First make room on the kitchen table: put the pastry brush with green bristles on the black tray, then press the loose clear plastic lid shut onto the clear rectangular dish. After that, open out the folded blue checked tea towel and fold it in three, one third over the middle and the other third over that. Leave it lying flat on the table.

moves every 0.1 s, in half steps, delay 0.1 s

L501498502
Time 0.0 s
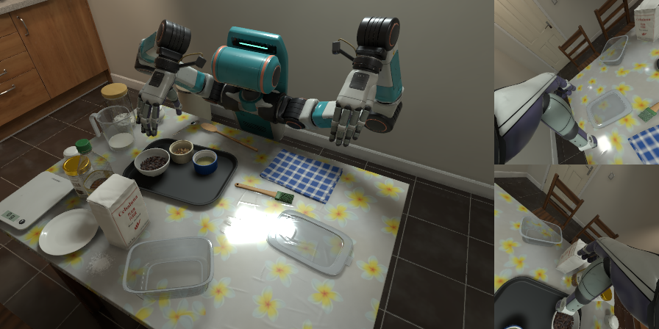C543 R444624429500600500452500412093t515490622i521603619m504605623r487605619l472601598e417617511 L558614406500600500548500588093t515510622i521397619m504395623r487394619l472398598e602635453

Rm500499500
R501498502i498500500m500485501r500493502l500498501
Ri496500500m500461494r500464501l501481507 L500500500
Ri495500500m501443477r501442485l504457503
Rm502450466r503441464l509441481
Rm502472471r504464462l509453467
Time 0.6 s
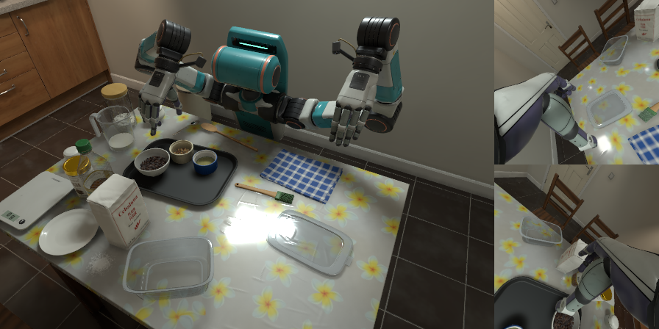C543 R444624429500600500452500412074t515490622i517603619m505554610r487556614l474569605e417617511 L558614406500600500548500588093t515510622i521397619m504395623r487394619l472398598e602635453

Rm501490485r503485473
Rm501498494l503494489
Rr500499495l502499494
R508506502t500504500i500497501
R522518501501498502500t500508500i499494502r500500498
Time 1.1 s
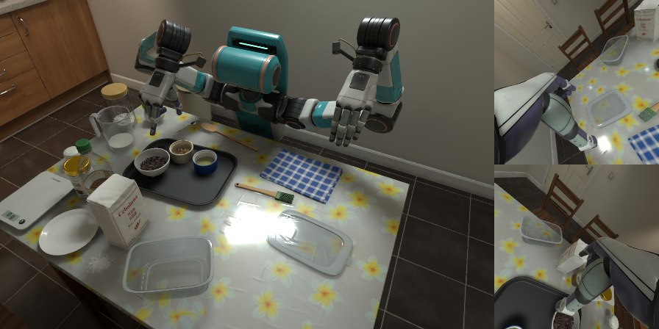C543 R444624429500600500452500412065t515490622i516603619m507537587r491532579l481533572e417617511 L558614406500600500548500588093t515510622i521397619m504395623r487394619l472398598e602635453

R540534501t500510500i499491502
R558548502501496502500t500510499i499490502
R569556502502496503500t500509496i500491498
R575562503504496502500t500511489i500491493
R579566502504494502500t500510487i500491487e522506475
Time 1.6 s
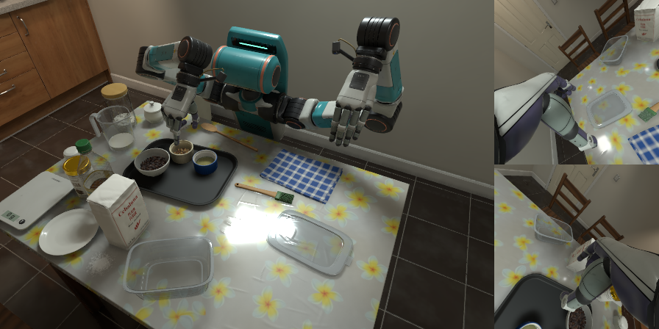C543 R458636429498600501454500411042t515506619i515589620m507537587r491532578l482533570e418619508 L558614406500600500548500588093t515510622i521397619m504395623r487394619l472398598e602635453

R578566501504494502500t501509489i501491486e528504473
R578564501503494505500i502490491
R579564502502494503500t501505497i501496496
R578564503504496502500t501505498i501497499
R578564503504496502500t500502500i500498500
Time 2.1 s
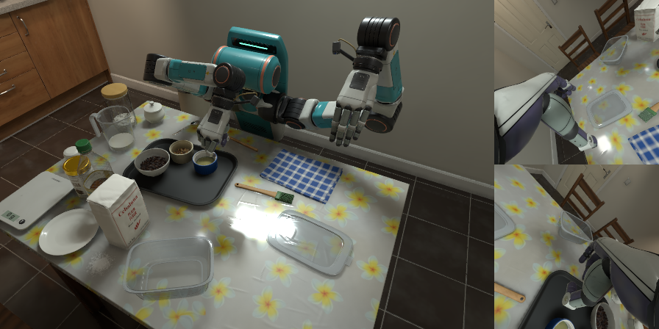C543 R477653429494600504459501409024t516517606i516576605m507537587r491532578l482533570e425621500 L558614406500600500548500588093t515510622i521397619m504395623r487394619l472398598e602635453

R579566502504494502500t500505499i501493498m500499497r500499497l501499498
R578566501502494503500t500501500i500499500m500499500r500500499l500500501e552512466
R578564501502496503500t500504498i500497499m500499499r500500499l501500500e558510468
R579564502502496503500t500499499i499502501m500500502r500500501l500500501
R575564503504494502500i500502501l500500501
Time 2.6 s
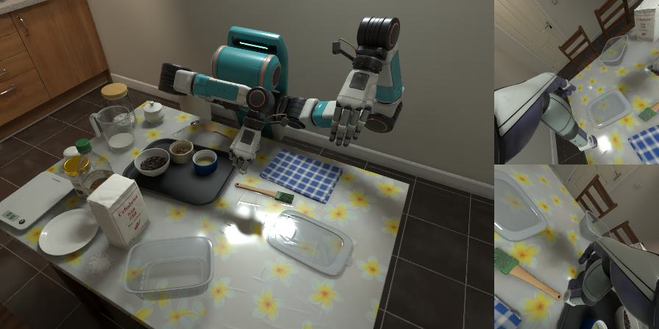C543 R501673430491599507463503407016t517523605i517572604m507536586r492531577l482532570e440625490 L558614406500600500548500588093t515510622i521397619m504395623r487394619l472398598e602635453

R568558503504494502500
R555544501501496502500i500501500
R539530502
R520516502
R508506502
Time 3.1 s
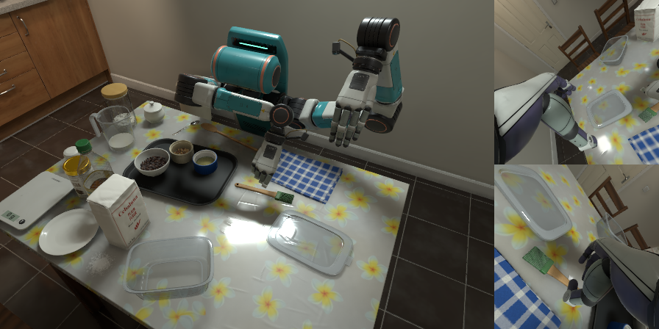C543 R516685430488599509466504406019t517522605i517574605m507536587r492531578l482532570e453630483 L558614406500600500548500587093t515510622i521397619m504395623r487394619l472398598e602635453

L498498501
L501498502
hold
hold
hold
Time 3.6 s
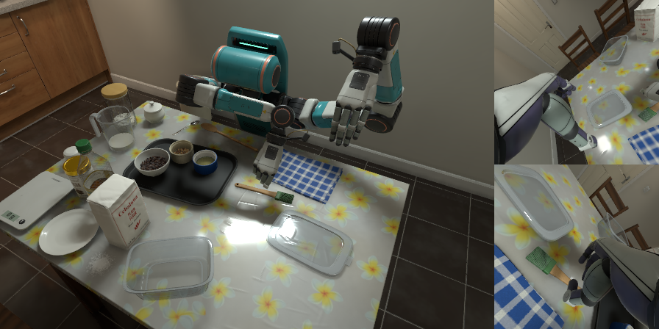C543 R516686430489599508466504406019t517522605i517574605m507536587r492531578l482532570e454631482 L558614406500600500548500588093t515510622i521397619m504395623r487394619l472398598e602635453

R498496501
L498500501
R498498501
hold
hold
R500520500
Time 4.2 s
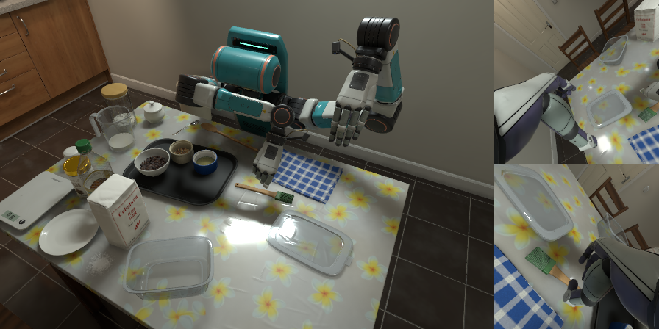C543 R516686430489599508466504406019t517522605i517574605m507536587r492531578l482532570e454631482 L558614406500600500548500588093t515510622i521397619m504395623r487394619l472398598e602635453

R502540499
R502552499
R503550501
R501540502e499528487
R501528502e496532486
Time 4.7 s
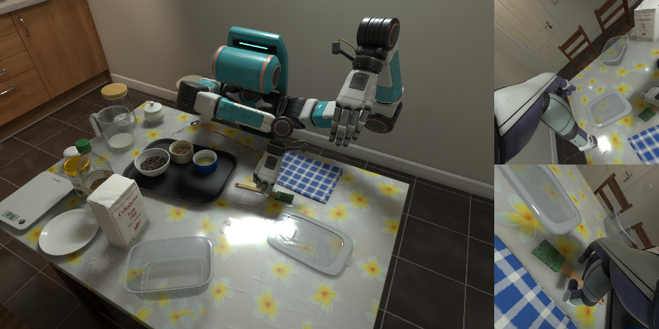C543 R516697430489599509466504406019t517522605i517574605m507536587r492531578l482532570e454636480 L558614406500600500548500588093t515510622i521397619m504395623r487394619l472398598e602635453

R500520500
R500516500
R501508502
hold
hold
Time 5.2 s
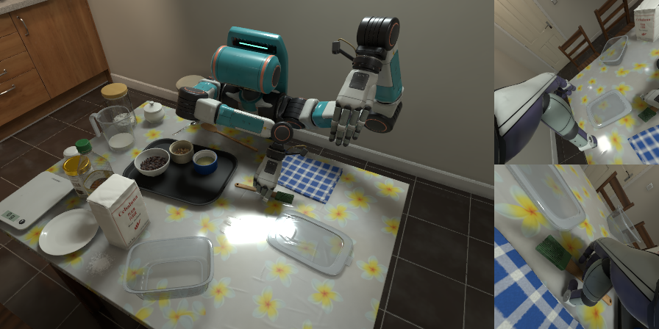C543 R516701430489599508466504406019t517522605i517574605m507536587r492531578l482532570e453640478 L558614406500600500548500588093t515510622i521397619m504395623r487394619l472398598e602635453

Rt500502500i500499501
R499504503t501505499i501496501
R502504503
R501504502i500496501 L500498500
Rt500502500i500496500
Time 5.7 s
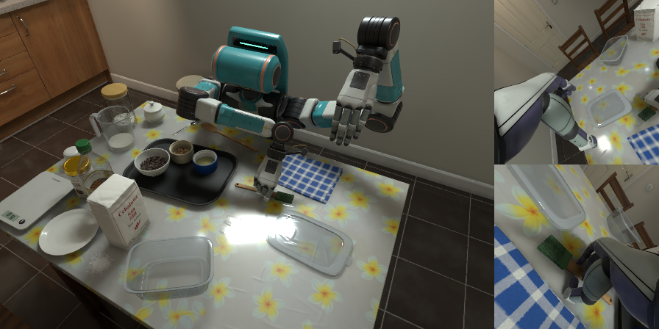C543 R517701430489599508466503406013t517525604i517571605m507536587r492531578l482532570e453640478 L558614407500600500548500588093t515510622i521397619m504395623r487394619l472398598e602635453

R498504501t500502500i500496500
Rt500502500i500496500
Rt500503500i500496500
Rt500503500i500496500
Rt500503500i500496500
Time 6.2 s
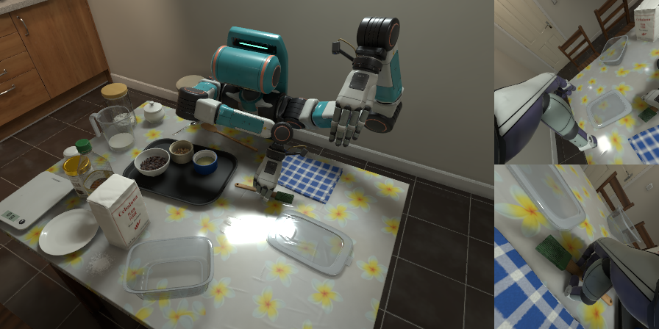C543 R516701429489599508466504406006t517529604i518565604m507536587r492531578l482532570e453641478 L558614406500600500548500588093t515510622i521397619m504395623r487394619l472398598e602635453

Rt500498500i500501501
Rt500501499i500499500m500500498r500500498l501500499
Rt501504498i501496499m500498496r500499496l502499496
Ri501495498m500498496 L501498502
Rt501505498i501494498m500498496r500499496l502499496
R501502502m500498496r500499496l501499496
Rm500498496r500499496l501499496
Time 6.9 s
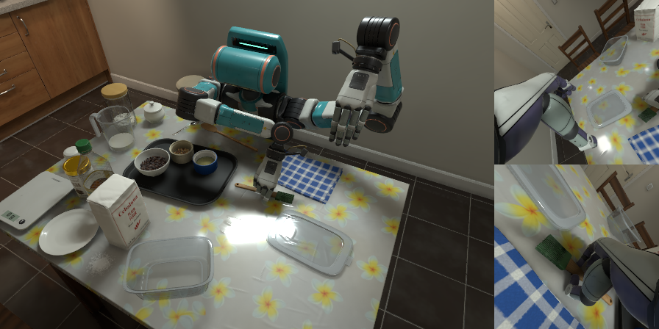C543 R516701430489599508466504406003t518531603i518564604m507534583r492530575l483531566e453641478 L558614406500600500548500588093t515510622i521397619m504395623r487394619l472398598e602635453

Rm500499496r500499496l501499496
Rt500504498m500499496r500499496l501500497
Rm500499496r500499496l501500497
Rm500499496r500499496
Rm500500496r500499496l500501498
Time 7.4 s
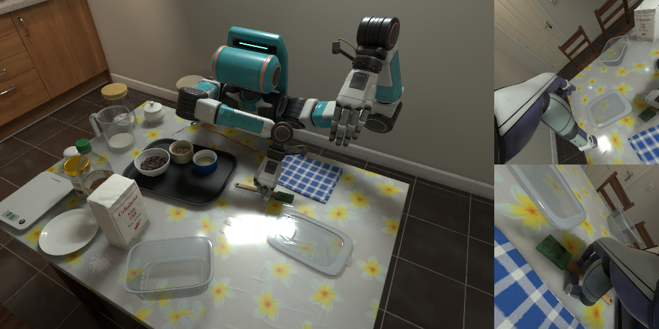C543 R516701430489599508466504406002t518531604i518564604m507532577r492529570l484530560e453641478 L558614406500600500548500588093t515510622i521397619m504395623r487394619l472398598e602635453

hold
hold
Rm500501498r500500497l500500499
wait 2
R500496500
R500488500
R500482500
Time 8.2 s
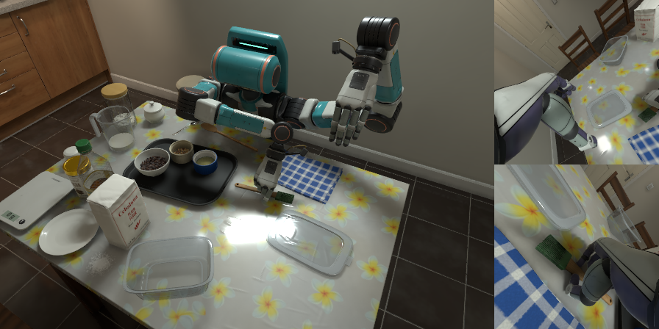C543 R517701430489599508466504406002t518531604i518564604m507533571r492528564l483531556e453641478 L558614406500600500548500588093t515510622i521397619m504395623r487394619l472398598e602635453

R499478503
R499470503
R500458500
R498438501
R491422501e496462519
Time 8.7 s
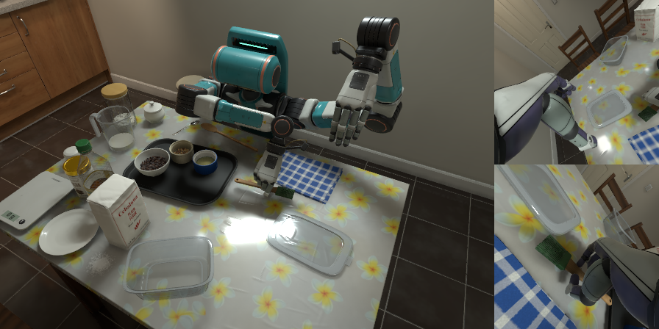C543 R516694430489599508466504406002t518531604i518564604m507533571r492528564l483531556e453638479 L558614406500600500548500588093t515510622i521397619m504395623r487394619l472398598e602635453

R464426503502498499500e472450531
R433442506502494499500e444450539
R413466507501494497500e419474536
R405486510501494497500e406500530
R400496510503494498500e406512530
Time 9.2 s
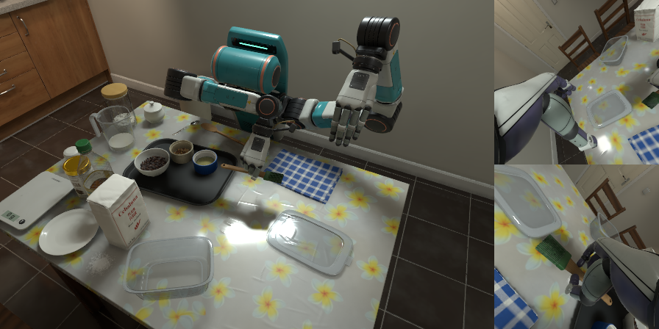C543 R506678431489599509469505405002t518531604i518564604m507533571r492528564l483531556e442627487 L558614406500600500548500588093t515510622i521397619m504395623r487394619l472398598e602635453

R399496509503492498500e407512539
R400496510502492496500e409522540
R400496510502494496500e412530541
R399496509502494499500
R400496510502494499500
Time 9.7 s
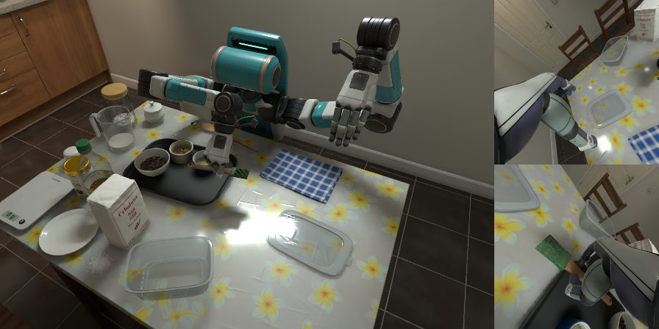C543 R479677433492599510475507403002t518531604i518564604m507533571r492528564l483531556e416633498 L558614406500600500548500588093t515510622i521397619m504395623r487394619l472398598e602635453

R402496509502494496500
R401496508502494496500
R402500509502492499500e443524559
R406506509502492499500
R427522508502496499500
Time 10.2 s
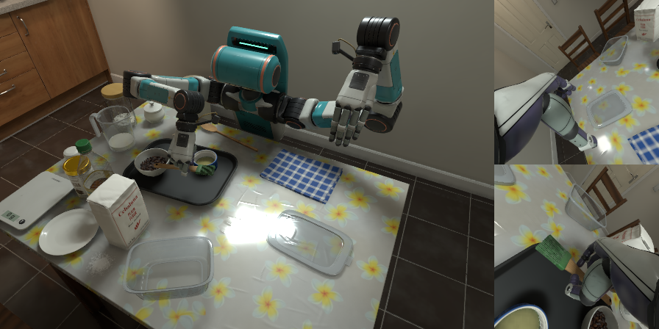C543 R449676436494599511482510402002t518531604i518564604m507533571r492528564l483531556e397640512 L558614406500600500548500588093t515510622i521397619m504395623r487394619l472398598e602635453

R454542505
R478556502500498500500 L501500502
R491560501
R498556501e492520503
R501546502
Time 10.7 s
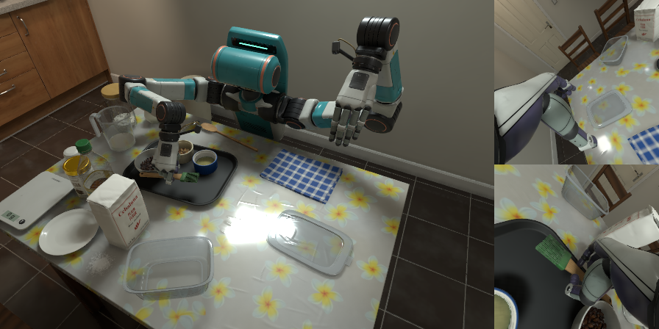C543 R437687437494599511485510402002t518531604i518564604m507533571r492528564l483531556e390649519 L558614406500600500548500588093t515510622i521397619m504395623r487394619l472398598e602635453

R501532502
R500526500
R500520500
R501518502
R501512502
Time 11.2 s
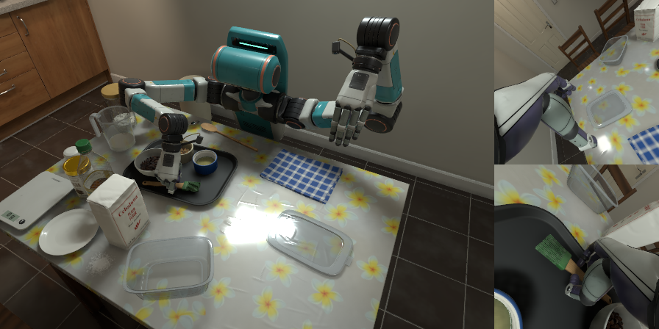C543 R437698437494599511485510402002t518531604i518564604m507533571r492528564l483531556e389653519 L558614406500600500548500588093t515510622i521397619m504395623r487394619l472398598e602635453

hold
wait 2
Rt500502499i501497499
Rt499500500i500501500r500500501
Rt500499500r500500501
Rr500500499
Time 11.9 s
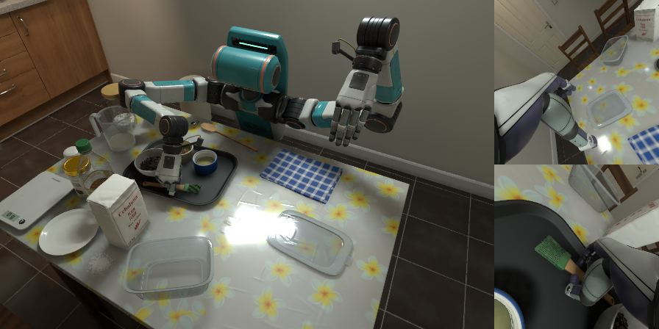C543 R437700437494599511485510402002t518531604i518564605m507533571r492528565l483531556e389654519 L558614406500600500548500588093t515510622i521397619m504395623r487394619l472398598e602635453

Rt501498500i500501500r500500499
Rt500498500
Rt500495500i499505500m500500502r500500501l500500502
Rt499494500i499506500m500501508r499501505l500499505
Rm500502511r499501506l499501507
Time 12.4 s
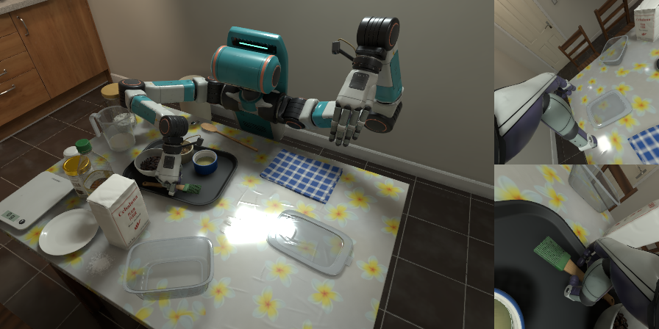C543 R437699437494599511485510402006t518529604i518566605m507533571r493528565l483531556e389654519 L558614406500600500548500588093t515510622i521397619m504395623r487394619l472398598e602635453

Rm499502510r499503507l500500507
Rm499502508r500502506l500502508
Rm500501503r500502505
Rm500501503l500502505
Rm500501502r500501502
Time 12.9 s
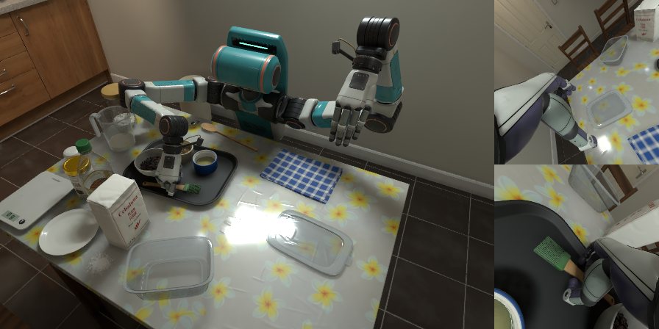C543 R437699437494599511485510402015t517523604i517572605m506535585r492531576l482531567e389654519 L558614406500600500548500588093t515510622i521397619m504395623r487394619l472398598e602635453

hold
Rm500501501 Lm500501500
Rl500500501 Li498500500m500512501r500507502l500501501
Li496500500m500542493r500531502l501516506
Li495500500m501554481r502560484l505545503
Lm502549469r503562461l508560484
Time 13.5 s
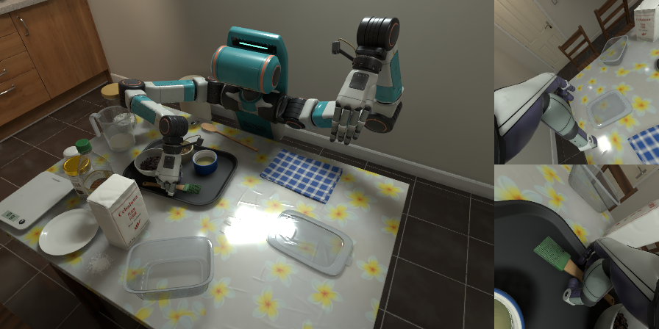C543 R437699437494599511485510402016t517523604i517572605m506536587r492532578l482532570e389654519 L558614406500600500548500588084t515510622i518397619m504425621r488416622l472409603e602635453

Lr501539458l508547470
Lm501510487r501512478l505523474
Lm501504492r501502492l502507484
Lm500503494r501501497l502502496
R500488500 L500508500t500496500i500503501m500502495r501501496l502501495
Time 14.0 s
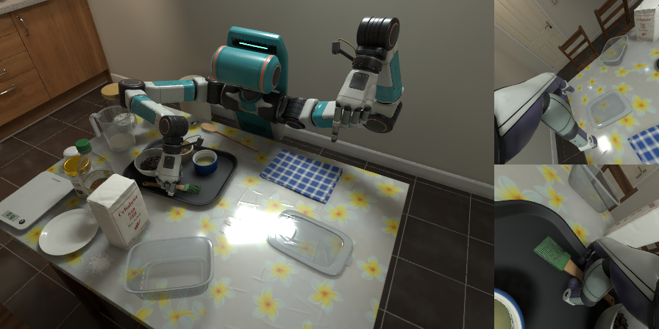C543 R437699437494599511485510402016t517523604i517572605m506536587r492532578l482532570e389654519 L558614406500600500548500588065t515510622i516397619m506462590r491468581l480467574e602635453

R500470500 L499526498498500501500t500493500i499506502
R501450502 L497550495497502502500t500490500i499509502e521548492
R504430502 L496572493497504502500t500490500i500510503e527566490
R509420506499498498500 L495586489497502502500t500491496i500509498
R522416517498494497500 L496594490495502503500t500489489i500509492
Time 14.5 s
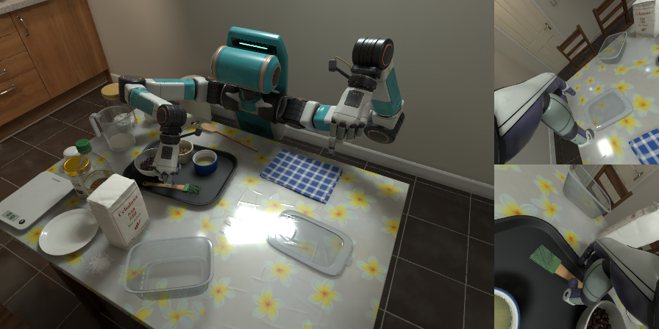C543 R437687437494599511485510402016t517523604i517572605m506536587r492532578l482532570e390649519 L557627404499600498550502587047t515498622i515408622m506464587r492469578l481468571e606645452

R536422527496490498500e509462511 L495596492496504505500t500490488i500509487
R550432535493486497500 L494598490496504505500t500492489i501509486
R559440541492484495500 L494598490495502503500t501494494i501504493
R559442546494482494500 L495596492495502503500t501495496i501504496
R558446544495482496500 L495596492495504503500t500496499i500504499m500500499r500500499l501500499
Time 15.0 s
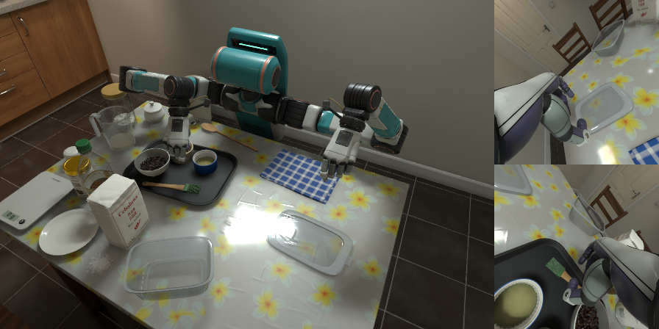C543 R450668446497600505498505400016t517523604i517572605m506536587r492532578l482532570e392641522 L555654401496600493551508585027t516484607i516420607m506464587r492469578l481468571e617663458

R555452539495484496500 L494598490495504503500t500499500i500500499m501500500r499500500l501500500
R546460532495488496500e509476506 L494596490t500497499i500501499
R534468524495490496500 L495588492498502504500t500500499m500500501
R521480515 L496572493496502505500i500501500
L497554495497502502500
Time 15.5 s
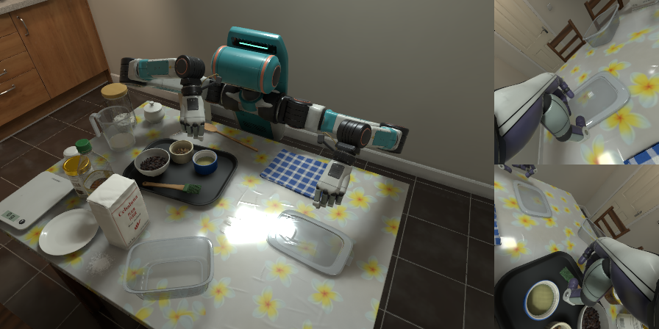C543 R462657454500600500510500401016t517523604i517572605m506536587r492532578l482532570e394635523 L553679399493599490554512584022t516480606i516423605m507464587r491468578l481468571e625672469

R501498502 L498530497
L500510500
hold
hold
hold
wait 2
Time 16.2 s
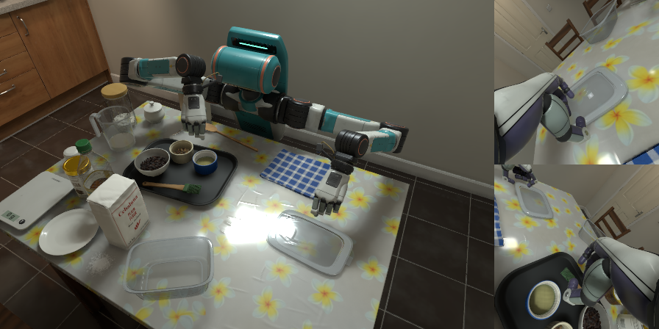C543 R462657454500600500510500401016t517523604i517572605m506536587r492532578l482532570e394634523 L553685398493599489554514583022t516481606i516423605m506464587r491468578l481468571e627674472

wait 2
Re500500500 L500518500t501497499i501503500e503512505
L502538499i501504499m500500499r501500499l501500499
L502550499t500499500i500501500r501500500l501500500
L500550500t500498500i500502500
L502538499t500500499i500501500
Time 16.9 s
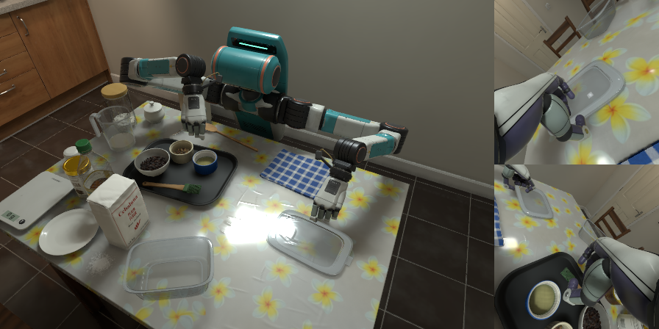C543 R462657454500600500510500401016t517523604i517572605m506536587r492532578l482532570e394634523 L553692398493599489554513583019t517479605i517426605m506464586r492468578l482468570e628676474

L502526499t500500499i500501500m500500501
L500518500
L499516503
L501510502
hold
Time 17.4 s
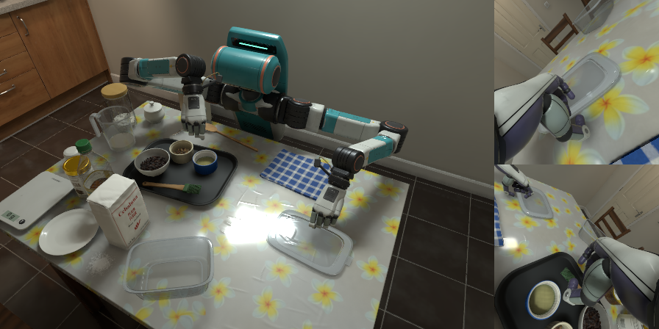C543 R462657454500600500510500401016t517523604i517572605m506536587r492532578l482532570e394634523 L553700397493599489554513583018t516478604i517426605m506464587r492468578l482468571e629677477

L500500500
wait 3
Lt501497499i500503500
Lt501495499i500505500
L500500500t501495500
Li501505500
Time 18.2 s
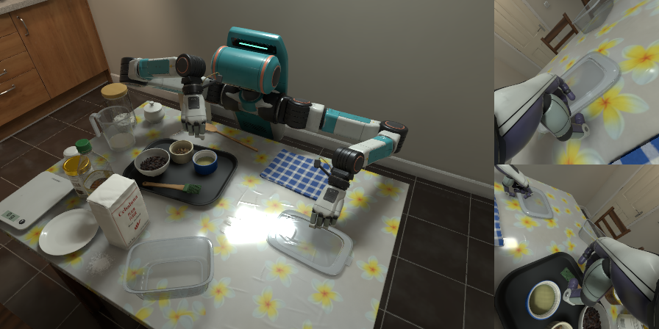C543 R462657454500600500510500401016t517523604i517572605m506536587r492532578l482532570e394634523 L553701397493599489554514583013t517475604i517430605m506464587r492468578l482468571e629677477

Lt500498500i501505500
Lt500498500i501505500
Lt500497500i500505499
Lt500497500i500505499
Lt500497500i500505499
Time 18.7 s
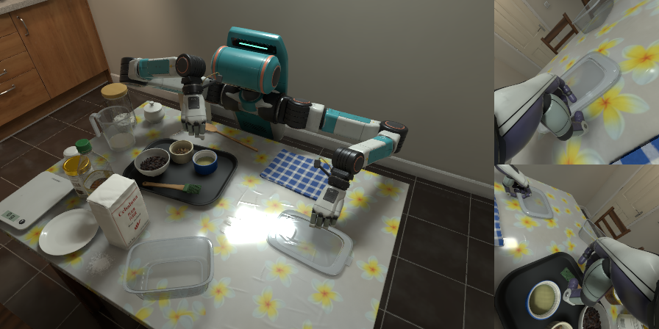C543 R462657454500600500510500401016t517523604i517572605m506536587r492532578l482532570e394634523 L553701397493599489554514583005t517471604i518437605m506464587r492468578l482468571e629677477

Lt500497500i501505499
Lt500500499i500501500
Lt500498498i500502498m500500499r499501499l500500499
Lt501495497i501505497m500502496r500501496l501501497
Lt501493497i502507496l502501496
Lm500502496r500501496l502500496
Lt500493497i501508497m500502496r500501496l502500496
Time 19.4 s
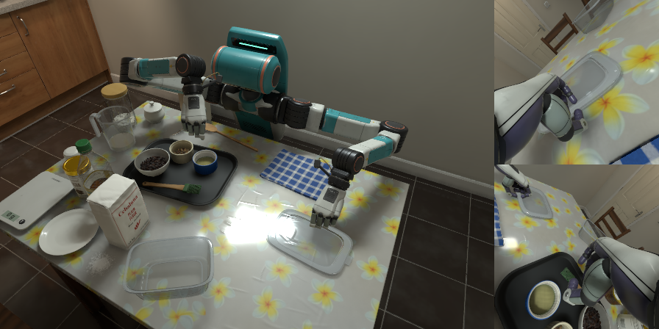C543 R462657454500600500510500401016t517523604i517572605m506536587r492532578l482532570e394634523 L553701397493599489554514583000t518468604i519440604m506465585r492469576l482468568e629677477

Lm500502496r500501496l501501496
Li501508496m500501496r500501496l501501496
Lt500494496i501507497m500501496r500501496l501501496
Li501506497m500501496r500501496
Lt500494495m500501496r500501496l500500498
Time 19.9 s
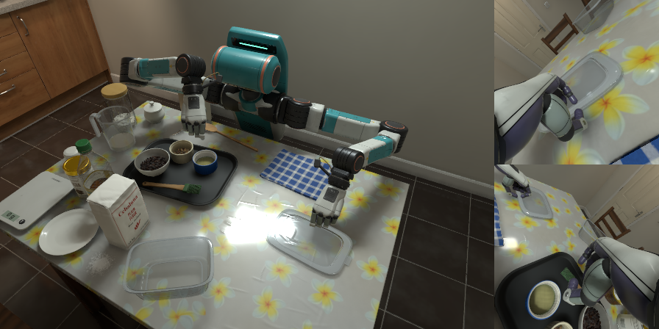C543 R462657455500600500510500401016t517523604i517572605m506536587r492532578l482532570e394634523 L553700397493599488554514583000t518467605i519441603m507467579r492471571l484470562e629677477

Lm500501496r500501496
hold
L500502500t500494495m500500497r500500497l500499499
L500496500
L500490500
L501484502m500499498r500499498l501500500
L501480502
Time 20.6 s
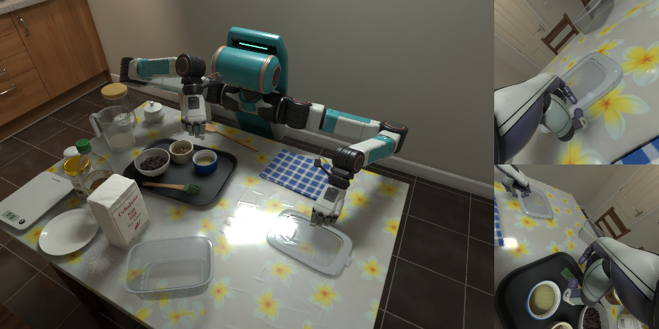C543 R462657454500600500510500401016t517523604i517572605m506536587r492532578l482532570e394634523 L553700397493599489554514583000t518466605i519441604m507469571r492472565l483469557e629677476

L500480500
L500480500
L500470500
L498458501
L498446501
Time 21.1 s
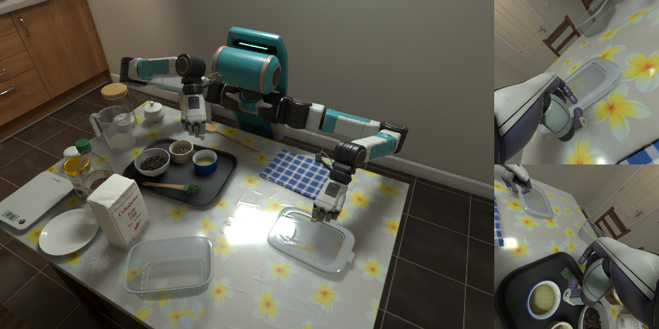C543 R462657454500600500510500401016t517523604i517572605m506536587r492532578l482532570e394634523 L553694397493599489554514583000t518465604i519440605m507468570r492471565l483469557e628676475

L500436500
L498430501
L493432500t499497498i502509494r499500498
L478436495
L464442492498496501500
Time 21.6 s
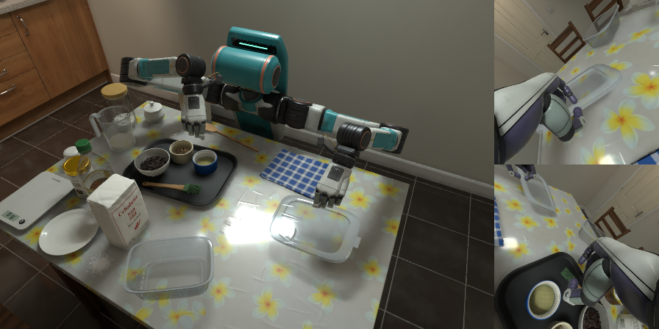C543 R462657454500600500510500401016t517523604i517572605m506536587r492532578l482532570e394634523 L552677397493599489554514583000t519465603i519439605m507468570r492471564l483469557e625672469

L445458487498488501500
L427474484500484500500e456462445
L417488481500484500500e451458448
L417494481498484501500
L417498481497484499500
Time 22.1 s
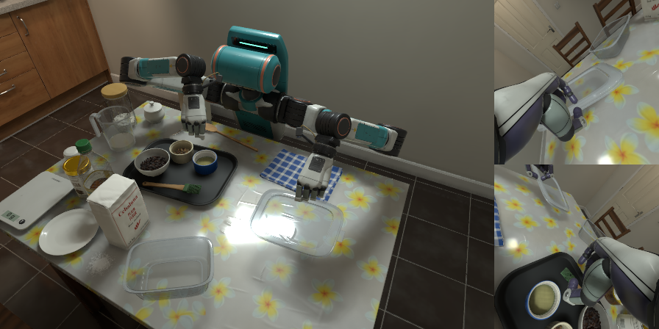C543 R462657455500600500510500401016t517523604i517572605m506536587r492532578l482532570e394634523 L536667393494599488545514588000t518465603i519439605m507468570r492471564l483469557e615663454

L415500480499486498500
L416498482498486501500
L416500482498484501500
L416498482498484501500
L415498480498486501500t499498499i502510493e420468463
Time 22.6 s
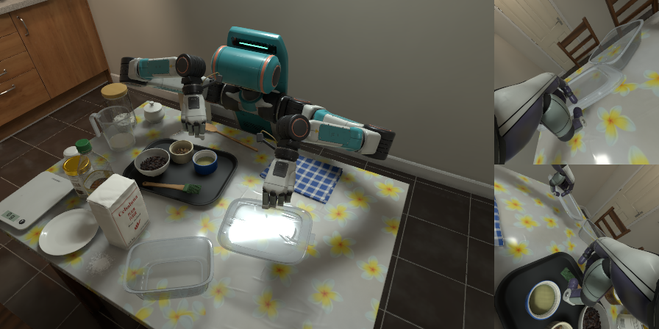C543 R462657454500600500510500401016t517523604i517572605m506536587r492532578l482532570e394634523 L515667388495599487533514593000t518465603i519439605m507468570r492471564l483469557e597654440

L417498481498486501500e419468468
L417498481498484501500e414472471
L416498482497484499500
L416500482499486498500
L417496481498486501500
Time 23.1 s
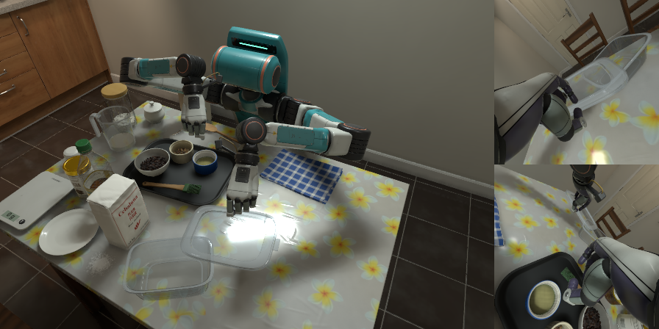C543 R462657455500600500510500401016t517523604i517572605m506536587r492532578l482532570e394634523 L492667383497599486519515597000t518465604i520440605m507468570r492471564l483469557e573646431

L417496481498484501500
L416500482498484501500
L416500482498486501500e401486503
L417498481498486501500e398488510
L418496483497484499500e395496516
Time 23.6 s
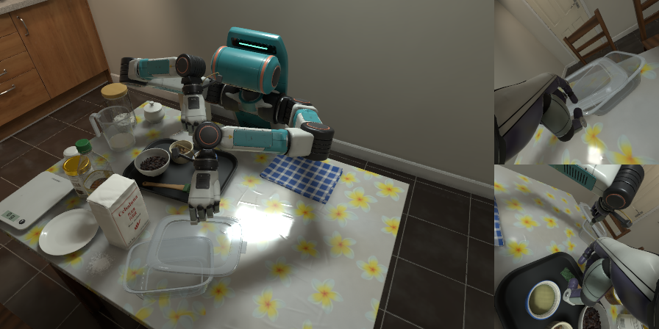C543 R462657454500600500510500401016t517523604i517572605m506536587r492532578l482532570e394634523 L466667376500599486503514599000t518465604i520440605m507468570r492471564l483469557e546642429

L426500483497486499500e399500520
L437502485498488501500e416502524
L459512490498492501500
L477522493
L491528496
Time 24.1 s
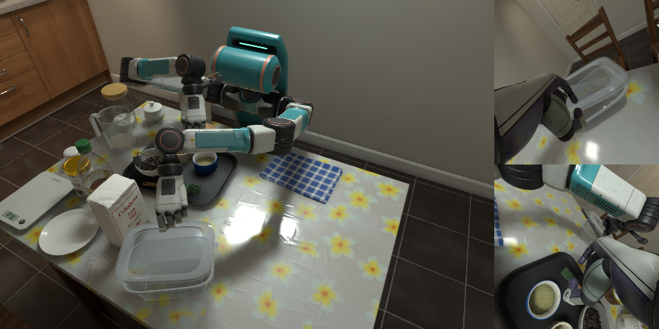C543 R462657455500600500510500401016t517523604i517572605m506536587r492532578l482532570e394634523 L448668372502599485492515599000t518465604i520440605m507468570r492471564l483469557e521642434

L498526501498500501500
L501516502
hold
hold
hold
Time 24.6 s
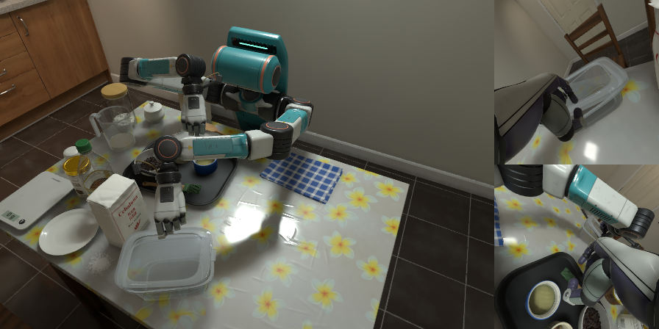C543 R462657454500600500510500401016t517523604i517572605m506536587r492532578l482532570e394634523 L447674372501599485491515598000t518465604i520440605m507468570r492471564l483469557e521645433

L502506503499496503500
L501514506499492506500
L501518506499492506500
L501516506500492504500
L502512503t501497498
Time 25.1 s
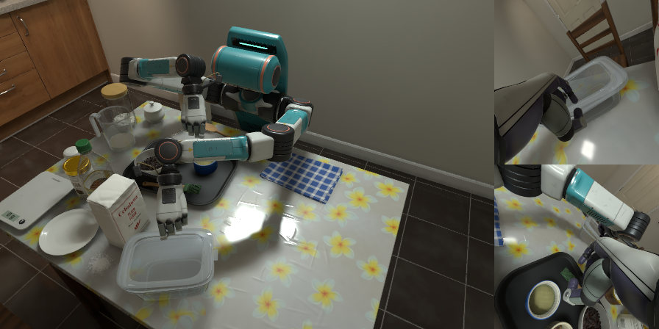C543 R462657454500600500510500401016t517523604i517572605m506536587r492532578l482532570e394634523 L447676373499599484486516598000t518465604i520440604m507468570r492471564l483469557e521647432

L501510502
L501510502
L501510502
L502506499
L505500497
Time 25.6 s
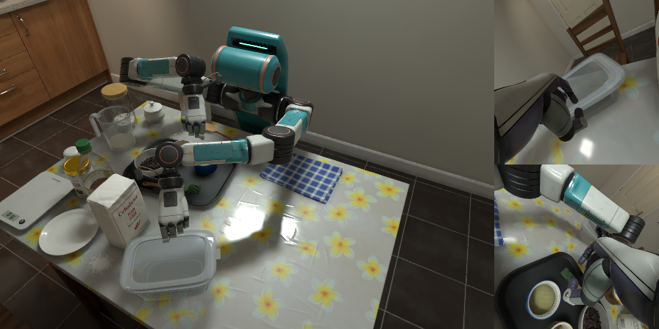C543 R462657454500600500510500401016t517523604i517572605m506536587r492532578l482532570e394634523 L447680373499599484484515598000t519466605i520441604m507468570r492471564l483469557e522648432

L507498496
L507498496
L507500496
L507500496
L505502497
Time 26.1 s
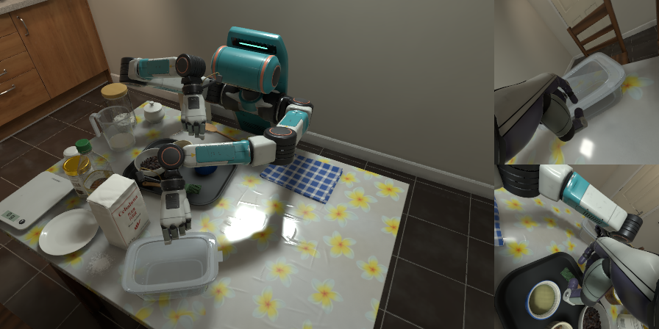C543 R462657454500600500510500401016t517523604i517572605m506536587r492532578l482532570e394634523 L449680372499599484484515598000t519466605i520441604m507468570r492471564l483469557e523649431

L502502496
L500502496
L500504496
Lt499496497i500508496
L501504497500498500500
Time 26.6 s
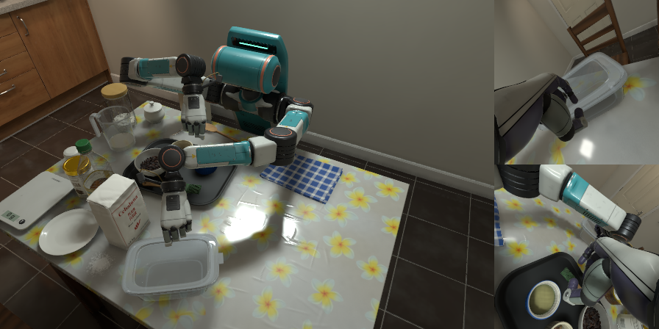C543 R462657455500600500510500401016t517523604i517572605m506536587r492532578l482532570e394634523 L449681371498599484484515598000t519466605i520441604m507468570r492471564l483469557e523649431

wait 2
L500506500500500500500
hold
L502504499
L502500499500500500500
L500498500499500503500
L498496504t500495496
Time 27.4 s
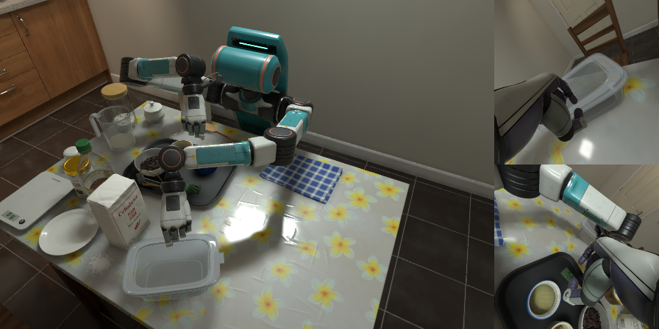C543 R462657455500600500510500401016t517523604i517572605m506536587r492532578l482532570e394634523 L449681370498599484484515597000t518466605i519441604m507468570r492471564l483469557e523649431

L497496507499502503500
L495498508499502503500
L494498506e502494503
L493500507501502502500
L494500506
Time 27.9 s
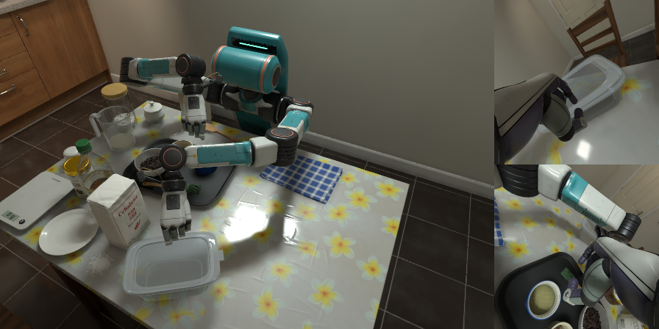C543 R462657454500600500510500401016t517523604i517572605m506536587r492532578l482532570e394634523 L448681371495599484484515598000t519466605i519441604m507468570r492471564l483469557e524649431

L498502504
L498502501499500498500
L500502500
L502502499501500497500
hold
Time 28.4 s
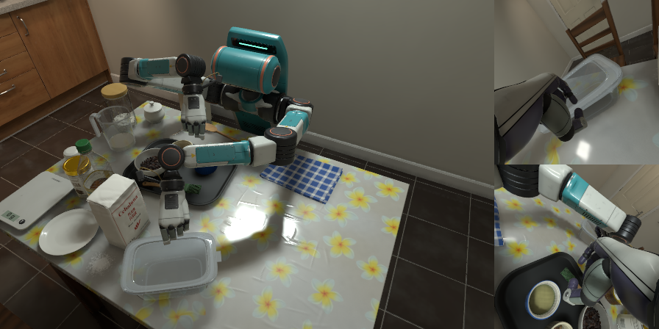C543 R462657454500600500510500401016t517523604i517572605m506536587r492532578l482532570e394634523 L447681372495599484485515598000t519466605i519441604m507468570r492471564l483469557e524649431

L502502499
hold
hold
L500498500
L501496502500502500500
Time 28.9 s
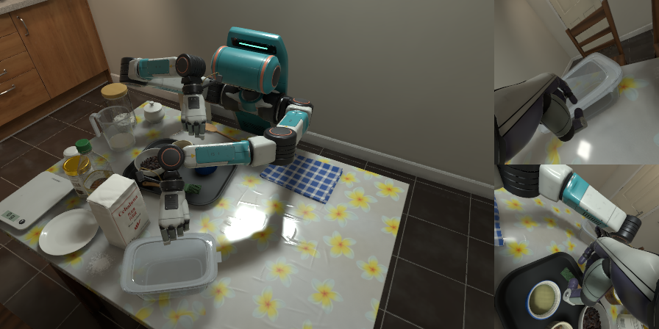C543 R462657455500600500510500401016t517523604i517572605m506536587r492532578l482532570e394634523 L447681372496599484485515598000t519466605i519441604m507468570r492471564l483469557e523649431

L499496503499504498500
L499496503501504497500
L498496504501504497500
L497498507
hold
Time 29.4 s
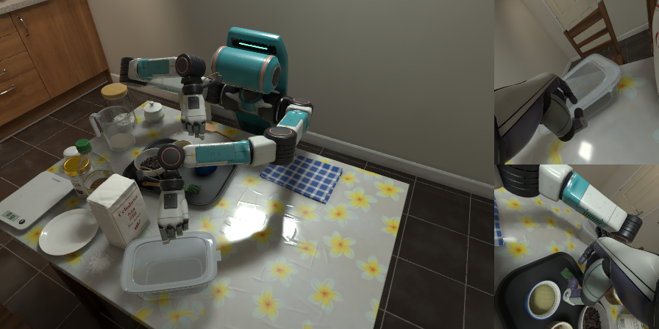C543 R462657454500600500510500401016t517523604i517572605m506536587r492532578l482532570e394634523 L447681372497599485489515598000t519466605i519441604m507468570r492471564l483469557e523649431

L498500504
L499502503
hold
L500502500
L502502499
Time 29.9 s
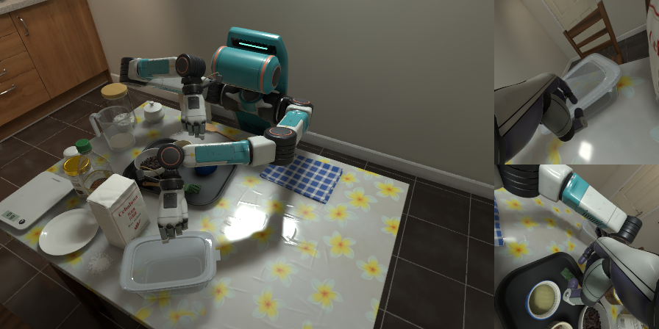C543 R462657454500600500510500401016t517523604i517572605m506536587r492532578l482532570e394634523 L446681373497599484489515598000t519466605i519441604m507468570r492471564l483469557e523649431

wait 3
Lt499497498i500504498r500500499
Lt500501500i500500501r500500501l499500500
Li500499500r499500500l499500500
Lr500500499l501500500
Lt500501500i500498500r500500499l501500500
Lt500502500i500498501
Lt500505501i499494501m500500501r500500501l500500501
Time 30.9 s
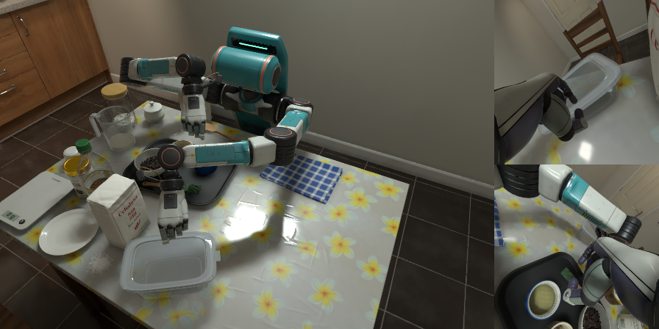C543 R462657454500600500510500401016t517523604i517572605m506536587r492532578l482532570e394634523 L446682373497599484489515598000t519467605i519440604m507468570r492471564l483469556e523649431

Lt499507500i498489502m500499508r500499505l500500506
Lt499508499i498487501m500499511r500499506l500500505
Lt499505499i499493500m500498511l500499509
Li500499499m500497509r499499503l500499504
Lt499500500r499499503
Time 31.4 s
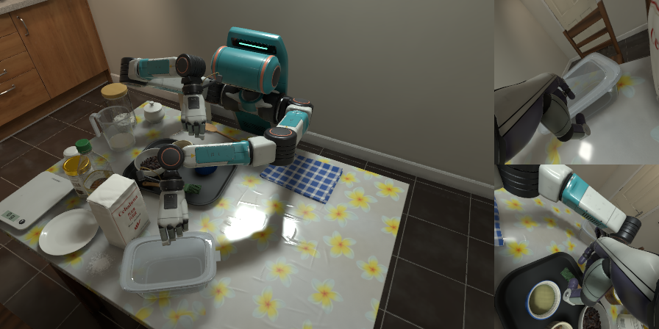C543 R462657454500600500510500401016t517523604i517572605m506536587r492532578l482532570e394634523 L446682373497599484489515598015t518477604i517427605m507466582r492470571l482469564e523649431

Li500501500r500499503l500499502
L500496500m500499502r500499503l500499503
L500494500r500499503
L501492502r500499503l500499502
L501490502l500499502
L500486500l500500503
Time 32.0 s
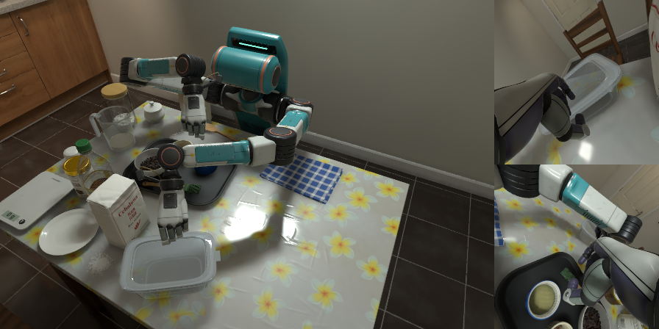C543 R462657454500600500510500401016t517523604i517572605m506536587r492532578l482532570e394634523 L446681373497599484489515598016t517476604i517428605m507464587r492469576l482468567e523649431

L500478500
L500468500
L502468492502506499500
L505480478506518499500
L507492465508526497500
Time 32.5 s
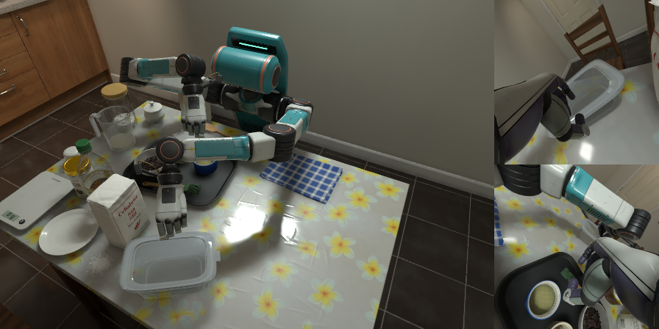C543 R462657455500600500510500401016t517523604i517572605m506536587r492532578l482532570e394634523 L446675372497599485491515598015t517476604i517428605m507464587r492468578l482468570e522646432

L508498460510528496500
L508500460510530496500
L507500458510530496500
L506500461510528496500
L503504467508528495500
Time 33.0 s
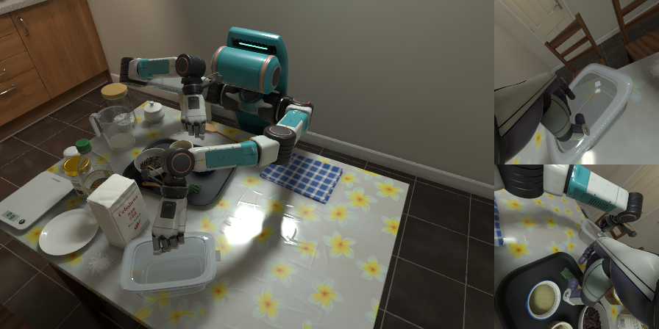C543 R463657454500600500510500401016t517523604i517572605m506536587r492532578l482532570e394634523 L448674361498600495517505598015t517476604i517428605m507464587r492468578l482468570e521649432

L504512476505520497500
L504524488
L503526493
L503522498500500500500
L498516501
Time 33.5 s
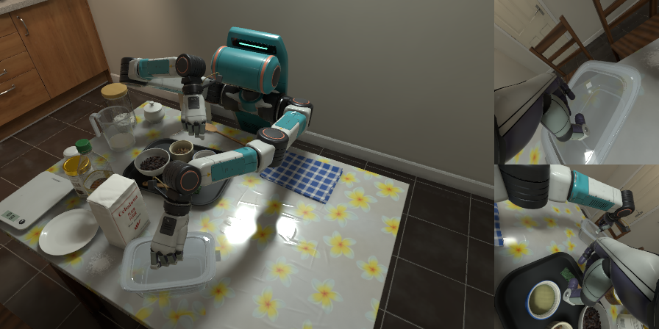C543 R462657454500600500510500401016t517523604i517572605m506536587r492532578l482532570e394634523 L449678356500600500531500595015t517476604i517428605m507464587r492468578l482468570e517652433

L500512500
L501510502e508498497
hold
hold
hold
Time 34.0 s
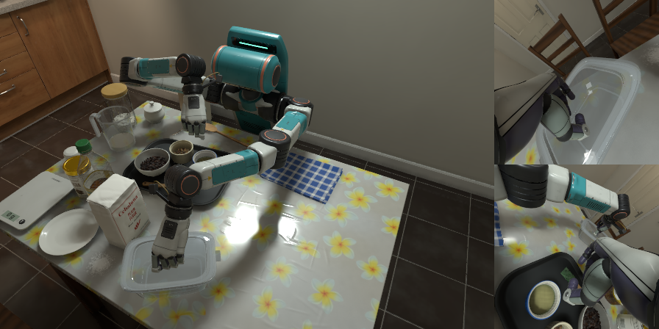C543 R463656455500600500510500401016t517523604i517572605m506536587r492532578l482532570e394634523 L449682356500600500531500595015t517476604i517428605m507464587r492468578l482468570e519652432

hold
L500508500
L500514500
L501518502i499500502
L501524502
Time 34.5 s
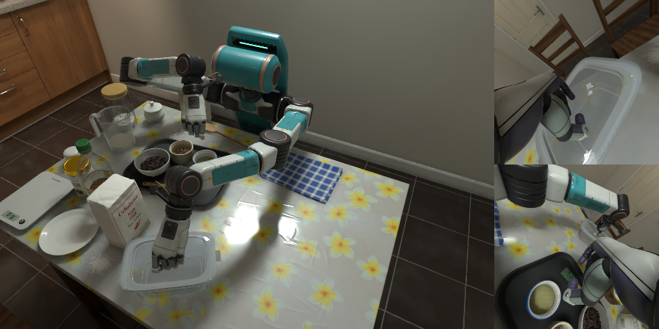C543 R462656455500600500510500401016t517523604i517572605m506536587r492532578l482532570e394634523 L449682356499600499531501595015t517476604i517429604m507464587r492468578l482468570e519653432

L501528502
L501532502
L501534502i499499503
hold
Li499499504
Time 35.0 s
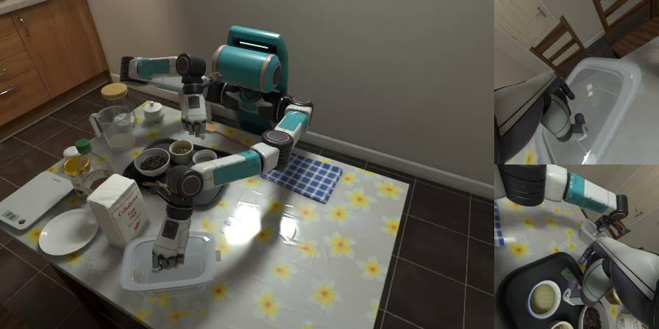C543 R463656455500600500510500401016t517523604i517572605m506536587r492532578l482532570e394634523 L449682356498600498531502595015t517476604i517428604m507464587r492468578l482468570e520653431

hold
L500532500
L500526500t501501501i499499505
L501518502
L501510502i499498505
L501504502
L501504502t499500500
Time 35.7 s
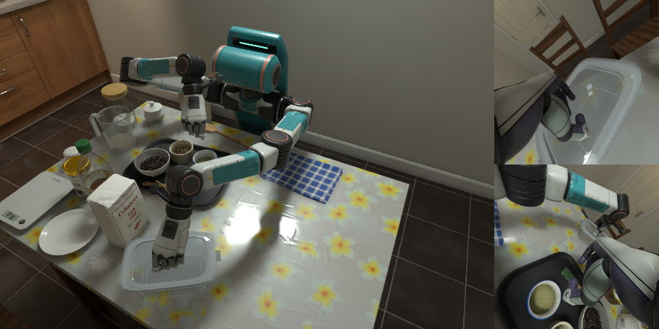C543 R462657455500600500510500401016t517523604i517572605m506536587r492532578l482532570e394634523 L449681356499600499531502595015t518477604i517429606m507464587r492468578l482468570e520653431

Li499497502
hold
Li499497501
Li499497500
L501512502
L501516502
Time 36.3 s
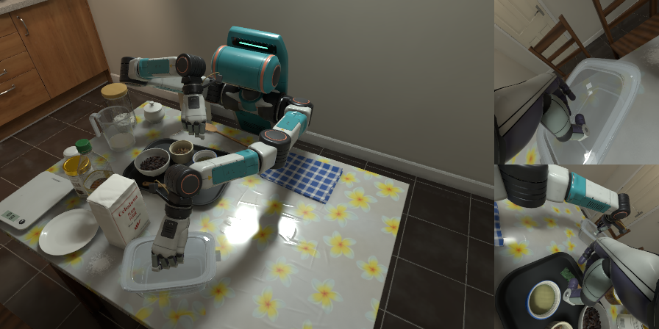C543 R462656455500600500510500401016t517523604i517572605m506536587r492532578l482532570e394634523 L449681356500600499531501595016t517477604i517429607m507464587r492468578l482468570e519652432

L502520499i499498500
L502524499
L500526500
L501530502i499497502
L501534502i499497503
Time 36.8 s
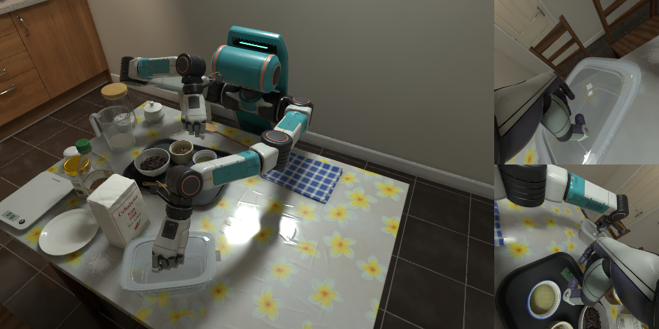C543 R463656455500600500510500401016t517523604i517572605m506536587r492532578l482532570e394634523 L449682356499600498531502595016t517477604i517428604m507464587r492468578l482468570e520653431

L500538500t501500500
L500542500t501498500i500500502r500501500
L500546500t501496500i500503501m500501496r500501496l501501498
Lt501495499i501504500m500502496l502501496
Lm500502496r500501496
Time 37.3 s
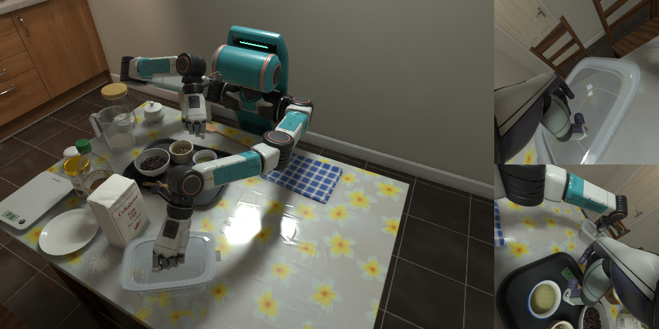C543 R463656455500600500510500401016t517523604i517572605m506536587r492532578l482532570e394634523 L449682356498600498531503595014t516475603i517428603m507464585r492469576l482468569e521654431

Li500504501m500502496r500501496l502500496
Lm500502496r500501496l501501496
L501540497t501499502m500501497
L501524497t501501502i499499503m499500500r500500499l501500501
L501506497t501504503i499496504m500499503r499499503l500499505
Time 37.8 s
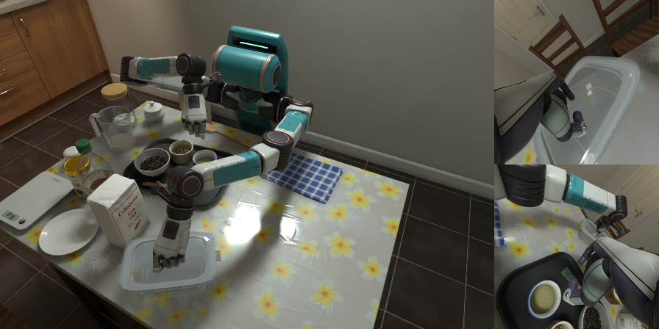C543 R463656455500600500510500401016t517523604i517572605m506536587r492532578l482532570e394634523 L449683357499600499531501595007t516472601i518433600m507467579r492470571l483470563e520654431

L499486498t500506504i498494505m500499503r499500505
L500468500t500506503i498492505m500499503r500499504
L500458507497496499500m500499503r500499503l500499502
L503462517496490500500t500501500m500499503l500499502
L504478528496480500500i500500499m500498504l500499502
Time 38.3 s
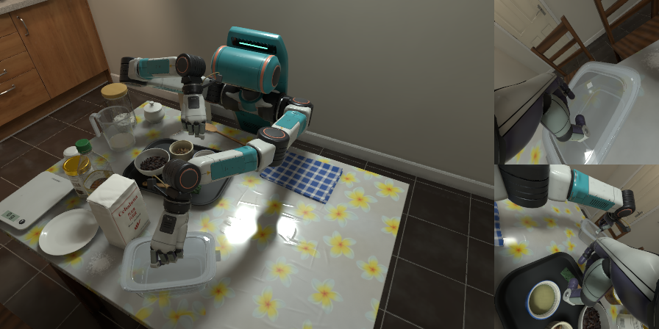C543 R462656455500600500510500401016t517523604i517572605m506536587r492532578l482532570e394634523 L449677357500600500530500595017t517478605i517426606m507466583r492469577l483469568e517651433

L504492537493472500500l499499502e532482494
L504498545488468500500l500500502
L505500546489466502500
L504500545491466501500l500500501
L503502543491468501500
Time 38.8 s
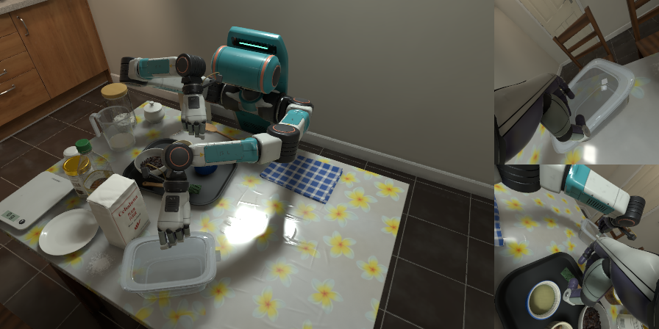C543 R462656455500600500510500401016t517523604i517572605m506536587r492532578l482532570e394634523 L451674368500600490501510600018t517478605i517426605m507464587r491468579l482468570e525646431

L502512534493476500500
L503522520497486499500
L501528509
L499526503
L500522500
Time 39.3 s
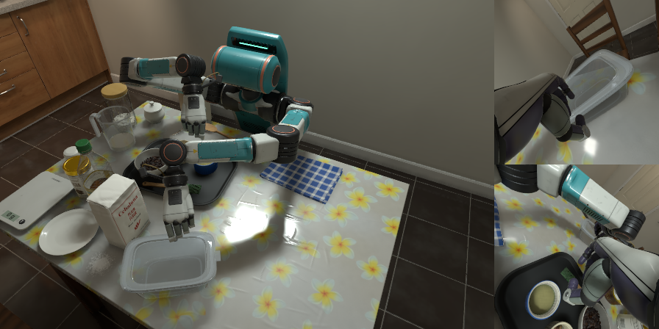C543 R462657454500600500510500401016t517523604i517572605m506536587r492532578l482532570e394634523 L451679374502599486486514598018t517478605i517426605m507464587r491468579l482468570e525647431

L500518500e502500499
L500512500e500498500
hold
hold
hold
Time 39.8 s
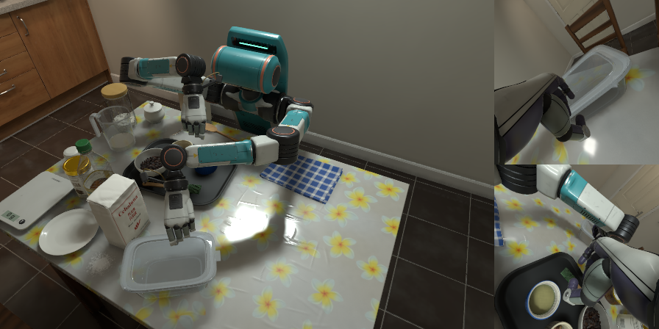C543 R463656455500600500510500401016t517523604i517572605m506536587r492532578l482532570e394634523 L451682374502599486486514598018t517478605i517426605m507464587r491468579l482468570e525648431

hold
L501498502
Lt500497499i500503500
L500500500t501495499i501505500
hold
Lt501497500i501504500
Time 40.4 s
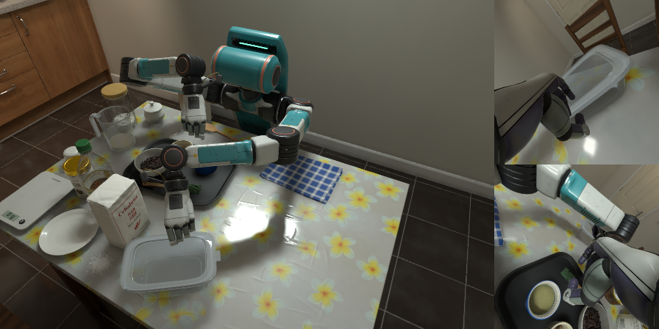C543 R462657454500600500510500401016t517523604i517572605m506536587r492532578l482532570e394634523 L451683373502599486486514598013t517475604i517429605m507464587r491468579l482468570e526648431

L501500502t500498500i500504500
Lt500498500i500504500
Lt500498500i500504500
Lt500497500i501504500
Lt500497500i501505499
Lt500497500i501505499
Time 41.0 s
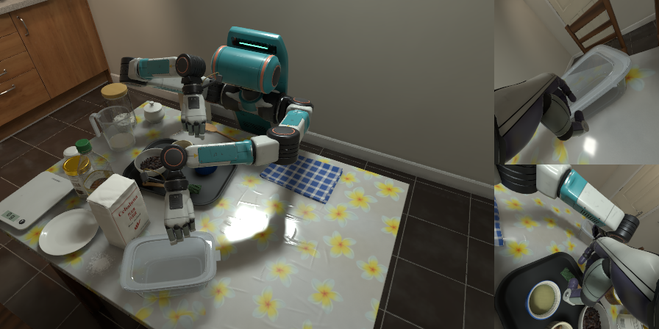C543 R462657455500600500510500401016t517523604i517572605m506536587r492532578l482532570e394634523 L451682374502599486486514598006t518470604i518435605m507464587r491468579l482468570e526648431

Lt500497500i500504499
Lt500499500i500502500
Lt500499499i500502499m500500499r500500498
Lt501497498i501504498m500501496r500501496l501500497
Lt501494497i501506497m500502496l502501496
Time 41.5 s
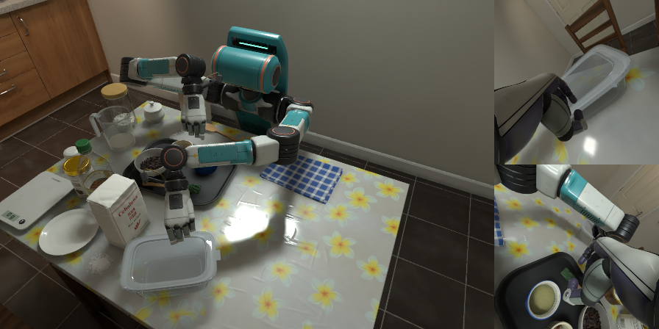C543 R462657455500600500510500401016t517523604i517572605m506536587r492532578l482532570e394634523 L451682374502599486486514598002t517468604i519439604m507464587r491468578l482468570e526648431

Lm500502496r500501496
Lt500493497i501508497m500502496r500501496l502501496
Lt500493496m500502496r500501496l501501496
Li501507497m500501496r500501496l501501496
Lm500501496r500501496l501501496
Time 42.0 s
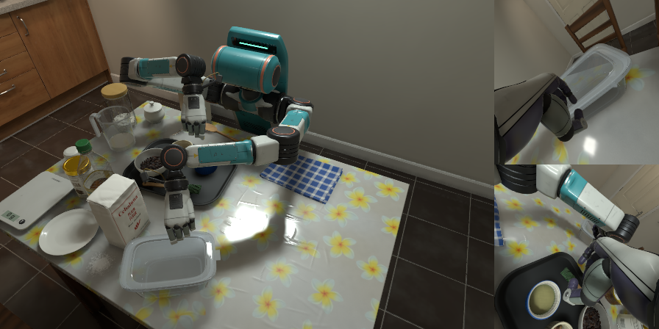C543 R462657455500600500510500401016t517523604i517572605m506536587r492532578l482532570e394634523 L451682374502599486486514598000t518467605i519440603m507467580r492470573l483470564e526648431

Lm500501496r500501496l501500497
Lm500501496r500501496
Lm500501496r500501496l500499498
hold
Lt500493495m500500497r500500496l500499499
hold
L500500500
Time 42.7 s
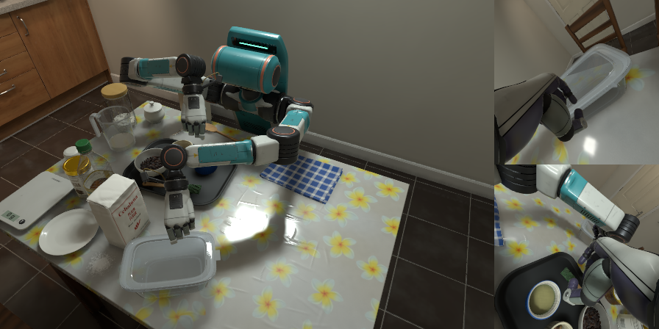C543 R462657455500600500510500401016t517523604i517572605m506536587r492532578l482532570e394634523 L451682374502599486486514598000t518467605i519440603m507468571r492472566l483469557e526648431

L501496497m500499498r500500497
L501494497
L500492500t500494495i501505498
L500492500
L502492499
L502494499i501507497
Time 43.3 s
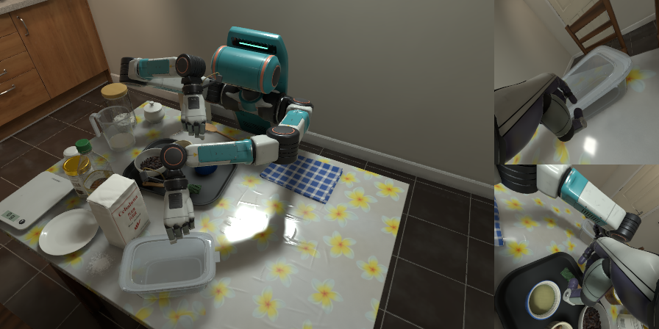C543 R462657454500600500510500401016t517523604i517572605m506536587r492532578l482532570e394634523 L451681373502599486486514598000t518466604i519440604m507468570r492472564l483469557e525647431

hold
hold
hold
L498492501
L499484503
L501478502
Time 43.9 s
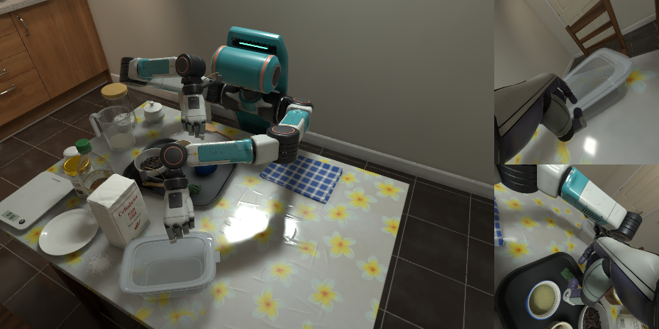C543 R462657454500600500510500401016t517523604i517572605m506536587r492532578l482532570e394634523 L451680373502599486486514598000t518465604i518440605m507468570r492472564l483469557e525647431

L501478502
L501480502
L501478502
L500478500t500497498i502509495l501500500
L500480500
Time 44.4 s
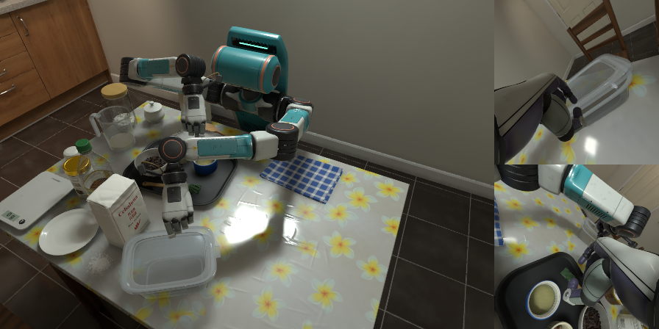C543 R462657454500600500510500401016t517523604i517572605m506536587r492532578l482532570e394634523 L451675373502599486486514598000t518464603i518439606m507468570r492472564l483469557e524645432

L501488502
hold
hold
L500498500
Lt499497499i502509493l500500501
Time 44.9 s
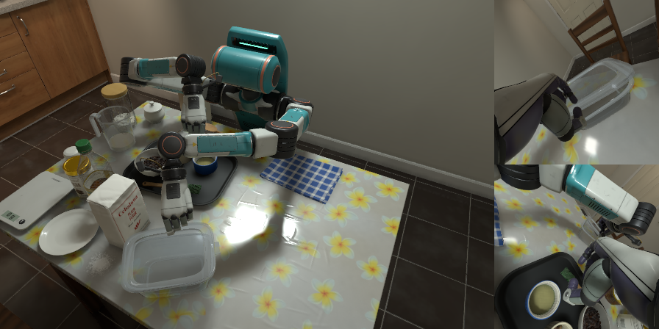C543 R462657454500600500510500401016t517523604i517572605m506536587r492532578l482532570e394634523 L451672373502599486486514598000t518464603i519439606m507468570r492472564l483469556e524644433

hold
L501496502497498502500
L501492502495498503500
L501490502493500504500
L499488503492502505500
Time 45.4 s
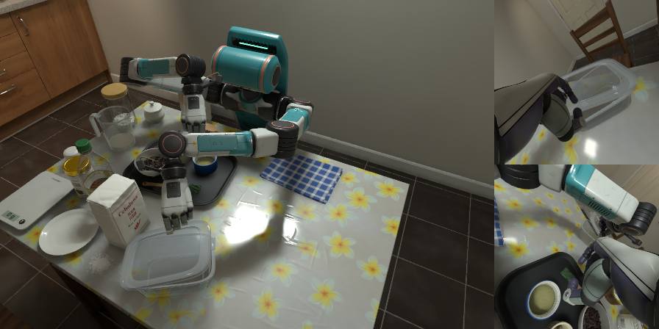C543 R462657454500600500510500401016t517523604i517572605m506536587r492532578l482532570e394634523 L451671373501599484485516598000t517465604i520440604m507468570r492472564l483469556e524644433

L501488502493500507500
L501488502494500506500
L501492502
L501496502498500501500
hold
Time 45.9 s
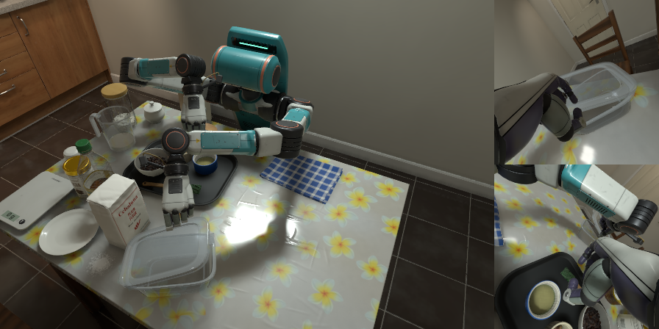C543 R462657454500600500510500401016t517523604i517572605m506536587r492532578l482532570e394634523 L451669373496598479485520597000t517465604i520440604m507468570r492472564l483469556e527643432

hold
L500502500
L501506502502502499500
L501512502
L503516501504504500500
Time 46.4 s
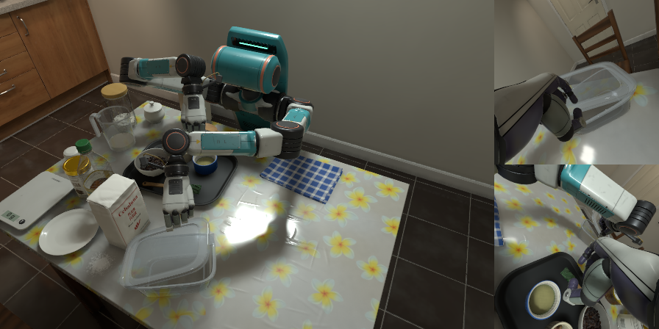C543 R462657454500600500510500401016t517523604i517572605m506536587r492532578l482532570e394634523 L451670373496598479486520597000t517465604i520440604m507468570r492472564l483469556e528643432

L504518502505504497500
L507518503505504497500e505502497
L507518503505504497500e508502497
L507516500504502495500t501496497i500508496e503506498
L504518500504502495500e502504499
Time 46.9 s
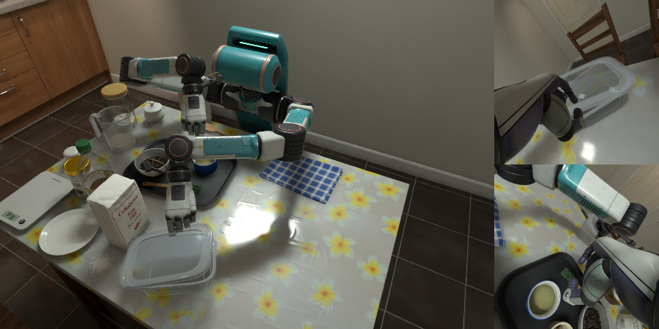C543 R463657455500600500510500401016t517523604i517572605m506536587r492532578l482532570e394634523 L452675374498599484490516598000t517465604i520440604m507468570r492472564l483469556e529645431

L503514501e506504499
L506506501500502500500
L503500501
hold
hold
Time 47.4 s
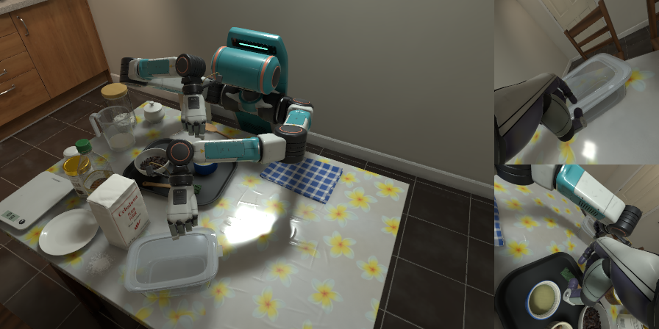C543 R462657454500600500510500401016t517523604i517572605m506536587r492532578l482532570e394634523 L453678374500599485491515599000t518465604i519440604m507468570r492472564l483469556e530646430

L501504502
L501510502502500499500
L503512501501500497500
L501512502
L501510502
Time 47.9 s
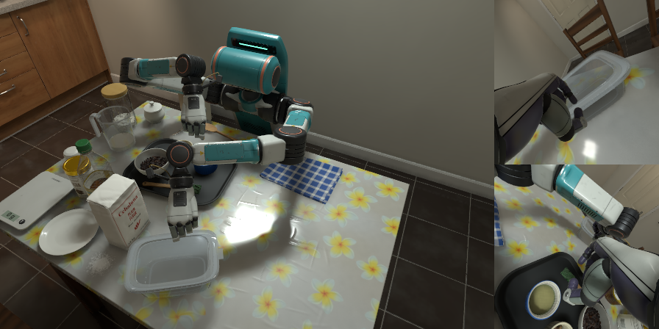C543 R462657454500600500510500401016t517523604i517572605m506536587r492532578l482532570e394634523 L453681374501599486492514599000t519465604i519440604m507468570r492472564l483469556e530647430

L500508500
L500506500
L500504500501500497500
hold
hold
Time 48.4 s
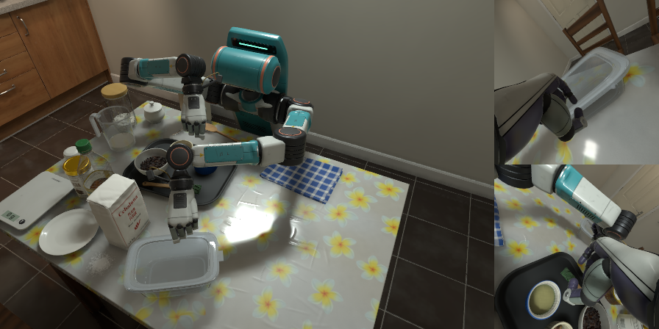C543 R462657455500600500510500401016t517523604i517572605m506536587r492532578l482532570e394634523 L453682374502599486492514599000t519465604i519440604m507468570r492472564l483469556e530648429

Lt499497499i501506497
Lt500499499i501502499r500500499
Lt500501500i500499500r500500499
Lr499500500
Lt500502500r499500500
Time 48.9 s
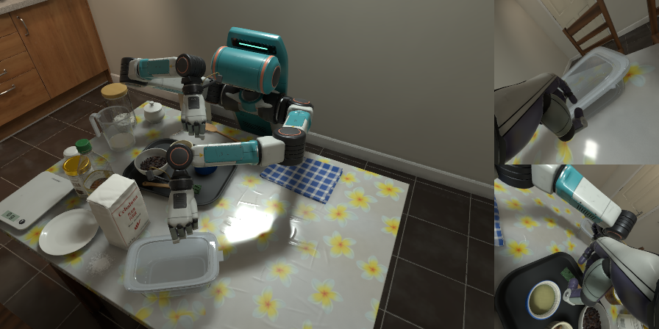C543 R462657454500600500510500401016t517523604i517572605m506536587r492532578l482532570e394634523 L453682374502599486492514599000t519466604i519440604m507468570r492472564l483469557e530648429

Li499498501r500500499
Lt500503500i499496501r500500499
Lt499506500i498491502m500500504r500500503l500500504
Lt499508501i498487502m500499507r500501505l500500505
Lt499507501m499498512r499498508l500499509
Lt499503500i500496500m499498511r499499506l500499506
Lt499501499i500501499m500497508
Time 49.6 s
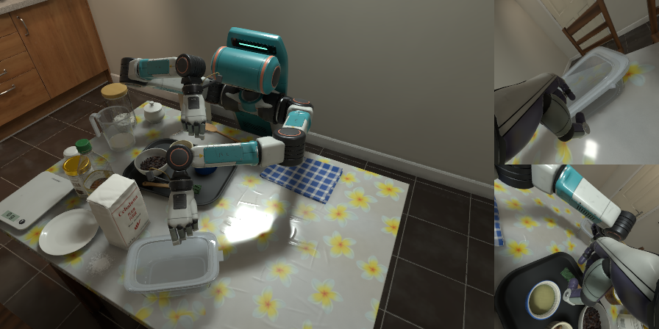C543 R462657454500600500510500401016t517523604i517572605m506536587r492532578l482532570e394634523 L453683374502599486492514599013t518475605i517427606m507467577r492472570l482469562e530648429

Lm500499503r500499503l500499502
L501496502m500499503r500499503l500499502
L501494502l500499502
L501494502m500499502r500499502l500500504
L500492500r500499502l500500504
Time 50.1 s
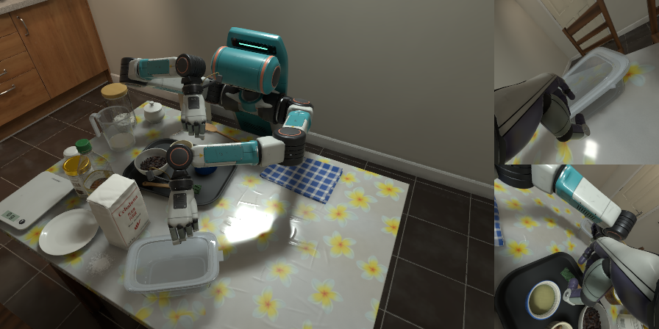C543 R462657454500600500510500401016t517523604i517572605m506536587r492532578l482532570e394634523 L454682374502599486492514599015t517476604i517428605m506465586r491470576l482468567e530648429

L500488500
L500484500
L499474498
L499464494501502502500
L500470477504514500500
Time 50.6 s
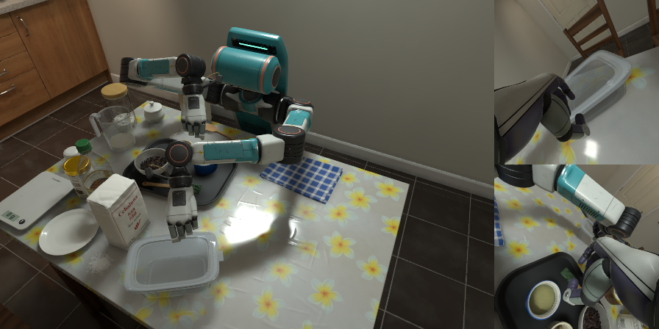C543 R462657454500600500510500401016t517523604i517572605m506536587r492532578l482532570e394634523 L453679374502599486492514599015t517476604i517428605m506464587r491469579l482468570e529646430

L499484461509526499500
L495496451512532500500
L494498449512534500500
L495498451512532500500
L496502453509530499500
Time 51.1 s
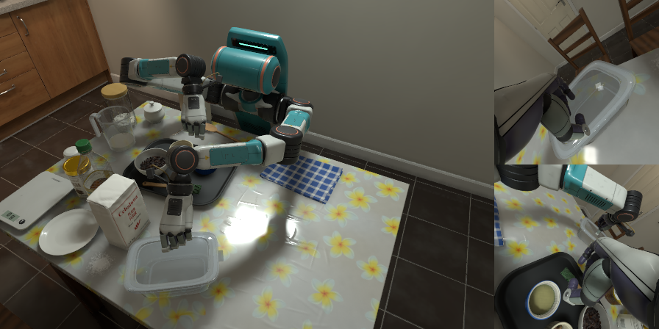C543 R462657454500600500510500401016t517523604i517572605m506536587r492532578l482532570e394634523 L452674365500600494511506599015t517476604i517428605m506464587r491469579l482468570e526648431

L497514469504520500500
L499524484503510501500
L500526493
L499522498
L500518500e510506496
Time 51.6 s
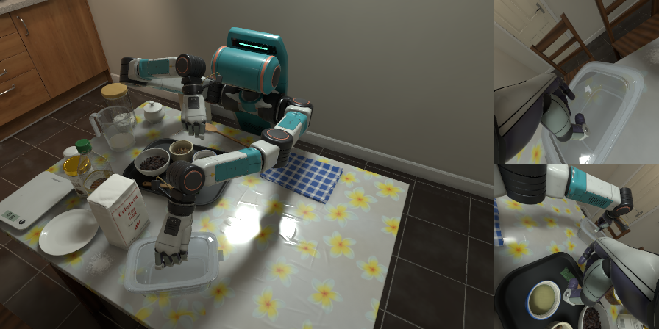C543 R462657454500600500510500401016t517523604i517572605m506536587r492532578l482532570e394634523 L452679356500600501530499595015t517476604i517428605m506464587r491469579l482468570e520651431

L503514501e510500496
L501506502
hold
hold
hold
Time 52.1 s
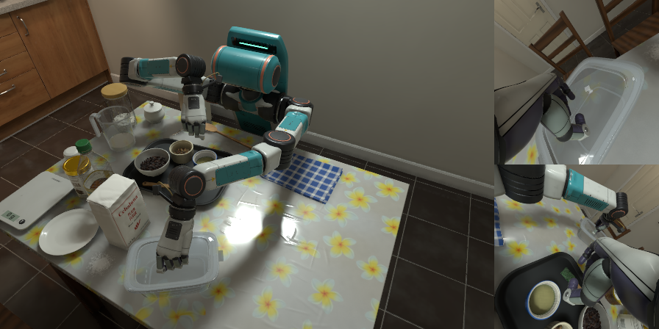C543 R462657454500600500510500401016t517523604i517572605m506536587r492532578l482532570e394634523 L452682356500600500530500595015t517476604i517428605m506464587r491469579l482468570e522652431

L501504502
L500510500
L500514500
L501518502i500500501
L501522502
L500526500i500500502
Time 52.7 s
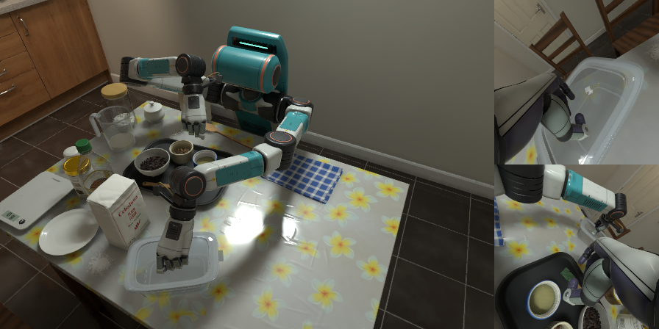C543 R462656455500600500510500401016t517523604i517572605m506536587r492532578l482532570e394634523 L452683356499600499530501595015t517476604i517428604m506464587r491469579l482468570e523653430

L500528500
hold
Lt500501501i500500503
hold
L500522500t500503502i499497503
L500508500
L501488502i499496503
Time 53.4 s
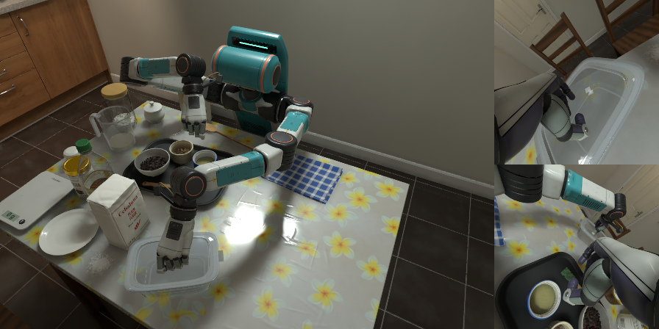C543 R463657455500600500510500401016t517523604i517572605m506536587r492532578l482532570e394634523 L452683356499600499530501595015t517477604i517429604m506464587r491469579l482468570e523653430

L499470503t500503501i499495503
L500454507500498500500t500501500i500498501
L500460519496490500500t500499499i500501498
L502478529493480500500
L501490539491470501500
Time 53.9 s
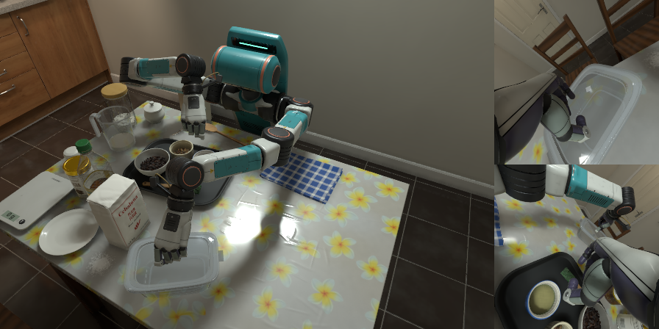C543 R462656455500600500510500401016t517523604i517572605m506536587r492532578l482532570e394634523 L451676357500600500529501596020t517479605i517425607m506464587r491469579l482468570e522649432

L498494550488466500500e524478501
L500498552488466500500
L500502549489466502500
L500510538491474501500
L500518526496482500500
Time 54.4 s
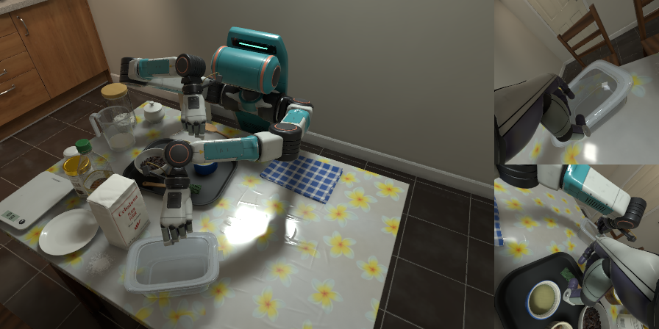C543 R462657454500600500510500401016t517523604i517572605m506536587r492532578l482532570e394634523 L452675370500599488497512599018t517478604i517426605m506464587r491469579l482468570e527645431

L499526513
L499528503
L500524500
L501520502
hold
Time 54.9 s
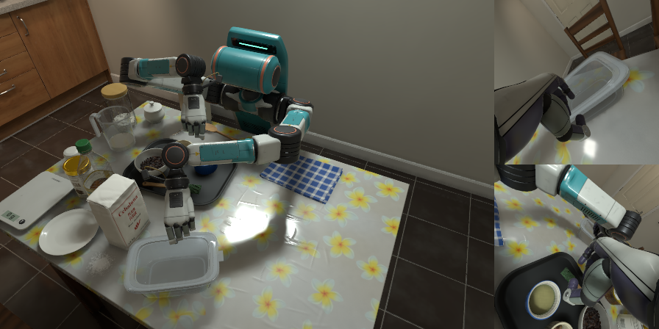C543 R462657454500600500510500401016t517523604i517572605m506536587r492532578l482532570e394634523 L451681373501599486489514598018t517478604i517426605m506464587r491469579l482468570e527647431

hold
hold
L500500500t500498500i500502500
L500502500t500495500i500505500
hold
Li500505500
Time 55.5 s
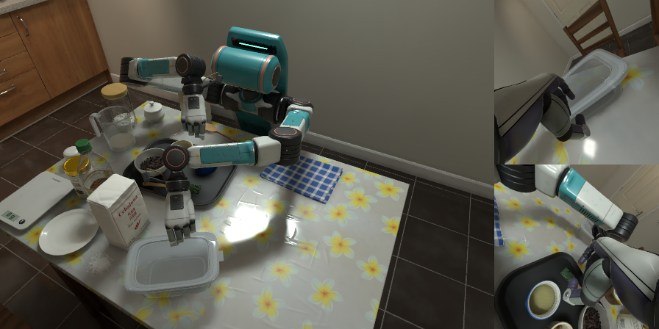C543 R462657454500600500510500401016t517523604i517572605m506536587r492532578l482532570e394634523 L451683373501599486489514598015t517476604i517428605m506464587r491469579l482468570e527648430

Li501505500
Lt501498499i501505499
Lt501497499i501505499
Lt500497500i500505499
Lt500497500i501505499
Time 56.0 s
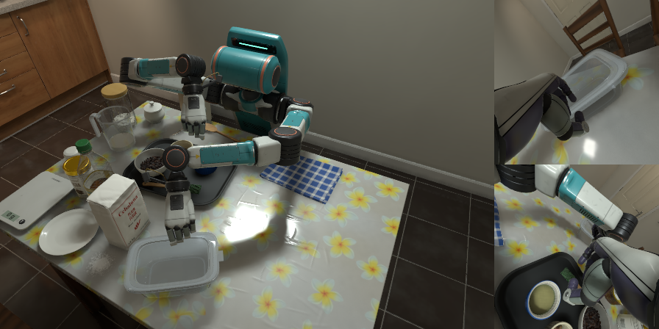C543 R462657454500600500510500401016t517523604i517572605m506536587r492532578l482532570e394634523 L451683373501599486489514598007t518471604i518436605m506464587r491469579l482468570e527648430

Lt500497500i501505499
Lt500497500i500500501
Lt500500499i500501499r500500499
Lt500497498i500504498m500501498r500500497l501500498
Lt500495497i501507496m500502496r500501496l501501496
Lt500496499i501504498m500502496r500501496l502501496
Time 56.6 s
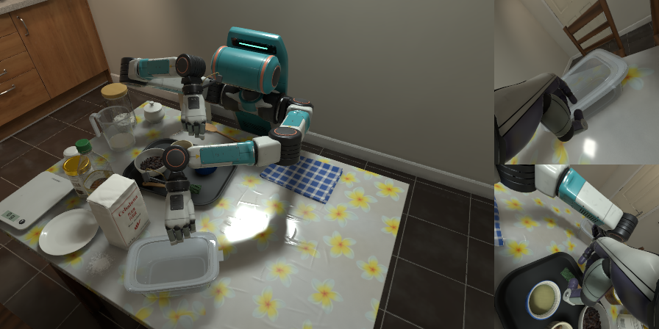C543 R462657454500600500510500401016t517523604i517572605m506536587r492532578l482532570e394634523 L451683373501599486489514598000t518468604i519441604m506464586r491469577l482468569e527648430

Lt500498498i500502499m500502496r500501496l501501496
Li501503499m500502496r500501496l501501496
Lt500496497i501506497m500501496r500501496
L500498500t500494497i501507497m500501496r500501496l501500497
L500496500m500501496r500501496l501500497
L500494500t500494496i501508496m500501496r500501496
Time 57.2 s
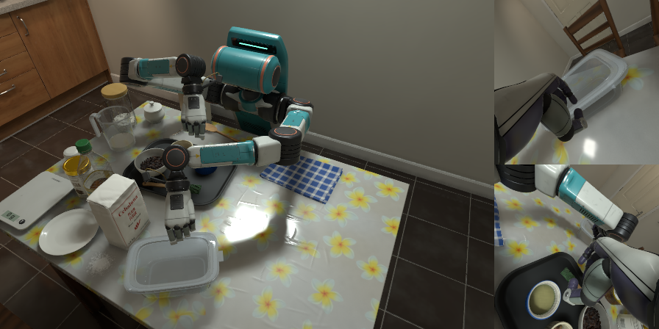C543 R462657455500600500510500401016t517523604i517572605m506536587r492532578l482532570e394634523 L451682373501599486489514598000t518466604i519441604m507467579r492471571l483470562e527648430

L502492499m500501496r500501496l500500498
L502490499
L502490499i502509495m500500497r500500496l500499498
hold
L500496500
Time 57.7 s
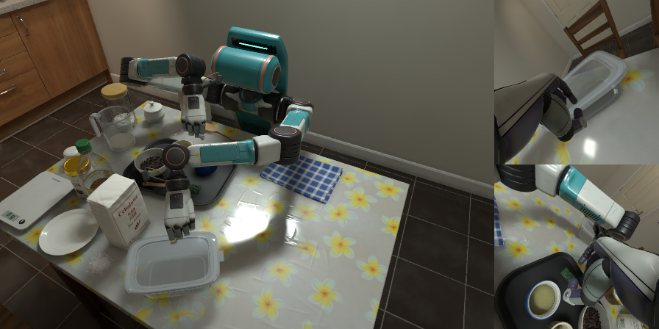C543 R462657454500600500510500401016t517523604i517572605m506536587r492532578l482532570e394634523 L452681373501599486489514598000t518466604i519440605m507468573r492472566l483469558e527648430

Lm500499498r500499497
hold
hold
L499502503
L499506503
L501506502
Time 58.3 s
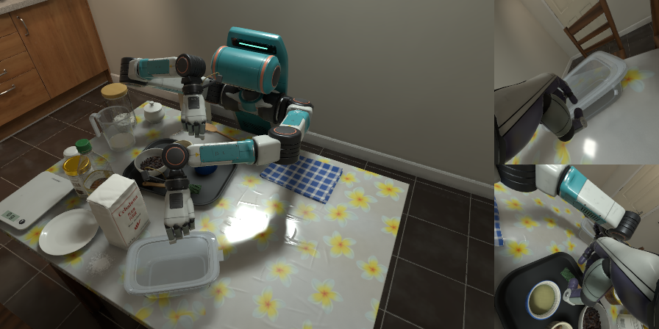C543 R462657454500600500510500401016t517523604i517572605m506536587r492532578l482532570e394634523 L451681373501599486489514598000t518466604i519440605m507467570r492471564l483469557e527648430

L501506502
L501504502
L501502502
L501502502
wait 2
Lt500497498i501504498r500500499
Lt500499500i500500501r500500501
Lt500501500i500499500r499500500
Lr500500499
Lt500502500i500498500r500500499
Lt500502500
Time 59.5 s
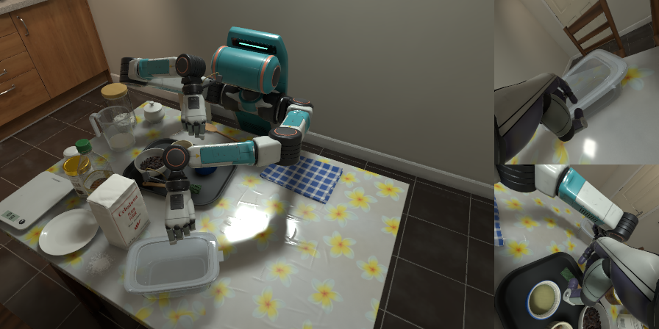C543 R462657454500600500510500401016t517523604i517572605m506536587r492532578l482532570e394634523 L451682373501599486489514598000t519467605i520440604m507467570r492471564l483469557e527648430

Lt500505501i499493502m500500501r500500501l500500501
Lt499507500i498488502m500499508r500500503l499499504
Lt498508499i497485501m500499511r499499509l500500506
Lt499506499i498492500m500498511l500500509
Li499498500m500497508r499498508l500499507
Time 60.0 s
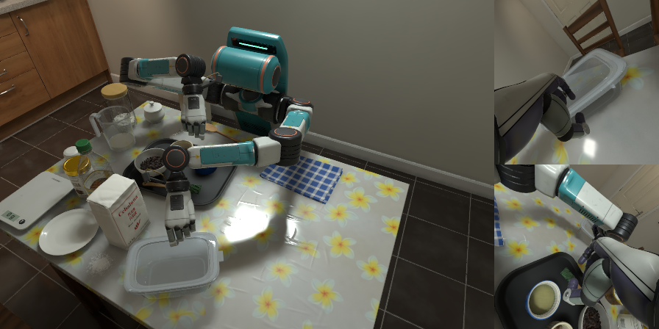C543 R462657454500600500510500401016t517523604i517572605m506536587r492532578l482532570e394634523 L451683373501599486489514598014t517476604i517426606m507466579r492471571l482469562e527648430

Lm499498505
L500496500r500499503l500499502
Lt499500500m500499502l500500502
L499494503l500500503
L501492502i500501499r500500501l500500503
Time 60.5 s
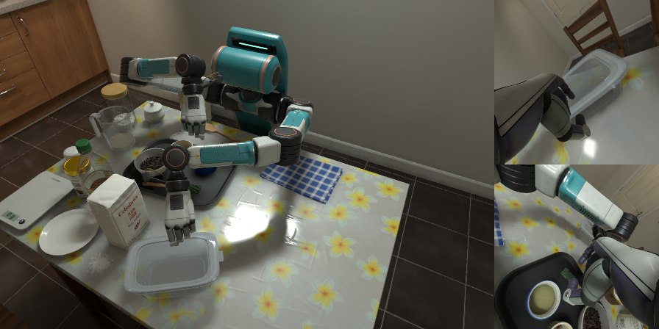C543 R462657454500600500510500401016t517523604i517572605m506536587r492532578l482532570e394634523 L451682373501599486489514598018t517478604i517426606m506464586r491469577l482468568e527648430

L500490500
L500488500
L501480502
L501468502
L508464502500502500500e506478506
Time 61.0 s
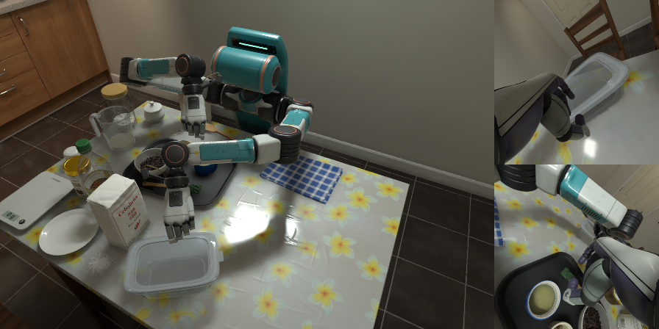C543 R462657454500600500510500401016t517523604i517572605m506536587r492532578l482532570e394634523 L451679373501599486489514598017t517477604i517427605m507464587r491469579l482468570e527647431

L523468507502508499500
L545474512504514500500
L567488520509522499500
L580494523509528499500
L585494527509530499500
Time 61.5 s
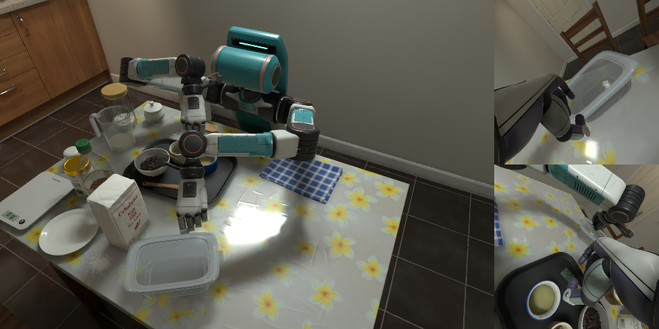C543 R462657454500600500510500401016t517523604i517572605m506536587r492532578l482532570e394634523 L460673376501599489500511599017t517477604i517427605m507464587r491469579l482468570e539644429

L585494527511530498500e607506502
L582496526511530498500
L573496523509526499500
L560496517509520499500
L540496511506514499500
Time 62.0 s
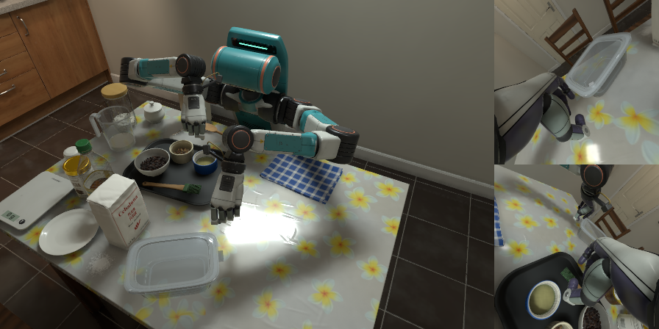C543 R462657455500600500510500401016t517523604i517572605m506536587r492532578l482532570e394634523 L484672383499600498528502596017t517477604i517427605m507463587r491469579l482468570e567647429

hold
hold
hold
L501500502
hold
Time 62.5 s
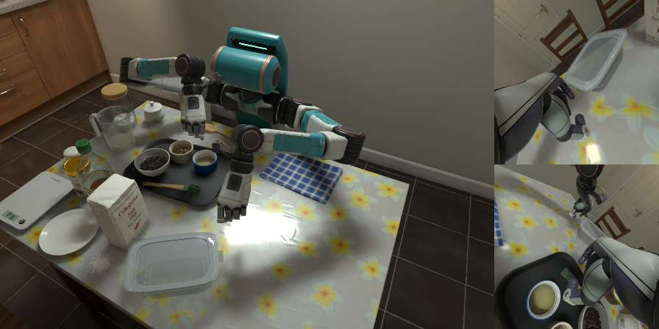C543 R462657454500600500510500401016t517523604i517572605m506536587r492532578l482532570e394634523 L487672384500600500533500594017t517477604i517427605m507463587r491469579l482468570e572648430

R501498502 L501498502
R498496501 L500494500
R499486503e499504491 L498484501e495504496
R500470504498500501500e501500487 L499468503498500501500e491506496
R502460503e505490490 L502458503e488496500
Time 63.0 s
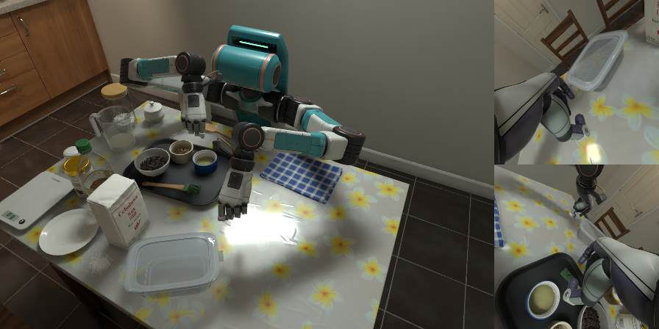C543 R463654455500600500510500401016t517523604i517572605m506536587r492532578l482532570e394635522 L488669385500600500533500595017t517477604i517427605m507463587r491469579l482468570e572648430

R502454503e508484490 L502452503e488486503
R504444502e511476491 L502444503e486478504
R501450502e510474496 L504450502e489476505
R501462502e507478500 L502462499e490478506
R500464500e507476500 L500464500e493476507
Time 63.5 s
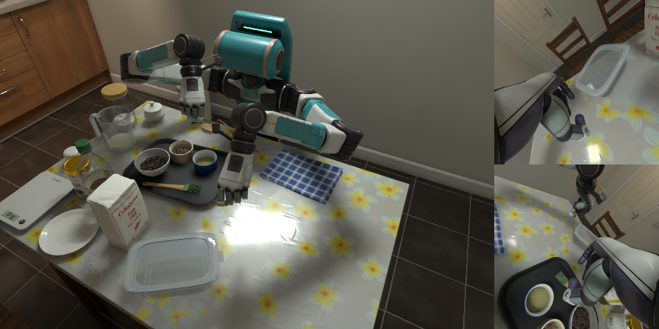C543 R463642455499600499510499401016t517523604i517572605m506536587r492532578l482532570e397629520 L488656385500600499533501595017t517477604i517427605m507463587r491469579l482468570e568644431

R501458502e508472502 L499458503e491470508
R501458502e508472502 L499458503e491472508
R500460500e508472502 L500460500e491474508
R500460500e507470503 L502460499e491472508
R500458500e508468502 L500458500e491468508
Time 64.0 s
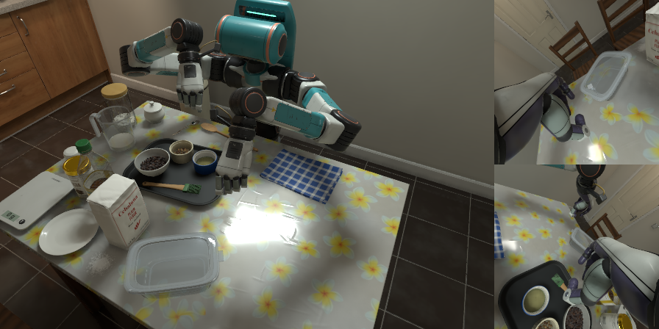C543 R463630455500600499510500401016t517523604i517572605m506536587r492532578l482532570e399622520 L488644385500600500533501595017t517477604i517427605m507463587r491469579l482468570e566636433

R500460500e508472502 L498460501e491472508
R499462498e509476499 L500464500e490476506
R500468500e507480500 L500468500e490480506
R500468500e506478499 L500468500e488478507
R500466500e509478499 L499466498e488478507
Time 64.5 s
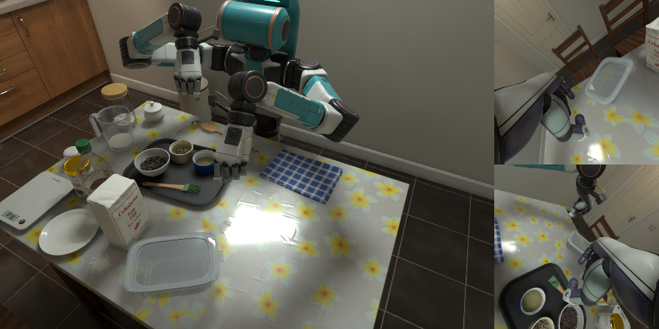C543 R463620455500600500510500401016t517523604i517572605m506536587r492532578l482532570e401614521 L488635385500600499533501595017t517477604i517427605m507463587r491469579l482468570e563629435

R499470498e508484497 L499472498500500500500e488484507
R499484498e506496494 L499486498e486496504
R499496498502500499500e503506493 L499498498e489510502
hold
hold
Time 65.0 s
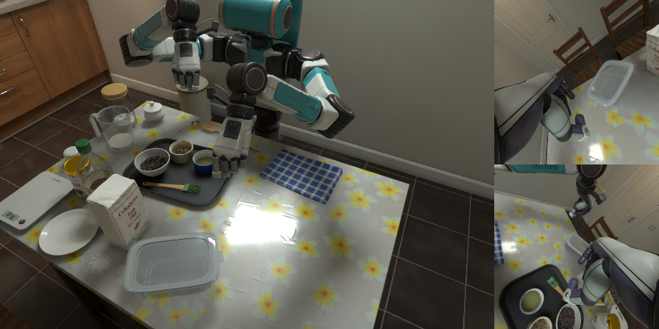C543 R462616454500600500510500401016t517523604i517572605m506536587r492532578l482532570e403612520 L488631384500600500533500595017t517477604i517427605m507463587r491469579l482468570e560627436

L501494502500500500500
hold
Li500500501
Lt501503505i500495507m499497504r500499502
L501496502t502512512i498485513m498487521r499495517l499497509
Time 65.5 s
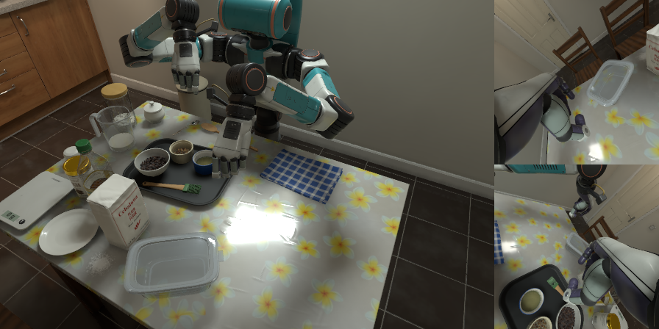C543 R462616454500600500510500401016t517523604i517572605m506536587r492532578l482532570e403612519 L488631384500600500533500595018t517478604i517426606m506463587r491469579l482468570e559627436

Lt501523516i502475513m497460535r496469539l496486526
Lt497525512i504477506m498441529r495442539l490456533
Lt497520505i505487500m500449513r497441522l490440519
Li503495499r500462504l495453504
Lm500488499r501482497l499476495
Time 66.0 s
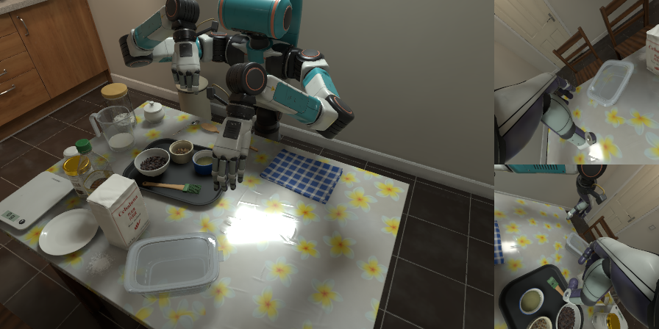C543 R462615454500600500510500401016t517523604i517572605m506536587r492532578l482532570e403612519 L488630384500600500533500595092t515507622i520398619m504402623r487409623l471416605e559627436

Lr501489497l501490495
Ri500501501 Ll500493496
Rt501497505i499506507m499503504r499500502l500500501
Rt502488513i498516514m498513521r499503517l499502509 Ll500498499
Rt501477516i501526512m498540534r496529538l496514525 Ll500501500
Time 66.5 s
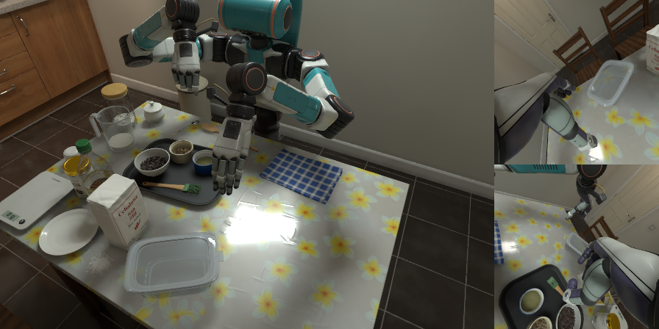C543 R462615454500600500510500401021t518521607i517576610m506538590r491532580l482532571e403612519 L488630384500600500533500595093t515510622i521397619m504395623r488394620l472399598e559627436

Rt496474512i505522507m498559529r496555539l491545533 Ll500500501
Rt498480505m500551514r496565521l491561519
Rt500489501i503504500r500545503l494552501
Rt501495500i501503499m500512499r501521497l499526494
Rt499498499r501508498l500510495
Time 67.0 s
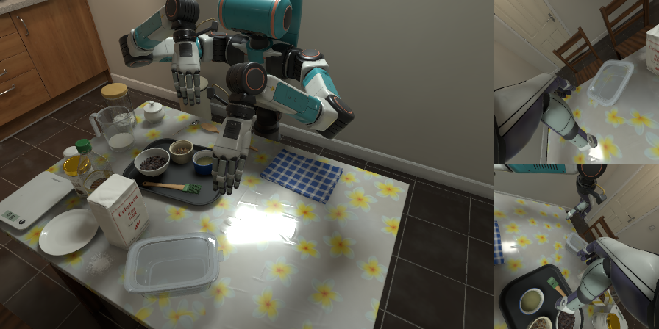C543 R462615454500600500510500401093t517491622i521602620m504602624r487601621l472596601e403612519 L488630384500600500533500595093t515510622i521397619m504395623r488394620l471399599e559627436

R506500499500498500500t498502500i500498501m500499500r500499499l500499500 L506500501t500496500i500502501m500503500r500503500l500501501
R518508496500496500500t498506500i500494502m500494500r500494500l500495502 L517504501500502500500t500493500i500505502m500506500r500506500l500504502
R535520492500492500500t499509500i500491503m500490500r500491500l500493503 L533512503500506500500t500491500i500508502m500509500r500509500l501506503
R551532487498488501500t500511500i500490503m500489500r500490500 L550518504500510500500t500490500i500509502m500510500r500510499l501507504
R565540483498484501500t500511500i500489502m500489500r500490500 L563522503500512500500t500489500i500509502m500511500r500510500l500506503
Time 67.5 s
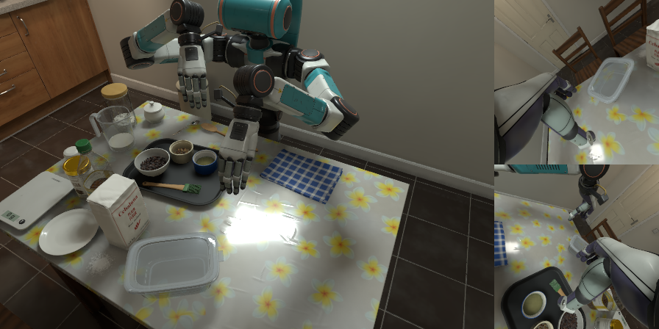C543 R468619453500600500515500401083t515498622i521595621m504596623r488597620l472594602e404613517 L493632385500600500535500593083t515501622i521403621m504403623r488403620l472404601e563629436

R577546480500480500500t500511500i500489501m500490500r500489500l500498501 L575526503500512500500t499489500i500507502m500511500r500510500l500506503
R583550479500480500500t500510500i500489501m500490500r500489500 L580528504500514500500t499490500i500508501m500511500r500510500l500507503
R583550479500480500500t500507500i500490500m500489500r500490500l500498501 L582530503503516501500t500493500i500509500m500511500r500511500l500508503
R583550479499480498500t500506500i500490500m500489500r500490500l501497501 L580530504503514501500t500494500i500510500m500511500r500511500l500509503
R583552479499480498500t500505500m500489500r500490500l501496502 L580530504500514500500t500495500i500510500m500511500r500511500l501510502
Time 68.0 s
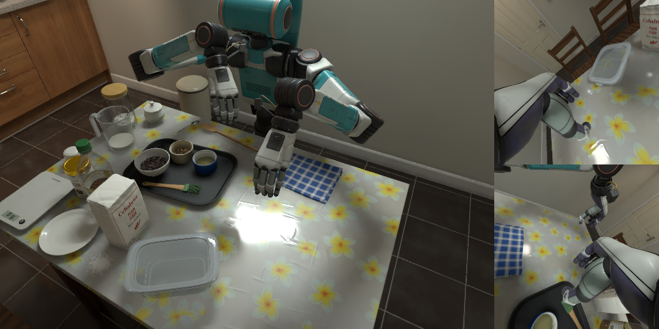C543 R489632447499600500533500405051t515513622i521578623m504579623r488580620l472591603e414619506 L514640385500600500547500588053t515487622i521417623m504420623r488419620l472415606e584636441

R583552479500480500500t500506500i500493500m500494500r500492500l500496502 L582528503500514500500t500495500i500511500m500510500r500511500l501510502
R583550479500480500500t500507500i500493500m500494500r500494500l500495502e550518464 L582530503502514499500t500494500i500511500m500505500r500506500l500511501
R583552479499480498500t500507500r500495500l500494502 L578530503502514499500t500493500i500505500m500504500r500504500l500505500
R582552480497480499500t500507500l500492502 L573530504500514500500t500493500i500504500l500504500
R582554480497480499500t500504500l500490502 L569528504500512500500t500496500
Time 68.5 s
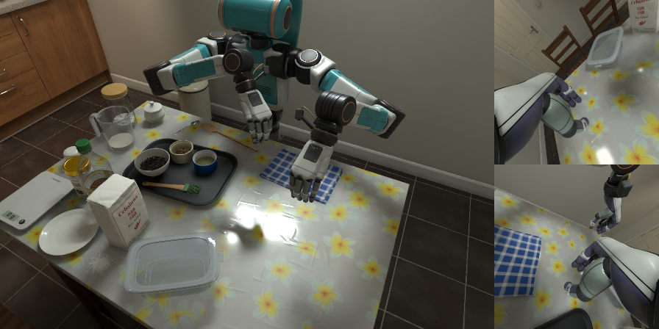C543 R512647441500600500550500413030t515523622i521567623m504568623r488568620l472583606e427626495 L535649386500600500559500581031t515477622i521431623m504432623r488432620l472429608e604639451

R581554478499480498500m500499500l500490501e556520472 L563528503500510500500t500496500
R581556478500480500500t500502500i500501500r500501500e552494477 L560530502500510500500t500496499i500503500m500501500e549484540
R579556479500482500500t500503500i500500499l500495500e552470482 L560530502500510500500t500498500i500499500m500499500l500499500
R579556479499482498500i500500499e556462484 L561528504500510500500t500499500i500499500m500499500l500499500
R578556477499482498500i500499500e565472483 L559530503500510500500l501500500
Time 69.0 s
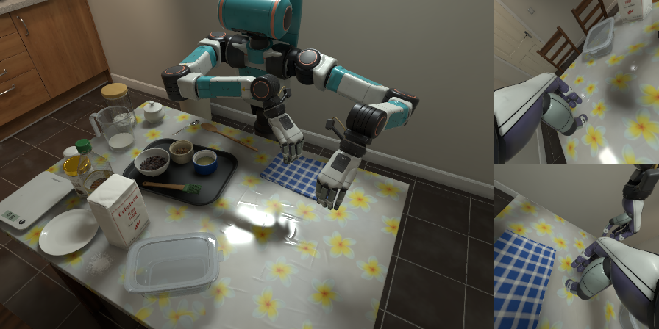C543 R532661435499600500564501423026t515527622i521567623m504567623r488568620l472571608e443627488 L551656387500600500566500575023t515472622i521434623m504433623r488432620l472431608e618636462

R576556478499482498500i500500501r500499500e569504483 L556532503501510502500l500501500
R573554481499482498500e570530484 L553530502501510502500m500501500
R562554482499484498500e562544490 L549524503500510500500
R544554487499490498500e548548494 L534518502
R526552493499494498500 L517512501500504500500
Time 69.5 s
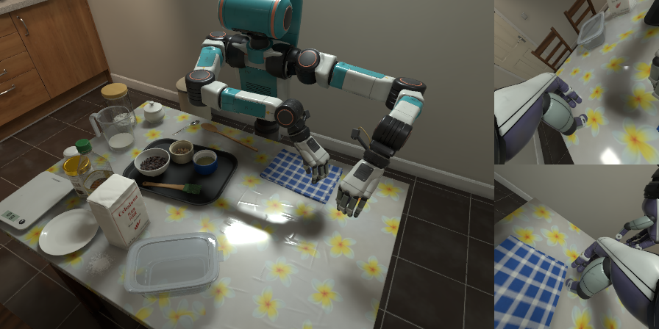C543 R554678429500600500577500436024t516528622i521567623m504567623r488567620l472570608e462629484 L567665387500600500574500568024t515472622i521433623m504433623r488432620l472431608e626631471

R511552498 L507506500502504499500l500499500
R504552500 L501504502
R500546500 L498502501500502500500
R500536500e501530502
R498518501e503522501
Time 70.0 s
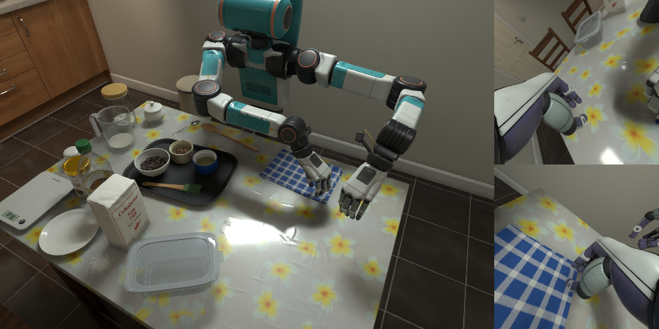C543 R556691429500600500578500438024t516528622i521567623m504567623r488567620l472570608e466639484 L568667387500600500575500566024t515472622i521433623m504433623r488432620l472430608e626631472

hold
R498498501
hold
R500500500
hold
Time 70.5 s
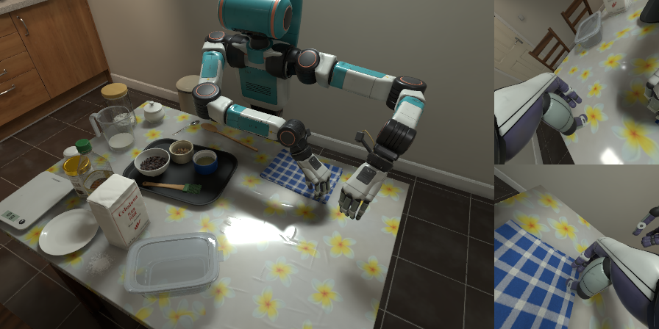C543 R556693428500600500578500438024t516528622i521567623m504567623r488567620l472570608e466642484 L568667387500600500575500566024t515472622i521433623m504433623r488432620l472430608e626631472

hold
R502498499
hold
R502498503
L500500500
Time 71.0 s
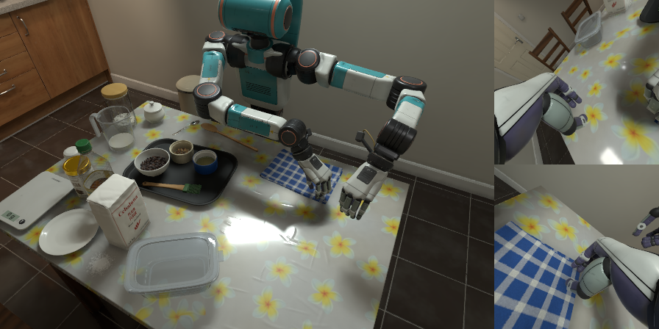C543 R557693429500600500578500438024t516528622i521567623m504567623r488567620l472570608e466642484 L569667388500600500575500566024t515472622i521433623m504433623r488432620l472430608e626631472

L497500499
R500504500
R500510500
R500514500
R501512502
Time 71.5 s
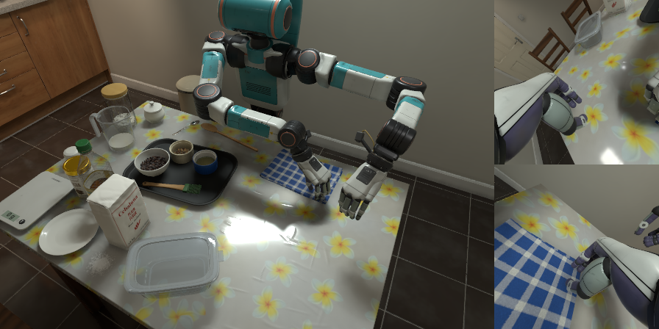C543 R556695428500600500578500437024t516528622i521567623m504567623r488567620l472570608e466643484 L568667387500600500575500566024t515472622i521433623m504433623r488432620l472430608e626631472

R502508503
hold
Rm500501500
hold
Rt500502500i500498500m500499500r500498500l501498500
Rt500505500i500492499m500495500r500494500l501495500
Rt500506500i500492499r500494500l500494500
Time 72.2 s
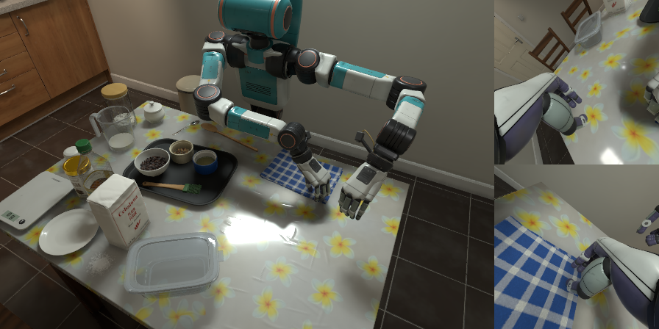C543 R557696428500600499578499437024t515528622i521567623m504567623r488567620l472570608e466644485 L568667388500600500575500566024t515472622i521433623m504433623r488432620l472430608e626631472

Rt500506499m500495500r500494500l500495500
Rt500506499i500495499m500495500r500494500l500496500
Ri500495499m500495500r500494500l500496500
Rt500504500m500495500r500494499l500496500
Rt500504500i500496499m500496500r500494499l500496500
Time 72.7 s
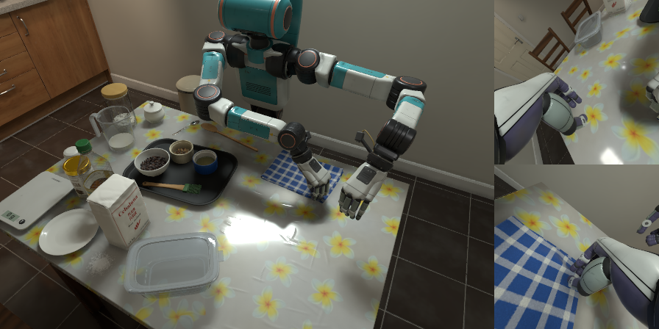C543 R557696428500600499578499438007t515535622i521556621m504558623r488557620l472561608e466644485 L568667388500600500575500566024t515472622i521433623m504433623r488432620l472430608e626631472

Rt500505500i500496499m500496500r500494500l500496500
Rt500506499i500496498m500495500l500495499
Rt500507499i500496499m500495500r500497500l500495499
Rt500503499i500498499m500495500l500496499
Ri500506502m500499500l501500500
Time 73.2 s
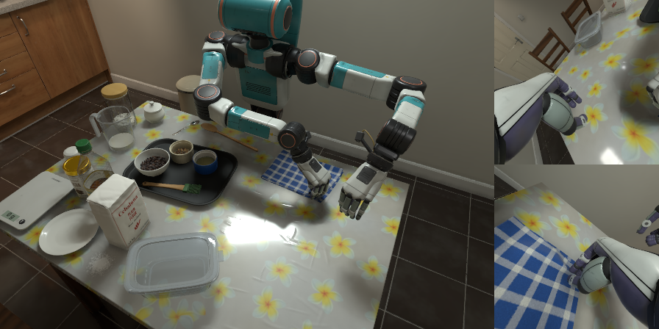C543 R557696429500600500578499438002t515537623i521553620m504554623r488549620l472555607e466643485 L568667388500600500575500566024t515472622i521433623m504433623r488432620l472430608e626631472

Ri500502501m500499499l500499500
Ri500498500l500497500
Ri500495499
Ri500495498
Ri500495498
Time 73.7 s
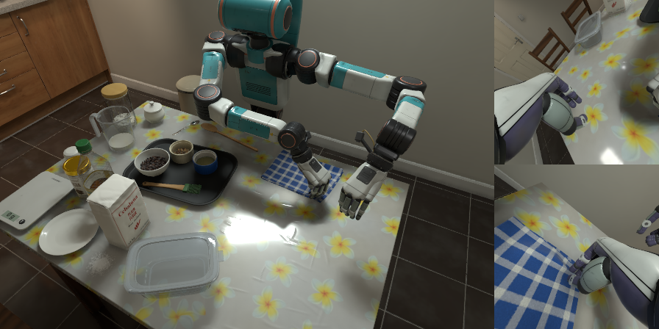C543 R557696429500600499578499438002t515537623i521554621m504553623r488548619l472550606e466643485 L568667388500600500575500566024t515472622i521433623m504433623r488432620l472430608e626631472

Rt501511497i499496499m501497499
Rt502522491i499491497m501494497
Rt504532483i498486494m501490495
Rt504533482i498483493m501489495
hold
Rt504533482m500488495
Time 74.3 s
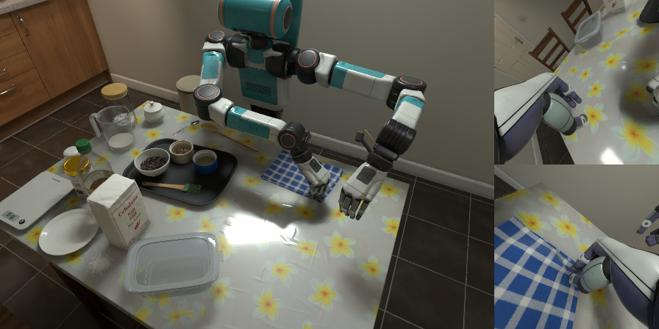C543 R557696428500600499578499438000t516539623i522552620m505553623r488548619l472550606e466643485 L568667388500600500575500566024t515472622i521433623m504433623r488432620l472430608e626631472

Ri497484493
Rt504534482
Rt504535481i497483492m503490495
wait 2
Rm502489495
hold
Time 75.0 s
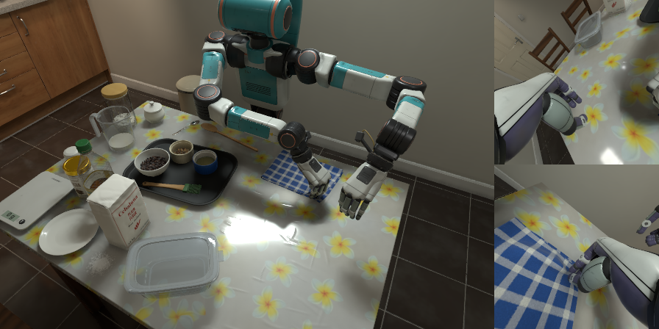C543 R557696428500600499578499438000t516539623i522552620m503551623r488548619l472550606e466643485 L568667388500600500575500566024t515472622i521433623m504433623r488432620l472430608e626631472

hold
hold
hold
R497488507 L499502506
R498468515 L500504512
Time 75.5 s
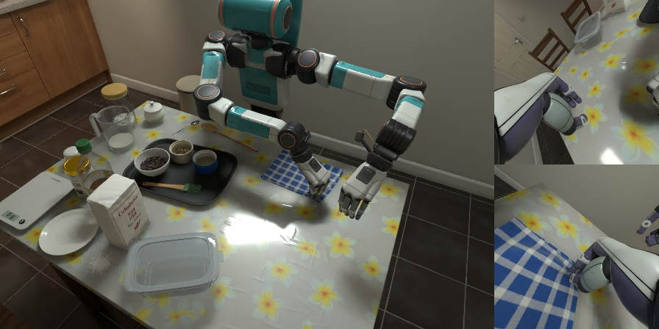C543 R557696429500600499578499437000t516539623i522552620m502550623r488548619l472550606e466643485 L568667388500600500575500566024t515472622i521433623m504433623r488432620l472430608e626631472

R495448526500502500500 L501506521
R493438538 L501508528
R487438548500504500500e462456500 L497512533
R481442557501506502500 L497514537
R475450563501506502500 L495516541
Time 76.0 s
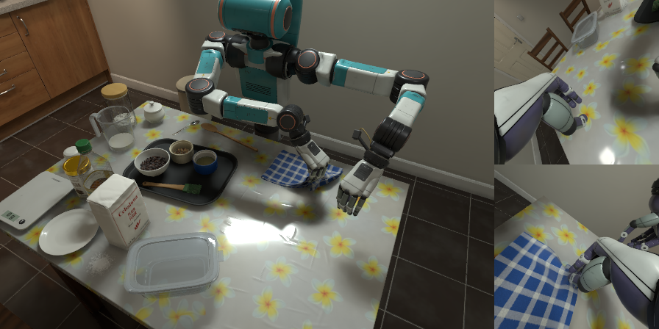C543 R555685435500600499577499437000t515539623i522552620m502550623r488548619l472550606e460636484 L568669392500600500575500566024t515472622i521433623m504433623r488432620l472430608e629627477

R470456566500506500500 L494516544
R462470568500508500500 L495518548
R458482569503510501500 L497520552
R457490567503508501500 L497520552
R459494559500508500500 L496518547
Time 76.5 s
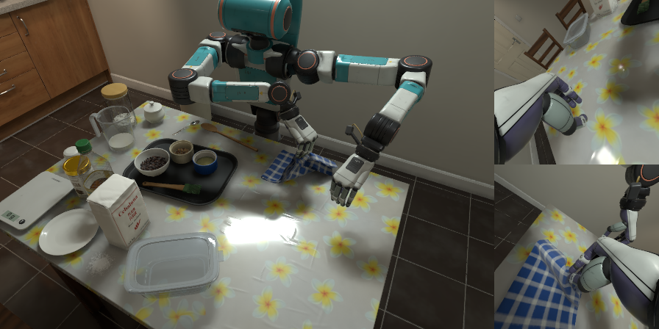C543 R546673455500600499572499431000t515540623i522552620m502550623r488548619l472550606e446629487 L567674406500600500575500566024t515472622i521433623m504433623r488432620l472430608e633619486

R466496547500506500500 L496514538
R476498534503504501500e478490509 L498510527
R488500519 L500506514
hold
hold
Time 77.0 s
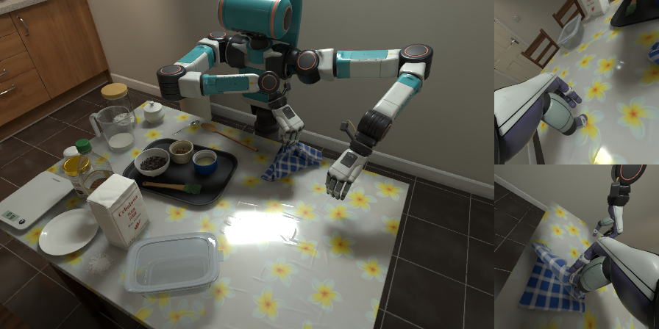C543 R538672466500600499568499427000t515539623i522552620m502550623r488548619l472550606e438627490 L566678415500600500575500566024t515472622i521433623m504433623r488432620l472430608e635614492

L500498500
R500498500
hold
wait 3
R509500488500498500500 L501494487
R521502473500496500500 L503490475
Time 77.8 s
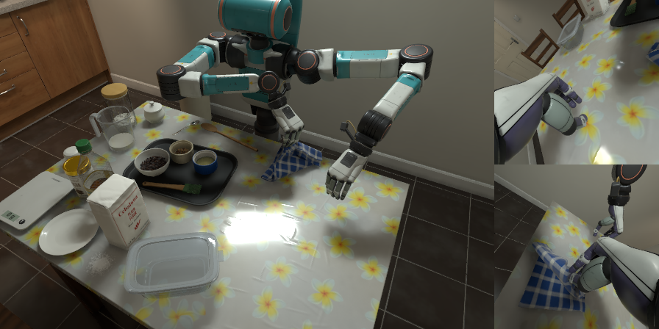C543 R538672466500600500569500427000t515539623i522552620m502550623r488548619l472550606e438627490 L566678415500600500575500566024t515472622i521433623m504433623r488432620l472430608e635614492

R532504457500494500500 L504486462
R539504445500494500500 L504482453
R543508440500492500500 L505480447
R544512438497492499500 L506480445
R537520435497492499500 L504482453
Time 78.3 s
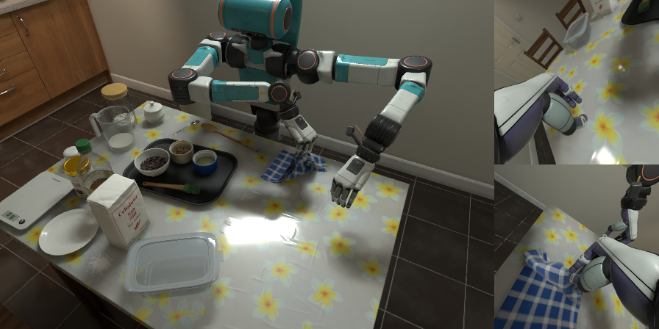C543 R548674452499600500573501432000t515540623i522552620m502550623r488548619l472550606e448629486 L567674402500600501575500566024t515472622i521433623m504433623r488432620l472430608e633620484

R530528434499494498500 L503484463
R525536437499494498500 L503488470
R521540440500494500500e540522496 L503490475
R516542450498496501500e537520498 L502490480
R512538462497498499500e528522499 L503492486
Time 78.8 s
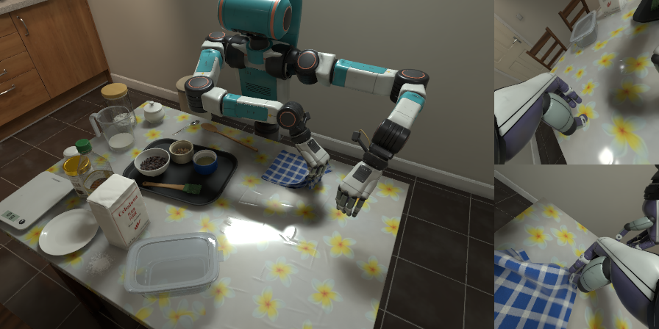C543 R555683434499600501577501437000t515540623i522552620m502550623r488548619l472550606e461635484 L568670392500600501575500566024t515472622i521433623m504433623r488432620l472430608e629627477

R507538474 L502496492
R503540482 L499498494
R501536487 L498496497
R499530491 L499496498
R499518494
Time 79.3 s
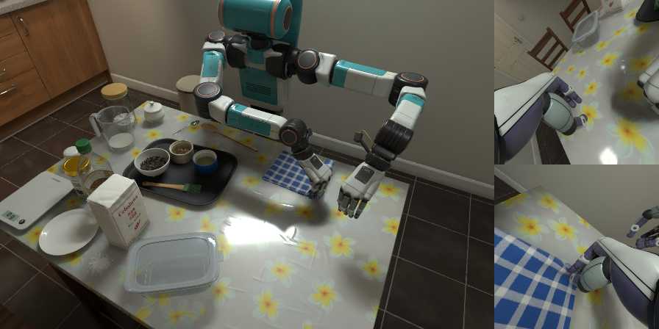C543 R557693429500600500578500437000t515540623i522552620m502550623r488548619l472550606e467641484 L569669391500600500575500566024t515472622i521433623m504433623r488432620l472430608e628629475

R502506499 L500500500
L501500502
L501500502
R501502502500498500500
Rt503528485i498487494m503493496r500502501l500503501
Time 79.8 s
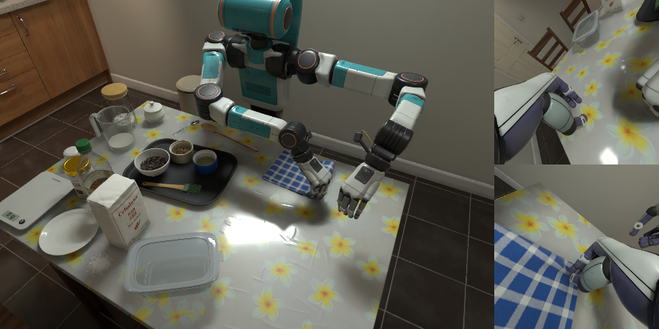C543 R557695428500600499578500437000t516540623i522552620m502550623r488548619l472550606e467643484 L568669390500600500575500566024t515472622i521433623m504433623r488432620l472430608e628629475

Rt501510494i499500500m502504499r499509501l499510502
Rt500493498i500512502m501512499r500516500l499516502
Rt500488500i501514503m501512500r500516499l500517501
Rt500485501i501514502m501512499l501510500
Rt500492501i500506501m500507500
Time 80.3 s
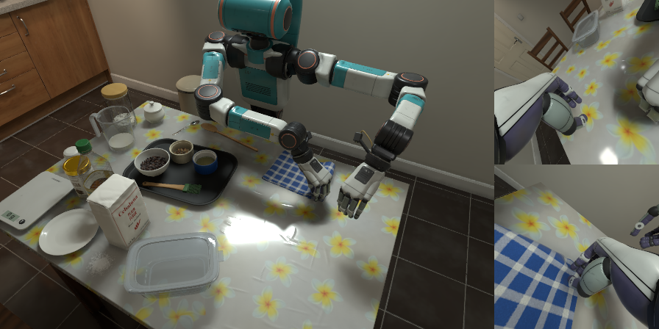C543 R557696428500600499578500438017t515532622i521564623m504563623r487565619l471568608e467643484 L569669390500600500575500566024t515472622i521433623m504433623r488432620l472430608e628629475

Rt500498500i500501500m500503500
Rr500501500
hold
R500500500
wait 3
R498498501
R498494501
R500490500
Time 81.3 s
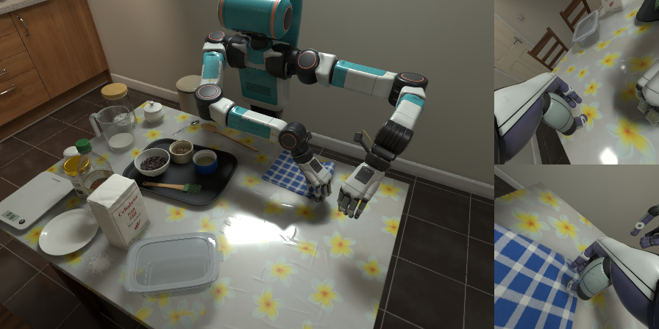C543 R557696428500600499578500438025t515528622i521567623m504568623r487568619l472569608e467643484 L569669390500600500575500566024t515472622i521433623m504433623r488432620l472430608e628629475

R501488502
R501486502
R498488501
hold
hold
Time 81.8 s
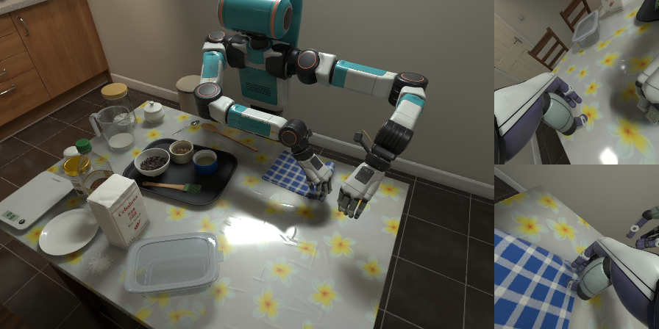C543 R557693428500600499578500438025t515528622i521567623m504568623r487568619l472569608e467642484 L569669390500600500575500566024t515472622i521433623m504433623r488432620l472430608e628629475

hold
hold
R496484512
R485470526
R469472545e447478502
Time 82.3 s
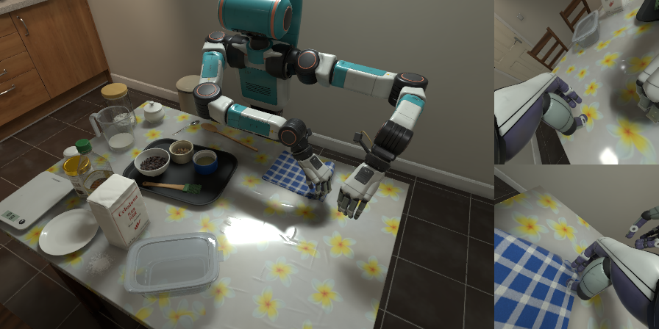C543 R557693428500600500578500438025t515528622i521567623m504568623r487568619l472569608e466641484 L568670390500600500575500566024t515472622i521433623m504433623r488432620l472430608e628629475

R456484562e432482507
R449494574e423490513
R445500582
R444506584
R445506582
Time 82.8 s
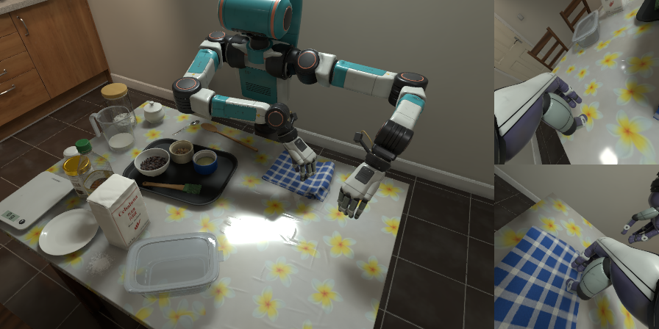C543 R545688446500600499578499438025t515528622i521567623m504568623r487568619l472569608e447638487 L569670390500600500575500566024t515472622i521433623m504433623r488432620l472430608e628629475

R449506574
R457508560
R472518539
R487528520e488510507
R496530509
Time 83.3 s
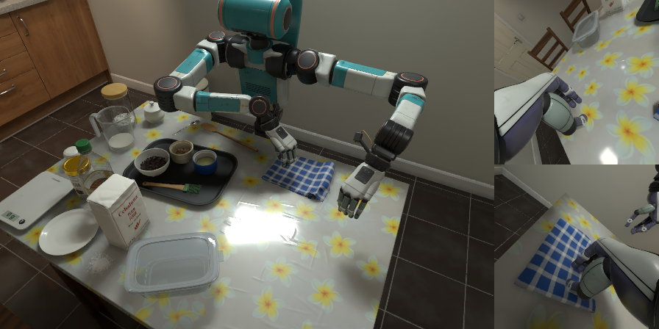C543 R533690463500600499578499438025t515528622i521567623m504568623r487568619l472569608e432640493 L569669390500600500575500566024t515472622i521433623m504433623r488432620l472430608e628629475

R499524503
R497518502
R495512503
R488506507
R481504512
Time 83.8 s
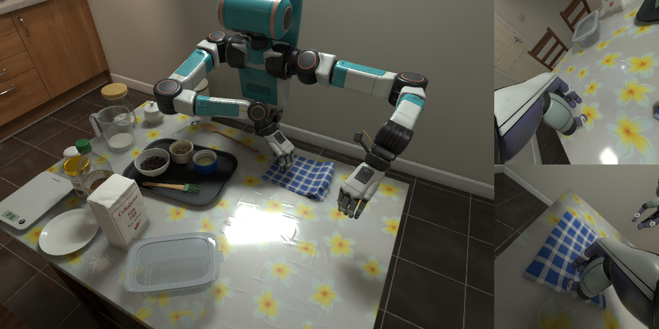C543 R532696464500600499578499438024t515528622i521567623m504568623r487568619l472569608e431643494 L569669390500600500575500566024t515472622i521433623m504433623r488432620l472430608e628629475

R478504514m500499500
R478504514
R478504514
R478504514
R478504514t500498501m500499499
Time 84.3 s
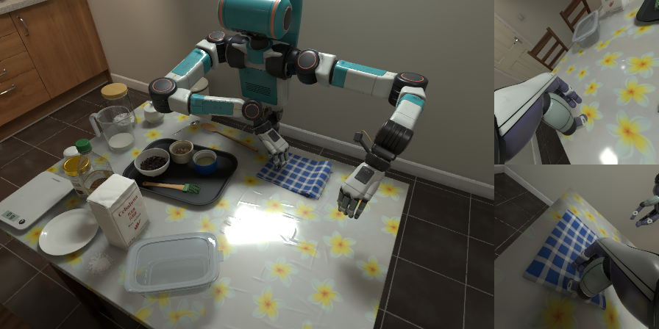C543 R527696467500600499578499438024t515529621i521567623m504568623r487568619l472569608e426643497 L569669390500600500575500566024t515472622i521433623m504433623r488432620l472430608e628629475

R479502515
R482498513 L500498500
R484492508t499497501
R489476505
R499460498500502500500t500499500m500500501e498466497 L498498501
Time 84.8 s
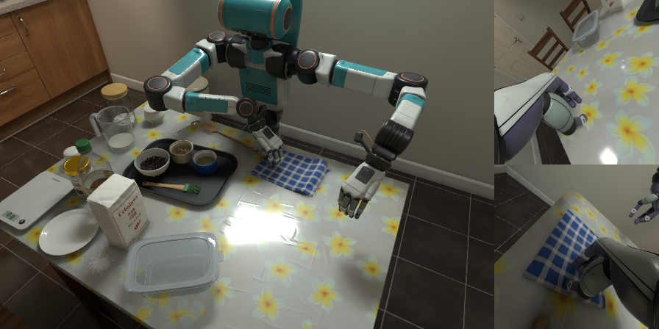C543 R522696470500600499578499438024t515528622i521567623m504567622r487568619l472569608e421643500 L569669391500600500575500566024t515472622i521433623m504433623r488432620l472430608e628629475

R513462483500508500500t500501500
R528474466500514500500
R544488446500520500500
R556494432500526500500
R561498424500528500500
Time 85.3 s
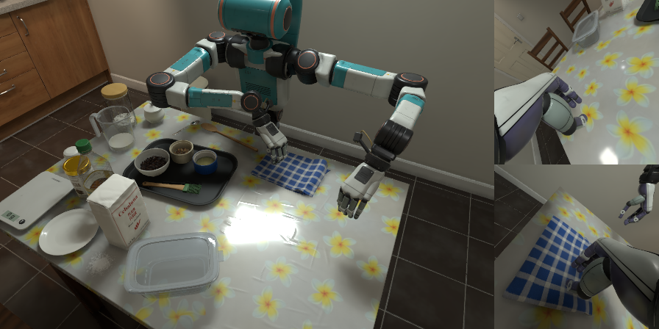C543 R527688463500600499571500430025t515528623i521567623m504567623r487568619l472569608e427638495 L568669390500600500575500566024t515472622i521433623m504433623r488432620l472430608e628629475

R562498421500530500500e584496464
R562496421498530501500
R560496422497530499500
R554498431497526499500
R543502445497522499500
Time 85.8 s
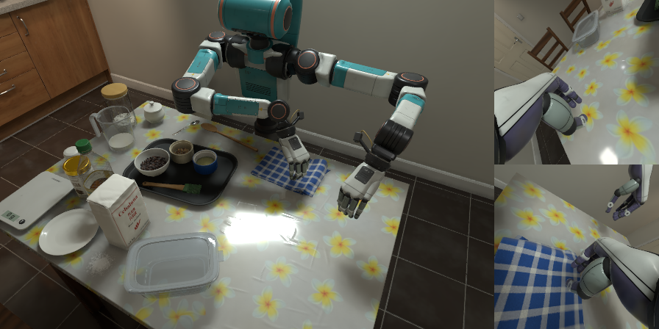C543 R542688444499600500552501415025t515528623i521567623m504567623r487568619l472569608e451638486 L569669390500600500575500566024t515472622i521433623m504433623r488432620l472430608e628629475

R528512466497514499500
R511522484
R501516494e506520501
hold
hold
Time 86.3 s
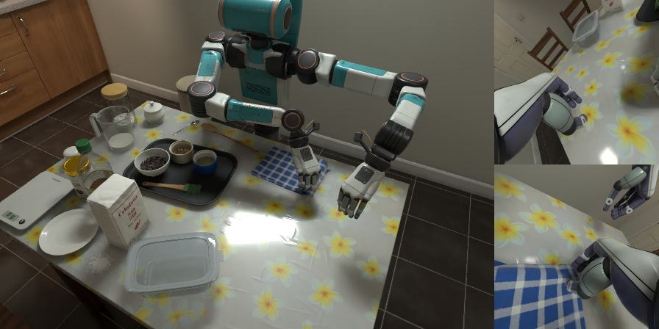C543 R550691433500600500540500408025t515528623i521567623m504567623r487568619l472569608e462641484 L569669390500600500575500566024t515472622i521433623m504433623r488432620l472430608e628629475

R500500500500502500500
hold
hold
hold
hold
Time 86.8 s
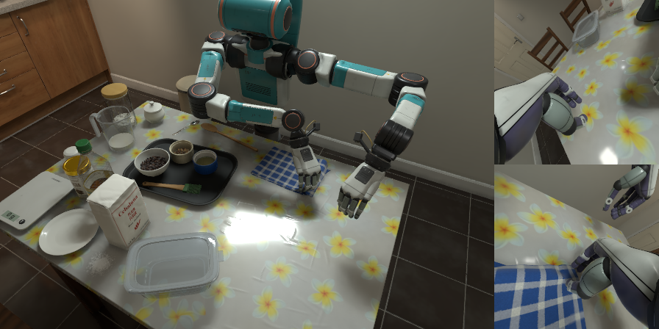C543 R550691433500600500539500408025t515528623i521567623m504567623r487568619l472569608e462641484 L569669390500600500575500566024t515472622i521433623m504433623r488432620l472430608e628629475

hold
R498500501
hold
hold
hold
R487484501500498500500 L502500503500498500500
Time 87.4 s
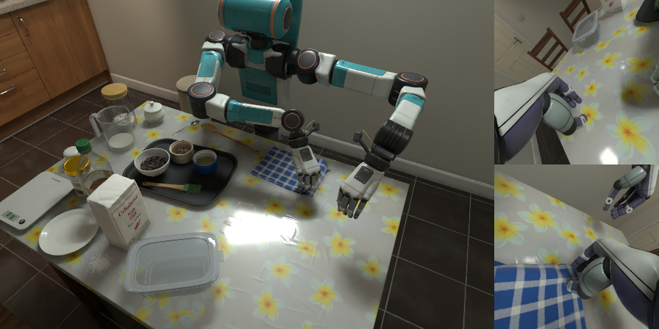C543 R550691433500600500539500408025t515528623i521567623m504567623r487568619l472569608e462642485 L568669390500600500575500566024t515472622i521433623m504433623r488432620l472430608e628629475

R472466501500496500500 L503500508500496500500
R453452501500494500500 L500500512500492500500
R439442500500492500500 L499504517500490500500
R423444498500490500500 L491512539499484498500
R414452495500488500500e421458521 L483518563499476498500
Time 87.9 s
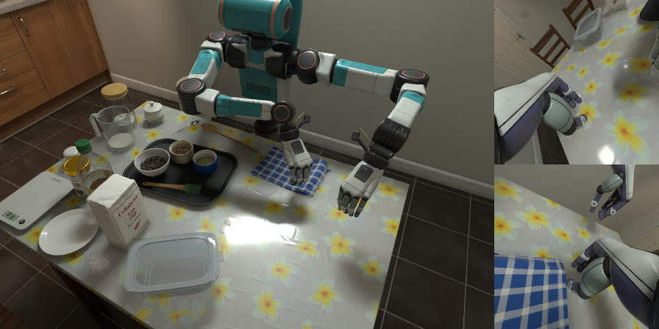C543 R540682433500600499543500410025t515528623i521567623m504567623r487568619l472569608e452637486 L569670393500600500572500570024t515472622i521433623m504433623r488432620l472430608e629627477

R406464493500488500500e420450526 L476524583500472500500
R402472490500488500500e420468531 L474530594501470502500
R414480490502488499500e434490530 L470532596501470502500
R432484493502488499500 L467532594500472500500
R453488496501490502500 L467530591500476500500
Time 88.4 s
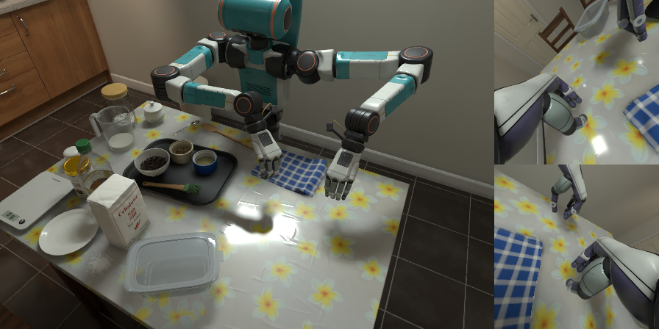C543 R516673431500600499553499415025t515528623i521567623m504567623r487568619l472569608e431629493 L562678415500600500552500586024t515472622i521433623m504433623r488432620l472430608e634614490

R470494497501492502500 L469532586501480502500
R482496497500494500500 L475536565501484502500
R488498500 L483542541501490502500
R493498500 L491542520
R494500499 L497534507502498499500
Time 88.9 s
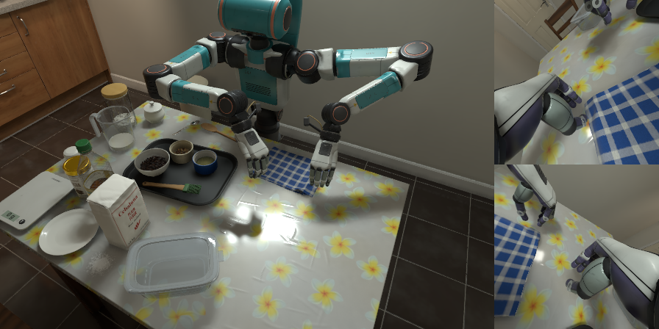C543 R507671430500600500559500419025t515528623i521567623m504567623r487568619l472569608e425630496 L555687434500600500536500593024t515472622i521433623m504433623r488432620l472430608e635613492

L499520503
R498500501
hold
hold
L500504500
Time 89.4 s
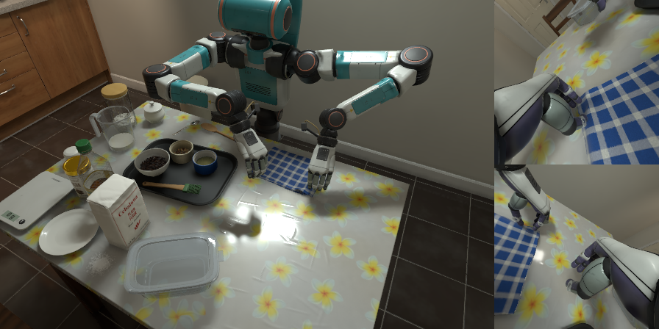C543 R506671430500600500559500419025t515528623i521567623m504567623r487568619l472569608e424630497 L555692435500600500535500593024t515472622i521433623m504433623r488432620l472430608e634615490

L500510500
L500512500
L500510500
L500510500
L500510500
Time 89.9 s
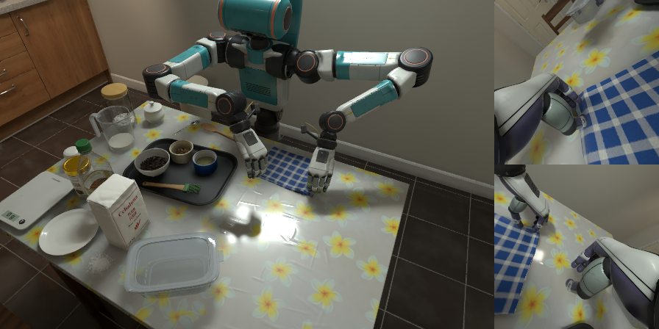C543 R506671430500600500559500419025t515528623i521567623m504567623r487568619l472569608e424630497 L554695435500600501535499593024t515472622i521433623m504433623r488432620l472430608e634616489

hold
L501502502
L501500502
hold
Lt500498500i500502500m500502500r500503500l500502500
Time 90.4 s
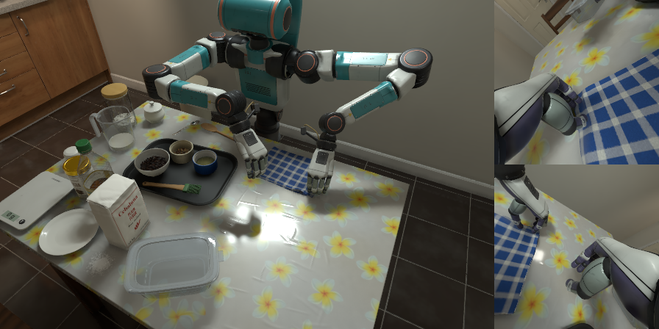C543 R506671430500600500559500419025t515528623i521567623m504567623r487568619l472569608e424630497 L555696435500600500535500593024t515472622i521433623m504433623r488432620l472430608e634617488

Lt500495500i500505500m500505500r500506500l500505500
R500498500 L500500500i500506499m500505500r500506500l500505500
R498498501 L497500499t500495500i500506499m500505500r500506500l500505500
Lt500495500m500505500r500506500l500505500
Lt500495500m500505500r500506500l500505500
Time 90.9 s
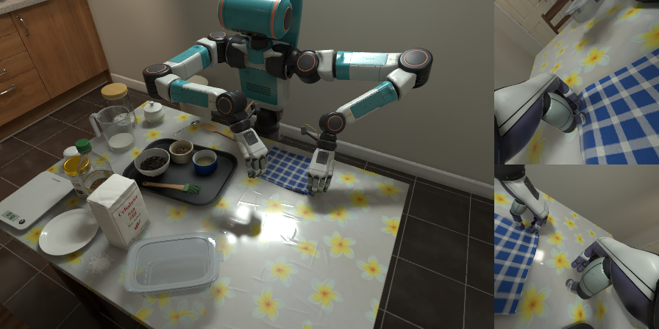C543 R507671430500600500559500419025t515528623i521567623m504567623r487568619l472569608e424630497 L555696435500600500536500593013t515467622i521439622m504439623r488440620l472437608e634617488

R500500500 Lt500495500m500505500r500506500l500505500
Lt500495500m500506500r500506500l501505499
R503500501 Lt500494500i500501500m500506500r500506500l501506499
Lt500494500m500506500r500506499
Lt500493499m500506500l500501500
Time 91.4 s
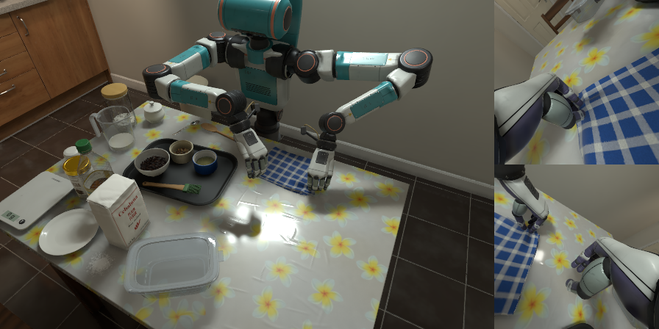C543 R507671430500600500559500419025t515528623i521567623m504567623r487568619l472569608e424630497 L554696435500600500536499593002t515461623i521440622m504448623r488450620l473445607e634617488

Lt500493499i500504499l500501500
Lt500492499l500504499
R500498500 Lt500497498i500504499
hold
hold
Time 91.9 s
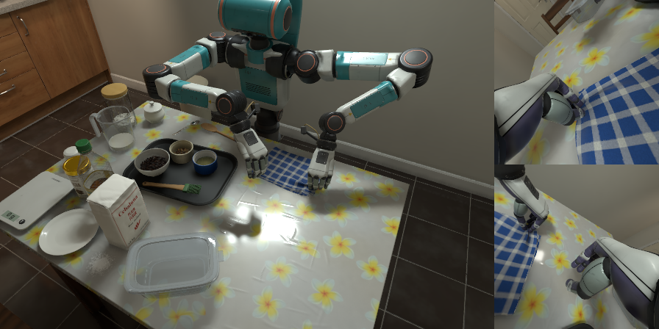C543 R507671430500600500559500419025t515528623i521567623m504567623r487568619l472569608e424630497 L555696435500600500536500593000t515459624i521443622m503450625r488453619l473449606e634617488

L500500500t500497499i500503499
Lt500498499
hold
Li500496501
hold
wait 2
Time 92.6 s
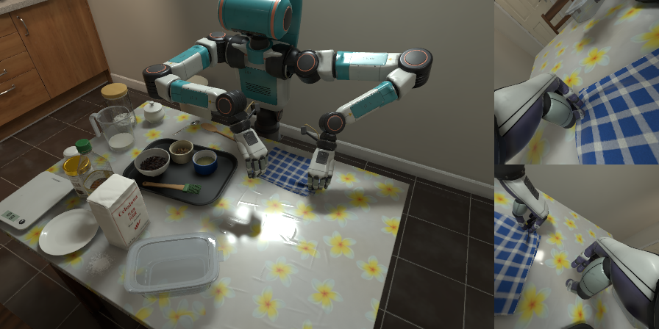C543 R507671430500600500559500419025t515528623i521567623m504567623r487568619l472569608e424630497 L555696435500600500536500593000t515460623i521441622m504451624r488453619l473450606e634617488

Lt501492497i500498500m501504498r500497500l500498501
Lt502480491i500505499m501507496
Lt504471484i499511496m501510494
Lt503473484i499513496m501510494
hold
hold
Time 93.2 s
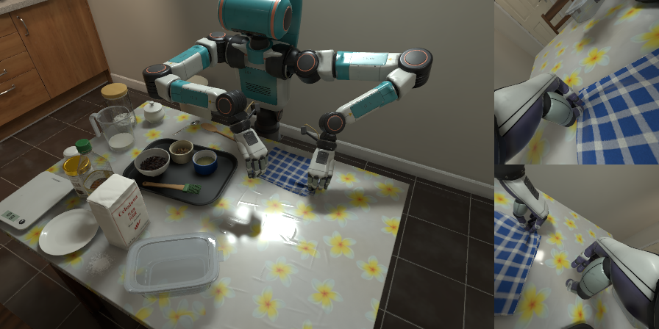C543 R507671430500600500559500419025t515528623i521567623m504567623r487568619l472569608e424630497 L555696435500600500536500593000t517453620i521440622m506453623r488450619l472448607e634617488

Lr500501500
hold
hold
hold
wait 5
L503488501
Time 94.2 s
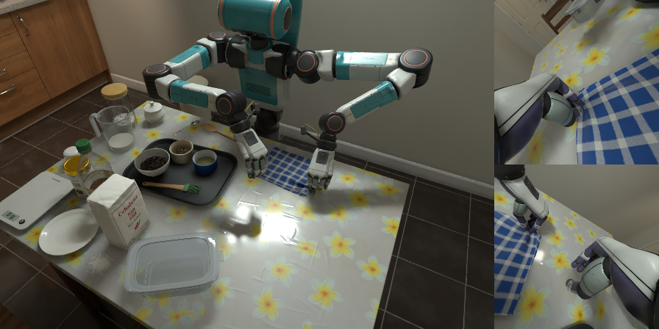C543 R507671430500600500559500419025t515528623i521567623m504567623r487568619l472569608e424630496 L554696435500600500535500593000t517453620i521440622m506453623r488451619l472448607e634617488

L506474501
L506466501e508488521
R500500500 L507466500
L509470499
L506474499
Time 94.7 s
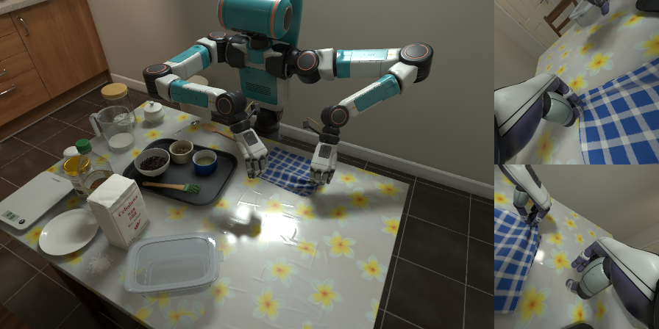C543 R507671430500600500559500419025t515528623i521567623m504567623r487568619l472569608e425630497 L556690435500600500535500594000t517453620i521440622m506453623r488451619l472448607e635614492

L502482499
hold
hold
hold
hold
R510500501500498500500 L509490506500508500500
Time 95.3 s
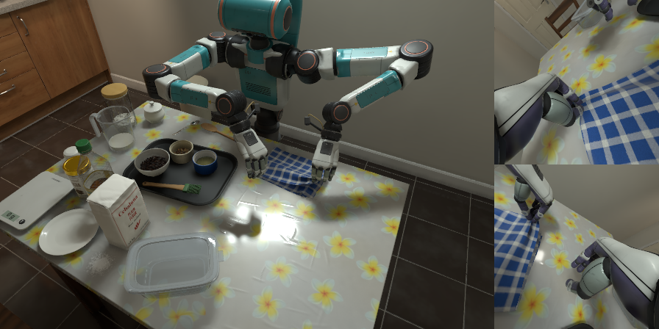C543 R507671430500600500559500419025t515528623i521567623m504567623r487568619l472569608e424630497 L557686435500600500535500594000t517453620i521439622m506453622r488451619l472448607e635612494

R519500500 L519478512500516500500
R531500500500496500500 L529466520500522500500
R538502500500494500500 L536460524500526500500
R542502500500494500500 L542462526501528502500
R545502500498494501500 L545464526501530502500e482432573
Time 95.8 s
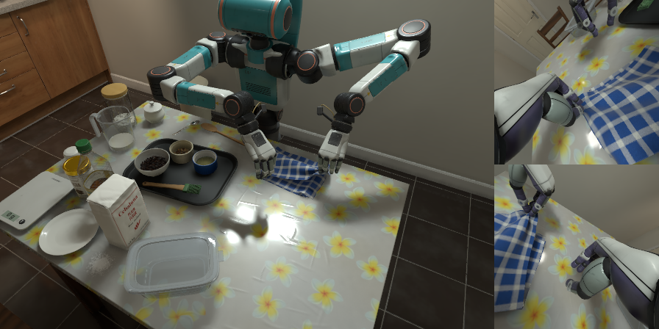C543 R513671430500600500561500421025t515528623i521567623m504567623r487568619l472569608e429630494 L562680439501600500550499587000t517453620i521439622m506454622r488451619l473448607e635600506

R547506499498494501500 L550468528500530500500e499478578
R551508499500494500500 L553474533500528500500t502477486e517530584
R555508501500494500500 L554480537500530500500i499516495
R550508502500494500500 L553482540500530500500
R540508501499494498500 L544486536500526500500
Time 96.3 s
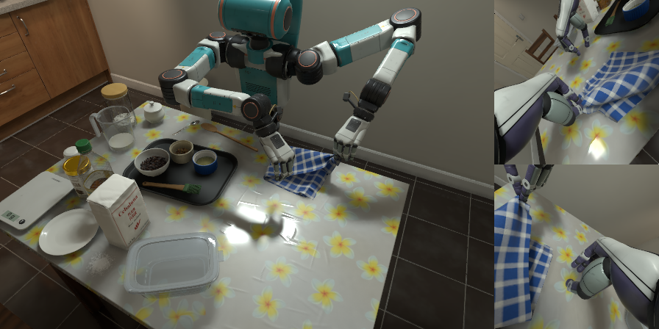C543 R526673430499600500566500425025t515528623i521567623m504567623r487568619l472569608e439631489 L576672447500600500571500570000t517451619i521438623m505456621r488451619l473448607e636598528

R532506502499496498500 L533492527502520499500
R519502500500498500500 L518496514502512499500
R507500500 L508498505
Re500492500
L500498500502500499500
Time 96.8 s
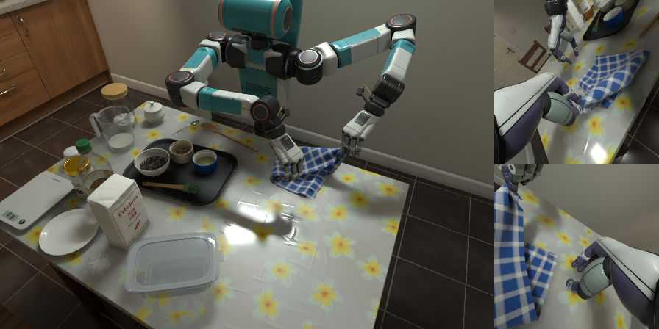C543 R533675430500600500568500427025t515528623i521567623m504567623r487568619l472569608e445632487 L584670453500600500581500559000t517450619i521438623m505457621r488451619l473448607e637606537

hold
hold
R501498502
L498500501
L498500501
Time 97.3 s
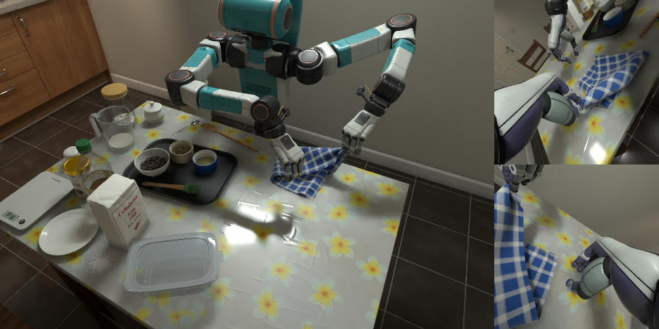C543 R534674430500600500568500427025t515528623i521567623m504567623r487568619l472569608e445631487 L584670453500600500581500559000t517450619i520438623m505458620r488451619l473448607e637606537

hold
hold
R500500500 L500500500
hold
hold
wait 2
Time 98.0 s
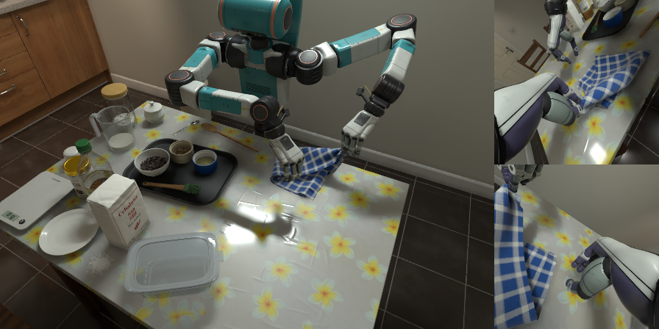C543 R533675429500600500568500427025t515528623i521567623m504567623r487568619l472569608e445631487 L584670453500600500581500559000t517450619i520437623m505458620r488451619l473448607e637606537

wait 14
R508502502499506498500
R517506501501514497500
R527512502501522497500
R533516500501530497500 Lt502481488
R536516501502534496500
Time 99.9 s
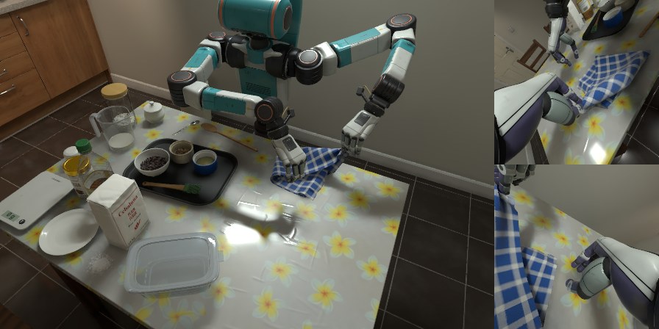C543 R537676430501600500561499420025t515528623i521567623m504567623r487568619l472569608e447631486 L584670453500600500581500559000t517449618i520437623m505458620r488451619l473448607e637606537

R538518500502536496500
R539518502501536497500
R539516502501534497500
R534518502501532497500e546502495
R529522501501530497500
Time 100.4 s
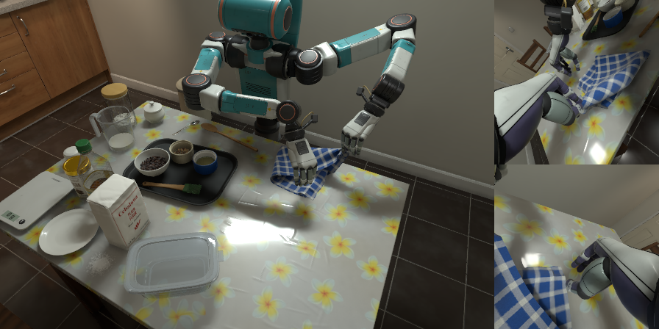C543 R546681430504600501534499406025t515528623i521567623m504567623r487568619l472569608e460633484 L584670453500600500581500559000t517449618i520437623m505458620r488451619l473448607e637606537

R524526501501520497500
R521532503499508498500e526534500
R515538502e518546503
R513536501500500500500e514538503
R506522501
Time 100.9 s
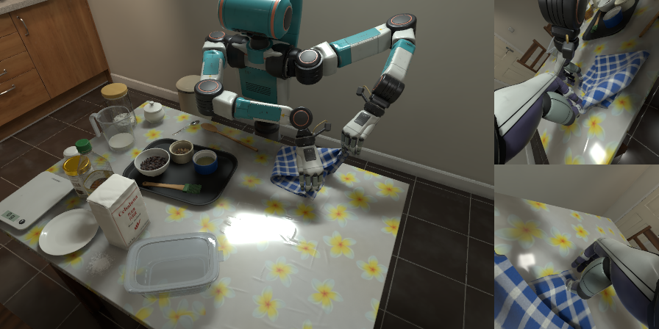C543 R554689430507600500516499401025t515528623i521567623m504567623r487568619l472569608e468640484 L584670453500600500581500559000t517449618i520437623m505458620r488451619l473448607e637605537

R501506502
hold
hold
R500504500
R500510500e502520503
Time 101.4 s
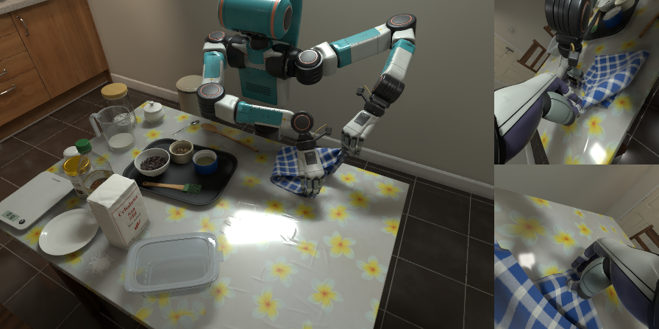C543 R554692430507600501516500401025t515528623i521567623m504567623r487568619l472569608e469642484 L584670453500600500581500559000t517449618i520437623m505458620r488451619l473448607e637606537

R501512502e503528505
R500512500e500524504
R500512500
R500512500
hold
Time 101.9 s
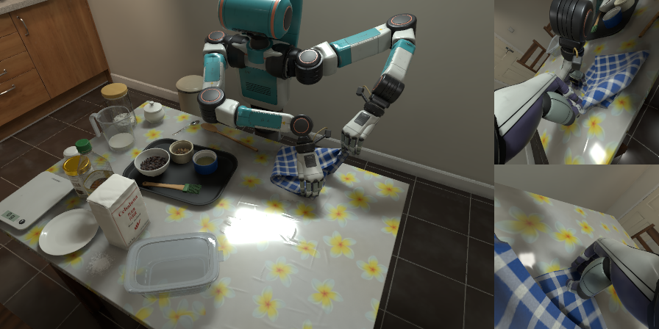C543 R554695430507600501516500401025t515528623i521567623m504567623r487568619l472569608e470647485 L584670453500600500581500559000t517449618i520437623m505458620r488451619l473448607e637606537

hold
Rt501500500
Rt501501500
Rt501503500i500496500m500497500r500499500l500499500
Rt500506500i500493499m500494500r500495500l500496500
Ri500493499m500494500
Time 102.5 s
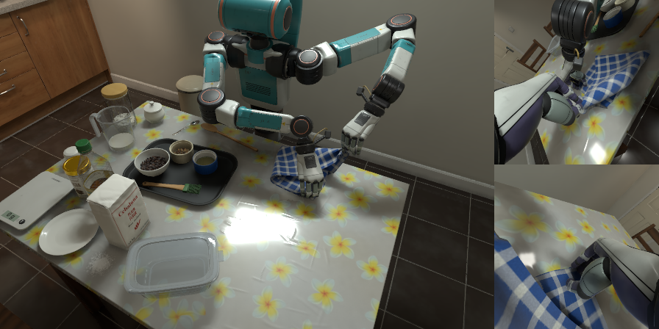C543 R554696430507600501516500401023t515528622i521566623m504566623r487568619l472569608e470647485 L584670453500600500581500559000t517449618i520437623m505458620r488451619l473448607e637606537

Rt500505500i500495499m500494500r500495500l501495500
R500502500t500505500m500494500r500495500l501493500
Ri500497500m500494500r500495500l500493500
Rt500505500i499500500m500494500r500495500l500493499
Rt500505499i500501500m500494499r500495500l500493499
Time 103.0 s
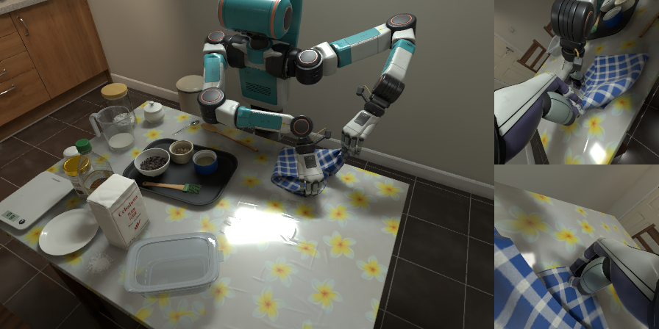C543 R555696430507600501516500401006t515536622i521558622m504556624r487559619l472559608e470647485 L584670453500600500581500559000t517449618i520437623m505458620r488451619l473448607e637606537

Rt500506499i500497499m500493499r500495500
Rm500494499r500495500l500498500
Rt500505500r500495500l500497499
Rt500505500i500504501r500495500l500496499
Rt500504499r500496500
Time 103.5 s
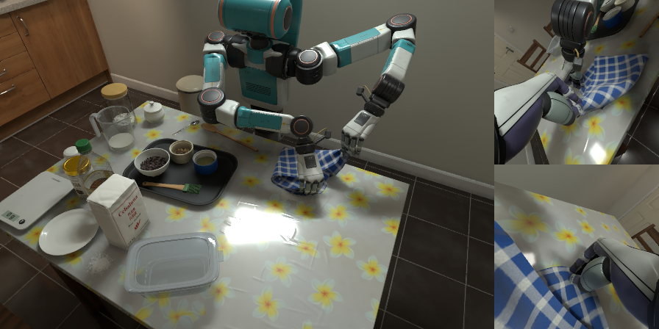C543 R555696430507600501516500401000t515540623i521555621m504550624r487551620l472552606e470647485 L584670453500600500581500559000t517449618i520437623m505458620r488451619l473448607e637606537

R498502501t500501499
Rt500507497i500503500r500502500l500503501
Rt502519492i500496499m501493497l500503501
Rt503529485i499489497m501490495
Rt503528483i499487496m501489494
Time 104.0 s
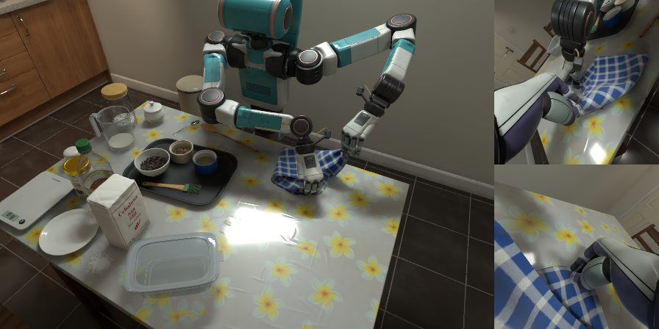C543 R554696430507600501516500401000t517548620i521559622m504549624r487550620l472553607e469647485 L584670453500600500581500559000t517449618i520437623m505458620r488451619l473448607e637606537

R500498500t503522486
R498486501
R496472500t503519488
R493464500
R490462499r500499500
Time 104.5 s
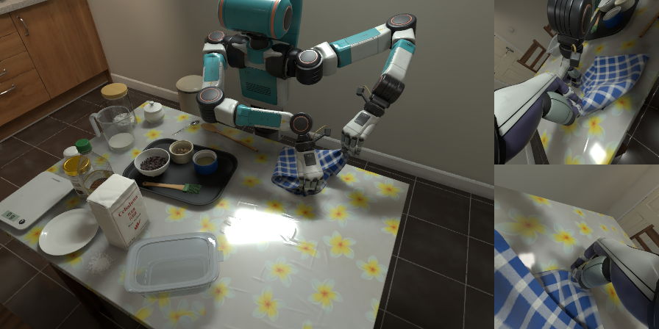C543 R554692430507600501516500401000t516553618i521561622m504543620r487551620l472553607e469646485 L584670453500600500581500559000t517449618i520437623m505458620r488451619l473448607e637606537

R492464498
R494468499
R497480502
hold
R500498500m501500499r500502500l500501500
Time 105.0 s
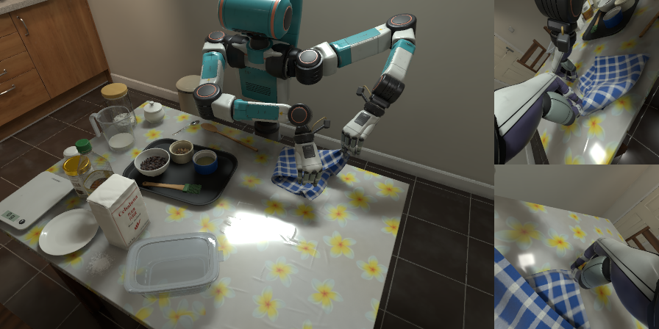C543 R552685430507600501516500401000t516553618i521561622m504543620r487550620l472553607e467643484 L584670453500600500581500559000t517449618i520437623m505458620r488451619l473448607e637606537

Rt502513493i500489497m501502500
Rt501504497i500495499m500504501
Rt499495501i501500500m499505502
Rt498493502i500501500m499505502
R499502498498494501500
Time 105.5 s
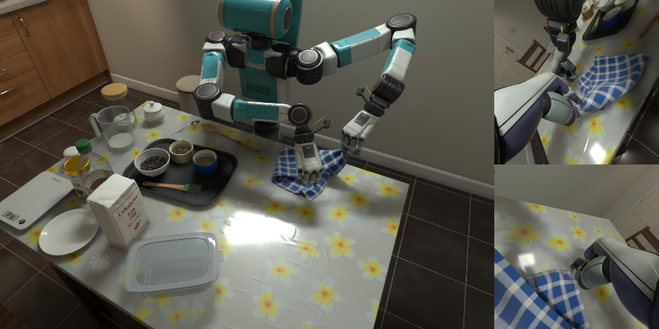C543 R552685430507600501516500401000t517552618i521562623m504545620r487552620l472554607e467642484 L584670453500600500581500559000t517449618i520437623m505458620r488451619l473448607e637606537

R498504497498484501500
R495506496499476503500
R495506496498470504500i500499500
R496508493496466505500
R496508493497466507500e487494501
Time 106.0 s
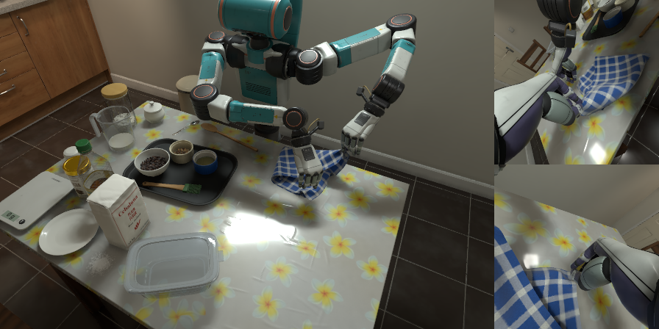C543 R551687429504600500536499407000t516549619i521563623m504547621r487552620l472554607e464643485 L584670453500600500581500559000t517449618i520437623m505458620r488451619l473448607e637606537

R496508493497466507500i500499500e488494500
R494508494498464504500e488500500
R494510494498464504500
R496508493496466505500
R497508495496468505500
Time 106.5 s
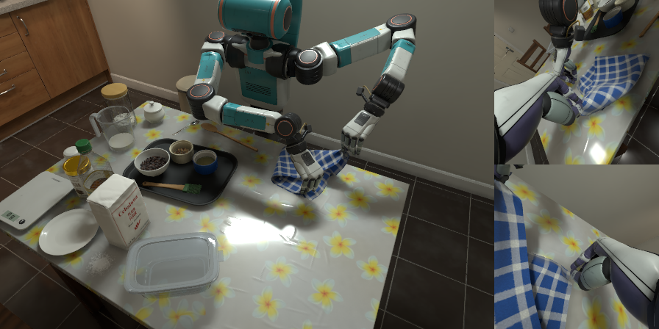C543 R550689427499600497565499424000t516549619i521562623m504548621r487552620l472554607e461643485 L584670453500600500581500559000t517449618i520437623m505458620r488451619l473448607e637606537

R497510495498472504500
R496518498499480503500
R497524499
R499524498500496500500
R499520498
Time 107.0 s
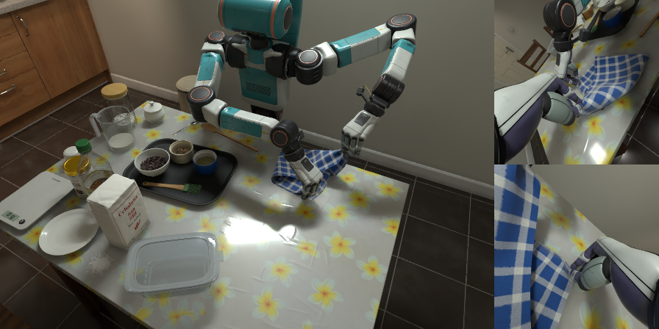C543 R549694425497600496578500437000t516549619i521562623m504548621r487552620l472554607e461645485 L584670453500600500581500559000t517449618i520437623m505458620r488451619l473448607e637606537

R499514498
R496510493t499503499i500496499m500497500r500498500l500499500
R488504484t501514493i499490497m501494499
R482500476t502522486i499485495m501492497
R479500471t503521487
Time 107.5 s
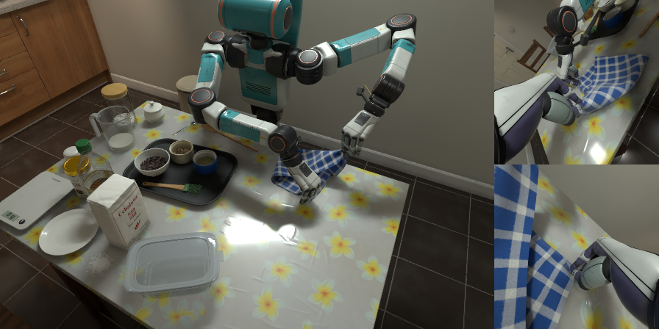C543 R547697423497600496578500438000t517551618i521560622m504545622r487550620l472553607e462648486 L584670453500600500581500559000t517449618i520437623m505458620r488451619l473448607e637606537

R480500472
R480500472
R481498474
R484490482e499486498
R490478492500502500500 L500498500
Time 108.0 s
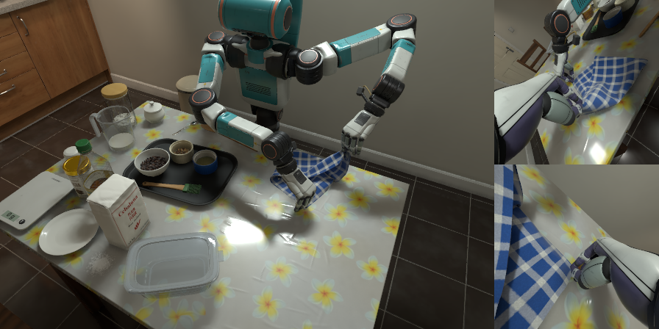C543 R542697415497600496578500438000t517553618i521561622m505543621r487550620l472553607e463648486 L584670453500600500581500559000t517449618i520437623m505458620r488451619l473448607e637606537

R497468502502506499500
R500466512503512498500
R500468514504514495500
R500472514504512495500m500499498r500502500l500501500
R501484509503508498500
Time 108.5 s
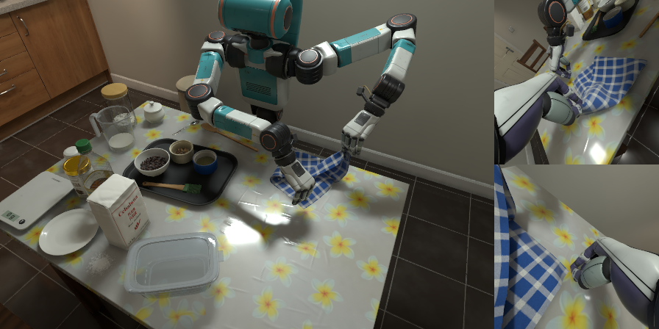C543 R541689416499600498573500432000t517553617i521561622m505543621r487550620l472553607e460643485 L584670453500600500581500559000t517449618i520437623m505458620r488451619l473448607e637605537

Rt501511494i499490497m499501499
Rt499502499i500496499m499503501
R500498500t498493503i500501501m499506503
R498498504t498492502
R497500518500504500500t498488503i500502501m499508503r500504500l500505501
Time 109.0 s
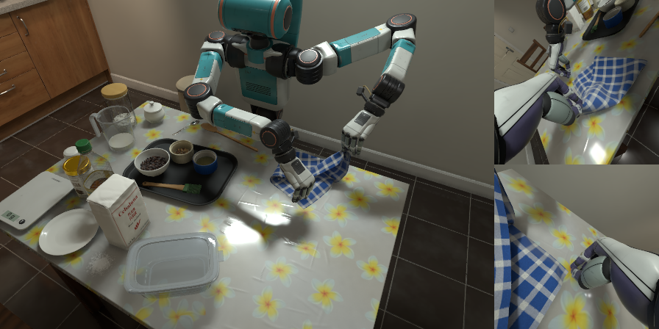C543 R541688418500600500571500429000t517552618i522563623m504546621r487552620l472553607e459642485 L584670453500600500581500559000t517449618i520437623m505458620r488451619l473448607e637605537

R494500532500510500500t498481503i500504500m499514502r501508500l500509501
R490500537500512500500t498479502i500505500m500516502r501511500l499513501
R492504536500510500500t499485501m500510500l501508500
R494510532500508500500m500508500r500507500l502505500
R495514529500506500500t500498501r500505500l501504500
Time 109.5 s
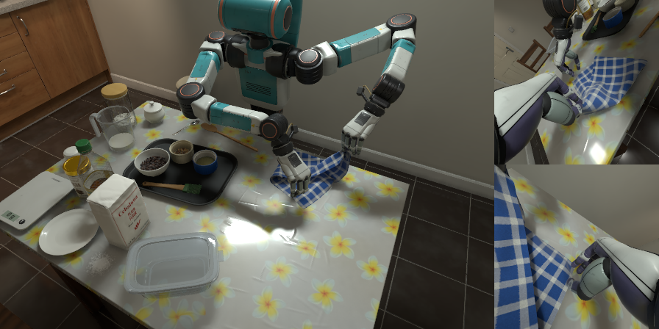C543 R540688426500600499565499424023t514528621i521568623m504563623r488563620l472566608e453642486 L584670453500600500581500559000t517449618i520437623m505458620r488451619l473448607e637605537

R493518523
R496520517i500499500
R499512510t501501500
hold
hold
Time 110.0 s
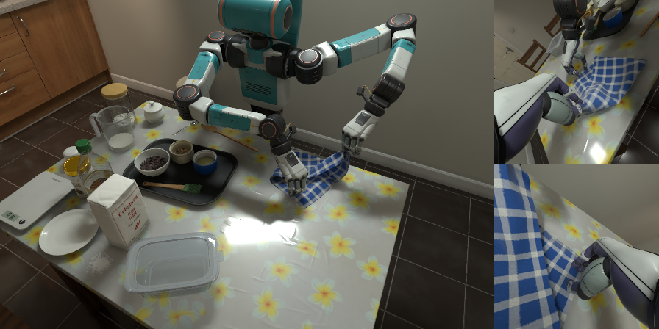C543 R538692431500600499563499422025t515528622i521567623m504567623r488567620l473569608e449645487 L584670453500600500581500559000t517449618i520437623m505458620r488451619l473448607e637605537

R500500500
R498504501499500498500e496496500
R496508505
R497510507497500499500
R499514506496500498500
R497512502499500498500
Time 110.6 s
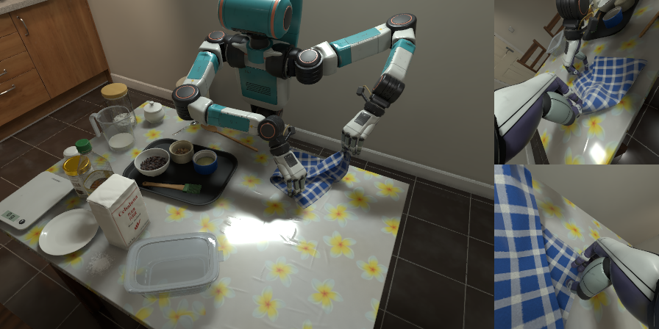C543 R538694431501600498563498422025t515528622i521567623m504567623r488567620l473569608e448645488 L584670453500600500581500559000t517449618i520437623m505458620r488451619l473448607e637605537

R498510501
R500506500
L500500500
hold
Rm501500500
Rt500502500i500495499m501497500r500497500l500504500
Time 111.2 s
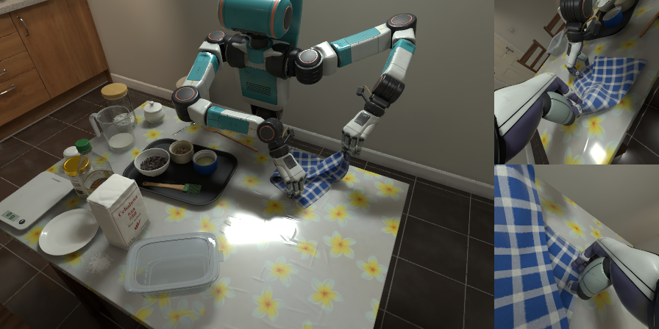C543 R538696431501600498563497423025t515528622i521567623m504567623r488567620l473569608e448647488 L584670453500600500581500559000t517449618i520437623m505458620r488451619l473448607e637605537

Rt500505500i500491499m500494500r500494500l500501500
Rt500505500i500493499
Rt500505500m500494500r500494500
Rt500505500i500498500m500494500r500494500
Rt500505500i500495499m500494500r500494500
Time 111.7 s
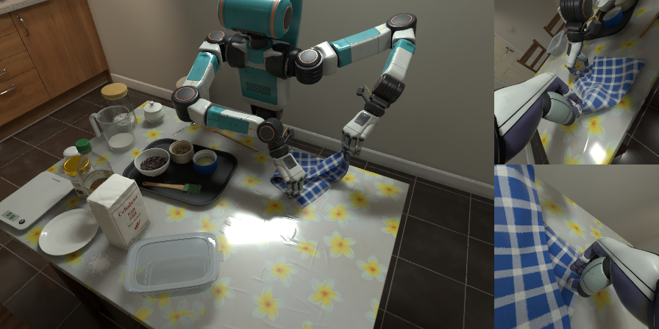C543 R538696431501600498563497422012t515533622i521559622m504560623r488560620l473570608e448647488 L584670453500600500581500559000t517449618i520437623m505458620r488451619l473448607e637605537

Rt500505500m500494500r500494500l500505500
Rt500505500i500495499m500494500r500494500
Rt500505500i500495499m500494500r500494500
Rt500506499i500495498m500494499r500494500
Rt499506499m500495499
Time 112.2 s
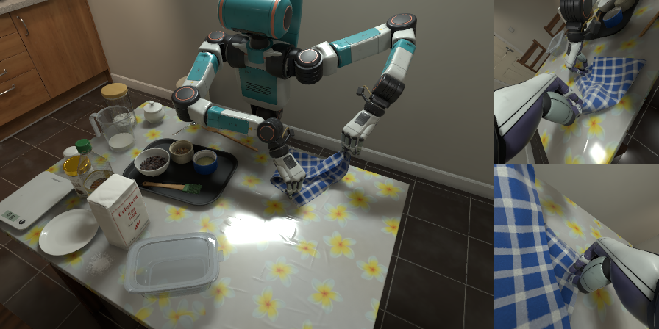C543 R538696431501600498563497422000t515538623i522552620m504552624r488550620l472575608e448647488 L584670453500600500581500559000t517449618i520437623m505458620r488451619l473448607e637605537

Rt500507499i500496499
Rt501513495i499495499m501496498
Rt503525488i498489496m501492496l500499500
Rt505534480i498483492m501488494
Rl500498500
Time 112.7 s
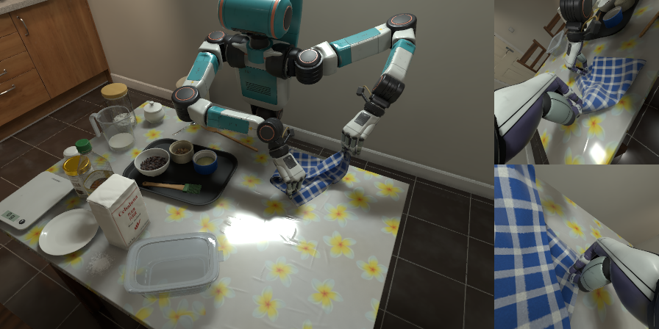C543 R538696431501600498563497423000t515540623i521551620m504550624r488547620l472575608e448647488 L584670453500600500581500559000t517449618i520437623m505458620r488451619l473448607e637605537

Rt505533481l500497500
Rl500497500
Rl500497500
Rl500497500
Rl500497500
hold
Rl500498500
Rl500498500
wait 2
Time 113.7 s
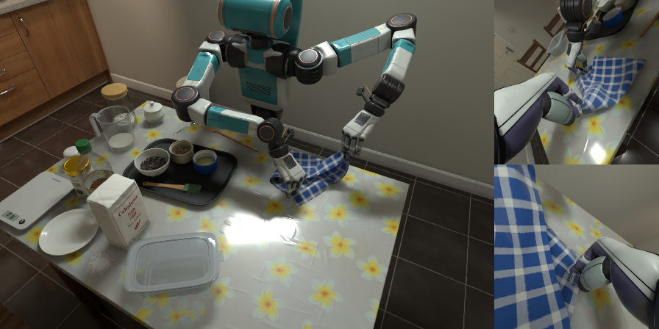C543 R538696431501600498563497422000t515540623i520551620m507550624r488547620l472567608e448647488 L584670453500600500581500559000t517449618i520437623m505458620r488451619l473448607e637605537

R501484497
R501466494501502502500l500499500
R502456492501504502500
R501454490503504501500
R501456490l501499500
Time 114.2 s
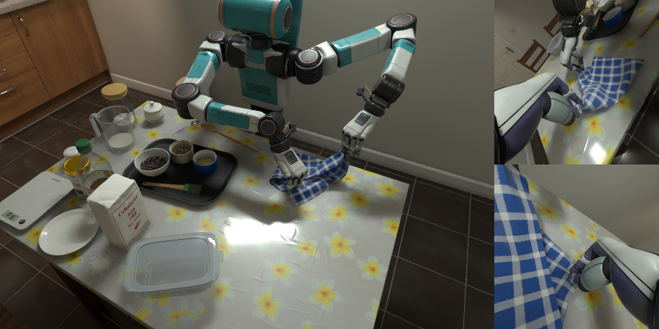C543 R538689430500600498562499421000t515540623i520551620m507550624r488547620l472566608e448644487 L584670453500600500581500559000t517449618i520437623m505458620r488451619l473448607e637605537

R501460494501502502500
R501476497
Rl500499500
hold
hold
hold
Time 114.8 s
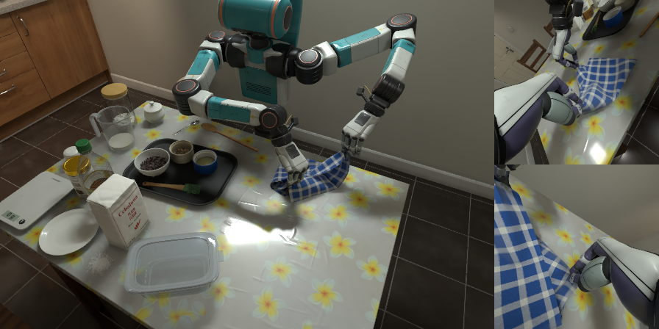C543 R538683429500600499561500421000t515540623i520551620m507550624r488547620l473564608e450639486 L584670453500600500581500559000t517449618i520437623m505458620r488451619l473448607e637605537

hold
R496496482500504500500 L496498493
R496492463500506500500 L492498486
R495488451500506500500 L490500480
R494488449500506500500 L489500479
R492488453500506500500e522482493 L488500481
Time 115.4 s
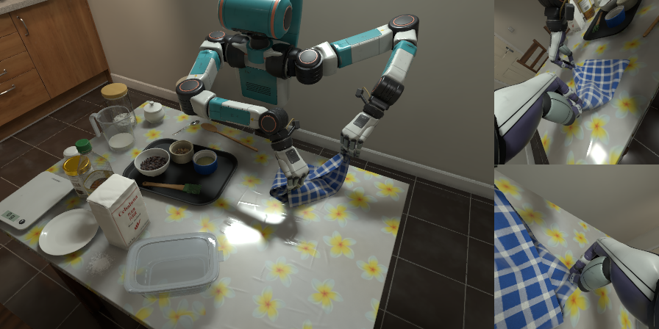C543 R537681420500600500557500418000t515540623i520551620m507550624r488547620l473564608e453639486 L582670449500600500581500559000t517449618i520437623m505458620r488451619l473448607e638605533

R495492461500506500500e518478496 L490500485
R496494479e511484498
L499498498
R500498500
hold
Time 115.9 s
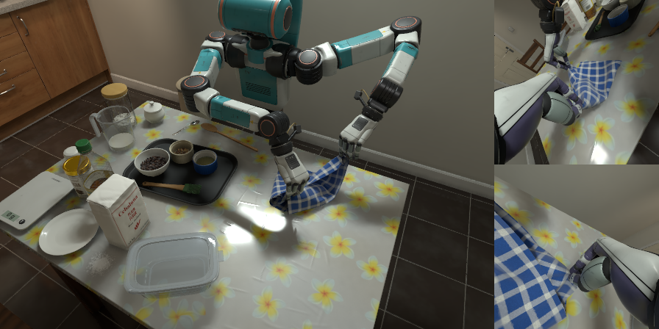C543 R536679414500600500555500416000t515540623i520551620m507550624r488547620l473564608e458635484 L580670447500600500581500559000t517449618i520437623m505458620r488451619l473448607e638605529

hold
hold
hold
hold
hold
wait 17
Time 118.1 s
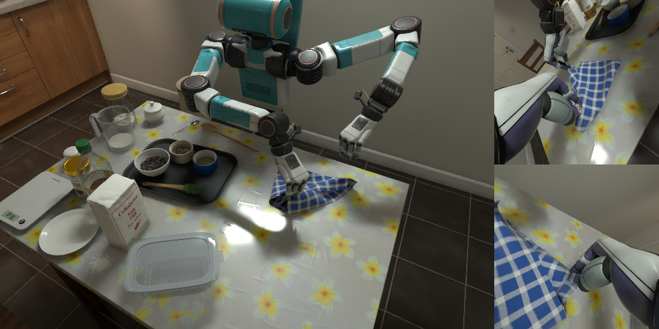C543 R536680413500600500555500416000t515540623i520551620m507550624r488547620l473564608e458635484 L580670447500600500581500559000t517447617i520439622m505458620r488451619l473448607e638605529

hold
Lm500499499r500498500l500498500
hold
R500494500492500495500
R499488498484502489500 Lt501491494i500510497m499498500
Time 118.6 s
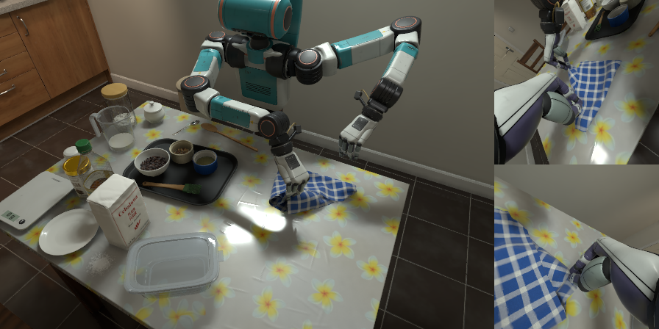C543 R536679413500600499555499416000t515540623i520551620m507550624r488547620l473564608e458635484 L580670447500600500581500559000t517447617i520439622m505457619r488449619l473447607e638605529

R498482497476502484500 Lt499500499i501504499m499496502
R501478497471502483500 Lt498509502i501499500m499494503
R502480496469502481500
R502484496471502480500
R500492500474502481500
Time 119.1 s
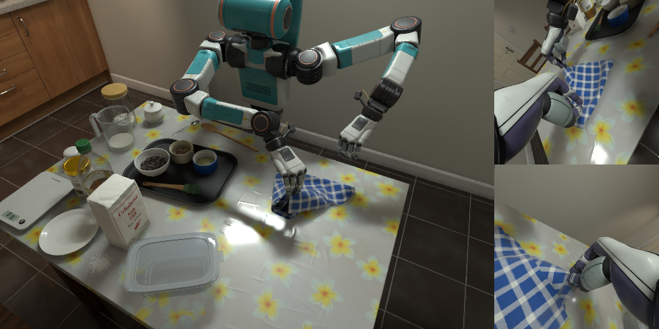C543 R536674411515596475551471419000t515540623i520551620m507550624r488547620l473564608e448639487 L580670447500600500581500559000t517452618i522438622m504453621r488449619l473446607e638605529

R495506508477502486500 Lt498508503i500499500m499496502
R491524512485502491500 Lt498506503i500501500
R490536518492500495500e480540517
R487542520e479530515 Lt499501501m500499500
R487540520e483528515 Lt500499501i500502500
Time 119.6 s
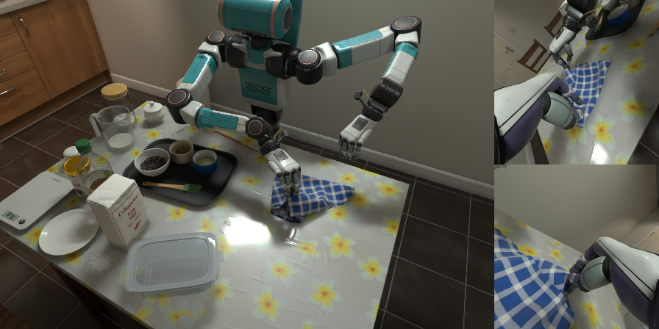C543 R535679414523589461546454424000t515540623i520551620m507550624r488547620l473564608e441652491 L580670447500600500581500559000t515459621i522438622m503449623r488449619l473446607e638605529

R487538520508500505500e488512507 Lt500498501
R489532521518500510500e496484498
R488530519523500514500e502472492 Li500503499
R488526519524500516500e505466490 Lt500498500i500505499
R490526518526500515500e510466486 Li500503499
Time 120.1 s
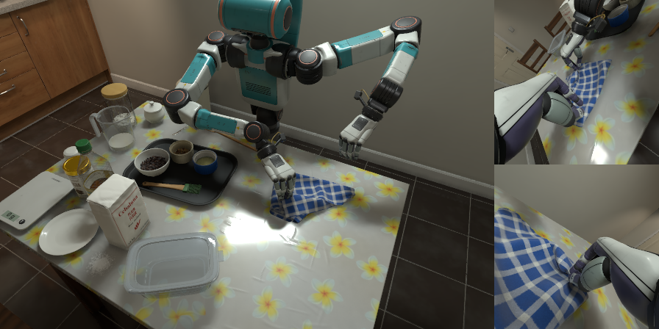C543 R531689419516595472549468419000t515540623i520551620m507550624r488547620l473564608e438652492 L580670447500600500581500559000t515457622i522442622m503448623r488449619l473446607e638605529

R492522514527500516500 Lt500499500i500498500
R495520510526500515500 Li499500500
R497516507523500514500e526488489 Li500504499
R499510506516500511500e522500493
Li500501500
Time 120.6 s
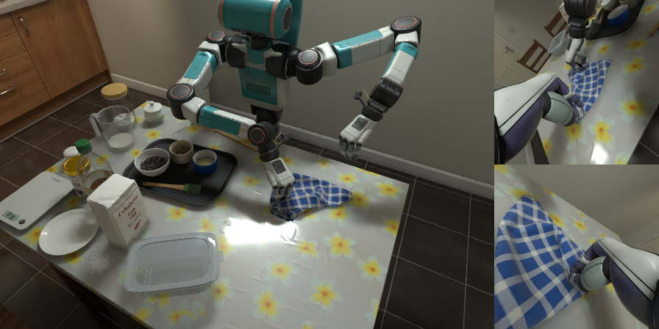C543 R529695423504600493552492415000t515540623i520551620m507550624r488547620l473564608e443645489 L580670447500600500581500559000t515457622i521444621m503448623r488449619l473446607e638605529

Lt502487494i499505498m501504498
Lt503476488i499511496m501507497
Lt503476487i499513496m501507497
R500500500t504528484i500487494m498491495r499503500 L499502494t503482490i499510497m500504498r500498501l500498500
R498496501t502511494i500499500m498500498r499509501l500503500 L498506482500502500500t501499497i499500500m500495500r499492501l499492501
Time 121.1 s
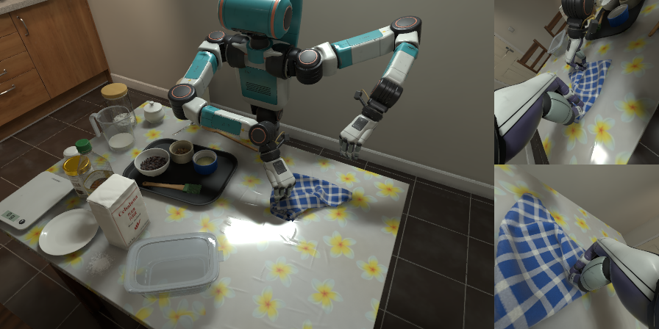C543 R529695423502600496552496415000t515540623i520551620m507550624r488547620l473564608e445645489 L580670447500600500581500559000t515452621i522445621m504449623r488449619l473446607e638605529

R500496500t501492499i501510502m498512499r499518501l500505500 L499508475500504500500t500516501i500490502m500487501r500487500l500490501
R501494497t501487500i503515503m499516500r500516500l500505500 L499508472t500520502i500487502m499486501l500491500
Rt500486501i502515503m499515500r501510499 L498508471500504500500t500517502m500489500r500493499l501494500
R501494497t500492500i501508501m499510500r501505499 L497510469r500495500l501495500
R502492499t500498500m499503500 L497512469500504500500l500496500
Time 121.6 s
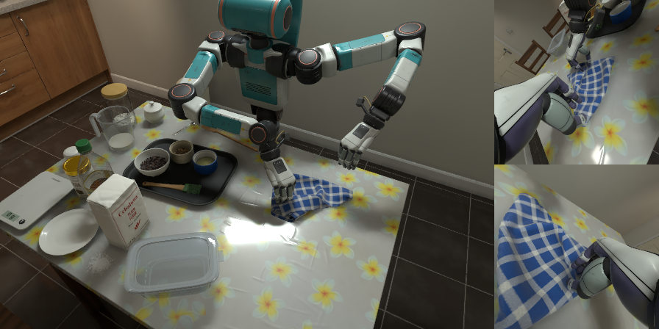C543 R529694423502600496552496415023t515529622i521566623m504566623r487566620l473569608e445645489 L580672439500600501583500556023t515471622i521433623m503434623r488435619l473434608e639607521

R502490499 L496514472
R502486499m500499500 L497516473498504501500t500499500i500501499
R502482499 L497518473
R501478497503508501500 L496520474499502498500
R499476494504518502500 L497524476499502498500
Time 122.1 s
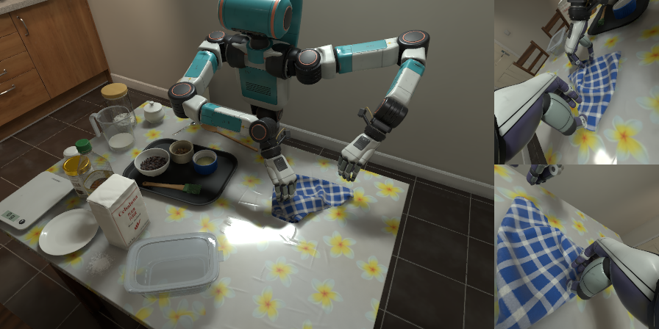C543 R530691423502600496552496415025t515528622i521567623m504568623r488568620l473570608e445643488 L579676432499600500584500554024t515472622i521433623m504433623r488432619l472431608e639611512

R498480489504524502500 L499526479500502500500
R500488486504528502500 L498528485500502500500
R501494483503530501500 L496528486
R502498480500530500500 L497526488
R500502481498528501500 L497524488
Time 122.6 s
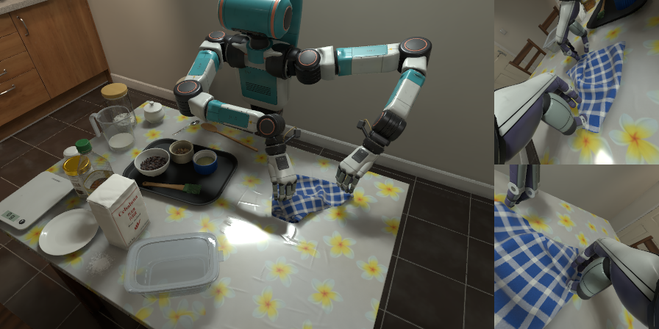C543 R529687419500600500528500404025t515528622i521567623m504568623r488568620l473570608e451640486 L578685426500600501585500552024t515472622i521433622m504433623r488432619l472431608e639614504

R501502483498526501500e526492493 L498522489500502500500
R501502487500518500500 L499516494
hold
R501498502 L500498500
hold
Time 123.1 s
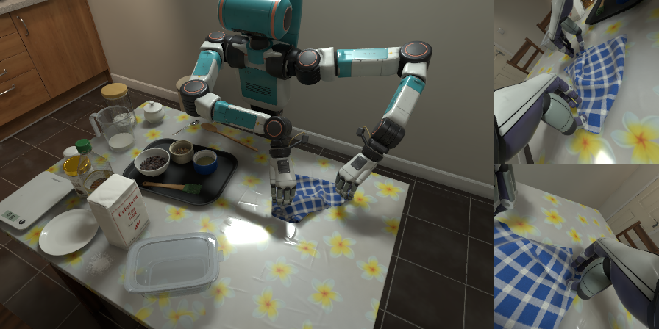C543 R530688415500600500513500401025t515528622i521567623m504568623r488568620l473570608e456639485 L578689424500600501586500552024t515472622i521433622m504433623r488432619l472431608e638616501

R500500500 L500500500
R497500499 L497500499
hold
R494500499
R497500499
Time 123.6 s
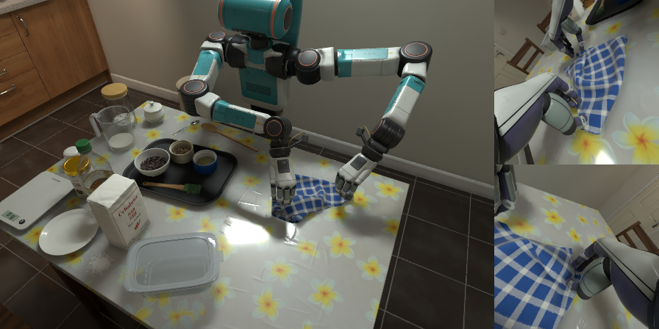C543 R529688415500600500513500401025t515528622i521567623m504568623r488568620l473570608e456639485 L578689424500600501586500551024t515472622i521433622m504433623r488432619l472431608e638616500

R501498502 L502498503
hold
hold
R504502507500494500500 L502506499
R507504512500488500500 L503514498
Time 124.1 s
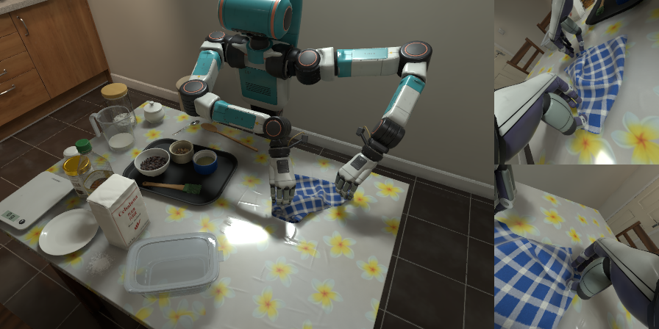C543 R529688415500600500513500401025t515528622i521567623m504568623r488568620l473570608e456639485 L578689424500600501586500551024t515472622i521433622m504433623r488432619l472431608e638616501

R507504512500484500500 L503518501
R507506512500482500500 L503516501
R505508511500488500500 L503514501
R503512505500494500500 L500512500
R501514502 L500510500
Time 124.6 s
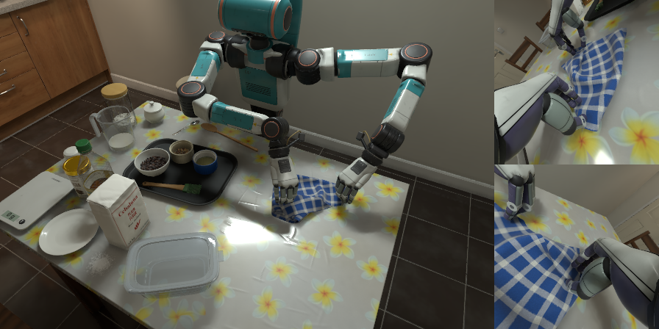C543 R531690418500600500526500403025t515528622i521567623m504568623r488568620l473570608e454641486 L579694424500600501586500552024t515472622i521433622m504433623r488432619l472431608e638617499

R501516502 L500510500
R501516502 L501510502
R501514502 L501510502
R500508500
hold
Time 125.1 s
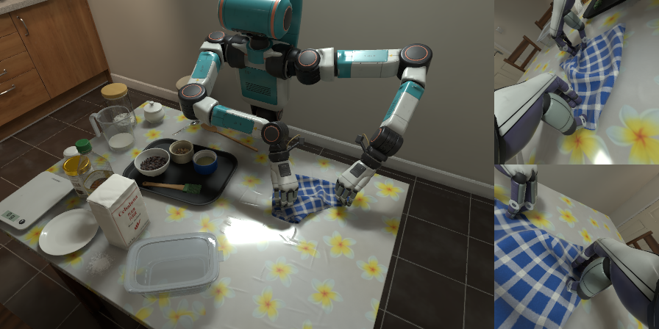C543 R531694418500600500526500404025t515528622i521567623m504568623r488568620l473570608e454643486 L579697424500600501586500551024t515472622i521433622m504433623r488432619l472431608e638617498

hold
Ri500499500
hold
hold
R501500502
hold
R501500502
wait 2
Ri500500499 L500500500
L500502500
hold
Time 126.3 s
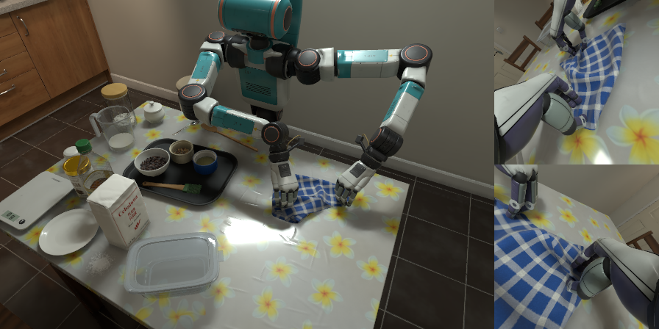C543 R531694418500600500526500404025t515528622i521567623m504568623r488568620l473570608e454644486 L579696424500600501586500552024t515472622i521433622m504433623r488432619l472431608e638617498

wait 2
Rt500505499i500502501m500499500r500497500l500497500
Rt501508498i500501500m500498499r500496500l500496500
Rm500498499 L500500500
Ri500499500m500498500r500497500l500498500
Rt499500500i500500501
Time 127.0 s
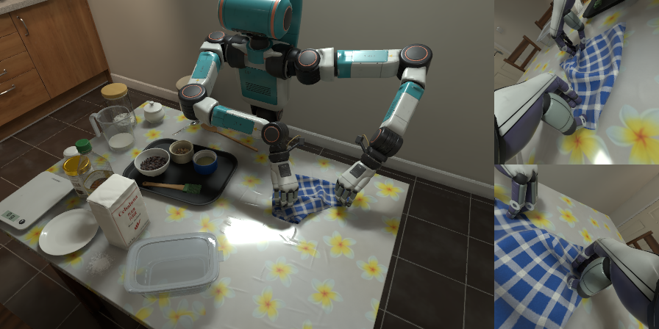C543 R531694418500600500526500404018t516534621i521568622m504566622r488564620l472566608e454644486 L579697424500600501586500552024t515472622i521433622m504433623r488432619l472431608e638618498

hold
Rt500501500i500499500m500498500r500499500l500498500 Lt500498500i500498500m500501500r500502500l500501500
Rt501511496i500493498m500495498r500498500 Lt500495500i500501500m500505500r500505500l500504500
Rt503522491i499487496m501492497l500498500
Rt503524488i499486496m501492497 Lt500495500m500505500r500505500l500505500
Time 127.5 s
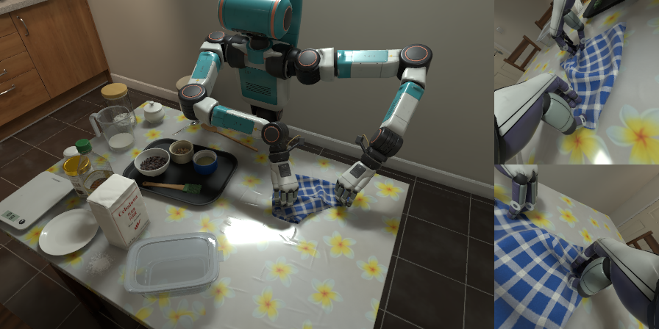C543 R531694418500600500526500404012t516538620i521565623m504563622r488562620l472564608e454644486 L579697423500600501586500552021t515470622i521433622m504435623r488434619l472432608e638618498

Rt502515492 Lt500496500i500502500m500505500r500505500l500506500
Rt502514493i500489497m500495499r500499500l500499500 Lt500496500m500505500r500505500l500506500
Ri500488497l500498500 Lt500496500m500505500r500505500l500507499
R501498502t502514492i500487496m500494498r500498500l500498500 Lt500496500i500502500m500505500r500505500l500507499
Rt502515492i500486496m500493498r500497500l500497500 Lt500496500m500505500r500505500
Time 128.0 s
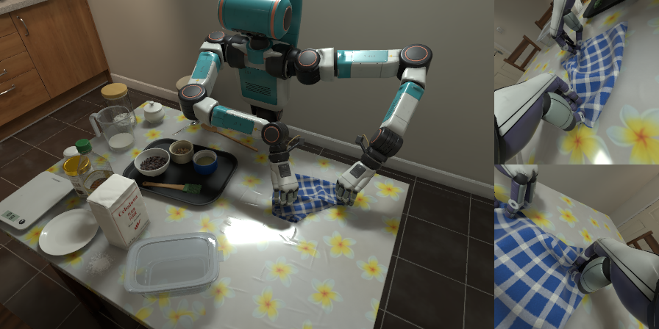C543 R531694418500600500526500404000t517549616i521562622m504559621r488560620l472562608e454644486 L579697423500600501586500552009t515464622i521436622m504442623r488442619l472442608e638618498

Ri500485496 Lt500495500i500502500m500505500r500505500l500501500
R500500500i499485496 L500500500t500495500i500502500m500506500r500505500l500502500
R502500499t502516491i499484495m500494497r500498500l500498500 L501500502t500495500m500506500r500505500l500504499
Rt502517490m500494497 Lt500494500i500502500
Ri499484495 Lt500493499i500502500
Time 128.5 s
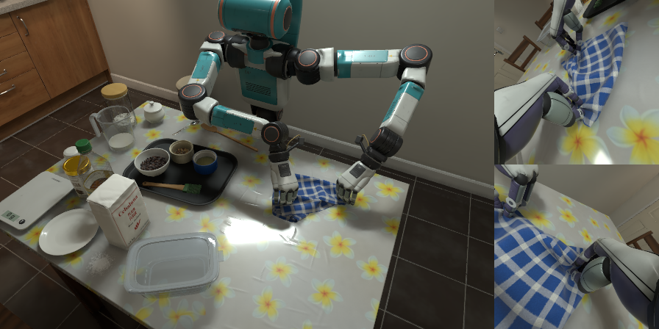C543 R531694418500600500526500404000t517548617i521561622m504556621r488557620l472559608e454644486 L579697423500600500586500552000t515459623i521439623m503449624r488450620l472448607e638617498

Rm501494498 Li500502500m501503499
Lt500497498i500504499
Li500505499
L498502501500500500500
Rt502518490i499483495r500499500
Lt499497499i500504499
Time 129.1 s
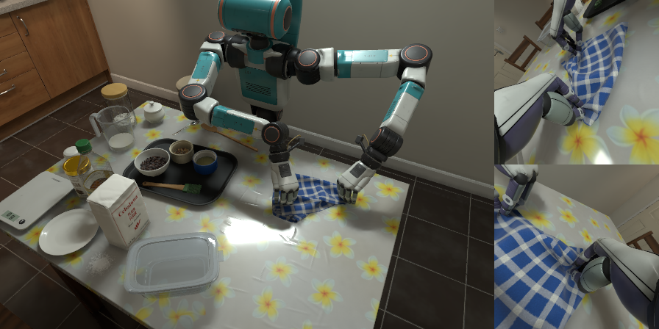C543 R532694418500600500526500404000t517548617i521562623m504556622r488556620l472557608e454644486 L579697423500600500586500552000t516459623i521444621m504450624r488452620l472450606e638617498

Rm500493497l500499500 Li500505499
Rt502519489i499482494r500499500l500498500
Li500505499
Rm501493497 Li500505498
Li499503499
Lt501485494i499507498m500506497
Lt502475487i498513495m501509495
Lt504466480i498518492m501512493
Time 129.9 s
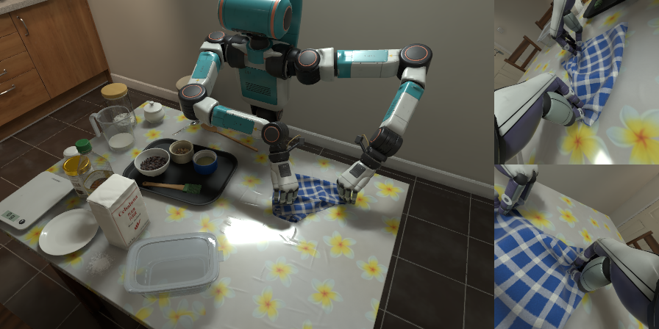C543 R531694418500600500526500404000t518549617i523562623m504555622r488554620l472556607e454644486 L579697424500600500586500552000t516459623i522446621m503451624r488452620l472450606e638617498

hold
hold
Lt504467481
hold
hold
hold
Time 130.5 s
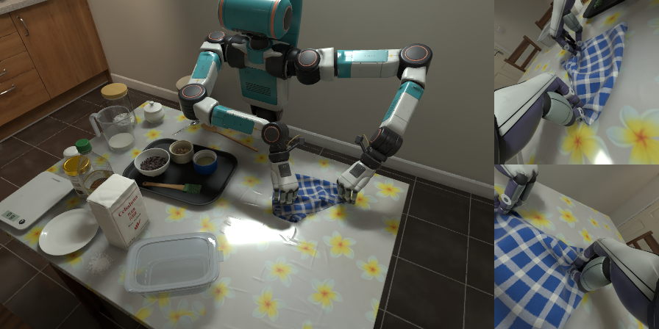C543 R531694418500600500526500404000t518549617i523562623m504555622r488554620l472556607e454644486 L579697424500600500586500552000t516458623i522446621m507450624r488452620l472450606e638617498

hold
hold
hold
R500500500 L500502500
R498500501 L499502498
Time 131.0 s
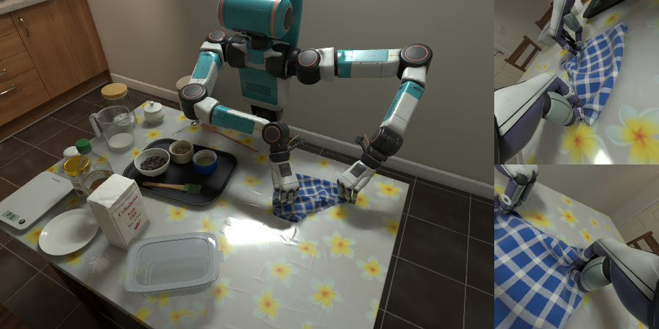C543 R532694419500600500527500404000t518549617i523562623m504555622r488554620l472556607e454644486 L579697424500600500586500552000t516458623i522446621m507450624r488452620l472450606e638617499

hold
hold
R500500500
hold
R503500501
hold
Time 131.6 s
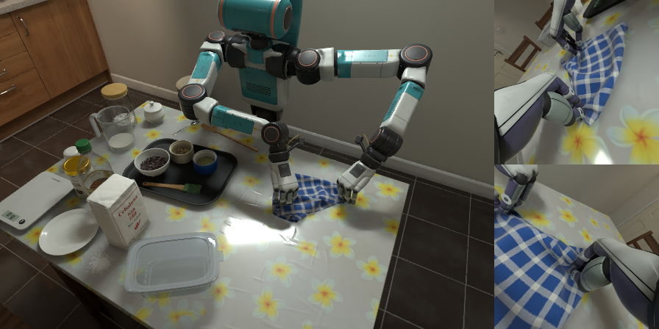C543 R531694418500600500526500404000t518549617i523562623m504555622r488554620l472556607e454644486 L579697423500600500586500552000t516458623i522446621m507450624r488452620l472450606e638617498

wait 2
R500500500
R498494501 L500496500
R497484502494500499500 L500482500500498500500
R495472503492500498500e484484501 L499466498500496500500
R493464504489500497500e482482502 L499452498500496500500
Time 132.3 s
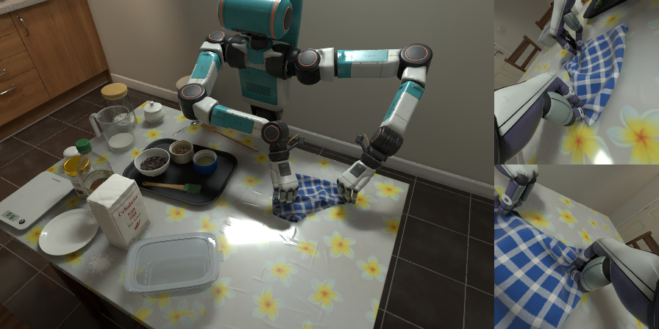C543 R531693418500600499526499404000t518549617i523562623m504555622r488554620l472556607e453643486 L579696423500600500586500552000t516458623i522446621m507450624r488452620l472450606e638617499

R493460504488500496500e480484503 L499446498500494500500
R493458504488500496500e479484504 L499444498500494500500
R492458503488500496500e479484504 L499444498500494500500
R492458503488500496500 L498446497500494500500
R493460504489500497500 L496450498500496500500
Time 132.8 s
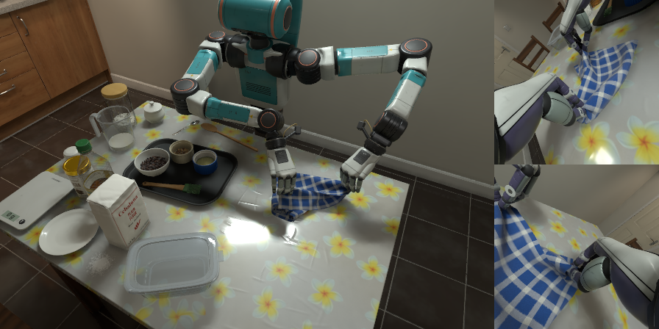C543 R530682419504599487526486404000t518549617i523562623m504555622r488554620l472556607e447638487 L578681423500600500583500556000t516458623i522446621m507450624r488452620l472450606e638614503

R495466503490500499500 L497458499500496500500
R498478504494500499500 L500472500
R498490501497500499500 L500488500
hold
L500498500
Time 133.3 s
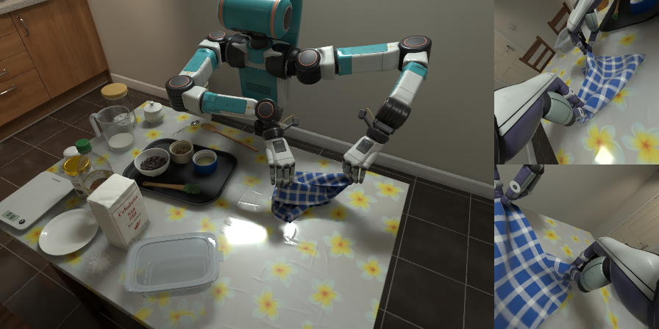C543 R529675419505598480526479406000t518549617i523562623m504554622r488554620l472556607e444636488 L578672422500600500581500559000t516458623i522446621m507450624r488452620l472450606e638612504

hold
hold
hold
hold
hold
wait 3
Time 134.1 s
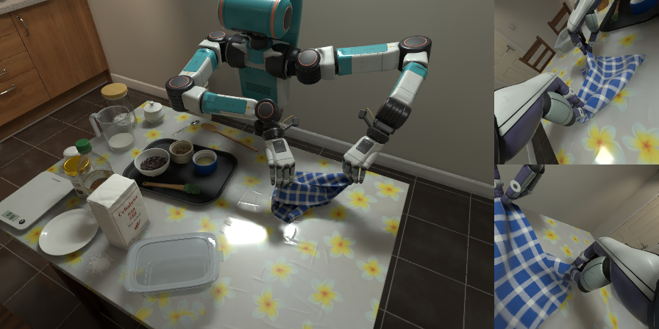C543 R529675419505598480526479406000t518549617i523562623m504554622r488554620l472556607e444636488 L578672422500600500581500559000t516458623i522446621m507450624r488452620l472450606e638612504

hold
hold
R498500501 L500500500
R500498500
hold
L501500502
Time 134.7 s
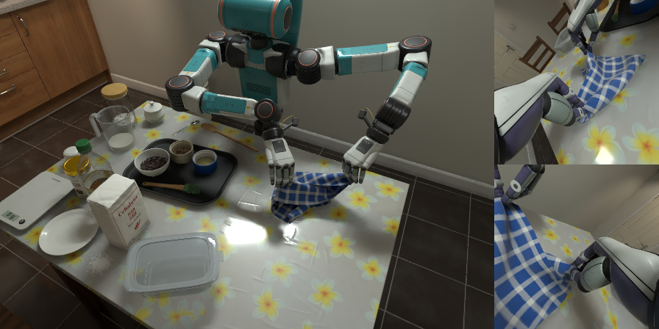C543 R528675419505598480526479406000t518549617i523562623m504554622r488554620l472556607e444636488 L578672422500600500581500559000t516458623i522446621m507450624r488452620l472450606e638612504

hold
hold
hold
hold
hold
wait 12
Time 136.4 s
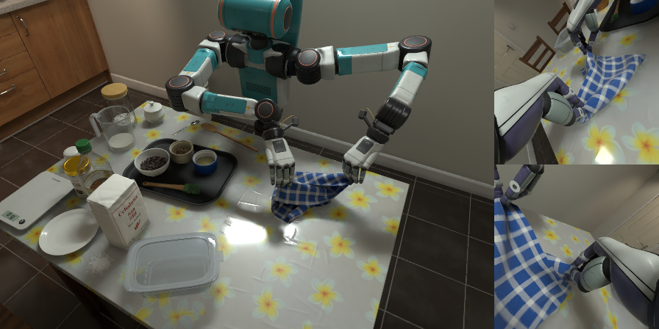C543 R528674419505598480526479406000t518549617i523562623m504554622r488554620l472556607e444636488 L578672422500600500581500559000t516458623i522446621m507450624r488452620l472450606e638612504

hold
hold
L501498502
hold
R497500499
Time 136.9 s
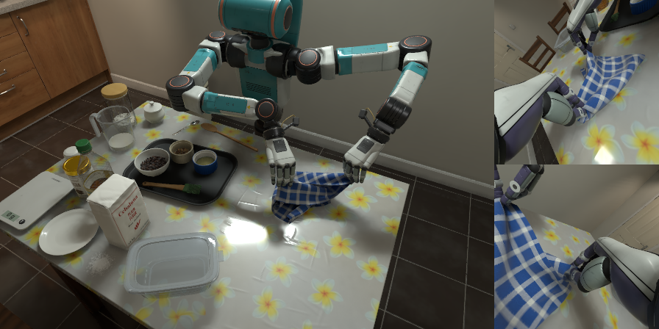C543 R529674419505598480526479406000t518549617i523562623m504554622r488554620l472556607e444636488 L578672423500600500581500559000t516458623i522446621m507450624r488452620l472450606e639612505

hold
hold
hold
hold
hold
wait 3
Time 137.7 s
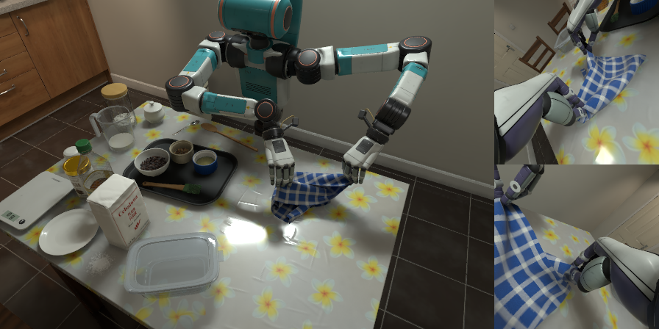C543 R528675419505598480526479406000t518549617i523562623m504554622r488554620l472556607e444636488 L578672422500600500581500559000t516458623i522446621m507450624r488452620l472450606e638612504

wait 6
R494486501497502499500 L496484493498498504500
R484470501494502499500 L487466482496494505500
R471454499492504498500 L478448472493492507500
R463442497489504497500e467460511 L472436463492492510500
R457432496486504497500e460438515 L468426456490490511500m498512494
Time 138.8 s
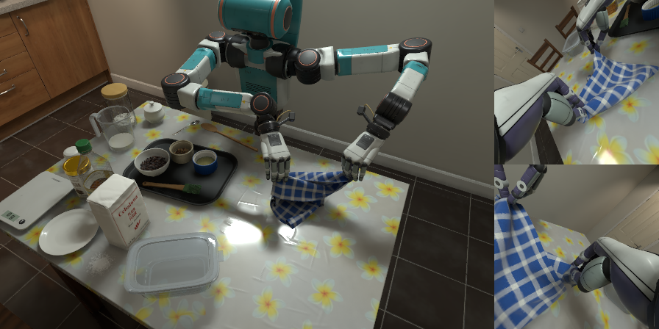C543 R524667419506597475523474406000t518549617i523562623m504554622r488554620l472556607e441634489 L574664417496600496578506562000t516458623i522446621m507450624r488452620l472450606e638613502

R456426497486506497500e458446519 L463420452489488512500
R454426498486506497500t501518490e465460519 L462418451489488512500
R455426495486506497500e468466520 L462418451489490512500
R455424495486506497500 L462418451489490512500
R456428494486506497500 L461420449487488513500
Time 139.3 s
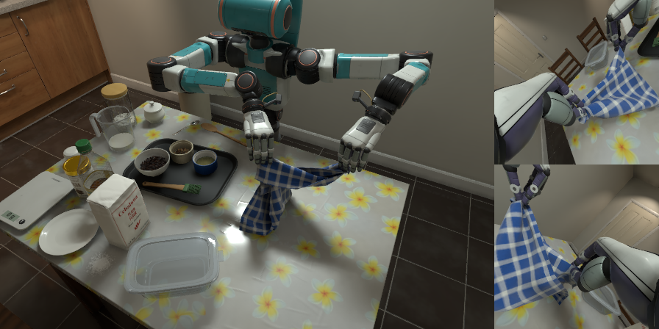C543 R513649417507593463518462409000t518549617i523562623m504554622r488554620l472556607e430621494 L565644405487598487571519568000t516458623i522446621m505451624r488452620l472450606e635617491

R458426489486506497500 L458422448487490513500
R461428487487506499500 L458422448487490510500
R463428483486504500500e483472515 L456424448487490510500
R464428480486504500500e486470516 L453426447486492508500e432540410
R464428480487504499500e490474514 L451426448486492508500e425518417
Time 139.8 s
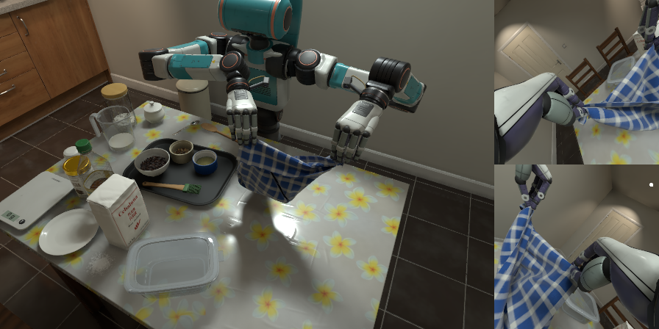C543 R500627413506586449512449415000t518549617i523562623m504555622r488554620l472556607e424615499 L552621388477594473561535571000t516458623i522446621m505451624r488452620l472450606e624630470

R465426482486506500500e491476512 L452422450486492508500e424504427
R465430482485506498500e491478512 L451428448486492508500
R466432479485504498500e494482509 L452428445486492508500
R466428479486504500500e495482508 L453426447486492508500
R466430479487504499500 L453428447486492508500
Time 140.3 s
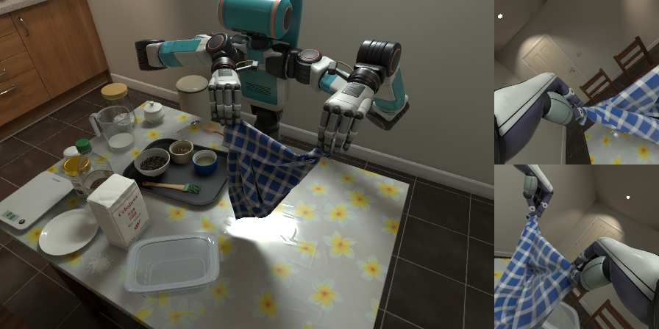C543 R492609407505579439508439421000t518550617i523562623m504555622r488554620l472556607e421608502 L540602374473588462553547571000t516458623i522446621m505451624r488452620l472450606e603631450

R467426481485504498500 L453426447485492510500
R465430482486506500500 L453430447486490508500
R464430480486506500500e501478509 L450430446486490508500
R467430481486504500500e504476507 L454428449485492510500
R471436483487504499500 L459434453485492507500
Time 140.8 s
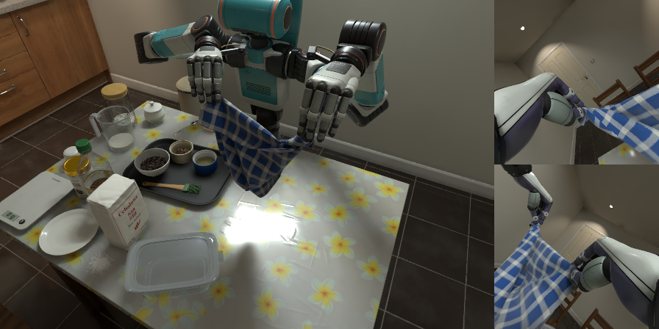C543 R481588400503570429504428430000t518550617i523562623m504555622r488554620l472556607e422603504 L525580358469580449542559568000t516458623i522446621m505451624r488452620l472450606e582620441

R476446484489504497500 L465444458487492506500
R482460490490502499500 L474460469492494505500
R487472494493502500500 L485474479493496504500
R493486497 L494486490
hold
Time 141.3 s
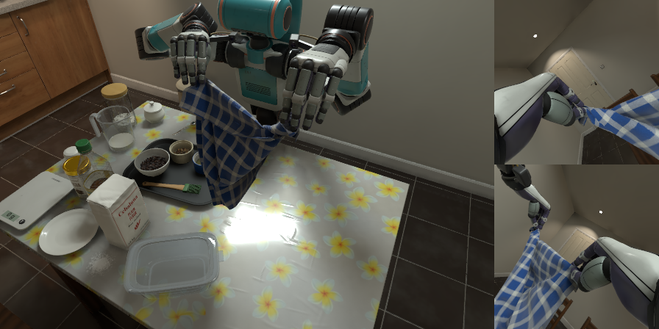C543 R475576397501564423501423436000t518550617i523562623m504555622r488554620l472556607e423600504 L517568349468575442536566565000t516458623i522446621m505451624r488452620l472450606e568609439

hold
R501498502
hold
R501498502
R503500501 L505500497
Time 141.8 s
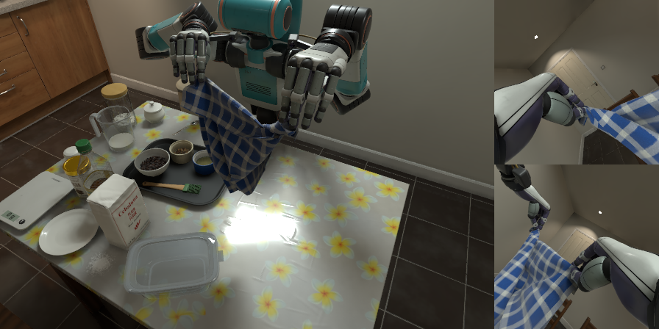C543 R475576397501564423501423436000t518550617i523562623m504555622r488554620l472556607e423600505 L517568349468574442536567565000t516458623i522446621m505451624r488452620l472450606e567609439

R504498500 L506498499
L506498501
hold
hold
L497498502
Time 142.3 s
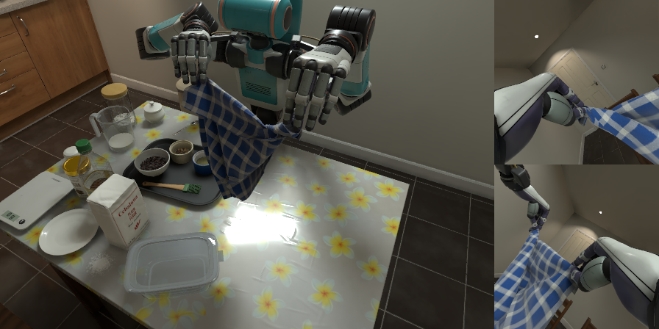C543 R476576396502564423501423436000t518550617i523562623m504555622r488554620l472556607e424600504 L518568348468574441536567565000t516458623i522446621m505451624r488452620l472450606e568609439

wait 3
L501498502
hold
R502498499 L499498503500502500500
R513496490 L492498517498508501500
R527496479500502500500 L481500531498514501500
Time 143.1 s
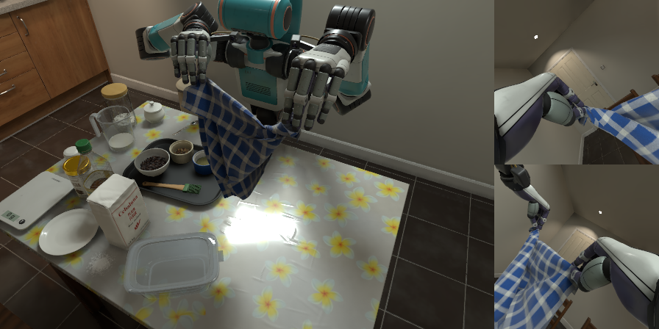C543 R476576396501564423501423436000t518550617i523562623m504555622r488554620l472556607e424600504 L518568349467574442537567565000t516458623i522446621m505451624r488452620l472450606e568609439

R540494470500504500500 L476500541498518501500
R544492465500504500500e557484474 L472498546497522502500
R538492470500504500500e553484479 L474500542497520502500
R528494478e540490485 L481500533499516503500
R516498488 L488498519
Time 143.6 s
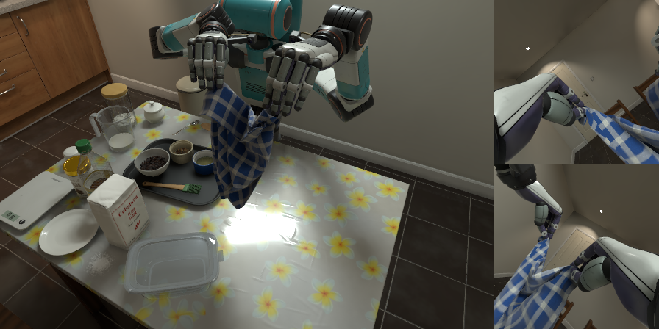C543 R486575388499564423499423436000t518550617i523562623m504555622r488554620l472556607e436597498 L511568359456572446546569556000t516458623i522446621m505451624r488452620l472450606e571614439

L495498508500504500500
hold
hold
L501498502
hold
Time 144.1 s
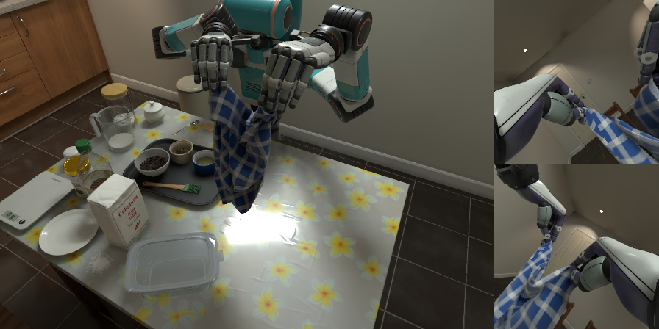C543 R487575387499564423499423436000t518550617i523562623m504555622r488554620l472556607e439597497 L509568361455572448547569554000t516458623i522446621m505451624r488452620l472450606e571615439

R499498503 L499498503
R498498504 L496496505
hold
hold
hold
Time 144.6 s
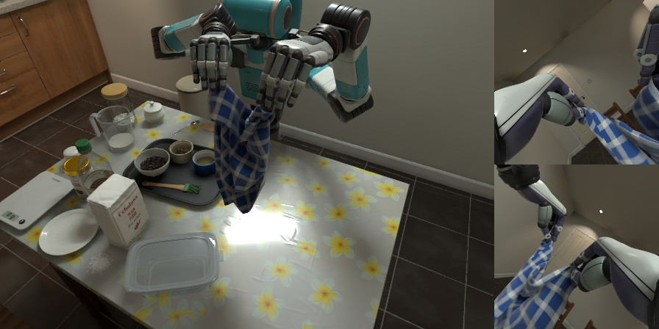C543 R487575387499564423499423436000t518550617i523562623m504555622r488554620l472556607e438597497 L509568361455572448547569554000t516458623i522446621m505451624r488452620l472450606e571615439

L502498503
R500498500
R497498499
R498498501
hold
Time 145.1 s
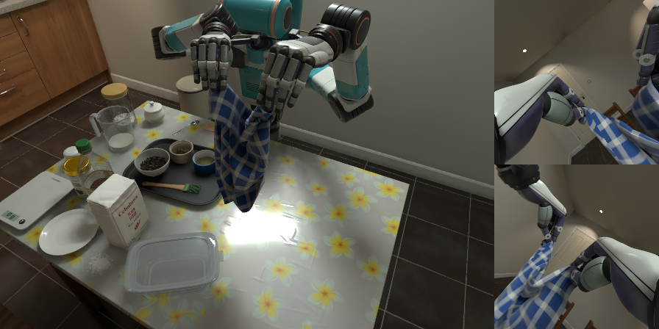C543 R487574387499564423499423436000t518550617i523562623m504555622r488554620l472556607e438597497 L509568361454572448547569554000t516458623i522446621m505451624r488452620l472450606e571615439

hold
hold
hold
hold
hold
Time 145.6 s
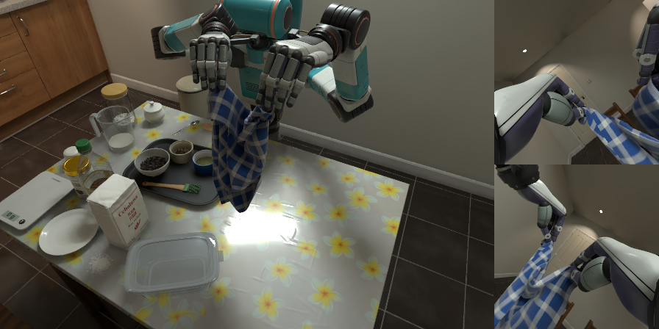C543 R487574387499564423499423436000t518550617i523562623m504555622r488554620l472556607e438597497 L508568361454572448547569554000t516458623i522446621m505451624r488452620l472450606e571615439

hold
hold
hold
hold
hold
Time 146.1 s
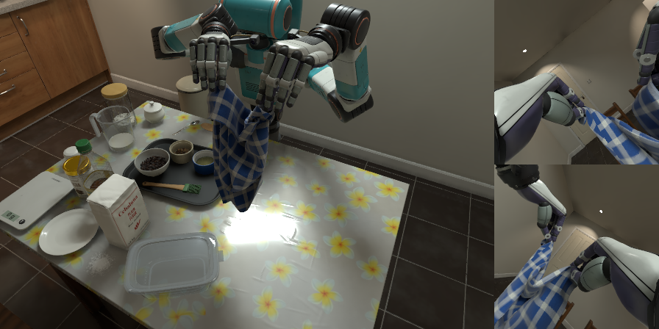C543 R487574387499564423499423436000t518550617i523562623m504555622r488554620l472556607e438597497 L509568361454572448547569554000t516458623i522446621m505451624r488452620l472450606e571615439

hold
hold
hold
hold
hold
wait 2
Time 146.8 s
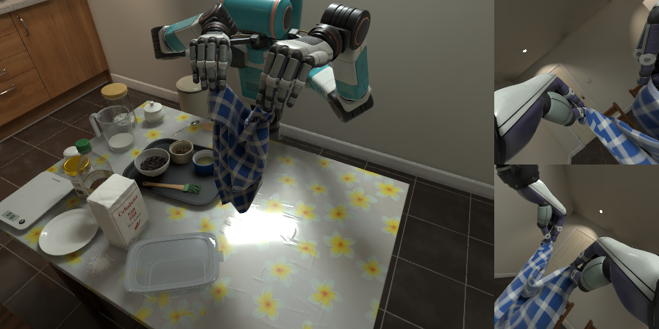C543 R487574387499564423499423436000t518550617i523562623m504555622r488554620l472556607e438597497 L509568361454572448547569554000t516458623i522446621m505451624r488452620l472450606e571615439

hold
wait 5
R501510516 L517508497500504500500
R498522532 L532520492502508499500
R494534544503500501500 L547532485502512499500
R491542553506500501500 L554540481503518498500
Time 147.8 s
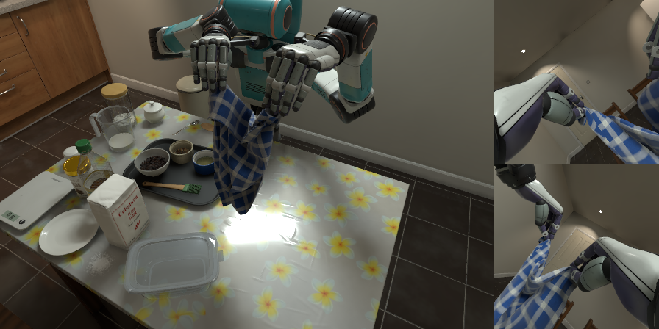C543 R486577390499564423499423436000t518550617i523562623m504555622r488554620l472556607e434598498 L512570360453572449549569553000t516458623i522446621m505451624r488452620l472450606e573616439

R490540556504500500500 L558540480503518498500
R497524556504500500500e461504524 L556522488501516497500
R528448556e506454517 L564446516
R564362564e552408515 L576358549e475390520
R569348565e564404516 L570346563500500500500e459374528
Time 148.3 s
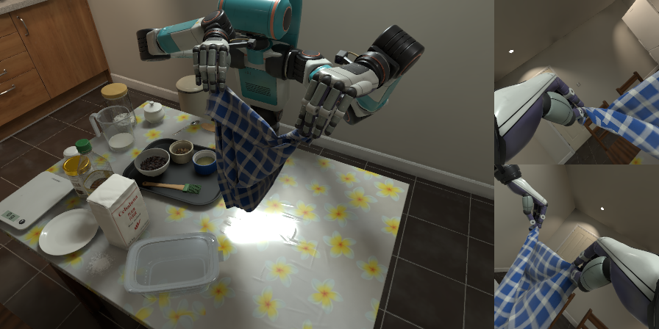C543 R485584403499566425499425434000t518550617i523562623m504555622r488554620l472556607e426598504 L525577357448575458558567547000t516458623i522446621m505451624r488452620l472450606e577615440

R537420536 L530422538e475428520
R490512492 L489512493e498508497
R454600456 L454600453e526586477
R431654439 L433654438
R443630451 L443634453e527598483
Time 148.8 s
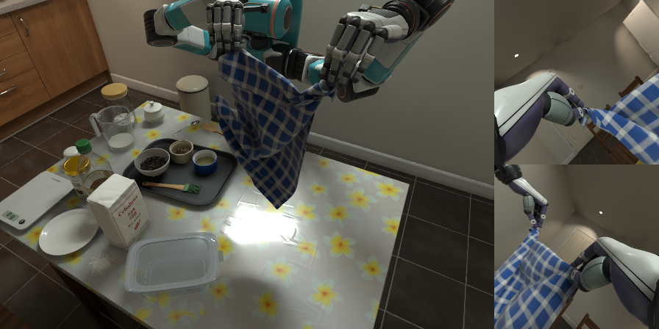C543 R491570409499567426499426433000t518550617i523562623m504555622r488554620l472556607e430591505 L532562362448574458558567547000t516458623i522447621m505451624r488452620l472450606e574606441

R475558478 L471560480e521540499
R521456522 L521456522
R557372554e545416512 L556370552e478412514
R566350560e563398517 L566348558e460382523
R519458519e518472506 L516458518e485468507
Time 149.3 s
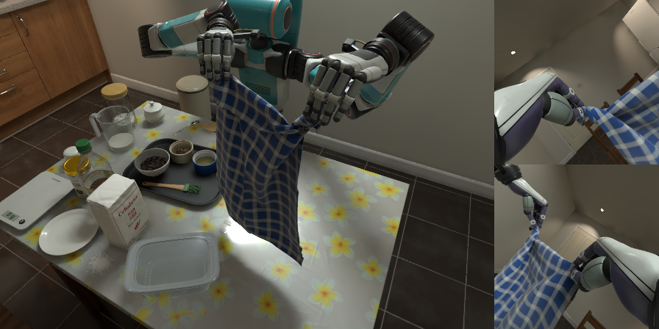C543 R489575407499566425499425434000t518550617i523562623m504555622r488554620l472556607e428594504 L530567360448574458557567547000t516458623i522447621m505451624r488452620l472450606e576610441

R456598464e459562490 L456598464e517582482
R438636438e448584488 L441638440e521604480
R494510490e497506499 L493512493e497508495
R558370558e548422513 L559366557e468404520
R566352572 L567348569e464376529
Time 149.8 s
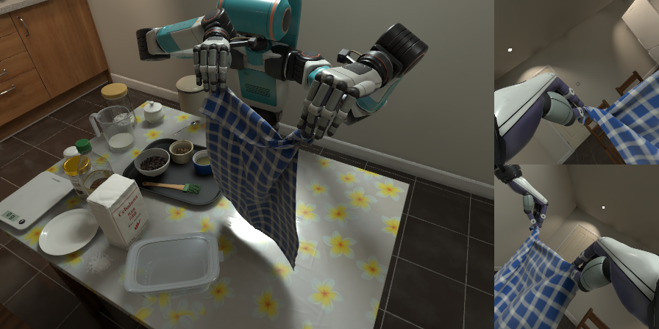C543 R485584402499568426499426432000t518550617i523562623m504554622r488554620l472556607e426597503 L526577356449575459558566548000t516458623i522447621m505451624r488452620l472450606e575614439

R536432534 L531432535e483434518
R497504492 L496508493e489502497
R468550468 L468554468e483546480
R458562467 L458562467e486556478
R469550477 L469550477e489544483
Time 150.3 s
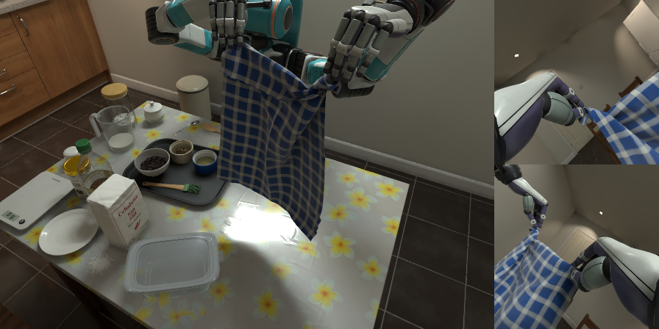C543 R494566410499567426499426433000t518550617i523562623m504554622r488554620l472556607e432588505 L534558364448574458558567547000t516458623i522447621m505451624r488452620l472450606e569603442

R486530490 L485528488e495526492
R496512498 L495512496
R498500501 L499500503
hold
hold
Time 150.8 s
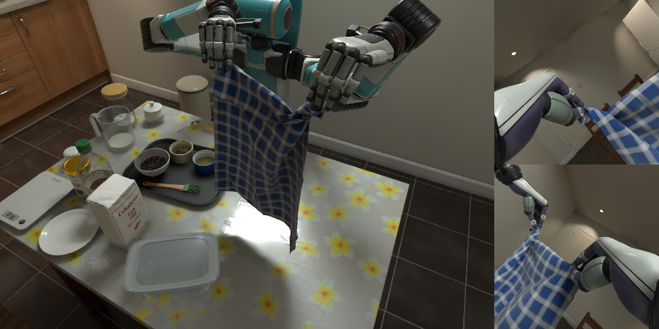C543 R489573407499567425499425433000t518550617i523562623m504554622r488554620l472556607e428593504 L529566360448574458558567547000t516458623i522447621m505451624r488452620l472450606e568610439

hold
hold
R503496508 L504496507
L504500502
R506498501 L506500501
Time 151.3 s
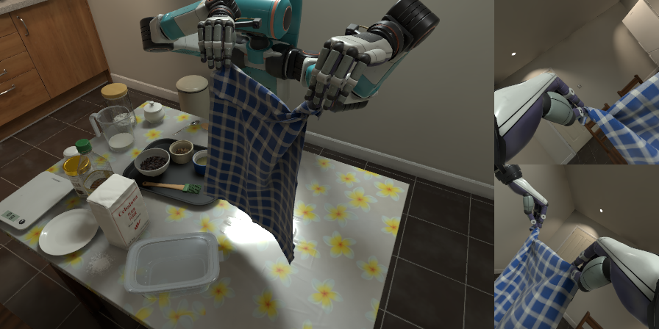C543 R488573407499567425499425433000t518550617i523562623m504554622r488554620l472556607e428593505 L529566360448574458558567547000t516458623i522447621m505451624r488452620l472450606e567610439

L504498502
hold
hold
R499500503
R496500500
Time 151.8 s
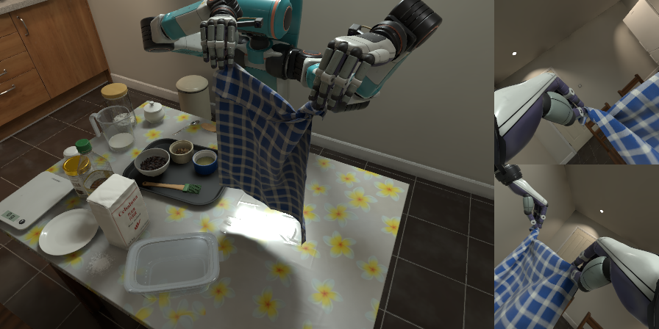C543 R490573407499567425499425433000t518550617i523562623m504554622r488554620l472556607e429593504 L530566361448574458557567547000t516458623i522447621m505451624r488452620l472450606e568610439

L497498499
R498498501 L501498502
hold
hold
hold
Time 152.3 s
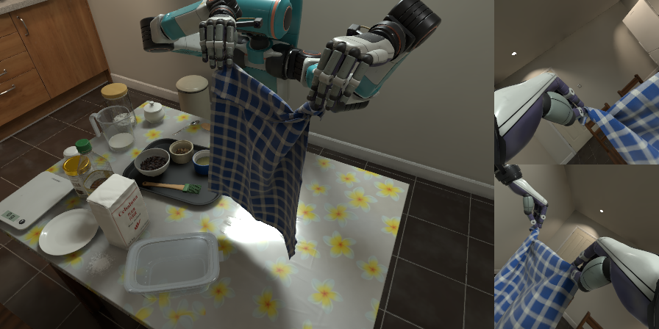C543 R489573407499567425499425433000t518550617i523562623m504554622r488554620l472556607e428593504 L529566360448574458558567547000t516458623i522447621m505451624r488452620l472450606e568610439

hold
hold
L501498502
hold
R501498502
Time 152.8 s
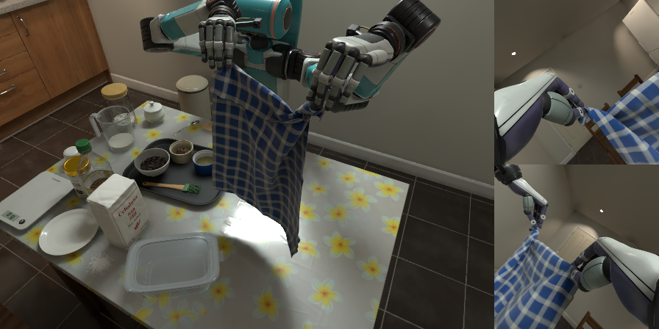C543 R489573407499567425499425433000t518550617i523562623m504554622r488554620l472556607e428593504 L529566360448574458558567547000t516458623i522447621m505451624r488452620l472450606e568610439

hold
hold
hold
hold
hold
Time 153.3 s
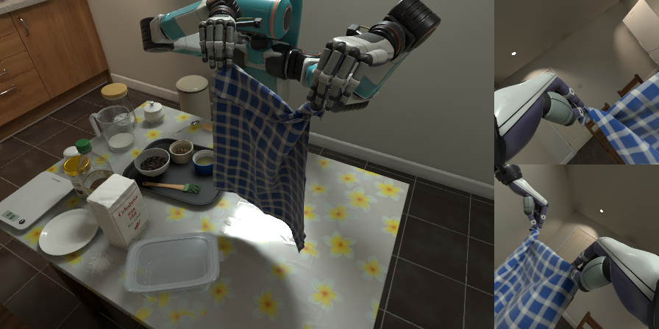C543 R489573407499567425499425433000t518550617i523562623m504554622r488554620l472556607e428593504 L529566360448574458558567547000t516458623i522447621m505451624r488452620l472450606e568610439

hold
hold
hold
hold
hold
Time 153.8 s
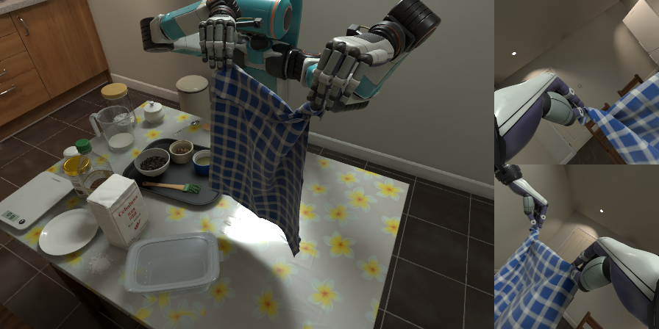C543 R489573407499567425499425433000t518550617i523562623m504554622r488554620l472556607e428593504 L529566360448574458558567547000t516458623i522447621m505451624r488452620l472450606e568610439

hold
hold
hold
hold
hold
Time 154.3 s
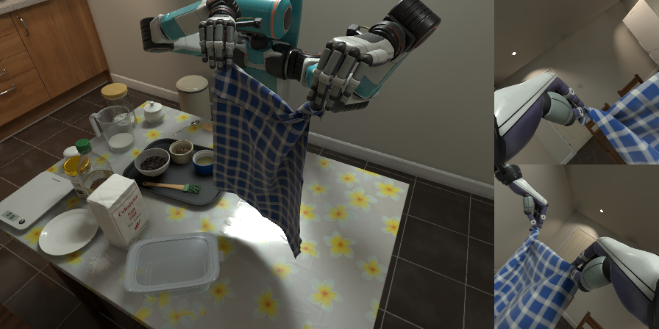C543 R489573407499567425499425433000t518550617i523562623m504554622r488554620l472556607e428593504 L529566360448574458558567547000t516458623i522447621m505451624r488452620l472450606e568610439

hold
hold
hold
hold
hold
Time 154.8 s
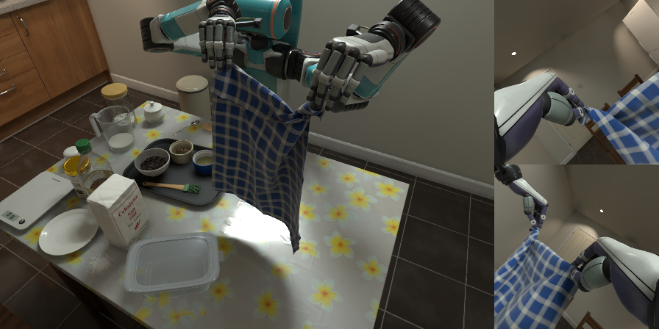C543 R489573407499567425499425433000t518550617i523562623m504554622r488554620l472556607e428593504 L529566360448574458558567547000t516458623i522447621m505451624r488452620l472450606e568610439

hold
hold
R498502501 L498500501
R489514493502498499500 L490512492502500499500
R478528483503498501500 L478528483502500496500
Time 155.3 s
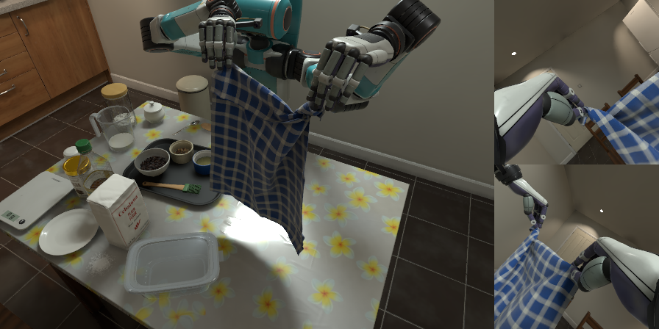C543 R489573407499567425499425433000t518550617i523562623m504554622r488554620l472556607e428593504 L529566360448574458558567547000t516458623i522447621m505451624r488452620l472450606e568610439

R463544471504498500500 L463546471504500495500
R461558468507496500500 L459558469505500492500
R477568482512494500500e479528501 L476570484507502489500
R498572501517494501500 L500576504510504486500
R524568520520494502500 L528572523511506484500
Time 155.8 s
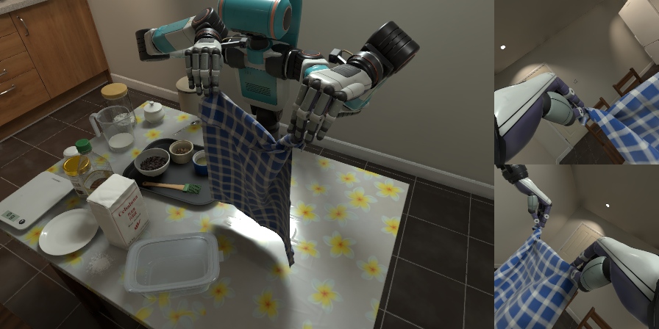C543 R481585401501570429501429430000t518550617i523562623m504554622r488554620l472556607e423601504 L522577354452578461561562549000t516458623i522447621m505451624r488452620l472450606e564615438

R540562534520494502500 L545568538513506483500
R550558542521496503500 L552564545513506483500
R546562540523496502500 L545566542513506483500
R541562536523496502500e509504492 L542566540514506482500
R540560534523496502500e511504491 L542566540514508482500
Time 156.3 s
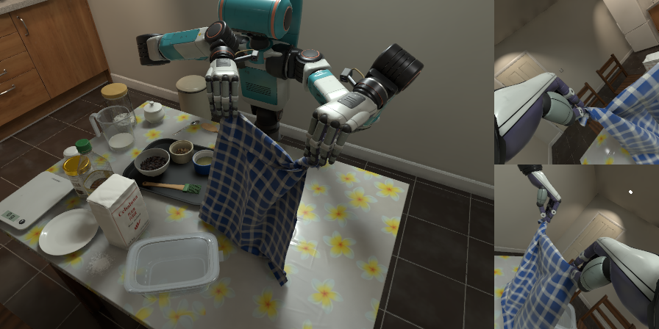C543 R490604408503582443506443418000t518550617i523562623m504554622r488554620l472556607e423605502 L532598363464589472572546552000t516457623i522447621m505451624r488452620l472450606e575630438

R542560537522496501500e514504489 L544564541513508483500
R544562536522496501500 L546566540512508481500
R544562536521494503500 L547566541512506481500
R548560536521494503500 L550566542513506483500e557530523
R547560537523494502500 L550566542514506482500e567522531
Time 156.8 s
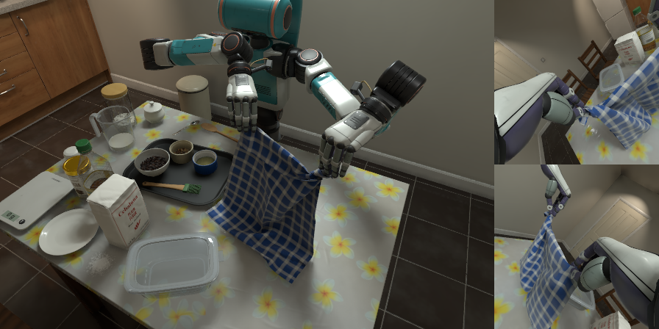C543 R501622419503592461510461408000t518550617i523562623m504554622r488554620l472556607e427607499 L543617374478596484582527551000t516457623i522447621m505451624r488452620l472450606e586640442

R547562537522496501500 L549566540514506482500e574512539
R545560538520496502500 L547566541512506485500e569516542
R545560538519494500500 L548566543509508488500e562520544
R545560538515494498500 L548566543506508491500e561524549
R543562539514494496500 L548566543504510495500
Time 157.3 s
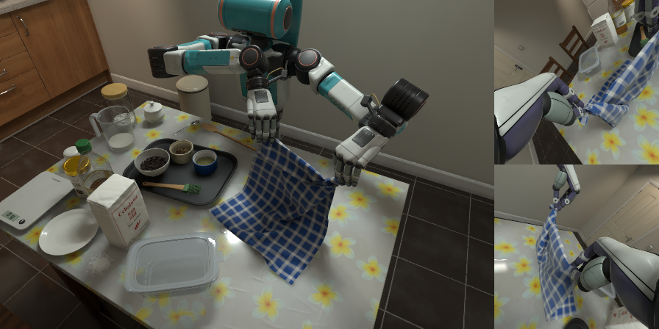C543 R516641430503598482516482403000t518550617i523562623m504554622r488554620l472556607e433611494 L559638387495600496587507548000t516457623i522446621m505451624r488452620l472450606e605646453

R545560538511494495500 L548564543502510499500
R545558538511494495500e520522487 L548562543502510499500
R546558540511494495500e521498492 L548562543503510498500
R546558540511494495500e521498492 L551564544503510498500
R546560540511494495500e523520488 L552568545502508496500
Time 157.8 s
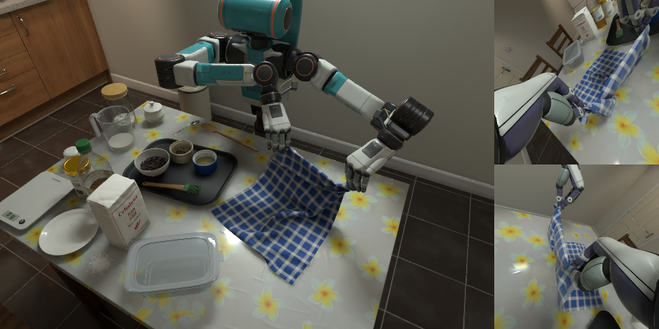C543 R528658441508599494521492403000t518550617i523562623m504554622r488554620l472556607e439617491 L572655398497600498591504540000t516457623i522446621m505451624r488452620l472450606e619654468

R545562538513494494500e525534487 L552570545502508496500e512556549
R545560538513494494500 L549568545502510496500e514544553
R546560540511494495500e528552488 L549566545503510498500e519532557
R547560541511494495500e529560489 L551566544503510498500e521524560
R546560540510494494500e528552492 L551568544502510496500e519520561
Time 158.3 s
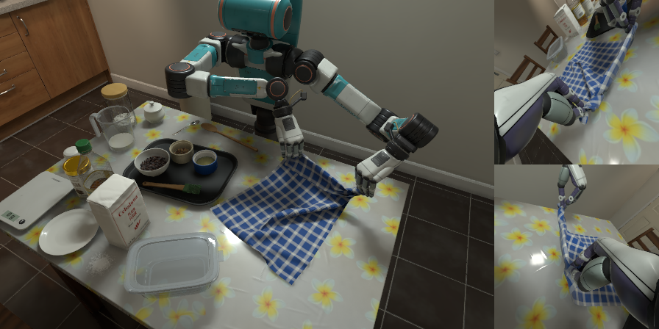C543 R541675452512599506526502404000t518550617i523562623m504554622r488554620l472556607e446626487 L586673411498600499595502532000t516457623i522446621m505451624r488452620l472450606e623668483

R543556539510496494500e527552495 L548564543501512497500e512522554
R542552537510496494500e527560497 L544560541502512499500e516512552
R532542529507498493500e522564501 L537548533502512499500e514504541
R525528522506500494500e515560505 L528534525501510497500e506504525
R513514513502500496500e508538505 L513518513502506499500
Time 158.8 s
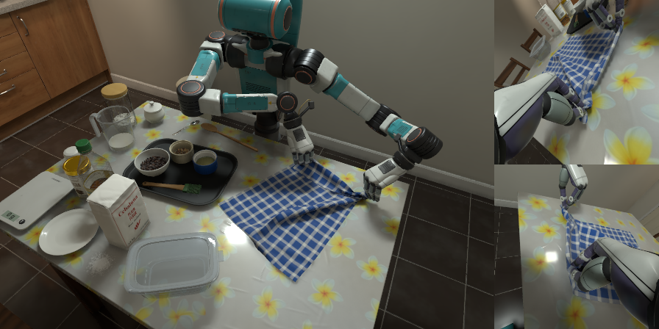C543 R552689462517597515531509405000t518550617i523562623m504554622r488554620l472556607e453642486 L598689421499600500597501523000t516457623i522446621m505451624r488452620l472450606e627673497

L505506504
L501500502
hold
hold
hold
R499500498 L499500498
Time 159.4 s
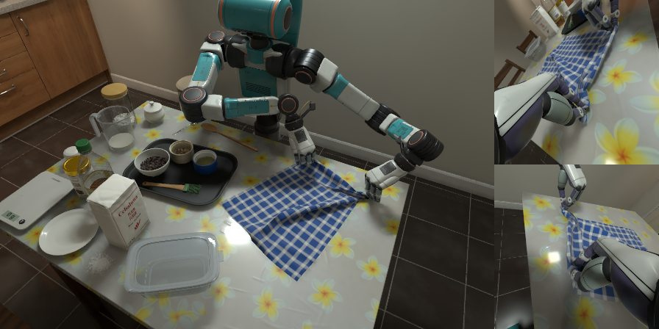C543 R554692464519597516531510405000t518550617i523562623m504554622r488554620l472556607e454647486 L600693423500600501598500519000t516457623i522446621m505451624r488452620l472450606e627673499

R498500497 L497500495
R498500497
hold
hold
hold
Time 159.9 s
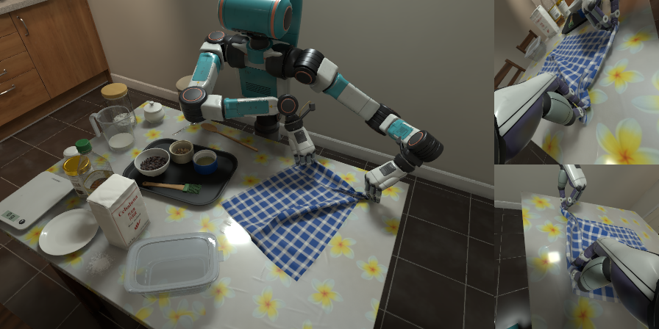C543 R554692463519597517531510405000t518550617i523562623m504554622r488554620l472556607e454647487 L600693423500600501598500519000t516457623i522446621m505451624r488452620l472450606e627673498

hold
hold
hold
R502498503
R503500501
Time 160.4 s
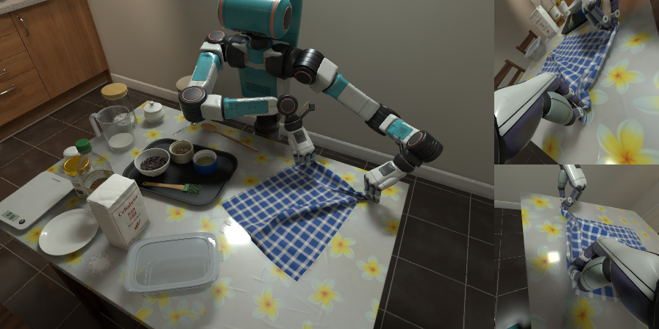C543 R554692463519597516530510405000t518550617i523562623m504554622r488554620l472556607e454647487 L600693422500600501598500519000t516457623i522446621m505451624r488452620l472450606e627673498

hold
hold
L501498502
L499500498
R497500499 L496500498
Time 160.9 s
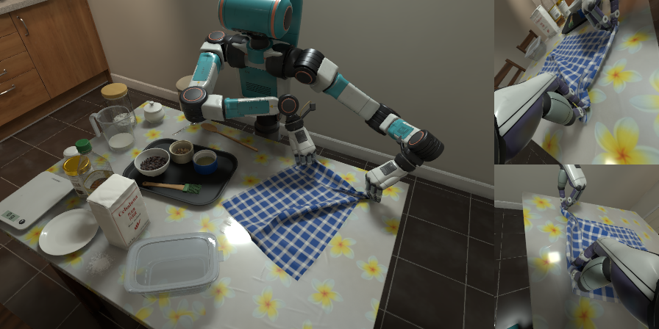C543 R554692464519597517531510405000t518550617i523562623m504554622r488554620l472556607e454647487 L601693423500600501598500520000t516457623i522446621m505451624r488452620l472450606e627673499

L496498498
R500498500
hold
hold
hold
hold
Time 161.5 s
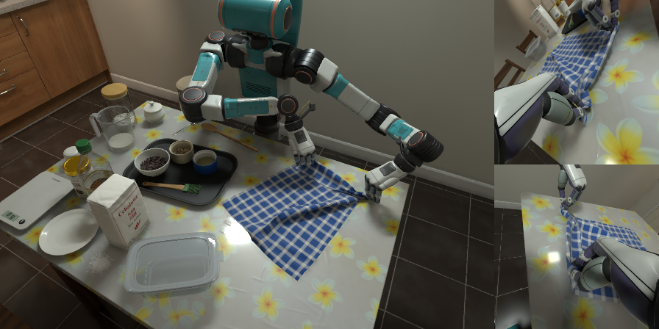C543 R554692463519597516531510405000t518550617i523562623m504554622r488554620l472556607e454647487 L600693422500600501598500519000t516457623i522446621m505451624r488452620l472450606e627673498

hold
hold
hold
L499500503
hold
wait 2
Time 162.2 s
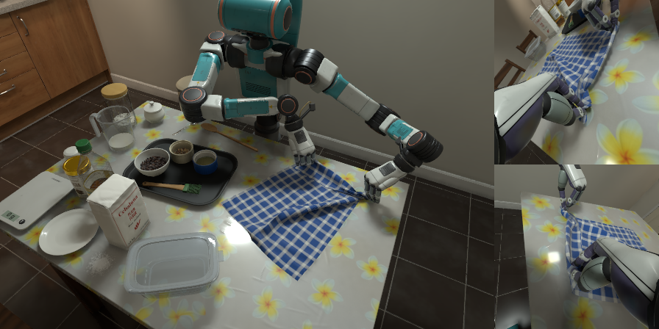C543 R554692463519597516531510405000t518550617i523562623m504554622r488554620l472556607e454647487 L600693422500600501598500519000t516457623i522446621m505451624r488452620l472450606e627673498

R499500503 L500498500
hold
hold
R500498500
hold
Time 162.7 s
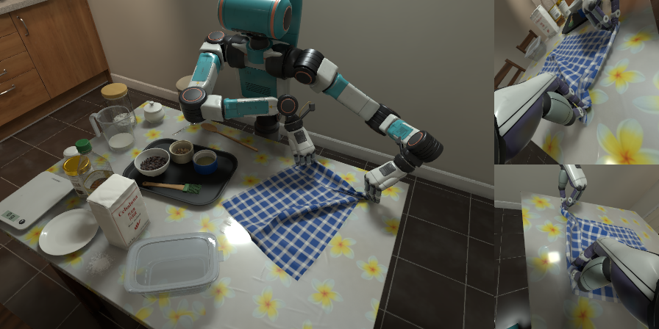C543 R554692463519597517531510405000t518550617i523562623m504554622r488554620l472556607e454647486 L600693422500600501598500520000t516457623i522446621m505451624r488452620l472450606e627673498

R500500500 L500500500
R500500500
hold
hold
hold
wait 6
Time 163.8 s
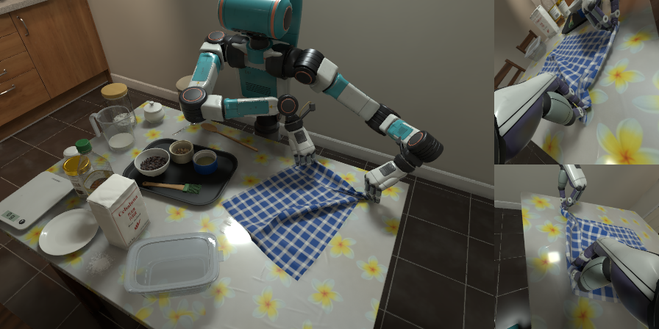C543 R554692463519597516531510405000t518550617i523562623m504554622r488554620l472556607e454647486 L600693422500600501598500519000t516457623i522446621m505451624r488452620l472450606e627673498

hold
hold
hold
L501498502
R500500500
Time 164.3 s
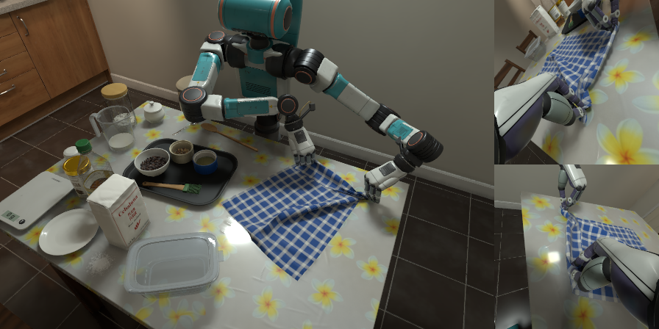C543 R554692463519597516530510405000t518550617i523562623m504554622r488554620l472556607e454647487 L600693422500600501598500519000t516457623i522446621m505451624r488452620l472450606e627673498

hold
hold
hold
hold
hold
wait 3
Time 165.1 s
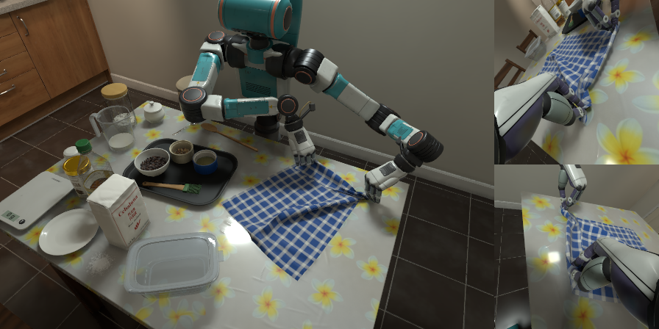C543 R554692463519597517531510405000t518550617i523562623m504554622r488554620l472556607e454647487 L600693422500600501598500520000t516457623i522446621m505451624r488452620l472450606e627673498

hold
hold
R501498502
hold
hold
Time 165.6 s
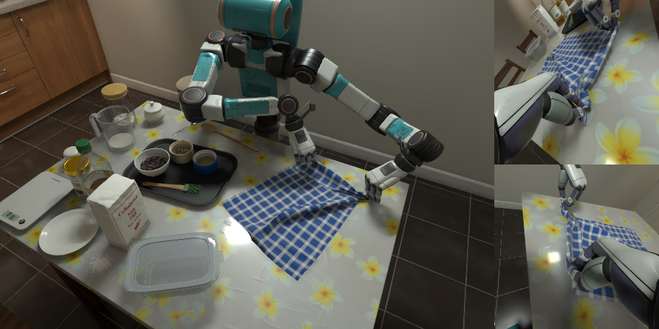C543 R554692463519597517531510405000t518550617i523562623m504554622r488554620l472556607e454647487 L600693423500600501598500520000t516457623i522446621m505451624r488452620l472450606e627673498

L500498500
hold
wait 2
L501500502
hold
hold
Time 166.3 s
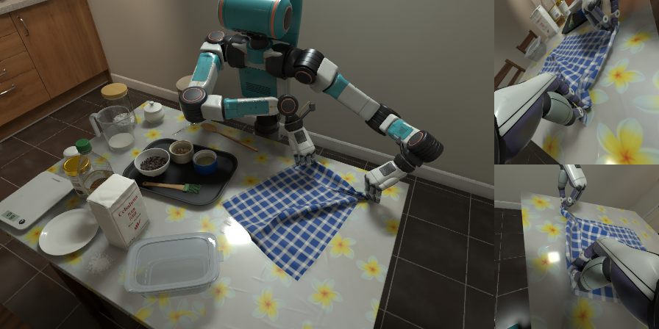C543 R554692463519597516531510405000t518550617i523562623m504554622r488554620l472556607e454647487 L600693422500600501598500519000t516457623i522446621m505451624r488452620l472450606e627673498

hold
hold
hold
hold
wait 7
R499498503
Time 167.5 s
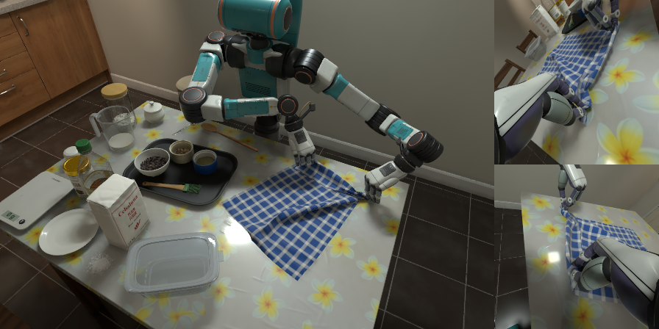C543 R554692463519597517531510405000t518550617i523562623m504554622r488554620l472556607e454647487 L600693422500600501598500519000t516457623i522446621m505451624r488452620l472450606e627673498

hold
R500500500
hold
hold
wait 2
L498498501
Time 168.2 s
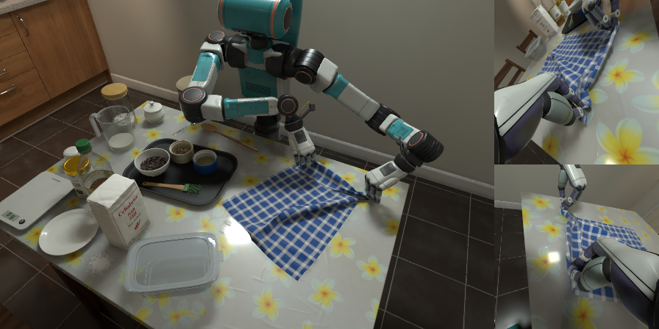C543 R554692463519597517531510405000t518550617i523562623m504554622r488554620l472556607e454647487 L600693422500600501598500520000t516457623i522446621m505451624r488452620l472450606e627673498

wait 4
Rt501516491i497483495m501495498l500501500 Lt503471483i498515494m500509495r500499500l500499500
Rt499503498i497491498m500502500r499505500l500506501 L500500500t501486492i499505498m500500498r499492501l498493502
R498498501t498486503i498501500m500509501r499511500l501508501 Lt499507499i500492502m499488499r500484501l500487502
Rt498479504i499505500m500512501r500509500l500511500 Lt499515500i500488502m499487499r500484500l501487501
Rt499478504i500507500m500511501r500507499l500508500 Lt499516500i500486502m499485499r501491499l501490500
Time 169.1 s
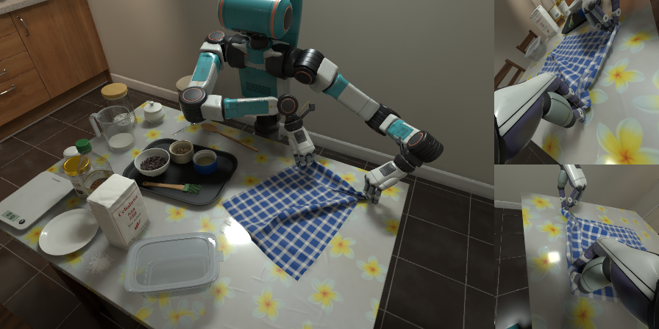C543 R554692463519597517531510405003t516543619i521561623m504560622r487561620l472562608e454647487 L600693422500600501598500519001t516460621i521442622m505444623r487441621l471440608e627673498

Rt499489502i500504500m500505500r500505500 L501498502t500510500i500492501r500494499l502497500
Lt500503500i500498500m500496500l501498500
R500500500t500501500l500502500 L500500500r500498500l501498500
R497500499t500501500 L499500498
L499498498
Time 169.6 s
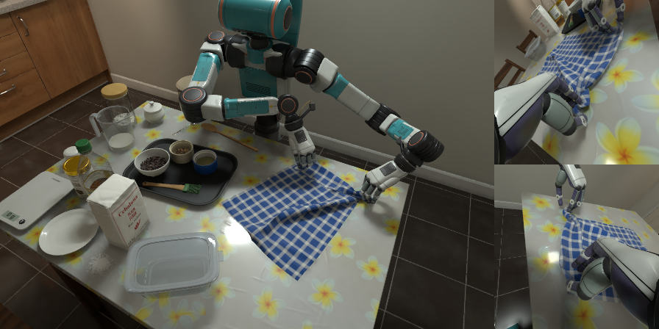C543 R554692464519597517531510405024t515528622i521567623m504567623r487568620l472569608e454647487 L600693423500600501598500519025t515472622i521433623m504433623r487432619l473433608e627673498

Ll499498500
R499498503 L502498499
R498498504
R498498504 L503498501
R499496503 L503496501
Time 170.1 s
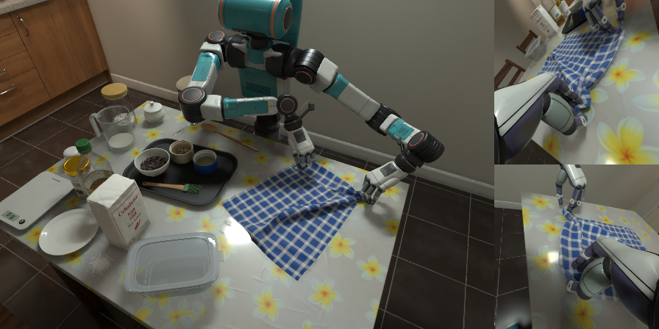C543 R553692464519597517531510405024t515528622i521567623m504567623r487568620l472570608e453647487 L600693422500600501598500519024t515472622i521433623m504433623r488432620l472431608e627673498

R500490500 L503490501
R500482500 L500482500
R501470502 L500470500e507484496
R500456500 L500456500e517466497
R497444499e499462494 L500442500e519460493
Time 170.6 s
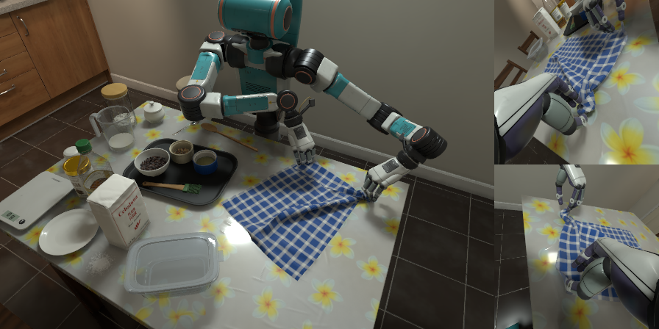C543 R553687464519597516531510405024t515528622i521567623m504567623r487568620l472570608e453645486 L601688422500600500598500519024t515472622i521433623m504433623r488432620l472431608e628671497

R490444495498502501500e492438495 L490444492500494500500e512468485
R476456484496506505500e485438498 L474456476500484500500
R461470475495508508500e479458504 L458470463500474500500
R451486467495510510500e475476506 L450484454500468500500
R447492465493512511500e475482506 L446490451498466501500
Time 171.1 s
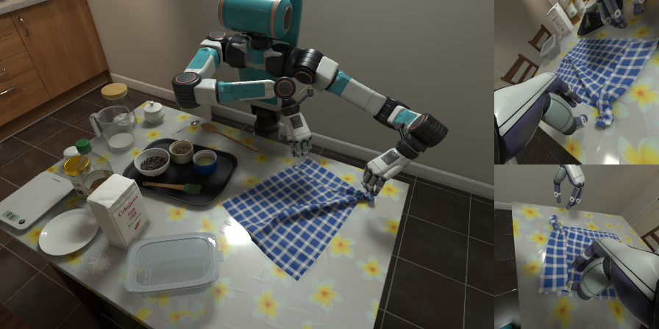C543 R548676461517598514527509404024t515528622i521567623m504567623r487568620l472570608e450632486 L595677417500600501595500530024t515472622i521433623m504433623r488432620l472431608e630662493

R447496465493512511500e474484507 L445494449498464501500
R447496465494512509500e472484508 L445494449498464501500
R446494463492512510500 L446492451497466499500
R447496465493510511500 L446494451497466499500
R447496465493510511500 L445496449498464501500
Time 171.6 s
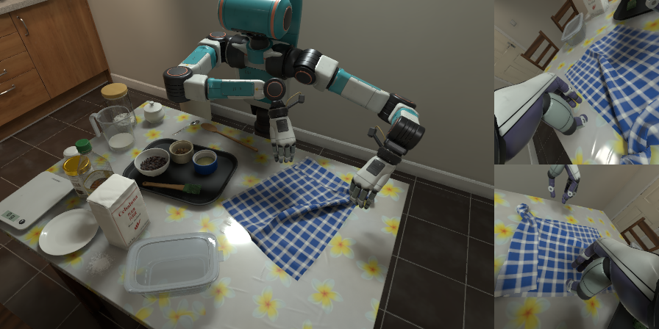C543 R532674449507600505514504401024t515528622i521567623m504567623r487568620l472570608e443628488 L579674402501600501579499562024t515472622i521433623m504433623r488432620l472431608e630654485

R447498465494512509500 L446498451498464501500
R447502465494512509500 L446500451498464501500
R450504465495512508500 L447502453498464501500
R451504467498512504500e479512508 L448504455498464501500
R452506469500514500500 L450508458498466501500
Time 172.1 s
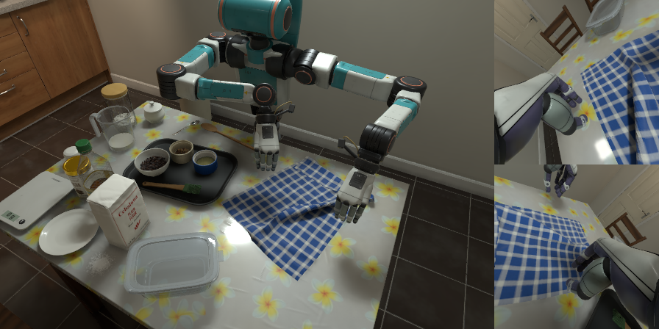C543 R518675440500600500504500400024t515528622i521567623m504567623r487568620l472570608e438626490 L566674389500600501556499583024t515472622i521433623m504433623r488432620l472431608e628632475

R451510467500514500500 L449512456497466499500e442404449
R453512466500512500500 L451514455498464501500
R454512468500512500500 L450514458498464501500
R451512467498512501500 L449512459498464501500
R451512467498512501500 L449512459500466500500
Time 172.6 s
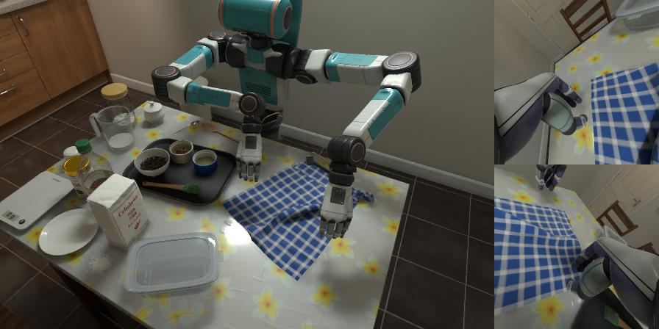C543 R504678430500600500491500400024t515528622i521567623m504567623r487568620l472570608e432630492 L550678376500600501523499597024t515472622i521433623m504433623r488432620l472431608e611607460

R451512467500514500500 L447512457499466498500
R449512468500514500500e488502507 L446512458497466499500
R454514472500512500500e490502506 L451514462498468501500
R464514476500510500500e492506505 L461516468500470500500
R474522481500508500500 L471524476500478500500
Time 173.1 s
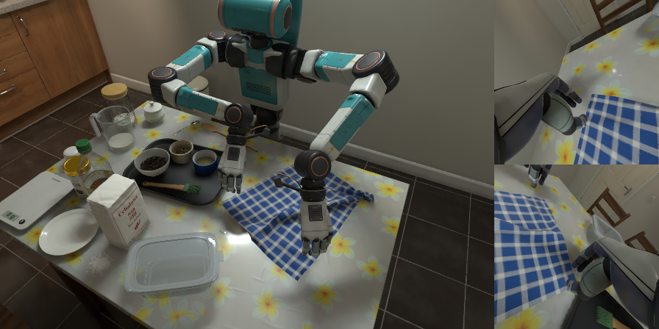C543 R491682421500600500479500402024t515528622i521567623m504567623r487568620l472570608e429631494 L537682365500600501491499600024t515472622i521433623m504433623r488432620l472431608e587600448

R479534485 L478534483
R486542490 L486540490497498499500
R491542494 L491540494
R496530498 L493530497
R499514498 L499514498
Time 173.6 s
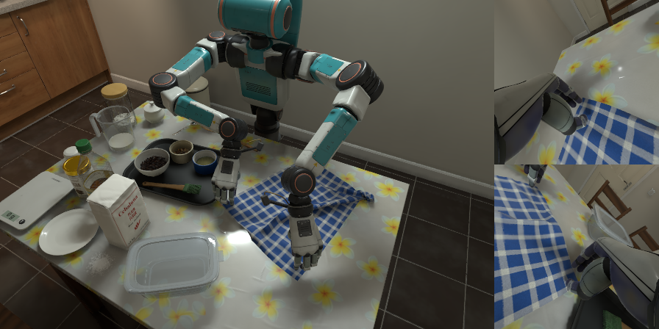C543 R486692417500600500476500403024t515528622i521567623m504567623r487568620l472570608e428637495 L532692361500600500484500599024t515472622i521433623m504433623r488432620l472431608e576605442

R500502500
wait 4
L501498502
hold
R501498502 L501498502
hold
hold
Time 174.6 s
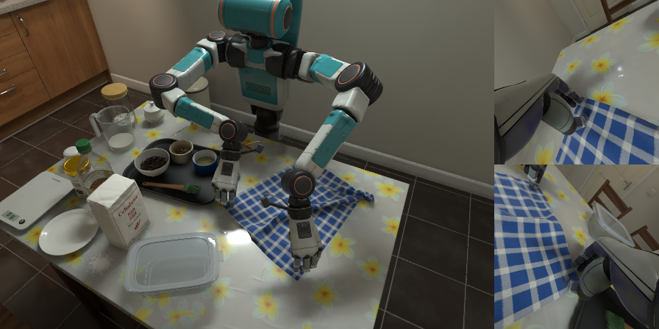C543 R486693417500600500476500403024t515528622i521567623m504567623r487568620l472570608e428638495 L532693361500600500484500599024t515472622i521433623m504433623r488432620l472431608e575606442

R503504501 L499504503
R504510502 L500510504
R505514504 L500514504
R504512502 L499512503
R504512502 L498512501
R501510502 L500510500
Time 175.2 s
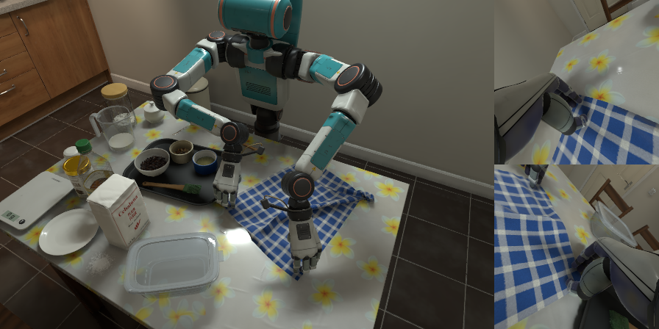C543 R487695418500600500476500403024t515528622i521567623m504567623r487568620l472570608e429640495 L532695362500600500484500599024t515472622i521433623m504433623r488432620l472431608e575607442

R500506500
L501500502
hold
Rm500500501
Rt500502500r500497500l500504500 Lt500498500i500503500m500501500r500502500l500495500
Rt500505500i500496500m500496500r500494500l500501500 Lt500495500i500506499m500505500r500505500l500499500
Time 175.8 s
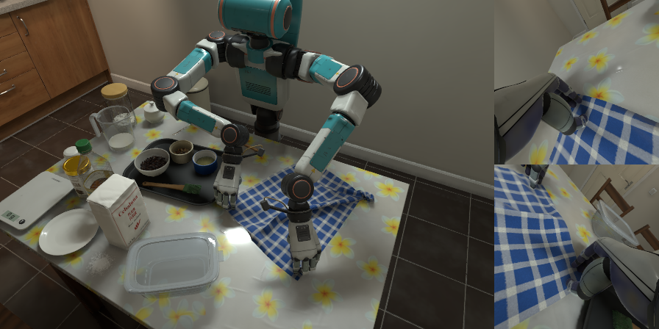C543 R487697418500600500476500403024t515528622i521567623m504567623r487568620l472570608e429641495 L532697362500600500484500599024t515472622i521433623m504433623r488432620l472431608e575607441

R498502501m500495500r500494500 L500502500t500495500i500506499r500505500
Rt500505500i500495500m500495500r500494500e499494498 Lt500495500i500505499m500505500r500505500
Rt500504500i500495499m500496500r500494500 Lt500495500i500502500m500505500r500505500
Rt500504500m500496500r500494500 Lt500496500m500504500r500505500
R501502502t500504500m500496500r500494500l500504500 L500502500t499496500m500504500r500506500l500495500
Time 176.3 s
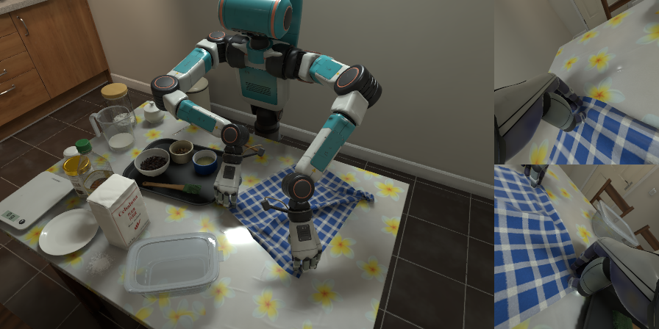C543 R488697418500600500477500403010t515535622i521560622m504560623r487558620l472571608e429640495 L532697362500600500484500599010t515465622i521440622m504441623r488440620l472430608e575608441

R498500501t500504500m500496500r500494500 L497502499t500496500i500503499m500504500r500506500
Rt500504500m500496500r500494500 Lt500495500i500505499m500504500r500506500
Rt500504500m500496500r500494499 Li500503499m500504500r500506500
Rt500504500m500496500 Lt500495499i500498500m500505500r500506500
Rt500504500m500496500 Lt500494499i499500500m500505500
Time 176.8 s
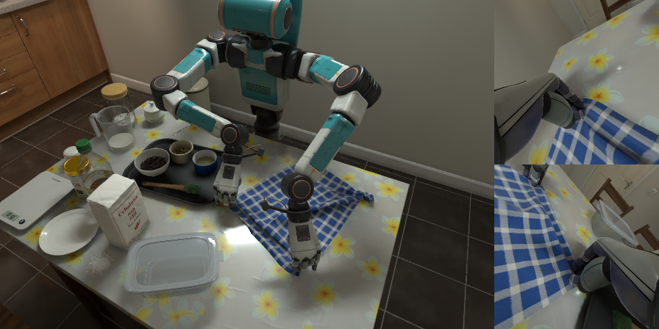C543 R487697418500600500476500403001t515540622i521559622m504554623r487549619l472575608e429640495 L532697362500600500484500599000t515461623i521444621m504447623r488450620l472425608e575608441

Rt500505500i500505501m500495500 Li500504499m500505500
Rt500505500m500495500 Lt500495500
Rt500505500 Lt500494500i500504499
Rt500508496i500497499m500497498r500504500 Lt500493499i500504499
R503504501500500500500t502520489i500489497m501493496r500503500l501500500 Li500504498
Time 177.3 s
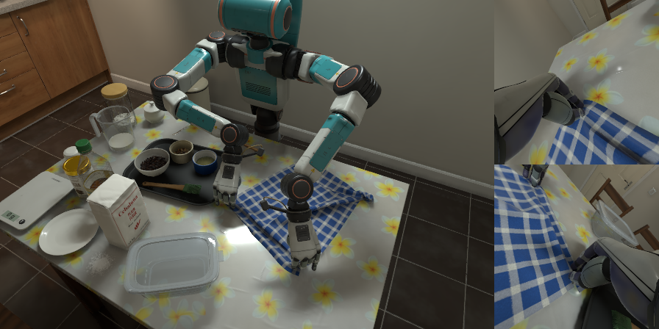C543 R487696418500600500476500403000t516544623i521563623m504551624r487547619l472575608e429640495 L532697362500600500485500599000t515458624i521447621m504450624r488453620l472425608e574608441

R503504498t504529482i500483495m501489494r500501501l501499500 L502504503i500504499
R507502496t503526484i499484495 L499504506t502484493i499506498m500506497
R507500493t503523486l501499500 L494504509t503474486i499511496m501509496l500501500
R509498492m501496498l500498500 L492502510t505467480i498516493m501512494
R507494493t504520487 L494498509m501511494l500502500
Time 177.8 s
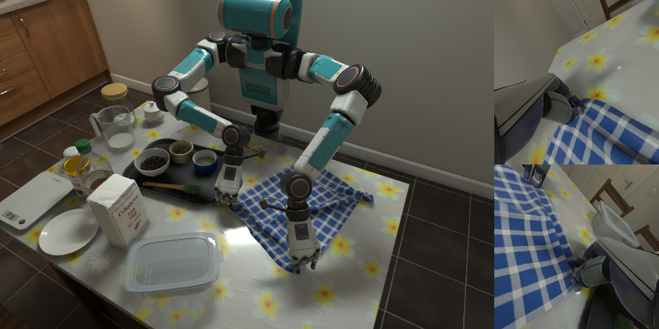C543 R488697417500600500476500403000t515554618i520561622m504544620r487549620l472574608e430640494 L531697363500600500484500599000t515455623i521448620m504451624r488453620l472425608e575607441

R504486495l500498500 L495490508i497516493l501503500
R502476496l501498500 L496478505l501503500
R502466499l501497500 L498466504l500503500
R502458499 L498460501
R500456500l500498500 L500456500l500503500
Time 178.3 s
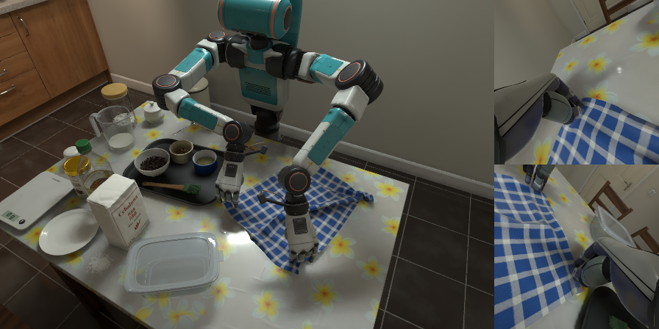C543 R489691415500600500476500403000t516554619i520562623m505544620r487549620l473570608e431638493 L530692365500600500484500599000t514453622i522449620m504452623r488453620l472430608e576605442

R501466502l500498500 L500466500
Rt504519487m500498498r500502500 L501482502l500502500
Rm500499498l500498500 Ll500502500
Rr500502500 Ll500502500
Rt502511493i500487497m500501500
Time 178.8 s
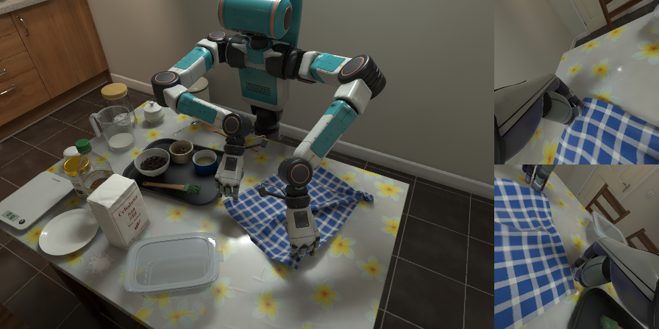C543 R489686415500600500476500403000t516555618i520562623m504544620r487551620l472567608e431635493 L530686364500600500484500599000t514453622i522449620m504452623r488453620l472433608e577602444

Rt501502498i501493499m500503502
Rt499493502i501498500m500505503 Ll500501500
Rt499494501i500499500 L498500501
hold
Ll500501500
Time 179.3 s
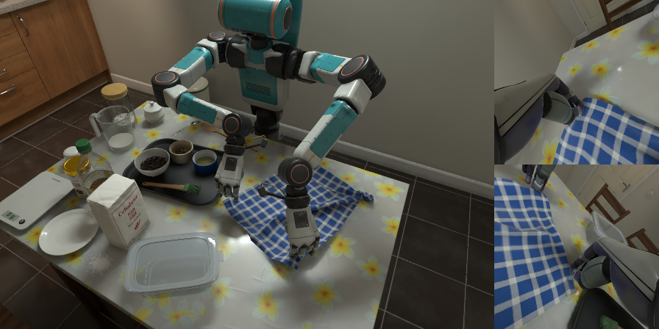C543 R489686415500600500476500403000t517550619i521561623m505545620r487551620l472567608e431635493 L530686365500600500484500599000t514453622i522449620m504452623r488453620l472435608e577602444

L500500500
Rt498497501i500499500 Ll500501500
R498500501500502500500t498496501m499505502r500501500 Lt505471482i498515493m501509495r500499500
R498500501500510500500t498491502i500501500m499507502r500505500l500501500e505494497 L498508504t504483490i499507497m500500499r499494501l500499500
R498502504500518500500t498482503i500505501m499516503r500516502l500503500e508494497 L497516507t502505498i499492502m500489500r500487501l500496500
R496504505500520500500t498478503i500507501m499518502r500515500l500504500 L497522507t501518501i499488502m500483500r499482500l500494500
R496506505498522501500t499484501m500511500 L497522507t501520501i500488502m500486500r501486499
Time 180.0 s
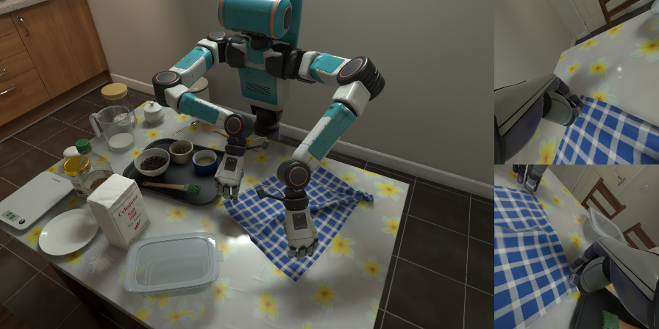C543 R489686416500600500468500405009t515537621i521564623m503558623r487562621l472568608e432634492 L529689365500600500484500599000t515455620i521444621m504445623r487443621l472433608e576602443

R497506507498522501500t500492500m501507499r500505499 L495522508t500514501i500490501m500490499
R499506506500522500500t500498500r500502499 L497518507t500506500r501496499
R498506504500522500500 L499508503
R498504504500522500500 L501500502m500499500
R499508503500518500500t501501500
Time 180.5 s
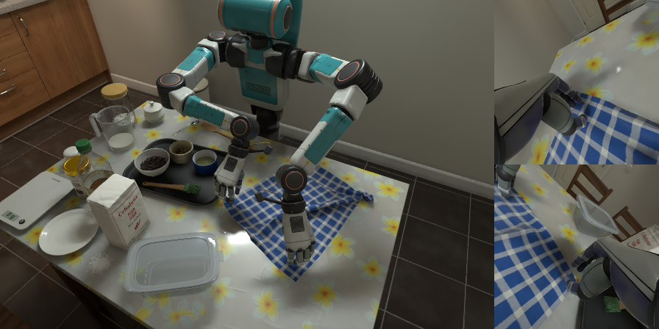C543 R488688417500600499450499413027t514526622i521568623m504567623r487569619l472571608e435636491 L528693366500600500484500599025t515472622i521432623m504432622r488432619l472430608e575604442

R499512503500514500500
R498518504500510500500 L500496500
R498518504 L498492501
R498510504
R498502501
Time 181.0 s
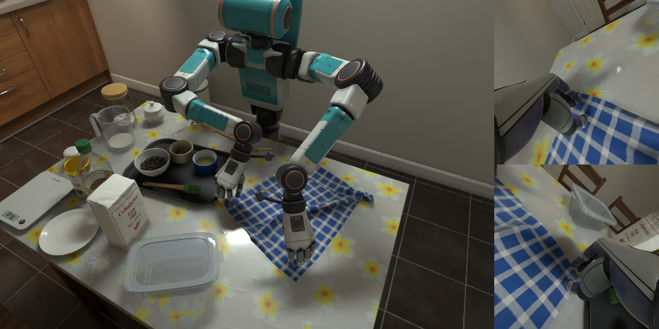C543 R488692418500600499440500420026t515527622i521568623m504568623r487569619l472571608e438639490 L528693366500600500484500599026t515473622i521432623m504432622r488431619l472430608e575604442

hold
hold
R501502502 L504502495
R501508502 L508506490
R501510502 L507508489
R501510502 L507508489
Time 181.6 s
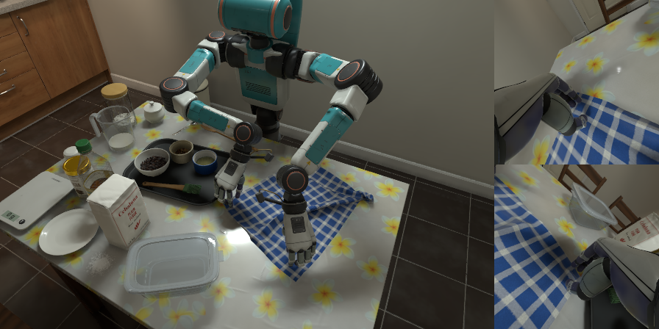C543 R487693418500600499440500420026t515527622i521568623m504568623r487569619l472571608e438639490 L529693366500600500484500599026t515473622i521432623m504432622r488431619l472430608e575604442

R501510502e503518501 L505510490
R500510500e503524501 L505510492
R500508500 L502510496
R501506502 L500510500
R501502502
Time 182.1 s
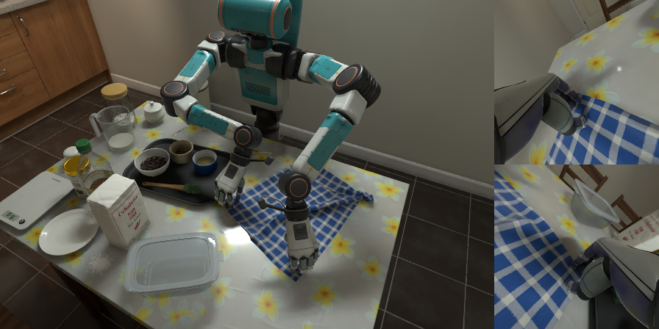C543 R487696417500600500440500420026t515527622i521568623m504568623r487569619l472571608e438643491 L530696363500600500484500599026t515473622i521432623m504432622r488431619l472430608e574607441

L501502502
R498500501
R498500501i500500499 L500500500
Rm500501501
Lm501500501
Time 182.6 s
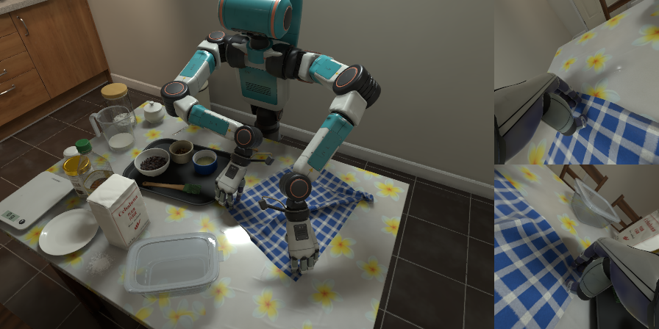C543 R488697418500600499440499420026t515527622i521568623m504567622r487569619l472571608e438644491 L531697363500600500484500599026t515473622i521432623m504432622r488431619l472430608e574607441

hold
R503500501t500502500m500499500r500498500l500497500 Lt500498500i500501500m500501500r500502500l500503500
R504502502t500505500i500498500m500495500r500495500l500495500 L500502504t500496500i500504500m500504500r500504500l500506500
Rl500495500 L500504507t500496500m500505500
R502502503t500504500m500495500r500495500l501495500 L500502507t500496500i500504500r500504500l501505500
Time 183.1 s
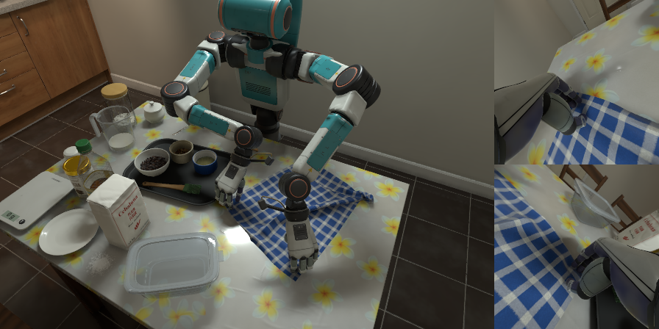C543 R488697418500600499440499420021t515530622i521567623m504564623r487566619l472567608e438644491 L530697363500600500485500599021t515470622i521434623m504435623r488434619l472434608e574607441

R502502503t500504500i500498500m500495500r500495500l501495500 L500502507t500497500i500504499m500504500r500504500l501505500
Rt500504500r500495500l500495500 L500502507t500497500i500505499m500504500r500504500
R502502503t500504500i500498500m500496500r500495500l500494500 L500502507t500497500m500504500r500504500l500505500
Rt500504500i500498500m500496500r500495500l500494499 L500502507t500497500i500501500m500504500r500504500l500505500
R502500503t500504500i500498500m500496500r500495500l500494499 L500502507t500497500m500504500r500504500l500505499
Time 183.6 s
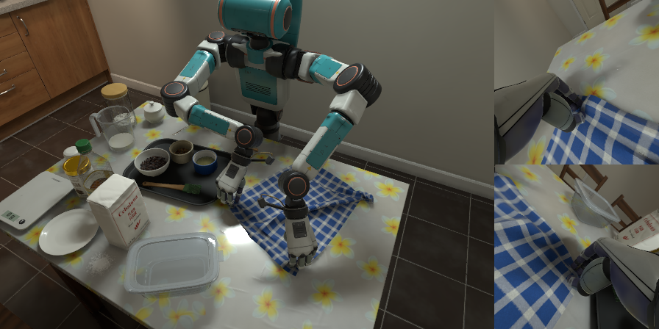C543 R488697418500600499440499420010t515536622i521564622m504557622r487558619l472559608e438644491 L530697365500600500484500599008t515464621i521440622m504442622r488440619l473441608e575607441

Rt499504500i500498500m500496500r500495500 Lm500504500r500504500l500505499
Rt499504500i500498500m500496500r500495500l500499500 Lt500497501m500503501r500504500
Rt500505500i500498500m500496501r500495500 Li500501500m500503501r500504500l500500501
Rt500505500i500498500m500496501r500495500 Lt500496500m500504500r500504500
R500502500t500506500i500497500m500495500l500497499 Lt500495500m500505500r500504500l500501500
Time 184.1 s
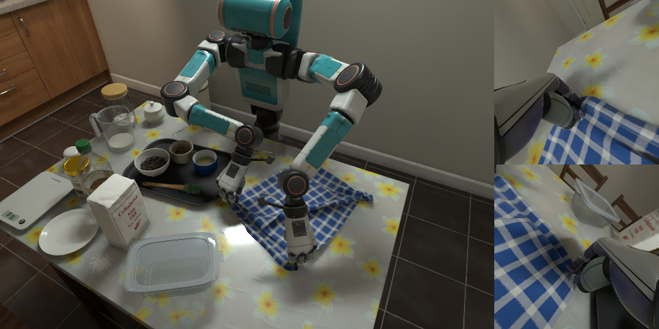C543 R488696419500600499440499420002t515540623i521561622m504552623r487550619l472554607e438644491 L530697366500600500485500599002t515461622i521440622m504448623r488446619l472446607e575606442

Rt500507499i500495499m500498499l500496499 Lt500495500i500503500m500504500r500505500l500504499
Rt500506499i500495499l500496499 Lt500494500i500504499l500504499
Rt500503498i500495499 Li500505499m500501499
Ri500495499 Lt500498499i500504499
Ri500495498 Lt500498498i500503499
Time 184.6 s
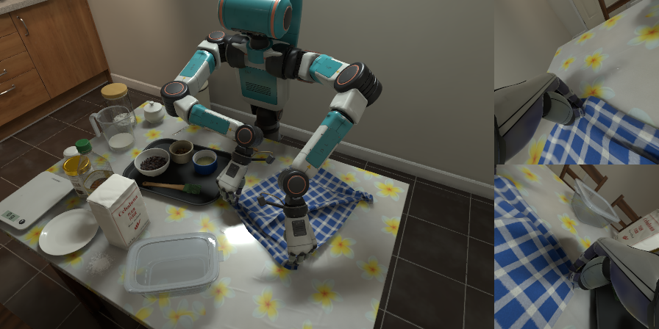C543 R488696419500600499440499420000t515541623i521556621m504552624r487547619l472550606e438644491 L530697366500600500485500599000t515459624i521444621m504449624r488452619l472450606e575606442

Ri500495499 Li500504499
Rt500503499
Ri500498500
Ri499495499 Lt500498499i500505498
Rt500510496m500497498
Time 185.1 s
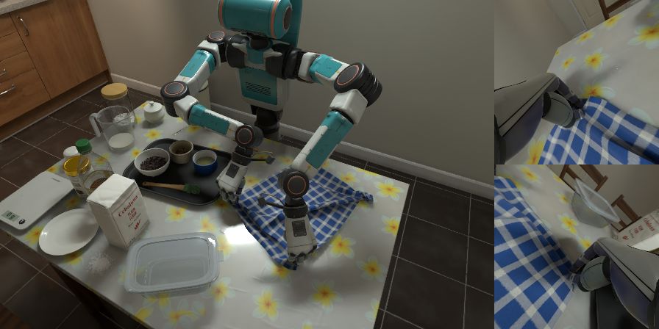C543 R488696419500600499440499420000t515540623i522554621m504551623r487547619l472550606e438644491 L530697366500600500484500599000t515460623i522446621m504449623r488452619l472450606e575606442

Rt502521490i499490496m500494497
Rt504531483i498484493m501491495 Li499501500
R502500499t504532481i498483492m501490495 Lt500498500i499494502
R503498498t504532481i496483492 L499502503
R503498498t504532482i495484493 L499500503i500499500
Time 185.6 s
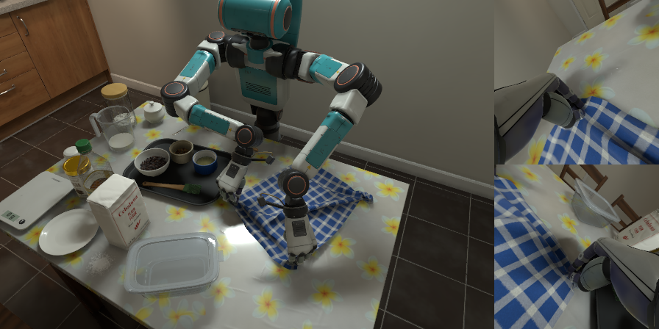C543 R488696419500600499440500420000t516542622i524553620m504550623r487547619l472550606e438644491 L530697366500600500484500599000t515460623i521443622m504449623r488452619l472450606e575606442

Li500504499
R500498500i497482492 Lt500499499i500503499
Li500498500
Li500501500
Li500496501
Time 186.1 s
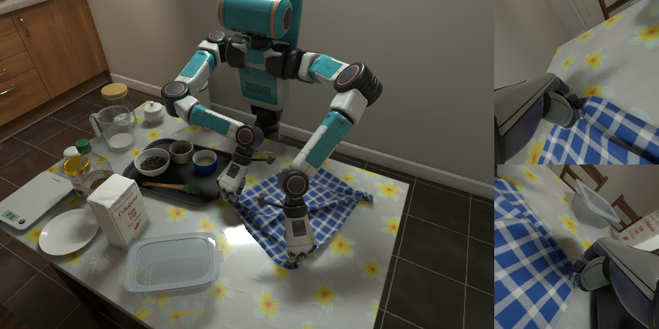C543 R489696418500600499440500420000t514543622i521553621m503550623r487547619l472550606e438644491 L530697366500600500484500599000t515460622i521443621m504449623r488452619l472450606e575606442

hold
Li499500500
Li500504499
hold
R500498500 L499498503i500504499
R502496499 L499496503i500503499
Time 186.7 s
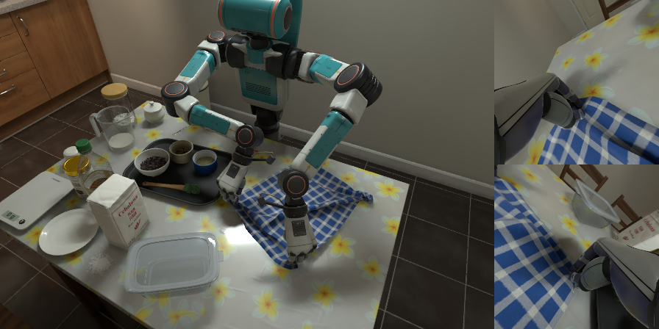C543 R489696418500600499440500420000t514543622i521553621m503550623r487547619l472550606e438644491 L530697366500600500484500599000t515460622i521444621m504450623r488452619l472450606e575606442

R502490499 L498492501i500503499
R502484499 L498484501i500503499
R502474499 L498474504i500501500
R503464501 L499462503i500501500
R503448501 L500448500i500502500
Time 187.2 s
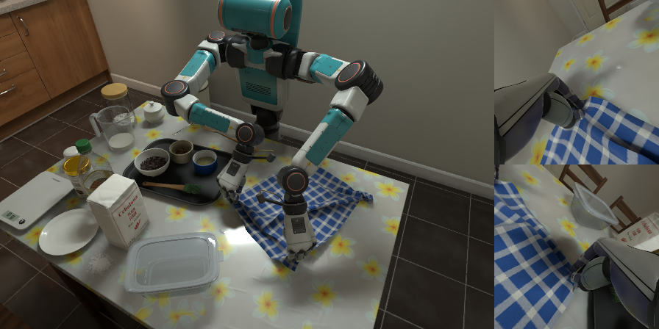C543 R489694418500600499440499420000t514543622i521553621m503550623r487547619l472550606e439642490 L529695366500600500484500599000t515460622i521446621m504450623r488452619l472450606e576604442

R500440500 L500442500i500504499
R500460500 L499460503i500505499
L499484503i500501500
R500500500 Lt501486495i499506498m500504498
Lt503475488i498512495m500507496
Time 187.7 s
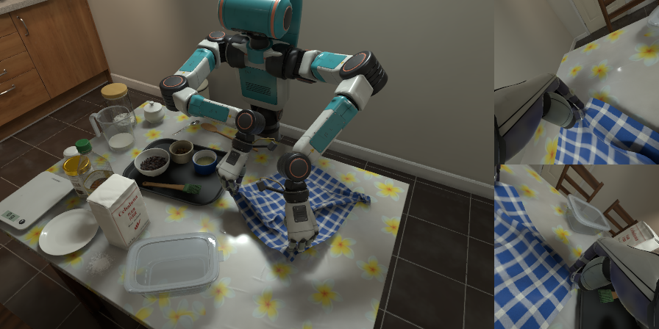C543 R489682418500600499440499420000t514543622i521554621m503550623r487547619l472550606e439637490 L529683367500600500484500599000t515461623i522448620m504450623r488452619l472450606e578600445

Lt505468482i498516493m501510495
hold
L500500500
Lt504469482i497517492
Lm500511494
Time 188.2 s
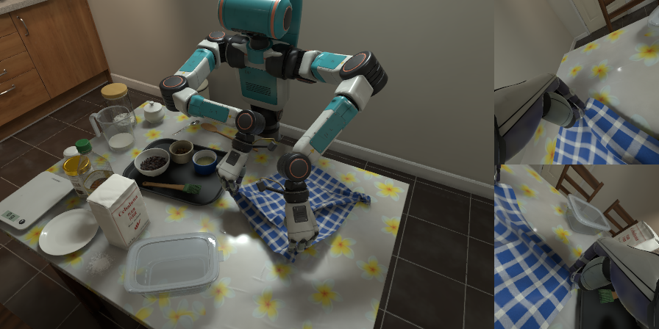C543 R489683418500600499440500420000t514543622i521553621m503550623r487547619l472550606e439637490 L529683367500600500484500599000t516459622i523448620m505450623r488452619l472450606e578600445

Lt504469482
Lt504469483m501511495
R500488500498500501500 L500490500m503509496
R499472498495496503500e496478500 L499472498496502500500
R499450498492492505500e491466501 L498448497491506501500i496519492m501511495
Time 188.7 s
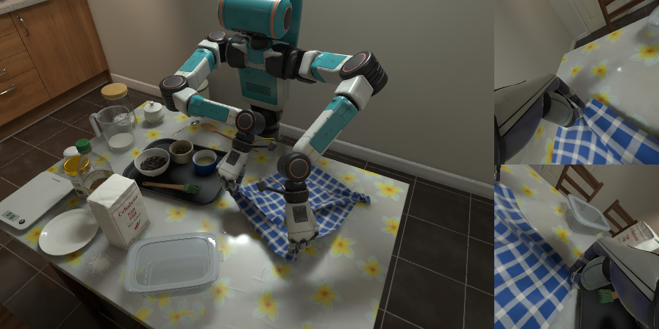C543 R489682418500600499440499420000t514543622i521553621m503550623r487547619l472550606e439637490 L529683366500600500484500599000t516457622i523446621m504451623r488452619l472450606e578599445

R498432497488490507500e489460505 L500428496488508500500
R497416495485488510500e489456505 L499412494486510500500t503470482m499512494
R496404493482486509500e486448508 L499402494483510499500
R496402493482484509500 L499400494483512499500
R496400493482484509500 L497396492483512499500t503469482
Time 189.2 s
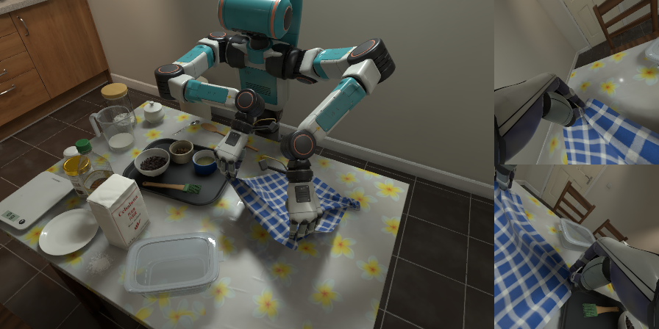C543 R488663416493599486449485415000t514543622i521553621m503550623r487547619l472550606e436625491 L529663364500599488492512599000t517457622i524447621m506451624r488452619l472450606e583592450

R496402493481486512500 L497398492483512499500
R495400492481486512500e490448514 L498396489483510499500
R495402492480486510500e486448518 L498396489483510499500
R491400489481486507500 L494398490481512500500
R487400487480486505500 L490398487480512503500
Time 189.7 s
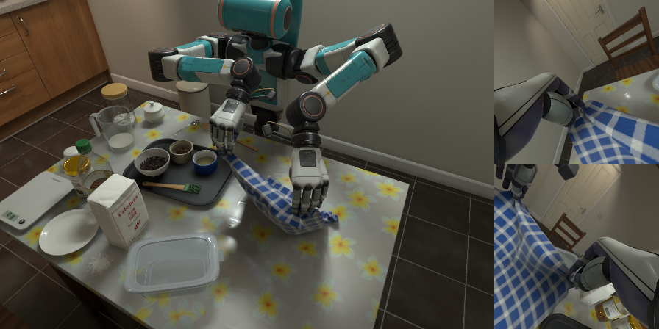C543 R487635413487594468464465413000t514543622i521553621m503550623r487547619l472550606e432612495 L528634361499596472503528596000t517457622i523447621m506451624r488452619l472450606e588585456

R485404483480488505500 L489402483480510503500
R483402480478490507500e492464517 L488402481480510503500
R483400480478488507500e489462521 L487400482480512503500
R482400483480488505500 L488400481480512503500
R481402481479490504500 L487402480482512504500
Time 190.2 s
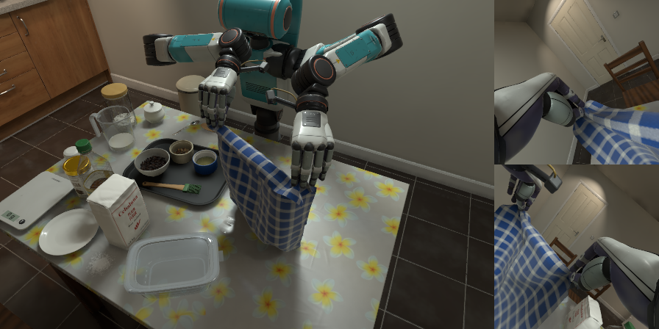C543 R483608407486585449477447418000t514543622i521553621m503550623r487547619l472550606e429602499 L525607356493589456512545588000t517457622i523447621m506451624r488452619l472450606e587580460

R481404481479488504500 L488404481480510505500
R483402480479488504500e497476514 L488402481479510504500
R482406483479490504500e500476512 L489406483480510503500
R486416485480490505500e503480508 L490416485483510503500
R487434487484492505500 L490434487485508502500
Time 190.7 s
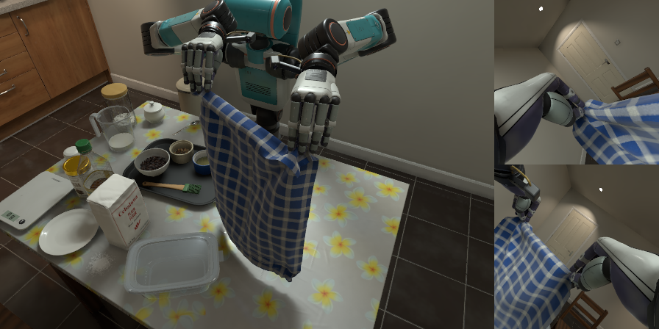C543 R477581401489573433487432428000t514543622i521553621m503550623r487547619l472550606e429595503 L521580350485580442519560577000t517457622i523447621m506451624r488452619l472450606e582577460

R493452488489494502500 L495454489489506502500
R497470492493496500500 L499470494494502501500
L502486499
hold
R499500503
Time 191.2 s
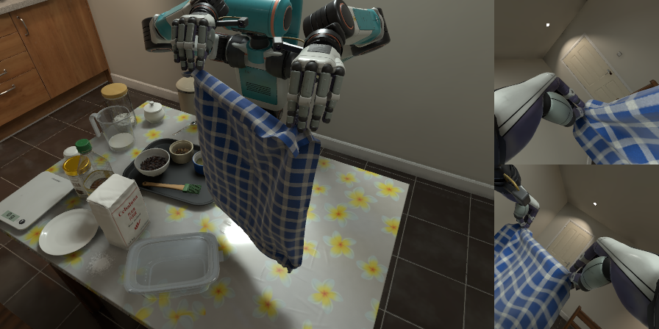C543 R476569398492567426492426434000t514543622i521553621m503550623r487547619l472550606e430593503 L519568347481575436521567572000t517457622i523447621m506451624r488452619l472450606e579577459

R499498503 L498498501
hold
hold
R499500503
hold
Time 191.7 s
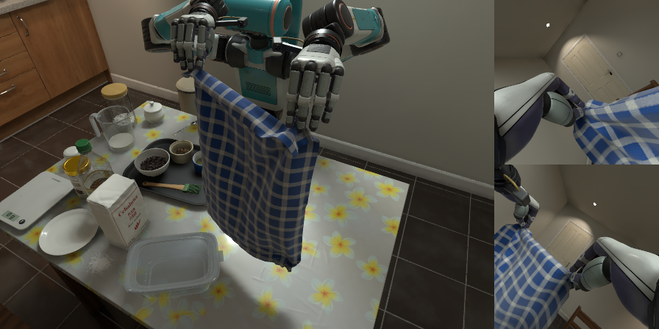C543 R476569398492567426492425434000t514543622i521553621m503550623r487547619l472550606e430593503 L519568347481575436521567571000t517457622i523447621m506451624r488452619l472450606e579577459

R499498503 L501498502
hold
hold
hold
hold
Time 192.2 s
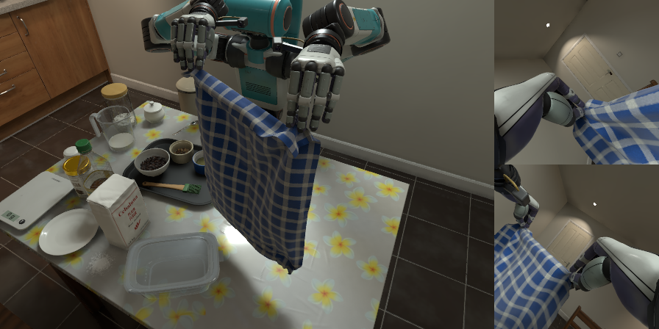C543 R475569398492567426492425434000t514543622i521553621m503550623r487547619l472550606e429593504 L519568347481575436521567571000t517457622i523447621m506451624r488452619l472450606e579577459

hold
hold
hold
hold
hold
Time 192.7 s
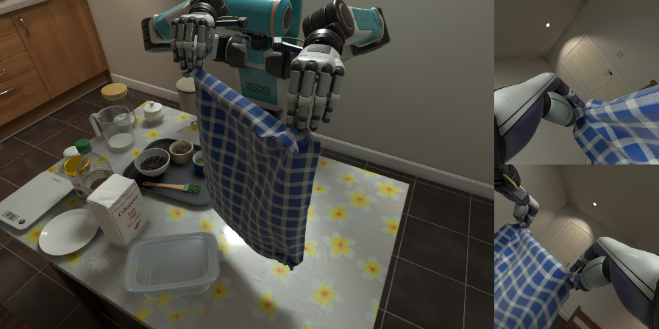C543 R475569398492567426492425434000t514543622i521553621m503550623r487547619l472550606e429593504 L519568347481575436521567571000t517457622i523447621m506451624r488452619l472450606e579577459

hold
hold
hold
hold
hold
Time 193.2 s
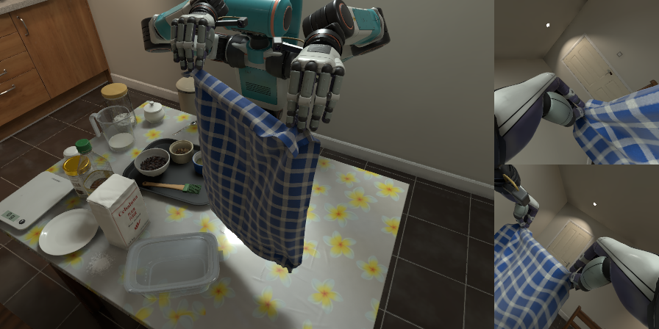C543 R475569398492567426492425434000t514543622i521553621m503550623r487547619l472550606e429593504 L519568347481575436521567571000t517457622i523447621m506451624r488452619l472450606e579577459

hold
hold
L502498503
hold
hold
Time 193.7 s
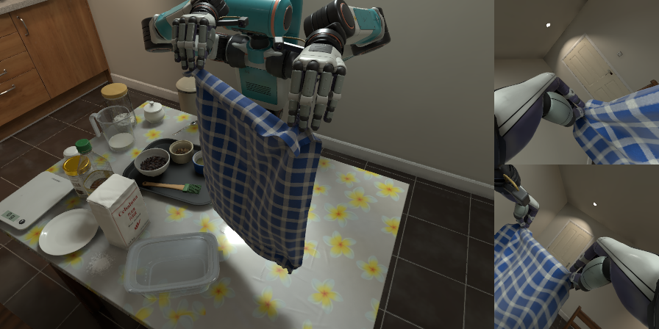C543 R476569399492567426492425434000t514543622i521553621m503550623r487547619l472550606e430593504 L520568348481575436521567571000t517457622i523447621m506451624r488452619l472450606e579577459

hold
hold
hold
hold
R501498502
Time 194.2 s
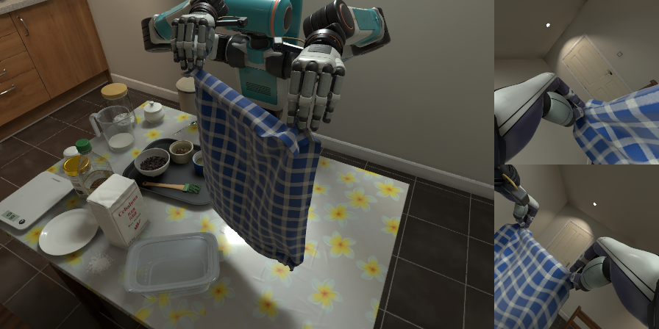C543 R476569398492567426492425434000t514543622i521553621m503550623r487547619l472550606e429593504 L520569347481575436521567571000t517457622i523447621m506451624r488452619l472450606e579577459

hold
hold
hold
R501500502
hold
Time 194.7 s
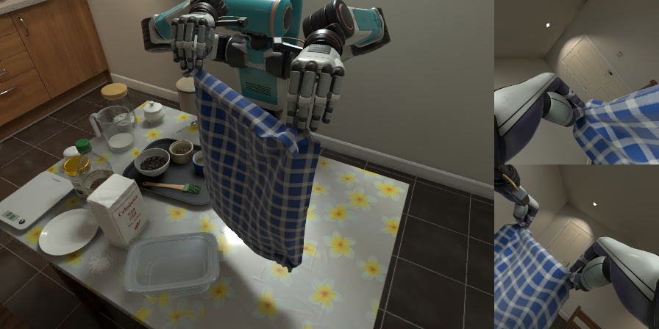C543 R475569398491567426492425434000t514543622i521553621m503550623r487547619l472550606e429593504 L519569347481575436521567571000t517457622i523447621m506451624r488452619l472450606e579577459

hold
L500498500
hold
hold
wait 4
R492514495504498500500 L492516495504498500500
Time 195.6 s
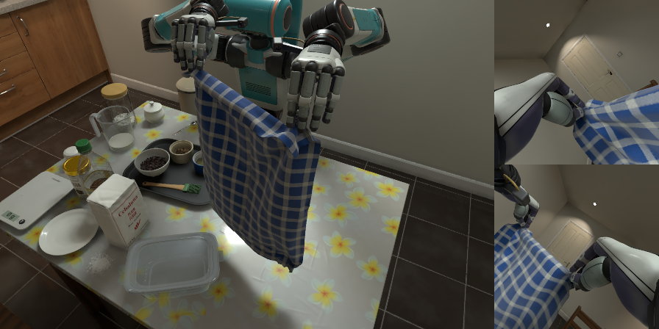C543 R476569398492567426492425434000t514543622i521553621m503550623r487547619l472550606e429593504 L519569347481575436521567571000t517457622i523447621m506451624r488452619l472450606e579577459

R489534490510494501500 L487534494511496498500e484512486
R502552499514492500500 L499554503516494495500e505518490
R522562517516494499500 L522562520518492496500e531512500
R540562534519494500500 L541562536520492497500
R547564541519494500500e494504501 L545562542520494497500
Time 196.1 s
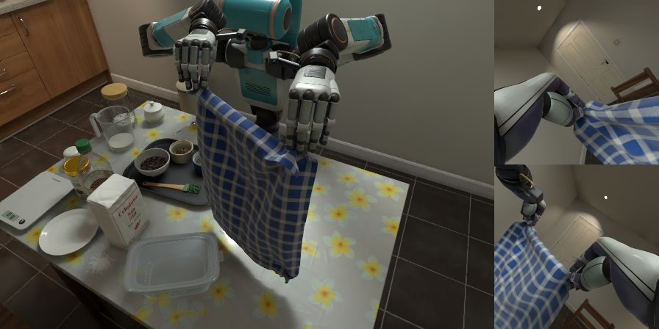C543 R478582400495575434495434425000t514543622i521553621m503550623r487547619l472550606e427597503 L521581349486582445519557580000t517457622i523447621m506451624r488452619l472450606e580579457

R546568540521494499500 L546566540521494496500
R546566540522494501500 L549568540521494496500
R549564540522494501500m502490495 L549566540521494496500
R549564540519496500500 L549564540521494496500
R549564540519494500500 L547564541520494497500
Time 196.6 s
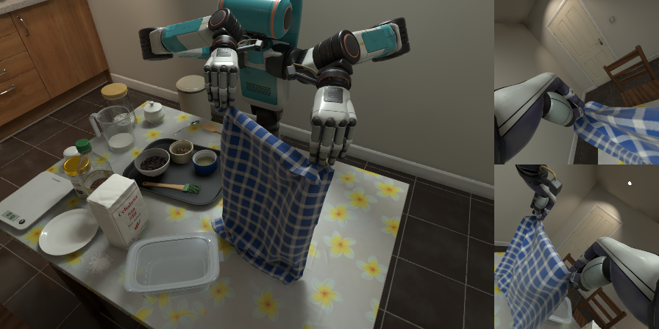C543 R491601411498586449500449414000t515543622i521553621m505551623r487547619l472550606e426600502 L535600361492592461515540590000t517457622i523447621m506451624r488452619l472450606e595583462

R548564539522494501500e511506491 L547566541520494497500
R546564540522494501500 L549566540521492496500
R547564541522494501500 L549564540521492496500
R549566540521494499500 L546566540521494496500
R548566539519496500500 L548566539521494496500
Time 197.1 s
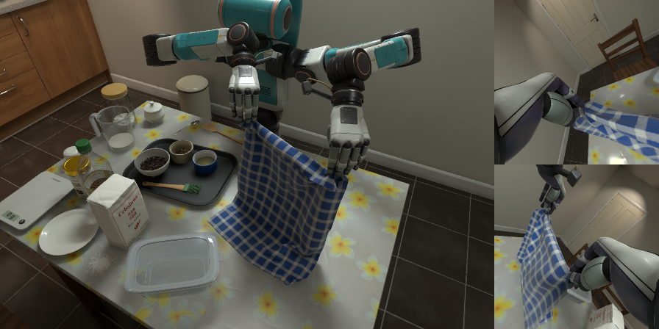C543 R504619423500594466505466406000t515543622i521554621m506551623r487547619l472550606e429603499 L548619373496597478510522597000t517457622i523447621m506451624r488452619l472450606e608591466

R548566539520496502500 L549566540520494495500
R548564539519494500500 L549566540518494496500
R549564540518492498500e519516486 L547564541515494498500
R547564541515492498500e519520486 L548564543511494498500
R549564545514492496500e518530484 L552564545506494499500
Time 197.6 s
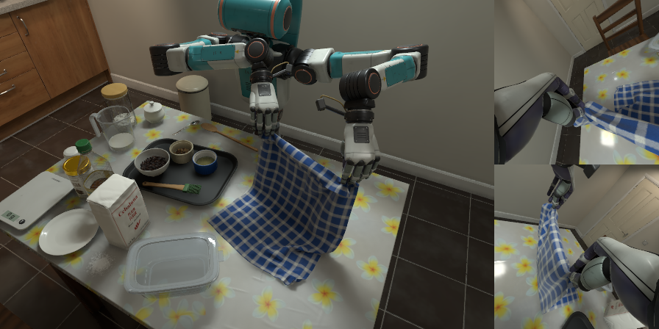C543 R516636433502598481509481402000t515543622i521554621m506551623r487547619l472550606e435609494 L560636383499600493505507600000t516457622i523447621m506451624r488452619l472450606e619603470

R551564544511492495500e520516487 L552566545504494500500
R551562544511492495500e521480496 L551564544503494501500
R547562541511492495500e522478493 L550564542503494501500e513656520
R550564542511492495500e524506490 L551564544502492499500e502644529
R550564542510492494500e527530483 L555566546503492498500
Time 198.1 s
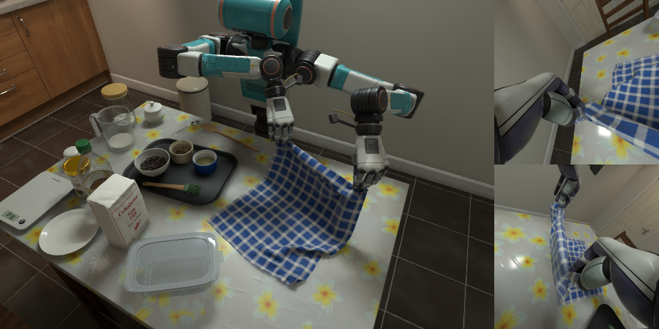C543 R529654445507600492516492402000t515543622i521554621m506551623r487547619l472550606e441609492 L573654395499600496500504600000t516457622i523447621m506451624r488452619l472450606e628639476

R550564542510492494500e527536483 L555564546503494498500
R548562543511492495500e527544483 L554564544503494498500
R549562545511490495500e532558483 L554564544503492498500
R548564543511492495500 L551566544503492498500
R548564543510492494500 L551564544502494499500
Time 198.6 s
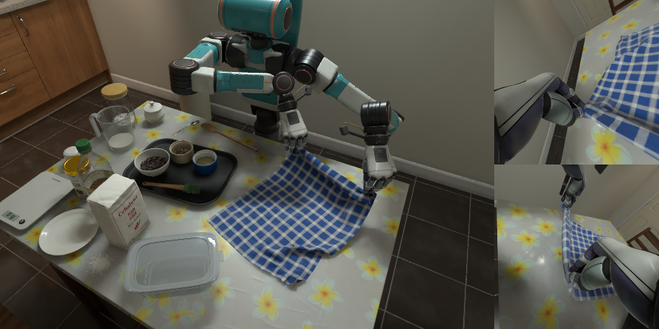C543 R545674458512599505525502403000t515543622i521554621m506551624r487547619l472550606e449621487 L589674409500600498492501600000t516457622i523447621m506451624r488452619l472450606e626669490

R548564543510492494500e532580492 L551562544502494499500
R546562540510492494500e531606497 L548560543502494499500
R544556536508494495500e531608504 L543558539502492499500
R533544531504496495500e525590510 L536546532
R524532523502496496500e517568513 L526532524502494499500
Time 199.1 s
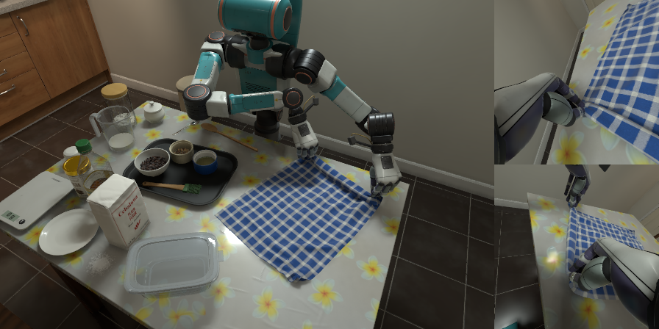C543 R558690469517598515531509405000t515543622i521554621m506551624r487547619l472550606e458644485 L602690420500600500486500599000t517457622i523447621m506451624r488452619l472450606e623684510

R512516511e510538508 L512516511
Re504512502 L504504502
R500500500
hold
hold
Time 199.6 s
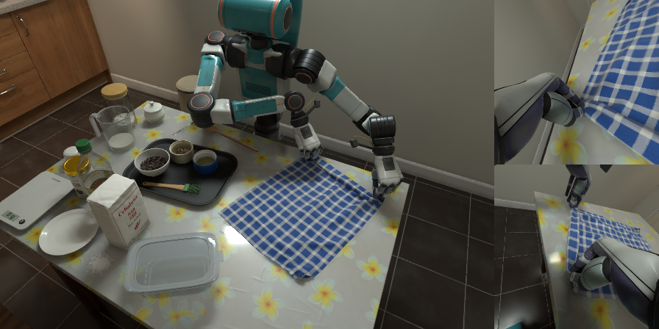C543 R560694471518597515532509406000t515543622i521554621m506551624r487547619l472550606e460653487 L605693422500600500484500599000t517457622i523447621m506451624r488452619l472450606e622686515

hold
hold
R501500502
hold
R500500500 L498500501
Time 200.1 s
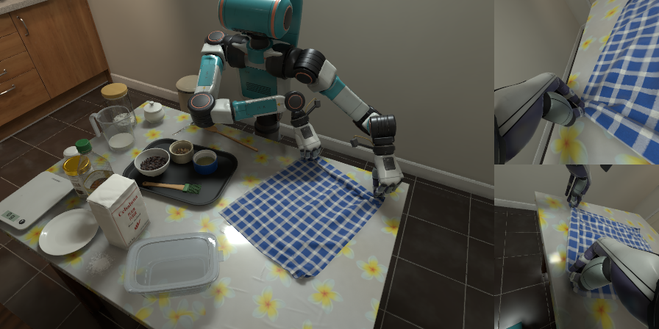C543 R560694472517597515532509406000t515543622i521554621m506551624r487547619l472550606e460653487 L605693422500600500484500599000t517457622i523447621m506451624r488452619l472450606e622686515

R499498498 L497498499
hold
hold
L500500500
hold
R501500502 L501500502
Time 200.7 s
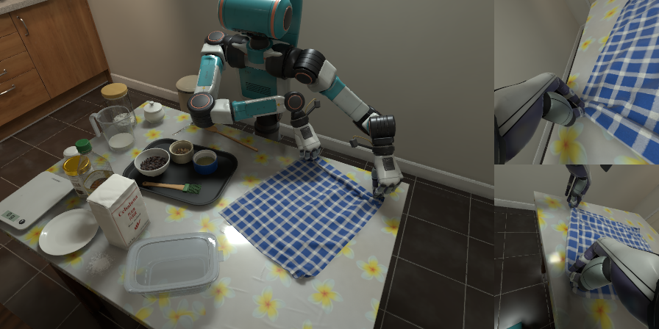C543 R560694471518597515532509406000t515543622i521554621m506551624r487547619l472550606e460653487 L604693422500600500484500599000t517457622i523447621m506451624r488452619l472450606e622686515

hold
hold
R493482497498502504500 L493482497
R486462492494504509500 L485462491
R479448485488508515500 L477446482
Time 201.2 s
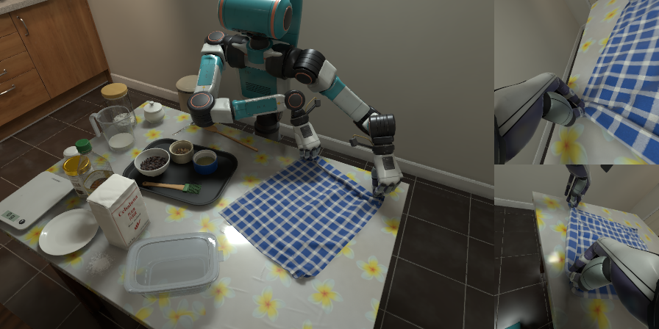C543 R559691470516598514531508405000t515543622i521554621m506551624r487547619l472550606e460652487 L603691421500600500484500599000t517457622i523447621m506451624r488452619l472450606e622685514

R471442480486510518500 L468442475499500503500
R464448473484514519500e505442490 L461448468495500508500
R459458469484520519500e505446492 L456460464489500512500
R456470464484522519500e504446495 L454470460488500515500
R457476461482522521500e505446497 L453476459488502515500
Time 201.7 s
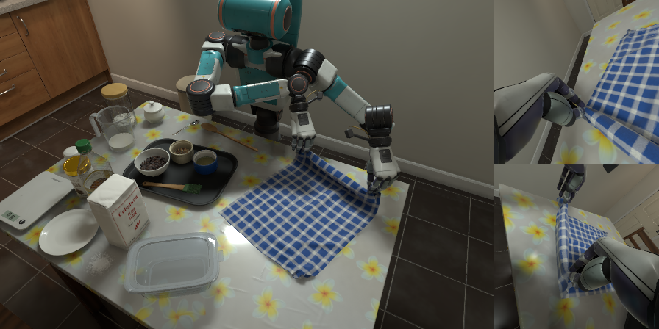C543 R549678463500600499517499401000t515543622i521554621m506551624r487547619l472550606e462638484 L593678413494600495484504599000t517457622i523447621m506450624r488452619l472450606e624679500

R453486459481524519500e502460499 L450486458485502514500
R453496459482526516500e500476500 L450498458485502514500
R453508459482526513500e500488500 L450508458486502516500
R454518460483526511500e502496499 L450516458486504516500e484514489
R456522464484526508500e500514500 L454524460487504513500e484518493
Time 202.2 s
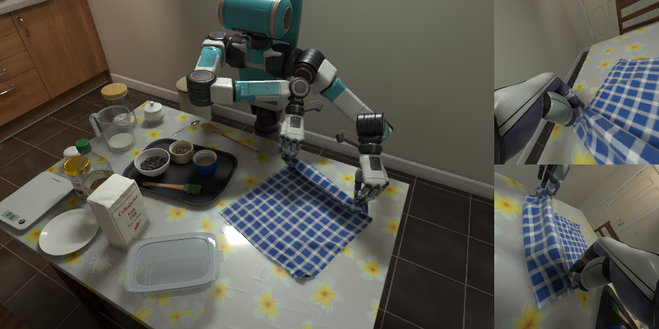C543 R536677451483597484495483402000t515543622i521554621m506551624r487547619l472550606e462629484 L579677401480597484484514598000t517456622i523450620m506450624r488452619l472450606e620679492

R461526468485524507500e498542501 L460528466489502509500
R467532469490520504500e495558503 L465534470493500507500
R470538474494518499500e492558505 L468536475
R476538480496516498500e492544505 L474536481500500500500
R482532486498512497500 L482532486
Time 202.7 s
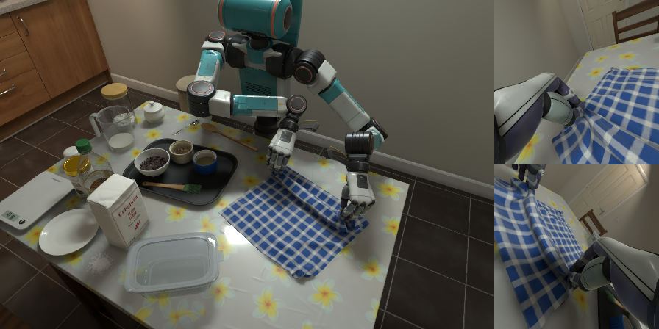C543 R526686442477595480475474407000t515543622i521554621m506551624r487547619l472550606e461640484 L569686392474594478485519597000t517456622i523450620m506450624r488452619l472450606e616683490

R490522492501508494500 L490522492502500496500
R496514498505506492500 L496512498506502491500
R497508499506504491500 L500508500508500490500
R500506500506502491500 L500508500508500490500
R501508502506502491500 L500508500508500490500
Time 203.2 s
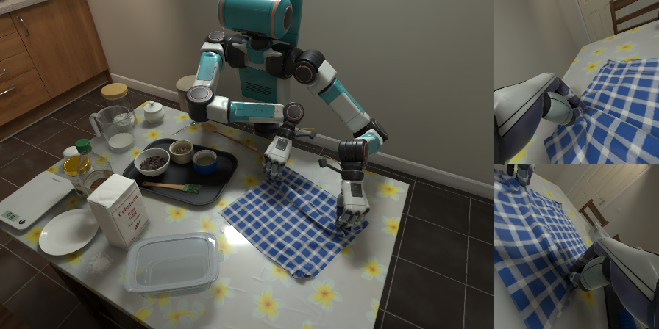C543 R524691440481597484468479408000t516543622i521554621m506551624r487547619l472550606e459646485 L567691390480596483486514598000t517456622i523450620m506450624r488452619l472450606e615682486

R501508502506504491500 L501508502508500490500
R501508502506504491500 L501508502508500490500
R501508502506502491500 L501506502508500490500
R500508500508502490500 L501508502508500490500
R501508502508504490500 L501510502508500490500
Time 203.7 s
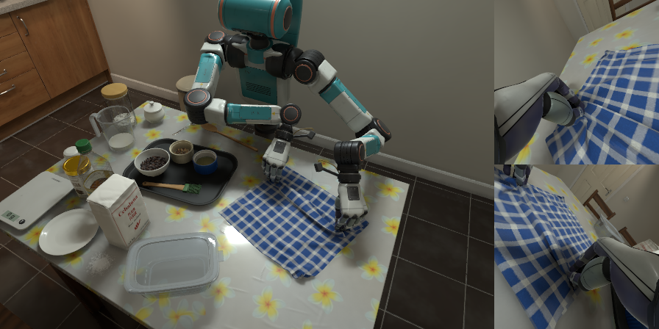C543 R524694441489599491464488408000t516543622i521554621m506551624r487547619l472550606e457649487 L567694390489599490487508599000t517456622i523450620m506450624r488452619l472450606e615679482

R504508502506504491500 L503508501508500490500
R503508501505502492500 L503506501509500492500
L501504502
R498502501501500497500
R499500503 L498500501
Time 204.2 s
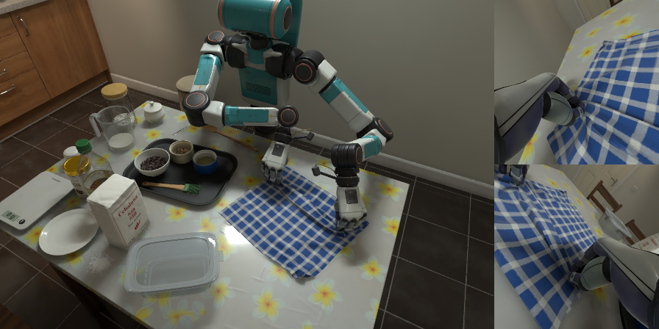C543 R525696441495600496462494408000t516543622i521554621m506551624r487547619l472550606e456652487 L568696391496600497487503599000t517456622i523450620m506450624r488452619l472450606e615676479

hold
hold
R496502498505500497500 L496502498504500495500
R495506496507500493500 L495506496506500491500
R495504496506500494500 L496504498505500492500
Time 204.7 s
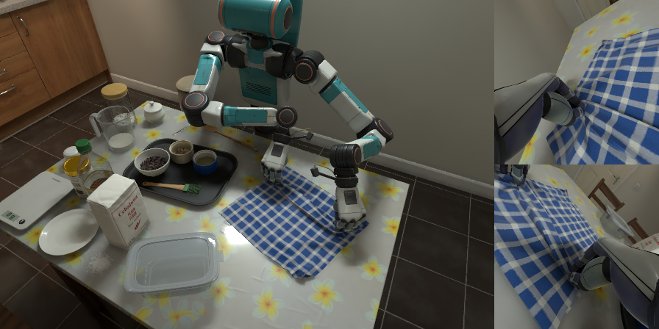C543 R524696441497600497462496408000t516543622i521554621m506551624r487547619l472550606e455652488 L568696391497600498488502599000t517456622i523450620m506450624r488452619l472450606e614676478

hold
L500504500
hold
Rt504530482r500501500l501499500
R497502499t503520489i499489496m498496497r500506501l499505501 L499502498t502480489i498509496m499505496r499495501l499495501
R494500499t500500497i500506501m499508500r500514501l498514502 L498500497t499502498i499494501m499491499r499487501l499488502
R493500500t500485500i500513502m499517500r499522501l500519502 L499500494t498516500i500484503m499482499r500482500l500483502
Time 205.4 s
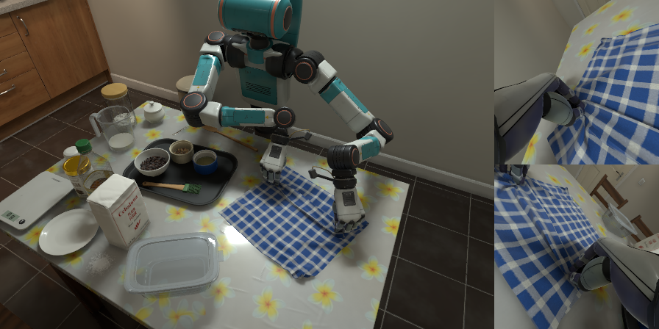C543 R524696441500600500462500408000t515543622i521554621m505552623r487551620l472552607e454653488 L567696390500600500488500599000t517456622i523449620m505449624r487449620l472447607e614675476

R493500500t500481501i500514502m499515500r501514499 L499498494t498520501m500482500l501485501
R494498501i500512501m499514499l501508500 L500498493i499488501m500485499r501494499
R493500500t500493500i500505500m499511499r501503499l501505500 L499500491t500507500i498492500r500495500l501495500
R492500498t500499500i500501500m500505500 L495500492i498495500m500499500l500497500
R492498498i500499500m500499501 L495498492i499497501
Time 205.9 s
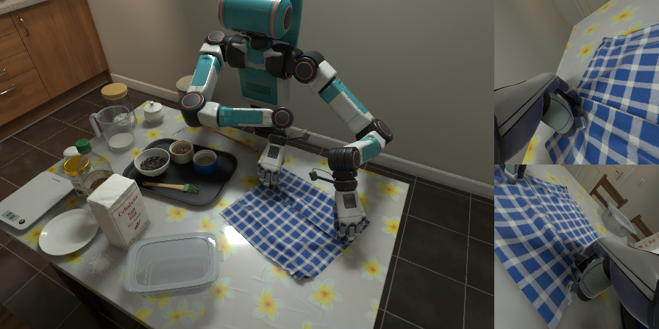C543 R522696440500600500462500408032t515525622i521571623m504573622r488569619l472571608e453653488 L567696388500600500488500599030t515475622i521431622m504428622r488432620l472429608e613675475

R490498499 L496498490t500497500i500496501m500498501r500500499l500497500
R493500500t500506499i500497500m500501500r500497500 L500498493t501492499i501500500m500499500r500502500l500501500
R496498500t500508499i500496500m500501500r500496500l500497500 L500498496t500500501i500501500m500501500r500499500l501500500
R498496501t500505499i500497500r500496500l500495500e497492499 L502496499t500503501i500502500r500499500l500501500
R500488500r500497500e498488497 L503488501
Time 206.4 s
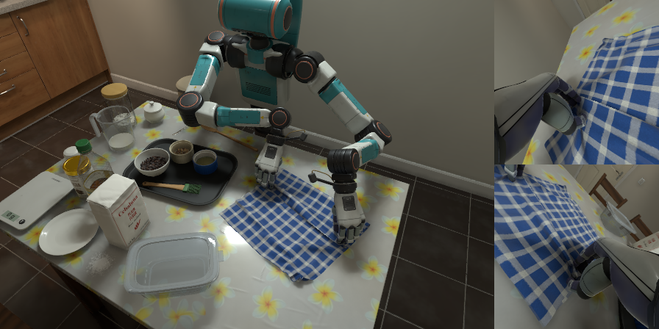C543 R520696440500600500462500408024t516531621i521567623m504572623r488567619l473570608e451653489 L566696386500600500488500599027t515472622i521430623m504429623r488431619l473428608e611675473

R501480502t499494501i500503500m500497500r500504500l500503500e500486496 L501480502t500502500
R501468502e500470493 L498466501
R500458500m500498500e496452490 L500458500
R500470500t500498500r500501500e497464495 L501470502
hold
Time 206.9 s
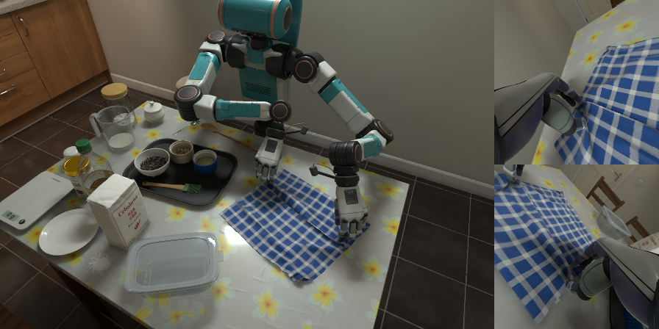C543 R520689440500600499462499408029t515526622i521570623m504569623r488570619l472572608e450646487 L566689386500600500487500599029t515475622i521431623m504430623r488430619l472428608e611672471

L500498500
R499500503
hold
Le507492500
Le522466498
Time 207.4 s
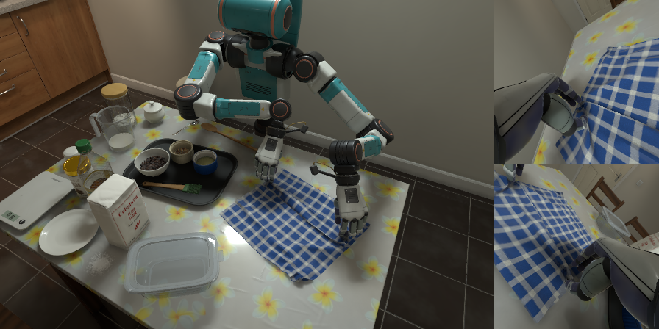C543 R520688440500600500462500408029t515526622i521570623m504569623r488570619l472572608e450644487 L566688386500600500488500599029t515475622i521431623m504430623r488430619l472428608e611671470

R500498500 Le537442498
Le538428497
Le531428497
Le524434497
Le520436497
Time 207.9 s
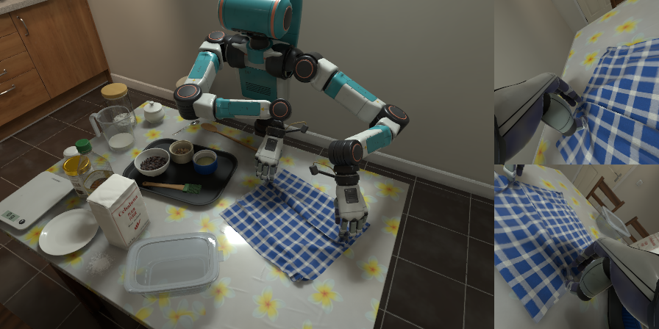C543 R520688440500600500462500408029t515526622i521570623m504569623r488570619l472572608e450644487 L566688386501600500488500599029t515475622i521431623m504430623r488430619l472428608e619657470

R500500500 Le515444498
Le511454498
Le505464497
Le503470498
Le504472500
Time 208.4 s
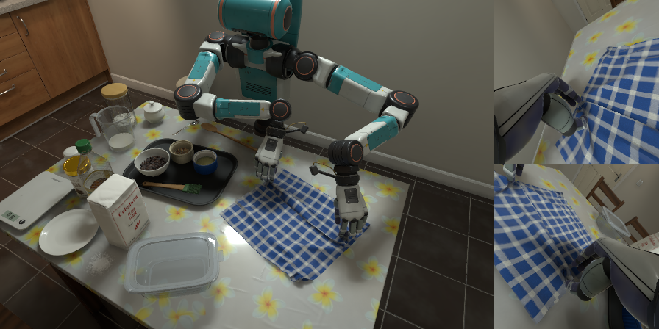C543 R520688440500600500462500408029t515526622i521570623m504569623r488570619l472572608e450644487 L566688386501600500487500599029t515475622i521431623m504430623r488430619l472428608e623643469

hold
Le502482499
hold
Le502482499
hold
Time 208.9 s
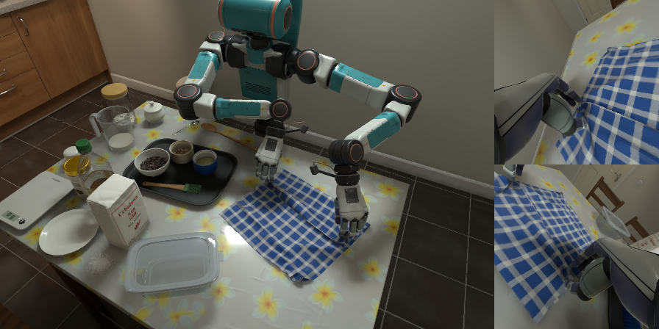C543 R520688440500600500462500408029t515526622i521570623m504569623r488570619l472572608e450644487 L566688386500600500488500599029t515475622i521431623m504430623r488430619l472428608e623638469

Le502486499
hold
Le501488497
hold
hold
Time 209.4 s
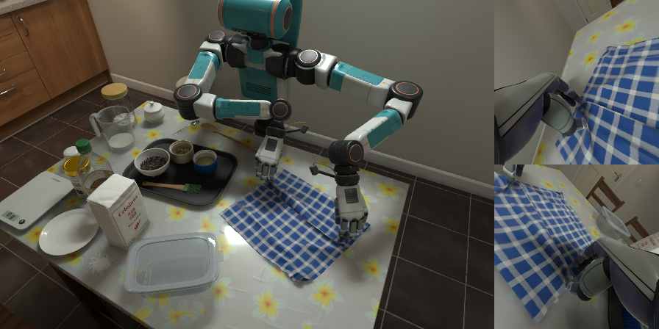C543 R520688440500600500462500408029t515526622i521570623m504569623r488570619l472572608e450644487 L566689386500600500488500599029t515475622i521431623m504430623r488430619l472428608e623634468

Le501490497
hold
hold
hold
hold
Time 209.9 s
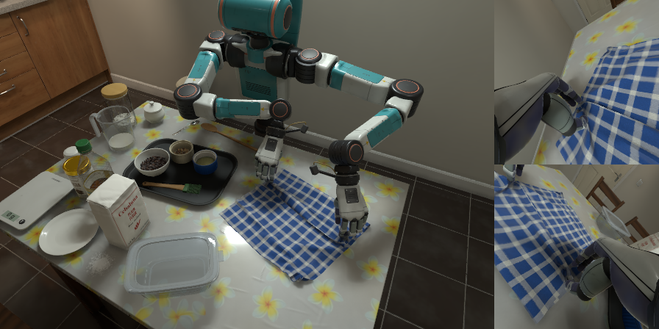C543 R520688440500600500462500408029t515526622i521570623m504569623r488570619l472572608e450644487 L566688386500600500487500599029t515475622i521431623m504430623r488430619l472428608e623632468

hold
R494496494500494500500t500501500i500498500r500498500l500501500 L492496495500498500500t500498500i500501500m500502500r500501500l500501500
R487494487500488500500m500499500l500498500 L486494490500496500500t500495499i500503500m500501500
R478492480500482500500 L479490482500494500500t500499500i500501500m500501500
R474490476500476500500t500501500l500499500 L474488476500492500500
R469488470499470498500 L467488473500492500500e470498467
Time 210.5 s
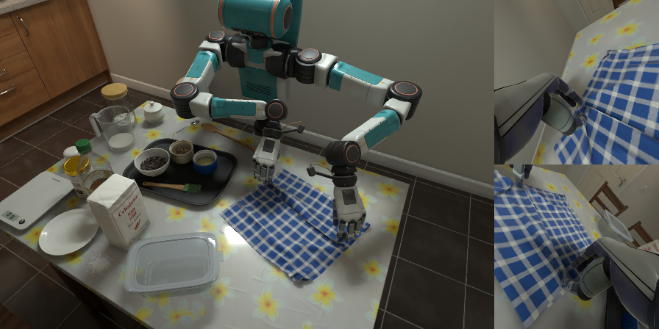C543 R518688438500600500467500405027t515526622i521568623m504569623r488569619l472571608e446643488 L564688384500600500485500599025t515472622i521433623m504431623r488431619l472429608e621633465

R465486467499468498500 L465490470500490500500
R463488467500468500500 L464486468500490500500
R464488466500466500500e460486515 L465488470500490500500
R465492467500466500500e463488516 L465490470497490499500
R464494466500468500500e467494516 L464494468497490499500
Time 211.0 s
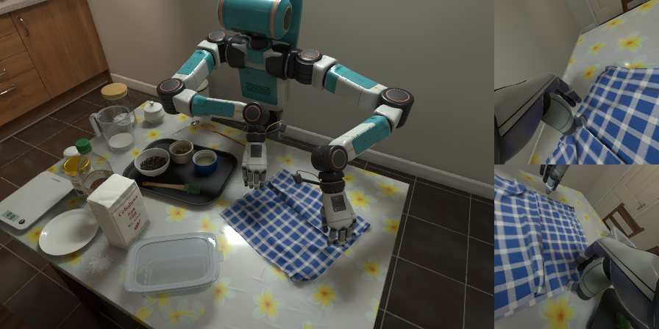C543 R508685428500600500499500400026t515527622i521568623m504569623r488568619l472571608e434640492 L554684375500600501476499597026t515473622i521432623m504431623r488431619l472429608e610633455

R464496466500466500500e473498514 L462496469500490500500
R463498464500466500500e477498512 L463498471500490500500
R464500466499468498500 L463500471500490500500
R464502466499468498500 L464504468500490500500
R463506464500466500500 L464504468500490500500
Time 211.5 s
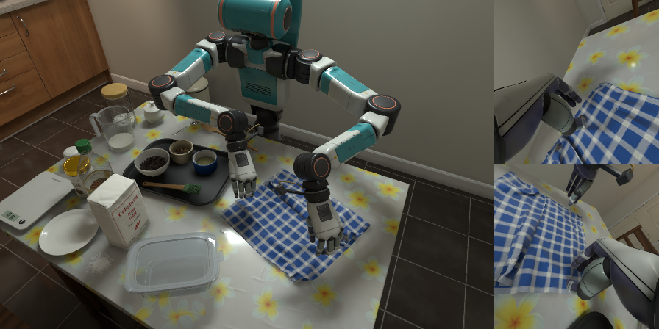C543 R498684419500600500531500405026t515527622i521568623m504568623r488568619l472571608e427640495 L544684367500600501467499594026t515473622i521432623m504431623r488431619l472429608e597634447

R463506464500466500500 L463506471497490499500
R465506467500468500500 L464508473497490499500
R468508471500472500500 L468508475500490500500
R475514475498478501500 L476512480
R481522481498486501500 L482518486500496500500
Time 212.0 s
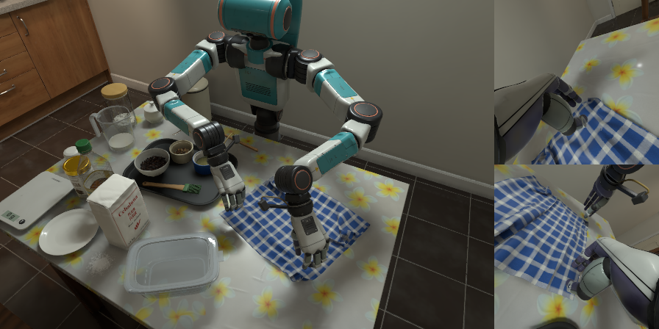C543 R489686409500600500558500418026t515527622i521568623m504568623r488568619l472571608e428642495 L534686358500600501458499591026t515473622i521432623m504431623r488431619l472429608e583635440

R488528489500492500500 L489526490
R492530495 L491528494
R496520498 L496518498
L500504500
hold
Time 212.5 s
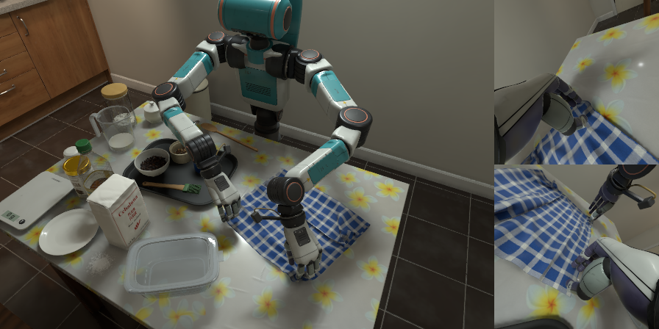C543 R485693406500600500563500423026t515527622i521568623m504568623r488568619l472571608e430646495 L531692356500600501456499590026t515473622i521432623m504431623r488431619l472429608e577638439

hold
R507494507498508501500t500502500i500498500m500498500r500498500
R515486517498516501500t500504499i500497499m500499499l500498500e484482505
R523478526500522500500t501508498i500495499m500498499
R532472532500528500500t500501500i500501500m500499500l500498500
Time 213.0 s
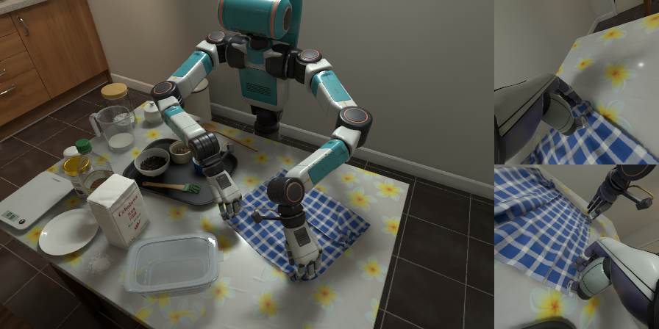C543 R487692407500600499559500419023t515529622i521566623m504567623r488567619l472570608e428645496 L531692356500600501456499590026t515473622i521432623m504431623r488431619l472429608e577638439

R534474535500532500500t500498501i500502501
R535476537500534500500
R533482534502534499500
R531488528502534499500
R526494524500536500500
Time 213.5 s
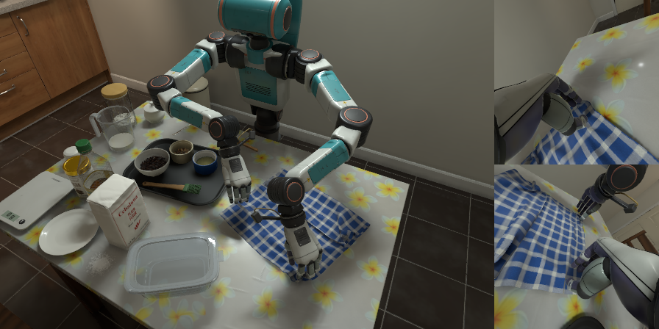C543 R496685417500600499532500405022t515530622i521567623m504566623r488566619l472569608e427640496 L531692356500600501456499590026t515473622i521432623m504431623r488431619l472429608e577638439

R523496521500536500500e519488488
R523498521500534500500
R524498523500534500500
R524500523500534500500
R524500523500534500500
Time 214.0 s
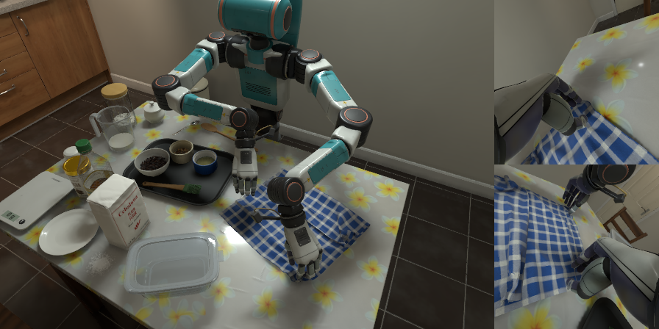C543 R502684423500600499499499400022t515529622i521566623m504566623r488566619l472569608e432638493 L531692356500600501456499590026t515473622i521432623m504431623r488431619l472429608e577638439

R524502523500534500500
R524502523500534500500
R525502522501534502500
R525500522501534502500
R524500523500534500500e542500488
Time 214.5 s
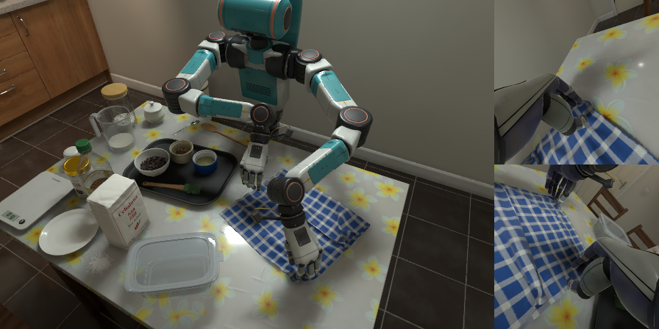C543 R509685429500600499467499406022t515529622i521566623m504566623r488566619l472569608e442640489 L531692356500600501456499590026t515473622i521432623m504431623r488431619l472429608e577638439

R524500523500534500500e540496489
R524500523500532500500e542490488
R524502523500532500500e545484489
R523502518501534502500e546488490
R523502518501532502500e549490491
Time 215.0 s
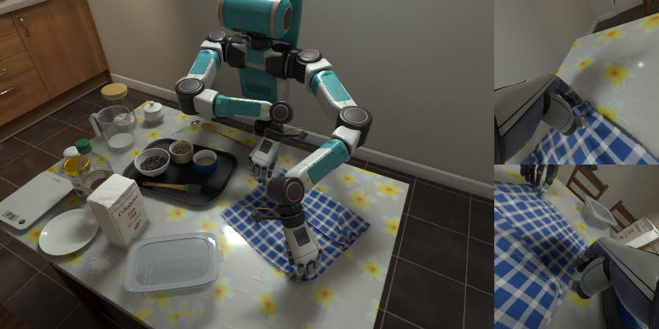C543 R515686435500600499439500421022t515529622i521566623m504566623r488566619l472569608e453638486 L531692356500600501456499590026t515473622i521432623m504431623r488431619l472429608e577638439

R521508518500522500500e536488494
R518514517500514500500e524494497
R515522517
R514526515500502500500
R508518509 L498498501
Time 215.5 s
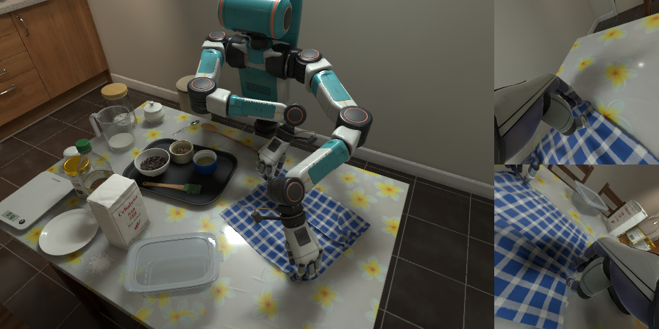C543 R521689439500600500425499434022t515529622i521566623m504566623r488566619l472569608e462637484 L531692356500600501456499590026t515473622i521432623m504431623r488431619l472429608e577638439

hold
hold
hold
R501506502
R502514503
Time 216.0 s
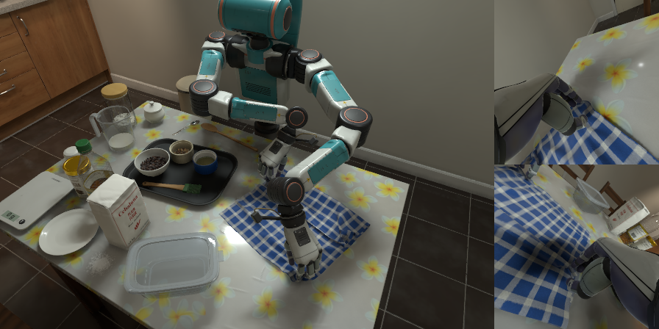C543 R522692440500600499425499434022t515529622i521566623m504566623r488566619l472569608e463639484 L531692356500600501456499590026t515473622i521432623m504431623r488431619l472429608e577638439

R502516503
R502514503
R501514502
R501512502
R500506500
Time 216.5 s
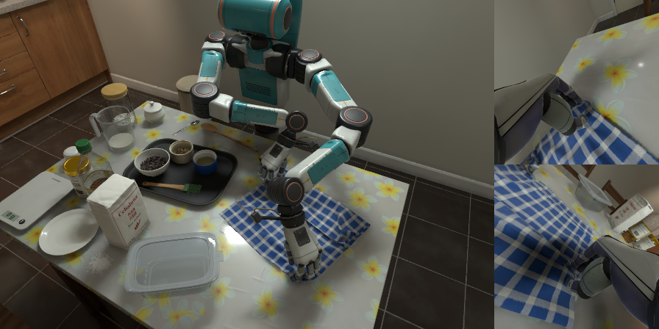C543 R522696441500600500425499434022t515529622i521566623m504566623r488566619l472569608e464641484 L531692356500600501456499590026t515473622i521432623m504431623r488431619l472429608e577638439

hold
hold
R500500500i500499499 L500500500
R498500501t500499500i500500499m500501500r500501500l500501500 L497498499
R497500499t500495500i500505499m500505501r500505500l500504500
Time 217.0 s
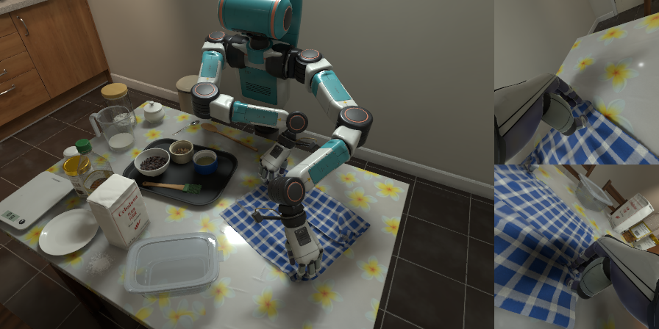C543 R522696441500600499425499434022t515529622i521566623m504566623r488566619l472569608e464641484 L532692356500600501456499590026t515473622i521432623m504431623r488431619l472429608e578638439

R496502498t500492500i500510499m500510501r500508500l500507500
R496502498t500489500i500511500m500515500r500510500l500510499
R496502498t500486500i500510501m501518500r500510500l500509498
R496500498t500484499i500509501m501519499r500510500l500508498
R495500496t500485499m501515499l500507498
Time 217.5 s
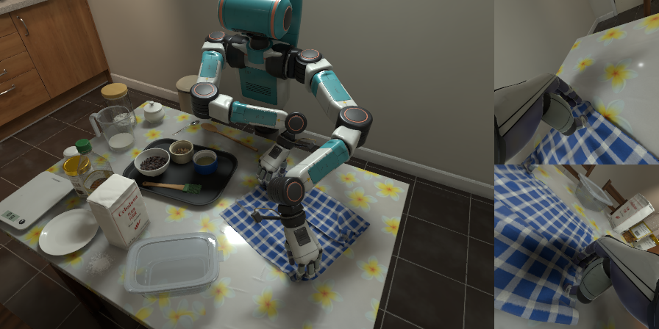C543 R521697440500600499425499434049t515516622i521579623m504582622r488579619l472580607e463642484 L531692356500600501456499590026t515473622i521432623m504431623r488431619l472429608e577638439

R495500496t500489499m500508499l500504499
R495500496t500496500i500499500m499500501l500501500
R495500496t500513500i500493500m499493501r500497500l500497501
R495498496t501527498i500487500m500489501
R495498496t502533495i499484499m500489500
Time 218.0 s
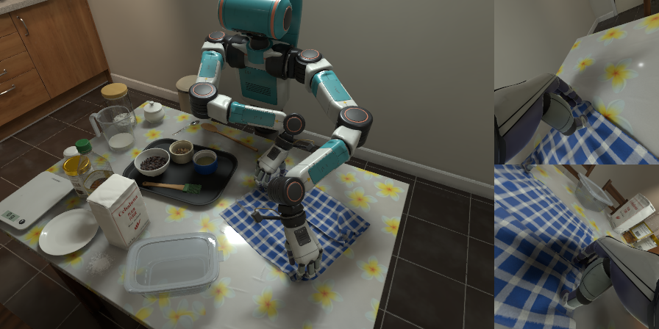C543 R520697439500600499425500434058t515511621i521579623m504588623r488583620l472583606e462642484 L531692356500600501456499590026t515473622i521432623m504431623r488431619l472429608e577638439

R496500498i499487498m500490499r500496500l500497501
R496500498t500505499i500494499r500493500l500494501
R496498498t499493502i500501500r500492500l500493501
Rt499493502i501500500m500496500r500493500l501493501
Rt499494502r500492500l501493500
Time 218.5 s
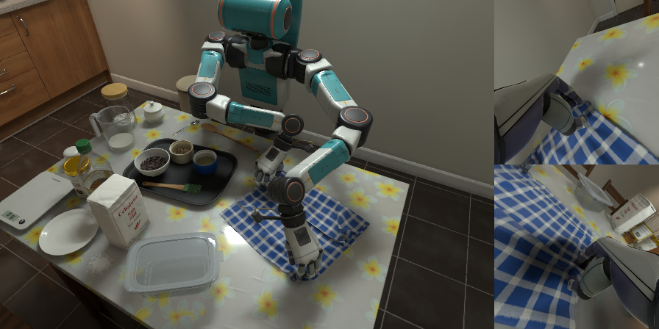C543 R519697438500600499425499434024t516532619i520566622m504576622r488574620l472576607e461641485 L532692356500600501456499590026t515473622i521432623m504431623r488431619l472429608e577638439

Rt499487503i500511501m500501501r500505500l500504499
Rt499485502i500515501m500507501r500510500l500510498
Rt500485502i500516501m500510501r500512500l500513498
Rt500489500i500509500r500508500
Rt500492500
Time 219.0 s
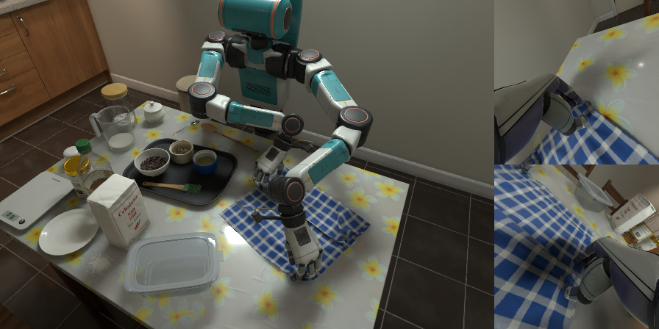C543 R519697438500600499425499434049t515516622i521580623m504580623r488580620l473582606e461641485 L532692356500600501456499590026t515473622i521432623m504431623r488431619l472429608e577638439

Rt500494500
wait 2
Rt501499500
Rt501500500
R501488502t500501500
R499476503
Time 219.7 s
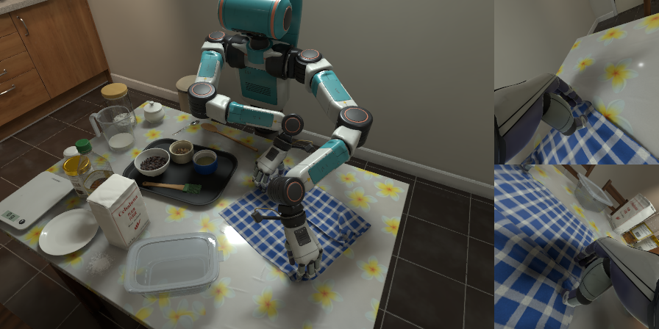C543 R519697438500600499425499434061t515508622i521584623m504584623r488584620l473586605e461641485 L531692356500600501456499590026t515473622i521432623m504431623r488431619l472429608e577638439

R497474502500496500500t500502500
R490482504500490500500e481480500
R485488507500480500500
R480492510500472500500
R477494512500468500500
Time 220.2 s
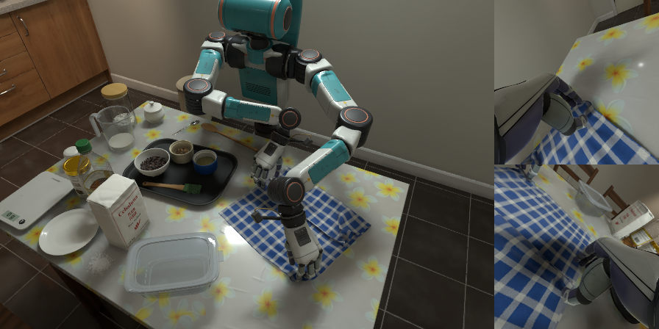C543 R518692438500600499429499430059t515510622i521584623m504584623r488584620l473586605e457637485 L531692356500600501456499590026t515473622i521432623m504431623r488431619l472429608e577638439

R475494513500464500500
R475494513500464500500e442502517
R475496513500466500500e442514520
R476496515500466500500e444510520
R477496512501470502500 L500500500
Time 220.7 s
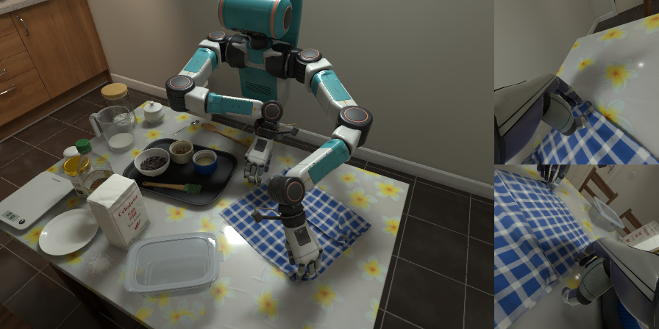C543 R511690442500600499458499409058t515511622i521584623m504584623r488584620l473586605e442637489 L531692356500600501456499590026t515473622i521432623m504431623r488431619l472429608e577638439

R484494508500476500500
R490496506502484499500
R495498503502492499500
hold
hold
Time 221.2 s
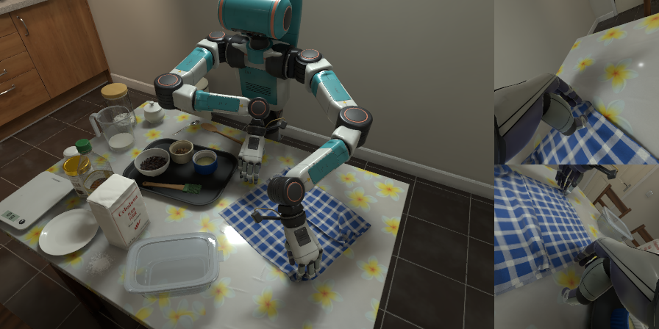C543 R507690444500600500476500403058t515511622i521584623m504584623r488584620l473586605e433637492 L531692356500600501456499590026t515473622i521432623m504431623r488431619l472429608e577638439

hold
hold
hold
hold
R498500501 L500500500
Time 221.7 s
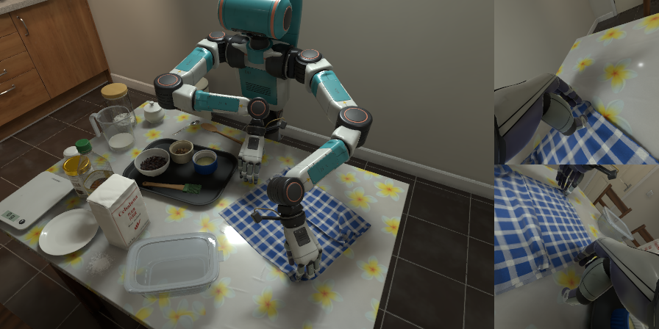C543 R507690444500600500476500403058t515511622i521584623m504584623r488584620l473586605e433637492 L531692356500600501456499590026t515473622i521432623m504431623r488431619l472429608e577638439

R500500500 L502500499
hold
L501498502
hold
hold
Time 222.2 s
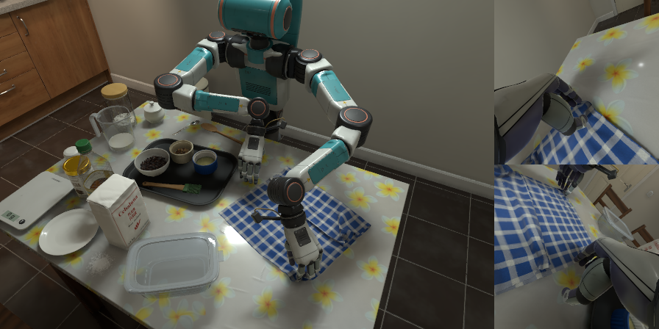C543 R507690444500600500476500403058t515511622i521584623m504584623r488584620l473586605e433637492 L531692356500600501456499590026t515473622i521432623m504431623r488431619l472429608e577638439

L498498501
hold
hold
hold
hold
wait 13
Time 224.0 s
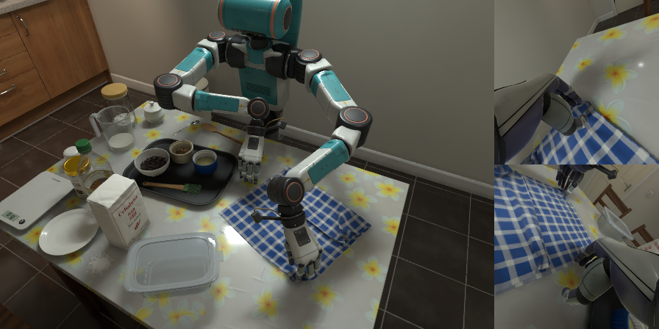C543 R506690444500600500476500403058t515511622i521584623m504584623r488584620l473586605e433637492 L531692356500600501456499590026t515473622i521432623m504431623r488431619l472429608e577638439

R501498502 L501498502
hold
hold
hold
hold
hold
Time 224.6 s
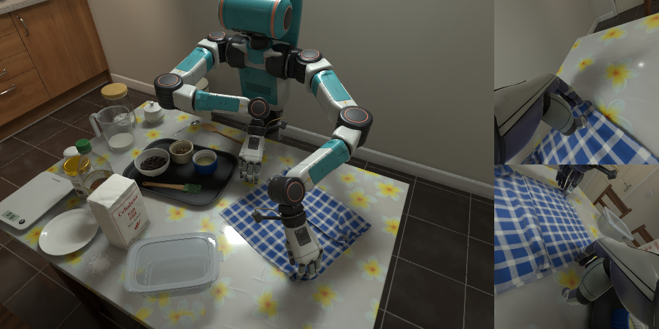C543 R507690444500600500476500403058t515511622i521584623m504584623r488584620l473586605e433637492 L532692356500600501456499590026t515473622i521432623m504431623r488431619l472429608e577638439

hold
hold
hold
hold
hold
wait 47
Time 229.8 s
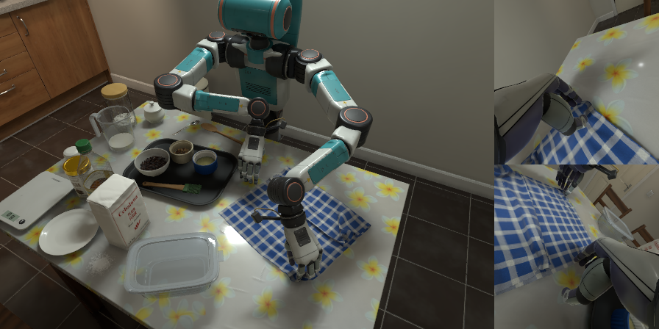C543 R507690444500600500476500403058t515511622i521584623m504584623r488584620l473586605e433637492 L531692356500600501456499590026t515473622i521432623m504431623r488431619l472429608e577638439

hold
R500500500 L500500500
L503500501
R500498500 L503498501
hold
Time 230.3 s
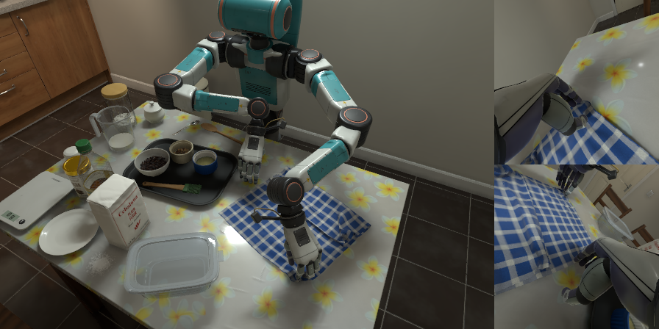C543 R506690444500600500476500403058t515511622i521584623m504584623r488584620l473586605e433637492 L531692356500600501456499590026t515473622i521432623m504431623r488431619l472429608e577638439

hold
hold
L497498502
hold
hold
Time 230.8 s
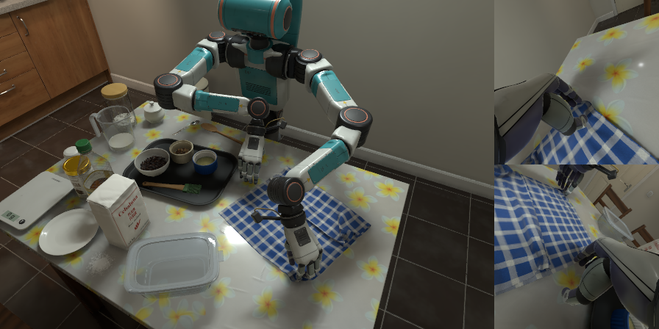C543 R507690444500600500476500403058t515511622i521584623m504584623r488584620l473586605e433637492 L531692356500600501456499590026t515473622i521432623m504431623r488431619l472429608e577638439

hold
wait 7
R504498500500504500500t500501500i500499500m500499500l500499500 L508494505500506500500e518490506
R509498499500508500500t500505500i500495500m500495500r500496500l500496501 L515488512500514500500
R513496499498512501500t500508500i500492500m500492500r500493500l500493502 L524482520498522501500
R516496499498516501500t500510500i500490500m500490500r500490500l500492502 L530478526498528501500
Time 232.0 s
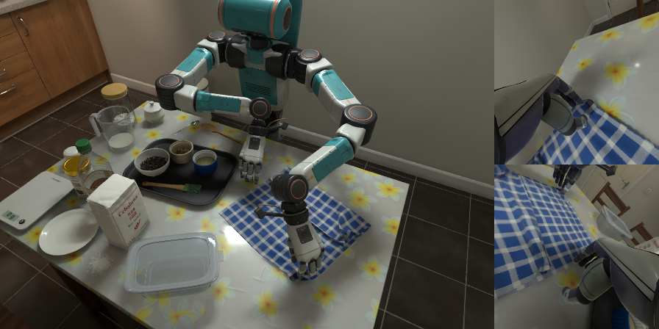C543 R508689444500600500472500404053t515513622i521581623m504581623r488582620l473583606e434637492 L533691357500600500463500593026t515473622i521432623m504431623r488431619l472429608e581637440

R518496498500518500500t500509500i500495500m500494500l500492501 L534478528500534500500
R517498497500518500500i500495500m500494500r500495500l500496501 L532480529500536500500
R517498497500518500500t499500500i500498500m500499500r500496500l500496500 L533484531500536500500
R516498499500516500500t500503498i500492499m500495499 L532488529502536499500
R516498499500514500500t499500500i500499500m500499500 L534492528503536501500
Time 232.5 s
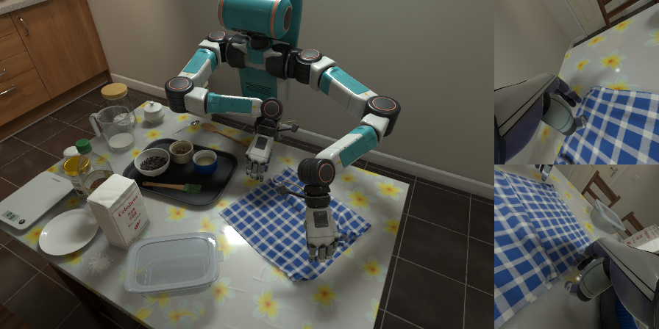C543 R512689443500600500457500410034t515523622i521572623m504572623r488572620l472573608e443638488 L543686365500600500494501600026t515473622i521432623m504431623r488431619l472429608e599635448

R518498498500512500500t500502500i501500500m500499500 L534494528501536502500
R521498499500512500500t501509498i500497499m500498499 L537496529500534500500
R519498500500512500500t500501500i500501500m500501500 L535498530500534500500
R518498498500512500500i500501500m500501500 L534500528501536502500
R518500498498512501500 L534500528501536502500
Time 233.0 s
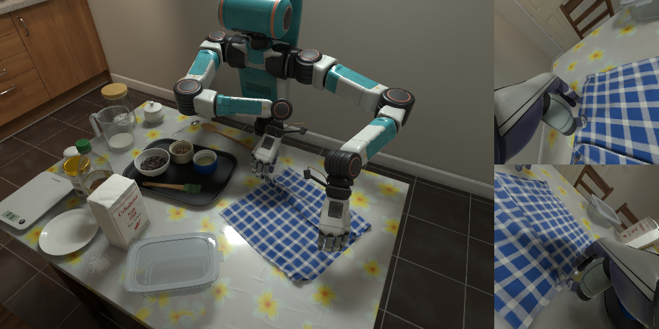C543 R517689442500600500446500416027t515528621i521569622m504570623r488571620l472572607e450639486 L552685373500600500528500596026t515473622i521432623m504431623r488431619l472429608e613634457

R519500500498512501500e529496494 L534500528500536500500
R516500499500514500500 L534500528500536500500
R516500499500514500500 L532502529503536501500
R519500500500514500500 L532506529502536499500
R523504500498518501500 L535512530498534501500
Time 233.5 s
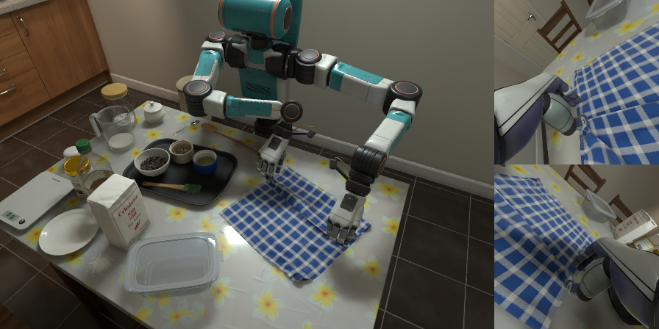C543 R522689442500600500436499423030t515525622i521570623m504570623r488571620l472572607e458640485 L561686381500600500559500581026t515473622i521432623m504431623r488431619l472429608e621633466

R528508499497520502500 L538518531499530503500
R524508501497518502500 L532520525499522503500
R517504501498512501500 L521514518498516501500
R507502500498506501500 L509508511
R503500501
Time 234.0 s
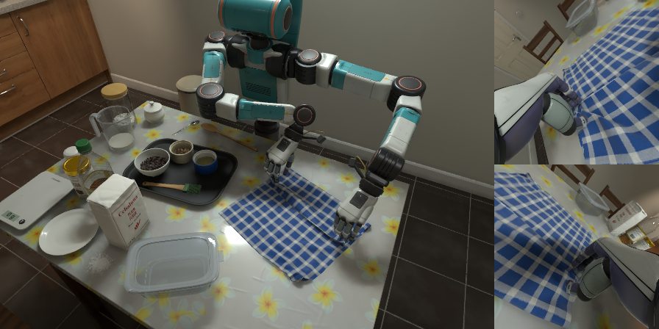C543 R528691442498600498425497433030t515525622i521570623m504570623r488571620l472572607e469642484 L568690387499600499575502567026t515473622i521432623m504431623r488431619l472429608e627632473

hold
hold
Lt498515500i500499500
Lt497519500
Lt498516500
Lt498513500
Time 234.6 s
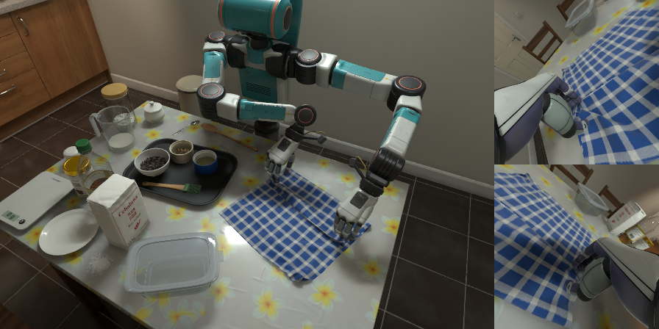C543 R528691442498600498425497434030t515525622i521570623m504570623r488571620l472572607e469642484 L569690387499600499575502566034t514481622i521432623m504431623r488431619l472429608e627632473

Lt498512500
Lt498512499
Lt499509499
hold
hold
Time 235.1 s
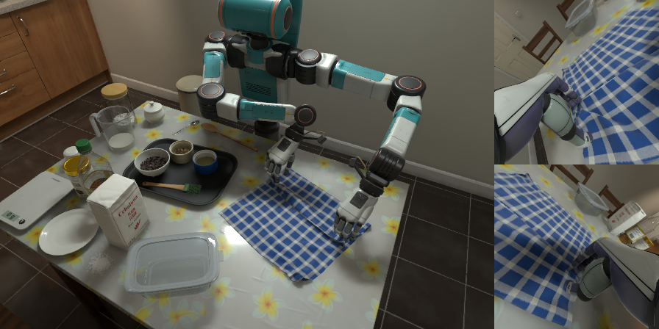C543 R528691442498600498425497434030t515525622i521570623m504570623r488571620l472572607e469642484 L569690387499600499575502566057t510504622i521431623m504431623r488431619l472429608e627632473

hold
R500510500 L501510502
R500520500 L501520502
R500520500 L501524502
R500516500 L500520500
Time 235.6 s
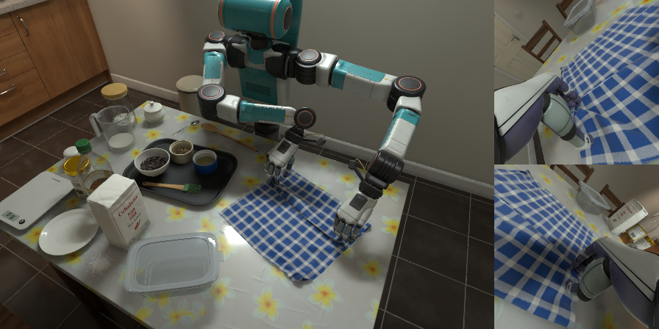C543 R528693442498600498425497434030t515525622i521570623m504570623r488571620l472572607e469643484 L569692387499600499575502566059t510506622i521431623m504431623r488431619l472429608e627632473

R501516502 L498516501
R501514502 L498514501
Rt500501500i500503500r500499500l500499500
Rt500506499i499500500m500499500r500496500l500496500
Rt501508498i499498500m500498500
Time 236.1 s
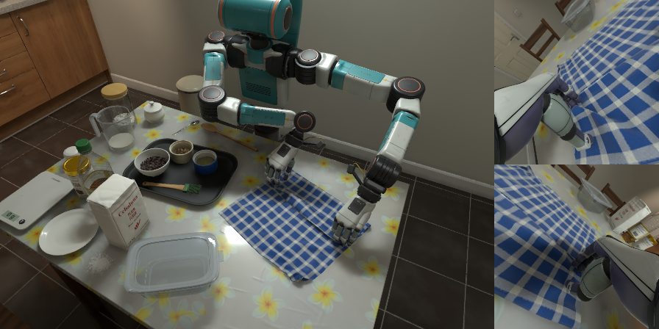C543 R528696442498600497425497434030t515526622i521571623m504570623r488570620l472571607e470645485 L569697387499600499575502566059t510506622i521431623m504431623r488431619l472429608e626633472

Ri500497500
Ri500503500m500503500r500503500l501501500
Rt500501500i500513501m500509501r500509500l501512499
Rm500513502r501513501l501512499
Ri500513500m500513502r500513501l502512498
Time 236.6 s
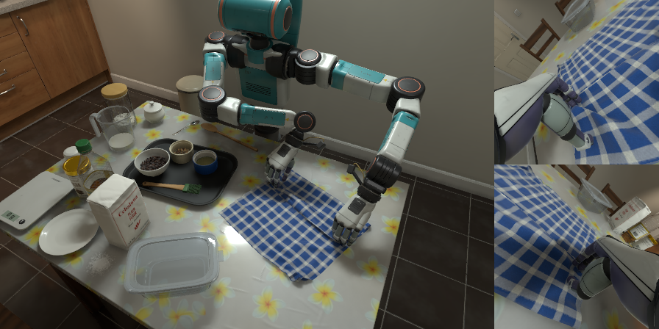C543 R528697442498600498425497434028t516533620i521577623m504574623r488573620l473575607e470645485 L569697387499600499575502566059t510506622i521431623m504431623r488431619l472429608e626633472

Ri500513498m500513501r500513500l501511497
Ri500512498m500513500r500513499l500511497
Ri500512498m500512500r500512499l498510497
Ri500505499m500512499l498510496
Ri500504499m500509499r499506500
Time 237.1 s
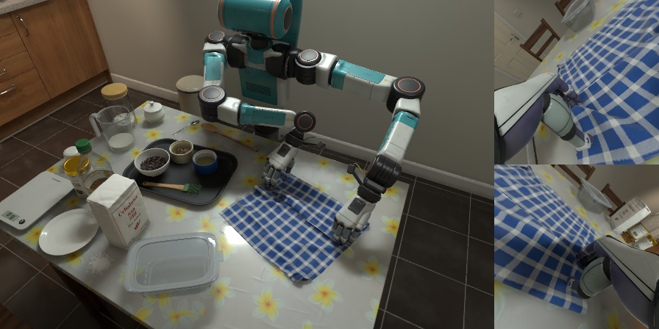C543 R528697442498600497425497434045t516533620i521594622m504591624r488592620l474591603e470645485 L569697387499600499575502566059t510506622i521431623m504431623r488431619l472429608e626633472

Ri500503499r499504500
Ri500502499r500504500
hold
Ri500498501
Ri500496501 Li500496500m500497500r500497500l500496500
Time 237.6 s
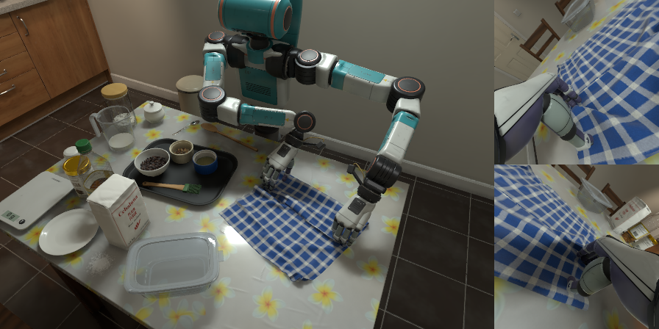C543 R528697442498600498425497434052t516533620i521599620m504600623r488600620l472598600e470645485 L569697387499600499575502566059t510506622i521431623m504432623r488431619l472429608e626633472

Ri500498501 Li500487500m500491500r500489501l501488498
Ri500502500 Li500487500m500487502r501487501l502488498
Ri500502500 Li500487500m500487502r501487501l502491498
Ri500502499 Li500487499m500487501r500487500l501492498
Li500487498m500488500r499488499l500492498
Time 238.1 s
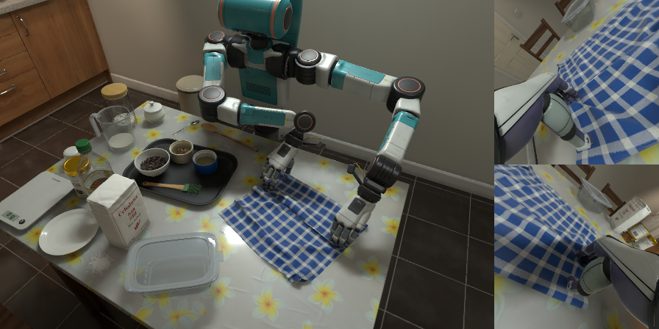C543 R528697442498600498425497434051t516533620i521598621m504600623r488600620l472598600e470645485 L569697387499600499575502566072t510506622i521417623m504420624r488418620l474417606e626633472

Li500489498m500488499r499490499l499493497
Li500493498m500489499r500493500l499493497
Lm500492499l498493497
Lr500496500l499494497
Lr500496500
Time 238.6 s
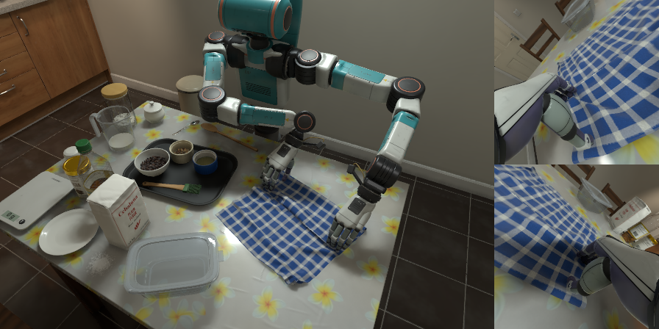C543 R528697442498600498425497434052t516533620i521599620m504600623r488600620l472598600e470645485 L569697387499600499575502566089t510506622i521401621m504401623r488403620l472404601e626633472

hold
hold
hold
R497474499t499478502i500497501m500497500r500498500l500498501 L499474498t505497501i500503501m500503500r500502500l500502501
R492450495500498500500t499481502i500494502m500494500r500494500l500495502e492468495 L495450496t505493501i500506502m500506500r500506500l500505502
R483452487502486499500t500490501i500491502m500491500r500491500l500492503 L485450488500490500500t503490500i500509502m500509500r500509499l500507503
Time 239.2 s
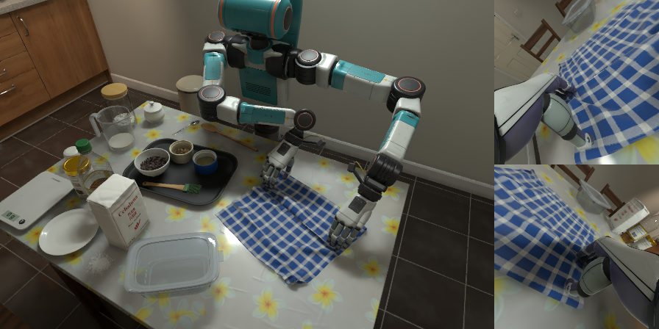C543 R528693441498600498425497434061t515522622i521597621m504598623r488599620l472597601e469644485 L569693387499600499575502566087t513504622i521403621m504402623r488401620l472403601e626633472

R470466479502474499500i500490502m500490500r500490500l500493503 L475464478502480499500t501490500i500510502m500510500r500510499l500507503
R461474472503466498500i500489501m500489500r500490500 L466474472502474499500t500490500i500511501m500511500r500510500
R460476470503464498500t500493500i500489500m500489500r500490500l500496502 L465476470502472499500t500491500i500511500m500511500r500510500l500505502
R460480470502464499500t500488500i500490500m500489500r500490500l500494502 L464480473499472498500t500493500i500510500m500511500r500510500l500507502
R460488470500464500500t500490500i500491500m500489500r500490500l500492502 L466486472499472498500t500494500i500509500m500511500r500511500l500509502e474498469
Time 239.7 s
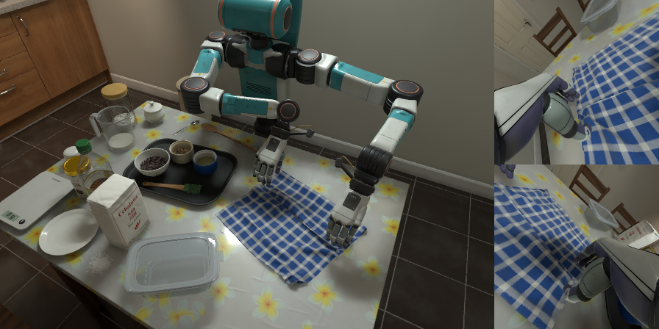C543 R519684435499600499446499416052t515514622i521580623m504582623r488583620l472587605e457637485 L561685380500600500560500580055t515489622i521420623m504419623r488417619l472412605e623633467

R463492471499464498500i500490500m500489500r499489500l501490502 L467492473500470500500t500494500i500509500m500511500r500511500l500510502e476496473
R467496473499464498500t500506500i500497500m500498500r499493500l501490502e446490515 L470496474500468500500t500493500i500505500m500506500r500507500
R467500473500464500500t501522497i500492498m500497498r500495499l500491501 L470498474500468500500t500493500i500505500m500504500r500505500l500506501
R467498473500466500500t500502500i500497500m500497500l500494501 L469498477500468500500t500492500r500503500l500507501
R467502473502466499500t500498500m500496500r500498500 L469502477499468498500t500501500i500503500
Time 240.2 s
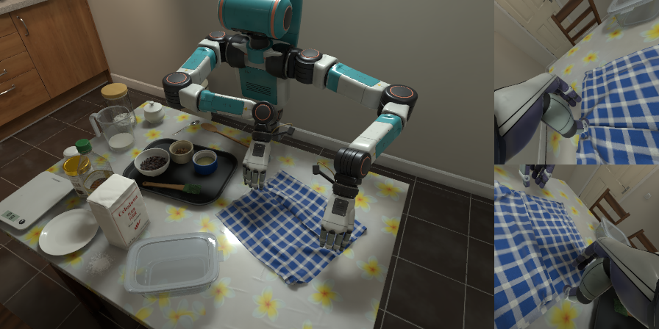C543 R509683427499600499478499403035t516520621i521568622m504571622r487570619l472573608e442634489 L552683373500600501534500594033t515479622i521431623m504431623r488430619l472425607e615632459

R467502473500464500500t499497501 L470502474499468498500t501490497i500507499m500504499
R467500473500464500500t500506500 L471500476498468501500t500498500i500500499m499500500
R467500473500464500500t500510500 L469498477498468501500t500497500i500500499m500500499
R467500473500464500500t500504500i500499500 L469500477500468500500i500496501m500499500
R467502473500464500500t501513497i500493499m500496499 L471502476500468500500i500498501
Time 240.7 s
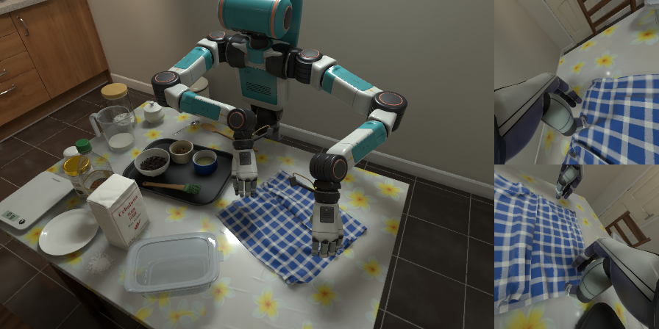C543 R501684420499600500508500400033t515520622i521568623m504568623r487569620l473571608e431635493 L545684367500600500507500600026t515474622i521434622m504432623r488431619l472430608e605633451

R467502473499464498500t500502500i501500500m500499500l500503500e480502510 L471504476499468498500
R466506472499464498500t500501500i500501500l500500499 L469506477499468498500
R463514467500464500500t499499501i500504500m500502500l500499500 L465512475500468500500
R461522463500466500500m500501500 L466520472500470500500
R462526465500468500500i500501500 L467524473499474498500
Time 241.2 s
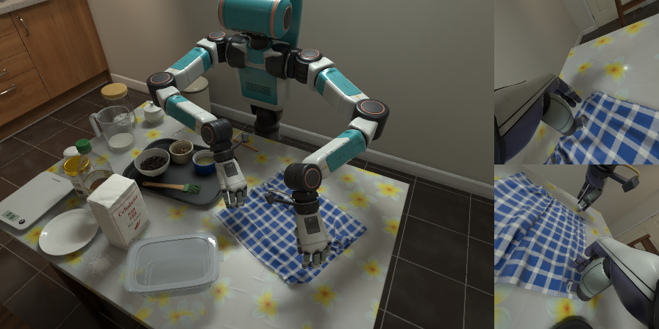C543 R490686411500600500544500410027t515526622i521568623m504568622r487569620l472571608e427637496 L535686359500600501473499596026t515473622i521432623m504432623r488431619l472430608e589635443

R465524470500470500500t500501500 L471522476499476498500
R474518476498476501500 L477516482500480500500
R483514485498484501500 L484510489500486500500
R493506493500492500500 L492504495
R496500498
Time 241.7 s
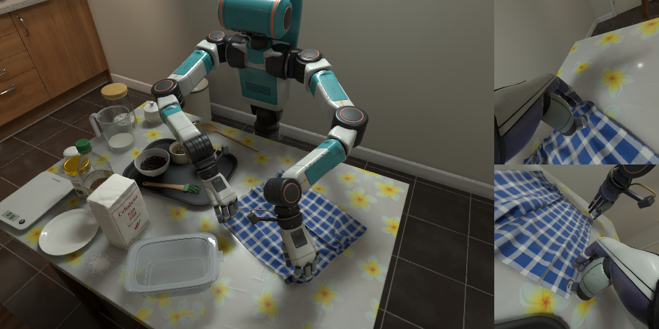C543 R483692404500600500563500422026t515527622i521568623m504568623r487569620l472570608e430643495 L529691354500600501456499590026t515473622i521432623m504432623r488431619l472430608e574637438

R500498500
hold
R501500502 L500500500
R498506501 L501508502
R497512502 L500514504
R496514500 L500518504
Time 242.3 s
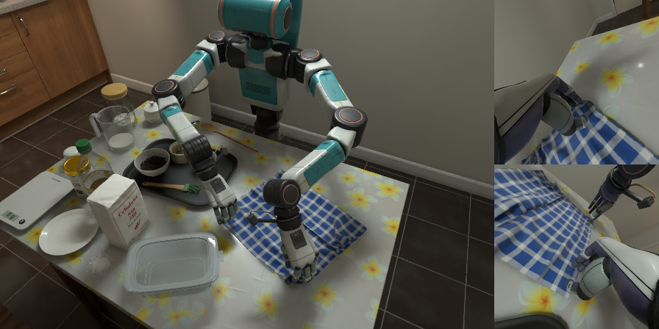C543 R483693404500600500563500422026t515527622i521568623m504568623r487569620l472570608e430644494 L529693354500600500456500590026t515473622i521432623m504432623r488431619l472430608e573638438

R498514501 L499518503
R500514500 L501516502
R500512500 L501514502
hold
hold
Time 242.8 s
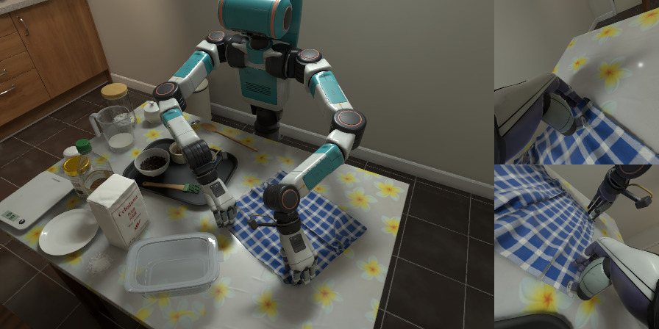C543 R482697404500600500563500422026t515527622i521568623m504568623r487569620l472570608e431646495 L529697354500600500456500590026t515473622i521432623m504432623r488431619l472430608e573640438

R500500500
hold
Rt500501500i500499500m500499500r500497500l500501500 Lt500498500i500504500m500501500r500502500l501499500
R502502499t500505500i500496500m500496500r500494500l500498500 L499502503t500495500i500507499m500505500r500505500l501503500
R503502498r500494500 L497502507i500507499r500505500l500502500
R504502495t500504500i500496500m500496500r500494500 L497502507t500495500i500506499m500505500r500505500l500501500
R504502495t500504500i500496499m500496500r500494500l500498500 L499502506t500496500m500505500r500505500l500501500
R506502494t500504500i500495499m500496500r500494500 L499500506t500496500m500504500r500505500
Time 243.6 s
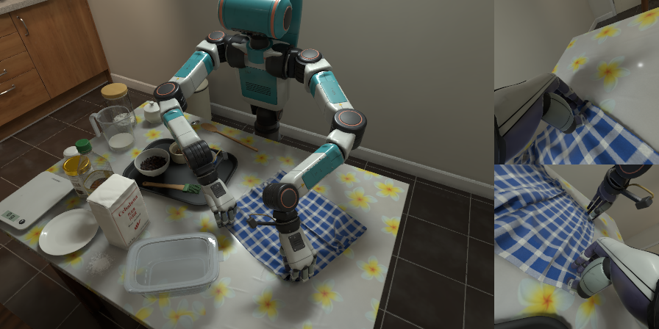C543 R483697403500600500563500422019t515531622i521565623m504564622r487563620l472569608e432646494 L528697355500600500456500590016t515469622i521438623m504437623r488436619l472432608e574640438

R506502494t500504500m500496500r500494500 L497500507t500496500m500504500r500505500
R504502495t500503500i500499500m500496500r500494500l500497500 L497500507t499496500i500501500m500504500r500505500
R505500497t500503500m500496500r500494500l500494500 L497500507t499496500i500502499m500504500r500505500
Rt500503500m500496500r500494500l500492500 Lt500496500i500503499m500505500r500505500
Rt500504500m500496500r500495500l500492499 Lt500496500i500499500m500505500r500505500
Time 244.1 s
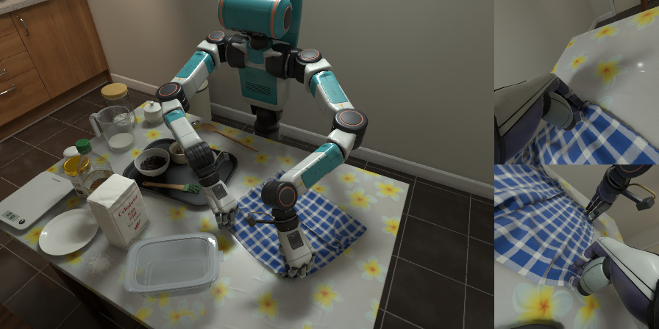C543 R484697402500600500563500422007t515537622i521560622m504557622r487552620l472564608e434646493 L528697357500600500456500590005t515463622i521441622m504444623r488444620l473432608e574640439

Rt500504500i500499500m500496500l500493499 Lt500495500m500505500r500505500l500495500
R500502500t500504500m500496500l500495499 Lt500495500m500505500r500505500
Rt500504500m500496500l500498500 Lt500494500
Rt500504500i500497499m500496500 Lt500493499l500497500
Rt500505500i500496499m500495500 Li500496501r500499500l500497500
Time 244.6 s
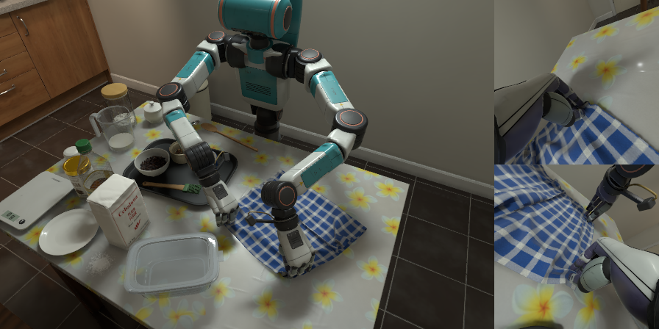C543 R484697402500600500563500422000t515541622i521559622m504552623r487547620l472554607e434646493 L527697357500600500456500590000t515460623i521441622m504449624r488452620l472428608e574640439

Rt500506499l500496499 Lt501492497i500498501m500505498r500497500
Rt500501499i500502501m500499499l500495499 Lt501490495i500501500r500498500
R498504501 Lt502478489i499509498m501509496
R498502501i500498500 Lt504470483i499515496m502512494l500501500
Ri500496499 L500500500t504470482i499515496
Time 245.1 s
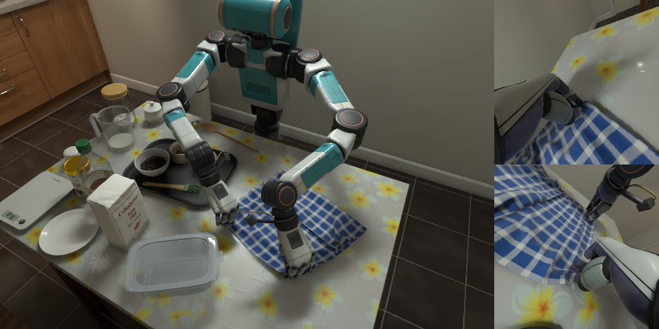C543 R484697402500600500563500422000t515541623i521558622m504551624r487547620l472550606e434646493 L527697357500600500456500590000t516455622i521439622m503450624r488450620l472425608e574640439

R500498500i500496499 L500498500r500501500l500502500
Ri500496499 L500496500t503472483l500503500
Ri500496499 Ll500503500
Ri500496499 L500496500i500515495l500503500
R500496500i500496499 Ll501503500
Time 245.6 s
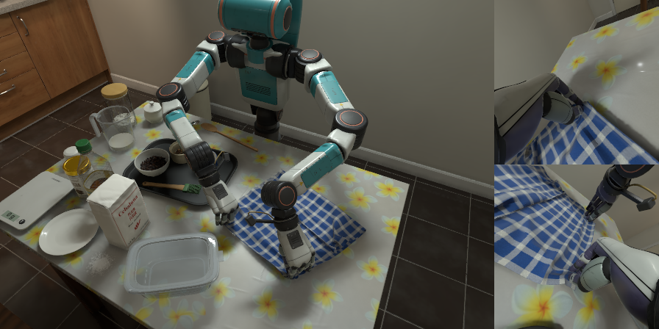C543 R484697401500600500563500422000t515541622i521555621m504551623r487547620l472550606e434646493 L527697357500600501456500590000t516452621i520439622m504458620r488451620l472428608e574640439

R500494500i500495498e497490499 L501494502m501503498l501503500
R501490502 L501490502e506488501
R502486503t500507497i499497499m501497498 L503486501l500502500
R502482503t502518492i499492497m501494497 L503480501
R502480503t504528485i499486494m501491495 L503480505l500502500
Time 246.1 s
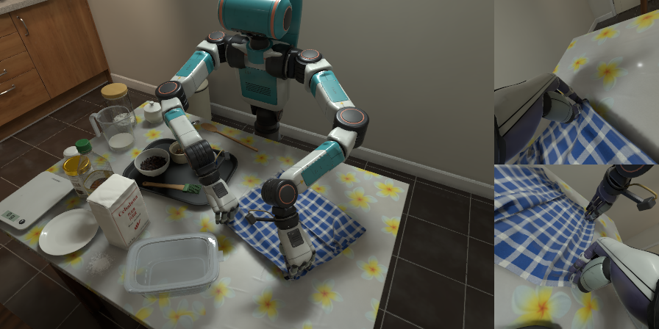C543 R484695402500600500563500422000t515540623i522553620m504551623r487547620l472550606e433644493 L528695357500600500456500590000t516449620i521437623m504459620r488451620l473432608e575638438

R503480505t505532482i499484493m501490495 L503480505
R504480507m501489495 L505482504
L504488502l500501500
Ri499483492
R500500500t504532482
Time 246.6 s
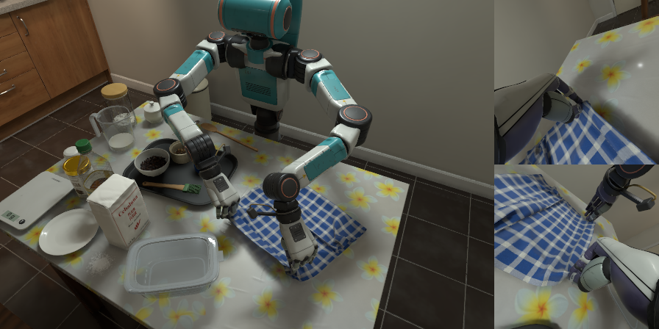C543 R485690403500600500563500422000t515542622i520553620m507551623r487547620l472550606e432642493 L529690357500600500456500590000t516449620i521437623m504459620r488451620l473434608e577637439

Ll500501500
hold
Ll500501500
R505490504 L503490505
R511474510 L511474510
R520456521497500502500 L522456520498498501500
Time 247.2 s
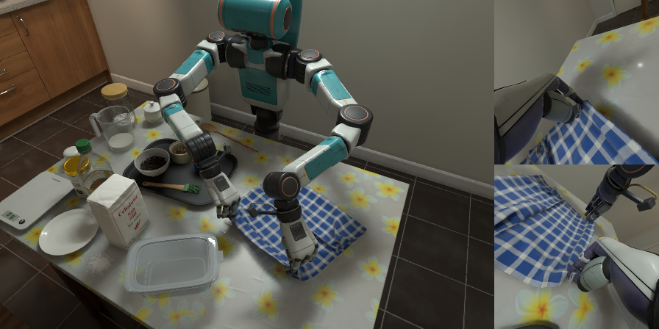C543 R486689403500600500563500422000t517542622i523553621m508552624r487547620l472550606e432641493 L529689358500600500456500590000t516448620i521436623m504459620r488451620l472436608e577636439

R532444529496500505500 L531444530496498505500l500501500
R543446539492500510500 L544446536490496511500
R554456549485500517500e489450502 L555456543486494518500
R559466553482500523500e497446502 L560464550483494525500
R561468556480498524500e510450496 L562468553481492526500l500501500
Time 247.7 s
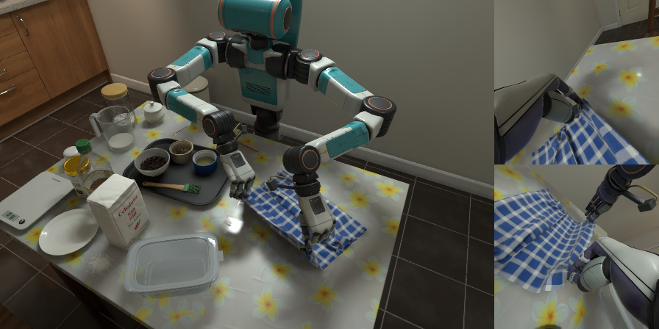C543 R497676413490599491563499422000t517542622i523553621m508552624r487547620l472550606e429632494 L540676367490599491453503588000t516448620i521437623m504459620r488451620l472437608e594633445

R564476557478498525500 L564476554481492526500
R562488558478500525500 L565488556481492526500
R565498559480500524500 L565500556481492526500
R564510557482500523500e550498478 L565510556483494525500
R561520556480500522500e555532475 L565520556485494526500
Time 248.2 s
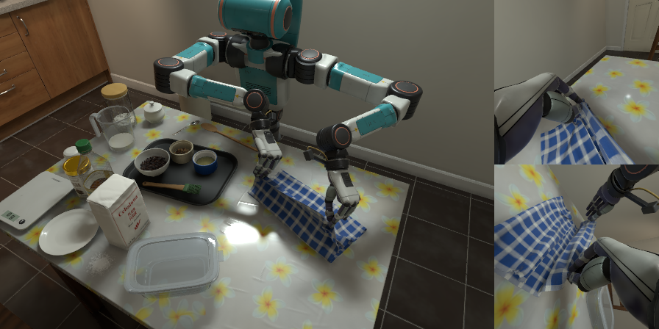C543 R513672427467590471564498423000t517542622i523553621m508552624r487547620l472550606e435621491 L556672381468590471445507583000t516448620i522437623m504459620r488451620l472438608e621632465

R561530556480500522500e558556476 L564528554484494527500
R559534553482500521500e564566479 L562534551484496524500
R555542551486500518500e568572484 L558542548488496519500e536490581
R549552545488500515500e563580491 L553552543491496515500
R543556539491500512500e557584500 L547556537491498512500
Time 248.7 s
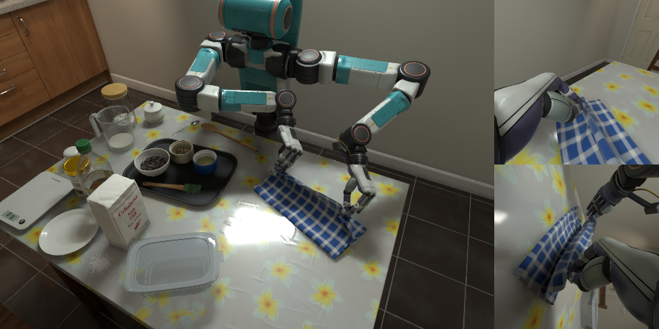C543 R529681441452577457564497423000t517542622i523553621m508552624r487547620l472550606e452636486 L572681395452577458440506580000t516448620i522437623m504459620r488451620l472438608e636628490

R537550533492500510500e549578507 L539550532493500511500
R528540525494500509500e537564510 L532540525494500509500
R517528515e524544509 L521528515
R507512507 L509512506
hold
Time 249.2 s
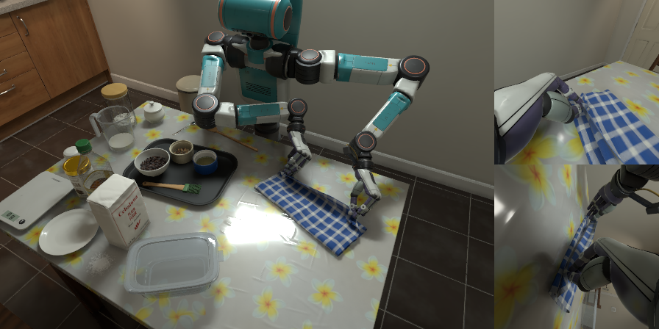C543 R536692448447571453564497423000t517542622i523553621m508552624r487547620l472550606e463654487 L580691402447571454440506579000t516448620i522437623m504459620r488451620l472438608e639628500

hold
hold
R499500503t503531482i497485494e499510503 L504500500t504478485
R500500507t501522488i498489496m496493496r500506501l499505501e501518506 L507500500t502487491i499513497m500497501r499495500l500498500
R501500509t499502496i500503500m496505498r499514501l499512502e503520508 L510498501t500508499i499503499m499485503r499487501l500494500
R501498509t499486500i501514502m497517499r499518500l500518502e504520507 L511498503t499522502i499493500m499474503r500479501l500491500
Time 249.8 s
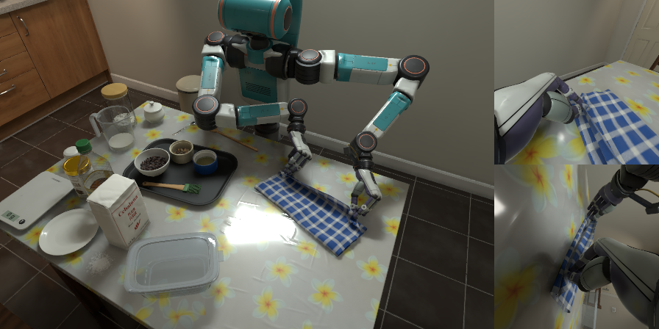C543 R537692448447571453564497423000t516542622i520554621m507552624r487549620l472551606e463657488 L580691402447571454440506579000t516449620i522437623m504458620r488450620l472437608e640628501

R502498511t499481501i500514502m499514500r501515499e504520507 L511500503t499523503i500491500m499476504r501487500l500492500
R504498510t499483502i499514501m500512500l501507500e506520506 L508500502t499521502i500491500m501490500r501494499
R504498510t500493500i499507500r501505499l501505500e507520507 L508498502t500509501i500497500m501494500r500497499
R503498508498500501500i500502500l501504500e506516506 L508496502
R501492506i500499500e503500501 L507490503i500501499m500496500
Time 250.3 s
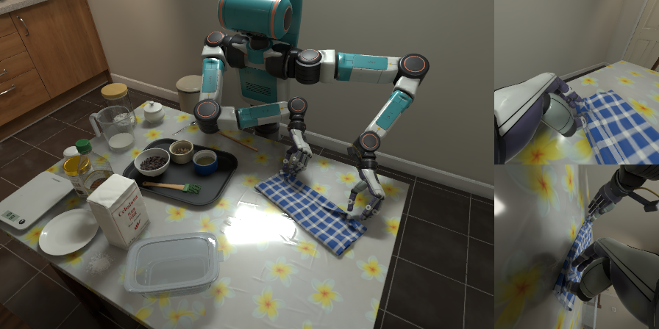C543 R537692451447571453564498423031t515524622i521571623m504570623r488569620l472569608e464662490 L583691402447571454439506579029t515475622i521429624m504434623r488432620l472428608e640628503

R502486503e501486494 L502486503
R501474502l500501500e502480492 L498476501
R501464502e502480492 L500464500
R498448501 L501448502
R497438502502500499500 L502436499
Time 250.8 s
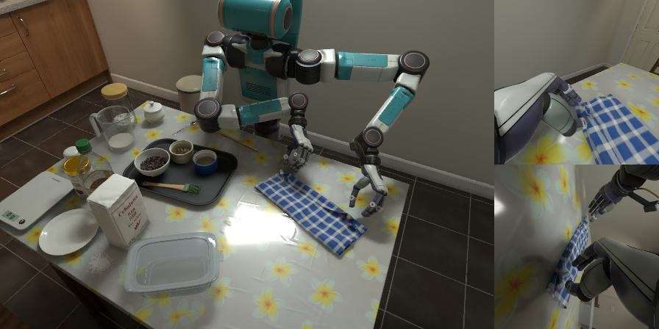C543 R537688452447570453564497423031t515525622i521570623m504570623r488570619l472572608e465659488 L584687402447571454440506579030t515475622i521430623m504430623r487430620l472428608e640626505

R492442505506504491500e490470492 L502442496504504491500
R485454507510506482500e479466492 L506454491509508480500
R479464508513506475500e465474496 L507466489512510474500
R478470509516508473500e460482499 L504472488513512471500
R476472510518508472500e459482502 L504474488514514470500
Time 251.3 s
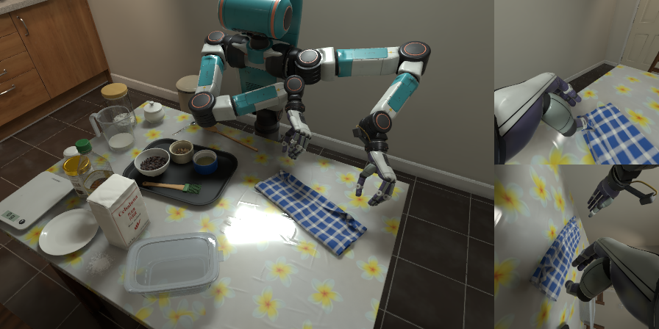C543 R535673453454579460561495421031t515524622i521570623m504570623r488570619l472572608e461652487 L586673401454580461444509583030t515475622i521430623m504430623r487430620l472428608e640618506

R477474512516508473500e457484503 L507474489514514470500
R474476511516512473500e460482504 L504476488514518473500
R471476511516516476500e461480505 L506478487515520474500
R470474512516518476500e462480507 L508478486515522474500
R468474513516520476500e459480509 L505478485514522477500
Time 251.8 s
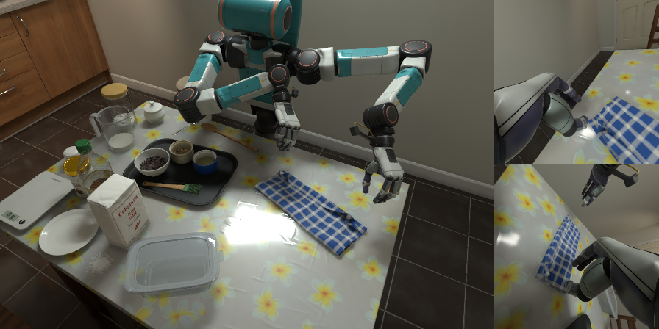C543 R529667456472593475553494415031t515524622i521570623m504570623r488570619l472572608e449647488 L587667398471593476459510590030t515475622i521430623m504430623r487430620l472428608e637614499

R465476512516520476500e457480510 L503480486514522477500
R468478513515518479500e455478511 L504480488513522475500
R470480512513516480500e456476513 L504480488512520478500
R474480511512514481500e462476514 L505482490512518481500
R481484507510512486500e467480511 L503488493509514485500
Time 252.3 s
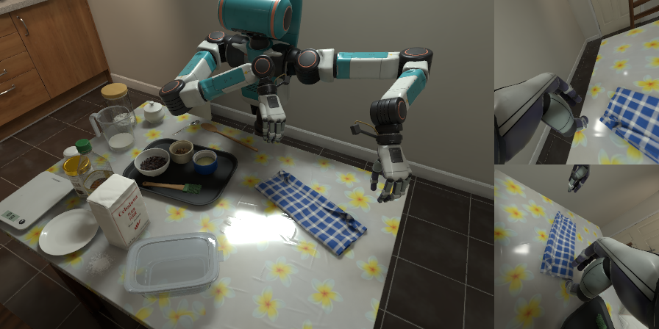C543 R521661460490599493536497407031t515524622i521570623m504570623r488570619l472572608e437641491 L590662395490599493480504598030t515475622i521430623m504430623r487430620l472428608e635617491

R486490504506508491500e479486508 L501492494505508490500
R492496503504504495500e489494505 L501494497503504493500
hold
hold
hold
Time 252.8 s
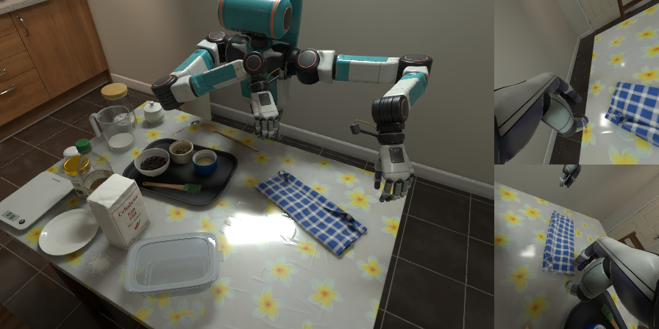C543 R517659462500600500528500404031t515524622i521570623m504570623r488570619l472572608e432638493 L590659394500600501489499599030t515475622i521430623m504430623r487430620l472428608e634619487

R507510489500506500500t500503500i500494500m500497500r500497500e503486498 L488510503498508501500t500495500i500501500m500503500r500504500l500504500
R514522473500510500500t500505500i500493499m500495500r500495500l500498500e510476494 L472522504500516500500t500494500i500503500m500505500r500506500l500506500
R520534457498514501500i500493499m500495500e521490489 L457532506500522500500t500494500m500505500r500506500
R526544446500518500500t500504500i500495499m500495500r500495500l500498500e533490484 L442540505500528500500t500495500i500503500m500505500r500506500l500505500
R530548442499522498500t500504500i500498500m500495500r500495500l500497500e537468484 L438544506500532500500t500495500i500503500m500505500r500506500l500505500
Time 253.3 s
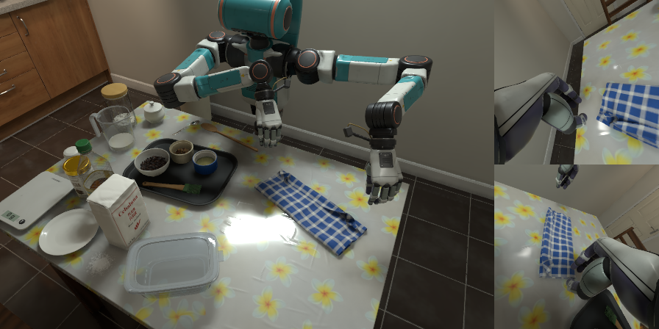C543 R521665455499600500520500402020t515529622i521562622m504565623r488566619l472570608e435635491 L583665394500600500503500600021t515469622i521433623m504435623r487436620l472433608e633620486

R530550439497524499500i500499500m500495500r500495500l500497500e542454484 L437548509501536502500t500495500i500503500m500505500r500506500l500505500
R526548444497524499500t500504500i500499500m500495500r500495500e546478483 L444546509499536503500t500496500i500503500m500505500r500506500l500505500
R521548454500522500500t500504500i500498500m500495500r500495500l500497500e547508485 L452546506498534501500t500496500i500503500m500505500r500506500l500505500
R515544467500522500500t500504500m500495500r500495500l500494500 L467542504500534500500t500495500i500504500m500505500r500506500l501505500
R508540479497524499500t500504500i500496499m500495500r500495500l500493500 L482540504500534500500t500495500i500504500m500505500l501505499
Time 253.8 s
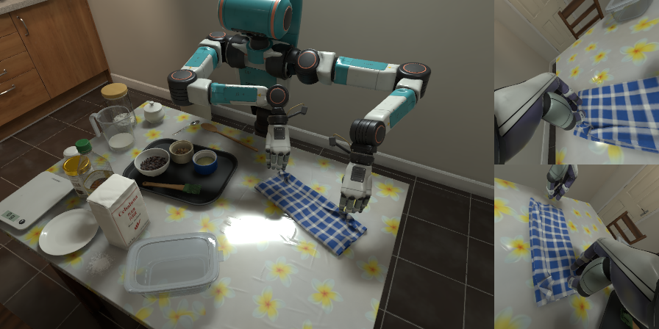C543 R528678440499600500498500400009t515535622i521560622m504557623r488557619l472566608e447630487 L568678396500600500535500594007t515463622i521438623m504443623r487445620l472441608e631624481

R507540484497524499500t500504500i500496499m500495500r500495500l500493500 L488540503498534501500t500495500i500504499m500505500l500504499
R505538485500522500500t500504500l500493499 L488538503500532500500t500496500i500504499
R504532488500518500500t499504500l500493499 L491532501500526500500
R504526491500514500500t499504500i500499500e518528498 L494526501501520502500i500499501l500499501
R502524496t500504500i500498500e510534501 L497524502501512502500
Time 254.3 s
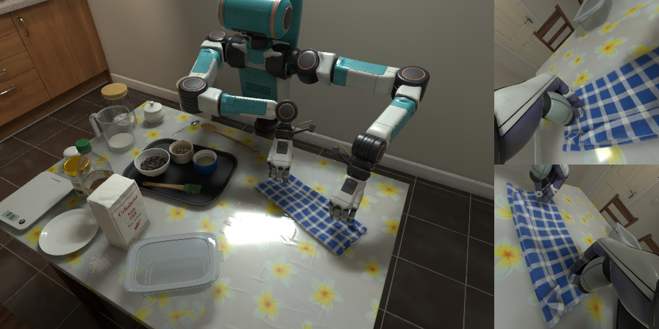C543 R529688436500600500480500402000t515540622i521556621m504552623r488552619l472555607e455636485 L565687396500600500559500581000t516457622i521443621m504448623r487448620l472446607e630627479

R503526501e505534504 L499524503500504500500
R504524502t500501500i500501500e505532504 L503524505i500503499l500501500
R507522507t501508497i500496499m500497499e505530504 L508522509i500504499
R516514514t502518491i499491497m500494497e512532504 L516514514
R524504523t504527484i499485494m501491495r500496500l500497499 L524502520t499497500i500497501m500503500r500502500l500503499
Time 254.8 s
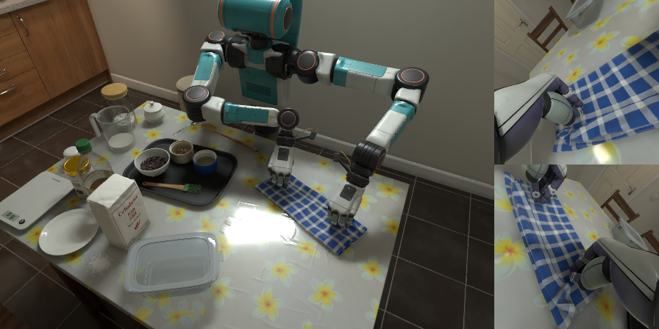C543 R530695436500600500477500403000t515543622i521555621m504552623r488552619l472553607e457645486 L565695398500600500563500578000t516457623i521444621m504448623r487448620l472446607e630628478

R526500526t505528483i499485493m501491495 L529498524t499495499i500499500m500505499r500504500l500504499
R525500525 L529500524i500503499m500504499
R528500525t505525485i500484494 L528500523i500502499
R528500525 L529498524i500498501m500503499
R526500526t505525485m500491496 L529498524i500497501
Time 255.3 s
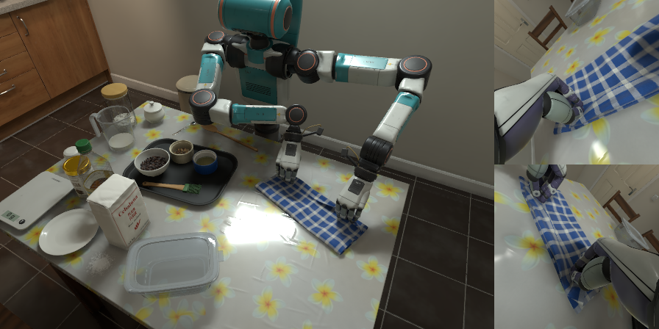C543 R538695443500600500477500403000t515547620i520555621m505550622r488548619l472550606e462649486 L573695404500600500563500578000t515455623i521443621m504450624r487452620l472450606e633621485

R526498526 L529500524
R526498526 L528500523i500501500
R526500526t505526485 L529500520i500504499
R525502525 L529500520t500500499i500504499
R524502523i498484493 L526502519i500504499
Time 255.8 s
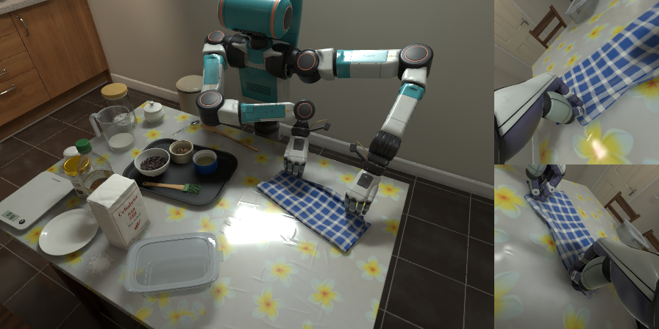C543 R545696450500600500476500403000t515547620i522554621m504549623r488548619l472550606e468650486 L581695410500600500563500578000t515455623i521443622m503450624r487452620l472450606e635615491

R514500515t505526484m500491495 L515500512
Rt505526484m501490495 Lt500499499i500503499
Rt504525485 Li500504499
Rt505518489m502493497 Lt500499499
Lt500499500
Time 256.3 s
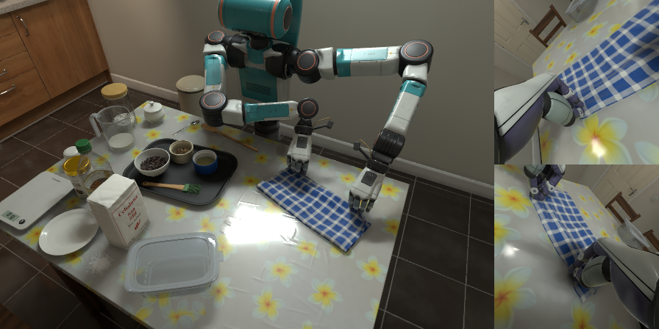C543 R547696452500600500477500403000t514557616i524550620m503545620r488548619l472550606e471651486 L584695412500600500563500578000t515457622i521446621m504451623r487452620l472450606e636613494

Lt500499500i500504499
Li500505499
Lt501488495i499505498m501504498
Lt503477489i499510496m501507497
Lt505468481i498516493m501510495
Lt504470482
hold
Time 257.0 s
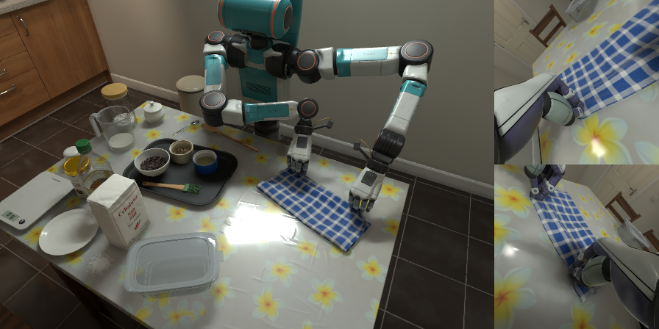C543 R547696452500600500477500403000t515557616i524550620m504545621r488548619l472550606e471651486 L584695412500600500563500578000t515454621i522447621m504453623r487452620l472450606e636613494

hold
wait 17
R498482504500496500500t504515490m501495497r500501500l501499500 L502482503t504473484i497515493m500507496r500499500
R495466508500490500500t503503497i496495498m500502500r499507501l499505501 L504466502500498500500t502486491i498507497m499499498r500494501l499494501
R487458513497484499500t501482504i497509502m500515502r499518502l499515502 L507458496500490500500t500507499i499492502m499489501r500487501l500490502
R480460517498480501500t501473506i499515503m499522503r500516500l500516502 L511460488500482500500t499519501i499487502m499479501r500481499l501484502
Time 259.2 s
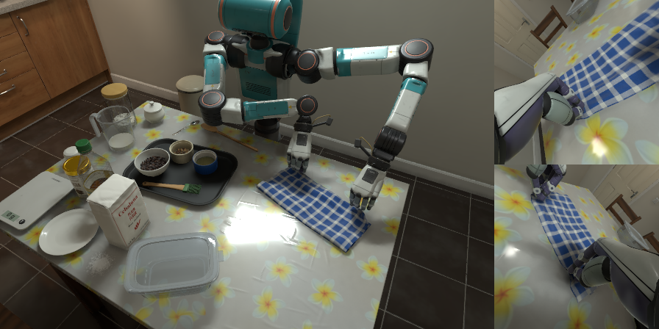C543 R547693453500600500479500402000t514557616i524550620m503545621r488548619l472550606e470650486 L584693412500600500563500578000t516454621i523448620m506453623r487452620l472450606e636611496

R475466520500478500500t501474506m500519503l502511501e456476497 L513466480500476500500m499482501l500488501e499490506
R474474523502476499500t500473507i501515504m498521506r501506499l501508500e450466498 L516472476500470500500i499491501r500492499l501494500
R474476523500476500500t499471507i501516503m499521507e451458500 L516476473500468500500l501495500
R473476524500476500500t499470507i501515503m498521508e453466504 L516476473500468500500m500499500l501496500
R474476526503476501500t497473507 L516476473499466498500
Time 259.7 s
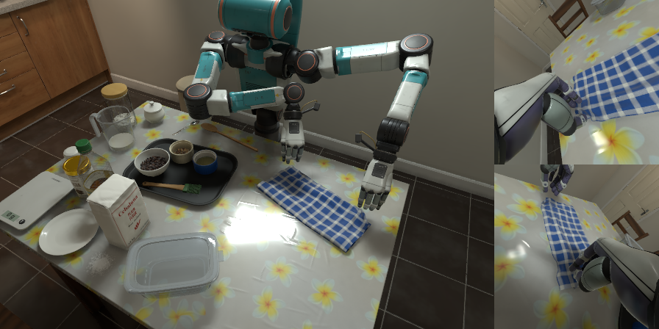C543 R541684459500600499501499400000t516553614i523560622m504547615r488568620l472570608e457642485 L588683407500600501542500591024t515472622i521433623m504433623r487432619l472432608e635608496

R473476524503476501500i499502500m500506502 L516476473499468498500l500498500
R474478523500478500500e454470510 L514476477500470500500l499498500
R478480521500480500500t501500501i499500500e459454509 L512478478500472500500
R483482515500484500500e468466508 L510484482500478500500
R487488510500488500500i499499500 L507490489500486500500
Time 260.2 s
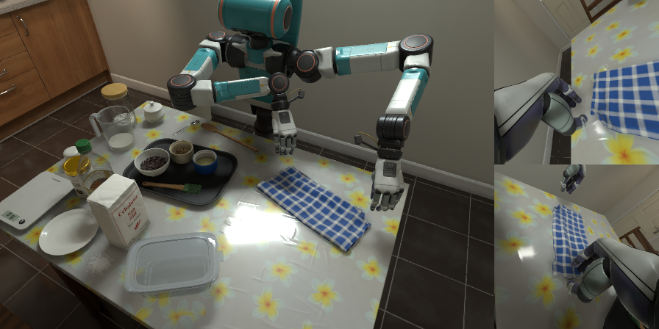C543 R534677465500600499523499403028t514526621i523569623m503568623r488569620l472571608e445634487 L592677400500600500514500599026t515473622i521432623m504432623r487432619l472428608e634607494

R493494507t501501501m501500500 L504494495499492498500
hold
Rm501500499
hold
R502500499
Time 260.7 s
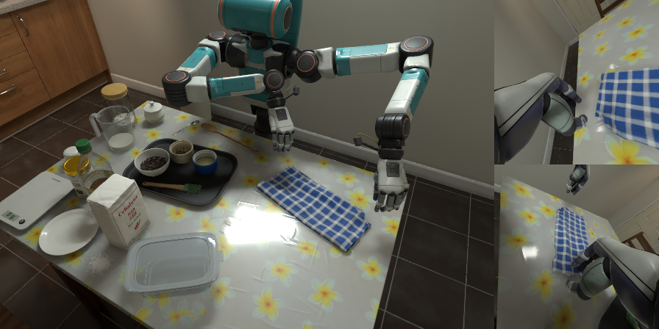C543 R532676466500600499528499404026t515527622i522568623m504568623r488569620l472571608e442632488 L593676398500600500506500600026t515473622i521432623m504432623r487432619l472428608e634608493

R505504497500496500500 L498502504500494500500
R507508493499492503500 L496508509500486500500
R510512489499488503500 L494514513500478500500
R515516486498484504500 L493516516500472500500
R517520485498482504500 L492518517500470500500
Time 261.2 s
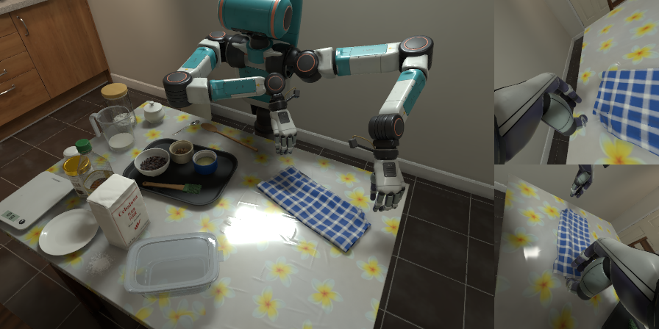C543 R533678465498600499533499406026t515527622i522568623m504568623r488569620l472571608e442633488 L593678400500600500497500600026t515473622i521432623m504432623r487432619l472428608e634608492

R517520485498482504500 L491518520500470500500
R517520485497482502500 L491518520500468500500
R517520485497482502500 L492520517500466500500
R517524482498482504500 L492524517500468500500
R518528484496482505500e512522497 L493526519500468500500
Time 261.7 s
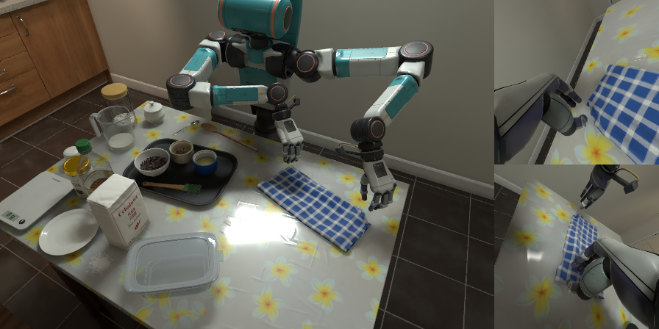C543 R538683460495600496549499413026t515527622i522568623m504568623r488569620l472571608e445635488 L591683404500600500467500594026t515473622i521432623m504432623r487432619l472428608e633611489

R517530485496484505500e513542499 L494528518500468500500
R515530486496484505500e513550501 L491530515500472500500
R511524488498488504500e509540504 L493526511500478500500
R508518495498492504500e509528504 L496518509502484499500
R505508497e504516502 L499510506502492499500
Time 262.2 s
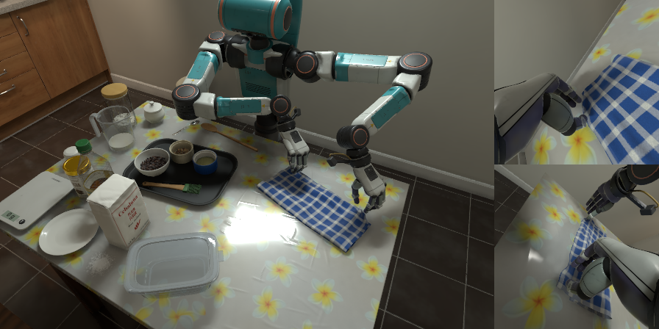C543 R542691456491599492562499421026t515527622i522568623m504568623r488569620l472571608e448644487 L589691408500600500443500582026t515473622i521432623m504432623r487432619l472428608e632618484

R502504499500498500500
hold
hold
R497504499 L498506501
R495510496 L497514499
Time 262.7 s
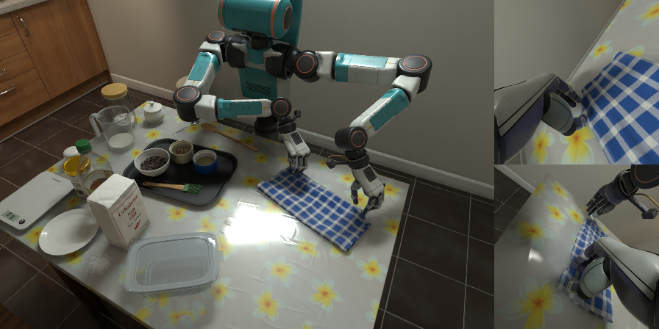C543 R543693455491599492563499423026t515527622i522568623m504568623r488569620l472571608e449647488 L588692409500600500440500580026t515473622i521432623m504432623r487432619l472428608e632619483

R495512496e498516504 L497516499
R498512497e499524506 L498514501
R499512498e497526507 L501514502
R497510499e500524507 L500512500
R497506499e500516504 L500508500
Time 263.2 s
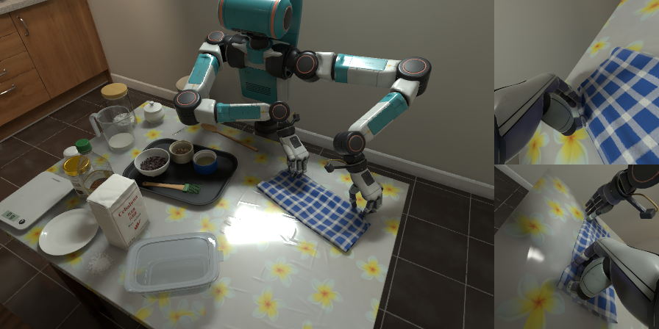C543 R542696454491599492563499423026t515527622i522568623m504568623r488569620l472571608e448651489 L588696409500600500440500580026t515473622i521432623m504432623r487432619l472428608e631621481

R500502500
hold
hold
R502502499t500502500i499495499m500499500r500497500l500503500 L498502504t500498500i500502500m500502500r500502500l501498500
R502502496t500505500i499492499m500496500r500494500l501500500 L496502505t500495500i500505500m500505500r500505500l501502500
R504502495r500494500 L497502507m500505500r500505500
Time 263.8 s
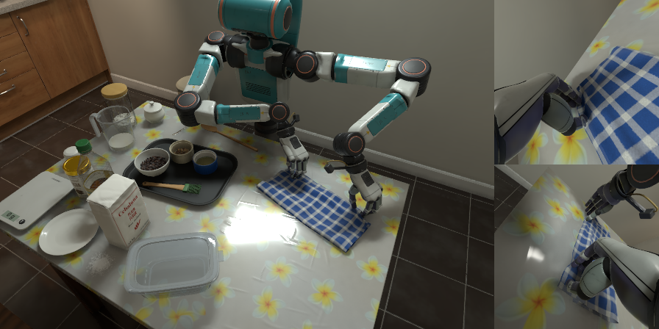C543 R542697454491599492563499422025t515527622i521567623m504568623r488568620l472571608e448653489 L588697409500600500440500580025t515472622i521432623m504433623r487432619l472428608e631621481

R505502497t500505500m500496500r500494500 L497502507t500496500i500506499m500505500r500505500
R505502497t501504500i500497499m500496500r500494500l500499500 L496502505t500496500i500506499m500505500r500505500l500502500
R504502495t501504500i500496499m500496500r500494500 L496502505t500496500m500505500r500505500l500502500
R504502495t501504500i500499500m500496500r500494499l500505500 L496502505t500496500m500505500r500505500
R505502497t501504500i500501500m500496500r500494499 L498500504t500497500i500503499m500505500r500505500l500502500
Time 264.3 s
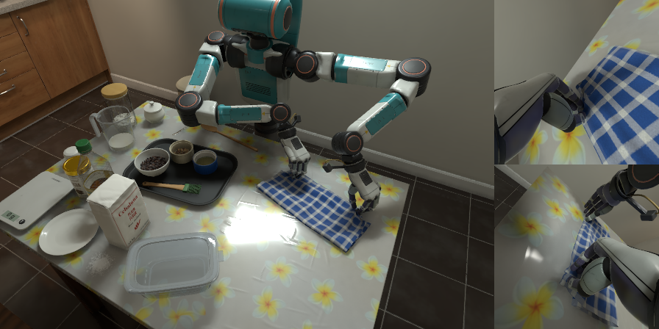C543 R543697453491599492563499422011t514534622i521558622m504561623r488558620l473570608e450653489 L587697410500600500440500580010t515465622i521440622m504441623r487441620l473431608e631621481

R503502498t500504500m500496500r500494500 L499500503t500496500i500504499m500506500r500505500
Rt500504500i500498499m499496500 Lt500496500i500502500m500506500r500505500
Rt500504500i500496499m499496500r500495500 Lt500496500i500498501m500506500r500505500l500502500
Rt500504500i501500500m500496500 Lt500495500i500499500m500505500r500506500l500505500
Rt501504500i500503501m500495500 Li500503499l500508500
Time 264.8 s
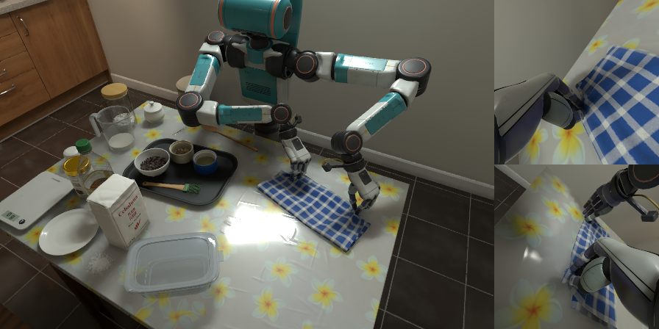C543 R543697452491599492563499422002t514539622i521557621m504555623r488550620l473575608e450653489 L587697411500600500440500580000t515461622i521442622m504449623r487448620l472433608e631621481

Rt501504500i500502501m500495500 L500502500t500494499i500503499l500508500
Rt501504500m500495500 Lt500493499i500498501l500507499
Rt501505500i500496499 Ll500506499
Ri500496499 Lt500494499
Rt501506499i500496499 Li500502500l500501500
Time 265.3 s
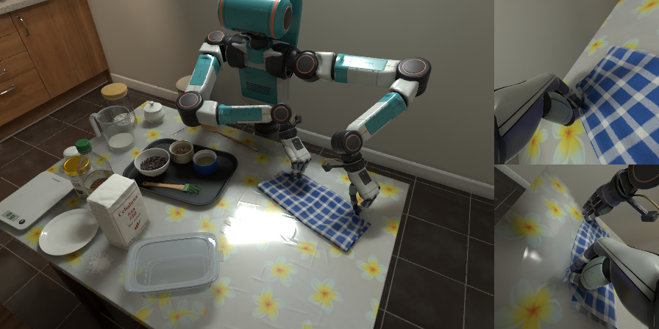C543 R543697452491599492563499422000t514542623i521559622m504550624r488547619l473575608e450653489 L587697411500600500440500580000t515457623i521441622m504451624r487453620l472444607e631621481

Li500504499
Ri500497500 Li500505499l500503499
Ri500496499 Ll500504499
Ri500496499
Ri500496499 L500502500i500504499
R501502502i500496499 L500500500i500504499
R501500502i500495499 Li500504499
L501498502t500498499i500505499
Rt502512495m501494498
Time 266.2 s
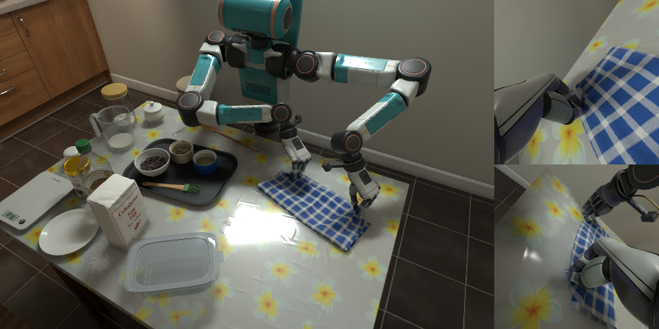C543 R543696452491599492563499422000t515543624i522553620m503550624r488547619l473575608e450653489 L587697411500600500440500580000t515457623i521444621m503451624r487453620l472450606e631621481

R500498500t503524488i499490496m501491496l500499500 L500498500i500505499
Rt505534480i498484493m502488494 L500496500i500505499
R500496500l500498500
R500492500l500497500 L500492500t501494497i499502499m501502498
R500486500l500496500 L499488498t502482492i499507497m501506497
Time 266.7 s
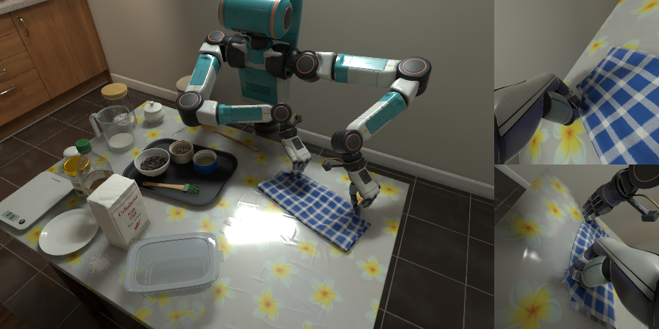C543 R543696452491599492563499422000t513549621i522553621m502547623r488547619l473573608e450653489 L587696411500600500440500580000t515458623i522448620m504451624r487453620l472450606e631621481

R497482499 L497482499t504472485i499513495m501509495
R496480498l500497500 L496480498t505468481i499517492m501510494
R495480496l500497500 L494478494i497516493
R492478495 L491478494t505473483i496517492
R492482495t502495501i500499500m502504500r500504500l500499500 L493484497t501496498i499507498m500499500r500498500
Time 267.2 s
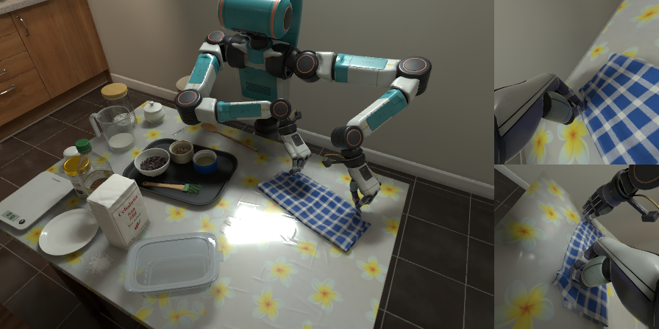C543 R543692451491599492563499422000t513549621i521553621m502547623r488547619l472569608e450650488 L586692410500600500440500580000t515452621i521446621m504454622r487453620l472450606e631620482

L497492499t500504501i499503499m500495501r500496500l501497501
Rt501496500i500499500m501504500 L500498500t500504501i499502499
Rt500500499m500502500 Lt501494497i499507498m500498500
Lt500494497i499506498m499498500l500499500
Rt500503498i500498499m500499499 Lt499500499i500503499m499497501
hold
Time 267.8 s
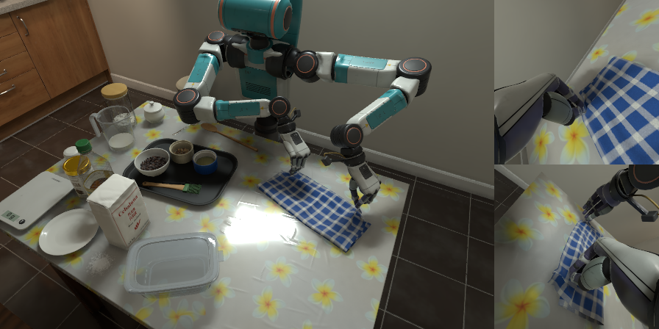C543 R542689451491599492563499423000t514544622i522553621m504551623r488551619l472568608e449649488 L585690409500600500440500580000t515453621i522446621m504452621r487449620l473447607e631621481

Rt501504499
Rt501504499m500499500
Lm499497502
Li500502499
Lt499500500
Lt499501500i500501499m499497501
Lt499502500m499497501
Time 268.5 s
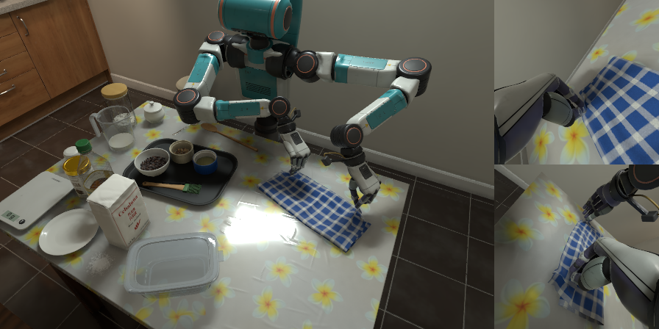C543 R542689451491599492563499423000t514544622i522553620m504551623r488551619l472568608e449649488 L585690409500600500440500580000t515454621i523446621m503451622r487449620l472446607e631621481

Lt500499499i499502499
R501500502t500501499i500499500m500501500r500502500 Lt500501500i500501500m500498501r500498500l500498500
R501502502t500493500i500506501m500508500r500507500l500501500 L503500501t500508501i500494502m500492501r500491501l499492501
R501504502498500501500t500484501i501514503m500513501r499518502l500503500 Lt500517502i501486503m500488501r500488500l499486501
R500502504t500482500i499516502m500515500r500512500l500504500 L503502501t500518501i500484502m500486500r500486500l500489501
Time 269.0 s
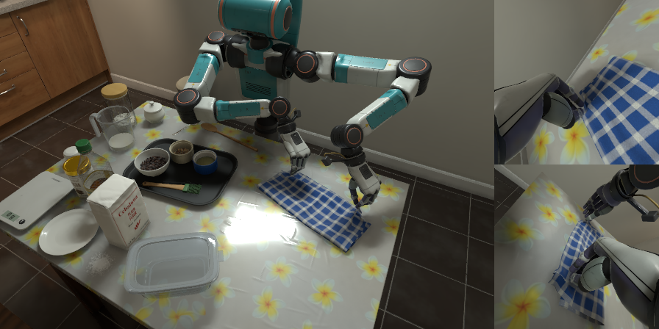C543 R542690451491599491563499422000t514541621i522557621m504555623r488556620l472568608e449649488 L585690409500600500440500580002t514460621i523443622m502444624r487443620l472441608e631621481

R500502507499500503500i499510501 L503502501i499490501m501490499l501494500
R499502506498500504500t500494500m500506500r500504499 L503502501i498496500m501494499r500494499l501495500
R500502504 L503502501t501501500l500496500
R500504504497500502500t501500501r500503500 L504502500
R500504504t501501500i500499500 L504504500l500498500
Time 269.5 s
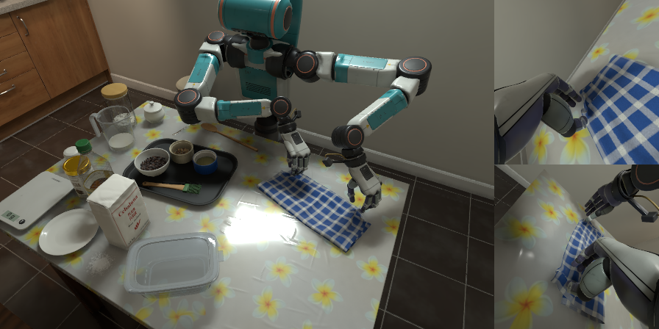C543 R542691452488599490563499423029t514525622i521570623m504569623r487569620l472572608e449649488 L586691409500600501440500580030t514475622i521430623m503431623r487431619l472430608e631620482

R501504506499500503500 L503504501t501499500i500501500m501500500l500498500
R499504506499500503500 L503502501
R499500503498500501500
hold
hold
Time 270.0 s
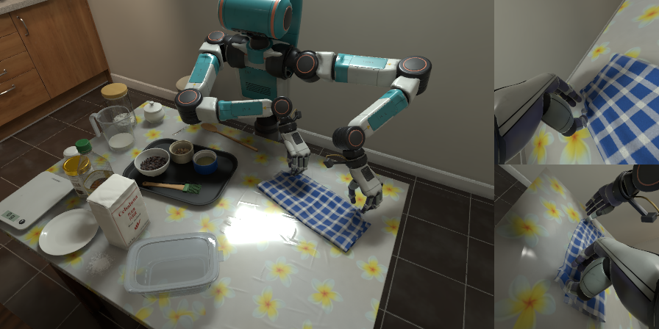C543 R542692453487598488563499422028t515526622i521569623m504569623r487570620l472572608e450650488 L587692409500600500440500580028t515474622i521431623m504431623r487431619l472428608e632620482

hold
L493500507t500503500i500497500m500497500r500497500l500498500
L485502514
L483502518
L484502519
L487502517
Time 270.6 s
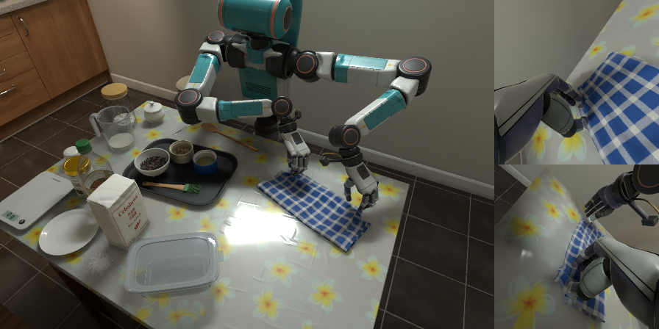C543 R542692453487598488563499422028t515526622i521569623m504569623r487570620l472572608e450650488 L584692412500600500440500580034t515477622i521428623m504428623r487428619l472426608e631621482

L490502511
L494500506
hold
hold
hold
R501508502 L500506500
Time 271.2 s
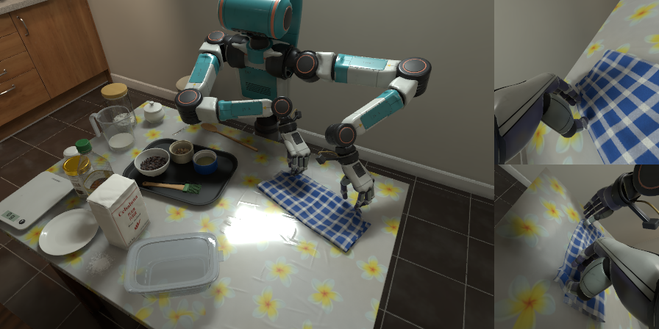C543 R542692453487598488563499423028t515526622i521569623m504569623r487570620l472572608e450650488 L582692414500600500440500580034t515477622i521428623m504428623r487428619l472426608e631621481

R501516502 L500514500
R503518501 L500516500
R502516499 L498514501
R500514500 L499512503
R498512501 L501510502
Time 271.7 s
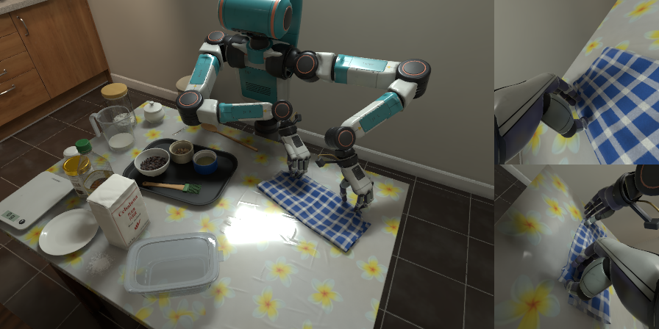C543 R542695453487598488563499422028t515526622i521569623m504569623r487570620l472572608e450652489 L582696414500600500440500580034t515477622i521428623m504428623r487428619l472426608e631622480

L500506500
R501504502
hold
hold
R500502500t501501500i500498500m500497499r500498500l500496500 L499502503t500498500i500503500m500502500r500501500
R502502499t501504501i500495500m500494500r500495500l500493500 L498502504t500494500i500507500m500505500r500504500l500504500
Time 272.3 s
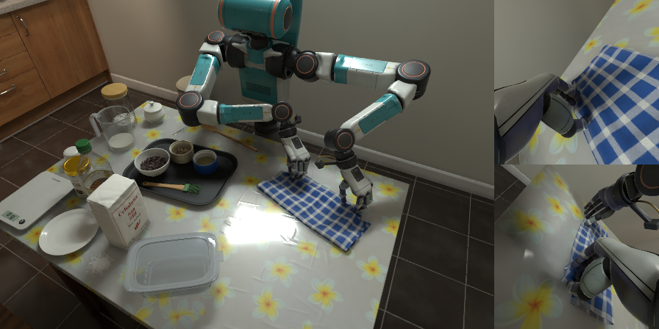C543 R542697453487598488563499422028t514526622i521568623m504569623r487570620l472572608e450653489 L582697414500600500440500580034t515477622i521428623m504428623r487428619l472426608e631623480

R502502496r500495500 L496502505m500505500
R502504496t501505500i500494499m500495500r500495500l501495500 L494502506t500495500i500508499m500505500r500504500l500504500
R502504496t501506500i500494499m500494500r500495500l501496500 L496502505t500496500i500508499m500505500r500504500l500505500
R502504496t501506499m500494499r500495500l500496500 L497502507t500496500m500505500r500504500l500506500
R502504496t501506500i500498500m500494500r500495500l500496500 L497502507t500496500m500505500r500504500l501505500
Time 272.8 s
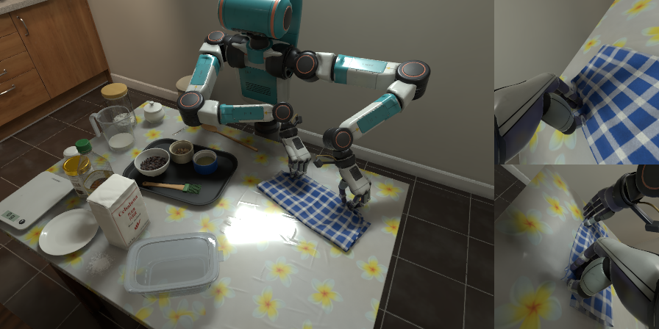C543 R543697452487598488563499423014t514531622i521560622m504560623r487562620l473562608e451653489 L581697415500600500440500580017t515470622i521439622m504436623r487434619l472433608e631623480

R502504496t501505500i500498500m500495500r500495500l500496500 L496502505t500496500i500503499m500505500r500504500l501506500
Rt501505500i500495499m500495500r500495500l500496500 Lt500496500i500505499m500505500r500504500l500505500
Rt501506500m500495500r500494500l500495499 Lt500496500i500503499m500505500r500504500l500506500
Rt501506500i500495499m500495500r500494500l500495499 Lt500496500i500498500m500505500r500504500l500507499
Rt501506500i500495499m500495500r500494500 Lt500496500i500499500m500504500r500504500l500506499
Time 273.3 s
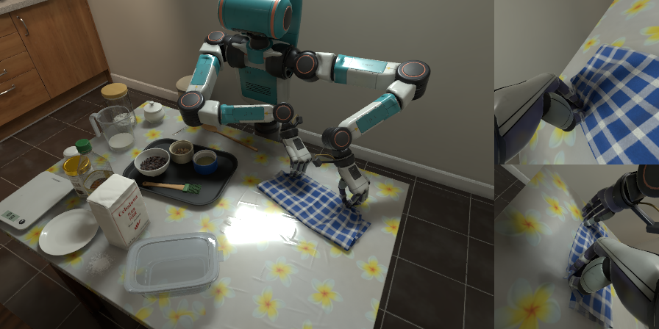C543 R543697452487598488563499423000t514538622i521555621m504551623r487553620l472555607e452653488 L580697416500600500440500580004t515464622i521445621m504444623r487440619l472442608e631623480

Rt501506500i500495499r500495500l500500501 Lt500496500i500503499m500505500r500504500
Rt502507499i500496498 Lt500496500i500503499m500504500r500504500
Rt502511496i499495498m501495498l500498500 Lt500495500i500497501m500505500r500504500l500502500
Rt504523490i498490496m502492496l500496499 Lt500494500r500504500l500504499
Rt506533482i498484493m502488494 L499504503t500499499m500503499r500504500
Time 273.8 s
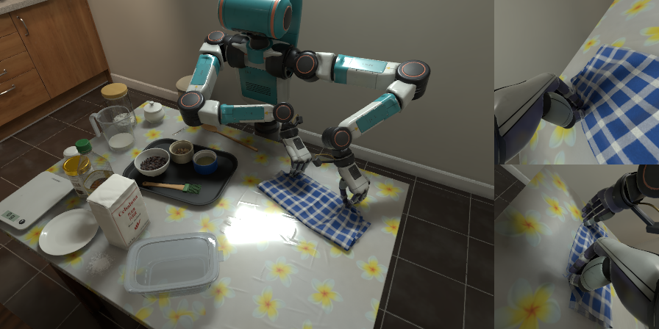C543 R543697452487598488563499423000t513539623i521552620m503550624r487547620l472553607e452652488 L580697416500600500440500580000t515461623i521443622m504449624r487447619l472447607e631623480

Rt506534480i499483492 Li500502500m500502499r500504500
Li500505499r500504500
Rt506533481 Li500505499
Li500505498
Li500505498
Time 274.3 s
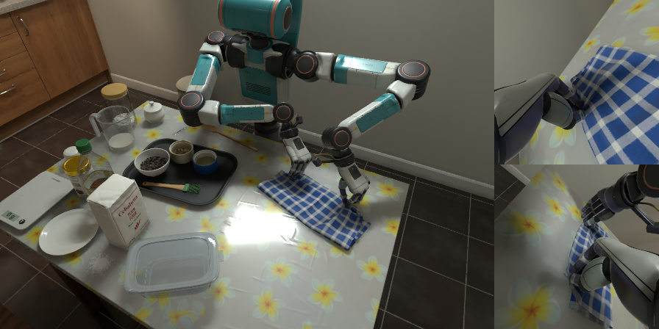C543 R543697452487598488563499423000t513540623i520551620m502549624r487547620l472550606e452653488 L580697416500600500440500580000t515462622i521446621m504450624r487452619l472450606e631623480

Li500503499
Li499493502
hold
Li500497501
R499502498 L500502500i500503499
L500500500
R500500500 Li500503499
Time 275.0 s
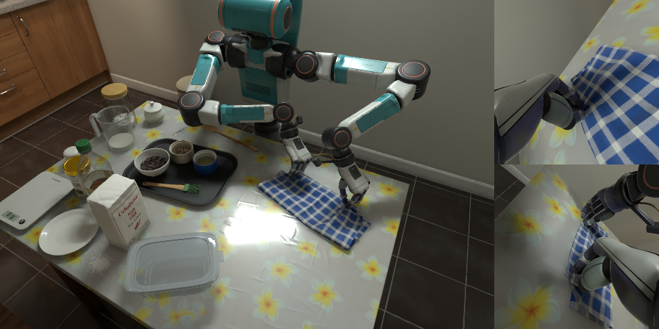C543 R543697451487598488563499423000t513540623i520551620m502549624r487547620l472550606e452653488 L580697416500600500440500580000t515462622i521444621m504450623r487452619l472450606e631623480

Li500496501
R500498500e499492498 L500498500
Rt506530484i499485494m503490495 L500496500
R500496500t505522490i500489496m503493496 L500496500
R500492500t504517493i499492497m502494497 L498492501
R498488501t503518493i498492497 L498488501t500492497i500499500m500504498r500497500l500497501
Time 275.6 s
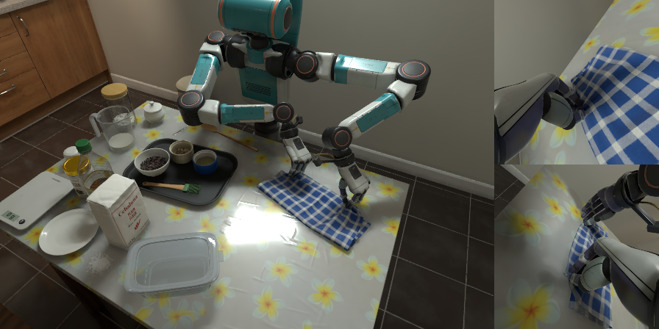C543 R543696451487598488563499422000t514540623i522551620m503549624r487547620l472550606e451651488 L580696416500600501440500580002t515462622i521441622m504450624r487452619l472450606e631623480

R497484499 L499484498t502481492i499505499m501507497
R496480498t503519492 L498482497t504472485i499512496m501510494
R494478494 L495478496t503473485i499513496m501511494
R491476494 L492476495m502511494
R491474494 L490474492
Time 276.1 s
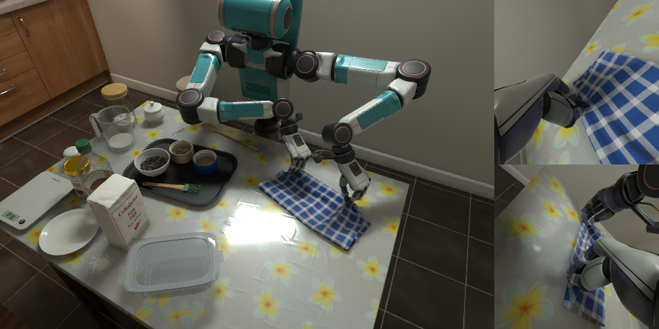C543 R542692451487598488563499423000t514540623i522551620m503550624r487547620l472550606e451649488 L579692416500600500440500580000t517455620i520440622m502452622r487450619l472447607e631622480

R491474494 L489474490t503476486i500516495m503509496r500501500l500501500
R493480493 L491480494
Lt503475486r500502500l500502500
R498498501 Lt502475485
hold
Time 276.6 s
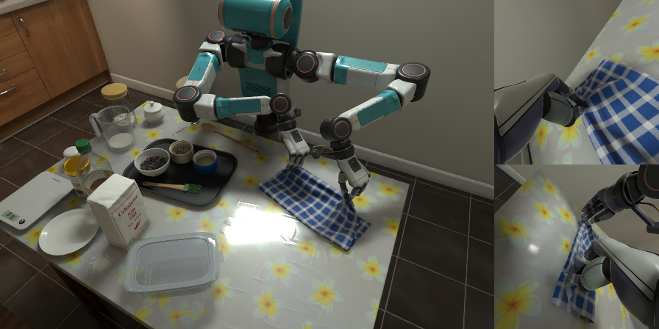C543 R540687449487598488563499423000t514540623i522551620m503550624r487547620l472550606e449646488 L577687414500600500440500580000t517454620i521439622m503453622r487450619l472448607e630624479

Li499517494
hold
hold
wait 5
R495486496 L491484494
R488470489e489474497 L481466484
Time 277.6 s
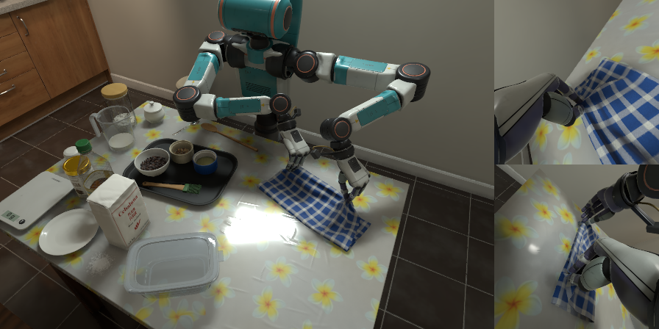C543 R540687449487598488563499422000t514540623i522551620m503550624r487547620l472550606e449647488 L577687414500600500440500580000t518453620i522439622m503454622r487452619l472449606e630624479

R478456480e482446497 L471456476
R472450477e478436499 L467452469
R463452471e470432505 L460452466
R456456464e469442507 L455456462
R454456460e469452510 L454458460e446550444
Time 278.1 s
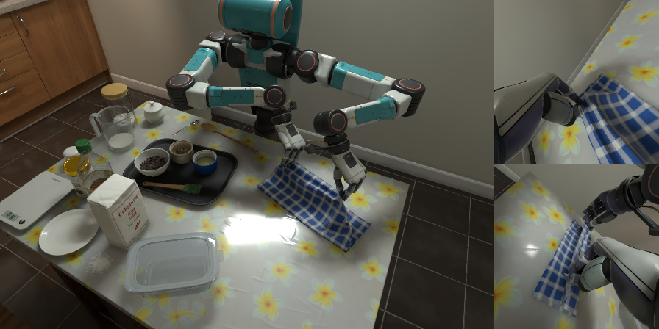C543 R535677445487598488563499423000t514540623i522551620m503550624r487547620l472550606e444633488 L571677408500600501440500580000t518453620i522439622m503454622r487452619l472449606e625635470

R454458460e474460511 L454460460
R450466458 L450466458
R449476456 L448476455
R448482455 L445482454e438508454
R445484454 L446484456e443492458
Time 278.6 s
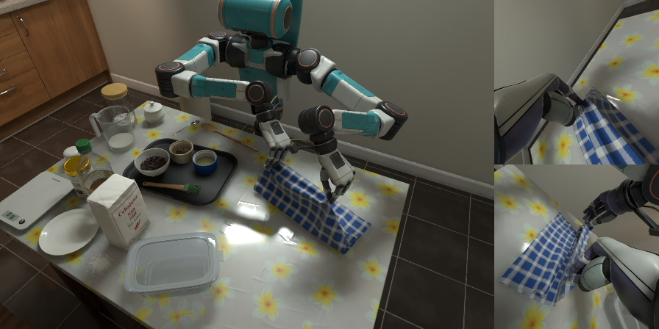C543 R522667433487598488563499423000t514540623i522551620m503550624r487547620l472550606e436625491 L558666397500600501440499580000t518453620i522439622m503454622r487452619l472449606e608646455

R446492456 L449492456e444498464
R453506459 L453508459e447508472
R475530478 L474532476e479514492
R498550501 L498550501
R526546524 L528544525
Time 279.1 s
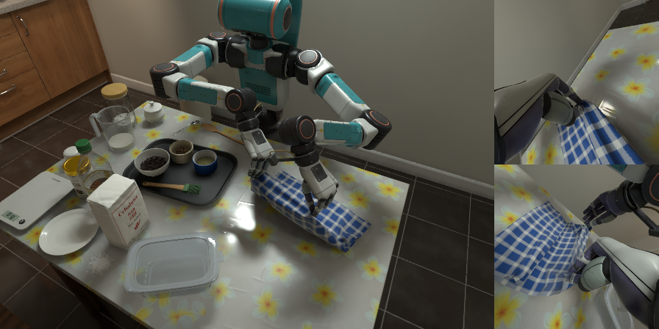C543 R508667421487598488563499423000t514540623i522551620m503550624r487547620l472550606e432627492 L544667384500600501440499580000t518453620i522439622m503454622r487452619l472449606e594646447

R546532540 L546530540
R553522547 L555522546
R553524547e518504491 L552524545
R548532543t503520491i499490496m501493496 L548530543
R544534541t504523489i498489495m501492495 L546534540
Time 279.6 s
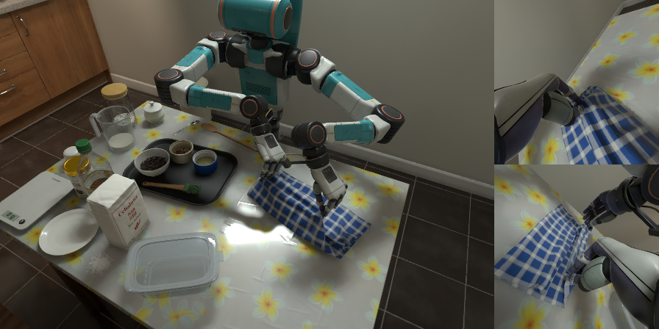C543 R518676429487598488563499423000t514540623i522551620m503550624r487547620l472550606e435631491 L553676393500600500440500580000t518453620i522439622m503454622r487452619l472449606e609647456

R537530533t503518492i498491496m501493496 L537530533
R528522525 L528522525
R513512513m502493497 L516512514
R503504505
hold
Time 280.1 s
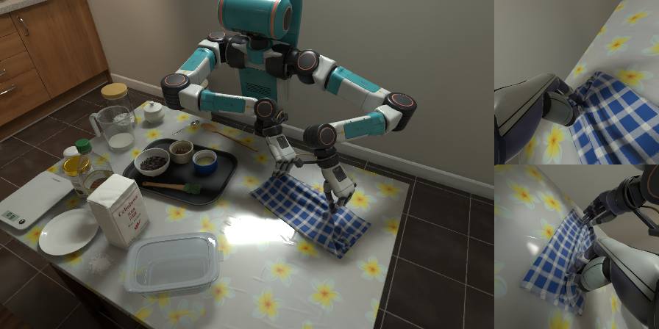C543 R528684438487598488563499422000t513541623i521552620m503550624r487547620l472550606e440635489 L563684402500600500440500580000t518453620i522439622m503454622r487452619l472449606e619642465

hold
hold
R500498500
hold
hold
R501498502
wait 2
R506508506502500499500 L510506508502500499500
R513516513504500495500 L519514516502500496500
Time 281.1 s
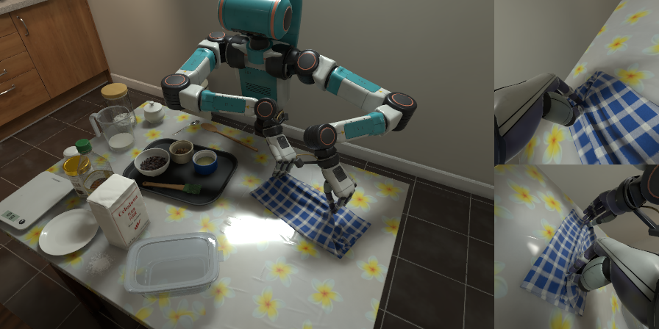C543 R528684438487598488563499423000t514541623i521552620m504550624r487547620l472550606e440635489 L563684402500600500440500580000t518453620i522439622m503454622r487452619l472449606e619642465

R517518515506500494500 L523520521504500495500
R516518514506500494500 L523520521504500495500
R516520514505500492500 L522518520506500494500
R517518515506500491500 L523518521506500494500
R518518517507500493500 L523518521506500491500
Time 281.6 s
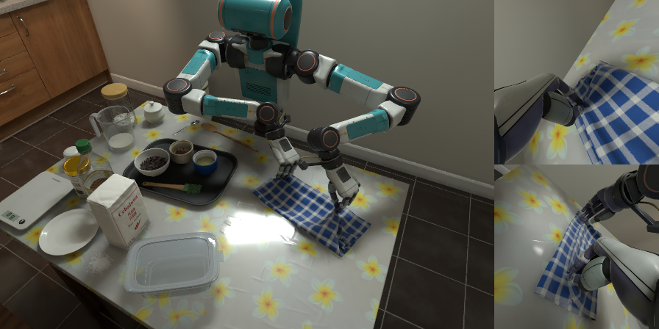C543 R532689442492599493563499422000t514541623i521552620m504550624r487547620l472550606e441640489 L569689407504600504440499580000t518453620i522439622m503454622r487452619l472449606e623639468

R518516517507500493500 L524516520506500491500
R517514515506500494500 L522514520506500494500
R516512514502500496500e507508500 L519510519
R511506510501500497500e504500500 L512506511502500499500
hold
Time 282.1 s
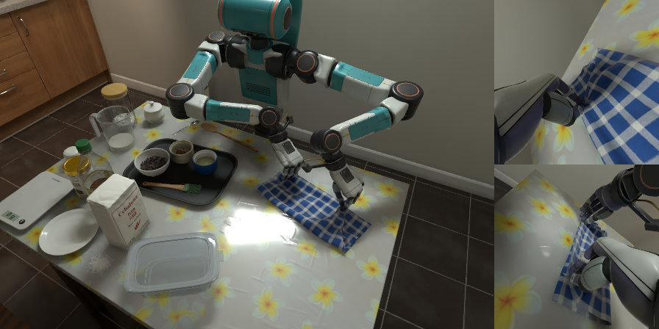C543 R537694446498600498563500422000t514541623i521552620m504550624r487547620l472550606e443645489 L575693412510599509440499580000t518453620i522439622m503454622r487452619l472449606e626635472

R498500501 L500500500
hold
hold
hold
R498482497498500501500 L494480494496502505500
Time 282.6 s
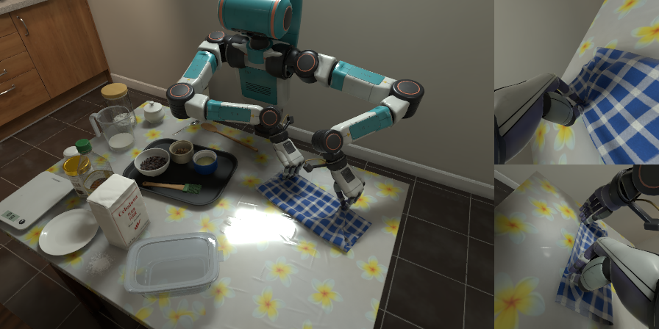C543 R538694447499600498563500422000t514541623i521552620m504550624r487547620l472550606e443645489 L576694413510599509440499580000t518453620i522439622m503454622r487452619l472449606e626635472

R494462494498500504500 L488462489492506510500
R490446492498500504500 L482446483489510512500
R486440485498500504500 L476440477488510515500
R475440475 L468440471492506510500
R464444468e480462505 L462444465
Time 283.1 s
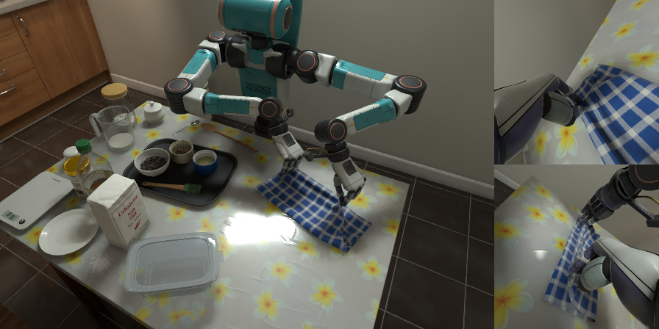C543 R536684444496600497563500422000t514541623i521552620m504550624r487547620l472550606e442638488 L572683409502600502445500583000t518453620i522439622m503454622r487452619l472449606e627631474

R456450464e476454508 L457450461
R454452460e475460509 L454454460
R453460459e476478510 L451462460e442534444
R448470455e478488509 L446470456
R444476452 L445476454
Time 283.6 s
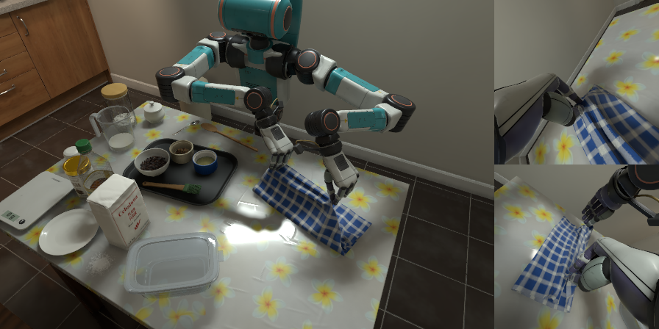C543 R525671435496600496563500422000t514541623i521552620m504550624r487547620l472550606e436629491 L561671399500600501445500584000t518453620i522439622m503454622r487452619l472449606e615642460

R444484452 L444486452
R443492451 L443494451
R444504452t503519491 L444502452498500501500
R445518454 L447518453
R449530456t504522490i499488496m501491496 L449532456e447510479
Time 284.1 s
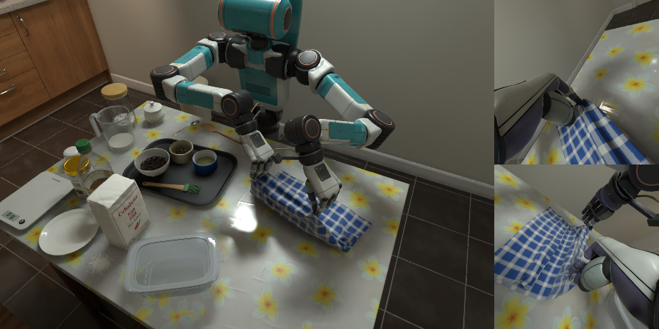C543 R509667421496600497563500423000t514541623i521552620m504550624r487547620l472550606e432629492 L544667385500600501445499584000t518453620i522439622m503454622r487452619l472449606e596648448

R453538459t504525488i498487494m501490495 L451540460
R455544462t504522489i498488495m500491495 L455544462
R460552466t504525488i499487494m500490495 L460552466
R464556468t505528486i501485494 L465558470
R471560476t506531483i500483492m502489494e503528501 L471562476
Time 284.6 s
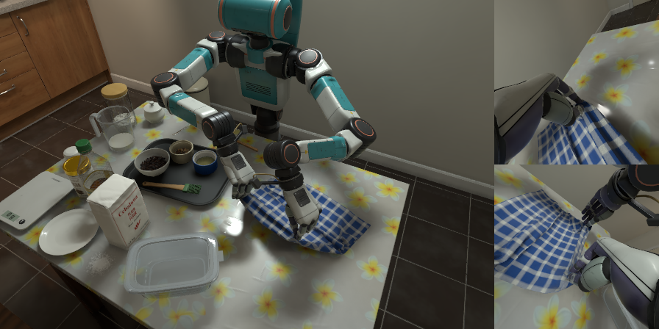C543 R496678409496600497563500423000t513540623i519552620m503550624r487547620l472550606e431637493 L532679373500600501445499584000t518453620i522439622m503454622r487452619l472449606e582652443

R476560480t506534481i499482492m502488494 L476562480
R481550484t505530484i497484493m501489494 L481552484
R485536488t503521490i498488495m502492496 L486536490
R492520495t503517493i499491496m502494497 L494520494
hold
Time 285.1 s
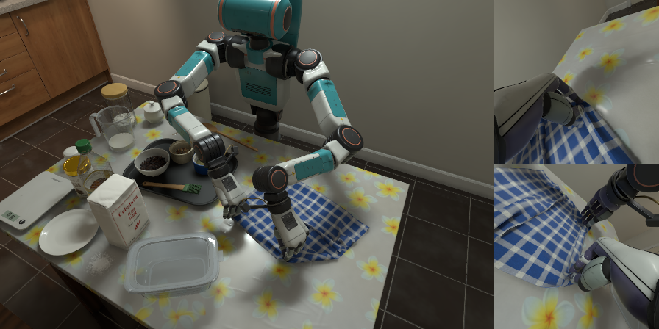C543 R490692404496600497563500422000t513542623i521552620m502549624r487547620l472550606e433644493 L525693368500600501445500584000t518453620i522439622m503454622r487452619l472449606e574658442

Rm502494497
hold
R500498500
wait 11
L502498499t501485491i499512497m502501498r500496501l499496501
L503498498t498504499i499501500m500488502r499486501l499490502
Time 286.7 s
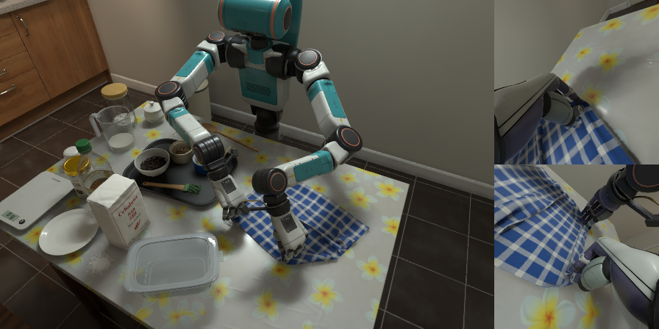C543 R489694404496600496563500422000t514541623i522552620m503549624r487547620l472550606e433645493 L525695367500600500445500584000t518453620i522439622m503454622r487452619l472449606e574658442

L505498497t497520502i499493500m500480501r500480500l500484502
L504498495t496524503i499490501m500479501r500486500l501484501
L504498495t498519502i500491500m501487499r501493499
L502498496t500508501i500496500r501496500l502495500
L503496498t500501500i500500499m500498500l501497500e503492498
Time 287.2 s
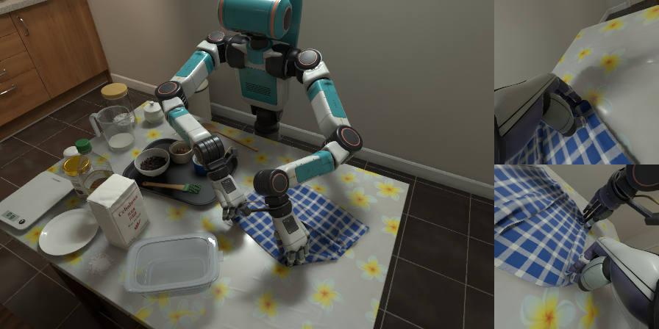C543 R489694404496600496563500422000t514541623i522552620m503549624r487547620l472550606e433645493 L526694366500600500445500584030t515475622i521429623m504431623r487432620l472430608e574658442

L503492498r500498500e503490498
L503484498
L502476499
L503470498
L513464490
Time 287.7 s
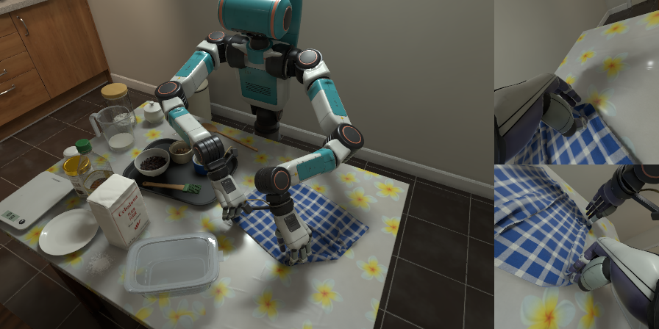C543 R489694404496600496563500422000t514541623i522552620m503549624r487547620l472550606e433645493 L527691365500600500445500584030t515475622i521430623m504430623r487429620l473428608e574656442

L523464483500502500500
L525472484500512500500
L524484485500522500500
L522490486500528500500
L520494487500530500500
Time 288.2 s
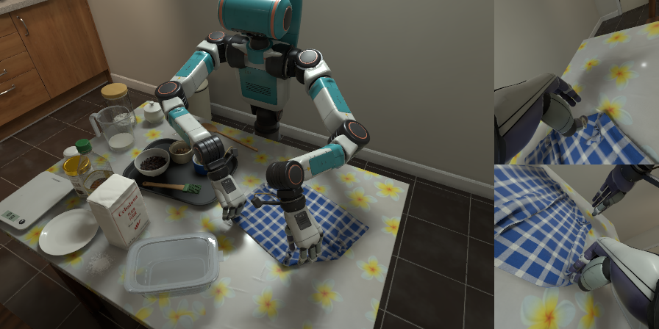C543 R489694404496600496563500422000t514541623i522552620m503549624r487547620l472550606e433645493 L532684362500600500453500588030t515475622i521430623m504430623r487429620l473428608e578652442

L518496491500526500500
L515496493498520501500
L508496495498512501500
hold
hold
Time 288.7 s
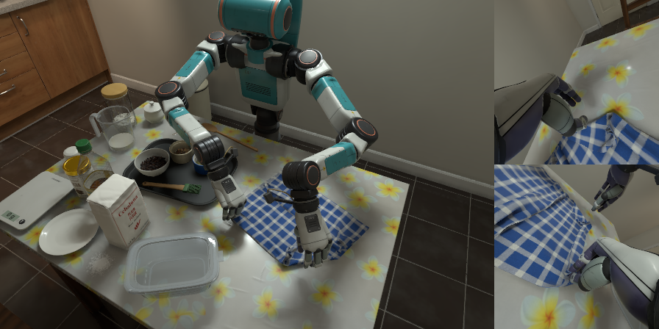C543 R489694404496600496563500422000t514541623i522552620m503549624r487547620l472550606e433645493 L536683359500600500473500596030t515475622i521430623m504430623r487429620l473428608e584651443

hold
L496504517500496500500
L491508531500492500500
L489510542500488500500
L489512547500486500500e513504506
L489518547502488499500
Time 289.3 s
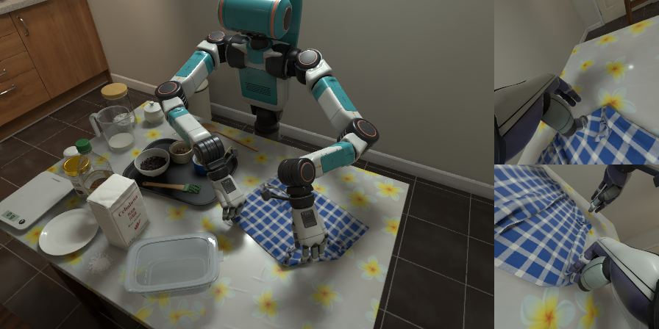C543 R489694404496600496563500422000t514541623i522552620m503549624r487547620l472550606e433645493 L535685364500600500467500595030t515475622i521430623m504430623r487429620l473428608e586653444

L490524544502492499500
L491528531500496500500
L497526518500498500500
L499516510
hold
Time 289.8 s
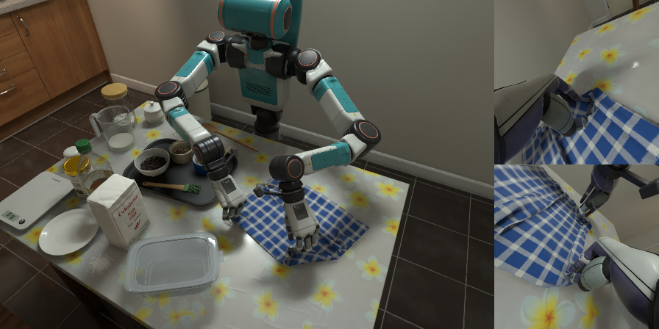C543 R489694404496600496563500422000t514541623i522552620m503549624r487547620l472550606e433645493 L532691374500600500461501592030t515475622i521430623m504430623r487429620l473428608e589656446

hold
hold
L499506498
L499512498
L499514498
L497512499
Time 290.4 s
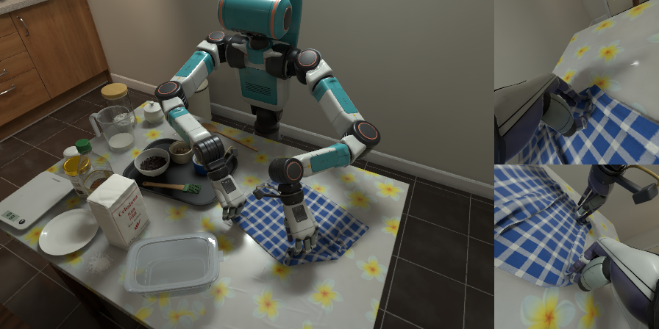C543 R489694404496600496563500422000t514541623i522552620m503549624r487547620l472550606e433645493 L532693374500600500461500592030t515475622i521430623m504430623r487429620l473428608e588657447

L498512501
L501510502
hold
L500500500
hold
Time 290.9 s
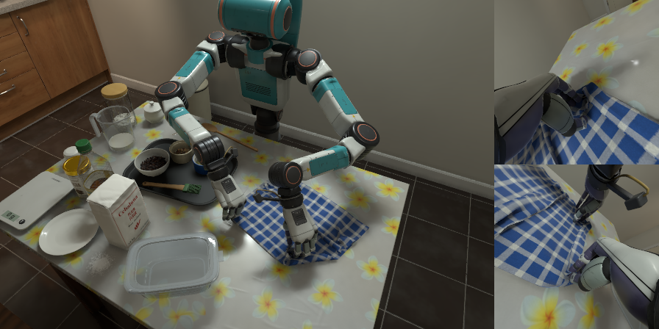C543 R489694404496600496563500422000t514541623i522552620m503549624r487547620l472550606e433645493 L532697374500600500461500592030t515475622i521430623m504430623r487429620l473428608e588658447

hold
L502498499t500499500i500498500m500501500r500501500l500498500
L501498497t500496500i500501500m500504500r500505500l500501500
L502498496t500495500i500503500m500505500r500505500l500502500
L502500496t500495500i500502500m500505500r500505500l500503500
L503500493t500496500i500502500m500505500r500505500l500503500
L503498493t500496500i500503500m500505500r500505500l500504500
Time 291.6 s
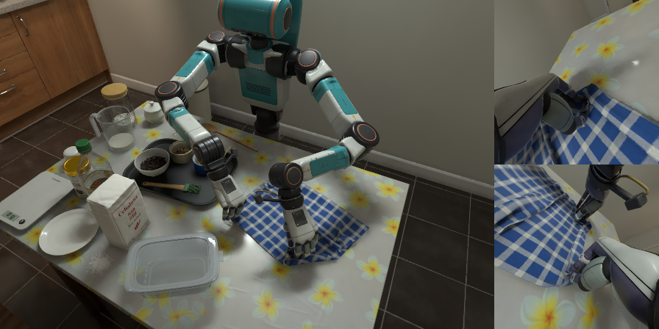C543 R489694404496600496563500422000t514541623i522552620m503549624r487547620l472550606e433645493 L532697373500600500461500592023t515471622i521431623m504434623r487434620l473429608e588658447

L502498496t500496500m500505500r500505500l500504500
L502498496t500496500i500503500m500505500r500505500l500504500
L502498496t500496500i500503500m500505500r500505500l500505500
Lm500505500r500505500l500506500
L502500499t500496500i500503500m500505500r500506500l500506500
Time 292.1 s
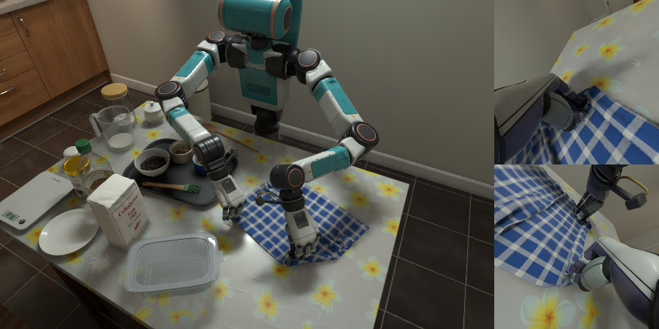C543 R489694404496600496563500422000t514541623i522552620m503549624r487547620l472550606e433645493 L533697371500600500461500592010t515464622i521435623m504443623r487443620l472436608e588658447

Lt500496500i500503500m500505500r500506500l500507499
Lt500496500i500503500m500505500r500506500l500507499
Lt500496500i500504499m500505500
Lt500496500i500504499l500502500
Lt500495499l500502500
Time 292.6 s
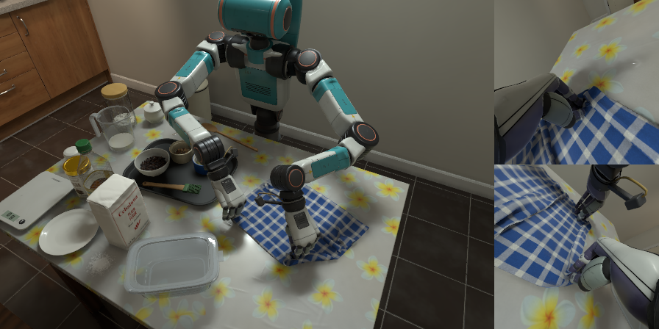C543 R489694404496600496563500422000t514541623i522552620m503549624r487547620l472550606e433645493 L533697371500600500461500592001t515460622i521439622m504449623r487451620l472445607e588658447

Lt500494499i500499500l500504499
Lt499494499
Lt499494499
L498498501
Li500497501r500499500l500499500
L500496500t501485493i500502500m501507497r500498500l500497501
Lt503474486i500509498m501510495
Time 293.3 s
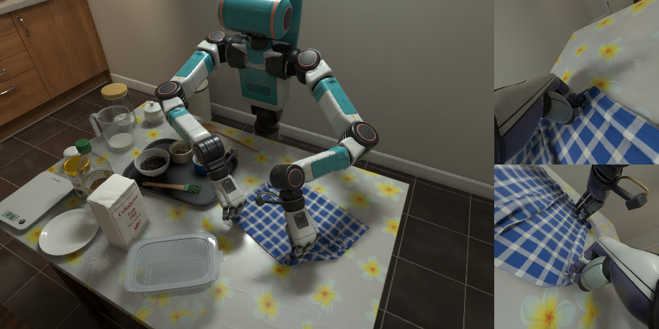C543 R489694404496600496563500422000t514541623i522552620m503549624r487547620l472550606e433645493 L533696371500600500461500592000t516457623i521439622m504450624r487452620l472450606e587658447

L501496502t504470481i500514495m502512493l500499500
L501494502t503476484i499514495
L502488499t503479486m501504497
L501484497
L502480496
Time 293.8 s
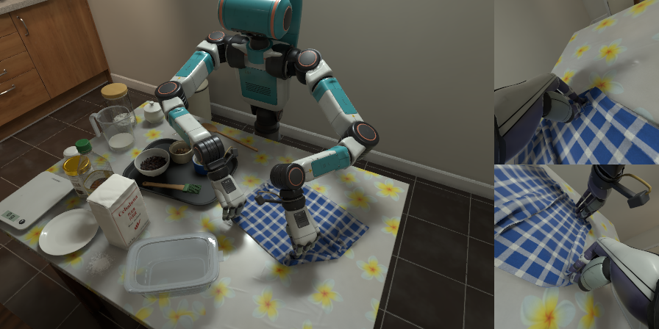C543 R489694404496600496563500422000t514541623i522552620m503549624r487547620l472550606e433645493 L533695371500600500461500592000t516445618i521438622m504458620r487450620l472448606e588657446

L501476494t503480487
L503474493m499504498
L504476491t503482487m499500498r500498500l500498501
L505476490
L505480490m499500499
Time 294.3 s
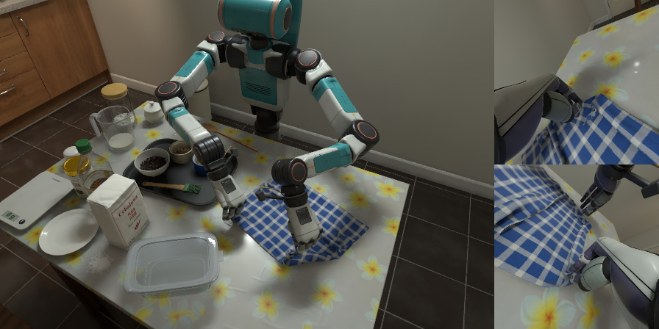C543 R489694404496600496563500422000t514541623i522552620m503549624r487547620l472550606e433645493 L534689369500600500461500592000t517445618i521438622m505458620r487450620l472447607e587655445

Lt502487492i500513497m500499501
Lt501496496i500508498m499496502
Lt500505501i500502500m499494503
Lt499508502i500499500m499494503
Li500499500
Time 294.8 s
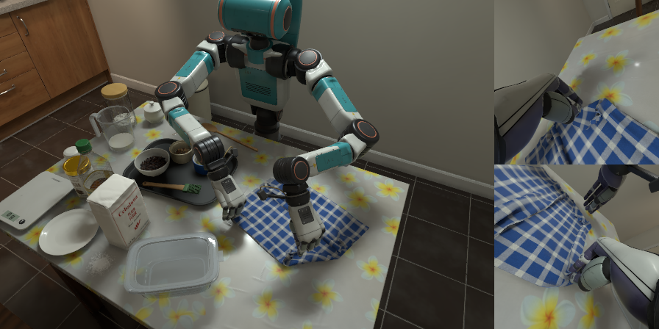C543 R489694404496600496563500422000t514541623i522552620m503549624r487547620l472550606e433645493 L534687368500600500461500592000t516446618i521438623m505456619r487448620l472446607e586654445

hold
Lt498503501i500501500
L499498503t498505501i500499500m500496501r500498500l500499500
L497500507500502500500t498516503i500494501m499487503r500493500l499490501
L495502508500504500500t498527504i500486501m499471504r500475502l499480501
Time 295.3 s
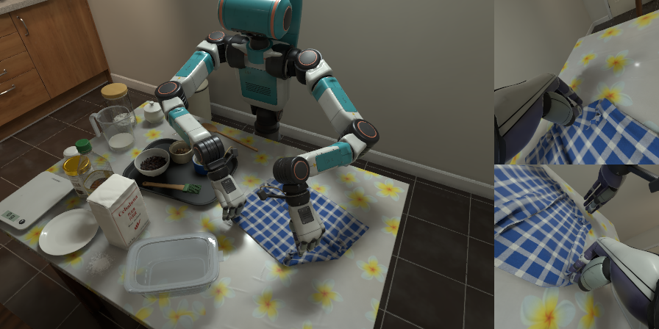C543 R489694404496600496563500422000t514541623i522552620m503549624r487547620l472550606e433645493 L534687368500600500461500592000t517451619i521437623m504453621r487448620l472446607e586654445

L495504508500504500500t499529502i500485500m500470502r500476500l500480500
L495504508500504500500t500520500m501482499r500483499
L495502508500504500500i500496499r500493498l502491499
L495502508500504500500l501494499
L495504508501504502500m500500499
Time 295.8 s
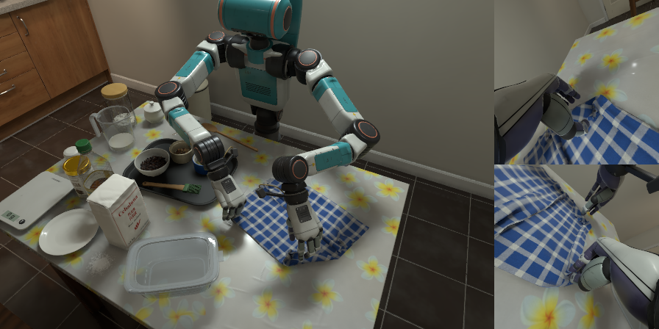C543 R489694404496600496563500422000t514541623i522552620m503549624r487547620l472550606e433645493 L533688370500600500464500593048t515484622i521421624m504420624r487421620l472423607e587655446

L497506507
L498506504500502500500
L498506504
L498508504
L498508504
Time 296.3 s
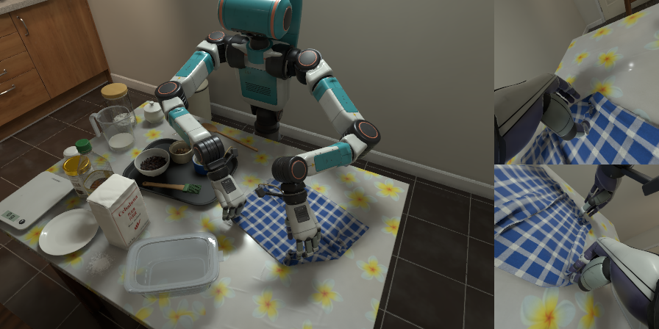C543 R489694404496600496563500422000t514541623i522552620m503549624r487547620l472550606e433645493 L532690371500600500467500594049t515485621i521420623m504420623r487420619l472419607e588656446

L498508504500502500500
L498506504
hold
hold
hold
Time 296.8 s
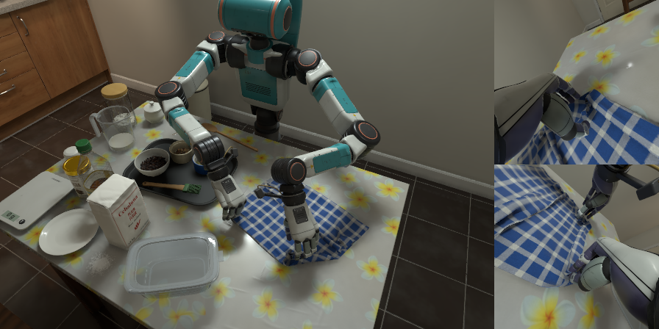C543 R489694404496600496563500422000t514541623i522552620m503549624r487547620l472550606e433645493 L532692372500600500467500595049t515485621i521420623m504420623r487420619l472419607e588656446

L502506499
L502514496e503496501
L501518494e500498500
L502514496
L502514499
L502510499
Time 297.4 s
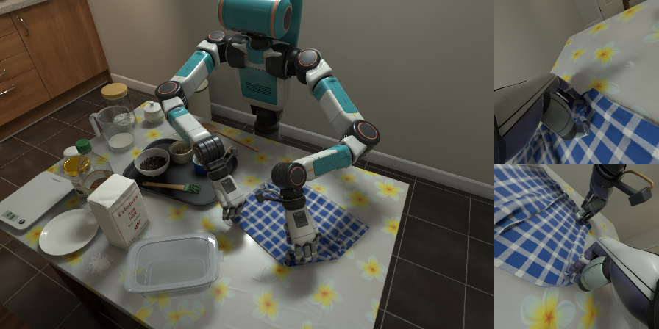C543 R489694404496600496563500422000t514541623i522552620m503549624r487547620l472550606e433644493 L532695371500600500467500595049t515485621i521420623m504420623r487420619l472419607e588657447

L500506500
hold
hold
hold
L502500499t500499500i500503500m500502500r500502500l500502500
L502500496t500497500i500506500m500505500r500505500l500505501
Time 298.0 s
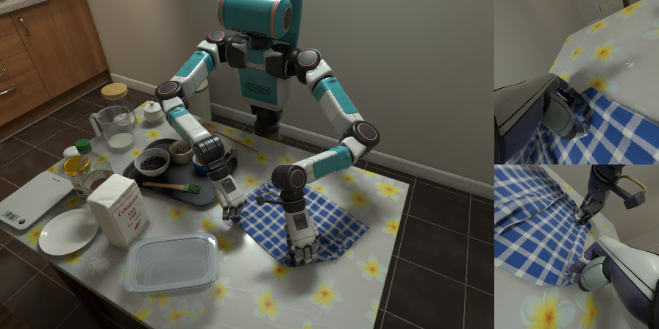C543 R489694404496600496563500422000t514541623i522552620m503549624r487547620l472550606e433645493 L532697371500600500467500595049t515485621i521420623m504420623r487420619l472419607e588657447

L501498494l500503501
L501498494t500497500i500505500m500505500r500505500l500502501
L501498494t500497500i500505500m500505500r500505500l500504501
L502498496i500504500m500504500r500505500l500505500
L502500496t500496500i500505500m500504500r500505500l500505500
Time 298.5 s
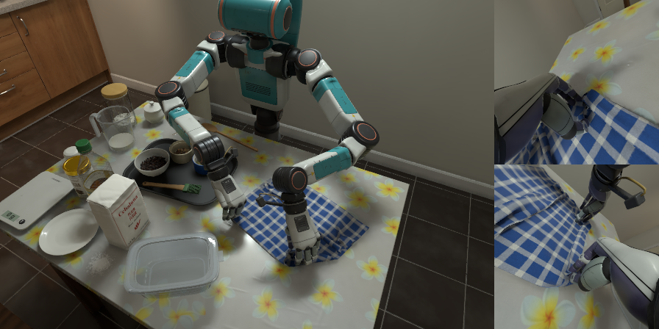C543 R489694404496600496563500422000t514541623i522552620m503549624r487547620l472550606e433645493 L533697369500600500467500595037t515481622i521429623m504428623r487428619l472425608e588657447

L501500494t500496500i500505500m500504500r500505500l500505500
L501498494t500496500i500505500m500504500r500505500l500507500
L501498494t500496500i500505499m500504500r500505500l500506500
L503498493t500496500i500505499m500504500r500505500l500506500
L503500493t500496500m500504500r500505500
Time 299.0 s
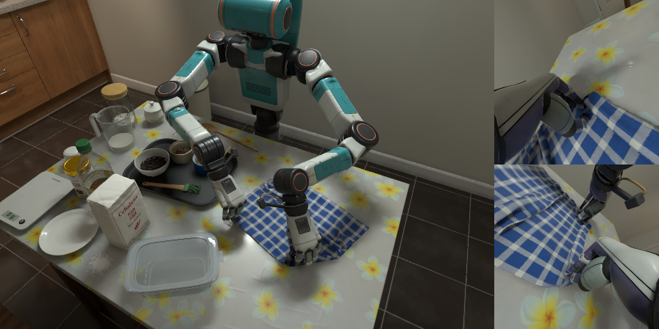C543 R489694404496600496563500422000t514541623i522552620m503549624r487547620l472550606e433645493 L533697368500600500467500595026t515476622i521436623m504434623r487435619l472434608e587657446

L502500496t500496500i500501500m500504500r500505500l500504500
L502498496t500495500m500504500r500505500l501504500
L502498496t500495500m500504500r500505500l501504500
L502500496t500495500i500501500m500504500r500505500l500504500
L502500496t500495500m500504500r500505500l500505499
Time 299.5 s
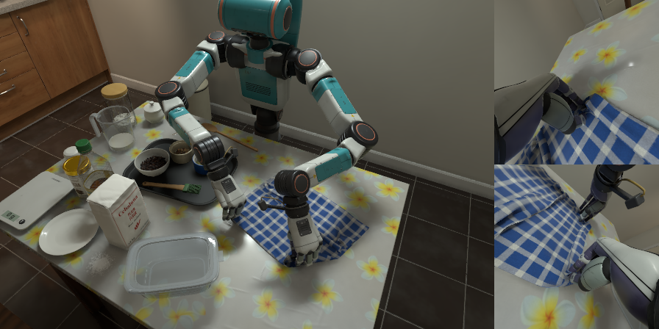C543 R489694404496600496563500422000t514541623i522552620m503549624r487547620l472550606e433645493 L534697366500600500468500595014t515469622i521438622m504441622r487444619l473441608e587657446

Lt500495500m500504500r500505500l500505499
Lt500495500i500501500m500504500r500505500
L500498500t500495500m500504500r500504500l500500501
Lt500495500i500501500m500504500
Lt500495500i500502500m500505500l500501500
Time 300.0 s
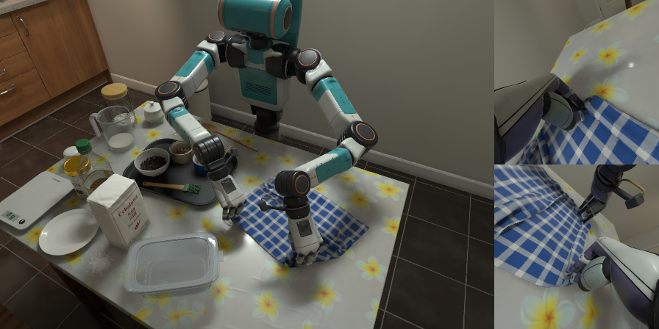C543 R489694404496600496563500422000t514541623i522552620m503549624r487547620l472550606e433645493 L534697365500600500467500595003t515462622i521440622m504447623r487451619l472446607e586657446

Lt500495500i500504499m500505500l500504499
Lt500494500i500505499l500505499
Lt500493499
Li500503499
Lt500497499i500505499
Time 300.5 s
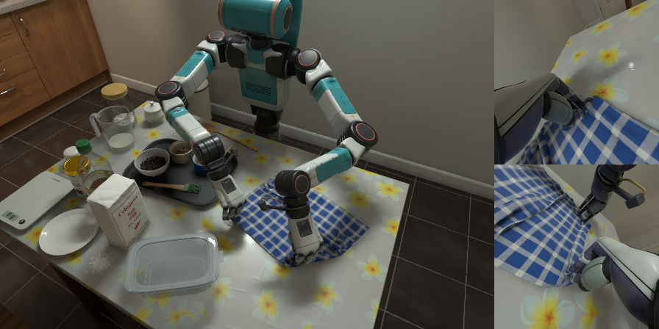C543 R489694404496600496563500422000t514541623i522552620m503549624r487547620l472550606e433644493 L534696365500600500467500595000t515460624i521444621m504449624r487452619l472450606e586657446

Lt500497498i500504499
hold
L500498500i500505498
Lt500492497i499503499
Lt502480492i499508497m501507497
L501496502t504469485i498513495m501510495
L501492502t505466481i498517493m501511494
L500488500
L500484500t505468481m502511494
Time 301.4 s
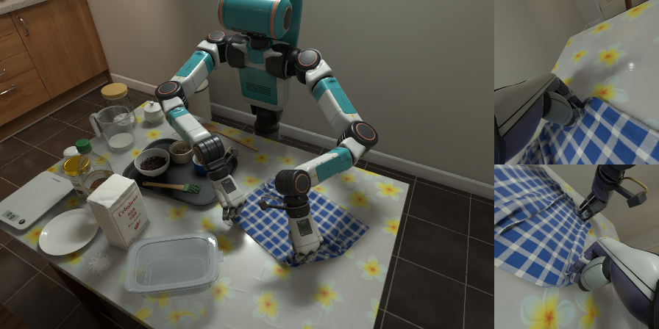C543 R489694404496600496563500422000t514541623i522552620m503549624r487547620l472550606e433645493 L534696365500600500467500595000t515458623i521448620m503451624r487452619l472451606e586656446

L502480499t505467481
L501476497t504467481
L502474496
L501474494
L503476493
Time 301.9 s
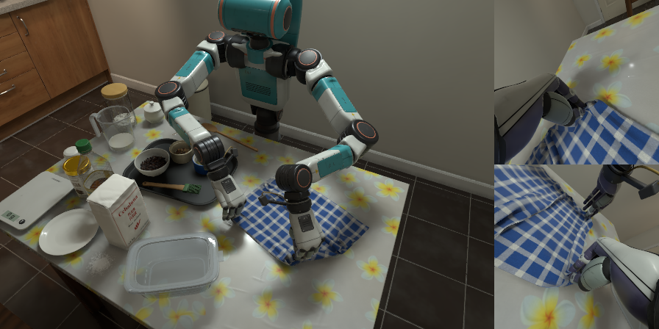C543 R489694404496600496563500422000t514541623i522552620m503549624r487547620l472550606e433644493 L534690365500600500467500595000t516458623i523448620m506450624r487452619l472451606e586655445

L501482494
L501490497
Li497517492
hold
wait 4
R505486504 L504492495500510500500
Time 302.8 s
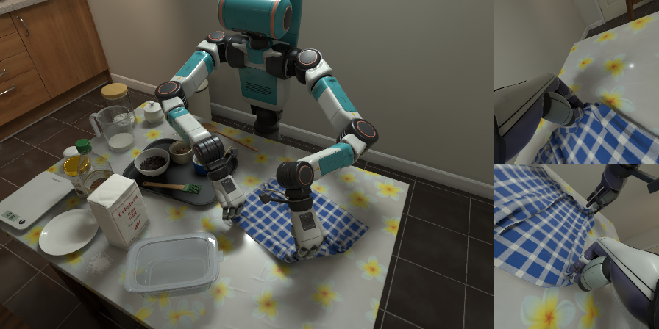C543 R489694404496600496563500422000t514541623i522552620m503549624r487547620l472550606e433645493 L535687363500600500467500595000t515457622i521447620m506449624r487452619l472451606e585653444

R510472508 L508484490500520500500
R513462513 L513476487500528500500
R514458515 L512474485498532501500
R518458517 L514474489498534501500
R522462520 L520476497500536500500
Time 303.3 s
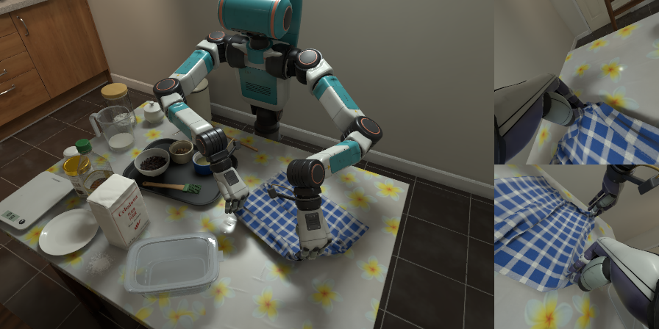C543 R491688405496600496563500422000t514541623i522552620m503549624r487547620l472550606e432641493 L536683361500600500483500599000t515457623i521447620m506449624r487452619l472451606e589651445

R526464524e494476501 L525476510500536500500
R532468529e496476500 L531476519500534500500
R536470532e499478498 L534476524500534500500
R536474532 L535478525501534502500
R536478532 L535484525501534502500
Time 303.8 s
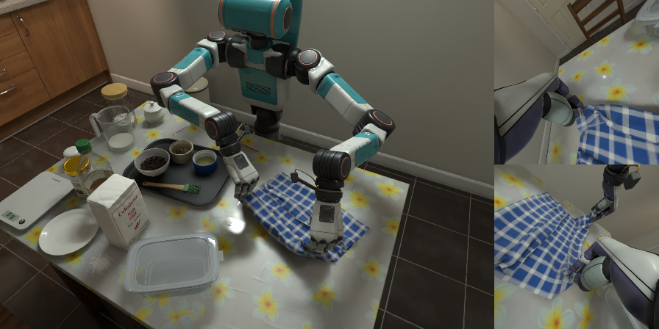C543 R499678413496600496563500422000t514541623i522552620m503549624r487547620l472550606e431635493 L544677363501600500520500598000t515458623i521447620m507449624r487452619l472451606e599648450

R538484535 L536488527500534500500
R542492537 L539494532500534500500e548478531
R543498539498500501500 L541498536501534502500
R543504539497500502500 L544504536501534502500
R543510539498500504500 L541510536500534500500
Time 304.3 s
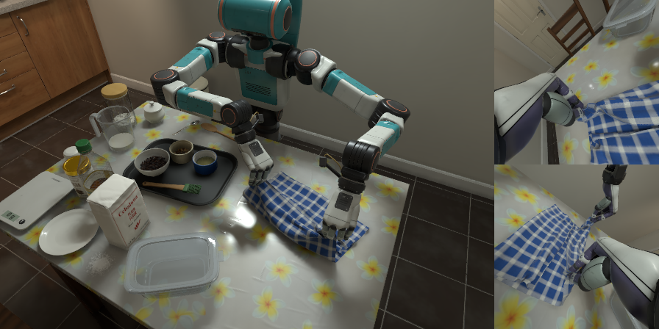C543 R510674422495600496563500422000t514541623i522552620m503549624r487547620l472550606e432633493 L554674371500600500550500586000t515458623i521447620m507449624r487452619l472451606e612643458

R537510533 L536510532500530500500
R529506527 L529508524501522502500
R515504517500500500500e503494498 L516504514500512500500
L506500506502504499500
hold
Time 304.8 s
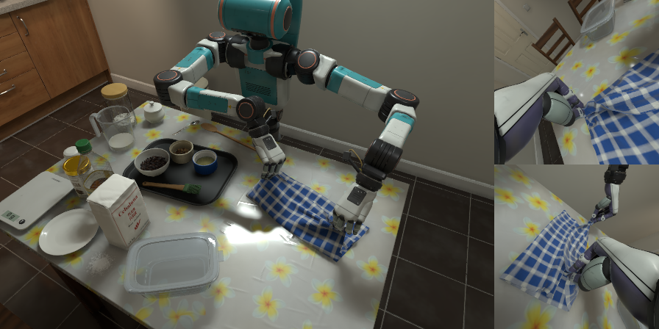C543 R519676430494600494563500422000t514541623i522552620m503549624r487547620l472550606e434632491 L562676378500600500569501573000t515458623i521447620m507449624r487452619l472451606e620639465

hold
L500500500
hold
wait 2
R500500500498500501500
hold
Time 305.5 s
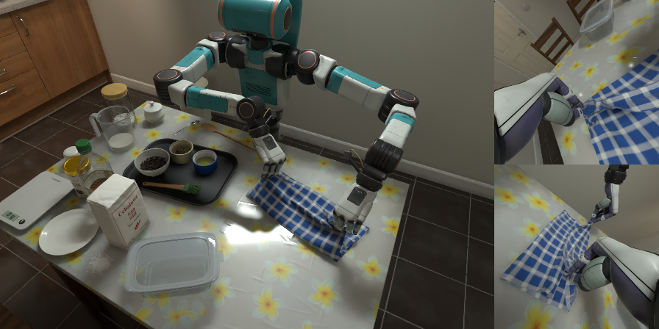C543 R519677430494600494563500422000t514541623i522552620m503549624r487547620l472550606e434632491 L563677379500600500569500572000t515458623i521447620m507449624r487452619l472451606e620639465

R501498502
hold
hold
hold
R508508509 L511508510500502500500
R519516519 L523516518500506500500
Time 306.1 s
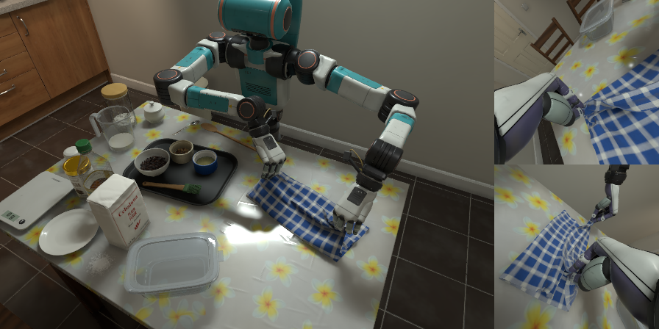C543 R519677430493600494563499422000t514541623i522552620m503549624r487547620l472550606e434632491 L563677379500600500569500572000t515458623i520447620m507449624r487452619l472451606e620639465

R524520523 L532518520500508500500
R523522521 L532520520500508500500
R523522521 L528522523500508500500
R524522523 L528522523500506500500
R523522521502500499500 L530522521502504499500
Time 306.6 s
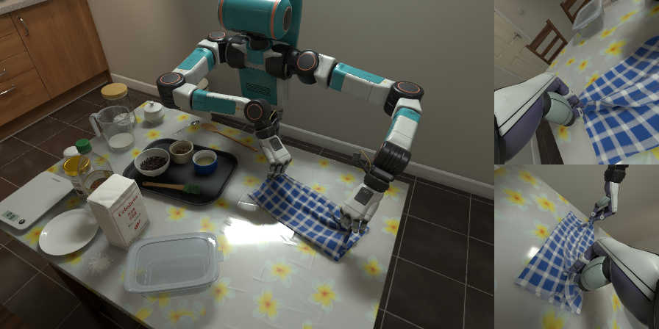C543 R525682435493600494563499422000t514541623i522552620m503549624r487547620l472550606e437635490 L570682384500600500574500567000t515458623i520447620m507449624r487452619l472451606e625634471

R520524521 L529522520504502495500
R520524521501500497500 L529524520506500494500
R523524521502500496500 L527522521506500494500
R522522520502500496500 L527522521506500494500
R523522521504500495500 L527522521507500493500
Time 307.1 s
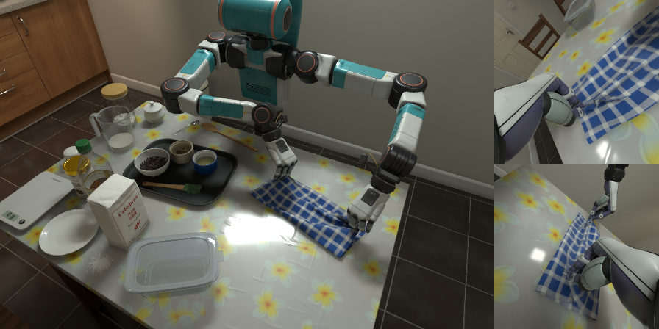C543 R531689441495600495563499422000t514541623i522552620m503549624r487547620l472550606e439640490 L578689389504600504575494566000t515458623i520447620m507449624r487452619l472451606e628630475

R523520521504500495500 L524520520506500491500
R521516518504500495500 L521516518506500491500
R512508511e506502499 L512508511
hold
hold
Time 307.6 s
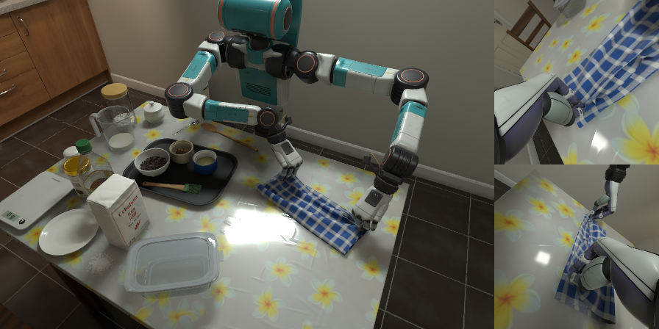C543 R536694446499600498563500422000t514541623i522552620m503549624r487547620l472550606e442644489 L584693394510599509575486565000t515458623i520447620m507449624r487452619l472451606e629628477

hold
hold
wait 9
R493486493499500503500 L491484496496500505500
R484470486496500505500 L479466489492500510500
R477458482496500505500 L471454483487500513500
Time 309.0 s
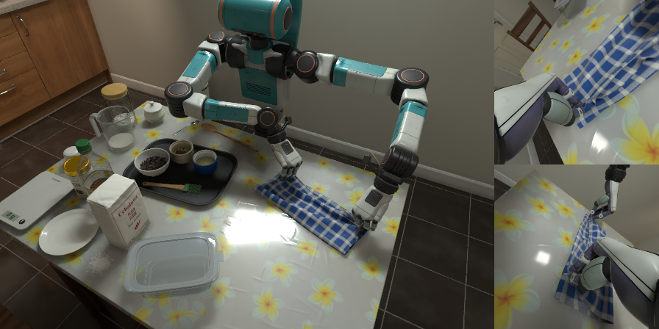C543 R536693445498600498563500422000t514541623i522552620m503549624r487547620l472550606e441643489 L584693394510599509575487565000t515458623i520447620m507449624r487452619l472451606e630627477

R474456476496500505500 L464450480488500515500
R470458471 L460450473492500510500
R468462471498500501500 L457454465
R465468470 L455460462
R467470469 L452462461
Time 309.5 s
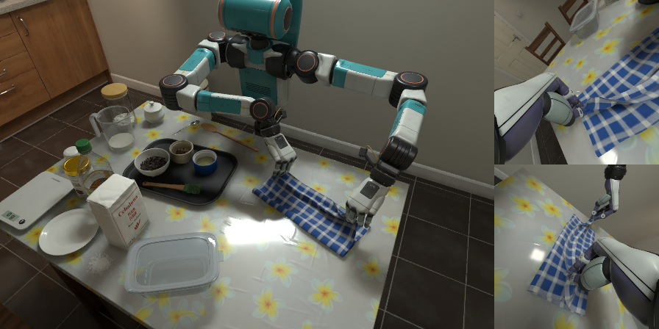C543 R528682438495600495563499422000t514541623i522552620m503549624r487547620l472550606e438636490 L573680387500600500575500566000t515458623i520448620m507449624r487452619l472451606e627631474

R468474471e485480507 L451470460
R466478472 L449480456
R466484472 L448488455
R470490474 L451498460
R484504486 L472522477e476510480
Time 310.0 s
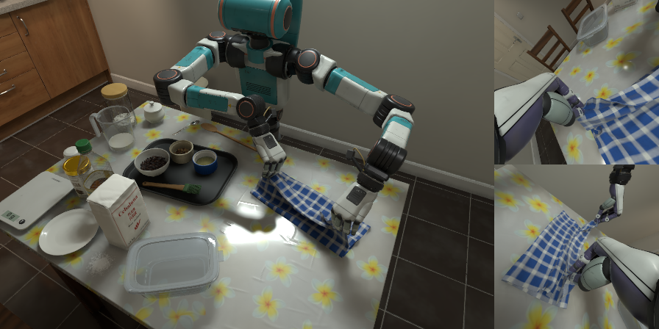C543 R519676431495600495563499422000t514541623i522552620m503549624r487547620l472550606e434632492 L561673376500600500575500566000t515458623i520448620m507449624r487452619l472451606e614643460

R501516502 L497540499
R519520516 L525536522
R531518528 L541524536
R533518531 L542516537
R529520527 L537518533
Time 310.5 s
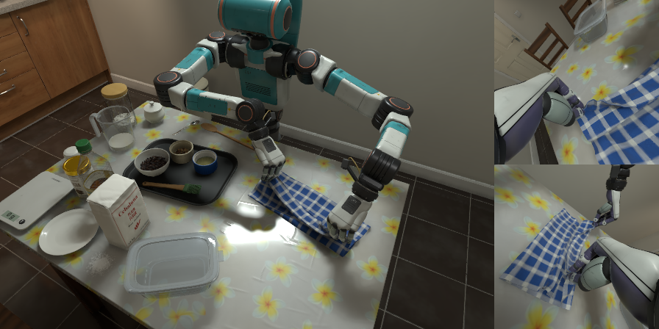C543 R520679431495600495563499422000t514541623i522552620m503549624r487547620l472550606e434634491 L560680376500600500575500566000t515457623i520449620m507448625r487452619l472451606e616643462

R526522526 L532522529
R526522526 L532522529
R525524525e513506494 L530522526
R524524523 L527520521
R523524521 L524520520502500499500
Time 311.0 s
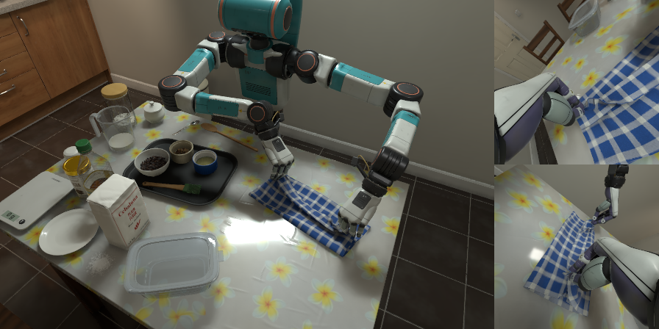C543 R527685438495600495563499422000t514541623i522552620m503549624r487547620l472550606e437637490 L569686384500600500575500566000t515457623i520450620m507448625r487452619l472451606e625635471

R523524521502500499500 L523520521505500497500
R520522521502500496500 L522518520506500494500
R519520519504500495500 L519516516506500491500
R518518517504500495500 L518514517508500490500
R517514515 L517512515507500493500
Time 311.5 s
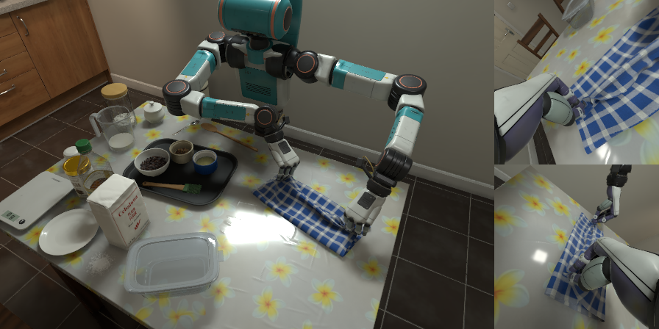C543 R533692443497600497563499422000t514541623i522552620m503549624r487547620l472550606e440642490 L576692389504600504575494566000t515457623i520450620m507448625r487452619l472451606e628631474

R511506510502498499500 L511506510504500495500
L505500504
hold
hold
R500500500
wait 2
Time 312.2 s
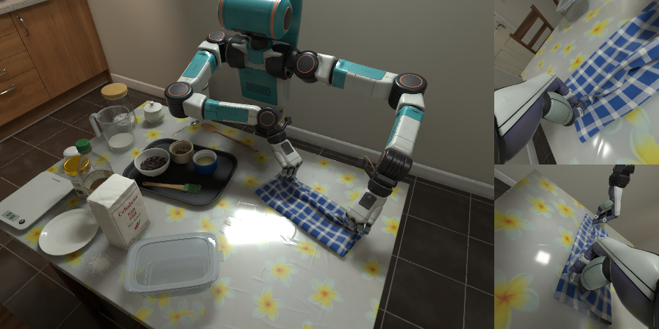C543 R536694445498600498564500423000t514541623i522552620m503549624r487547620l472550606e441644489 L578693391508599507575489566000t515457623i520450620m507448625r487452619l472451606e628631475

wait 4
R499498503l501499500 L501500502
R500498504t502510495i499496498m501499498r500506501l499504501 L503500501t503477487i500508496m498508495r500496501l499495501
R501498506t501496498i500508502m500513501r499514501l498511502 L506498501t501499497i501494502m497495498r500488501l498488502
R501500506t501485499i501518503m500519500r499521500l499517502 L506498501t500515499i500482503m499487499r499482500l500481502
R501500506t501484500i499514502m501517499r500516499l501516501 L506500501t500520500i500485502m499484499r500484499l501483501
R501500506i499510500m501509498r501508499 L506500501i500488501m500487499r501490499
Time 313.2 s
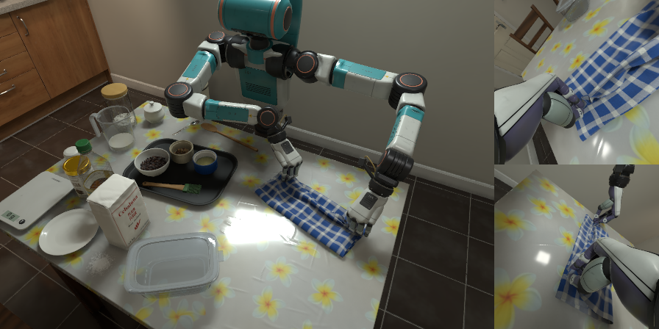C543 R536694446498600498564500423009t515537621i522560622m503561624r487561621l470561608e441644489 L579693391508599507575489566002t515459621i521442622m504443623r487441620l471439608e628630475

R501498506t500495500i499504500r501504499l502505500 L506498501t500508501r501495500
R501496506m500501500l501503500 L504494502t500502500m500498500l501498500
R502492503 L503490501
R501486502 L501486502t500499500
R501474502 L501476502
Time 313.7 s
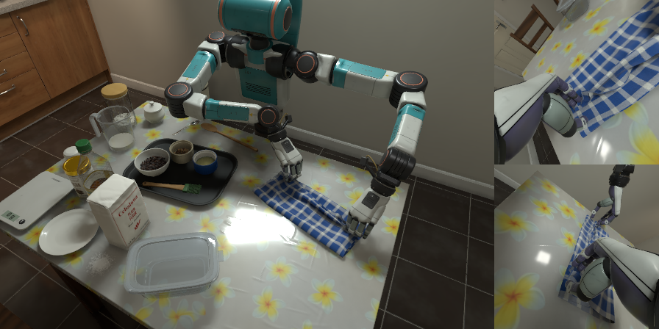C543 R536693448498600498563500423030t515525622i521570623m504570623r488571619l473572608e441644489 L581693392508599507575489566030t515475622i521430623m504430623r488430620l473428608e629630475

R500464500 L500464500
R498454501 L500452500
R498446504500502500500e496464498 L501446502
R492450510502508499500 L501450502498496501500
R483460518502516499500 L503462501496492505500
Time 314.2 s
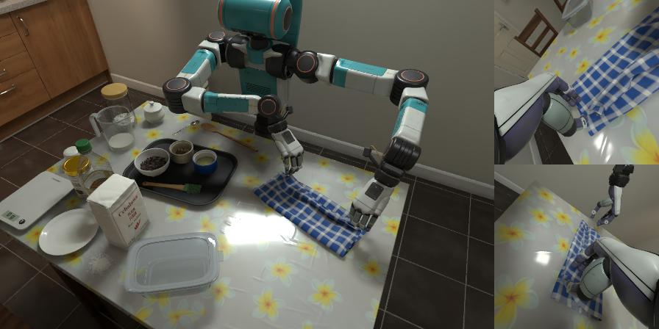C543 R536684448498600498563500423030t515525622i521570623m504570623r488571619l473572608e441638489 L581684392508599507575489566030t515475622i521430623m504430623r488430620l473428608e629628476

R475476525499524498500 L506480501494488506500
R472486527499528498500 L507492500494484506500
R474494526502526499500 L506496501494484506500
R477496524502522499500 L506498501494488506500
R481496519500518500500 L504500502496492505500
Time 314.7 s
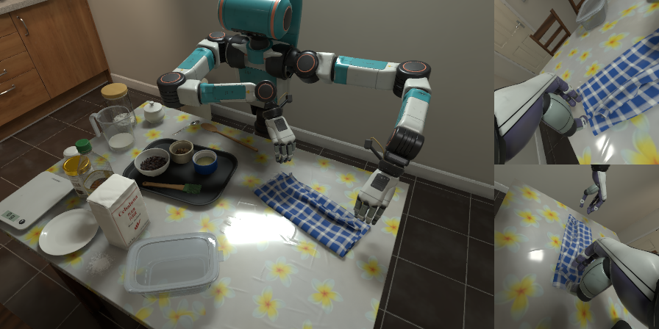C543 R530676454500600499545499411030t515525622i521570623m504570623r488571619l473572608e437634490 L582677391503600503567496574030t515475622i521430623m504430623r488430620l473428608e631622481

R485498514501512502500 L503498501498494504500
R493498507501506502500 L500498500498496501500
hold
hold
R501500502500500500500
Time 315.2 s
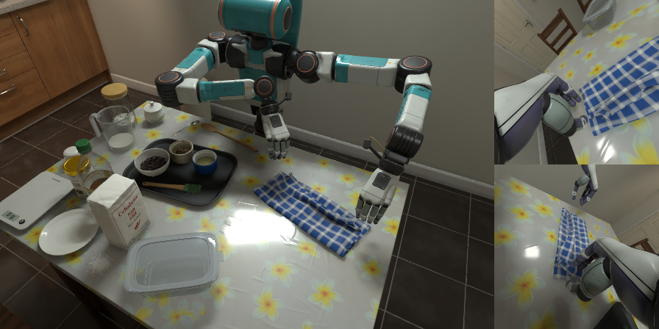C543 R527676457500600499536499407030t515525622i521570623m504570623r488571619l473572608e435634491 L582677392500600500563500578030t515475622i521430623m504430623r488430620l473428608e632620483

hold
R501500497t500498500i500501500m500502500r500501500l500502500 L501500502
R503500482500496500500t500495500i500505500m500505500r500505500l500505499 L497502507502500499500
R507502465500492500500t500492500i500508500m500508500r500508500l500508499 L493504511503502498500
R510504451500490500500t500490500i500510500m500510500r500510500l500508499 L491504512502504496500
R511504442500488500500t500489500i500511500m500511500r500511500l500508498e513498494 L492506514502504496500
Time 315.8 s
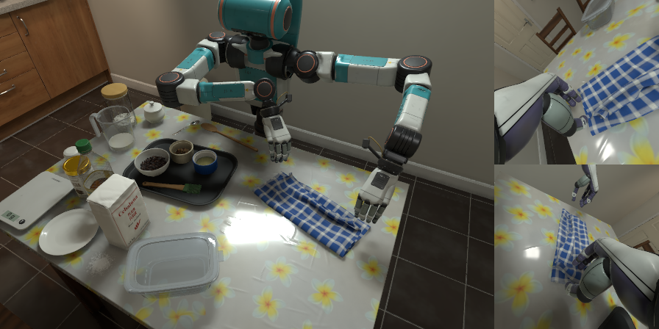C543 R528676453499600499539500408040t515521622i521575623m504575623r487576619l473577607e436634491 L582678393501600502563498577030t515475622i521430623m504430623r488430620l473428608e632619483

R510504437500486500500t500489500i500510500m500511500r500511500l500508498e517498494 L492506517504504495500
R512504436499486498500t500489500i500511499m500511500r500511500l500508498e519502493 L492506517504502495500
R512506436499486498500t500490500i500509498m500510499r500509500l500508497 L489506516505504497500
R510510437500486500500m500506500r500506500l499507497 L489508516507504496500
R510516440500488500500m500503500 L488508519506504494500
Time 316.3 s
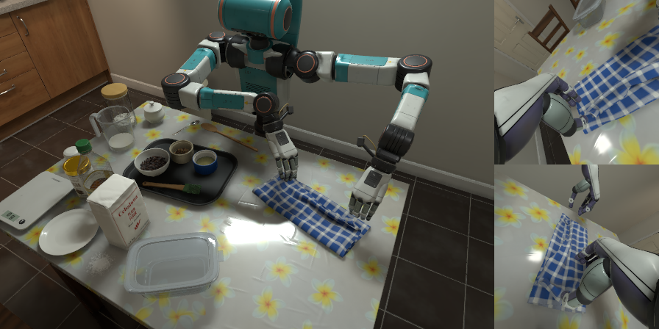C543 R531678436500600500550500414074t515504622i521592622m504592623r487593619l473590604e442635488 L579679397505600505566493575030t515475622i521430623m504430623r488430620l473428608e632619483

R509522443499488498500 L488506519504504495500
R507528446497488499500 L488506519504504495500
R504532453497488499500 L490508518506504494500
R503532463500492500500 L490510518506504494500
R503530470500494500500 L490510518504504495500
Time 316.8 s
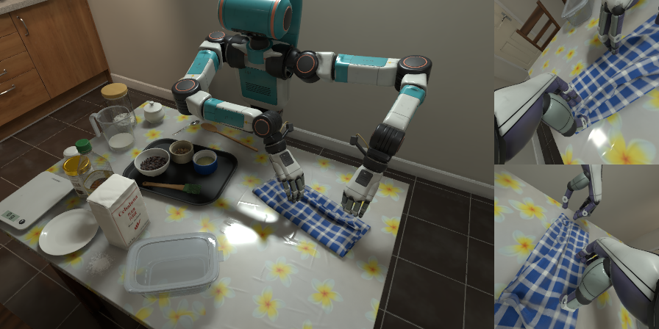C543 R533684421500600500560500420080t515501622i521595621m504595623r487595619l472594602e450639486 L577682402510599509568486572030t515475622i521430623m504430623r488430620l473428608e631619482

R503522482 L490510518505504497500
R499518491497498499500 L490510518507504496500
R500516496 L491510512504504495500
R501516497 L495512508
R502516499 L496514505
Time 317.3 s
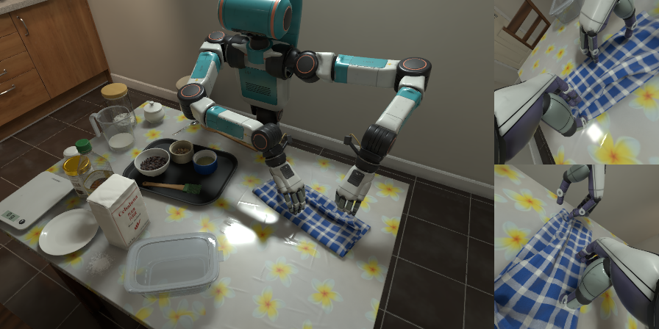C543 R533691416500600500563500423080t515501622i521595621m504595623r487595619l472594602e454644486 L574685406515598514570480569030t515475622i521430623m504430623r488430620l473428608e631621481

R501516502 L498516504
R499516503 L499516503
R499514503 L499514503
R500508500
hold
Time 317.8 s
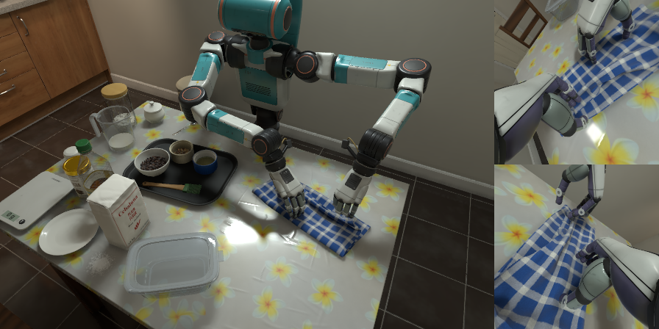C543 R533696415500600499563500423080t515500622i521595621m504595623r487595619l472594602e454646486 L573689407516598514570479568030t515475622i521430623m504430623r488430620l473428608e631621481

hold
hold
R500500500 L500508500
R500502500 L500518500
L500520500
Rt500499500 L500518500
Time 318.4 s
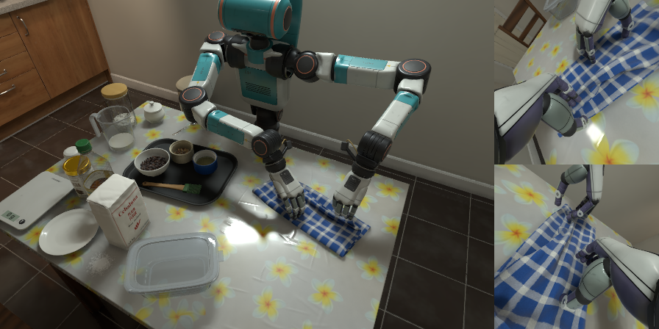C543 R533696415500600499563500423080t515500622i521595621m504595623r487595619l472594602e454647486 L573691407516598513570479568030t515475622i521430623m504430623r488430620l473428608e631622480

L501516502
L501512502
L500506500
hold
hold
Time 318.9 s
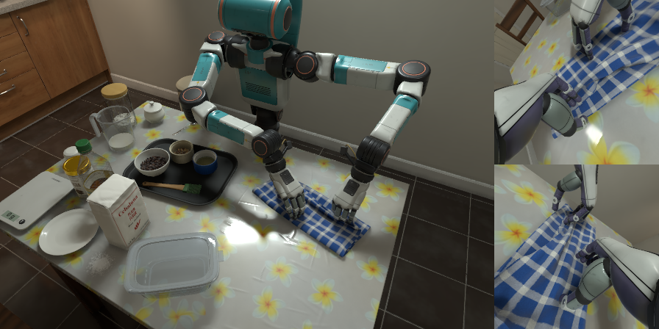C543 R533696415500600499563500423080t515500622i521595621m504595623r487595619l472594602e454646486 L574695407516598513570479568030t515475622i521430623m504430623r488430620l473428608e631623480

hold
L502500503m500499500
L505500504
L509500506
L512500509
L515500509
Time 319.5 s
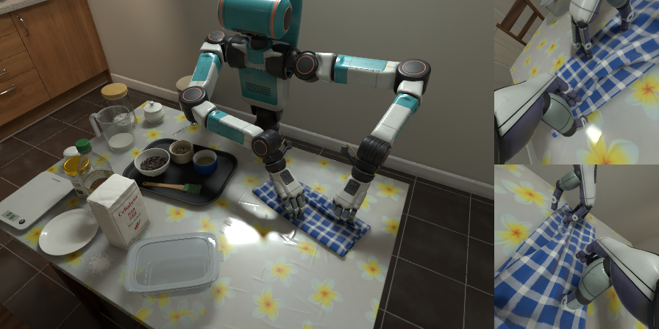C543 R533696415500600499563500423080t515500622i521595621m504595623r487595619l472594602e454647486 L574695408516598513570479568030t515475622i521430623m504430623r488430620l473428608e631621480

Rt500500501 L515500509
L515500509
L514500510
L516500511m499501500
L516500511
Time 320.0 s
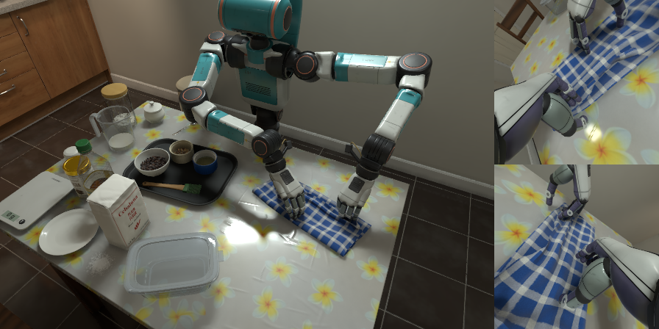C543 R533696415500600499563500423080t515500623i521595621m504595623r487595619l472594602e455646486 L578696410516598513570479568030t515475622i521430623m504429623r488430620l473428608e632617483

Rt500499499 L512500509
L511500507
hold
hold
Lm501500500
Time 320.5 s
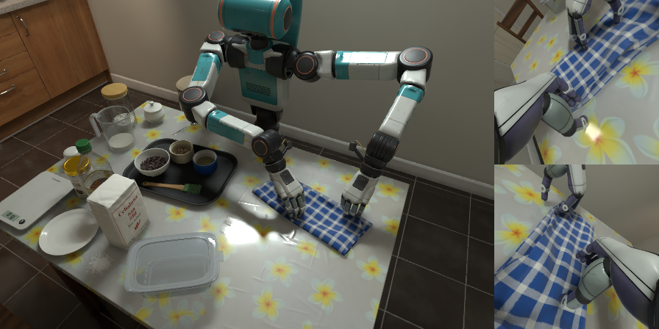C543 R533696415500600500563500423080t515500622i521595621m504595623r487595619l472594602e455646486 L582696412516598513570480568030t515475622i521430623m503430623r488430620l473428608e632614486

hold
hold
L503500498i499500500
L506500494
L510500489
L514498484
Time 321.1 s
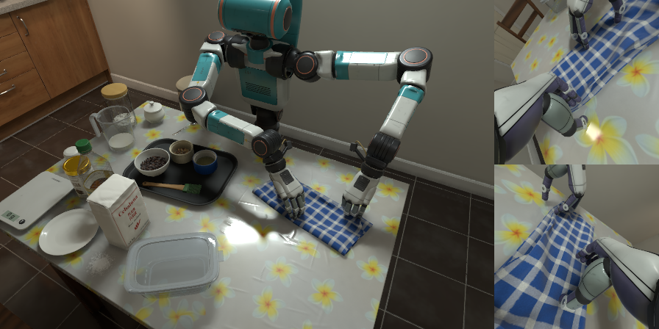C543 R533696415500600499563500423080t515500622i521595621m504595623r487595619l472594602e454647486 L582696411516598513570479568030t515475622i520430623m504430623r488430620l473428608e632615485

L517498482
L518500479
L518500479i501500500
L518498479
L519498481m499499501
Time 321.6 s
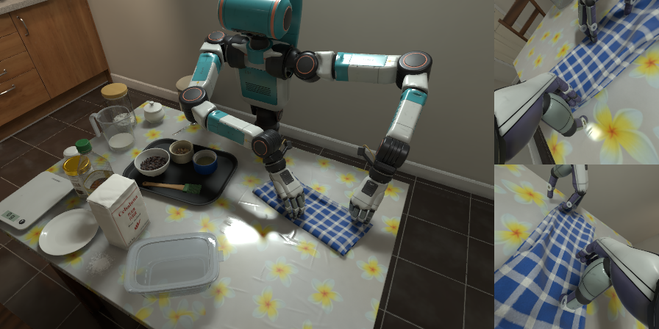C543 R533696415500600499563500422080t515500622i521595621m504595623r487595619l472594602e454647486 L587695406516598514570479568030t515475622i521430623m504430623r488430620l473428608e632617484

L519498481
L519498481
L520498483
L517492482
L514484482
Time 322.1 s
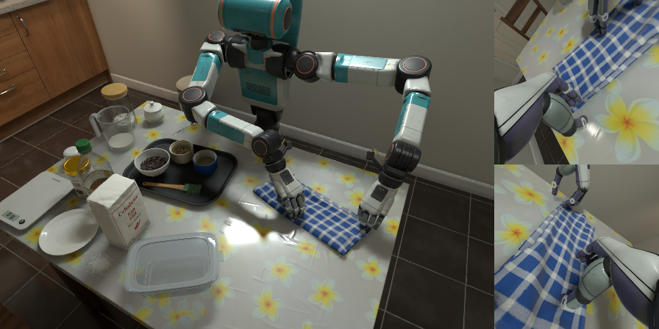C543 R533696415500600499563500422080t515500622i521595621m504595623r487595619l472594602e454647486 L592695401516598513570479568030t515475622i521430623m504429624r488430620l473428608e632620482

L502472480496496505500m500500499
L490460476491490508500
R499500503t499500501 L480454472487484510500
L474456474487480510500
L471462476487476510500
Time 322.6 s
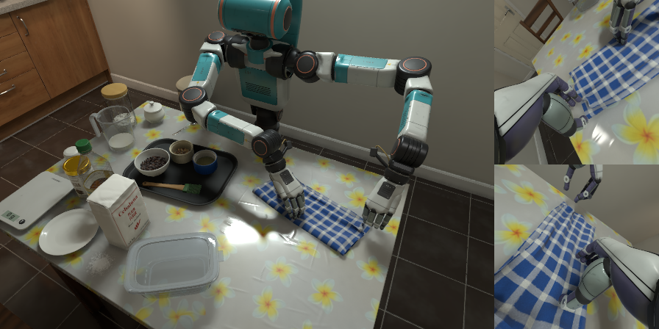C543 R533696415500600499563500422080t515500622i521595621m504595623r487595619l472594602e454647486 L591687395510599509566487574030t515475622i521430623m504429623r488430620l473428608e631620482

L470472479489474509500
L473480484491478508500
Rt500500499 L480486487493482507500
R500500500 L489490493
Rt500499499
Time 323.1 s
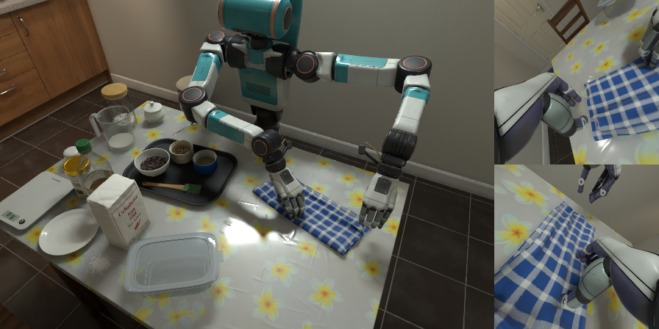C543 R533696415500600500563500422080t515500622i521595621m504595623r487595619l472594602e454646486 L583680389500600500549500587030t515475622i521430623m504429623r488430620l473428608e631620482

hold
hold
R500484500e499484498
R501470502
R500464504
R500470507
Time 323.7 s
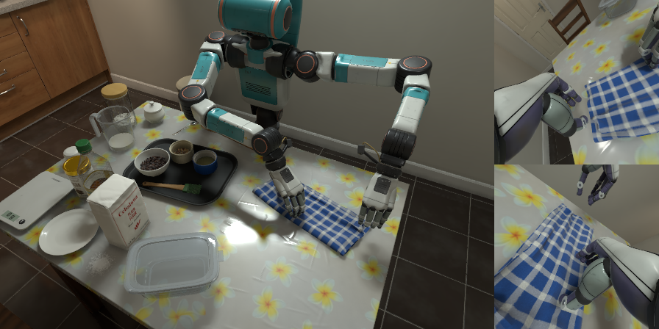C543 R533693415500600499563500423081t515500621i521595621m504595623r487595619l472594602e454644486 L583679389500600500549500587030t515475622i521430623m504429623r488430620l473428608e631619482

R498480504
hold
hold
L500498500
R500498504t500502501i500490502m500499500r500498500l500499501
R499490513t500505501i500486502m500495500r500495500l501496502
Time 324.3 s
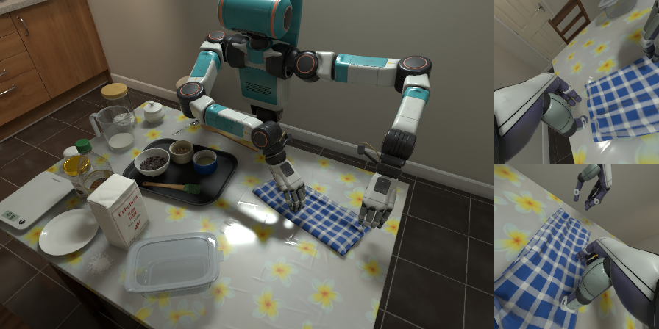C543 R533689416500600499563500423081t515500621i521595621m504595623r487595619l472594602e453642486 L583680389500600500549500587030t515475622i521430623m504429623r488430620l473428608e631619482

R496482524t500509500i500485501m500492500r500492500l501493503
R494484536t500510500i500490500m500490500r500490500l500491503
R494488544t500509500i500493500m500489500r500489500l500491503
R494492546t500508500i500493500m500489500r500489500l500490502
R495492548t500507500i500494500m500489500r500489500l500490502
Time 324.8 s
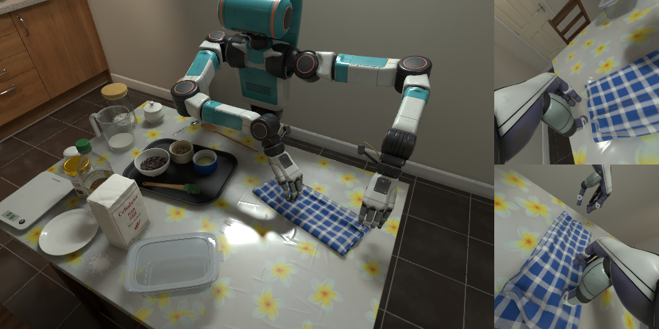C543 R532686422500600499563499422057t515509622i521577623m504586623r487585619l472586605e447641487 L583679389500600500549500587030t515475622i521430623m504429623r488430620l473428608e631619482

R495494548t500507500m500495500r500495500l500491501e474492507
R494494546t500507500m500495500r500495500e474490507
R495496548t500508500m500496500r500496500
R495498548t500503499i500496499m500497499
R495500548i500499500m500499500
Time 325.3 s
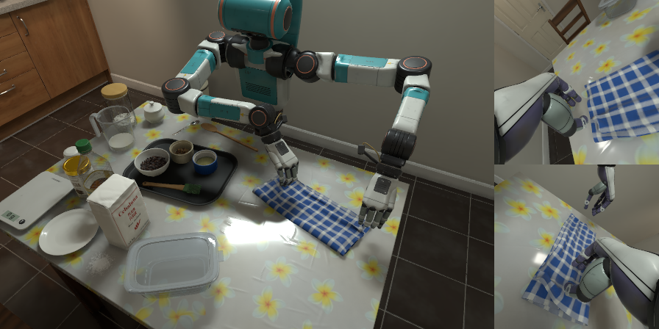C543 R531685436500600499563499422035t515522622i521570623m504572623r487572620l472572608e439639490 L583680389500600500549500587030t515475622i521430623m504429623r488430620l473428608e631620482

R494502546t500502500i500501500m500499500
R494504546t500508499i500498500m500498500
R494504544t500500501i500501500m500499500
R496504538t500499500
R496502531
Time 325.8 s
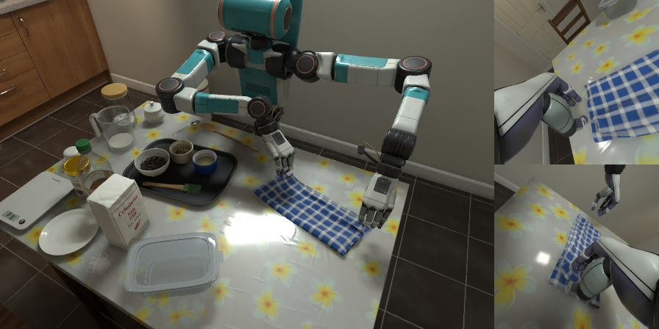C543 R529685449500600499563499423027t515527622i521568623m504570623r487570620l472572608e434641492 L583679389500600500549500587030t515475622i521430623m504429623r488430620l473428608e631620482

R497500518
hold
hold
hold
R504500500505500504500 L485508510500506500500
R508500497509500506500 L468516520500514500500
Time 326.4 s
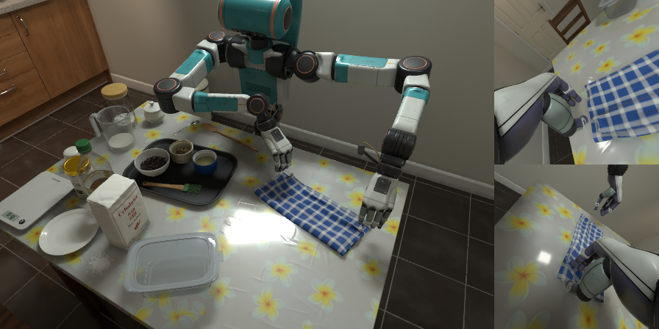C543 R528686453500600499563499423030t515525622i521570623m504570623r487570620l472572608e432641493 L583679389500600500549500587030t515475622i521430623m504429623r488430620l473428608e631620482

R510500494509500506500 L457524525500520500500
R508500495509500506500 L453526527500524500500
R508500495509500506500 L459534525500524500500
R507502493508500509500 L468542520501520502500
R509502492508500509500 L481536514501514502500
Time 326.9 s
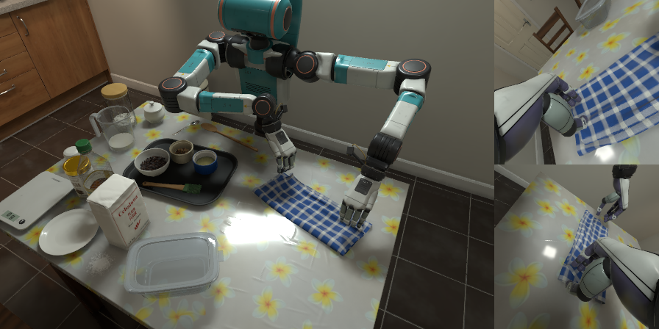C543 R530686452494600507563509423030t515525622i521570623m504570623r487570620l472572608e438639490 L573685394501600500562499578030t515475622i521430623m504429623r488430620l473428608e631622480

R508502495510500508500e524484490 L491528508500508500500
R508502497508500505500 L495520503
R503506498504500502500 L498518501
R502508499501500502500 L500518500
R503508501501500502500 L500516500
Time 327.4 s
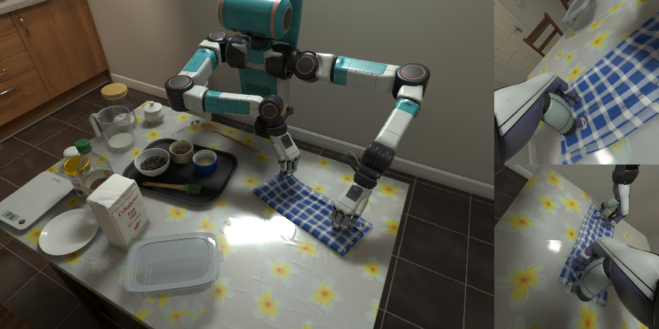C543 R532687451488598515562519424030t515525622i521570623m504570623r487570620l472572608e444636488 L569694397500600501569499572030t515475622i521430623m504429623r488430620l473428608e630625478

R503506501501500502500 L501508502
L501502502
hold
hold
R497508499 Lm501501500
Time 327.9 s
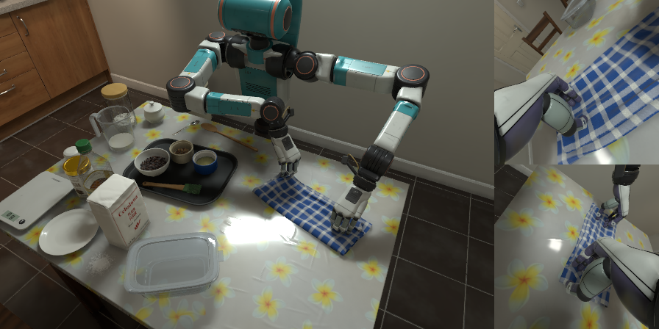C543 R532689451487598515562520424030t515525622i521570623m504570623r487570620l472572608e445637488 L569697397500600500569500572030t515475622i521430623m504429623r488430620l473428608e630626478

R496518500 L500502500
R496524500 Lt500501500
R497522499
R499518498
R500514500
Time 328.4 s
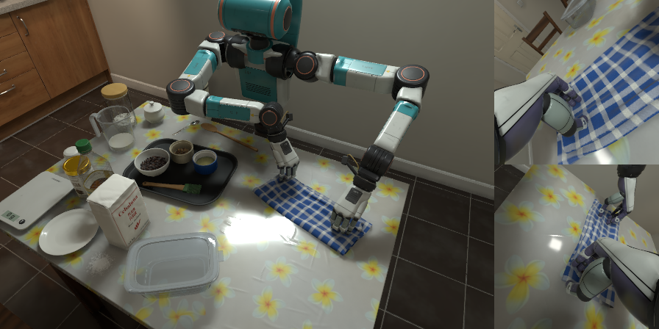C543 R532694451487598515562520424030t515525622i521570623m504570623r487570620l472572608e444640488 L569697397500600500569500572030t515475622i521430623m504430623r488430620l473428608e630626478

R500508500
Lm500500501
Rm500501500
Lt499501501m499500501
hold
R498500504
R496500505 Lt499500500m500499500
R493500507m500501501
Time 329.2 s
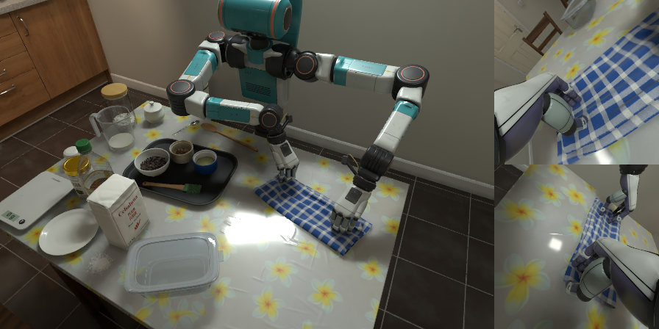C543 R531695451487598515562520424030t515525622i521570623m504570623r487570620l472572608e444641488 L569697397500600500569500572030t515475622i521430623m504431623r488430620l473428608e630626478

R490500511
R490500514 Lm500499500
R490502514m499500500
R490502514
R490500514
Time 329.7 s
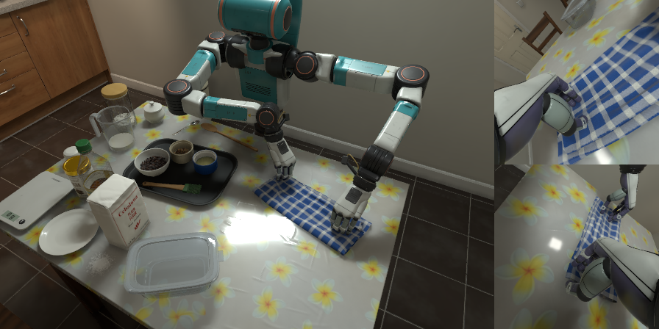C543 R529695453487598515562520424031t515525622i521570623m504571623r487571620l472572608e441641489 L569697397500600500569500572030t515475622i521430623m504430623r488430620l473428608e630626478

R490500511
R491502508m500499500
R494502506
Rm501499499
Lt500501500m501499500
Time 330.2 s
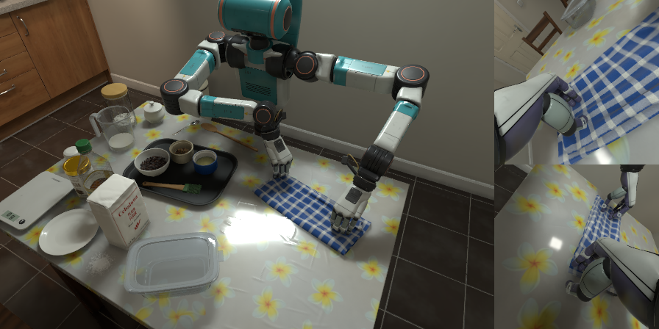C543 R527695456487598515562520424031t515525622i521571623m503571623r487571620l472572608e438641490 L569697397500600500569500572030t515475622i521430623m504430623r488430620l473428608e630626478

hold
hold
hold
R499480503t500499500i500500499m500501500r500501500l501500500 L501480502t499502500i500499500m500499500r500498500l500499500
R498458504t500495500i500504499m500505500r500505500l500505500 L501458502t499506500i500495500m500495500r500495500l500496499
R493442507500502500500i500505500e491462501 L506438499498496501500r500495500l500495499
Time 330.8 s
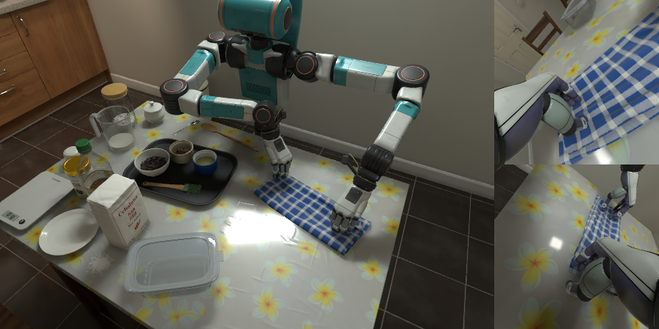C543 R526694456487598515562520424031t515525622i521570623m504570622r487571620l472572608e438640490 L569695397500600501569499572031t515475622i521430623m505429623r488430620l473427608e630625478

R487438510497506499500l500503500e486460504 L514434496500488500500t500503500m499497500
R484442512495510496500l500501500e478466509 L522440491500478500500
R481448514492514495500e474474511 L529448489500470500500
R476450515492516495500e472476512 L533452489500468500500e506482517
R476450515492516495500 L536454489500468500500
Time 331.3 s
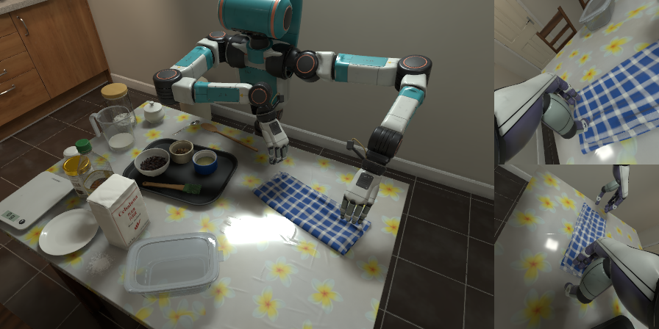C543 R523679459490599512556516419040t515520622i521575623m504575622r487575620l472577607e433631492 L574680395500600500557500582040t515480622i521425623m504425623r488425620l473422607e631618482

R476452515491518496500 L536454487500468500500
R477452517491516496500 L535454488500466500500
R477452517492516495500 L535454488500466500500
R477454517492516495500 L535454488499468498500
R479458515492514495500 L531460490499472498500
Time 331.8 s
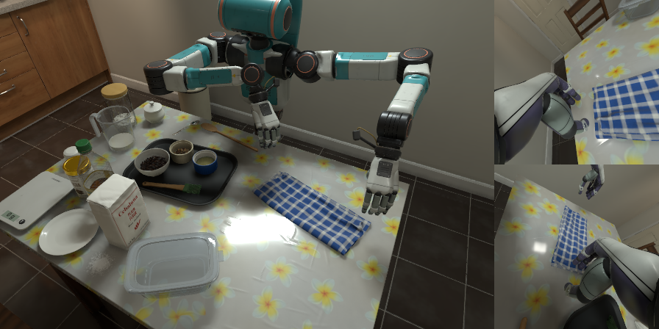C543 R517667462495600506545507411040t515520622i521575623m504575622r487575620l472577607e426625496 L583669392500600501532500595040t515480622i521425623m504425623r488425620l473422607e632614486

R481462512493512497500 L528464492500474500500
R486470508496510498500 L522472493500480500500
R491480508496508498500 L516482495500486500500
R496490505 L508490497
hold
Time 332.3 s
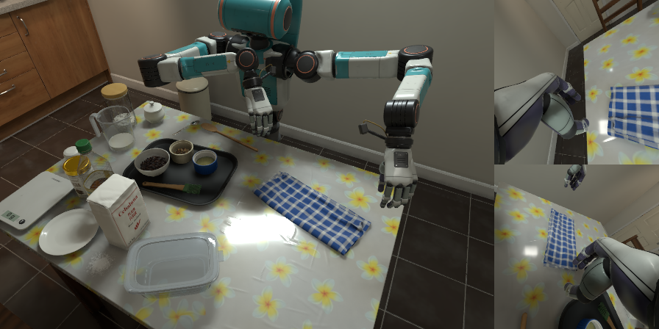C543 R512656465500600499533500406040t515520622i521575623m504575622r487575620l472577607e422620499 L591659389500600500507500600040t515480622i521425623m504425623r488425620l473422607e632612486

hold
hold
hold
hold
hold
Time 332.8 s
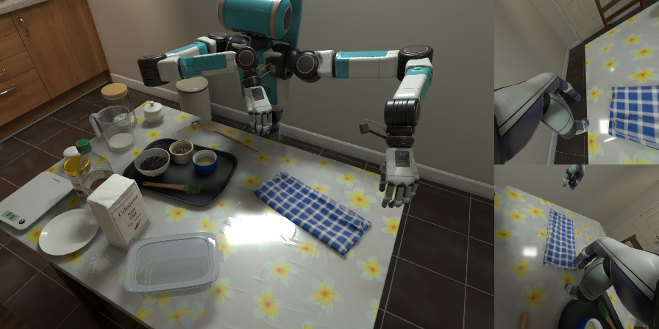C543 R512656466500600499533499406040t515520622i521575623m504575622r487575620l472577607e422620499 L591658389500600500507500600040t515480622i521425623m504425623r488425620l473422607e632612486

hold
hold
hold
hold
hold
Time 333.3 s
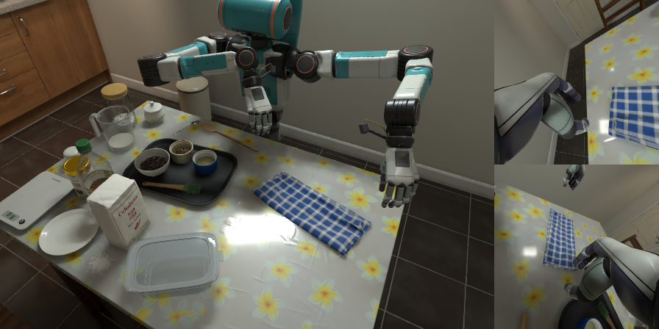C543 R512656466500600499533499406040t515520622i521575623m504575622r487575620l472577607e422620499 L591658389500600500507500600040t515480622i521425623m504425623r488425620l473422607e632612486

done
